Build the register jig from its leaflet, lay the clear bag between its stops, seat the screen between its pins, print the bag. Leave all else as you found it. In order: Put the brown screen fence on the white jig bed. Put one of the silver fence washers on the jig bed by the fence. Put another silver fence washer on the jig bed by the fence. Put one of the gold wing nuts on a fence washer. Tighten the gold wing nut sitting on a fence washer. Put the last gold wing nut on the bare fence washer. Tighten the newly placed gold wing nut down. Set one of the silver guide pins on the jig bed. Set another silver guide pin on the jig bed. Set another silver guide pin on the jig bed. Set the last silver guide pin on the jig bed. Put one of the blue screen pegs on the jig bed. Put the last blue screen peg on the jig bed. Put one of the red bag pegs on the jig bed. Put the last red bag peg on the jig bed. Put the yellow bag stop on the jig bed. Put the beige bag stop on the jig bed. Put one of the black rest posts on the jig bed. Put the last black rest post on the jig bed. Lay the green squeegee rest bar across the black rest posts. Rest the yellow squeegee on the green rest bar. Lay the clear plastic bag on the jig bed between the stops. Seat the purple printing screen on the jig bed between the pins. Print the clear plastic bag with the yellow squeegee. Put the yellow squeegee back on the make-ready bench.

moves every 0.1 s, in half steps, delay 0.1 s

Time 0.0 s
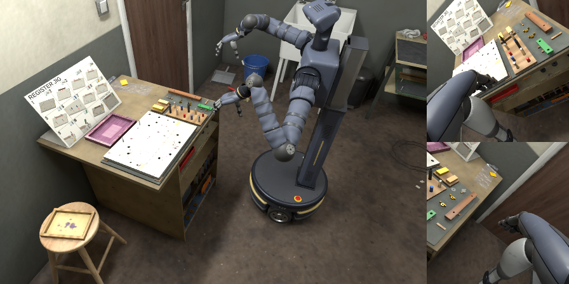C543 R526694624500600500405500533096t515488623i521606624m504606625r487607622l472604602e580673687 L524715526500600499594500467096t515512623i521394624m504394625r487393622l472396602e579717464

hold
B500500502
B501500507
B502500514
B503500521
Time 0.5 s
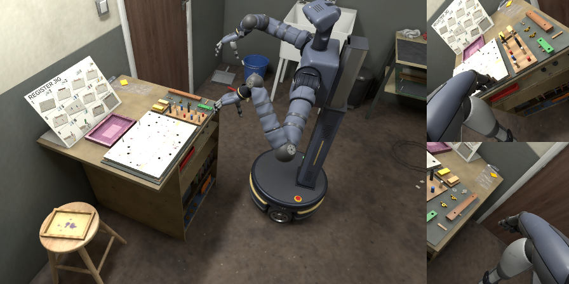C543 R525694623500600500405500531096t515488623i521606624m504606625r487607622l472604602e579673686 L524715525500600499595500468096t515512623i521394624m504394625r487393622l472396602e580717464

B504500528
L500500497 B504500534
R500500497 B505500540
B506500546
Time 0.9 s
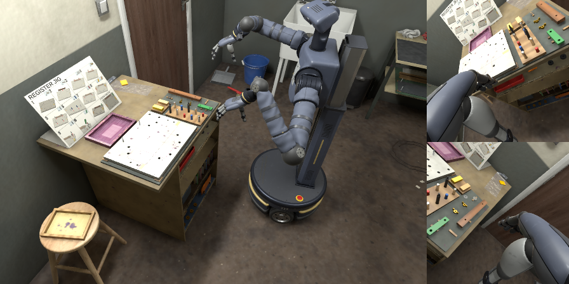C543 R520694613500600500403500523096t515488623i521606624m504606625r487607622l472604602e569673681 L528715514500600499597500477096t515512623i521394624m504394625r487393622l472396602e588717459

B507500552
L500500500 B508500557
B508500562
L502500499 B509501567
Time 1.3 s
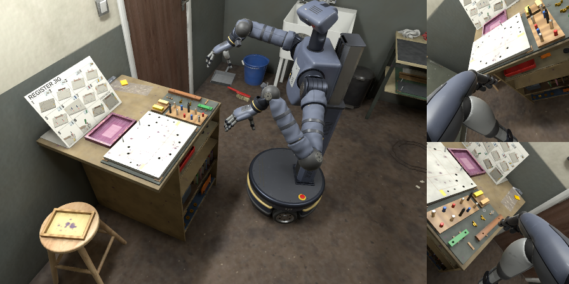C543 R513694593500600500400500507096t515488623i521606624m504606625r487607622l472604602e552673669 L537715497500600499600500493096t515512623i521394624m504394625r487393622l472396602e604718453

B510501571
B510501574
R499500498 B510501577
B511501580
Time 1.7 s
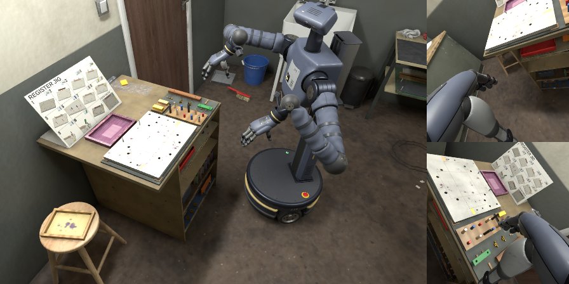C543 R510694565500600500401500485096t515488623i521606624m504606625r487607622l472604602e531673648 L554715477500600500599500514096t515512623i521394624m504394625r487393622l472396602e628718448

B511501581
B511501583
B511501584
B511501585
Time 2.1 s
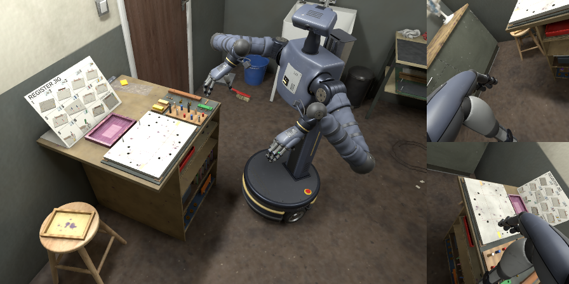C543 R513694533500600500408500461096t515488623i521606624m504606625r487607622l472604602e513673619 L578715458501600500592500538096t515512623i521394624m504394625r487393622l472396602e656718449

B511501585
B511501584
B511501582
B511501580
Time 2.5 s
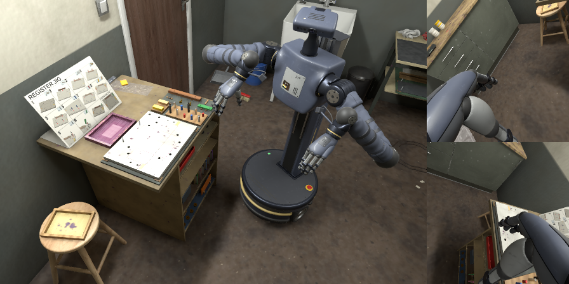C543 R525694502500600500421500439096t515488623i521606624m504606625r487607622l472604602e503673586 L606715446501600500580500561096t515512623i521394624m504394625r487393622l472396602e685718458

B511501578
B510501576
B509501572
B509501568
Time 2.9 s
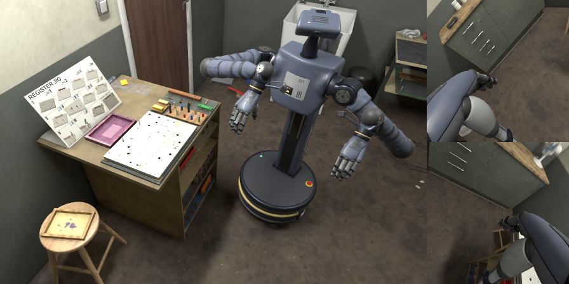C543 R542694477500600500437500422096t515488623i521606624m504606625r487607622l472604602e501673553 L634715442501600500563500578096t515512623i521394624m504394625r487393622l472396602e708718472

B509501563
B508501559
B507501554
B506501548
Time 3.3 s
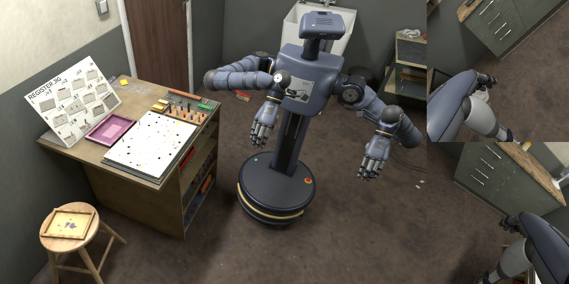C543 R559694460500600500453500412096t515488623i521606624m504606625r487607622l472604602e506673526 L657715443501600500547500588096t515512623i521394624m504394625r487393622l472396602e724718487

B505501542
L498498501 B505501536
R497500502 B504501530
L497500500 B503500523
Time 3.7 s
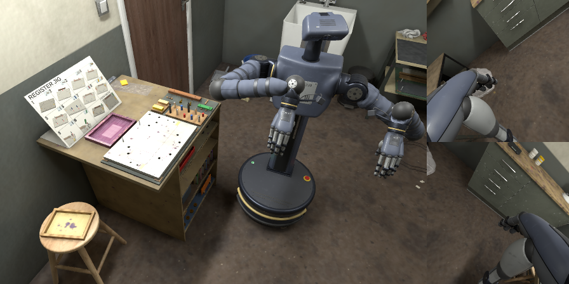C543 R573694451500600500464500407096t515488623i521606624m504606625r487607622l472604602e512673509 L671715447500600500536500593096t515512623i521394624m504394625r487393622l472396602e734718499

B502500516
R498498501 L497498500 B501500510
B501500504
B505500498
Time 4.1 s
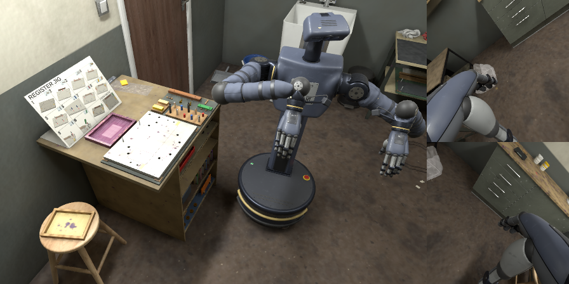C543 R577694449500600500468500405096t515488623i521606624m504606625r487607622l472604602e514673503 L675715448501600500532500595096t515512623i521394624m504394625r487393622l472396602e737717504

B512500493
B519500488
B527500482
B534500477
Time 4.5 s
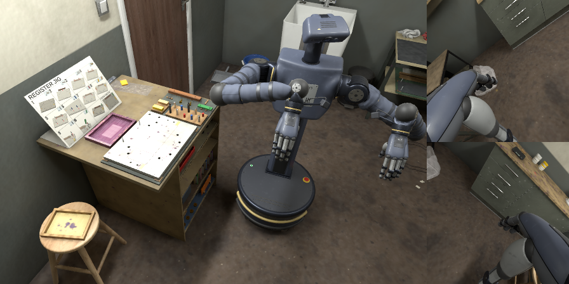C543 R573694444500600500467500406096t515488623i521606624m504606625r487607622l472604602e512673499 L672715441500600500534500594096t515512623i521394624m504394625r487393622l472396602e735717498

R496502498 B540499474
B546499471
B552498469
B557498466
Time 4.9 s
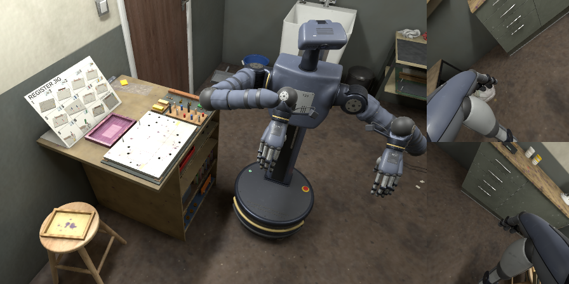C543 R557694431500600500460500408096t515488623i521606624m504606625r487607622l472604602e501673491 L656715421500600500541500591096t515512623i521394624m504394625r487393622l472396602e724717474

B562498464
B565498463
L497500500 B568497461
R498500501 B570497460
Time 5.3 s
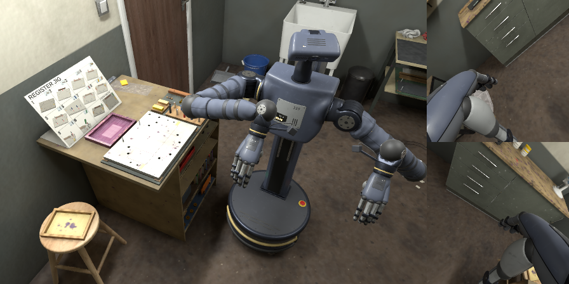C543 R533694413500600500450500413096t515488623i521606624m504606625r487607622l472604602e485673479 L629715392501600500550500586096t515512623i521394624m504394625r487393622l472396602e704717440

B572497460
B572497460
B572497460
B571497461
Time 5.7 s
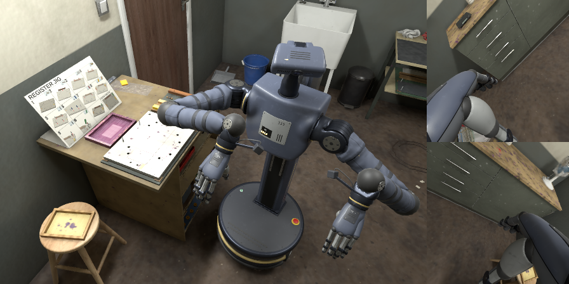C543 R503694396500600500440500420096t515488623i521606624m504606625r487607622l472604602e463673468 L596715363501600500561500579096t515512623i521394624m504394625r487393622l472396602e676717401

B569497462
B566497464
B563497467
B559498469
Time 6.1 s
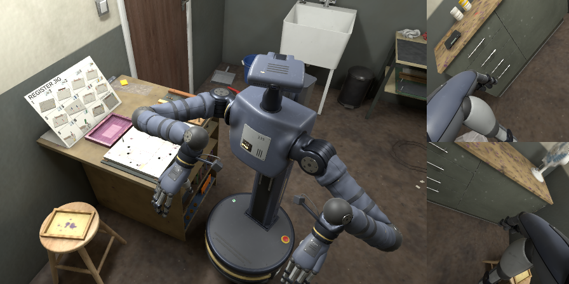C543 R472694383500600500431500428096t515488623i521606624m504606625r487607622l472604602e441673460 L561715340501600500570499572096t515512623i521394624m504394625r487393622l472396602e645717368

B554498472
B548498474
B543498477
B537499482
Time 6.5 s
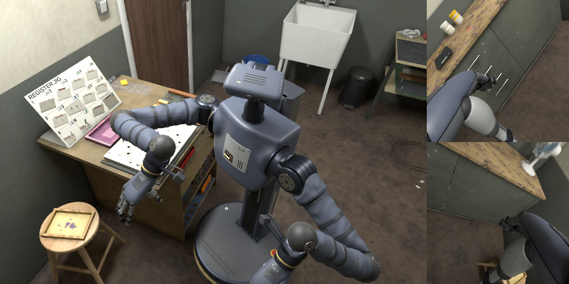C543 R448694376500600500425500434096t515488623i521606624m504606625r487607622l472604602e423673455 L532715325501600500576499565096t515512623i521394624m504394625r487393622l472396602e617717344

R503498500 L504500502 B530499486
B522499488
L504498502 B515499492
B507499496
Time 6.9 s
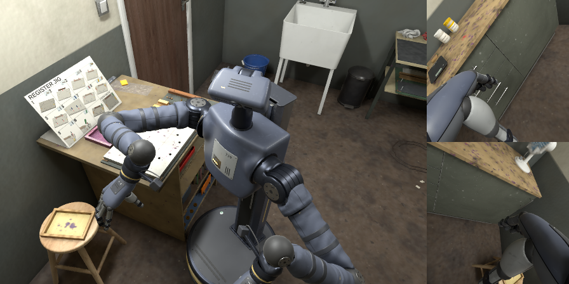C543 R435694372500600500422501438096t515488623i521606624m504606625r487607622l472604602e413673452 L518715318501600500578499562096t515512623i521394624m504394625r487393622l472396602e601718332

B502499495
B500499487
B500499476
R497502502 L496500501 B500499464
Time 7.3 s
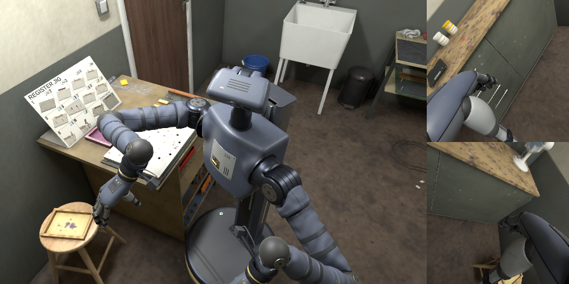C543 R434694374500600500420500439096t515488623i521606624m504606625r487607622l472604602e411673453 L514715318500600500580500560096t515512623i521394624m504394625r487393622l472396602e597717330

R495502504 B500499454
B499499446
L500498503 B499499439
R501498502 B500499432
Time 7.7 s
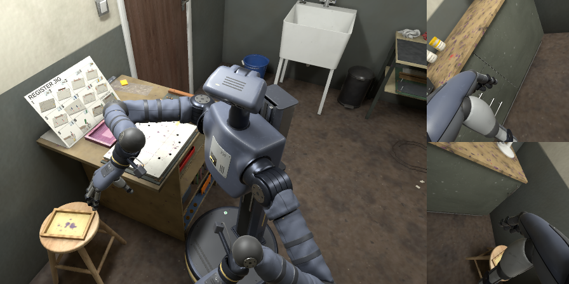C543 R423694390500600500413500451096t515488623i521606624m504606625r487607622l472604602e413673469 L495715322501600500588500548096t515512623i521394624m504394625r487393622l472396602e582717323

L498500501 B500499426
B500499423
L498500501 B499499422
B499499422
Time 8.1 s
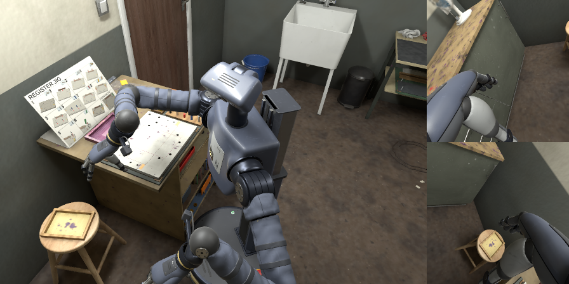C543 R413694416500600500404500472096t515488623i521606624m504606625r487607622l472604602e420673495 L468715335501600500596500527096t515512623i521394624m504394625r487393622l472396602e553717316

B499499423
B500499426
B500499431
B499499438
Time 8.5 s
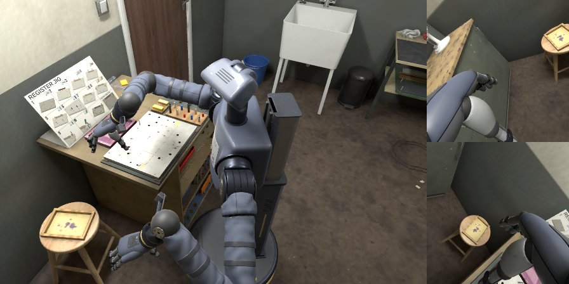C543 R409694445500600500400500495096t515488623i521606624m504606625r487607622l472604602e434673521 L443715353500600500600500505096t515512623i521394624m504394625r487393622l472396602e522717315

B499499446
B499499454
L502500499 B499499464
L502500499 B499499474
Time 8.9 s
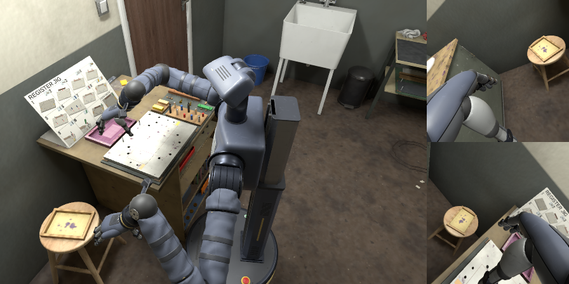C543 R410694465500600500401500510096t515488623i521606624m504606625r487607622l472604602e447673537 L430715369500600499599500489096t515512623i521394624m504394625r487393622l472396602e500717320

R500500497 B499499485
L502500496
L502500496
R500500497
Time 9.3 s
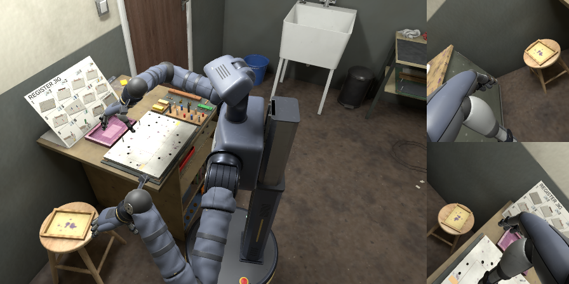C543 R411694470500600500401500514096t515488623i521606624m504606625r487607622l472604602e452673541 L427715372500600499599500485096t515512623i521394624m504394625r487393622l472396602e493717322

hold
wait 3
B500500500
Ri501500500r500494501l500499500
Ri502500500m501500500r500467498l502482507
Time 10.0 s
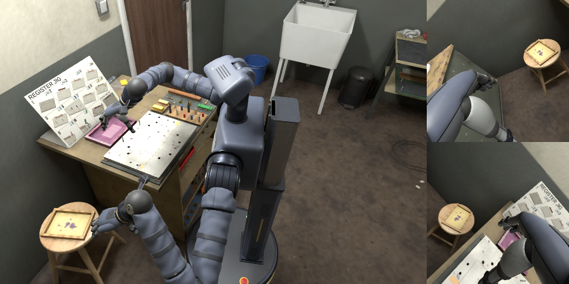C543 R411694469500600500401500514096t515488623i521606624m504606625r487607622l472604602e452673541 L427715372500600500599500485096t515512623i521394624m504394625r487393622l472396602e494717322

Rm502500500r502439474l505451500
Ri502500500r502447453l507439474
Rr504473453l505459452
Rl503486463
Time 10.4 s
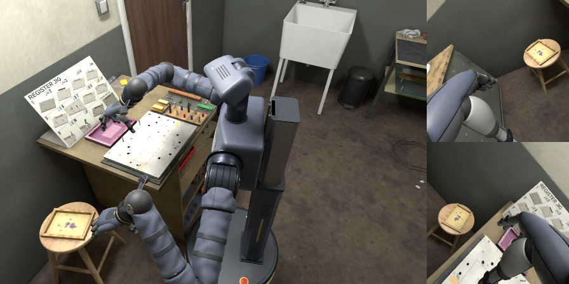C543 R411694469500600500401500514096t515488623i523605624m506606625r489545595l476552600e452673541 L427715372500600499599500485096t515512623i521394624m504394625r487393622l472396602e494717322

Rr500499492l500500483
Rr500500498
R502494506500502500500t500507501i500490501m500493500r500500496l501501497
R508480519500508500500t500512501i500485501m500488500e512470516
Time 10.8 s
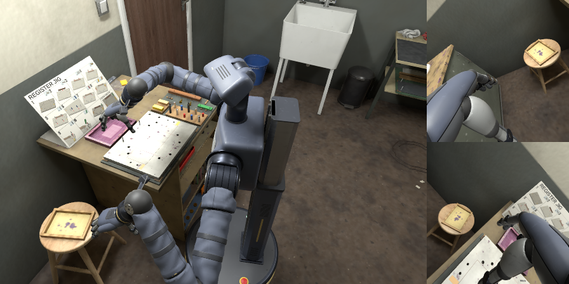C543 R411694469500600500401500514096t515488623i524605624m506606625r490540570l478538562e452673541 L427715372500600499599500485096t515512623i521394624m504394625r487393622l472396602e494717322

R519482544500516500500t500513501i500487500m500488500e527452535
R529504573500526500500t500512500i500489500m500488500e545452561
R536526594500534500500t500513500i500488500m500488500e558456574
R538534600500538500500t500512500i500495500m500488500e564458572
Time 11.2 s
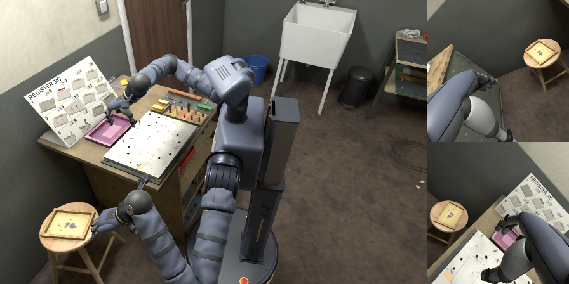C543 R414692478500600500403500526072t515503624i524588625m506592625r490540566l479539560e458665548 L427715372500600500599500485096t515512623i521394624m504394625r487393622l472396602e494717322

R539534599500538500500t500505500i500495500m500495500e569458565
R539534599499536498500t500503500i500497500m500495500e570472560
R538534600500536497500t500501500i500499500m500499500e563496558
R536534601502538499500t500511499i499495499m500494499r500501498l500500498e558508551
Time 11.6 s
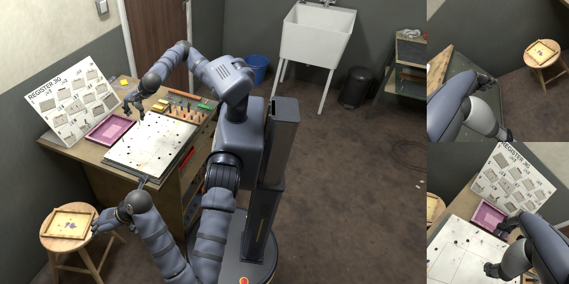C543 R423700500499600499414500552053t515513624i524580625m506581625r490540566l479539560e473657564 L427715372500600500599500485096t515512623i521394624m504394625r487393622l472396602e494717322

R535534600502538499500t500501500i500499500m500499500r500501500l500500499e561506549
R535534600502536499500t501510499i500494500m500494499r500500499l500500499e563514548
R535534600502536499500t500497500i500501500m501501500r500500501l500500501
R534534603500538500500i500502500
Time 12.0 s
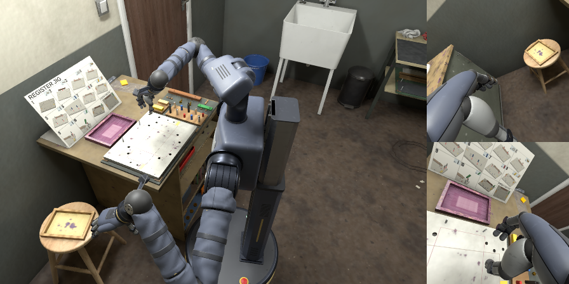C543 R430708522500600499432500573043t515519624i524576625m506577625r490540565l479539559e486660575 L427715372500600500599500485096t515512623i521394624m504394625r487393622l472396602e494717322

R534534603500538500500
R539536602502538499500
R540536600502538499500
R540538600502536499500
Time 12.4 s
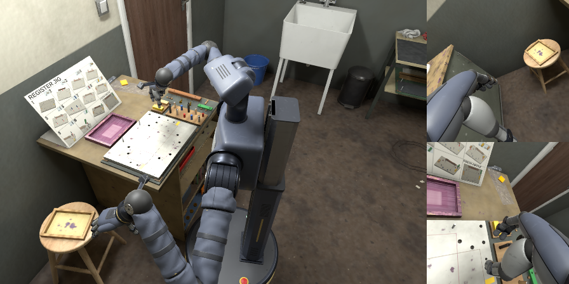C543 R438715544500600499455501590047t515516624i524578625m507578625r490540566l479539559e501668584 L427715372500600500599500485096t515512623i521394624m504394625r487393622l472396602e494717322

R538536600502536499500
R536534598500538500500
R538532597501538502500
R541532598503536500500
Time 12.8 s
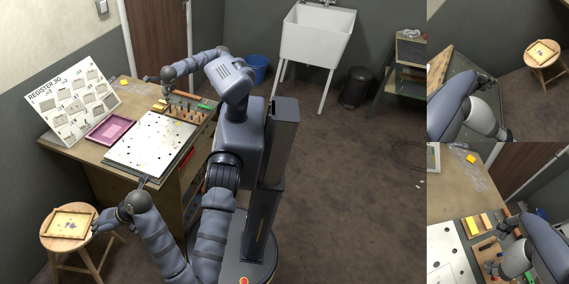C543 R446723566500600499482501598047t515516624i524578625m507578625r490540566l479539559e517677589 L427715372500600500599500485096t515512623i521394624m504394625r487393622l472396602e494717322

R541534598502536499500
R539534599500538500500
R536534598500538500500
R535534597502536499500
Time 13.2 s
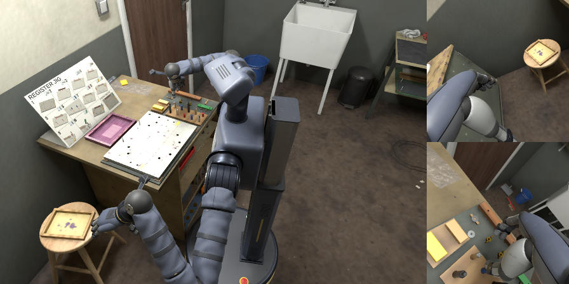C543 R455730588500600499510501600047t515516624i524578625m507578625r490540566l479539559e529682589 L427715372500600500599500485096t515512623i521394624m504394625r487393622l472396602e494717322

R534536593502534499500
R533536584503532500500
R524536563501526502500
R514538535501514502500
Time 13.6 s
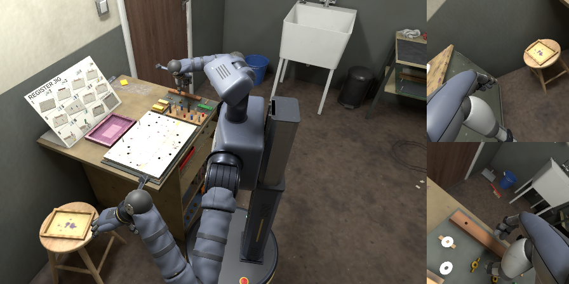C543 R463738608500600499535500594047t515516624i524578625m507578625r490540566l479539559e534684589 L427715372500600500599500485096t515512623i521394624m504394625r487393622l472396602e494717322

R505530513502506499500
R500514503
R499502498500500500500
hold
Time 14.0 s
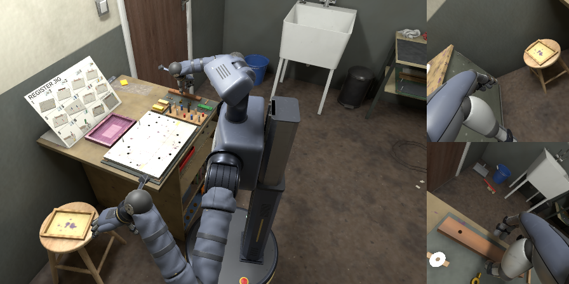C543 R464744613500600500542500591047t515516624i524578625m507578625r490540566l479539559e534684589 L427715372500600499599500485096t515512623i521394624m504394625r487393622l472396602e494717322

hold
R501516502
R504530505501498502500
R504534505
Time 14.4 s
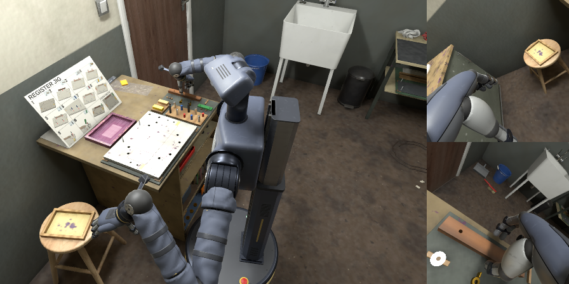C543 R465745613500600500542500591047t515516624i524578625m507578625r490540566l479539559e534684589 L428715372500600499599500485096t515512623i521394624m504394625r487393622l472396602e494717322

R502526503t500504500i500496500m500496500
R501516502t500505500i500495500
Ri500495500m500496500
Rt500504500i500495500m500496500
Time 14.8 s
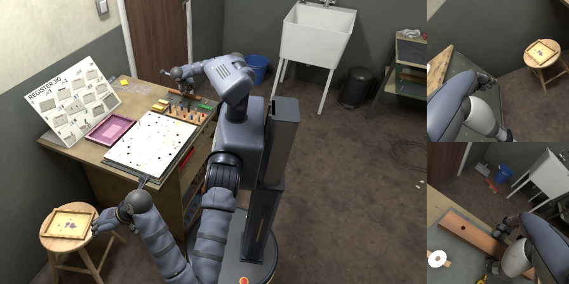C543 R465751614499600500541500591041t515519624i524575625m507575625r490540566l479539559e534685589 L427715372500600499599500485096t515512623i521394624m504394625r487393622l472396602e494717322

Rt500503500i500495500m500496500
Rt500503500i500495500m500496500
Rt500503500i500495500m500496500
Rt500504500i500495500m500496500
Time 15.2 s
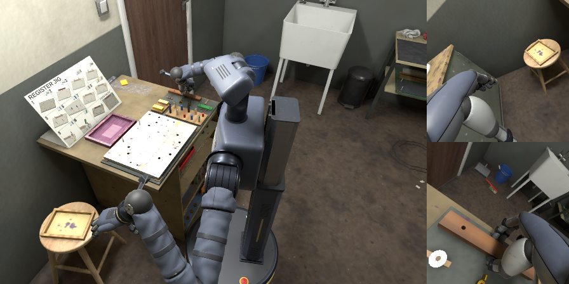C543 R465751614499600500541500591032t515523624i524569625m507570625r490540566l479539559e534685589 L427715372500600499599500485096t515512623i521394624m504394625r487393622l472396602e494717322

Rt500504500i500495500m500496500
Rt500499500i500501500m500496500
Rt500501500i500498499m499500500
Rt501512497i499493498m499497498r500500499l500500499
Rt502523494i498488497m499492497r500500497l501500497
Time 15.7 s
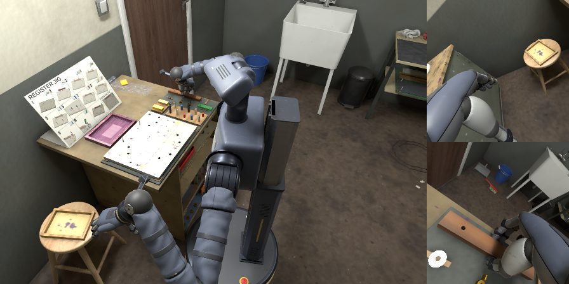C543 R465751614499600500541500591028t515523625i524566625m506566625r490540566l479539559e534685589 L427715372500600499599500485096t515512623i521394624m504394625r487393622l472396602e494717322

Rt503530490i498485495m500488495
Rr500500497l501501497
R499494498i498484495m500488495r500500497
R499472498r500500497l500500498
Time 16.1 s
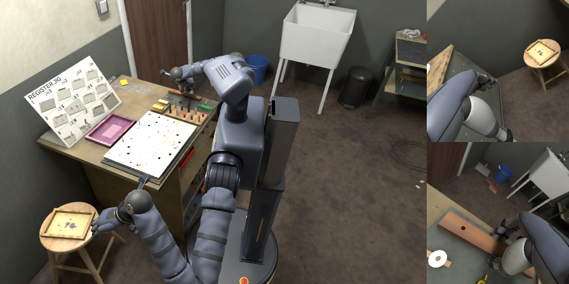C543 R465751614499600500541500591024t515526624i524565625m507566625r490540562l479540556e534685589 L427715372500600499599500485096t515512623i521394624m504394625r487393622l472396602e494717322

R493448495500498500500r500500497l500500498
R483428478500488500500
R468424456500476500500r500501497l500501498
R453442433500466500500
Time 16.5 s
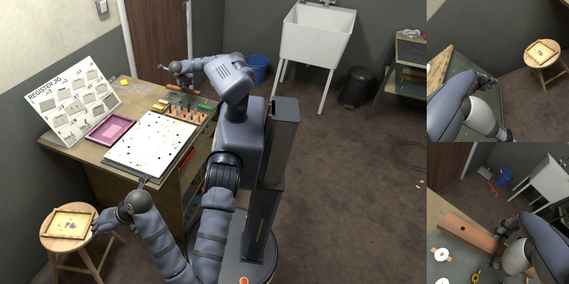C543 R462739610499600500535500594024t515526624i524565625m507566625r490540559l479540554e535684589 L428715372500600499599500485096t515512623i521394624m504394625r487393622l472396602e494717322

R442466419499458498500
R437480412499454498500r500501498l500501498
R438486411500454500500e457484500 Le500502500
R440488410500452500500e455478497
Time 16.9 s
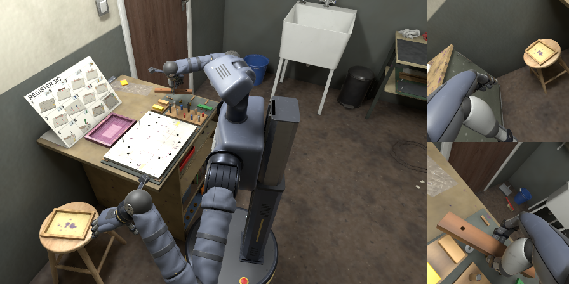C543 R450732593500600500504500600024t515526624i524565625m507566625r490542556l478541551e528683589 L427715372500600499599500485096t515512623i521394624m504394625r487393622l472396602e494717322

R438488411500452500500r499502499
R440490410500454500500
R439490408498454501500
R439488408497454500500
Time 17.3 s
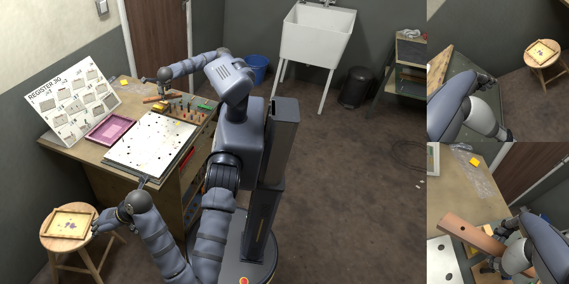C543 R437730573500600501469499595024t515526624i524565625m507566625r490543555l478542550e517678589 L427715372500600499599500485096t515512623i521394624m504394625r487393622l472396602e494717322

R436486408497454500500
R436486408500452500500
R435486411500452500500e437478478
R435488411498454501500e440476476
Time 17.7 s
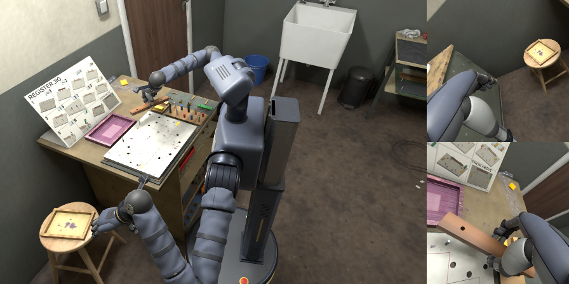C543 R423727553501600500438500578024t515526624i524565625m507566625r490543555l478542550e503674585 L427715372500600499599500485096t515512623i521394624m504394625r487393622l472396602e494717322

R437492412498454501500
R442498419498456501500
R449506425498462501500
R461516444498472501500
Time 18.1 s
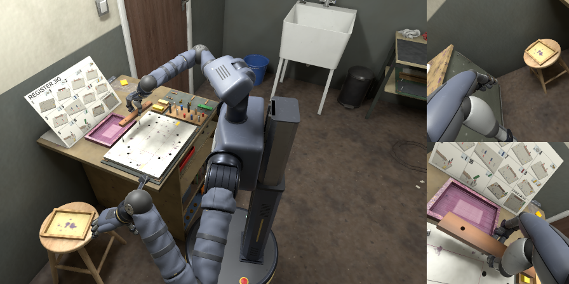C543 R410726534501600500416501553024t515526624i524565625m507566625r490543555l478542550e489671579 L427715372500600499599500485096t515512623i521394624m504394625r487393622l472396602e494718322

R473526465498480501500
R485532481500488503500
R494536489500494503500
R499538496500498500500
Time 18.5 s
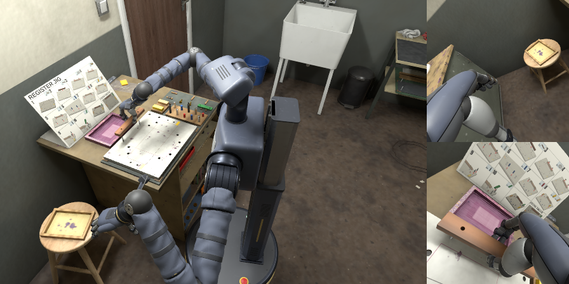C543 R404732527500600500409500542024t515526624i524565625m507566625r490543555l478542550e483672576 L427715372500600499599500485096t515512623i521394624m504394625r487393622l472396602e493718322

R499534498
R500520500
R500506500498500501500
hold
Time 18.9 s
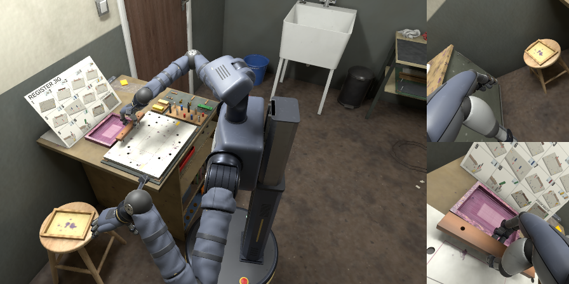C543 R404738526501600500409501541024t515526624i524565625m507566625r490543555l478542550e481675575 L427715372500600499599500485096t515512623i521394624m504394625r487393622l472396602e493718322

hold
hold
R497508500498504501500
R497518500498506501500
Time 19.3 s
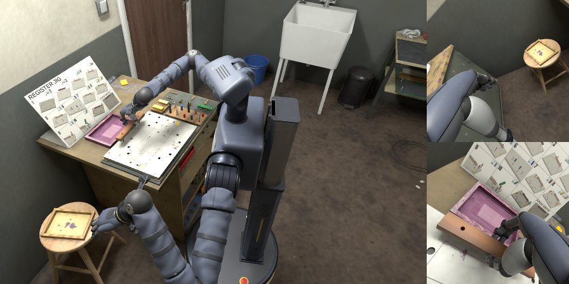C543 R404738526500600499409500541024t515526624i524565625m507566625r490543555l478542550e481675575 L427715372500600499599500485096t515512623i521394624m504394625r487393622l472396602e494718322

R497522500
R498520501
R500512500
hold
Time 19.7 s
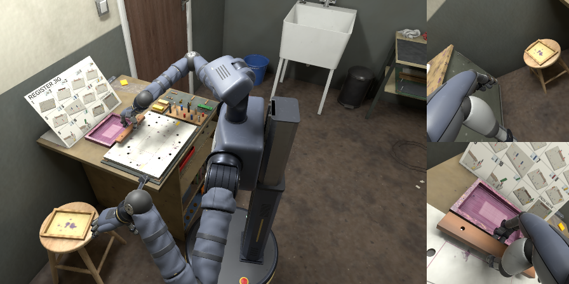C543 R403743526500600499410500544024t515526624i524565625m507566625r490543555l478542550e480677575 L427715372500600499599500485096t515512623i521394624m504394625r487393622l472396602e494718322

hold
R500510500
R500522500t504528491
R500526500
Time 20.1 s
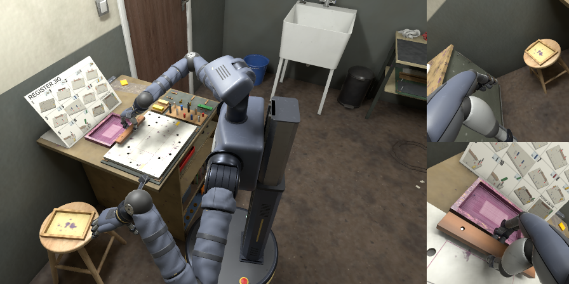C543 R403744526500600499410500544024t515526624i524565625m507566624r490543555l478542550e480678575 L427715372500600499599500485096t515512623i521394624m504394625r487393622l472396602e494718322

R500522500t503521493i498488496m499491497e495502497
Rt501507498i499496499m500497499
R502502499t500499500i500501500m500501500
Rt500498500i500502500m500502500
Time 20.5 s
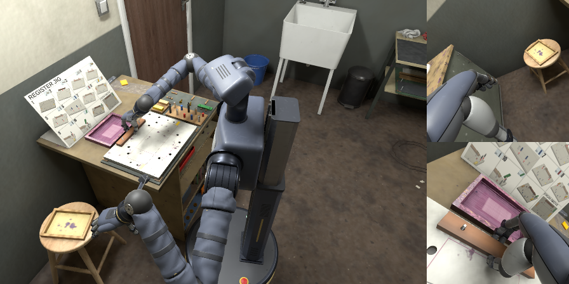C543 R403748526500600499410500544026t515525624i524565626m507566625r490543555l478542550e479679574 L427715372500600499599500485096t515512623i521394624m504394625r487393622l472396602e494717322

Rt500498500i500503500m500503500
Rt500497500i500504500m500504500
Rt500490500i500514500m500510500r500498504l500499504
Rt500489500i500515500l500499503
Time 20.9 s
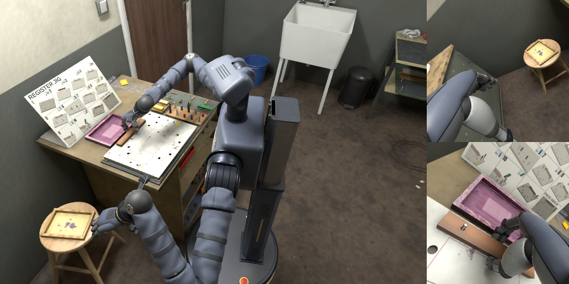C543 R404748526500600499410500544033t515522624i524569625m507570625r490543556l478542551e479679574 L427715372500600499599500485096t515512623i521394624m504394625r487393622l472396602e494718322

Rt500491500r500498507l501498505
Rt500495500i500501500r500499504l501499502
R500498500i500497500l500500502
R500488500t500499500r500500502l500500502
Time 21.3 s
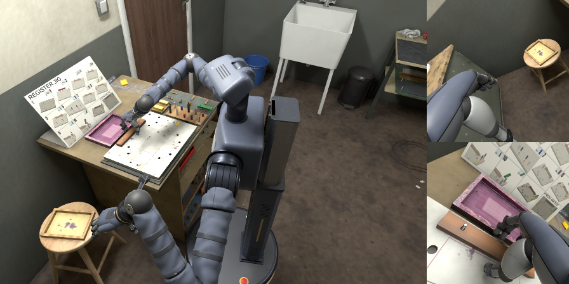C543 R404748526500600499410500544053t515512624i524581625m507578625r490541562l478540556e479679574 L427715372500600499599500485096t515512623i521394624m504394625r487393622l472396602e494718322

R499478498t500502500
R500474500t500504500r500500502
R500478500r500500502l501500502
R500488500
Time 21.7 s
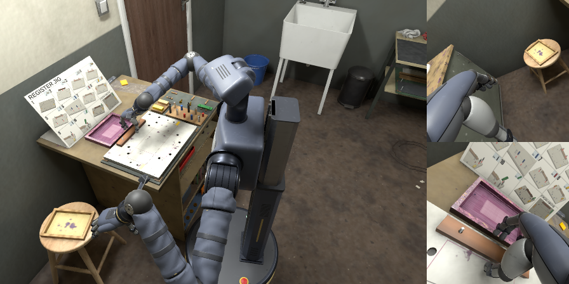C543 R404744526500600499410500544050t515513624i524579625m507578625r490541565l478540558e480677575 L427715372500600499599500485096t515512623i521394624m504394625r487393622l472396602e494717322

hold
Rt500501500
R500498500
hold
Rt500497501i499504501m499496499
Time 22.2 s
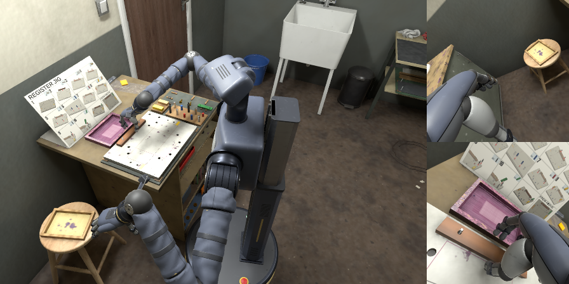C543 R403743526500600499410500544048t515515624i524579625m507578625r490541566l479540559e480677575 L427715372500600499599500485096t515512623i521394624m504394625r487393622l472396602e494717322

Rt500489501i497513501m498480488
Rt500480500i495521500m499468468
Rt500478498i494519498m500474459
Rt500484498i494512497m501488469
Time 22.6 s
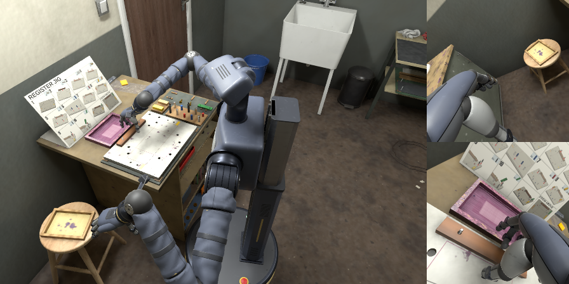C543 R403742526500600499410500544059t515500625i520598626m505549601r490541566l479540559e480677575 L427715372500600499599500485096t515512623i521394624m504394625r487393622l472396602e494717322

Rm501499484
Rm501500492
hold
R500496500t500508501i500496501m500499498
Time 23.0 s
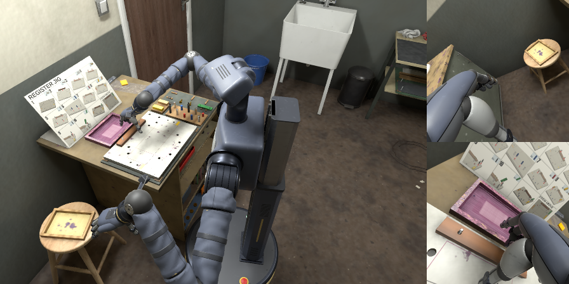C543 R403742526500600499410500544072t515488623i515605624m506544575r490541566l479540559e480677575 L427715372500600499599500485096t515512623i521394624m504394625r487393622l472396602e494717322

R500476500t500515501i500489501
R503452508t500515498i500488501
R519440534t500512492i500487494
R536440563t501512485i500487487
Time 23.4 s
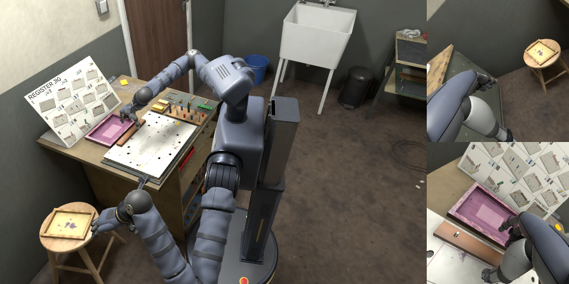C543 R404736527500600499410500543049t515504623i515592625m506544574r490541566l479540559e481675575 L427715372500600500599500485096t515512623i521394624m504394625r487393622l472396602e494717322

R551464585t501510486i501488484
R556490594t501512490i501490489
R554502595502498499500t501510496i501490495
R551502595i501491499
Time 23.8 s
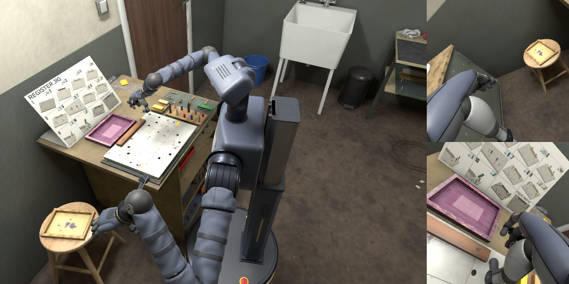C543 R415729546499600499410500543025t517519607i516575608m506544574r490541566l479540559e499675584 L428715372500600500599500485096t515512623i521394624m504394625r487393622l472396602e494718322

R554502592t500502500i501495500
R557500592
R556500594i500499500
R554504595502498499500t500502500
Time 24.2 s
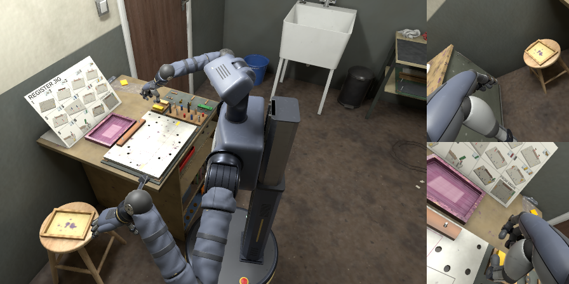C543 R427730566500600499410500543018t517523607i517569608m506544574r490541566l479540559e521680589 L427715372500600500599500485096t515512623i521394624m504394625r487393622l472396602e494718322

R557508595t500502499i500496499m500500499
R556510594i500499500m499500500
R550522583t500501500i500501500m500500501e563526486
R540534570m500500501
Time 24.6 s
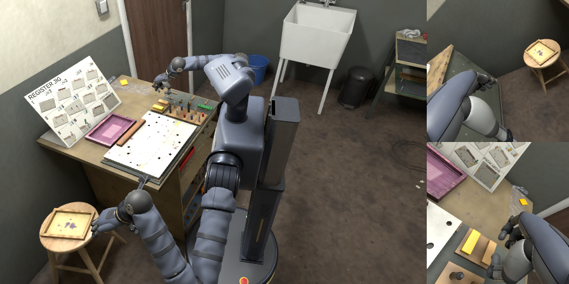C543 R439732587500600500409500542015t517525606i517567608m506543574r490541566l479540559e539685588 L428715372500600500599500485096t515512623i521394624m504394625r487393622l472396602e494718322

R529542551
R521550534
R515552519
R511554511
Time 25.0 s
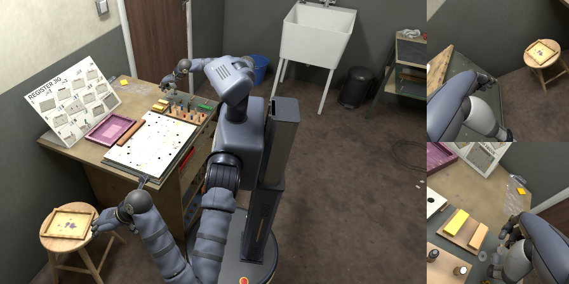C543 R445741597500600500409500542015t517526607i517568608m506543575r490541566l479540559e547688587 L427715372500600499599500485096t515512623i521394624m504394625r487393622l472396602e493718322

R505550506
R501542502
R499524498500498500500
hold
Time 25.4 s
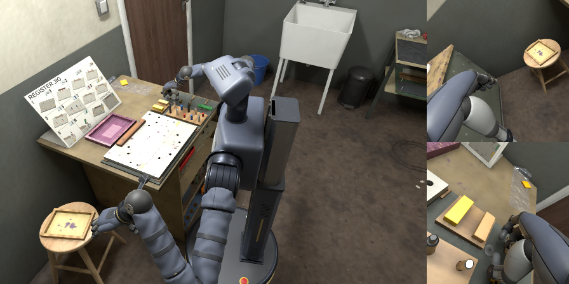C543 R446751598500600500409501542015t517526607i517568608m506543575r490541566l479540559e547688587 L427715372500600499599500485096t515512623i521394624m504394625r487393622l472396602e494718322

R502500499
hold
R500500500
hold
R500506500
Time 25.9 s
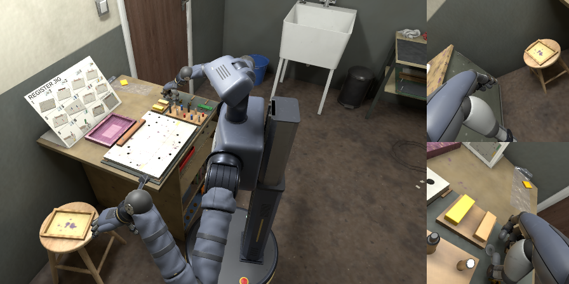C543 R446752598500600500409500541015t517526607i517568608m506543575r490541566l479540559e547688587 L427715372500600499599500485096t515512623i521394624m504394625r487393622l472396602e494718322

R500518500
R501524502500502500500
R501520502
R500516500
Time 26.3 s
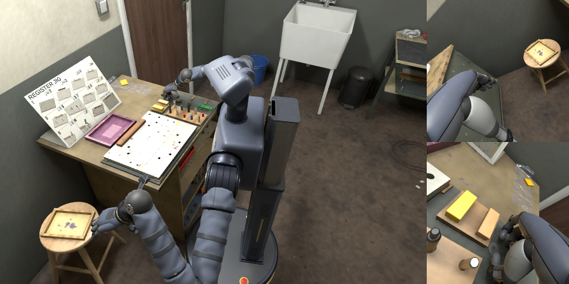C543 R446755598500600500409501542015t517526607i517568608m506543575r490541566l479540559e546687587 L427715372500600499599500485096t515512623i521394624m504394625r487393622l472396602e494718322

R499514498
R499512498t501505500i501495500
hold
Ri500495500
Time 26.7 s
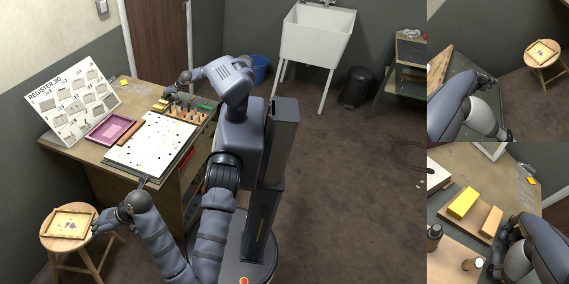C543 R446758598500600500409500542011t517528607i518566608m506543575r490541566l479540559e545687587 L427715372500600499599500485096t515512623i521394624m504394625r487393622l472396602e494718322

Ri500495500
Rt500501500i500495500
Rt500502500i501495500
Rt500500499i500499499m500500499
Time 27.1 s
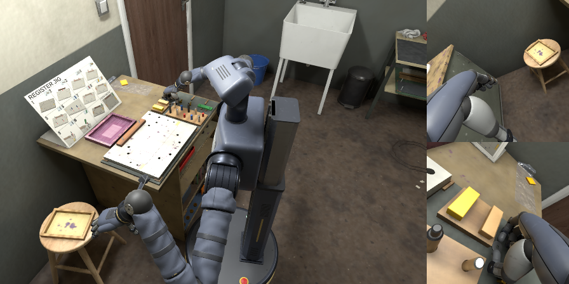C543 R446758598500600500409500542007t518530607i518562608m506543575r490541566l479540559e545687587 L427715372500600499599500485096t515512623i521394624m504394625r487393622l472396602e494718322

Rt500502498i501497498m500500497r500500498l500500498
Rt500505497i501495497r500500497
Rm500500497r500500497l501500497
Rt500506497i501493497m500500497r500500497
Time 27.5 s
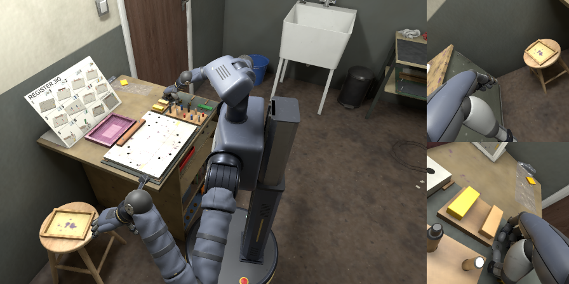C543 R446758598500600500409500542007t518531606i518562607m506543572r490541564l479540557e545687587 L427715372500600499599500485096t515512623i521394624m504394625r487393622l472396602e494718322

Rm500500497r500500497l501501498
Rm500500497r500500497l500500498
hold
Rm500500497r500501497l500500498
R500486500
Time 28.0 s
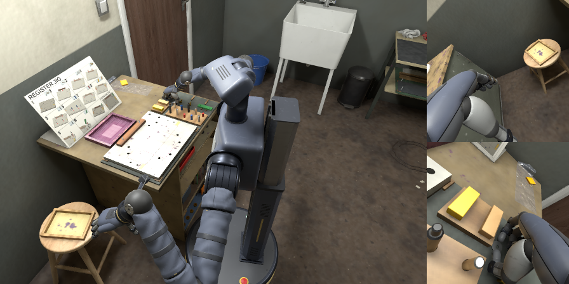C543 R446758597500600500409500542007t518531607i518562608m506543568r490540560l479540554e545687587 L427715372500600499599500485096t515512623i521394624m504394625r487393622l472396602e494718322

R500458500m500500497r500501497l500501498
R496430488e512506496
R487410467500496500500e506510498
R475414438500494500500i501493497m500501499r500501499l500501499
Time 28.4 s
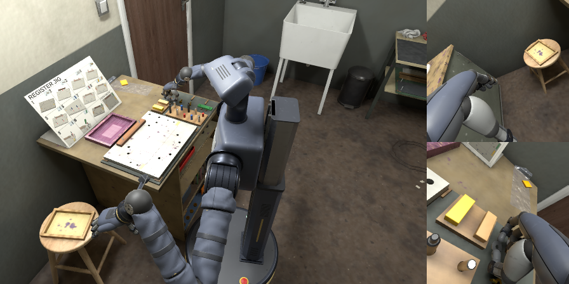C543 R445750597500600500409500542007t518531607i518562608m506544564r490541557l478541552e547688587 L427715372500600499599500485096t515512623i521394624m504394625r487393622l472396602e494717322

R465438416502492499500
R458464401502490499500
R458484398500490500500
R459492395497490500500
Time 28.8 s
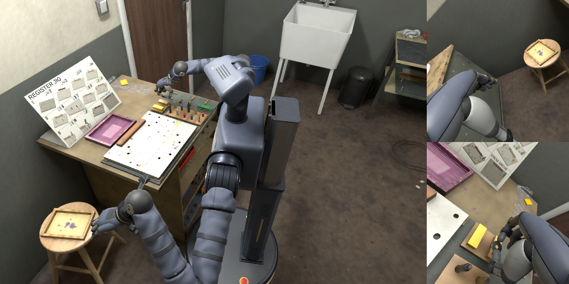C543 R438736580500600501407500537007t518531607i518562608m506544563r490542556l478542551e540686588 L427715372500600499599500485096t515512623i521394624m504394625r487393622l472396602e494717322

R460492394500490500500
R461492391500490500500
R458494391500490500500e407472494
R458496391497490500500e401468486
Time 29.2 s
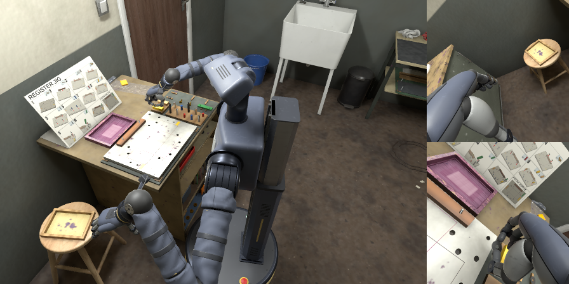C543 R430734557500600501404500530007t518531607i518562608m506544563r490542556l478542551e524681589 L427715372500600499599500485096t515512623i521394624m504394625r487393622l472396602e494717322

R459494390498490501500
R461494388500490500500
R462494390500490500500
R464500406500492500500
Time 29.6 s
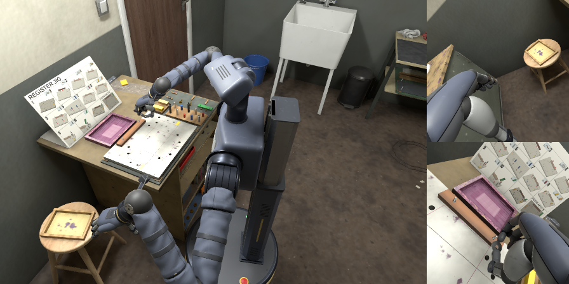C543 R421733533500600500403500522007t518531607i518562608m506544563r490542556l478542551e501675585 L427715372500600499599500485096t515512623i521394624m504394625r487393622l472396602e494717322

R470512429500494500500
R479526453498496501500e452498474
R488536471498496501500
R496540485
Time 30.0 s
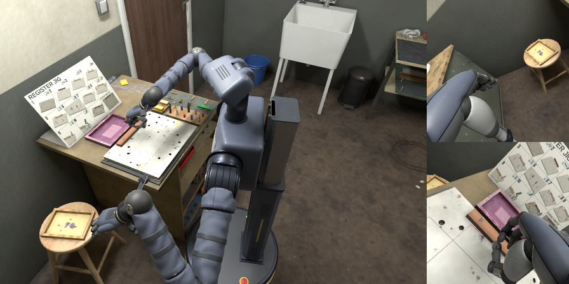C543 R414735516500600500402500518007t518531607i518562608m506544563r490542556l478542551e485673577 L427715372500600499599500485096t515512623i521394624m504394625r487393622l472396602e494717322

R499538496
R499528498
R500514500
hold
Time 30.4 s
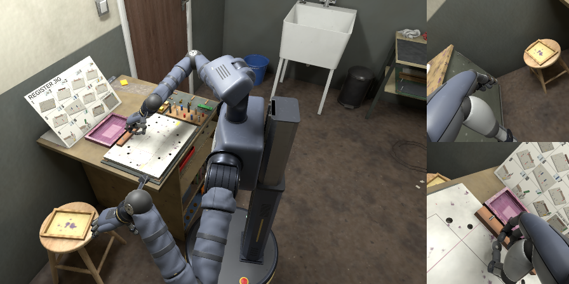C543 R413743514500600500401500517007t518531607i518562608m506544563r490542556l478542551e482676576 L427715372500600499599500485096t515512623i521394624m504394625r487393622l472396602e494718322

hold
hold
R479500493
R457500488
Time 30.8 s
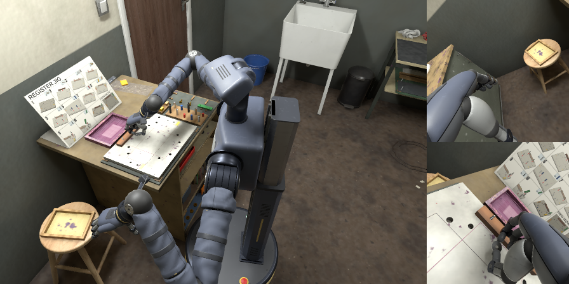C543 R413744514500600500401500517007t518531607i518562608m506544563r490542556l478542551e482676576 L427715372500600499599500485096t515512623i521394624m504394625r487393622l472396602e494718322

R444502483
R441502480
R448500482
R459500489
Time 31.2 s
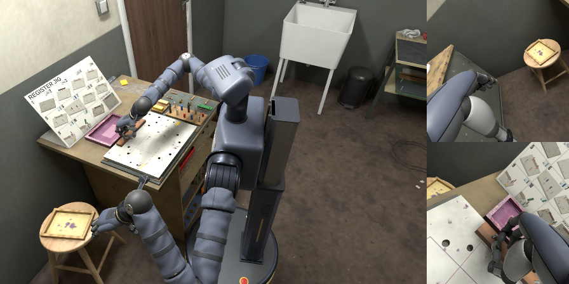C543 R401744510501600500401501516007t518531607i518562608m506544563r490542556l478542551e474677570 L427715372500600499599500485096t515512623i521394624m504394625r487393622l472396602e494718322

R478500494
R493500498
hold
hold
R498502504
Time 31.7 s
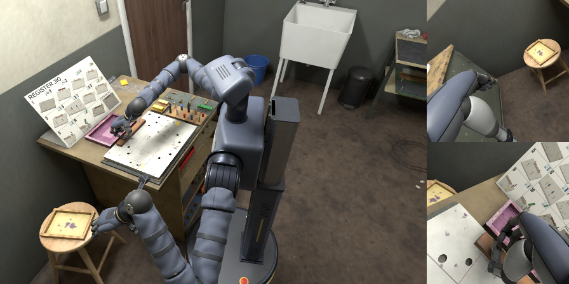C543 R397744509500600500401500517007t518531607i518562608m506544563r490542556l478542551e471677567 L427715372500600499599500485096t515512623i521394624m504394625r487393622l472396602e494718322

R498506507
R499508506
R500508503
R501506502
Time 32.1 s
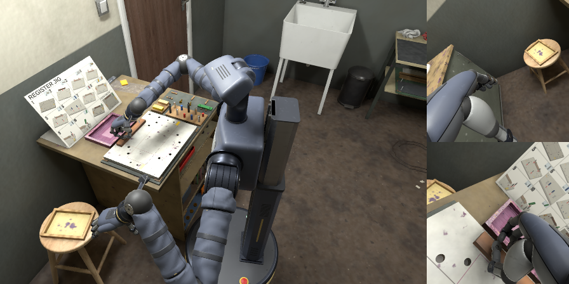C543 R397745510500600500401500516007t518531607i518562608m506544563r490542556l478542551e471678568 L427715372500600499599500485096t515512623i521394624m504394625r487393622l472396602e494718322

R500502500
hold
hold
R500508500
R500516500t500504498i501494498
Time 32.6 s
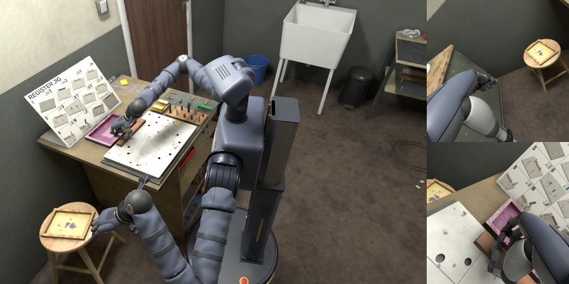C543 R396746510500600500401500517007t518531607i518562608m506544563r490542556l478542551e471678567 L427715372500600499599500485096t515512623i521394624m504394625r487393622l472396602e494718322

R500512500t500501499i500498499
Rt500499500i500501500
Rt500497501i500502500
Rt500496500i500504500
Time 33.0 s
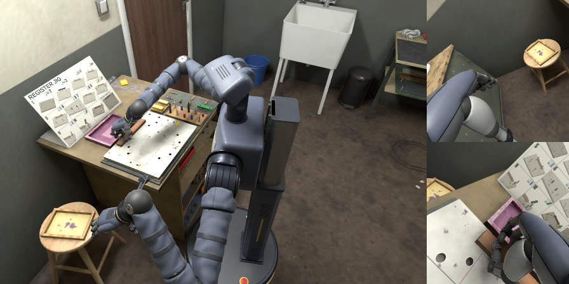C543 R396748510500600500401500517008t518530607i518562608m506544563r490542556l478542551e471679567 L427715372500600499599500485096t515512623i521394624m504394625r487393622l472396602e494718322

Rt499496500i499505500m500499504r500500503l500499503
Rm500499507r500499504
Rm500499507r500497504l501498506
R500498500m500500506r500499505l500499503
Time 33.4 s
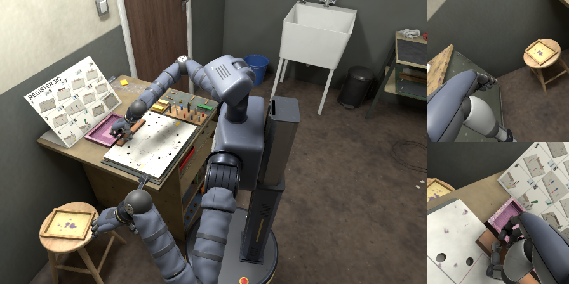C543 R396748510500600500401500517014t517526607i517567608m506543569r490541559l478541554e471679567 L427715372500600499599500485096t515512623i521394624m504394625r487393622l472396602e494718322

R501486502r500500504l500500503
R501472502m500500503r500501503l500500502
R501468502r500500502
R498470501r500500502
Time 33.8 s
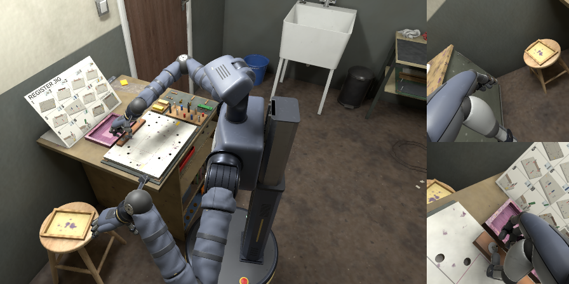C543 R397744510500600500401500517015t517526607i517568608m506543574r490541564l478540558e471678568 L427715372500600499599500485096t515512623i521394624m504394625r487393622l472396602e494718322

R500482500l501500501
R500494500r500500501
hold
Rl500499501
hold
Re498494497 L500498500
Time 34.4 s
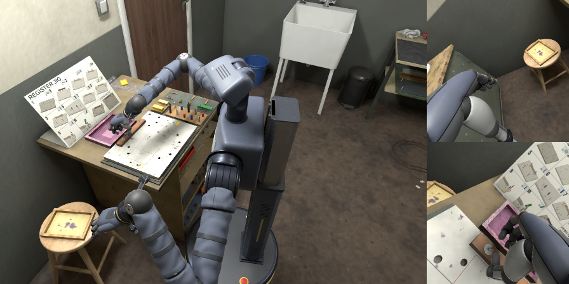C543 R397741511500600500401500517015t517526607i517568608m506543574r490541566l479539560e472676568 L427715372500600499599500485096t515512623i521394624m504394625r487393622l472396602e494718322

L500494500
Re499492498 L500490500e500490500
R500502500e499492498 L500488500e503486500
Re497490500 L500484500e503484500
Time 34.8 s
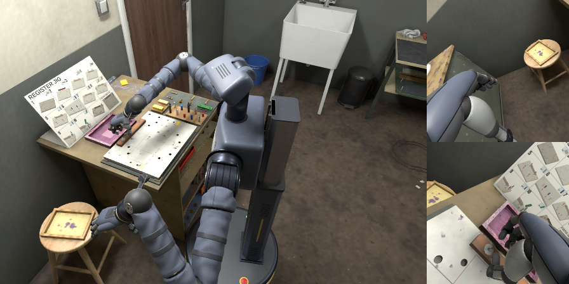C543 R396741510500600500401500516015t517526607i517568608m506543574r490541566l479539560e471675568 L427713372500600499599500485096t515512623i521394624m504394625r487393622l472396602e493716322

Re497490500 L501480502e500482500
Re497488500 L500476500e500478500
Re497488500 L500474500e500474500
Re496486498 L500470500e500470500
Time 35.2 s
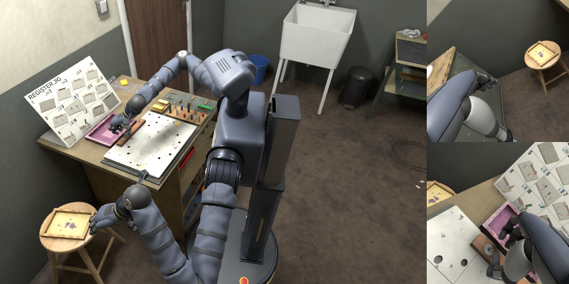C543 R396741510500600500401500517015t517526607i517568608m506543574r490541566l479539560e471672567 L427709372500600499599500485096t515512623i521394624m504394625r487393622l472396602e494712322

Re496484498 L500468500e500468500
R500502500e495482497 L500466500e500466500
Re495480497 L500464500e500464500
Re495482497 L500460500e500460500
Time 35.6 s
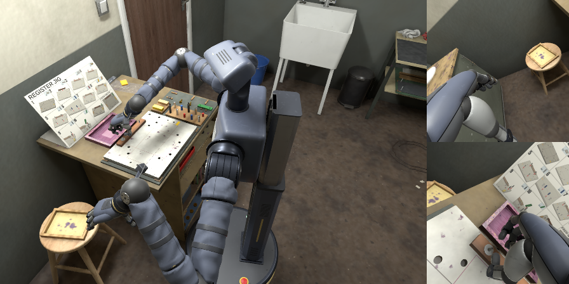C543 R396741511500600500401500517015t517526607i517568608m506543574r490541566l479539560e470669567 L427702372500600499599500485096t515512623i521394624m504394625r487393622l472396602e494705322

Re496480495 L503458500e500458500
Re496480495 L503458500e500458500
Re496482495 L500456500e499456498
Re496482495 L500454500e497454500
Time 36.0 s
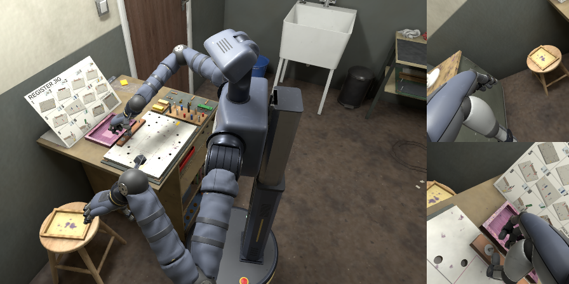C543 R396741510500600500401500516015t517526607i517568608m506543574r490541566l479539560e469665566 L428692372500600499599500485096t515512623i521394624m504394625r487393622l472396602e494696322

Re496480495 L500454500e499456498
Re495482494 L500454500e499456498
Re497482492 L500456500e499456498
Re497482492 L500460500e500458500
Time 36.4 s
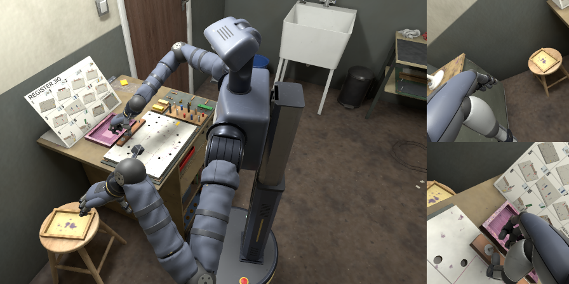C543 R396741510500600500401500517015t517526607i517568608m506543574r490541566l479539560e468661564 L427682372500600499599500485096t515512623i521394624m504394625r487393622l472396602e493686321

Re497482492 L500460500e500460500
Re497482492 L500460500e500462500
Re497484492 L500462500e500462500
Re498484491 L500464500e500464500
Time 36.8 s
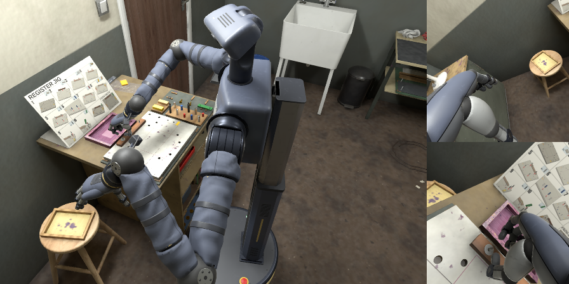C543 R396741511500600500401500517015t517526607i517568608m506543574r490541566l479539560e467657562 L427674372500600499599500485096t515512623i521394624m504394625r487393622l472396602e493677321

Re498484491 L500462500e500462500
Re498484491 L501462502e501462502
Re498482491 L501464502e502464503
R500498500e497482490 L500468500e502468503
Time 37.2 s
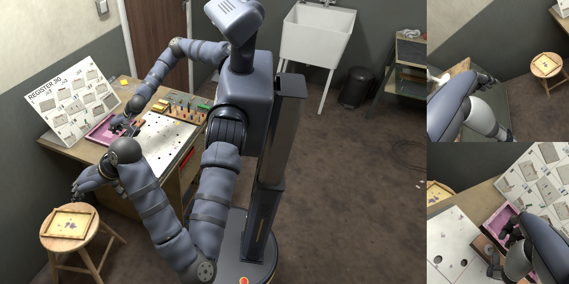C543 R396741510500600500401500516015t517526607i517568608m506543574r490541566l479539560e466653560 L427665372500600499599500485096t515512623i521394624m504394625r487393622l472396602e493669321

Re498484491 L500470500e504470502
Re499488493 L500472500e501472502
Re499490493 L500474500e501474502
Re501490494 L500478500e500478500
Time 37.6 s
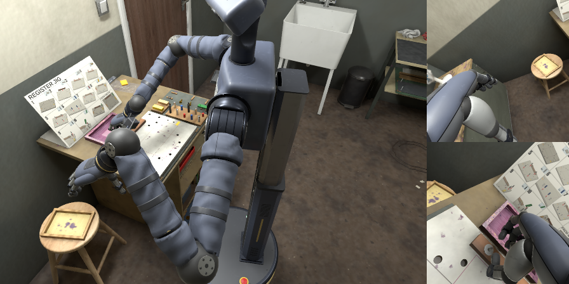C543 R396741511500600500401500516015t517526607i517568608m506543574r490541566l479539560e466650558 L427659372500600500599500485096t515512623i521394624m504394625r487393622l472396602e494662322

Re499492496 L500482500e500482500
L500486500e500486500
R500498500 L500488500
hold
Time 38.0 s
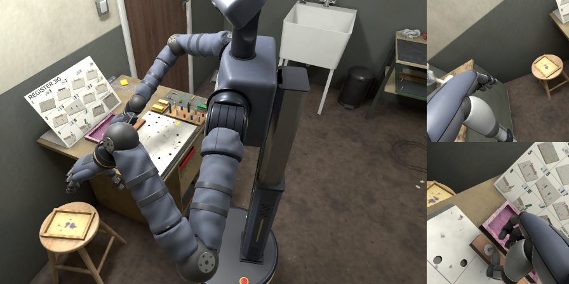C543 R396741511500600500401500517015t517526607i517568608m506543574r490541566l479539560e465648557 L427656372500600499599500485096t515512623i521394624m504394625r487393622l472396602e494658322

hold
hold
R501494502
R507482512
R513470530498496501500
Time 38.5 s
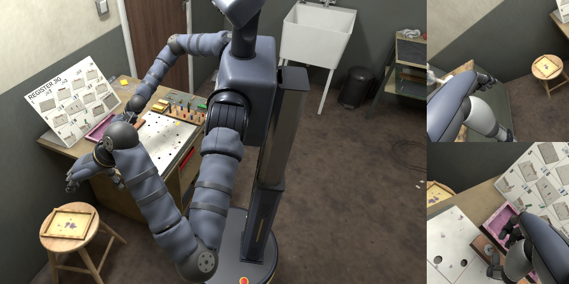C543 R396741511500600500401500517015t517526607i517568608m506543574r490541566l479539560e465648557 L427655372500600499599500485096t515512623i521394624m504394625r487393622l472396602e494658322

R527478560498492501500
R539494586499488498500
R548506597499484498500
R548508597500484500500 L501498502
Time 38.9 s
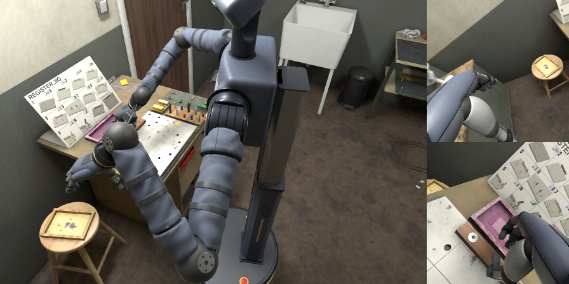C543 R402737522500600500401500511015t517526607i517568608m506543574r490541566l479539560e473643567 L427655372500600500599500485096t515512623i521394624m504394625r487393622l472396602e494658322

R547508595500484500500
R547510595500484500500e573494545
R545510600500486500500e576502539
R545510600500486500500e562494530
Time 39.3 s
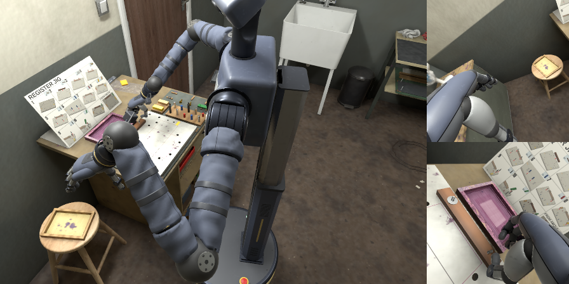C543 R412739543500600500400500499015t517526607i517568608m506543574r490541566l479539560e488640578 L427655372500600500599500485096t515512623i521394624m504394625r487393622l472396602e494657322

R543508601500484500500e547476524
R544508598499484498500
R544508595499486498500
R543504594501486502500
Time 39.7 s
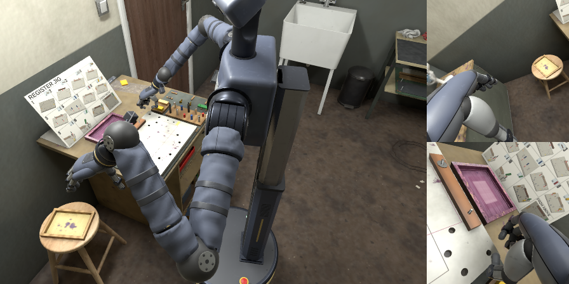C543 R422741565501600499401501487015t517526607i517568608m506543574r490541566l479539560e498636584 L428655373500600499599500485096t515512623i521394624m504394625r487393622l472396602e494658322

R539504586501488502500
R536506576500488500500
R537508573499488498500
R541510582500488497500
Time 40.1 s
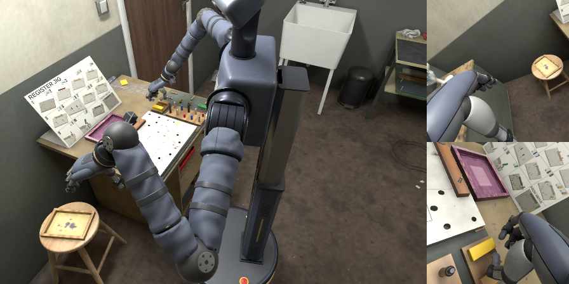C543 R430742584499600500403499478015t517526607i517568608m506543574r490541566l479539560e498630584 L427655372500600500599500485096t515512623i521394624m504394625r487393622l472396602e494657322

R542510589502486499500
R541512588500486500500
R534516575500488500500
R521526547
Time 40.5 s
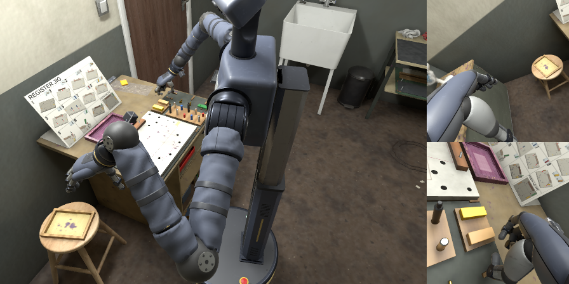C543 R440744602500600500405500468015t517526607i517568608m506543574r490541566l479539560e500635584 L427655372500600500599500485096t515512623i521394624m504394625r487393622l472396602e494657322

R509530521500498500500
R502520506
hold
hold
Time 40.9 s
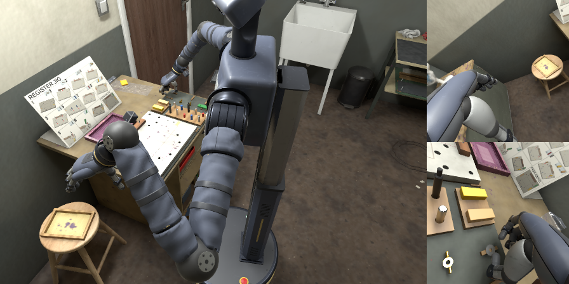C543 R443750609500600499406500465015t517526607i517568608m506543574r490541566l479539560e497643582 L427655372500600499599500485096t515512623i521394624m504394625r487393622l472396602e494657322

hold
R501516504
R499530506
R498532504
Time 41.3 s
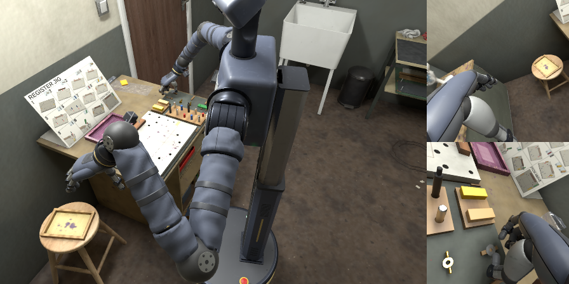C543 R443751609500600500406500465015t517526607i517568608m506543574r490541566l479539560e497645581 L428655372500600499599500485096t515512623i521394624m504394625r487393622l472396602e494657322

R498524501t501505500i501495500
R500514500
Ri501495500
Rt500502500i500495500
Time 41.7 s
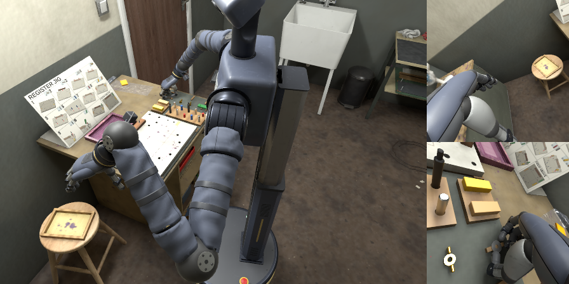C543 R442756610500600499406500465009t518529607i518564608m506543574r490541566l479539560e495652578 L427655372500600499599500485096t515512623i521394624m504394625r487393622l472396602e494657322

Rt500497499i500499499
Rt500500498i500497498m500501499r500500499l500500499
Rt500502498i501497497m500500497r500500497l501500498
Rt500504499i501495498m500500497l501500497
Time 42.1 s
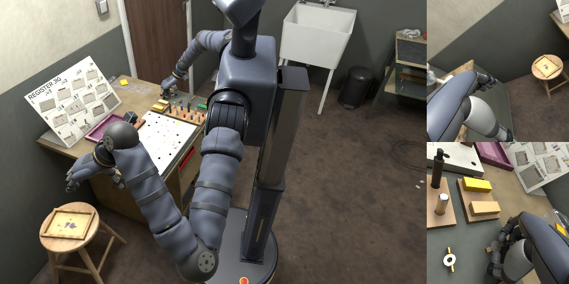C543 R442756610500600500406500465009t518529606i518562607m506543574r490540566l479539560e495652578 L427655372500600499599500485096t515512623i521394624m504394625r487393622l472396602e494657322

Rt500503499i500496499m500500497r500500497
R500496500t500501499i500497499m500500497r500500497l500500497
R499474498t500501499m500500497
R499448493502502499500m500500497r499501498l500501498
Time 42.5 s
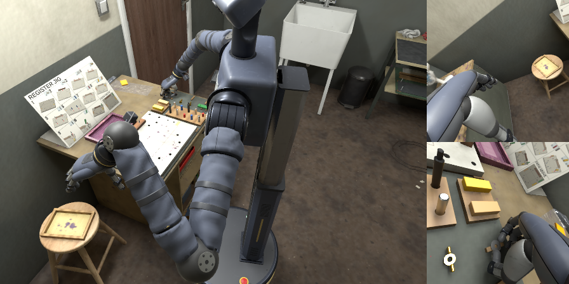C543 R442756610500600500406500465007t518530606i518562608m506543570r490540562l479539556e495652578 L428655372500600499599500485096t515512623i521394624m504394625r487393622l472396602e494657322

R496436472502510499500i501496498m500501498
R491436449500518500500r500501498l500501499
R485446428498524501500t500502499i501495498m500501498r500501498l500501499
R479466408498532501500t500503499r500501498l500501498
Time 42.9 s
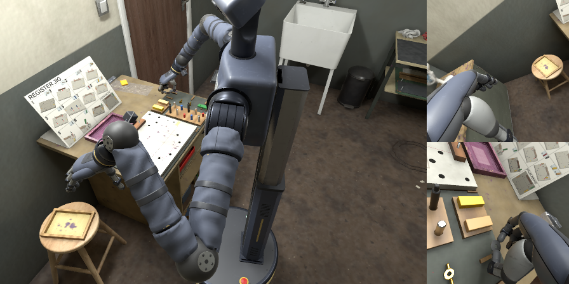C543 R441744604500600501404501472008t518530606i518562608m506544567r490541560l479540554e502634585 L427655372500600499599500485096t515512623i521394624m504394625r487393622l472396602e494657322

R471480395500536500500t500504498i501494498m500500497r500501498
R473484391499536498500i501494497m500500498r500501498l500501498
R477484393499536498500t500505497i501493497e534528504
R479482395500536500500m500500499e523544500
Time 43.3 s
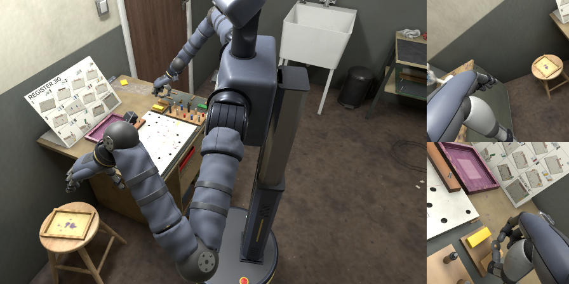C543 R435738583500600500400500497008t518530607i518562608m506545564r490542557l478541552e510629587 L427655372500600499599500485096t515512623i521394624m504394625r487393622l472396602e494657322

R478480398500538500500
R473482397501538502500
R472492403501534502500
R480506422500528500500
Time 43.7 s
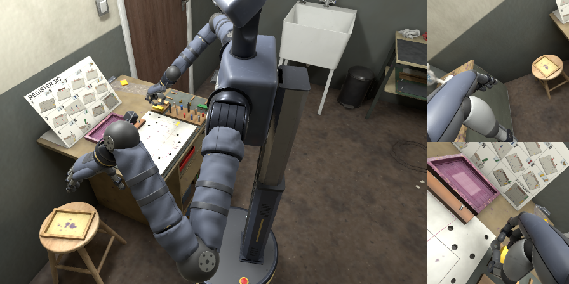C543 R431734560500600500403500525008t518531607i518562608m506545563r490543556l478542551e509637586 L428655372500600499599500485096t515512623i521394624m504394625r487393622l472396602e494657322

R488518446500520500500
R494530467500512500500
R495536481e479534483
R497534492500502497500e507544489
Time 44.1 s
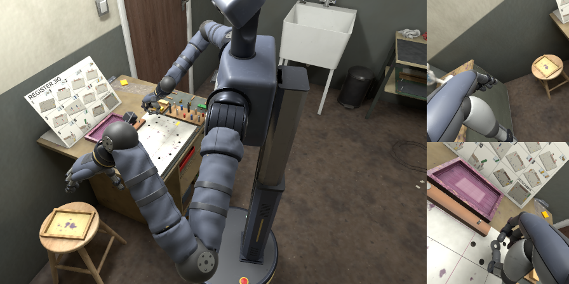C543 R427737547500600500409500540007t518531607i518562608m506545563r490543556l478542551e499643582 L427655372500600499599500485096t515512623i521394624m504394625r487393622l472396602e494657322

R497524500
R501512502
hold
hold
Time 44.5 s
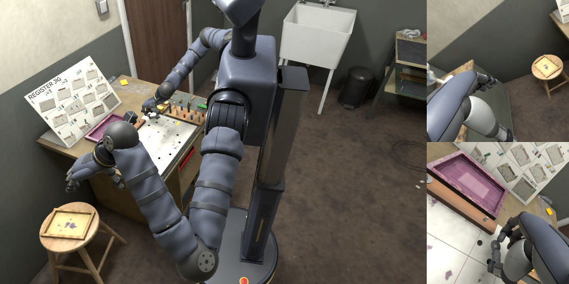C543 R427743546501600500409501541007t518531607i518562608m506545563r490543556l478542551e500650580 L427655372500600499599500485096t515512623i521394624m504394625r487393622l472396602e494657322

R500500500
R494500499
R478502494
R460502488
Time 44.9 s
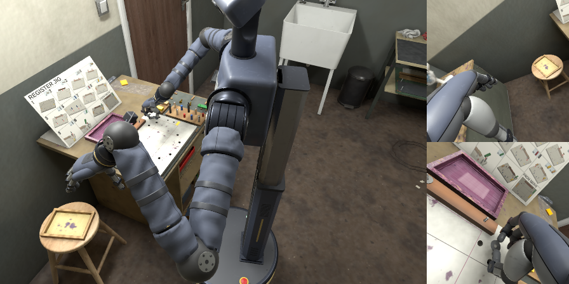C543 R426743546501600500409501541007t518531607i518562608m506545563r490543556l478542551e499650580 L428655372500600499599500485096t515512623i521394624m504394625r487393622l472396602e494657322

R448502485498500501500
R445502488
R454502490
R467502493
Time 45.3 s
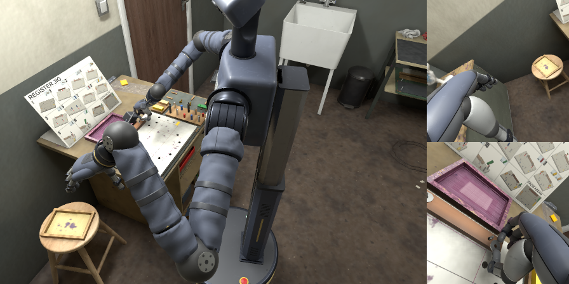C543 R415743543501600499409501541007t518531607i518562608m506545563r490543556l478542551e492652576 L427655372500600499599500485096t515512623i521394624m504394625r487393622l472396602e494657322

R482500496501500502500
hold
hold
R502506503
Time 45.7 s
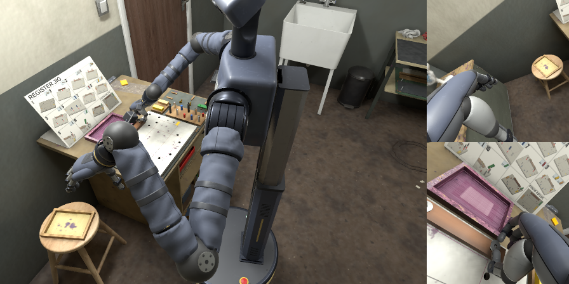C543 R411744542500600500409500541007t518531607i518562608m506545563r490543556l478542551e489653574 L427655372500600499599500485096t515512623i521394624m504394625r487393622l472396602e494657322

R501510507
R499512506
R500510503
R500506500
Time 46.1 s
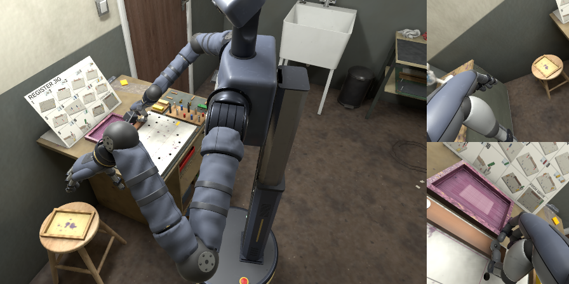C543 R411746543500600500409500541007t518531607i518562608m506545563r490543556l478542551e489654574 L427655372500600499599500485096t515512623i521394624m504394625r487393622l472396602e494657322

hold
hold
R500508500
R500516500t499503499i501494497
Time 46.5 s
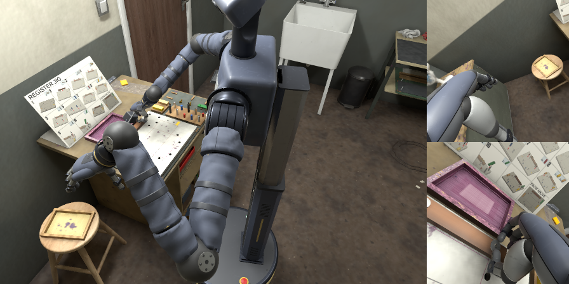C543 R411746543500600500409500541007t518531607i518562608m506545563r490543556l478542551e489654574 L427655372500600499599500485096t515512623i521394624m504394625r487393622l472396602e494657322

R502514499t500501499i501498499
Rt500499500i500501500
Rt500498500i499503500
R500500500t500496500i499504500
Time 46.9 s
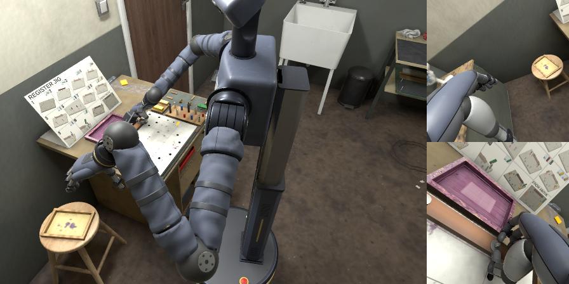C543 R412748543500600500409500541008t518530607i518562608m506545563r490543556l478542551e489656573 L427655372500600499599500485096t515512623i521394624m504394625r487393622l472396602e494657322

Rt500495500i499505500
Rt500497500i500506500m500499505r500499502l501498502
Ri500505500m500500506r500498506l501497503
R500496500i500502500m500500506r500498506l500498505
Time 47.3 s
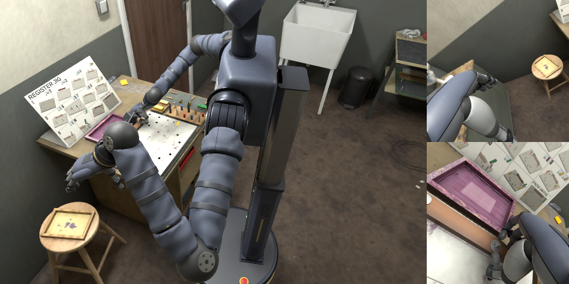C543 R412748543500600500409500541016t518525607i517569608m506544566r490542558l478540552e489656573 L427655372500600499599500485096t515512623i521394624m504394625r487393622l472396602e494657322

R500474500i500499500m500500506r500499503
R501448502m500499505r500500502l501500503
R513422500r500500502l501500502
R527406499
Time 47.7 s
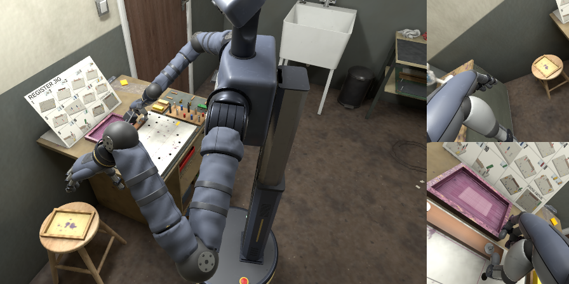C543 R412741543500600500409500541016t518525607i517569608m506543573r490540563l479539557e490653575 L427655372500600499599500485096t515512623i521394624m504394625r487393622l472396602e494657322

R538400496r500500502l500500502
R542402495r500500502
R544406498
R543414500
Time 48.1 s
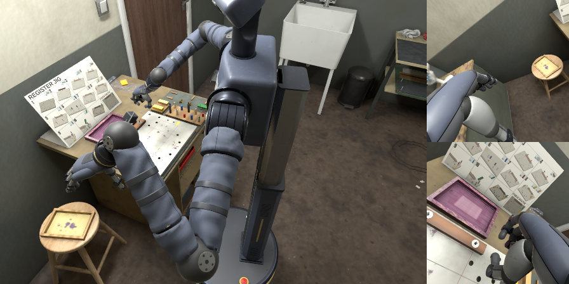C543 R420719542499600500409500541015t518526607i517568608m506543574r490540566l479539559e498643582 L427655372500600499599500485096t515512623i521394624m504394625r487393622l472396602e494657322

R533434500
R523456500
R510478500
R503494500
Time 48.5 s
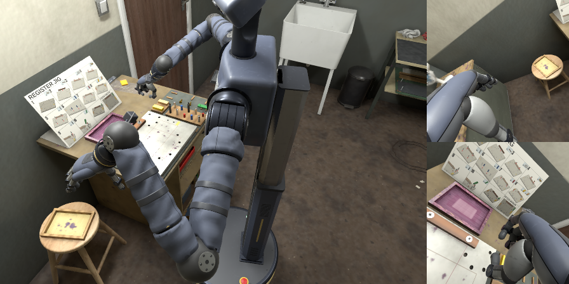C543 R426707542500600500409500541015t518526607i517568608m506543574r490540566l479539559e506636586 L428655372500600500599500485096t515512623i521394624m504394625r487393622l472396602e494657322

hold
hold
hold
R502500499
R501502494497502500500
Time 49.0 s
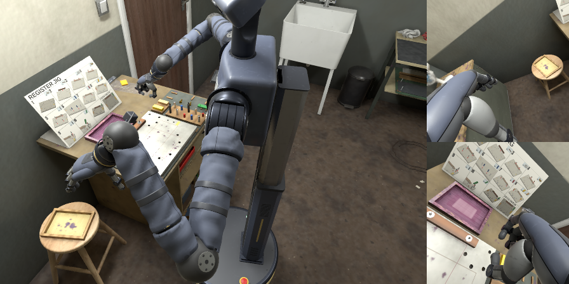C543 R427706542500600500409500541015t518526607i517568608m506543574r490540566l479539559e506636586 L427655372500600499599500485096t515512623i521394624m504394625r487393622l472396602e494657322

R503506490493502498500
R503508485489502496500
R505510481483504495500
R507512474479506493500
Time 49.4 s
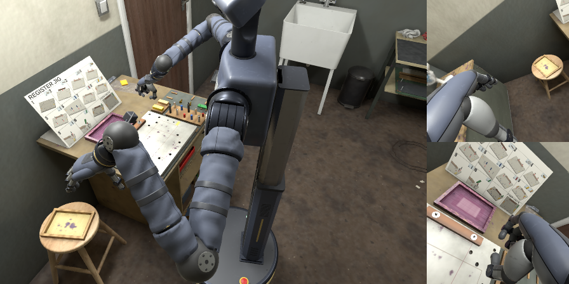C543 R427708539502600493410505543015t518526607i517568608m506543574r490540566l479539559e506636586 L427655372500600499599500485096t515512623i521394624m504394625r487393622l472396602e494657322

R508512468475506491500e500514497
R507512464473506491500e503518498
R509512460470508491500e505522496
R510508454466512489500e505524496
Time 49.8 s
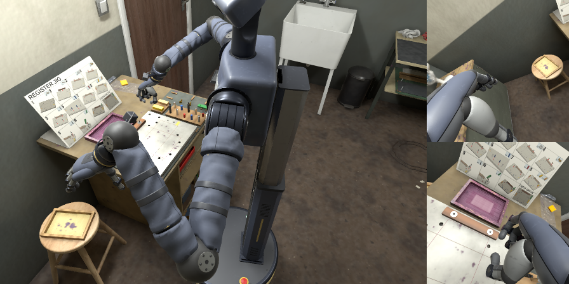C543 R429710532508596474413519545015t518526607i517568608m506543574r490540566l479539559e506639585 L427655372500600499599500485096t515512623i521394624m504394625r487393622l472396602e494657322

R510506451462514487500e505524496
R508502448457516488500e508524497
R507496447453518486500e512528496
R504490446450520485500e513530495
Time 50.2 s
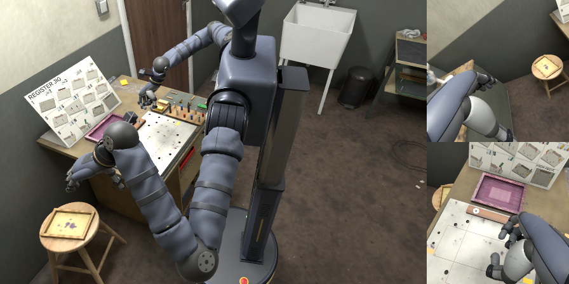C543 R431711520512583446421540545015t518526607i517568608m506543574r490540566l479539559e507644584 L427655372500600499599500485096t515512623i521394624m504394625r487393622l472396602e494657322

R499482447446522486500e515530493
R494476454443526486500e518530494
R489468460440530486500e522532493
R484460470439532484500e525532493
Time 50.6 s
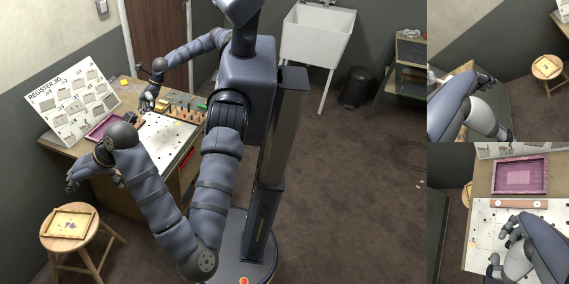C543 R430705508506554416434566537015t518526607i517568608m506543574r490540566l479539559e510651583 L427655372500600500599500485096t515512623i521394624m504394625r487393622l472396602e494657322

R478454482436536484500e529532492
R472448497434542483500e532530493
R465442510431546480500e532528493
R459436519429546477500e525522493
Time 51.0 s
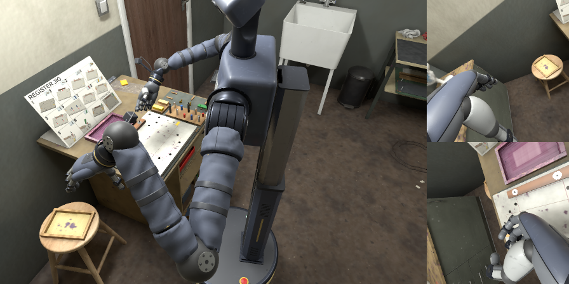C543 R424693504483509402452586516015t518526607i517568608m506543574r490540566l479539559e516657581 L427655372500600500599500485096t515512623i521394624m504394625r487393622l472396602e494657322

R454434526426546477500e518516494
R450434534425548472500e513512495
R449440542423546466500e509510495
R448446551420544466500e505508496
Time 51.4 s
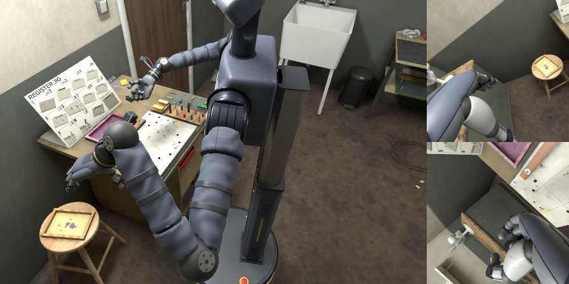C543 R412677512447465422470593479015t518526607i517568608m506543574r490540566l479539559e520661580 L427655372500600499599500485096t515512623i521394624m504394625r487393622l472396602e494657322

R451458561419544464500e505508496
R454470571418544460500e505508496
R458484576417544458500e505508496
R464500577417542458500e505508496
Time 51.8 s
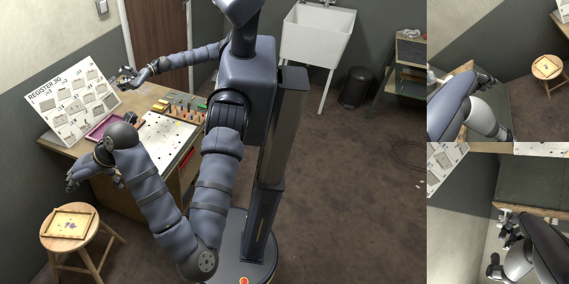C543 R401669528416452473480573435015t518526607i517568608m506543574r490540566l479539559e521662580 L427655372500600499599500485096t515512623i521394624m504394625r487393622l472396602e494658322

R472514578418540457500
R480528574417538456500
R486540567417536456500
R493548559418536457500
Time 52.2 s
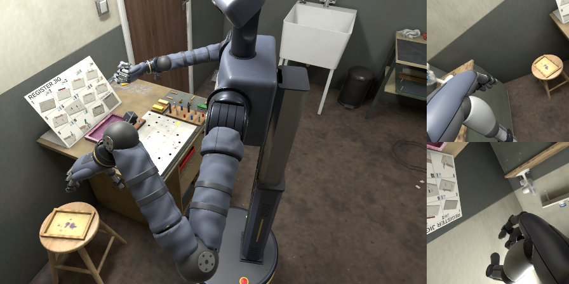C543 R395674546404482522473530408015t518526607i517568608m506543574r490540566l479539559e522663579 L427655372500600499599500485096t515512623i521394624m504394625r487393622l472396602e494657322

R502552552420534456500
R510556545423534456500e508506497
R519556546428534457500e511510494
R531556552437536455500e518508496
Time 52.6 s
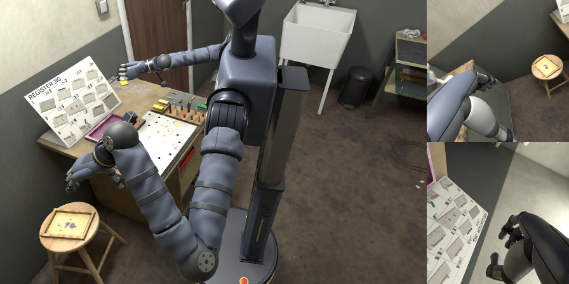C543 R396688558416533542452487413015t518526607i517568608m506543574r490540566l479539559e523664579 L427655372500600499599500485096t515512623i521394624m504394625r487393622l472396602e494657322

R545546567449536454500e523500500
R556534575461534454500e528496503
R565520573471528457500e531492504
R571510561478520459500e531492504
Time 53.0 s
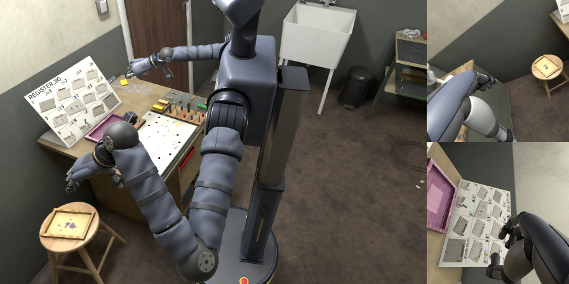C543 R407698572445572542426481436015t518526607i517568608m506543574r490540566l479539559e528664579 L427655372500600500599500485096t515512623i521394624m504394625r487393622l472396602e494657322

R573504547478514462500e528490503
R571496533477508464500e525490503
R570488524480504468500e524488504
R567484514481502472500e521486504
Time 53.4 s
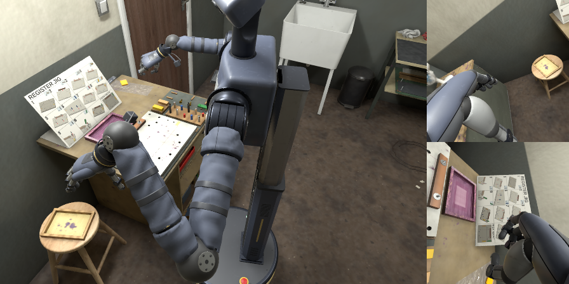C543 R424699581471591531417492445015t518526607i517568608m506543574r490540566l479539559e535662579 L427655372500600500599500485096t515512623i521394624m504394625r487393622l472396602e494657322

R563480506480498475500e521486504
R560476502480494478500e517486505
R554474498482492481500e514488505
R548472496485492484500
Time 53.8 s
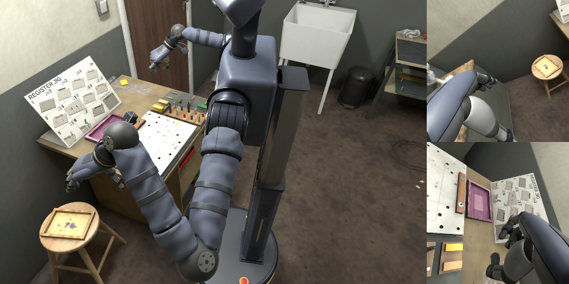C543 R438695582487598516417498444015t518526607i517568608m506543574r490540566l479539559e539660580 L427655372500600500599500485096t515512623i521394624m504394625r487393622l472396602e494658322

R543472494486492485500
R539474495487492487500
R535476496490492490500
R529478495491492492500
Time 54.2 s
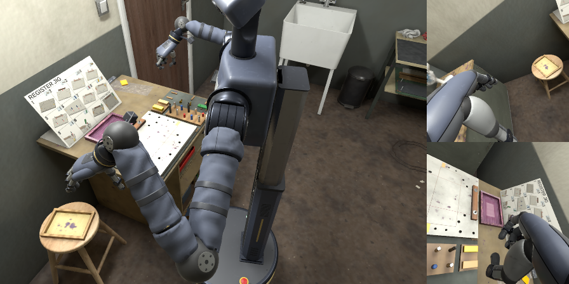C543 R448689580496600505421500439015t518526607i517568608m506543574r490540566l479539559e542658581 L427655372500600499599500485096t515512623i521394624m504394625r487393622l472396602e494657322

R523484494492492493500
R518486496496494495500
R512490499498496497500e504492502
R506494498e502490503
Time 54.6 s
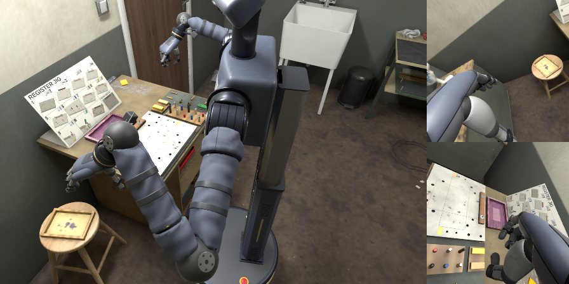C543 R453685579499600501424500435015t518526607i517568608m506543574r490540566l479539559e543657581 L427655372500600499599500485096t515512623i521394624m504394625r487393622l472396602e494657322

R502500499499500498500
R500500500
hold
R500500500
hold
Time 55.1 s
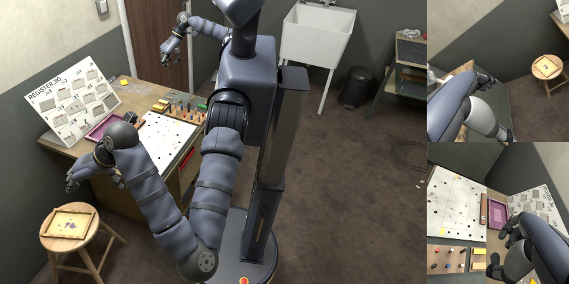C543 R454685579500600500424500435015t518526607i517568608m506543574r490540566l479539559e544656581 L427655372500600499599500485096t515512623i521394624m504394625r487393622l472396602e494657322

R500510500e500510500 L500508500e500508500
R500524500e500524500 L500522500e500522500
R500536500e500538500 L500538500e501538502
R500546500e502544499 L500548500e504548502
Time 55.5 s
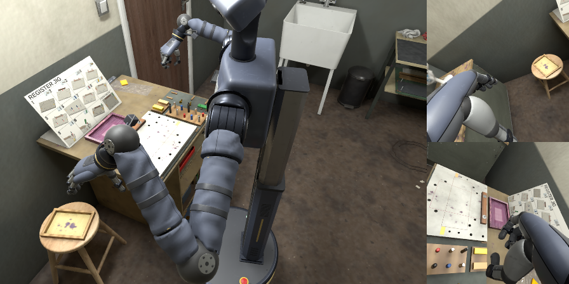C543 R454689579500600500424500435015t518526607i517568608m506543574r490540566l479539559e544658581 L427659372500600499599500485096t515512623i521394624m504394625r487393622l472396602e494660322

R500550500e502546499 L500552500e504550502
R500548500e502546499 L500548500e501548502
R500546500e500544500 L502544499e501546502
R500542500e500542500 L500540500e500542500
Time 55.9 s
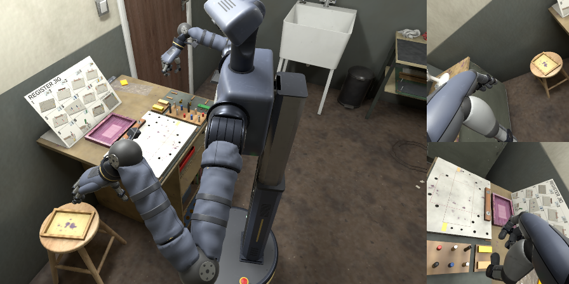C543 R454699579500600500424500435015t518526607i517568608m506543574r490540566l479539559e544668581 L427669372500600499599500485096t515512623i521394624m504394625r487393622l472396602e494670322

R500540500e500540500 L500540500e500540500
R500538500e500540500 L500540500e500538500
R500538500e500540500 L500540500e500540500
R500538500e500540500 L500538500e499538498
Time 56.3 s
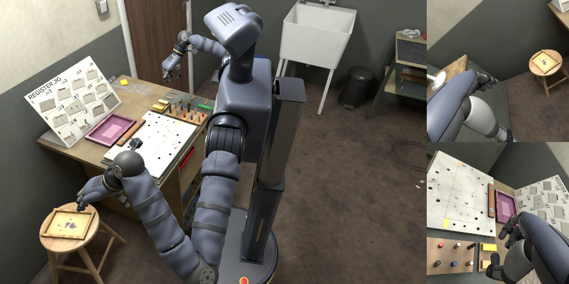C543 R454708579500600500424500435015t518526607i517568608m506543574r490540566l479539559e544677581 L427678372500600499599500485096t515512623i521394624m504394625r487393622l472396602e494679323

R500532500e500536503 L500532500e496532495
R500518500e500526503 L500518500e493520495
hold
hold
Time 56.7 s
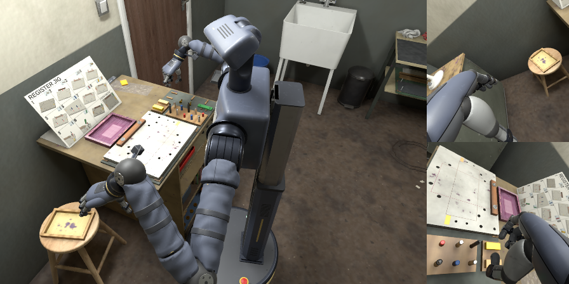C543 R453714579500600500424500435015t518526607i517568608m506543574r490540566l479539559e544684581 L427684372500600499599500485096t515512623i521394624m504394625r487393622l472396602e494686322

hold
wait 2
Rt500500501i500501502
Rt500494508i498508510
Rt502482516i497522516
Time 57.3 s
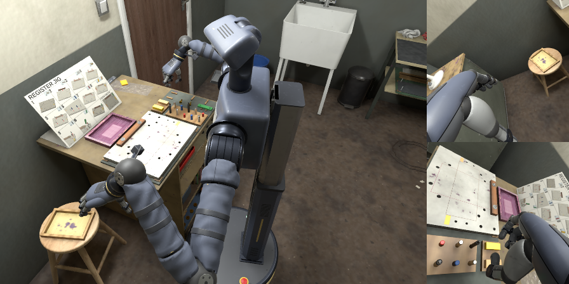C543 R453714579500600500424500435016t518525607i517569609m506543574r490540566l479539559e544684581 L427684372500600499599500485096t515512623i521394624m504394625r487393622l472396602e494686322

Rt498469515i498529513
Rt499473508i500523505
Rt497481500
Ri501505498
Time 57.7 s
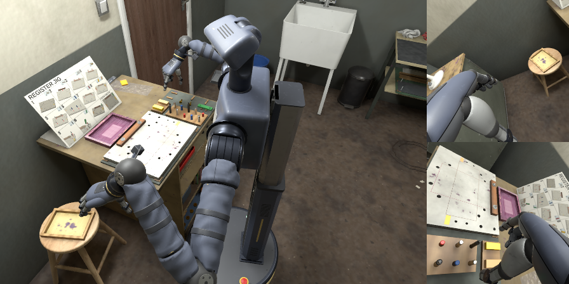C543 R453714579500600500424500435061t517496625i514600625m506543574r490540566l479539559e544684581 L427684372500600499599500485096t515512623i521394624m504394625r487393622l472396602e494686322

hold
hold
R504498512498494497500t500509501i500492500
R507502528494488492500t500516501i500489500
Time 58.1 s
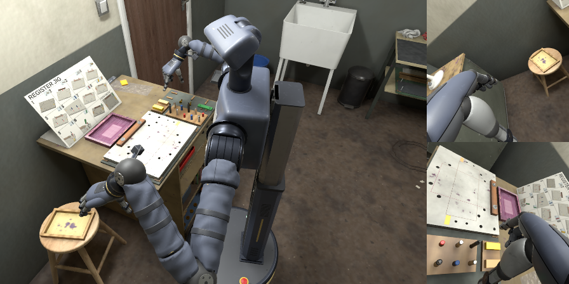C543 R453714579500600500424500435069t515488623i515601625m506543574r490540566l479539559e544684581 L427684372500600499599500485096t515512623i521394624m504394625r487393622l472396602e494686322

R509536544490480487500t500515501i500489500
R510574555486474485500t500512500i500489500
R514588560486472485500t499513500i499488500
R514586560489472486500t500513500i500489500
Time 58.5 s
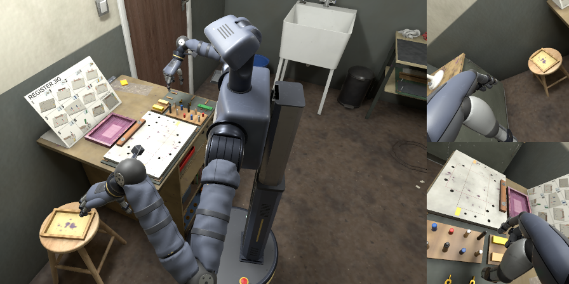C543 R456722587509599493434501425045t516505625i515588626m506543574r490540566l479539559e538679584 L427684372500600500599500485096t515512623i521394624m504394625r487393622l472396602e494686322

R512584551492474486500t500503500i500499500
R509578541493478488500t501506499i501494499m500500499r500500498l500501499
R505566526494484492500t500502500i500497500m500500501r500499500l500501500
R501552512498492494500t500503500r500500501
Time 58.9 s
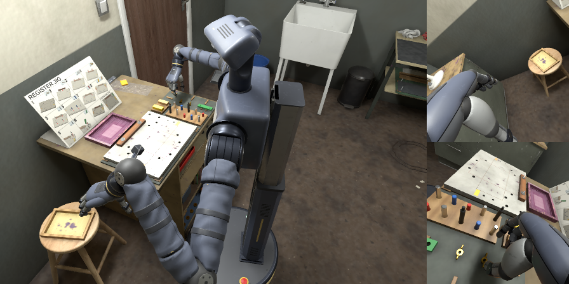C543 R459739599520597488450500414030t515515624i515578625m506543574r490541566l479539559e521685582 L427684372500600499599500485096t515512623i521394624m504394625r487393622l472396602e494686322

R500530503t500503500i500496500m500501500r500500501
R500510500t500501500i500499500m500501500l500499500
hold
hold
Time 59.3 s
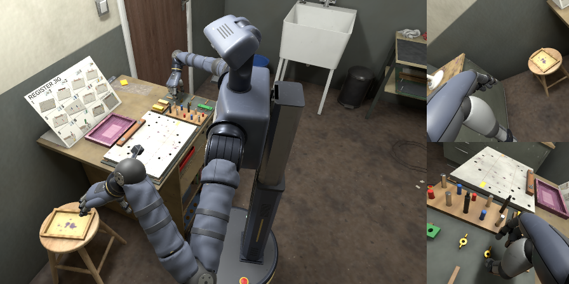C543 R459746600523596487453500412024t516519624i515573625m506544574r490540566l478539559e514688580 L427684372500600499599500485096t515512623i521394624m504394625r487393622l472396602e494686322

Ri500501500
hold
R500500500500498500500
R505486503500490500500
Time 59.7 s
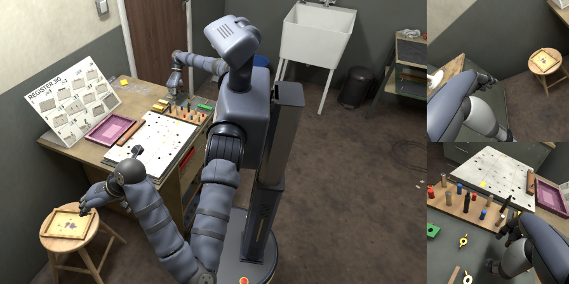C543 R459746600523597488453500412026t515519624i515575625m506544574r490540566l478539559e515688580 L427684372500600499599500485096t515512623i521394624m504394625r487393622l472396602e494686322

R510470510500478500500
R519470518500462500500
R526486523500450500500
R530500525500442500500
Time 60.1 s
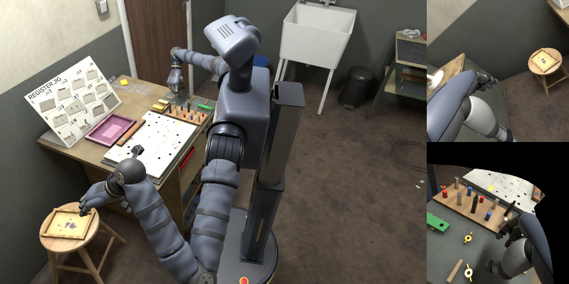C543 R462742603525597492468500405026t515519624i515575625m506544574r490540566l478539559e512686581 L427684372500600499599500485096t515512623i521394624m504394625r487393622l472396602e494686322

R530506525500440500500e467480500
R523518520500454500500e472484499
R515530513500470500500e475498494
R507526505500484500500
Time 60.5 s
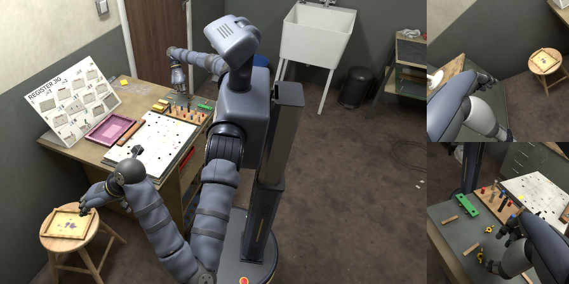C543 R467743608525597502507500400026t515519624i515575625m506544574r490540566l478539559e505682581 L427684372500600499599500485096t515512623i521394624m504394625r487393622l472396602e494686322

hold
hold
R502500499502500499500
hold
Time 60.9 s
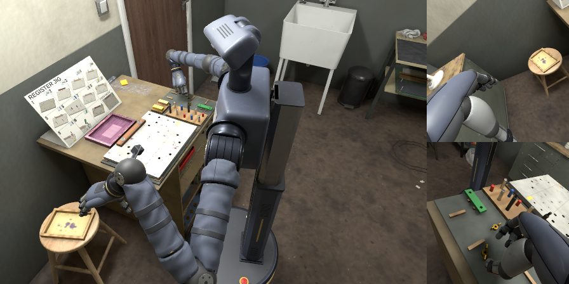C543 R468747609525597503514500401026t515519624i515575625m506544574r490540566l478539559e503683580 L427684372500600499599500485096t515512623i521394624m504394625r487393622l472396602e494686322

hold
R502506503500490500500
R505510503500478500500
R505514503500474500500
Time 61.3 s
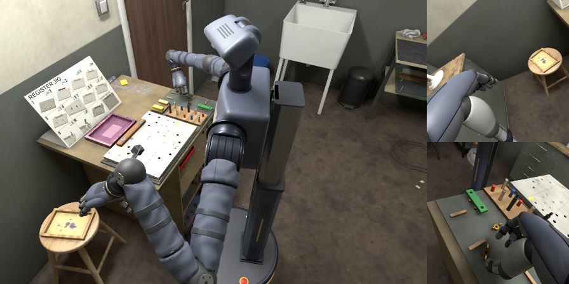C543 R469747609525597505517500401026t515519624i515575625m506544574r490540566l478539559e502683580 L427684372500600499599500485096t515512623i521394624m504394625r487393622l472396602e494686322

R505518503499474498500
R504520502499480498500
R503520500500488500500t500504500i500496500
R503512500t500505500i500495500
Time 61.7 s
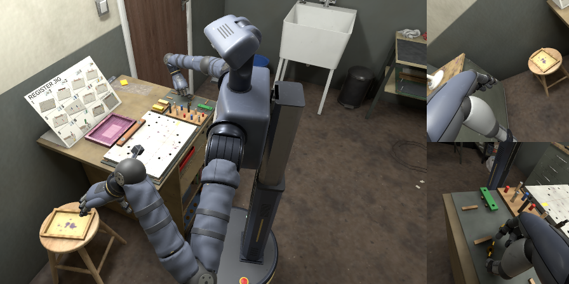C543 R470751610525597509535500406026t515519624i515575625m506544574r490540566l478539559e500684578 L427684372500600499599500485096t515512623i521394624m504394625r487393622l472396602e494686322

Ri500495500
R500500500t500504500i500495500
Rt500504500i500495500
Rt500504500i500495500
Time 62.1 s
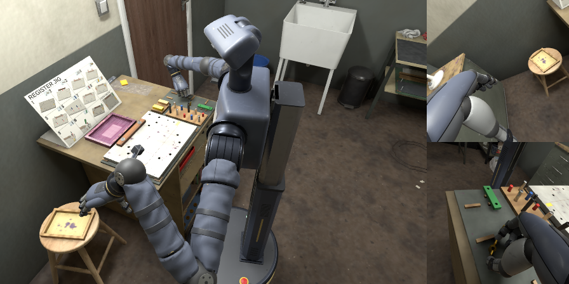C543 R470753610524597509537500407018t516524624i515570626m506544574r490540566l478539559e500685578 L427684372500600499599500485096t515512623i521394624m504394625r487393622l472396602e494686322

Rt500503499i500497499
Rt500507498i501493498m500499497r500500497l501501498
Rt500508498i501492498m500500497
Rt500509498i501491498m500500497r500500497l501501497
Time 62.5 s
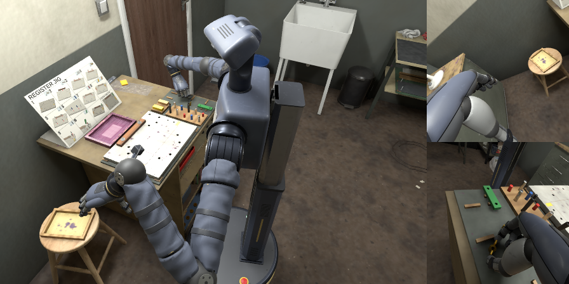C543 R470753610524597509537500407016t516525624i515568625m506544574r490540565l479539559e500685578 L427684372500600499599500485096t515512623i521394624m504394625r487393622l472396602e494686322

Rm500500497r500500497
Rt500503500i500497500m500500497r500500497l500500498
Rt500499501i499501501m500500497r500500497l500500498
Rr500501499
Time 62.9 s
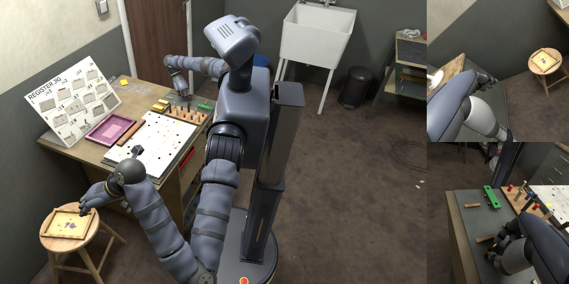C543 R470753610524597509536500407007t515531623i516561624m507544569r490540561l479540556e500685578 L427684372500600499599500485096t515512623i521394624m504394625r487393622l472396602e494686322

Rt500500499i500499499m500500501r500500501l500500501
Rt500500499i501500499
Rt500498499i501502499
Rt500497500i500504500
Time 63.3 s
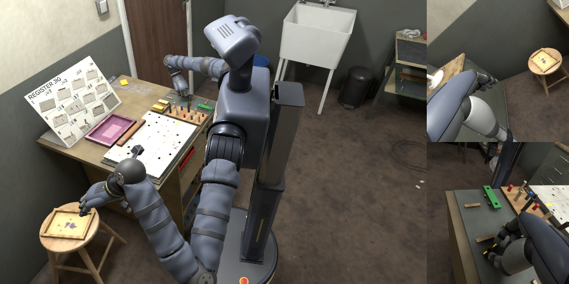C543 R470753610524597509537500407007t515530623i516562624m507544569r491540561l479540555e500685578 L427684372500600499599500485096t515512623i521394624m504394625r487393622l472396602e494686322

Rt500492501i499509501m500500502r500500501l500500501
Rt500492501i499509501r500500502l500500502
Rt500493501i499508501m500499503l501499502
Rt500495501m500500503r500500502l501499502
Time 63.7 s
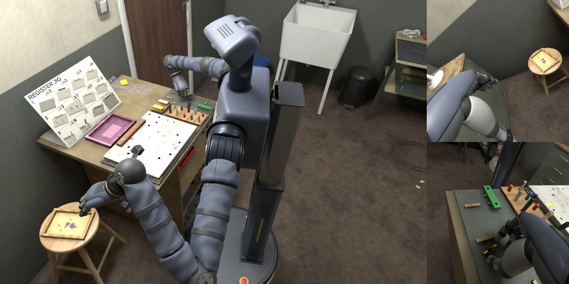C543 R470753610524597509536500407019t515523624i516570625m507544571r491540563l478540557e500685578 L427684372500600499599500485096t515512623i521394624m504394625r487393622l472396602e494686322

Rr500500502l500500502
Ri500501500
Ri500501500m500500501r499500502l500500501
R500498500
R500486500
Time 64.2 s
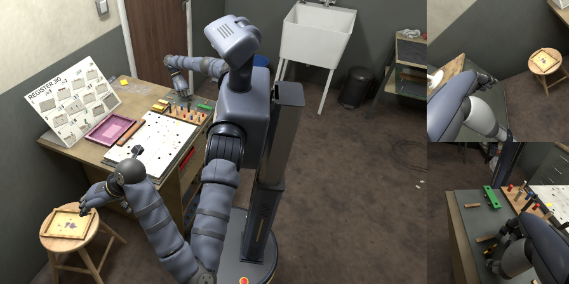C543 R470753610524597509537500407026t515518625i515575625m507544574r490540566l479539559e500685578 L427684372500600499599500485096t515512623i521394624m504394625r487393622l472396602e494686322

R500472500
R500468500
R503472500e515480513
R503484500
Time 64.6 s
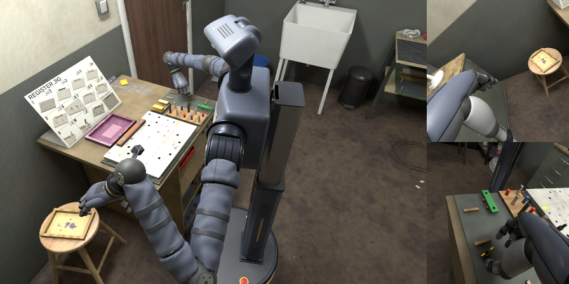C543 R470747610524597509537500407026t515518625i515575625m507544574r490540566l479539560e502683579 L427684372500600499599500485096t515512623i521394624m504394625r487393622l472396602e494686322

hold
hold
hold
R501500502495500514500
R504500502489500529500
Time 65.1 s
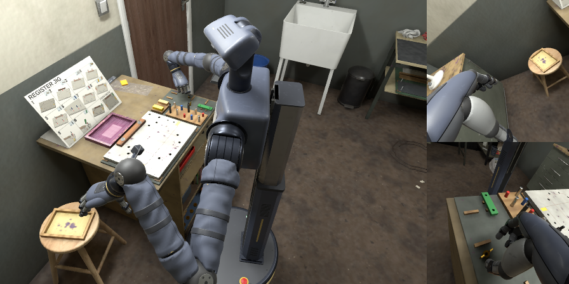C543 R470746610523597509537500407026t515518625i515575625m507544574r490540566l479539560e503681581 L427684372500600499599500485096t515512623i521394624m504394625r487393622l472396602e494686322

R510500503487500533500
R508500504488500530500
R504498502492500519500
hold
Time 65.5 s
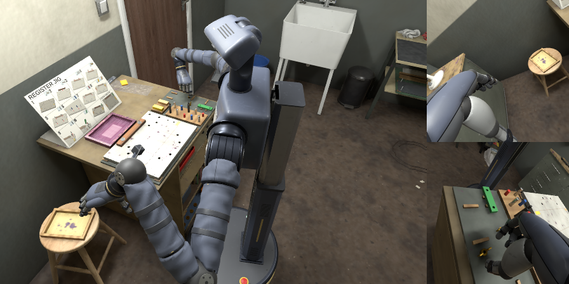C543 R471746611501600501536500407026t515518625i515575625m507544574r490540566l479539560e513680584 L428684372500600499599500485096t515512623i521394624m504394625r487393622l472396602e494686322

hold
hold
R500498503499516493500
R499496506502530486500
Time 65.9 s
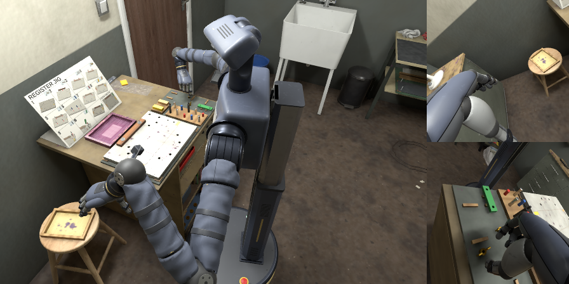C543 R470746611501600500535500406026t515518625i515575625m507544574r490540566l479539560e515679584 L427684372500600499599500485096t515512623i521394624m504394625r487393622l472396602e494686322

R498496504501538482500
R498498504502544480500
R497502505502546480500
R498502507502544480500
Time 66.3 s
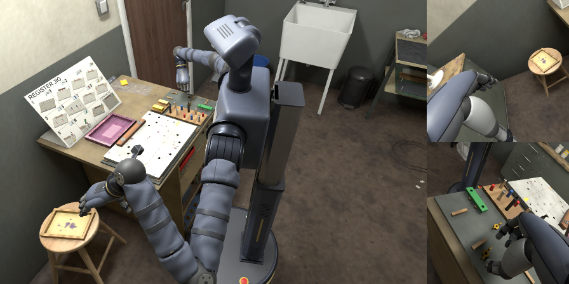C543 R471745611514599499505498400026t515518625i515575625m507544574r490540566l479539560e511680583 L427684372500600499599500485096t515512623i521394624m504394625r487393622l472396602e494686322

R499504506501538482500
R501506504502530486500
R500504503502516493500
hold
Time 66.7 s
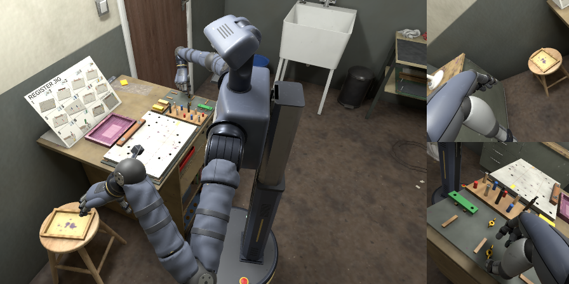C543 R471746612525597495479500402026t515518625i515575625m507544574r490540566l479539560e506681581 L427684372500600499599500485096t515512623i521394624m504394625r487393622l472396602e494686322

R500500500500500500500
hold
hold
R500514500
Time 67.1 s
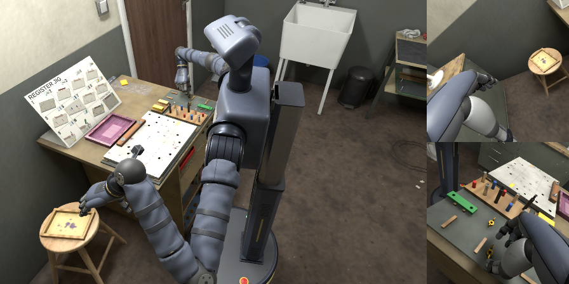C543 R471746612526597494479500402026t515518625i515575625m507544574r490540566l479539560e506681581 L427684372500600499599500485096t515512623i521394624m504394625r487393622l472396602e494686322

R501526502500498500500
R498530501
R500526500t500505500i500496500
R500516500t500506500
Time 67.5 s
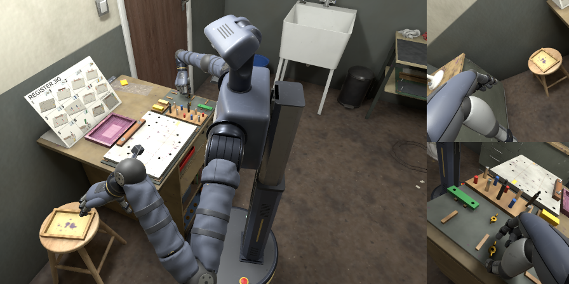C543 R471752613526597494479500402026t515519625i515575625m507544574r490540566l479539560e500682579 L427684372500600499599500485096t515512623i521394624m504394625r487393622l472396602e494686322

Ri500495500
Rt500505500i500495500
Rt500504500
Rt500500499i500499500
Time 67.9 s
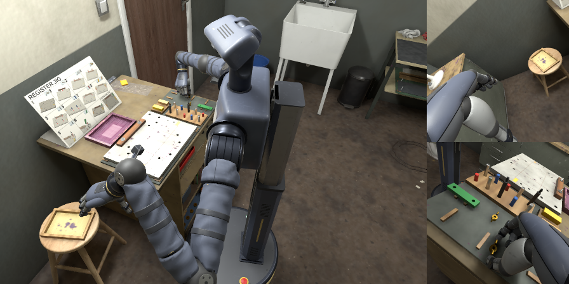C543 R471753613526597495479500402017t515525625i515570625m507544574r490540566l479539560e497682578 L427684372500600499599500485096t515512623i521394624m504394625r487393622l472396602e494686322

Rt500504499i500496499m500500499r500500499l500500499
Rt501508498i501491498m500500497r500500497l501500497
hold
Rt500508498m500500497r500500497l501501497
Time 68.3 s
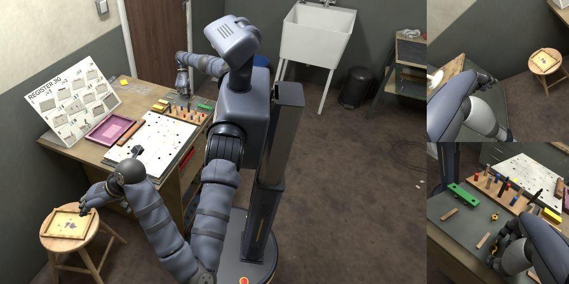C543 R471753613526597495479500402016t515526624i515568625m507544572r490540564l479539558e498682578 L427684372500600499599500485096t515512623i521394624m504394625r487393622l472396602e494686322

Rt500507499i501494499m500500497r500500497
Rt500504499i500496499m500500497r500500497l500500498
Ri500497499m500500497r500501498l500500498
R500494500
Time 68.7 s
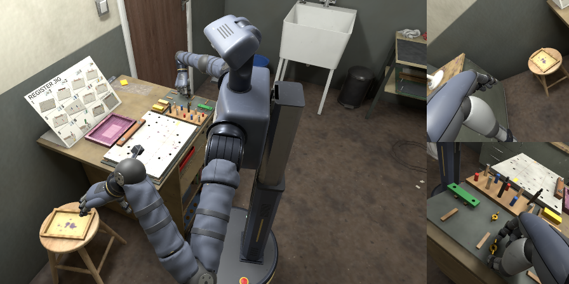C543 R471753613526597495479500402016t515526624i515569625m507544568r490540561l479540555e498682578 L427684372500600499599500485096t515512623i521394624m504394625r487393622l472396602e494686322

R500472497t501504500r500502499
R498444494
R488420479500494500500
R474410457498490501500i501495499m500500501l500500501e554470524
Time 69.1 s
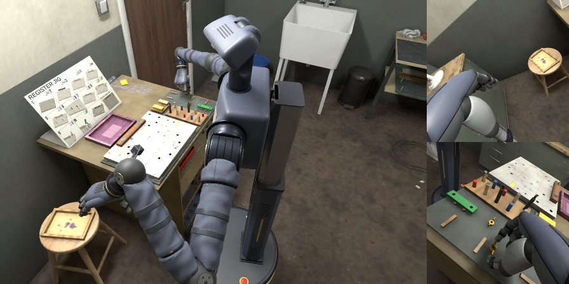C543 R470745612526596495480500402016t515526624i515569625m507544567r490542560l479540554e506682581 L427684372500600499599500485096t515512623i521394624m504394625r487393622l472396602e494686322

R455432433498486501500t501506499i501494499m499500500l500501500e528478513
R442460413499482498500i501493499m500500499r500500499
R432482403499478498500t501507498m500501498l500501499
R431490402498478501500i500495499m500501498r500501498l500501498e464512490
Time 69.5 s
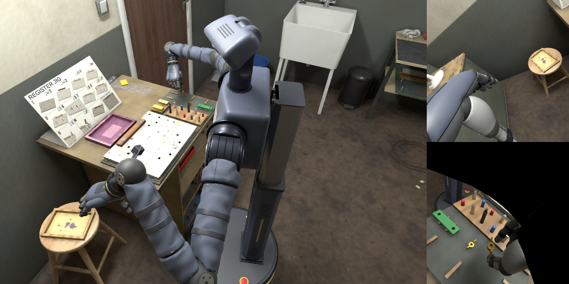C543 R460732596526596499493501400010t516529624i516564624m506544566r490542559l478541554e512678584 L427684372500600499599500485096t515512623i521394624m504394625r487393622l472396602e494686322

R432492403498478501500t500504499i500496499e456504489
R432492406498480501500t499498501i499502501m500499509r500498508l501498507e444504483
R428492404498480501500t499499502i500501502e434502478
R426492403500478500500t499500501i500500501e428502470
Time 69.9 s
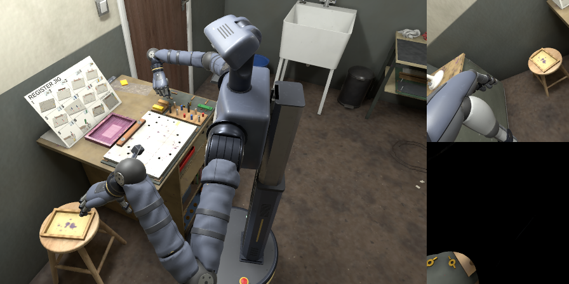C543 R445730576526597503509500400006t516532623i515563625m507543570r490540563l479540557e503680581 L427684372500600499599500485096t515512623i521394624m504394625r487393622l472396602e494686322

R429492406500478500500t499503500i500496500e423498466
R431492409498478501500t500505500i500495500e424496461
R433492411498478501500e420494453
R431494409500478500500t500504500i500495500e416490444
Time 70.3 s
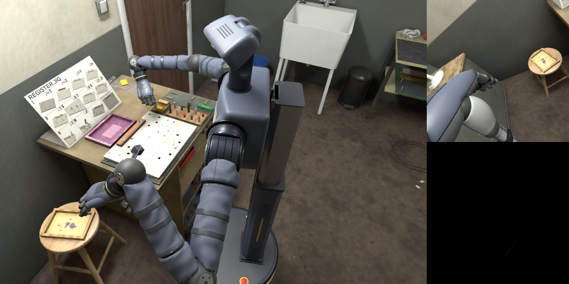C543 R429729555525597507526500403001t515535624i516559625m507543574r490540566l479539560e486679574 L427684372500600499599500485096t515512623i521394624m504394625r487393622l472396602e494686322

R430494407500480500500t500504500i501495500e415490434
R429492406500480500500t500504500i501495500
R429492403498478501500t500504500i501495500
R430492405500478503500t500504500
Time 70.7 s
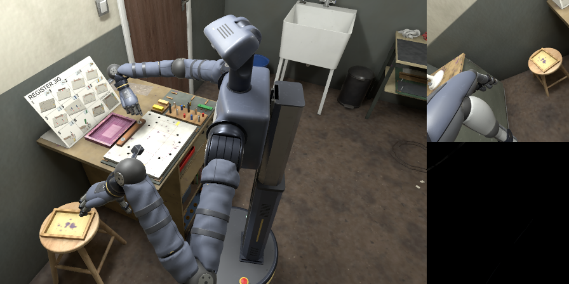C543 R414727535524596510541500409000t515540624i517554626m507543574r490540566l479539560e468678559 L427684372500600499599500485096t515512623i521394624m504394625r487393622l472396602e494686322

R439494413501480502500t500504499i500495498r500500499l500500499
R446498421501482502500t500509497i501490496m500500497r500500497l500500497
R455504436500486500500t501510496i502489496l501500497
R474508460500490500500t501509497m500500497r500500497l501500497
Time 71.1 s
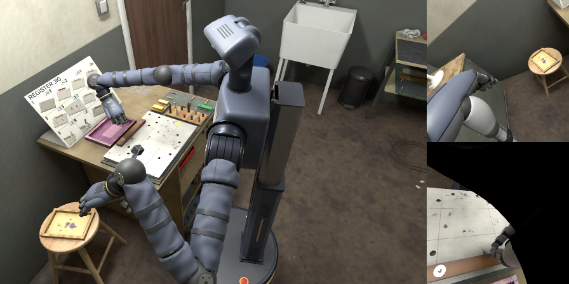C543 R400726517522597514554500416000t515541624i517552625m507544572r490540564l479539558e451673534 L427684372500600499599500485096t515512623i521394624m504394625r487393622l472396602e494686322

R490506485t501509497m500500497r500500497l501501497
Rm500500497r500500497
Rm500500497r500500497l500500498
Rm500500497r500500497l500500498
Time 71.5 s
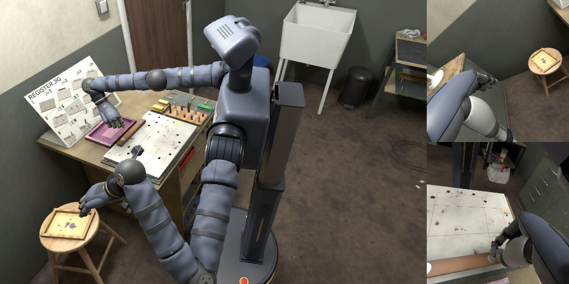C543 R398727514522597514556500417000t515541624i517551626m507544569r490540561l479540555e446668517 L427684372500600499599500485096t515512623i521394624m504394625r487393622l472396602e494686322

Rm500500497l500500498
Rm500500497r500500498
R501494502500504500500t501505498i501495498m500500499r500501500e510510538
R506482508500508500500t500492500i499509501m500500504r500500502l500500503
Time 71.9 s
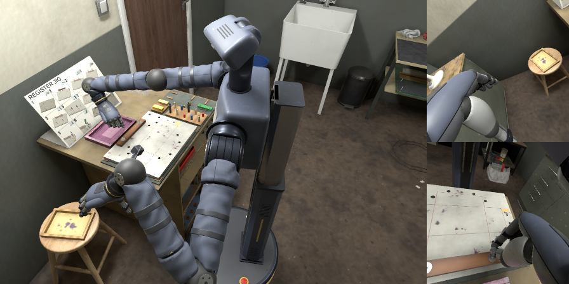C543 R398727513522597514556500417000t515541624i517551626m507544565r490540558l479540552e446668518 L427684372500600500599500485096t515512623i521394624m504394625r487393622l472396602e494686322

R511474514501510502500t500480500i498519501m500500509r500501505l500499503
R512472516500510503500t500479500i498520500m500499507r500500504l500499506
R521482524500522503500t500485500i499515499m500500505
R534494540500540503500r500500502
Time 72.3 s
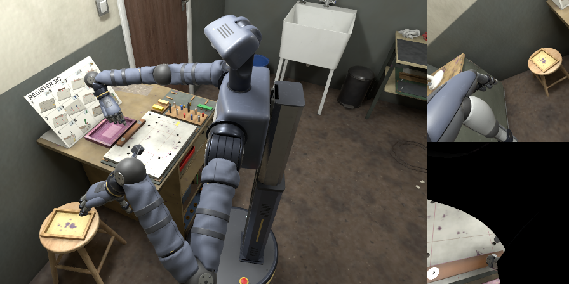C543 R400722516521597513549501413019t515522624i515570626m507543573r491540563l479539558e451671534 L427684373500600499599500485096t515512623i521394624m504394625r487393622l472396602e494686322

R545504554498552504500
R551508562498558507500r500500502e600530622
R554510562499560506500i500501500r499500502
R553510558499562506500
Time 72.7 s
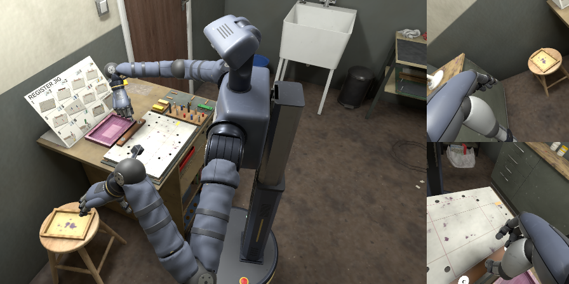C543 R410723528521598505512503401026t515518624i515575625m507543575r491540565l479539559e467678558 L427684373500600500599500485096t515512623i521394624m504394625r487393622l472396602e494686322

R552510556499562506500r500500501
R551510559501560507500
R551510562501560507500
R552510563501560504500
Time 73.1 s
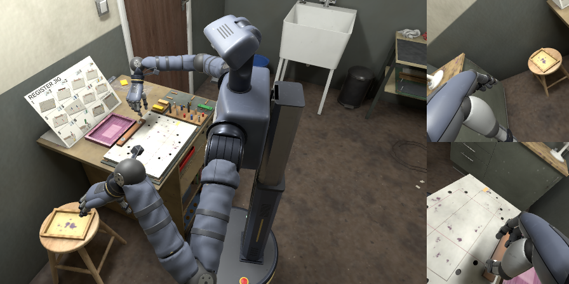C543 R421725540516599497466503406026t515518624i515575625m507543575r490540566l479539559e492680577 L427684372500600500599500485096t515512623i521394624m504394625r487393622l472396602e494686322

R554510562501560504500
R551508559502560506500
R552508556504560505500
R552510556505560503500
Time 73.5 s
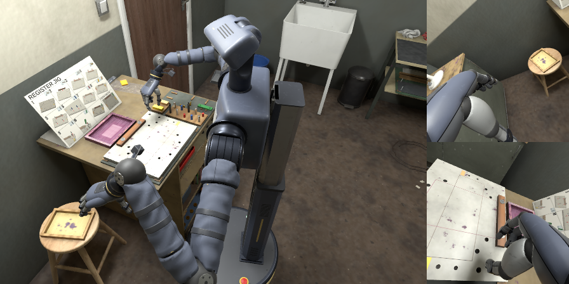C543 R432727553510599492428502431026t515518624i515575625m507543575r490540566l479539559e517671587 L427684372500600500599500485096t515512623i521394624m504394625r487393622l472396602e494686322

R553510558505560503500
R552514561505560503500
R551514559506560501500
R549512556506560501500
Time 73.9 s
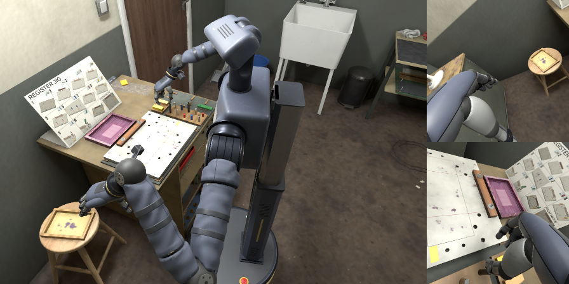C543 R444730566505600493405502470026t515518624i515575625m507543575r490540566l479539559e535653589 L427684372500600499599500485096t515512623i521394624m504394625r487393622l472396602e494686322

R548508554506558501500e535446490
R548506551504556502500e537462489
R546508553505556503500
R548518554506558501500
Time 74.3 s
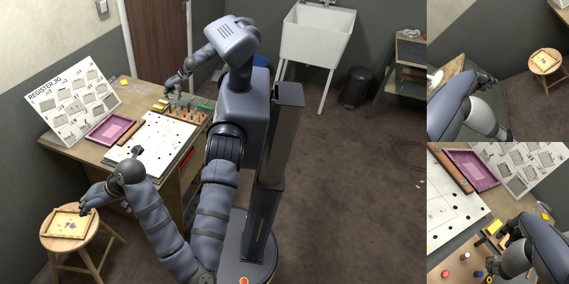C543 R454732577501600496401502512026t515518624i515575625m507543575r490540566l479539559e543641587 L427684372500600499599500485096t515512623i521394624m504394625r487393622l472396602e494686322

R543528552506556501500
R532542544506542501500 L500500500
R519550528504528499500
R508552514503516500500
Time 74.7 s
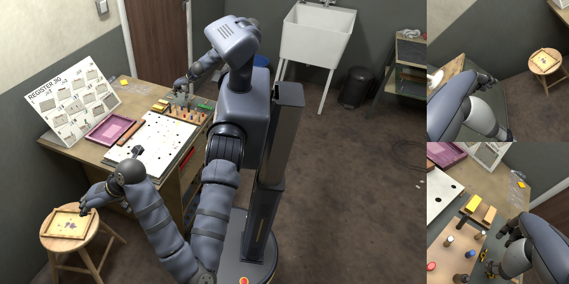C543 R462739587500600499411500546026t515518624i515575625m507543575r490540566l479539559e547641586 L428684372500600500599500485096t515512623i521394624m504394625r487393622l472396602e493686322

R502542506
R501524502
hold
hold
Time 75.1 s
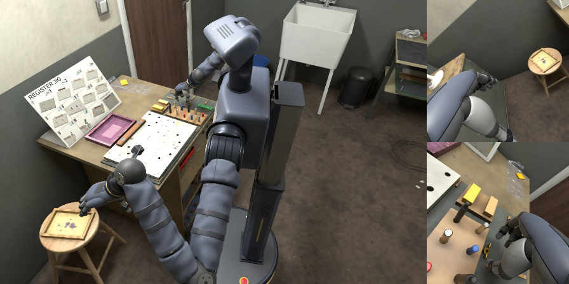C543 R463747589500600500413499550026t515518624i515575625m507543575r490540566l479539559e544645587 L427684372500600499599500485096t515512623i521394624m504394625r487393622l472396602e493686322

hold
R499514498499498498500
R499528496
R500532497499498498500
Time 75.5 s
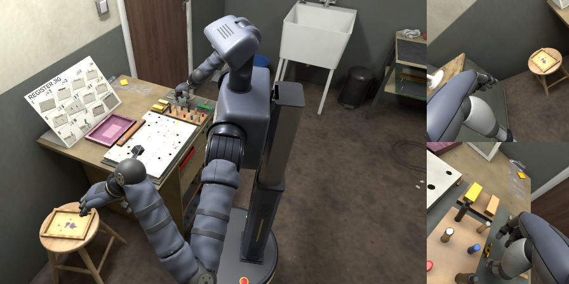C543 R463748588500600500413500549026t515518624i515575625m507543575r490540566l479539559e544646587 L428684372500600499599500485096t515512623i521394624m504394625r487393622l472396602e493686322

R500526500t500504500i500496500
R500514500t500505500
Rt500505500i500495500
Rt500504500i500495500
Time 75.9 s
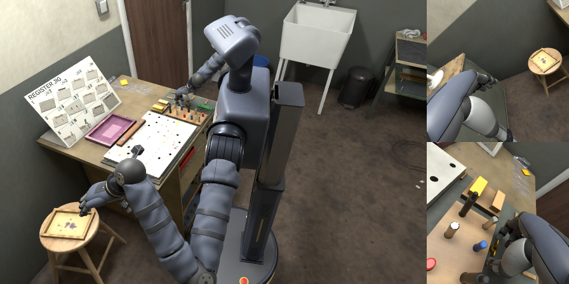C543 R463753588501600499413501548021t515522624i515572625m507543575r490540566l479539559e541649588 L427684372500600499599500485096t515512623i521394624m504394625r487393622l472396602e493686322

Rt500504500i500495500
Rt500504500i500495500
Rt500502499i500497499m500500499
Rt501506498i501493498m500500497r500500498l500500498
Rt501508498i501492498r500500497l501500497
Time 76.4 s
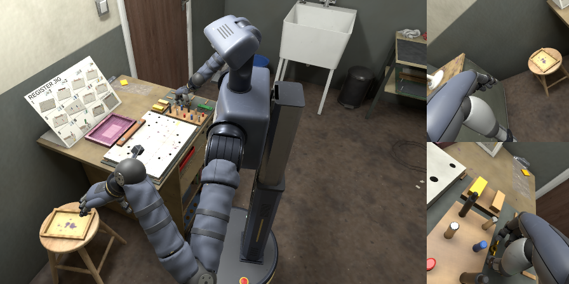C543 R463753588501600499413501548017t515524624i515568625m507543574r490540566l479539559e541649588 L427684372500600499599500485096t515512623i521394624m504394625r487393622l472396602e493686322

Rt501509498m500500497r500500497
Rm500500497r500500497l501501497
Rt500508499m500500497r500500497
Rm500500497r500500497l500500498
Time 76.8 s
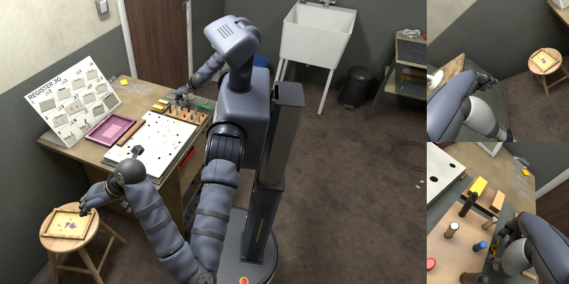C543 R463753588501600499413501548016t515525624i515568625m507543570r490540562l479540555e541649588 L427684372500600499599500485096t515512623i521394624m504394625r487393622l472396602e493686322

R500496500m500500497r500500497l500500498
R500474497
R501446494500498500500m500500497r500501498l500501498
R492420483500490500500
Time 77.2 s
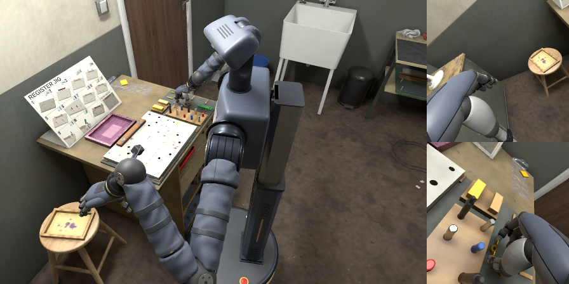C543 R463749588501600499412501548016t515525624i515568625m507543566r491540559l479540553e542648588 L427684372500600499599500485096t515512623i521394624m504394625r487393622l472396602e493686322

R478408469500478500500
R460424452500462500500m500501498r499501499l500501499
R445448439499450498500
R437470432499444498500
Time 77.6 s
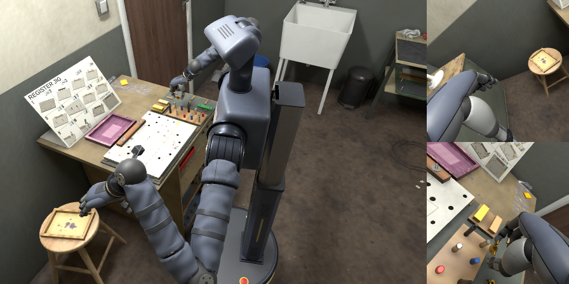C543 R457732580501600500404501529016t515525624i515568625m507544563r490541557l478541551e546640586 L428684372500600499599500485096t515512623i521394624m504394625r487393622l472396602e493686322

R437486430498440501500r500501499
R439496428498440501500
R438498427498442501500
R438500427500442500500
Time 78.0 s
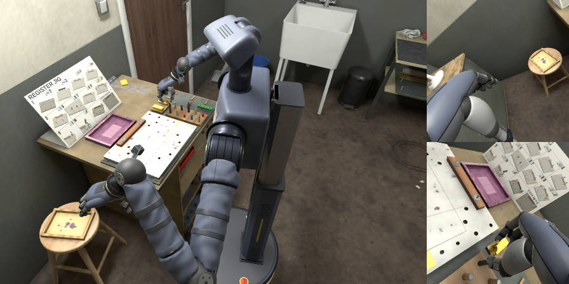C543 R443729564501600499401501486016t515525624i515568625m507545563r490542556l478542551e538647588 L428684372500600499599500485096t515512623i521394624m504394625r487393622l472396602e493686322

R438502427500440500500
R439504426498440501500e425578492
R439504426500442503500e418568486
R437502430500442503500
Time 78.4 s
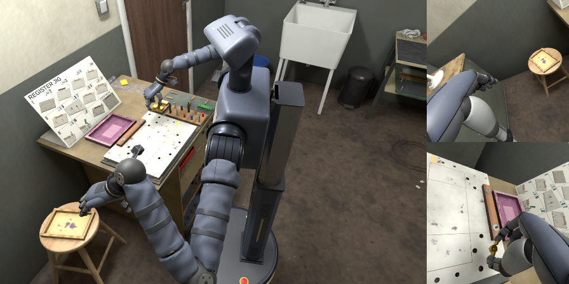C543 R430730548501600499417500445016t515525624i515568625m507545563r490542556l478541551e524665588 L427684372500600499599500485096t515512623i521394624m504394625r487393622l472396602e494686322

R439504431500440500500
R436502431500440500500
R436502428501442502500
R437502430501442502500
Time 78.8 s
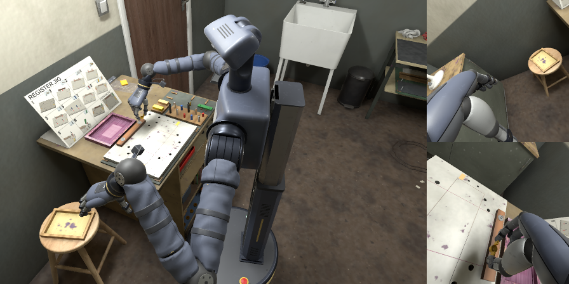C543 R416730533501600499449500414016t515525624i515568625m507545563r490542556l478541551e503679581 L427684372500600499599500485096t515512623i521394624m504394625r487393622l472396602e494686322

R439502431501442502500
R439502428500444500500
R443506430500446500500
R453514443500456503500
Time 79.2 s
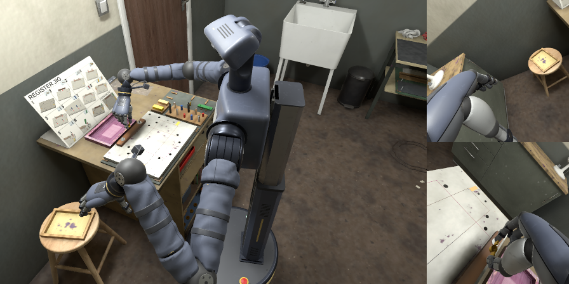C543 R403731518501600500489500401016t515525624i515568625m507545563r490542556l478541551e479685566 L427684372500600499599500485096t515512623i521394624m504394625r487393622l472396602e494686322

R466524460501470502500
R484530480500484500500
R497532492500494500500
R500522500
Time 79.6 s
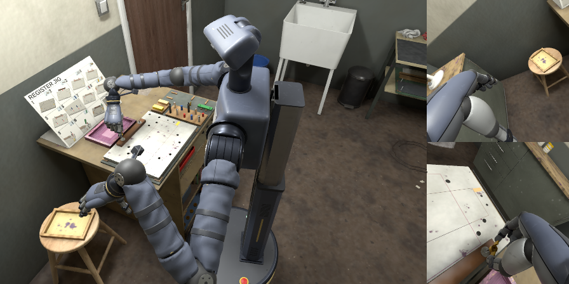C543 R397736510501600499509499400016t515525624i515568625m507545563r490542556l478541551e466685552 L427684372500600499599500485096t515512623i521394624m504394625r487393622l472396602e494686322

hold
hold
hold
R502506499501500502500
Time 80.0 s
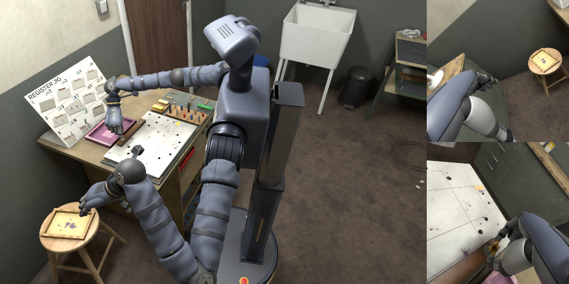C543 R396738510501600500510500400016t515525624i515568625m507545563r490542556l478541551e466686551 L427684372500600499599500485096t515512623i521394624m504394625r487393622l472396602e494686322

R502512499504500502500
R502512499
R500510497
R500508500
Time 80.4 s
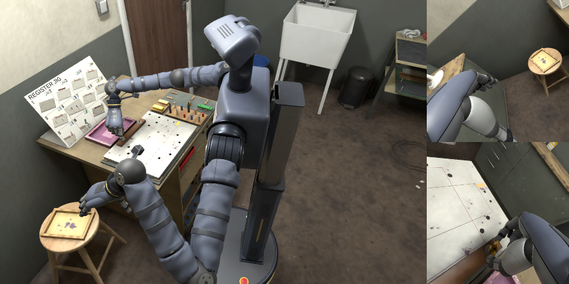C543 R397740510500600502510502400016t515525624i515568625m507545563r490542556l478541551e466687551 L427684372500600499599500485096t515512623i521394624m504394625r487393622l472396602e494686322

hold
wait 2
R500500500
R499502498
R500504497e500494503
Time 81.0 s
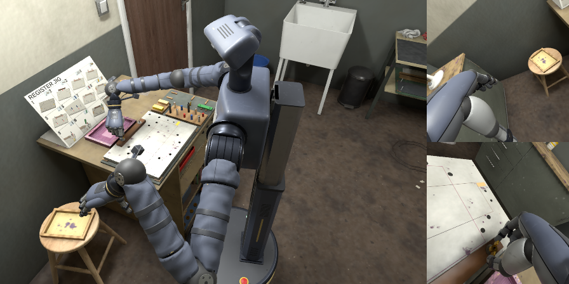C543 R397741510500600502510502400016t515525624i515568625m507545563r490542556l478541551e466687551 L427684372500600499599500485096t515512623i521394624m504394625r487393622l472396602e494686322

R502504499500506500500
R500500500500544500500
R500500500500584500500
R501500502498598501500
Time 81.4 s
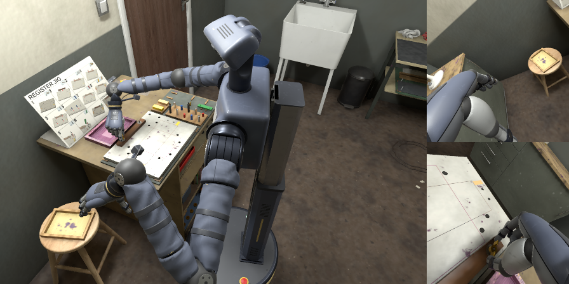C543 R397742510501600502496502400016t515525624i516567625m507545563r490542556l478541551e469687554 L427684372500600500599500485096t515512623i521394624m504394625r487393622l472396602e494686322

R500500500498596501500
R500500500498592501500
R499500498498586501500t503508498m500501500r500501499e535514518
R499500498500584500500
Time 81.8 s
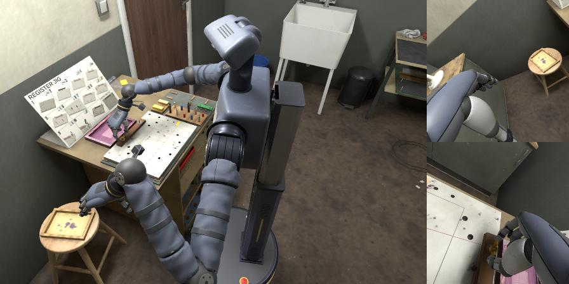C543 R397742510501600501432502427016t514525624i515568625m507545563r490542556l478541551e481690565 L428684372500600499599500485096t515512623i521394624m504394625r487393622l472396602e494686322

R499502498500586500500
R499502498500590500500
R499502498500596500500
R499502498500604500500
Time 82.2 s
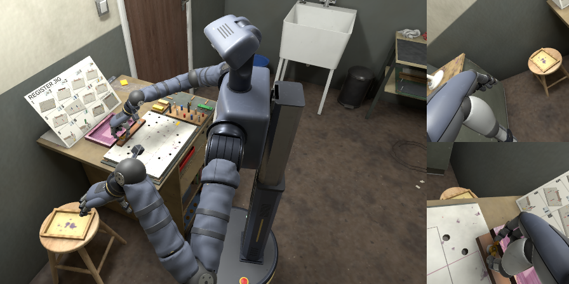C543 R396742510501600500402501482017t515525624i515567625m507545563r490543556l478541551e484695563 L428684372500600499599500485096t515512623i521394624m504394625r487393622l472396602e494686322

R499502498500608500500
R500502500502610499500t499505499i501492498
R503500500500610497500e449522408
R503502500500608497500t499502500
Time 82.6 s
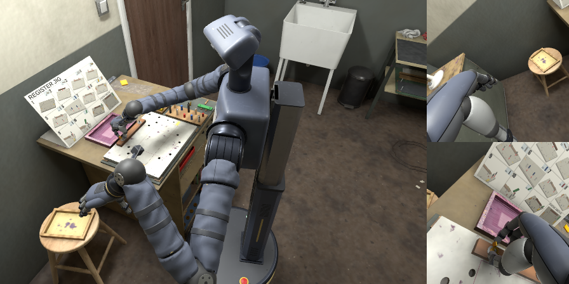C543 R395742509499600498418501557007t517532623i516563624m507545563r490543556l478541551e478704549 L427684372500600499599500485096t515512623i521394624m504394625r487393622l472396602e494686322

R502502499502594496500t500502500i500497500
R502502496502576496500t500502500e458494434
R502502496502564496500t500502500i500498500e445446482
R502502499500562497500t500502500i500497500r500500501e431404509
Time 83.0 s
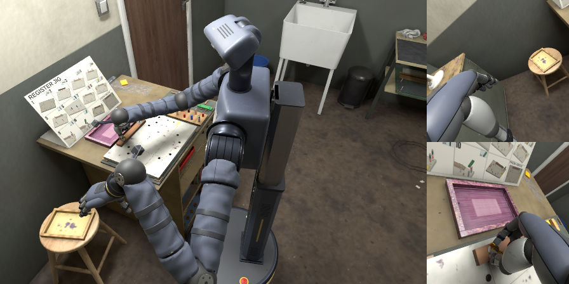C543 R395742509499600498473502596003t516534623i516560624m507545563r490543556l478541551e469706532 L427684372500600499599500485096t515512623i521394624m504394625r487393622l472396602e494686322

R502500503500576497500t500501500i500496499m500499501l500500501e431392496
R502498503499588498500t500502500i500495499e441410470
R503496500499562498500
R503496498499524498500t500505499i500495499m500500499l500500499e489482489
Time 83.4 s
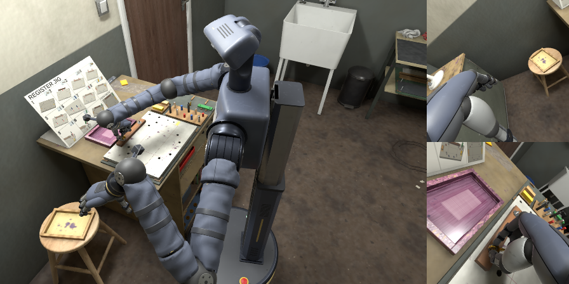C543 R395743510498600499528501596002t515535623i516559624m507545564r490543557l478542552e455686530 L427684372500600499599500485096t515512623i521394624m504394625r487393622l472396602e494686322

Rr500500499
Ri501493498
Rt500504499i501495499
Rt500502500i500499500
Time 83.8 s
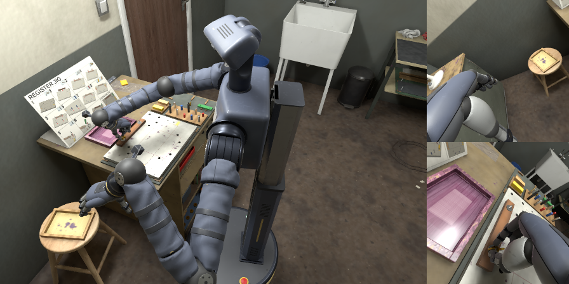C543 R395742510499600499539501592001t516535623i516559625m507544563r490543556l478542551e453683528 L427684372500600499599500485096t515512623i521394624m504394625r487393622l472396602e494686322

Rt500499500i500501500r500500501
Rt500498500i500502500
Rt500497500i500503500
Rt500496500i500504500
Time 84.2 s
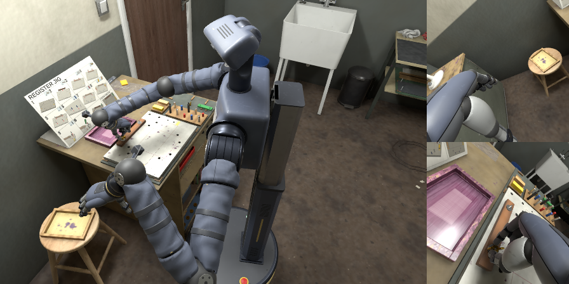C543 R395742510499600499538501592004t516534624i516561625m507544563r490543557l478542551e453683528 L427684372500600499599500485096t515512623i521394624m504394625r487393622l472396602e494686322

Rt499488500i499512500m500501504r500498503l500500503
Rt499487500i499511500m500498507r500498504l500499503
Ri499508500m499499508r500497504l501498505
Rt500495501m499499507r500499505l501499503
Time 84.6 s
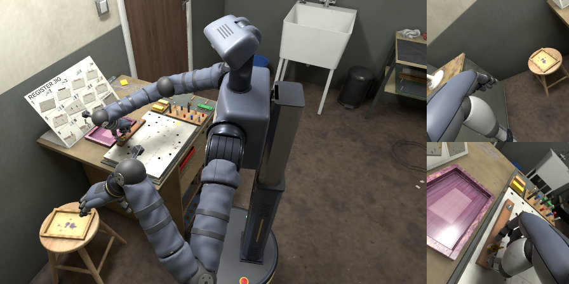C543 R395742510499600499538501592019t515524624i515572625m507544567r490541559l478541553e453683528 L427684372500600499599500485096t515512623i521394624m504394625r487393622l472396602e494686322

Ri500502500r500500504
Rr500501503l500500502
R500500500500496500500t500501500i500499500m500501501r500500502
R503500500500460500500l500500502
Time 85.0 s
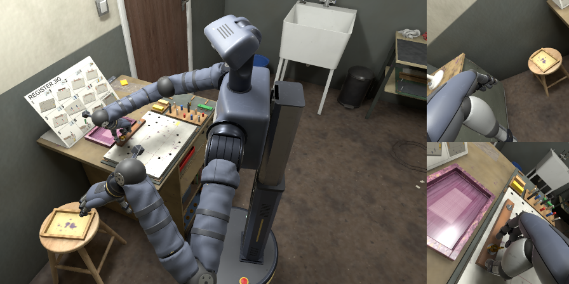C543 R395742510499600499538501593026t515518625i515575625m506543573r490540564l478540557e453683528 L427684372500600499599500485096t515512623i521394624m504394625r487393622l472396602e494686322

R507500499502418499500
R507500499502398499500l500500501
R503500500500394500500l501499501e530474583
R501500502498394501500
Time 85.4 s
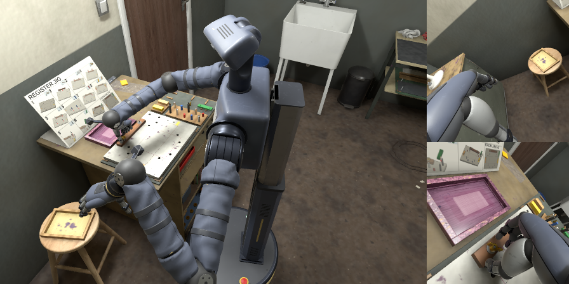C543 R396742509500600499489501599025t515519624i515574625m506544574r490540566l478540558e457683539 L427684372500600500599500485096t515512623i521394624m504394625r487393622l472396602e494686322

R501500502498394501500
R500498500500394500500e544466580
R498498501498394501500
R500498500498394501500
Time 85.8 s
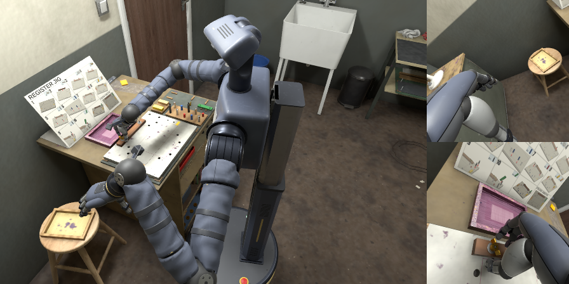C543 R397742509501600500421501561025t515519624i515574625m506544574r490540566l479539559e465676557 L427684372500600500599500485096t515512623i521394624m504394625r487393622l472396602e494687322

R500498500498396501500e542464554
R498500501497408500500
R497500502497420500500e512456521
R497500502497426500500
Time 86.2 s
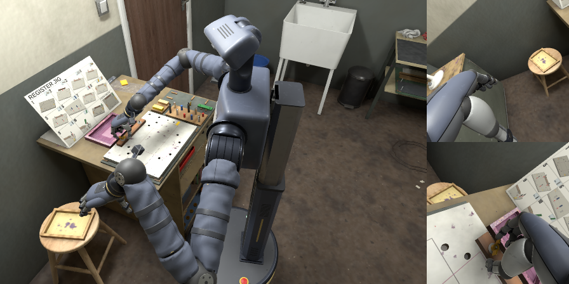C543 R398742509501600500401501489025t515519624i515574625m506544574r490540566l479539559e474669568 L428684372500600500599500485096t515512623i521394624m504394625r487393622l472396602e494686322

R495496504497436502500
R495496504497446502500
R497498502498450501500
R496498501500448500500
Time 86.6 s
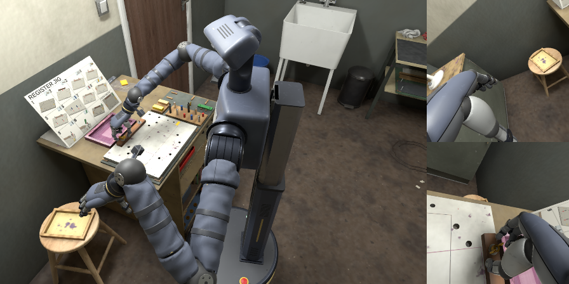C543 R398742510501600500417500444025t515519624i515574625m506544574r490540566l479539559e473662569 L427684372500600499599500485096t515512623i521394624m504394625r487393622l472396602e494686322

R497500500500442500500e504552492
R499500498500434500500e499566483
R500500500500430500500e489562470
R500498500498418501500
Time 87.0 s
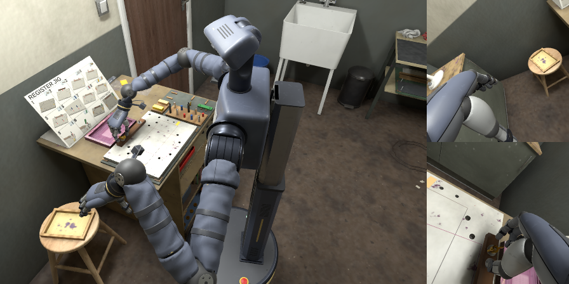C543 R397742510501600500449501414025t515519624i515574625m506544574r490540566l479539559e473670567 L427684372500600500599500485096t515512623i521394624m504394625r487393622l472396602e493687322

R500502500498402501500t500502500i500498500
R499502498500394500500t500511500i500490500
R499500498501398502500t500512500i500489500
R499496498501462502500t500502500i500498500
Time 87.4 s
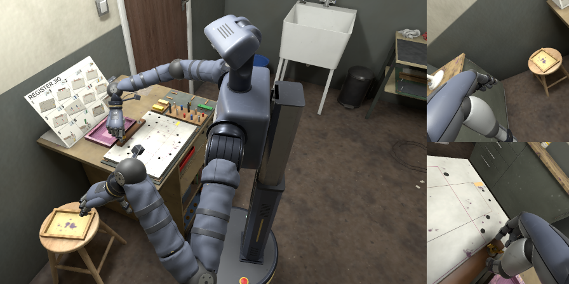C543 R397743510500600499515499401020t515523624i515571625m506544574r490540566l479539559e463677553 L427684372500600499599500485096t515512623i521394624m504394625r487393622l472396602e494686322

R501498502502546499500t501510497i501490497m500500499r500501499l500500499
R503500508503592498500t500500499i500497500m500500501r499500500l500500501e562500586
R502500506502600499500t501510497i501490497m500500499r500500499l500500499e565492583
R500498500500594500500t502518494i503483494m500500497r500500497l500500498
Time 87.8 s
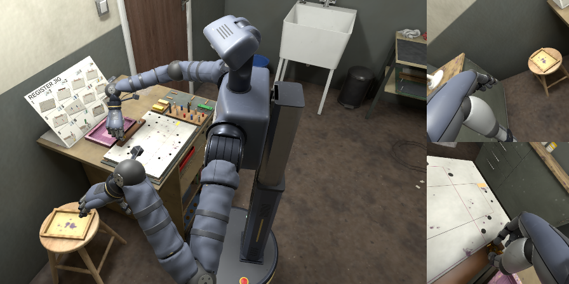C543 R397742510501600500501500400006t515532623i516561624m506544573r490540565l479539559e466678556 L427684372500600500599500485096t515512623i521394624m504394625r487393622l472396602e494686322

R500500497501584502500t503525490i505476489l501500497
R500500500501578502500t503520492i504479491m500500497r500500497
R503506500500570500500t503515495i503485494m500500497r500500497l501501498
R503506500500566500500t503515494m500500497l500500498
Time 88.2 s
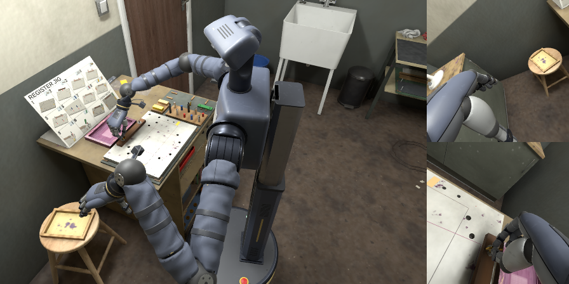C543 R397742510501600500441501419000t514540621i517554622m506544570r490540562l479539556e475674568 L427684372500600500599500485096t515512623i521394624m504394625r487393622l472396602e494686322

R504506499500564500500t502509497i501490496m500500497r500500497l500500498
R506508498500566500500t502502499i499496498m500500497l500500498
R506508498502568499500t502499501i499500500m500500497r500501497l500501498
R504506499502572499500t502496501i500502500m500500497l500501498
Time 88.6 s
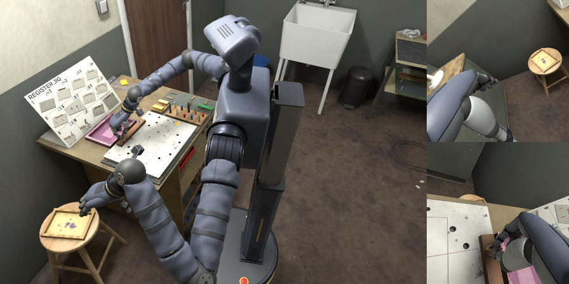C543 R397741509500600499410500457000t513541621i517554623m506544566r491540559l479539554e478672570 L427684372500600500599500485096t515512623i521394624m504394625r487393622l472396602e494686322

R502508499502584499500t502494502i499503501m500501498l500501499
R502508499502596499500t502493502i499504501m500500501r499502500l500501500
R500506500502602499500t501497501i499502501m500500503r499501502l500500501
R501508502502604499500t501503499i500498500m500500501r500501501e452532436
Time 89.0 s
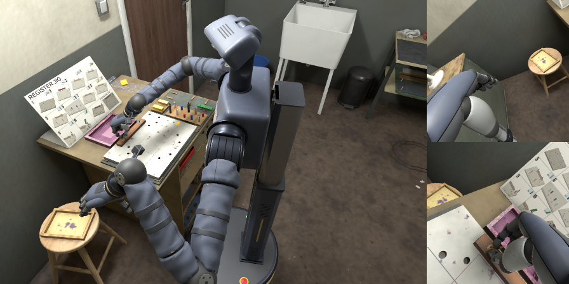C543 R397741509500600499401501517000t515536623i516557623m506545564r490541557l478541552e475680565 L428684372500600499599500485096t515512623i521394624m504394625r487393622l472396602e494686322

R501508502502604499500t502507498i501496499m500500499r500501499l500500499e449528425
R501508502503602498500i501496499m500501498l500501499e452528419
R503508500502602496500t501507498i500495499r500501498l500501499e455528413
R503508500502596496500m500500499e462524416
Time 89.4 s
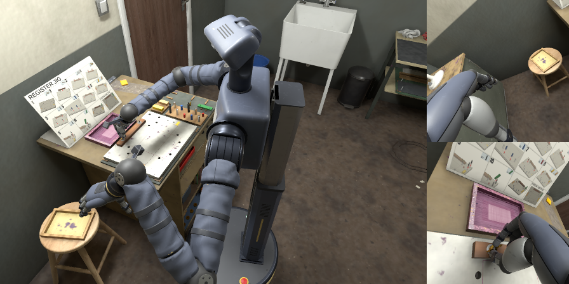C543 R396741509499600498441501580000t515536623i517556623m506545564r490543557l478541552e465686551 L427684372500600499599500485096t515512623i521394624m504394625r487393622l472396602e494686322

R504508499503560498500m500500499l500500499
R504508499502522499500t501504500i500498500
R504508499t501501500i500499500
Rt501500501i500501501m500500501r500499501l501500501
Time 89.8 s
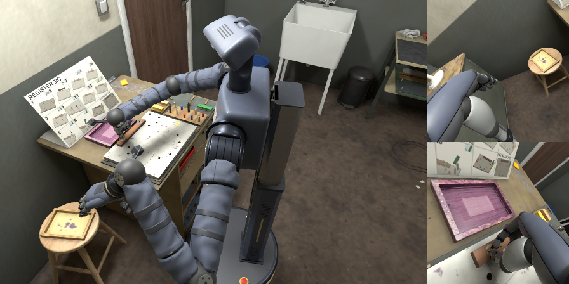C543 R396741510499600499483501598000t514537623i516555623m506545563r490543556l478541551e460689540 L427684372500600500599500485096t515512623i521394624m504394625r487393622l472396602e493686322

R503508498500492497500
R503508498502458499500i500501500r500500501l500500501
R502510499500420500500t500500499m500500499r500501499l499500499
R502510499500400500500t499498500i499502500m500500499e538474582
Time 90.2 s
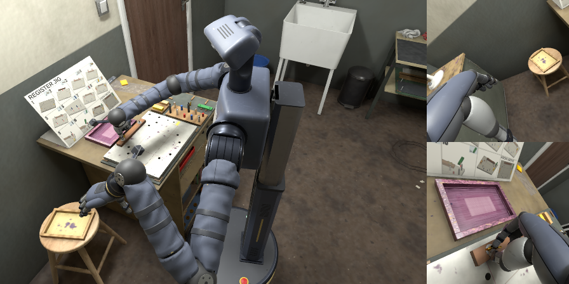C543 R396741509500600500471500596000t515537624i517556624m507545564r490542557l478541552e461688542 L427684372500600500599500485096t515512623i521394624m504394625r487393622l472396602e493686322

R502508499500396500500t499496500i499504501l500500499
R500508497499394498500t500495500i500505501
R499508496499394498500t500487501i499517502m500498503r500498503l501499504
R499508496497396500500t500487501i499522502m500497505r500499503l501499503e543466558
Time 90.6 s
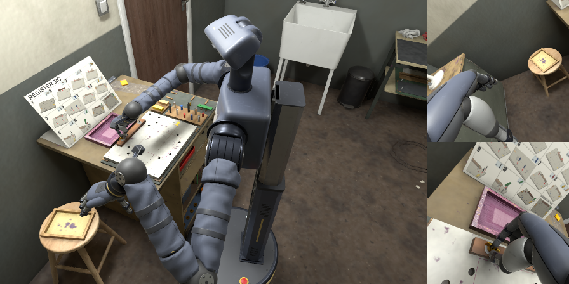C543 R397741510500600500414500551002t514533623i516556623m507545563r490543556l477541551e470683559 L428684372500600500599500485096t515512623i521394624m504394625r487393622l472396602e493687322

R499508496498398501500i499523502m500500506r500498506l501498506e534462547
R499500498498408501500i499506500m500500506r500500504l500500503e519454534
R500498500498420501500i500497500m500501506r499500504l500500503
R500498500498428501500t501499500r500500502
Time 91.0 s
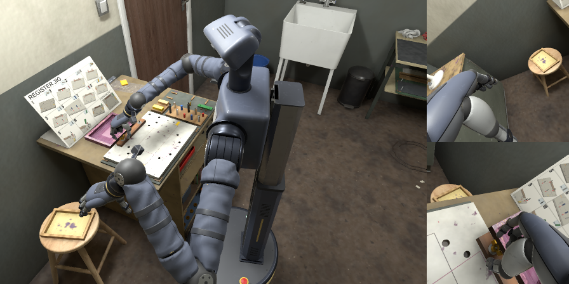C543 R397743509502600500402502480025t514521624i515579625m507543570r490541562l478539556e477675569 L427684372500600500599500485096t515512623i521394624m504394625r487393622l472396602e494686322

R498500501498432501500i500497500r500500502l501500502
R497498502500436503500
R498498501498438501500r500499501
R499498498498434501500r500499501l500499501
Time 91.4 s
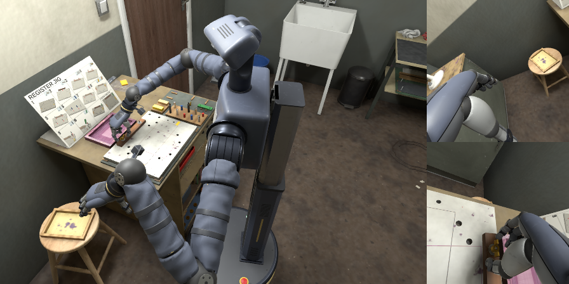C543 R397743510501600500424501435024t515520624i515574625m507544574r490541565l479540559e476671570 L427684372500600499599500485096t515512623i521394624m504394625r487393622l472396602e494686322

R499500498498428501500r500499501e482540471
R499500498498422501500
R502502499500412500500
R500500500500402500500t500505500i500496500
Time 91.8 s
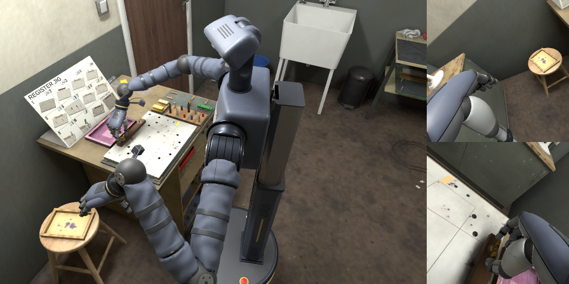C543 R397742510501600500467500406024t515520624i515574625m507544574r490540566l478539560e472677564 L428684372500600499599500485096t515512623i521394624m504394625r487393622l472396602e493686322

R499500498500398500500t500512500i500489500
R499500498500416500500i501489500
R500500500501490502500t500504499i501496499
R500500503503564500500t501512496i502488496m500500498r500500498l501501498e543502565
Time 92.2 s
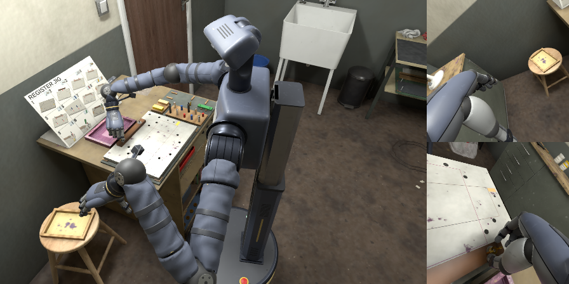C543 R397743509501600499535499406010t515529625i515565625m507544574r490540566l478539560e459678546 L427684372500600499599500485096t515512623i521394624m504394625r487393622l472396602e493686322

R505500506502596499500t502523492i503480493m500500497r500500497l501500497
R505498503500600500500t503527490i503477491m500500497r500500497l501500497
R503498498500590500500t505523491m500500497r500500497l500500497e556486565
R502500496500580500500t506524490i504478490m500500497r500500497
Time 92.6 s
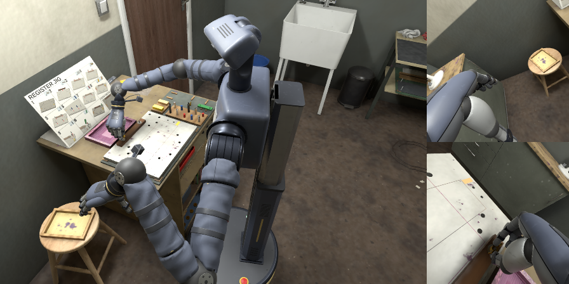C543 R397742510501600500478500402001t512535623i516558623m507544571r490540563l479539557e470679561 L427684373500600499599500485096t515512623i521394624m504394625r487393622l472396602e494686322

R503500498500574500500t506521492i503482493m500500497r500500497l501501498
R504502499500570500500t506517495i502488496m500500497r500500497l501501498
R504506499500568500500t505513496i501492497m500500497l500501498e518492516
R503506498500568500500t504506499i500497500m500500497r500501498l500500498
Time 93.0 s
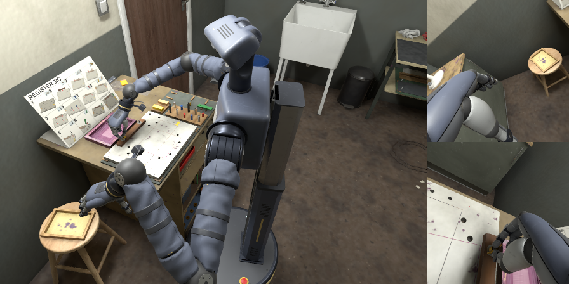C543 R397742510501600500430500429000t511538622i517554623m507544567r490540559l479540554e477674569 L428684372500600499599500485096t515512623i521394624m504394625r487393622l472396602e493686322

R503506498500570500500t504502499i499500500m500500497l500501498
R503506498500572500500t504500500i499502501m500501498l500501499
R502508499502578499500t504499501i499504501m500501501r499502500l500501500
R502508499502590499500t503498501i499504501m500500503r499501502l500499502
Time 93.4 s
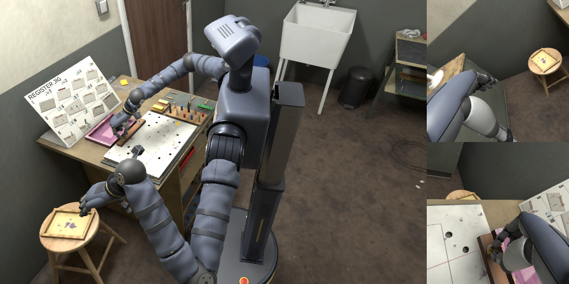C543 R397742509500600499404500473000t512537623i516555623m507544564r491541557l479541552e479676570 L428684372500600499599500485096t515512623i521394624m504394625r487393622l472396602e494686322

R502508499500600500500i499505502m499499504r500500503l500499503
R500508500500604500500t502498500m499499504r500499503l500499503e457534442
R500508500502604499500i499505501m500500504r500499503l501499503e450530430
R500508500502604499500i499505501m500500503r500499503e451530421
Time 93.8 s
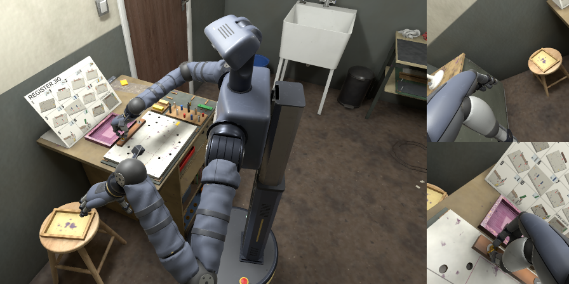C543 R397741509500600498409501542001t513534624i516557624m506544568r490541560l478540555e473684561 L428684372500600499599500485096t515512623i521394624m504394625r487393622l472396602e494686322

R501508502502604499500m500500503l501500502e455530416
R501508502502602499500t502502500i499503501e457526412
R501506502502584499500t502506499i500499500m500500499r500501499l500500499e468518426
R503506500502544499500t501507498i500497499m500500497r500500497l500500498
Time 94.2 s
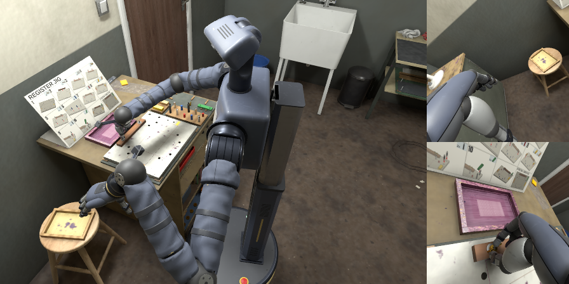C543 R396741509500600498464501593002t514534624i516557624m506543571r490540563l479540557e463690543 L428684372500600499599500485096t515512623i521394624m504394625r487393622l472396602e493686322

Ri500498500m500500497r500500497l500500498
Rt501503499i500499500m500500497r500500497l500501498
Rt501501500m500500497l500501498
R502506499500482500500t501499500i500502500m500500498l500500499
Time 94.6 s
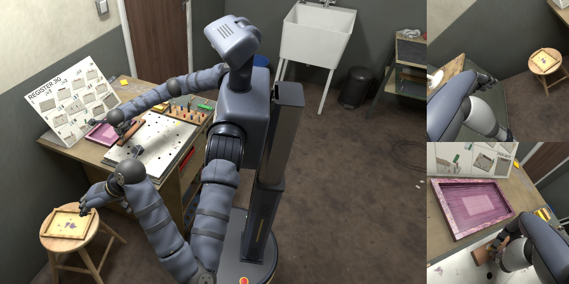C543 R396741509500600499483501598000t515537623i517556624m506544568r490541560l479540555e461691539 L427684372500600499599500485096t515512623i521394624m504394625r487393622l472396602e493686322

R500506500500442500500t501493501i499508501m500500502r500500502l501500501
R500506500498410501500t500486502i498514502m500500505r500499504l501499504
R500506500500398503500t500484501i499516502m500500504l500499503e544476585
R498506501500396503500i499512501
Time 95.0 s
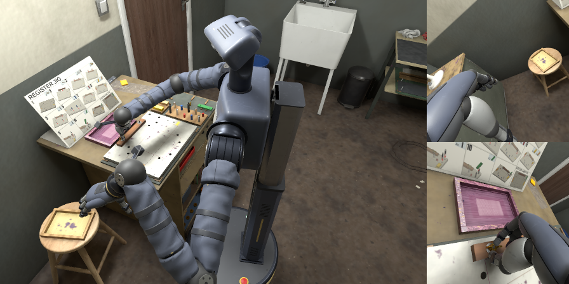C543 R397742509501600499448501586008t515531624i516563624m507544569r490540561l479540555e465689547 L428684372500600500599500485096t515512623i521394624m504394625r487393622l472396602e493687322

R499500498498396501500t500495500i500505500m500500502r500500502l500500502
R502498499498396501500m500500503r500500502e547462570
R502496499497396502500r500500502
R502498499497400502500r500500502l500500501e530454548
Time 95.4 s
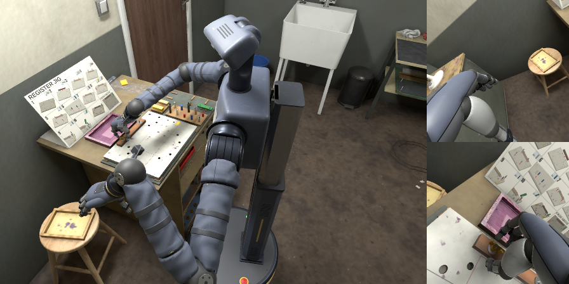C543 R397743509502600500403502526024t515520624i515574625m507544573r490540564l479539558e474683563 L427684372500600500599500485096t515512623i521394624m504394625r487393622l472396602e494686322

R500500500497412502500
R498498501497422502500e505458519
R500498500497428502500
R498496501497434502500
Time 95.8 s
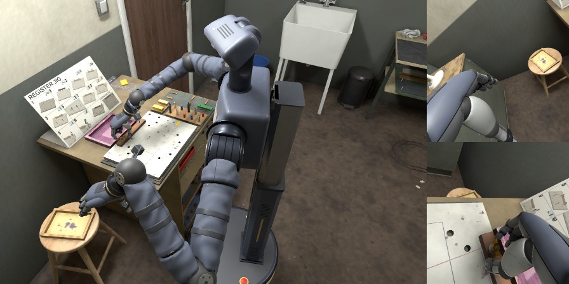C543 R397743509502600500408502461024t515520624i515574625m507544574r490540566l478539559e478674570 L427684372500600499599500485096t515512623i521394624m504394625r487393622l472396602e494686322

R498498501498436501500
R497498500498434501500
R499500498498428501500e483540472
R500500500498424501500
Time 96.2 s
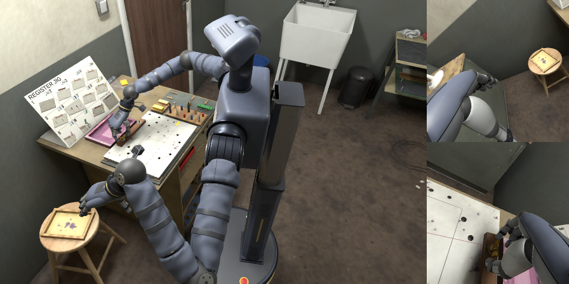C543 R397743510501600500438501422024t515520624i515574625m507544574r490540566l478539559e475673568 L428684372500600499599500485096t515512623i521394624m504394625r487393622l472396602e494686322

R502502499498416501500
R500500500500406503500t500501500i500499500
R502500499501400502500t500510500i500491500
R499500498501400502500t500512500i500489500
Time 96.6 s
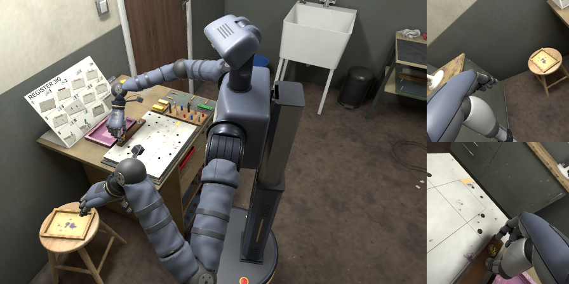C543 R397743510500600499495499400024t515520624i515574625m507544574r490540566l478539559e467679558 L428684372500600499599500485096t515512623i521394624m504394625r487393622l472396602e494686322

R499498498502458499500t500502500i500496500
R500500500503540498500t500509498i501491498m500500499r500501499l500500499
R502500506503588500500t502519494i503482494m500500497r500500497l501500497e562506586
R502500506500600500500t503529489i504474489
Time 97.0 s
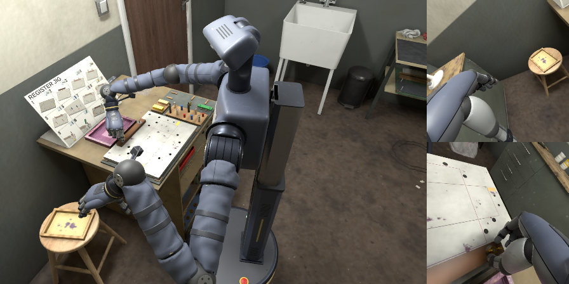C543 R397743509501600500521500402010t515529624i516564625m507544574r490540566l478539559e462680550 L427684372500600500599500485096t515512623i521394624m504394625r487393622l472396602e494686322

R503498500500594500500m500500497r500500497l501501497
R500498497500586500500i503478490m500500497r500500497e549482556
R500498497501580502500m500500497r500500497l500500498
R502498499500574503500t506515495i501486495m500500497r500500497l500500498
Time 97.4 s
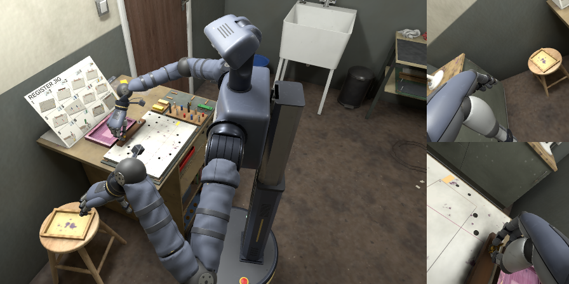C543 R397743510502600500454501411000t512536623i518557623m507544569r490540562l479540555e474678565 L427684372500600499599500485096t515512623i521394624m504394625r487393622l472396602e494686322

R500500500498568501500t506509497i501494498m500500497r500500497l500500498e519494518
R501500502499568498500t506504499i500498500m500500497l500501498
R502502499500570500500t505504499i500498499m500500497r500501498l500501498
R502500499502572499500
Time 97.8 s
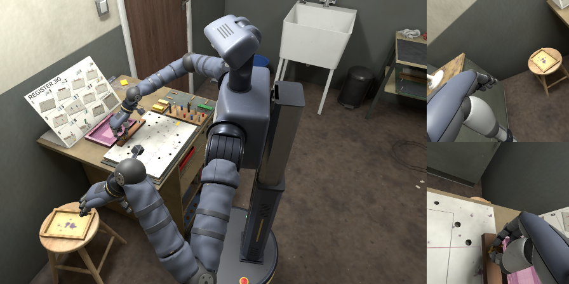C543 R397743510501600499416500446001t514535623i517559624m507544566r491540559l479540553e479676570 L427684372500600499599500485096t515512623i521394624m504394625r487393622l472396602e494686322

R502500499502578499500t503506499i501493498m500501498r499501499l500501499
R502502499500588500500t503508498i501489497r499501499
R500502500500598500500t503513496i502485495
R500502500502604499500t502511497i501488496r500502499
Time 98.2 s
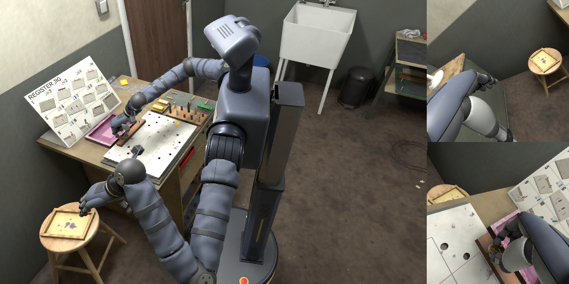C543 R397742509500600498400500502001t515536623i516560624m507545563r490541557l478542551e478682567 L427684372500600499599500485096t515512623i521394624m504394625r487393622l472396602e493686322

R502502499503604498500t502509498i501491497e450532430
R503504500503604498500t502506498i501494498
R503504500502604496500t501503499i500496499
R504504499502602496500t501501500i500499500m500500501
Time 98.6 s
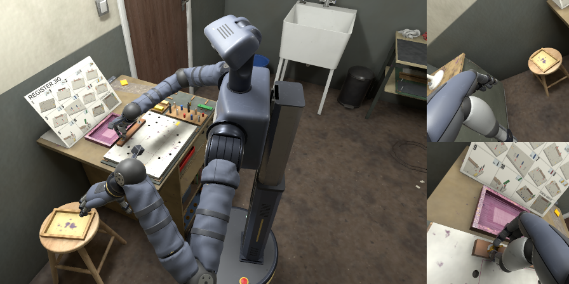C543 R396742509499600498429500571001t515535624i516558624m507545563r490543556l478542551e469689553 L427684372500600499599500485096t515512623i521394624m504394625r487393622l472396602e493686322

R504504499502590496500t501500500i500499500m500500502r500500501l500499501e463514420
R506502498502552496500t501499500i500501500m500499504r500499503l501499502
R506502498500518497500m500499504r500499504l501499503
Rm500499504r500499504l501499503
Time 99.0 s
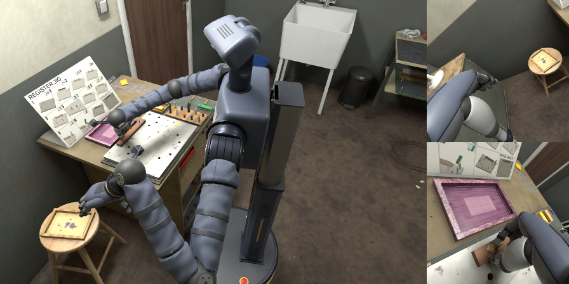C543 R396742509499600499482501598003t515534624i516561625m507544565r490542557l478541552e462693538 L427684372500600499599500485096t515512623i521394624m504394625r487393622l472396602e493686322

R503502500t500503499i500496499l500499503
Rt500507498i501492498m499500500r499500500l500500501
R502500499502498499500t500506499i501494499m500500498r500500498l500500498
R502500499500470500500t500502499i500497499m500501499l500500499
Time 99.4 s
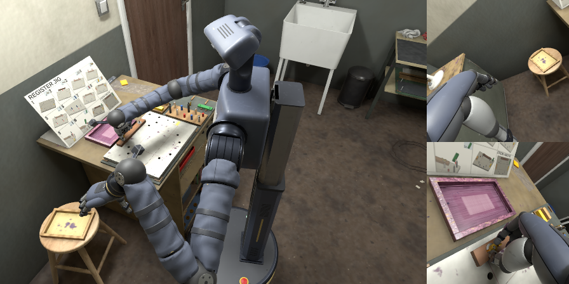C543 R396743510500600499483501599002t516535623i516561625m507543568r490541561l479540556e462693538 L427684372500600499599500485096t515512623i521394624m504394625r487393622l472396602e493686322

R500500500500428500500t500493500i500504500m500500502r500500502l500500502
R500500500500404500500t499486501i499511500m500500504l500500502
R501500502498400501500t499485501i499512500m500500504r500500502l501498503e541472585
R501500502498398501500m500501504r500500502l501499503
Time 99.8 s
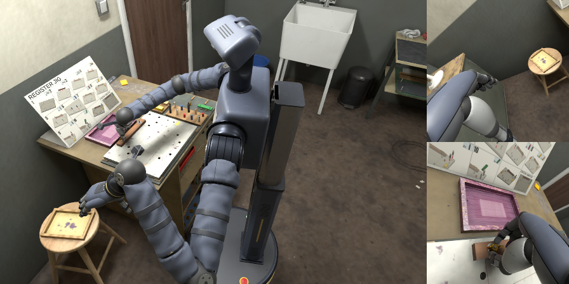C543 R397743509500600500442500582010t515529624i516566625m507543569r490541562l478540556e467691548 L427684372500600500599500485096t515512623i521394624m504394625r487393622l472396602e494687322

R500500500498398501500t500496500i500503500m500500502r500500502
R500500500498398501500m499500502r500500502e545464564
R501498502497398500500r500500502l500500501
R500498503498408501500m500500501r500499501
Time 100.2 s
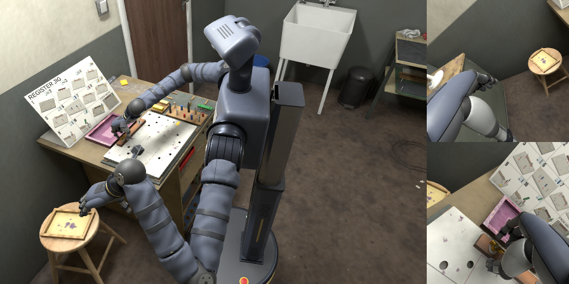C543 R397743509501600500402501519024t515520624i515574625m506544573r490541564l479539559e476684564 L427684372500600500599500485096t515512623i521394624m504394625r487393622l472396602e493686322

R498500501498420501500m500500501r500499501e508456527
R497498502498426501500r500499501
R495496504497430500500
R497498502497434500500
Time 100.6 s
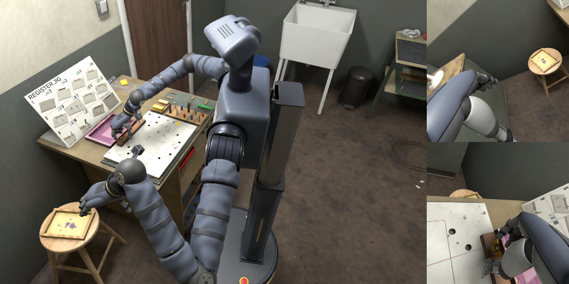C543 R398743509501600500410501457024t515520624i515574625m506544574r490540566l479539559e479676570 L427684372500600499599500485096t515512623i521394624m504394625r487393622l472396602e493687322

R497498502498434501500
R498498501498430501500
R499498498498426501500e480536468
R499500498498422501500
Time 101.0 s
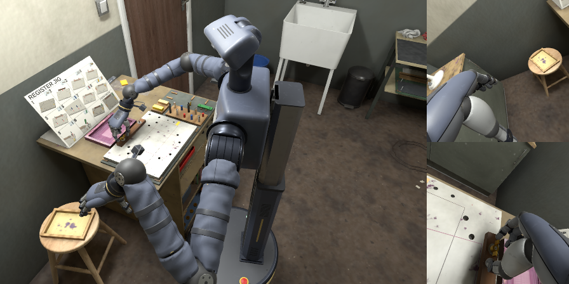C543 R397743510501600500442500418024t515520624i515574625m506544574r490540566l479539560e476675568 L428684372500600499599500485096t515512623i521394624m504394625r487393622l472396602e493686322

R500502500500412500500
R500500500500404500500t500505500i500496500
R500500497500398500500t500512500i500489500
R499498498500416500500i500489500
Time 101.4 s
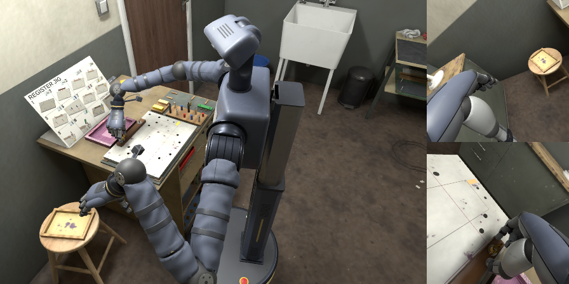C543 R397743510501600499503499400023t515521624i515573625m506544574r490540566l479539560e466680555 L427684372500600499599500485096t515512623i521394624m504394625r487393622l472396602e494686322

R500500500503490500500t500503500i500497500
R500500503503564500500t502511497i502489497m500500498r500500498l500501498
R505502506502598499500t502522492i503480492m500500497r500500497l501500497e571508591
R504500505500602500500t503527489i504476489m500500497r500500497l501500497e568496584
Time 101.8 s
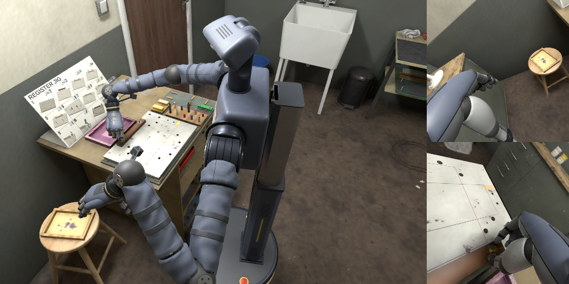C543 R397743509500600500515500401008t515530624i516563625m506544574r490540566l479539559e464681552 L427684372500600500599500485096t515512623i521394624m504394625r487393622l472396602e494686322

R502498499500592500500t505523491i504480491m500500497r500500497l501501497
R502498499500584500500t506523491i504478490m500500497r500500497l501500498
R503498498500578500500m500500497r500500497l500500498
R504498499501574502500t509522491i501480491m500500497r500500497l500500498e528492526
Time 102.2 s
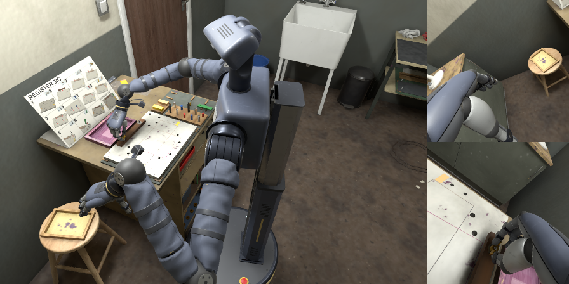C543 R397743510501600500449501414000t511535622i520557623m506544569r490540561l479540555e476679566 L427684372500600500599500485096t515512623i521394624m504394625r487393622l472396602e493687322

R503498498500570503500t510520493i501482493m500500497l500500498
R503498498498572501500t509517494i503485494m500500497r500501497l500501498
R503498498500574500500t507513496i502488496m500500497
R502498496500576500500t507507498i500493497l500501499
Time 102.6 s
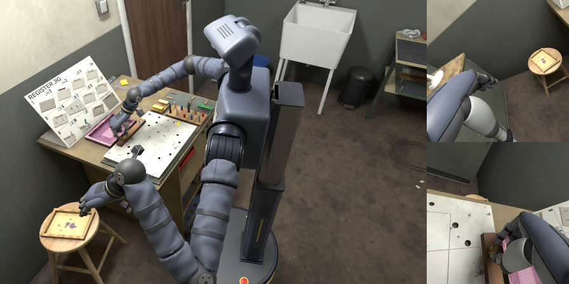C543 R397743510501600500412501452000t512536623i517559624m506544566r490540558l479540553e480679569 L427684372500600499599500485096t515512623i521394624m504394625r487393622l472396602e493686322

R502498496501586502500t506504499i500495498m500501498r499501499l500501499
R503498498501596502500t505503499i500496499
R502498496501602502500t504504499i501493498r500502499e467538447
R500498497501602502500t503509497i502487496
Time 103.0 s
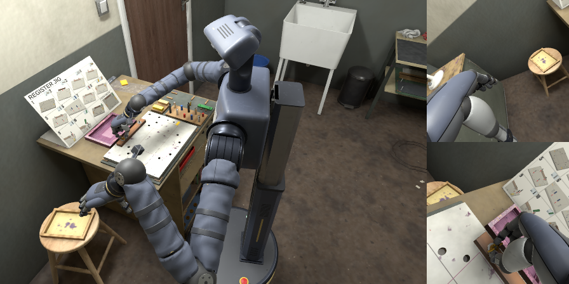C543 R397743510501600499401501513002t515535623i516561624m506545563r490541557l478541551e478686564 L427684372500600499599500485096t515512623i521394624m504394625r487393622l472396602e493686322

R500500497501602502500t502511497i502486495
R500500497501604502500i502486495e452526419
R503498498502604499500
R503498498502600499500t502510497i502489496
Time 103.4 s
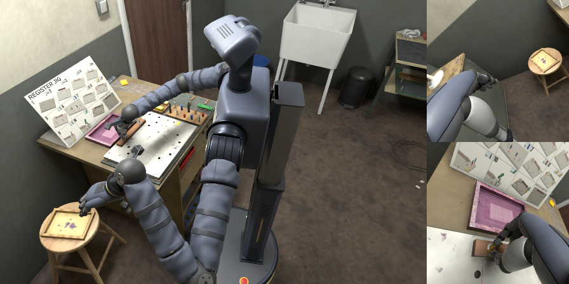C543 R397743510500600498438502578002t516535623i516559624m506545563r490543556l478541551e469693549 L427684372500600499599500485096t515512623i521394624m504394625r487393622l472396602e493686322

R503500498503568500500t501509497i502490497
R503500498503528500500t500508498
R502498499501506502500t500507498i501491497
Rt500506498
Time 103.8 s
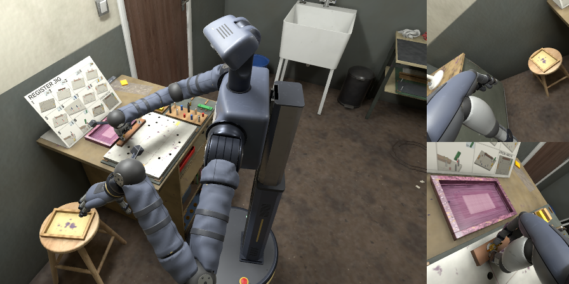C543 R397743510501600499482501598002t516536623i517560624m506545563r490543556l478541551e463696537 L427684372500600499599500485096t515512623i521394624m504394625r487393622l472396602e493686322

R502500499501498502500t499505499i500493498
R502500499501466502500t500502499i500497499
R500498500500426503500t501500500i500501500e527486567
R500498500500404503500t500498500i501502500
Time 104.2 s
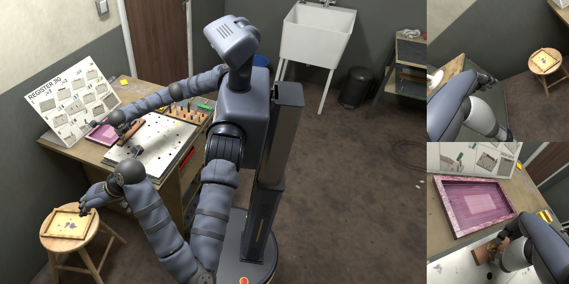C543 R397743510501600500473501596003t516535624i516561624m506545563r490543556l478541551e464696539 L427684372500600500599500485096t515512623i521394624m504394625r487393622l472396602e493686322

R500500500498398501500t500497500i501502500
R499500498498396501500t500496500i501503500e545468584
R499498498498398501500t499488501i499510501m500499504r500500503l500500502
R499496498497398502500t499489501i499510501m500499506r500499504l500499503
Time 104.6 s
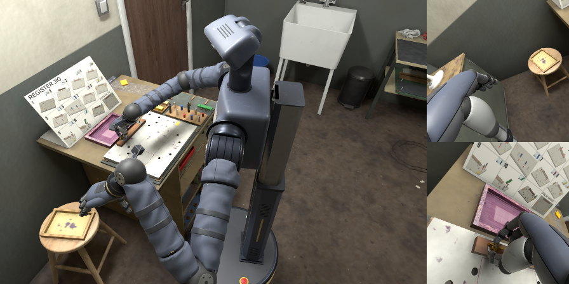C543 R397743509501600500415501553007t517532624i517564625m506545563r490543556l478541551e473690556 L428684372500600500599500485096t515512623i521394624m504394625r487393622l472396602e493687322

R500498500497398502500t499491500i499506500m500500506r500498507l501498506e536458556
R500498500497406502500i499502500m500500506
R498498501497416502500m500500505r499501503l500500503e505454526
R497498500498424501500t500499500m500500504r500500502l500500502
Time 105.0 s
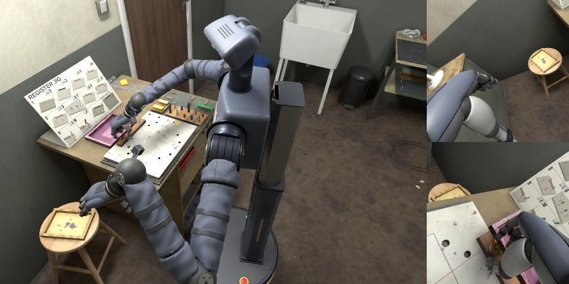C543 R397743509501600500402501482023t515521624i515573625m506544570r490541563l479539557e480682568 L428684372500600499599500485096t515512623i521394624m504394625r487393622l472396602e493687322

R497496500498430501500r500500502l500500502
R498498501498432501500r500499502
R497498502498430501500
R498498501498426501500
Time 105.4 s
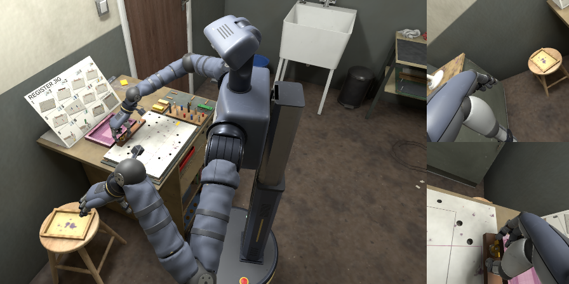C543 R397743509501600500425501434024t515520624i515573625m506544574r490541565l479539559e478676569 L427684372500600500599500485096t515512623i521394624m504394625r487393622l472396602e493687322

R500498497498422501500
R500500497498416501500
R499500498500406500500
R500500500500400500500t500508500i500492500
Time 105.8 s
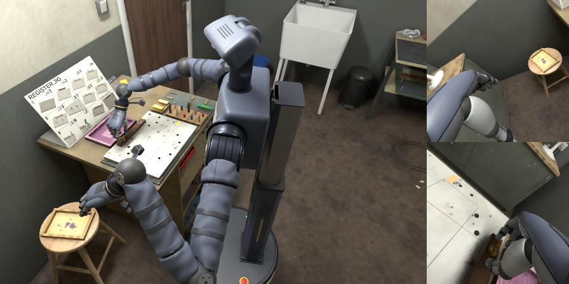C543 R397743510500600500474500403024t515520624i515573625m506544574r490540566l478539559e472680562 L427684372500600499599500485096t515512623i521394624m504394625r487393622l472396602e493687322

R500498500500398500500t500512500i500488500e424486402
R500498500500444500500t500508500i500495500
R498498501502524499500t500507499i501492498r500500499
R502502506503582500500t501516495i503483494m500500497r500500497l500500498
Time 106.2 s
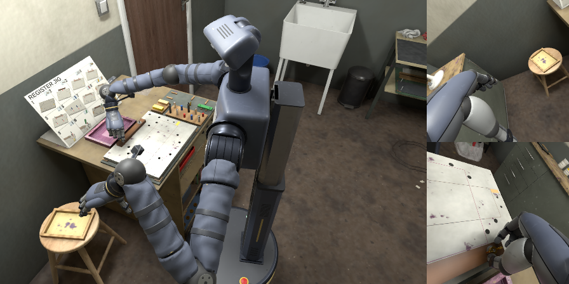C543 R397743509500600499535499406010t515529624i515564626m506544574r490540566l478539559e459679546 L427684372500600499599500485096t515512623i521394624m504394625r487393622l472396602e493686322

R504500505503600500500t502525491i504474490l501500497e570500590
R503498500500596500500t504525490i504478490m500500497r500500497
R502498499500588500500t507523491i502477489m500500497r500500497l501501498
R502498499500580500500t508520492i500480491m500500497l501500498
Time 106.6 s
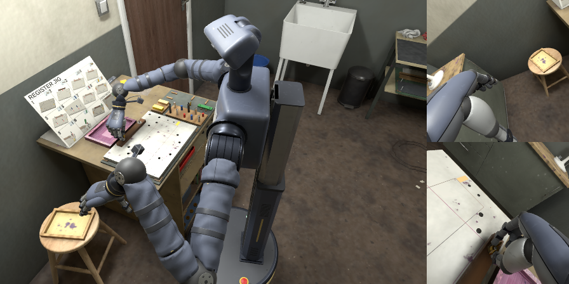C543 R397743510501600500472500404000t511535622i520557624m506544571r490540563l479539557e471679562 L427684373500600499599500485096t515512623i521394624m504394625r487393622l472396602e493687322

R500498500498574501500t507515495i501486495m500500497r500500497l500500498
R500500500498568501500t507507498i498495498m500500497l500500498
R502500499500566500500t507503500i496498499m500500497r500501497l500500498
R500500500500568500500t505499501i499501500m500500497l500501498
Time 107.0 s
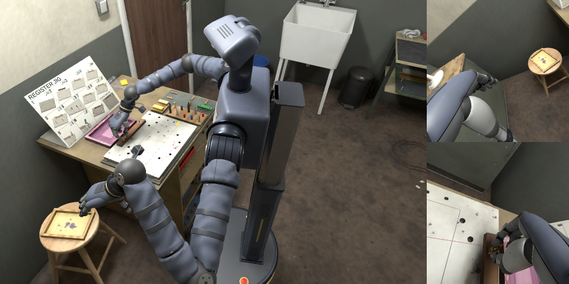C543 R397743509501600499425500434001t513535623i517557624m506544567r490540559l479540554e478676569 L427684372500600499599500485096t515512623i521394624m504394625r487393622l472396602e493687322

R500500500500570500500t503498501m500500499r500502499l500501499
R503500500500574500500m500500501r500501501l500500501
R503502500502586499500t502500500m500500503r500500502
R500502500502596499500t502502499i500496499
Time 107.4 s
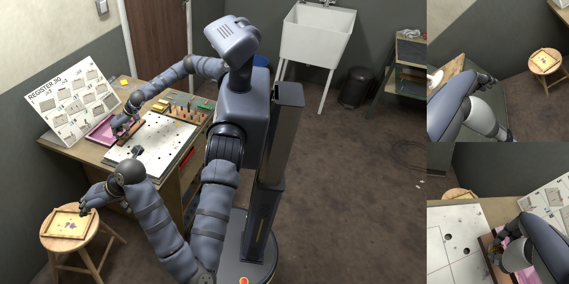C543 R397743509501600499402500480005t515532624i516560625m506544565r490542558l478541553e479679569 L427684372500600499599500485096t515512623i521394624m504394625r487393622l472396602e493687322

R500502500502602499500t501505498i500493498m500500501
R501502502502604499500t501507498i501491497m500501498r499501498l500501499
R501502502502604499500t501509497i501489496m500500497l500501498e451530424
R503502500502604499500t501510497i502488496m500500497r500501498
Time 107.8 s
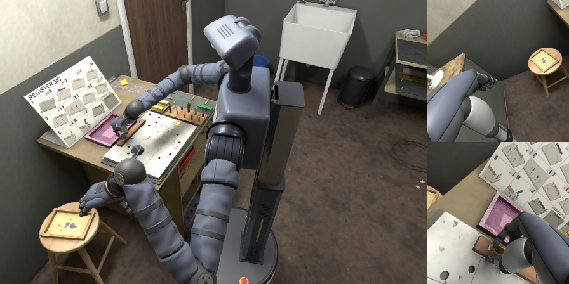C543 R396743509500600498414501551003t516534623i516559624m507544566r490542559l478541553e472688558 L427684372500600499599500485096t515512623i521394624m504394625r487393622l472396602e493686322

R504502499502604496500t501510497i502488496m500500498r500501498
R504502499502598496500t501511497l500501499e458518414
R506502498502564496500t501510497i501490497m500501499
Rt501508498i501492498
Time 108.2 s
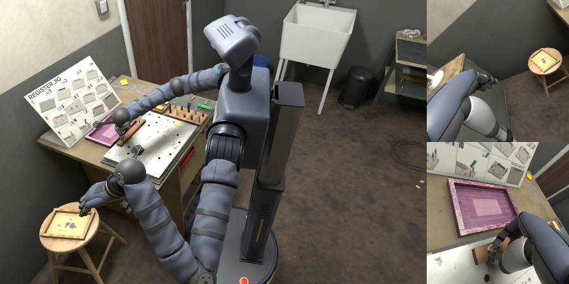C543 R396743510499600499472501596002t516534623i516557624m507544563r490543556l478542552e463693541 L427684372500600499599500485096t515512623i521394624m504394625r487393622l472396602e493687322

R506502498500504497500t500505499i501493498
Rt500503499i501495498
R506504498499496498500t500501500i501497499
R503504498499462498500i500499500
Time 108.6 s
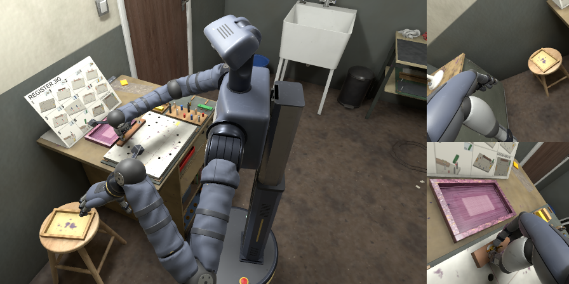C543 R396742510499600500483500599002t516534624i516558624m507545563r490543556l478542551e462693538 L427684372500600499599500485096t515512623i521394624m504394625r487393622l472396602e493687322

R503504498499422498500t500499500i499500500
R504502499500400497500t500498500i500501500e540478583
R504502499499396498500t500496500i500502500
R502502499499398498500t500496500i500503500
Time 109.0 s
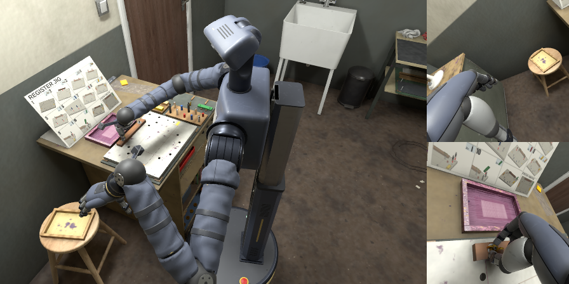C543 R396743510500600500439500580005t516533624i516561625m507545563r490543556l478542551e467691549 L428684372500600500599500485096t515512623i521394624m504394625r487393622l472396602e493687322

R502500499500398500500t499489501i499512500m500501503r500500503l500500502e547464573
R502498499498398501500i499513500m500499507r500498506l501498504
R501498502497400500500t499492500i499508500m500497506r500499504l501497506
R500498503497408500500i500502500m500498507r500497504l501499503e520456538
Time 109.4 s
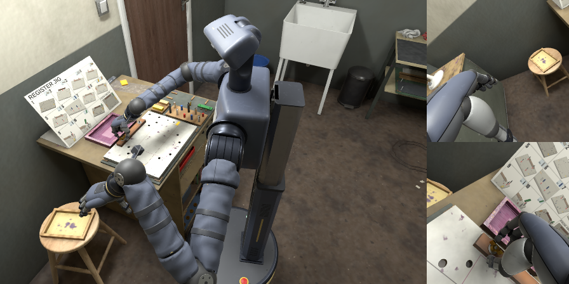C543 R397743509501600500401501515020t515524624i515572625m507545566r490542559l478541553e476684564 L427684372500600500599500485096t515512623i521394624m504394625r487393622l472396602e494687322

R497500502497420500500t500498500r500498504l500500503
R496498501498428501500m500501504l500500502
R498498501498432501500r500500502
R500498503497436500500r500501502
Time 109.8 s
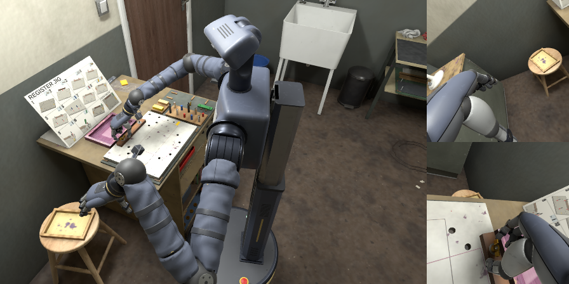C543 R397743509501600501411501455024t515520624i515574625m507543573r490540564l478540558e478676570 L427684372500600499599500485096t515512623i521394624m504394625r487393622l472396602e494687322

R498498501497436500500l501500501
R497500500498432501500
R499500498498426501500l500499501e477534467
R500500497498420501500
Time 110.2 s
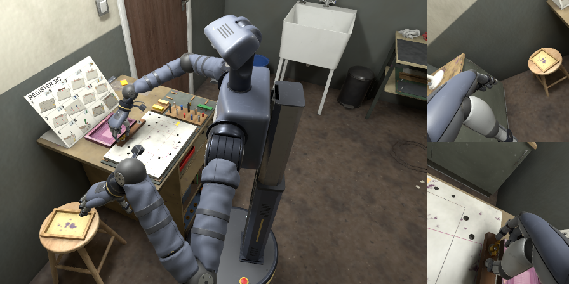C543 R397743510501600500443500418024t515520624i515574625m507544574r490540566l479540559e476676567 L428684372500600499599500485096t515512623i521394624m504394625r487393622l472396602e493687322

R502500499500410500500
R500498500501402502500t500506500i500495500
R499500498500398500500t500512500i500489500l501500500
R499500498500422500500t500506500i500493500
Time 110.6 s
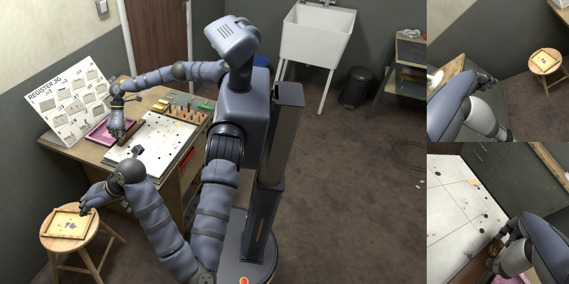C543 R397743510500600499505499400022t515521624i515573625m507544574r490540566l478539560e466680555 L427684372500600499599500485096t515512623i521394624m504394625r487393622l472396602e493687322

R500500500502498499500t501509498i501491498m500500499r500500499l501500499
R501500504504568499500t500503500i500496500m499500500r500499500l500501500e551506569
R503500508503598500500t501507498i501493498m499500499r500500499l500500499
R505498503500602500500t502516495i502485495m500500497r500500497l500500498
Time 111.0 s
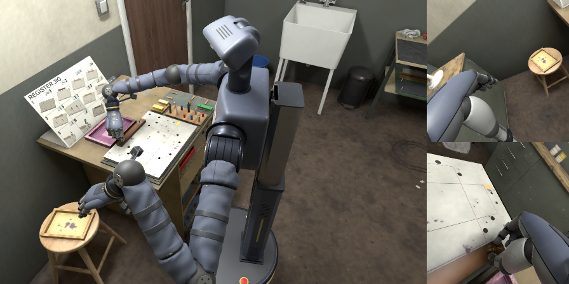C543 R397743510501600500513500401007t515531624i516562624m506544574r490540566l479539559e464681552 L427684372500600500599499485096t515512623i521394624m504394625r487393622l472396602e493687322

R502498499498594501500t503525490i504477490e559490566
R500498497498584501500t504520493i504479492m500500497r500500497l501501497
R502496499498578501500m500500497r500500497
R502498499500572500500t506515495i497487495m500500497r500500497l501501498e526494523
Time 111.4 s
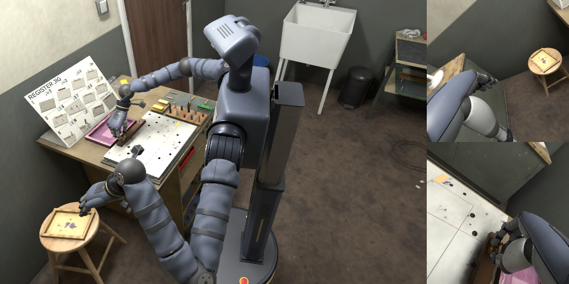C543 R397743510501600500447501415000t512535623i521556624m506544571r490540563l479539557e476679566 L427684372500600500599500485096t515512623i521394624m504394625r487393622l472396602e493687322

R500498500500568500500t507513495i498489495m500500497r500500497l500500498
R500498500500570500500t507504499i498496498m500500497l500500498
R500500500500574500500t504500500i499500499m500500497r500501497l500500498
R500500500500578500500t503498501i500501500r500501499l500501499
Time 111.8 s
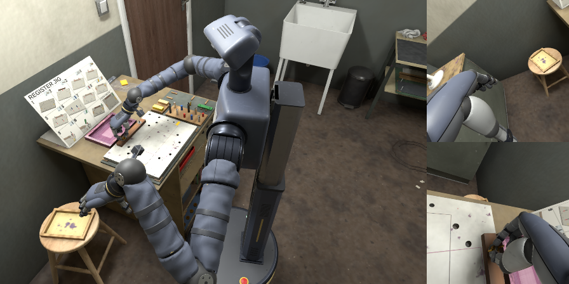C543 R397743509501600500412501453001t515536623i516559624m506544567r490540560l479540554e480679569 L427684372500600500599500485096t515512623i521394624m504394625r487393622l472396602e494687322

R500500500500586500500t502498501i500499500m500500501r500502500
R500500500500596500500t502502499i501495499l500500501
R502500499502602499500t501508498i501491498m500501500r499501499l500500499e462536446
R500500497502604499500i501490497m500501498
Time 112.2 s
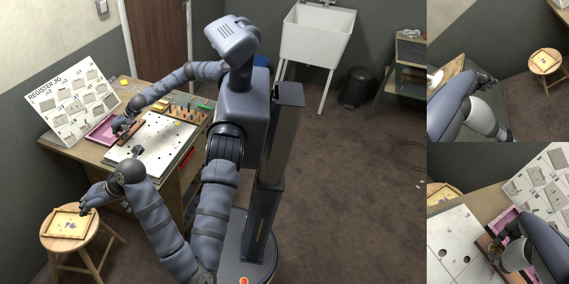C543 R397743510500600498401501515005t516533624i516561625m506544566r490542559l478541553e478686564 L428684372500600499599500485096t515512623i521394624m504394625r487393622l472396602e493686322

R500500497502604499500t502508498r500501498l500501498
R502502499503602498500m500500498e451526414
R502502499502602496500t502506498i501494498
R503502498500598497500t502505499i501495499
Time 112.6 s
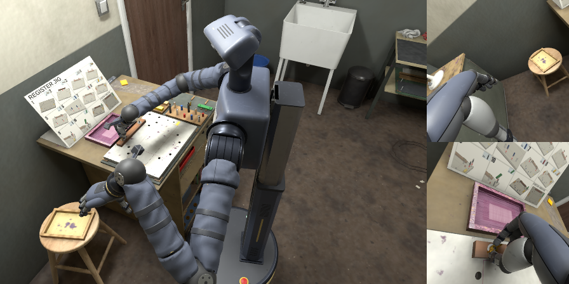C543 R396743510499600499439501579003t515534624i516559624m506545564r490543557l478542551e468693549 L427684372500600499599500485096t515512623i521394624m504394625r487393622l472396602e493686322

R505502496500564497500t502504499i501496499
R503502498502524496500i500496499m500500501l501500501
Rt501501500i500497499m500500502r500499501l501499502
Rt501500500i500498499m500499503r500499502
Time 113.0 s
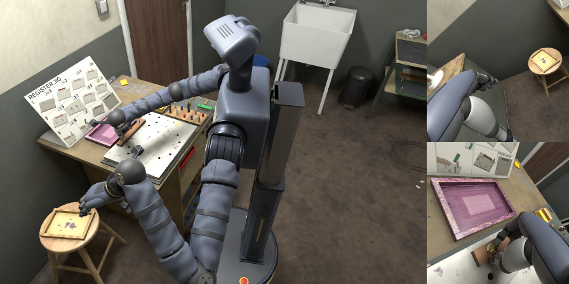C543 R396743510500600499483501598003t515534624i516560625m507545563r490543557l478542551e463696537 L427684372500600499599500485096t515512623i521394624m504394625r487393622l472396602e494686322

R502502499500496500500i500499500m500500502
R500500497500462500500i500499500m500500499r500501500e510492535
R502500499500422500500t500499500i500499500r500501498l500501499
R501500502498404501500t500498500i500501500
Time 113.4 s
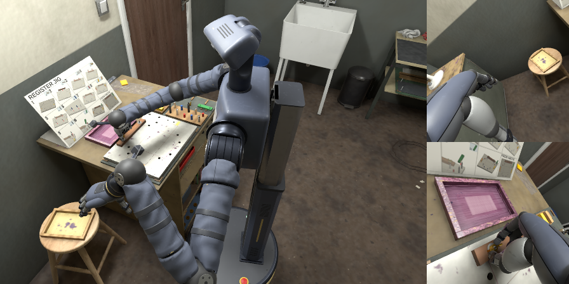C543 R396743509500600500471500596004t516534624i515562625m507544565r490542558l479541553e464695539 L427684372500600500599500485096t515512623i521394624m504394625r487393622l472396602e493687322

R501500502497400500500t500496500i500502500r500500499e544472585
R502500499500398500500t500496500i500504500
R500500500498398501500t500490501i500510500m500499503r500498503l500498502
R500500500498398501500t499490501m500497504r500499504l500499503e543462565
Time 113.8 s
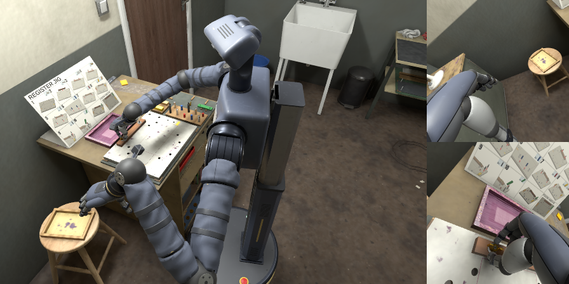C543 R397743509501600500414501551009t516530624i516564625m507544564r490543557l478542552e473690557 L428684372500600499599500485096t515512623i521394624m504394625r487393622l472396602e493687322

R500498503498400501500i499507500m500499507r500499504l500500504
R500498503498408501500m500500506l500499503
R498498501497418500500i500501500m500502505r500500502l500500502e505454526
R498498501497424500500r500500502l500500502
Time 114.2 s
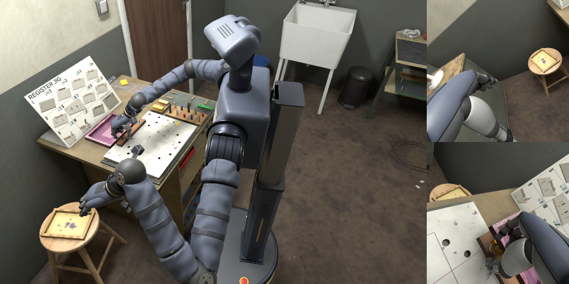C543 R397743509501600501402501480022t515521625i515573625m507542571r490541562l478540556e480682568 L428684372500600499599500485096t515512623i521394624m504394625r487393622l472396602e494687322

R497496502498430501500
R497498502498434501500r499500502
R497498502497432500500l500500501
R498498501498426501500r500500502
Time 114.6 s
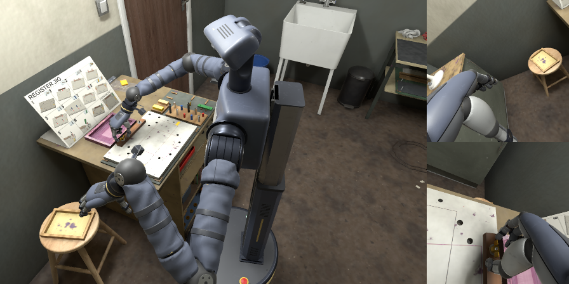C543 R397743510501600500426501433024t515520625i515573625m507544574r490541564l478540558e478676569 L427684372500600500599500485096t515512623i521394624m504394625r487393622l472396602e493687322

R499500498498422501500r500499501l501499501
R499500498500414500500r500499501
R499500498500406500500t500502500i500499500
R499500498500400500500t500510500i500491500
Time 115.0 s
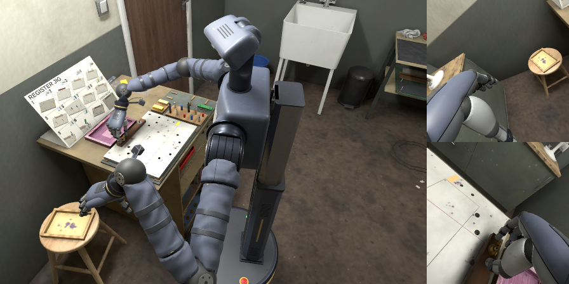C543 R397743510501600500475500403024t515520625i515573625m507544574r490540566l479539559e471680562 L427684372500600499599500485096t515512623i521394624m504394625r487393622l472396602e493687322

R499500498500398500500t500505499i500496499
R500498500500450500500t501514497i501486497m500500498r500500498l500500499
R500498500502534499500t500504500i500496500m499500501r500500501l500500501
R502502506503588500500t500498501r500500501l500500501e563506588
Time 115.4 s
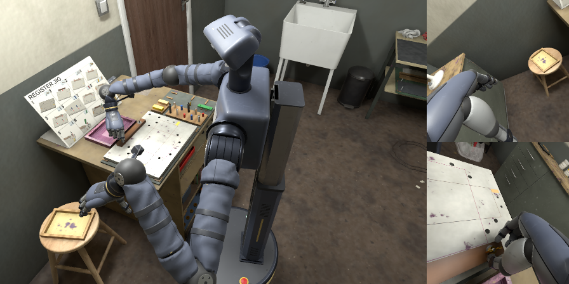C543 R397743509500600499535499406011t515529624i516565624m507544573r490540565l479539559e459679546 L427684372500600499599500485096t515512623i521394624m504394625r487393622l472396602e493686322

R504500505500604500500t500495501i499500502
R504498502500600500500t501510497i501491497m500500499r500500499l501500499
R500498497500588500500t503524492i503479492m500500497r500500497l501500497
R499500496500580500500t504526491i504478490
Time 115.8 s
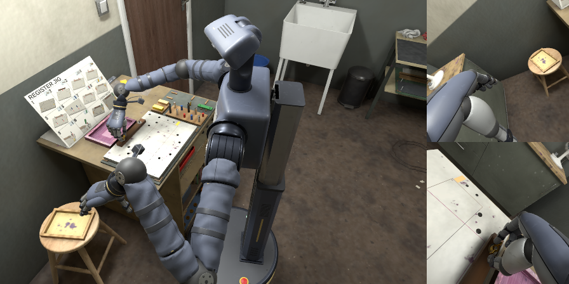C543 R397743510501600500467500406010t514528624i515562625m506544574r490540566l479539560e473680563 L428684373500600499599500485096t515512623i521394624m504394625r487393622l472396602e493687322

R502500499500574500500t504518494i503483493m500500497r500500497l501500497
R504498499498570501500t505519493m500500497r500500497
R504498499500568500500t505517494m500500497r500500497l500500498
R503500498500570500500t505516495i503484494m500500497r500500497l500500498
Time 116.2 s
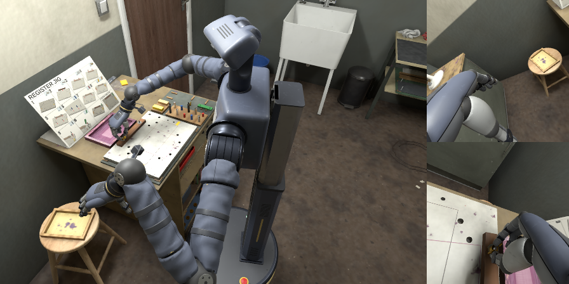C543 R397743510501600499422501437001t513536623i516559624m506544570r490540562l479539556e479677569 L427684372500600499599500485096t515512623i521394624m504394625r487393622l472396602e493687322

R503500498501576502500t504513496i502487495m500500497l500500498
R503500498501580502500t504510497i501490497m500500497r500501497l500501498
R500500497502590499500t504506498i501492497m500500497l500501498
R500500497502602499500t504504499i501494498m500500497r500501498l500501498
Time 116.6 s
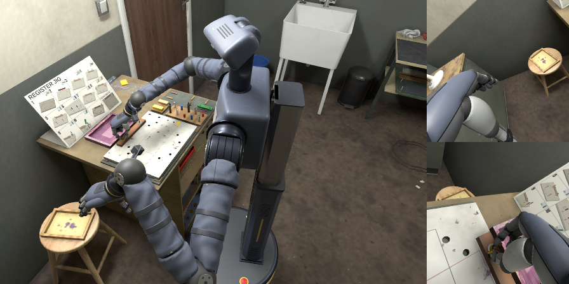C543 R397743510501600499401500488001t513536623i516560624m506544566r490540559l479540553e479681568 L427684372500600499599500485096t515512623i521394624m504394625r487393622l472396602e493687322

R500500497503606500500t503502500i501495499r500501498
R500500497503606500500t503503499m500501498l500501499e452534426
R500500497502606499500t503505499i501492498r500502499
R502500499502608499500t502504499i500494498
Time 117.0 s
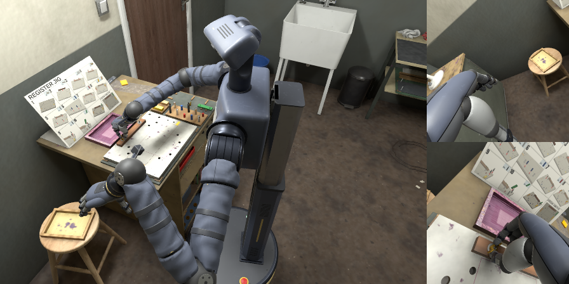C543 R397743510500600498420501560002t514535623i516560625m506545563r490541556l478541551e471690555 L427684372500600499599500485096t515512623i521394624m504394625r487393622l472396602e493686322

R502500499502608499500t502503499i500496498e454522406
R502500496503600498500t502502500i500497499m500500501
R503500498503562498500m500499502r499500501l501500501
Rt502505498i501493498
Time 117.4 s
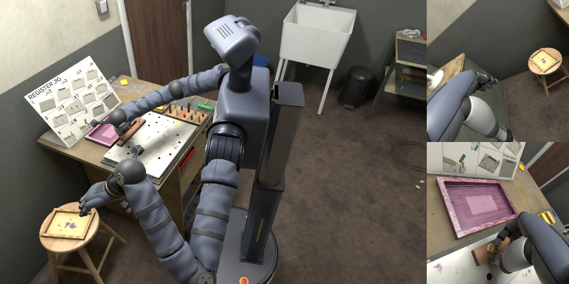C543 R396743510500600498485502599003t514535623i516560624m506545563r490543556l478541551e462695537 L427684372500600499599500485096t515512623i521394624m504394625r487393622l472396602e493687322

Rt501505498i501492497m501500500
Rt501504499i501494498m500501499r500500499l500500499
R502500499500494500500t500503499i501496499r500500499l500500499
R500500497500458500500t500501500i500499500m499500500l501500500
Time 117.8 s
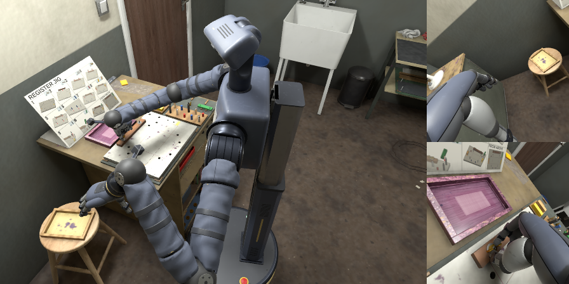C543 R396743510500600499494501600002t515535623i516560624m507545564r490543557l478542552e461695534 L427684372500600499599500485096t515512623i521394624m504394625r487393622l472396602e493687322

R499500498501420502500t500499500i500501500m500499501r500500501l500500501e527486570
R500500500501402502500t500498500i500501500
R503500500500398500500t500496500i500503500
R503500500497398500500t500495500i500504500e547472585
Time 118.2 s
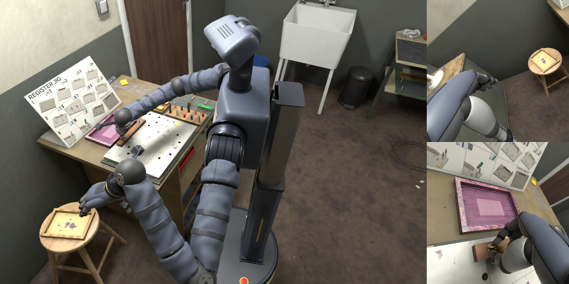C543 R396743509500600500448500585004t515534623i516562625m506544564r490543557l478541552e466693546 L428684372500600500599500485096t515512623i521394624m504394625r487393622l472396602e493687322

R500500500497398500500t500489501i500510500m500498503r500498503l500500501
R498498501498398501500t500490501i499509500m500499507r500498504l501498505
R500496503498400501500t500492501i499506501r500498504l501499504e538460559
R500496503497406502500m500501506r500498503
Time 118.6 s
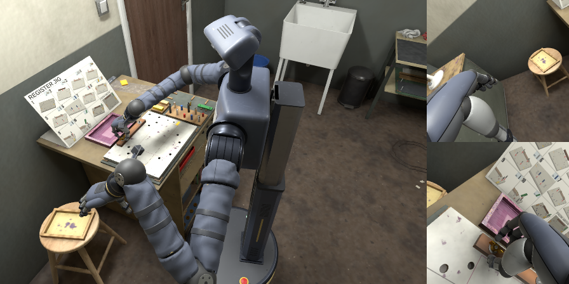C543 R397743509501600500403501525018t515524624i516571625m507543568r490541560l478541554e476687562 L427684372500600500599500485096t515512623i521394624m504394625r487393622l472396602e493687322

R498498501497412502500t500498500i500501500r500499503l500500502e513452533
R498500501498420501500
R497496502498428501500t500499500m500500501r500500502l500500502
R497498502498434501500r500501502l500500501
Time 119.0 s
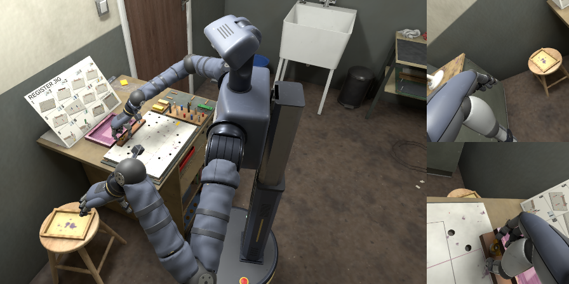C543 R398743509501600500408501460023t515521624i515574625m507543573r490539564l478540558e479677570 L427684372500600499599500485096t515512623i521394624m504394625r487393622l472396602e493687322

R495498504498434501500
R497498502500432500500
R499498498498430501500l501499501
R500500497498420501500
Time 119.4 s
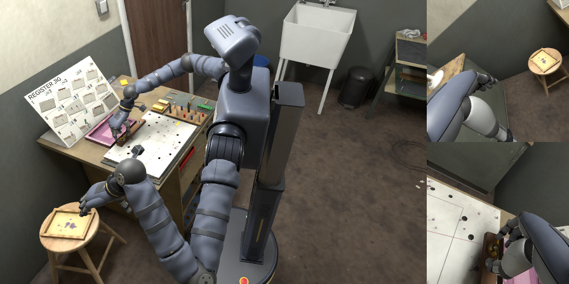C543 R397743510501600500439501421024t515520624i515574625m507543574r490540566l478540559e476676568 L428684372500600499599500485096t515512623i521394624m504394625r487393622l472396602e493687322

R500500497500408500500t500501500
R499500498500400500500t500509500i500492500
R499500498500398500500t500512500i500489500
R500500500500452500500t500507500i500492500
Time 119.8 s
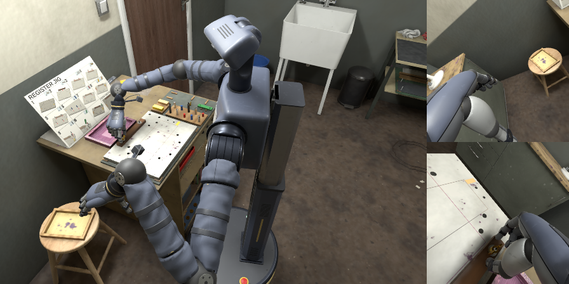C543 R397743510500600500500500400020t515522624i515572625m507543574r490540566l479539560e466680556 L428684372500600499599500485096t515512623i521394624m504394625r487393622l472396602e493687322

R500498500502538499500t501507498i501493498m500500499r500500499l500500499
R504500505502588499500t502518495i503484495m500500497r500500497l500500497e560500577
R504498505500598500500t503527490i504476490m500500497
R503498498500582500500t504525490i503479491m500500497r500500497l501500497
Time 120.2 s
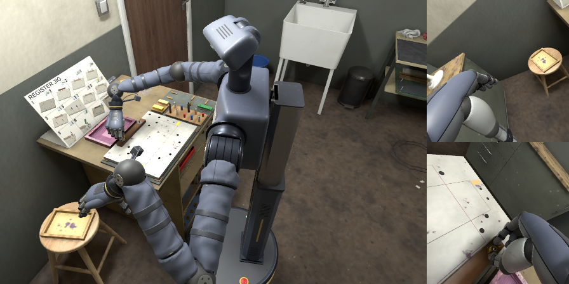C543 R397743510501600500491500400003t514533623i516559623m507543572r490540565l479539558e468680558 L427684372500600500599500485096t515512623i521394624m504394625r487393622l472396602e493687322

R502500496498546501500i504479491m500500497r500500497
Rt505514494i501485493m500500497l501501498
R505504496500502500500t505506498i496495498m500500497r500500497l500501498
Rt505499501i498501500m500500497l500500498
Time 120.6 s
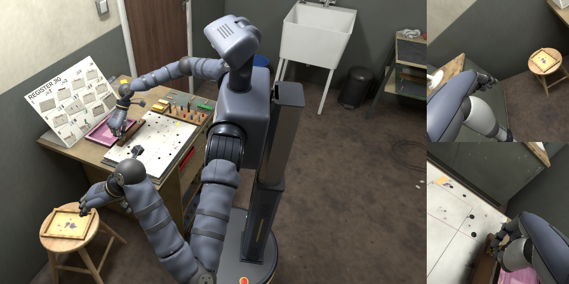C543 R397742510500600499455499411000t511542621i519553622m507543568r490540561l479540555e475679566 L427684372500600500599500485096t515512623i521394624m504394625r487393622l472396602e493687322

Rt505497502i498503501m500500497r500501497l500500498
R500504500502512499500t504490503i498509502m500501498l500501498
R502506499502538499500i498509503m500500502r500501501l500500501
R504506499502552499500i499505502m499500508r500500507l500499506
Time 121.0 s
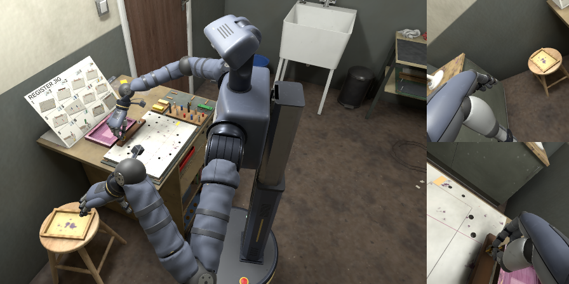C543 R397742510500600499451499413000t512540622i516558624m507544565r490541558l479540552e475678566 L427684372500600499599500485096t515512623i521394624m504394625r487393622l472396602e493687322

R504506499500534500500t504494502i500500501
Rt503497501m500500505e501490504
Ri500499500m500500502r500500502l500500502
Rt502500501m500500502r500500502
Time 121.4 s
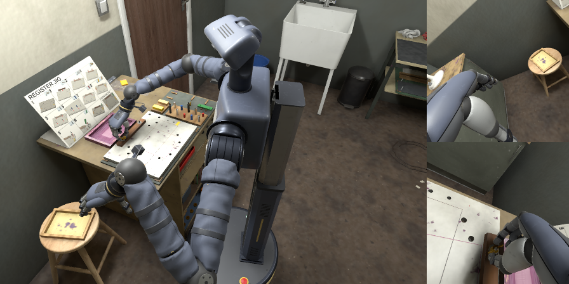C543 R397743510501600499432500427008t514530624i516562626m506543573r490541564l478539558e477676569 L428684372500600499599500485096t515512623i521394624m504394625r487393622l472396602e493687322

R502498499500510500500
R503500500500536500500t502502500e513508507
R503500500502558499500
R500500497500568500500e511518501
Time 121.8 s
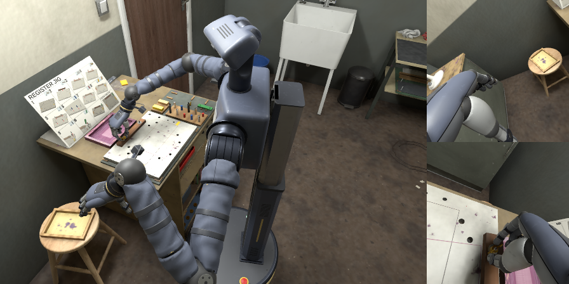C543 R397743510501600499424500435008t515530625i516562626m506543574r490540566l478539559e478676569 L427684372500600499599500485096t515512623i521394624m504394625r487393622l472396602e493687322

R499498498501562502500t502502500
R499498498501536502500t502503499
hold
R499500498500502500500i499499499
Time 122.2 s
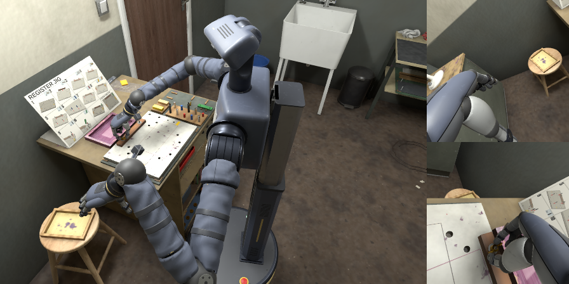C543 R397743510501600500405500470008t515530625i516563626m506543574r490540566l478539559e480680569 L427684372500600499599500485096t515512623i521394624m504394625r487393622l472396602e493687322

Rt502504499
R499498498500508500500
R500498500500534500500i500499500
R500500500500558500500t502504499
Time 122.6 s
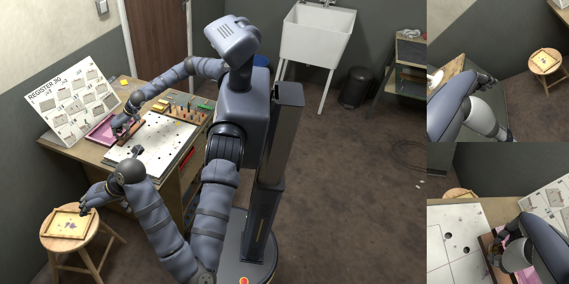C543 R397743510501600500404500473008t515530625i515562625m506544575r490540566l478539559e480680569 L427684372500600499599500485096t515512623i521394624m504394625r487393622l472396602e493687322

R500500500500570500500t502504499
R500498500500562500500t502504499
R500498500500536500500
hold
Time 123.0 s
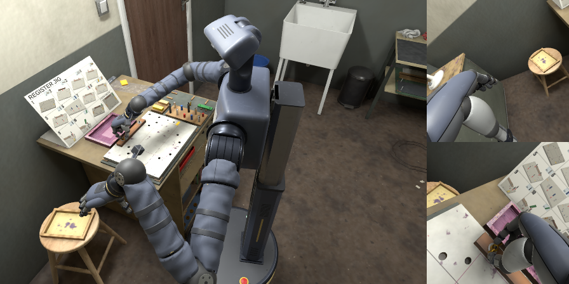C543 R397743509500600499401501517007t515531624i515562626m506544575r490540566l478539559e478686564 L427684372500600499599500485096t515512623i521394624m504394625r487393622l472396602e493687322

R500500500
Rt501504499i500498499
R500500500502510499500
R500500500502536499500
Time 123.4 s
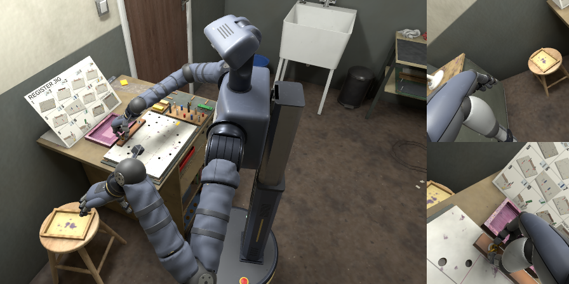C543 R397743509500600499402501522006t515532624i515562625m506544575r490540566l478539559e477686563 L427684372500600499599500485096t515512623i521394624m504394625r487393622l472396602e493687322

R500500500500558500500i500498500e470514462
R500498500500568500500t501503500
R500498500502562499500
R500500500502536499500
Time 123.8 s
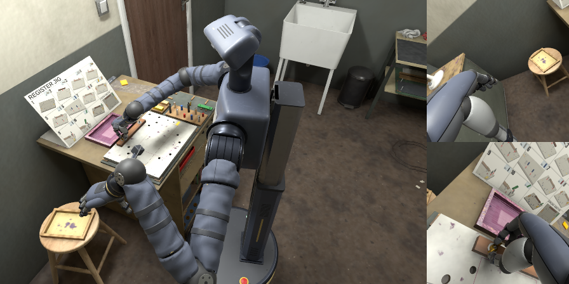C543 R397743509500600499417501556006t515532624i515562626m506544575r490540566l478539559e472689557 L427684372500600499599500485096t515512623i521394624m504394625r487393622l472396602e493687322

hold
Ri500497499
hold
hold
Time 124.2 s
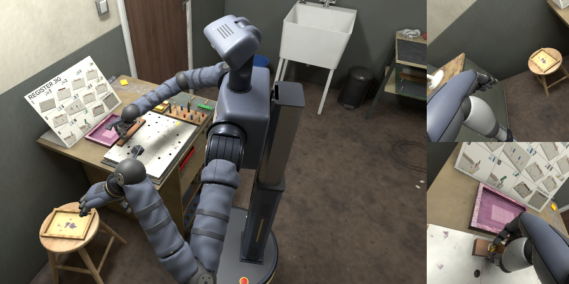C543 R397743509500600499427501568005t515533625i515562626m506544575r490540566l478539559e470691553 L427684372500600499599500485096t515512623i521394624m504394625r487393622l472396602e493687322

R500500500500528500500t501502500
R500500500500558500500
R502500499502570499500
R502500499502566499500t501501499e471508444
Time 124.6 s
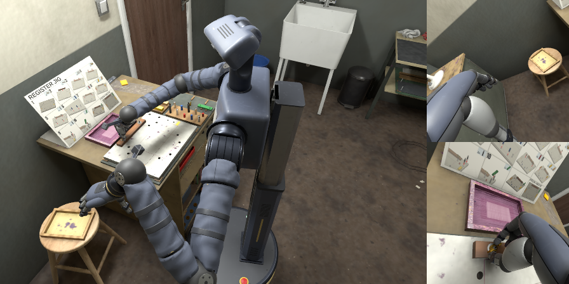C543 R396743509500600499443501582005t515533625i515561625m506544575r490540566l478539559e467693548 L428684372500600499599500485096t515512623i521394624m504394625r487393622l472396602e493687322

R502500499500540500500
R502500499500514500500
R503500500
Rt502500500
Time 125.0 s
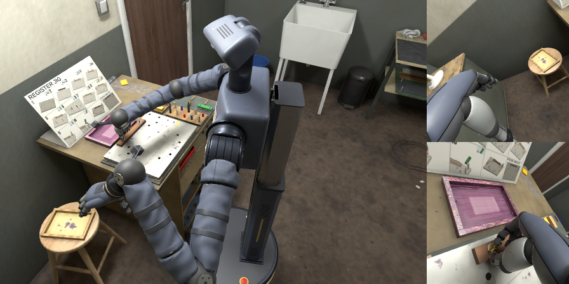C543 R396743509500600499471501596005t515533624i515562625m506544575r490540566l478539559e464694540 L427684372500600499599500485096t515512623i521394624m504394625r487393622l472396602e493687322

Rt501500500i500498500
R502500499500504500500
R502500499500528500500
R502500499500554500500t501500500e477498454
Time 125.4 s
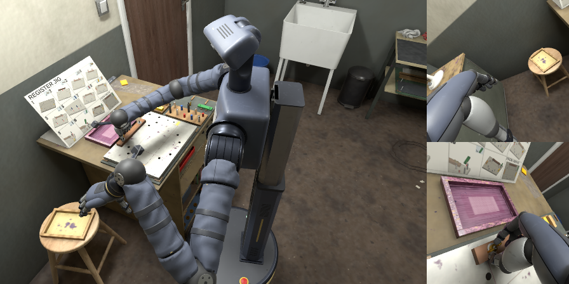C543 R396743509500600499472501596005t515532624i515562626m506543575r490540566l478539559e463694540 L427684372500600499599500485096t515512623i521394624m504394625r487393622l472396602e493687322

R500502497500566497500e461462460
R502500499500566497500e455442469
R503498500500542500500i499498499
hold
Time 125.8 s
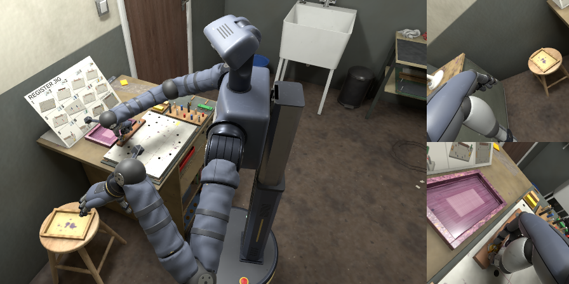C543 R396743509500600499516501599006t515532624i516562626m506543575r490540566l478539559e456688532 L427684372500600499599500485096t515512623i521394624m504394625r487393622l472396602e493687322

R503498500500502500500
hold
R503500498500492500500t502496500i499503500
R503500498500456500500t502487500i499513500e508490537
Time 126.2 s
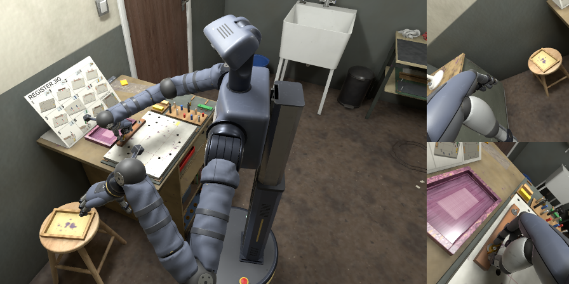C543 R396743510500600500523500597006t515531624i515561625m506543575r490540566l478539559e456687531 L427684372500600499599500485096t515512623i521394624m504394625r487393622l472396602e493687322

R502498499499418498500t501486500i498515500
R501498502498402501500t499492500i499513500
R501500502498398501500t499499500i500503500
R501500502500398500500i501498500e538472582
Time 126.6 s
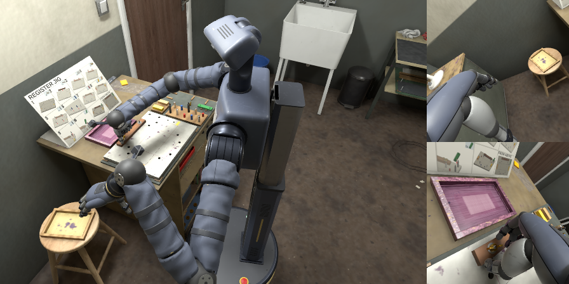C543 R396743509500600499474501596027t516518624i514576625m506544575r490540566l478539559e459684542 L428684372500600500599500485096t515512623i521394624m504394625r487393622l472396602e493687322

R498498501500398500500
R500498500498398501500e546468575
R500500500498398501500
R500498500498398501500
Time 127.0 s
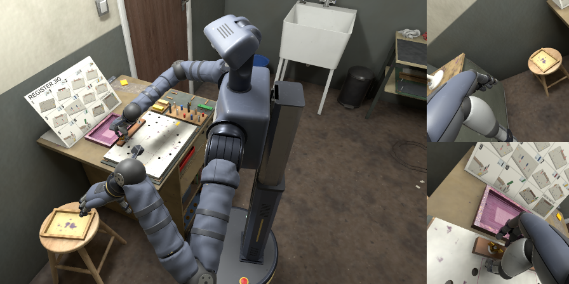C543 R397743509501600500414501551025t515519624i515574625m506543574r490540566l478539559e468678559 L427684372500600500599500485096t515512623i521394624m504394625r487393622l472396602e494687322

R501498502498400501500e538464549
R500498500498412501500e517452532
R498498501497424500500
R498498501497432500500
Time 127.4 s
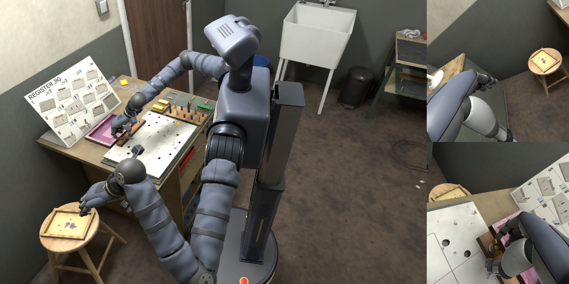C543 R397743509501600501402501482025t515519624i515574625m506543574r490540566l478539559e475670569 L428684372500600499599500485096t515512623i521394624m504394625r487393622l472396602e493687322

R497498502497438502500
R497498502498444501500
R497498502500446500500
R497498500500442500500e497532490
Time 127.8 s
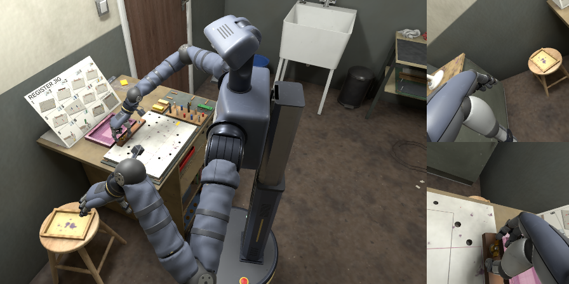C543 R397743510501600500421501439025t515519624i515574625m506543574r490540566l478539559e474665569 L427684372500600499599500485096t515512623i521394624m504394625r487393622l472396602e493687322

R499500498498434501500e498560481
R503500500498428501500e491560472
R501500502498420501500t500508500i500492500
R500500500500408500500t499512500i500488500
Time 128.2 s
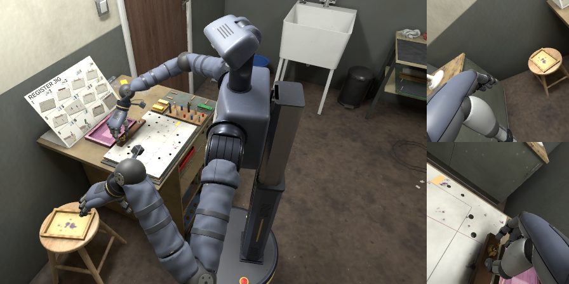C543 R397743510500600500458500409025t515519624i515574625m506543574r490540566l478539559e473675565 L427684372500600499599500485096t515512623i521394624m504394625r487393622l472396602e493687322

R500500497500448500500t500505500i500494500
R499500498500530500500t501508498i501492498m500500499r500500499
R501500504502578499500t502518494i503483494m500500497r500500497l501500498e543478555
R504498505500582500500t503528490i504474490
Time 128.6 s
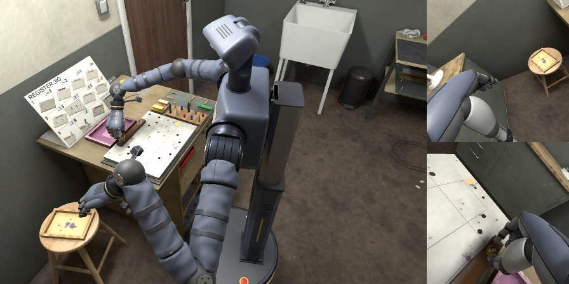C543 R397743509501600500483500401010t515529624i516564625m506543574r490541566l478539559e469678560 L427684372501600500599499485096t515512623i521394624m504394625r487393622l472396602e493687322

R502498499501574502500t505526490i504477490m500500497r500500497l501501497
R500498497501560502500t506520493i503480492m500500497r500500497e517468525
R500500500498532501500t507515495i503484494m500500497r500500497l500500498
R500500500498510501500t508511497i502490497m500500497r500500497l500500498
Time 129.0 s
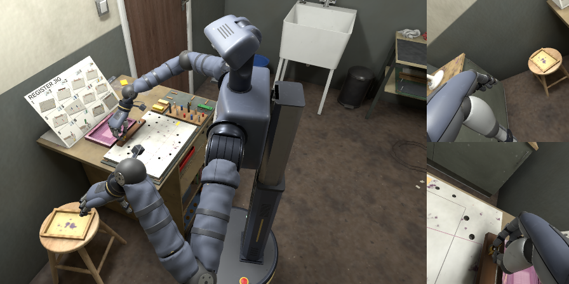C543 R397743510501600500435501424000t509537622i516557623m506543570r490541562l479540556e475671568 L428684372500600499599500485096t515512623i521394624m504394625r487393622l472396602e493687322

Rt508507499i500496499m500500497l500500498
Rt508503500i500499500m500501498r499501499l500501499
R500502500502510499500
R501502502502534499500r500501499l500500499e508498507
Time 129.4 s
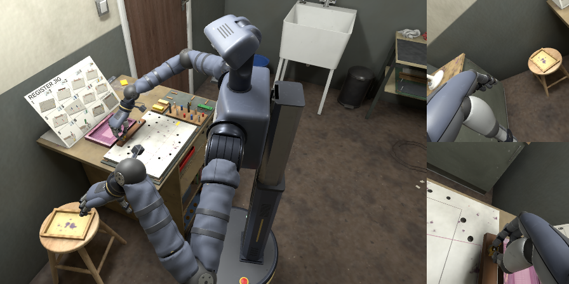C543 R397743510500600499432500427000t509535623i517558624m506544566r490541559l479540554e475671569 L427684372500600499599500485096t515512623i521394624m504394625r487393622l472396602e493687322

R503502500500552500500t506502500i499499500r500501499e513514507
R503502500500538500500t506501500i499500500m500500501r500501500l501500500
R501500502500516500500t507500501m500499502r500500502l501500502
Ri499501500m500499503
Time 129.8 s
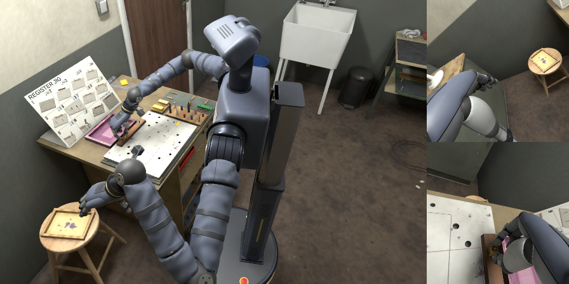C543 R397743509500600499415500447001t508535623i517558625m506544566r490542559l479540553e477672570 L427684372500600499599500485096t515512623i521394624m504394625r487393622l472396602e493687322

Rt508499501m500500503r500499503l500499502
R501502502500504500500m500500503l500499502
R501502502500526500500i499502501r500499502l500499502
R501502502500548500500t508499501m500500502r500500502l500500502
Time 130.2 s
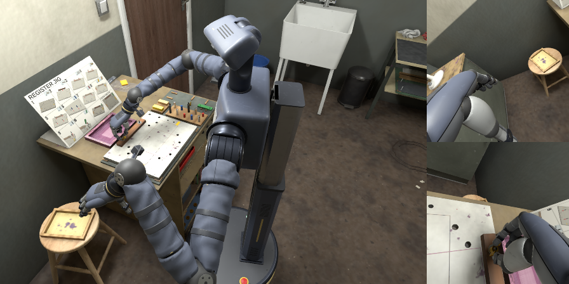C543 R397743509501600499414500449001t508535623i517558624m506544570r490541562l479540556e477672570 L427684372500600500599500485096t515512623i521394624m504394625r487393622l472396602e493687322

R501502502500540500500r500500502
R501502502t508498501
Rm500500501
hold
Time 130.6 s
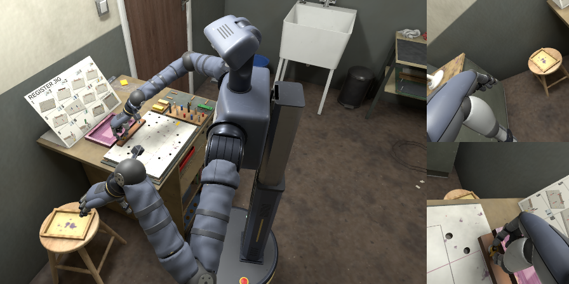C543 R397743509500600499405500470002t507535623i517559625m506544572r490541564l478540558e478674570 L427684372500600500599500485096t515512623i521394624m504394625r487393622l472396602e493687322

R501502502502506499500l500500501
R501502502502536499500m500500501
R501502502502568499500
R501502502501556502500r500500501
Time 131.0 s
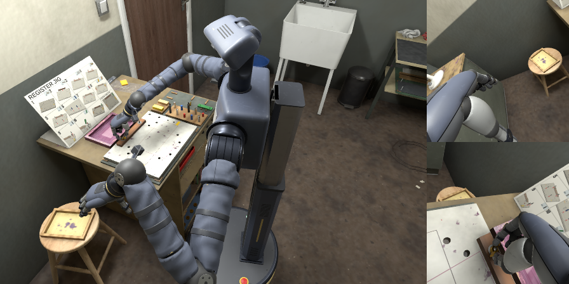C543 R397743509501600499401501487002t506534623i517559625m506544573r490541565l478540559e477676569 L427684372500600500599500485096t515512623i521394624m504394625r487393622l472396602e493687322

R502502503501526502500
hold
hold
R502502503502480499500t509498502i499503501
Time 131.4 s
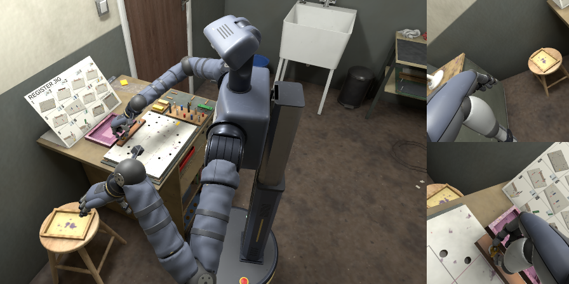C543 R397743509500600499400500504002t505534623i518559625m506544573r490541565l478540559e476679567 L427684372500600500599500485096t515512623i521394624m504394625r487393622l472396602e493687322

R502500503502460499500t509496502i499505501
R501500502500456500500t508492502i498509501
R501496502500460500500t507489501i498511500m500500501l501499501
R501472502500474500500t506490501i498510500
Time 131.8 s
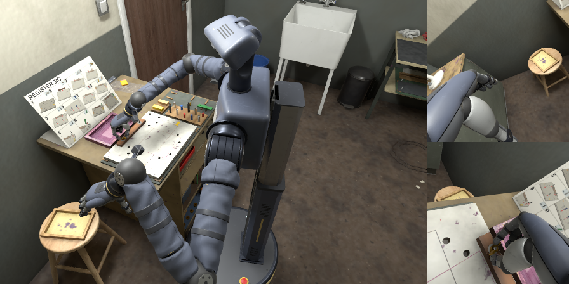C543 R397743509500600499402500478010t511529624i516564626m506544573r490541565l478539559e478677569 L427684372500600499599500485096t515512623i521394624m504394625r487393622l472396602e493687322

R505444506500490500500t503498500i498503500e509466518
R528434529500492500500t501494500i499506500e533458535
R552440553500486500500i500505500e561452552
R569466575500480500500
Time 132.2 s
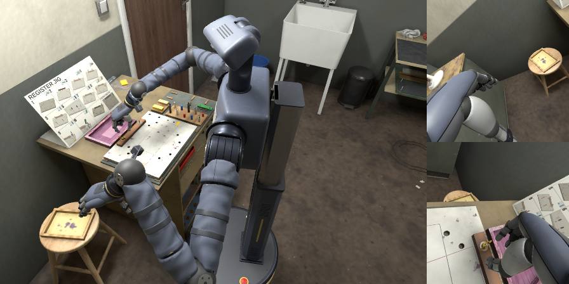C543 R401732514500600500406500467022t515521625i515573626m506544574r490541566l479539560e481670574 L427684372500600500599500485096t515512623i521394624m504394625r487393622l472396602e493687322

R579492585499476498500
R581504587499474498500
R578506586499474498500
R579506588499476498500
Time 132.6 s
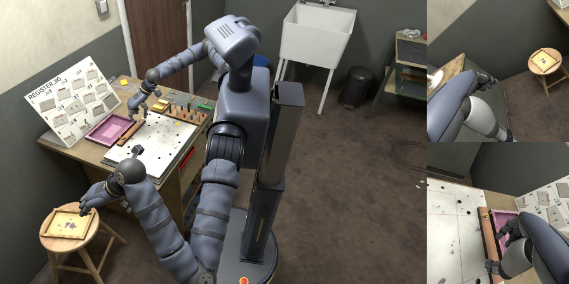C543 R418729532500600500413500451026t515518625i515575626m506544574r490541566l479539560e501663585 L427684372500600500599500485096t515512623i521394624m504394625r487393622l472396602e493687322

R580506590500476500500
R579506591500474500500
R576508590500474500500
R576508588500476500500
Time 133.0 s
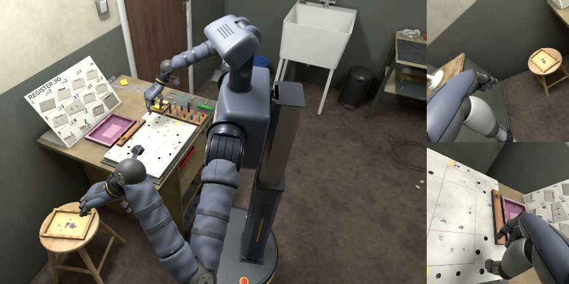C543 R435730551500600500423500436027t515518625i515576626m506544574r490541566l479539560e522658589 L428684372500600500599500485096t515512623i521394624m504394625r487393622l472396602e493687322

R579506585499476498500
R581506584499474498500
R579506585500474500500
R579508588502474499500
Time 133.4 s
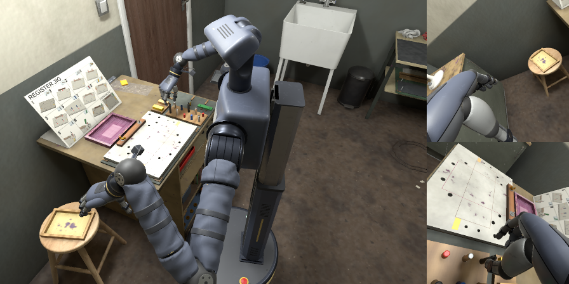C543 R452732570500600499436499423027t515518625i515576626m506544574r490541566l479539560e536654589 L427684372500600500599500485096t515512623i521394624m504394625r487393622l472396602e493687322

R578510586502474499500
R569518578500478500500
R559528566500480500500
R543540548502486499500
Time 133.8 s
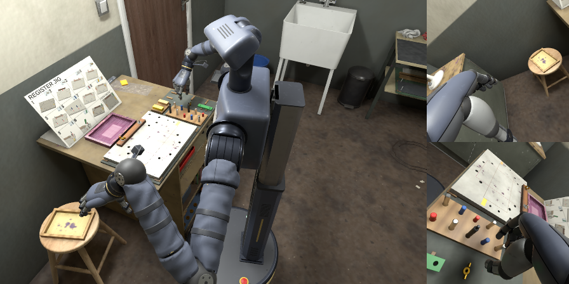C543 R468735587500600499450499413027t515518625i515576626m506544574r490541566l479539560e542651588 L428684372500600500599500485096t515512623i521394624m504394625r487393622l472396602e493687322

R526550530500492497500
R514552515
R504544505500498500500
R500526500
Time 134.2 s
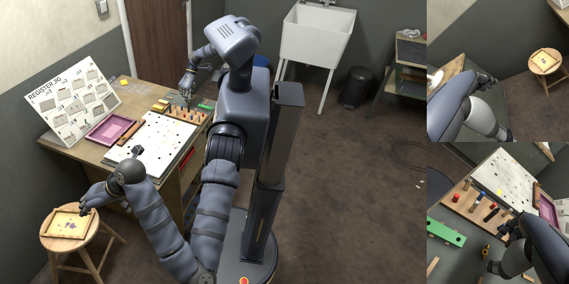C543 R473745593501600499455499411027t515518625i515576626m506544574r490541566l479539560e538653589 L427684372500600499599500485096t515512623i521394624m504394625r487393622l472396602e493687322

R500508500
hold
hold
R502512499503500500500
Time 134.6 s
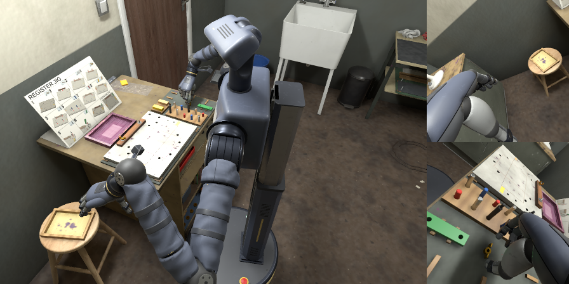C543 R473747593500600499456499410027t515518625i515576626m506544574r490541566l479539560e537654589 L428684372500600499599500485096t515512623i521394624m504394625r487393622l472396602e493687322

R503522500503498500500
R503524500
R500520500t500506500i500495500
R500512500t500507500i500494500
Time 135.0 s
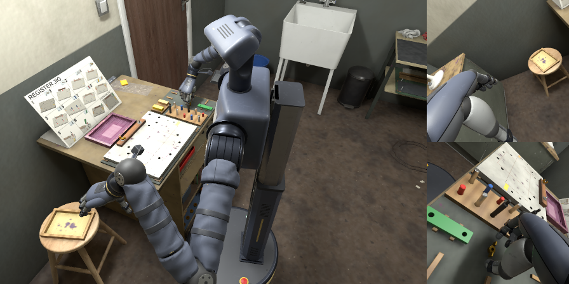C543 R474752593500600500456500410026t515518625i515575626m506544574r490541566l479539560e535655589 L427684372500600499599500485096t515512623i521394624m504394625r487393622l472396602e493687322

Rt500506500i500494500
Rt500505500i500494500
Rt500505500i500494500
Rt500503499i500497499
Rt500507498i501493498m500500498r500500499l500501498
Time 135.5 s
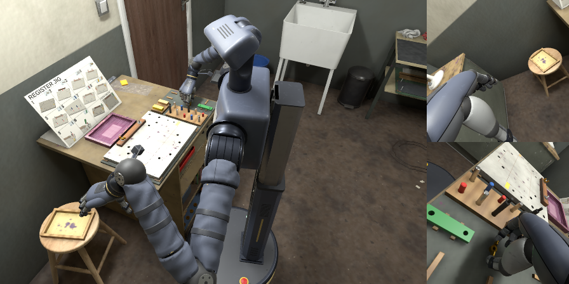C543 R474752593500600500456500410016t515525625i515569626m506544574r490541566l479539560e535656589 L427684372500600499599500485096t515512623i521394624m504394625r487393622l472396602e493687322

Rt500509497i501491497m500500497r500500497l501500497
Rm500500497l501500497
Rt501509498i501491498m500500497r500500497l501500497
Rm500500497r500500497
Rm500500497r500500497l500500498
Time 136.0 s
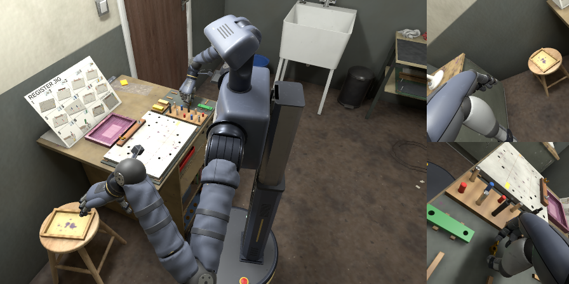C543 R474753593500600500456500410015t515525624i515568625m507544571r490540562l480539556e535656589 L427684372500600499599500485096t515512623i521394624m504394625r487393622l472396602e493687322

Rm500500497r500500497l500500498
R500496500
R497474500m500500497r500501497l500501498
R495446497
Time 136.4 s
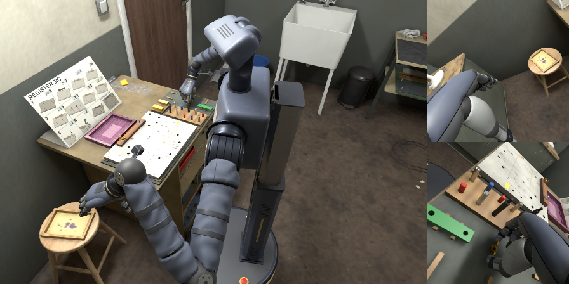C543 R474752593500600500456500410015t515525624i515568625m507544567r490540559l479539554e535656589 L427684372500600499599500485096t515512623i521394624m504394625r487393622l472396602e493687322

R482422486500496500500m500500497
R465412472500490500500m500501498r499501499l500501499
R442426452500486500500
R424450438499482498500
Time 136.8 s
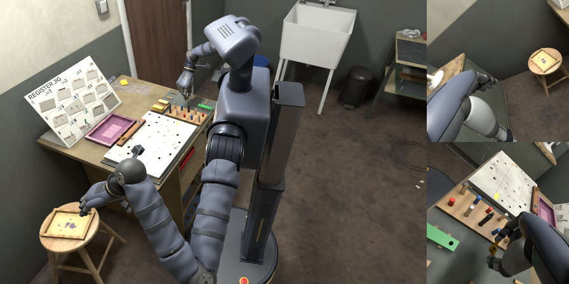C543 R470737590500600501460501408016t515525624i515568625m507544564r490541557l479540552e539652588 L428684372500600499599500485096t515512623i521394624m504394625r487393622l472396602e493687322

R413472431499478498500r500501499l500501499
R410484431500478500500e422526505
R412486429500478500500e413520499
R413484428500478500500
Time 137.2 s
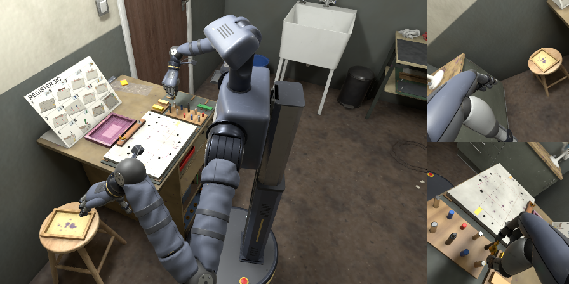C543 R452730576500600500474501403016t515525624i515568625m507545563r490542556l478542551e527657589 L427684372500600499599500485096t515512623i521394624m504394625r487393622l472396602e493687322

R414486425500478500500
R414486425500478500500
R413486428500478500500
R415490430500478503500
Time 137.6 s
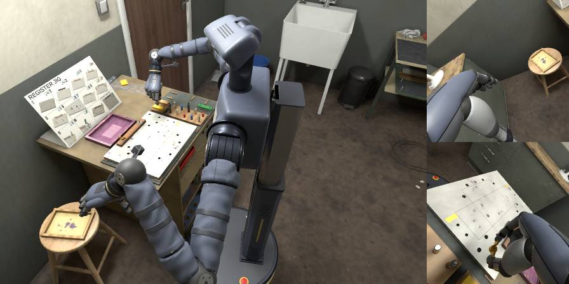C543 R433726560501600501491501400016t515525624i515568625m507545563r490543556l478542551e507661587 L427684372500600499599500485096t515512623i521394624m504394625r487393622l472396602e493687322

R421500435500480503500e405508460
R433510443500484500500
R452520459500488500500
R471532472500492500500
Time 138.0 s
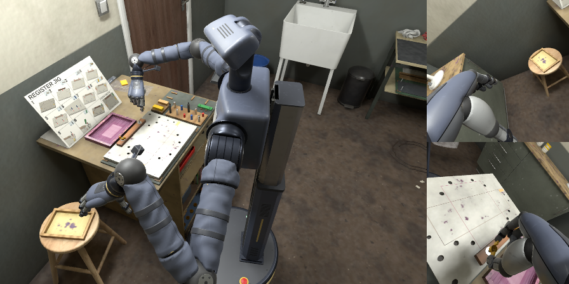C543 R416726546500600500505500400016t515525624i515568625m507545563r490543556l478542551e486663578 L427684372500600499599500485096t515512623i521394624m504394625r487393622l472396602e493687322

R485538487501496502500
R492540493501498502500
R498538497
R499534498
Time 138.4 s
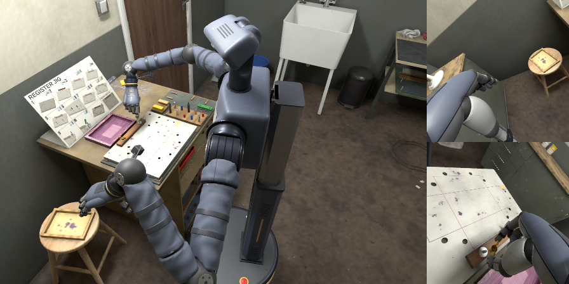C543 R411734542500600501510501400016t515525624i515568625m507545563r490543556l478542551e480667573 L427684372500600499599500485096t515512623i521394624m504394625r487393622l472396602e493687322

R500520500
R500506500
hold
hold
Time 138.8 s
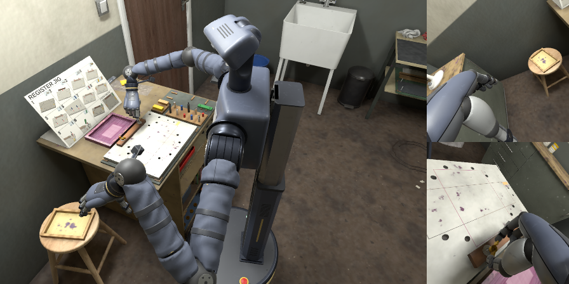C543 R411739542500600501510501400016t515525624i515568625m507545563r490543556l478542551e479670572 L427684372500600499599500485096t515512623i521394624m504394625r487393622l472396602e493687322

R503504500
R503508500500500497500
R503510500
R502510499502500499500
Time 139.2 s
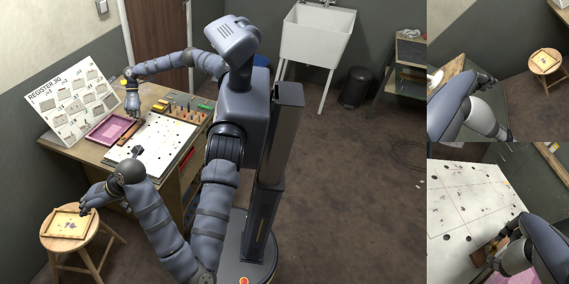C543 R411740542501600501510501400016t515525624i515568625m507545563r490543556l478542551e479670572 L427684372500600499599500485096t515512623i521394624m504394625r487393622l472396602e493687322

R500508500
R500502500
hold
hold
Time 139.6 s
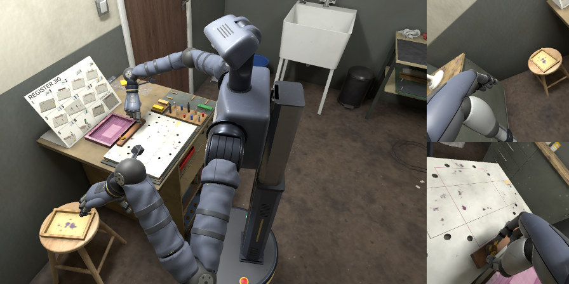C543 R411741542501600502510501400016t515525624i515568625m507545563r490543556l478542551e479671571 L427684372500600499599500485096t515512623i521394624m504394625r487393622l472396602e493687322

hold
R500500500
R500502500
R500504500
R500504500500506500500
R500502500500544500500e534488527
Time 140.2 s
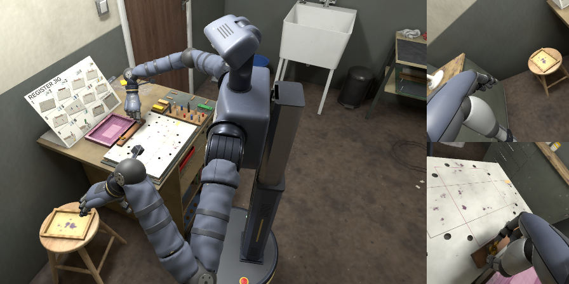C543 R411742542501600502509501400016t515525624i515568625m507545563r490543556l478542551e479671571 L427684372500600499599500485096t515512623i521394624m504394625r487393622l472396602e493687322

R500500500500584500500
R501500502500600500500
R501500502500600500500e566470539
R501500502500584503500
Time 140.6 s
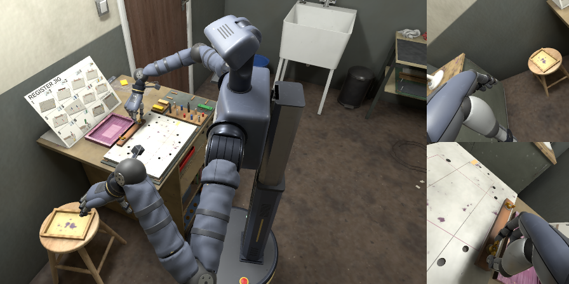C543 R411742542503600501452502412016t515526624i515568625m507545563r490543556l478542551e489668579 L428684372500600499599500485096t515512623i521394624m504394625r487393622l472396602e493687322

R501500502500566503500
R501500502500558500500e516472510
R500500500500554500500
R500500500500552500500
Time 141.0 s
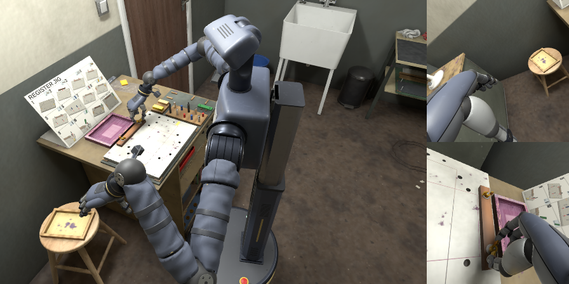C543 R411742542502600500416502446016t515526624i515568625m507545563r490543556l478542551e496662583 L427684372500600499599500485096t515512623i521394624m504394625r487393622l472396602e494687322

R502500499500552500500e501490502
R500500500500552500500
R501500502500554500500
R501500504500566500500t499505499
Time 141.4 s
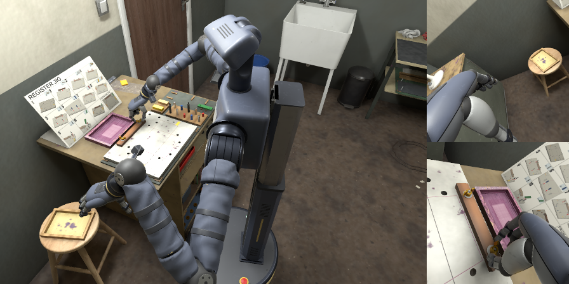C543 R411742541502600499402502481011t516530623i515567625m507545563r490543556l478542551e497660584 L427684372500600500599500485096t515512623i521394624m504394625r487393622l472396602e493687322

R499502506500578500500t499503499
R500500503500588500500e465524482
R500500500503598500500t500503500i501496500
R499500498503606500500t500502500e435528462
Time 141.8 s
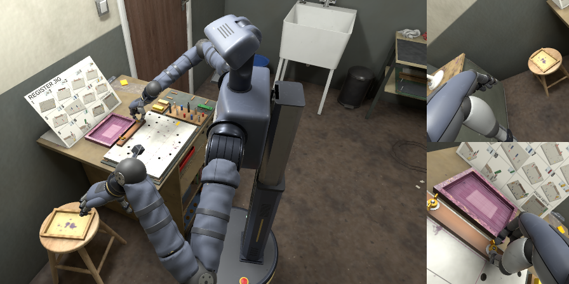C543 R411742542501600497408502540003t516534622i516560624m507545563r490543556l478542551e494665582 L428684373500600499599500485096t515512623i521394624m504394625r487393622l472396602e493687322

R499500498502608499500t500501500
R500500500500606497500t500502500i500497499m500500501r500500501l500499501e427528445
R501502502500606497500r500500502
R503504500500588497500m500500502l501499502
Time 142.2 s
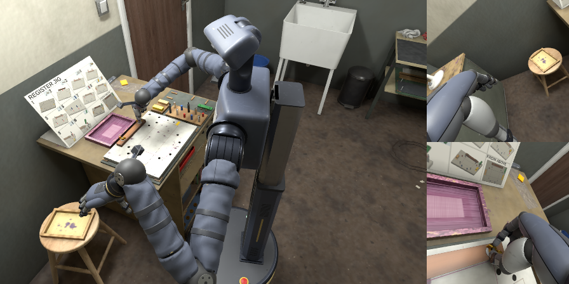C543 R410741542498600498464502593001t515535623i517557624m507545564r490542556l478541551e480671573 L427684372500600499599500485096t515512623i521394624m504394625r487393622l472396602e493687322

R503504498500546497500t501503500
Ri500499500
Ri500498500
hold
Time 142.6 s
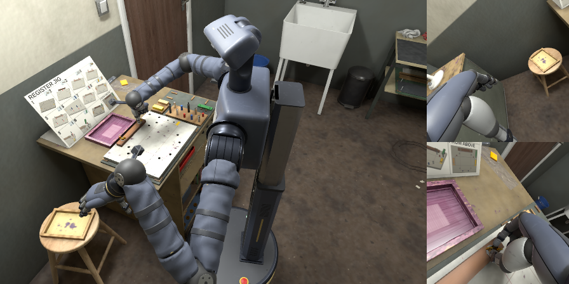C543 R411741542498600498493501600000t515536623i516557624m507545565r490543558l479541553e474674567 L427684372500600499599500485096t515512623i521394624m504394625r487393622l472396602e493687322

Rt500501500i500499500
Rt500500499i500501500
Rt500499500i500502500
Rt500497500i500503500
Rt501496500i500504500
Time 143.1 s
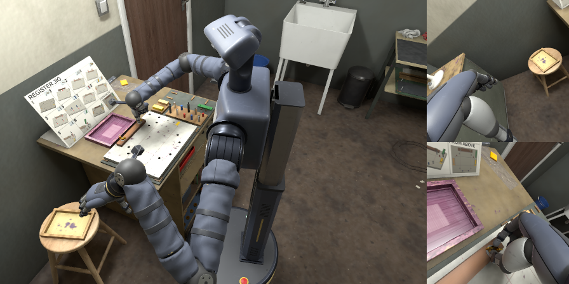C543 R411742542498600499493501600001t514535623i516558624m507545565r490543558l479541553e474674566 L427684372500600500599500485096t515512623i521394624m504394625r487393622l472396602e493687322

Rt500490501i499509501m500500502r500499502l500500501
R500500500t500486501i499513501m500498504r500498504
Ri499511501m500500503r500499504l500499502
Ri499507500m500500506r500499505l501498503
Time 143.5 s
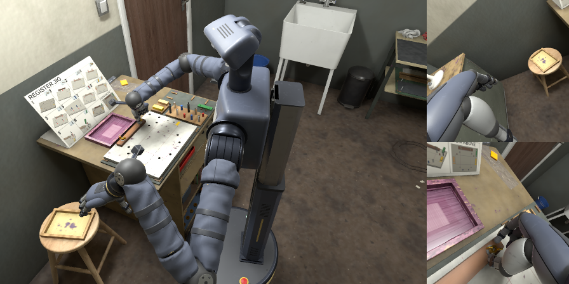C543 R411742542499600498493502600016t515525624i516567625m507544567r490541560l478541553e474674566 L427684372500600499599500485096t515512623i521394624m504394625r487393622l472396602e493687322

Ri500503500l501498503
Ri500502500l501499503
Rm499500502r500500502l500500502
R500500500502480499500t501503500i500499500l500501502e505488509
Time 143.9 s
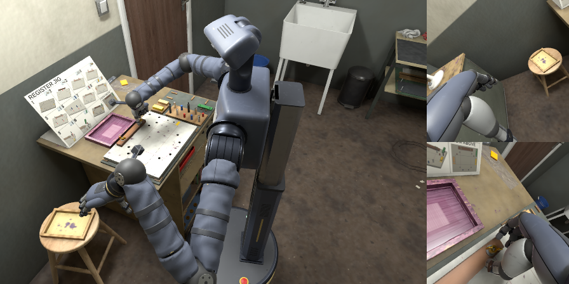C543 R411742542499600498493502600025t515519624i515574625m507544573r490540565l479538557e474674566 L427684372500600499599500485096t515512623i521394624m504394625r487393622l472396602e493687322

R497502500503438498500t501508499i501494499m500500499r500500499l500501501
R497502500503406498500t500502500i500499500m500499500r499500500l500500501
R500500500500396500500t500498501m500500501r500500501l500500501e561470552
R502500499497394500500t500496501m500500501r500500501
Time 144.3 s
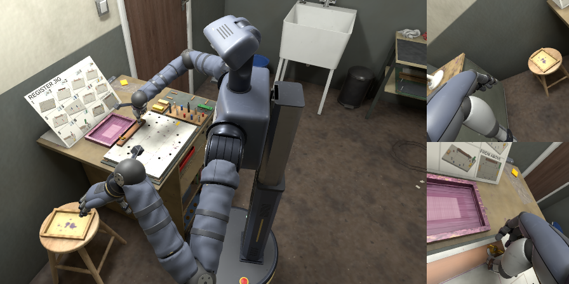C543 R410742542501600500455500589019t515524624i516571624m506544573r490540565l479539559e479671572 L427684372500600500599500485096t515512623i521394624m504394625r487393622l472396602e493687322

R502498499497392500500
R502498499498396501500e566468539
R500498500498406501500
R500498500498414501500e528468516
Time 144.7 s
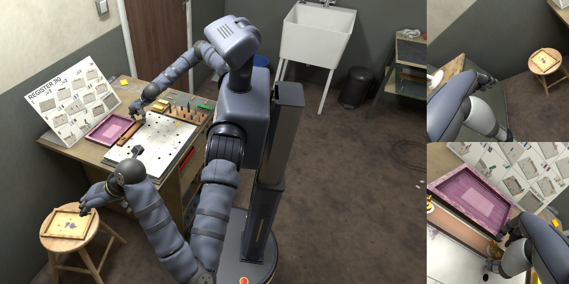C543 R411742541502600500405502531024t515520625i515574625m506543574r490540566l479539560e493665581 L427684372500600500599500485096t515512623i521394624m504394625r487393622l472396602e493687322

R500500500498428501500
R498498501498444501500
R498500501497450500500
R498500501497452500500
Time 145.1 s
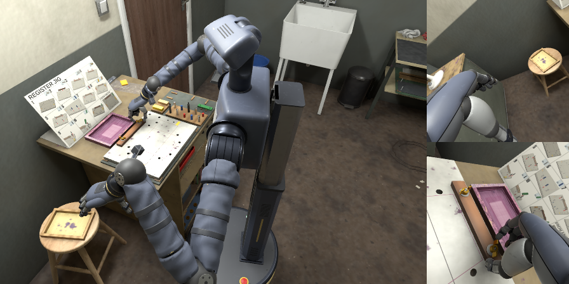C543 R411742542502600501403502478024t515520625i515574625m506543574r490540566l479539560e496659583 L427684372500600499599500485096t515512623i521394624m504394625r487393622l472396602e493687322

R498498501498454501500
R500498500498452501500
R500500500500452500500
R500500500500452500500e499536496
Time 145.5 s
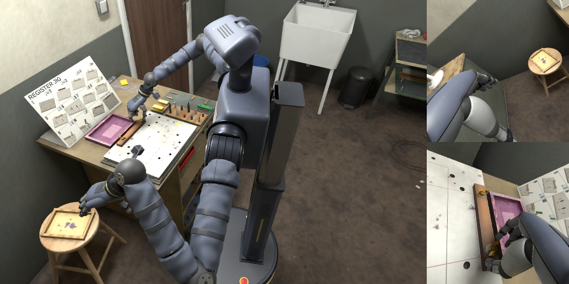C543 R411742542501600500416501445024t515520625i515574625m506543574r490540566l479539560e495658583 L427684372500600499599500485096t515512623i521394624m504394625r487393622l472396602e493687322

R500500500500446500500t500506500i500497501e495550491
R502500499500428500500t500512500i500490501e477556480
R502500499497418500500t500506500i500489500
R500502500497476500500t500506500i500493500
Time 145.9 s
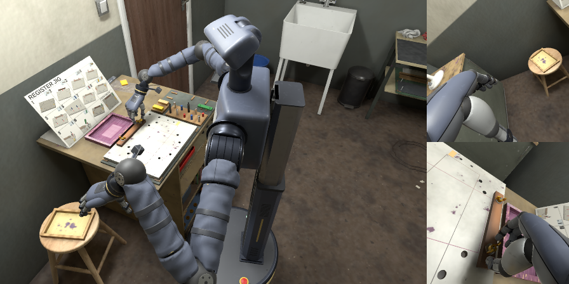C543 R411742542501600501447502415016t515525625i515570626m506543574r490540566l479539560e493668580 L428684372500600499599500485096t515512623i521394624m504394625r487393622l472396602e493687322

R497500500500550500500t500505499i500495499
R503500500503576500500t500501500i500498500e540474525
R504496502501568502500t500501500
R501498502501560502500
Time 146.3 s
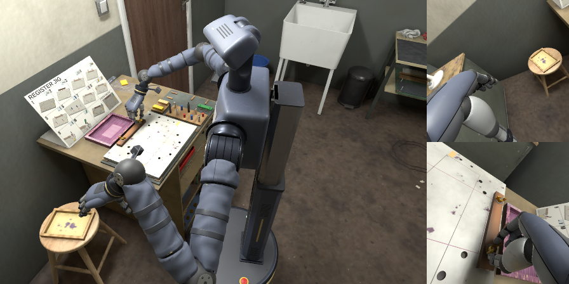C543 R411742542502600501435502424007t515531624i515563626m506543574r490540566l479539560e495667581 L427684372500600500599500485096t515512623i521394624m504394625r487393622l472396602e493687322

R498500501501556502500i500497499e512474509
R500500500500556500500
R502500499500556500500i500497499
R500498500500554500500t501502499
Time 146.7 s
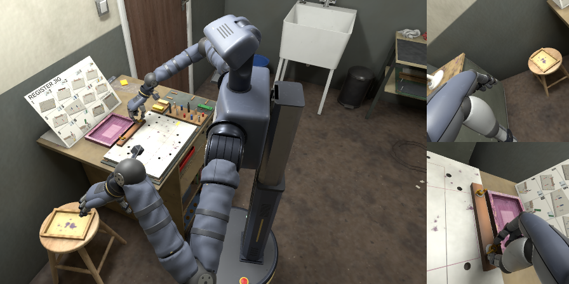C543 R411742542502600500409502458007t515531625i515563626m506543574r490540566l479539560e498662584 L427684372500600499599500485096t515512623i521394624m504394625r487393622l472396602e493687322

R500500500500560500500
R500500500500572500500
R498498501501582502500t501501500e477522487
R498500501503590500500
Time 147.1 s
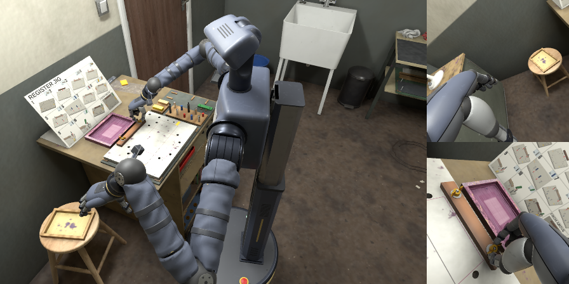C543 R411742542502600499400502502006t514532624i515562625m506543574r490540566l479539560e498666583 L427684372500600499599500485096t515512623i521394624m504394625r487393622l472396602e493687322

R499500498503598500500
R499500498503604500500t502502500e432528459
R499500498502606499500
R499500498502604499500
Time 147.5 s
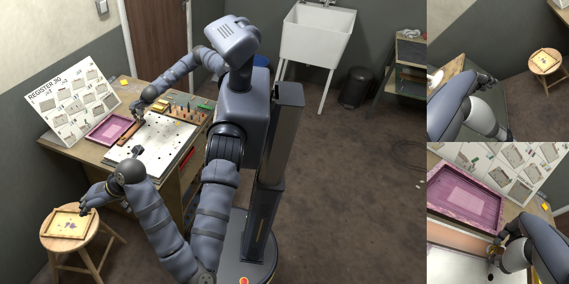C543 R411742542500600499426501567007t514531624i516561625m506543574r490540566l479539560e488671577 L428684372500600499599500485096t515512623i521394624m504394625r487393622l472396602e493687322

R500500497502600499500e436526444
R500500497502566499500t503503499i500501500
hold
R500500500500504497500
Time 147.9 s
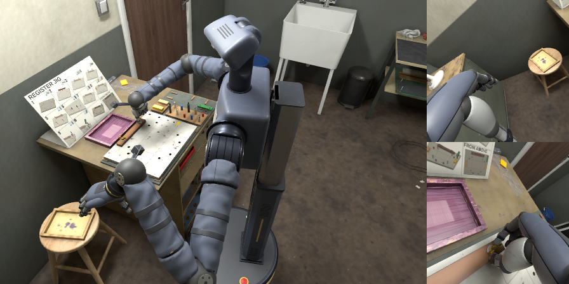C543 R410742542500600500483500599005t514532624i516561625m506543574r490540566l479539560e476677567 L427684372500600499599500485096t515512623i521394624m504394625r487393622l472396602e493687322

Rt503502500
R497500500499496498500t503497500i499505500
R497500500499462498500t503488500i499512500
R498500501500422500500t503486500
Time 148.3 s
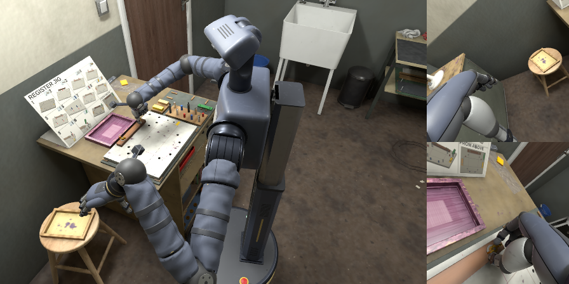C543 R410742542501600500484500599007t515531624i516562625m506544574r490540566l479539560e475677567 L428684372500600499599500485096t515512623i521394624m504394625r487393622l472396602e493687322

R504500502500402500500t501489500
R504500502497398500500t498497500e568464554
R503500500497398500500i500501500
R502500499497398500500t498502500
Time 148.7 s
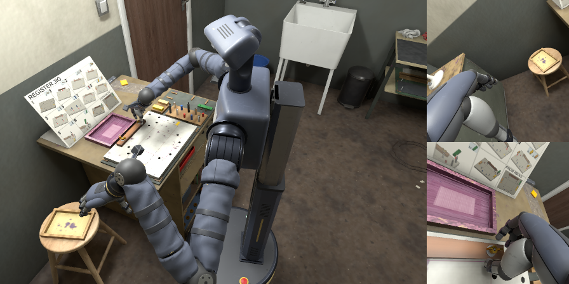C543 R410742542501600500427501568025t517518624i515573625m506544574r490540566l479539560e487671577 L428684372500600500599500485096t515512623i521394624m504394625r487393622l472396602e493687322

R502500499498404501500
R502500499498412501500e533466520
R501502502497422500500
R498500501497434500500
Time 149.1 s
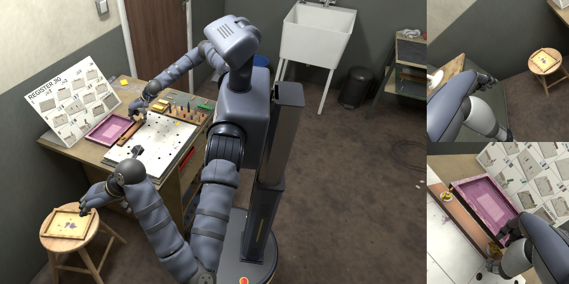C543 R411742541502600501400502503024t515520624i515574625m506544574r490540566l479539560e497665583 L428684372500600500599500485096t515512623i521394624m504394625r487393622l472396602e493687322

R500500500497444500500
R500498500498448501500
R500500503498448501500
R500500503500448500500
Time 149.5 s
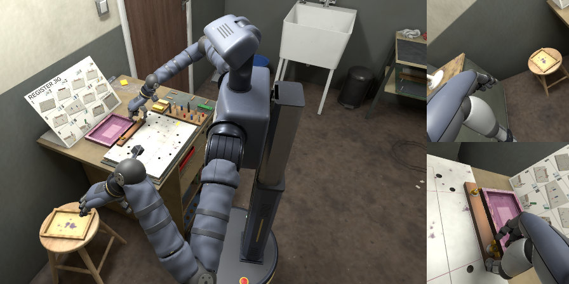C543 R411742542501600500409502460024t515520624i515574625m506544574r490540566l479539560e497661584 L427684372500600500599500485096t515512623i521394624m504394625r487393622l472396602e494687322

R500500500500446500500e492526493
R500500497499444498500e493540491
R499500498499430498500e480556480
R500500500498410501500
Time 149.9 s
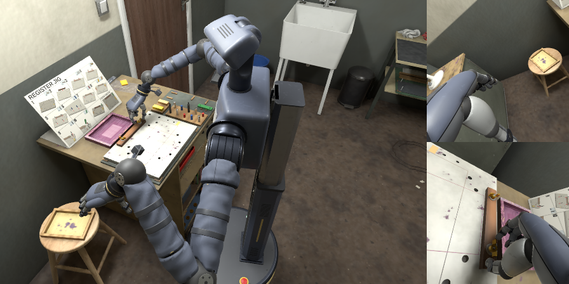C543 R411742542502600501431502427024t515520624i515574625m506544574r490540566l479539560e495666582 L427684372500600499599500485096t515512623i521394624m504394625r487393622l472396602e493687322

R500502500498400501500
R497500500500398500500t500502500i500498500
R499500498500398500500t500510500i500490500
R500498500499402498500t500511500i500489500
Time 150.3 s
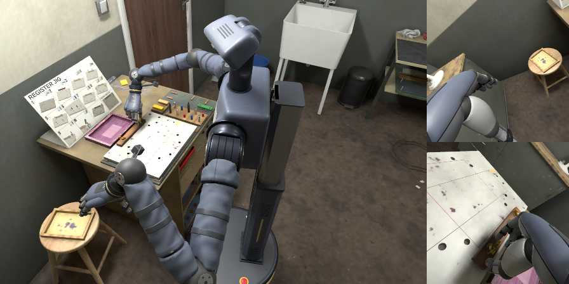C543 R411742542501600500495500400023t515520624i515573625m506544574r490540566l479539560e483674573 L427684372500600499599500485096t515512623i521394624m504394625r487393622l472396602e493687322

R500498500502466499500t500502500i500498500
R501500502504546499500t501511497i502490497m500500498r500500498l500500498e536492533
R505502506504590499500t500503500i500497500m499500500r500500499l501500500
R504498505503602500500t501508498i501491498m500500499r500500499l500500499
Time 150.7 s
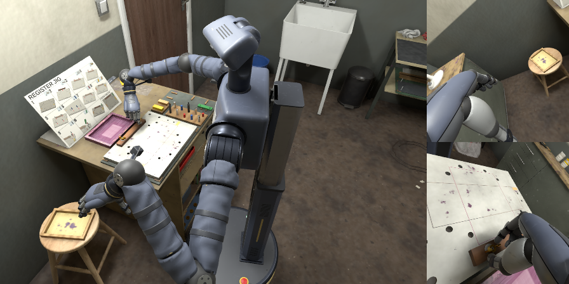C543 R411742542501600500518500402009t515530624i516564625m506544574r490540566l479539559e477675569 L427684372500600500599499485096t515512623i521394624m504394625r487393622l472396602e493687322

R501498502501602502500t502516495i502483494m500500497r500500497l500501498e579482552
R500500500501598502500t504524490i504475489l501500497
R500498500501586502500t503521492i504478491m500500497r500500497l501501497
R500500500500572503500t503519493i503480492m500500497r500500497
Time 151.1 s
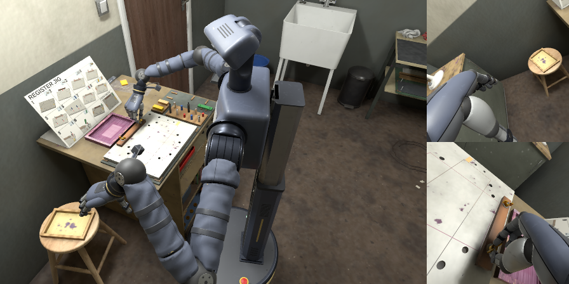C543 R411742542502600501447502415000t514536623i517559624m506544571r490540563l479540557e494671580 L427684372500600499599500485096t515512623i521394624m504394625r487393622l472396602e493687322

R501500502500564503500t505515495i501485494m500500497l500500498
R502504503500562500500t504508498i500492497m500500497r500500497l500500498
R503504500500560500500t504502500i499497499m500500497l500500498
R503506500502560499500t503499501i499500500m500500497r500501497l500501498
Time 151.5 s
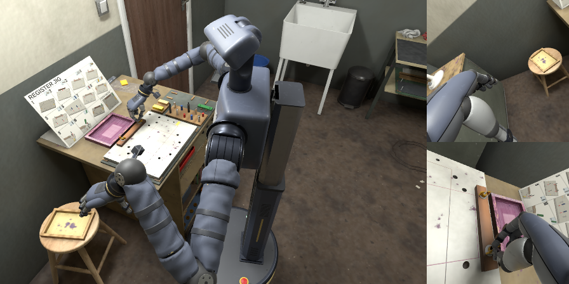C543 R411742542501600500413501451000t512541621i518553623m506544567r490540560l479540554e500668583 L428684372500600500599500485096t515512623i521394624m504394625r487393622l472396602e493687322

R503506500502560499500t503496501i499502501l500501498
R503506500501568502500t503495501i499504501m500501499r500502499l500501499
R502506499501580502500t503494502i499505502m500500501r500501501l500500501
R502506499501588502500t503493503m500500503r500500503l501499503
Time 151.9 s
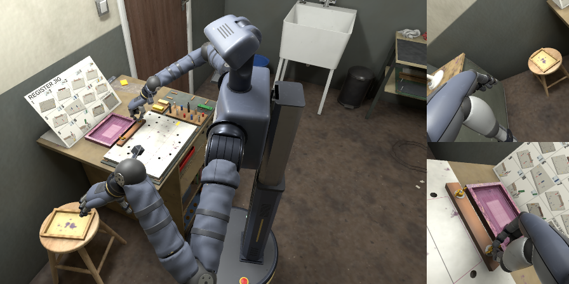C543 R411742542502600500400502495000t512540621i517554623m506544564r490541557l478541552e500670583 L428684372500600499599500485096t515512623i521394624m504394625r487393622l472396602e493687322

R502506499503596500500i499506502m500500504r500499504l501499503e452532471
R500508497502602499500t503495502i499503501m500500504r500499504l501499503
R499508496502602499500m500500504
R500508497503602500500r500500502l500500502e430536446
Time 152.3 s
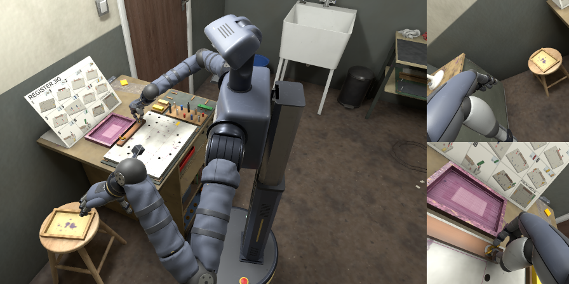C543 R411741542501600499421501561000t512539623i516559625m506544568r490541561l479540555e492676578 L428684372500600499599500485096t515512623i521394624m504394625r487393622l472396602e493687322

R500506497503602500500i500500501m500500502r500500502l500500502
R499506496503584500500m500500502
R499506496502544499500t503495502
hold
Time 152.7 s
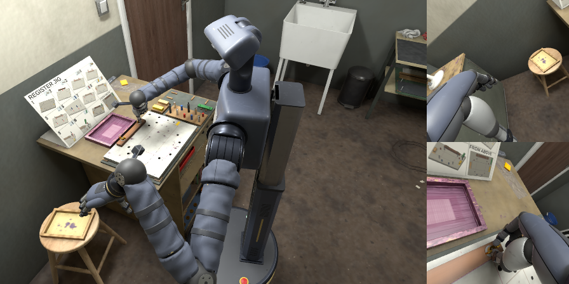C543 R411741542501600499480501598000t512538623i516559626m506544572r490541564l479540558e479684567 L428684372500600499599500485096t515512623i521394624m504394625r487393622l472396602e493687322

Ri500500499r500500501l500500501
hold
R497502500501480502500t500501500
R497500500501440502500i500500501r500500499l500500499
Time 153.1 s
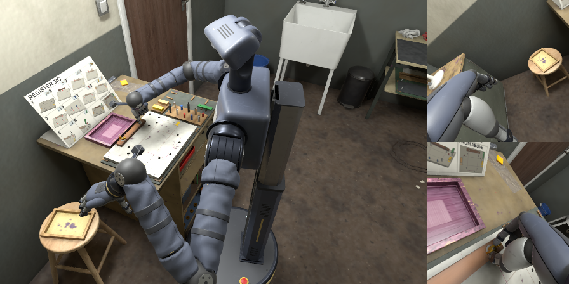C543 R411742542501600499485501599004t514533625i516560625m506544573r490541565l479540559e478684565 L428684372500600499599500485096t515512623i521394624m504394625r487393622l472396602e493687322

R498500501498410501500t499500500i500501501e552464553
R501500502498400501500t500498499i500502500
R500498503498398501500t499497500i499504500
R500500500498396501500t500493500i499508500r500500501l500500501
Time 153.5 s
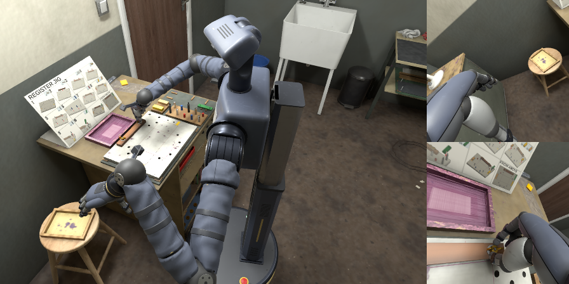C543 R411742542501600500434501575005t514532625i516561626m506544573r491541564l479540558e487678575 L428684372500600500599500485096t515512623i521394624m504394625r487393622l472396602e493687322

R500498500498400501500t501488500i500513500m500500501
R500498500498408501500i500510500r500500502e541464526
R500498500497414500500t501495500m500500501l500500501e522458518
R498498501497426500500i500501499
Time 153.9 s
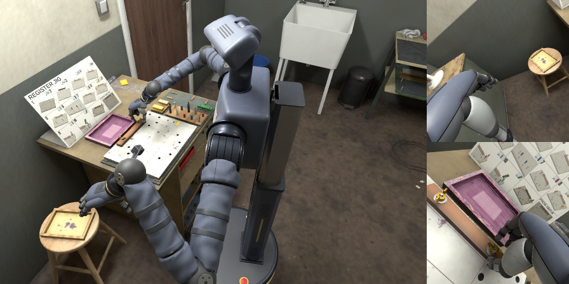C543 R411743542502600501401502512022t514521624i516573626m506544573r491540565l478540559e499672582 L428684372500600500599500485096t515512623i521394624m504394625r487393622l472396602e493687322

R497496502497436502500
R500498503497440502500
R500498503498442501500i499500500
R498498501500442500500
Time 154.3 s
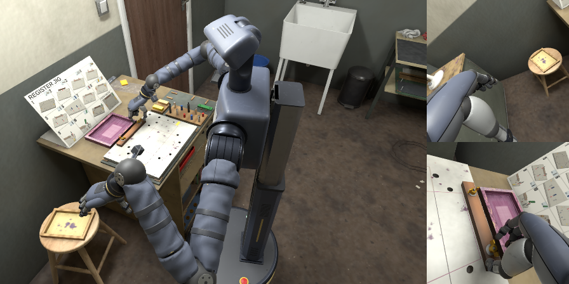C543 R411742542502600500408502462024t514520625i516574625m506544574r491541566l478540559e500666584 L427684372500600499599500485096t515512623i521394624m504394625r487393622l472396602e493687322

R499500498500440500500
R499500498498436501500e479530486
R499500498498422501500
R500500500499408498500
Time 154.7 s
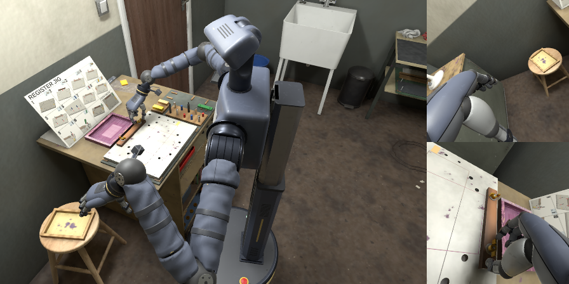C543 R411742542501600501434501425024t514520625i515574625m506544574r491541566l478540559e496669582 L427684372500600499599500485096t515512623i521394624m504394625r487393622l472396602e493687322

R499500498499400498500
R499500498498398501500t500505500i500496500
R499500498500398500500t501512500i501488500
R502500499502412499500
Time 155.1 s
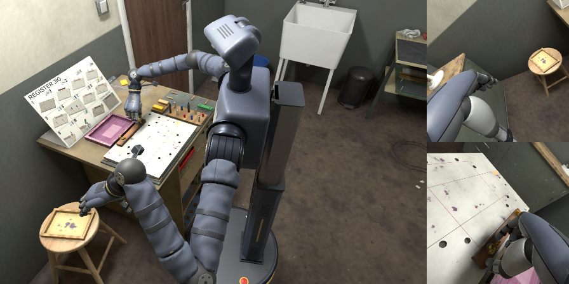C543 R411742542500600500499500400022t515521625i515573625m506544574r491541566l478540559e482675573 L427684372500600499599500485096t515512623i521394624m504394625r487393622l472396602e493687322

R502500499502482499500t501508498i501493498r500500499
R500500503502558499500t500501500i500498500r499500500e545494538
R502500506502594499500t500506498i500493498
R504498505503602500500t501517495i502483495m500500497r500500497l501500498
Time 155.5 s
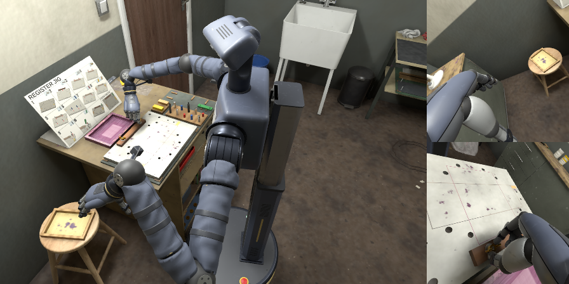C543 R410743542501600500515500401006t515532624i516563624m506544574r490540565l478540559e478676569 L427684372500600500599499485096t515512623i521394624m504394625r487393622l472396602e493687322

R501498502503602500500t503526489i505473488
R498498501501596502500t503520492i504479491m500500497r500500497l501500497e569472543
R500500500500584503500t503516494i503482493m500500497r500500497
R500500500500572503500t502510497i502488496m500500497l501500498
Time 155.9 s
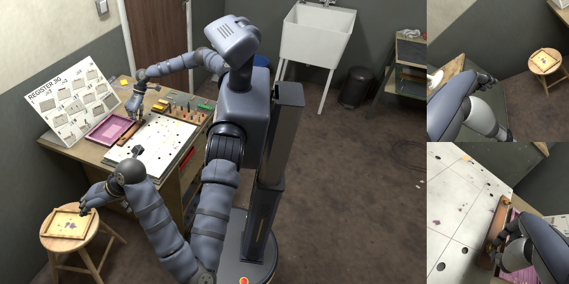C543 R411742542502600501445502417000t515537623i516559624m507544571r490540563l479540557e494672580 L427684372500600500599500485096t515512623i521394624m504394625r487393622l472396602e493687322

R501504502500564500500t502504499i501493498m500500497r500500497l500500498
R503506500500562500500t502500500i501497499m500500497l500500498
R503506500500562500500t501499501i500499500m500500497r500501497l500500498
R503506500500560500500t501497501i499501500m500500497l500501498
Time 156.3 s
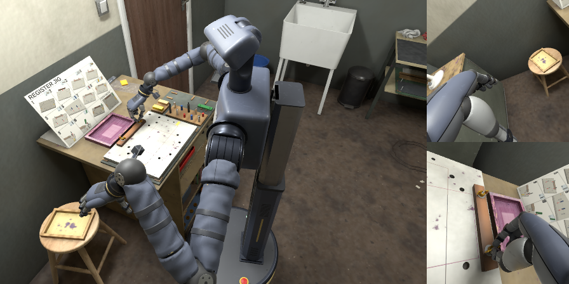C543 R411742542501600500411501454000t514540622i517556623m507544567r490540560l479540554e500668583 L428684372500600500599500485096t515512623i521394624m504394625r487393622l472396602e493687322

R504506499502564499500t502494502i499503501m500500499
R503506500502574499500i499503501m500500501r500501501l500501501
R502506499503582500500t502492502i499503501m500500503r500500503l500500502
R502506499503590500500t502494502i500501500m500500504r500500503l500499503
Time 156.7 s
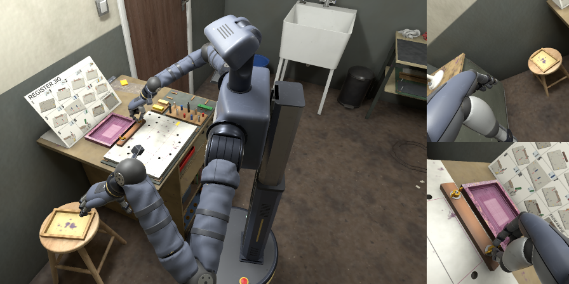C543 R411742542501600499400501502000t513540622i516558624m507544565r490541558l478541553e500671583 L427684372500600499599500485096t515512623i521394624m504394625r487393622l472396602e493687322

R500506497502598499500i500501500m500500504r500499503l501499503
R500506497502602499500m500500503r500500503
R502508496503604498500t503497502i500498500
R501506494503604498500t503498501i500496499r499500500e428538440
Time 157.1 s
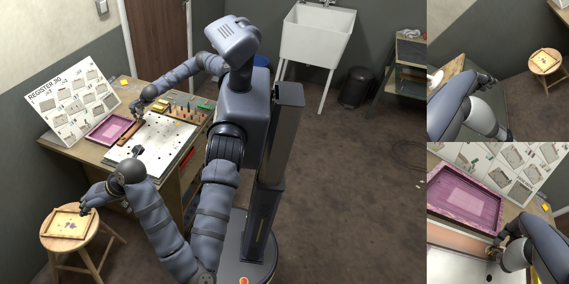C543 R410742542500600499425501567000t512539622i516560625m507544570r490541562l479540556e491679577 L428684372500600499599500485096t515512623i521394624m504394625r487393622l472396602e493687322

R501506494503600498500i500497499m500500499r499500498l500500499
R499506496503568498500t503496502i500499500
Ri500501501r500500499
Rt504494502m499500500r500500501
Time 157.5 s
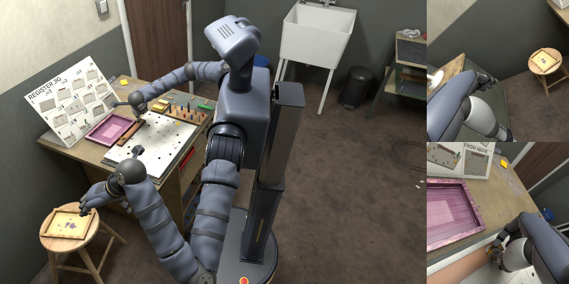C543 R411742542500600500483500598000t511540622i516558624m507544570r490541561l479540556e479686566 L428684372500600499599500485096t515512623i521394624m504394625r487393622l472396602e493687322

Ri500502500m499500501l500500501
Rm500500502r500500502
R498506497499466498500t503492502i499504500l500500501
R498506497499424498500t503486503i499509501m500500502r500500502l500500502
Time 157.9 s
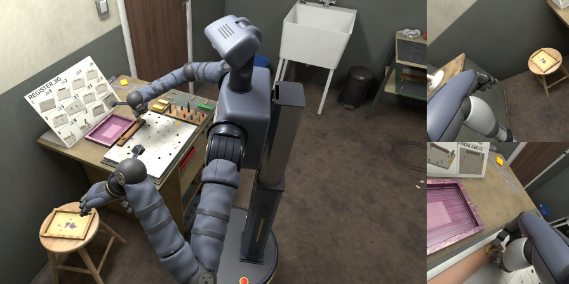C543 R411742542500600500485500599000t512539622i516559625m506544570r490541562l478540557e479686565 L428684372500600499599500485096t515512623i521394624m504394625r487393622l472396602e493687322

R500506497500402500500t504482503i499513501m500500502r500500502e559464556
R503508498499396498500t504482502m500500502r500500502
R501502502499396498500t502489501i500506500m500500502l501500501
R501500502500396500500t500496500r500500501
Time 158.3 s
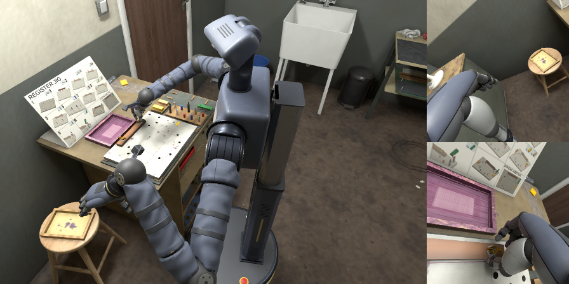C543 R410742542501600500429501570020t515523625i515572626m506544573r490541565l478540558e489680575 L428684372500600499599500485096t515512623i521394624m504394625r487393622l472396602e493687322

R503500500498402501500
R503500500498408501500l500499501e533456525
R501500502498418501500
R498498501498428501500
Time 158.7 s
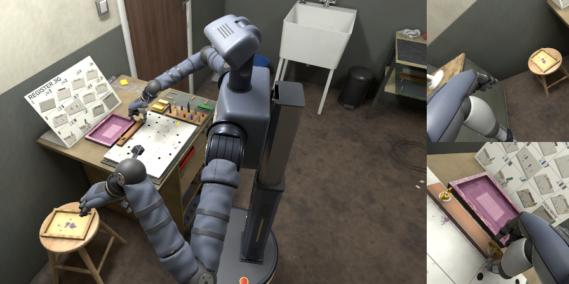C543 R411743541502600500400502505025t515519625i515574626m506544574r490541566l479539559e500672582 L428684372500600500599500485096t515512623i521394624m504394625r487393622l472396602e493687322

R498500501498436501500
R500500503500440500500
R500500500500440500500
R500498500498438501500
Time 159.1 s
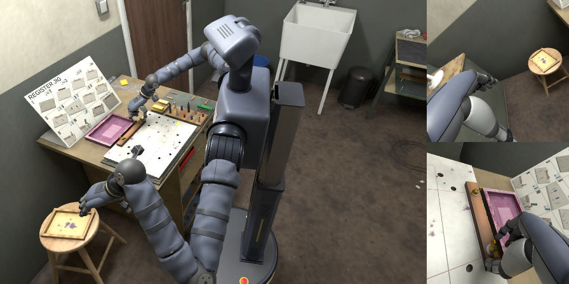C543 R411743542502600501410502457025t515519625i515574626m506544574r490541566l478539560e500668583 L427684372500600499599500485096t515512623i521394624m504394625r487393622l472396602e493687322

R500498500497438500500
R499500498499426498500e473540478
R500502497500412500500
R502502499498404501500
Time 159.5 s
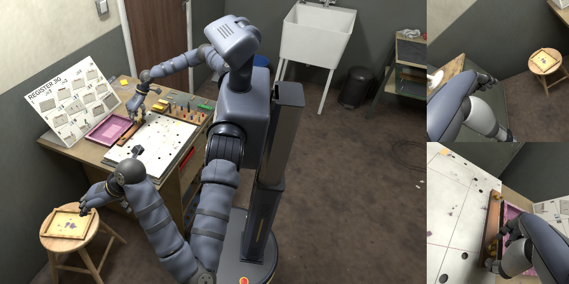C543 R411742542502600501441502420025t515519625i515574626m506544574r490541566l478539560e495672581 L428684372500600499599500485096t515512623i521394624m504394625r487393622l472396602e493687322

R497498500498400501500t500502500i500498500
R499498498499398498500t500510500i500490500e409504439
R499500498502398499500t500504499i500495499
R498498501502450499500t501514497i502486497m500500498r500500498l500501498
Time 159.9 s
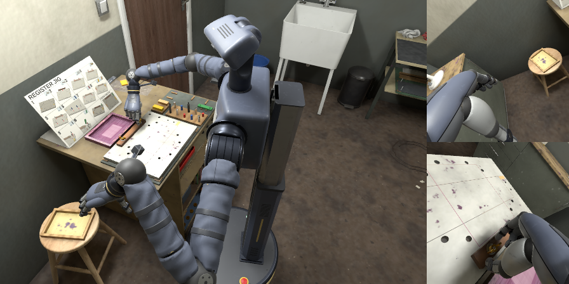C543 R411743542501600500510499400020t515523625i515571626m506544574r490541566l478539560e480677570 L427684372500600499599500485096t515512623i521394624m504394625r487393622l472396602e493687322

R500500503502532499500t500504500i500495500m500499500r500499500l501500500
R502500506503584500500t499501501i499499501r500500501e573496557
R504500505503600500500t499499501i498504501m500500501r500500501l500500501
R501500502501602502500t500505499i500493498l500500499
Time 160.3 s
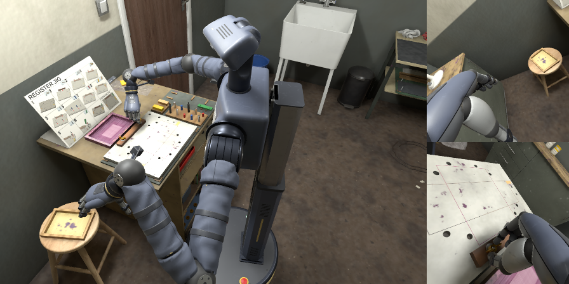C543 R411743542501600500503500400008t515530624i516563625m507543574r490540566l479539560e481677571 L427684372500600500599500485096t515512623i521394624m504394625r487393622l472396602e493687322

R497500500501598502500t502517495i503481494m500500497r500500497l500500498e573480545
R497498500501590502500t503524491i505474490l501500497
R498498501501578502500t503519493i504480492m500500497r500500497
R501500502500568503500t502515495i502485494m500500497r500500497l501501497
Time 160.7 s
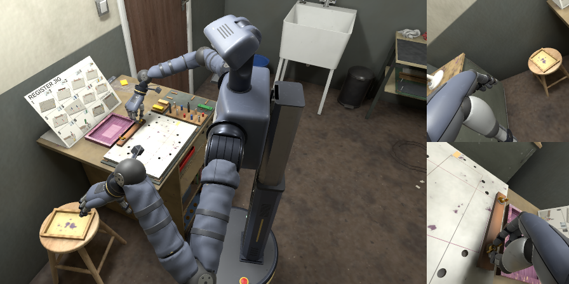C543 R411743542502600501437502422001t515534623i517558624m507543572r490540564l479539558e496673581 L427684372500600500599500485096t515512623i521394624m504394625r487393622l472396602e493687322

R501500502498564501500t502511497i500488496m500500497r500500497
R502500499500564500500t502503499i498495499m500500497r500500497l500500498
R500500500500564500500t502500500i499498500m500500497r500500497l500500498
R500502500500566500500t502500500i500499499r500501498l500501498
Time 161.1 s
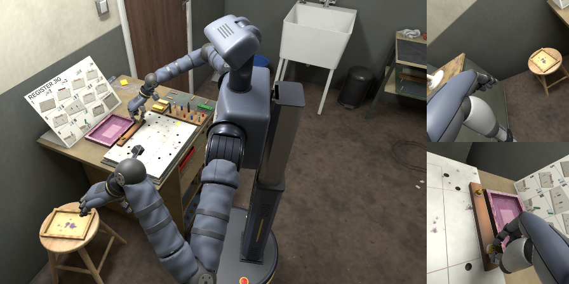C543 R411743542502600500408502461002t514534623i516559625m507543568r490540560l479540555e501670583 L428684372500600500599500485096t515512623i521394624m504394625r487393622l472396602e493687322

R500502500501572502500i500499499m500501499r500502500l500501500
R500500500501580502500t502501500m500500501
R500500500501590502500r500500502l500500502
R499500498502598499500t502503499i500497499r500500501l500500501
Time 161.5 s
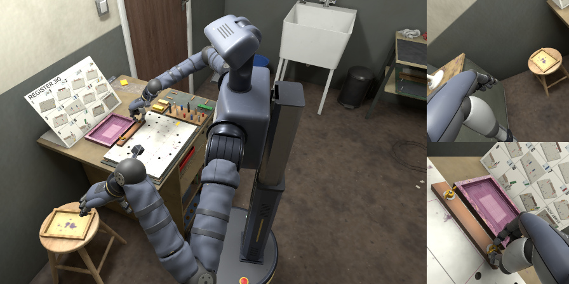C543 R411743542501600500401501514004t515533624i516560625m507544567r490542559l479541554e500674582 L428684372500600499599500485096t515512623i521394624m504394625r487393622l472396602e493687322

R497500500502602499500t502505499i500495499m500500499r500500499l500500499e438540457
R499500498502602499500t502506499m500501498r499501498
R499500498503602500500t503507498i501494498m500500497r500501497l500501498
R499500498502602499500t503505499i501496499m500501498r500501498l500501498e431534437
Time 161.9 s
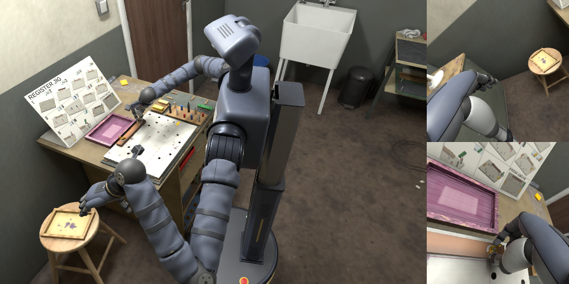C543 R411743542501600499436501577004t514533624i516559625m507544566r490542559l478541554e489683574 L428684372500600499599500485096t515512623i521394624m504394625r487393622l472396602e493687322

R499500498502578499500t502503499i500498499
R499500498502536499500t503502500i499500500m500500501r500500501l501499501
Rt503501500m500499502r500499502l501499502
Rm500499503r500499503l501499503
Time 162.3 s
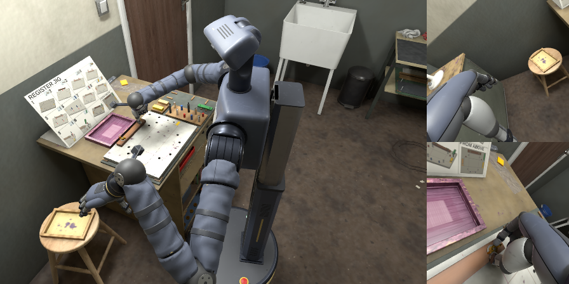C543 R411743542500600500485500599004t514533624i516559625m507545565r490542557l478541552e480688564 L427684372500600499599500485096t515512623i521394624m504394625r487393622l472396602e493687322

Rt502501500i499500500
R497500500499474498500t501500500i499500500m500500501r499500500l500500501
R497502500499432498500t499500500i500500499m500500498r500500498l500500498
R500500500499406498500t500498500i500501500l500500498
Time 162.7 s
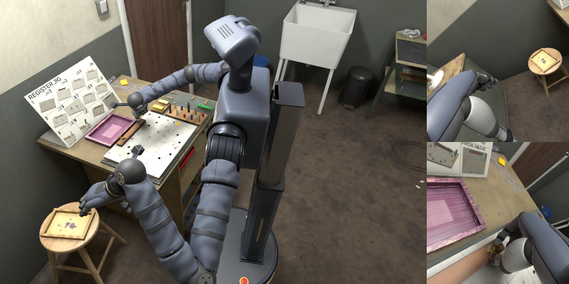C543 R410743542501600500478500597005t514532624i516560625m507544567r490541560l479540555e480688566 L427684372500600499599500485096t515512623i521394624m504394625r487393622l472396602e493687322

R504500502500400500500t500497500i500503500e564458559
R503500500498398501500t500496500i499505501r500501500
R500500500497396500500t500490500i499512500m500500502r500500502l500500502
R500500500497402500500t501491500m500498504r500500504l501498503
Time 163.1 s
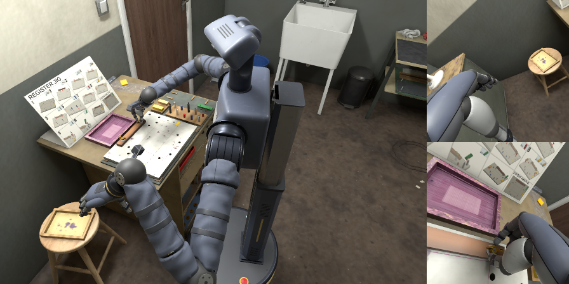C543 R411743542501600500419501558009t514529624i516563625m507544565r490542558l479540553e493680577 L428684372500600499599500485096t515512623i521394624m504394625r487393622l472396602e493687322

R501500502497410500500i500507500m499500506l501498503e537458527
R501500502497416500500m499501506r499500503l501499503
R500498500498426501500l500500502
R500500500498434501500i500501500m500500502r500500502
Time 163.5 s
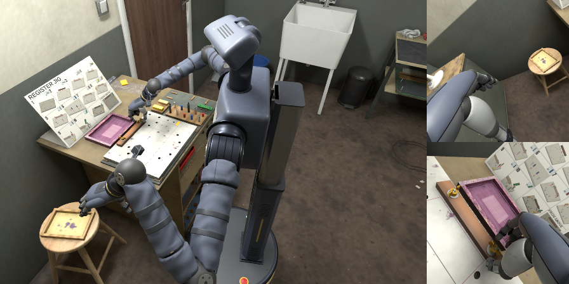C543 R411743542502600501400502493022t515521624i515573625m506543571r490541563l479538557e501672583 L428684372500600500599500485096t515512623i521394624m504394625r487393622l472396602e493687322

R500500503497438500500m500500501r500500502l500500501
R500500503497438500500m500500501l500500501
R498500501498438501500r500499501l500500501
R499500498498438501500r500499501l500501501
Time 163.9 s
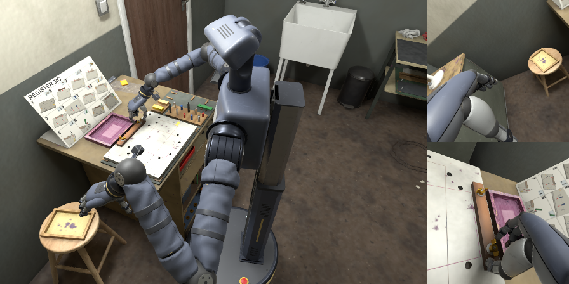C543 R411743542502600501415502448024t515520624i515574625m506543574r490541565l479538558e500670583 L427684372500600499599500485096t515512623i521394624m504394625r487393622l472396602e493687322

R499500498498428501500e470528481
R499500498500414500500
R500500497499404498500
R499500498499400498500
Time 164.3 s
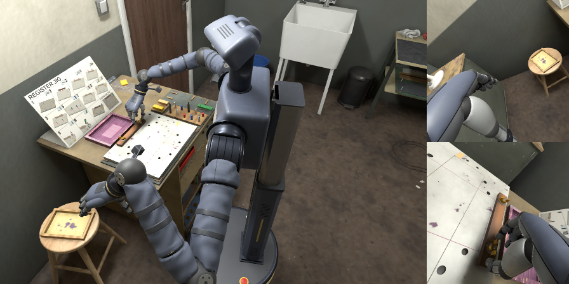C543 R411743542501600501454501411024t515520624i515574625m506543574r490540566l478539559e493675579 L428684372500600499599500485096t515512623i521394624m504394625r487393622l472396602e493687322

R498500501500398500500t500508500i500492500
R500500500500398500500t500511500i500489500
R500498500t500507500i500492500
R500498500502524499500t501506499i501493499m500500499r500500499
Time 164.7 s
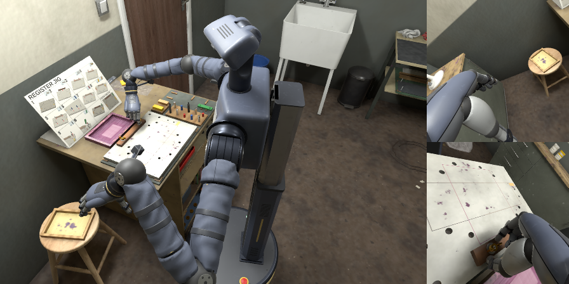C543 R411743542500600500527500404014t515527624i515568625m506543574r490540566l478539559e476678567 L427684372500600499599500485096t515512623i521394624m504394625r487393622l472396602e493687322

R501500504503582500500t500501500i500497500m500500501r500500501e569496555
R504500505503600500500t500504499i500495499m500501500r501500500
R502500503502602499500t501513496i502484495m500500498r500500498l501500498
R500500500500602500500t503525491i505473489m500500497r500500497
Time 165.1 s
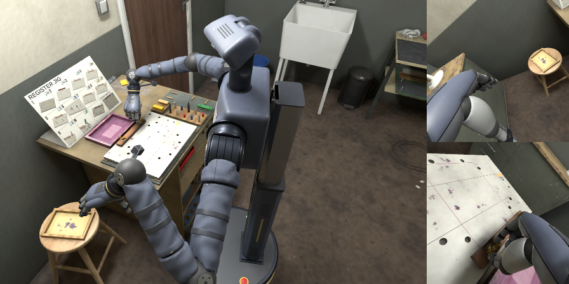C543 R411743542501600501486501401008t515531624i515564626m506543574r490540566l478539559e485677574 L428684372500600499599500485096t515512623i521394624m504394625r487393622l472396602e493687322

R498500501501594502500m500500497r500500497l501500497
R501500502501580502500t502519493i503481492m500500497r500500497e544472527
R501500502500570503500t502514495i503486495m500500497r500500497l500500498
R500500500500566503500t502509497i502490497m500500497r500500497l500500498
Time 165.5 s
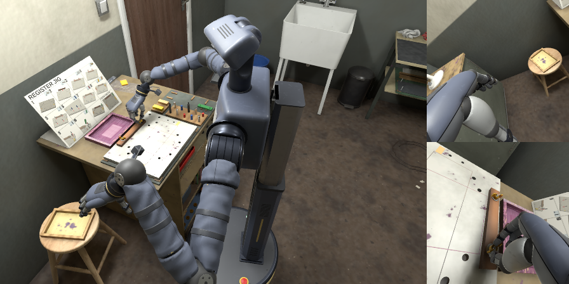C543 R411743542502600501427502432001t515535623i516558624m506544570r490540562l479539556e498673582 L428684372500600500599500485096t515512623i521394624m504394625r487393622l472396602e493687322

R500500500500566500500t501501500i501497500m500500497r500500497l500500498
R499502498500566500500t501499500i500499499m500500497l500501498
R500502500500568500500t501499500i499500499r499501499
R500500500501576502500i499500500m500501500r499502500l500501500
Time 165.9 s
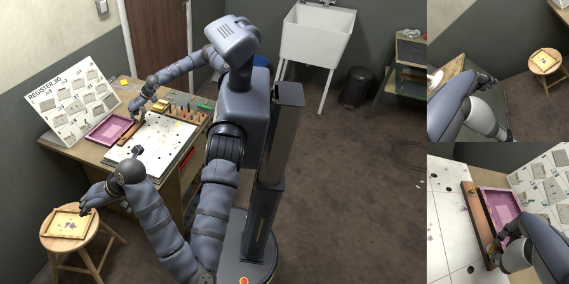C543 R411743542502600500403502474003t514533623i517559625m506544566r491540559l479540554e502672583 L427684372500600499599500485096t515512623i521394624m504394625r487393622l472396602e493687322

R498500501501584502500t502504499i500497499m500500501
R498500501501592502500t502509498i501492498
R498502501502598499500t503514496i502488496m500500499r500501499l500500499
R498500501502602499500t503515495i502487495m500501498r500501498l500501498
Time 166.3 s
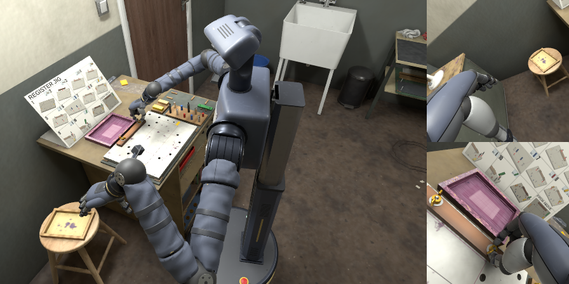C543 R411743542501600499406501534003t514533623i516559624m506544566r490542559l478541554e499678580 L428684372500600499599500485096t515512623i521394624m504394625r487393622l472396602e493687322

R497500500502604499500t503512496i501490496m500501498r500501498
R497500500502604499500t503510497i501492497m500501498r500501498
R499500498503600498500t504510497i501494498l500500499e432532436
R499500498503568498500t504509498i500495499
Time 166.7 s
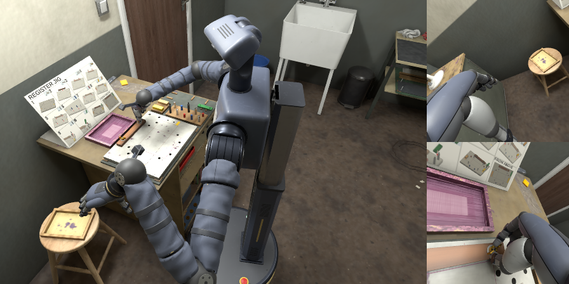C543 R411743542500600499456501590003t513533623i516557624m507545564r490543557l478542552e486688569 L428684372500600499599500485096t515512623i521394624m504394625r487393622l472396602e493687322

R499500498502528499500i500496499
Rt504507498
Rt504505499i500497499
R498502501500498497500t504503499i500499499
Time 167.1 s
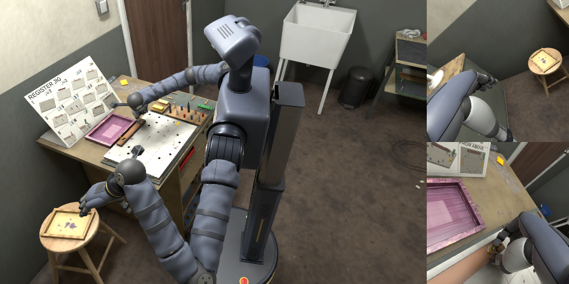C543 R411743542500600500485500599003t513534623i516558624m507545563r490543556l478542551e480690564 L428684372500600499599500485096t515512623i521394624m504394625r487393622l472396602e493687322

R497502500499466498500t501502500i500499500
R497500500499426498500t499500500i500501500
R501500502499404498500t500498500i500501500
R503502500499398498500t500497500i500503500e565458561
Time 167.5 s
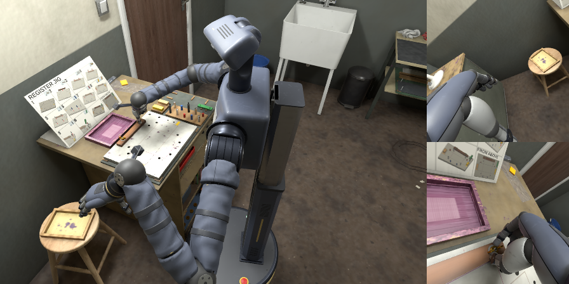C543 R410743541501600500459500591005t513533624i516559625m507545563r490543556l478542551e484688568 L427684372500600500599500485096t515512623i521394624m504394625r487393622l472396602e493687322

R503502500497396500500t500496500i500505500
R502500499497398500500t500490500i499511500m500498503r500498503l501498502
R502500499498404501500t501491501i499511501m500499503r500499503l501498503
R503500500497410500500m500498507r500498506l501499505e533458525
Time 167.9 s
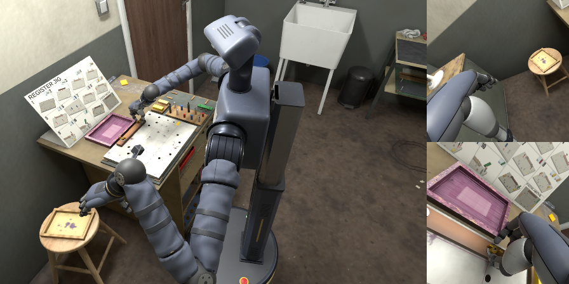C543 R411743541502600500408501538013t513527624i516565624m507545564r490543557l478541552e497680579 L427684372500600500599500485096t515512623i521394624m504394625r487393622l472396602e493687322

R501500502497416500500t501497500m500499507r500500504l500499504
R500498503497426500500i500501500m500500506r500500504
R498498501498434501500t501499500i500501500m500501504r500500502l500500502e497476505
R498498501498436501500r500500502
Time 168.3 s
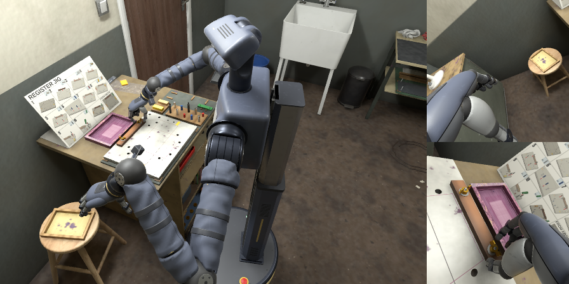C543 R411743541502600501403502477022t514521624i515573625m507543572r490541563l478539557e502672583 L427684372500600499599500485096t515512623i521394624m504394625r487393622l472396602e493687322

R498500501497438500500l501500502
R498500501497436500500r500499501
R498500501498434501500r500499501e478526484
R499500498498422501500r500499501l500500501e467540475
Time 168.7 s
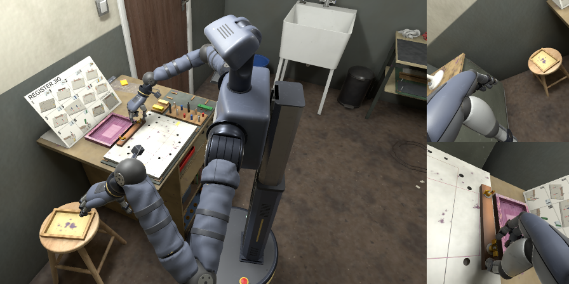C543 R411743542502600501424502435024t515520624i515574625m507544574r490541565l479539559e499671582 L427684372500600499599500485096t515512623i521394624m504394625r487393622l472396602e493687322

R502500499500408500500
R502500499499400498500
R497498500499398498500t500504500i500497500
R497500500500398500500t500512500i500488500
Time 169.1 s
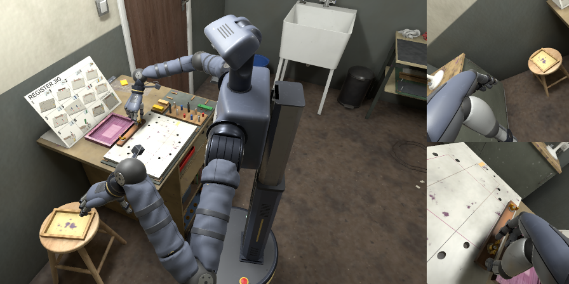C543 R411743542501600500478501402024t515520624i515574625m507544574r490540566l479539560e488678575 L428684372500600499599500485096t515512623i521394624m504394625r487393622l472396602e493687322

R500498500500408500500t501507499i501493499m500500499l500500499
R501498502502474499500t500501500i500498500m499500500l501500500
R500500503504552499500t500503500i500497500e543498535
R504502505504594499500t500502500
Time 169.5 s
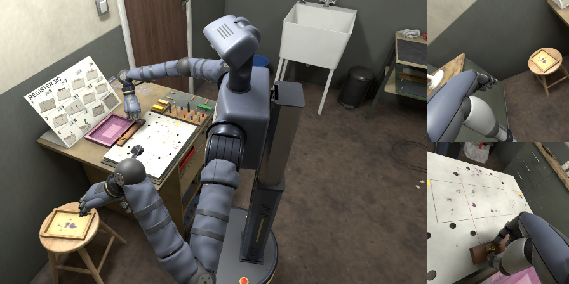C543 R410743542501600499531499405012t515528624i516566625m506544574r490540566l479539559e475679565 L427684372500600500599500485096t515512623i521394624m504394625r487393622l472396602e493687322

R504500505501602502500t500504500i500498500e589490562
R500498503501602502500t501508498i501490497m500500499r500500499l500500499
R498500501500600500500t502519494i503479493m501500497r500500497l500500497
R500498500501588502500t502524491i504473490
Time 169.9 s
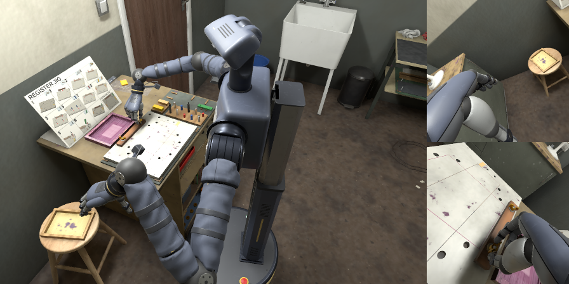C543 R411743542502600501461501408007t515532624i516564626m506544574r490540566l479539559e492678577 L428684372500600499599500485096t515512623i521394624m504394625r487393622l472396602e493687322

R500498500501576502500t502520492i503480492m500500497r500500497l501500497
R500500500501568502500t503517494i502482493m500500497r500500497
R500500500501566502500t504514496i501486495m500500497l501501498
R500500500501566502500t503505499i501494499m500500497r500500497l500500498
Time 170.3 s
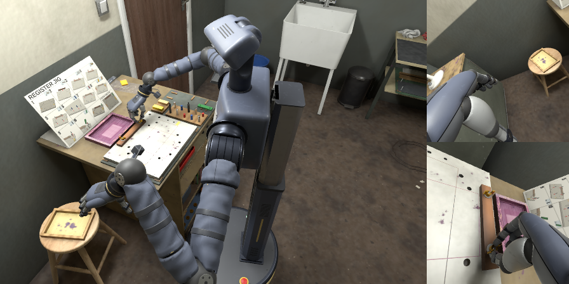C543 R411743542502600501416502446000t514536623i516558624m506544570r490540562l479539556e501674582 L428684372500600500599500485096t515512623i521394624m504394625r487393622l472396602e493687322

R500500500498566501500t502500500i499500500m500500497l500500498
R500500500498572501500r500501498l500501499
R500500500500582500500r500502500l500501500
R497500500503590500500t502501500m500500501
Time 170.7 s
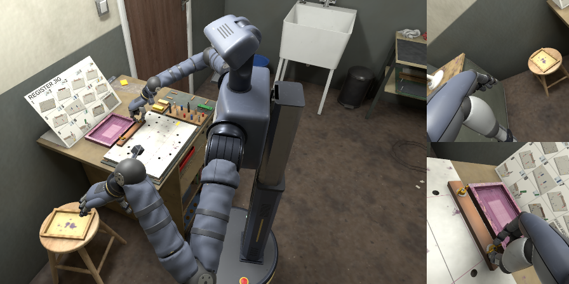C543 R411743542502600500400502493003t514534624i516560625m507544566r490540559l479540553e503675582 L427684372500600499599500485096t515512623i521394624m504394625r487393622l472396602e493687322

R497500500503596500500t502500500i500499500m500500502r499500502l500500502
R497500500503600500500t502500500i500501500m500500503
R500502500502602499500t502500500m500500503r500500503l500499502e435542449
R500502500502604499500m500500503l500499502
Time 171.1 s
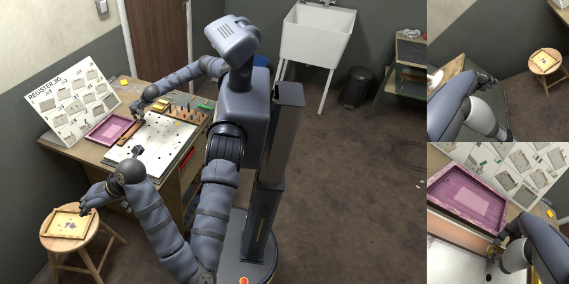C543 R411743542501600500419501559005t514532624i516560625m507544568r490541561l478540555e495684576 L428684372500600499599500485096t515512623i521394624m504394625r487393622l472396602e493687322

R499500498502604499500t502502500i500499500r500500502
R500500497502586499500t501506499i500495499m499500500r500500499l501500500
R500500497502548499500m500500497r500500497l501501498
Rt502504499i500497499
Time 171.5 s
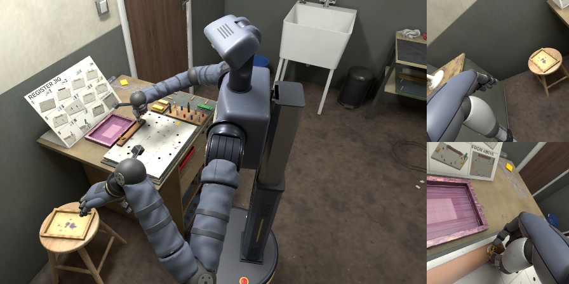C543 R411743542500600499478500598004t514532624i516559625m506544571r490541563l478539557e483693564 L427684372500600499599500485096t515512623i521394624m504394625r487393622l472396602e493687322

Rt502502499i500499499l500501498
Rt502501500i500500499
R499502498500484497500t501501500i500499500l500500501e504488512
R497500500499446498500t500501500i500500501l500500501
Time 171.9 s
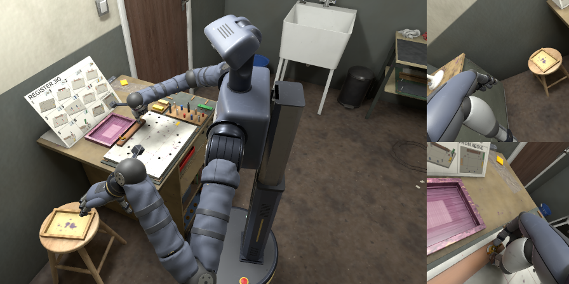C543 R411743542500600500485500599004t513533624i516559624m507544568r490541560l479541554e481693562 L428684372500600499599500485096t515512623i521394624m504394625r487393622l472396602e493687322

R498500501498412501500t500499500i500501500
R501500502498400501500t500497500i500502500
R504502502499398498500t500496500i500504500e564454559
R503502500499396498500t500494500i499507500m500500501r500500501l501499501
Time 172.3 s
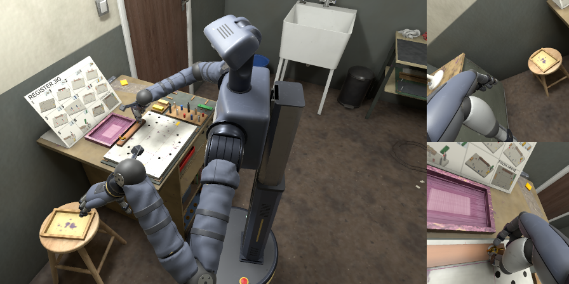C543 R410743542501600500435501576006t513531624i516560625m507543568r490541560l478540555e490687572 L427684372500600500599500485096t515512623i521394624m504394625r487393622l472396602e493687322

R500500500498398501500t501490500i499511500m500500502r500500502l501499502
R500498500497404502500r500501503l501499503
R500498500497412500500t501495500i500506500m500500502r500500503e523454523
R501500502497422500500m499500505l500500502
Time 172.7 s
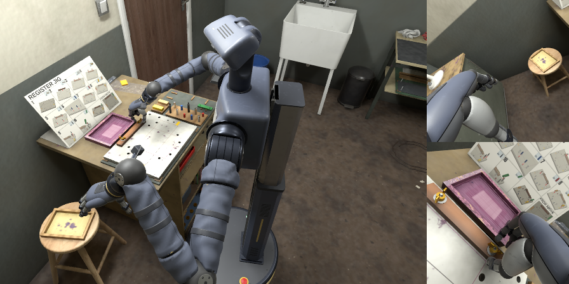C543 R411743541502600501401502512021t514522624i515571625m507543569r490541562l479539557e501678581 L427684372500600500599500485096t515512623i521394624m504394625r487393622l472396602e493687322

R500500503498430501500r500500502
R498500501498432501500r500500502l500500501
R498498501497434500500t501500500
R498498501497434500500r500499501
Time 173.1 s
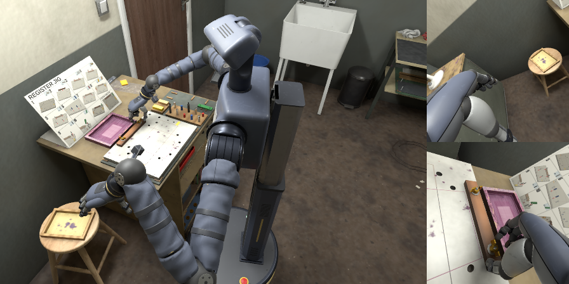C543 R411743542502600501409502458024t514520624i515574625m506543574r490541565l479539559e502672583 L427684372500600499599500485096t515512623i521394624m504394625r487393622l472396602e493687322

R499500498498434501500
R499500498498424501500
R500500500499410498500
R499500498499402498500
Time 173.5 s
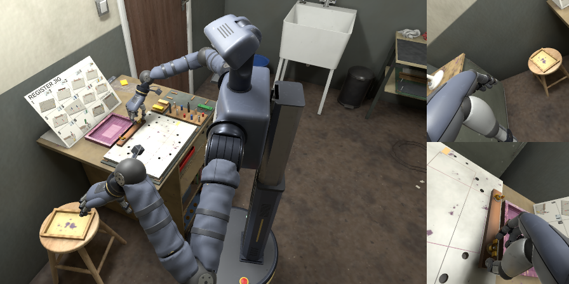C543 R411743542501600501442501419024t515520624i515574625m506543574r490540566l479539559e496675580 L428684372500600499599500485096t515512623i521394624m504394625r487393622l472396602e493687322

R499500498498398501500t500501500
R502500499498398501500t500509500i500491500
R502498499500400500500t500511500i500490500
R500498500502458499500t500509500i500490500
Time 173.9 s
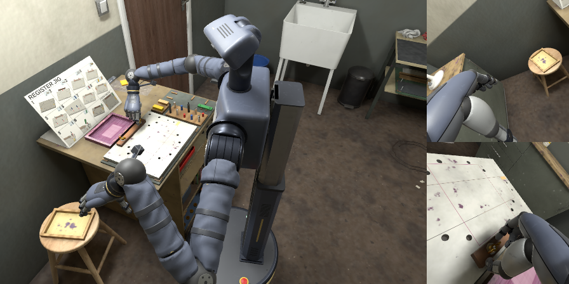C543 R411743542500600499512499401020t515522624i515572625m506543574r490540566l479539559e480679569 L427684372500600499599500485096t515512623i521394624m504394625r487393622l472396602e493687322

R498500501503540498500t500504499i500496499e528496526
R504502505503588498500t500498500i499500500
R504500505503600500500t500501500i500497500
R502500503501602502500t501513497i502486496m500500498r500500498l500500498
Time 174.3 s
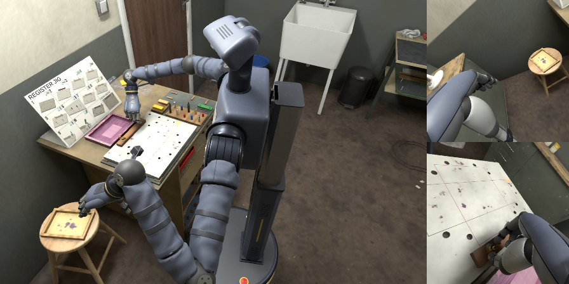C543 R411743542501600500501500400009t515530624i515564625m506543574r490540566l479539559e482679571 L427684372500600500599500485096t515512623i521394624m504394625r487393622l472396602e493687322

R500500500501600502500t503524491i504475490m500500497r500500497e577476546
R499498498501592502500t504525490i505474489m500500497l501500497
R500498500500578503500t503521492i504478491m500500497r500500497
R500498500500568503500t503519493i504480492m500500497r500500497l501501498
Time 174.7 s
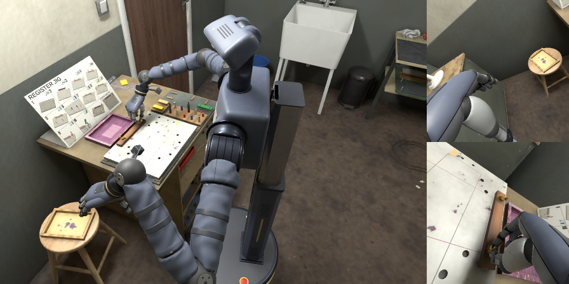C543 R411743542502600501435502424001t515535623i516559624m506544571r490540563l479539557e497675581 L427684372500600500599500485096t515512623i521394624m504394625r487393622l472396602e493687322

R500500500500566500500t502512496i502488496m500500497l500500498
R502500499500566500500t503508498i499491497m500500497r500500497l500500498
R500500497500566500500t504506498i498494497m500500497l500500498
R500500500500570500500t504501500i499498499m500500497r499501497l500501498
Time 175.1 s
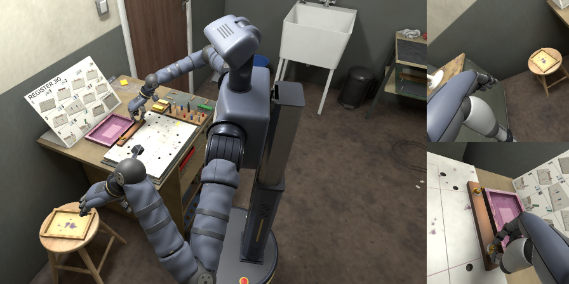C543 R411743542502600500406502465001t513535623i517559625m506544567r491540560l479539554e502673583 L427684372500600499599500485096t515512623i521394624m504394625r487393622l472396602e493687322

R500500500501580502500t503500500i499499500m500501498
R500500500501588502500t503503499i500497499r499502499l500501499
R499500498503596500500t502506498i500494498m500501499l500501499
R497500500502602499500t502505499i500495499r500501499
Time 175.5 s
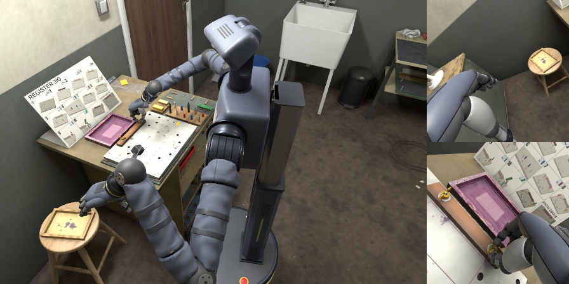C543 R411743542501600499402501522004t515534623i516560625m506544565r490541557l478541552e501678581 L428684372500600499599500485096t515512623i521394624m504394625r487393622l472396602e493687322

R497498500502602499500t503508498i501493498m500500499r500501499
R497498500502602499500t503510498i501492498
R499500498502604499500t503508498i501495498r500501499
R499500498502594499500t503507498i500497499e438530437
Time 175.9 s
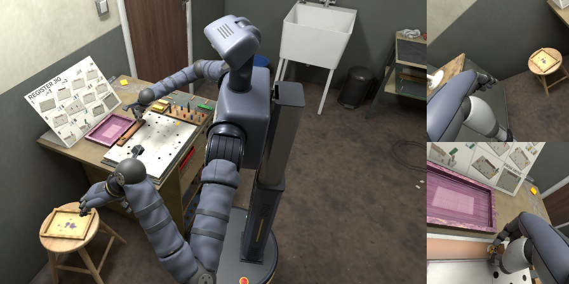C543 R411743542500600499444501583003t514533624i516558624m506545563r490542557l478541552e489688571 L428684372500600499599500485096t515512623i521394624m504394625r487393622l472396602e493687322

R499500498503556498500t504504499i500499500
Rt504503499i499500500m500500502r500499501l501500501
R500500500500504497500t504502500m500500503r500499503l501499502
Rt503501500i500501500m500499504r500499504l501499503
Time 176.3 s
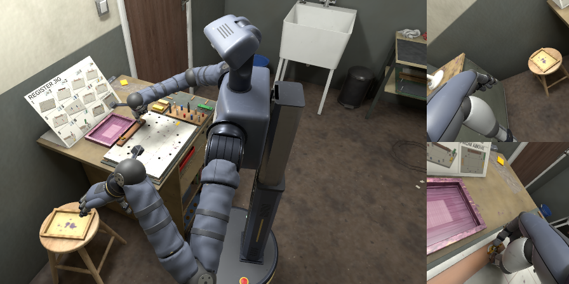C543 R411743542500600500485500599004t514533624i516559625m506544564r490543556l478541552e481692563 L427684372500600499599500485096t515512623i521394624m504394625r487393622l472396602e493687322

Rt502500500m500499504l500499503
Rm500500503r500499503
Rt501501500i500498500m500500502l500500502
Rt501503499i500497499r500500501l500500501
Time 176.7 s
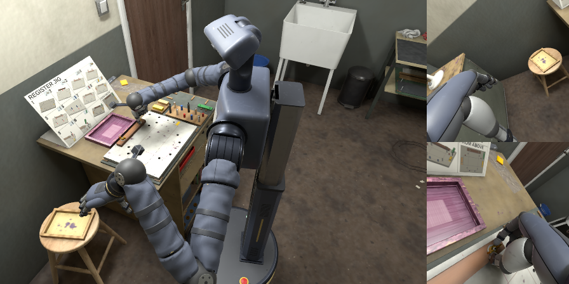C543 R411743542501600500485500599005t514532624i516560625m506544569r490541561l478540555e480692562 L427684372500600499599500485096t515512623i521394624m504394625r487393622l472396602e493687322

R497500500498474501500t501501500i500499500m500500501
R497500500498432501500t501495500i499506500m500500502r500500502l500500501
R500500500500406500500t501489501i499512501m500499503l500500502
R504500502500398500500t501488500i499513500m500499503r500500502e564458562
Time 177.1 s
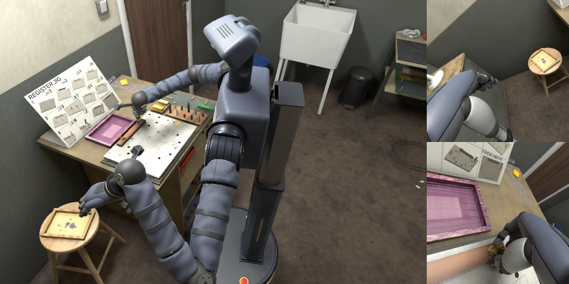C543 R410743542501600500454500589008t514530624i515563625m506543571r490541563l478540557e484690567 L427684372500600500599500485096t515512623i521394624m504394625r487393622l472396602e493687322

R504500502497398500500m500500502r500500502l500500502
R503500500497398500500m500501502
R502500499497402500500t500499500i500501500
R503500500497408500500r500499501l501499501e536454530
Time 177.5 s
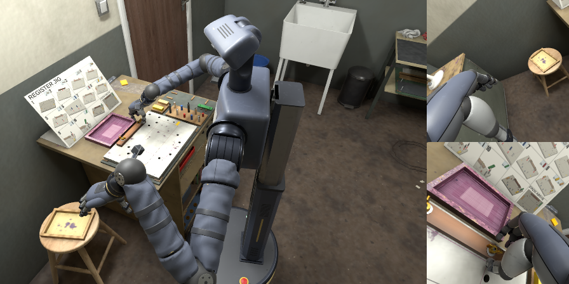C543 R411743542502600500406501533024t515520624i515574625m506543574r490541565l478540559e498681578 L427684372500600500599500485096t515512623i521394624m504394625r487393622l472396602e493687322

R501500502498416501500
R501500502498426501500
R500500500497434500500
R498498501497436500500
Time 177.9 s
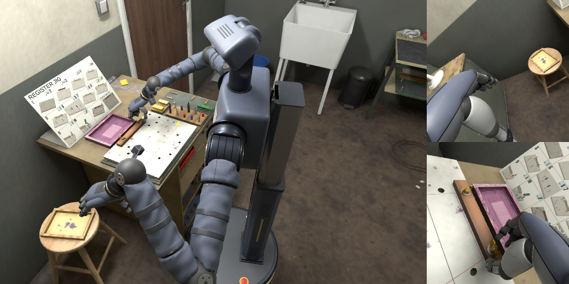C543 R411743542502600501404502474024t515520624i515574625m506543574r490540566l479539560e502674583 L427684372500600499599500485096t515512623i521394624m504394625r487393622l472396602e493687322

R498498501498436501500
R498500501498434501500
R500500500499432498500
R500500500499422498500
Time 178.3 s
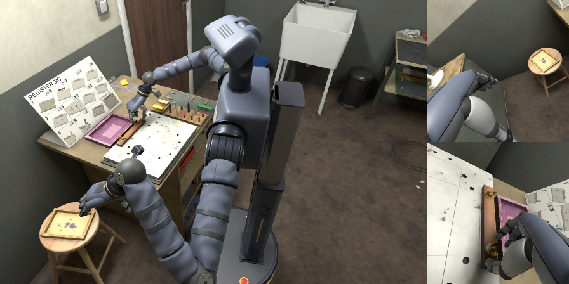C543 R411743542501600501427501432024t515520624i515574625m506543574r490540566l479539560e500673582 L428684372500600499599500485096t515512623i521394624m504394625r487393622l472396602e493687322

R500500500498410501500
R500500497498402501500
R499498498500398500500t500502500i500498500
R499500498499398498500t500510500i500490500
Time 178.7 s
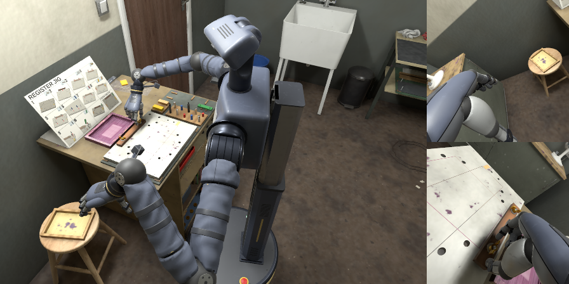C543 R411743542501600500485500401024t515520624i515574625m506543574r490540566l479539560e489678576 L427684372500600499599500485096t515512623i521394624m504394625r487393622l472396602e493687322

R500500500499404498500t500511500i500489500e414492435
R500500500502466499500t500502500i500498500
R498498501504548499500t501510498i502490498m500500498r500500498l500500498
R504500505504594499500t500503500i500496500m499500500r500501500l500500499
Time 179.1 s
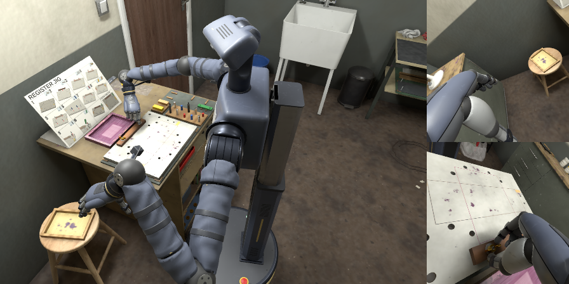C543 R410743542501600500525500403012t515528624i515566625m506543574r490540566l479539560e474678565 L427684372500600500599499485096t515512623i521394624m504394625r487393622l472396602e493687322

R504500505501606502500i500500501m500500501r500500501l500500501
R502500503501602502500t501504499i500494498m500500501r500500501l500500501e586482555
R500500500501598502500t503516495i503481494m500500497r500500497l500501498
R500500500501588502500t503522492i504476491l501500497
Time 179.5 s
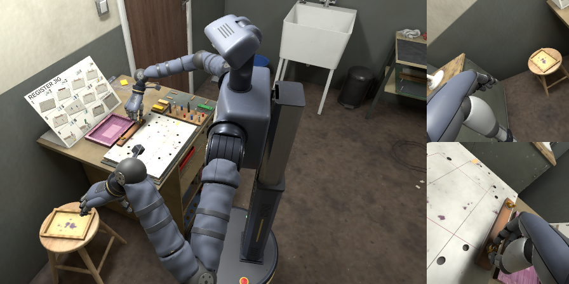C543 R411743542502600501453502412004t515533623i516561625m506543574r490540566l479539560e492677577 L428684372500600499599500485096t515512623i521394624m504394625r487393622l472396602e493687322

R500498500500578503500t502518494i503482493m500500497r500500497l501501497
R501500502498570501500t502515495i502486494m500500497r500500497l501501498
R500500500500566500500t503509497i501491497m500500497r500500497l500500498
R502502499500564500500t503503499i500495498m500500497r500500497l500500498
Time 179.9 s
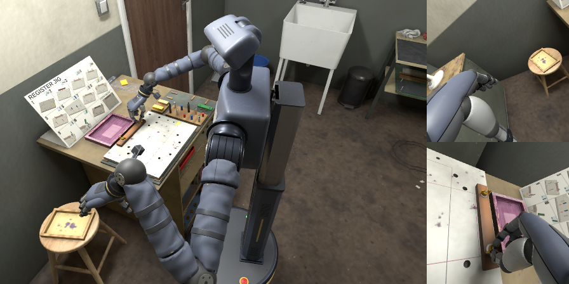C543 R411743542502600500413501451000t513539622i517558624m506544569r490540562l479540556e501673583 L428684372500600499599500485096t515512623i521394624m504394625r487393622l472396602e493687322

R502504499500566500500t502497501i499498499m500500497r500500497l500500498
R502504499502568499500t502496502i499500500m500500497l500501498
R502504499503578500500t502495502i499501500m500501498r499501499
R502504499501588502500t502494502i500502501m500500501r499501501l500500501
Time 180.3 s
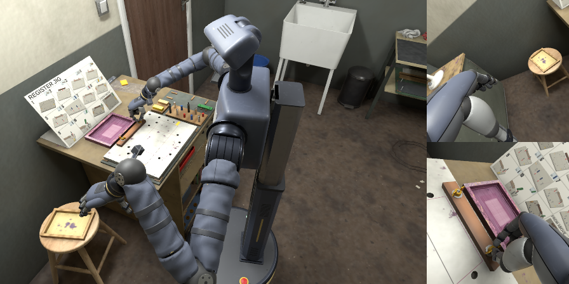C543 R411742542502600500400502499000t513540622i516557624m506544566r490540558l479541553e502674583 L428684372500600499599500485096t515512623i521394624m504394625r487393622l472396602e493687322

R502504499500598500500i500501501m500500503r500501502l500499502
R500506497502604499500i500501501m500500504r500500503l500499503
R502506496502606499500t502495502m500500503r500500503
R502506496502606499500m500500503l501500502e429544439
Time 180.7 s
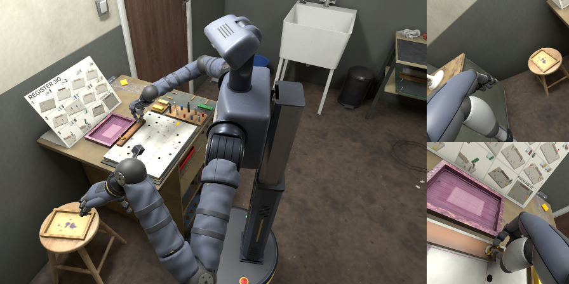C543 R410742542500600499425501567000t512538622i516559625m506544569r490541561l478540556e495683577 L428684372500600499599500485096t515512623i521394624m504394625r487393622l472396602e493687322

R501506494503606498500r500500502
R499506496502602496500m500500502l501500502
R501506494500570497500r500499502
R501504494500530497500m500500501
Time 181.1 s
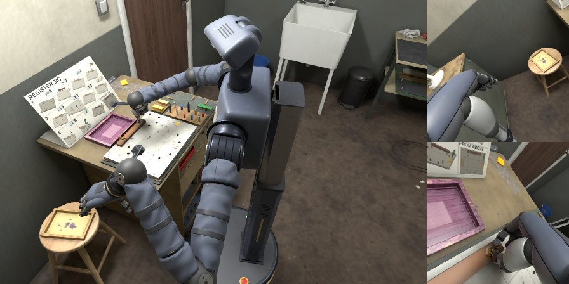C543 R410742542500600500491500600000t510537623i516559625m506544572r490541564l479540558e481692563 L428684372500600499599500485096t515512623i521394624m504394625r487393622l472396602e493687322

Rm500500501
hold
hold
R496506495499528498500m500500501e478494484
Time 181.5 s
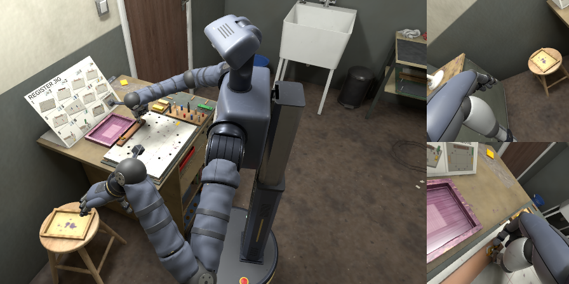C543 R411742542500600500497500600000t510537623i516560625m506544573r490540565l479540558e479693560 L428684372500600499599500485096t515512623i521394624m504394625r487393622l472396602e493687322

R498506494499560498500e450464478
R498504497500552497500t505496502i499501500e455458485
hold
Rt505499501i500498500
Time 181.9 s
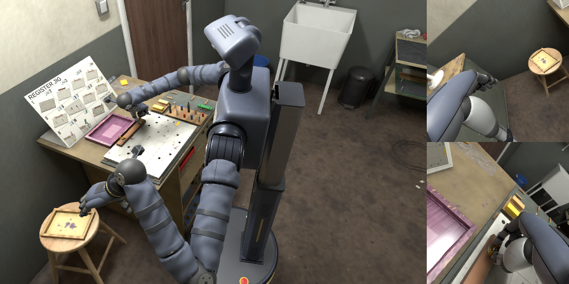C543 R410742542500600500528500596003t510534624i516561626m506544573r490540565l479540558e472688558 L427684372500600499599500485096t515512623i521394624m504394625r487393622l472396602e493687322

hold
R500502497500498500500
R499502498500466500500t505498500i500502500r500500501l500499501
R499504498499426498500t504492501i499507500e533478545
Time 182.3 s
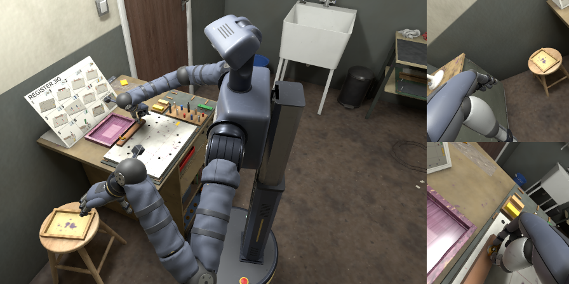C543 R410743542500600500524500597004t511533624i516560626m506544573r490540565l479540558e472687558 L428684372500600499599500485096t515512623i521394624m504394625r487393622l472396602e493687322

R501502502499404498500t503488500i499512499m500500501
R501500502499400498500t501489500i499511500
R501498502497398500500i500507500e561464562
R500498500498398501500
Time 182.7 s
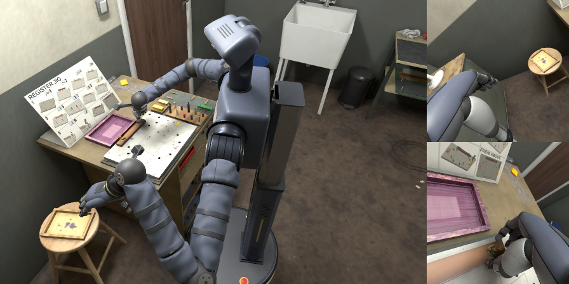C543 R410743542501600500456500590022t515521624i515572626m507544574r490540566l479539559e481682569 L428684372500600500599500485096t515512623i521394624m504394625r487393622l472396602e493687322

R502500499498398501500
R502500499497398500500
R501500502497400500500e557460537
R501498502497402500500
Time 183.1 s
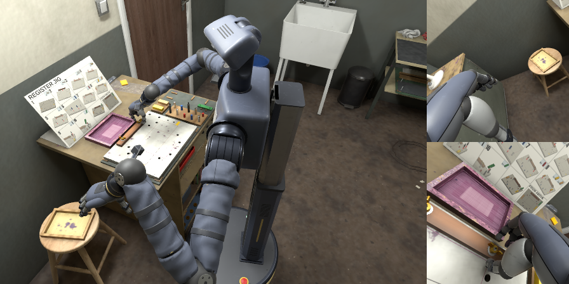C543 R411743541502600500406502534024t514519624i515574626m507544574r490540566l479539559e494675580 L427684372500600500599500485096t515512623i521394624m504394625r487393622l472396602e493687322

R500498503498414501500e521460517
R498498501497430502500
R498498501497440500500
R500498503497444500500
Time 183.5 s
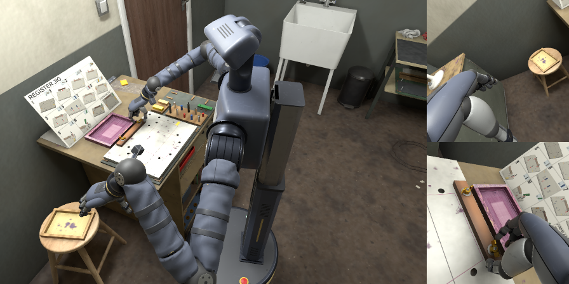C543 R411743541502600501403502474024t514519624i515574626m507544574r490540566l479539559e500667583 L427684372500600499599500485096t515512623i521394624m504394625r487393622l472396602e493687322

R498498501498444501500
R498500501500442500500
R498500501500440500500e484524490
R499500498498430501500e481548482
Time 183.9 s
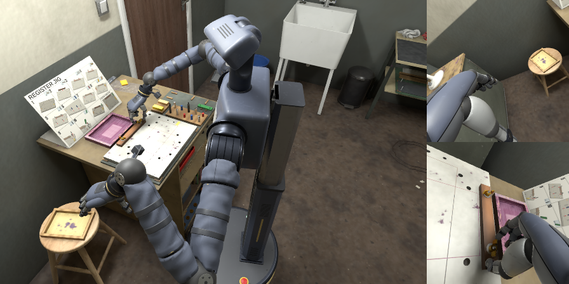C543 R411743542502600501422502437024t514519624i515574626m507544574r490540566l479539559e498666583 L428684372500600499599500485096t515512623i521394624m504394625r487393622l472396602e493687322

R502500499497418500500
R502502499499408498500t501510500i500491500
R497500500500400500500t501505499i500496499
R499498498500440500500t501514497i501486497m500500498r500501499l500501499
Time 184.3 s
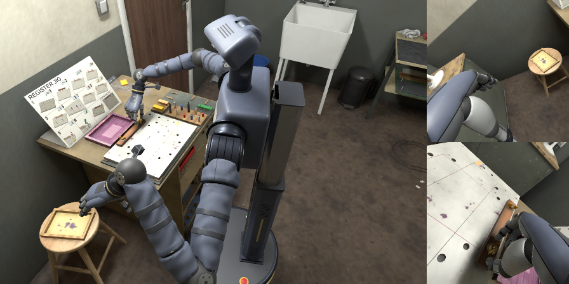C543 R411743542501600500474501403017t515524625i515569626m507544574r490540566l479539559e490674578 L428684372500600499599500485096t515512623i521394624m504394625r487393622l472396602e493687322

R499498498500516500500t500504500i500495500m499500500r500500501l500500501
R502500503503572500500t500500501i500498501r500500501l500500501
R504500505503590500500m500500501
R501500502500572500500t502510497i501489496m500500498r500500498l500500498
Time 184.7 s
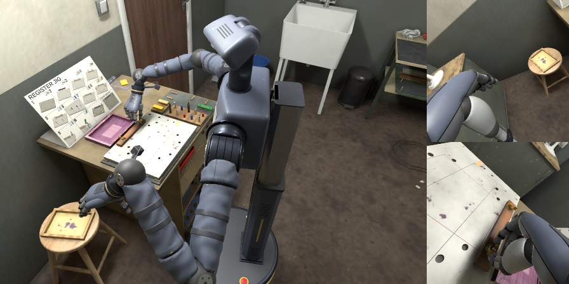C543 R411743542501600501458501409010t514529624i516565626m506544574r490540566l479539560e490675577 L428684372500600500599500485096t515512623i521394624m504394625r487393622l472396602e493687322

R498500501498536501500t504525491i504475490m500500497r500500497l501500497
Rt505529489i505471488m500500497r500500497
Rt505523491i502478490m500500497r500500497l501501497
Rt506513496i501486494m500500497r500500497
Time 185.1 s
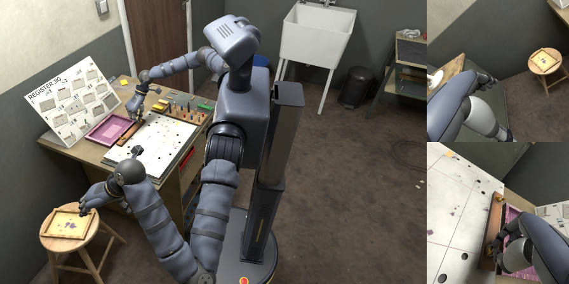C543 R411743541501600500438501421000t511540621i517554623m506544571r490540563l479539557e496673581 L427684372500600500599500485096t515512623i521394624m504394625r487393622l472396602e493687322

Rt506513495i501488494m500500497r500500497l500500498
R501502502502514499500t504504498i498495498m500500497r500500497l500500498
R498502504503540500500t505496501i499503501m500500497l500500498
R498502507503558500500t505491503i498509503m500500497r500501497l500501498e521476514
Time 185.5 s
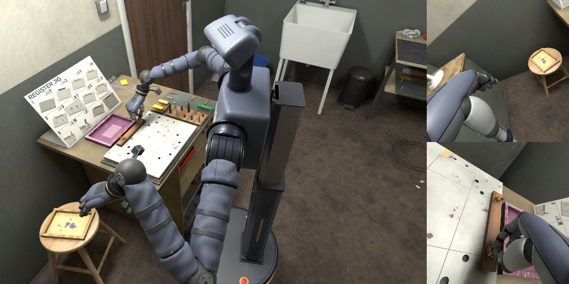C543 R411743541502600500432501427000t510540621i517552622m506544567r490540559l479540554e497673581 L428684372500600500599500485096t515512623i521394624m504394625r487393622l472396602e493687322

R498502507501554502500t506491503m500500499r500502500l500501500
R501502507498532501500t506490503i498510503m500500503r500501502l500500502
Rm500500505r500500504l500499503
Rm500500505r500499504l500499503
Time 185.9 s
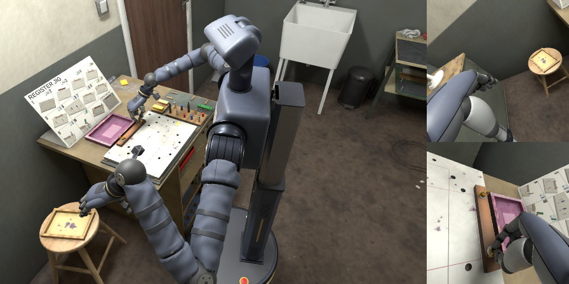C543 R411742541501600499413501450000t508539621i518553622m506544567r490541560l478540554e500670583 L428684372500600500599500485096t515512623i521394624m504394625r487393622l472396602e493687322

R499502506t508492503l501499503
R499502506503494500500t507492503m500500502r500500502
R499504506503474500500t506489503i497513503m500500502r500500502
R499504506501458502500t506486503i497517503m500500502r500500502l500500502
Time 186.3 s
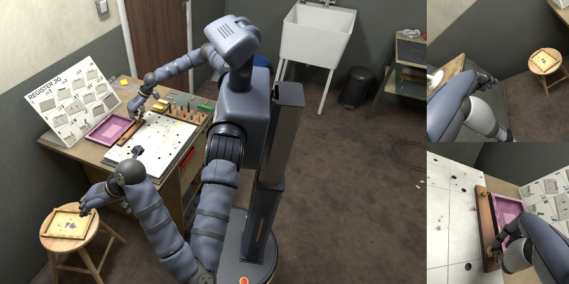C543 R411742541502600500416501446000t508535622i518553623m506544571r490540563l479539558e500670583 L428684372500600500599500485096t515512623i521394624m504394625r487393622l472396602e493687322

R498504504501454502500t506489502i497517503m500500502r500500502
R497494502500462500500t504493501i499511501m500500502
R500474500t502497500i500505500
R499448498i500501500
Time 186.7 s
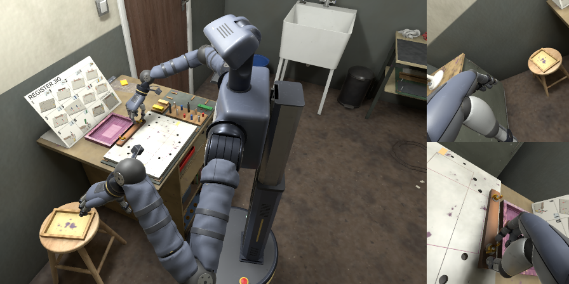C543 R411742542501600500435501424020t515523625i515572626m506544574r490540566l479539559e497672581 L427684372500600499599500485096t515512623i521394624m504394625r487393622l472396602e493687322

R500422500500500500500i500499500
R497408500e509462511
R498410501
R499422498
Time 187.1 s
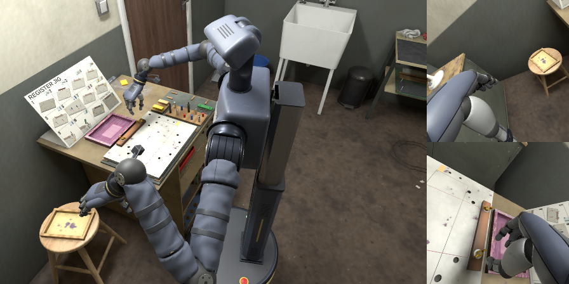C543 R411725542501600500435501424020t515522624i515572626m506544574r490540566l479539559e498666583 L428684372500600499599500485096t515512623i521394624m504394625r487393622l472396602e493687322

R500444500
R500466500
R500484500
hold
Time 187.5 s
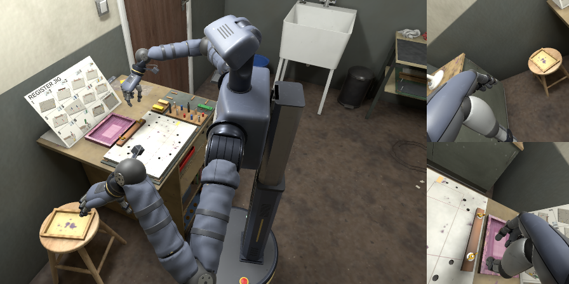C543 R411714542501600500435501424020t515522624i515572626m506544574r490540566l479539559e499662584 L428684372500600499599500485096t515512623i521394624m504394625r487393622l472396602e493687322

hold
hold
B498500492
B493500476
R502500503 L501498502 B487500457
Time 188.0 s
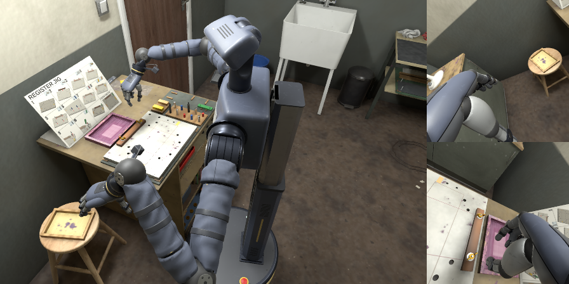C543 R411714542501600500435501424020t515522624i515572626m506544574r490540566l479539559e500662584 L427684373500600500599500485096t515512623i521394624m504394625r487393622l472396602e493687323

L504496505 B483501445
B482501440
B483501445
R499500498 B487500458
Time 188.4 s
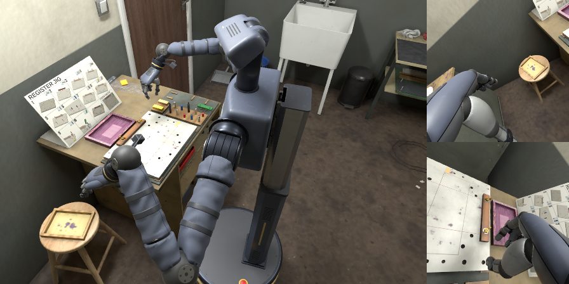C543 R433714559501600500424501435020t515522624i515572626m506544574r490540566l479539559e527662587 L424684389500600499595500470096t515512623i521394624m504394625r487393622l472396602e481686329

B492500477
R495500497
R495502497 L498502497
hold
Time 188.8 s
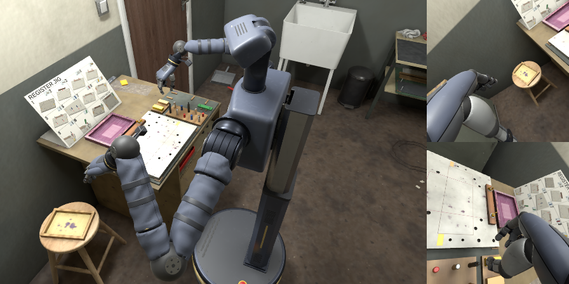C543 R447714566501600500419501442020t515522624i515572626m506544574r490540566l479539559e542662586 L423684398500600499593500462096t515512623i521394624m504394625r487393622l472396602e475686333

R500500500
hold
hold
hold
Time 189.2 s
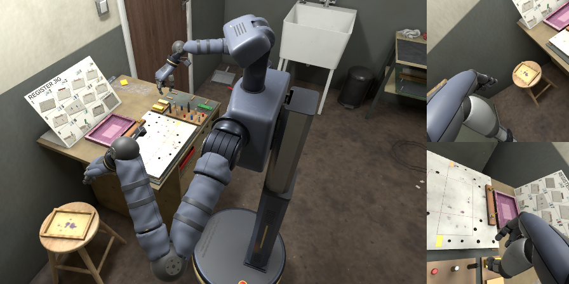C543 R446714566501600500419501441020t515522624i515572626m506544574r490540566l479539559e542662586 L423684397500600499593500463096t515512623i521394624m504394625r487393622l472396602e475687333

hold
Rt500499500i500501500
Rt500492502i501510502m499501509
Rt500480502i502518502m498514535
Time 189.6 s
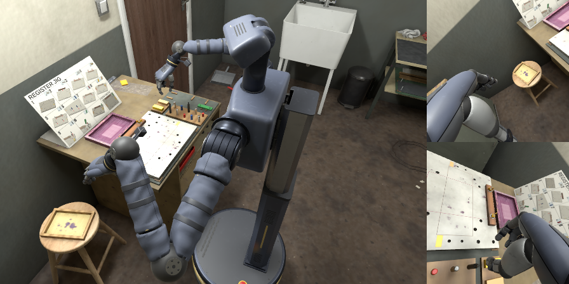C543 R446714566501600500419501441021t515522624i515572626m506544574r490540566l479539559e542662586 L423684397500600499593500463096t515512623i521394624m504394625r487393622l472396602e475687333

Rt500474500i505527499m498537547
Rt500475497i507523497m499557536
Ri506514497m502541515
Rm502524501
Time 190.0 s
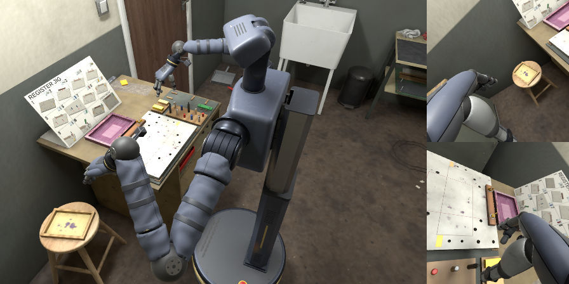C543 R446714566501600500419501441080t515495625i520601626m504580624r490540566l479539559e542662586 L423684397500600499593500463096t515512623i521394624m504394625r487393622l472396602e475687333

Rm502511499
hold
R503496500500492500500t500507501i500492501m500489500
R508488501500480500500t500511501i500489501m500488500
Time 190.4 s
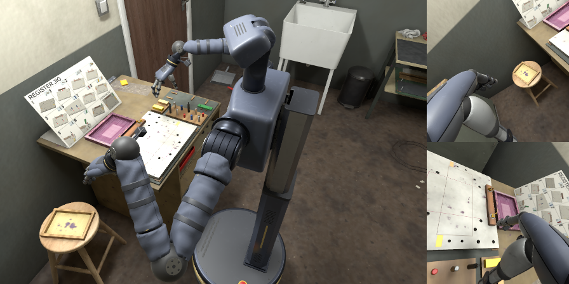C543 R446714566501600500419501441096t515488623i524606624m506605625r490540566l479539559e542662586 L423684397500600499593500463096t515512623i521394624m504394625r487393622l472396602e475687333

R514498502500466500500t500514501i500487500m500488500
R520524502500452500500t500512500i500489500m500488500
R522544503500444500500t500512500i500488500m500488500
R522548503498442501500t500513500i500488500m500488500
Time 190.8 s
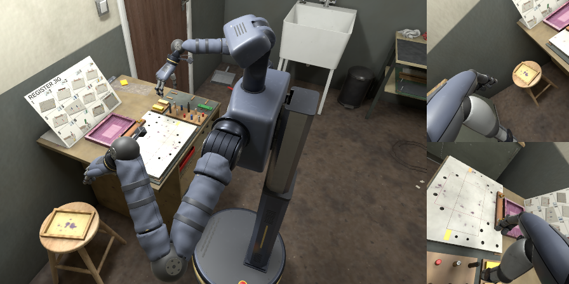C543 R449715566501600501436501423071t515503625i523590625m506589625r490540566l479539559e540664586 L423684397500600499593500463096t515512623i521394624m504394625r487393622l472396602e475687333

R522550503498440501500t500512500i500488500m500488500
R523550500500440500500t500510500i500488500m500488500
R524550502500442500500t500509500i500488500m500488500e463516488
R522552503500444500500t500510500i500495500m500495500e460512488
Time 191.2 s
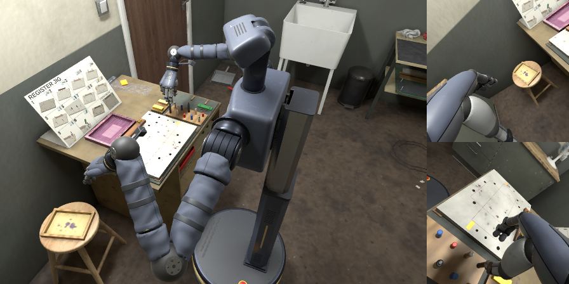C543 R454726567500600500475500403041t515518625i524574626m506573625r490540566l479539559e533669584 L423684397500600499593500463096t515512623i521394624m504394625r487393622l472396602e475687333

R518552504500454500500t500503500i500495500m500496500e467516487
R512548503502472499500t500504500
R507534502502488499500t500503499m500497499
R501514502500496500500t501511497i499495498m500495498r500500498l500500498
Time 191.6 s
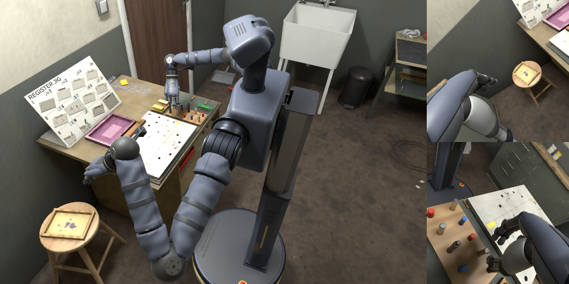C543 R458737567500600500508500400026t515525625i524566626m506566626r490540566l479539559e527672581 L423684397500600499593500463096t515512623i521394624m504394625r487393622l472396602e475687333

Rt500501500i500499500m500501500r499500500l500500501
Ri500501501m500502501l500500501
Ri501502501
R501508502r500500501
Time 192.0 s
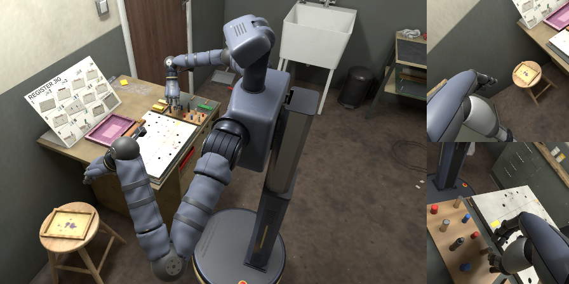C543 R458739568500600500510500400020t515529624i523564625m506565625r490540565l479539560e526673581 L423684397500600499593500463096t515512623i521394624m504394625r487393622l472396602e475687333

R501522502
R501530502501500502500
R498530501
R500520500t500505500i500494500m500495500
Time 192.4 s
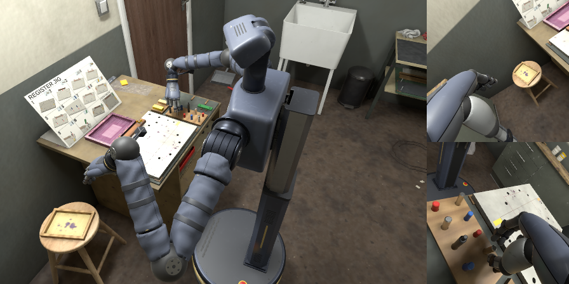C543 R458743568500600500510500400022t515528624i524565626m506565625r490540566l479539560e526675580 L423684397500600499593500463096t515512623i521394624m504394625r487393622l472396602e475687333

R500510500
Rt500505500i500494500m500494500
Rt500505500i500494500m500494500
Rt500504500i500494500m500494500
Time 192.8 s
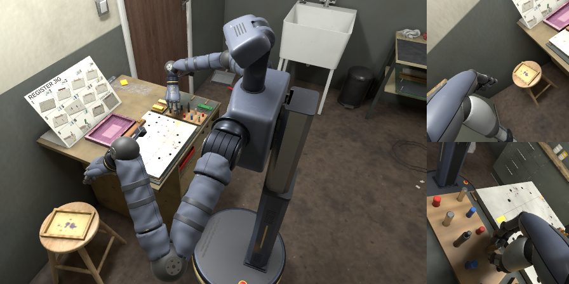C543 R458746568500600500510500400012t515533624i524559626m506560626r490540566l479539560e525676579 L423684397500600499593500463096t515512623i521394624m504394625r487393622l472396602e475687333

Rt500505500i500493500m500494500
Rt500502499i499498499m500499499
Rt500507498i499497498m500498498r500500498l500500498
Rt501510496m500496497r500500497l501500497
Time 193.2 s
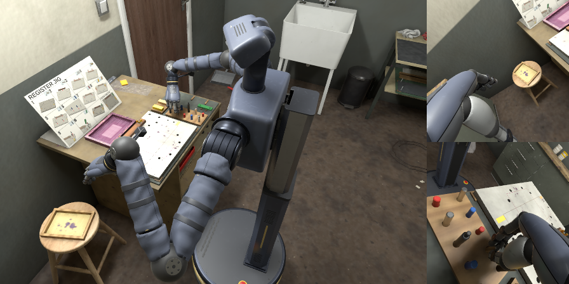C543 R458745568500600500510500400005t515535625i524554626m506556626r490540566l479539560e525676579 L423684397500600499593500463096t515512623i521394624m504394625r487393622l472396602e475687333

Rt501509497i499496498r500500497
Ri498495498m499495498r500500497l501501497
Rr500500497
Rt501508498r500500497l501500498
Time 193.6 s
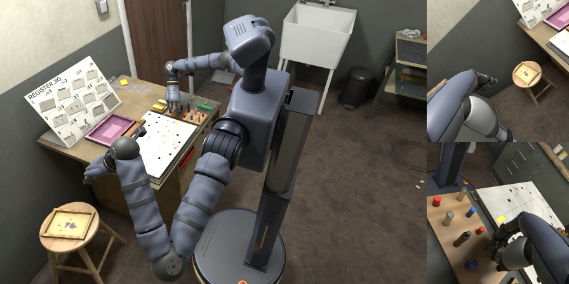C543 R458746568500600500510500400004t515537624i524554625m506556625r490540563l479539557e525676579 L423684397500600499593500463096t515512623i521394624m504394625r487393622l472396602e475687333

Rr500500497l500500498
hold
R499482498r500501497l500500498
R499454498
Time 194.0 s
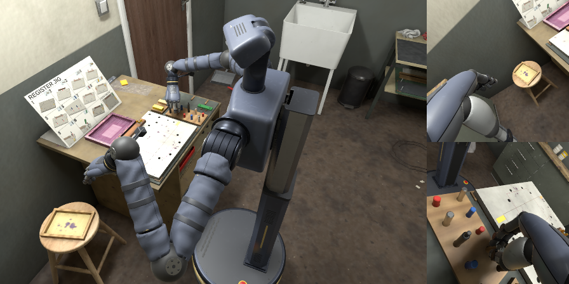C543 R458746568500600500510500400004t515536624i523554625m506555625r490540559l479540554e525676579 L423684397500600499593500463096t515512623i521394624m504394625r487393622l472396602e475687333

R486440483500502500500l500501498
R464446454500506500500
R443464430502508499500r500501499e460490488
R432482416502510499500e446496479
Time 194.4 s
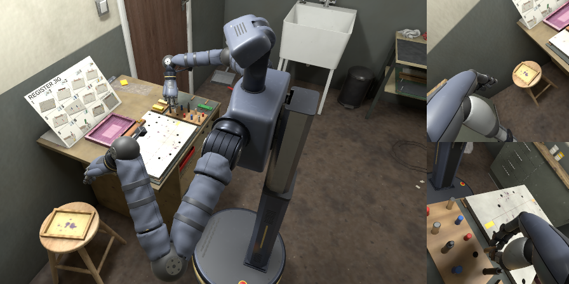C543 R454735563500600501508501400004t515536624i523554625m506555625r490541557l478541552e524673580 L423684397500600499593500463096t515512623i521394624m504394625r487393622l472396602e475687333

R427494410499510498500e441506470
R426498408498510501500t500508497r499501499l500501499e434510465
R426500408498510501500e432508459
R426498408500510500500
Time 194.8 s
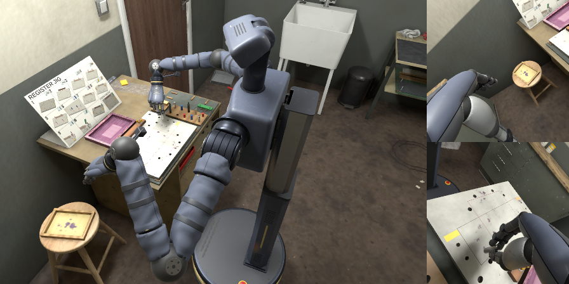C543 R439733544501600501500501400003t515536624i523554625m506555625r490542556l478541551e511674574 L423684397500600499593500463096t515512623i521394624m504394625r487393622l472396602e475687333

R424498407501512502500
R423498405500512503500
R423498405500510503500e431498435
R425498404501510502500
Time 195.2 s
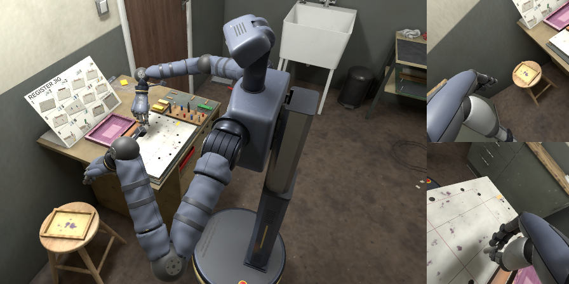C543 R422733524501600500492500400003t515536624i523554625m506555625r489542556l478542551e496675562 L423684397500600499593500463096t515512623i521394624m504394625r487393622l472396602e475687333

R432502413500510500500
R442506429500508500500
R457514452500506503500
R479524473
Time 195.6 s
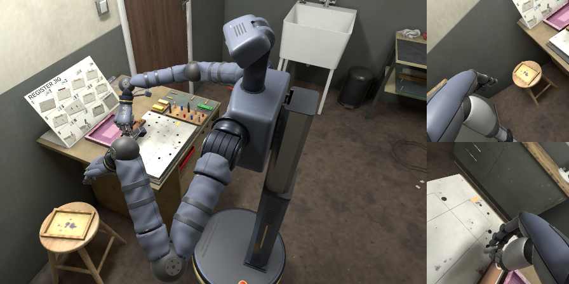C543 R407733506501600501485501401003t515536624i523554625m506555625r489542556l478542551e482675545 L423684397500600499593500463096t515512623i521394624m504394625r487393622l472396602e475687333

R494526492
hold
hold
hold
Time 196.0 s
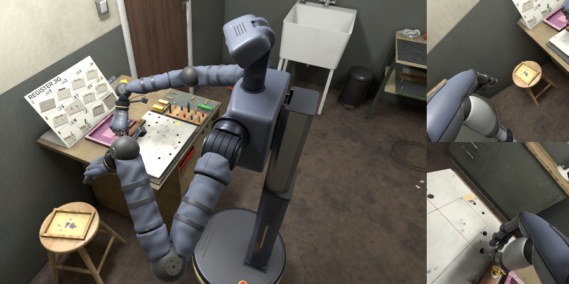C543 R404737502500600500484500401003t515536624i523554625m506555625r489542556l478542551e480677540 L423684397500600499593500463096t515512623i521394624m504394625r487393622l472396602e475687333

R506506498
R509512498498502501500
hold
R503502500498500501500
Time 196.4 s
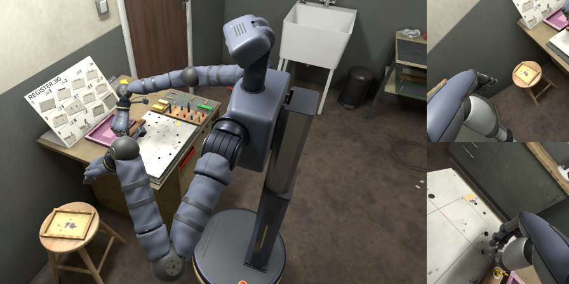C543 R405739502500600500484500401003t515536624i523554625m506555625r489542556l478542551e481678541 L423684397500600499593500463096t515512623i521394624m504394625r487393622l472396602e475687333

hold
hold
R499504498
R497510500500498500500
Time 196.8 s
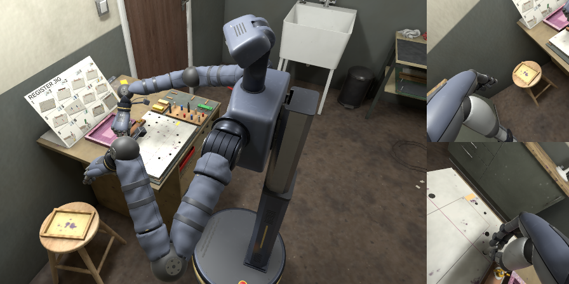C543 R405739502499600499484499401003t515536624i523554625m506555625r489542556l478542551e482678542 L423684397500600499593500463096t515512623i521394624m504394625r487393622l472396602e475687333

R498516501
R501516502
R501510502
hold
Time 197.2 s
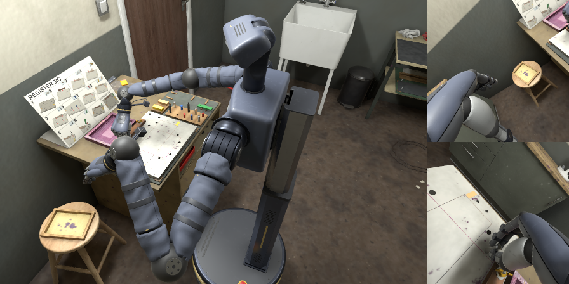C543 R405742502499600499484499401003t515536624i523554625m506555625r489542556l478542551e481680540 L423684397500600499593500463096t515512623i521394624m504394625r487393622l472396602e475687333

hold
R500502500
R500506500t500506498i500497499m500497498
R500506500t500502500i500499500m500499500
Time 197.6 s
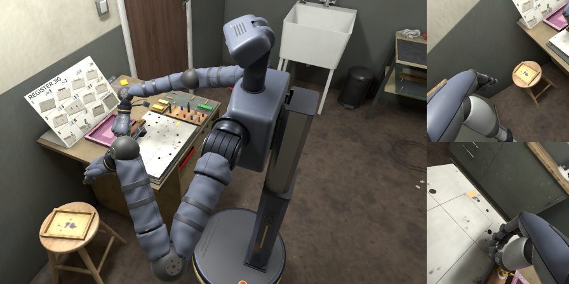C543 R405743502499600499484499401003t515536624i523554625m506555625r489542556l478542551e481680540 L423684397500600499593500463096t515512623i521394624m504394625r487393622l472396602e475687333

Rt500499500i500501500m500501500
Rt500498500i500502500m500502500
Rt500497500i500503500m500503500
Rt500496500i500504500m500504500
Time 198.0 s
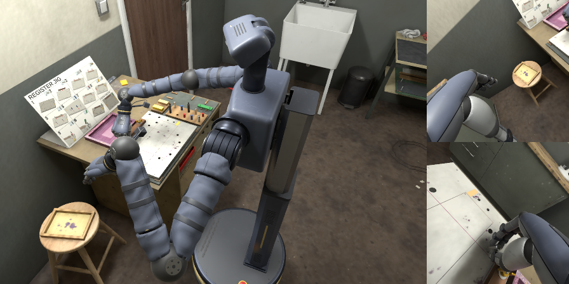C543 R405743502499600499484499401007t515535624i524556626m506557625r489542556l478542551e481680539 L423684397500600499593500463096t515512623i521394624m504394625r487393622l472396602e475687333

Rt500494500i500509500m500507500r500500503l501498504
Rt500496500r500499503l500499503
Rr501498507l501498505
Rr500500504
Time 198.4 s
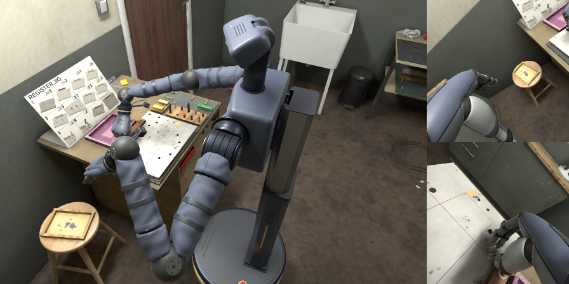C543 R405743502499600499484499401020t514529624i524564626m506564625r490542558l478540553e481680539 L423684397500600499593500463096t515512623i521394624m504394625r487393622l472396602e475687333

R500496500r500500503l500500502
R503472500r500500502l500500502e502482516
R509450505500502500500r500500502e511474537
R538454526500508500500r500500502l501500502e539482576
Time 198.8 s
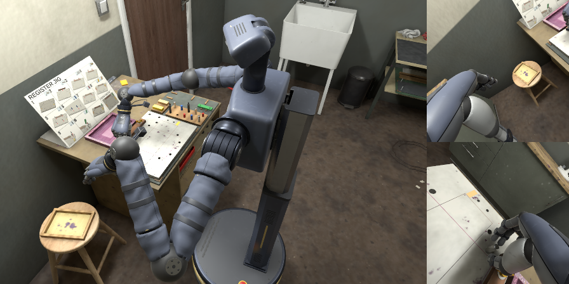C543 R405741502499600499484499401022t515529624i524565626m506565625r490541563l478540557e481679541 L423684397500600499593500463096t515512623i521394624m504394625r487393622l472396602e475687333

R571470546500514500500r500500502e571492607
R594486561500516500500l501500501e593496613
R599496565499516498500r500499501l500500501e600498599
R598502563499518498500e602496585
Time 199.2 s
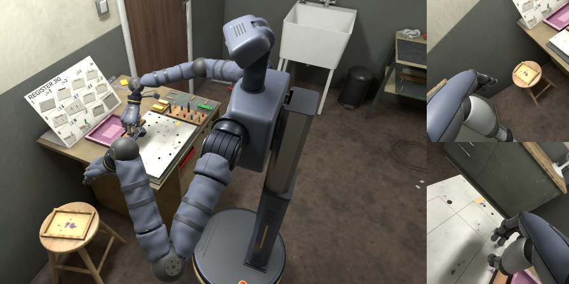C543 R418734510498600500476500403022t515528624i524565626m506565625r490541565l479539559e494676561 L423684397500600500593500463096t515512623i521394624m504394625r487393622l472396602e475687333

R596502562499518498500e602492572
R598500560499516498500e608488563
R600500559499516498500e610484553
R598500560499518498500
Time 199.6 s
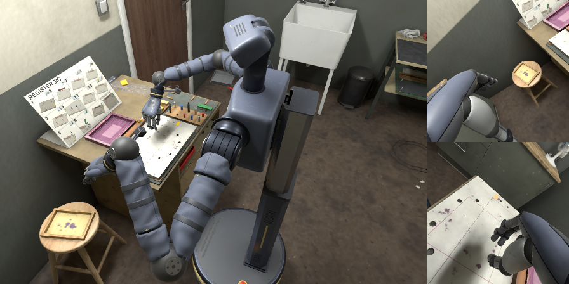C543 R439734524499600500463499407022t515528624i524565626m506565625r490540566l478539559e518674577 L423684397500600500593500463096t515512623i521394624m504394625r487393622l472396602e475687333

R595502560500518497500
R595500560500518497500
R597498559499518498500
R598500560500516500500
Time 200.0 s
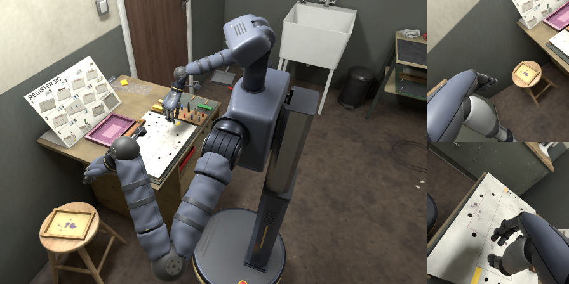C543 R461734537499600500451500413022t515528624i524565626m506565625r490540566l478539559e542669585 L423684397500600499593500463096t515512623i521394624m504394625r487393622l472396602e475687333

R597500559502516499500
R590504554500516497500
R577510546499514498500
R550522532499510498500
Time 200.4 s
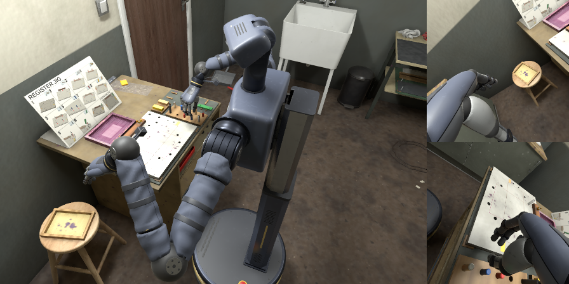C543 R481734549500600500440500420022t515528624i524565626m506565625r490540566l478539559e566661585 L423684397500600499593500463096t515512623i521394624m504394625r487393622l472396602e475687333

R525530516
R508522507
R500508503
hold
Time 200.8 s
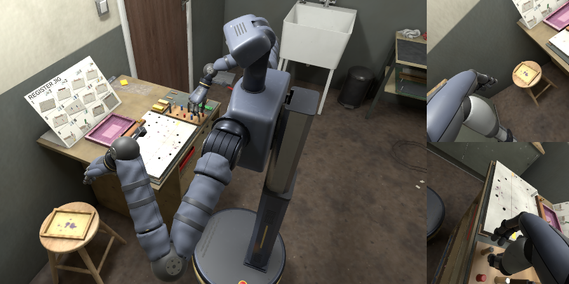C543 R489739554500600500437500423022t515528624i524565626m506565625r490540566l478539559e572658584 L423684397500600499593500463096t515512623i521394624m504394625r487393622l472396602e475687333

hold
R499514498
R497528500
R498530501501500502500
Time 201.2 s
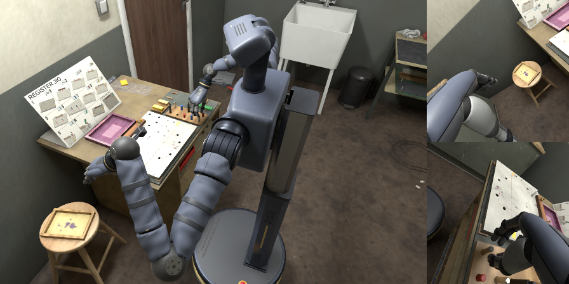C543 R488740554500600500437500423022t515528624i524565626m506565625r490540566l478539559e572659584 L423684397500600499593500463096t515512623i521394624m504394625r487393622l472396602e475687333

R500524500t500504500i500495500m501496500
R500514500i500494500m501495500
Rt500504500i500494500m500495500
Rt500504500i500494500m500494500
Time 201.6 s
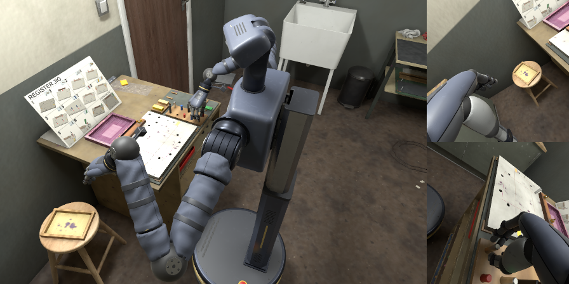C543 R488745554500600500437500423015t515531624i524562626m507562626r490540566l478539559e570661585 L423684397500600499593500463096t515512623i521394624m504394625r487393622l472396602e475687333

Rt500504500i500494500m500494500
Rt500504500i500494499m500494499
Rt501500500i499494499m500494499
Rt501504499i499498499m500498499
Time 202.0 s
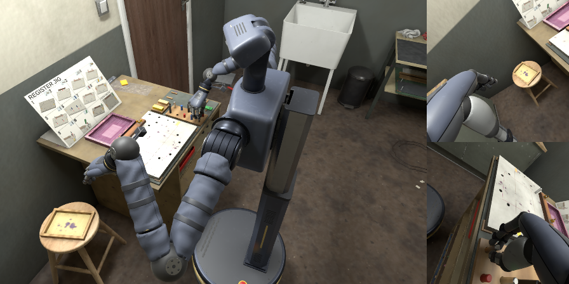C543 R488745554500600500437500423006t515534625i524555626m507555626r490540566l478539559e570661585 L423684397500600499593500463096t515512623i521394624m504394625r487393622l472396602e475687333

Rt501510497i499497499m499498499r500500497l501500498
Rt501511497
Rt501510497i499495498m500496498r500500497l501500497
Ri498493498r500500497
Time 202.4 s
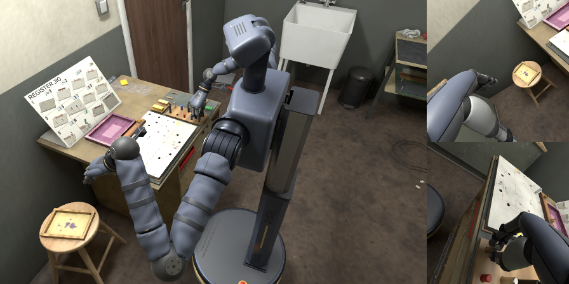C543 R488745554500600500437500423004t515536624i524555626m506554626r490540564l479539558e570661585 L423684397500600499593500463096t515512623i521394624m504394625r487393622l472396602e475687333

Rr500500497l500500498
Rr500500497l500500498
hold
R500496500r500501497l500501498
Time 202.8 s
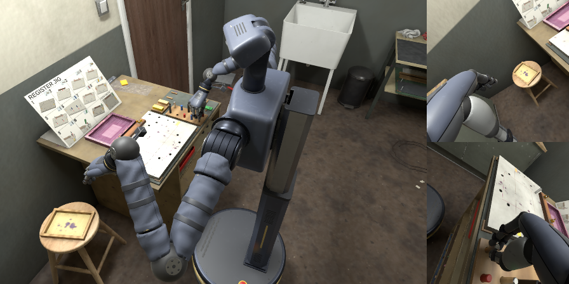C543 R488745554500600500437500423003t515536624i524555626m507554625r490540560l479539555e570661585 L423684397500600499593500463096t515512623i521394624m504394625r487393622l472396602e475687333

R502472499
R498446494502502499500t500508497r500501498l500501498
R483442468502508499500
R464452434500514500500
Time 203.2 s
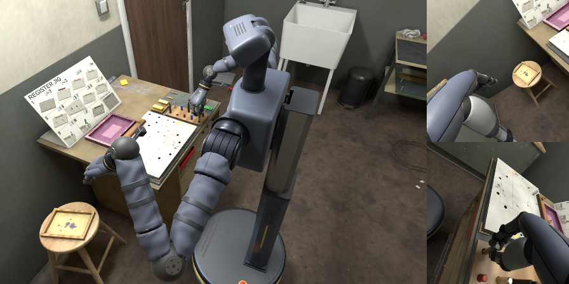C543 R488739553500600501436500423003t515536624i524554626m507554625r490541558l478541553e572659584 L423684397500600499593500463096t515512623i521394624m504394625r487393622l472396602e475687333

R447472412500518500500t501509498i499495498r500501499l500501499
R435488404500520500500e425530511
R434496399498522501500e411536506
R434496399498522501500r499501499
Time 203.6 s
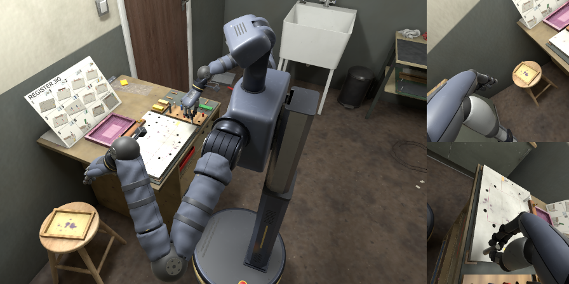C543 R478733536500600501427501431003t515536624i524554626m507554625r490542557l478542551e562663586 L423684397500600499593500463096t515512623i521394624m504394625r487393622l472396602e475687333

R437496397498522501500
R437496397500522500500
R436496402500522500500
R436498405500522500500
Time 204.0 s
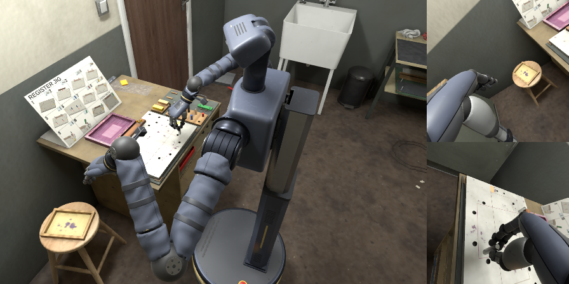C543 R464732514500600501417501444003t515536624i524554626m507554625r490542556l478542551e539674584 L423684397500600499593500463096t515512623i521394624m504394625r487393622l472396602e475687333

R436500405498522501500e388548445
R439502406498522501500
R449504418501520502500
R461508434501514502500
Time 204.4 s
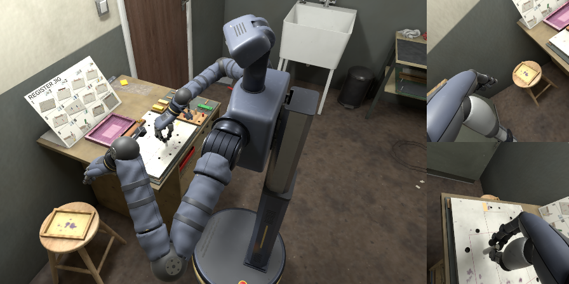C543 R449732493501600500409501458003t515536624i524554626m507554625r490542556l478542551e515685572 L423684397500600499593500463096t515512623i521394624m504394625r487393622l472396602e475687333

R476518460501508502500
R489526483500504500500
R498518497
R502506499498500501500
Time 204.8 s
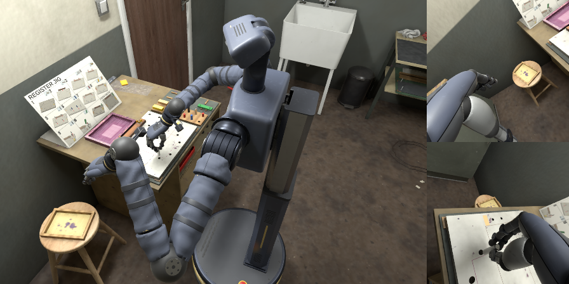C543 R443736484500600501406501465003t515536624i524554626m507554625r490542556l478542551e506691563 L423684397500600499593500463096t515512623i521394624m504394625r487393622l472396602e475687333

hold
hold
R502506499500500503500
R502514499498500504500
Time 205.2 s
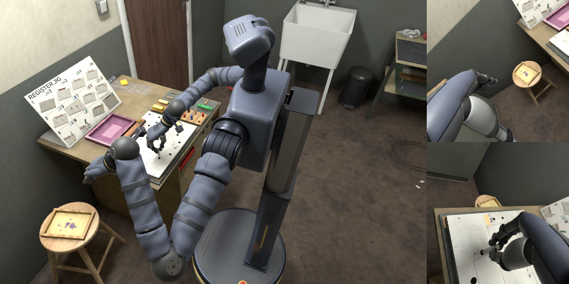C543 R443737483500600500406500465003t515536624i524554626m507554625r490542556l478542551e507691563 L423684397500600499593500463096t515512623i521394624m504394625r487393622l472396602e475687333

hold
R501504502
hold
hold
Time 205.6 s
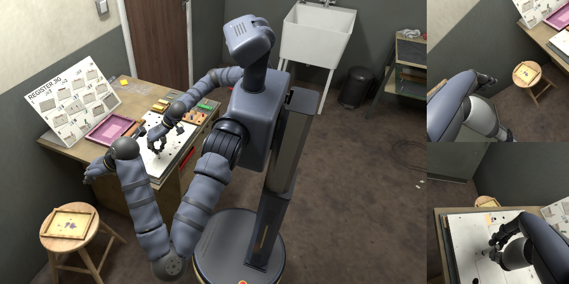C543 R444739483498600499406498465003t515536624i524554626m507554625r490542556l478542551e508693563 L423684397500600499593500463096t515512623i521394624m504394625r487393622l472396602e475687333

R502506499498500501500i498494498m499497499r500501500
R502514499
R500518500
R500518500
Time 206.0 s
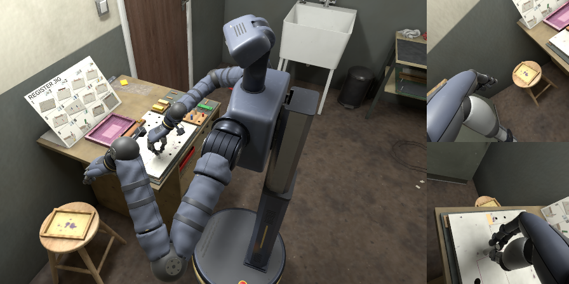C543 R444740483498600499406497465003t514536624i524555626m506554625r490543556l478542551e509694563 L423684397500600499593500463096t515512623i521394624m504394625r487393622l472396602e475687333

R500512500
hold
hold
R500504500
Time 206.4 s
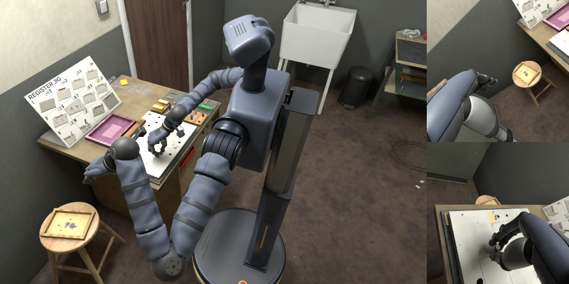C543 R444743483498600499406498465003t514536624i524555626m506554626r490543556l478542551e509695562 L423684397500600499593500463096t515512623i521394624m504394625r487393622l472396602e475687333

R500508500t501506498i499495498m500498499
R500506500t500502500i500498500m500499500
Rt500499500i500501500m500501500
Rt500498500i500503500m500502500
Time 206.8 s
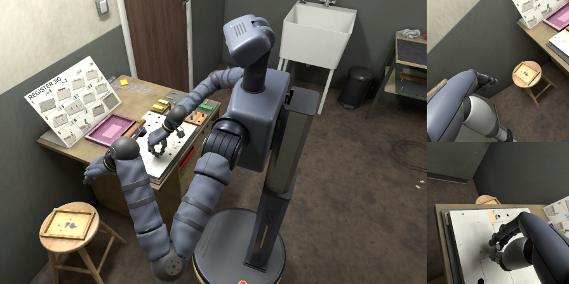C543 R444744483498600499406497465004t514536624i524555626m506554626r490543556l478542551e510695562 L423684397500600499593500463096t515512623i521394624m504394625r487393622l472396602e475687333

Rt500497500i500504500m500504500
Rt500496500i500505500m500505500
Rt501493500i499509500m500510500r500498503l501498502
Rt501496500i499507499m500507500r500499503l500499503
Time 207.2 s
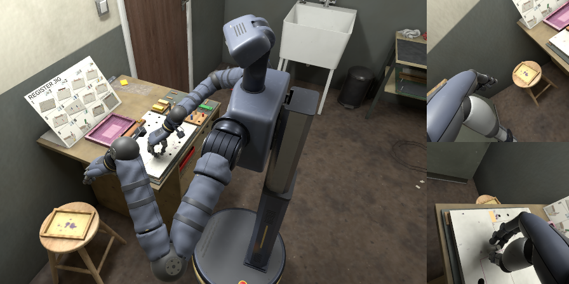C543 R444744483498600499406498465011t514532625i524559626m506558626r490543556l478542551e510695562 L423684397500600499593500463096t515512623i521394624m504394625r487393622l472396602e475687333

Rr500498507l500498506
Rr500500504
R501496502r500500502l500500503
R501474502r500500502l501500502
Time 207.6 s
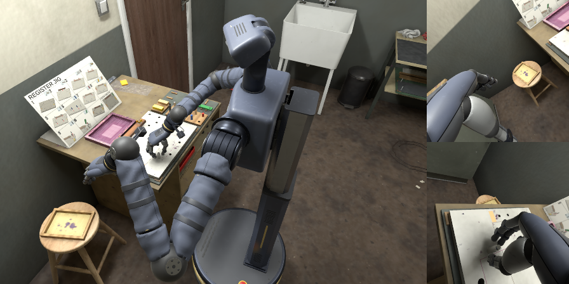C543 R444744483498600499406497465022t515528625i523566625m506565626r490541562l478539557e510695562 L423684397500600499593500463096t515512623i521394624m504394625r487393622l472396602e475687333

R500454510e493472513
R505452545r500500502e514458537
R508462582r500500502l500500501
R512478603
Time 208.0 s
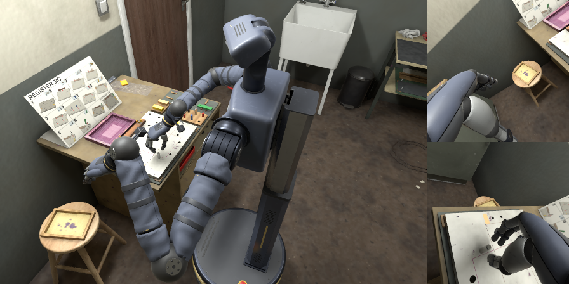C543 R444736487498600499406497465022t515528625i523566625m506565626r490541564l479539559e510690566 L423684397500600500593500463096t515512623i521394624m504394625r487393622l472396602e475687333

R513490607r500499501
R512494610502500499500
R511494611
R509494612e567452534
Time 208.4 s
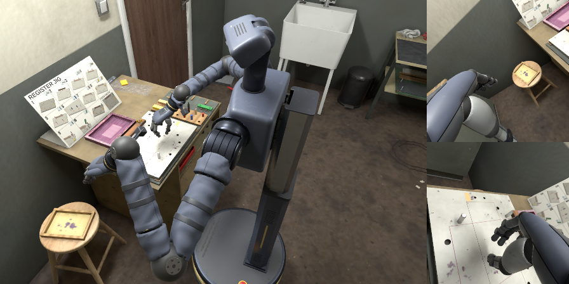C543 R447733510498600499406498465022t515528625i523566625m506565626r490540566l478539560e526681578 L423684397500600499593500463096t515512623i521394624m504394625r487393622l472396602e475687333

R509492615
R509492615
R510494614500500497500
R511494611
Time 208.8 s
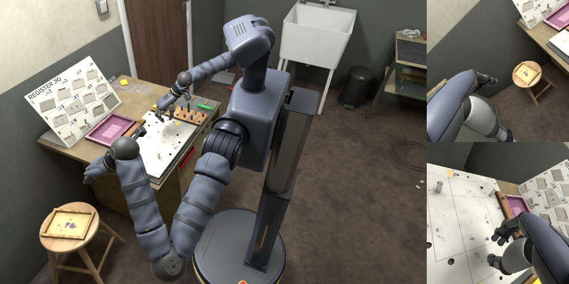C543 R449732535498600500406498465022t515528625i523566625m506565626r490540566l478539560e540672584 L423684397500600499593500463096t515512623i521394624m504394625r487393622l472396602e475687333

R511494611
R511494611
R512494610
R513498607
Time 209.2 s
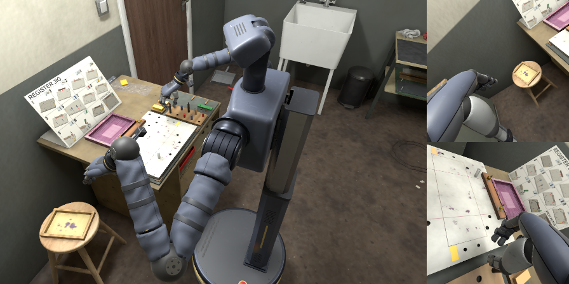C543 R451730559499600500406499465022t515528625i523566625m506565626r490540566l478539560e549667586 L423684397500600499593500463096t515512623i521394624m504394625r487393622l472396602e475687333

R510506601
R506520576
R505536549
R503544523502500499500e489508499
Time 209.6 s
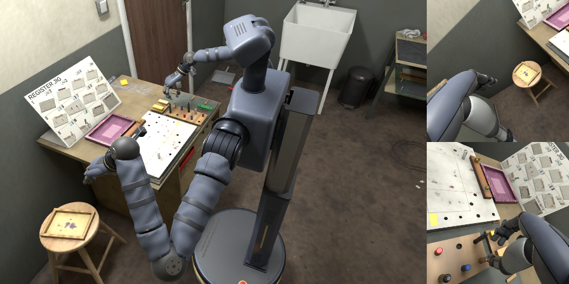C543 R453732580499600499406499465022t515528625i523566625m506565626r490540566l478539560e552667586 L423684397500600499593500463096t515512623i521394624m504394625r487393622l472396602e475687333

R499540508
R498522501
R500508497
hold
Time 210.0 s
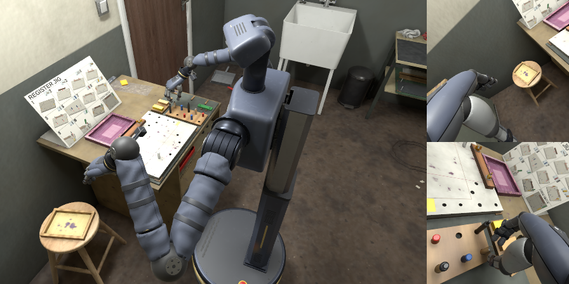C543 R453739583500600500406500465022t515528625i523566625m506565626r490540566l478539560e550669586 L423684397500600499593500463096t515512623i521394624m504394625r487393622l472396602e475687333

hold
R500512500
R500524500499500498500
R499526498
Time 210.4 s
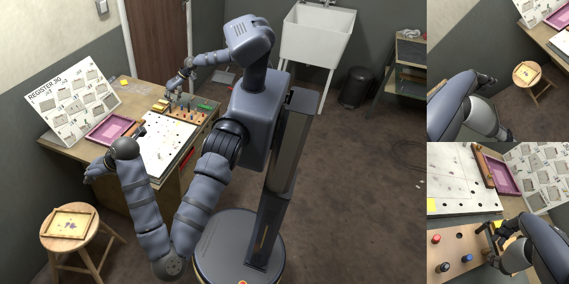C543 R453740583500600500406500465022t515528625i523566625m506565626r490540566l478539560e550669585 L423684397500600499593500463096t515512623i521394624m504394625r487393622l472396602e475687333

R497522500t500505500i500496500m501495500
Rt500506500
R500504500t500506500i500495500m500494500
Rt500505500i500495500m500494500
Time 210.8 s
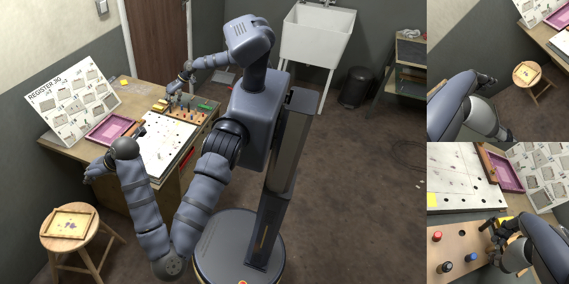C543 R453745583500600499406500465015t515532625i523563625m507561626r490540566l478539560e549671585 L423684397500600499593500463096t515512623i521394624m504394625r487393622l472396602e475687333

Rt500505500i500495500m500494500
Rt500505500i500495500m500494500
Rt500500499i500495500m500499499
Rt500504498i500499499m500497498
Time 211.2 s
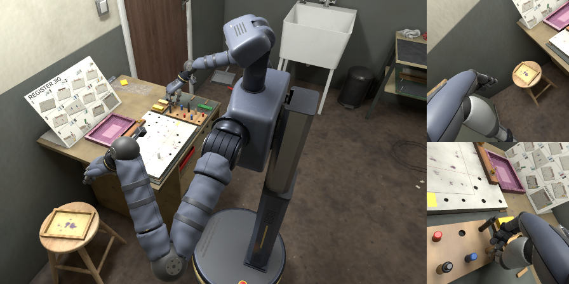C543 R453745583500600499406500465006t515536625i523557626m507556626r490540566l478539560e549671585 L423684397500600499593500463096t515512623i521394624m504394625r487393622l472396602e475687333

Rt501510497i500498499m499496498r500500499l501500499
Rr500500497l501500497
Rt500508498
R500496500t500506498i499496498r500500497l500500497
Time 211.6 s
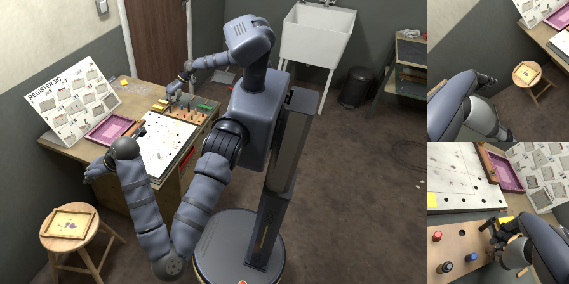C543 R453745583500600499406500465003t516538624i524558626m506555626r490540565l479539558e549671585 L423684397500600499593500463096t515512623i521394624m504394625r487393622l472396602e475687333

R500476500i498495498r500500497
R498448501l500500498
R496422495
R492406483500496500500r500501498l500501498
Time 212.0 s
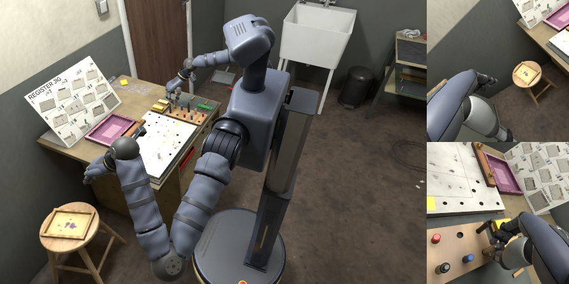C543 R453740583500600500406500465003t515538624i524558625m506554625r490540561l479539555e550669585 L423684397500600499593500463096t515512623i521394624m504394625r487393622l472396602e475687333

R478412462500492500500
R461428444500490500500
R448462427502486499500e448496498
R439492418500486500500e434506493
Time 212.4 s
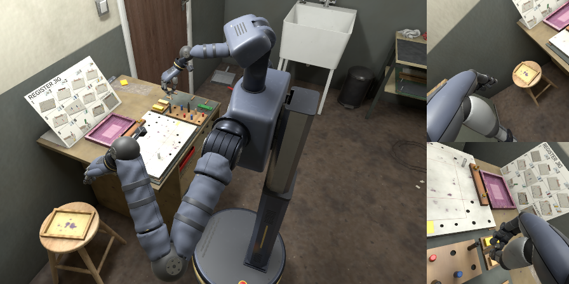C543 R448722576500600500408500460003t515538624i524558625m506554625r490541559l478540553e548665586 L423684397500600499593500463096t515512623i521394624m504394625r487393622l472396602e475687333

R438510414499484498500e425512488
R438518414500484500500
R439520416500486500500
R446522421500486500500
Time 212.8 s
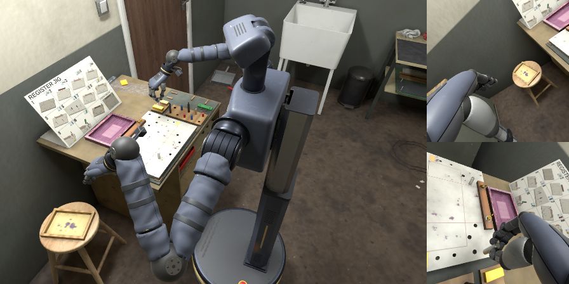C543 R435722558501600500413500450003t515538624i524558625m506554625r490541559l478540553e532667584 L423684397500600499593500463096t515512623i521394624m504394625r487393622l472396602e475687333

R458526436498488501500
R470530455498492501500
R482534474501496502500
R489536486501498502500
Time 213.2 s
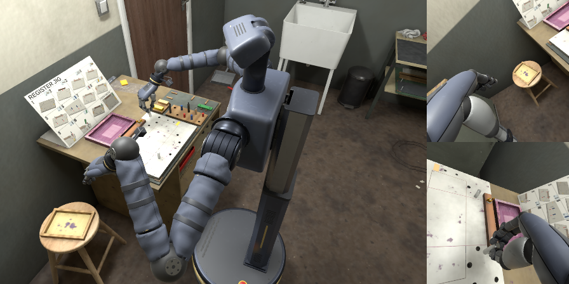C543 R425728543501600499418501443003t515538624i524558625m506554625r490541559l478540553e520672579 L423684397500600499593500463096t515512623i521394624m504394625r487393622l472396602e475687333

R495536494
R499532498
R498518501
hold
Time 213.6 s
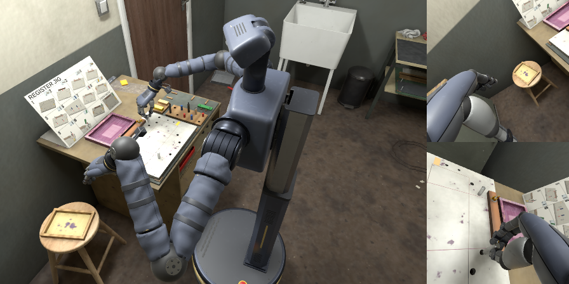C543 R424736542501600500419500442003t515538624i524558625m506554625r490541559l478540553e517676576 L423684397500600499593500463096t515512623i521394624m504394625r487393622l472396602e475687333

Rt499506498i499495498m501498499r500501499
hold
R503502500
R502508499501500502500
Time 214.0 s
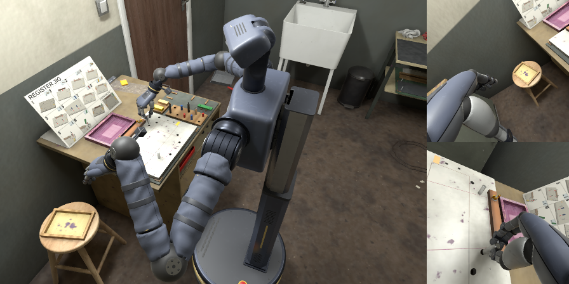C543 R424737542500600500419500442003t515537624i524557625m506554625r490541558l478540553e517676576 L423684397500600499593500463096t515512623i521394624m504394625r487393622l472396602e475687333

R499514498
R499512498
hold
hold
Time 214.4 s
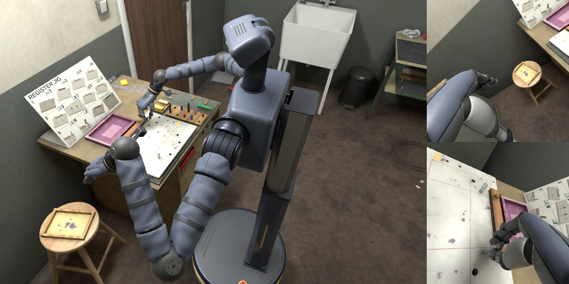C543 R424739541500600500419500442003t515537624i524557625m507554626r490542558l478540553e517677576 L423684397500600499593500463096t515512623i521394624m504394625r487393622l472396602e475687333

Rt500507498
Ri499495498l500501499
R501506502
R500512503503500500500r500501499
R498516501e496500498
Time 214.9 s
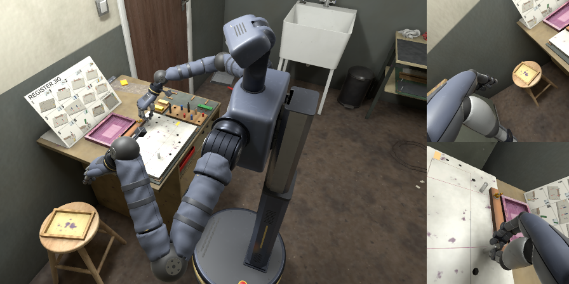C543 R424740542500600501419500442003t515537624i524557625m507554625r490542558l478541552e517678576 L423684397500600499593500463096t515512623i521394624m504394625r487393622l472396602e475687333

R500518500e496500498
R503518500t501509498i499495499
Rr499500499l500500499
Rt503508498i498493498
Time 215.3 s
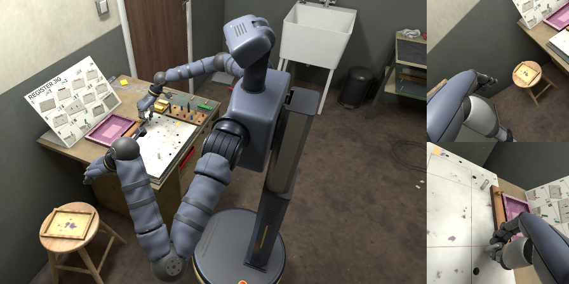C543 R423742542499600502419500442002t513538624i524558625m507553625r490542557l478541552e517678576 L423684397500600499593500463096t515512623i521394624m504394625r487393622l472396602e475687333

Rr500501499
R503504498
R502498499
R502490499
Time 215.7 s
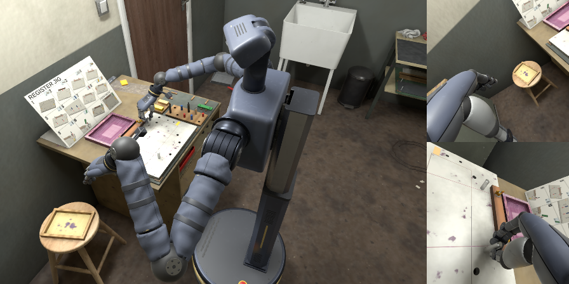C543 R423742542499600502419500442002t514538624i523558626m507553625r490543556l478541551e517678576 L423684397500600499593500463096t515512623i521394624m504394625r487393622l472396602e475687333

R502484499t503507498i499494498m500499500
R500480500t503505498i499495498m499500500r500499501
Rl501500501
Ri499494498
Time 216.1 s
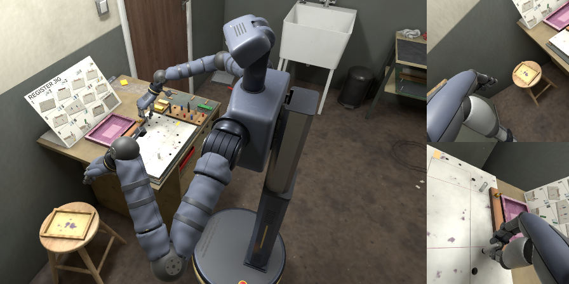C543 R423739542499600502419501442003t515538624i524558626m506553625r490543557l478541551e517677576 L423684397500600499593500463096t515512623i521394624m504394625r487393622l472396602e475687333

R500500500m501500500r500500501
hold
R500500500498500501500
R500508500495500504500
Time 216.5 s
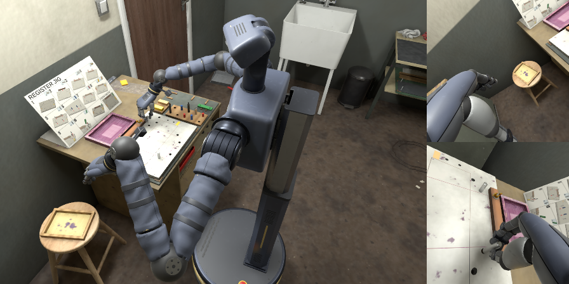C543 R423739542499600502419500442003t515538624i524558626m507553625r490542558l478541552e517676576 L423684397500600499593500463096t515512623i521394624m504394625r487393622l472396602e475687333

R501516504492500506500
R499512506492500506500
R500504503
hold
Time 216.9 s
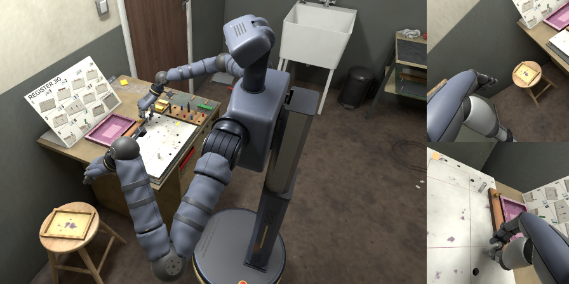C543 R423741542496600497419495442003t515538624i524558626m507553625r490542558l479541552e519679576 L423684397500600499593500463096t515512623i521394624m504394625r487393622l472396602e475687333

hold
hold
hold
R500508500
R502518499503500500500
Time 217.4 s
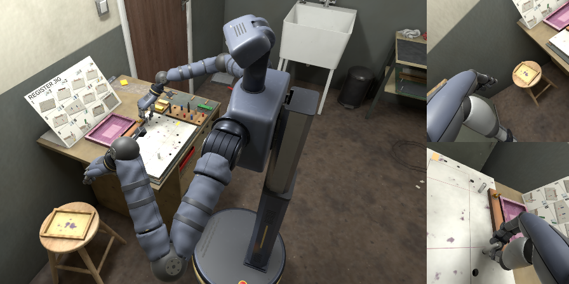C543 R423741542496600497419495442003t515538624i524558626m507553625r490542558l479541552e519679576 L423684397500600499593500463096t515512623i521394624m504394625r487393622l472396602e475687333

R502522499
R503522500
R503514500
hold
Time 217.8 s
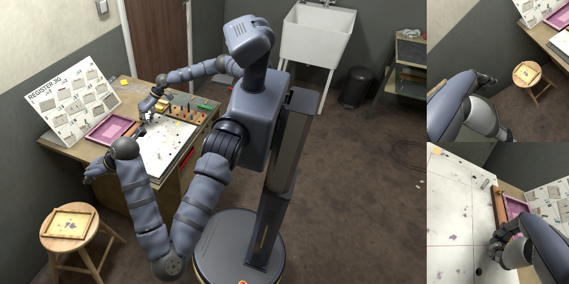C543 R423745542496600498419495442003t515538624i524558626m507553625r490542558l479541552e519681575 L423684397500600499593500463096t515512623i521394624m504394625r487393622l472396602e475687333

R500500500
hold
hold
hold
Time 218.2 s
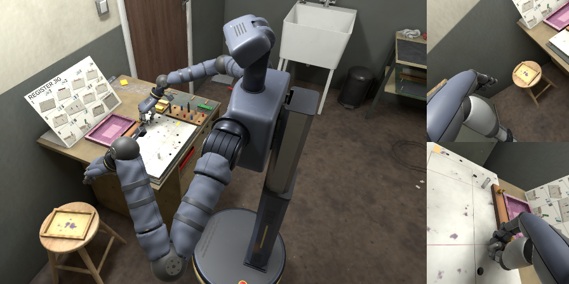C543 R423746542496600498419495442003t515538624i524558626m507553625r490542558l479541552e519681575 L423684397500600499593500463096t515512623i521394624m504394625r487393622l472396602e475687333

R500502500t502504499i499495498l500500501
Rt501501500i500498500l500500501
Rt500499500i500501500m500501500l500500499
Rt500498500i500502500m500503500l500500499
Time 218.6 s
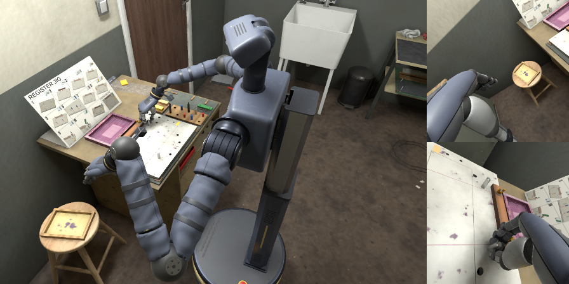C543 R423746542496600498419495442004t515537624i524559626m507553625r490542558l478541553e519681575 L423684397500600499593500463096t515512623i521394624m504394625r487393622l472396602e475687333

Rt500497500i500504500m500504500
Rt500496500i500504500m500505500
Rt500493500i500506500m500510500r500498503l500500502
Ri500503500r500498504l500500503
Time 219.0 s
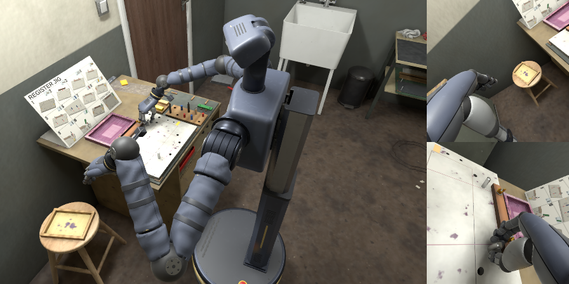C543 R423746542496600498419495442012t515533624i524563626m507558625r490542558l478541552e519681575 L423684397500600499593500463096t515512623i521394624m504394625r487393622l472396602e475687333

Rr500499502l500500503
Rr500500502l501498504
R500494500r500500502
R502472499l501499503
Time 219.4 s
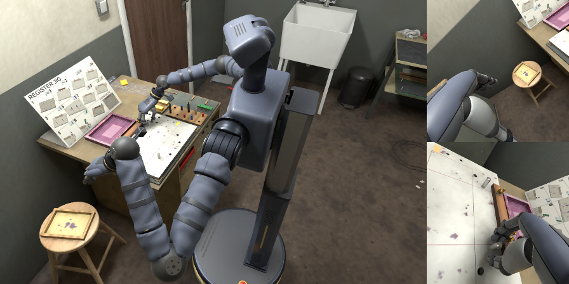C543 R423746542496600498419495442022t515528624i524565626m507565625r490540562l478540557e519681575 L423684397500600499593500463096t515512623i521394624m504394625r487393622l472396602e475687333

R507448502500496500500r500500502l500500502
R532438515500482500500r500500502
R561444529502468499500r500500502e544468527
R586464542502458499500
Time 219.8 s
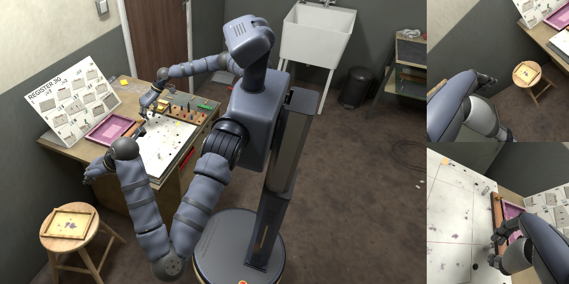C543 R428735544496600498424496435022t515528624i524565626m507565625r490540565l478539559e522678578 L423684397500600499593500463096t515512623i521394624m504394625r487393622l472396602e475687333

R599484549500450497500
R605496550502446496500
R604496548502446496500
R604500548502446496500
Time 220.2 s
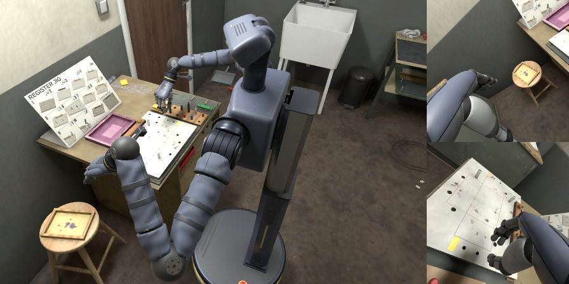C543 R449731554497600499452498412022t515528624i524565626m507565625r490540566l478539559e535673583 L423684397500600499593500463096t515512623i521394624m504394625r487393622l472396602e475687333

R605502547500446497500
R607500549500448497500
R602500550502450496500
R585512540502456496500
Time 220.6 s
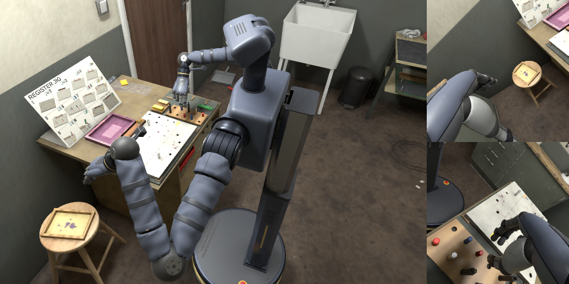C543 R471731565499600500489500401022t515528624i524565626m507565625r490540566l478539559e546670585 L423684397500600499593500463096t515512623i521394624m504394625r487393622l472396602e475687333

R562526528500466497500e517492502
R535536516500482497500
R516536508500492497500
R505524503
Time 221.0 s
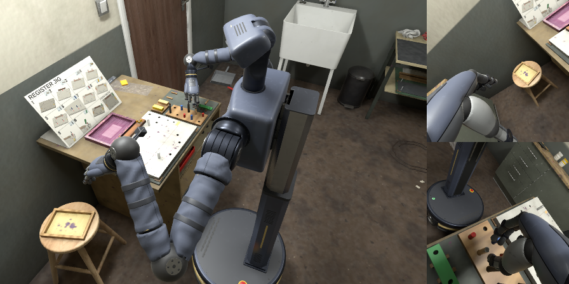C543 R483737570500600500510500400022t515528624i524565626m507565625r490540566l478539559e551669586 L423684397500600499593500463096t515512623i521394624m504394625r487393622l472396602e475687333

hold
hold
R500500497
R500502497
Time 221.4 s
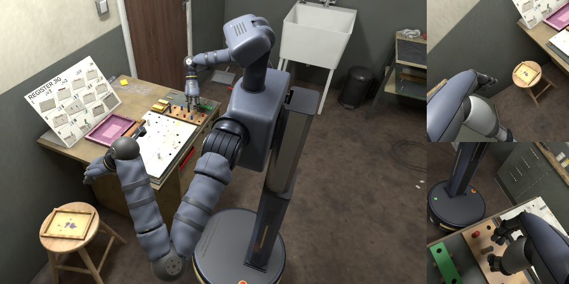C543 R483739571501600500511500401022t515528624i524565626m507565625r490540566l478539559e550670585 L423684397500600499593500463096t515512623i521394624m504394625r487393622l472396602e475687333

R499516498501502502500
R498528497
R498530497
R499526498t500504500i500494500m500497501
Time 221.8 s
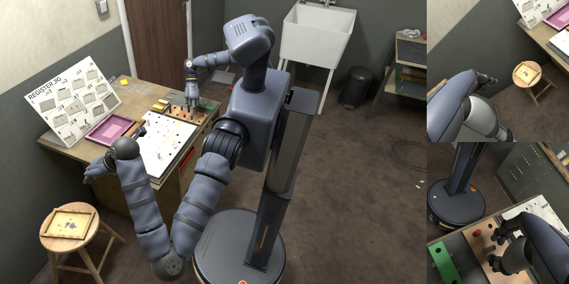C543 R483743570500600501510501400022t515528624i524565626m507565625r490540566l478539559e550671585 L423684397500600499593500463096t515512623i521394624m504394625r487393622l472396602e475687333

R502516499t500505500m500496501
Rt500505500i499493499m500495500
R500500500t500504500i499493499m500494499
Rt500504500i500494500m500494500
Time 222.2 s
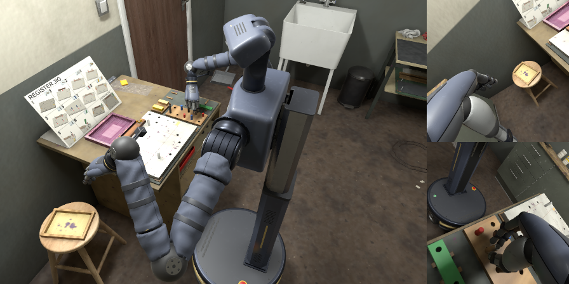C543 R483746570500600501510501400011t515533624i524558625m507561625r490540566l478539559e549672585 L423684397500600499593500463096t515512623i521394624m504394625r487393622l472396602e475687333

Rt500504500m500495500
Rt500499500i500501500m500495500
Rt500502499i499498499m500499499
Rt501507498i499495499m499498499r500500499l500500499
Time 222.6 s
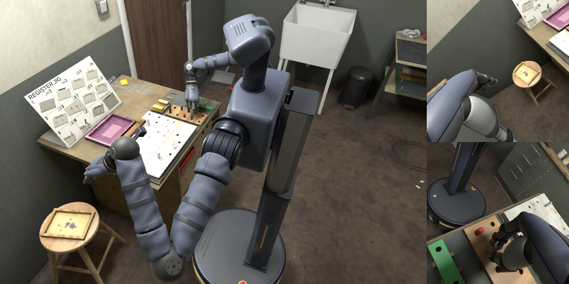C543 R483745570500600501510501400007t515534625i524556626m507555626r490540566l478539559e549672585 L423684397500600499593500463096t515512623i521394624m504394625r487393622l472396602e475687333

Rt501509498i499495499r500500497l501500497
hold
R500496500m500497498r500500497l501500497
R500474500t501506498r500500497
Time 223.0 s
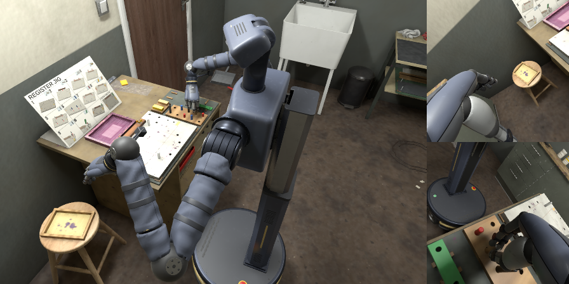C543 R483745570500600501510501400004t515536624i524554626m506556626r490540563l479539557e549672585 L423684397500600499593500463096t515512623i521394624m504394625r487393622l472396602e475687333

R499450496500502500500l500500498
R489436473500514500500
R477438444500526500500t501507498m500498499r499501498l500501498
R464462419500538500500i499495498
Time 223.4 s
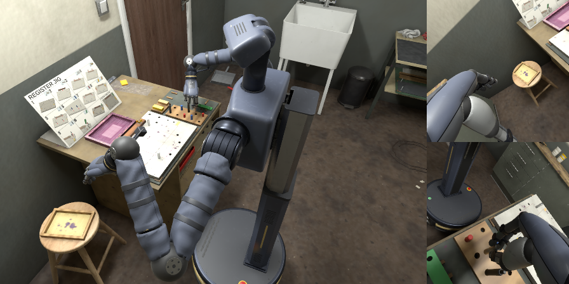C543 R481735566500600501503501400004t515536624i524554626m506555625r491540560l479540554e552669585 L423684397500600499593500463096t515512623i521394624m504394625r487393622l472396602e475687333

R456486405498546501500e498496501
R452498400498550501500t501508498m500497499r500501499l500501499
R452500400500550500500t501509498r500501498
R454500399500550500500l500501498
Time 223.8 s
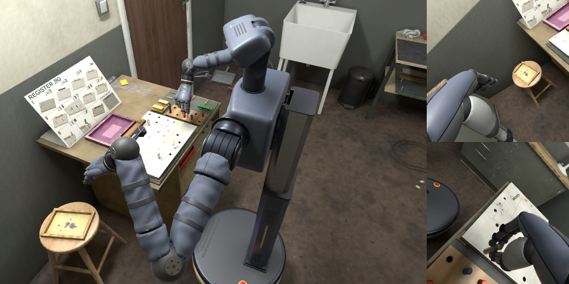C543 R472731546500600501469501405004t515536624i524554626m506555625r490541558l478541553e551668586 L423684397500600499593500463096t515512623i521394624m504394625r487393622l472396602e475687333

R456500402498548501500i499495498m500496498r500501498
R464506419497540502500
R474516441500528503500
R487526467501516502500
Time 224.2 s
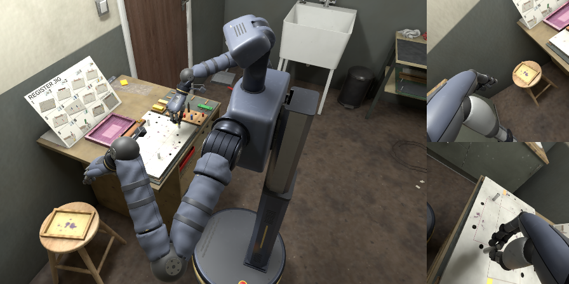C543 R463732527501600500441501420003t514536625i524554626m507555625r490542556l478542551e545672585 L423684397500600499593500463096t515512623i521394624m504394625r487393622l472396602e475687333

R496530488498508501500e489508496
R500520497t501506498i498496499m499497499
R500506500r500500501l501499501
Rr500500502
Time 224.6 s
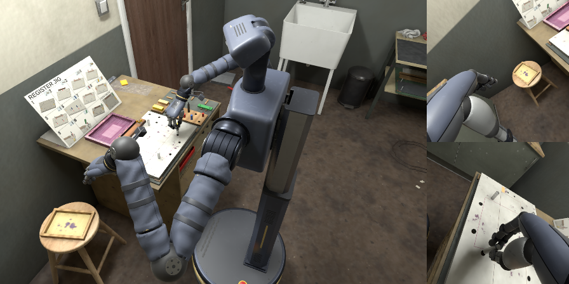C543 R462737524500600500436500423004t514536624i524554626m506556625r490542556l478542551e542674584 L423684397500600499593500463096t515512623i521394624m504394625r487393622l472396602e475687333

Ri499495498m500498499l500499502
hold
R500506503
R501512504500500503500
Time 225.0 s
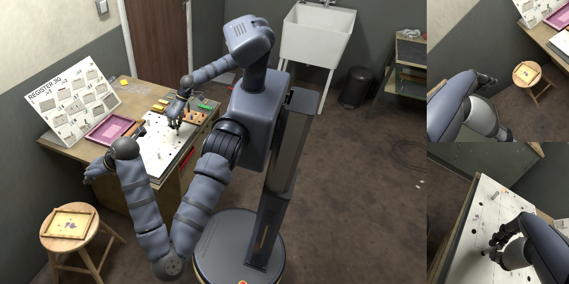C543 R462737524500600500436500423004t514536624i524554626m506555625r490542558l478541553e542674584 L423684397500600499593500463096t515512623i521394624m504394625r487393622l472396602e475687333

R500510503m500497499
Rt502507498l501501499
hold
Ri499495498r500500499
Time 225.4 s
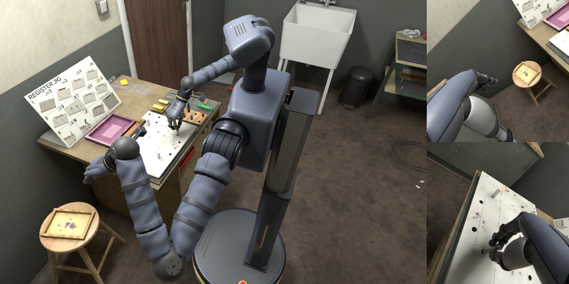C543 R462739524499600500436499423004t515536624i524554626m506555625r490542558l478541553e542675584 L423684397500600499593500463096t515512623i521394624m504394625r487393622l472396602e475687333

Rt501508498
R500506497499500498500
R502512496
R500518497499500498500
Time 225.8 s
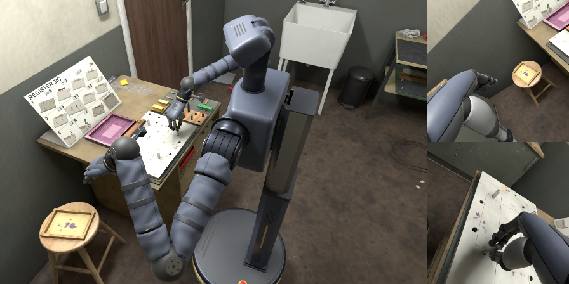C543 R462740524500600499436499423003t514536624i524554625m506555625r490542557l479542552e542675584 L423684397500600499593500463096t515512623i521394624m504394625r487393622l472396602e475687333

R499518498t502508497i498494498r500501499l500500499
hold
R500502500
hold
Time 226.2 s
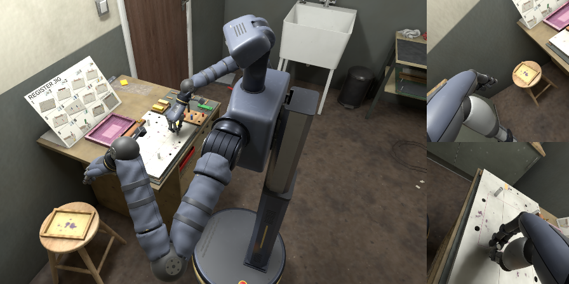C543 R462743523500600499436499423003t514536624i524554626m506555625r490543557l478542551e542677583 L423684397500600499593500463096t515512623i521394624m504394625r487393622l472396602e475687333

hold
R501504502
R501508502t501506499i499496499
Rt500502500i500499500m500499500
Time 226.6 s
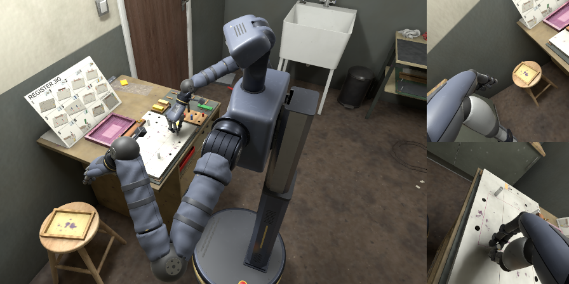C543 R462743524500600499436499423003t514536624i524554626m506555625r490543557l478542551e542677583 L423684397500600499593500463096t515512623i521394624m504394625r487393622l472396602e475687333

R500502500t500499500i500501500m500501500
Rt500498500i500502500m500502500
Rt500497500i500504500m500504500
Rt500496500i500505500m500505500
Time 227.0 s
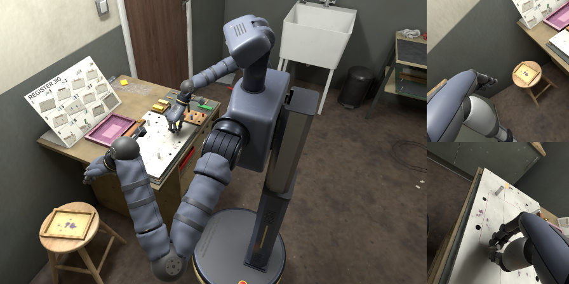C543 R462744524500600499436499423008t514534625i524556626m506557626r490543557l478542551e542677583 L423684397500600499593500463096t515512623i521394624m504394625r487393622l472396602e475687333

Rt501494500i500510500m500508500r500500503l500500503
Rt501496500i500508500r500498506l500499503
Rr500499503l501498506
Ri500501500r500497504
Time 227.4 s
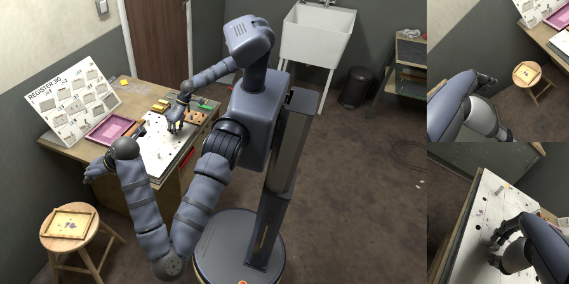C543 R462744524500600499436499423022t515529625i524565626m506565626r490542561l478541554e542677583 L423684397500600499593500463096t515512623i521394624m504394625r487393622l472396602e475687333

R500496500r500498504l500500503
R501470502l500500502
R506446511500502500500
R522452544500510500500r500501501
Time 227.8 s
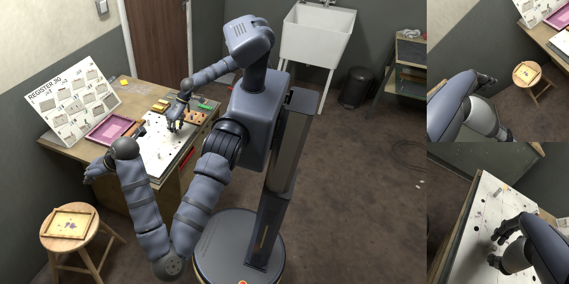C543 R462740524500600499436499423023t515528625i524566626m506566626r490540565l479540559e542676583 L423684397500600499593500463096t515512623i521394624m504394625r487393622l472396602e475687333

R538474582500518500500
R547494603500522500500l500500501
R548504607502522499500
R543510601500522497500
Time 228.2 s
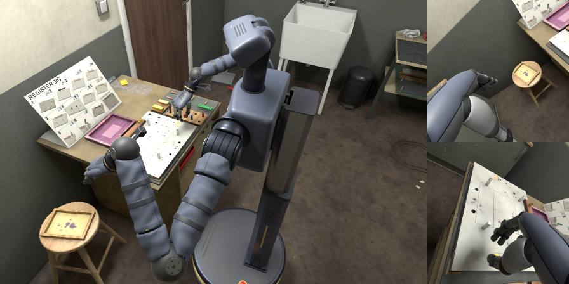C543 R470735542500600499427499432023t515528625i524566626m506566626r490540566l479539559e556668586 L423684397500600499593500463096t515512623i521394624m504394625r487393622l472396602e475687333

R538514587502518499500
R526526556502512499500
R514532527500506500500
R505524509
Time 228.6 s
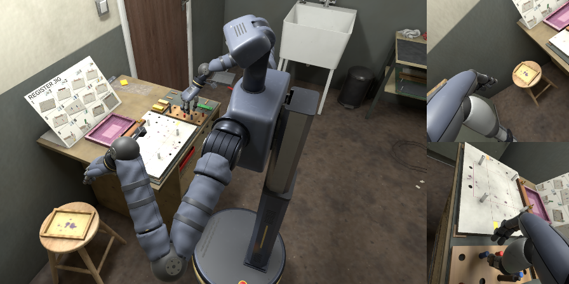C543 R477739557500600500419500441023t515528625i524565626m506566626r490540566l479539560e567662585 L423684397500600499593500463096t515512623i521394624m504394625r487393622l472396602e475687333

hold
hold
hold
R500500500
R500502500
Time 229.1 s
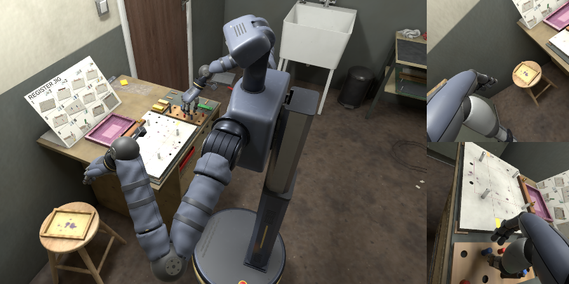C543 R478741558500600500419500441023t515528625i524565626m506566626r490540566l479539560e567663585 L423684397500600499593500463096t515512623i521394624m504394625r487393622l472396602e475687333

R501516502
R504528502502502499500
R504530502
R503526500t500505500i500494500m500495500
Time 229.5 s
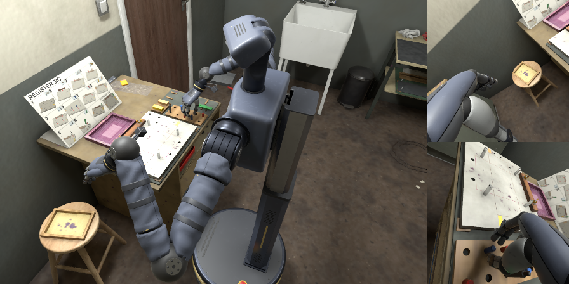C543 R478745558501600500419501442023t515528625i524565626m506566626r490540566l479539560e567664585 L423684397500600499593500463096t515512623i521394624m504394625r487393622l472396602e475687333

R502516499i500493500m500494500
Rt500505500i500493500m500494500
R500500500t500505500i500493500m500494500
Rt500505500i500493500m500494500
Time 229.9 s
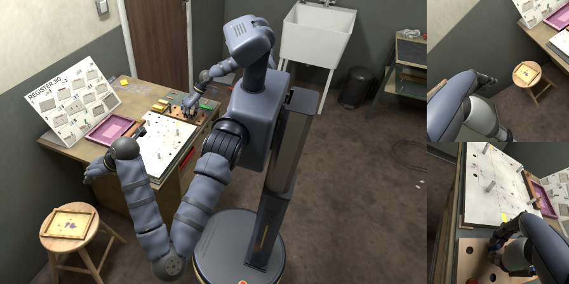C543 R478748558501600500418501442010t515533625i524558626m506559626r490540566l479539560e566665585 L423684397500600499593500463096t515512623i521394624m504394625r487393622l472396602e475687333

Rt500505500i499493499m500494499
Rt500502499i499496499m500498499
Rt501508497i499496498m500497498r500500499l500500499
Rt501511496i499496498m500496498r500500497l501500497
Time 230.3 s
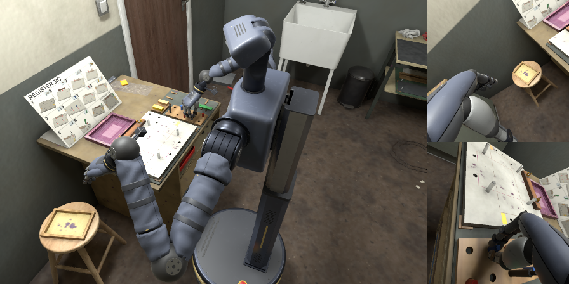C543 R478748558501600500418501442005t515535625i524553626m506556626r490540566l479539560e566665585 L423684397500600499593500463096t515512623i521394624m504394625r487393622l472396602e475687333

Rt501509497m500497498
Rt500506498r500500497l501500497
R500496500r500500497
R500472500i499496499l500500498
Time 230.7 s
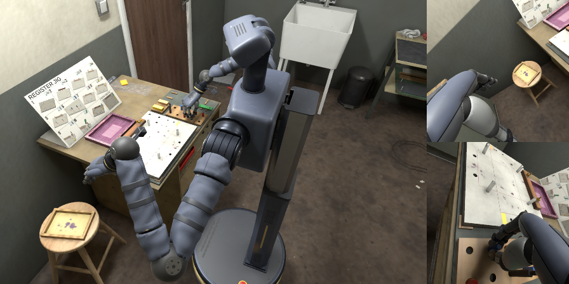C543 R478748558501600500418501442004t515536624i524553626m507556625r491540562l479540556e566665585 L423684397500600499593500463096t515512623i521394624m504394625r487393622l472396602e475687333

R499446496t501507498i499497499r499501498l500500498
R492428473500502500500
R485428445500506500500
R477452419500510500500r500501498l500501499e478500504
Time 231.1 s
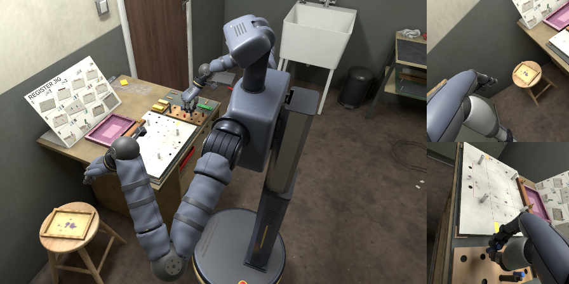C543 R477736554501600500418501443004t515536624i524554626m507556625r490541560l479540554e568662585 L423684397500600499593500463096t515512623i521394624m504394625r487393622l472396602e475687333

R470480399500512500500i499496499
R464492389500512500500t501508498l500501499
R462494390498512501500r500501499l500501499
R463494392498512501500t501508498i498495498m499496499r500501499
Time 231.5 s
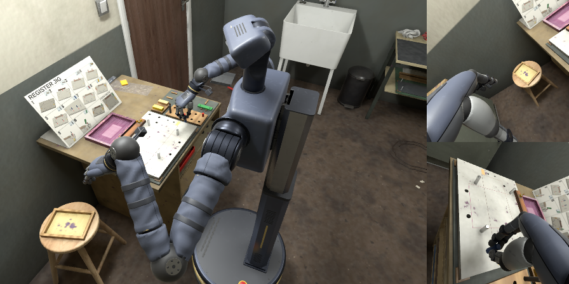C543 R470731532501600501413501450004t515536624i524554626m507556625r490542558l478541553e559666586 L423684397500600499593500463096t515512623i521394624m504394625r487393622l472396602e475687333

R465494390500512500500t501509497m499495498r500501498l500501499
R462492390500512500500l500500499
R461490391500514500500t501507498i499496498m500497498
R464494399500512500500t501506499r500500501
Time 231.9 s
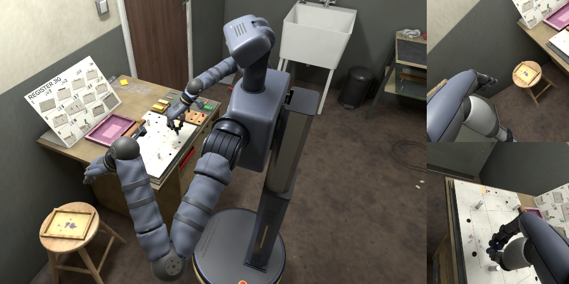C543 R462730509501600500409501458003t515537624i524554626m506556625r490543556l478542552e539679582 L423684397500600499593500463096t515512623i521394624m504394625r487393622l472396602e475687333

R471502408500510500500m500498499l501500501e407544449
R481516434500508500500t501506498i499496499r500499501
R488528459r500499501l501499501
R495534481498502501500
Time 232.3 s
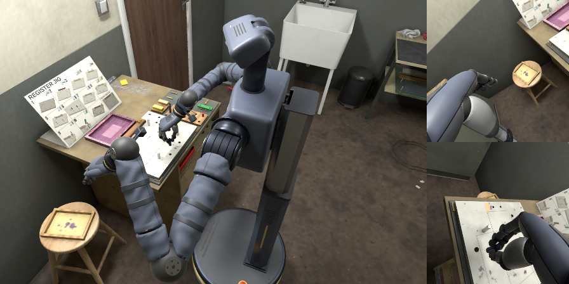C543 R456732491501600500407501465004t515536624i524554626m506556625r490542558l478541552e519689572 L423684397500600499593500463096t515512623i521394624m504394625r487393622l472396602e475687333

R499532496
R500520500
R500508500
hold
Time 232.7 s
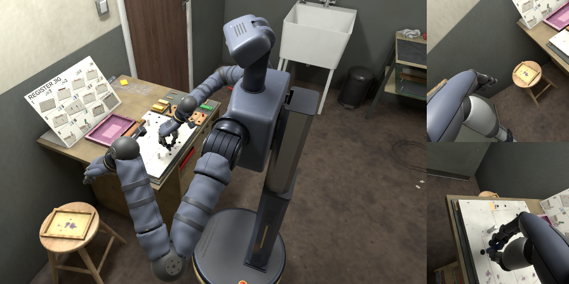C543 R456737490500600500406500465004t515536624i524554626m506556625r490542558l479541553e519693569 L423684397500600499593500463096t515512623i521394624m504394625r487393622l472396602e475687333

hold
R501508502497500500500
R501516502494500499500
R501520502493500498500
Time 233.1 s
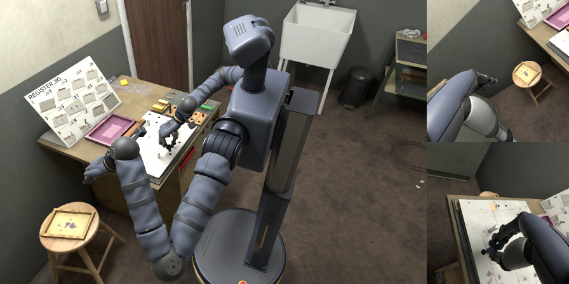C543 R456738490501600498406500465004t515536624i524554626m506556625r490542558l479541553e519693569 L423684397500600499593500463096t515512623i521394624m504394625r487393622l472396602e475687333

R503516500493500498500
R503510500
hold
hold
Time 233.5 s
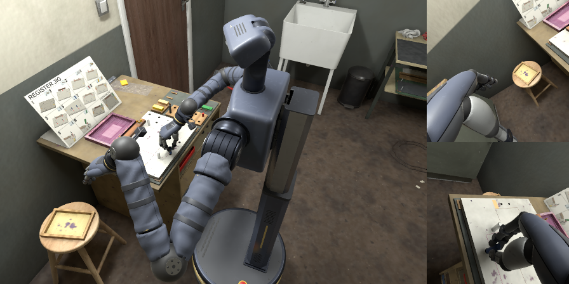C543 R456741490502600495406500465004t515536624i524554626m506556625r490542558l479541553e522695570 L423684397500600499593500463096t515512623i521394624m504394625r487393622l472396602e475687333

hold
R498506501
R497512500
R499518498499500498500
R500518500
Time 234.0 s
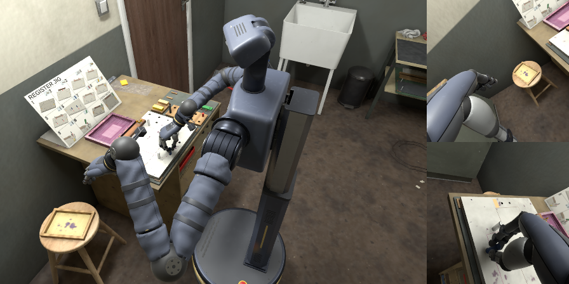C543 R456743490502600495406500465004t515536624i524554626m506556625r490542558l479541553e522695569 L423684397500600499593500463096t515512623i521394624m504394625r487393622l472396602e475687333

R500512500
hold
hold
hold
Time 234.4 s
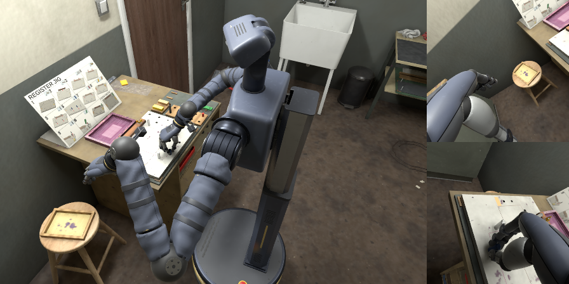C543 R456745490502600494406500465004t515536624i524554626m506556625r490542558l479541553e523696569 L423684397500600499593500463096t515512623i521394624m504394625r487393622l472396602e475687333

R500504500
R500508500t500504499i499497499
Rt500501500i500499500m500499500
Rt500499500i500501500m500501500
Rt500498500i500502500m500502500
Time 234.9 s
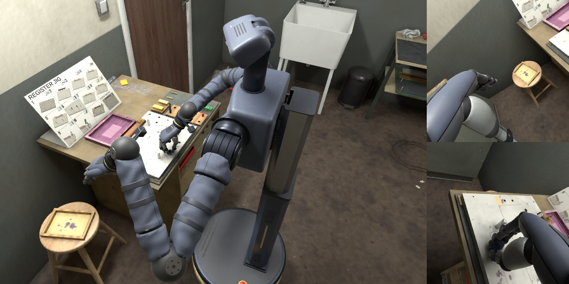C543 R456746490502600494406500465004t515536624i524554626m506556625r490542558l479541553e523697569 L423684397500600499593500463096t515512623i521394624m504394625r487393622l472396602e475687333

Rt500497500i500504500m500504500
Rt500496500i500505500m500505500
Rt500494500i500511500m500507500r500500502l500499502
Rt500496500i500508499r500500504l501498503
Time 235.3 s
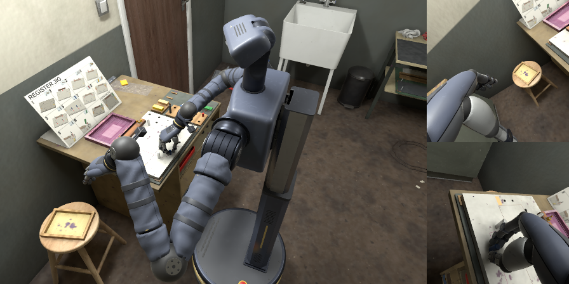C543 R456746490502600494406500465012t515532624i524558626m506560625r490542558l479541553e523697569 L423684397500600499593500463096t515512623i521394624m504394625r487393622l472396602e475687333

Rl500499505
Rr500500503
R501496502l500500503
R501474502r500500502
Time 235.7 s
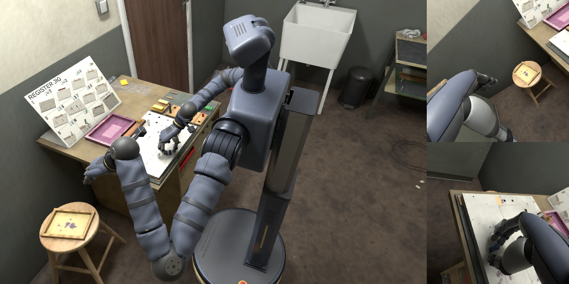C543 R456746490502600494406500465022t515529624i524566625m506565625r490542562l479539557e523697569 L423684397500600499593500463096t515512623i521394624m504394625r487393622l472396602e475687333

R500452510
R502450544r500499502l500500501
R507462583501500502500e548438551
R511476605501500502500i500499500e568434554
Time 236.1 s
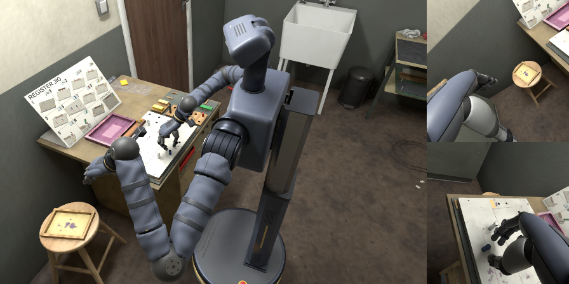C543 R456738494502600494406500465022t515528624i524566625m506565625r490541565l479539559e524692572 L423684397500600500593500463096t515512623i521394624m504394625r487393622l472396602e475687333

R513486611503500500500r500499501
R511492611
R509496609
R508496611503500500500
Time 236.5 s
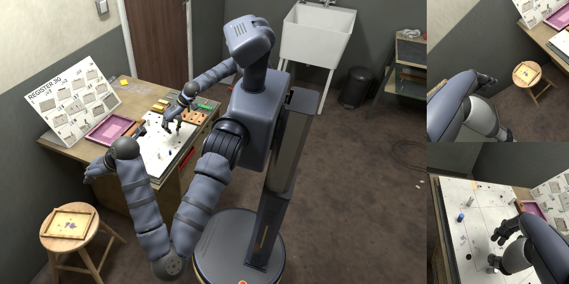C543 R459734517501600496406500465022t515528624i524565625m506565625r490540566l478539560e540679582 L423684397500600499593500463096t515512623i521394624m504394625r487393622l472396602e475687333

R508494611
R508492611
R509492612503500500500
R511492611
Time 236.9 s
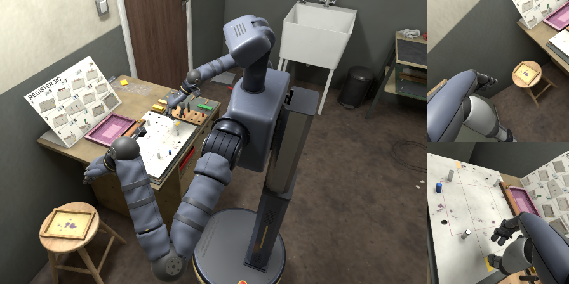C543 R460733541501600497406500465022t515528624i524565625m506565625r490540566l478539560e553670585 L423684397500600499593500463096t515512623i521394624m504394625r487393622l472396602e475687333

R511494608
R510498607503500500500
R509504602
R506520579
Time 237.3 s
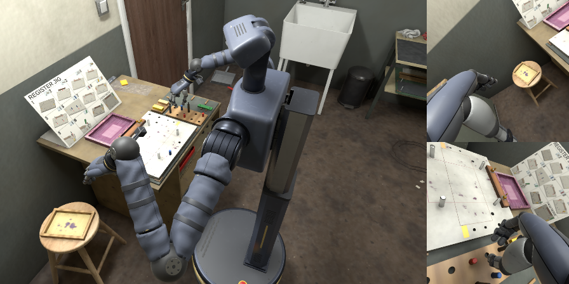C543 R463732565501600499406500465022t515528624i524565625m506565625r490540566l478539560e560665586 L423684397500600499593500463096t515512623i521394624m504394625r487393622l472396602e475687333

R503534553
R501542527503498500500
R501538512e490506500
R501524502
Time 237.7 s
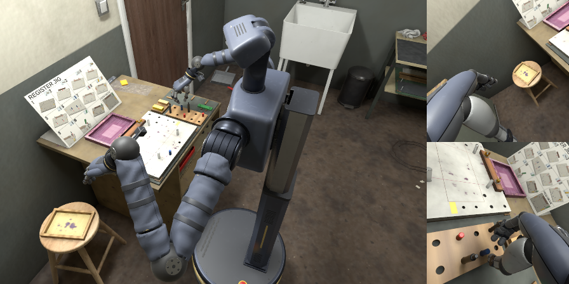C543 R464738578501600500406500465022t515528624i524565625m506565625r490540566l478539560e560666586 L423684397500600499593500463096t515512623i521394624m504394625r487393622l472396602e475687333

hold
hold
hold
R500514500
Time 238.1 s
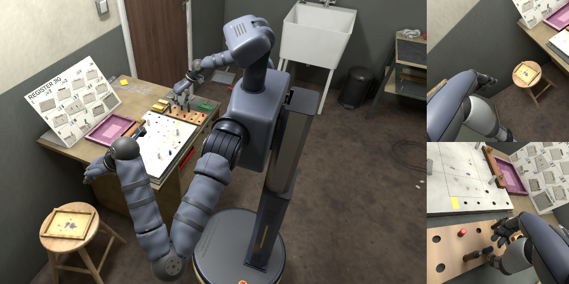C543 R464741579500600500406500465022t515528624i524565625m506565625r490540566l478539560e559667586 L423684397500600499593500463096t515512623i521394624m504394625r487393622l472396602e475687333

R497528500498502501500
R499532498
R500526500t500504500i500497500m501495500
R502514499t500505500i500496500
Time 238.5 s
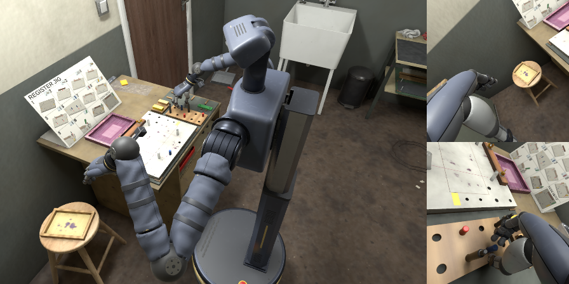C543 R463747578500600499406500465022t515529624i524565625m506565626r490540566l478539560e558668585 L423684397500600499593500463096t515512623i521394624m504394625r487393622l472396602e475687333

Rt500505500i500496500m500494500
Rt500505500i500495500m500494500
R500500500t500504500i500495500m500494500
Rt500505500i500495500m500494500
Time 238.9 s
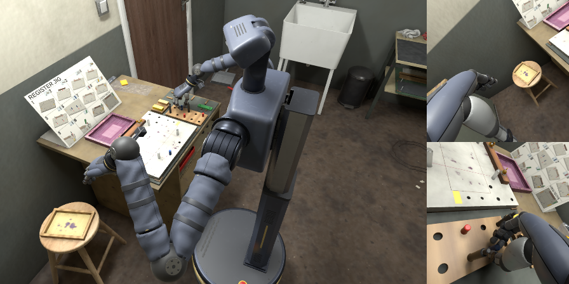C543 R464748578500600499406500465009t515535625i524559625m506557626r490540566l478539560e558669585 L423684397500600499593500463096t515512623i521394624m504394625r487393622l472396602e475687333

Rt500500499i500495500m500499499
Ri500495500
Rt500503499i499497500m500497499
Rt501508498i499500499m499495498r500500499l500500499
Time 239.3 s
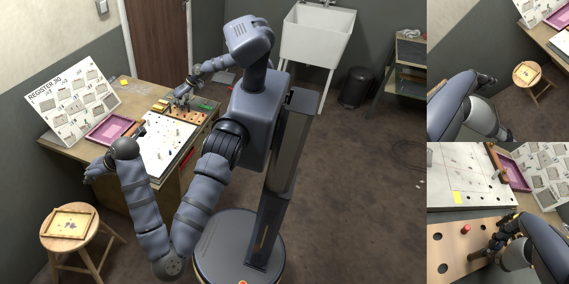C543 R463748578500600499406500465006t515534624i524554626m507556625r490540566l478539560e558669585 L423684397500600499593500463096t515512623i521394624m504394625r487393622l472396602e475687333

Rt501510498i499500499r500500497l501500497
R500496500i499499499
R500474500t500507499i499497499r500500497l501501497
R499448496m500495498r500500497
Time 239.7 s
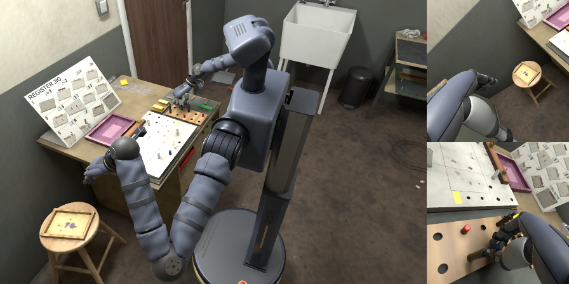C543 R464747578500600499406500465004t515537624i524556626m506556626r490540563l479539557e558669585 L423684397500600499593500463096t515512623i521394624m504394625r487393622l472396602e475687333

R501434469t500507498r500500497l500500498
R502436440l500500498
R503456414r499501498l500501498
R504480398i499496498
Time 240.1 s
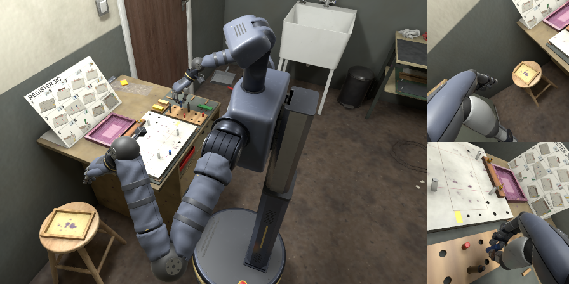C543 R464734570500600500406500466004t515537625i523555626m506556626r491540560l479540554e561665586 L423684397500600499593500463096t515512623i521394624m504394625r487393622l472396602e475687333

R503490391t500509497i499495498m500494498r500501498l500501499
R502488389r500501498l500501498
R503488391r500501498
R503488391e462518500
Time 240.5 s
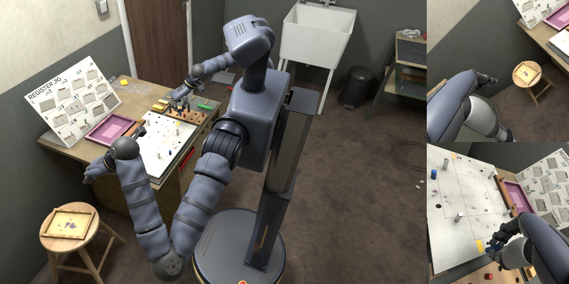C543 R464731546500600500406500465004t515537625i523555625m506555626r490541558l478541552e559666586 L423684397500600499593500463096t515512623i521394624m504394625r487393622l472396602e475687333

R502488389r500501499
R501488390
R502496399
R502502415
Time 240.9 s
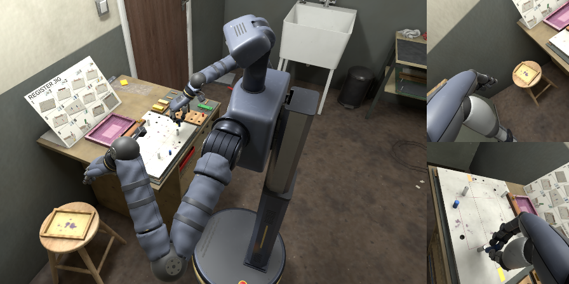C543 R465729522500600500406500465004t515537625i523555625m506555626r490542557l478541552e549672585 L423684397500600499593500463096t515512623i521394624m504394625r487393622l472396602e475687333

R502514438
R503524462t499509497i499496499r499501499
R502532483
R502532493
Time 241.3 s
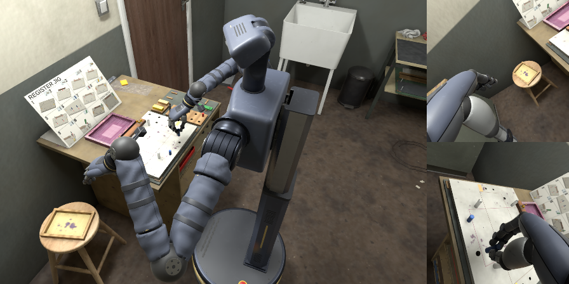C543 R465732510500600500406500465004t515537624i523555625m506555626r490543556l478541551e540680582 L423684397500600499593500463096t515512623i521394624m504394625r487393622l472396602e475687333

R502520499
hold
hold
hold
R498510501
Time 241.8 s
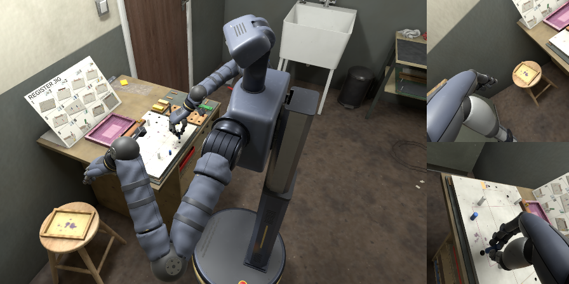C543 R465736510500600499406500465004t514537624i523555625m506555626r489543556l478541551e540682581 L423684397500600499593500463096t515512623i521394624m504394625r487393622l472396602e475687333

R498522501500500503500
R501526502
R504522502500500503500
R503514500500500503500
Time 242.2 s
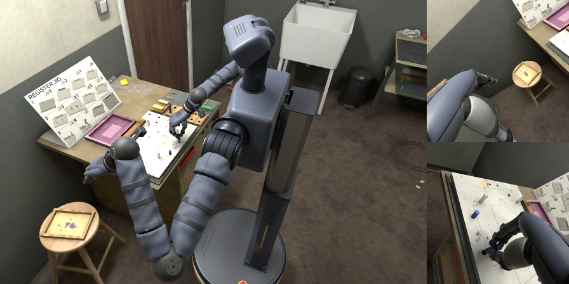C543 R465740510499600499406499465004t514537624i523555625m506555626r489543556l478541551e541684580 L423684397500600499593500463096t515512623i521394624m504394625r487393622l472396602e475687333

hold
hold
hold
R500506500
R502512499
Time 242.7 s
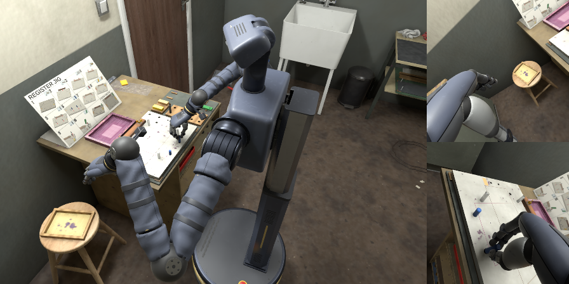C543 R465742510498600499406498465004t514537624i523555625m506555626r489543556l478541551e542684580 L423684397500600499593500463096t515512623i521394624m504394625r487393622l472396602e475687333

R500516497
R499514498
R500508500
Re498496501
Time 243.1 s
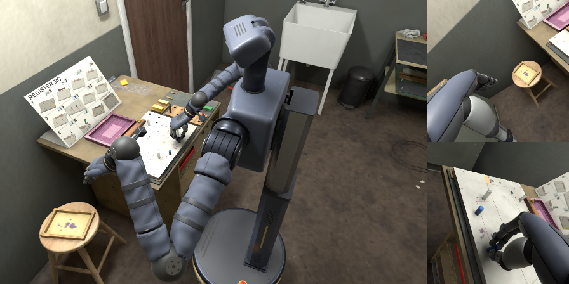C543 R465744510498600499406498465004t514537624i523555625m506555626r489543556l478541551e542686580 L423684397500600499593500463096t515512623i521394624m504394625r487393622l472396602e475687333

hold
hold
R500504500
R500508500t500506498i500497499m500495498
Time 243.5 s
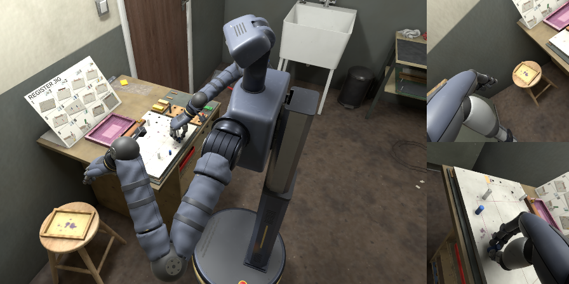C543 R465745510498600499406497465004t514537624i523555625m506555626r489543556l478541551e541685580 L423684397500600499593500463096t515512623i521394624m504394625r487393622l472396602e475687333

R500508500t500502499i500499499m500498499
Rt500499500i500501500m500501500
Rt500498500i500503500m500502500
Rt500497500i500504500m500504500
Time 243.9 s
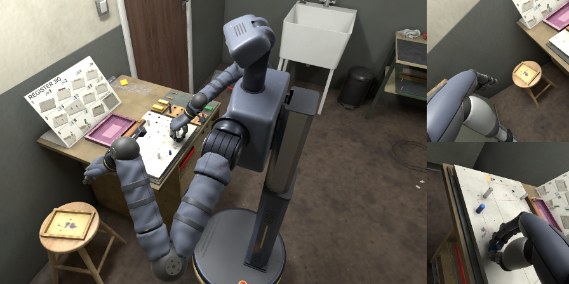C543 R465746510498600499406498465005t514535624i524555625m506556626r489543556l478541551e542686580 L423684397500600499593500463096t515512623i521394624m504394625r487393622l472396602e475687333

Rt500496500i500504500m500504500
Rt500494500i500508500m500509499r500498503l500499502
Rm500507499r501497504l501498506
Rm500504499r500499506
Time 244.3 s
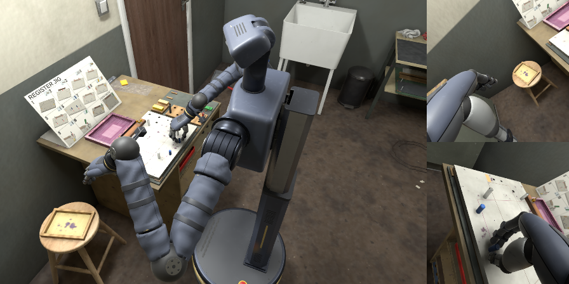C543 R465746510498600499406498465016t514531624i524561625m506562626r490542557l478541552e542686580 L423684397500600499593500463096t515512623i521394624m504394625r487393622l472396602e475687333

Rt501499500r500500504l500500502
R500496500t501500500r500500502l500500502
R500476500r500500502
R502454506r500500502
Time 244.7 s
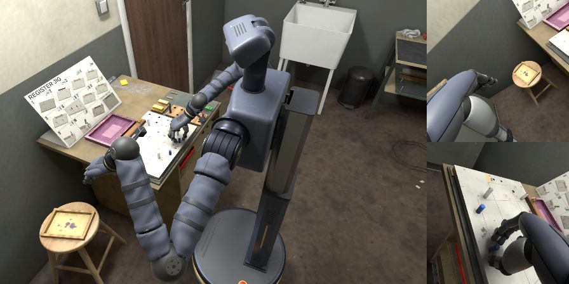C543 R465746510498600499406498465023t515528624i524565625m506566625r490541563l478540557e542686580 L423684397500600499593500463096t515512623i521394624m504394625r487393622l472396602e475687333

R503450536500504500500r500500502l500500501
R502458567500510500500r500500502l500500501
R506476592499514498500
R507494603500514497500
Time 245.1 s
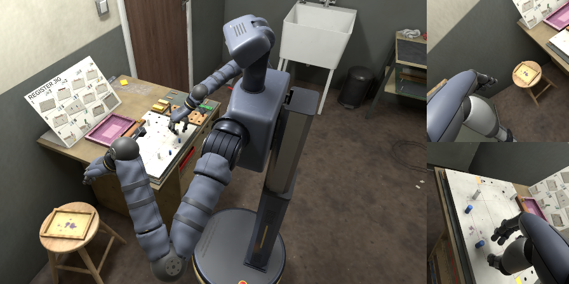C543 R466736518497600499405497469022t515528624i524565625m506566625r490540565l478539559e546679583 L423684397500600499593500463096t515512623i521394624m504394625r487393622l472396602e475687333

R508502608502514499500
R505500608502514499500
R503500604500516497500
R502502600499516498500
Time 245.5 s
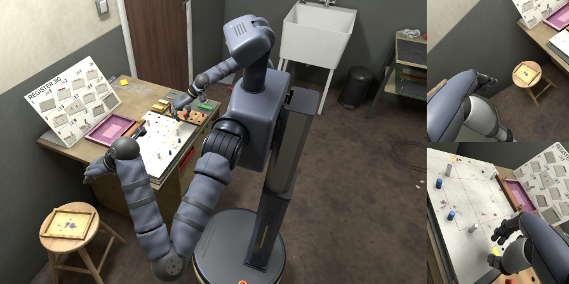C543 R467735540499600500402499479022t515528624i524565625m506566625r490540566l478539559e559669585 L423684397500600499593500463096t515512623i521394624m504394625r487393622l472396602e475687333

R503510589500512500500
R503520572502510499500
R500530543
R500534516500502500500
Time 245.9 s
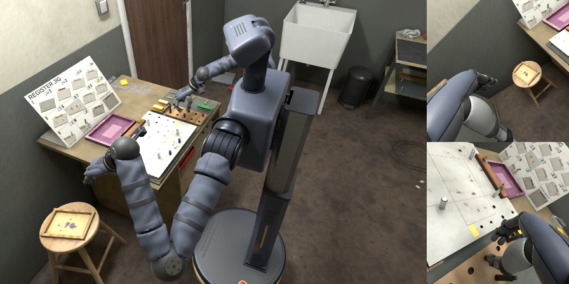C543 R468738560500600500401500489022t515528624i524565625m506566625r490540566l478539559e564665585 L423684397500600499593500463096t515512623i521394624m504394625r487393622l472396602e475687333

R500524503500502500500
hold
hold
hold
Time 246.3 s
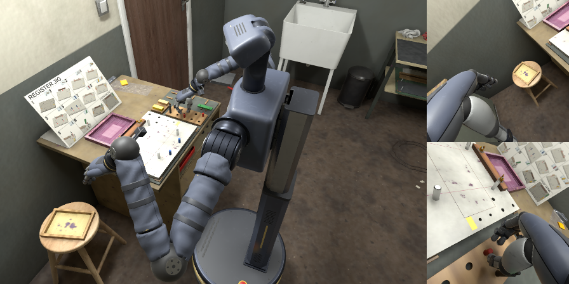C543 R468743562500600500400500490022t515528624i524565625m506566625r490540566l478539559e564666585 L423684397500600499593500463096t515512623i521394624m504394625r487393622l472396602e475687333

R502514503
R505528506e493500501
R504532505
R500524503t500504500i500497500m500496500
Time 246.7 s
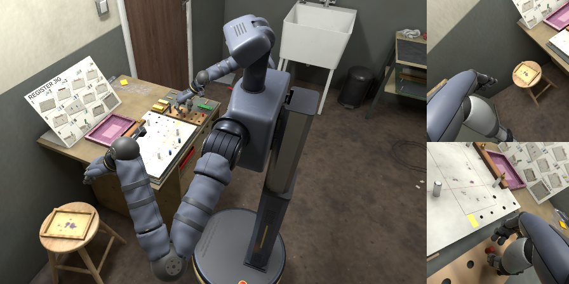C543 R468746562500600500400500490022t515528624i524565625m506566625r490540566l478539559e563666585 L423684397500600499593500463096t515512623i521394624m504394625r487393622l472396602e475687333

R502516499t500505500i500496500
R502506499502500499500t500505500i500496500m500495500
Rt500505500i500496500m500495500
Rt500504500i500496500m500495500
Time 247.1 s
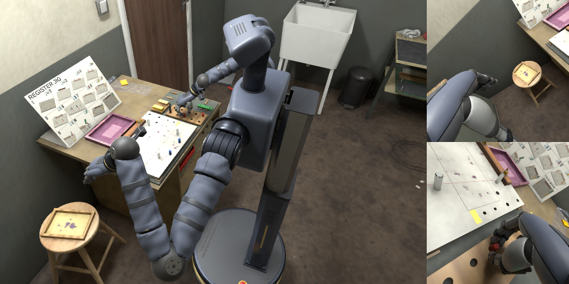C543 R468749563500600500400500490014t515533624i524562625m506562625r490540566l478539559e562667585 L423684397500600499593500463096t515512623i521394624m504394625r487393622l472396602e475687333

Rt500505500i500495500m500495500
Rt500505500i500495500m500495500
Rt500500499i500495500m500499500
Rt500505498i499499499m500498499l501500500
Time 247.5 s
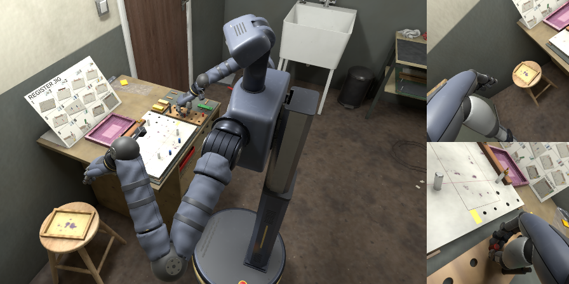C543 R468749563501600500400501490006t515536625i524557626m507556626r490540566l478539559e562667585 L423684397500600499593500463096t515512623i521394624m504394625r487393622l472396602e475687333

Rt501510497i499498499m499497498r500500497l501500498
Rt501509497
Rt500506498r500500497l500500497
Rr500500497
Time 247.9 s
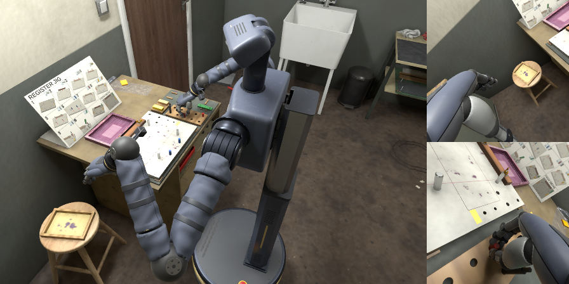C543 R468749563501600500400501490004t515538624i524557626m506556625r490540564l479539558e562667585 L423684397500600499593500463096t515512623i521394624m504394625r487393622l472396602e475687333

Rt500504499i499496498l500500498
Rr500501497l500501498
R501494502
R501472502
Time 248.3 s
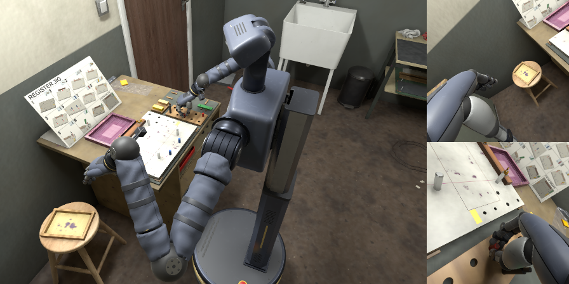C543 R468749563501600500400501490004t515537624i524557625m506556625r490541560l478540555e562667585 L423684397500600499593500463096t515512623i521394624m504394625r487393622l472396602e475687333

R496448498
R476442473500502500500
R454452445500506500500
R435472424500508500500
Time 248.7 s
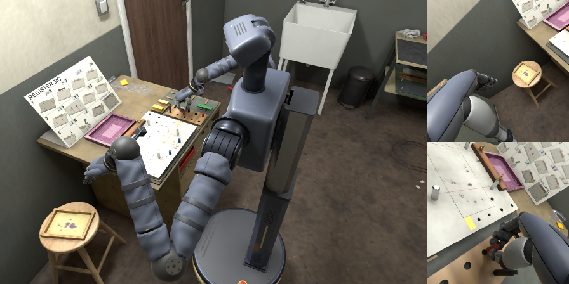C543 R467740561500600500400500491004t515537624i524557625m506556625r490541559l478541554e562665585 L423684397500600499593500463096t515512623i521394624m504394625r487393622l472396602e475687333

R425488417500508500500
R421494412500510500500
R423492411500510500500e393548477
R424490410501510502500e391542468
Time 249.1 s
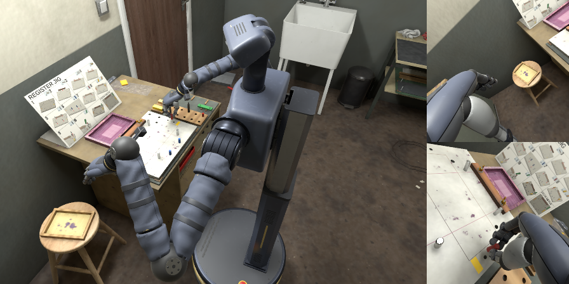C543 R451736543501600500400501497004t515537624i524557625m506556625r490541559l478541554e545675584 L423684397500600499593500463096t515512623i521394624m504394625r487393622l472396602e475687333

R424492410501510502500e391538458
R423494408500508500500
R423494411500508500500
R424494412501510502500
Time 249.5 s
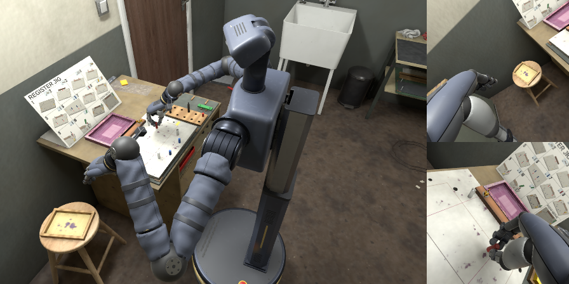C543 R434735523501600500400501504004t515537624i524557625m506556625r490541559l478541554e521684575 L423684397500600499593500463096t515512623i521394624m504394625r487393622l472396602e475687333

R425494411501510502500e405516427
R426494408500508500500t500507498r500501499l500500499e408508422
R427494413500508500500t500508498i499496499r500501498l500501498e416506416
R436500425500508500500m501497499e434504422
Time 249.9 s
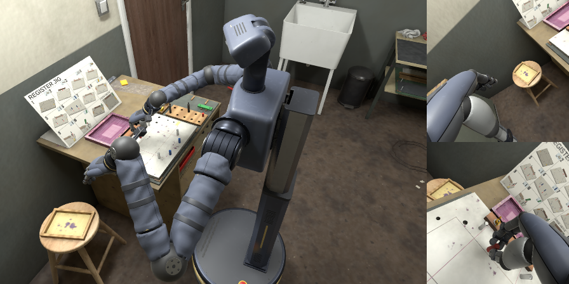C543 R418733504501600500401501511004t515537624i524557625m506556625r490542559l478541554e499688559 L423684397500600499593500463096t515512623i521394624m504394625r487393622l472396602e475687333

R452506441500506503500t501507498r500501498l500501498e454502437
R473518465500504503500m500496498
R489528486
R499522498
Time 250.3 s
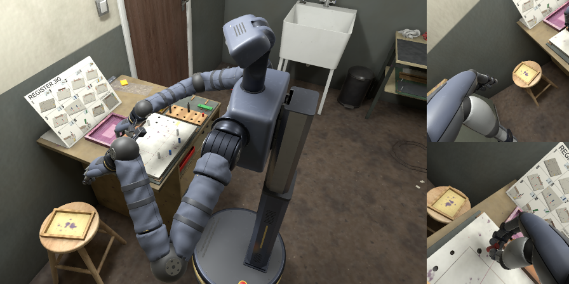C543 R407735491501600500401501516003t515538624i524557625m506556625r490543557l478542551e488689545 L423684397500600499593500463096t515512623i521394624m504394625r487393622l472396602e475687333

hold
hold
hold
R500510497499500498500
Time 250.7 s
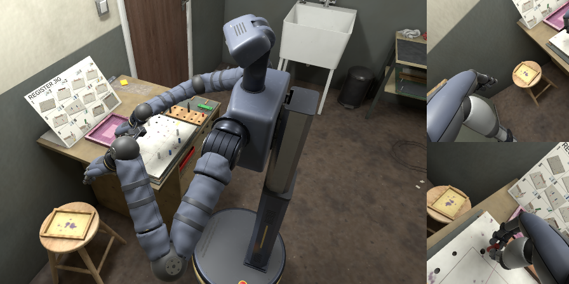C543 R407738491500600500401500516003t515538624i524557625m506556625r490543556l478542551e489690544 L423684397500600499593500463096t515512623i521394624m504394625r487393622l472396602e475687333

R500520497498500497500
R500524497496500495500
R500520497496500495500
R500512497
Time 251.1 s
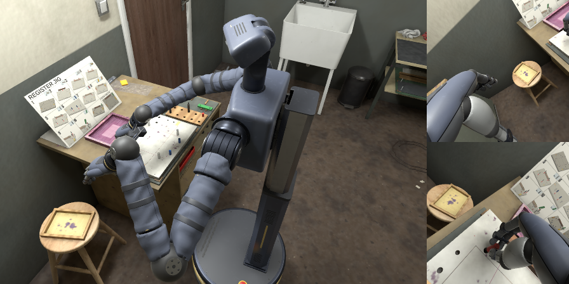C543 R407741490503600499401503516003t515538624i524557625m506556625r490543556l478542551e489691543 L423684397500600499593500463096t515512623i521394624m504394625r487393622l472396602e475687333

hold
hold
hold
R500504503
R499508506499500498500
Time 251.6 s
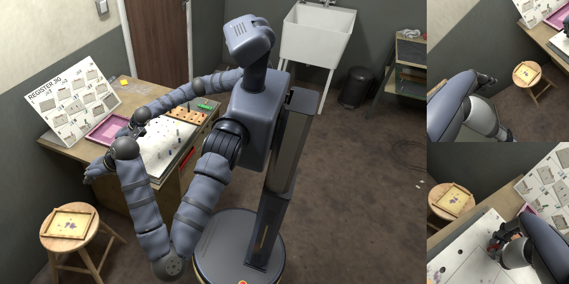C543 R407743490504600498401504516003t515538624i524557625m506556625r490543556l478542551e489692542 L423684397500600499593500463096t515512623i521394624m504394625r487393622l472396602e475687333

R501514504
R501514502
hold
R500502500
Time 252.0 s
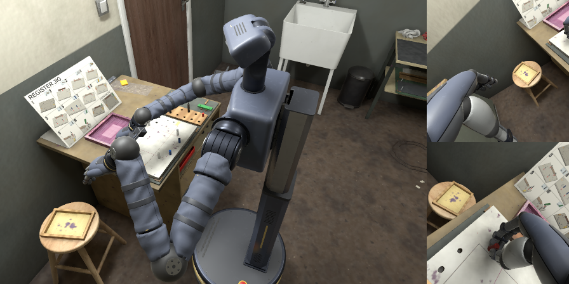C543 R407745490504600497401505516003t515538624i524557625m506556625r490543556l478542551e489693542 L423684397500600499593500463096t515512623i521394624m504394625r487393622l472396602e475687333

hold
hold
R500506500
R500512500t500505498m500498499
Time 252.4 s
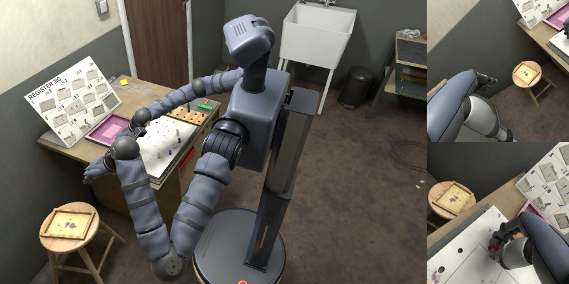C543 R407746490504600497401505516003t515538624i524557625m506556625r490543556l478542551e489693542 L423684397500600499593500463096t515512623i521394624m504394625r487393622l472396602e475687333

R502510499t500502500i500499500m500499500
Rt500499500i500501500m500501500
Rt500498500i500502500m500502500
Rt500497500i500504500m500504500
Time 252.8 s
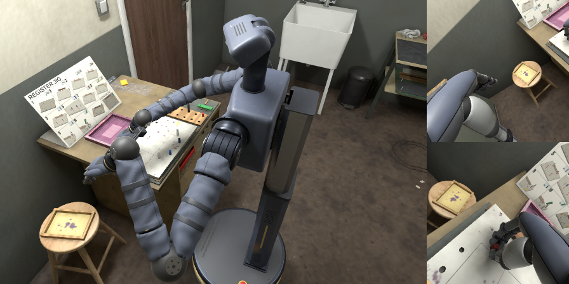C543 R407747490504600497401505516005t515537625i524557626m506556625r490543556l478542551e490694542 L423684397500600499593500463096t515512623i521394624m504394625r487393622l472396602e475687333

Rt500496500i500504500m500505500
Rt500493500i500506500m500507500r500499502l501498502
Rr500498506l500499502
Rr500499505l501498505
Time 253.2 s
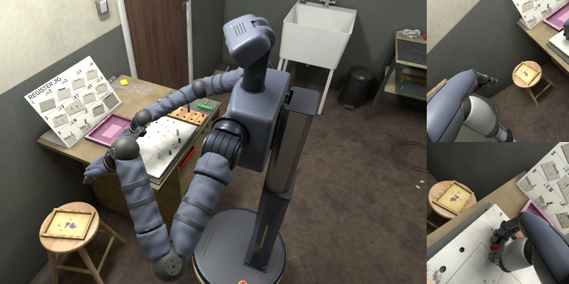C543 R407747490504600497401505516015t515532625i524562625m506562625r490542557l478541552e490694542 L423684397500600499593500463096t515512623i521394624m504394625r487393622l472396602e475687333

Rr500499503l500500504
R500496503r500500502l500499502
R501474502r500500502l500500502
R505448503e494474518
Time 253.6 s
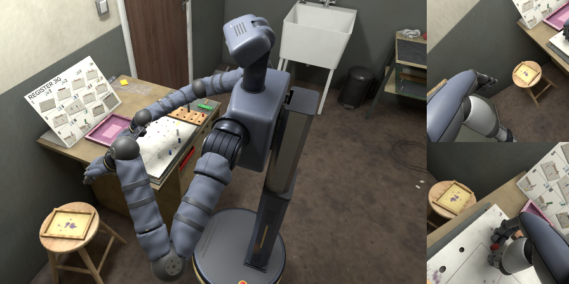C543 R407747490504600497401505516022t515529624i524565626m506565625r490541562l478540556e490694542 L423684397500600499593500463096t515512623i521394624m504394625r487393622l472396602e475687333

R525434519r500500502
R547436537l500500502
R567460557500500500500r500500502
R580488570501500502500r500499501
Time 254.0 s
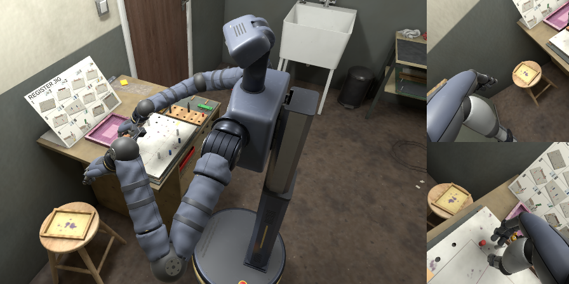C543 R412735494504600497401504516022t515529624i524565626m506565625r490541565l478540558e492689550 L423684397500600500593500463096t515512623i521394624m504394625r487393622l472396602e475687333

R585502573l501500501
R585504570e581490571
R583506570
R579508572
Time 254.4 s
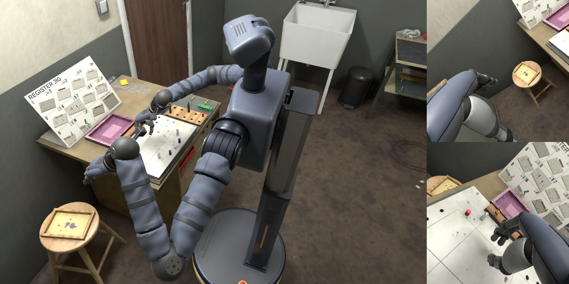C543 R429733509502600498401503516022t515529624i524565626m506565625r490540566l479539560e508688566 L423684397500600499593500463096t515512623i521394624m504394625r487393622l472396602e475687333

R581506574500500500500
R584504572
R585504570
R585506570502500499500e609456539
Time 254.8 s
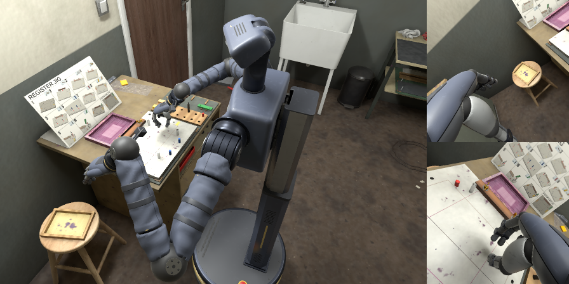C543 R447734525502600498401502516022t515529624i524565626m506565625r490540566l479539560e530684578 L423684397500600500593500463096t515512623i521394624m504394625r487393622l472396602e475687333

R584508572503500500500e610448531
R584510572e608440522
R584508572500500500500
R584506572
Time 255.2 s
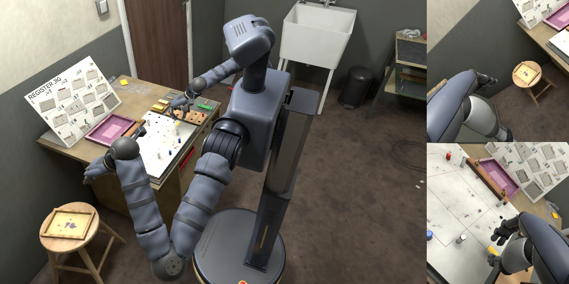C543 R466736541502600499401502516022t515529624i524565626m506565625r490540566l479539560e554673584 L423684397500600500593500463096t515512623i521394624m504394625r487393622l472396602e475687333

R583506570500500500500
R581506568501500502500
R576506565
R564510556
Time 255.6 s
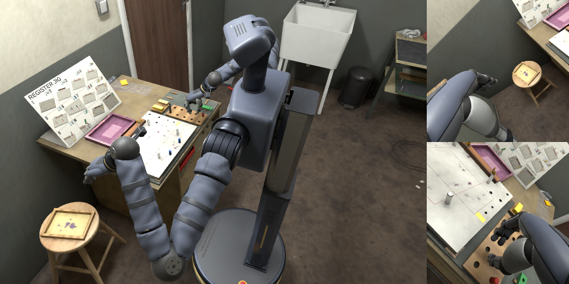C543 R484737556501600500401501516022t515529624i524565626m506565625r490540566l479539560e575658583 L423684397500600499593500463096t515512623i521394624m504394625r487393622l472396602e475687333

R541522536
R519532518
R505522506
R501508502
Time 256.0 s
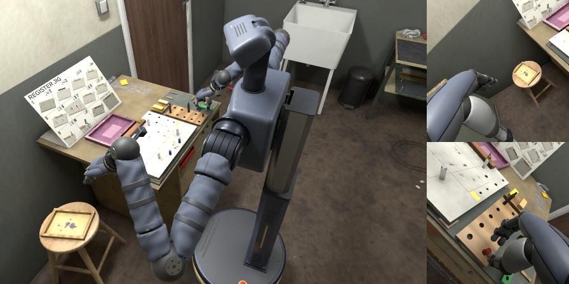C543 R493741564500600500401500516022t515529624i524565626m506565625r490540566l479539560e582650581 L423684397500600499593500463096t515512623i521394624m504394625r487393622l472396602e475687333

hold
hold
R500514500
R497528500
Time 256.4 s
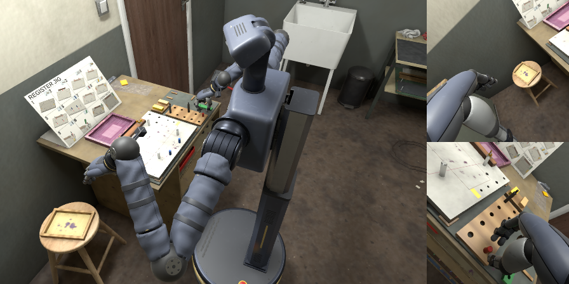C543 R494743564501600500401501516022t515529624i524565626m506565625r490540566l479539560e582651581 L423684397500600499593500463096t515512623i521394624m504394625r487393622l472396602e475687333

R497532500
R500528500t500505500i500495500m500496500
R502516499i500494500m500495500
Rt500505500i500494500m500495500
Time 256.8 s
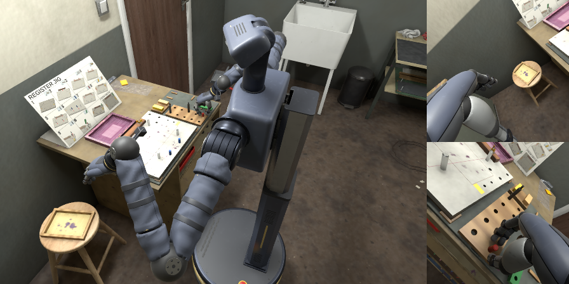C543 R493749564501600500401501516020t515530625i524564626m506564625r490540566l479539560e579654582 L423684397500600499593500463096t515512623i521394624m504394625r487393622l472396602e475687333

Rt500505500i499494500m500495500
Rt500505500i499494500m500495500
Rt500505500i500494500m500495500
Rt500502499i500498499m500499499
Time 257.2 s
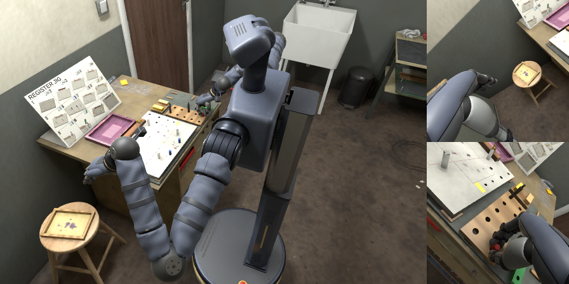C543 R493749564501600500401501516006t515536625i524556626m506558626r490540566l479539560e579655582 L423684397500600499593500463096t515512623i521394624m504394625r487393622l472396602e475687333

Rt501506497i499497498m500498498r500500499l500500499
Rt501510496i499497498m500497498r500500497l500500497
Rt501509497
Ri499496499r500500497l501500497
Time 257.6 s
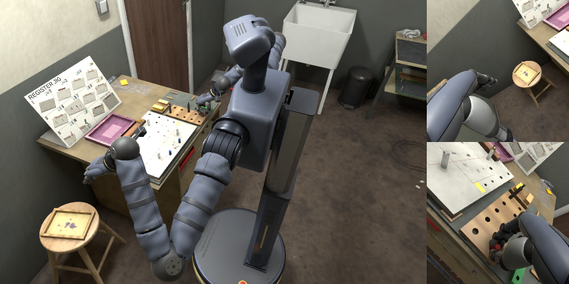C543 R493749564501600500401501516004t515537624i524555625m506557625r490540565l479540559e579655582 L423684397500600499593500463096t515512623i521394624m504394625r487393622l472396602e475687333

R500496500500500503500t501507498m500496498r500500497
R500474500l501500498
R494450499r500500497l500500498
R468440492
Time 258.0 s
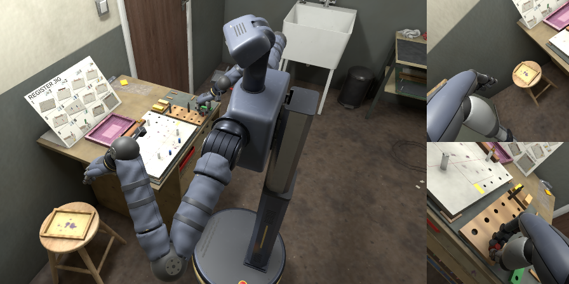C543 R493747564499600500401500516004t515537624i524555626m506557625r491540561l479540555e580653582 L423684397500600499593500463096t515512623i521394624m504394625r487393622l472396602e475687333

R440444481r499501497l500500498
R413464474499500498500
R401486474l500501498
R395494473
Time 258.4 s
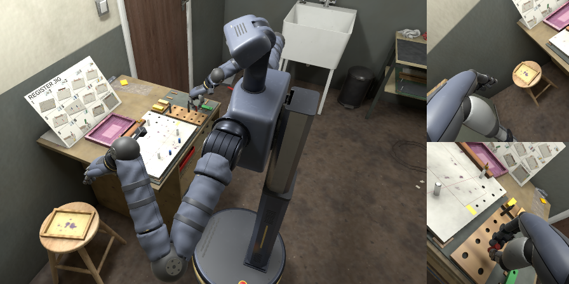C543 R482736561500600500401500516004t515537624i524555626m506557625r490540558l479540553e576657583 L423684397500600499593500463096t515512623i521394624m504394625r487393622l472396602e475687333

R394492471t500507498r500501499e402560508
R395492470
R394492469r500502499l500501499
R396494467
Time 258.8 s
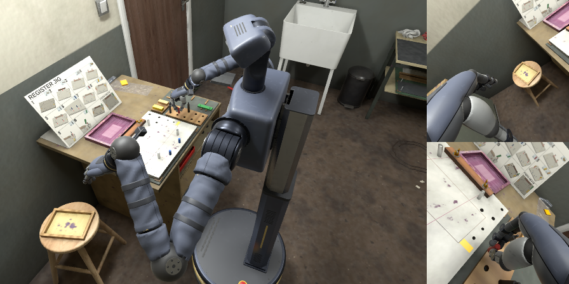C543 R459735555500600499401500516004t515537624i524554625m506557625r490541557l479541552e555671585 L423684397500600499593500463096t515512623i521394624m504394625r487393622l472396602e475687333

R403492470
R419496474
R437502481
R463516488
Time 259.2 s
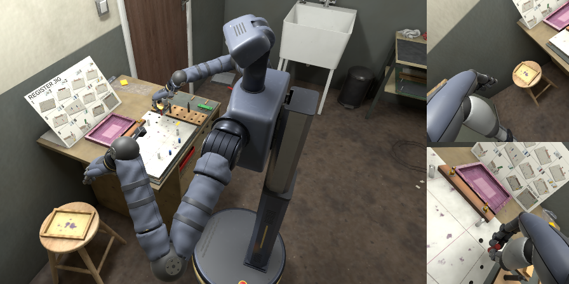C543 R438734548501600499401501516004t515537624i524554625m506557625r490543556l478542551e534679581 L423684397500600499593500463096t515512623i521394624m504394625r487393622l472396602e475687333

R485526497
R497520500
hold
R500500500
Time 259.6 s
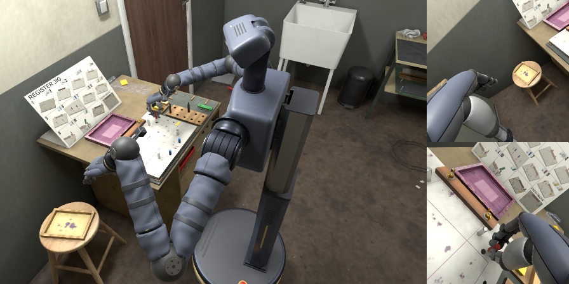C543 R433737547500600499401500516004t515537624i524554625m506557625r490543556l478542551e529682579 L423684397500600499593500463096t515512623i521394624m504394625r487393622l472396602e475687333

hold
R500502500
R501512502497500502500
R501522502492500503500
R501524502491500502500e506502501
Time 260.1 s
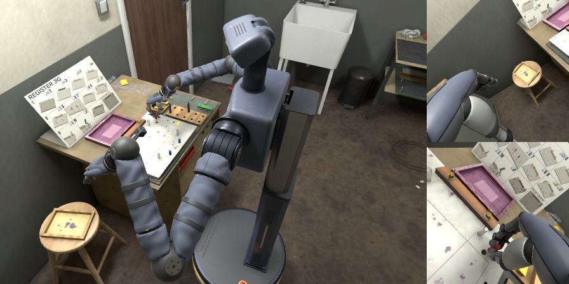C543 R432738547499600499401499516004t515537624i524554625m506557625r490543556l478542551e530682579 L423684397500600499593500463096t515512623i521394624m504394625r487393622l472396602e475687333

R501520502491500502500
R500512500
R500504500
R500500500
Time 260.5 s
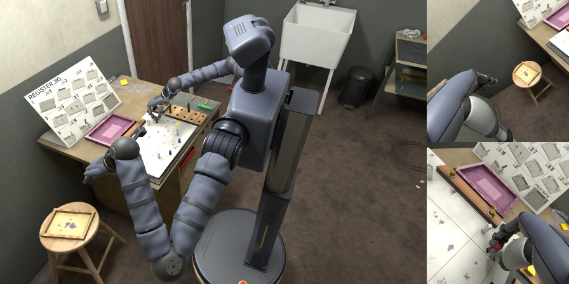C543 R433743547498600493401499516004t515537624i524554625m506557625r490543556l478542551e531683579 L423684397500600499593500463096t515512623i521394624m504394625r487393622l472396602e475687333

hold
hold
R500506500499500498500
R500512500
R499516498
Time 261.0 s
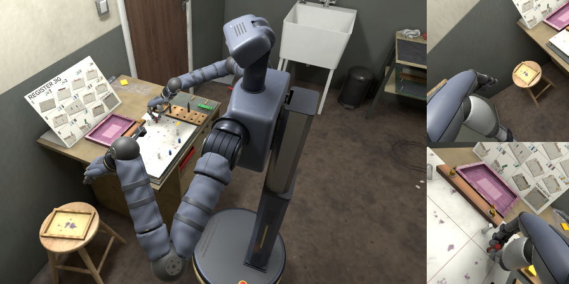C543 R433744547499600492401500516004t515537624i524554625m506557625r490543556l478542551e531683579 L423684397500600499593500463096t515512623i521394624m504394625r487393622l472396602e475687333

R500514500
R500510500
hold
hold
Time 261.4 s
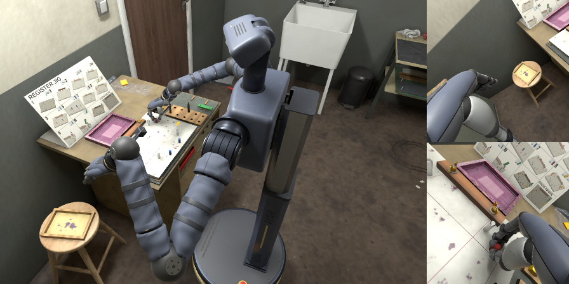C543 R432746547499600492401500516004t515537624i524554625m506557625r490543556l478542551e531685578 L423684397500600499593500463096t515512623i521394624m504394625r487393622l472396602e475687333

hold
R500504500
R500508500t500505499i500497499m500497499
R500508500t500502500i500499500m500499500
Rt500499500i500501500m500501500
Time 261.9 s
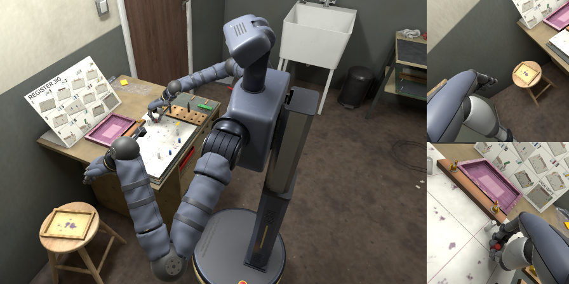C543 R432747547499600492401500516004t515537624i524554625m506557625r490543556l478542551e531685578 L423684397500600499593500463096t515512623i521394624m504394625r487393622l472396602e475687333

Rt500498500i500502500m500502500
Rt500497500i500504500m500504500
Rt500496500i500505500m500505500
Rt500494500i500509500m500508500r500500503l500498504
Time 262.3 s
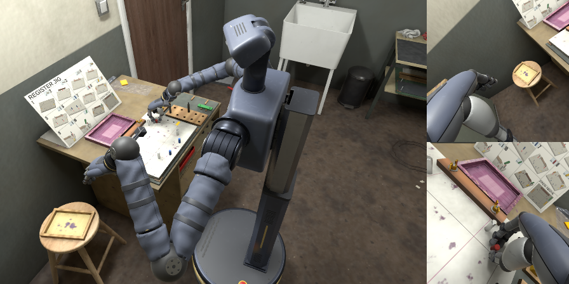C543 R432748547499600492401500516010t515534624i524557626m506560625r490543556l478542551e531685578 L423684397500600499593500463096t515512623i521394624m504394625r487393622l472396602e475687333

Rm500505500r500499504l500499503
Rr500498507l501498506
Rl501499504
R500496500r500501503l501499504
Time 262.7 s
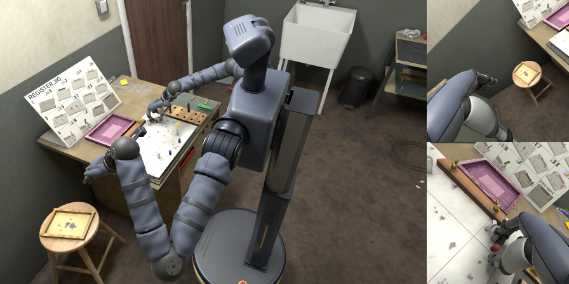C543 R432748547499600492401500516022t515529624i524565626m506566625r490541562l478539556e531685578 L423684397500600499593500463096t515512623i521394624m504394625r487393622l472396602e475687333

R501478502r500500502
R501458507500502500500t500496500i500504500m500504500r500500502
R499448531502508499500t500487500i500512500m500512500l500500501
R496450559504514499500t500480500i500520500m500520500r500499501
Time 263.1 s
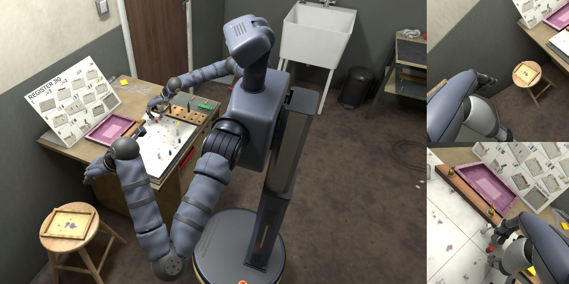C543 R432742548498600492402500518027t515526624i524568626m506568625r490541565l479539559e531683579 L423684397500600499593500463096t515512623i521394624m504394625r487393622l472396602e475687333

R496464582506520498500t500479500i500520500m500519501
R496480595505522496500m500512500
R494490593506522498500e501480507
R494498583506520498500e498486504
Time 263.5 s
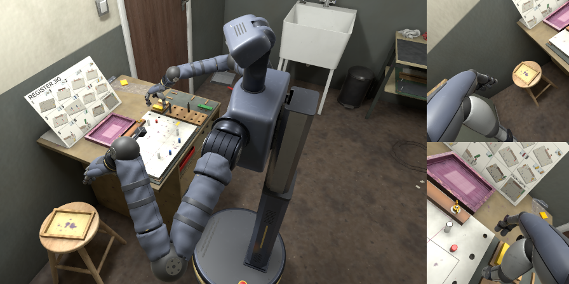C543 R431735567500600496405501532071t515504625i524590626m506589625r490540566l479539560e533679581 L423684397500600499593500463096t515512623i521394624m504394625r487393622l472396602e475687333

R495516562504514499500
R498534540504510499500
R499540518
R499536506
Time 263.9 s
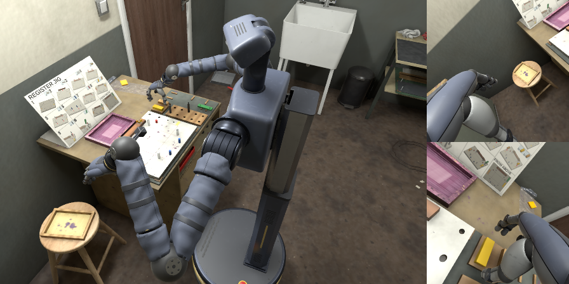C543 R431739579500600500409501541073t515503624i524590626m506590625r490540566l479539560e532678581 L423684397500600499593500463096t515512623i521394624m504394625r487393622l472396602e475687333

R500522500500500500500
R500506500
hold
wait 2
R500514500
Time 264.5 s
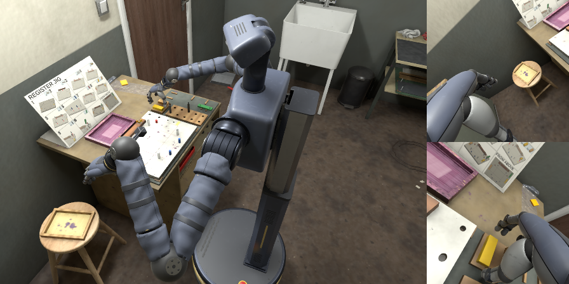C543 R430743579500600500409501541073t515503624i524590626m506590625r490540566l479539560e531680580 L423684397500600499593500463096t515512623i521394624m504394625r487393622l472396602e475687333

R499528498
R499532498
R499526498t500504500i500497500m500496500
R500514500t500505500i500496500m500495500
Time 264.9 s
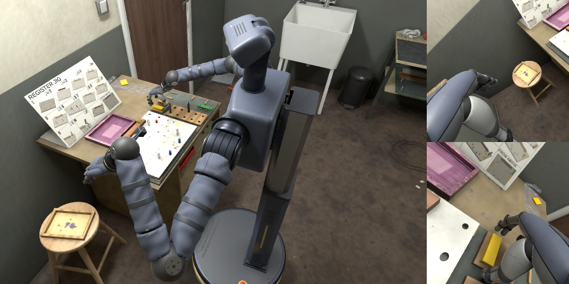C543 R430748579500600500409501541073t515503624i524590626m506590625r490540566l479539560e531682579 L423684397500600499593500463096t515512623i521394624m504394625r487393622l472396602e475687333

Rm500495500
Rt500504500i500496500m500495500
Rt500504500i500496500m500495500
Rt500504500i500496500m500495500
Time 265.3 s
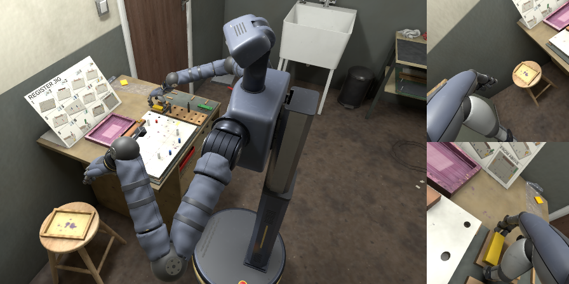C543 R430750579500600500409501541062t515508624i524586626m506584625r490540566l479539560e530683579 L423684397500600499593500463096t515512623i521394624m504394625r487393622l472396602e475687333

Rt500504500i500496500m500501500
Rt500499500i500495500m500501500
Rt500502500i500499500m500498500
Rt501509499i499497499m500494499r500500498l500501499
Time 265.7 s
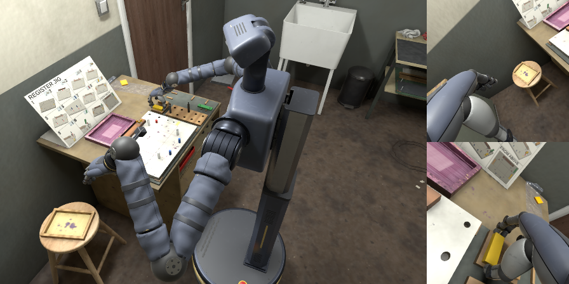C543 R430750579500600500409501541058t515510624i524582626m506583625r490540566l479539560e531683579 L423684397500600499593500463096t515512623i521394624m504394625r487393622l472396602e475687333

Rt501517498i499493499m500492498r500500497l501500497
Rt501518498i499492499m500491498r500500497l501500497
Rt501518498i499490499m500490498r500500497l501500497
R500496500r500500497
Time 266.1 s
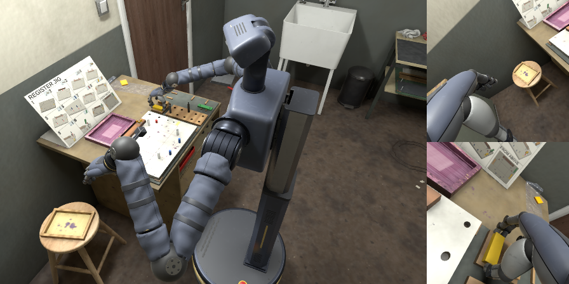C543 R430750579500600500409501541055t515511624i524582625m506582625r490540563l479539557e531683579 L423684397500600499593500463096t515512623i521394624m504394625r487393622l472396602e475687333

R500476500r500500497l500500498
R500452497r500500497l500500498
R507426489
R516416475t500519498r500501498l500501498
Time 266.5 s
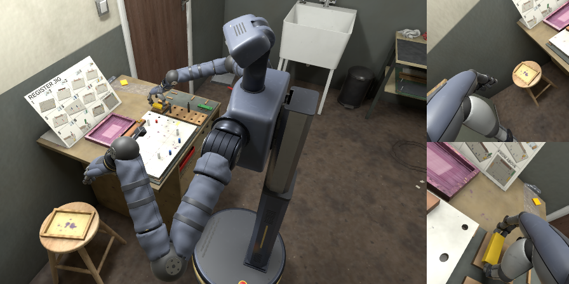C543 R430745579500600500409500541055t515511624i524581625m507581625r490540560l479539554e531681579 L423684397500600499593500463096t515512623i521394624m504394625r487393622l472396602e475687333

R533432454e525470516
R548460432500500500500e533482513
R557490420r499501499l500501499e531496507
R557512420e525504503
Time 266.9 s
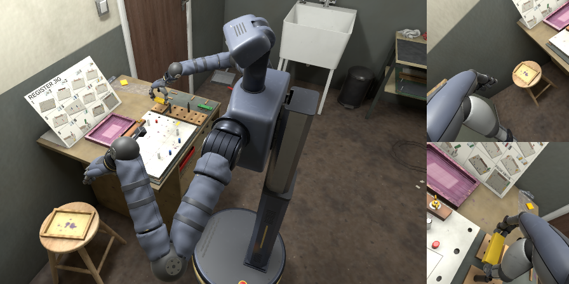C543 R437731569500600500409500541055t514511624i524581625m507581625r491541558l479540552e537676583 L423684397500600499593500463096t515512623i521394624m504394625r487393622l472396602e475687333

R550524428
R540528438r500501499l500501499
R529530459
R520534477
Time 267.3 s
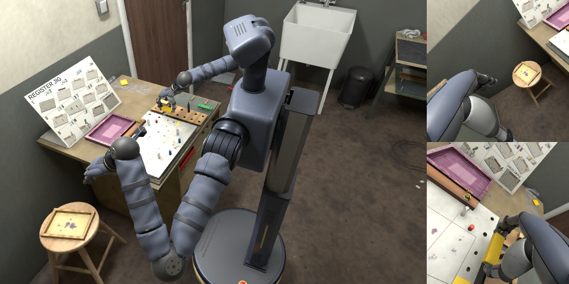C543 R448734553500600500409500541055t514511624i524581625m507581625r490541557l478541552e541678583 L423684397500600499593500463096t515512623i521394624m504394625r487393622l472396602e475687333

R509536488
R503534495
R500520500
hold
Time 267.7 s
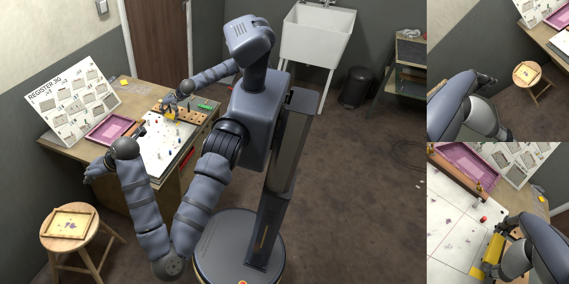C543 R450742550500600500409500541055t514511624i524581625m507581625r490542556l478542551e542681582 L423684397500600499593500463096t515512623i521394624m504394625r487393622l472396602e475687333

hold
hold
hold
R500508503498500501500
R500518503
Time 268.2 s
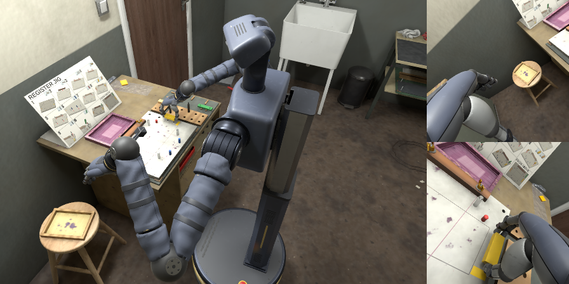C543 R450743550500600500409500541055t514511624i524581625m507581625r490542556l478542551e542682581 L423684397500600499593500463096t515512623i521394624m504394625r487393622l472396602e475687333

R501520502
R500518500
R500512500
Rt502519498i500492500m499491499r500501499
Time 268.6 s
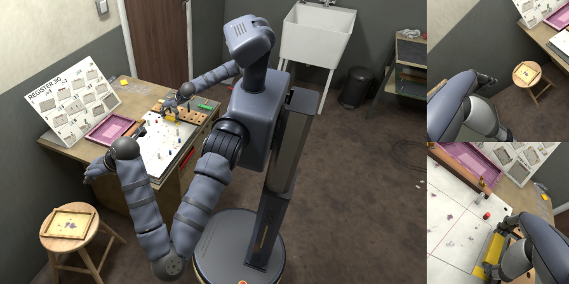C543 R450746550500600499409500541055t514511624i524581625m507581625r490542556l478542551e542683581 L423684397500600499593500463096t515512623i521394624m504394625r487393622l472396602e475687333

hold
hold
R501502502
R500506503t501514499i499493500m500493499
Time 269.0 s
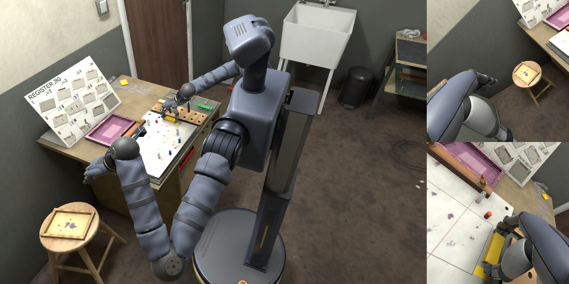C543 R450747550500600499409500541055t515511624i524581626m506581625r490543556l478542551e542683581 L423684397500600499593500463096t515512623i521394624m504394625r487393622l472396602e475687333

R500506500t500505500i500498500m500497500
Rt500499500i500501500m500501500
R500502500t500498500i500502500m500502500
Rt500497500i500503500m500504500
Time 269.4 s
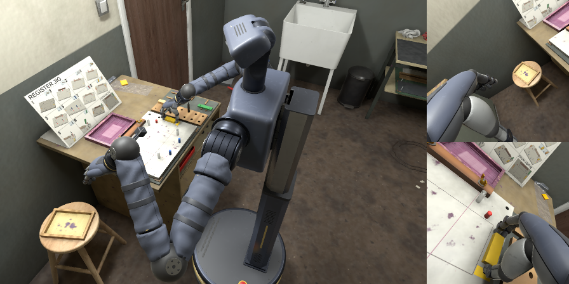C543 R450748550500600499409500541059t515509624i524583626m506582625r490543555l478542551e542684581 L423684397500600499593500463096t515512623i521394624m504394625r487393622l472396602e475687333

Rt500496500i500504500m500505500
Rt500494500i500507500m500509500r500499504l500498504
Rt500496500m500509500l500499503
Rm500508500r500498506l501498505
Rr500499503l500500503
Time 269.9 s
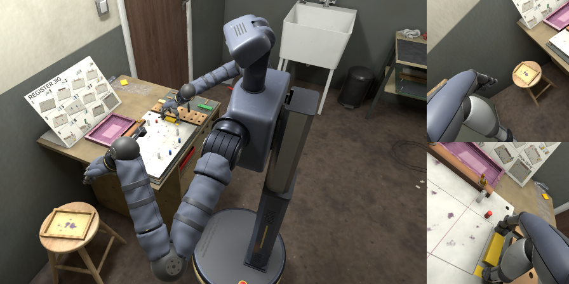C543 R450748550499600499409500541071t515504624i524590626m506590625r490542559l478541554e542684581 L423684397500600499593500463096t515512623i521394624m504394625r487393622l472396602e475687333

R500496500l500500503
R500476500m500501500r500500502l500500502
R498450507m500498500
R491432527m500497500r500500502l501500501
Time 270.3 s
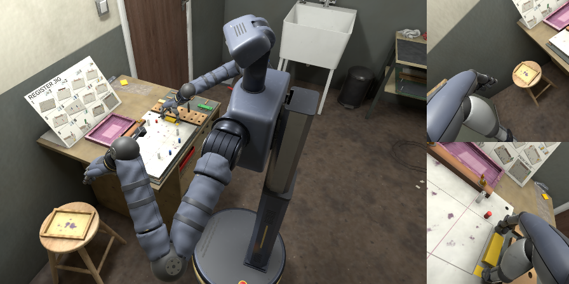C543 R450746550500600499409500541074t515503624i524590626m506594625r490541562l478540557e542683581 L423684397500600499593500463096t515512623i521394624m504394625r487393622l472396602e475687333

R485428552m500497500r500500502l501500501e507456515
R473450579r500500502
R465476598m500499500r500500502l500499501
R464494607
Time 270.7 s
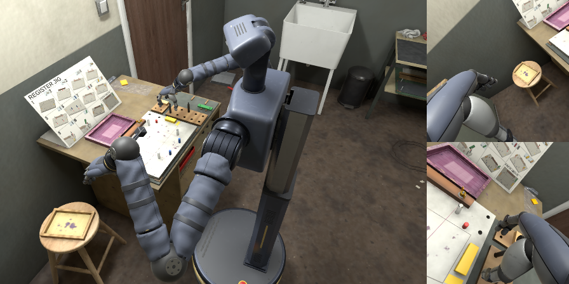C543 R447733561500600499409500541073t515503624i524590626m506591625r490540565l479540559e543675584 L423684397500600499593500463096t515512623i521394624m504394625r487393622l472396602e475687333

R466502606
R469510593
R472518578503502500500
R479532554
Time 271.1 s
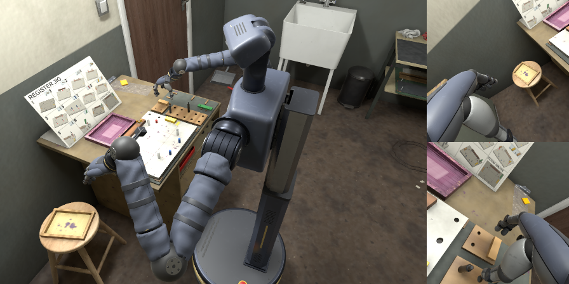C543 R439733583500600499409501541073t515503624i524590626m506591625r490540566l478539560e541674584 L423684397500600499593500463096t515512623i521394624m504394625r487393622l472396602e475687333

R485542532
R494546515
R499540506
R500524500
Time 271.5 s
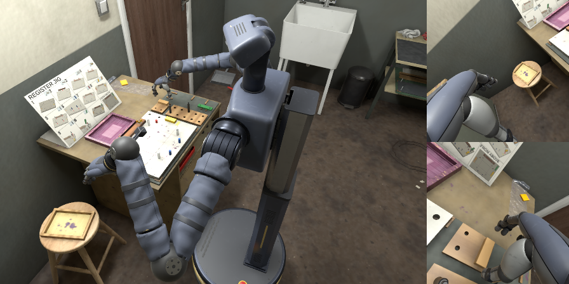C543 R436741592500600500409500542073t515503624i524590626m506591625r490540566l478539560e537677582 L423684397500600499593500463096t515512623i521394624m504394625r487393622l472396602e475687333

hold
R500500500
hold
R500502500
R502510499500498500500
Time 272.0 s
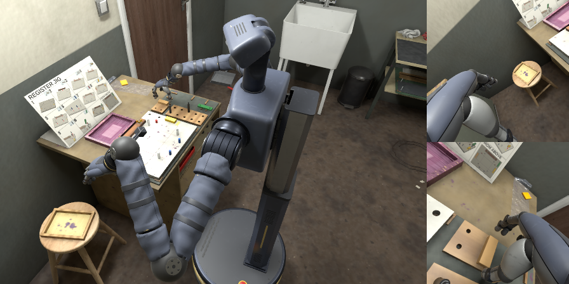C543 R436744592500600500409500542073t515503624i524590626m506591625r490540566l478539560e537679582 L423684397500600499593500463096t515512623i521394624m504394625r487393622l472396602e475687333

R503522498e497500500
R503526498
R502522499t500504500i500498500m500496500
R502514499t500505500i500497500m500495500
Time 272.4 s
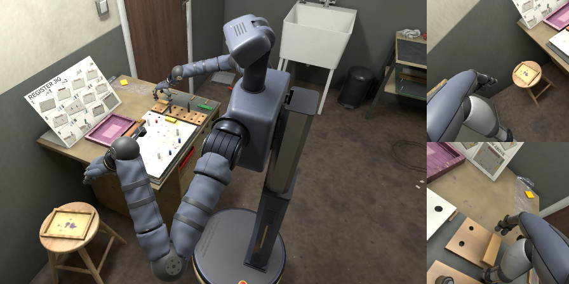C543 R436748591500600500409500541073t515503624i524590626m506591625r490540566l478539560e536679581 L423684397500600499593500463096t515512623i521394624m504394625r487393622l472396602e475687333

Ri500497500m500495500
Rt500504500i500497500m500495500
Rt500504500i500497500m500495500
Rt500504500i500497500m500495500
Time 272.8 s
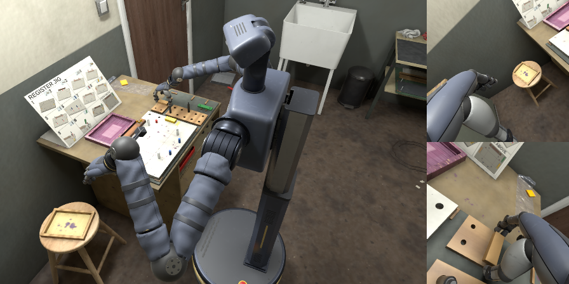C543 R436750591500600500409500541063t515508624i524587626m506585625r490540566l478539560e536680581 L423684397500600499593500463096t515512623i521394624m504394625r487393622l472396602e475687333

Rt500504500i500496500m501500500
R500500500t500499500i500496500m500501500
Ri500496500
Rt500504500i499499500m500497500
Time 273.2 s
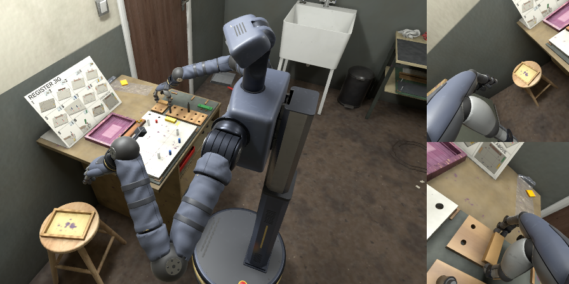C543 R436750591500600500409500541058t515510624i524583626m507584625r490540566l478539560e536680581 L423684397500600499593500463096t515512623i521394624m504394625r487393622l472396602e475687333

Rt501512499i499496499m500494499r500500497l501500498
Rt501518498i499493499m500491498
Rt501517498i500492499r500500497l501500497
R500494500t501518498i500490499m500490498r500500497
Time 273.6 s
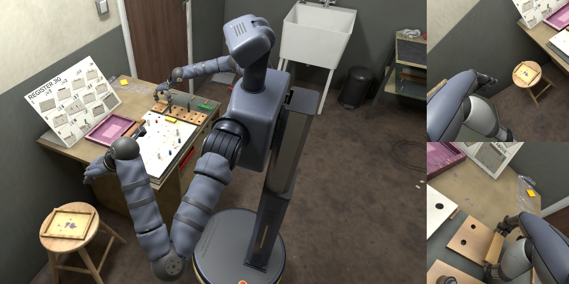C543 R436750591500600500409500541055t515512624i523583625m506582625r490540564l479539558e536680581 L423684397500600499593500463096t515512623i521394624m504394625r487393622l472396602e475687333

R500470500r500500497l501500497
R501442494t500518498r500500497
R498424471r500500497l500500498
R491424443i499491500l500500498
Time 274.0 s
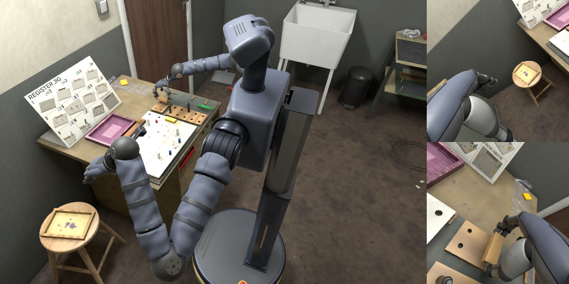C543 R436741590500600500409500541055t515512624i524582625m507582625r490540560l480539554e537678582 L423684397500600499593500463096t515512623i521394624m504394625r487393622l472396602e475687333

R483448414r500501497l500501498
R481478391
R479494382e456514486
R479498382t502519498r499501499l500501499e451516483
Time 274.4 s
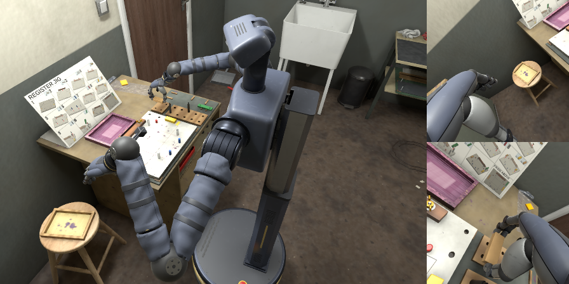C543 R433732570500600500409500541055t514512624i524582626m507582625r491541557l479540552e534677582 L423684397500600499593500463096t515512623i521394624m504394625r487393622l472396602e475687333

R480498384e446520476
R483498384e442524472
R484496383r500502499l500501499e439522467
R483494384
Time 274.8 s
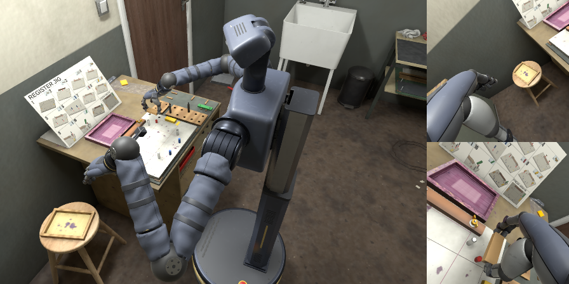C543 R429732545500600500409500541055t515512624i524582626m507582625r490542556l479541551e523681577 L423684397500600499593500463096t515512623i521394624m504394625r487393622l472396602e475687333

R480494386499500498500
R478496385
R480498386e429518441
R483500387e431514437
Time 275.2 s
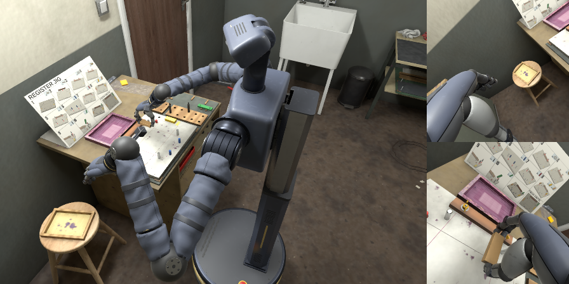C543 R424731520501600499409501541055t515512624i524582626m507582625r490543556l478542551e508686567 L423684397500600499593500463096t515512623i521394624m504394625r487393622l472396602e475687333

R481500388e434512432
R479500389
R478500388
R481504388
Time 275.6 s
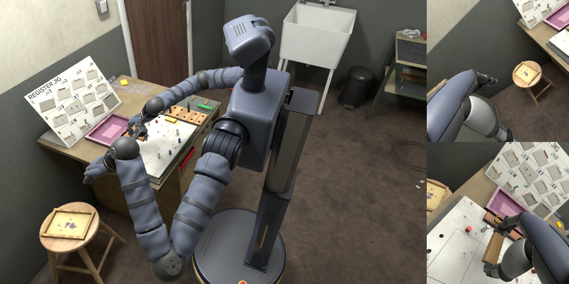C543 R420731496501600499409501541055t515512624i524582626m507582625r490543556l478542551e494689552 L423684397500600499593500463096t515512623i521394624m504394625r487393622l472396602e475687333

R483512404
R487520429e473506440
R493530455e485506461
R497536474
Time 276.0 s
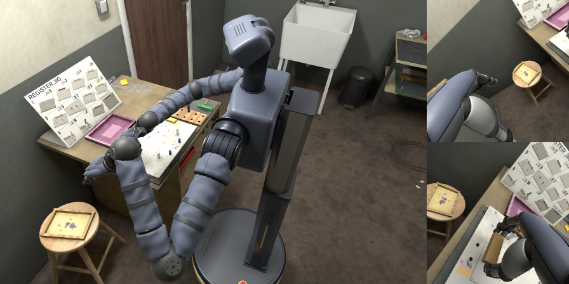C543 R416734477501600500409501541055t515512624i524582626m507582625r490543556l478542551e485691535 L423684397500600499593500463096t515512623i521394624m504394625r487393622l472396602e475687333

R499538488
R498534497
R500522500
hold
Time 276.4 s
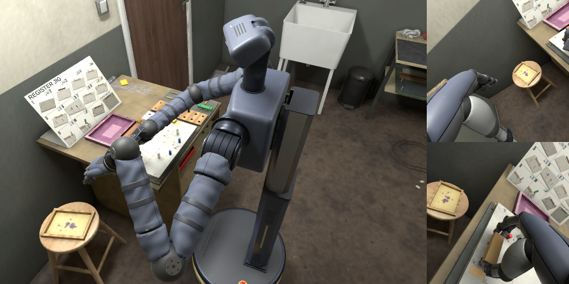C543 R416742474501600500409501541055t515512624i524582626m507582625r490543556l478542551e485694531 L423684397500600499593500463096t515512623i521394624m504394625r487393622l472396602e475687333

hold
R500498500
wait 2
R498508501
R500518503
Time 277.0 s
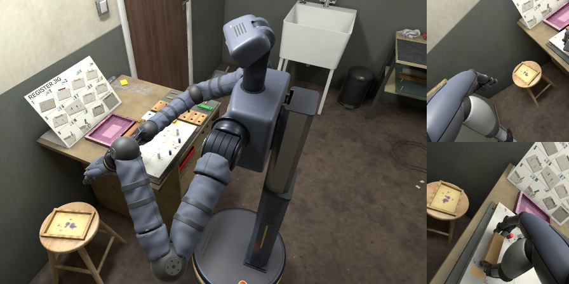C543 R416742474501600500409501541055t515512624i524582626m507582625r490543556l478542551e485695531 L423684397500600499593500463096t515512623i521394624m504394625r487393622l472396602e475687333

R501522502
R501520502
R500514500
hold
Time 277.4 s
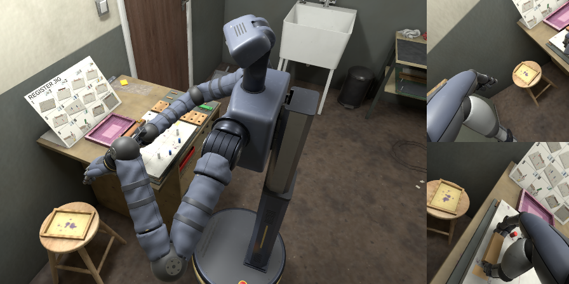C543 R416747475501600499409501541055t515512625i524582626m507582625r490543556l478542551e486696531 L423684397500600499593500463096t515512623i521394624m504394625r487393622l472396602e475687333

hold
hold
hold
R500502500
R500506500t501514498i500494499m499493499
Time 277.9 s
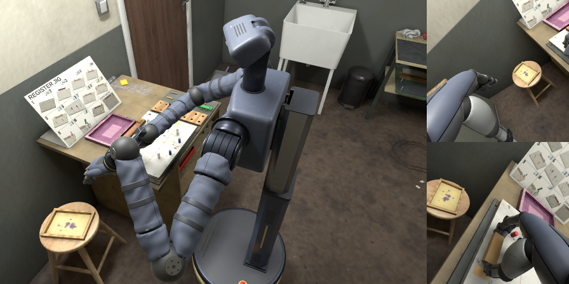C543 R416747475501600500409501541055t515512625i524582626m507582625r490543556l478542551e486697531 L423684397500600499593500463096t515512623i521394624m504394625r487393622l472396602e475687333

Rt500505500i500498500m500498500
Rt500499500i500501500m500501500
Rt500498500i500502500m500502500
Rt500497500i500503500m500503500
Rt500496500i500504500m500504500
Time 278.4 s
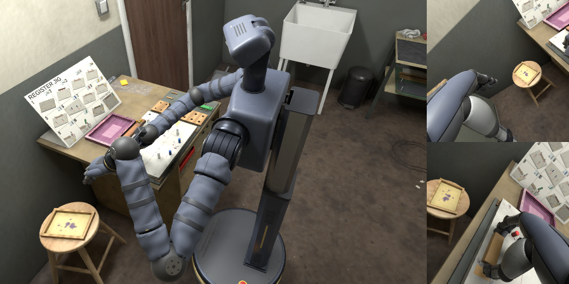C543 R416748475501600500409501541059t515510624i524583626m506583625r490543556l478542551e486697531 L423684397500600499593500463096t515512623i521394624m504394625r487393622l472396602e475687333

Rt500494500i500506500m500506500r500498504l500498504
Rl500499503
Rr500498506l501498505
hold
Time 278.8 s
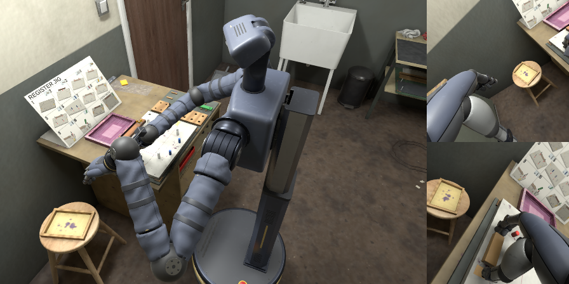C543 R416748475501600500409501541070t515504625i524589626m506589625r490541559l478540553e486697531 L423684397500600499593500463096t515512623i521394624m504394625r487393622l472396602e475687333

R501496502r500500504l500500502
R501476502r500500502l500500502
R503454510t500504500i500497500m500496500r500500503l500500503
R512450539t500512500i500489500m500488500e505476545
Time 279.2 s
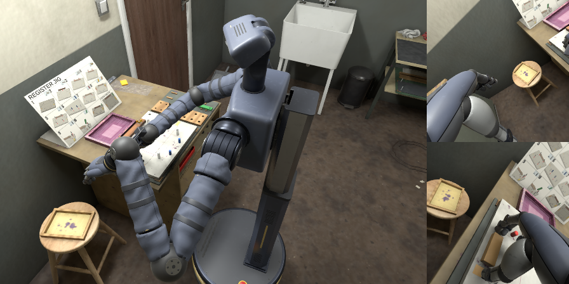C543 R416746475501600500409501541072t515503624i524590626m506590625r490541564l478540557e486697531 L423684397500600499593500463096t515512623i521394624m504394625r487393622l472396602e475687333

R525460571500500500500i500489500m500488500e523480571
R533474594t500511500i500489500m500488500e542486586
R537486603500500500500t500510500i500488500m500488500e553490588
R537490603t500509500i500487500m500489500e559488586
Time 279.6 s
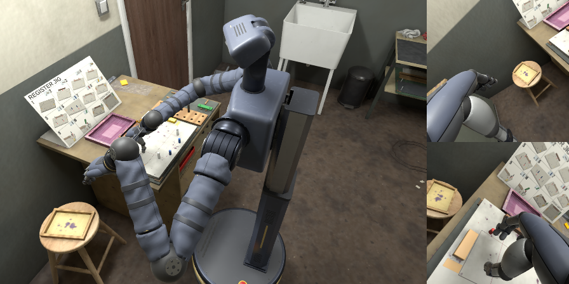C543 R420737488500600500409500541047t515515625i524578626m506577625r490541566l478539559e490693544 L423684397500600500593500463096t515512623i521394624m504394625r487393622l472396602e475687333

R535490600t500510500i499494500m500495500e562484579
R535490600t500501500i499498500e566480575
R534490603t500506499i499495499m500496499r500500499l501500499e571478571
R534490605t500501500i500498500m500499500r500499500l501500500e575474566
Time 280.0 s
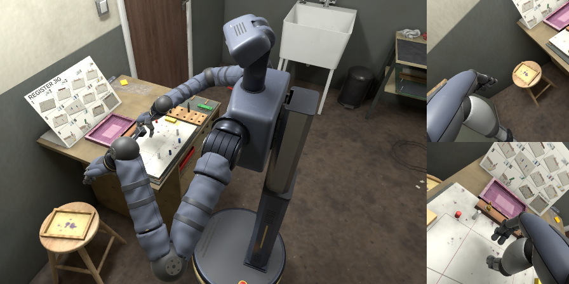C543 R428735510500600500409500541027t515525625i523567626m506567625r490541566l478539559e504689562 L423684397500600500593500463096t515512623i521394624m504394625r487393622l472396602e475687333

R534492608t500508498i500496499m500497499r500500499e578472561
R533490607t500501500i501501500m500500501r500500501l500500501e578468554
R531490605e577466546
R530488603
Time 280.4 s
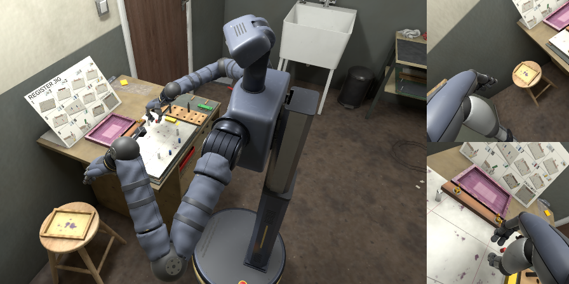C543 R435733533500600500409500541019t515530624i523563625m506564625r490540565l479539559e521683575 L423684397500600499593500463096t515512623i521394624m504394625r487393622l472396602e475687333

R533492601i500501500
R533494601
R533498601
R531504588
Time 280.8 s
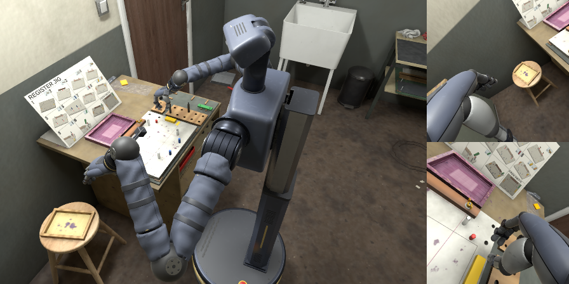C543 R443731555500600500409500541022t515528624i524565625m506565626r490540566l479539560e537676583 L423684397500600499593500463096t515512623i521394624m504394625r487393622l472396602e475687333

R525514571
R513524543501500502500
R506532518
R504524505
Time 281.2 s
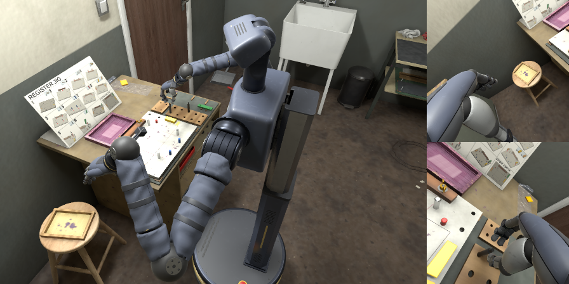C543 R448733571500600500409500541022t515528624i524565625m506565626r490540566l479539560e547673585 L423684397500600499593500463096t515512623i521394624m504394625r487393622l472396602e475687333

hold
R500500500
hold
R499502498
R499516498e494502499
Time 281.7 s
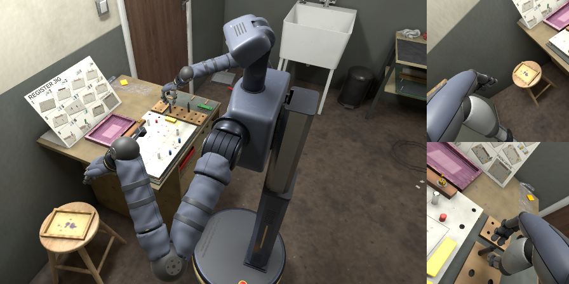C543 R448736572499600500409499541022t515528624i524565625m506565626r490540566l479539560e547674584 L423684397500600499593500463096t515512623i521394624m504394625r487393622l472396602e475687333

R499530498499500498500e489502499
R499530498e490508497
R499524498t500504500i500497500m500495499
R502514499i500496500m500494499
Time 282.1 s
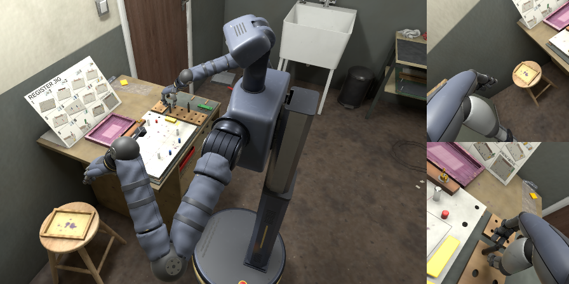C543 R448741571500600500409500541022t515528624i524565625m506565626r490540566l479539560e546675584 L423684397500600499593500463096t515512623i521394624m504394625r487393622l472396602e475687333

Rt500504500i500496500m500494500
Rt500504500i500496500m500495500
R500500500t500504500i500496500m500495500
Rt500504500i500495500m500495500
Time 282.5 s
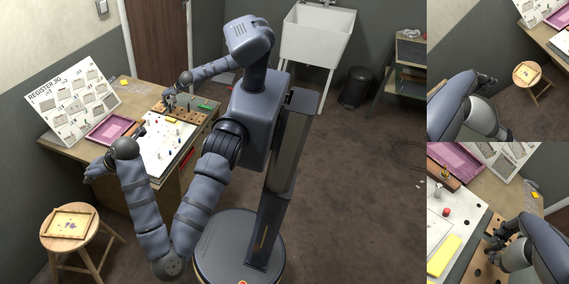C543 R448743571500600500409500541011t515533624i524561625m506558625r490540566l479539560e546676584 L423684397500600499593500463096t515512623i521394624m504394625r487393622l472396602e475687333

Rt500499500i500495500m499500500
Ri500495500m500501499
Ri500495500
Rt500503499i499500499m500498499
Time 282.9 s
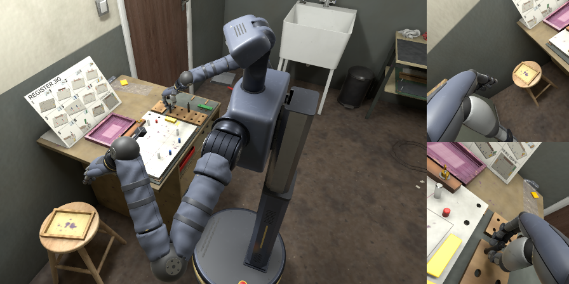C543 R448743571500600500409500541007t516533625i524555625m506557625r490540566l479539560e546676584 L423684397500600499593500463096t515512623i521394624m504394625r487393622l472396602e475687333

Rt500508498i499499499m500496499r500500498l500500498
R500496500t500506499i499500499r500500497
R499474498i500498499r500500497l500500497
R493448498r500500497
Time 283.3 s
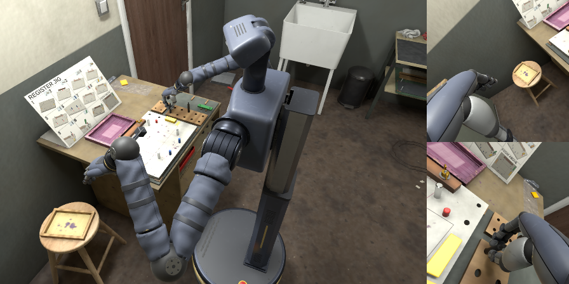C543 R448743571500600500409500541005t516535624i523554625m507556625r490540564l479539558e546676584 L423684397500600499593500463096t515512623i521394624m504394625r487393622l472396602e475687333

R469436493t500505498r500500497l501500498
R440440488t500506498m499496498r500500497l501501498
R414456481l500501498
R402474475i499498500r500501498l500501498
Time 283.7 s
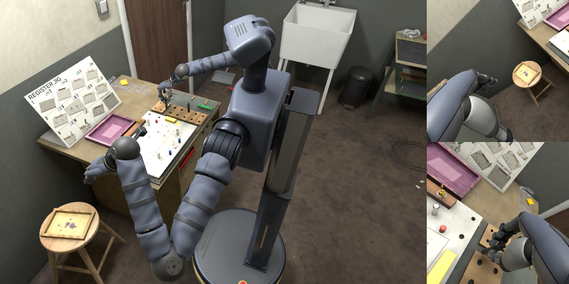C543 R441731570500600500409500541004t516535624i524554625m506556625r490540561l479540555e541674584 L423684397500600499593500463096t515512623i521394624m504394625r487393622l472396602e475687333

R412488475
R433498479t500507498m500495498r500501498l500501498e433504476
R462514487i499497499
R483524495r499501498l500501498
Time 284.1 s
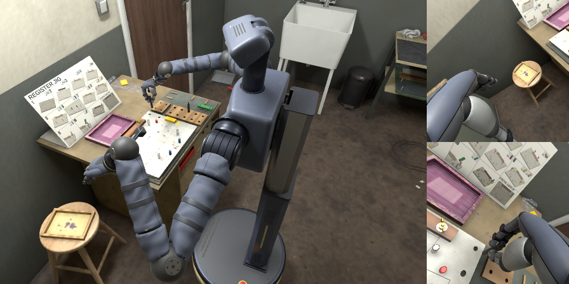C543 R423728565501600499409501541004t516535624i523553625m506555625r490541559l479541553e523676579 L423684397500600499593500463096t515512623i521394624m504394625r487393622l472396602e475687333

R497520500
Rt499507498
hold
Rr500501499
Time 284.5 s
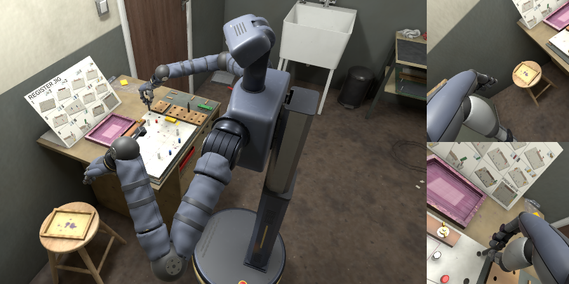C543 R421731564500600500409500541004t515535624i523553625m506555625r490542557l478542551e521678577 L423684397500600499593500463096t515512623i521394624m504394625r487393622l472396602e475687333

R500502500
R501512502498502501500
R503522500498502504500
R503526500497500505500
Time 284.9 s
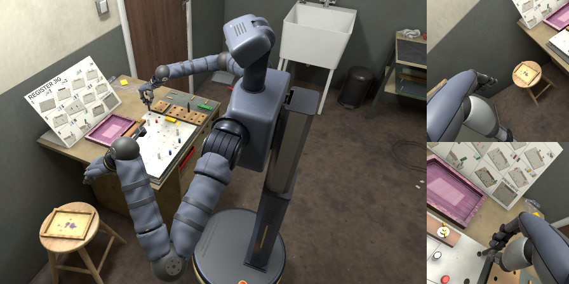C543 R421732564500600499409500541004t515535624i523553625m506555625r490543556l478542551e521678577 L423684397500600499593500463096t515512623i521394624m504394625r487393622l472396602e475687333

R503524500
R501514502498500501500
hold
hold
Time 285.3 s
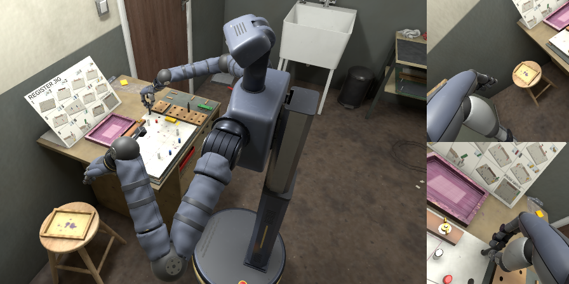C543 R421737564497600497409499542004t515535624i523553625m506555625r490543556l478542551e522680577 L423684397500600499593500463096t515512623i521394624m504394625r487393622l472396602e475687333

hold
R499506498500500503500
R499512498
R502516499
R502514499
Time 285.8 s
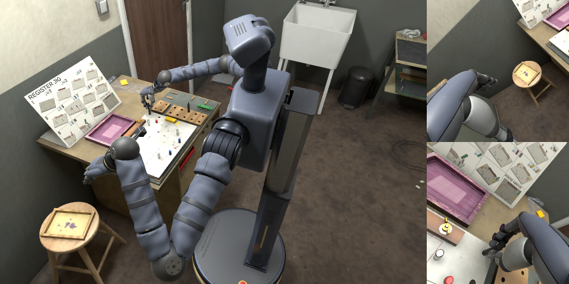C543 R421738564496600497409498542004t515535624i523553625m506555625r490543556l478542551e523681577 L423684397500600499593500463096t515512623i521394624m504394625r487393622l472396602e475687333

R502510499
R500504500
hold
Rt499507498i500499499m500494497
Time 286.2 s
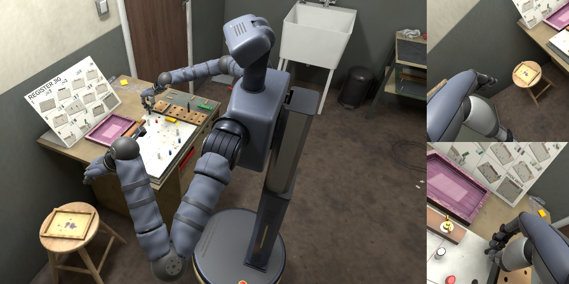C543 R421740564496600497409498542004t515535624i523553625m506555625r490543556l478542551e523682576 L423684397500600499593500463096t515512623i521394624m504394625r487393622l472396602e475687333

R500500500500498500500
R500504500
R500506500t499506499i500499500m500496498
R500506497t500502499m500499499
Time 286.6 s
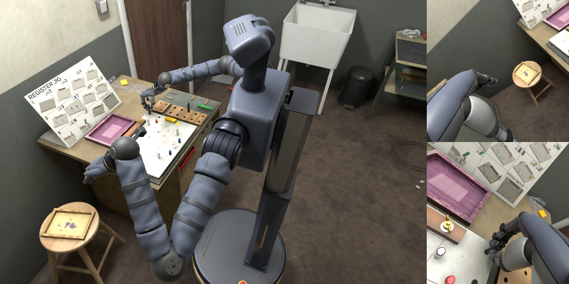C543 R421741564496600497409498541004t515535624i523553625m506555625r490543556l478542551e523682576 L423684397500600499593500463096t515512623i521394624m504394625r487393622l472396602e475687333

Rt500499500i500501500m500501500
Rt500498500i500502500m500502500
Rt500497500i500504500m500503500
Rt500496500i500505500m500504500
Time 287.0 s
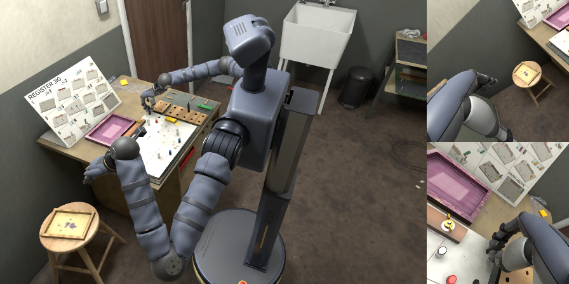C543 R421742563496600497409498541007t515534624i524554625m506557625r490543556l478542551e522683576 L423684397500600499593500463096t515512623i521394624m504394625r487393622l472396602e475687333

Rt500495500i500509500m500507500r500499502l501498502
Rr500498506l500499503
Rr500499504l500498506
Rl500499504
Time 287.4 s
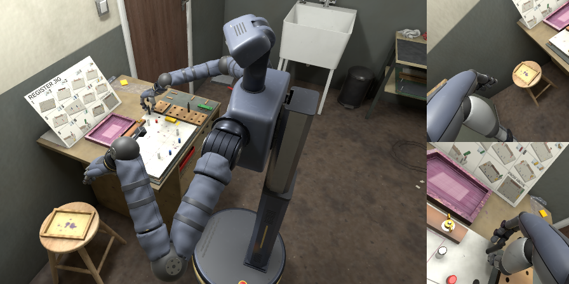C543 R421742563496600497409498541020t515529624i524563625m506564625r490541559l479541553e522683576 L423684397500600499593500463096t515512623i521394624m504394625r487393622l472396602e475687333

R500494500r500500502l500500502
R500474500i500501500l500500502
R501450502r500500502
R510424503r500500502
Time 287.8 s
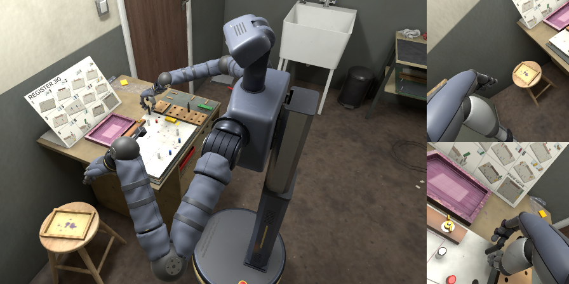C543 R421739563496600497409498541022t515528624i524565625m506565625r490541562l478540557e523682577 L423684397500600499593500463096t515512623i521394624m504394625r487393622l472396602e475687333

R521410504r500500502l501500501e516458520
R549420507500500497500r500500502e539456528
R578446512
R596480519500500497500r500499501l500500501
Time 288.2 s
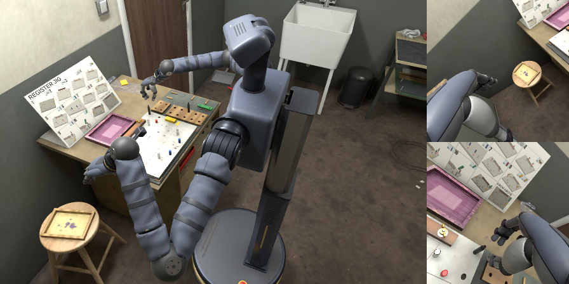C543 R426722564496600498409498541022t515528624i524565625m506565625r490541565l479539559e528674581 L423684397500600499593500463096t515512623i521394624m504394625r487393622l472396602e475687333

R603510524r500499501
R604528520500500497500
R604532516502500496500
R601532515
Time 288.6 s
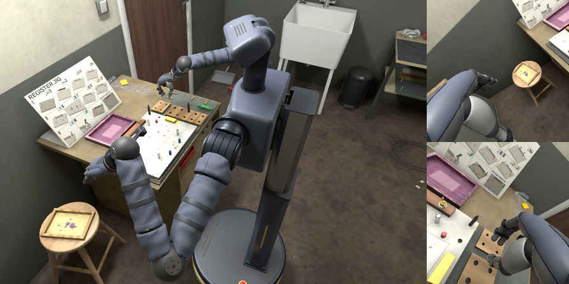C543 R448722569498600498409498541022t515528624i524565625m506565625r490540566l478539560e548669585 L423684397500600499593500463096t515512623i521394624m504394625r487393622l472396602e475687333

R598532515500500497500
R582536514
R563542512
R535544509502500499500
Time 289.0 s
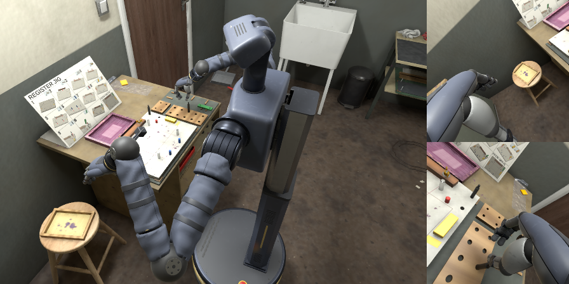C543 R468729572499600500409499541022t515528624i524565625m506565625r490540566l478539560e566662585 L423684397500600499593500463096t515512623i521394624m504394625r487393622l472396602e475687333

R512540503
R502524499
hold
hold
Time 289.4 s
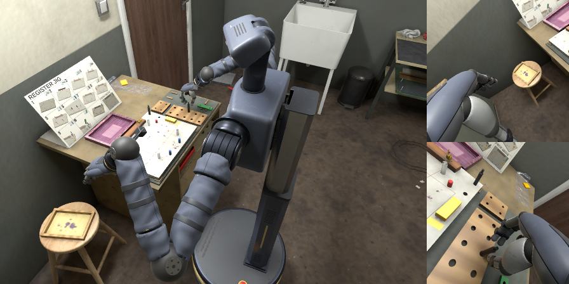C543 R473737573500600500409500541022t515528624i524565625m506565625r490540566l478539560e569662585 L423684397500600499593500463096t515512623i521394624m504394625r487393622l472396602e475687333

hold
hold
R501512504499500498500
R501524507
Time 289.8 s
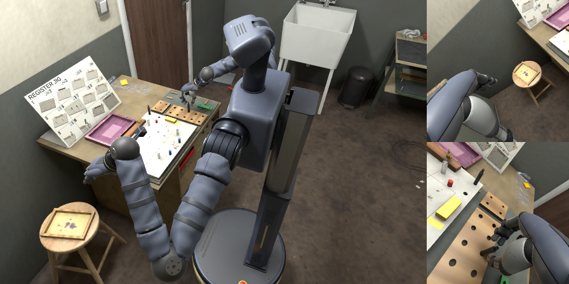C543 R473737573500600500409500541022t515528624i524565625m506565625r490540566l478539560e569662585 L423684397500600499593500463096t515512623i521394624m504394625r487393622l472396602e475687333

R501528504
R501524502t500504500i500498500m500496500
Rt500505500i500497500
Rm500496500
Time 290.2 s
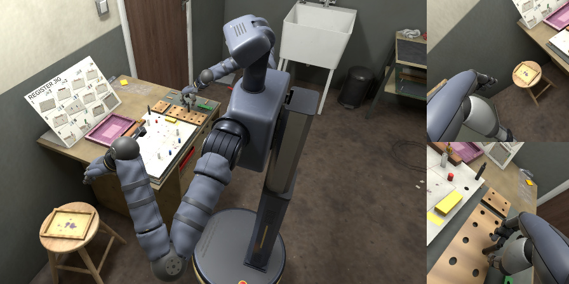C543 R473742574500600500409501541021t515529624i524565625m506564625r490540566l478539560e568664585 L423684397500600499593500463096t515512623i521394624m504394625r487393622l472396602e475687333

R500500500t500504500i500497500m500496500
Rt500504500i500497500m500496500
Rt500504500i500497500m500495500
Rt500504500i500496500m500495500
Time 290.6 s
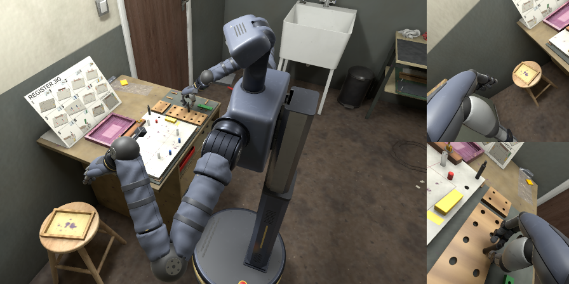C543 R473743574500600500409500541010t515535624i524561625m506558625r490540566l478539560e568664585 L423684397500600499593500463096t515512623i521394624m504394625r487393622l472396602e475687333

Rt500504500m500495500
Rt500499500m500500499
Rt500505499i499500500m500499499r500500499l501500499
Rt501509497i499498499m500497498r500500497l501500497
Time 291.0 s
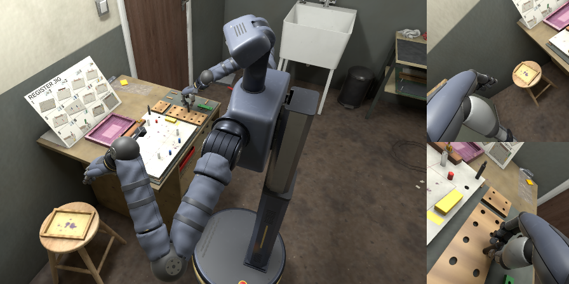C543 R473743574500600500409500541005t515536625i524558625m506554625r490540566l478539560e568664585 L423684397500600499593500463096t515512623i521394624m504394625r487393622l472396602e475687333

Rt501510497
Ri500495498m499495498r500500497l501500497
R500496500r500500497
R500474500m500496499r500500497l500500498
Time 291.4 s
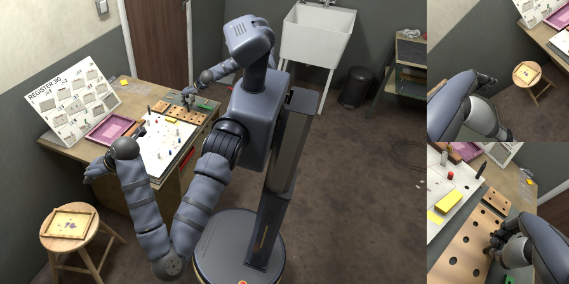C543 R473743574500600500409500541003t515538624i524559625m506554625r490540563l479539557e568664585 L423684397500600499593500463096t515512623i521394624m504394625r487393622l472396602e475687333

R496450498t501506498m501500500r500500497l500500498
R470440488500494500500t500505499m500501501l500500498
R439442477500488500500i498496499r500501498l500501498e458506508
R413462467500484500500e427526507
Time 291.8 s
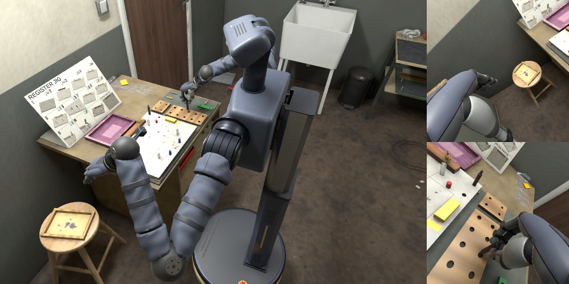C543 R471734573500600500408500540002t515539624i525559625m506553625r490540559l479540554e568663585 L423684397500600499593500463096t515512623i521394624m504394625r487393622l472396602e475687333

R398480460500482500500t501505498r500502500
R394490456499480498500
R398488458500480500500
R416494464500482500500
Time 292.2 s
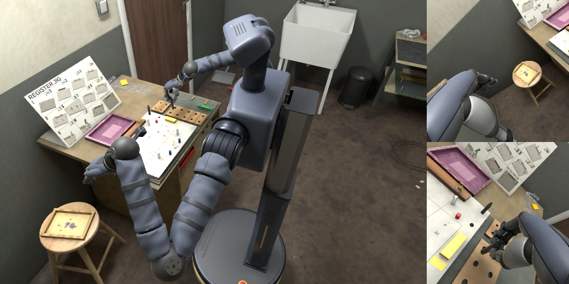C543 R450728565501600499404501527002t515539624i523560625m506553625r490542559l479541553e549670585 L423684397500600499593500463096t515512623i521394624m504394625r487393622l472396602e475687333

R435502472501486502500t501506498i499494498m500499499r499500499
R462514484501492502500r499501498l500501499
R482524494t501507498i499493498
R494520499r500501498l500501499
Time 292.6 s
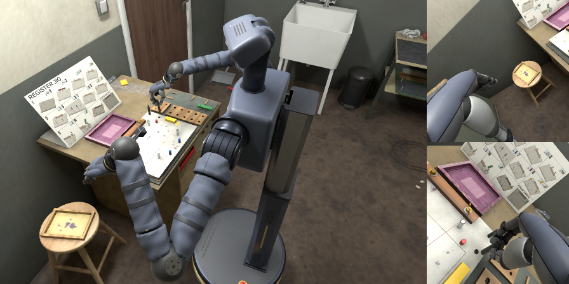C543 R435729559501600500401501517002t515539624i524559625m506553624r490542558l478541552e535674583 L423684397500600499593500463096t515512623i521394624m504394625r487393622l472396602e475687333

R500508500
Rt501504499i499495499m500500501
Rr500500501l501499501
R500500500i499495498r500499501
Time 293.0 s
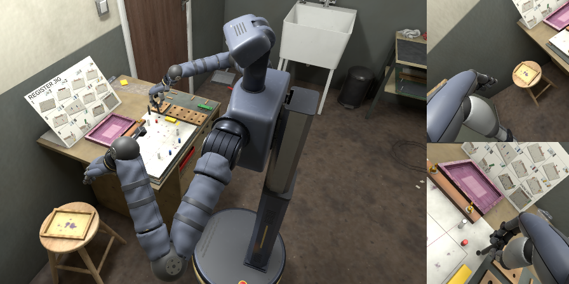C543 R435731558501600500401501517002t514539624i524559626m506553625r490543556l478542551e534676582 L423684397500600499593500463096t515512623i521394624m504394625r487393622l472396602e475687333

R500508500500500503500r500499501
R500518497
R500522497501500502500
R499522498502500503500
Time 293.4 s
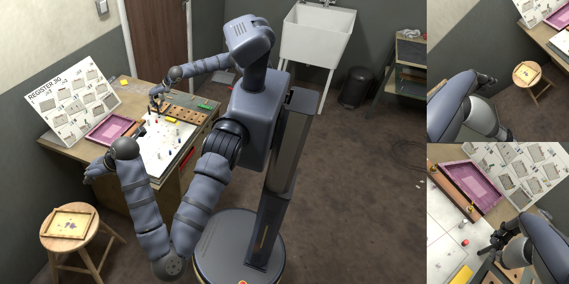C543 R435733558499600500401500517002t514538624i524559625m506552625r490542558l479541552e534677582 L423684397500600499593500463096t515512623i521394624m504394625r487393622l472396602e475687333

hold
R502504499
hold
R500500500
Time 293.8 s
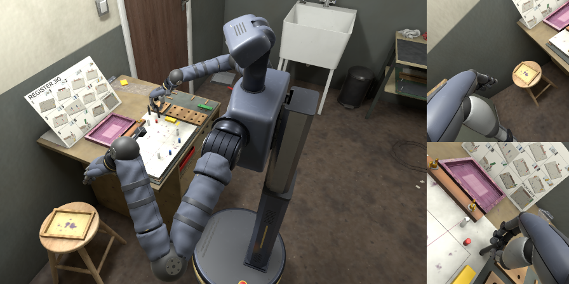C543 R434736558498600501401498517002t514538624i524559625m506552625r490542558l479541552e535678581 L423684397500600499593500463096t515512623i521394624m504394625r487393622l472396602e475687333

hold
R500506500
R500514500
R500520500e494500499
R500522500500500497500
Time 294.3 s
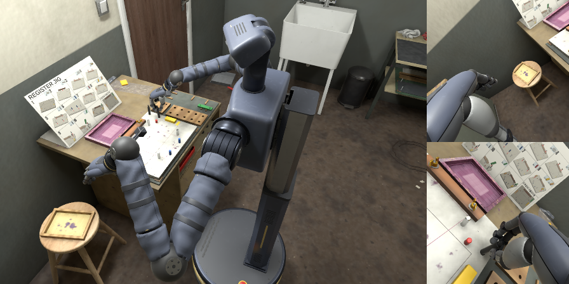C543 R434738558498600501401498517002t514538624i524559625m506552625r490542558l479541552e535679581 L423684397500600499593500463096t515512623i521394624m504394625r487393622l472396602e475687333

R501518502t502506498m501500499
Rt503507498i499495498
R501504502500500500500m500499499r500501499
Rl500501499
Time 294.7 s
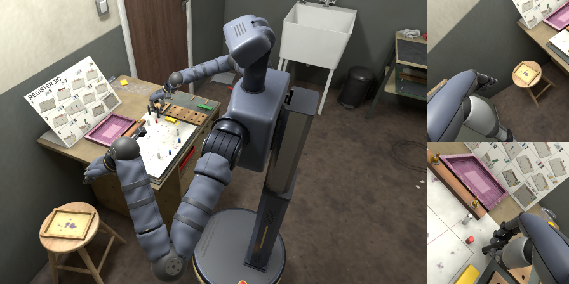C543 R434740558499600501401499517001t515539624i524558625m506553625r490542558l479541552e534678581 L423684397500600499593500463096t515512623i521394624m504394625r487393622l472396602e475687333

Ri499495499
R504500502503500498500r500501499
R505496503506500498500
R504496502t502505498m501500500
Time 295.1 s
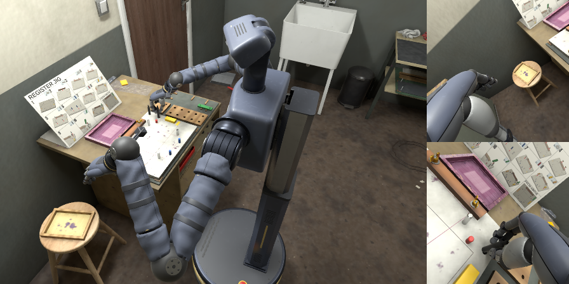C543 R435740558499600502401499516002t515539624i524559625m506553625r490543557l478542551e534678581 L423684397500600499593500463096t515512623i521394624m504394625r487393622l472396602e475687333

R501498502502500499500t501504499i499495498m500501501r500499500
Rr500499501l500499501
hold
hold
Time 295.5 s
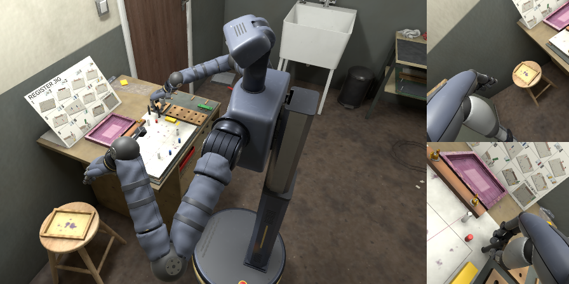C543 R435740558500600504401499516003t515538624i524559625m506553625r490542557l478541552e534678581 L423684397500600499593500463096t515512623i521394624m504394625r487393622l472396602e475687333

R499504498
R499508498
R499514498
R500514500
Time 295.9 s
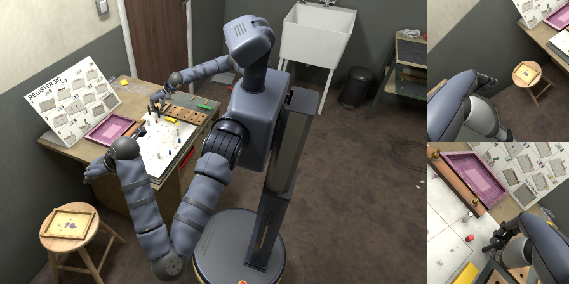C543 R435740558500600504401499516003t515538624i524559625m506553625r490542558l478541552e533679581 L423684397500600499593500463096t515512623i521394624m504394625r487393622l472396602e475687333

R502510499
hold
hold
hold
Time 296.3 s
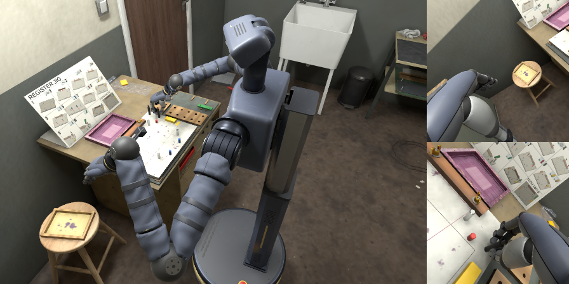C543 R435743558500600504401499516003t515538624i524559625m506553625r490542558l478541552e533679581 L423684397500600499593500463096t515512623i521394624m504394625r487393622l472396602e475687333

R500506500
R498510501t502503499i499496499r500500501
R500508500t501501500i500499500r500500501
Rt500499500i500501500m500501500r500500499
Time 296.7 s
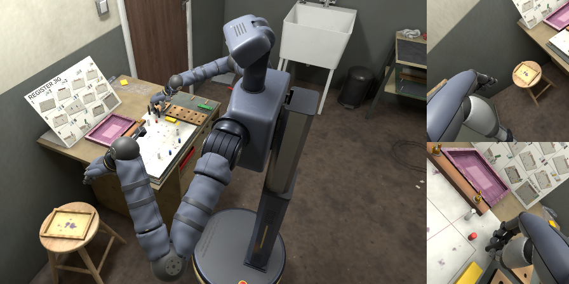C543 R435744558500600504401500516003t515538624i524559625m506553625r490542558l478541552e533680581 L423684397500600499593500463096t515512623i521394624m504394625r487393622l472396602e475687333

R500502500t500498500i500502500m500503500r500500499
Rt500497500i500503500m500504500
Rt500495500i500504500m500505500
Rt500492500i500506500m500510500r500499504l501499502
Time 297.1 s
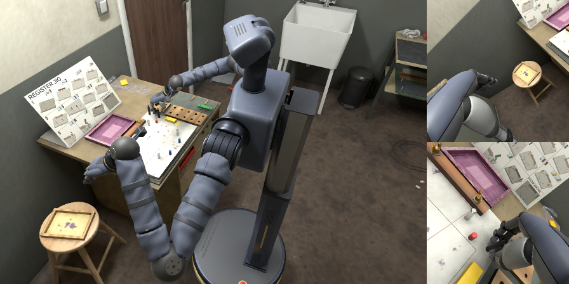C543 R435744558500600504401499516008t515536624i524561625m506556625r490542558l478541552e533680580 L423684397500600499593500463096t515512623i521394624m504394625r487393622l472396602e475687333

Ri500503500l501498503
Rl500499505
Ri500499500r500500502
R500496500r500500502l500500503
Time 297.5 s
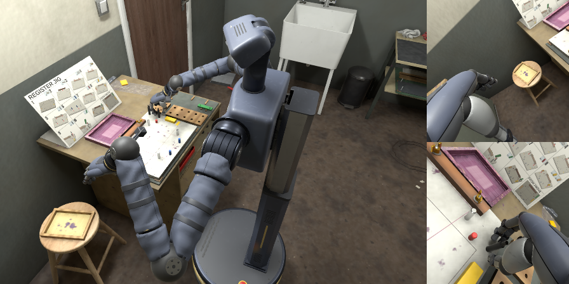C543 R435744558500600504401499516022t514529624i524566625m506565625r490541561l479539556e533680580 L423684397500600499593500463096t515512623i521394624m504394625r487393622l472396602e475687333

R500474500r500500502
R504448502t500496500i500504500m500504500r500500502l501500502
R523430510500502500500t500487500i500513500m500512500r500500502
R546430523500506500500t501480500i500520500m500519500
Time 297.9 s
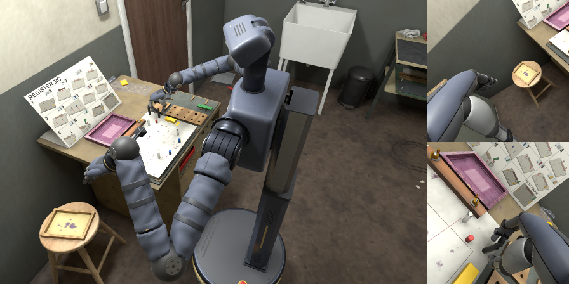C543 R435739558500600504401499516024t514527624i524566625m506567625r490541564l479539559e534678581 L423684397500600499593500463096t515512623i521394624m504394625r487393622l472396602e475687333

R574464536497510500500t501476500i500524500m500522500r500499501
R593504544497512500500t501477500i500525500m500525500
R603522547497512500500m500518500r500499501
R604524545497512500500t500490499
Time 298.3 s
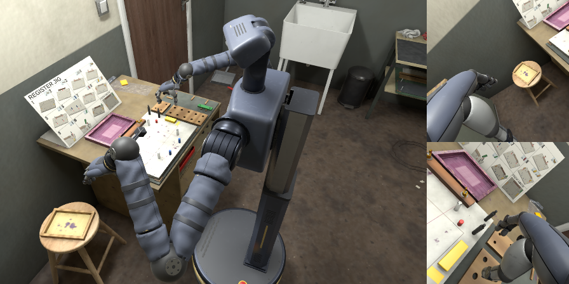C543 R449731565500600503403499523080t515500625i524596626m506593626r490540566l479539560e549671585 L423684397500600499593500463096t515512623i521394624m504394625r487393622l472396602e475687333

R604524545497512500500
R602524542499512498500
R600524544499512498500
R599522542497512500500
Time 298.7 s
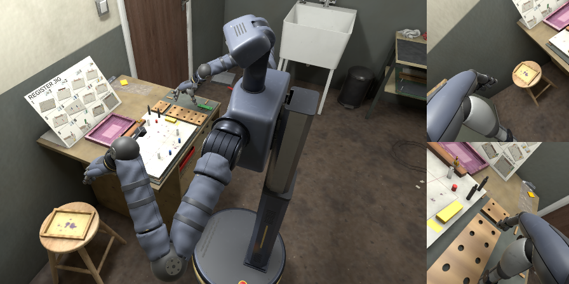C543 R472736575500600501405499532096t515490624i524601626m506603625r490540566l479539560e569661585 L423684397500600499593500463096t515512623i521394624m504394625r487393622l472396602e475687333

R591522538497512500500
R577524531499510498500
R550532522499506498500
R524536512500504500500
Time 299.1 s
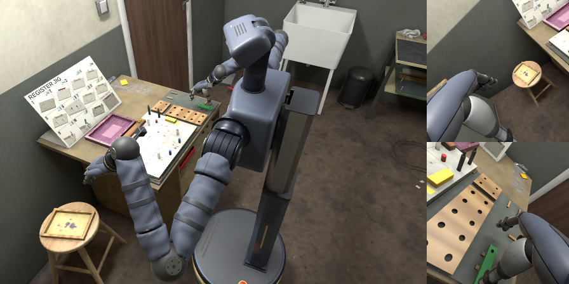C543 R491741583500600500408500540096t515490624i524601626m506603625r490540566l479539560e582650581 L423684397500600499593500463096t515512623i521394624m504394625r487393622l472396602e475687333

R507524502
R500508500
hold
hold
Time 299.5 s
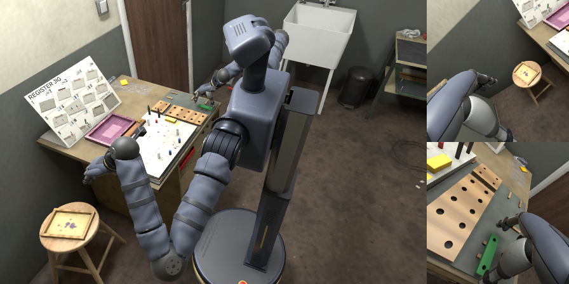C543 R494746584500600500409500541096t515490624i524601626m506603625r490540566l479539560e582651581 L423684397500600499593500463096t515512623i521394624m504394625r487393622l472396602e475687333

R504512502
R507526502
R507530502
R504524499t500505501i500499500m500496500
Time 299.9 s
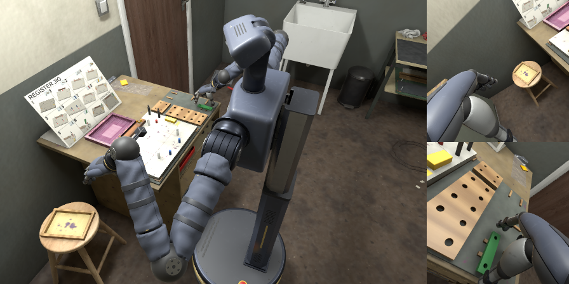C543 R495748585500600500409500541096t515490624i524601626m506603625r490540566l479539560e581652581 L423684397500600499593500463096t515512623i521394624m504394625r487393622l472396602e475687333

R502514499t500506501i500498500
Rt500505500i500499499m500495500
Rt500504500i500502499m500495500
Rt500498500i500507498m500495500
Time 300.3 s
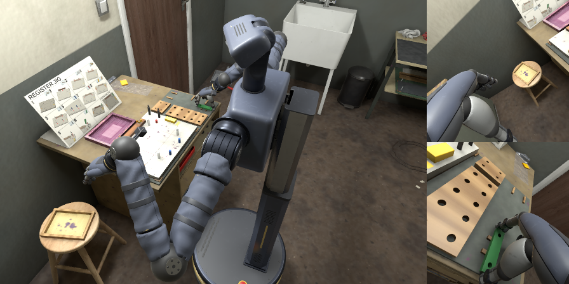C543 R496752585500600500409500541088t515495625i524597627m506599625r490540566l479539560e580653582 L423684397500600499593500463096t515512623i521394624m504394625r487393622l472396602e475687333

Rm500495500
Rm500495500
Rm500495500
Rt500504501i500501500m500499500
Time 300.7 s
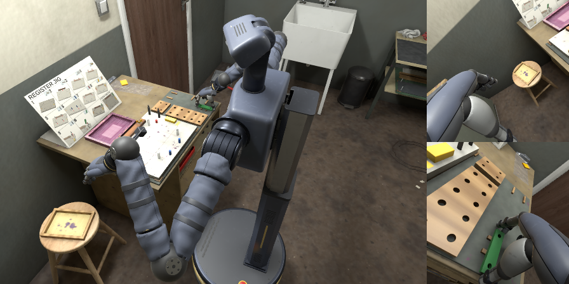C543 R496752585500600500409500541090t515493624i524601626m506593625r490540566l479539560e580653582 L423684397500600499593500463096t515512623i521394624m504394625r487393622l472396602e475687333

R500496500t500511502i500498501m500498500r500501498l500500498
R493474498t500516503i500495502m500495500r500500497
R482454494m500492500l501500497
R447452481t499511501m500490499r500500497
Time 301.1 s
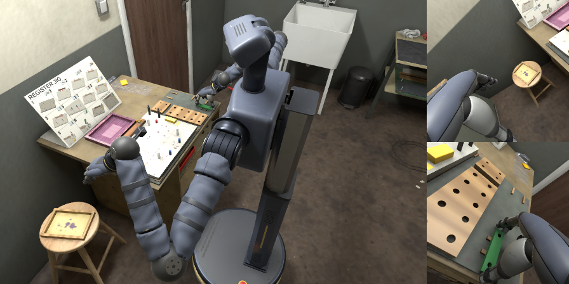C543 R495750584500600500409500541085t516497625i524599626m506594626r490540564l479539558e581652582 L423684397500600499593500463096t515512623i521394624m504394625r487393622l472396602e475687333

R411460468498500501500i500498500m500489499r500500497l501500497
R395468463r500500497
R393470464t499511501m500489499r500500497l500500498e425556515
R392470463t499512501r499500497l500500498e413552512
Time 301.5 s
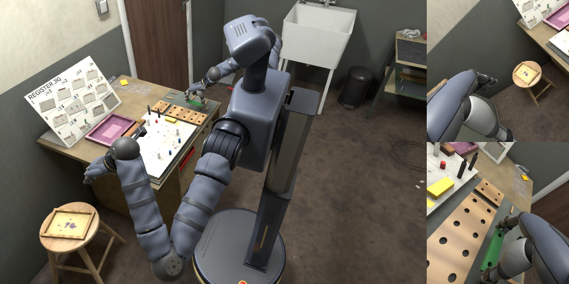C543 R479741579500600499409500541083t516498625i523596627m506594625r491540561l480539555e574659584 L423684397500600499593500463096t515512623i521394624m504394625r487393622l472396602e475687333

R392470460e408544509
R395472463r500501498l500501498
R396470467498500501500
R397470469
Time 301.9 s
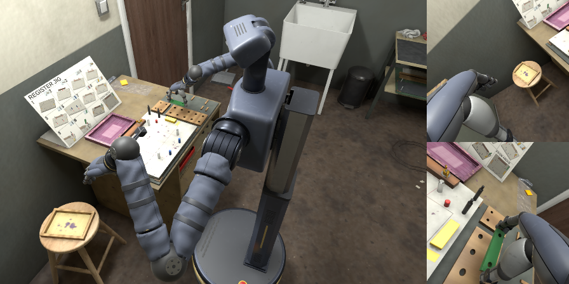C543 R456734571500600499409500541082t516498625i523596627m506594625r490540558l479540553e554669586 L423684397500600499593500463096t515512623i521394624m504394625r487393622l472396602e475687333

R400470469r499501499l500501499
R411476471
R428486473
R456506483r500502499l500501499
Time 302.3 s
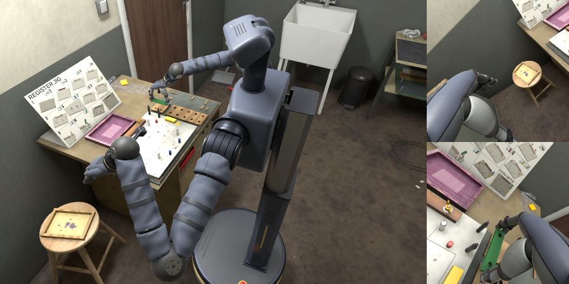C543 R434728564500600498409500541082t516498625i523596627m506594625r490541557l478541551e533674582 L423684397500600499593500463096t515512623i521394624m504394625r487393622l472396602e475687333

R481522495
R496520498500500503500
R500506500
hold
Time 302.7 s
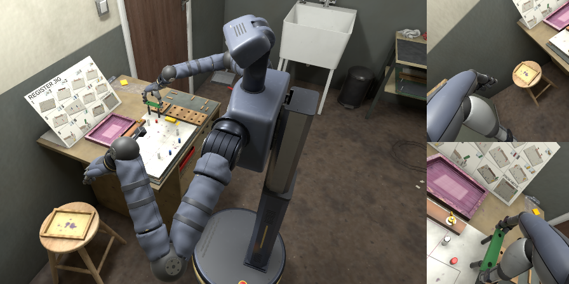C543 R428731562499600498409500541082t516498625i523596627m506594625r490543556l478542550e527677580 L423684397500600499593500463096t515512623i521394624m504394625r487393622l472396602e475687333

hold
R496506498501498502500
R493514495
R493518495
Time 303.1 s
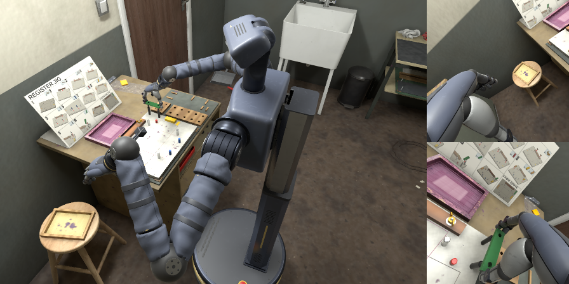C543 R428731562498600499409499541082t516498625i523596627m506594625r490543556l478542550e527677580 L423684397500600499593500463096t515512623i521394624m504394625r487393622l472396602e475687333

R497516500
R500510500
hold
hold
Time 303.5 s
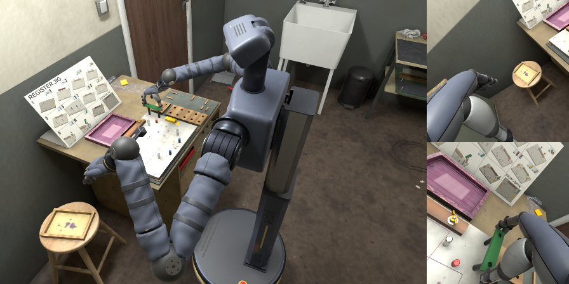C543 R427735561498600499409499540082t516498625i523596627m506594625r490543556l478542550e527679579 L423684397500600499593500463096t515512623i521394624m504394625r487393622l472396602e475687333

R499504498
R499508498t498509501m501491500
R500506500t499503500m500497500
Rt500499500i500501500m500501500
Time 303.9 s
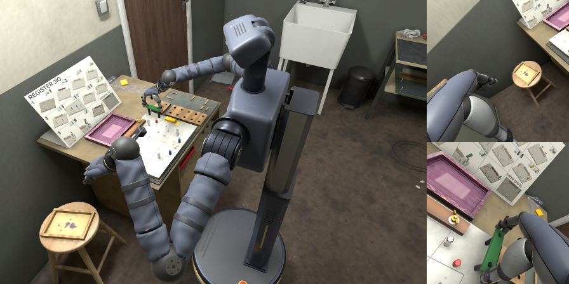C543 R427736561498600499409499540083t515497625i524596627m506594625r490543556l478542550e526679579 L423684397500600499593500463096t515512623i521394624m504394625r487393622l472396602e475687333

Rt501498500i500503500m500502500
Rt501497500i500504499m500503500
Rm500504500
Ri499500500m500506500r500499502l500499501
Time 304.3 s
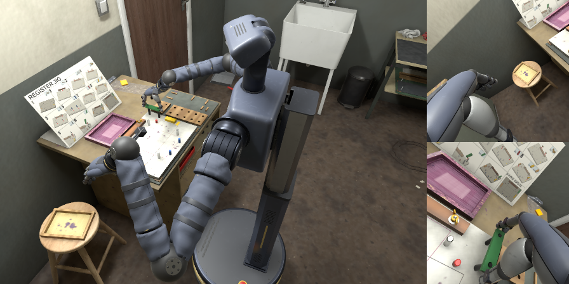C543 R427736561498600499409499540089t516494625i523598627m506597625r490543556l478542550e527679579 L423684397500600499593500463096t515512623i521394624m504394625r487393622l472396602e475687333

Rt500499500i500503499m500506500r500498504l500498504
R500496500
R502474499t499499500i501504499r500499504e499484506
R503448498t499499500i501505499r500499504l500500503e503472510
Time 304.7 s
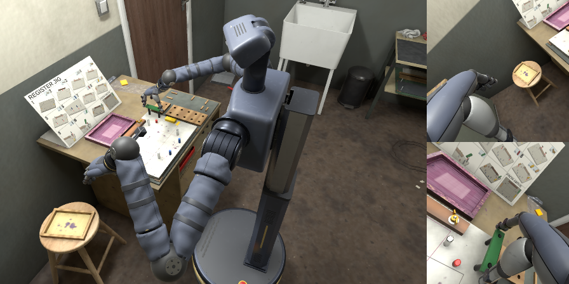C543 R427735561498600499409499540093t516492624i523597627m506603625r490541560l478540554e527679579 L423684397500600499593500463096t515512623i521394624m504394625r487393622l472396602e475687333

R509420495t499499500i500505499r500499504
R519400492t500499500i500503499r500500504l500500503
R533396487r500500502l501500502
R546402484t500499500r500500502
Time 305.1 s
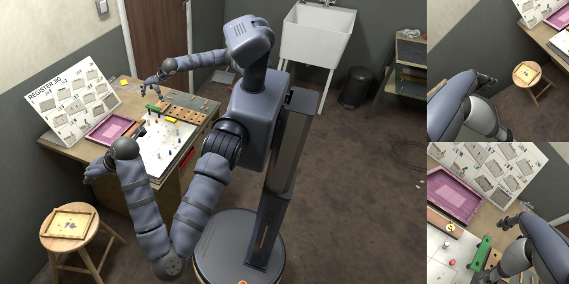C543 R430717560497600499409498540096t515491624i524602625m506604625r490540565l478540557e528673581 L423684397500600499593500463096t515512623i521394624m504394625r487393622l472396602e475687333

R552404482l501499502
R553404484l500500501e528456513
R552406485l500499501
R549414487
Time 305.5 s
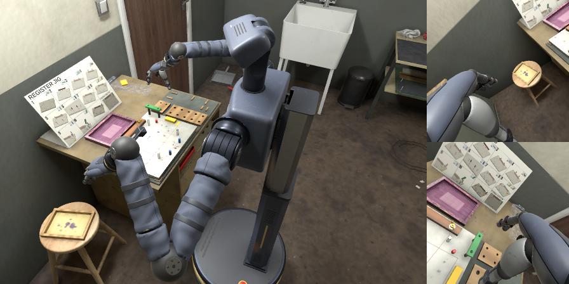C543 R441696556497600499409498541096t515490624i524603625m506604625r490540566l478540559e534664585 L423684397500600499593500463096t515512623i521394624m504394625r487393622l472396602e475687333

R537436489
R524458492
R510478497
hold
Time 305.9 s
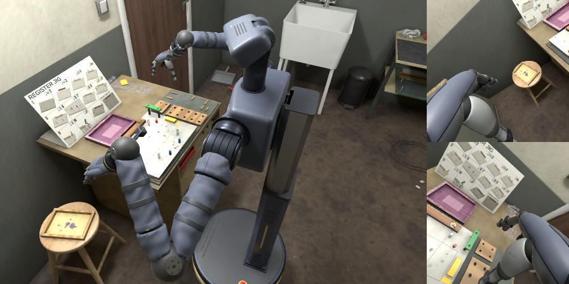C543 R448684554498600499409498540096t515490624i524603625m506604625r490540566l478539560e538659586 L423684397500600499593500463096t515512623i521394624m504394625r487393622l472396602e475687333

R500500500
hold
hold
B500500503
B500500508
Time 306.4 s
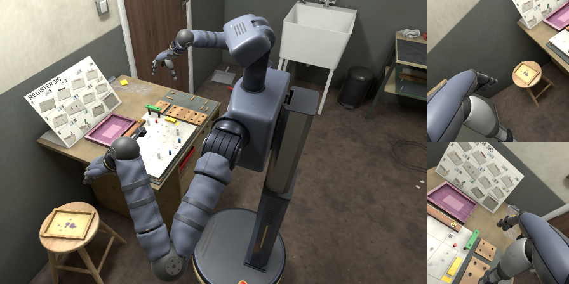C543 R448683554498600499409499540096t515490624i524603625m506604625r490540566l478539560e538658586 L423684397500600499593500463096t515512623i521394624m504394625r487393622l472396602e475687333

B500500516
B500500522
L500500497 B500500528
B500500533
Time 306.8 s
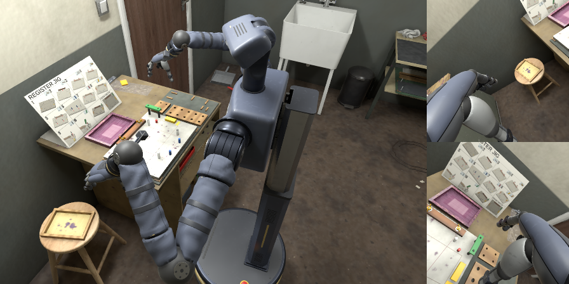C543 R443683549498600499407499536096t515490624i524603625m506604625r490540566l478539560e532658586 L426684391500600499595500468096t515512623i521394624m504394625r487393622l472396602e480687330

R499500498 B500500539
B500500545
B500500550
L500500497 B500500555
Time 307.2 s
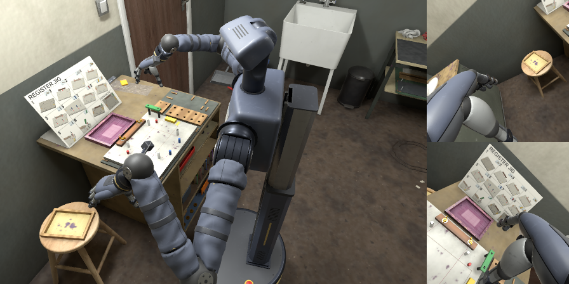C543 R431683535498600498403499524096t515490624i524603625m506604625r490540566l478539560e516658583 L433684376500600499598500480096t515512623i521394624m504394625r487393622l472396602e494687323

B500500560
L502500499 B501500564
R499498498 B501500568
B500500571
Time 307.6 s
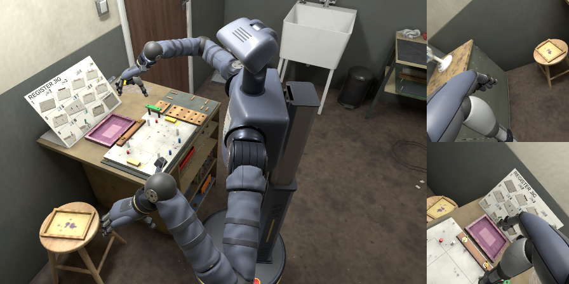C543 R416683512498600498400499506096t515490624i524603625m506604625r490540566l478539560e492658575 L448684356500600500600500498096t515512623i521394624m504394625r487393622l472396602e516687316

B500500575
B500500577
B500500580
B500500582
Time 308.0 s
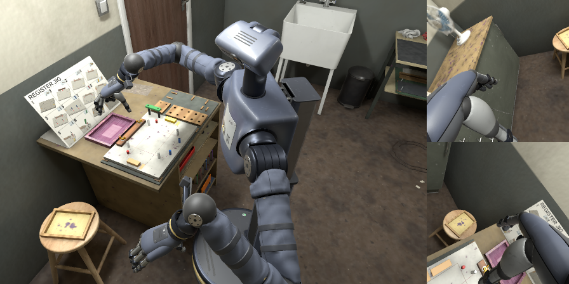C543 R405683481499600498402499483096t515490624i524603625m506604625r490540566l478539560e464658560 L471684336500600500598500521096t515512623i521394624m504394625r487393622l472396602e546687313

B501500584
R502500499 B501500585
B500500586
L503500500 B500500586
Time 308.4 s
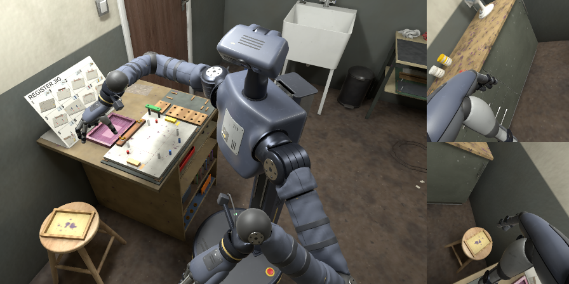C543 R400683443500600498409499458096t515490624i524603625m506604625r490540566l478539560e439658536 L501684321501600500589500545096t515512623i521394624m504394625r487393622l472396602e579687317

B501500585
B501500584
B500500584
B500500582
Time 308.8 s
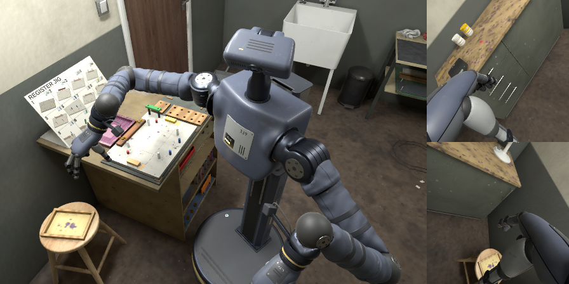C543 R406683406500600498423499437096t515490624i524603625m506604625r490540566l478539560e419658505 L535684314501600500575500566096t515512623i521394624m504394625r487393622l472396602e611688330

B500500579
B500500577
B500500574
R498500501 B501500570
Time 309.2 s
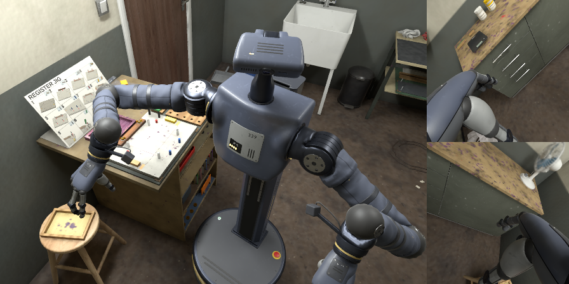C543 R419683374501600498440499420096t515490624i524603625m506604625r490540566l478539560e409658473 L567684315500600500557500582096t515512623i521394624m504394625r487393622l472396602e637688349

B501499566
R498500501 B500499562
B500499558
L498498501 B500499553
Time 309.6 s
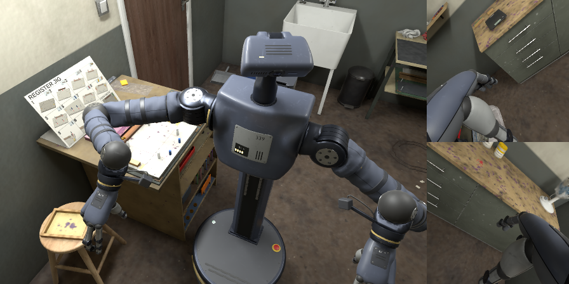C543 R435683351501600498457499410096t515490624i524603625m506604625r490540566l478539560e406658445 L592684321500600500540500592096t515512623i521394624m504394625r487393622l472396602e655688369

B500499548
R498500501 B500499542
B501499536
R498500501 B501499531
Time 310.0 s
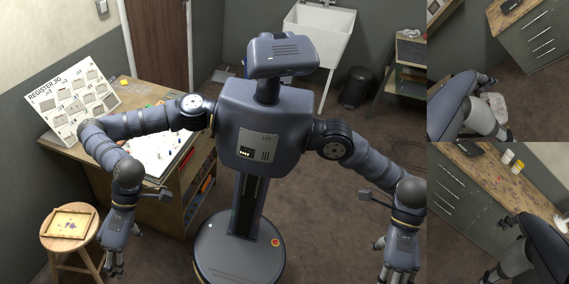C543 R450683337501600498470499405096t515490624i524603625m506604625r490540566l478539560e408658424 L609684329500600500527500596096t515512623i521394624m504394625r487393622l472396602e665687386

B500499525
R498500501 L499500498 B500499519
B500499512
L497500500 B500499506
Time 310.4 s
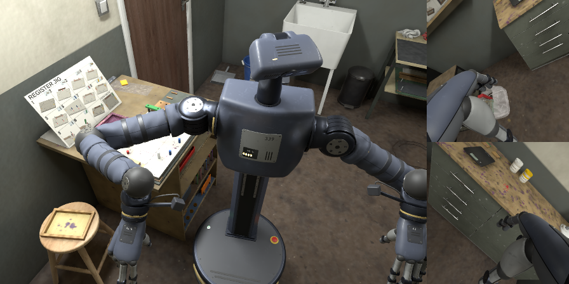C543 R458683330501600498476499403096t515490624i524603625m506604625r490540566l478539560e410658413 L617684333500600500520500598096t515512623i521394624m504394625r487393622l472396602e669687396

B496499502
B485499500
B470500497
B456500492
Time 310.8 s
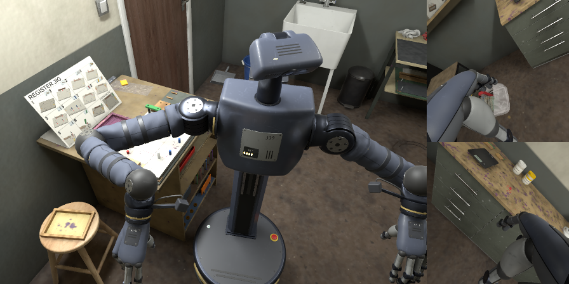C543 R461684331502600499479499402096t515490624i524603625m506604625r490540566l478539560e411658413 L619684338501600501518499598096t515512623i521394624m504394625r487393622l472396602e671687401

B447501491
B443501493
R498500501 B443501494
B448501496
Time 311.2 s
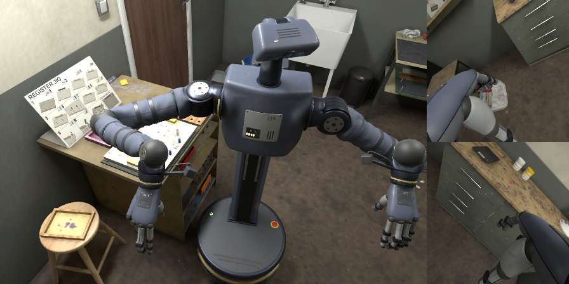C543 R464683356502600498478498403096t515490624i524603625m506604625r490540566l478539560e415658435 L623683362501600500519500598096t515512623i521394624m504394625r487393622l472396602e675687421

B458501496
B471501496
B486501497
hold
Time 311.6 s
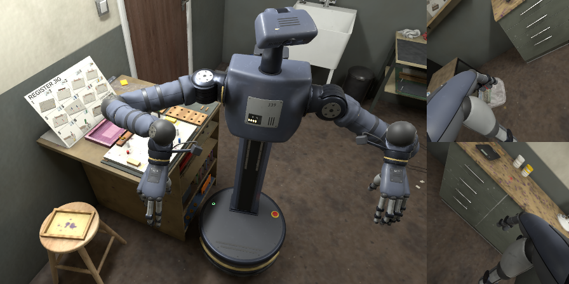C543 R466683374501600498477498403096t515490624i524603625m506604625r490540566l478539560e418658454 L625683377500600500520500598096t515512623i521394624m504394625r487393622l472396602e678687439

B500501502
B499501503
B497501503
B496501502
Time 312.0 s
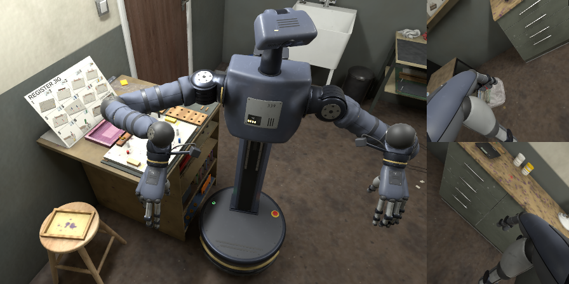C543 R466684373502600498477499403096t515490624i524603625m506604625r490540566l478539560e418658456 L625684376501600501520499598096t515512623i521394624m504394625r487393622l472396602e678687439

B495501501
B494501501
B494501500
B493501500
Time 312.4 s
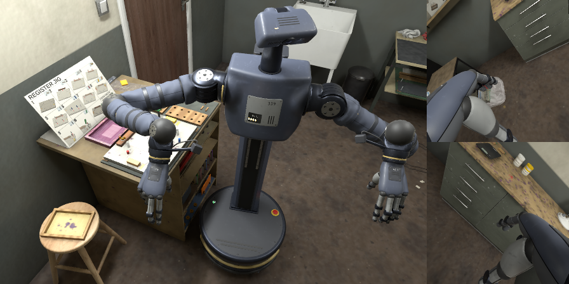C543 R466683375502600498477499403096t515490624i524603625m506604625r490540566l478539560e418658458 L625684379501600500520500598096t515512623i521394624m504394625r487393622l472396602e679687442

B492501500
B491501501
B491501501
B491501501
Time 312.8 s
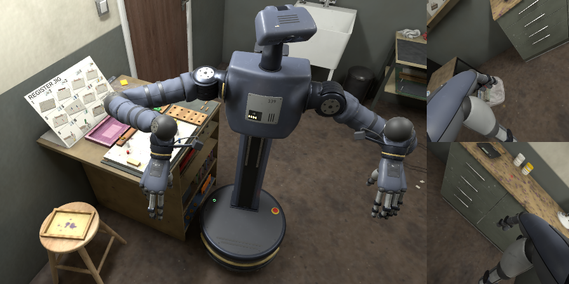C543 R467683379502600498477499403096t515490624i524603625m506604625r490540566l478539560e419658461 L626684383501600500520500598096t515512623i521394624m504394625r487393622l472396602e679687445

B490501501
B490501501
B489501501
B489501501
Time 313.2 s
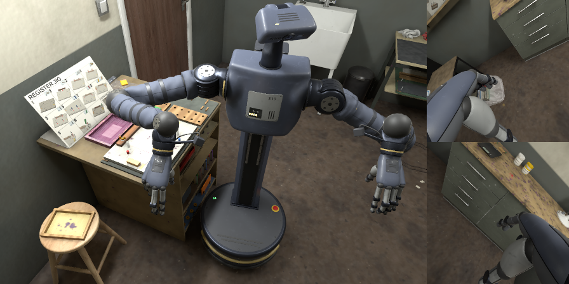C543 R468683383502600498477499403096t515490624i524603625m506604625r490540566l478539560e420658465 L627684387501600500520500598096t515512623i521394624m504394625r487393622l472396602e680687449

B489501501
B490501501
B489501501
B489501501
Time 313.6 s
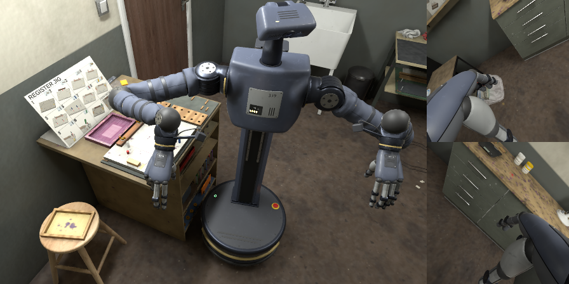C543 R469683388502600498477499403096t515490624i524603625m506604625r490540566l478539560e421658470 L628684391501600500520500598096t515512623i521394624m504394625r487393622l472396602e681687454

B490501501
B490501501
B490501500
B491501500
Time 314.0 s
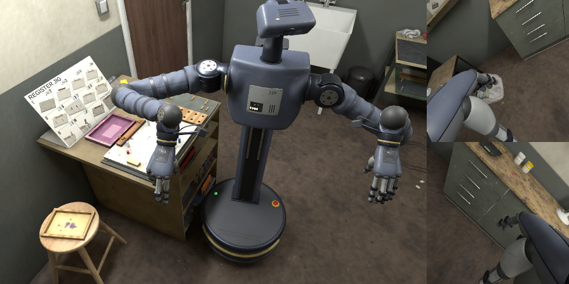C543 R470683392502600498477499403096t515490624i524603625m506604625r490540566l478539560e422658474 L629684396501600500520500598096t515512623i521394624m504394625r487393622l472396602e682687458

B492501501
B492501501
B493501500
B493501500
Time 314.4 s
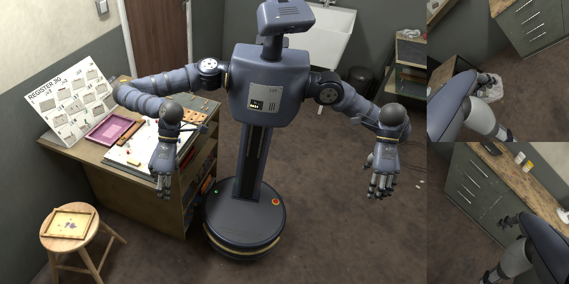C543 R470683396502600498477499403096t515490624i524603625m506604625r490540566l478539560e422658478 L629684399501600500520500598096t515512623i521394624m504394625r487393622l472396602e683687462

B494501500
B495501500
B496501500
B497501500
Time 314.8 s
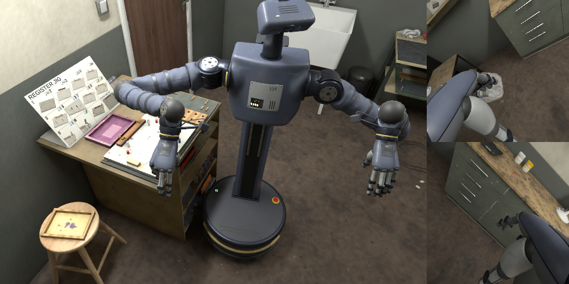C543 R471683398502600498477499403096t515490624i524603625m506604625r490540566l478539560e423658480 L630684402501600500520500598096t515512623i521394624m504394625r487393622l472396602e683687465

B498501500
hold
hold
hold
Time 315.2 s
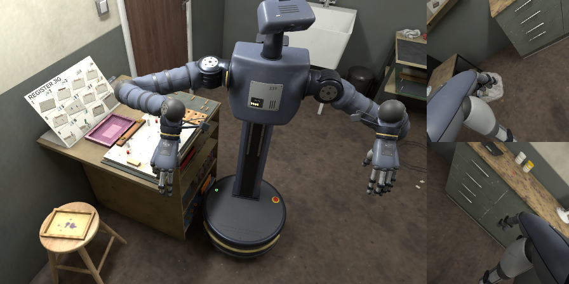C543 R472683398502600498477499403096t515490624i524603625m506604625r490540566l478539560e423658481 L630684403501600500519500598096t515512623i521394624m504394625r487393622l472396602e683687466

B500500500
hold
hold
hold
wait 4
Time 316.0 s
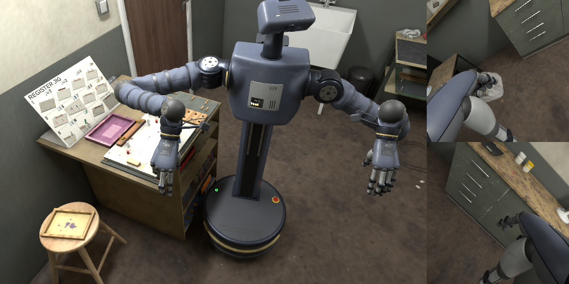C543 R472683398502600498477499403096t515490624i524603625m506604625r490540566l478539560e423658481 L630684403501600500519500598096t515512623i521394624m504394625r487393622l472396602e683687466

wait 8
B500500498
B500500494
B500500489
B500500487
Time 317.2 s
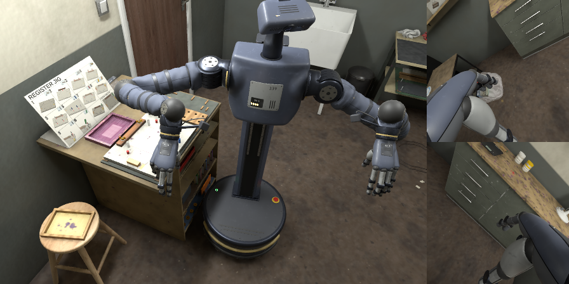C543 R471683399502600498477499403096t515490624i524603625m506604625r490540566l478539560e423658482 L630684402501600500520500598096t515512623i521394624m504394625r487393622l472396602e683687465

B500500487
B499500489
B499500492
hold
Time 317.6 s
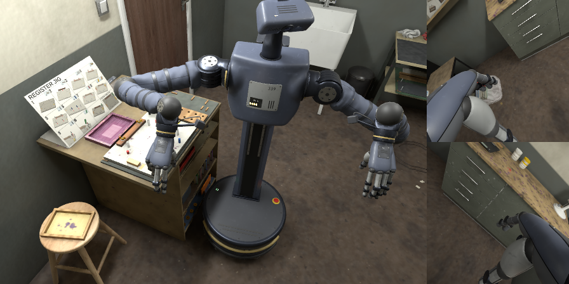C543 R467683401502600498474499403096t515490624i524603625m506604625r490540566l478539560e422658485 L626684400501600500523500597096t515512623i521394624m504394625r487393622l472396602e681687461

hold
hold
hold
hold
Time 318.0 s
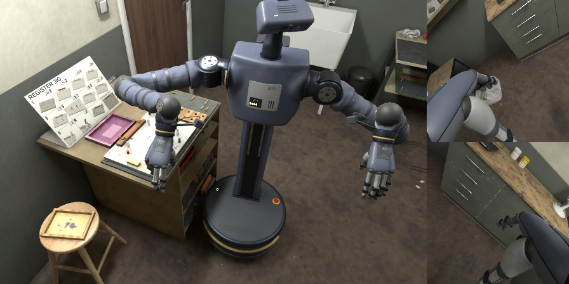C543 R467683402502600498473499404096t515490624i524603625m506604625r490540566l478539560e422658486 L626684400501600500523500597096t515512623i521394624m504394625r487393622l472396602e681687461

B500500500
hold
hold
hold
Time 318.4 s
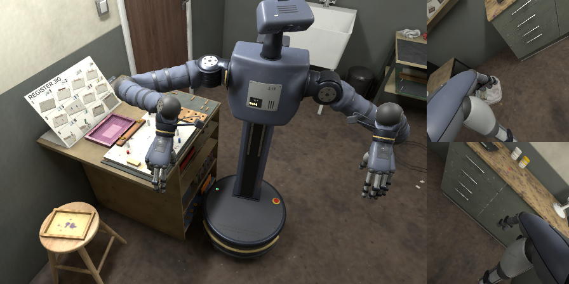C543 R467683402502600498473499404096t515490624i524603625m506604625r490540566l478539560e422658486 L626684400501600500523500597096t515512623i521394624m504394625r487393622l472396602e681687461

hold
hold
hold
hold
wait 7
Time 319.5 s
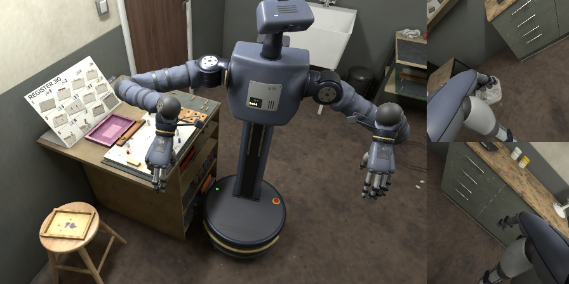C543 R467683402502600498473499404096t515490624i524603625m506604625r490540566l478539560e422658486 L626684400501600500523500597096t515512623i521394624m504394625r487393622l472396602e681687461

hold
B507500500
B521500500
B537500503
B542500502
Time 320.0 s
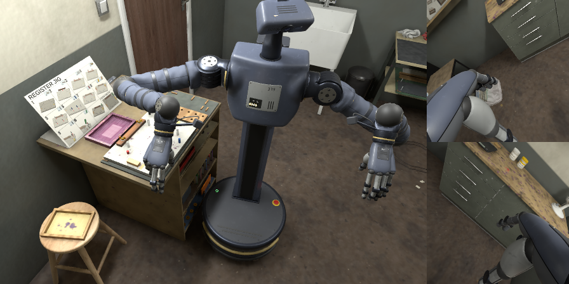C543 R466682398501600497473498404096t515490624i524603625m506604625r490540566l478539560e421658484 L625683397500600499523501597096t515512623i521394624m504394625r487393622l472396602e680687457

B535500498
B519500498
B503500492
B490500481
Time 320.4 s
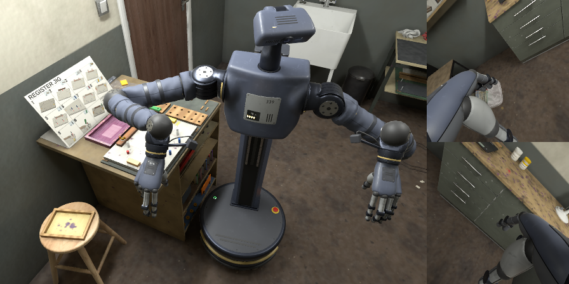C543 R462685382502600500473500404096t515490624i524603625m506604625r490540566l478539560e418658469 L621685379501600502524498597096t515512623i521394624m504394625r487393622l472396602e677687444

L503494523 B481500466
R499496511 B475501453
L497500492 B471501442
R495506491 B468501437
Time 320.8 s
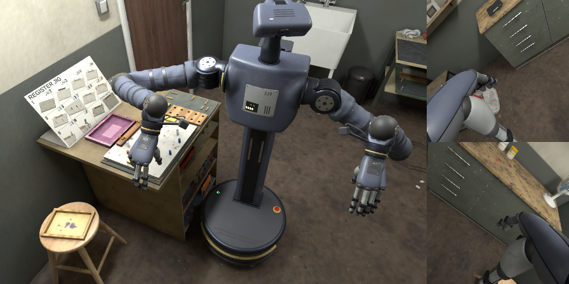C543 R452683407501600498461498408096t515490624i524603625m506604625r490540566l478539560e418658490 L609683384500600500535500593096t515512623i521394624m504394625r487393622l472396602e673687438

B468501436
B470501438
B475501447
B481500461
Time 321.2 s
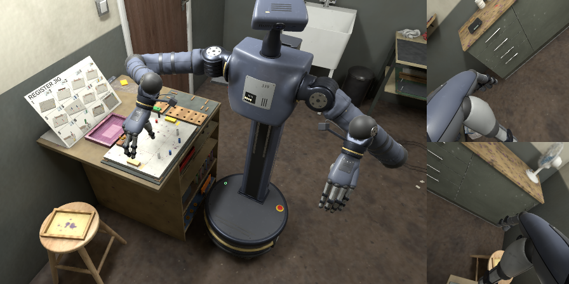C543 R441683440501600497445498417096t515490624i524603625m506604625r490540566l478539560e423658530 L591683389501600500552500585096t515512623i521394624m504394625r487393622l472396602e664686429

B489500478
R500504490 L499504493 B497500489
R502502493 L503502498 B501500486
L500502500 B501500472
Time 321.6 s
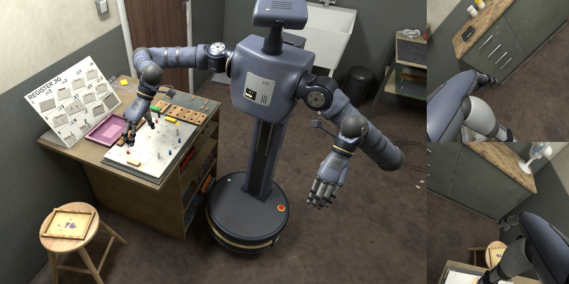C543 R438683450501600497440498420096t515490624i524603625m506604625r490540566l478539560e428658545 L585684390501600500557500582096t515512623i521394624m504394625r487393622l472396602e660687426

R497500502 B500500456
L495498504 B500500444
R497500505 B500500435
B500500430
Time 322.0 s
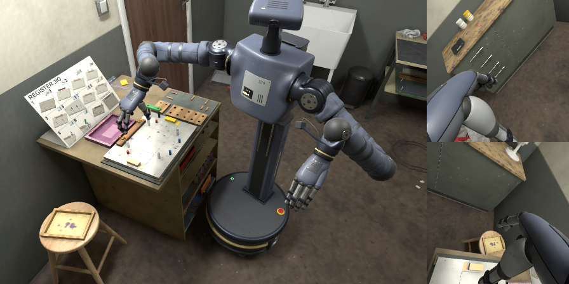C543 R430683469500600498429499429096t515490624i524603625m506604625r490540566l478539560e431658561 L566684388501600500568500573096t515512623i521394624m504394625r487393622l472396602e648687416

R500500500 B500500429
R501498502 B500500432
B500500438
B500500447
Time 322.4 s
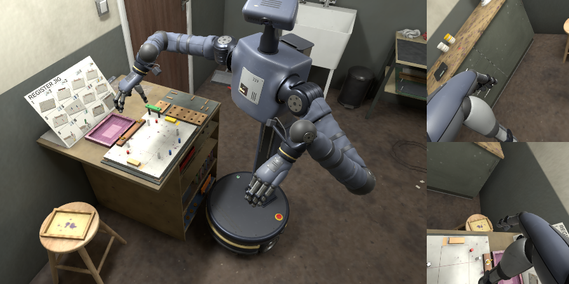C543 R422683499500600498416499446096t515490624i524603625m506604625r490540566l478539560e443658589 L539684391501600500582500557096t515512623i521394624m504394625r487393622l472396602e624687401

R502500499 B500500460
R502500496 B500500476
L503500498 B500500491
R501500494
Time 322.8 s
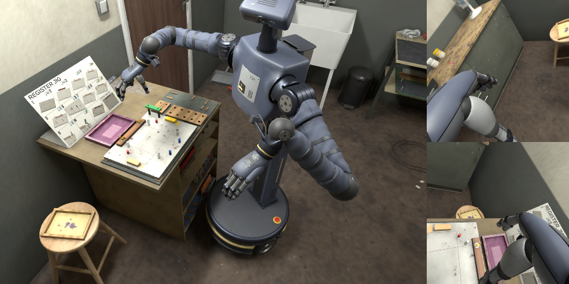C543 R420683514500600497411499455096t515490624i524603625m506604625r490540566l478539560e452658604 L525684395501600500588500548096t515512623i521394624m504394625r487393622l472396602e608687394

hold
hold
L501500502
hold
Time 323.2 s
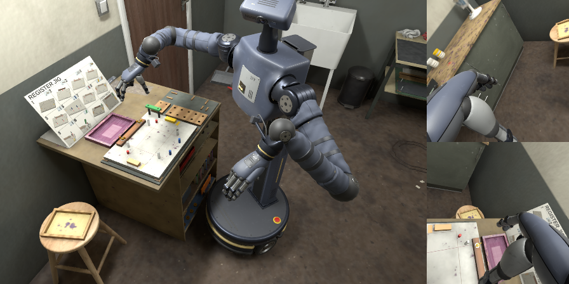C543 R420683513500600498411499455096t515490624i524603625m506604625r490540566l478539560e452658603 L526684394501600500588500548096t515512623i521394624m504394625r487393622l472396602e608687395

hold
hold
hold
R500508500e500508500 L500508500e500508500
R500522500e500522500 L500520500e500522500
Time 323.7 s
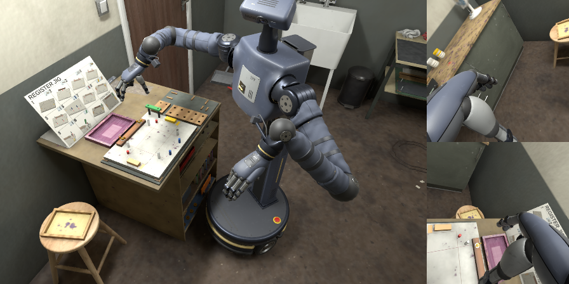C543 R420683513500600498411499455096t515490624i524603625m506604625r490540566l478539560e452658603 L526684394501600500588500548096t515512623i521394624m504394625r487393622l472396602e608687395

R500534500e500534500 L500534500e500534500
R500544500e501542502 L500544500e501544502
R500554500e501546502 L500554500e502552506
R500550500e501544502 L500548500e501548504
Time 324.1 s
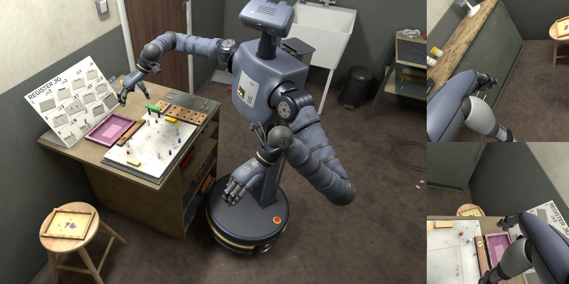C543 R420692513500600498411499455096t515490624i524603625m506604625r490540566l478539560e452665603 L526693394501600500588500548096t515512623i521394624m504394625r487393622l472396602e608694395

R500542500e500542500 L500542500e500542500
R500538500e500542500 L500540500e499540498
R500542500e500544500 L500544500e500544500
R500542500e500542500 L500542500e500542500
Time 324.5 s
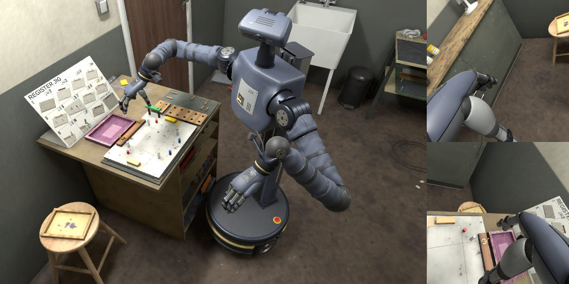C543 R420702513500600498411498455096t515490624i524603625m506604625r490540566l478539560e452675603 L526702395501600500588500548096t515512623i521394624m504394625r487393622l472396602e609704396

R501542502e500542500 L500540500e500540500
R501538502e500540500 L500536500e499538498
R500540500e500540500 L501540502e500540500
R500540500e500540500 L501540502e500540500
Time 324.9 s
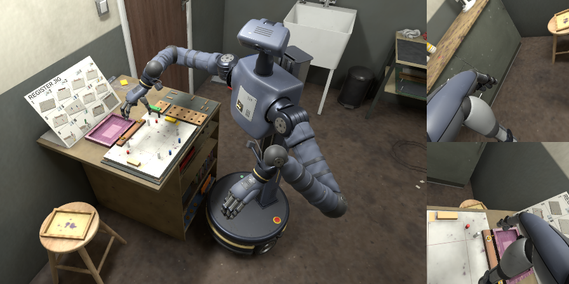C543 R420711513500600498411499455096t515490624i524603625m506604625r490540566l478539560e452684604 L526711395500600500588500548096t515512623i521394624m504394625r487393622l472396602e609713396

R500540500e500540500 L500538500e500538500
R500532500e499536498 L500532500e499532496
R500520500e498528497 L500522500e498522491
hold
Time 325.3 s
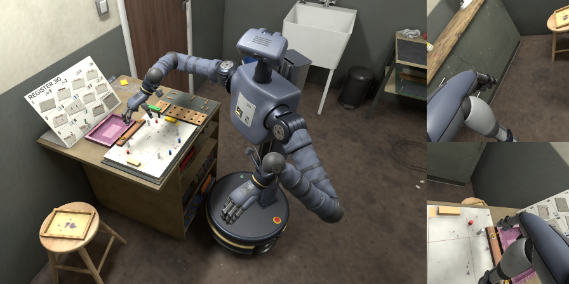C543 R420719513500600498411499455096t515490624i524603625m506604625r490540566l478539560e452692603 L526719395501600500588500548096t515512623i521394624m504394625r487393622l472396602e609722395

hold
hold
hold
hold
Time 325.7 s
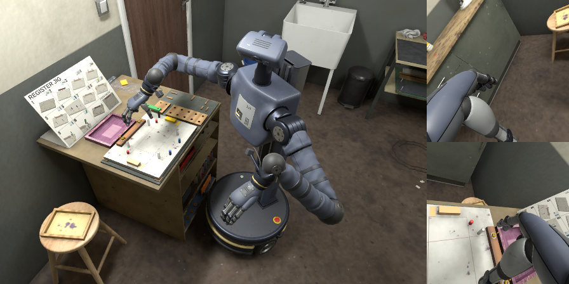C543 R420719513500600498411499455096t515490624i524603625m506604625r490540566l478539560e452694603 L526719395501600500588500548096t515512623i521394624m504394625r487393622l472396602e608722395

hold
Ri498501500m500490500
Rt500499500i495502499m499466492
Rt500498499i493502499m499447469
Ri494502499m500455455
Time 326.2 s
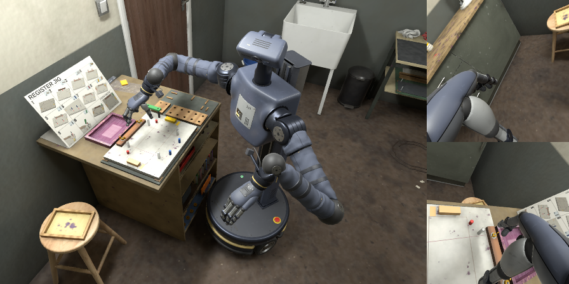C543 R420719513500600498411499455086t515489624i520603625m505577620r490540566l478539560e452694603 L526719395501600500588500548096t515512623i521394624m504394625r487393622l472396602e608723395

Rt500499500m501478465
hold
Rm501498493
Rm500500495
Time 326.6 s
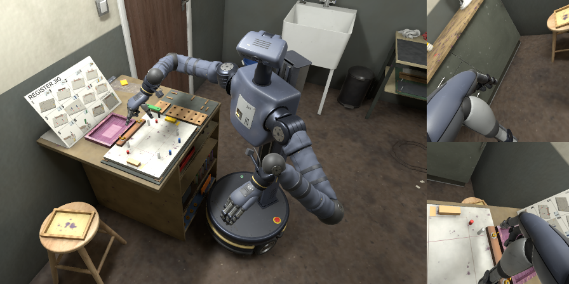C543 R420719513500600498411499455071t515488623i515605624m506543579r490540566l478539560e452694603 L526719395501600500588500548096t515512623i521394624m504394625r487393622l472396602e608723395

R498496504t500507501i500495501
R494482518t500511501i500489501
R485476540503500500500t500513501i500487501
R474496571505500503500t500511497i500487493
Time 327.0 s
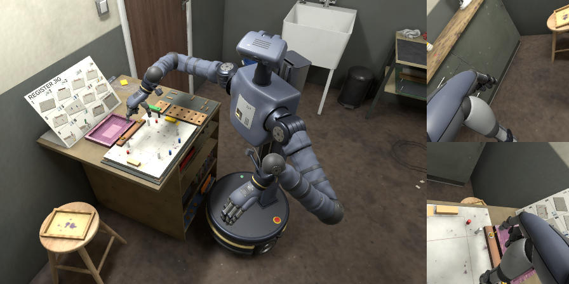C543 R419716516500600498411499455058t515497624i515596625m506544575r490540566l478539560e453693604 L526719394501600500588500548096t515512623i521394624m504394625r487393622l472396602e608723395

R466518596507502502500t500511490i500487486
R461526606507502502500t501512483i501489484
R460526605508500504500t501509486i500497492
R460528602508500504500i500498496
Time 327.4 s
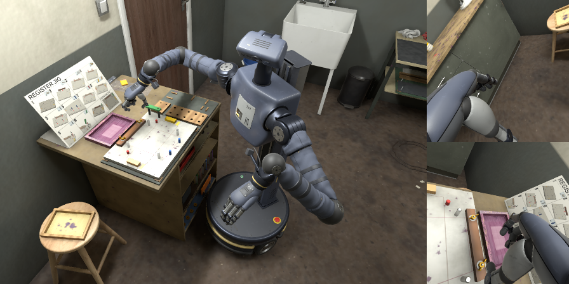C543 R411720536497600503411499455033t516513612i516579610m506544575r490540566l478539560e462692617 L526719395501600500588500548096t515512623i521394624m504394625r487393622l472396602e608723395

R459528600507500502500t499501500i500498500m500500499
R457526604507502502500t499499500i500500499
R456526606508502504500t500501500i500499500
R457528604508500504500t500505499i500496499m500500498r500500498l501501498
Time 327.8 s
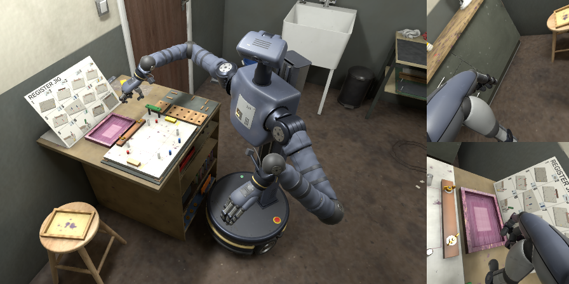C543 R402726559495600509410500456030t516516608i516578609m506544574r490540566l478539560e474689628 L526719395501600500588500548096t515512623i521394624m504394625r487393622l472396602e608723395

R460528602508500504500t501508498i501493498m500500497r500500497
R460526602507502505500t500499499i500501499m501500500r500500499l501500500
R460524602507502505500t500496500m500500502r500500502l500500502
R459524603508502504500r500500502
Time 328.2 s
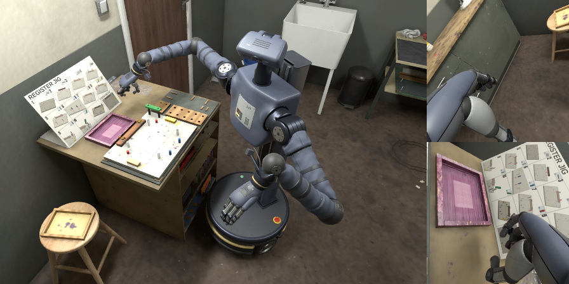C543 R393732582493599514410500456025t516519607i516575607m506544572r490540564l479539558e482686633 L526719395500600500588500548096t515512623i521394624m504394625r487393622l472396602e608723395

R458524602508500504500i500502500l500500501
R458526602508500504500
R459528603508502504500
R460528605508502504500
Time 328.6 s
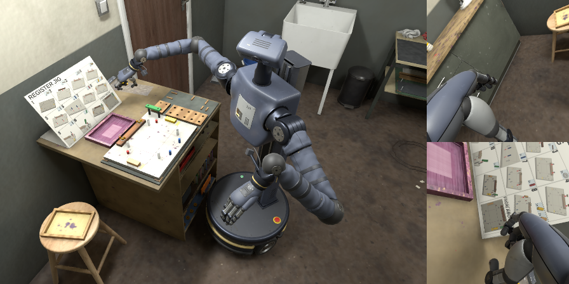C543 R384737604491598520410500456029t516516607i516578607m506544574r490540566l479539560e484685634 L526719395500600500588500548096t515512623i521394624m504394625r487393622l472396602e608723395

R460524605508500504500
R457524604508500504500
R456524603508502504500
R457524604508502504500
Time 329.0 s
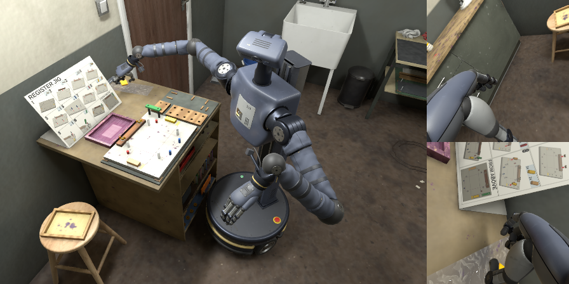C543 R375743628489596525410501457030t516516607i516578607m506544574r490540566l479539560e481687632 L526719395500600500588500548096t515512623i521394624m504394625r487393622l472396602e608723395

R459524600508500504500e453524466
R465524586507500505500
R471522571505500503500
R483530549504500502500
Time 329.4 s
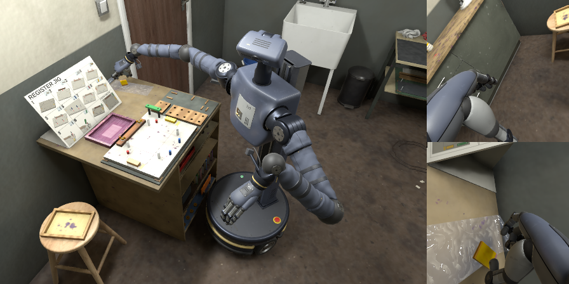C543 R367748648486595529409500458030t516516607i516578607m506544574r490540566l479539560e470693625 L526719395500600500588500548096t515512623i521394624m504394625r487393622l472396602e608723395

R490534526504500502500
R494528512
hold
hold
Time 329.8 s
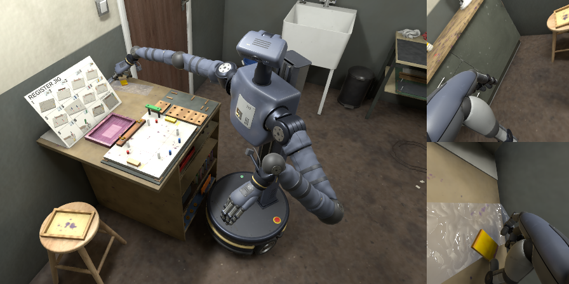C543 R365754654486594531409500458030t516516607i516578607m506544574r490540566l479539560e461698615 L526719395501600500588500548096t515512623i521394624m504394625r487393622l472396602e608723395

hold
R500502500
R501514502508500504500
R501524502515502506500
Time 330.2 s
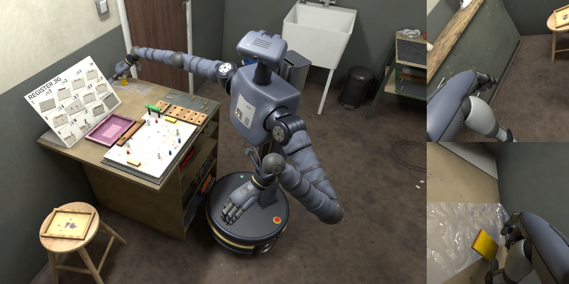C543 R365754654485594532409500458030t516516607i516578607m506544574r490540566l479539560e461698614 L526719395501600500588500548096t515512623i521394624m504394625r487393622l472396602e608723395

R504526502511500504500
R502522499505500503500t500505499i500496500
R499514498t501506499
R500504500500500500500i501495500
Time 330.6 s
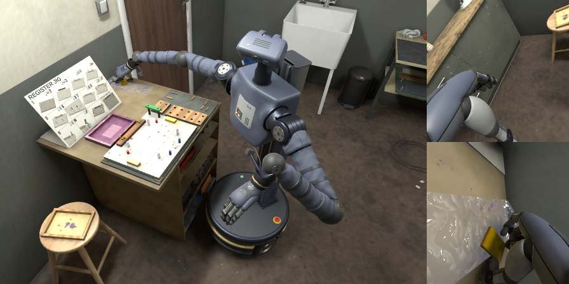C543 R365760654483591539409500458026t516519607i516576607m506544574r490540566l479539560e466699620 L526719395501600500588500548096t515512623i521394624m504394625r487393622l472396602e608723395

Ri501495500
Ri500495500
Rt499499500i500499500
Rt499502499i500497498m500500498r500500498l500500498
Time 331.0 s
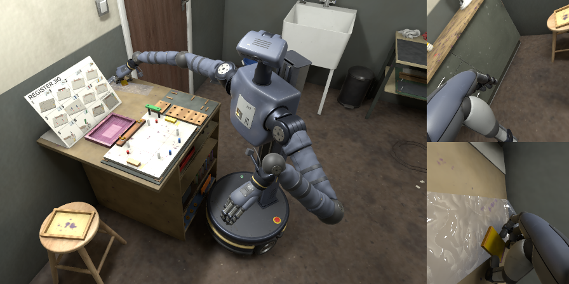C543 R365760654483591538409500458022t517521606i517571608m506544574r490540566l479539560e466700620 L526719395501600500588500548096t515512623i521394624m504394625r487393622l472396602e608723395

Rt500506498i501495497m500500497r500500497
Rm500500497r500500497l501500497
Rt501508498i501492498m500500497r500500497
Rm500500497r500500497l501501498
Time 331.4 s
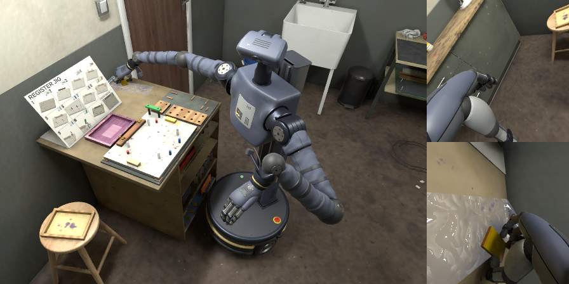C543 R365760654483591538409500458021t516522606i517571607m506544571r490540563l479539557e466700620 L526719395501600500588500548096t515512623i521394624m504394625r487393622l472396602e608723395

Rm500500497r500500497l500500498
Rm500500497r500500497l500500498
Rm500500497r500500497l500500498
R500490500
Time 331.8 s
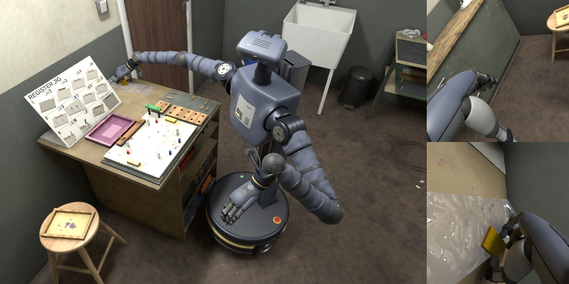C543 R365760654483591538409500458021t517522606i517571607m506544567r490540559l479540554e466700620 L526719395501600500588500548096t515512623i521394624m504394625r487393622l472396602e608723395

R500480497m500500497r500501498l500501498
R507470492
R511464489
R513462487m500501499r499501499l500501499
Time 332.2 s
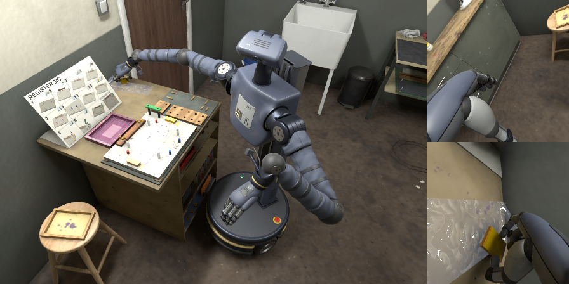C543 R366755653483591539409501458021t517522606i517571607m506544563r490541557l479541552e468697622 L526719395501600500588500548096t515512623i521394624m504394625r487393622l472396602e608723395

R513468487
R507482492
R503494498r500502499
hold
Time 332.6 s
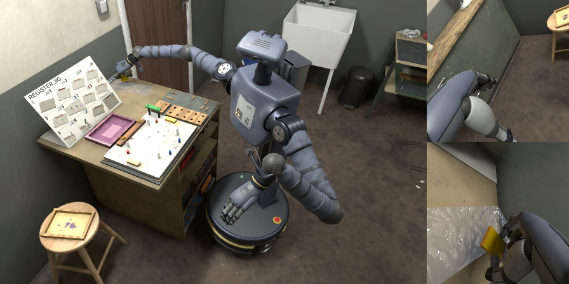C543 R368749651483591538409500458021t517522606i517571607m506545563r490541556l478542551e473693627 L526719395501600500588500548096t515512623i521394624m504394625r487393622l472396602e608723395

hold
R507480492500498500500
R516462478500494500500
R533464449500488500500
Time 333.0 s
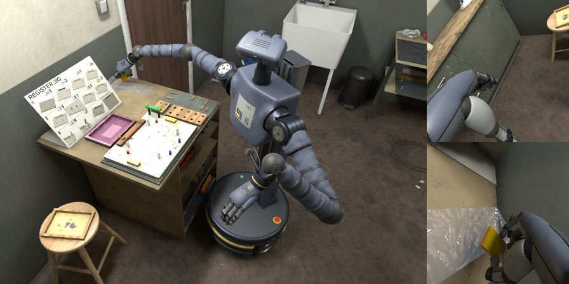C543 R369747650482591538410500457021t517522606i517571607m506545563r490543556l478542551e474692628 L526719395501600500588500548096t515512623i521394624m504394625r487393622l472396602e608723395

R549476423499482498500
R558480412499480498500
R560480408497478500500e555468528
R561482409497478500500e551478523
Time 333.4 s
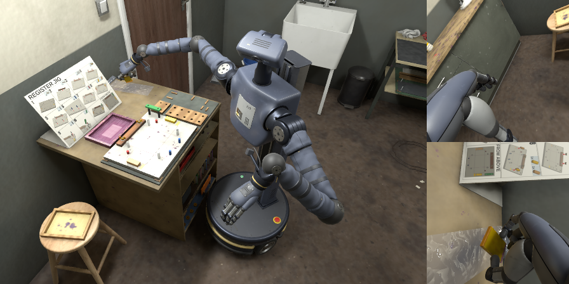C543 R379741633477591536416501446021t517522606i517571607m506545563r490543556l478542551e485684635 L526719395501600500588500548096t515512623i521394624m504394625r487393622l472396602e608723395

R559480410499478498500e544478517
R559480410499478498500e538478513
R558482409499478498500
R558484409497478500500
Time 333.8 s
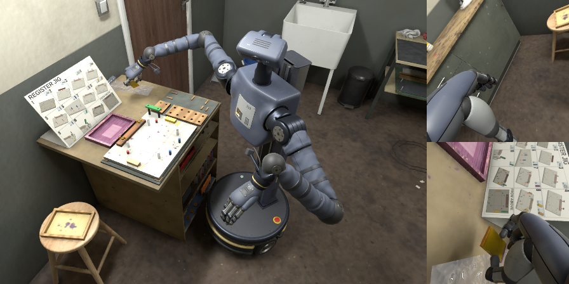C543 R392737614472591531426500433021t517522606i517571607m506545563r490543556l478542551e495679639 L526719395501600500588500548096t515512623i521394624m504394625r487393622l472396602e608722395

R559484410498480497500
R559482410498480497500
R559482410499478498500
R558482409497478500500
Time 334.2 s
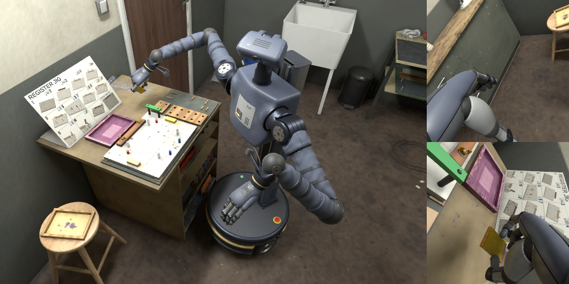C543 R405733594468591526437500422021t517522606i517571607m506545563r490543556l478542551e501676640 L526719395501600500588500548096t515512623i521394624m504394625r487393622l472396602e608723395

R558482409499478498500
R558484409499478498500e498506501
R556484413499480498500e493510501
R548490425499482498500e485510497
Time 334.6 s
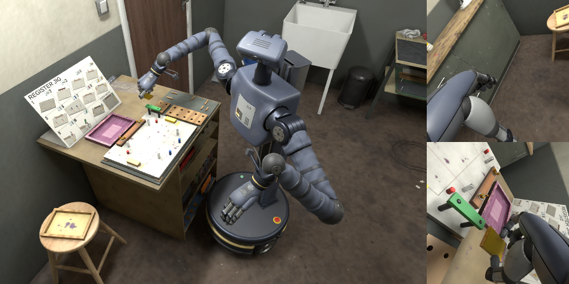C543 R417730574465591520451500413021t517522606i517571607m506545563r490543556l478542551e502675640 L526719395501600500588500548096t515512623i521394624m504394625r487393622l472396602e608723395

R536500442499486498500
R521514466499492498500
R509524485
R503518498
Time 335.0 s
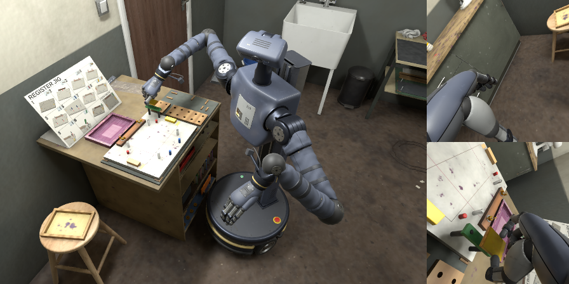C543 R424731564464592517458500409021t517522606i517571607m506545563r490543556l478542551e499677640 L526719395501600500588500548096t515512623i521394624m504394625r487393622l472396602e608723395

hold
R500500500
hold
R500502500
R499508498496498498500
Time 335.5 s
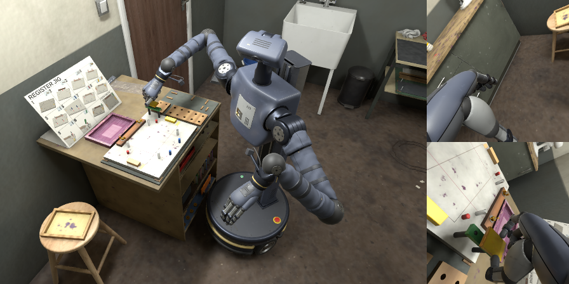C543 R424732563464592516458500409021t517522606i517571607m506545563r490543556l478542551e499677640 L526719395501600500588500548096t515512623i521394624m504394625r487393622l472396602e608723395

R498516497495498497500
R499518498
R500514500
R500508500
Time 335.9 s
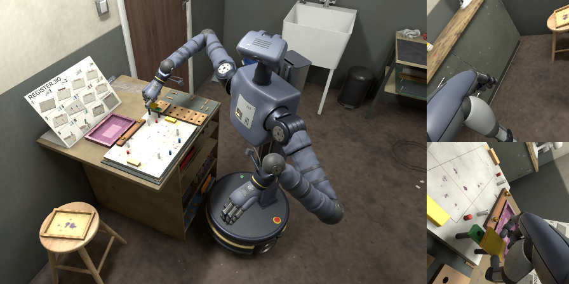C543 R424735563465593514459498409021t517522606i517571607m506545563r490543556l478542551e498677639 L526719395501600500588500548096t515512623i521394624m504394625r487393622l472396602e608723395

R500502500
hold
hold
Rt500504499i501496499
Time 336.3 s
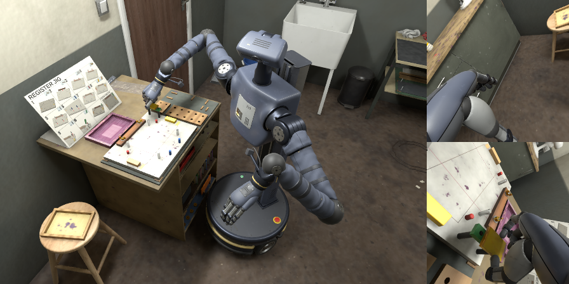C543 R424736563465593514459499409021t517522606i517571607m506545563r490543556l478542551e498677639 L526719395501600500588500548096t515512623i521394624m504394625r487393622l472396602e608723395

Rt499500500i500499500
Rt500498500i500502500
Rt500497500i500503500
Rt498496500i499504500
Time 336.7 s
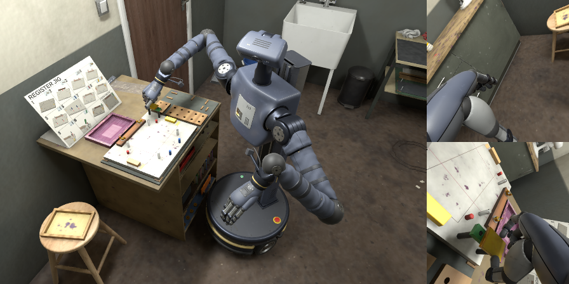C543 R424736563465593514459498409023t517521606i517572608m506545563r490543556l478542551e498677639 L526719395501600500588500548096t515512623i521394624m504394625r487393622l472396602e608723395

Rt499494502i499506501m500499504r500499502l500499502
Rm500498507r500498506l500499503
Rm500498507r500499505l501497504
Rm500500506r500499503l501499505
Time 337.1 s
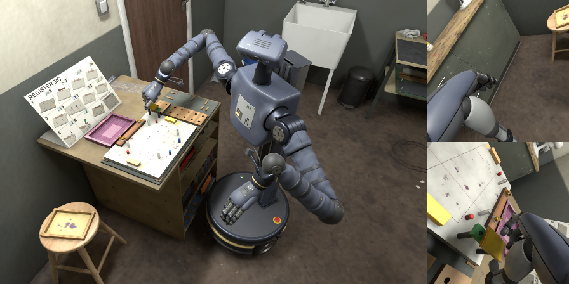C543 R424736563465593514459498409031t516515608i516579609m506543568r490541560l478540554e498677639 L526719395501600500588500548096t515512623i521394624m504394625r487393622l472396602e608723395

Rm500501504r500500502
R500492500m500501503r500500502l500500503
R500478500r500500502
R502462499m500500501r500500502
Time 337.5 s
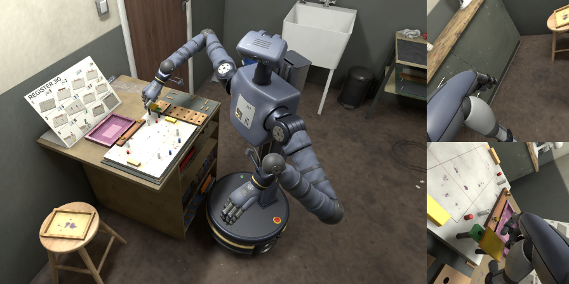C543 R424735563465593514459498409032t516514608i516579609m506544573r490541563l478539558e498677639 L526719395501600500588500548096t515512623i521394624m504394625r487393622l472396602e608723395

R500448497r500500502l500500501
R499434498
R500422500r500499501
R501428502499500498500r500499501
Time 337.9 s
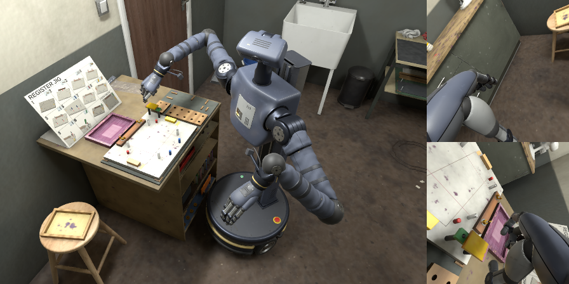C543 R424722563465593514459498409032t516514608i516579609m506544574r490541565l478539560e499677640 L526719395501600500588500548096t515512623i521394624m504394625r487393622l472396602e608723395

R501446502
R503468500
R500486500
hold
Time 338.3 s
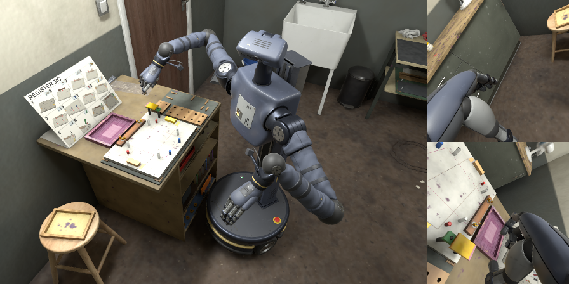C543 R424712563466593513459498409032t516514608i516579609m506544574r490540566l478539560e499677640 L526719395501600500588500548096t515512623i521394624m504394625r487393622l472396602e608723395

hold
hold
B500500497
B500500488
B500500474
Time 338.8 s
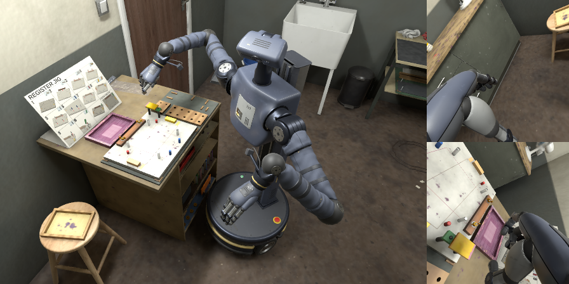C543 R424712563466593514459498409032t516514608i516579609m506544574r490540566l478539560e498677640 L525719395501600500588500548096t515512623i521394624m504394625r487393622l472396602e608723395

Re501504502 L498500501 B500500461
R501500504 B500500450
L498498501 B500500440
R501500502 L498498501 B500500432
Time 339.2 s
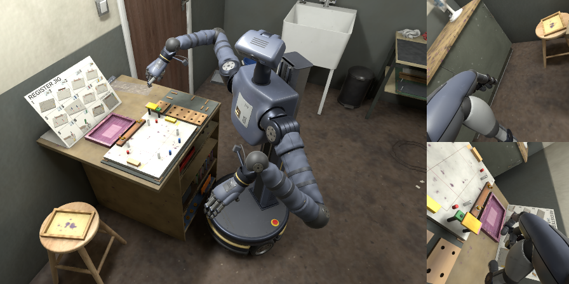C543 R431712581468593518447498415032t516514608i516579609m506544574r490540566l478539560e512678646 L509719401500600500593500536096t515512623i521394624m504394625r487393622l472396602e594723391

B500500427
R501500502 B500500425
B500500425
L500500500 B500500427
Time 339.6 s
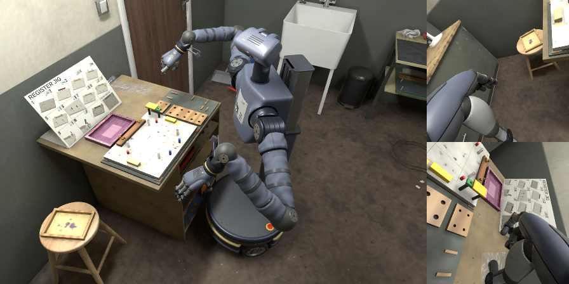C543 R448712610473593525430498429032t516514608i516579609m506544574r490540566l478539560e540678655 L484719417501600500599500515096t515512623i521394624m504394625r487393622l472396602e566722387

B500500431
B500500438
B500500447
R499500498 L502500499 B500500458
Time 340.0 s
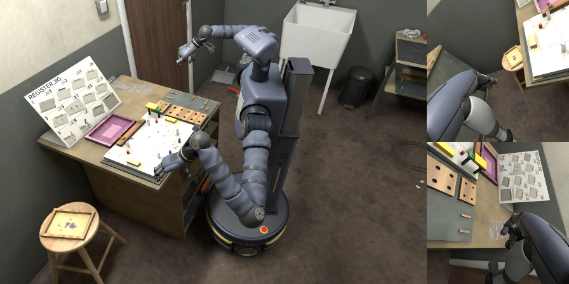C543 R468712632478593529417498444032t516514608i516579609m506544574r490540566l478539560e569678657 L465719435500600499600500495096t515512623i521394624m504394625r487393622l472396602e538722390

B500500470
B500500484
R498500497 L502500496
hold
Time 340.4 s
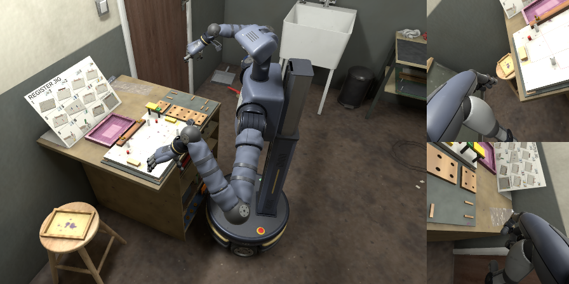C543 R477712639480593531413498451032t516514608i516579609m506544574r490540566l478539560e582678657 L459719443500600499599500487096t515512623i521394624m504394625r487393622l472396602e525722394

hold
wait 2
Ri500501502
Rt501497507i499506509
Rt503488513i498515514
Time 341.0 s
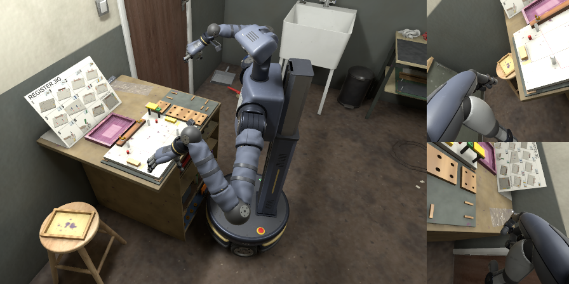C543 R476712638480593531413498450032t516514608i516579609m506544574r490540566l478539560e581678657 L459719442500600499599500487096t515512623i521394624m504394625r487393622l472396602e526723394

Rt500480513i499518512
Rt497479507i501518505
Rt498486502
Rt499495500
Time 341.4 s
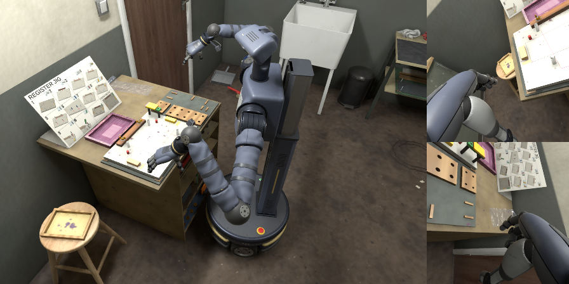C543 R476712638480593531413498450064t516494624i514602624m506544574r490540566l478539560e581678657 L459719442500600499599500488096t515512623i521394624m504394625r487393622l472396602e526723394

Rt500498500
hold
hold
R486486498499504498500t500507502i500488502
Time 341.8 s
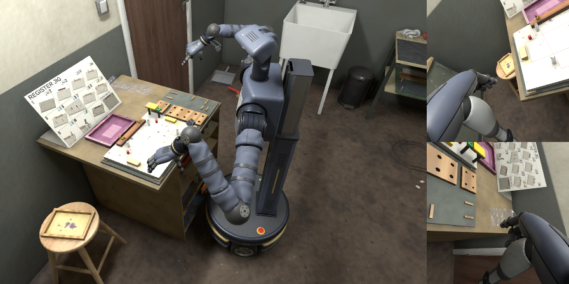C543 R476712638480593531413498450072t515488623i515606624m506544574r490540566l478539560e581678657 L459719442500600499599500488096t515512623i521394624m504394625r487393622l472396602e526723394

R468478497495510497500t500516502i500483502
R437502494491518492500t500515501i500485501
R409530490489524489500t500510500i500489500
R397544489489528489500t500508499i500489499
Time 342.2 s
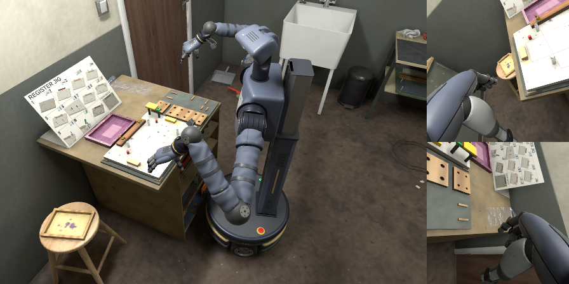C543 R469710637485595529410499457050t515502625i515589626m506544574r490540566l478539560e570682660 L459719442500600499599500488096t515512623i521394624m504394625r487393622l472396602e526723394

R399548488489530489500t500511500i500489500
R402546488489530489500t500511500i500488500
R399544488489530489500t500511500i500488500e381544474
R396546490489530489500t500509500i500488500
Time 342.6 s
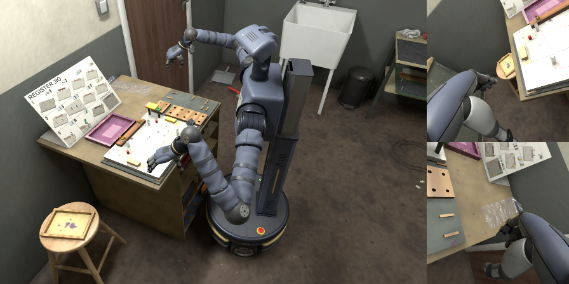C543 R448720635500598521403505477031t515513625i515575626m506544574r490540566l478539560e541696660 L459719442500600499599500488096t515512623i521394624m504394625r487393622l472396602e526723394

R397548492490530490500t500509500i500495500
R401552494490530490500t500510500i500495500
R403550492489530489500t500501499
R401548494489528489500t500505498i501490498m500500499r500500499l501500499
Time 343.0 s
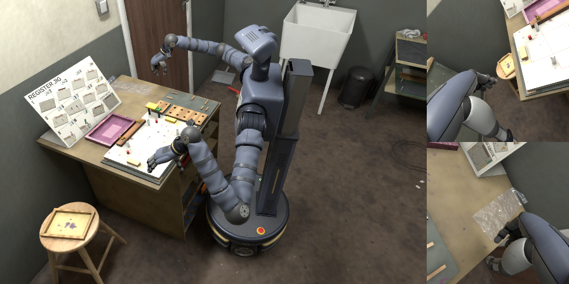C543 R426731632512599510401513498014t515525625i515565626m506544574r490540566l478539560e518703651 L459719442500600499599500488096t515512623i521394624m504394625r487393622l472396602e526723394

R400544492490528490500t500502500i500499500m500500501r500501500l501500500
R411544493491526492500t500506500i500496499m500500499
R427542494492522493500t500500501i499503501m500500501r500500501
R454540496496514498500t500501500i500499500
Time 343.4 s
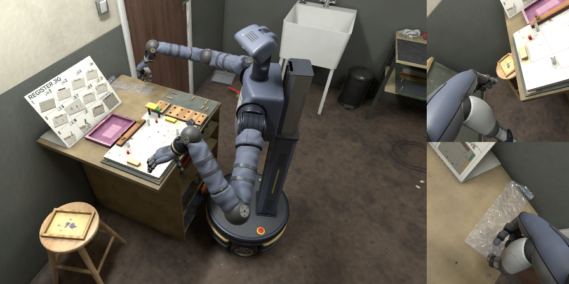C543 R406741630522597497404523517008t515529624i516560625m506544574r490541566l479539559e497704635 L459719442500600499599500488096t515512623i521394624m504394625r487393622l472396602e526723394

R478536497500506500500t500501500i500503500
R495522504i500502500
R498506501
hold
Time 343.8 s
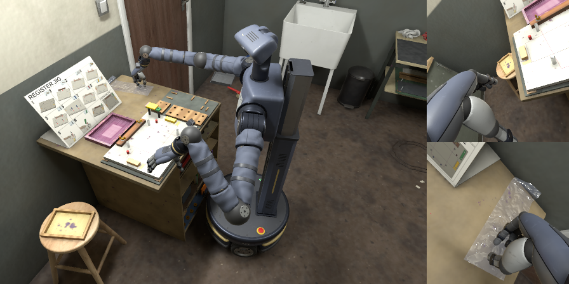C543 R400748629524597494406525522007t515531624i516561625m506544575r490540566l479539560e490704627 L459719442500600499599500488096t515512623i521394624m504394625r487393622l472396602e526723394

hold
R503516500
R504530499
R503532500
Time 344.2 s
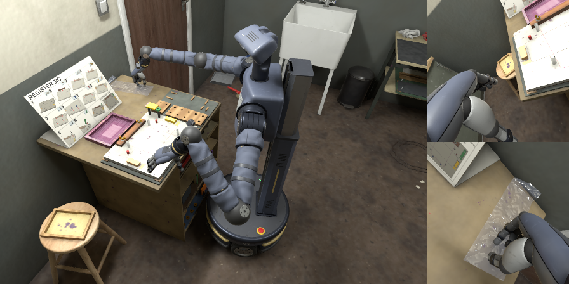C543 R400749629524597494406525522007t515531624i516562625m506544575r490540566l479539560e491705627 L459719442500600500599500488096t515512623i521394624m504394625r487393622l472396602e526723394

R501522502
R503514508501498502500
R506508518501492502500
R512504529500488500500e512496516
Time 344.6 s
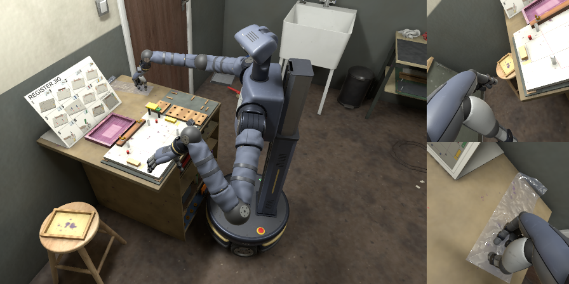C543 R400755630524597495406524522007t515531624i516562625m506544575r490540566l479539560e492708628 L459719442500600500599500488096t515512623i521394624m504394625r487393622l472396602e526723394

R517502535500486500500e513494520
R517502538500484500500
R516502536498482501500
R517500538500482500500
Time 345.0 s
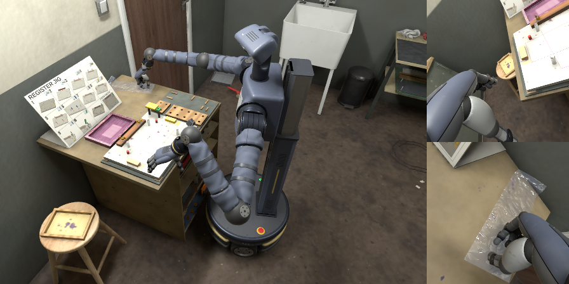C543 R403755637524597497404524512006t515531624i516561625m506544575r490540566l479539560e494707631 L459719442500600500599500488096t515512623i521394624m504394625r487393622l472396602e526723394

R517500538500484500500i499502500
R517500538499484498500i499502501
R517500535500484500500
R515500532500484500500
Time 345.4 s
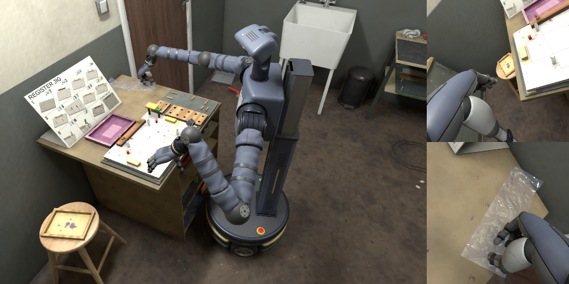C543 R407755645524597500403524499007t515531624i515562625m506544575r490540566l479539560e497706634 L459719442500600500599500487096t515512623i521394624m504394625r487393622l472396602e526723394

R513502530500486500500i499501500
R509502518
hold
R500502500
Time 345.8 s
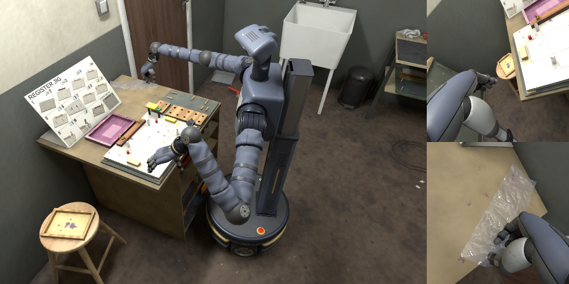C543 R410755651523597502403524490007t515531624i515562626m506544575r490540566l479539560e498706635 L459719442500600500599500488096t515512623i521394624m504394625r487393622l472396602e526723394

hold
hold
hold
hold
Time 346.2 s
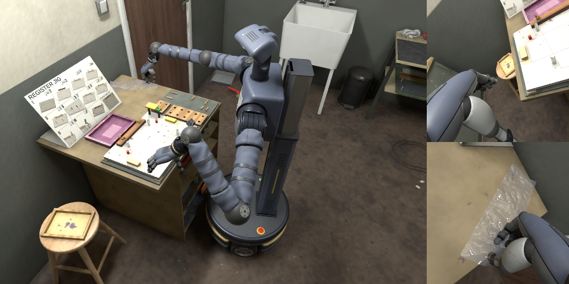C543 R410755651523597502403524490007t515531624i515562626m506544575r490540566l479539560e498706635 L459719442500600500599500488096t515512623i521394624m504394625r487393622l472396602e526723394

R503502508
R507502515
R505502513
hold
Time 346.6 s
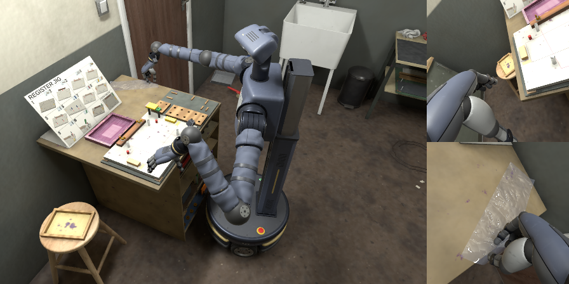C543 R410755652523597502403524490007t515531624i515562626m506544575r490540566l479539560e498706636 L459719442500600500599500488096t515512623i521394624m504394625r487393622l472396602e526723394

hold
hold
R507488502502502506500t500491501i499511500
R514476502501504514500t500490500i499514499
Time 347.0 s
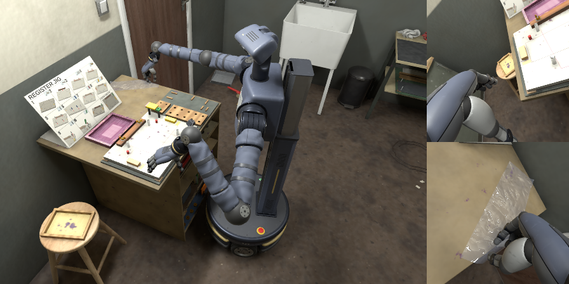C543 R411755653523597502403523490007t515531624i515563626m506544575r490540566l479539560e498706636 L459719442500600500599500488096t515512623i521394624m504394625r487393622l472396602e526723394

R522478503502510529500i500509500
R527490499502516542500i500502500
R532496498503518549500i500498500e618520563
R532496495504520550500
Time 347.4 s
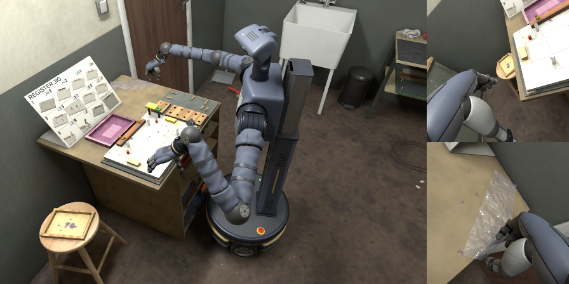C543 R415751653499600504400499500022t515522624i515574625m506544575r490540566l479539560e515711647 L459719442500600500599500487096t515512623i521394624m504394625r487393622l472396602e526723394

R532498495502520552500
R531498494502518552500
R528502493503516549500
R524506492503514546500
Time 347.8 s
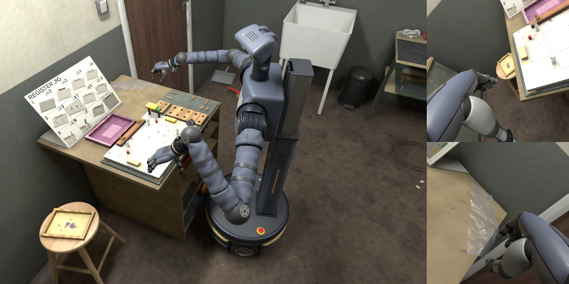C543 R420750652463592510408462513022t515521624i515573625m506543574r490540566l479539560e538712656 L459719442500600500599500487096t515512623i521394624m504394625r487393622l472396602e526723394

R519512492502512542500
R512524493503510536500
R503536498505508529500
R494544502504504522500
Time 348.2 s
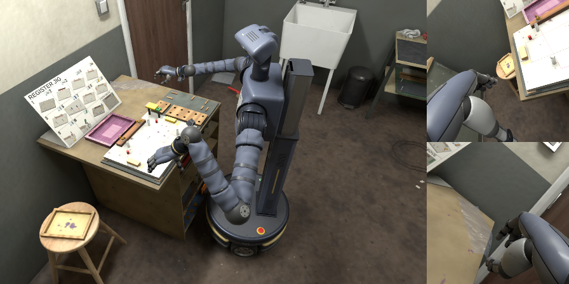C543 R423753650439578515424437518022t515521624i515573625m506543574r490540566l479539560e549723653 L459719442500600500599500488096t515512623i521394624m504394625r487393622l472396602e526723394

R485538507504502515500 L498500501
R475520510
R469506509
R470502511
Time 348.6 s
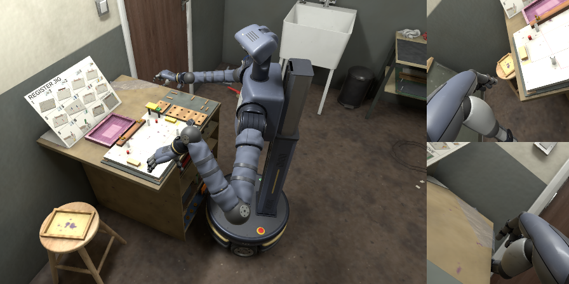C543 R419759652432572517430430517022t515521624i515573625m506543574r490540566l479539560e549738644 L459719442500600499599500487096t515512623i521394624m504394625r487393622l472396602e526722394

R472500509 L502500499
R473498511
R479498509
hold
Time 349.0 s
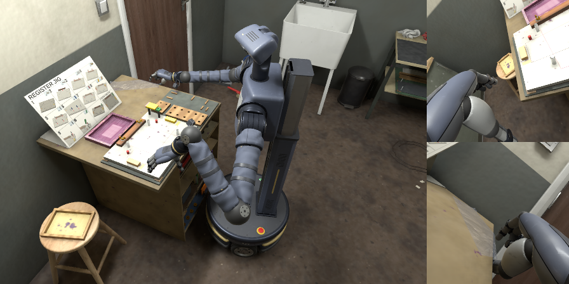C543 R413759654433572517430430518022t515521624i515573625m506543574r490540566l479539560e542738644 L459719442500600499599500487096t515512623i521394624m504394625r487393622l472396602e526723394

hold
hold
hold
R504498502t500504500i500497500
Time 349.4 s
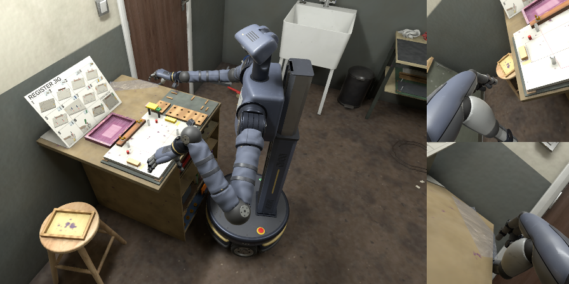C543 R412759654433572517430430518022t515521624i515573625m506543574r490540566l479539560e541737643 L459719442500600499599500487096t515512623i521394624m504394625r487393622l472396602e526723394

R507498502t500509500i500492500
R510496503t500502500i500498500
R510496500t501506499i501494499m500500498r500500498l500500499
R510496500t500501500i500497500m500500499r499500500l499500500
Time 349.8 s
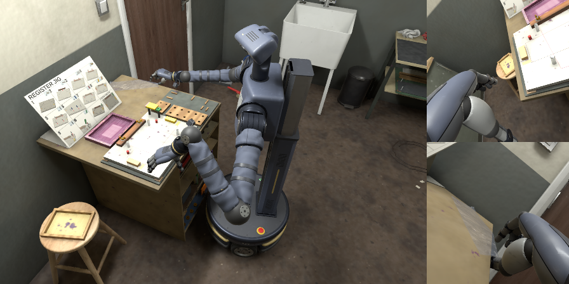C543 R414758654433572517430430518015t515526624i515568625m506543574r490540566l479539560e542737644 L459719442500600499599500488096t515512623i521394624m504394625r487393622l472396602e526723394

R510496500t500503500i500497500m500500501r500500501l500500501
R507496499t500502501i500497501m500500501r500500501l500500501
Rt500503500i500496500
Rt500504500i500495500
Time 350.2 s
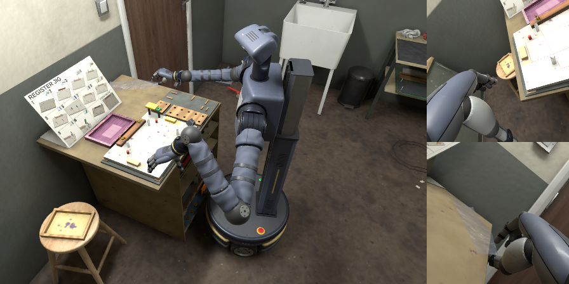C543 R415757654433572517430430518009t515530624i516564626m506543574r490540566l479539560e544737645 L459719442500600499599500488096t515512623i521394624m504394625r487393622l472396602e526723394

Rt500504500i500494500
Rt500504500
Rt500504500i501496500
Rt500501499
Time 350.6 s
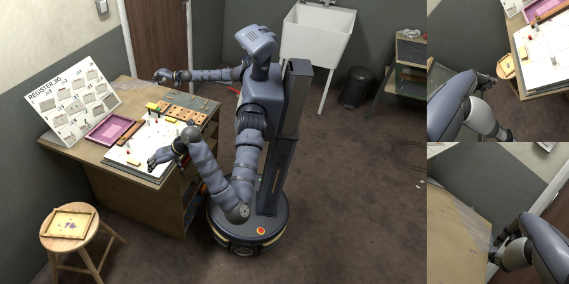C543 R415758654433572517430430518001t515534624i516558626m506543574r490540566l478539560e544736645 L459719442500600499599500488096t515512623i521394624m504394625r487393622l472396602e526723394

Rt500506498i501492497m500500499r500500498l501500498
Rt501511496i502487495m500500497r500500497l501500497
Rr500500497
Rt500507498i501493497m500500497r500500497l501500497
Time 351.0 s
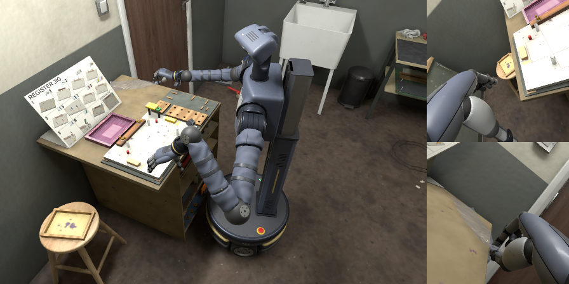C543 R415758654433572517430430518000t515539623i517552624m506543572r490540564l479539558e544736645 L459719442500600499599500488096t515512623i521394624m504394625r487393622l472396602e526723394

Rt501505499i501494498m500500497r500500497
Ri501495498m500500497r500500497l501500498
Rt501504499m500500497r500500497l500500498
Ri501495498m500500497l500500498
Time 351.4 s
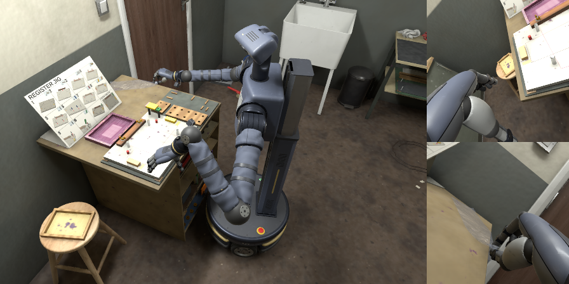C543 R415758654433572517430430518000t515539623i517552624m506544569r490540561l479539555e544736645 L459719442500600499599500488096t515512623i521394624m504394625r487393622l472396602e526723394

Rm500500497r500501497l500501498
Rt500503499m500500497
Ri500496499m500501498l500501499
Rr499502499l500501499
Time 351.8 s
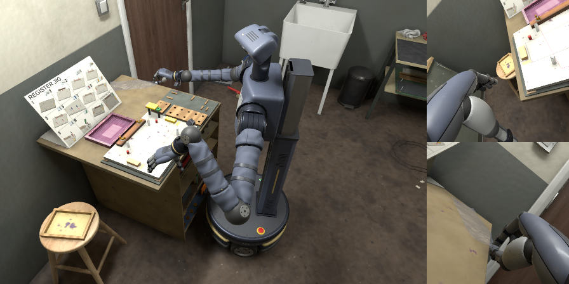C543 R415758654433572517430430518000t515539623i517553624m506544565r491540558l479540553e544736645 L459719442500600499599500488096t515512623i521394624m504394625r487393622l472396602e526723394

hold
R501500502
hold
hold
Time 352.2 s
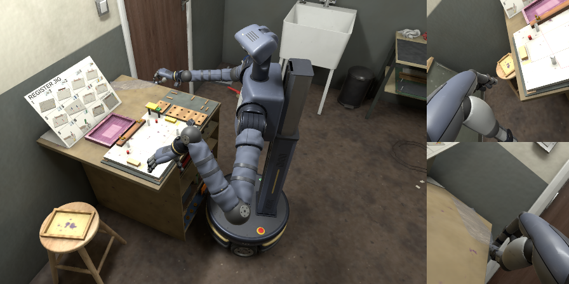C543 R415758654433572517430430518000t515539623i517552625m506545564r490542557l478541552e544736645 L459719442500600499599500488096t515512623i521394624m504394625r487393622l472396602e526723394

hold
R499482498
R499466498
R498454497502498499500
R495448494505496496500
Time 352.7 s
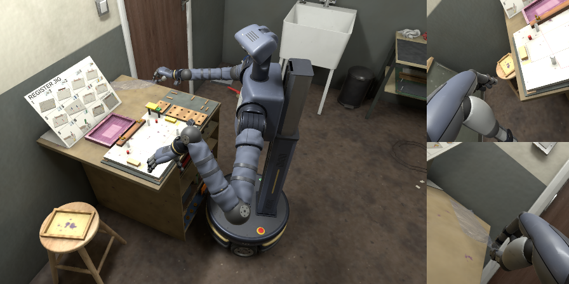C543 R415754654433572518430430518000t515539623i517552625m506545564r490542557l478541552e544734646 L459719442500600499599500488096t515512623i521394624m504394625r487393622l472396602e526723394

R491434492509492493500
R490422487513488487500
R489414486515486486500
R486414485516486485500
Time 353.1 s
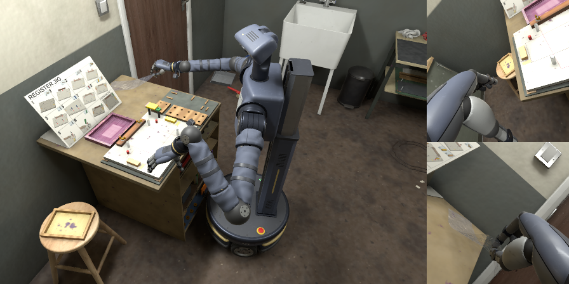C543 R413740652436574518426433509000t515539623i517552625m506545564r490542557l478541552e542720654 L459719442500600499599500488096t515512623i521394624m504394625r487393622l472396602e526723394

R486414485516486485500
R487416487515486486500
R489430489511486489500
R492450493508490491500
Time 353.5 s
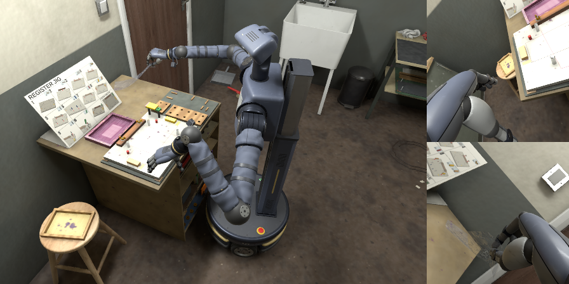C543 R411722649442578521419442494000t515539623i517552625m506545564r490542557l478541552e537705657 L459719442500600499599500488096t515512623i521394624m504394625r487393622l472396602e526723394

R495474494505494496500
R498492497502498499500
hold
hold
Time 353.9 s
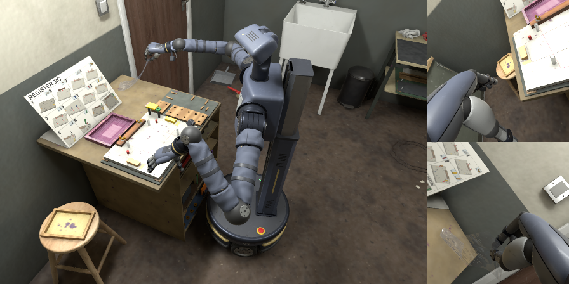C543 R410715648444580522417446487000t515539623i517552625m506545564r490542557l478541552e534702657 L459719442500600499599500487096t515512623i521394624m504394625r487393622l472396602e526723394

hold
hold
hold
hold
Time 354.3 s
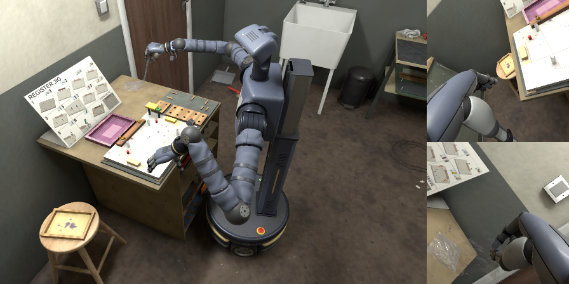C543 R410715648444580522417446487000t515539623i517552625m506545564r490542557l478541552e534702657 L459719442500600499599500488096t515512623i521394624m504394625r487393622l472396602e526723394

hold
hold
hold
hold
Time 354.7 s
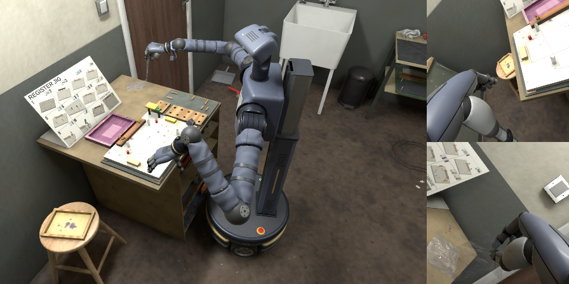C543 R410715648444580522417445487000t515539623i517552625m506545564r490542557l478541552e534702657 L459719442500600499599500488096t515512623i521394624m504394625r487393622l472396602e526723394

hold
hold
hold
hold
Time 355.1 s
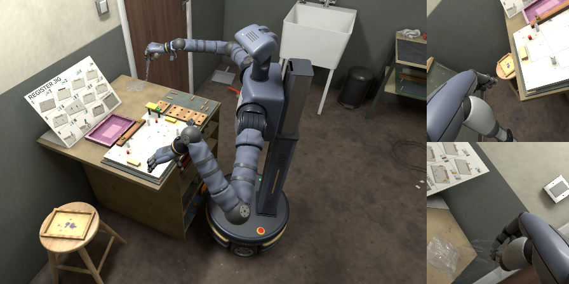C543 R410715648444580522417445487000t515539623i517552625m506545564r490542557l478541552e534702657 L459719442500600499599500488096t515512623i521394624m504394625r487393622l472396602e526723394

hold
hold
hold
hold
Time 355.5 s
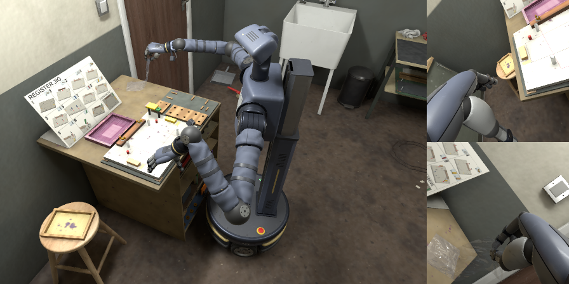C543 R410715648444580522417445487000t515539623i517552625m506545564r490542557l478541552e534702657 L459719442500600499599500488096t515512623i521394624m504394625r487393622l472396602e526723394

hold
hold
hold
hold
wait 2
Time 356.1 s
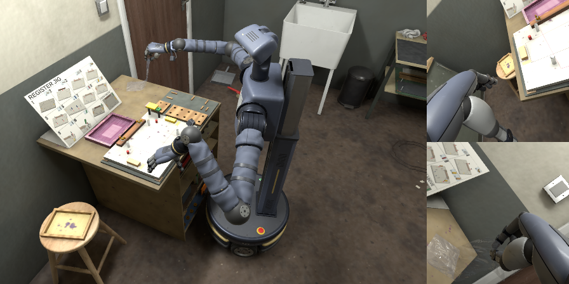C543 R410715648444580522417445487000t515539623i517552625m506545564r490542557l478541552e534702657 L459719442500600499599500488096t515512623i521394624m504394625r487393622l472396602e526723394

hold
hold
hold
hold
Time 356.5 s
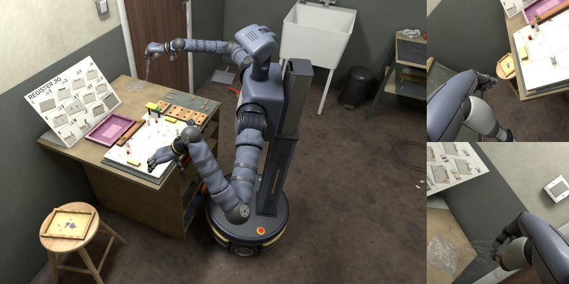C543 R410715648444580522417445487000t515539623i517552625m506545564r490542557l478541552e534702657 L459719442500600499599500488096t515512623i521394624m504394625r487393622l472396602e526723394

hold
hold
hold
hold
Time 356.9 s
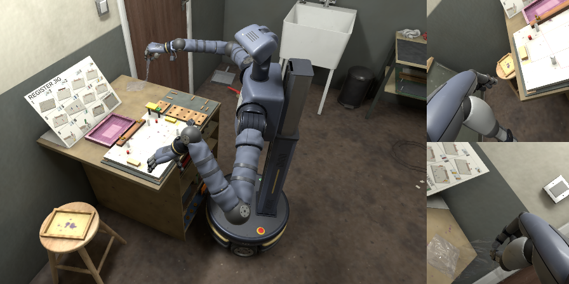C543 R410715648444580522417445487000t515539623i517552625m506545564r490542557l478541552e534702657 L459719442500600499599500488096t515512623i521394624m504394625r487393622l472396602e526723394

hold
hold
hold
hold
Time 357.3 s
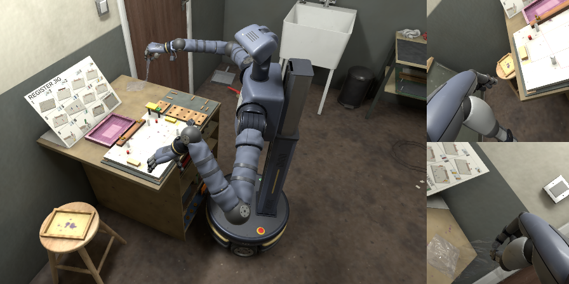C543 R410715648444580522417445487000t515539623i517552625m506545564r490542557l478541552e534702657 L459719442500600499599500488096t515512623i521394624m504394625r487393622l472396602e526723394

hold
hold
hold
hold
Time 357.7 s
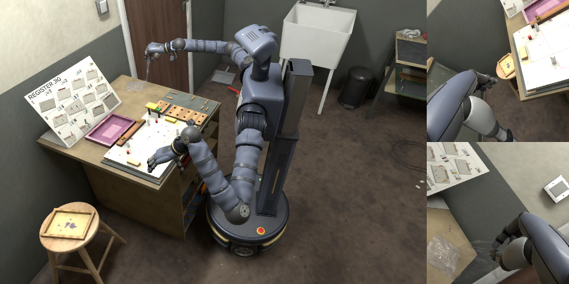C543 R410715648444580522417445487000t515539623i517552625m506545564r490542557l478541552e534702657 L459719442500600499599500488096t515512623i521394624m504394625r487393622l472396602e526723394

hold
hold
hold
hold
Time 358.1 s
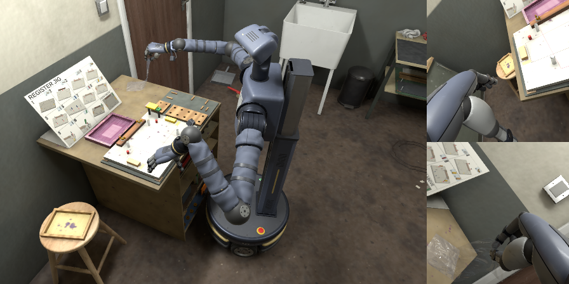C543 R410715648444580522417445487000t515539623i517552625m506545564r490542557l478541552e534702657 L459719442500600499599500488096t515512623i521394624m504394625r487393622l472396602e526723394

hold
hold
hold
hold
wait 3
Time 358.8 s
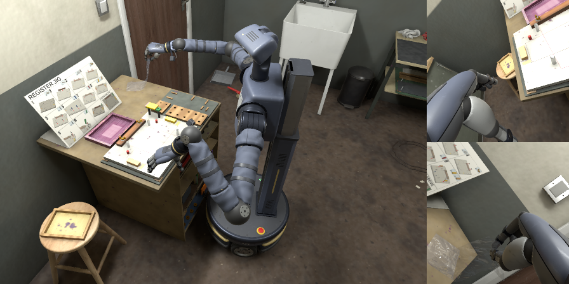C543 R410715648444580522417445487000t515539623i517552625m506545564r490542557l478541552e534702657 L459719442500600499599500488096t515512623i521394624m504394625r487393622l472396602e526723394

hold
hold
R502472496503500500500
R505442491504498499500
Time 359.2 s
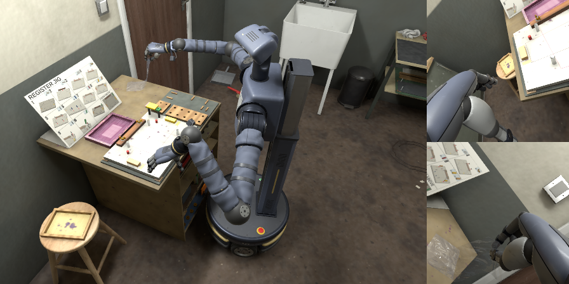C543 R410715648444580522417446487000t515539623i517552625m506545564r490542557l478541552e534702657 L459719442500600499599500488096t515512623i521394624m504394625r487393622l472396602e526723394

R509418485506498501500
R512406483506496501500e491470502
R514402482507496499500e487470500
R514404479507496499500e486474498
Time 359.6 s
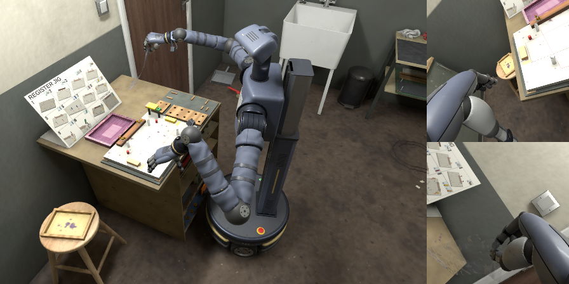C543 R412697645443579524418446483000t515539623i517552625m506545564r490542557l478541552e533697658 L459719442500600499599500487096t515512623i521394624m504394625r487393622l472396602e526723394

R518408471506496501500e482474496
R526414465506494501500e489472499
R540424454506490501500e497476500
R552436444506488501500e508482504
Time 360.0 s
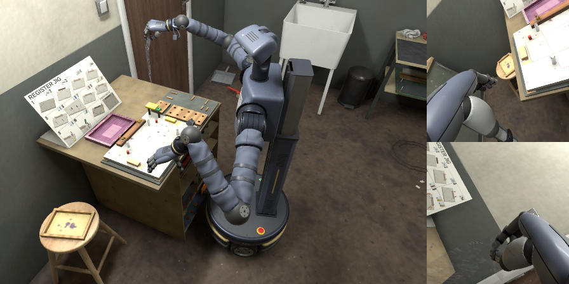C543 R416677638442577526419447477000t515539623i517552625m506545564r490542557l478541552e530691657 L459719442500600499599500487096t515512623i521394624m504394625r487393622l472396602e526723394

R566452435503488500500
R576468428500486500500
R579480426498484501500
R577488427498484501500
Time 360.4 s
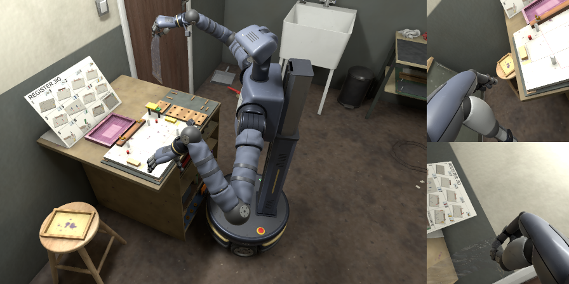C543 R431668624439576522422446468000t515539623i517552625m506545564r490542557l478541552e534688659 L459719442500600499599500487096t515512623i521394624m504394625r487393622l472396602e526723394

R579492428499486498500
R579490426499486498500
R578490424500484500500
R575490424500484500500
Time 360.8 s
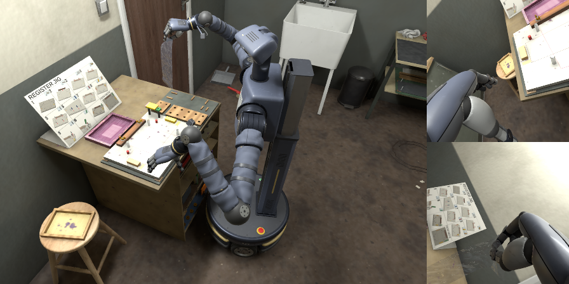C543 R448666607437576515426446460000t515539623i517552625m506545564r490542557l478541552e540687660 L459719442500600499599500488096t515512623i521394624m504394625r487393622l472396602e526723394

R567488417497482500500e497486500
R557490410497482500500
R542490404499480498500
R526492401499480498500
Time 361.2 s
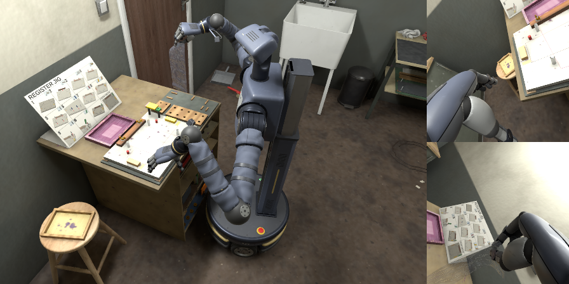C543 R462663589435576506432445451000t515539623i517552625m506545564r490542557l478541552e539684660 L459719442500600499599500488096t515512623i521394624m504394625r487393622l472396602e526722394

R508492397498480501500
R493496397498480501500e408476460
R476498397498480501500e405480450
R464498399498480501500e406488444
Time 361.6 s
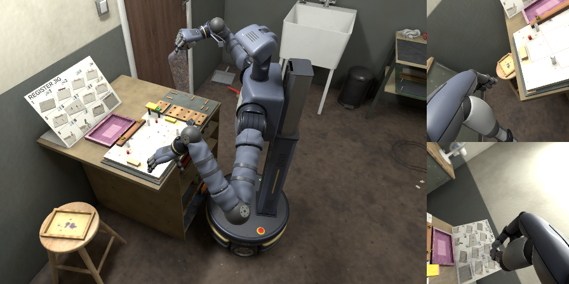C543 R463662566434575496440445442000t515539623i517552625m506545564r490542557l478541552e521680653 L459719442500600499599500488096t515512623i521394624m504394625r487393622l472396602e526723394

R455502400498482501500
R452506400498482501500
R452504400498482501500
R452500400498482501500
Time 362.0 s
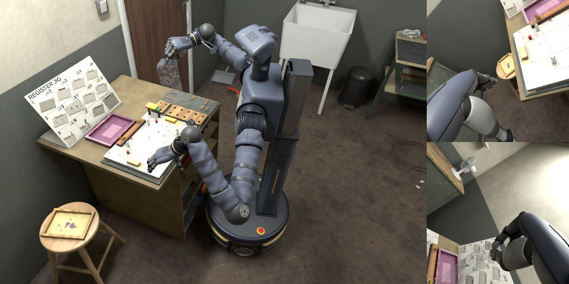C543 R453663544436575487449444435000t515539623i517552625m506545564r490542557l478541552e501678640 L459719442500600499599500488096t515512623i521394624m504394625r487393622l472396602e526723394

R452500403498484501500t501504499
R452502406497486502500
R453504410497488502500e456500430
R456508415498490501500i501496499e462502436
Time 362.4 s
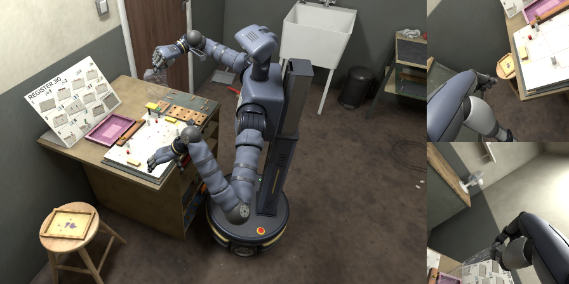C543 R443663522437575479457444430000t515539623i517552625m506545564r490542557l478541552e487678624 L459719442500600499599500488096t515512623i521394624m504394625r487393622l472396602e526723394

R459510418500490503500e467504435
R457514419498492501500e470506432
R457514422498494501500i500496498e474506434
R458518424498496501500t501505499e478508436
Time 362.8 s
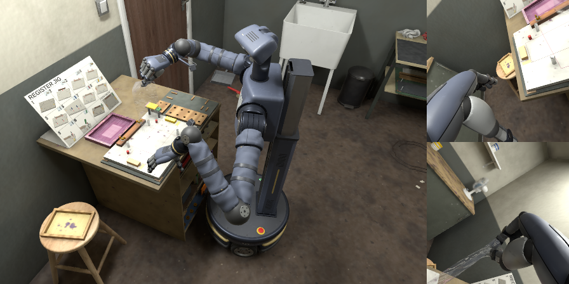C543 R434666504439575474461444427000t515538623i517552625m506545564r490542557l478541552e479678609 L459719442500600499599500488096t515512623i521394624m504394625r487393622l472396602e526723394

R458518424498496501500
R455516423498496501500
R456516425
R458516426498498501500
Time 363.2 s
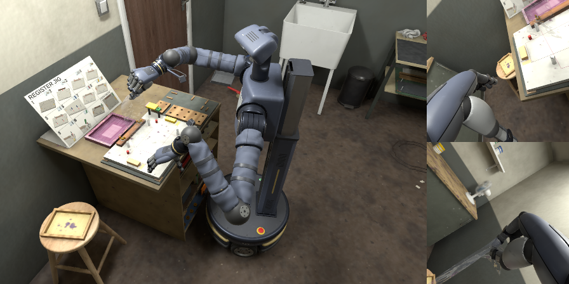C543 R424669487440575472464443426000t515539623i517552625m506545564r490542557l478541552e475679593 L459719442500600499599500488096t515512623i521394624m504394625r487393622l472396602e526723394

R458516426498496501500e497486434
R460516430e504460444
R466512443498498501500e506458449
R474506457e508470461
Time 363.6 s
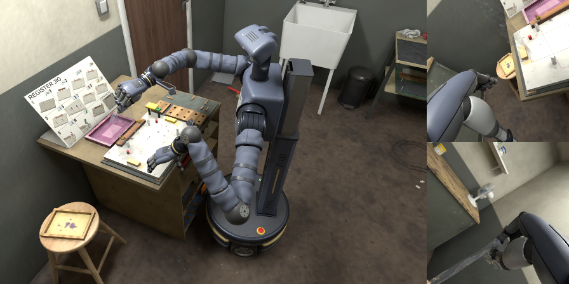C543 R416673470440575471466443425000t515539623i517552625m506545564r490542557l478541552e474675578 L459719442500600499599500488096t515512623i521394624m504394625r487393622l472396602e526723394

R484502480e505484481
hold
hold
R500498503
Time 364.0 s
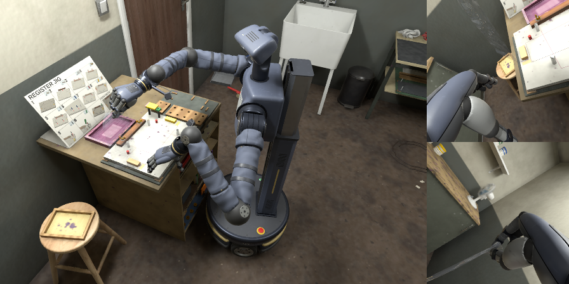C543 R413674466440574470466443425000t515539623i517552625m506545564r490542557l478541552e475671573 L459719442500600499599500487096t515512623i521394624m504394625r487393622l472396602e526723394

hold
hold
hold
R498498501
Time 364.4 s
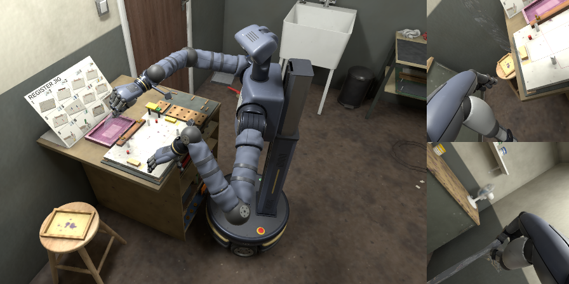C543 R413674466440574470466443425000t515539623i517552625m506545564r490542557l478541552e475671573 L459719442500600500599500488096t515512623i521394624m504394625r487393622l472396602e526723394

hold
hold
R500500500
hold
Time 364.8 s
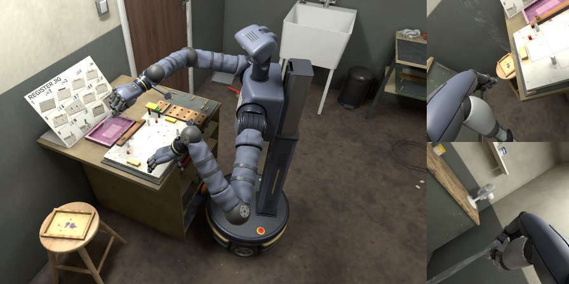C543 R413674466440574470466443425000t515539623i517552625m506545564r490542557l478541552e475671573 L459719442500600500599500488096t515512623i521394624m504394625r487393622l472396602e526723394

hold
hold
hold
hold
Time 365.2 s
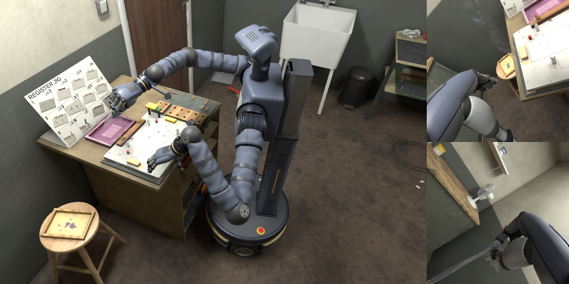C543 R413674466440574470466443425000t515539623i517552625m506545564r490542557l478541552e475671573 L459719442500600499599500488096t515512623i521394624m504394625r487393622l472396602e526723394

hold
hold
hold
hold
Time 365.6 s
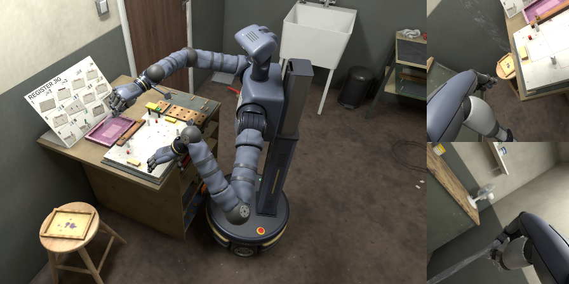C543 R413674466440574470466443425000t515539623i517552625m506545564r490542557l478541552e475671573 L459719442500600499599500488096t515512623i521394624m504394625r487393622l472396602e526723394

hold
R503500498502504506500
R505498496507508512500e505482493
R506496495507510515500e508468494
R505496496505512513500e509466493
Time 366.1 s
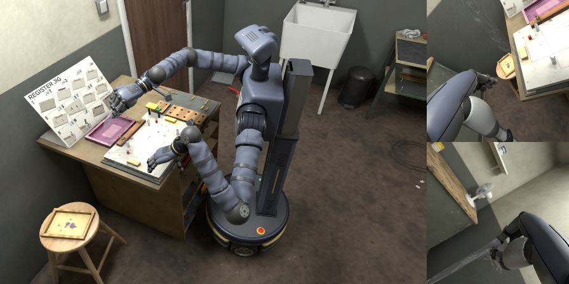C543 R413674466436572474466443425000t515539623i517552625m506545564r490542557l478541552e475669572 L459719442500600499599500487096t515512623i521394624m504394625r487393622l472396602e526723394

R503498498505512513500e509472488
R503498498507510512500
R503500498505506509500
hold
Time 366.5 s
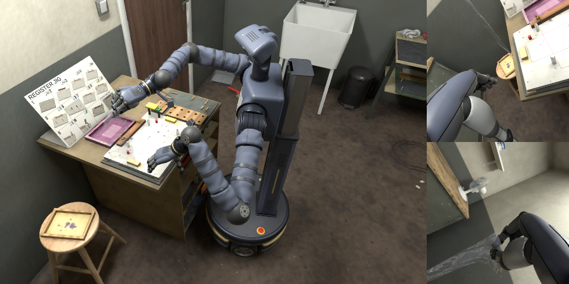C543 R414673465427566483466443425000t515539623i517552625m506545564r490542557l478541552e477663570 L459719442500600499599500488096t515512623i521394624m504394625r487393622l472396602e526723394

hold
hold
hold
hold
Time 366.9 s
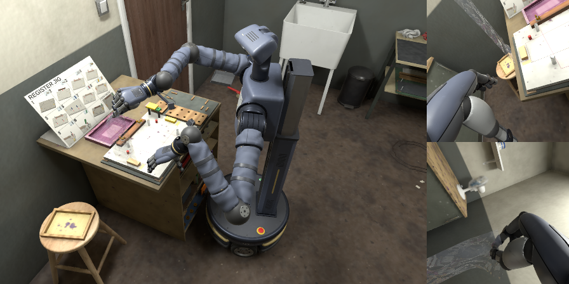C543 R414673465426565484466443425000t515539623i517552625m506545564r490542557l478541552e477664569 L459719442500600499599500488096t515512623i521394624m504394625r487393622l472396602e526723394

hold
hold
hold
hold
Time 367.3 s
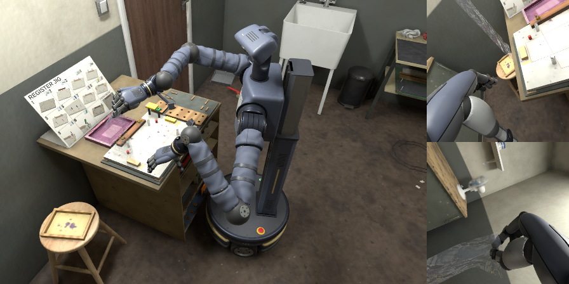C543 R414673465426565484466443425000t515539623i517552625m506545564r490542557l478541552e477664569 L459719442500600499599500488096t515512623i521394624m504394625r487393622l472396602e526723394

hold
hold
hold
hold
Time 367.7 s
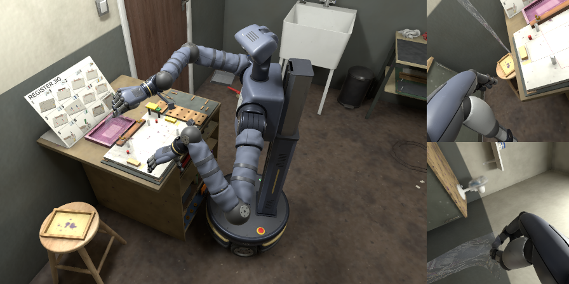C543 R414673465426565484466443425000t515539623i517552625m506545564r490542557l478541552e477664569 L459719442500600499599500488096t515512623i521394624m504394625r487393622l472396602e526723394

hold
hold
hold
hold
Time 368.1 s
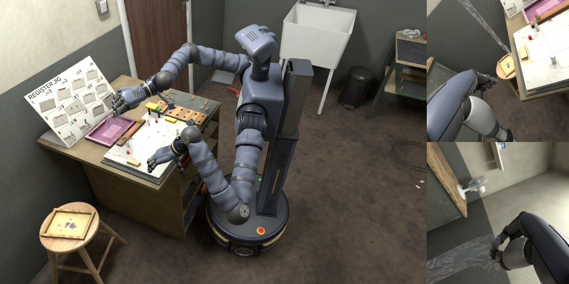C543 R414673465426565484466443425000t515539623i517552625m506545564r490542557l478541552e477664569 L459719442500600499599500488096t515512623i521394624m504394625r487393622l472396602e526723394

hold
hold
hold
hold
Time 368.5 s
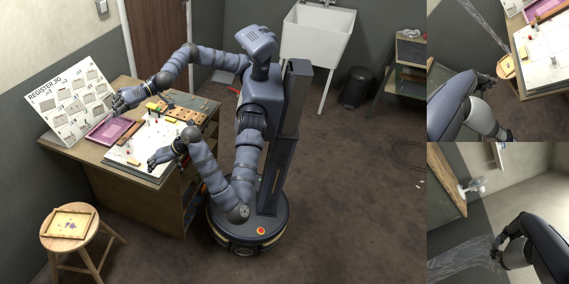C543 R414673465426565484466443425000t515539623i517552625m506545564r490542557l478541552e477664569 L459719442500600499599500488096t515512623i521394624m504394625r487393622l472396602e526723394

hold
hold
hold
hold
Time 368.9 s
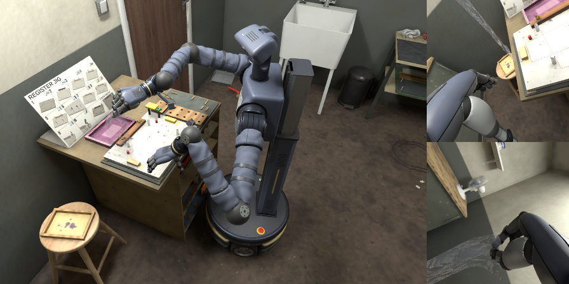C543 R414673465426565484466443425000t515539623i517552625m506545564r490542557l478541552e477664569 L459719442500600500599500488096t515512623i521394624m504394625r487393622l472396602e526723394

hold
hold
hold
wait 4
R502512499502502503500
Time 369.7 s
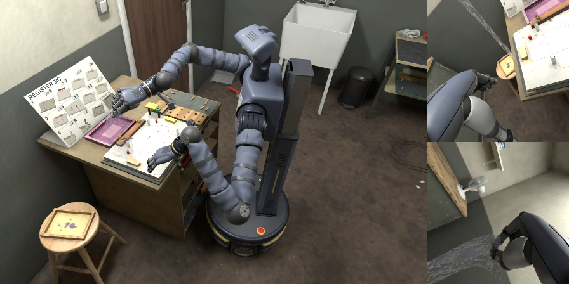C543 R414673465426565484466443425000t515539623i517552625m506545564r490542557l478541552e477664569 L459719442500600500599500488096t515512623i521394624m504394625r487393622l472396602e526723394

R503526498503506508500e499508496
R505536496503506508500e498512494
R506536501503506508500
R510534513502506506500
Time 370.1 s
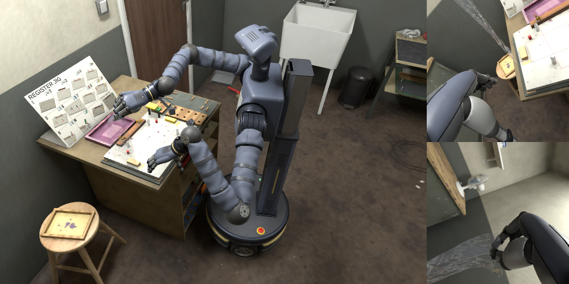C543 R414678465423562487466443425000t515539623i517552625m506545564r490542557l478541552e477665569 L459719442500600500599500487096t515512623i521394624m504394625r487393622l472396602e526723394

R513530526501504504500
R516526536501502502500
R518524542
R519526544
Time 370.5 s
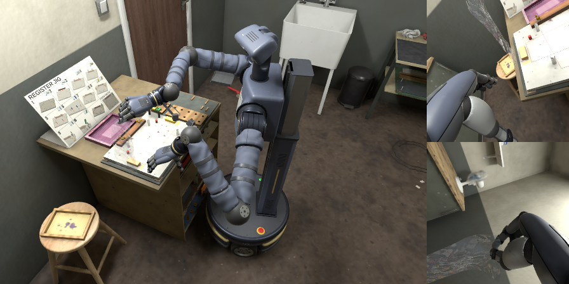C543 R417684470421560490466443425000t514539623i517552625m506545564r490542557l478541552e475669573 L459719442500600500599500488096t515512623i521394624m504394625r487393622l472396602e526723394

R519530544e498508542
R520534542503500500500
R520534542
R519536541503500498500
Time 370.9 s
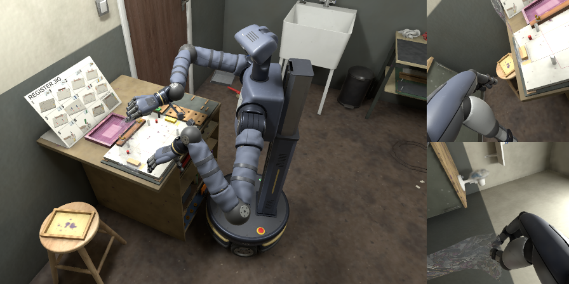C543 R421691479420560491466443425000t514539623i517552625m506545564r490542557l478541552e474672583 L459719442500600500599500487096t515512623i521394624m504394625r487393622l472396602e526723394

R518538542
R516538543503500498500
R516540543e505514542
R518538542503500500500
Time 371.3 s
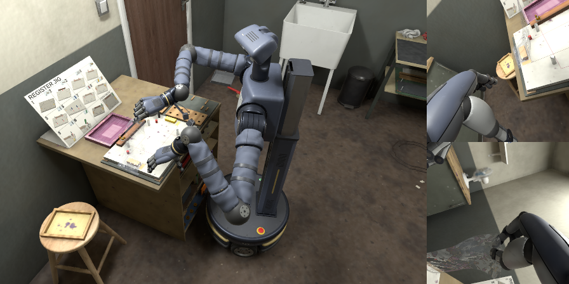C543 R425699488421561492466445424000t514539623i517552625m506545564r490542557l478541552e475676592 L459719442500600500599500487096t515512623i521394624m504394625r487393622l472396602e526723394

R520538542504500499500
R520538542
R519538541503502498500
R519540541
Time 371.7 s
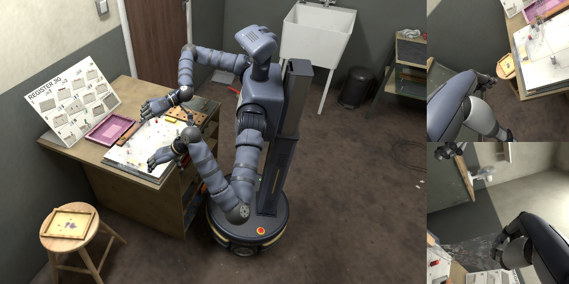C543 R429707498421561493466447423000t514539623i517552625m506545564r490542557l478541552e476680601 L459719442500600500599500487096t515512623i521394624m504394625r487393622l472396602e526723394

R518538539502500499500e511518540
R516536536502500499500e511514530
R513528530502500499500
R508518517
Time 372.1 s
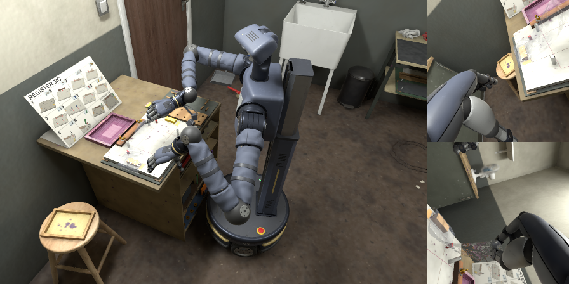C543 R433715506422562494465448422000t514539623i517552625m506545564r490542557l478541552e478685608 L459719442500600500599500487096t515512623i521394624m504394625r487393622l472396602e526723394

R504504505502500499500
R500500500
hold
hold
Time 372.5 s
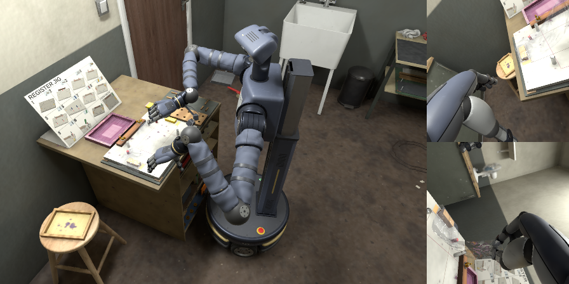C543 R434718508422563494464449422000t515539623i517552625m506545564r490542557l478541552e479686610 L459719442500600500599500488096t515512623i521394624m504394625r487393622l472396602e526723394

hold
hold
hold
hold
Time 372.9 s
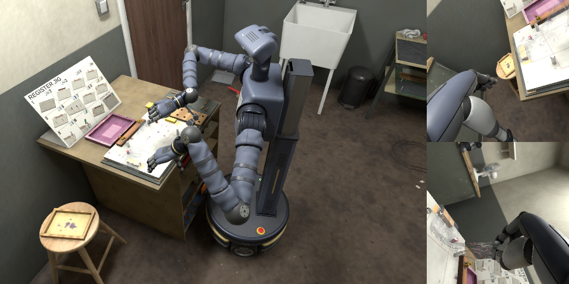C543 R434718508422563494464449422000t515539623i517552625m506545564r490542557l478541552e479686610 L459719442500600499599500488096t515512623i521394624m504394625r487393622l472396602e526723394

hold
hold
hold
hold
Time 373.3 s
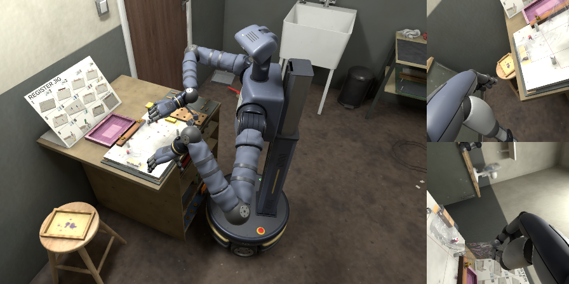C543 R434718508422563494464449422000t515539623i517552625m506545564r490542557l478541552e479686610 L459719442500600499599500488096t515512623i521394624m504394625r487393622l472396602e526723394

hold
hold
hold
hold
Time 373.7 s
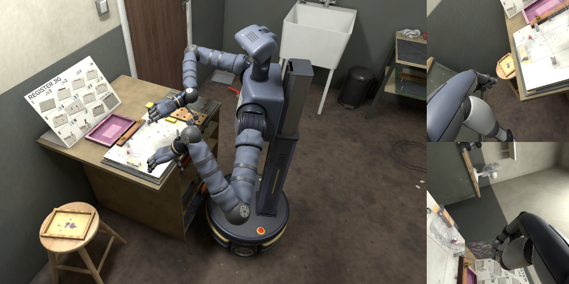C543 R434718508422563494464449422000t515539623i517552625m506545564r490542557l478541552e479686610 L459719442500600499599500488096t515512623i521394624m504394625r487393622l472396602e526723394

hold
hold
hold
hold
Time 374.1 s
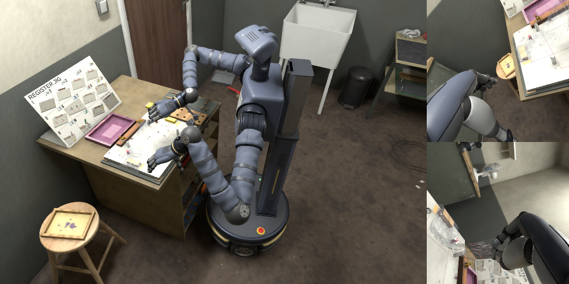C543 R434718508422563494464449422000t515539623i517552625m506545564r490542557l478541552e479686610 L459719442500600499599500488096t515512623i521394624m504394625r487393622l472396602e526723394

hold
hold
hold
hold
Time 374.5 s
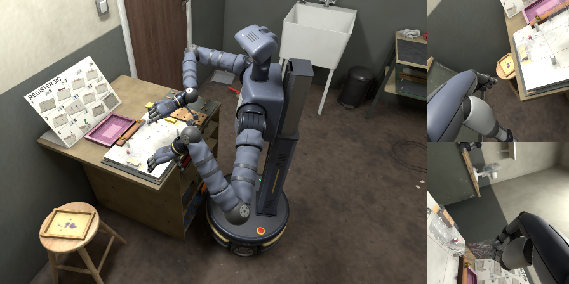C543 R434718508422563494464449422000t515539623i517552625m506545564r490542557l478541552e479686610 L459719442500600499599500488096t515512623i521394624m504394625r487393622l472396602e526723394

hold
hold
hold
hold
hold
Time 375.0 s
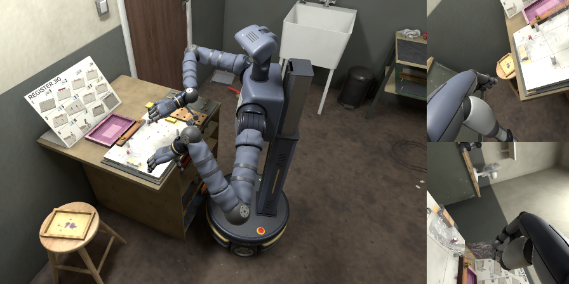C543 R434718508422563494464449422000t515539623i517552625m506545564r490542557l478541552e479686610 L459719442500600499599500488096t515512623i521394624m504394625r487393622l472396602e526723394

hold
hold
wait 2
R516500498
R529500495
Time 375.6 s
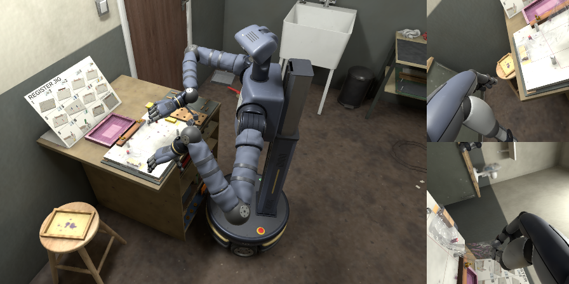C543 R435718508422563494464449422000t515539623i517552625m506545564r490542557l478541552e479686610 L459719442500600499599500488096t515512623i521394624m504394625r487393622l472396602e526723394

R531508504
R525520516503500500500
R520532525
R516538530503500498500e511518524
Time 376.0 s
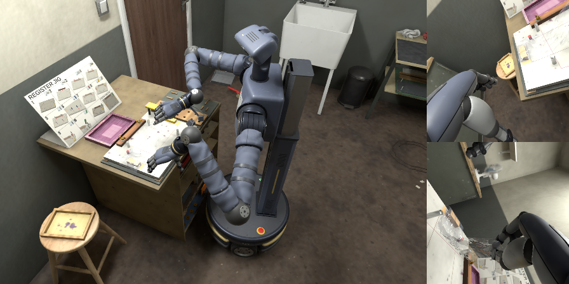C543 R441720510422563495464450421000t515539623i517552625m506545564r490542557l478541552e479688611 L459719442500600500599500488096t515512623i521394624m504394625r487393622l472396602e526723394

R516540533503500498500e513514530
R515536532504500499500e513514530
R516538530e514518527
R515540532503500498500
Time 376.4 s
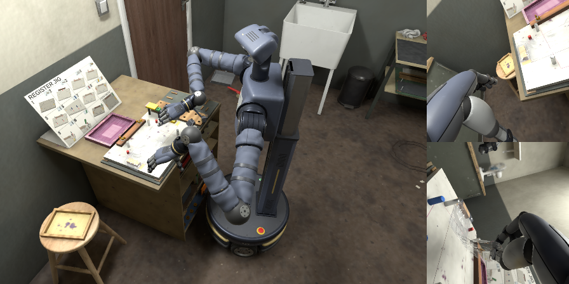C543 R444729517423564496464452420000t515539623i517552625m506545564r490542557l478541552e482692617 L459719442500600500599500487096t515512623i521394624m504394625r487393622l472396602e526723394

R513540533503500498500
R514538535503500498500
R515534532
R513528530503500498500
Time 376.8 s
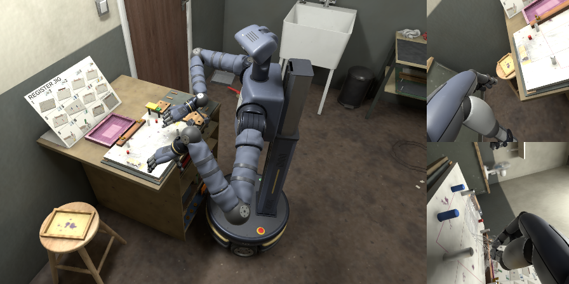C543 R447737524424565498463454419000t515539623i517552625m506545564r490542557l478541552e486696623 L459719442500600500599500488096t515512623i521394624m504394625r487393622l472396602e526723394

R510522525
R508516519503500500500e511502514
R508516519e510500513
R506512521502500499500
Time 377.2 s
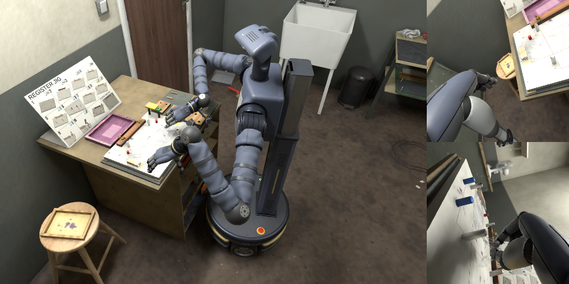C543 R449742529424565499463456418000t515539623i517552625m506545564r490542557l478541552e490699628 L459719442500600500599500488096t515512623i521394624m504394625r487393622l472396602e526723394

R507512522
R507512522502500499500
R509514521
R506512518503500500500
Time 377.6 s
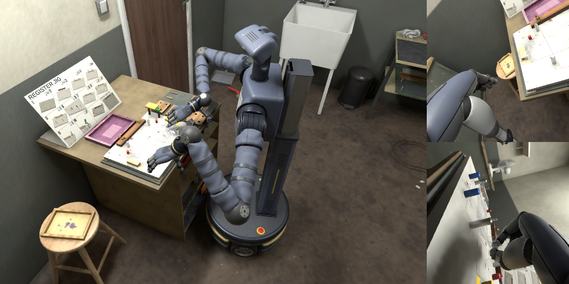C543 R451745534425566499463457418000t515539623i517552625m506545564r490542557l478541552e493699632 L459719442500600499599500487096t515512623i521394624m504394625r487393622l472396602e526723394

R503506513
R501502504502500499500
hold
hold
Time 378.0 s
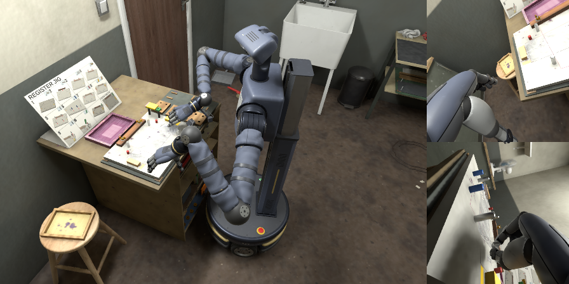C543 R452746536425566500463458417000t515539623i517552625m506545564r490542557l478541552e495700634 L459719442500600499599500488096t515512623i521394624m504394625r487393622l472396602e526723394

hold
R491498505
R483498508
R483500511
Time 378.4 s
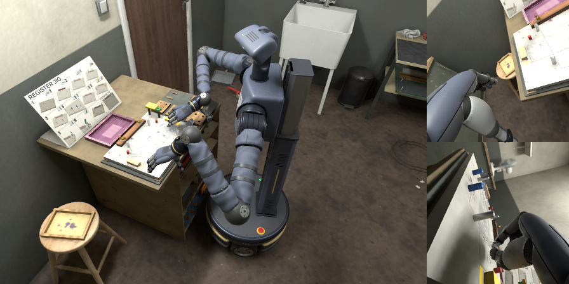C543 R450746537425566500463458417000t515539623i517552625m506545564r490542557l478541552e495699634 L459719442500600499599500488096t515512623i521394624m504394625r487393622l472396602e526723394

R488500514
R495502517
R502502516e510494510
R505502509
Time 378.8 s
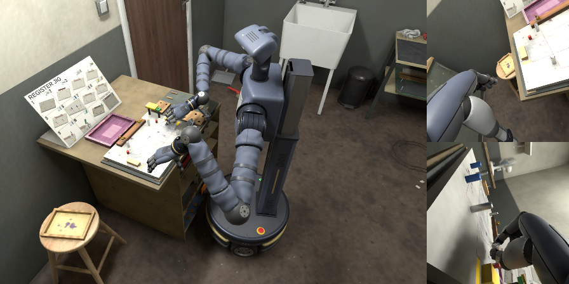C543 R448746540425566500463458417000t515539623i517552625m506545564r490542557l478541552e497699636 L459719442500600499599500488096t515512623i521394624m504394625r487393622l472396602e526723394

hold
hold
hold
hold
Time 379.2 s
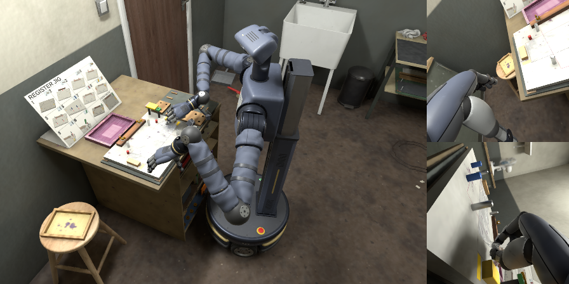C543 R449746540425566500463458417000t515539623i517552625m506545564r490542557l478541552e498698637 L459719442500600499599500488096t515512623i521394624m504394625r487393622l472396602e526723394

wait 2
R499496496
R498492494t501500500i500500499m500500502r500500502l500500502
R497490492t501495501i499506501m500499507r500499504l501499505
R496492495t501492501i499509501m500497507r500498508l500499504
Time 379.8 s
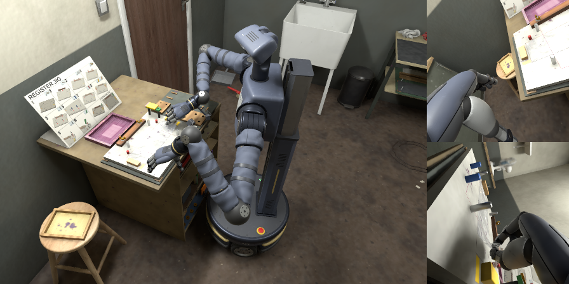C543 R449745540425566500463458417000t515539623i517553624m506545565r490542557l478541552e497697637 L459719442500600499599500488096t515512623i521394624m504394625r487393622l472396602e526723394

R498496497t500493501i499509501m500499506l501498504
R500498500i499505500m500500502r500499504l500498503
R503494508m500501502r500500502l500499502
R507488512l500500501
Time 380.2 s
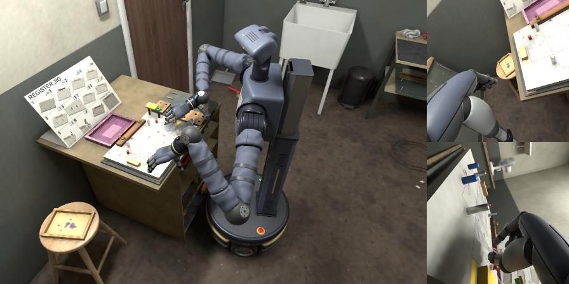C543 R448744539425566500463458417006t515532625i516562625m506543573r490540565l479539558e496697636 L459719442500600499599500488096t515512623i521394624m504394625r487393622l472396602e526723394

R511484517l500501501
R512480519499500498500
R509470521497498490500
R503462520494494477500e529436528 Le500498500
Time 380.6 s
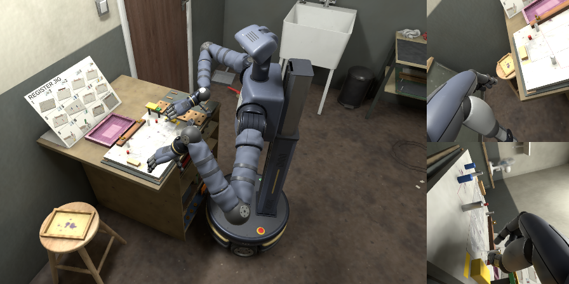C543 R450741542425567500462458417007t515531625i515563625m507543574r490540566l478539559e500694640 L459719442500600499599500487096t515512623i521394624m504394625r487393622l472396602e526723394

R499454518493492465500e530412522
R497448515492494458500e528396513
R492444509490502452500e518384491
R485446504493510449500
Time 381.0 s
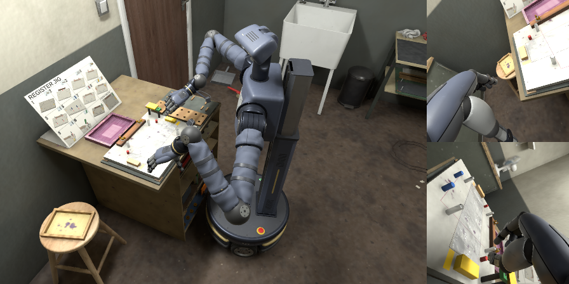C543 R451732546443582494457464417007t515531625i515563625m507543574r490540566l478539560e506677644 L459719442500600499599500488096t515512623i521394624m504394625r487393622l472396602e526723394

R483454498496514452500
R486460495498514458500e506378439
R487464500499514463500e511390436
R484464502500516467500e505434455
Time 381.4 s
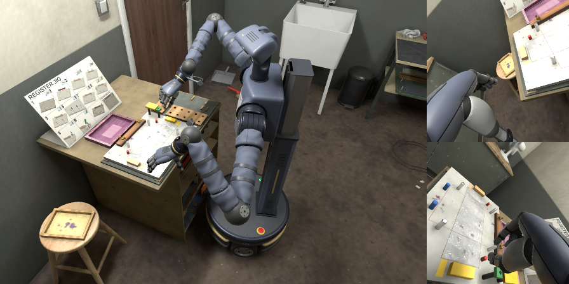C543 R449723546473596493440478423007t515531625i515563625m507543574r490540566l478539560e507651635 L459719442500600499599500488096t515512623i521394624m504394625r487393622l472396602e526723394

R487470500498514468500e493490485
R493484498498506478500
hold
R503500500
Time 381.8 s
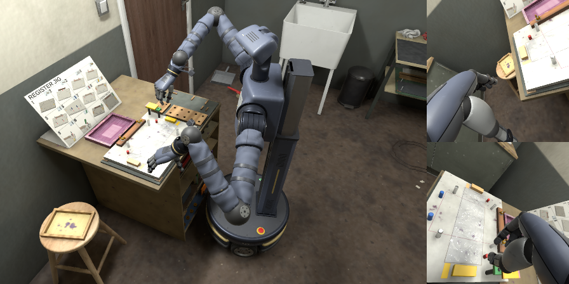C543 R447716546493600494431491429007t515531625i515563625m507543574r490540566l478539560e507645630 L459719442500600499599500487096t515512623i521394624m504394625r487393622l472396602e526723394

hold
hold
hold
hold
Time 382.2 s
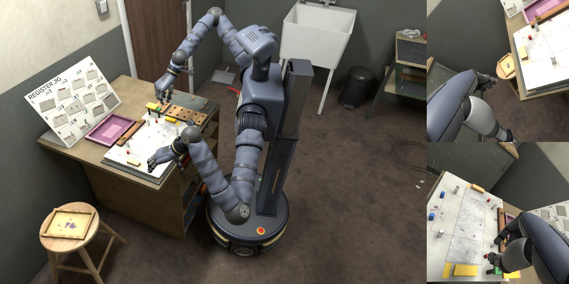C543 R447716546494600494431491429007t515531625i515563625m507543574r490540566l478539560e507645630 L459719442500600500599500488096t515512623i521394624m504394625r487393622l472396602e526723394

hold
hold
B500500501
B500500506
B500500514
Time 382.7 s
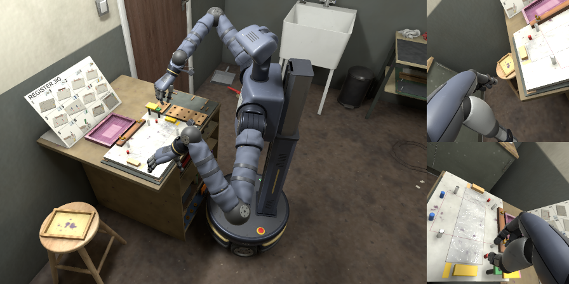C543 R447716546494600494431491428007t515531625i515563625m507543574r490540566l478539560e507645630 L459719442500600499599500488096t515512623i521394624m504394625r487393622l472396602e526723394

B500500523
L500500497 B500500531
B500500538
L502500499 B500500545
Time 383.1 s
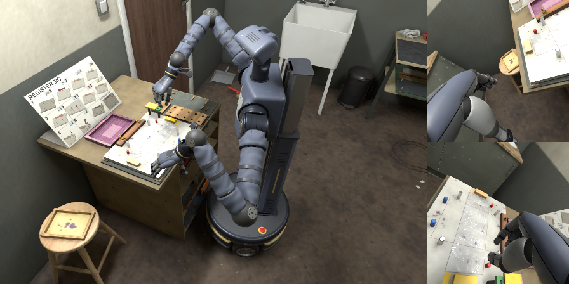C543 R446716538494600493435491424007t515531625i515563625m507543574r490540566l478539560e501645626 L464719436500600499600500494096t515512623i521394624m504394625r487393622l472396602e534723392

R500500497 B500500552
R500500497 L502500499 B500500558
B500500563
L502500499 B500500568
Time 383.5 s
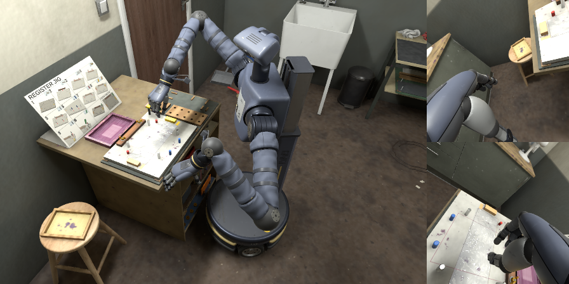C543 R444716520495600493448491415007t515531625i515563625m507543574r490540566l478539560e485645615 L479719421500600500600500509096t515512623i521394624m504394625r487393622l472396602e554723388

B500500573
B500500576
B500500579
B500500581
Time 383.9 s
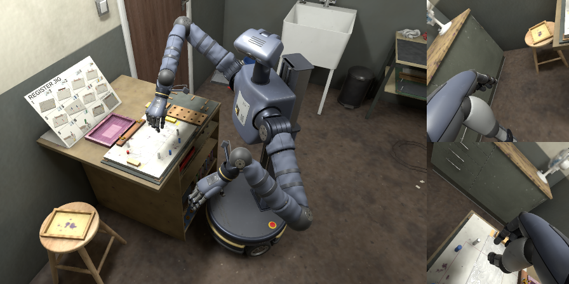C543 R447716493497600492467491406007t515531625i515563625m507543574r490540566l478539560e467645595 L502719405501600500595500530096t515512623i521394624m504394625r487393622l472396602e583723389

B500500583
B500500584
B500500584
R502500499 B500500582
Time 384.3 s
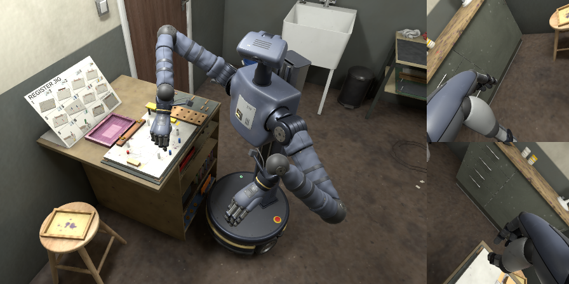C543 R458716465499600491491491401007t515531625i515563625m507543574r490540566l478539560e451645568 L533719392501600500585500553096t515512623i521394624m504394625r487393622l472396602e615723397

B500500581
B500500578
B500500575
B500500571
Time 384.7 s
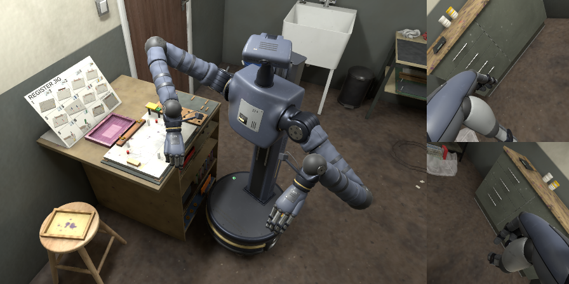C543 R475717440501600491516491402007t515531625i515563625m507543574r490540566l478539560e443645539 L565719388500600500569500572096t515512623i521394624m504394625r487393622l472396602e644723413

B500500567
R498500501 B500500561
B500500555
B500500549
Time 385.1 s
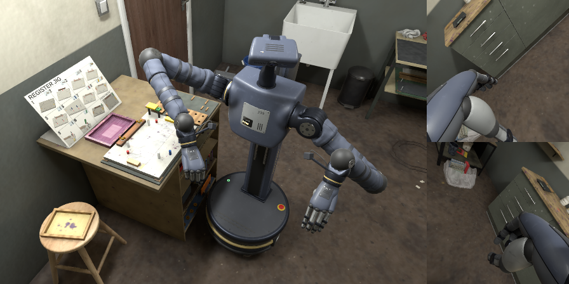C543 R493717423503600492535491407007t515531625i515563625m507543574r490540566l478539560e442645514 L592719391500600500553500585096t515512623i521394624m504394625r487393622l472396602e664723431

R498498501 B500500542
B500500534
R498500501 L497500500 B500500527
B500500520
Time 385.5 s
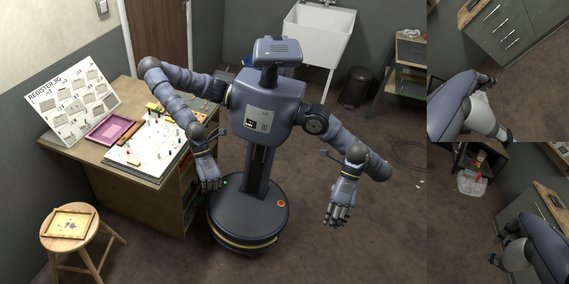C543 R506716415504600492547491412007t515531625i515563625m507543574r490540566l478539560e444645498 L609719396500600500542500591096t515512623i521394624m504394625r487393622l472396602e675723445

R498500501 B500500511
R497500502 B498500504
B489500500
L498498501 B474500500
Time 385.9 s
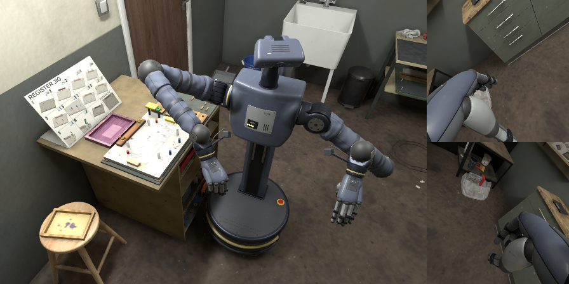C543 R510717413504600492551491414007t515531625i515563625m507543574r490540566l478539560e445645493 L614720397500600500538500592096t515512623i521394624m504394625r487393622l472396602e678723449

B459500500
B450500501
B447500501
B451500501
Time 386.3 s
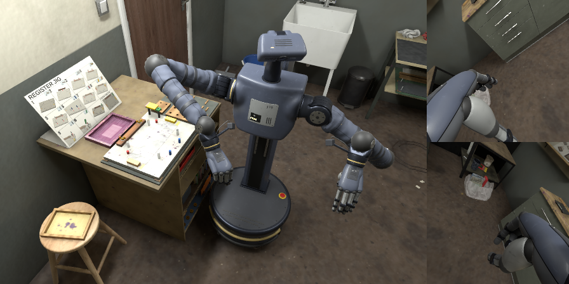C543 R516717428504600492551491414007t515531625i515563625m507543574r490540566l478539560e451645508 L620719412501600500538500592096t515512623i521394624m504394625r487393622l472396602e684722463

B460500500
B475500500
B490500498
B499500488
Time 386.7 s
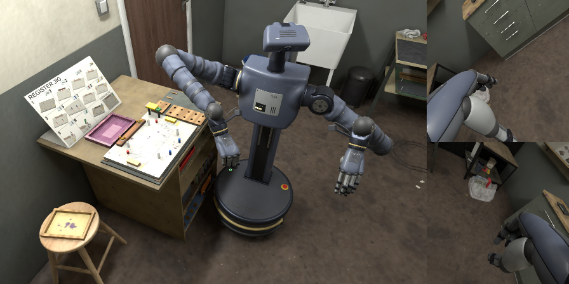C543 R523716444504600492551491414007t515531625i515563625m507543574r490540566l478539560e457645524 L627719429500600500538500593096t515512623i521394624m504394625r487393622l472396602e691723480

B501500471
R497500500502502499500 L497500500 B501500454
L497496505 B500500443
R498498504 B500500436
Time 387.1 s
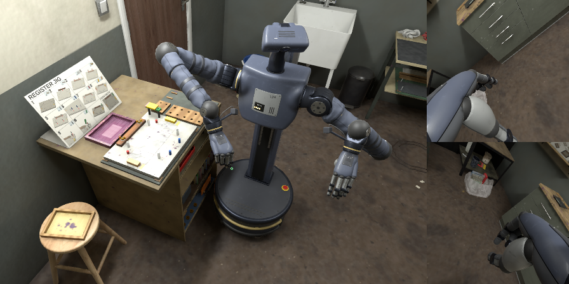C543 R515717448504600493544492410007t515531625i515563625m507543574r490540566l478539560e456645533 L617720424500600500545500589096t515512623i521394624m504394625r487393622l472396602e685723471

L497500500 B500500435
B500500439
B500500450
B500500464
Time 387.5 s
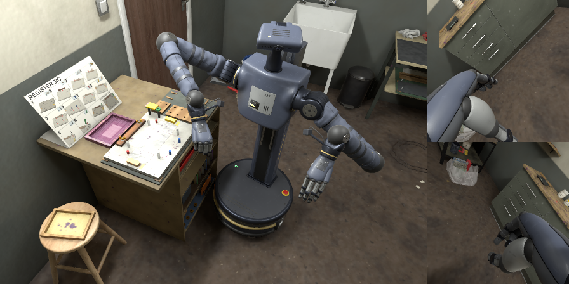C543 R496717462502600492526492404007t515531625i515563625m507543574r490540566l478539560e454645557 L592719420501600500561499579096t515512623i521394624m504394625r487393622l472396602e668722452

L503500500 B500500481
L504500499
R503500498 L504500499
hold
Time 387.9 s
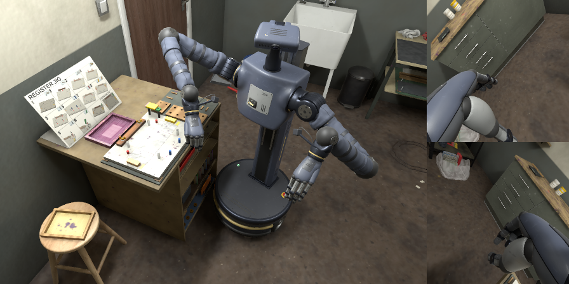C543 R490716468502600492519491402007t515531625i515563625m507543574r490540566l478539560e455645566 L582719419501600500567500575096t515512623i521394624m504394625r487393622l472396602e660722446

hold
hold
hold
hold
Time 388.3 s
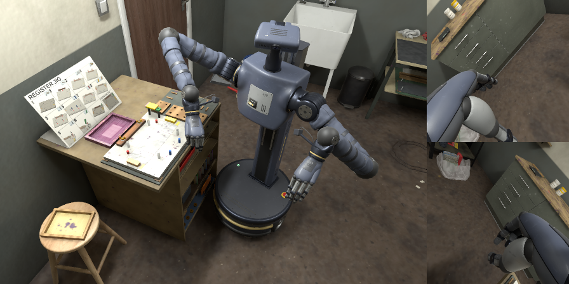C543 R491716468502600492519491402007t515531625i515563625m507543574r490540566l478539560e455645565 L583719419501600500566500575096t515512623i521394624m504394625r487393622l472396602e661722447

Re491516502
Re477540503
Re470556503
Re470560503
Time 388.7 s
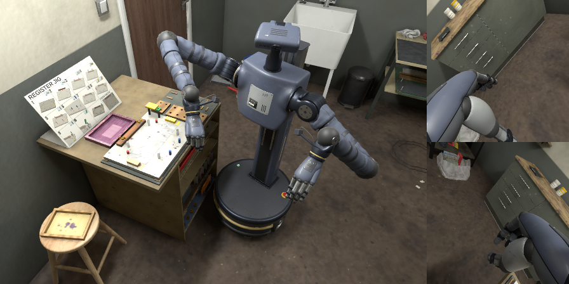C543 R491716468502600492519492402007t515531625i515563625m507543574r490540566l478539560e453649566 L583719419501600500566500575096t515512623i521394624m504394625r487393622l472396602e661723447

Re473562501
Re477560500
Re480562498
Re483562495
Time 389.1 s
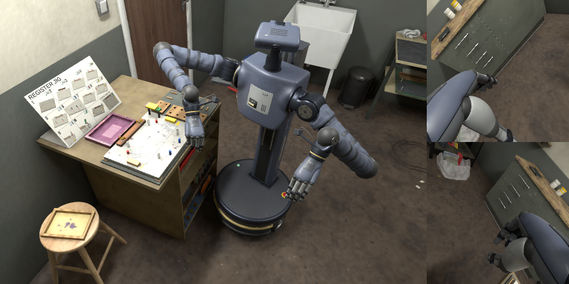C543 R491716468502600492519491402007t515531625i515563625m507543574r490540566l478539560e447662566 L583719419501600500566500575096t515512623i521394624m504394625r487393622l472396602e661723447

Re486558495
hold
hold
hold
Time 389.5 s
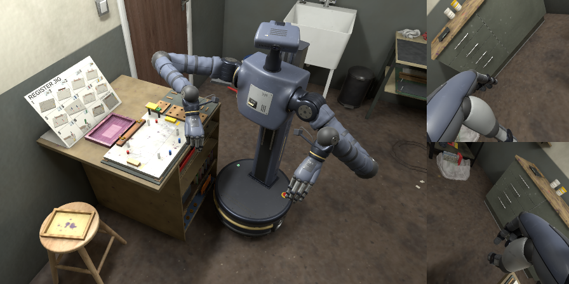C543 R490716468502600492519491402007t515531625i515563625m507543574r490540566l478539560e444673565 L583719419501600500566500575096t515512623i521394624m504394625r487393622l472396602e661723447

hold
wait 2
Rt500495501i500507502m499500506r500500501l501500500
Rt499481502i501521503m499506524r500499515l501497506
Rt500467501i501531501m497530544r499510540l501501528
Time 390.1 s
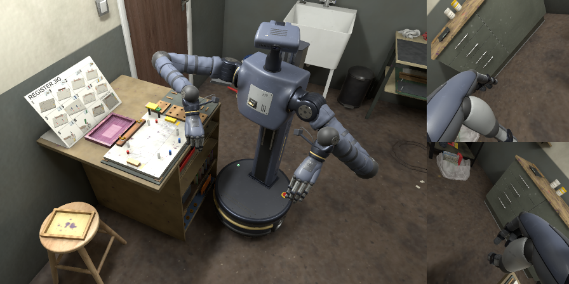C543 R491716468502600492519491402009t515530625i515564626m506543576r490540567l478539560e444672565 L583719419501600500566500575096t515512623i521394624m504394625r487393622l472396602e661722447

Rt501468498i504530497m495553541r495547552l497527546
Rt501476496i505522496m499553523r496564536l492557537
Rm502529507r499552512l493557513
Rm502514500r502521499l496537494
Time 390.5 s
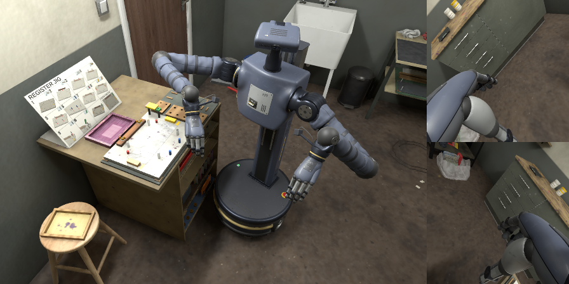C543 R491716468502600492519491402088t516494625i519601625m502592625r486582623l475566609e444672565 L583719419501600500566500575096t515512623i521394624m504394625r487393622l472396602e661722447

Rr501508498l500513495
R495500504500502500500t500505501i500495501m501497499r500498499l501485504
R472504517500512500500t500511501i500488501m500489499r500489500l501482506
R446510532502526499500t499515501i500487501m500488500r500488500l500497502
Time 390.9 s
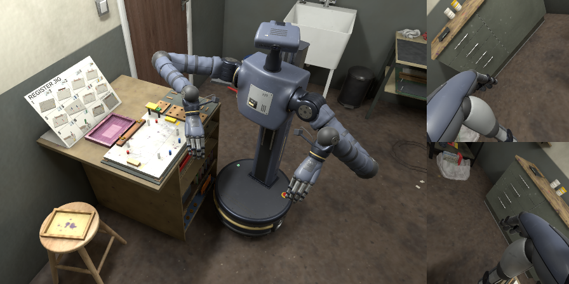C543 R490716468502600492518491402096t516490624i521604625m504604625r487604622l472596606e444672566 L583719419501600500566500575096t515512623i521394624m504394625r487393622l472396602e661722447

R420512544502538499500t499512500i500488500m500488500r500489500l500499500
R403514555502546499500t500511500i500488500m500488500r500489500l500490500
R399516559502548499500t500511500i500489500m500488500r500488500l500488500
R400516558502548499500t500511500i500488500m500488500r500488500l500494499
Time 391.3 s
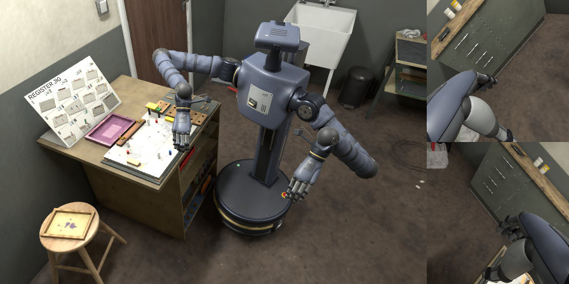C543 R474719477501600492492492401066t515506625i521587625m504587625r487588622l473584611e443675579 L583719419501600500566500575096t515512623i521394624m504394625r487393622l472396602e661723447

R403516558502548499500t500510500i500488500m500488500r500488500l500492499
R403516558502550499500t500509500i500488500m500488500r500488500l500496500e510510561
R402516559502550499500t500510500i500494500m500495500r500494500l500496500e512506554
R399514556502548499500t500504500i500496500m500496500r500496500l500497500
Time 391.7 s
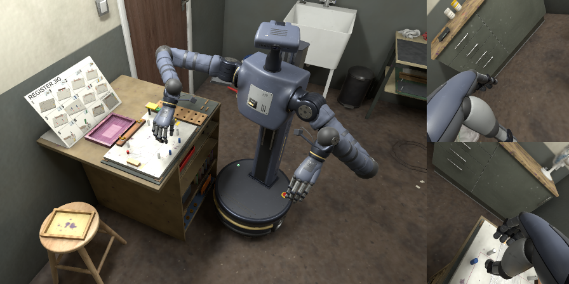C543 R453723490500600493457494410037t515519625i521571626m504572625r487572622l472573609e445679594 L583719419501600500566500575096t515512623i521394624m504394625r487393622l472396602e661723447

R398514557503548498500t500504500
R398514557503548498500t500503499i500497499
R398514557503548500500t501507498i500496499m500497499
R399514559503548500500t500501500i501500500m500499500
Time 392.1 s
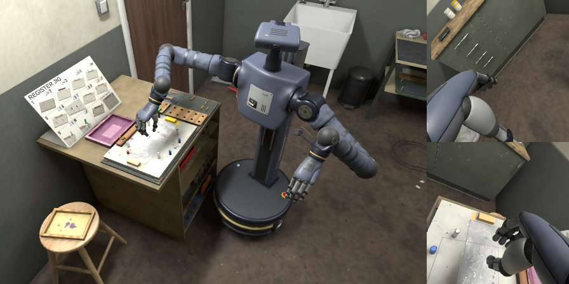C543 R431726502499600495427496432027t515526624i520567625m504568625r487568622l472570609e447682603 L583719419501600500566500575096t515512623i521394624m504394625r487393622l472396602e661723447

R400516558502550499500e504502512
R401516555502550499500e501496502
R399516556503548500500i500501500
R398518557503548500500
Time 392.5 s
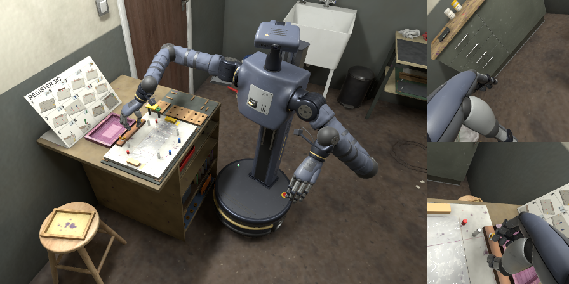C543 R409729515499600496407498463025t515527624i521567625m504567625r487568622l472570609e448682606 L583719419501600500566500575096t515512623i521394624m504394625r487393622l472396602e661723447

R399518559502550499500
R399516559502548499500
R398514557503548500500
R396516556503548500500e485494451
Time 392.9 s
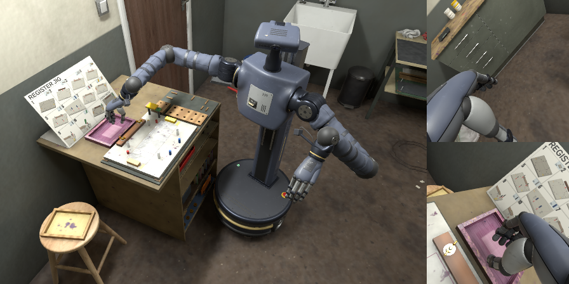C543 R386733528500600498400500499026t515527624i521567625m504567625r487568622l472570609e447684603 L583719419501600500566500575096t515512623i521394624m504394625r487393622l472396602e661723447

R399518553502546499500
R407522550502542499500
R431536539503532500500
R453542524501518502500
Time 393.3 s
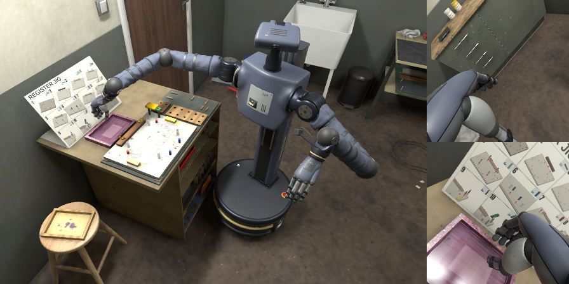C543 R365737540501600499405501533026t515527624i521567625m504567625r487568622l472570609e444684592 L583719419501600500566500575096t515512623i521394624m504394625r487393622l472396602e661723447

R474544513501508502500
R487538505
R496522501
R497508500
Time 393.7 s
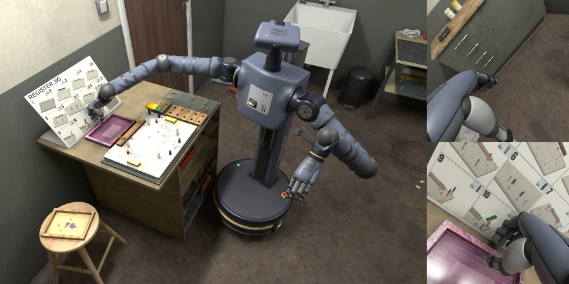C543 R358746544501600500409501541026t515527624i521567625m504567625r487568622l472570609e443688585 L583719419501600500566500575096t515512623i521394624m504394625r487393622l472396602e661723447

hold
hold
R502498499
hold
R503510500
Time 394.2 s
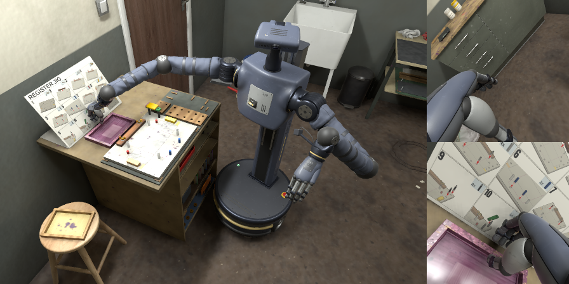C543 R357747544500600500409500541026t515527624i521567625m504567625r487568622l472570609e443688585 L583719419501600500566500575096t515512623i521394624m504394625r487393622l472396602e661722447

R505526503498502501500
R505536503
R502534503t500501500m500499500r500499500l500499500
R501524502t500505500i500496500m500495500r500494500l500495500
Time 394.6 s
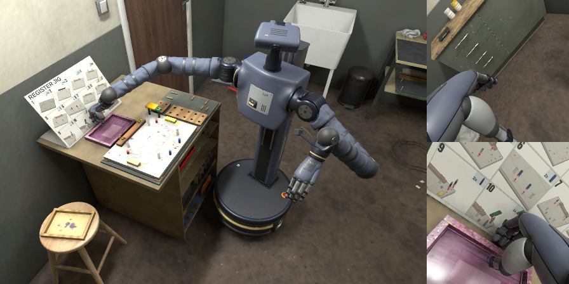C543 R358752544500600500409500542026t515527624i521567625m504567625r487568622l472570609e443690586 L583719419501600500566500575096t515512623i521394624m504394625r487393622l472396602e661722447

Rt500505500l500495500
Rt500505500i500496500m500495500r500494500l500495500
Rt500505500i500496500m500501500r500494500l500495500
Rt500504500i500496500r500494500l500495500
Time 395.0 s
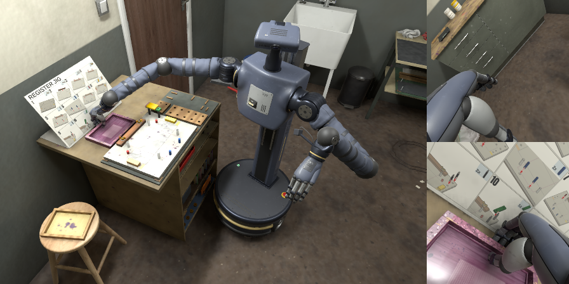C543 R358755545500600500409500542016t515532624i521563625m504562625r487562622l472565609e443691585 L583719419501600500566500575096t515512623i521394624m504394625r487393622l472396602e661722447

Rt500504500i500495500r500499499l500494500
Rt500500499i500495500l500494500
Rt500507498i500498499m500498499r500497499l501499500
Rt502518494i499492497m500495498r500497499
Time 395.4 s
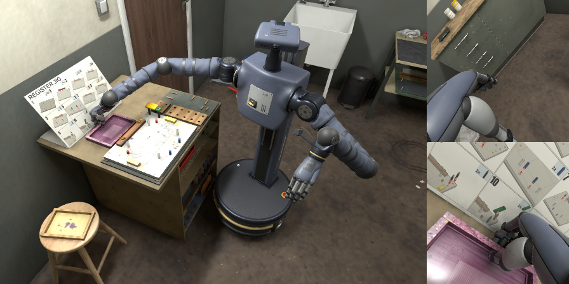C543 R358755545500600500409500542013t515534625i521560626m504564625r487560622l472557609e443691585 L583719419501600500566500575096t515512623i521394624m504394625r487393622l472396602e661722447

Rt503528488i499488494m500492497r501497499
Rt503529487i499485494r501495498
Ri499484494
Rm500495498
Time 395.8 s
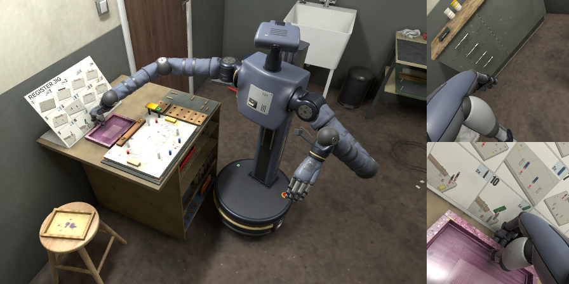C543 R358755545500600500409500541008t515537624i521560625m504560624r488560622l473558609e443691585 L583719419501600500566500575096t515512623i521394624m504394625r487393622l472396602e661722447

Rt503526488i499483493
hold
hold
R502498499
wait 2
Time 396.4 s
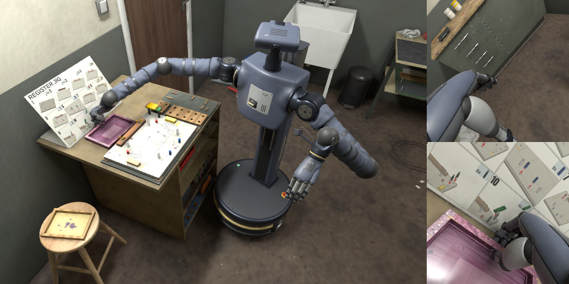C543 R358755544500600500409500542008t516537624i521560625m504560624r487559622l473558609e443691585 L583719419501600500566500575096t515512623i521394624m504394625r487393622l472396602e661722447

R503494500
R503480500
R502464499
R504452499499500498500e501476507 Le500502500
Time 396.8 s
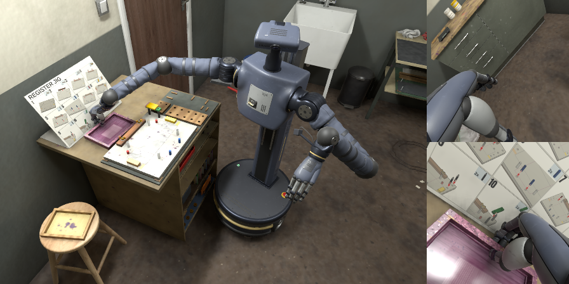C543 R359752544500600500409500542008t516537624i521560625m504560624r488558621l473558609e443690586 L583719419501600500566500575096t515512623i521394624m504394625r487393622l472396602e661722447

R506446501498500497500
R504438499497500492500
R503432498495500487500
R502430499494500482500t501527488r500497499
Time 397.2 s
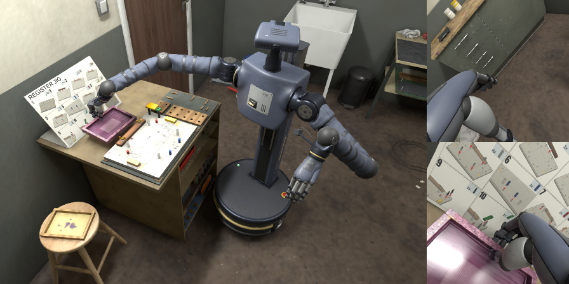C543 R360740544503600498409504541008t516536624i521560625m504559623r488558621l473558609e443686588 L583719419501600500566500575096t515512623i521394624m504394625r487393622l472396602e661723447

R500432500491500482500
R499442498492498483500
R500458500496498488500
R502478499498500494500
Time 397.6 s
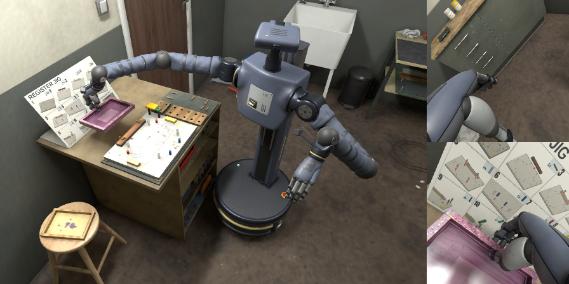C543 R360727544516598492410517540008t516536624i521559625m504559623r487558621l473558609e443681583 L583719419501600500566500575096t515512623i521394624m504394625r487393622l472396602e661723447

R500492500
hold
hold
R516500482498486501500
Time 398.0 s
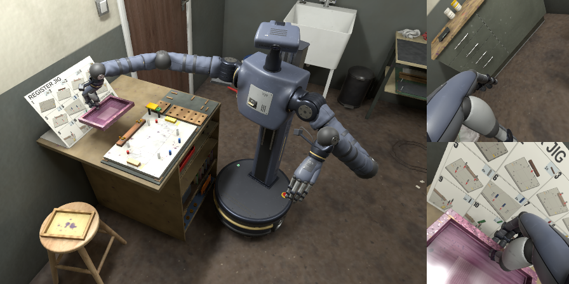C543 R360725544517598492411519541008t516536624i521559625m504559623r487558621l473558609e443680581 L583719419501600500566500575096t515512623i521394624m504394625r487393622l472396602e661723447

R536500462498472501500e506494536
R553500448498460501500
R563498441498454501500
R565498437497450502500
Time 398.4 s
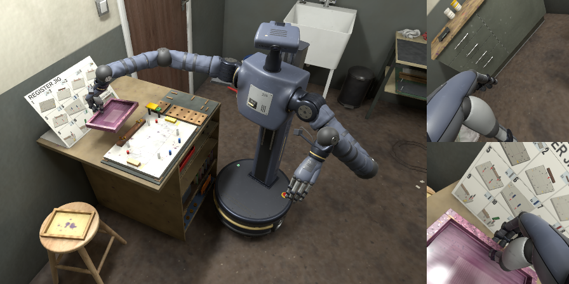C543 R368725535517598495403518519008t516536624i521559625m504559623r487558621l473558609e443679587 L583719419501600500566500575096t515512623i521394624m504394625r487393622l472396602e661723447

R563500438497450502500
R564502439497450502500t500527488
R567500440497450502500
R568502441497450502500
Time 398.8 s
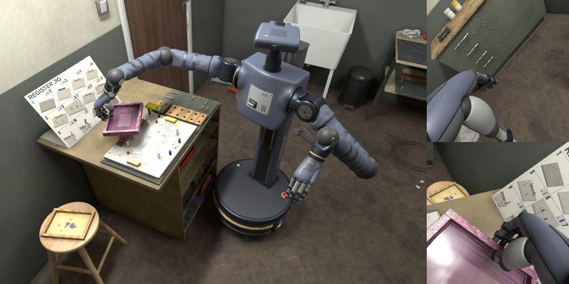C543 R383726522515599500403515482008t516536624i521559625m504559623r487558621l473558609e444681593 L583719419501600500566500575096t515512623i521394624m504394625r487393622l472396602e661723446

R569504446498450501500e503498510
R573506451498450501500
R575504454497450502500
R578508457497450502500
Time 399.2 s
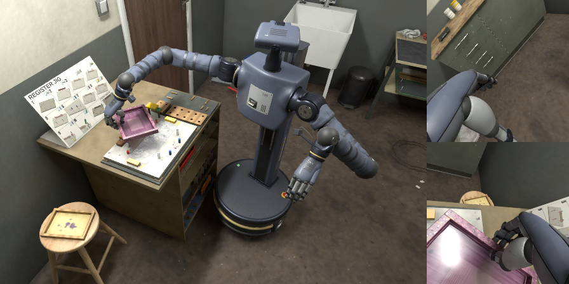C543 R398727510512599504416512447008t515536624i521559625m504559623r487558621l473558609e445681596 L583719419501600500566500575096t515512623i521394624m504394625r487393622l472396602e661723447

R576508458498452501500
R576508461498452501500
R578506464498450501500
R575506466497452502500e499498496
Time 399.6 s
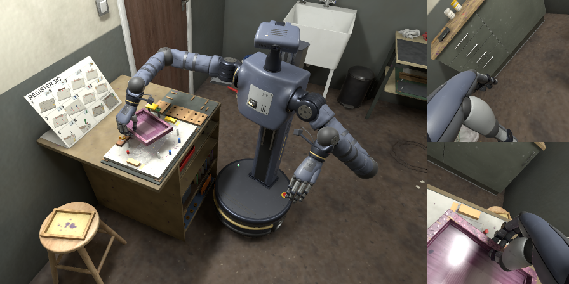C543 R415729502508600506441509420008t515536624i521559625m504559623r487558621l473558609e445683596 L583719419501600500566500575096t515512623i521394624m504394625r487393622l472396602e661723447

R567510468498458501500
R544518478498472501500
R521526488500486500500
R508520497
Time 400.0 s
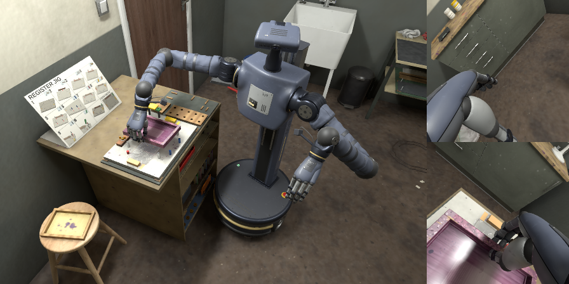C543 R427732496504600506464507407008t515536624i521559625m504559623r487558621l473558609e445684595 L583719419501600500566500575096t515512623i521394624m504394625r487393622l472396602e661723447

hold
hold
hold
R494498499495502504500
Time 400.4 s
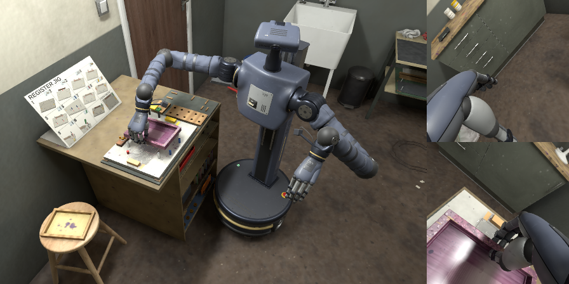C543 R427733496504600507465508406008t515536624i521559625m504559623r487558621l473558609e444684595 L583719419501600500566500575096t515512623i521394624m504394625r487393622l472396602e661723447

R492498499491502507500
R494506499492502506500
R500514503
R502514506
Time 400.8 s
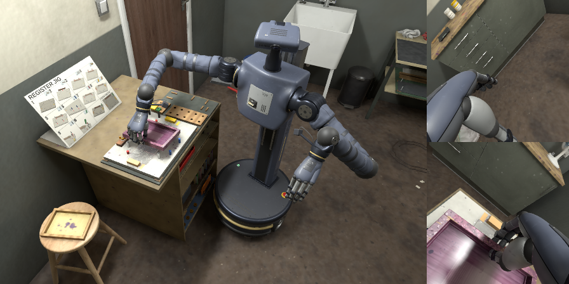C543 R426734495500600501464501407008t515536624i521559625m504559623r487558621l473558609e445685597 L583719420501600500566500575096t515512623i521394624m504394625r487393622l472396602e661723447

R503508508
R504510505506500498500
R502514499509500495500
R499518496511500494500
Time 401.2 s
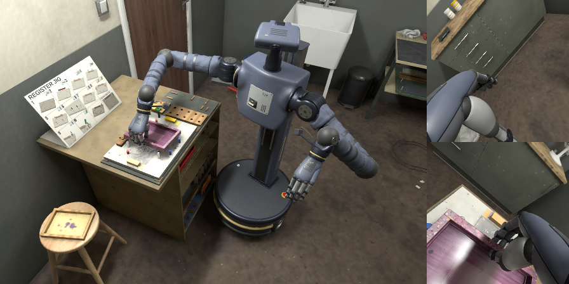C543 R426737497501600504464504407008t515536624i521559625m504559623r487558621l473558609e445686597 L583719420501600500566500575096t515512623i521394624m504394625r487393622l472396602e661723447

R499520496512500496500
R498522497508500497500
R499524498504500499500
R500524500
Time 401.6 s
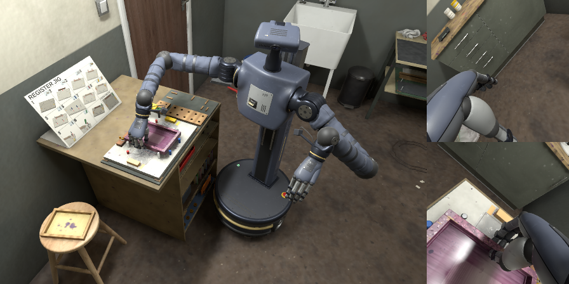C543 R426742496504599510464511407008t515536624i521559625m504559623r487558621l473558609e444687593 L583719419501600500566500575096t515512623i521394624m504394625r487393622l472396602e661723447

R500522500
R500514500
R500504500
hold
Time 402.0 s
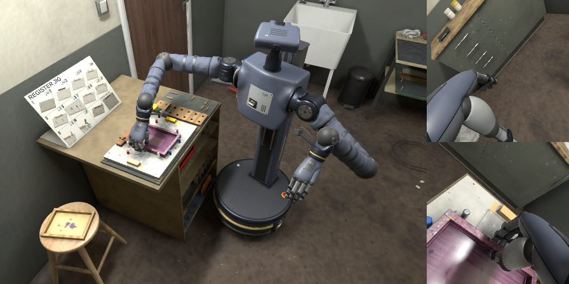C543 R426746496504599510464511407008t515536624i521559625m504559623r487558621l473558609e444688592 L583719419501600500566500575096t515512623i521394624m504394625r487393622l472396602e661723447

hold
Rt499514495i499492497m500498500r500498499
Rt501500500i500499500m500499500r500499500
Rt500499500i500501500m500501500r500502500l500502500
Rt500498500i500503500m500503500r500503500l500503500
R500500500t500498499i500504500m500505500r500505500l500505500
Rt500492499i500507500m500507500r500508500l500508500
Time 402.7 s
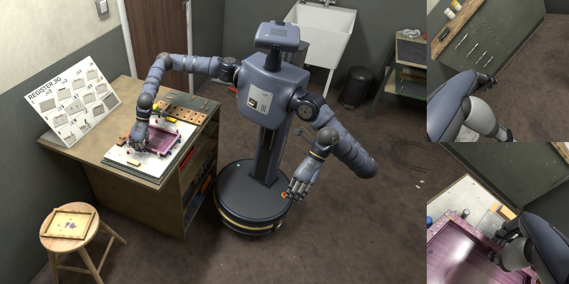C543 R426746496504599511464511407013t515533625i521561625m504561624r487560621l473560609e444688592 L583719419501600500566500575096t515512623i521394624m504394625r487393622l472396602e661723447

Rt500493500i500504500m500505501l500508500
Rm500502501
R500492500
R500478500
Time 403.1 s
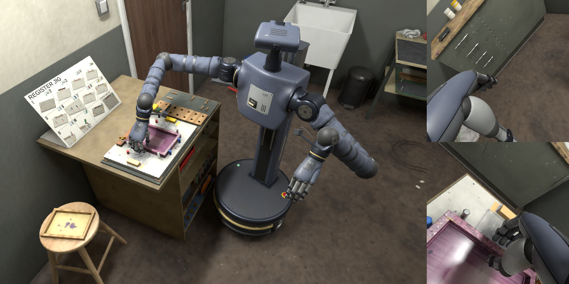C543 R426746496504599511464511407026t515526624i521567625m504567625r487567621l473569609e444688592 L583719419501600500566500575096t515512623i521394624m504394625r487393622l472396602e661723447

R500468500i500501500e501484502
R500470500m500501500
R500478500
hold
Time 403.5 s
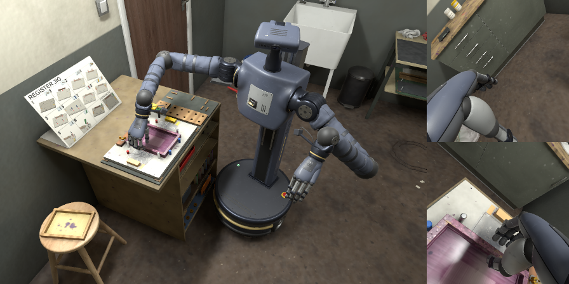C543 R426741496504599511464511407027t515526624i521567625m504567625r487567621l473569609e444686592 L583719419501600500566500575096t515512623i521394624m504394625r487393622l472396602e661723447

hold
hold
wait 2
Rt500497501i500505502m501502501
Rt499485502i501517503m501512503r501488493l501496499
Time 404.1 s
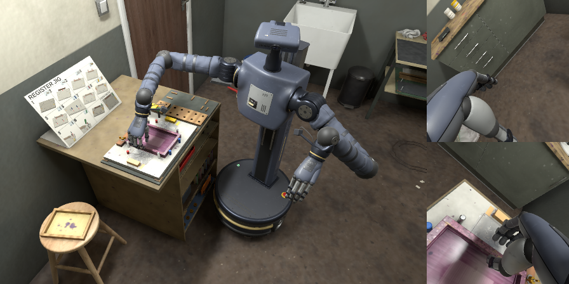C543 R426739496504599511464511407027t515526624i521568625m504568625r487567621l473569609e444685592 L583719419501600500566500575096t515512623i521394624m504394625r487393622l472396602e661723447

Rt500472501i502530501m501525503r502475476l504480488
Rt500468498i502529497m502531500r503474456l507470470
Rt501478497i502519496m502524498r501487457l504478459
Rt500489497m501514497r500498476l502491468
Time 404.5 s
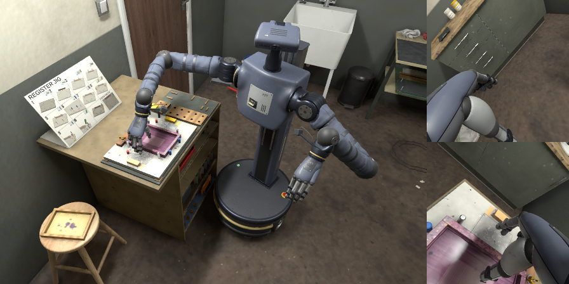C543 R426739496504599511464511407088t515495625i523599626m506597627r490539584l479542587e444685592 L583719419501600500566500575096t515512623i521394624m504394625r487393622l472396602e661723447

Rr500502490l500500482
hold
Rr501500498l500501497
Rr500500499
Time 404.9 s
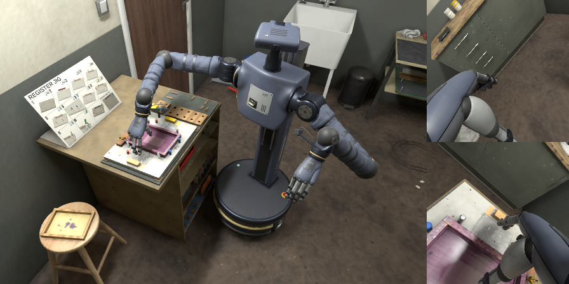C543 R426739496504599511464511407096t515488623i524606624m506606625r490540567l479539560e444685592 L583719419501600500566500575096t515512623i521394624m504394625r487393622l472396602e661723447

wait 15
R500478513t500511501i500494501m500494500
R500460533498500501500t500517501i500488501m500488500
R501462570497500505500t500515501i500487500m500488500
R502476600498500507500t500513500i500489500m500488500
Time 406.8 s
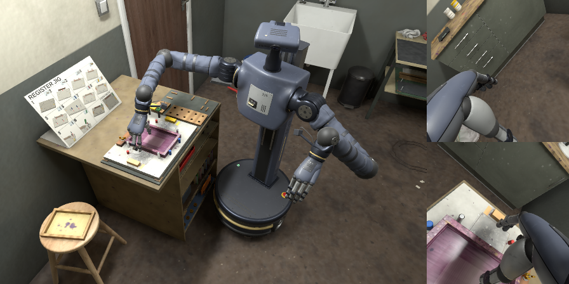C543 R426735499504599510464511407086t515498624i524598626m506600625r490540566l478539560e445684596 L583719419501600500566500575096t515512623i521394624m504394625r487393622l472396602e661723447

R500480617499500508500t500507500i500488500m500488500
R500482617499500508500t500506500i500495500m500489500
R502482616498500507500i500495500m500495500
R503480617498500507500t500503500i500499500m500499500
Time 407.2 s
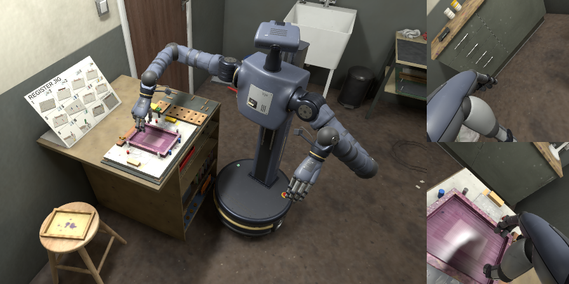C543 R426730522497600508463506407059t515510624i524584625m506584625r490540566l478539560e454686618 L583719420501600500566500575096t515512623i521394624m504394625r487393622l472396602e661723447

R504482619499500508500t501511499i499494499m500496499r500500498l500500498
R503482617499500508500t500503500i500498500m500498500r500500499l500500499e584522582
R501484608498500507500t500497500e581526568
R497488594499500506500m500501501r500500501e571526551
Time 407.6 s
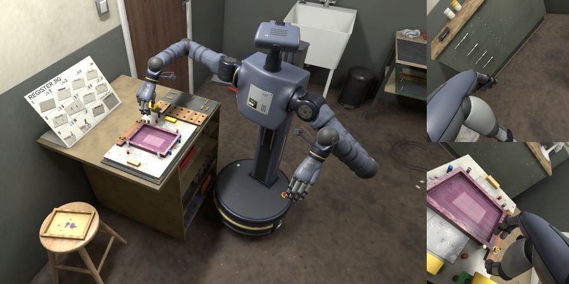C543 R426726548491599506463502407047t515518624i523580625m506580625r490540565l478539559e471690639 L583719419501600500566500575096t515512623i521394624m504394625r487393622l472396602e661723447

R498508562i500501500
R498524530501500502500
R499522508
hold
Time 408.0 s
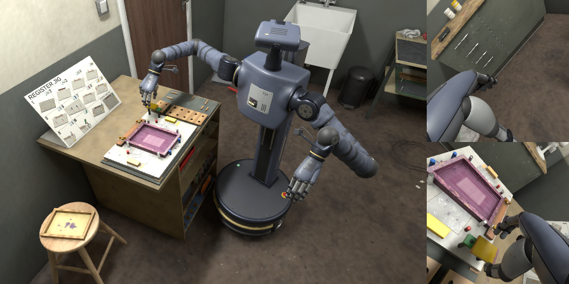C543 R426727562487599505463500407054t515512624i524581625m506581626r490540566l478539559e482694647 L583719420501600500566500575096t515512623i521394624m504394625r487393622l472396602e661723447

hold
hold
R498510501497502500500
R498522501497504500500
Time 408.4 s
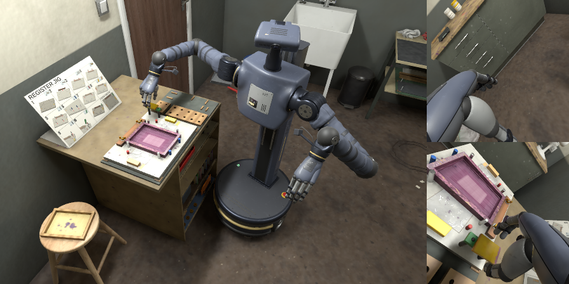C543 R426728562487599506463500407054t515512624i524582625m506581626r490540566l478539559e483694647 L583719419501600500566500575096t515512623i521394624m504394625r487393622l472396602e661723447

R500524503
R501520502t500505500i500496500m500495500
R501512502t500506500i500495500
Ri500495500m500495500
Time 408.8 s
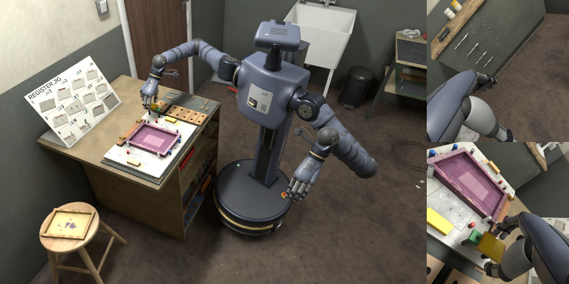C543 R426733562488599505461500408049t515515624i524579625m506578626r490540566l478539559e484694648 L583719419501600500566500575096t515512623i521394624m504394625r487393622l472396602e661723447

Rt500504500i500495500m500495500
Rt500503500i500495500m500495500
Rt500503500i500495500m500494500
Rt500503500i500495500m500494500
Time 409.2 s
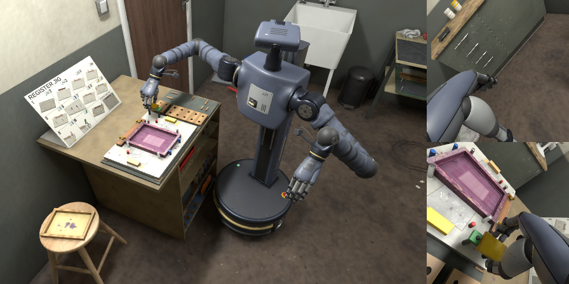C543 R426733562488599505461500408038t515519624i524573625m506572626r490540566l478539559e484694648 L583719419501600500566500575096t515512623i521394624m504394625r487393622l472396602e661723447

Rt500499500i500495500m500499500
Rt500505500i500498500m500497499
Rt501518497i499494499m500492497r500501498l501500498
Rt502529492i498489497m500487495r500500497
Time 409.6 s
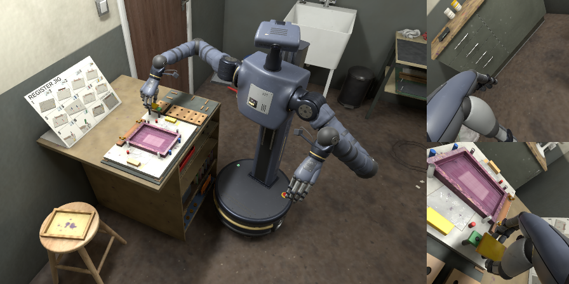C543 R426733562488599505461500408036t515519625i524570626m506570626r490540566l478539559e484694648 L583719419501600500566500575096t515512623i521394624m504394625r487393622l472396602e661723447

Rt503530491i498486496m500485495r500500497l501501497
Rt503531490i498484495m499483494r500500497
Rr500500497l500500498
Rr500500497l500500498
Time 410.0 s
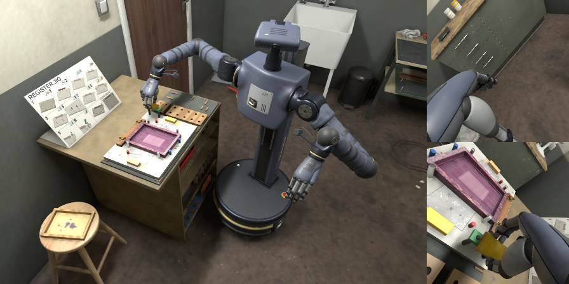C543 R426733562488599505461500408033t516521624i523570625m506569626r490540562l479540556e484694648 L583719419501600500566500575096t515512623i521394624m504394625r487393622l472396602e661723447

Rt502531490m500484494r500500497l500500498
hold
Rr500501497l500501498
R500490497499500498500
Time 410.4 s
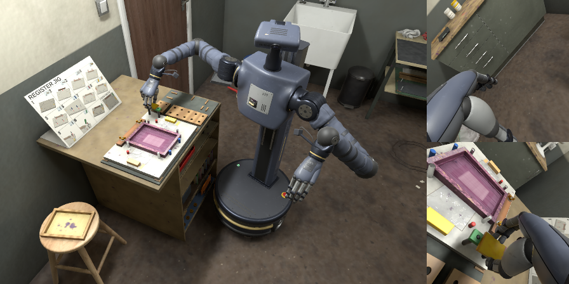C543 R426733562488599505461500408033t515521624i523570625m506569626r490540559l478540553e484694648 L583719419501600500566500575096t515512623i521394624m504394625r487393622l472396602e661723447

R502468493
R510460474497500492500r500501499l500501499
R523476439492502481500
R531498413489502473500
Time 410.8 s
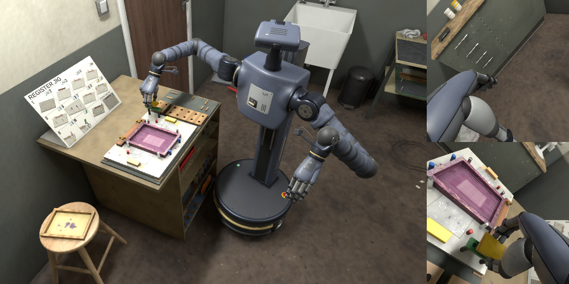C543 R428727558492600502461499408033t515521624i523569625m506569626r490541557l478542552e482693646 L583719420501600500566500575096t515512623i521394624m504394625r487393622l472396602e661723447

R535512402489500470500r500501499e439492454
R535518402487500470500
R533518403487502470500
R533518403487502470500
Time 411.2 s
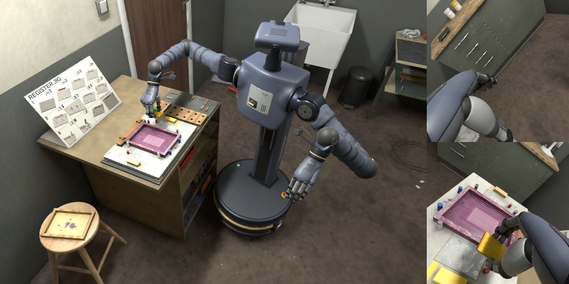C543 R436730537514599494460500408033t515521624i523569625m506569626r490542556l478542551e469691637 L583719419501600500566500575096t515512623i521394624m504394625r487393622l472396602e661723447

R533518403487502470500
R534518404485502471500
R537516405485502471500
R535516414487500474500
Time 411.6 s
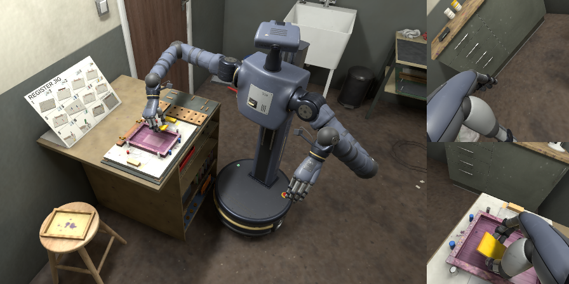C543 R444734515536592484459500409033t515521624i523569625m506569626r490542556l478542551e458688624 L583719419501600500566500575096t515512623i521394624m504394625r487393622l472396602e661723447

R525520432490500480500
R515524455492502486500
R507528477
R504526492499500498500
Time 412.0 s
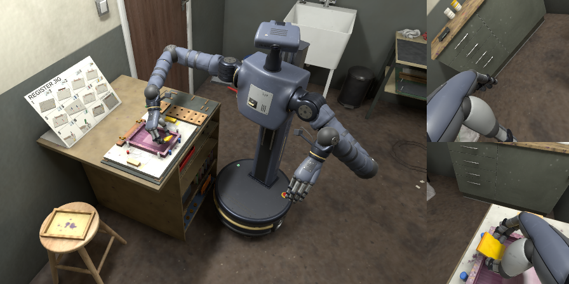C543 R449738502548585478459500409033t515521624i523569625m506569626r490542556l478542551e451688613 L583719419501600500566500575096t515512623i521394624m504394625r487393622l472396602e661723447

R502514499
hold
hold
R498512504497500500500
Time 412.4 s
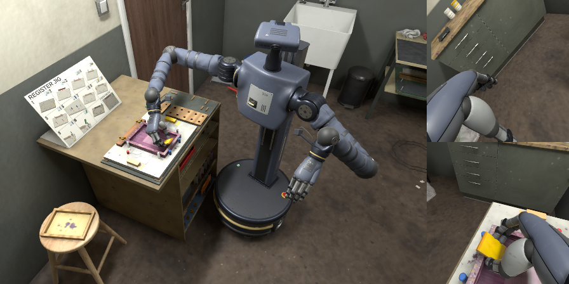C543 R450741501549585478459500409033t515521624i523569625m506569626r490542556l478542551e450688611 L583719419501600500566500575096t515512623i521394624m504394625r487393622l472396602e661723447

R495524507496498498500
R486522511
R474512513500498500500
R467506516
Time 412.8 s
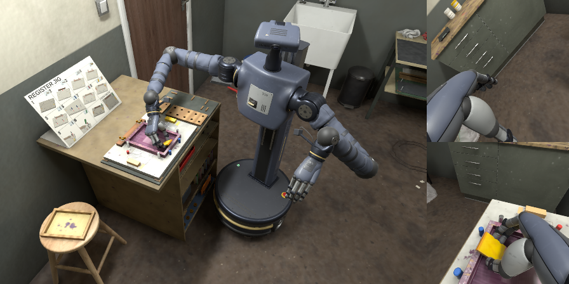C543 R447744503550584477460499408033t516521624i523570625m506569625r490542556l478542551e450690612 L583719419501600500566500575096t515512623i521394624m504394625r487393622l472396602e661723447

R459506519
R454506523
R454506523t500531490i499485496r499501500
R453506524
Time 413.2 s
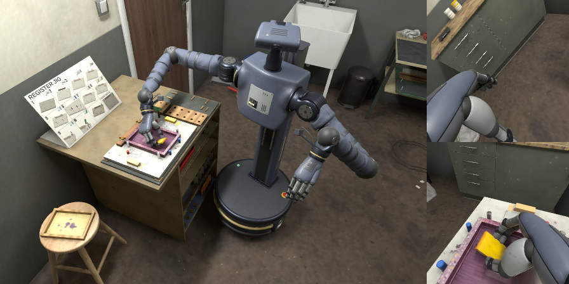C543 R440744506550584478461499408033t517521625i524570625m506569625r490542556l478542551e451690613 L583719419500600500566500575096t515512623i521394624m504394625r487393622l472396602e661723447

R450504524
R452504523
R453506521
R454504523
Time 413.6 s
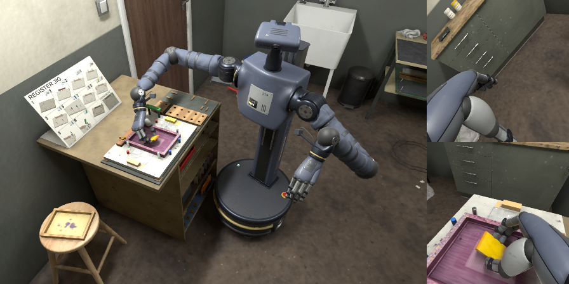C543 R430744511550584478461499408033t517521625i524570625m506569625r490543556l478542551e451691613 L583719419500600500566500575096t515512623i521394624m504394625r487393622l472396602e661723447

R456502522t498531490
R470488516
R489476506e500488503
R525474496
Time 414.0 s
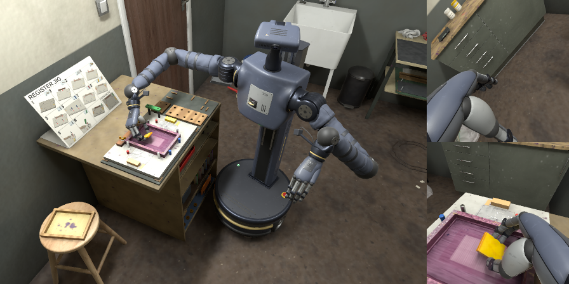C543 R423743515550584478460499408033t513522624i524569625m506570626r490543556l478542551e451691612 L583719419501600500566500575096t515512623i521394624m504394625r487393622l472396602e661723447

R559482487t504530490
R579492481
R586496476
R586500476
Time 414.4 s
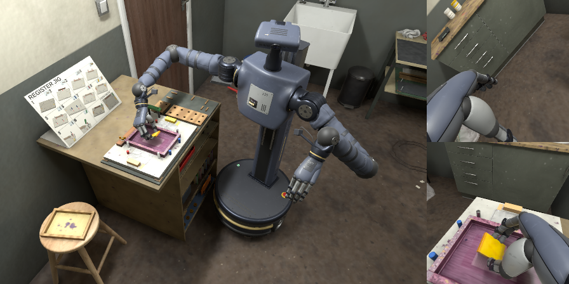C543 R436740511549584478460499408033t513522624i524569625m506570626r490543556l478542551e452689616 L583719419501600500566500575096t515512623i521394624m504394625r487393622l472396602e661723447

R580500478
R559506484
R538512490t505531490
R519510495
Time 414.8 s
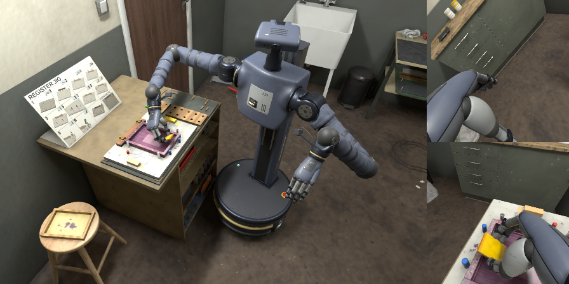C543 R451741507549584478460499408033t513522624i524569625m506570626r490543556l478542551e453689617 L583719419501600500566500575096t515512623i521394624m504394625r487393622l472396602e661723447

hold
hold
hold
R496512501499498496500
R487522503497498492500
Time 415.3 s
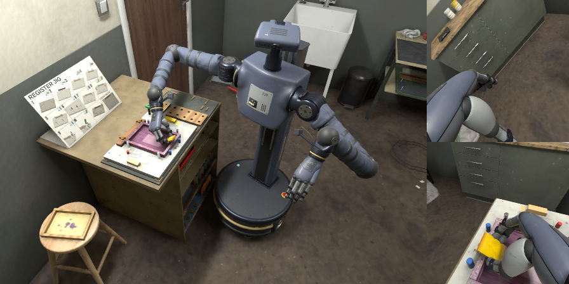C543 R452741507550584478460499408033t514522624i524569625m506570626r490543556l478542551e453689617 L583719419501600500566500575096t515512623i521394624m504394625r487393622l472396602e661723447

R476518508498500494500
R465508514t505531490
R456506519500500500500
R452506520
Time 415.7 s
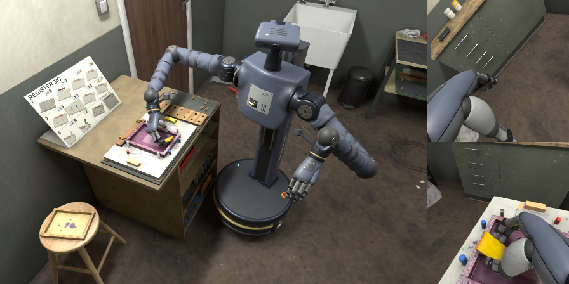C543 R448744508553582477461499408033t517521624i525570625m507569626r490543556l478542551e453690617 L583719419500600500566500575096t515512623i521394624m504394625r487393622l472396602e661723447

R450506521
R451506525
R451504525
R451504525
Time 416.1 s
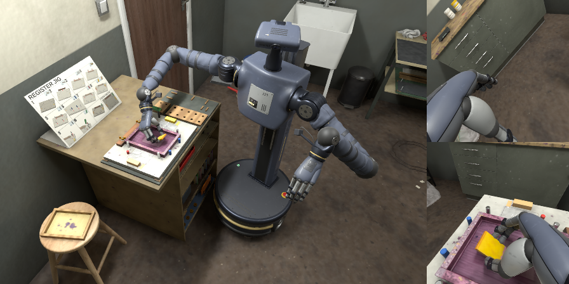C543 R439744512553581477461499408033t518521624i525570625m507569626r490543556l478542551e453691617 L583719419500600500566500575096t515512623i521394624m504394625r487393622l472396602e661723447

R453504524t500531490
R454502523
R456498522
R461490518
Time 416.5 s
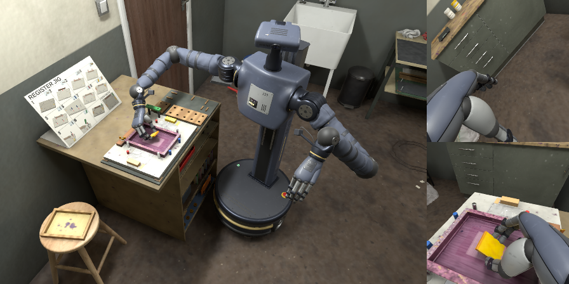C543 R429744517553582477461499408033t517521624i525570625m507569626r490543556l478542551e453691616 L583719419500600500566500575096t515512623i521394624m504394625r487393622l472396602e661723447

R474470513
R489452511502502503500
R488442527506506511500
R483438546508510517500
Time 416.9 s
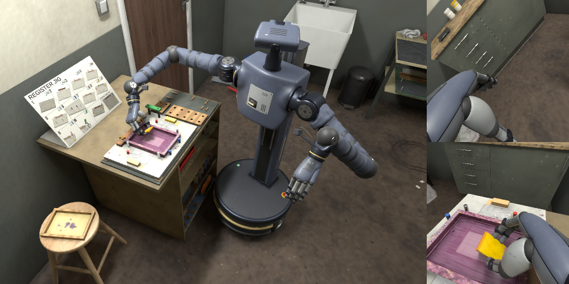C543 R423739520552582477461500408033t515521624i524570625m506569626r490543556l478542551e453690617 L583719419501600500566500575096t515512623i521394624m504394625r487393622l472396602e661723447

R474436558510512520500
R472440562510512520500
R477452551510512515500
R486468537507508512500
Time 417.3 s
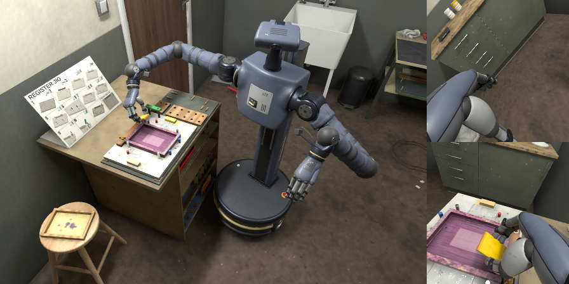C543 R418726532538590479453500412033t515521624i524570625m506569626r490543556l478542551e459687626 L583719420501600500566500575096t515512623i521394624m504394625r487393622l472396602e661723447

R494484518505504506500
hold
hold
hold
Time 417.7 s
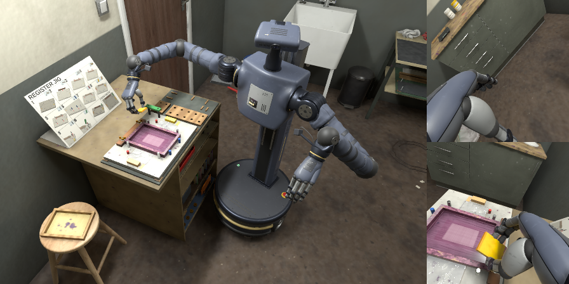C543 R416721537532593481449500414033t515521624i524570625m506569626r490543556l478542551e461687628 L583719419501600500566500575096t515512623i521394624m504394625r487393622l472396602e661723447

R500500500
hold
R507504492499498498500
R521508478495496494500
R536516459494496489500
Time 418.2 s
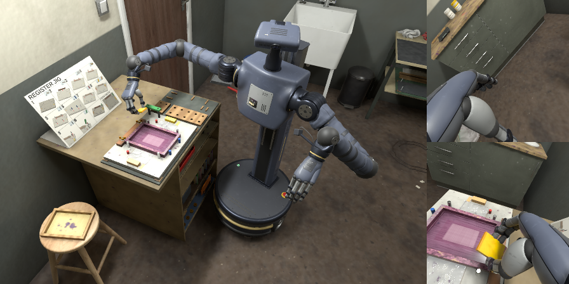C543 R416722536533592481450500414033t515521624i524570625m506569626r489543556l478542551e461687628 L583719419501600500566500575096t515512623i521394624m504394625r487393622l472396602e661723447

R548524445492494486500
R556528436489494483500
R558526434490494480500
R558526434491492482500
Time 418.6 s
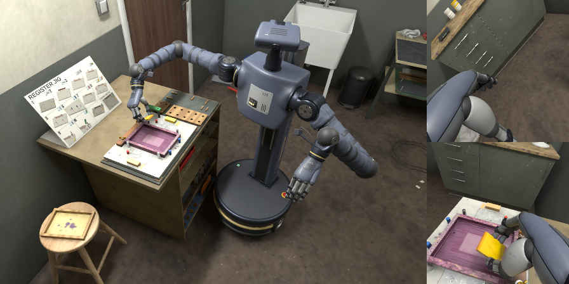C543 R426726525543587477453500412033t515521624i524570625m506569626r489543556l478542551e458688625 L583719419501600500566500575096t515512623i521394624m504394625r487393622l472396602e661723447

R559528433489492483500
R559528436489494483500
R554526442490494485500
R543526454493496488500
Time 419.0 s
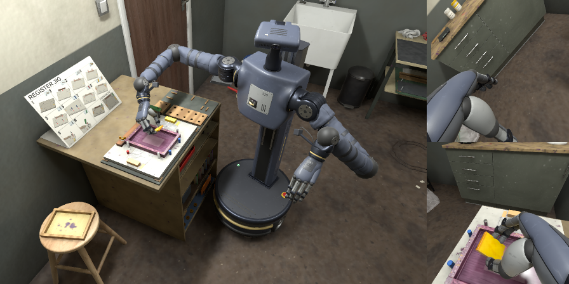C543 R439732511556579474458499409033t515521624i524570625m506569626r490543556l478542551e454690618 L583719419501600500566500575096t515512623i521394624m504394625r487393622l472396602e661723447

R529528469494498492500
R519528482
R514528489
R509522495
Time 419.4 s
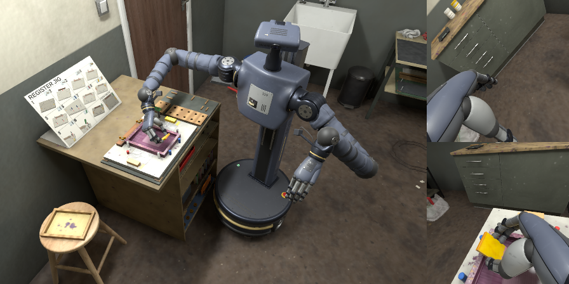C543 R447738503561574472460498408033t515521624i524570625m506569626r490543556l478542551e451692614 L583719419501600500566500575096t515512623i521394624m504394625r487393622l472396602e661723447

R504512499500500500500
hold
hold
hold
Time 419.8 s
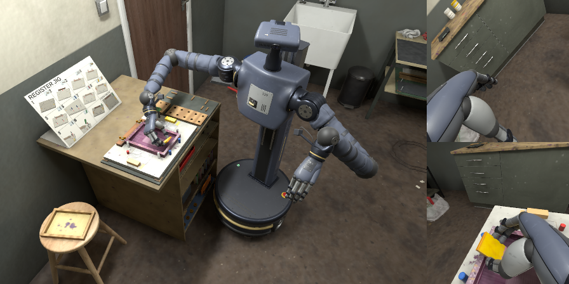C543 R448741502561574472460498408033t515521624i524570625m506569626r489543556l478542551e451693613 L583719419501600500566500575096t515512623i521394624m504394625r487393622l472396602e661723447

R497510500500500497500e498496497
R496518501
R492518503500502497500
R488514507
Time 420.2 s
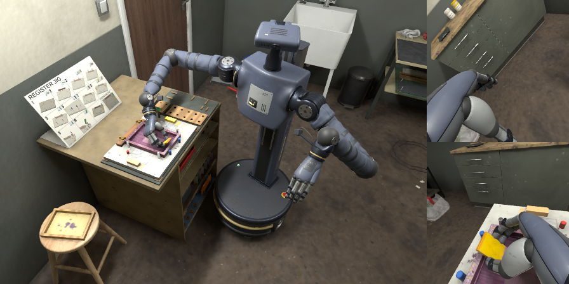C543 R447743503562573472460499408033t515521624i524570625m506569626r489543556l478542551e451693612 L583719419501600500566500575096t515512623i521394624m504394625r487393622l472396602e661723447

R476508511500500500500
R462506517
R450508521
R446508522t501531490m499488496
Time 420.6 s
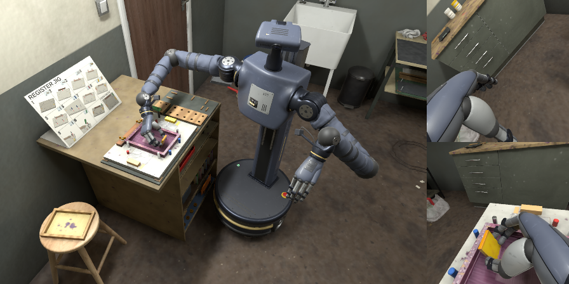C543 R442743505563572471460498408032t517522624i525570625m506567625r490543556l478542551e451693612 L584719419500600500566500575096t515512623i521394624m504394625r487393622l472396602e661723447

R452508523
R454508523m499486494
R456508522501500502500t502524492i496479494
R460504516502500503500t503521493i496473493m500496499
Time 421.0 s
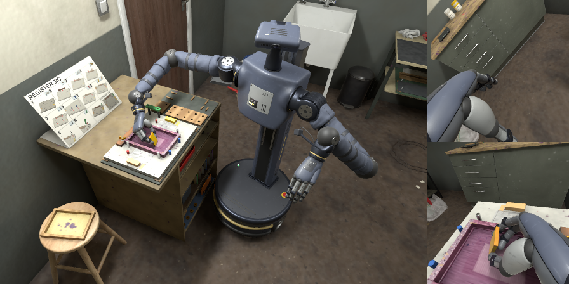C543 R432744510563573472460499408018t515531622i526574626m505555621r489543556l478542551e451694612 L583719419500600500566500575096t515512623i521394624m504394625r487393622l472396602e661723447

R464502516503500508500
R468502515506500511500
R471502515506500511500t505522493
R474502513505500509500
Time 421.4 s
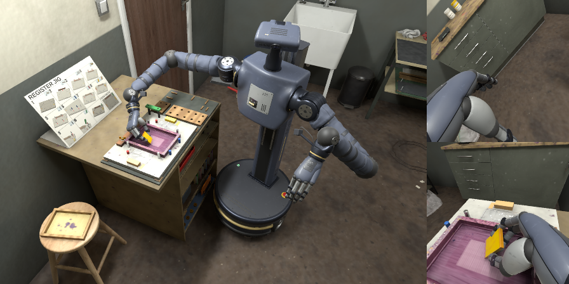C543 R424744513559577474460499408017t513530623i528572626m506552620r489543556l478542551e450694611 L583719419501600500566500575096t515512623i521394624m504394625r487393622l472396602e661723447

R482496509502500506500t507523492
R489486506
R500476500
R515472496499500498500t508524491i493475492
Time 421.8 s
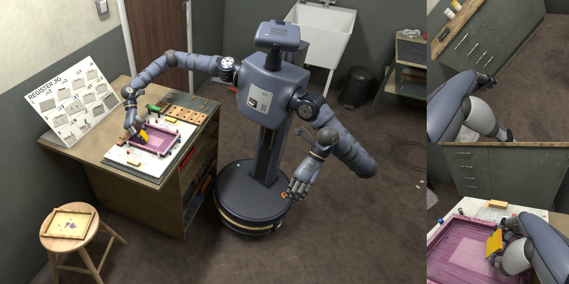C543 R421743515556579475460499408018t513529623i528572626m506551620r489543556l478542551e450694611 L583719419501600500566500575096t515512623i521394624m504394625r487393622l472396602e661723447

R543478490498500497500
R567490485498500494500t510524492
R582496484497500492500
R586498483497500492500
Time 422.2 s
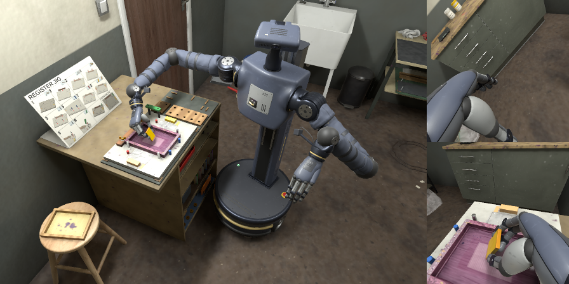C543 R432739512558577474460499408020t516527624i524573626m506551620r489543556l478542551e452692614 L583719419501600500566500575096t515512623i521394624m504394625r487393622l472396602e661723447

R579498484497500492500
R569500484497500492500t504526490
R550506489
R531512491
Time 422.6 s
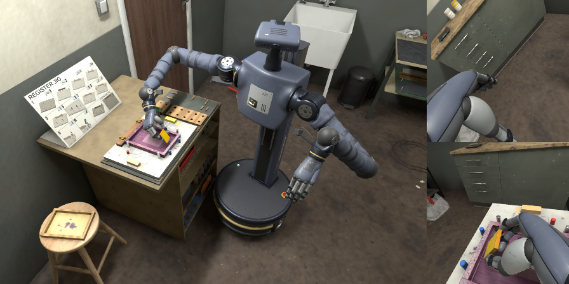C543 R448739509562573472460499409021t518526624i523573626m506551620r489543556l478542551e454692618 L583719419501600500566500575096t515512623i521394624m504394625r487393622l472396602e661723447

R513510495t503527491
hold
hold
R503502500500498500500
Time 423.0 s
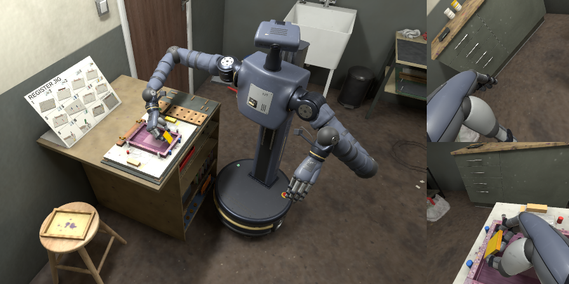C543 R450740508562573471459499409021t516526624i523573626m506551620r489543556l478542551e454692618 L583719420501600500566500575096t515512623i521394624m504394625r487393622l472396602e661723447

hold
hold
hold
hold
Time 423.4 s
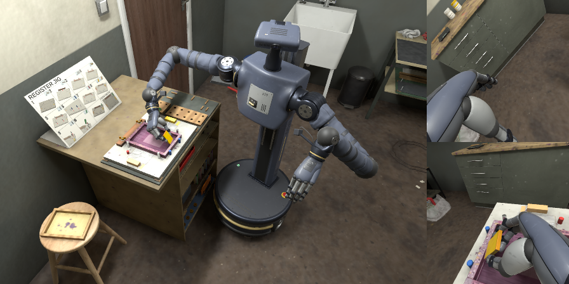C543 R451740508562573471460498408021t516526624i523573626m506551620r489543556l478542551e454692618 L583719419501600500566500575096t515512623i521394624m504394625r487393622l472396602e661723447

R502504499
hold
Rt504527491i498475493
hold
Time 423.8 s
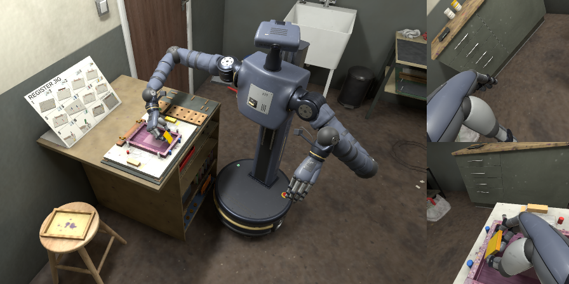C543 R451740508562573471460498408021t516526624i523573626m506551620r489543556l478542551e454692618 L583719420501600500566500575096t515512623i521394624m504394625r487393622l472396602e661723447

hold
hold
hold
hold
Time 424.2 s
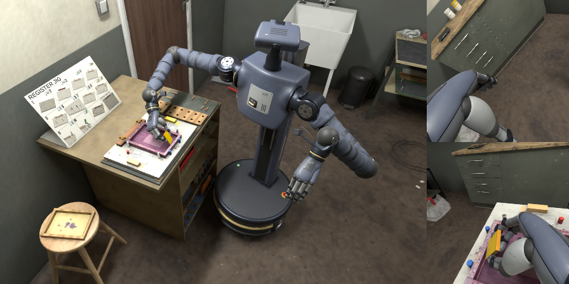C543 R451740508562573471460498408021t514526624i525573626m506551620r489543556l478542551e454692618 L583719420501600500566500575096t515512623i521394624m504394625r487393622l472396602e661723447

hold
hold
hold
Rt507527491
hold
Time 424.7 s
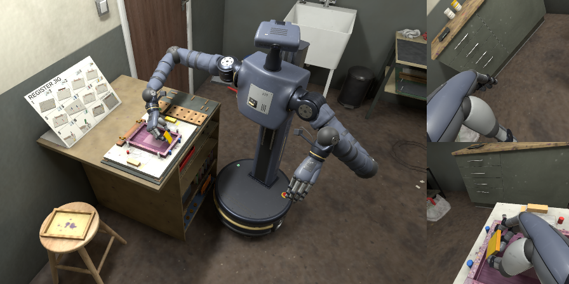C543 R451740508562573471460498408021t514526624i525573626m506551620r489543556l478542551e454692618 L583719419501600500566500575096t515512623i521394624m504394625r487393622l472396602e661723447

hold
hold
hold
hold
Rt508527491i496475492
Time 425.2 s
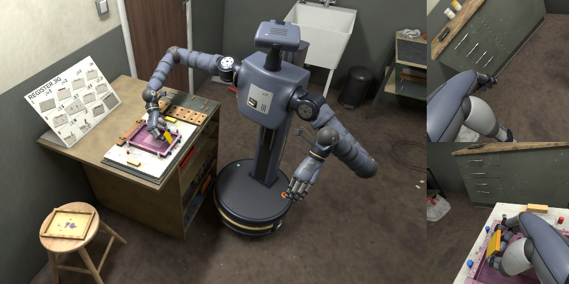C543 R451740508562573471460498408021t514526624i525573626m506551620r489543556l478542551e454692618 L583719419501600500566500575096t515512623i521394624m504394625r487393622l472396602e661723447

hold
hold
hold
hold
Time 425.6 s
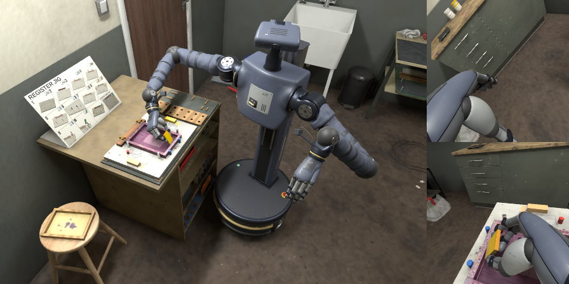C543 R451740508562573471460498408021t516526624i525573626m506551620r489543556l478542551e454692618 L583719419501600500566500575096t515512623i521394624m504394625r487393622l472396602e661723447

hold
hold
hold
hold
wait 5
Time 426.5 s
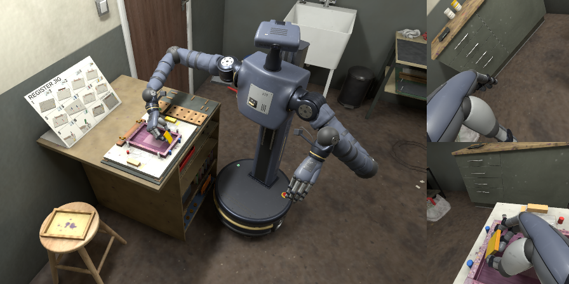C543 R451740508562573471460498408021t516526624i525573626m506551620r489543556l478542551e454692618 L583719419501600500566500575096t515512623i521394624m504394625r487393622l472396602e661723447

hold
hold
hold
hold
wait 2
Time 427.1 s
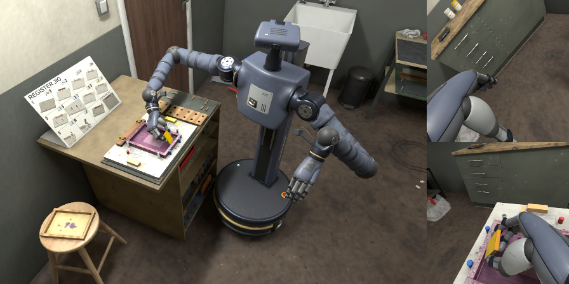C543 R451740508562573471460498408021t516526624i525573626m506551620r489543556l478542551e454692618 L583719419501600500566500575096t515512623i521394624m504394625r487393622l472396602e661723447

hold
hold
hold
hold
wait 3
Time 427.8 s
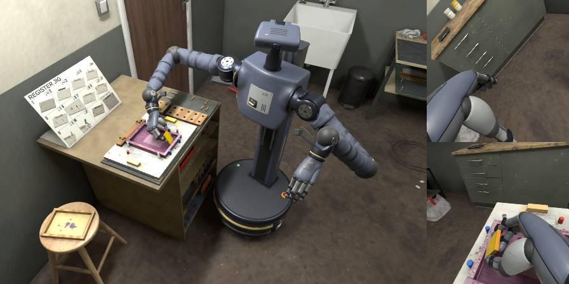C543 R451740508562573471460498408021t516526624i525573626m506551620r489543556l478542551e454692618 L583719419501600500566500575096t515512623i521394624m504394625r487393622l472396602e661723447

hold
hold
hold
hold
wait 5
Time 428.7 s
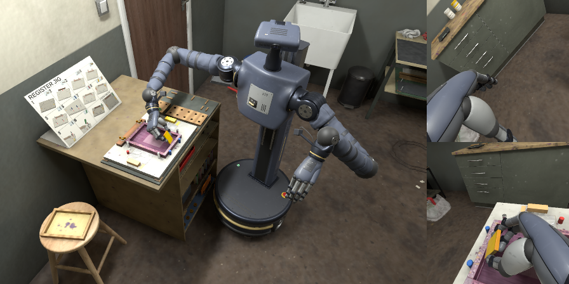C543 R451740508562573471460498408021t517526624i525573626m506551620r489543556l478542551e454692618 L583719419501600500566500575096t515512623i521394624m504394625r487393622l472396602e661723447

hold
hold
hold
hold
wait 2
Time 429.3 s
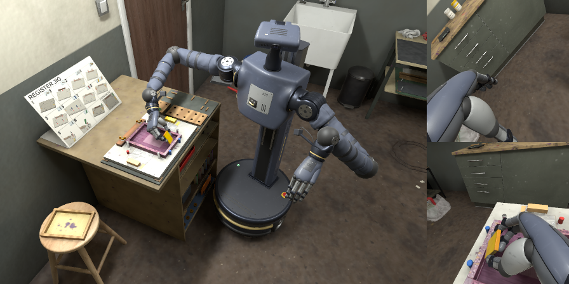C543 R451740508562573471460498408021t517526624i525573626m506551620r489543556l478542551e454692618 L583719419501600500566500575096t515512623i521394624m504394625r487393622l472396602e661723447

hold
hold
hold
hold
hold
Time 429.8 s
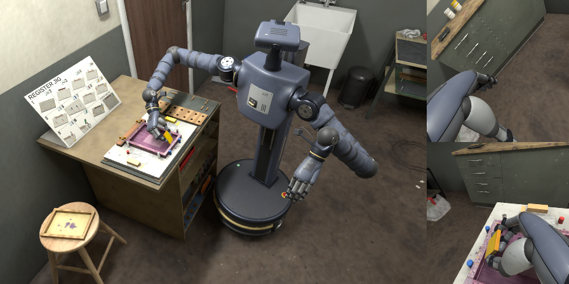C543 R451740508562573471460498408021t517526624i525573626m506551620r489543556l478542551e454692618 L583719419501600500566500575096t515512623i521394624m504394625r487393622l472396602e661723447

Rt507527491i495474492
hold
hold
hold
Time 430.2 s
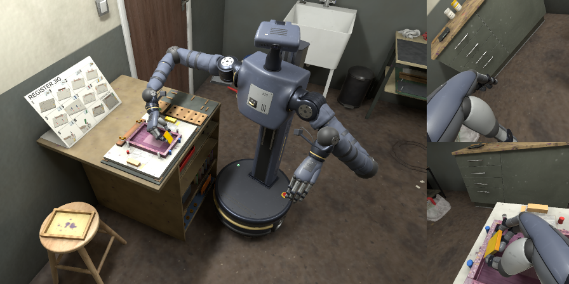C543 R451740508562573471460498408022t519525624i523573626m506551620r489543556l478542551e454692618 L583719419501600500566500575096t515512623i521394624m504394625r487393622l472396602e661723447

Rt502527491i498474492
hold
hold
hold
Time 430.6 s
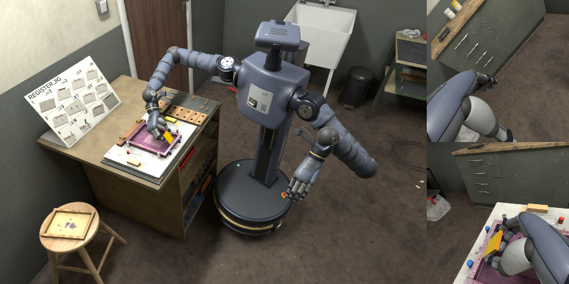C543 R451740508562573471460498408022t519525624i523573626m506551620r489543556l478542551e454692618 L583719419501600500566500575096t515512623i521394624m504394625r487393622l472396602e661723447

hold
hold
Rt502527491
hold
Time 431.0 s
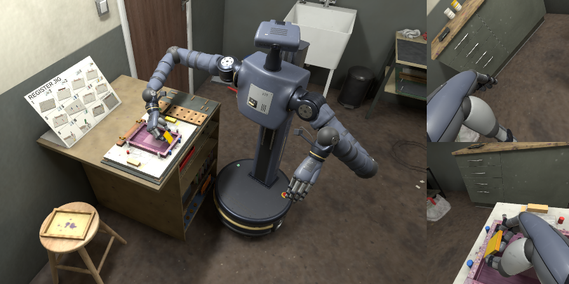C543 R451740508562573471460498408022t518525624i523573626m506551620r489543556l478542551e454692618 L583719419501600500566500575096t515512623i521394624m504394625r487393622l472396602e661723447

hold
hold
hold
hold
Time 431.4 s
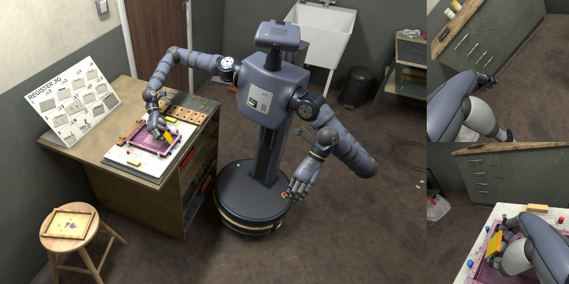C543 R451740508562573471460498408021t515526624i523573626m506551620r489543556l478542551e454692618 L583719419501600500566500575096t515512623i521394624m504394625r487393622l472396602e661723447

hold
hold
hold
R497482502
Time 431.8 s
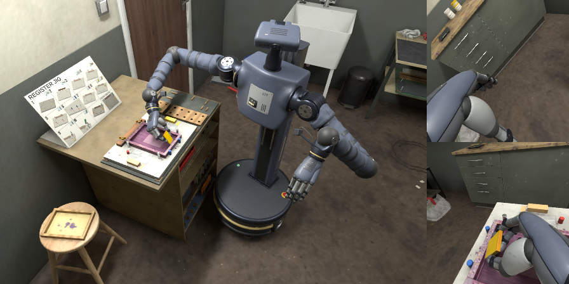C543 R451740508562573472460498408021t515526624i523573626m506551620r489543556l478542551e454692618 L583719419501600500566500575096t515512623i521394624m504394625r487393622l472396602e661723447

R491462507
R486450518502502503500
R483452531508504507500
R481454550511508511500
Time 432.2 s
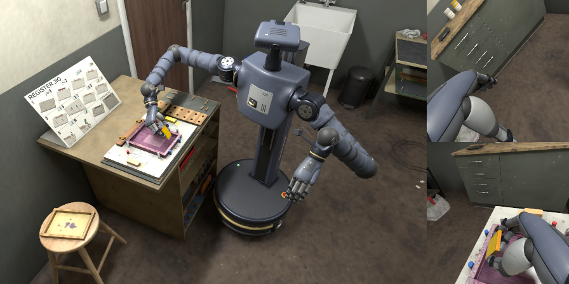C543 R449732511561574472459499409021t515526624i523573626m506551620r489543556l478542551e455691620 L583719419501600500566500575096t515512623i521394624m504394625r487393622l472396602e661723447

R480460569515510516500
R478464578516510518500
R478468578516512518500e538490549
R478472576518512516500e539496543
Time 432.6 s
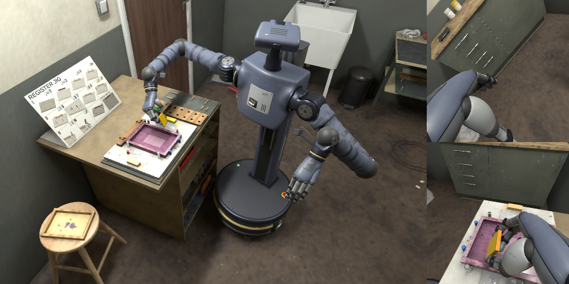C543 R444724526550584477452504412021t515526624i523573626m506551620r489543556l478542551e462687630 L583719419501600500566500575096t515512623i521394624m504394625r487393622l472396602e661723447

R475476575519510518500e536498540
R474480577518510519500e537500534
R472484578516510518500
R467488581518512516500
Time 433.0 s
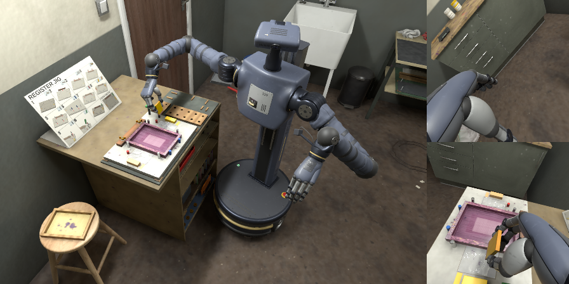C543 R438720543536592484444508418021t515526624i523573626m506551620r489543556l478542551e471686639 L583719419501600500566500575096t515512623i521394624m504394625r487393622l472396602e661723447

R463492582519512518500t506526492
R461498584518512519500
R461502584518510519500
R461506584519510518500e536498523
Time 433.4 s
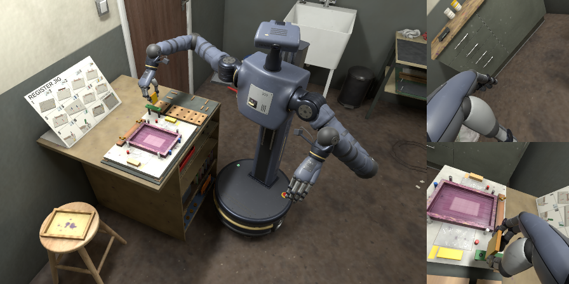C543 R429719561521597494435510425022t515526624i523573626m506551620r489543556l478542551e479685645 L583719419501600500566500575096t515512623i521394624m504394625r487393622l472396602e661723447

R460510582518512516500e533500520
R460508582516512518500e531500517
R458506583516510518500e530496515
R457506584518510519500e528494513
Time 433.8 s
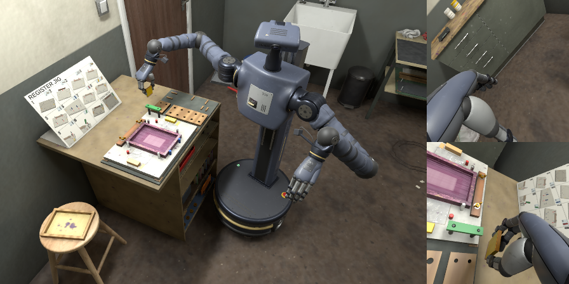C543 R420721580509599505428510432022t516526624i523573626m506551620r489543556l478542551e487685649 L583719419501600500566500575096t515512623i521394624m504394625r487393622l472396602e661723447

R456510583518512519500e523496510
R458512579516512518500e523496510
R458512579515510516500e519498508
R455514579515510516500
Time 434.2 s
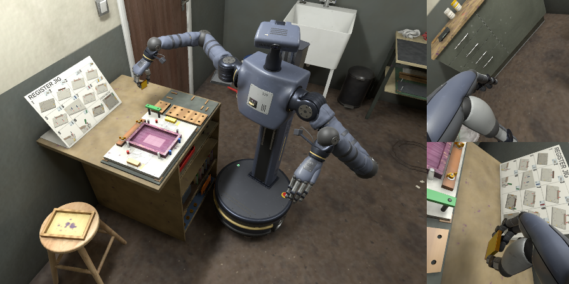C543 R410723598497598517421508439022t516526624i523573626m506551620r489543556l478542551e493684652 L583719419501600500566500575096t515512623i521394624m504394625r487393622l472396602e661723447

R452514575515510516500
R450516572514510515500
R450518569513508513500
R451520567513506513500
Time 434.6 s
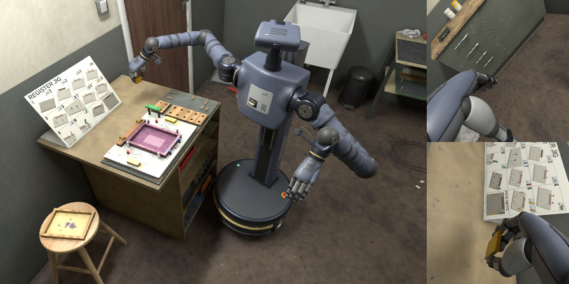C543 R399726615488595528416505446022t516526624i523573626m506551620r489543556l478542551e494683653 L583719419501600500566500575096t515512623i521394624m504394625r487393622l472396602e661723447

R451520567510506513500e493508498
R449522565509506511500e489512496
R448526563510506510500
R448528561510506510500
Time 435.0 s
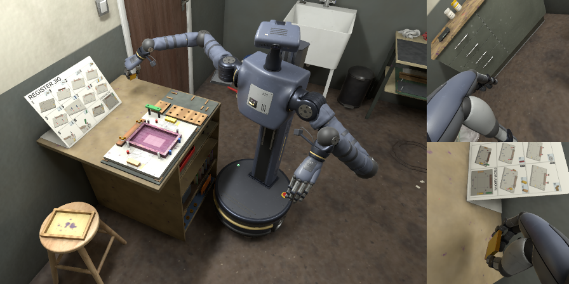C543 R388731630482592536413502450022t516526624i523573626m506551620r489543556l478542551e492684652 L583719420500600500566500575096t515512623i521394624m504394625r487393622l472396602e661723447

R447526559509506511500
R446524560507506509500
R445524563507506509500t504526492i498474492
R448526561509506508500
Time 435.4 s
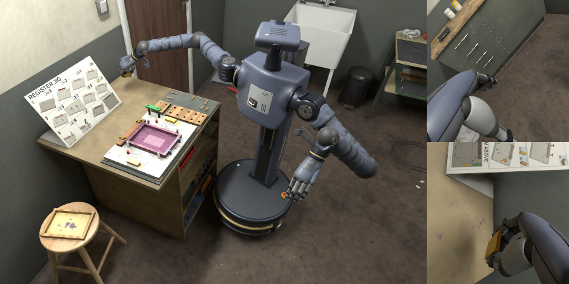C543 R376737643478588542411500454022t516526624i524573626m506551620r489543556l478542551e486685649 L583719419501600500566500575096t515512623i521394624m504394625r487393622l472396602e661723447

R452528553509504508500
R462530540505502506500
R474532525502502506500
R485534517
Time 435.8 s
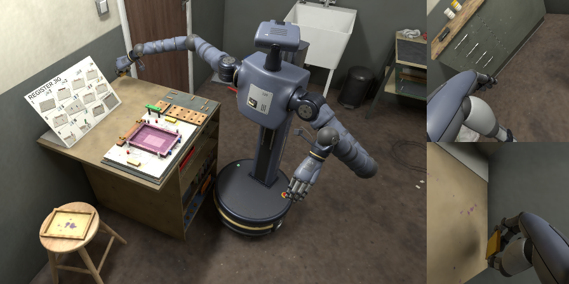C543 R367743654475585547410497457021t514526624i526572626m506551620r489543556l478542551e478687644 L583719419501600500566500575096t515512623i521394624m504394625r487393622l472396602e661723447

R491530512t508525492
R497518505
R498506501
hold
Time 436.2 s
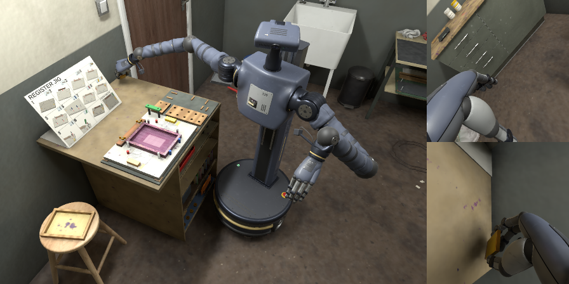C543 R365748656474584547410496457021t515526624i526572626m506551620r489543556l478542551e475688642 L583719419501600500566500575096t515512623i521394624m504394625r487393622l472396602e661723447

hold
R502508496
R502516493
R504518492
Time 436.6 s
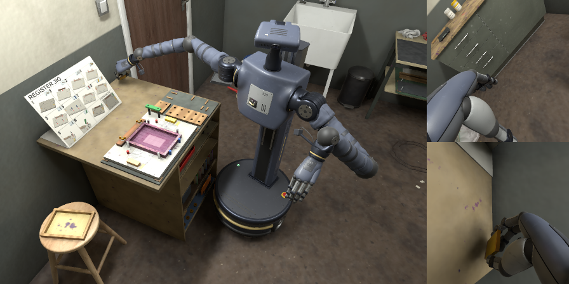C543 R365749656474584547410496457021t515526624i526572626m506551620r489543556l478542551e475688642 L583719419501600500566500575096t515512623i521394624m504394625r487393622l472396602e661723447

R504512492
R504510492
R502510493
R502510493
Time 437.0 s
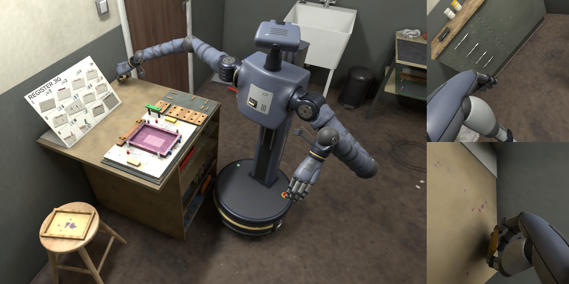C543 R366752654474584547410496457021t515526624i526572626m506551620r489543556l478542551e475687642 L583719419501600500566500575096t515512623i521394624m504394625r487393622l472396602e661723447

R502510493t507526491i495474491
R501512494e498506501
R499512496t506520495i496481495e497506500
Rt501508499i499494499e497502500
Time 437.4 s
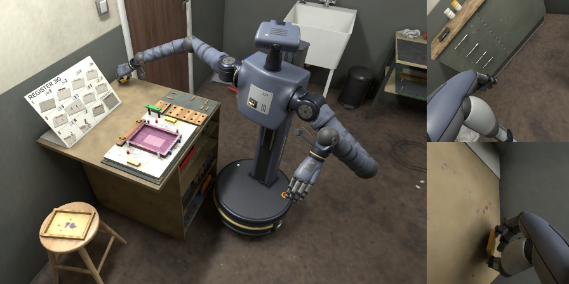C543 R367754653474584547410496457022t517525625i525571626m506551620r489543556l478542551e475688642 L583719419501600500566500575096t515512623i521394624m504394625r487393622l472396602e661723447

R499504498t499500500i501501500m500501500
Rt498500499i501503500m500502500
Rt499498499i501504500m500504500
Rt500497500i500504500m500505501
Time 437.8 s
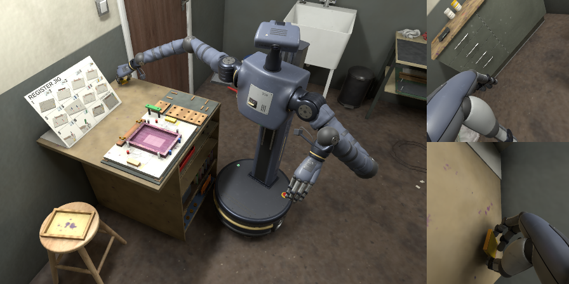C543 R366755652474584547410496457026t515523625i526574626m506553620r489543556l478542551e475688642 L583719419501600500566500575096t515512623i521394624m504394625r487393622l472396602e661723447

Rt500491500i499510500m500518504r500498503l501498503
Rt500490500m500520504r500499503l500499503
Ri499503499m501519503r500498506l500499504
Rt500497500i499499499m501511501r500499504l500500503
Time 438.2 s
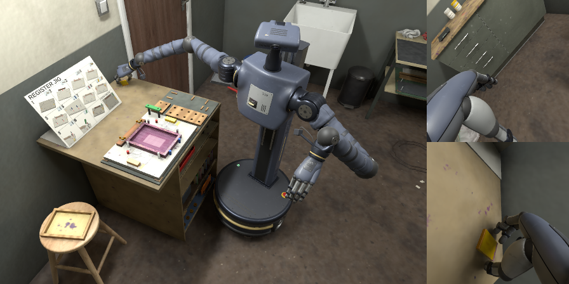C543 R366755652474584547410496457050t515514624i525584626m506572624r490542559l478541554e475688642 L583719419501600500566500575096t515512623i521394624m504394625r487393622l472396602e661723447

Ri499498500m500506501l500500503
Rr500500502
Rr500500502
Rm500501500r500500502l501500501
Rr500500502
Rl501499501
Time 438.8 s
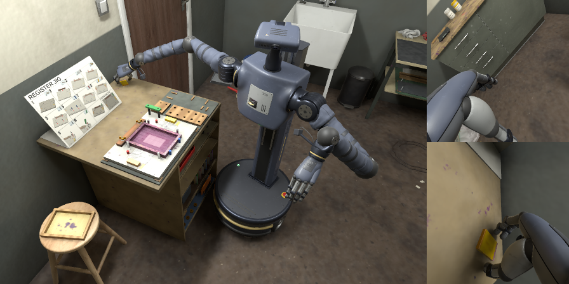C543 R366755652474584547410496457055t515512624i524582626m506581625r490541565l478541558e475688642 L583719419501600500566500575096t515512623i521394624m504394625r487393622l472396602e661723447

hold
R502496499r500500501
R502476496l500499501
R504452492
R514434482499498498500
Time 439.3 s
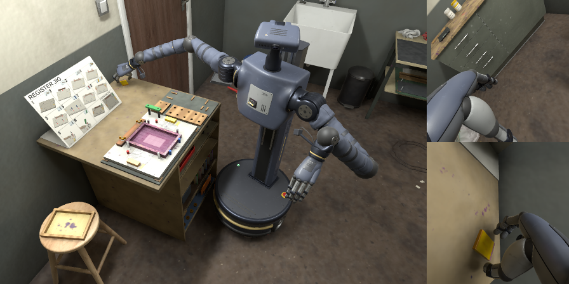C543 R367751652474584547410496457055t515512624i524582626m506581625r490540566l478539559e475688642 L583719419501600500566500575096t515512623i521394624m504394625r487393622l472396602e661723447

R526426472496496495500e534496524
R544428456492492493500e544498527
R558438442490488490500
R565448434489486489500
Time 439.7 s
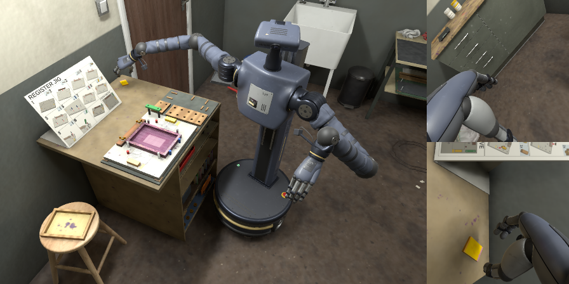C543 R374736644475587543412498453055t515512624i524582626m506581625r490540566l478539560e483686647 L583719419501600500566500575096t515512623i521394624m504394625r487393622l472396602e661722447

R564454429487484487500
R565456427485484487500
R566458425485484487500
R569458429486484485500e523504510
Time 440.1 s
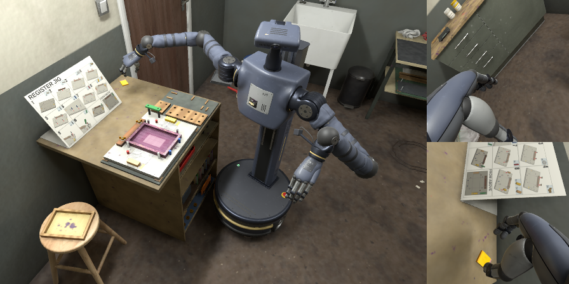C543 R388726628478592532418500443055t515512624i524582626m506581625r490540566l478539560e492684652 L583719419501600500566500575096t515512623i521394624m504394625r487393622l472396602e661723447

R569456429486484485500
R569456426485484487500
R567458427485484487500
R564460429485484487500
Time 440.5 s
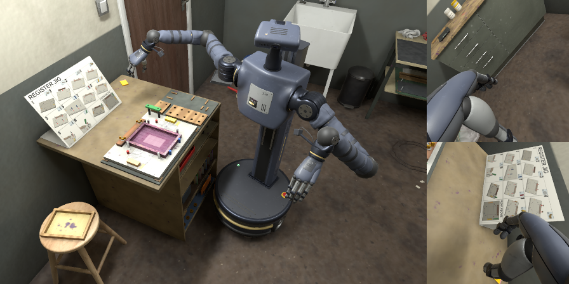C543 R403716612483597520425501434055t515512624i524582626m506581625r490540566l478539560e497685654 L583719419501600500566500575096t515512623i521394624m504394625r487393622l472396602e661723447

R559464433487486487500
R548470447490490490500
R533478464492492493500e496504498
R516490482e497510500
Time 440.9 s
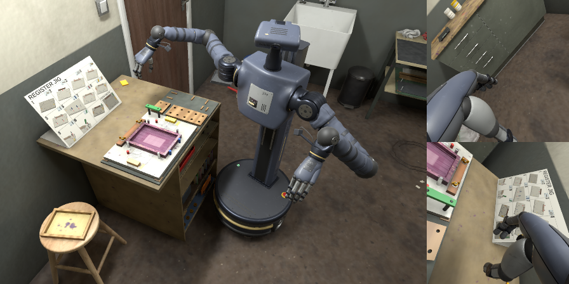C543 R415709600489599511431500427055t515512624i524582626m506581625r490540566l478539560e499684654 L583719419501600500566500575096t515512623i521394624m504394625r487393622l472396602e661723447

R505498493498498497500
R500500500
hold
hold
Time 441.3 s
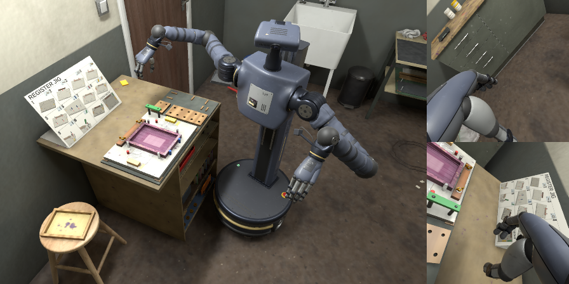C543 R416708598490599509433501426055t515512624i524582626m506581625r490540566l478539560e498685654 L583719419501600500566500575096t515512623i521394624m504394625r487393622l472396602e661723447

hold
hold
hold
hold
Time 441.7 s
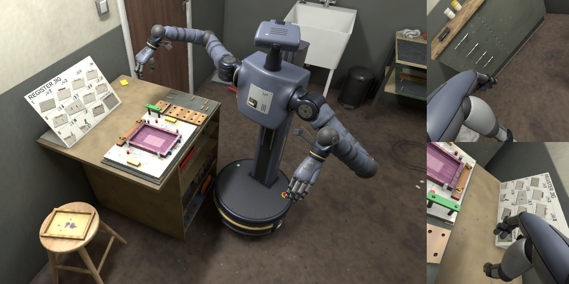C543 R416708598490599509433501426055t515512624i524582626m506581625r490540566l478539560e498685654 L583719419501600500566500575096t515512623i521394624m504394625r487393622l472396602e661723447

hold
hold
hold
hold
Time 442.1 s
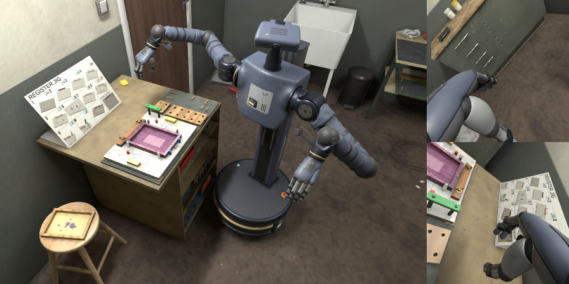C543 R416708598490599509433501426055t515512624i524582626m506581625r490540566l478539560e498685654 L583719419501600500566500575096t515512623i521394624m504394625r487393622l472396602e661723447

done
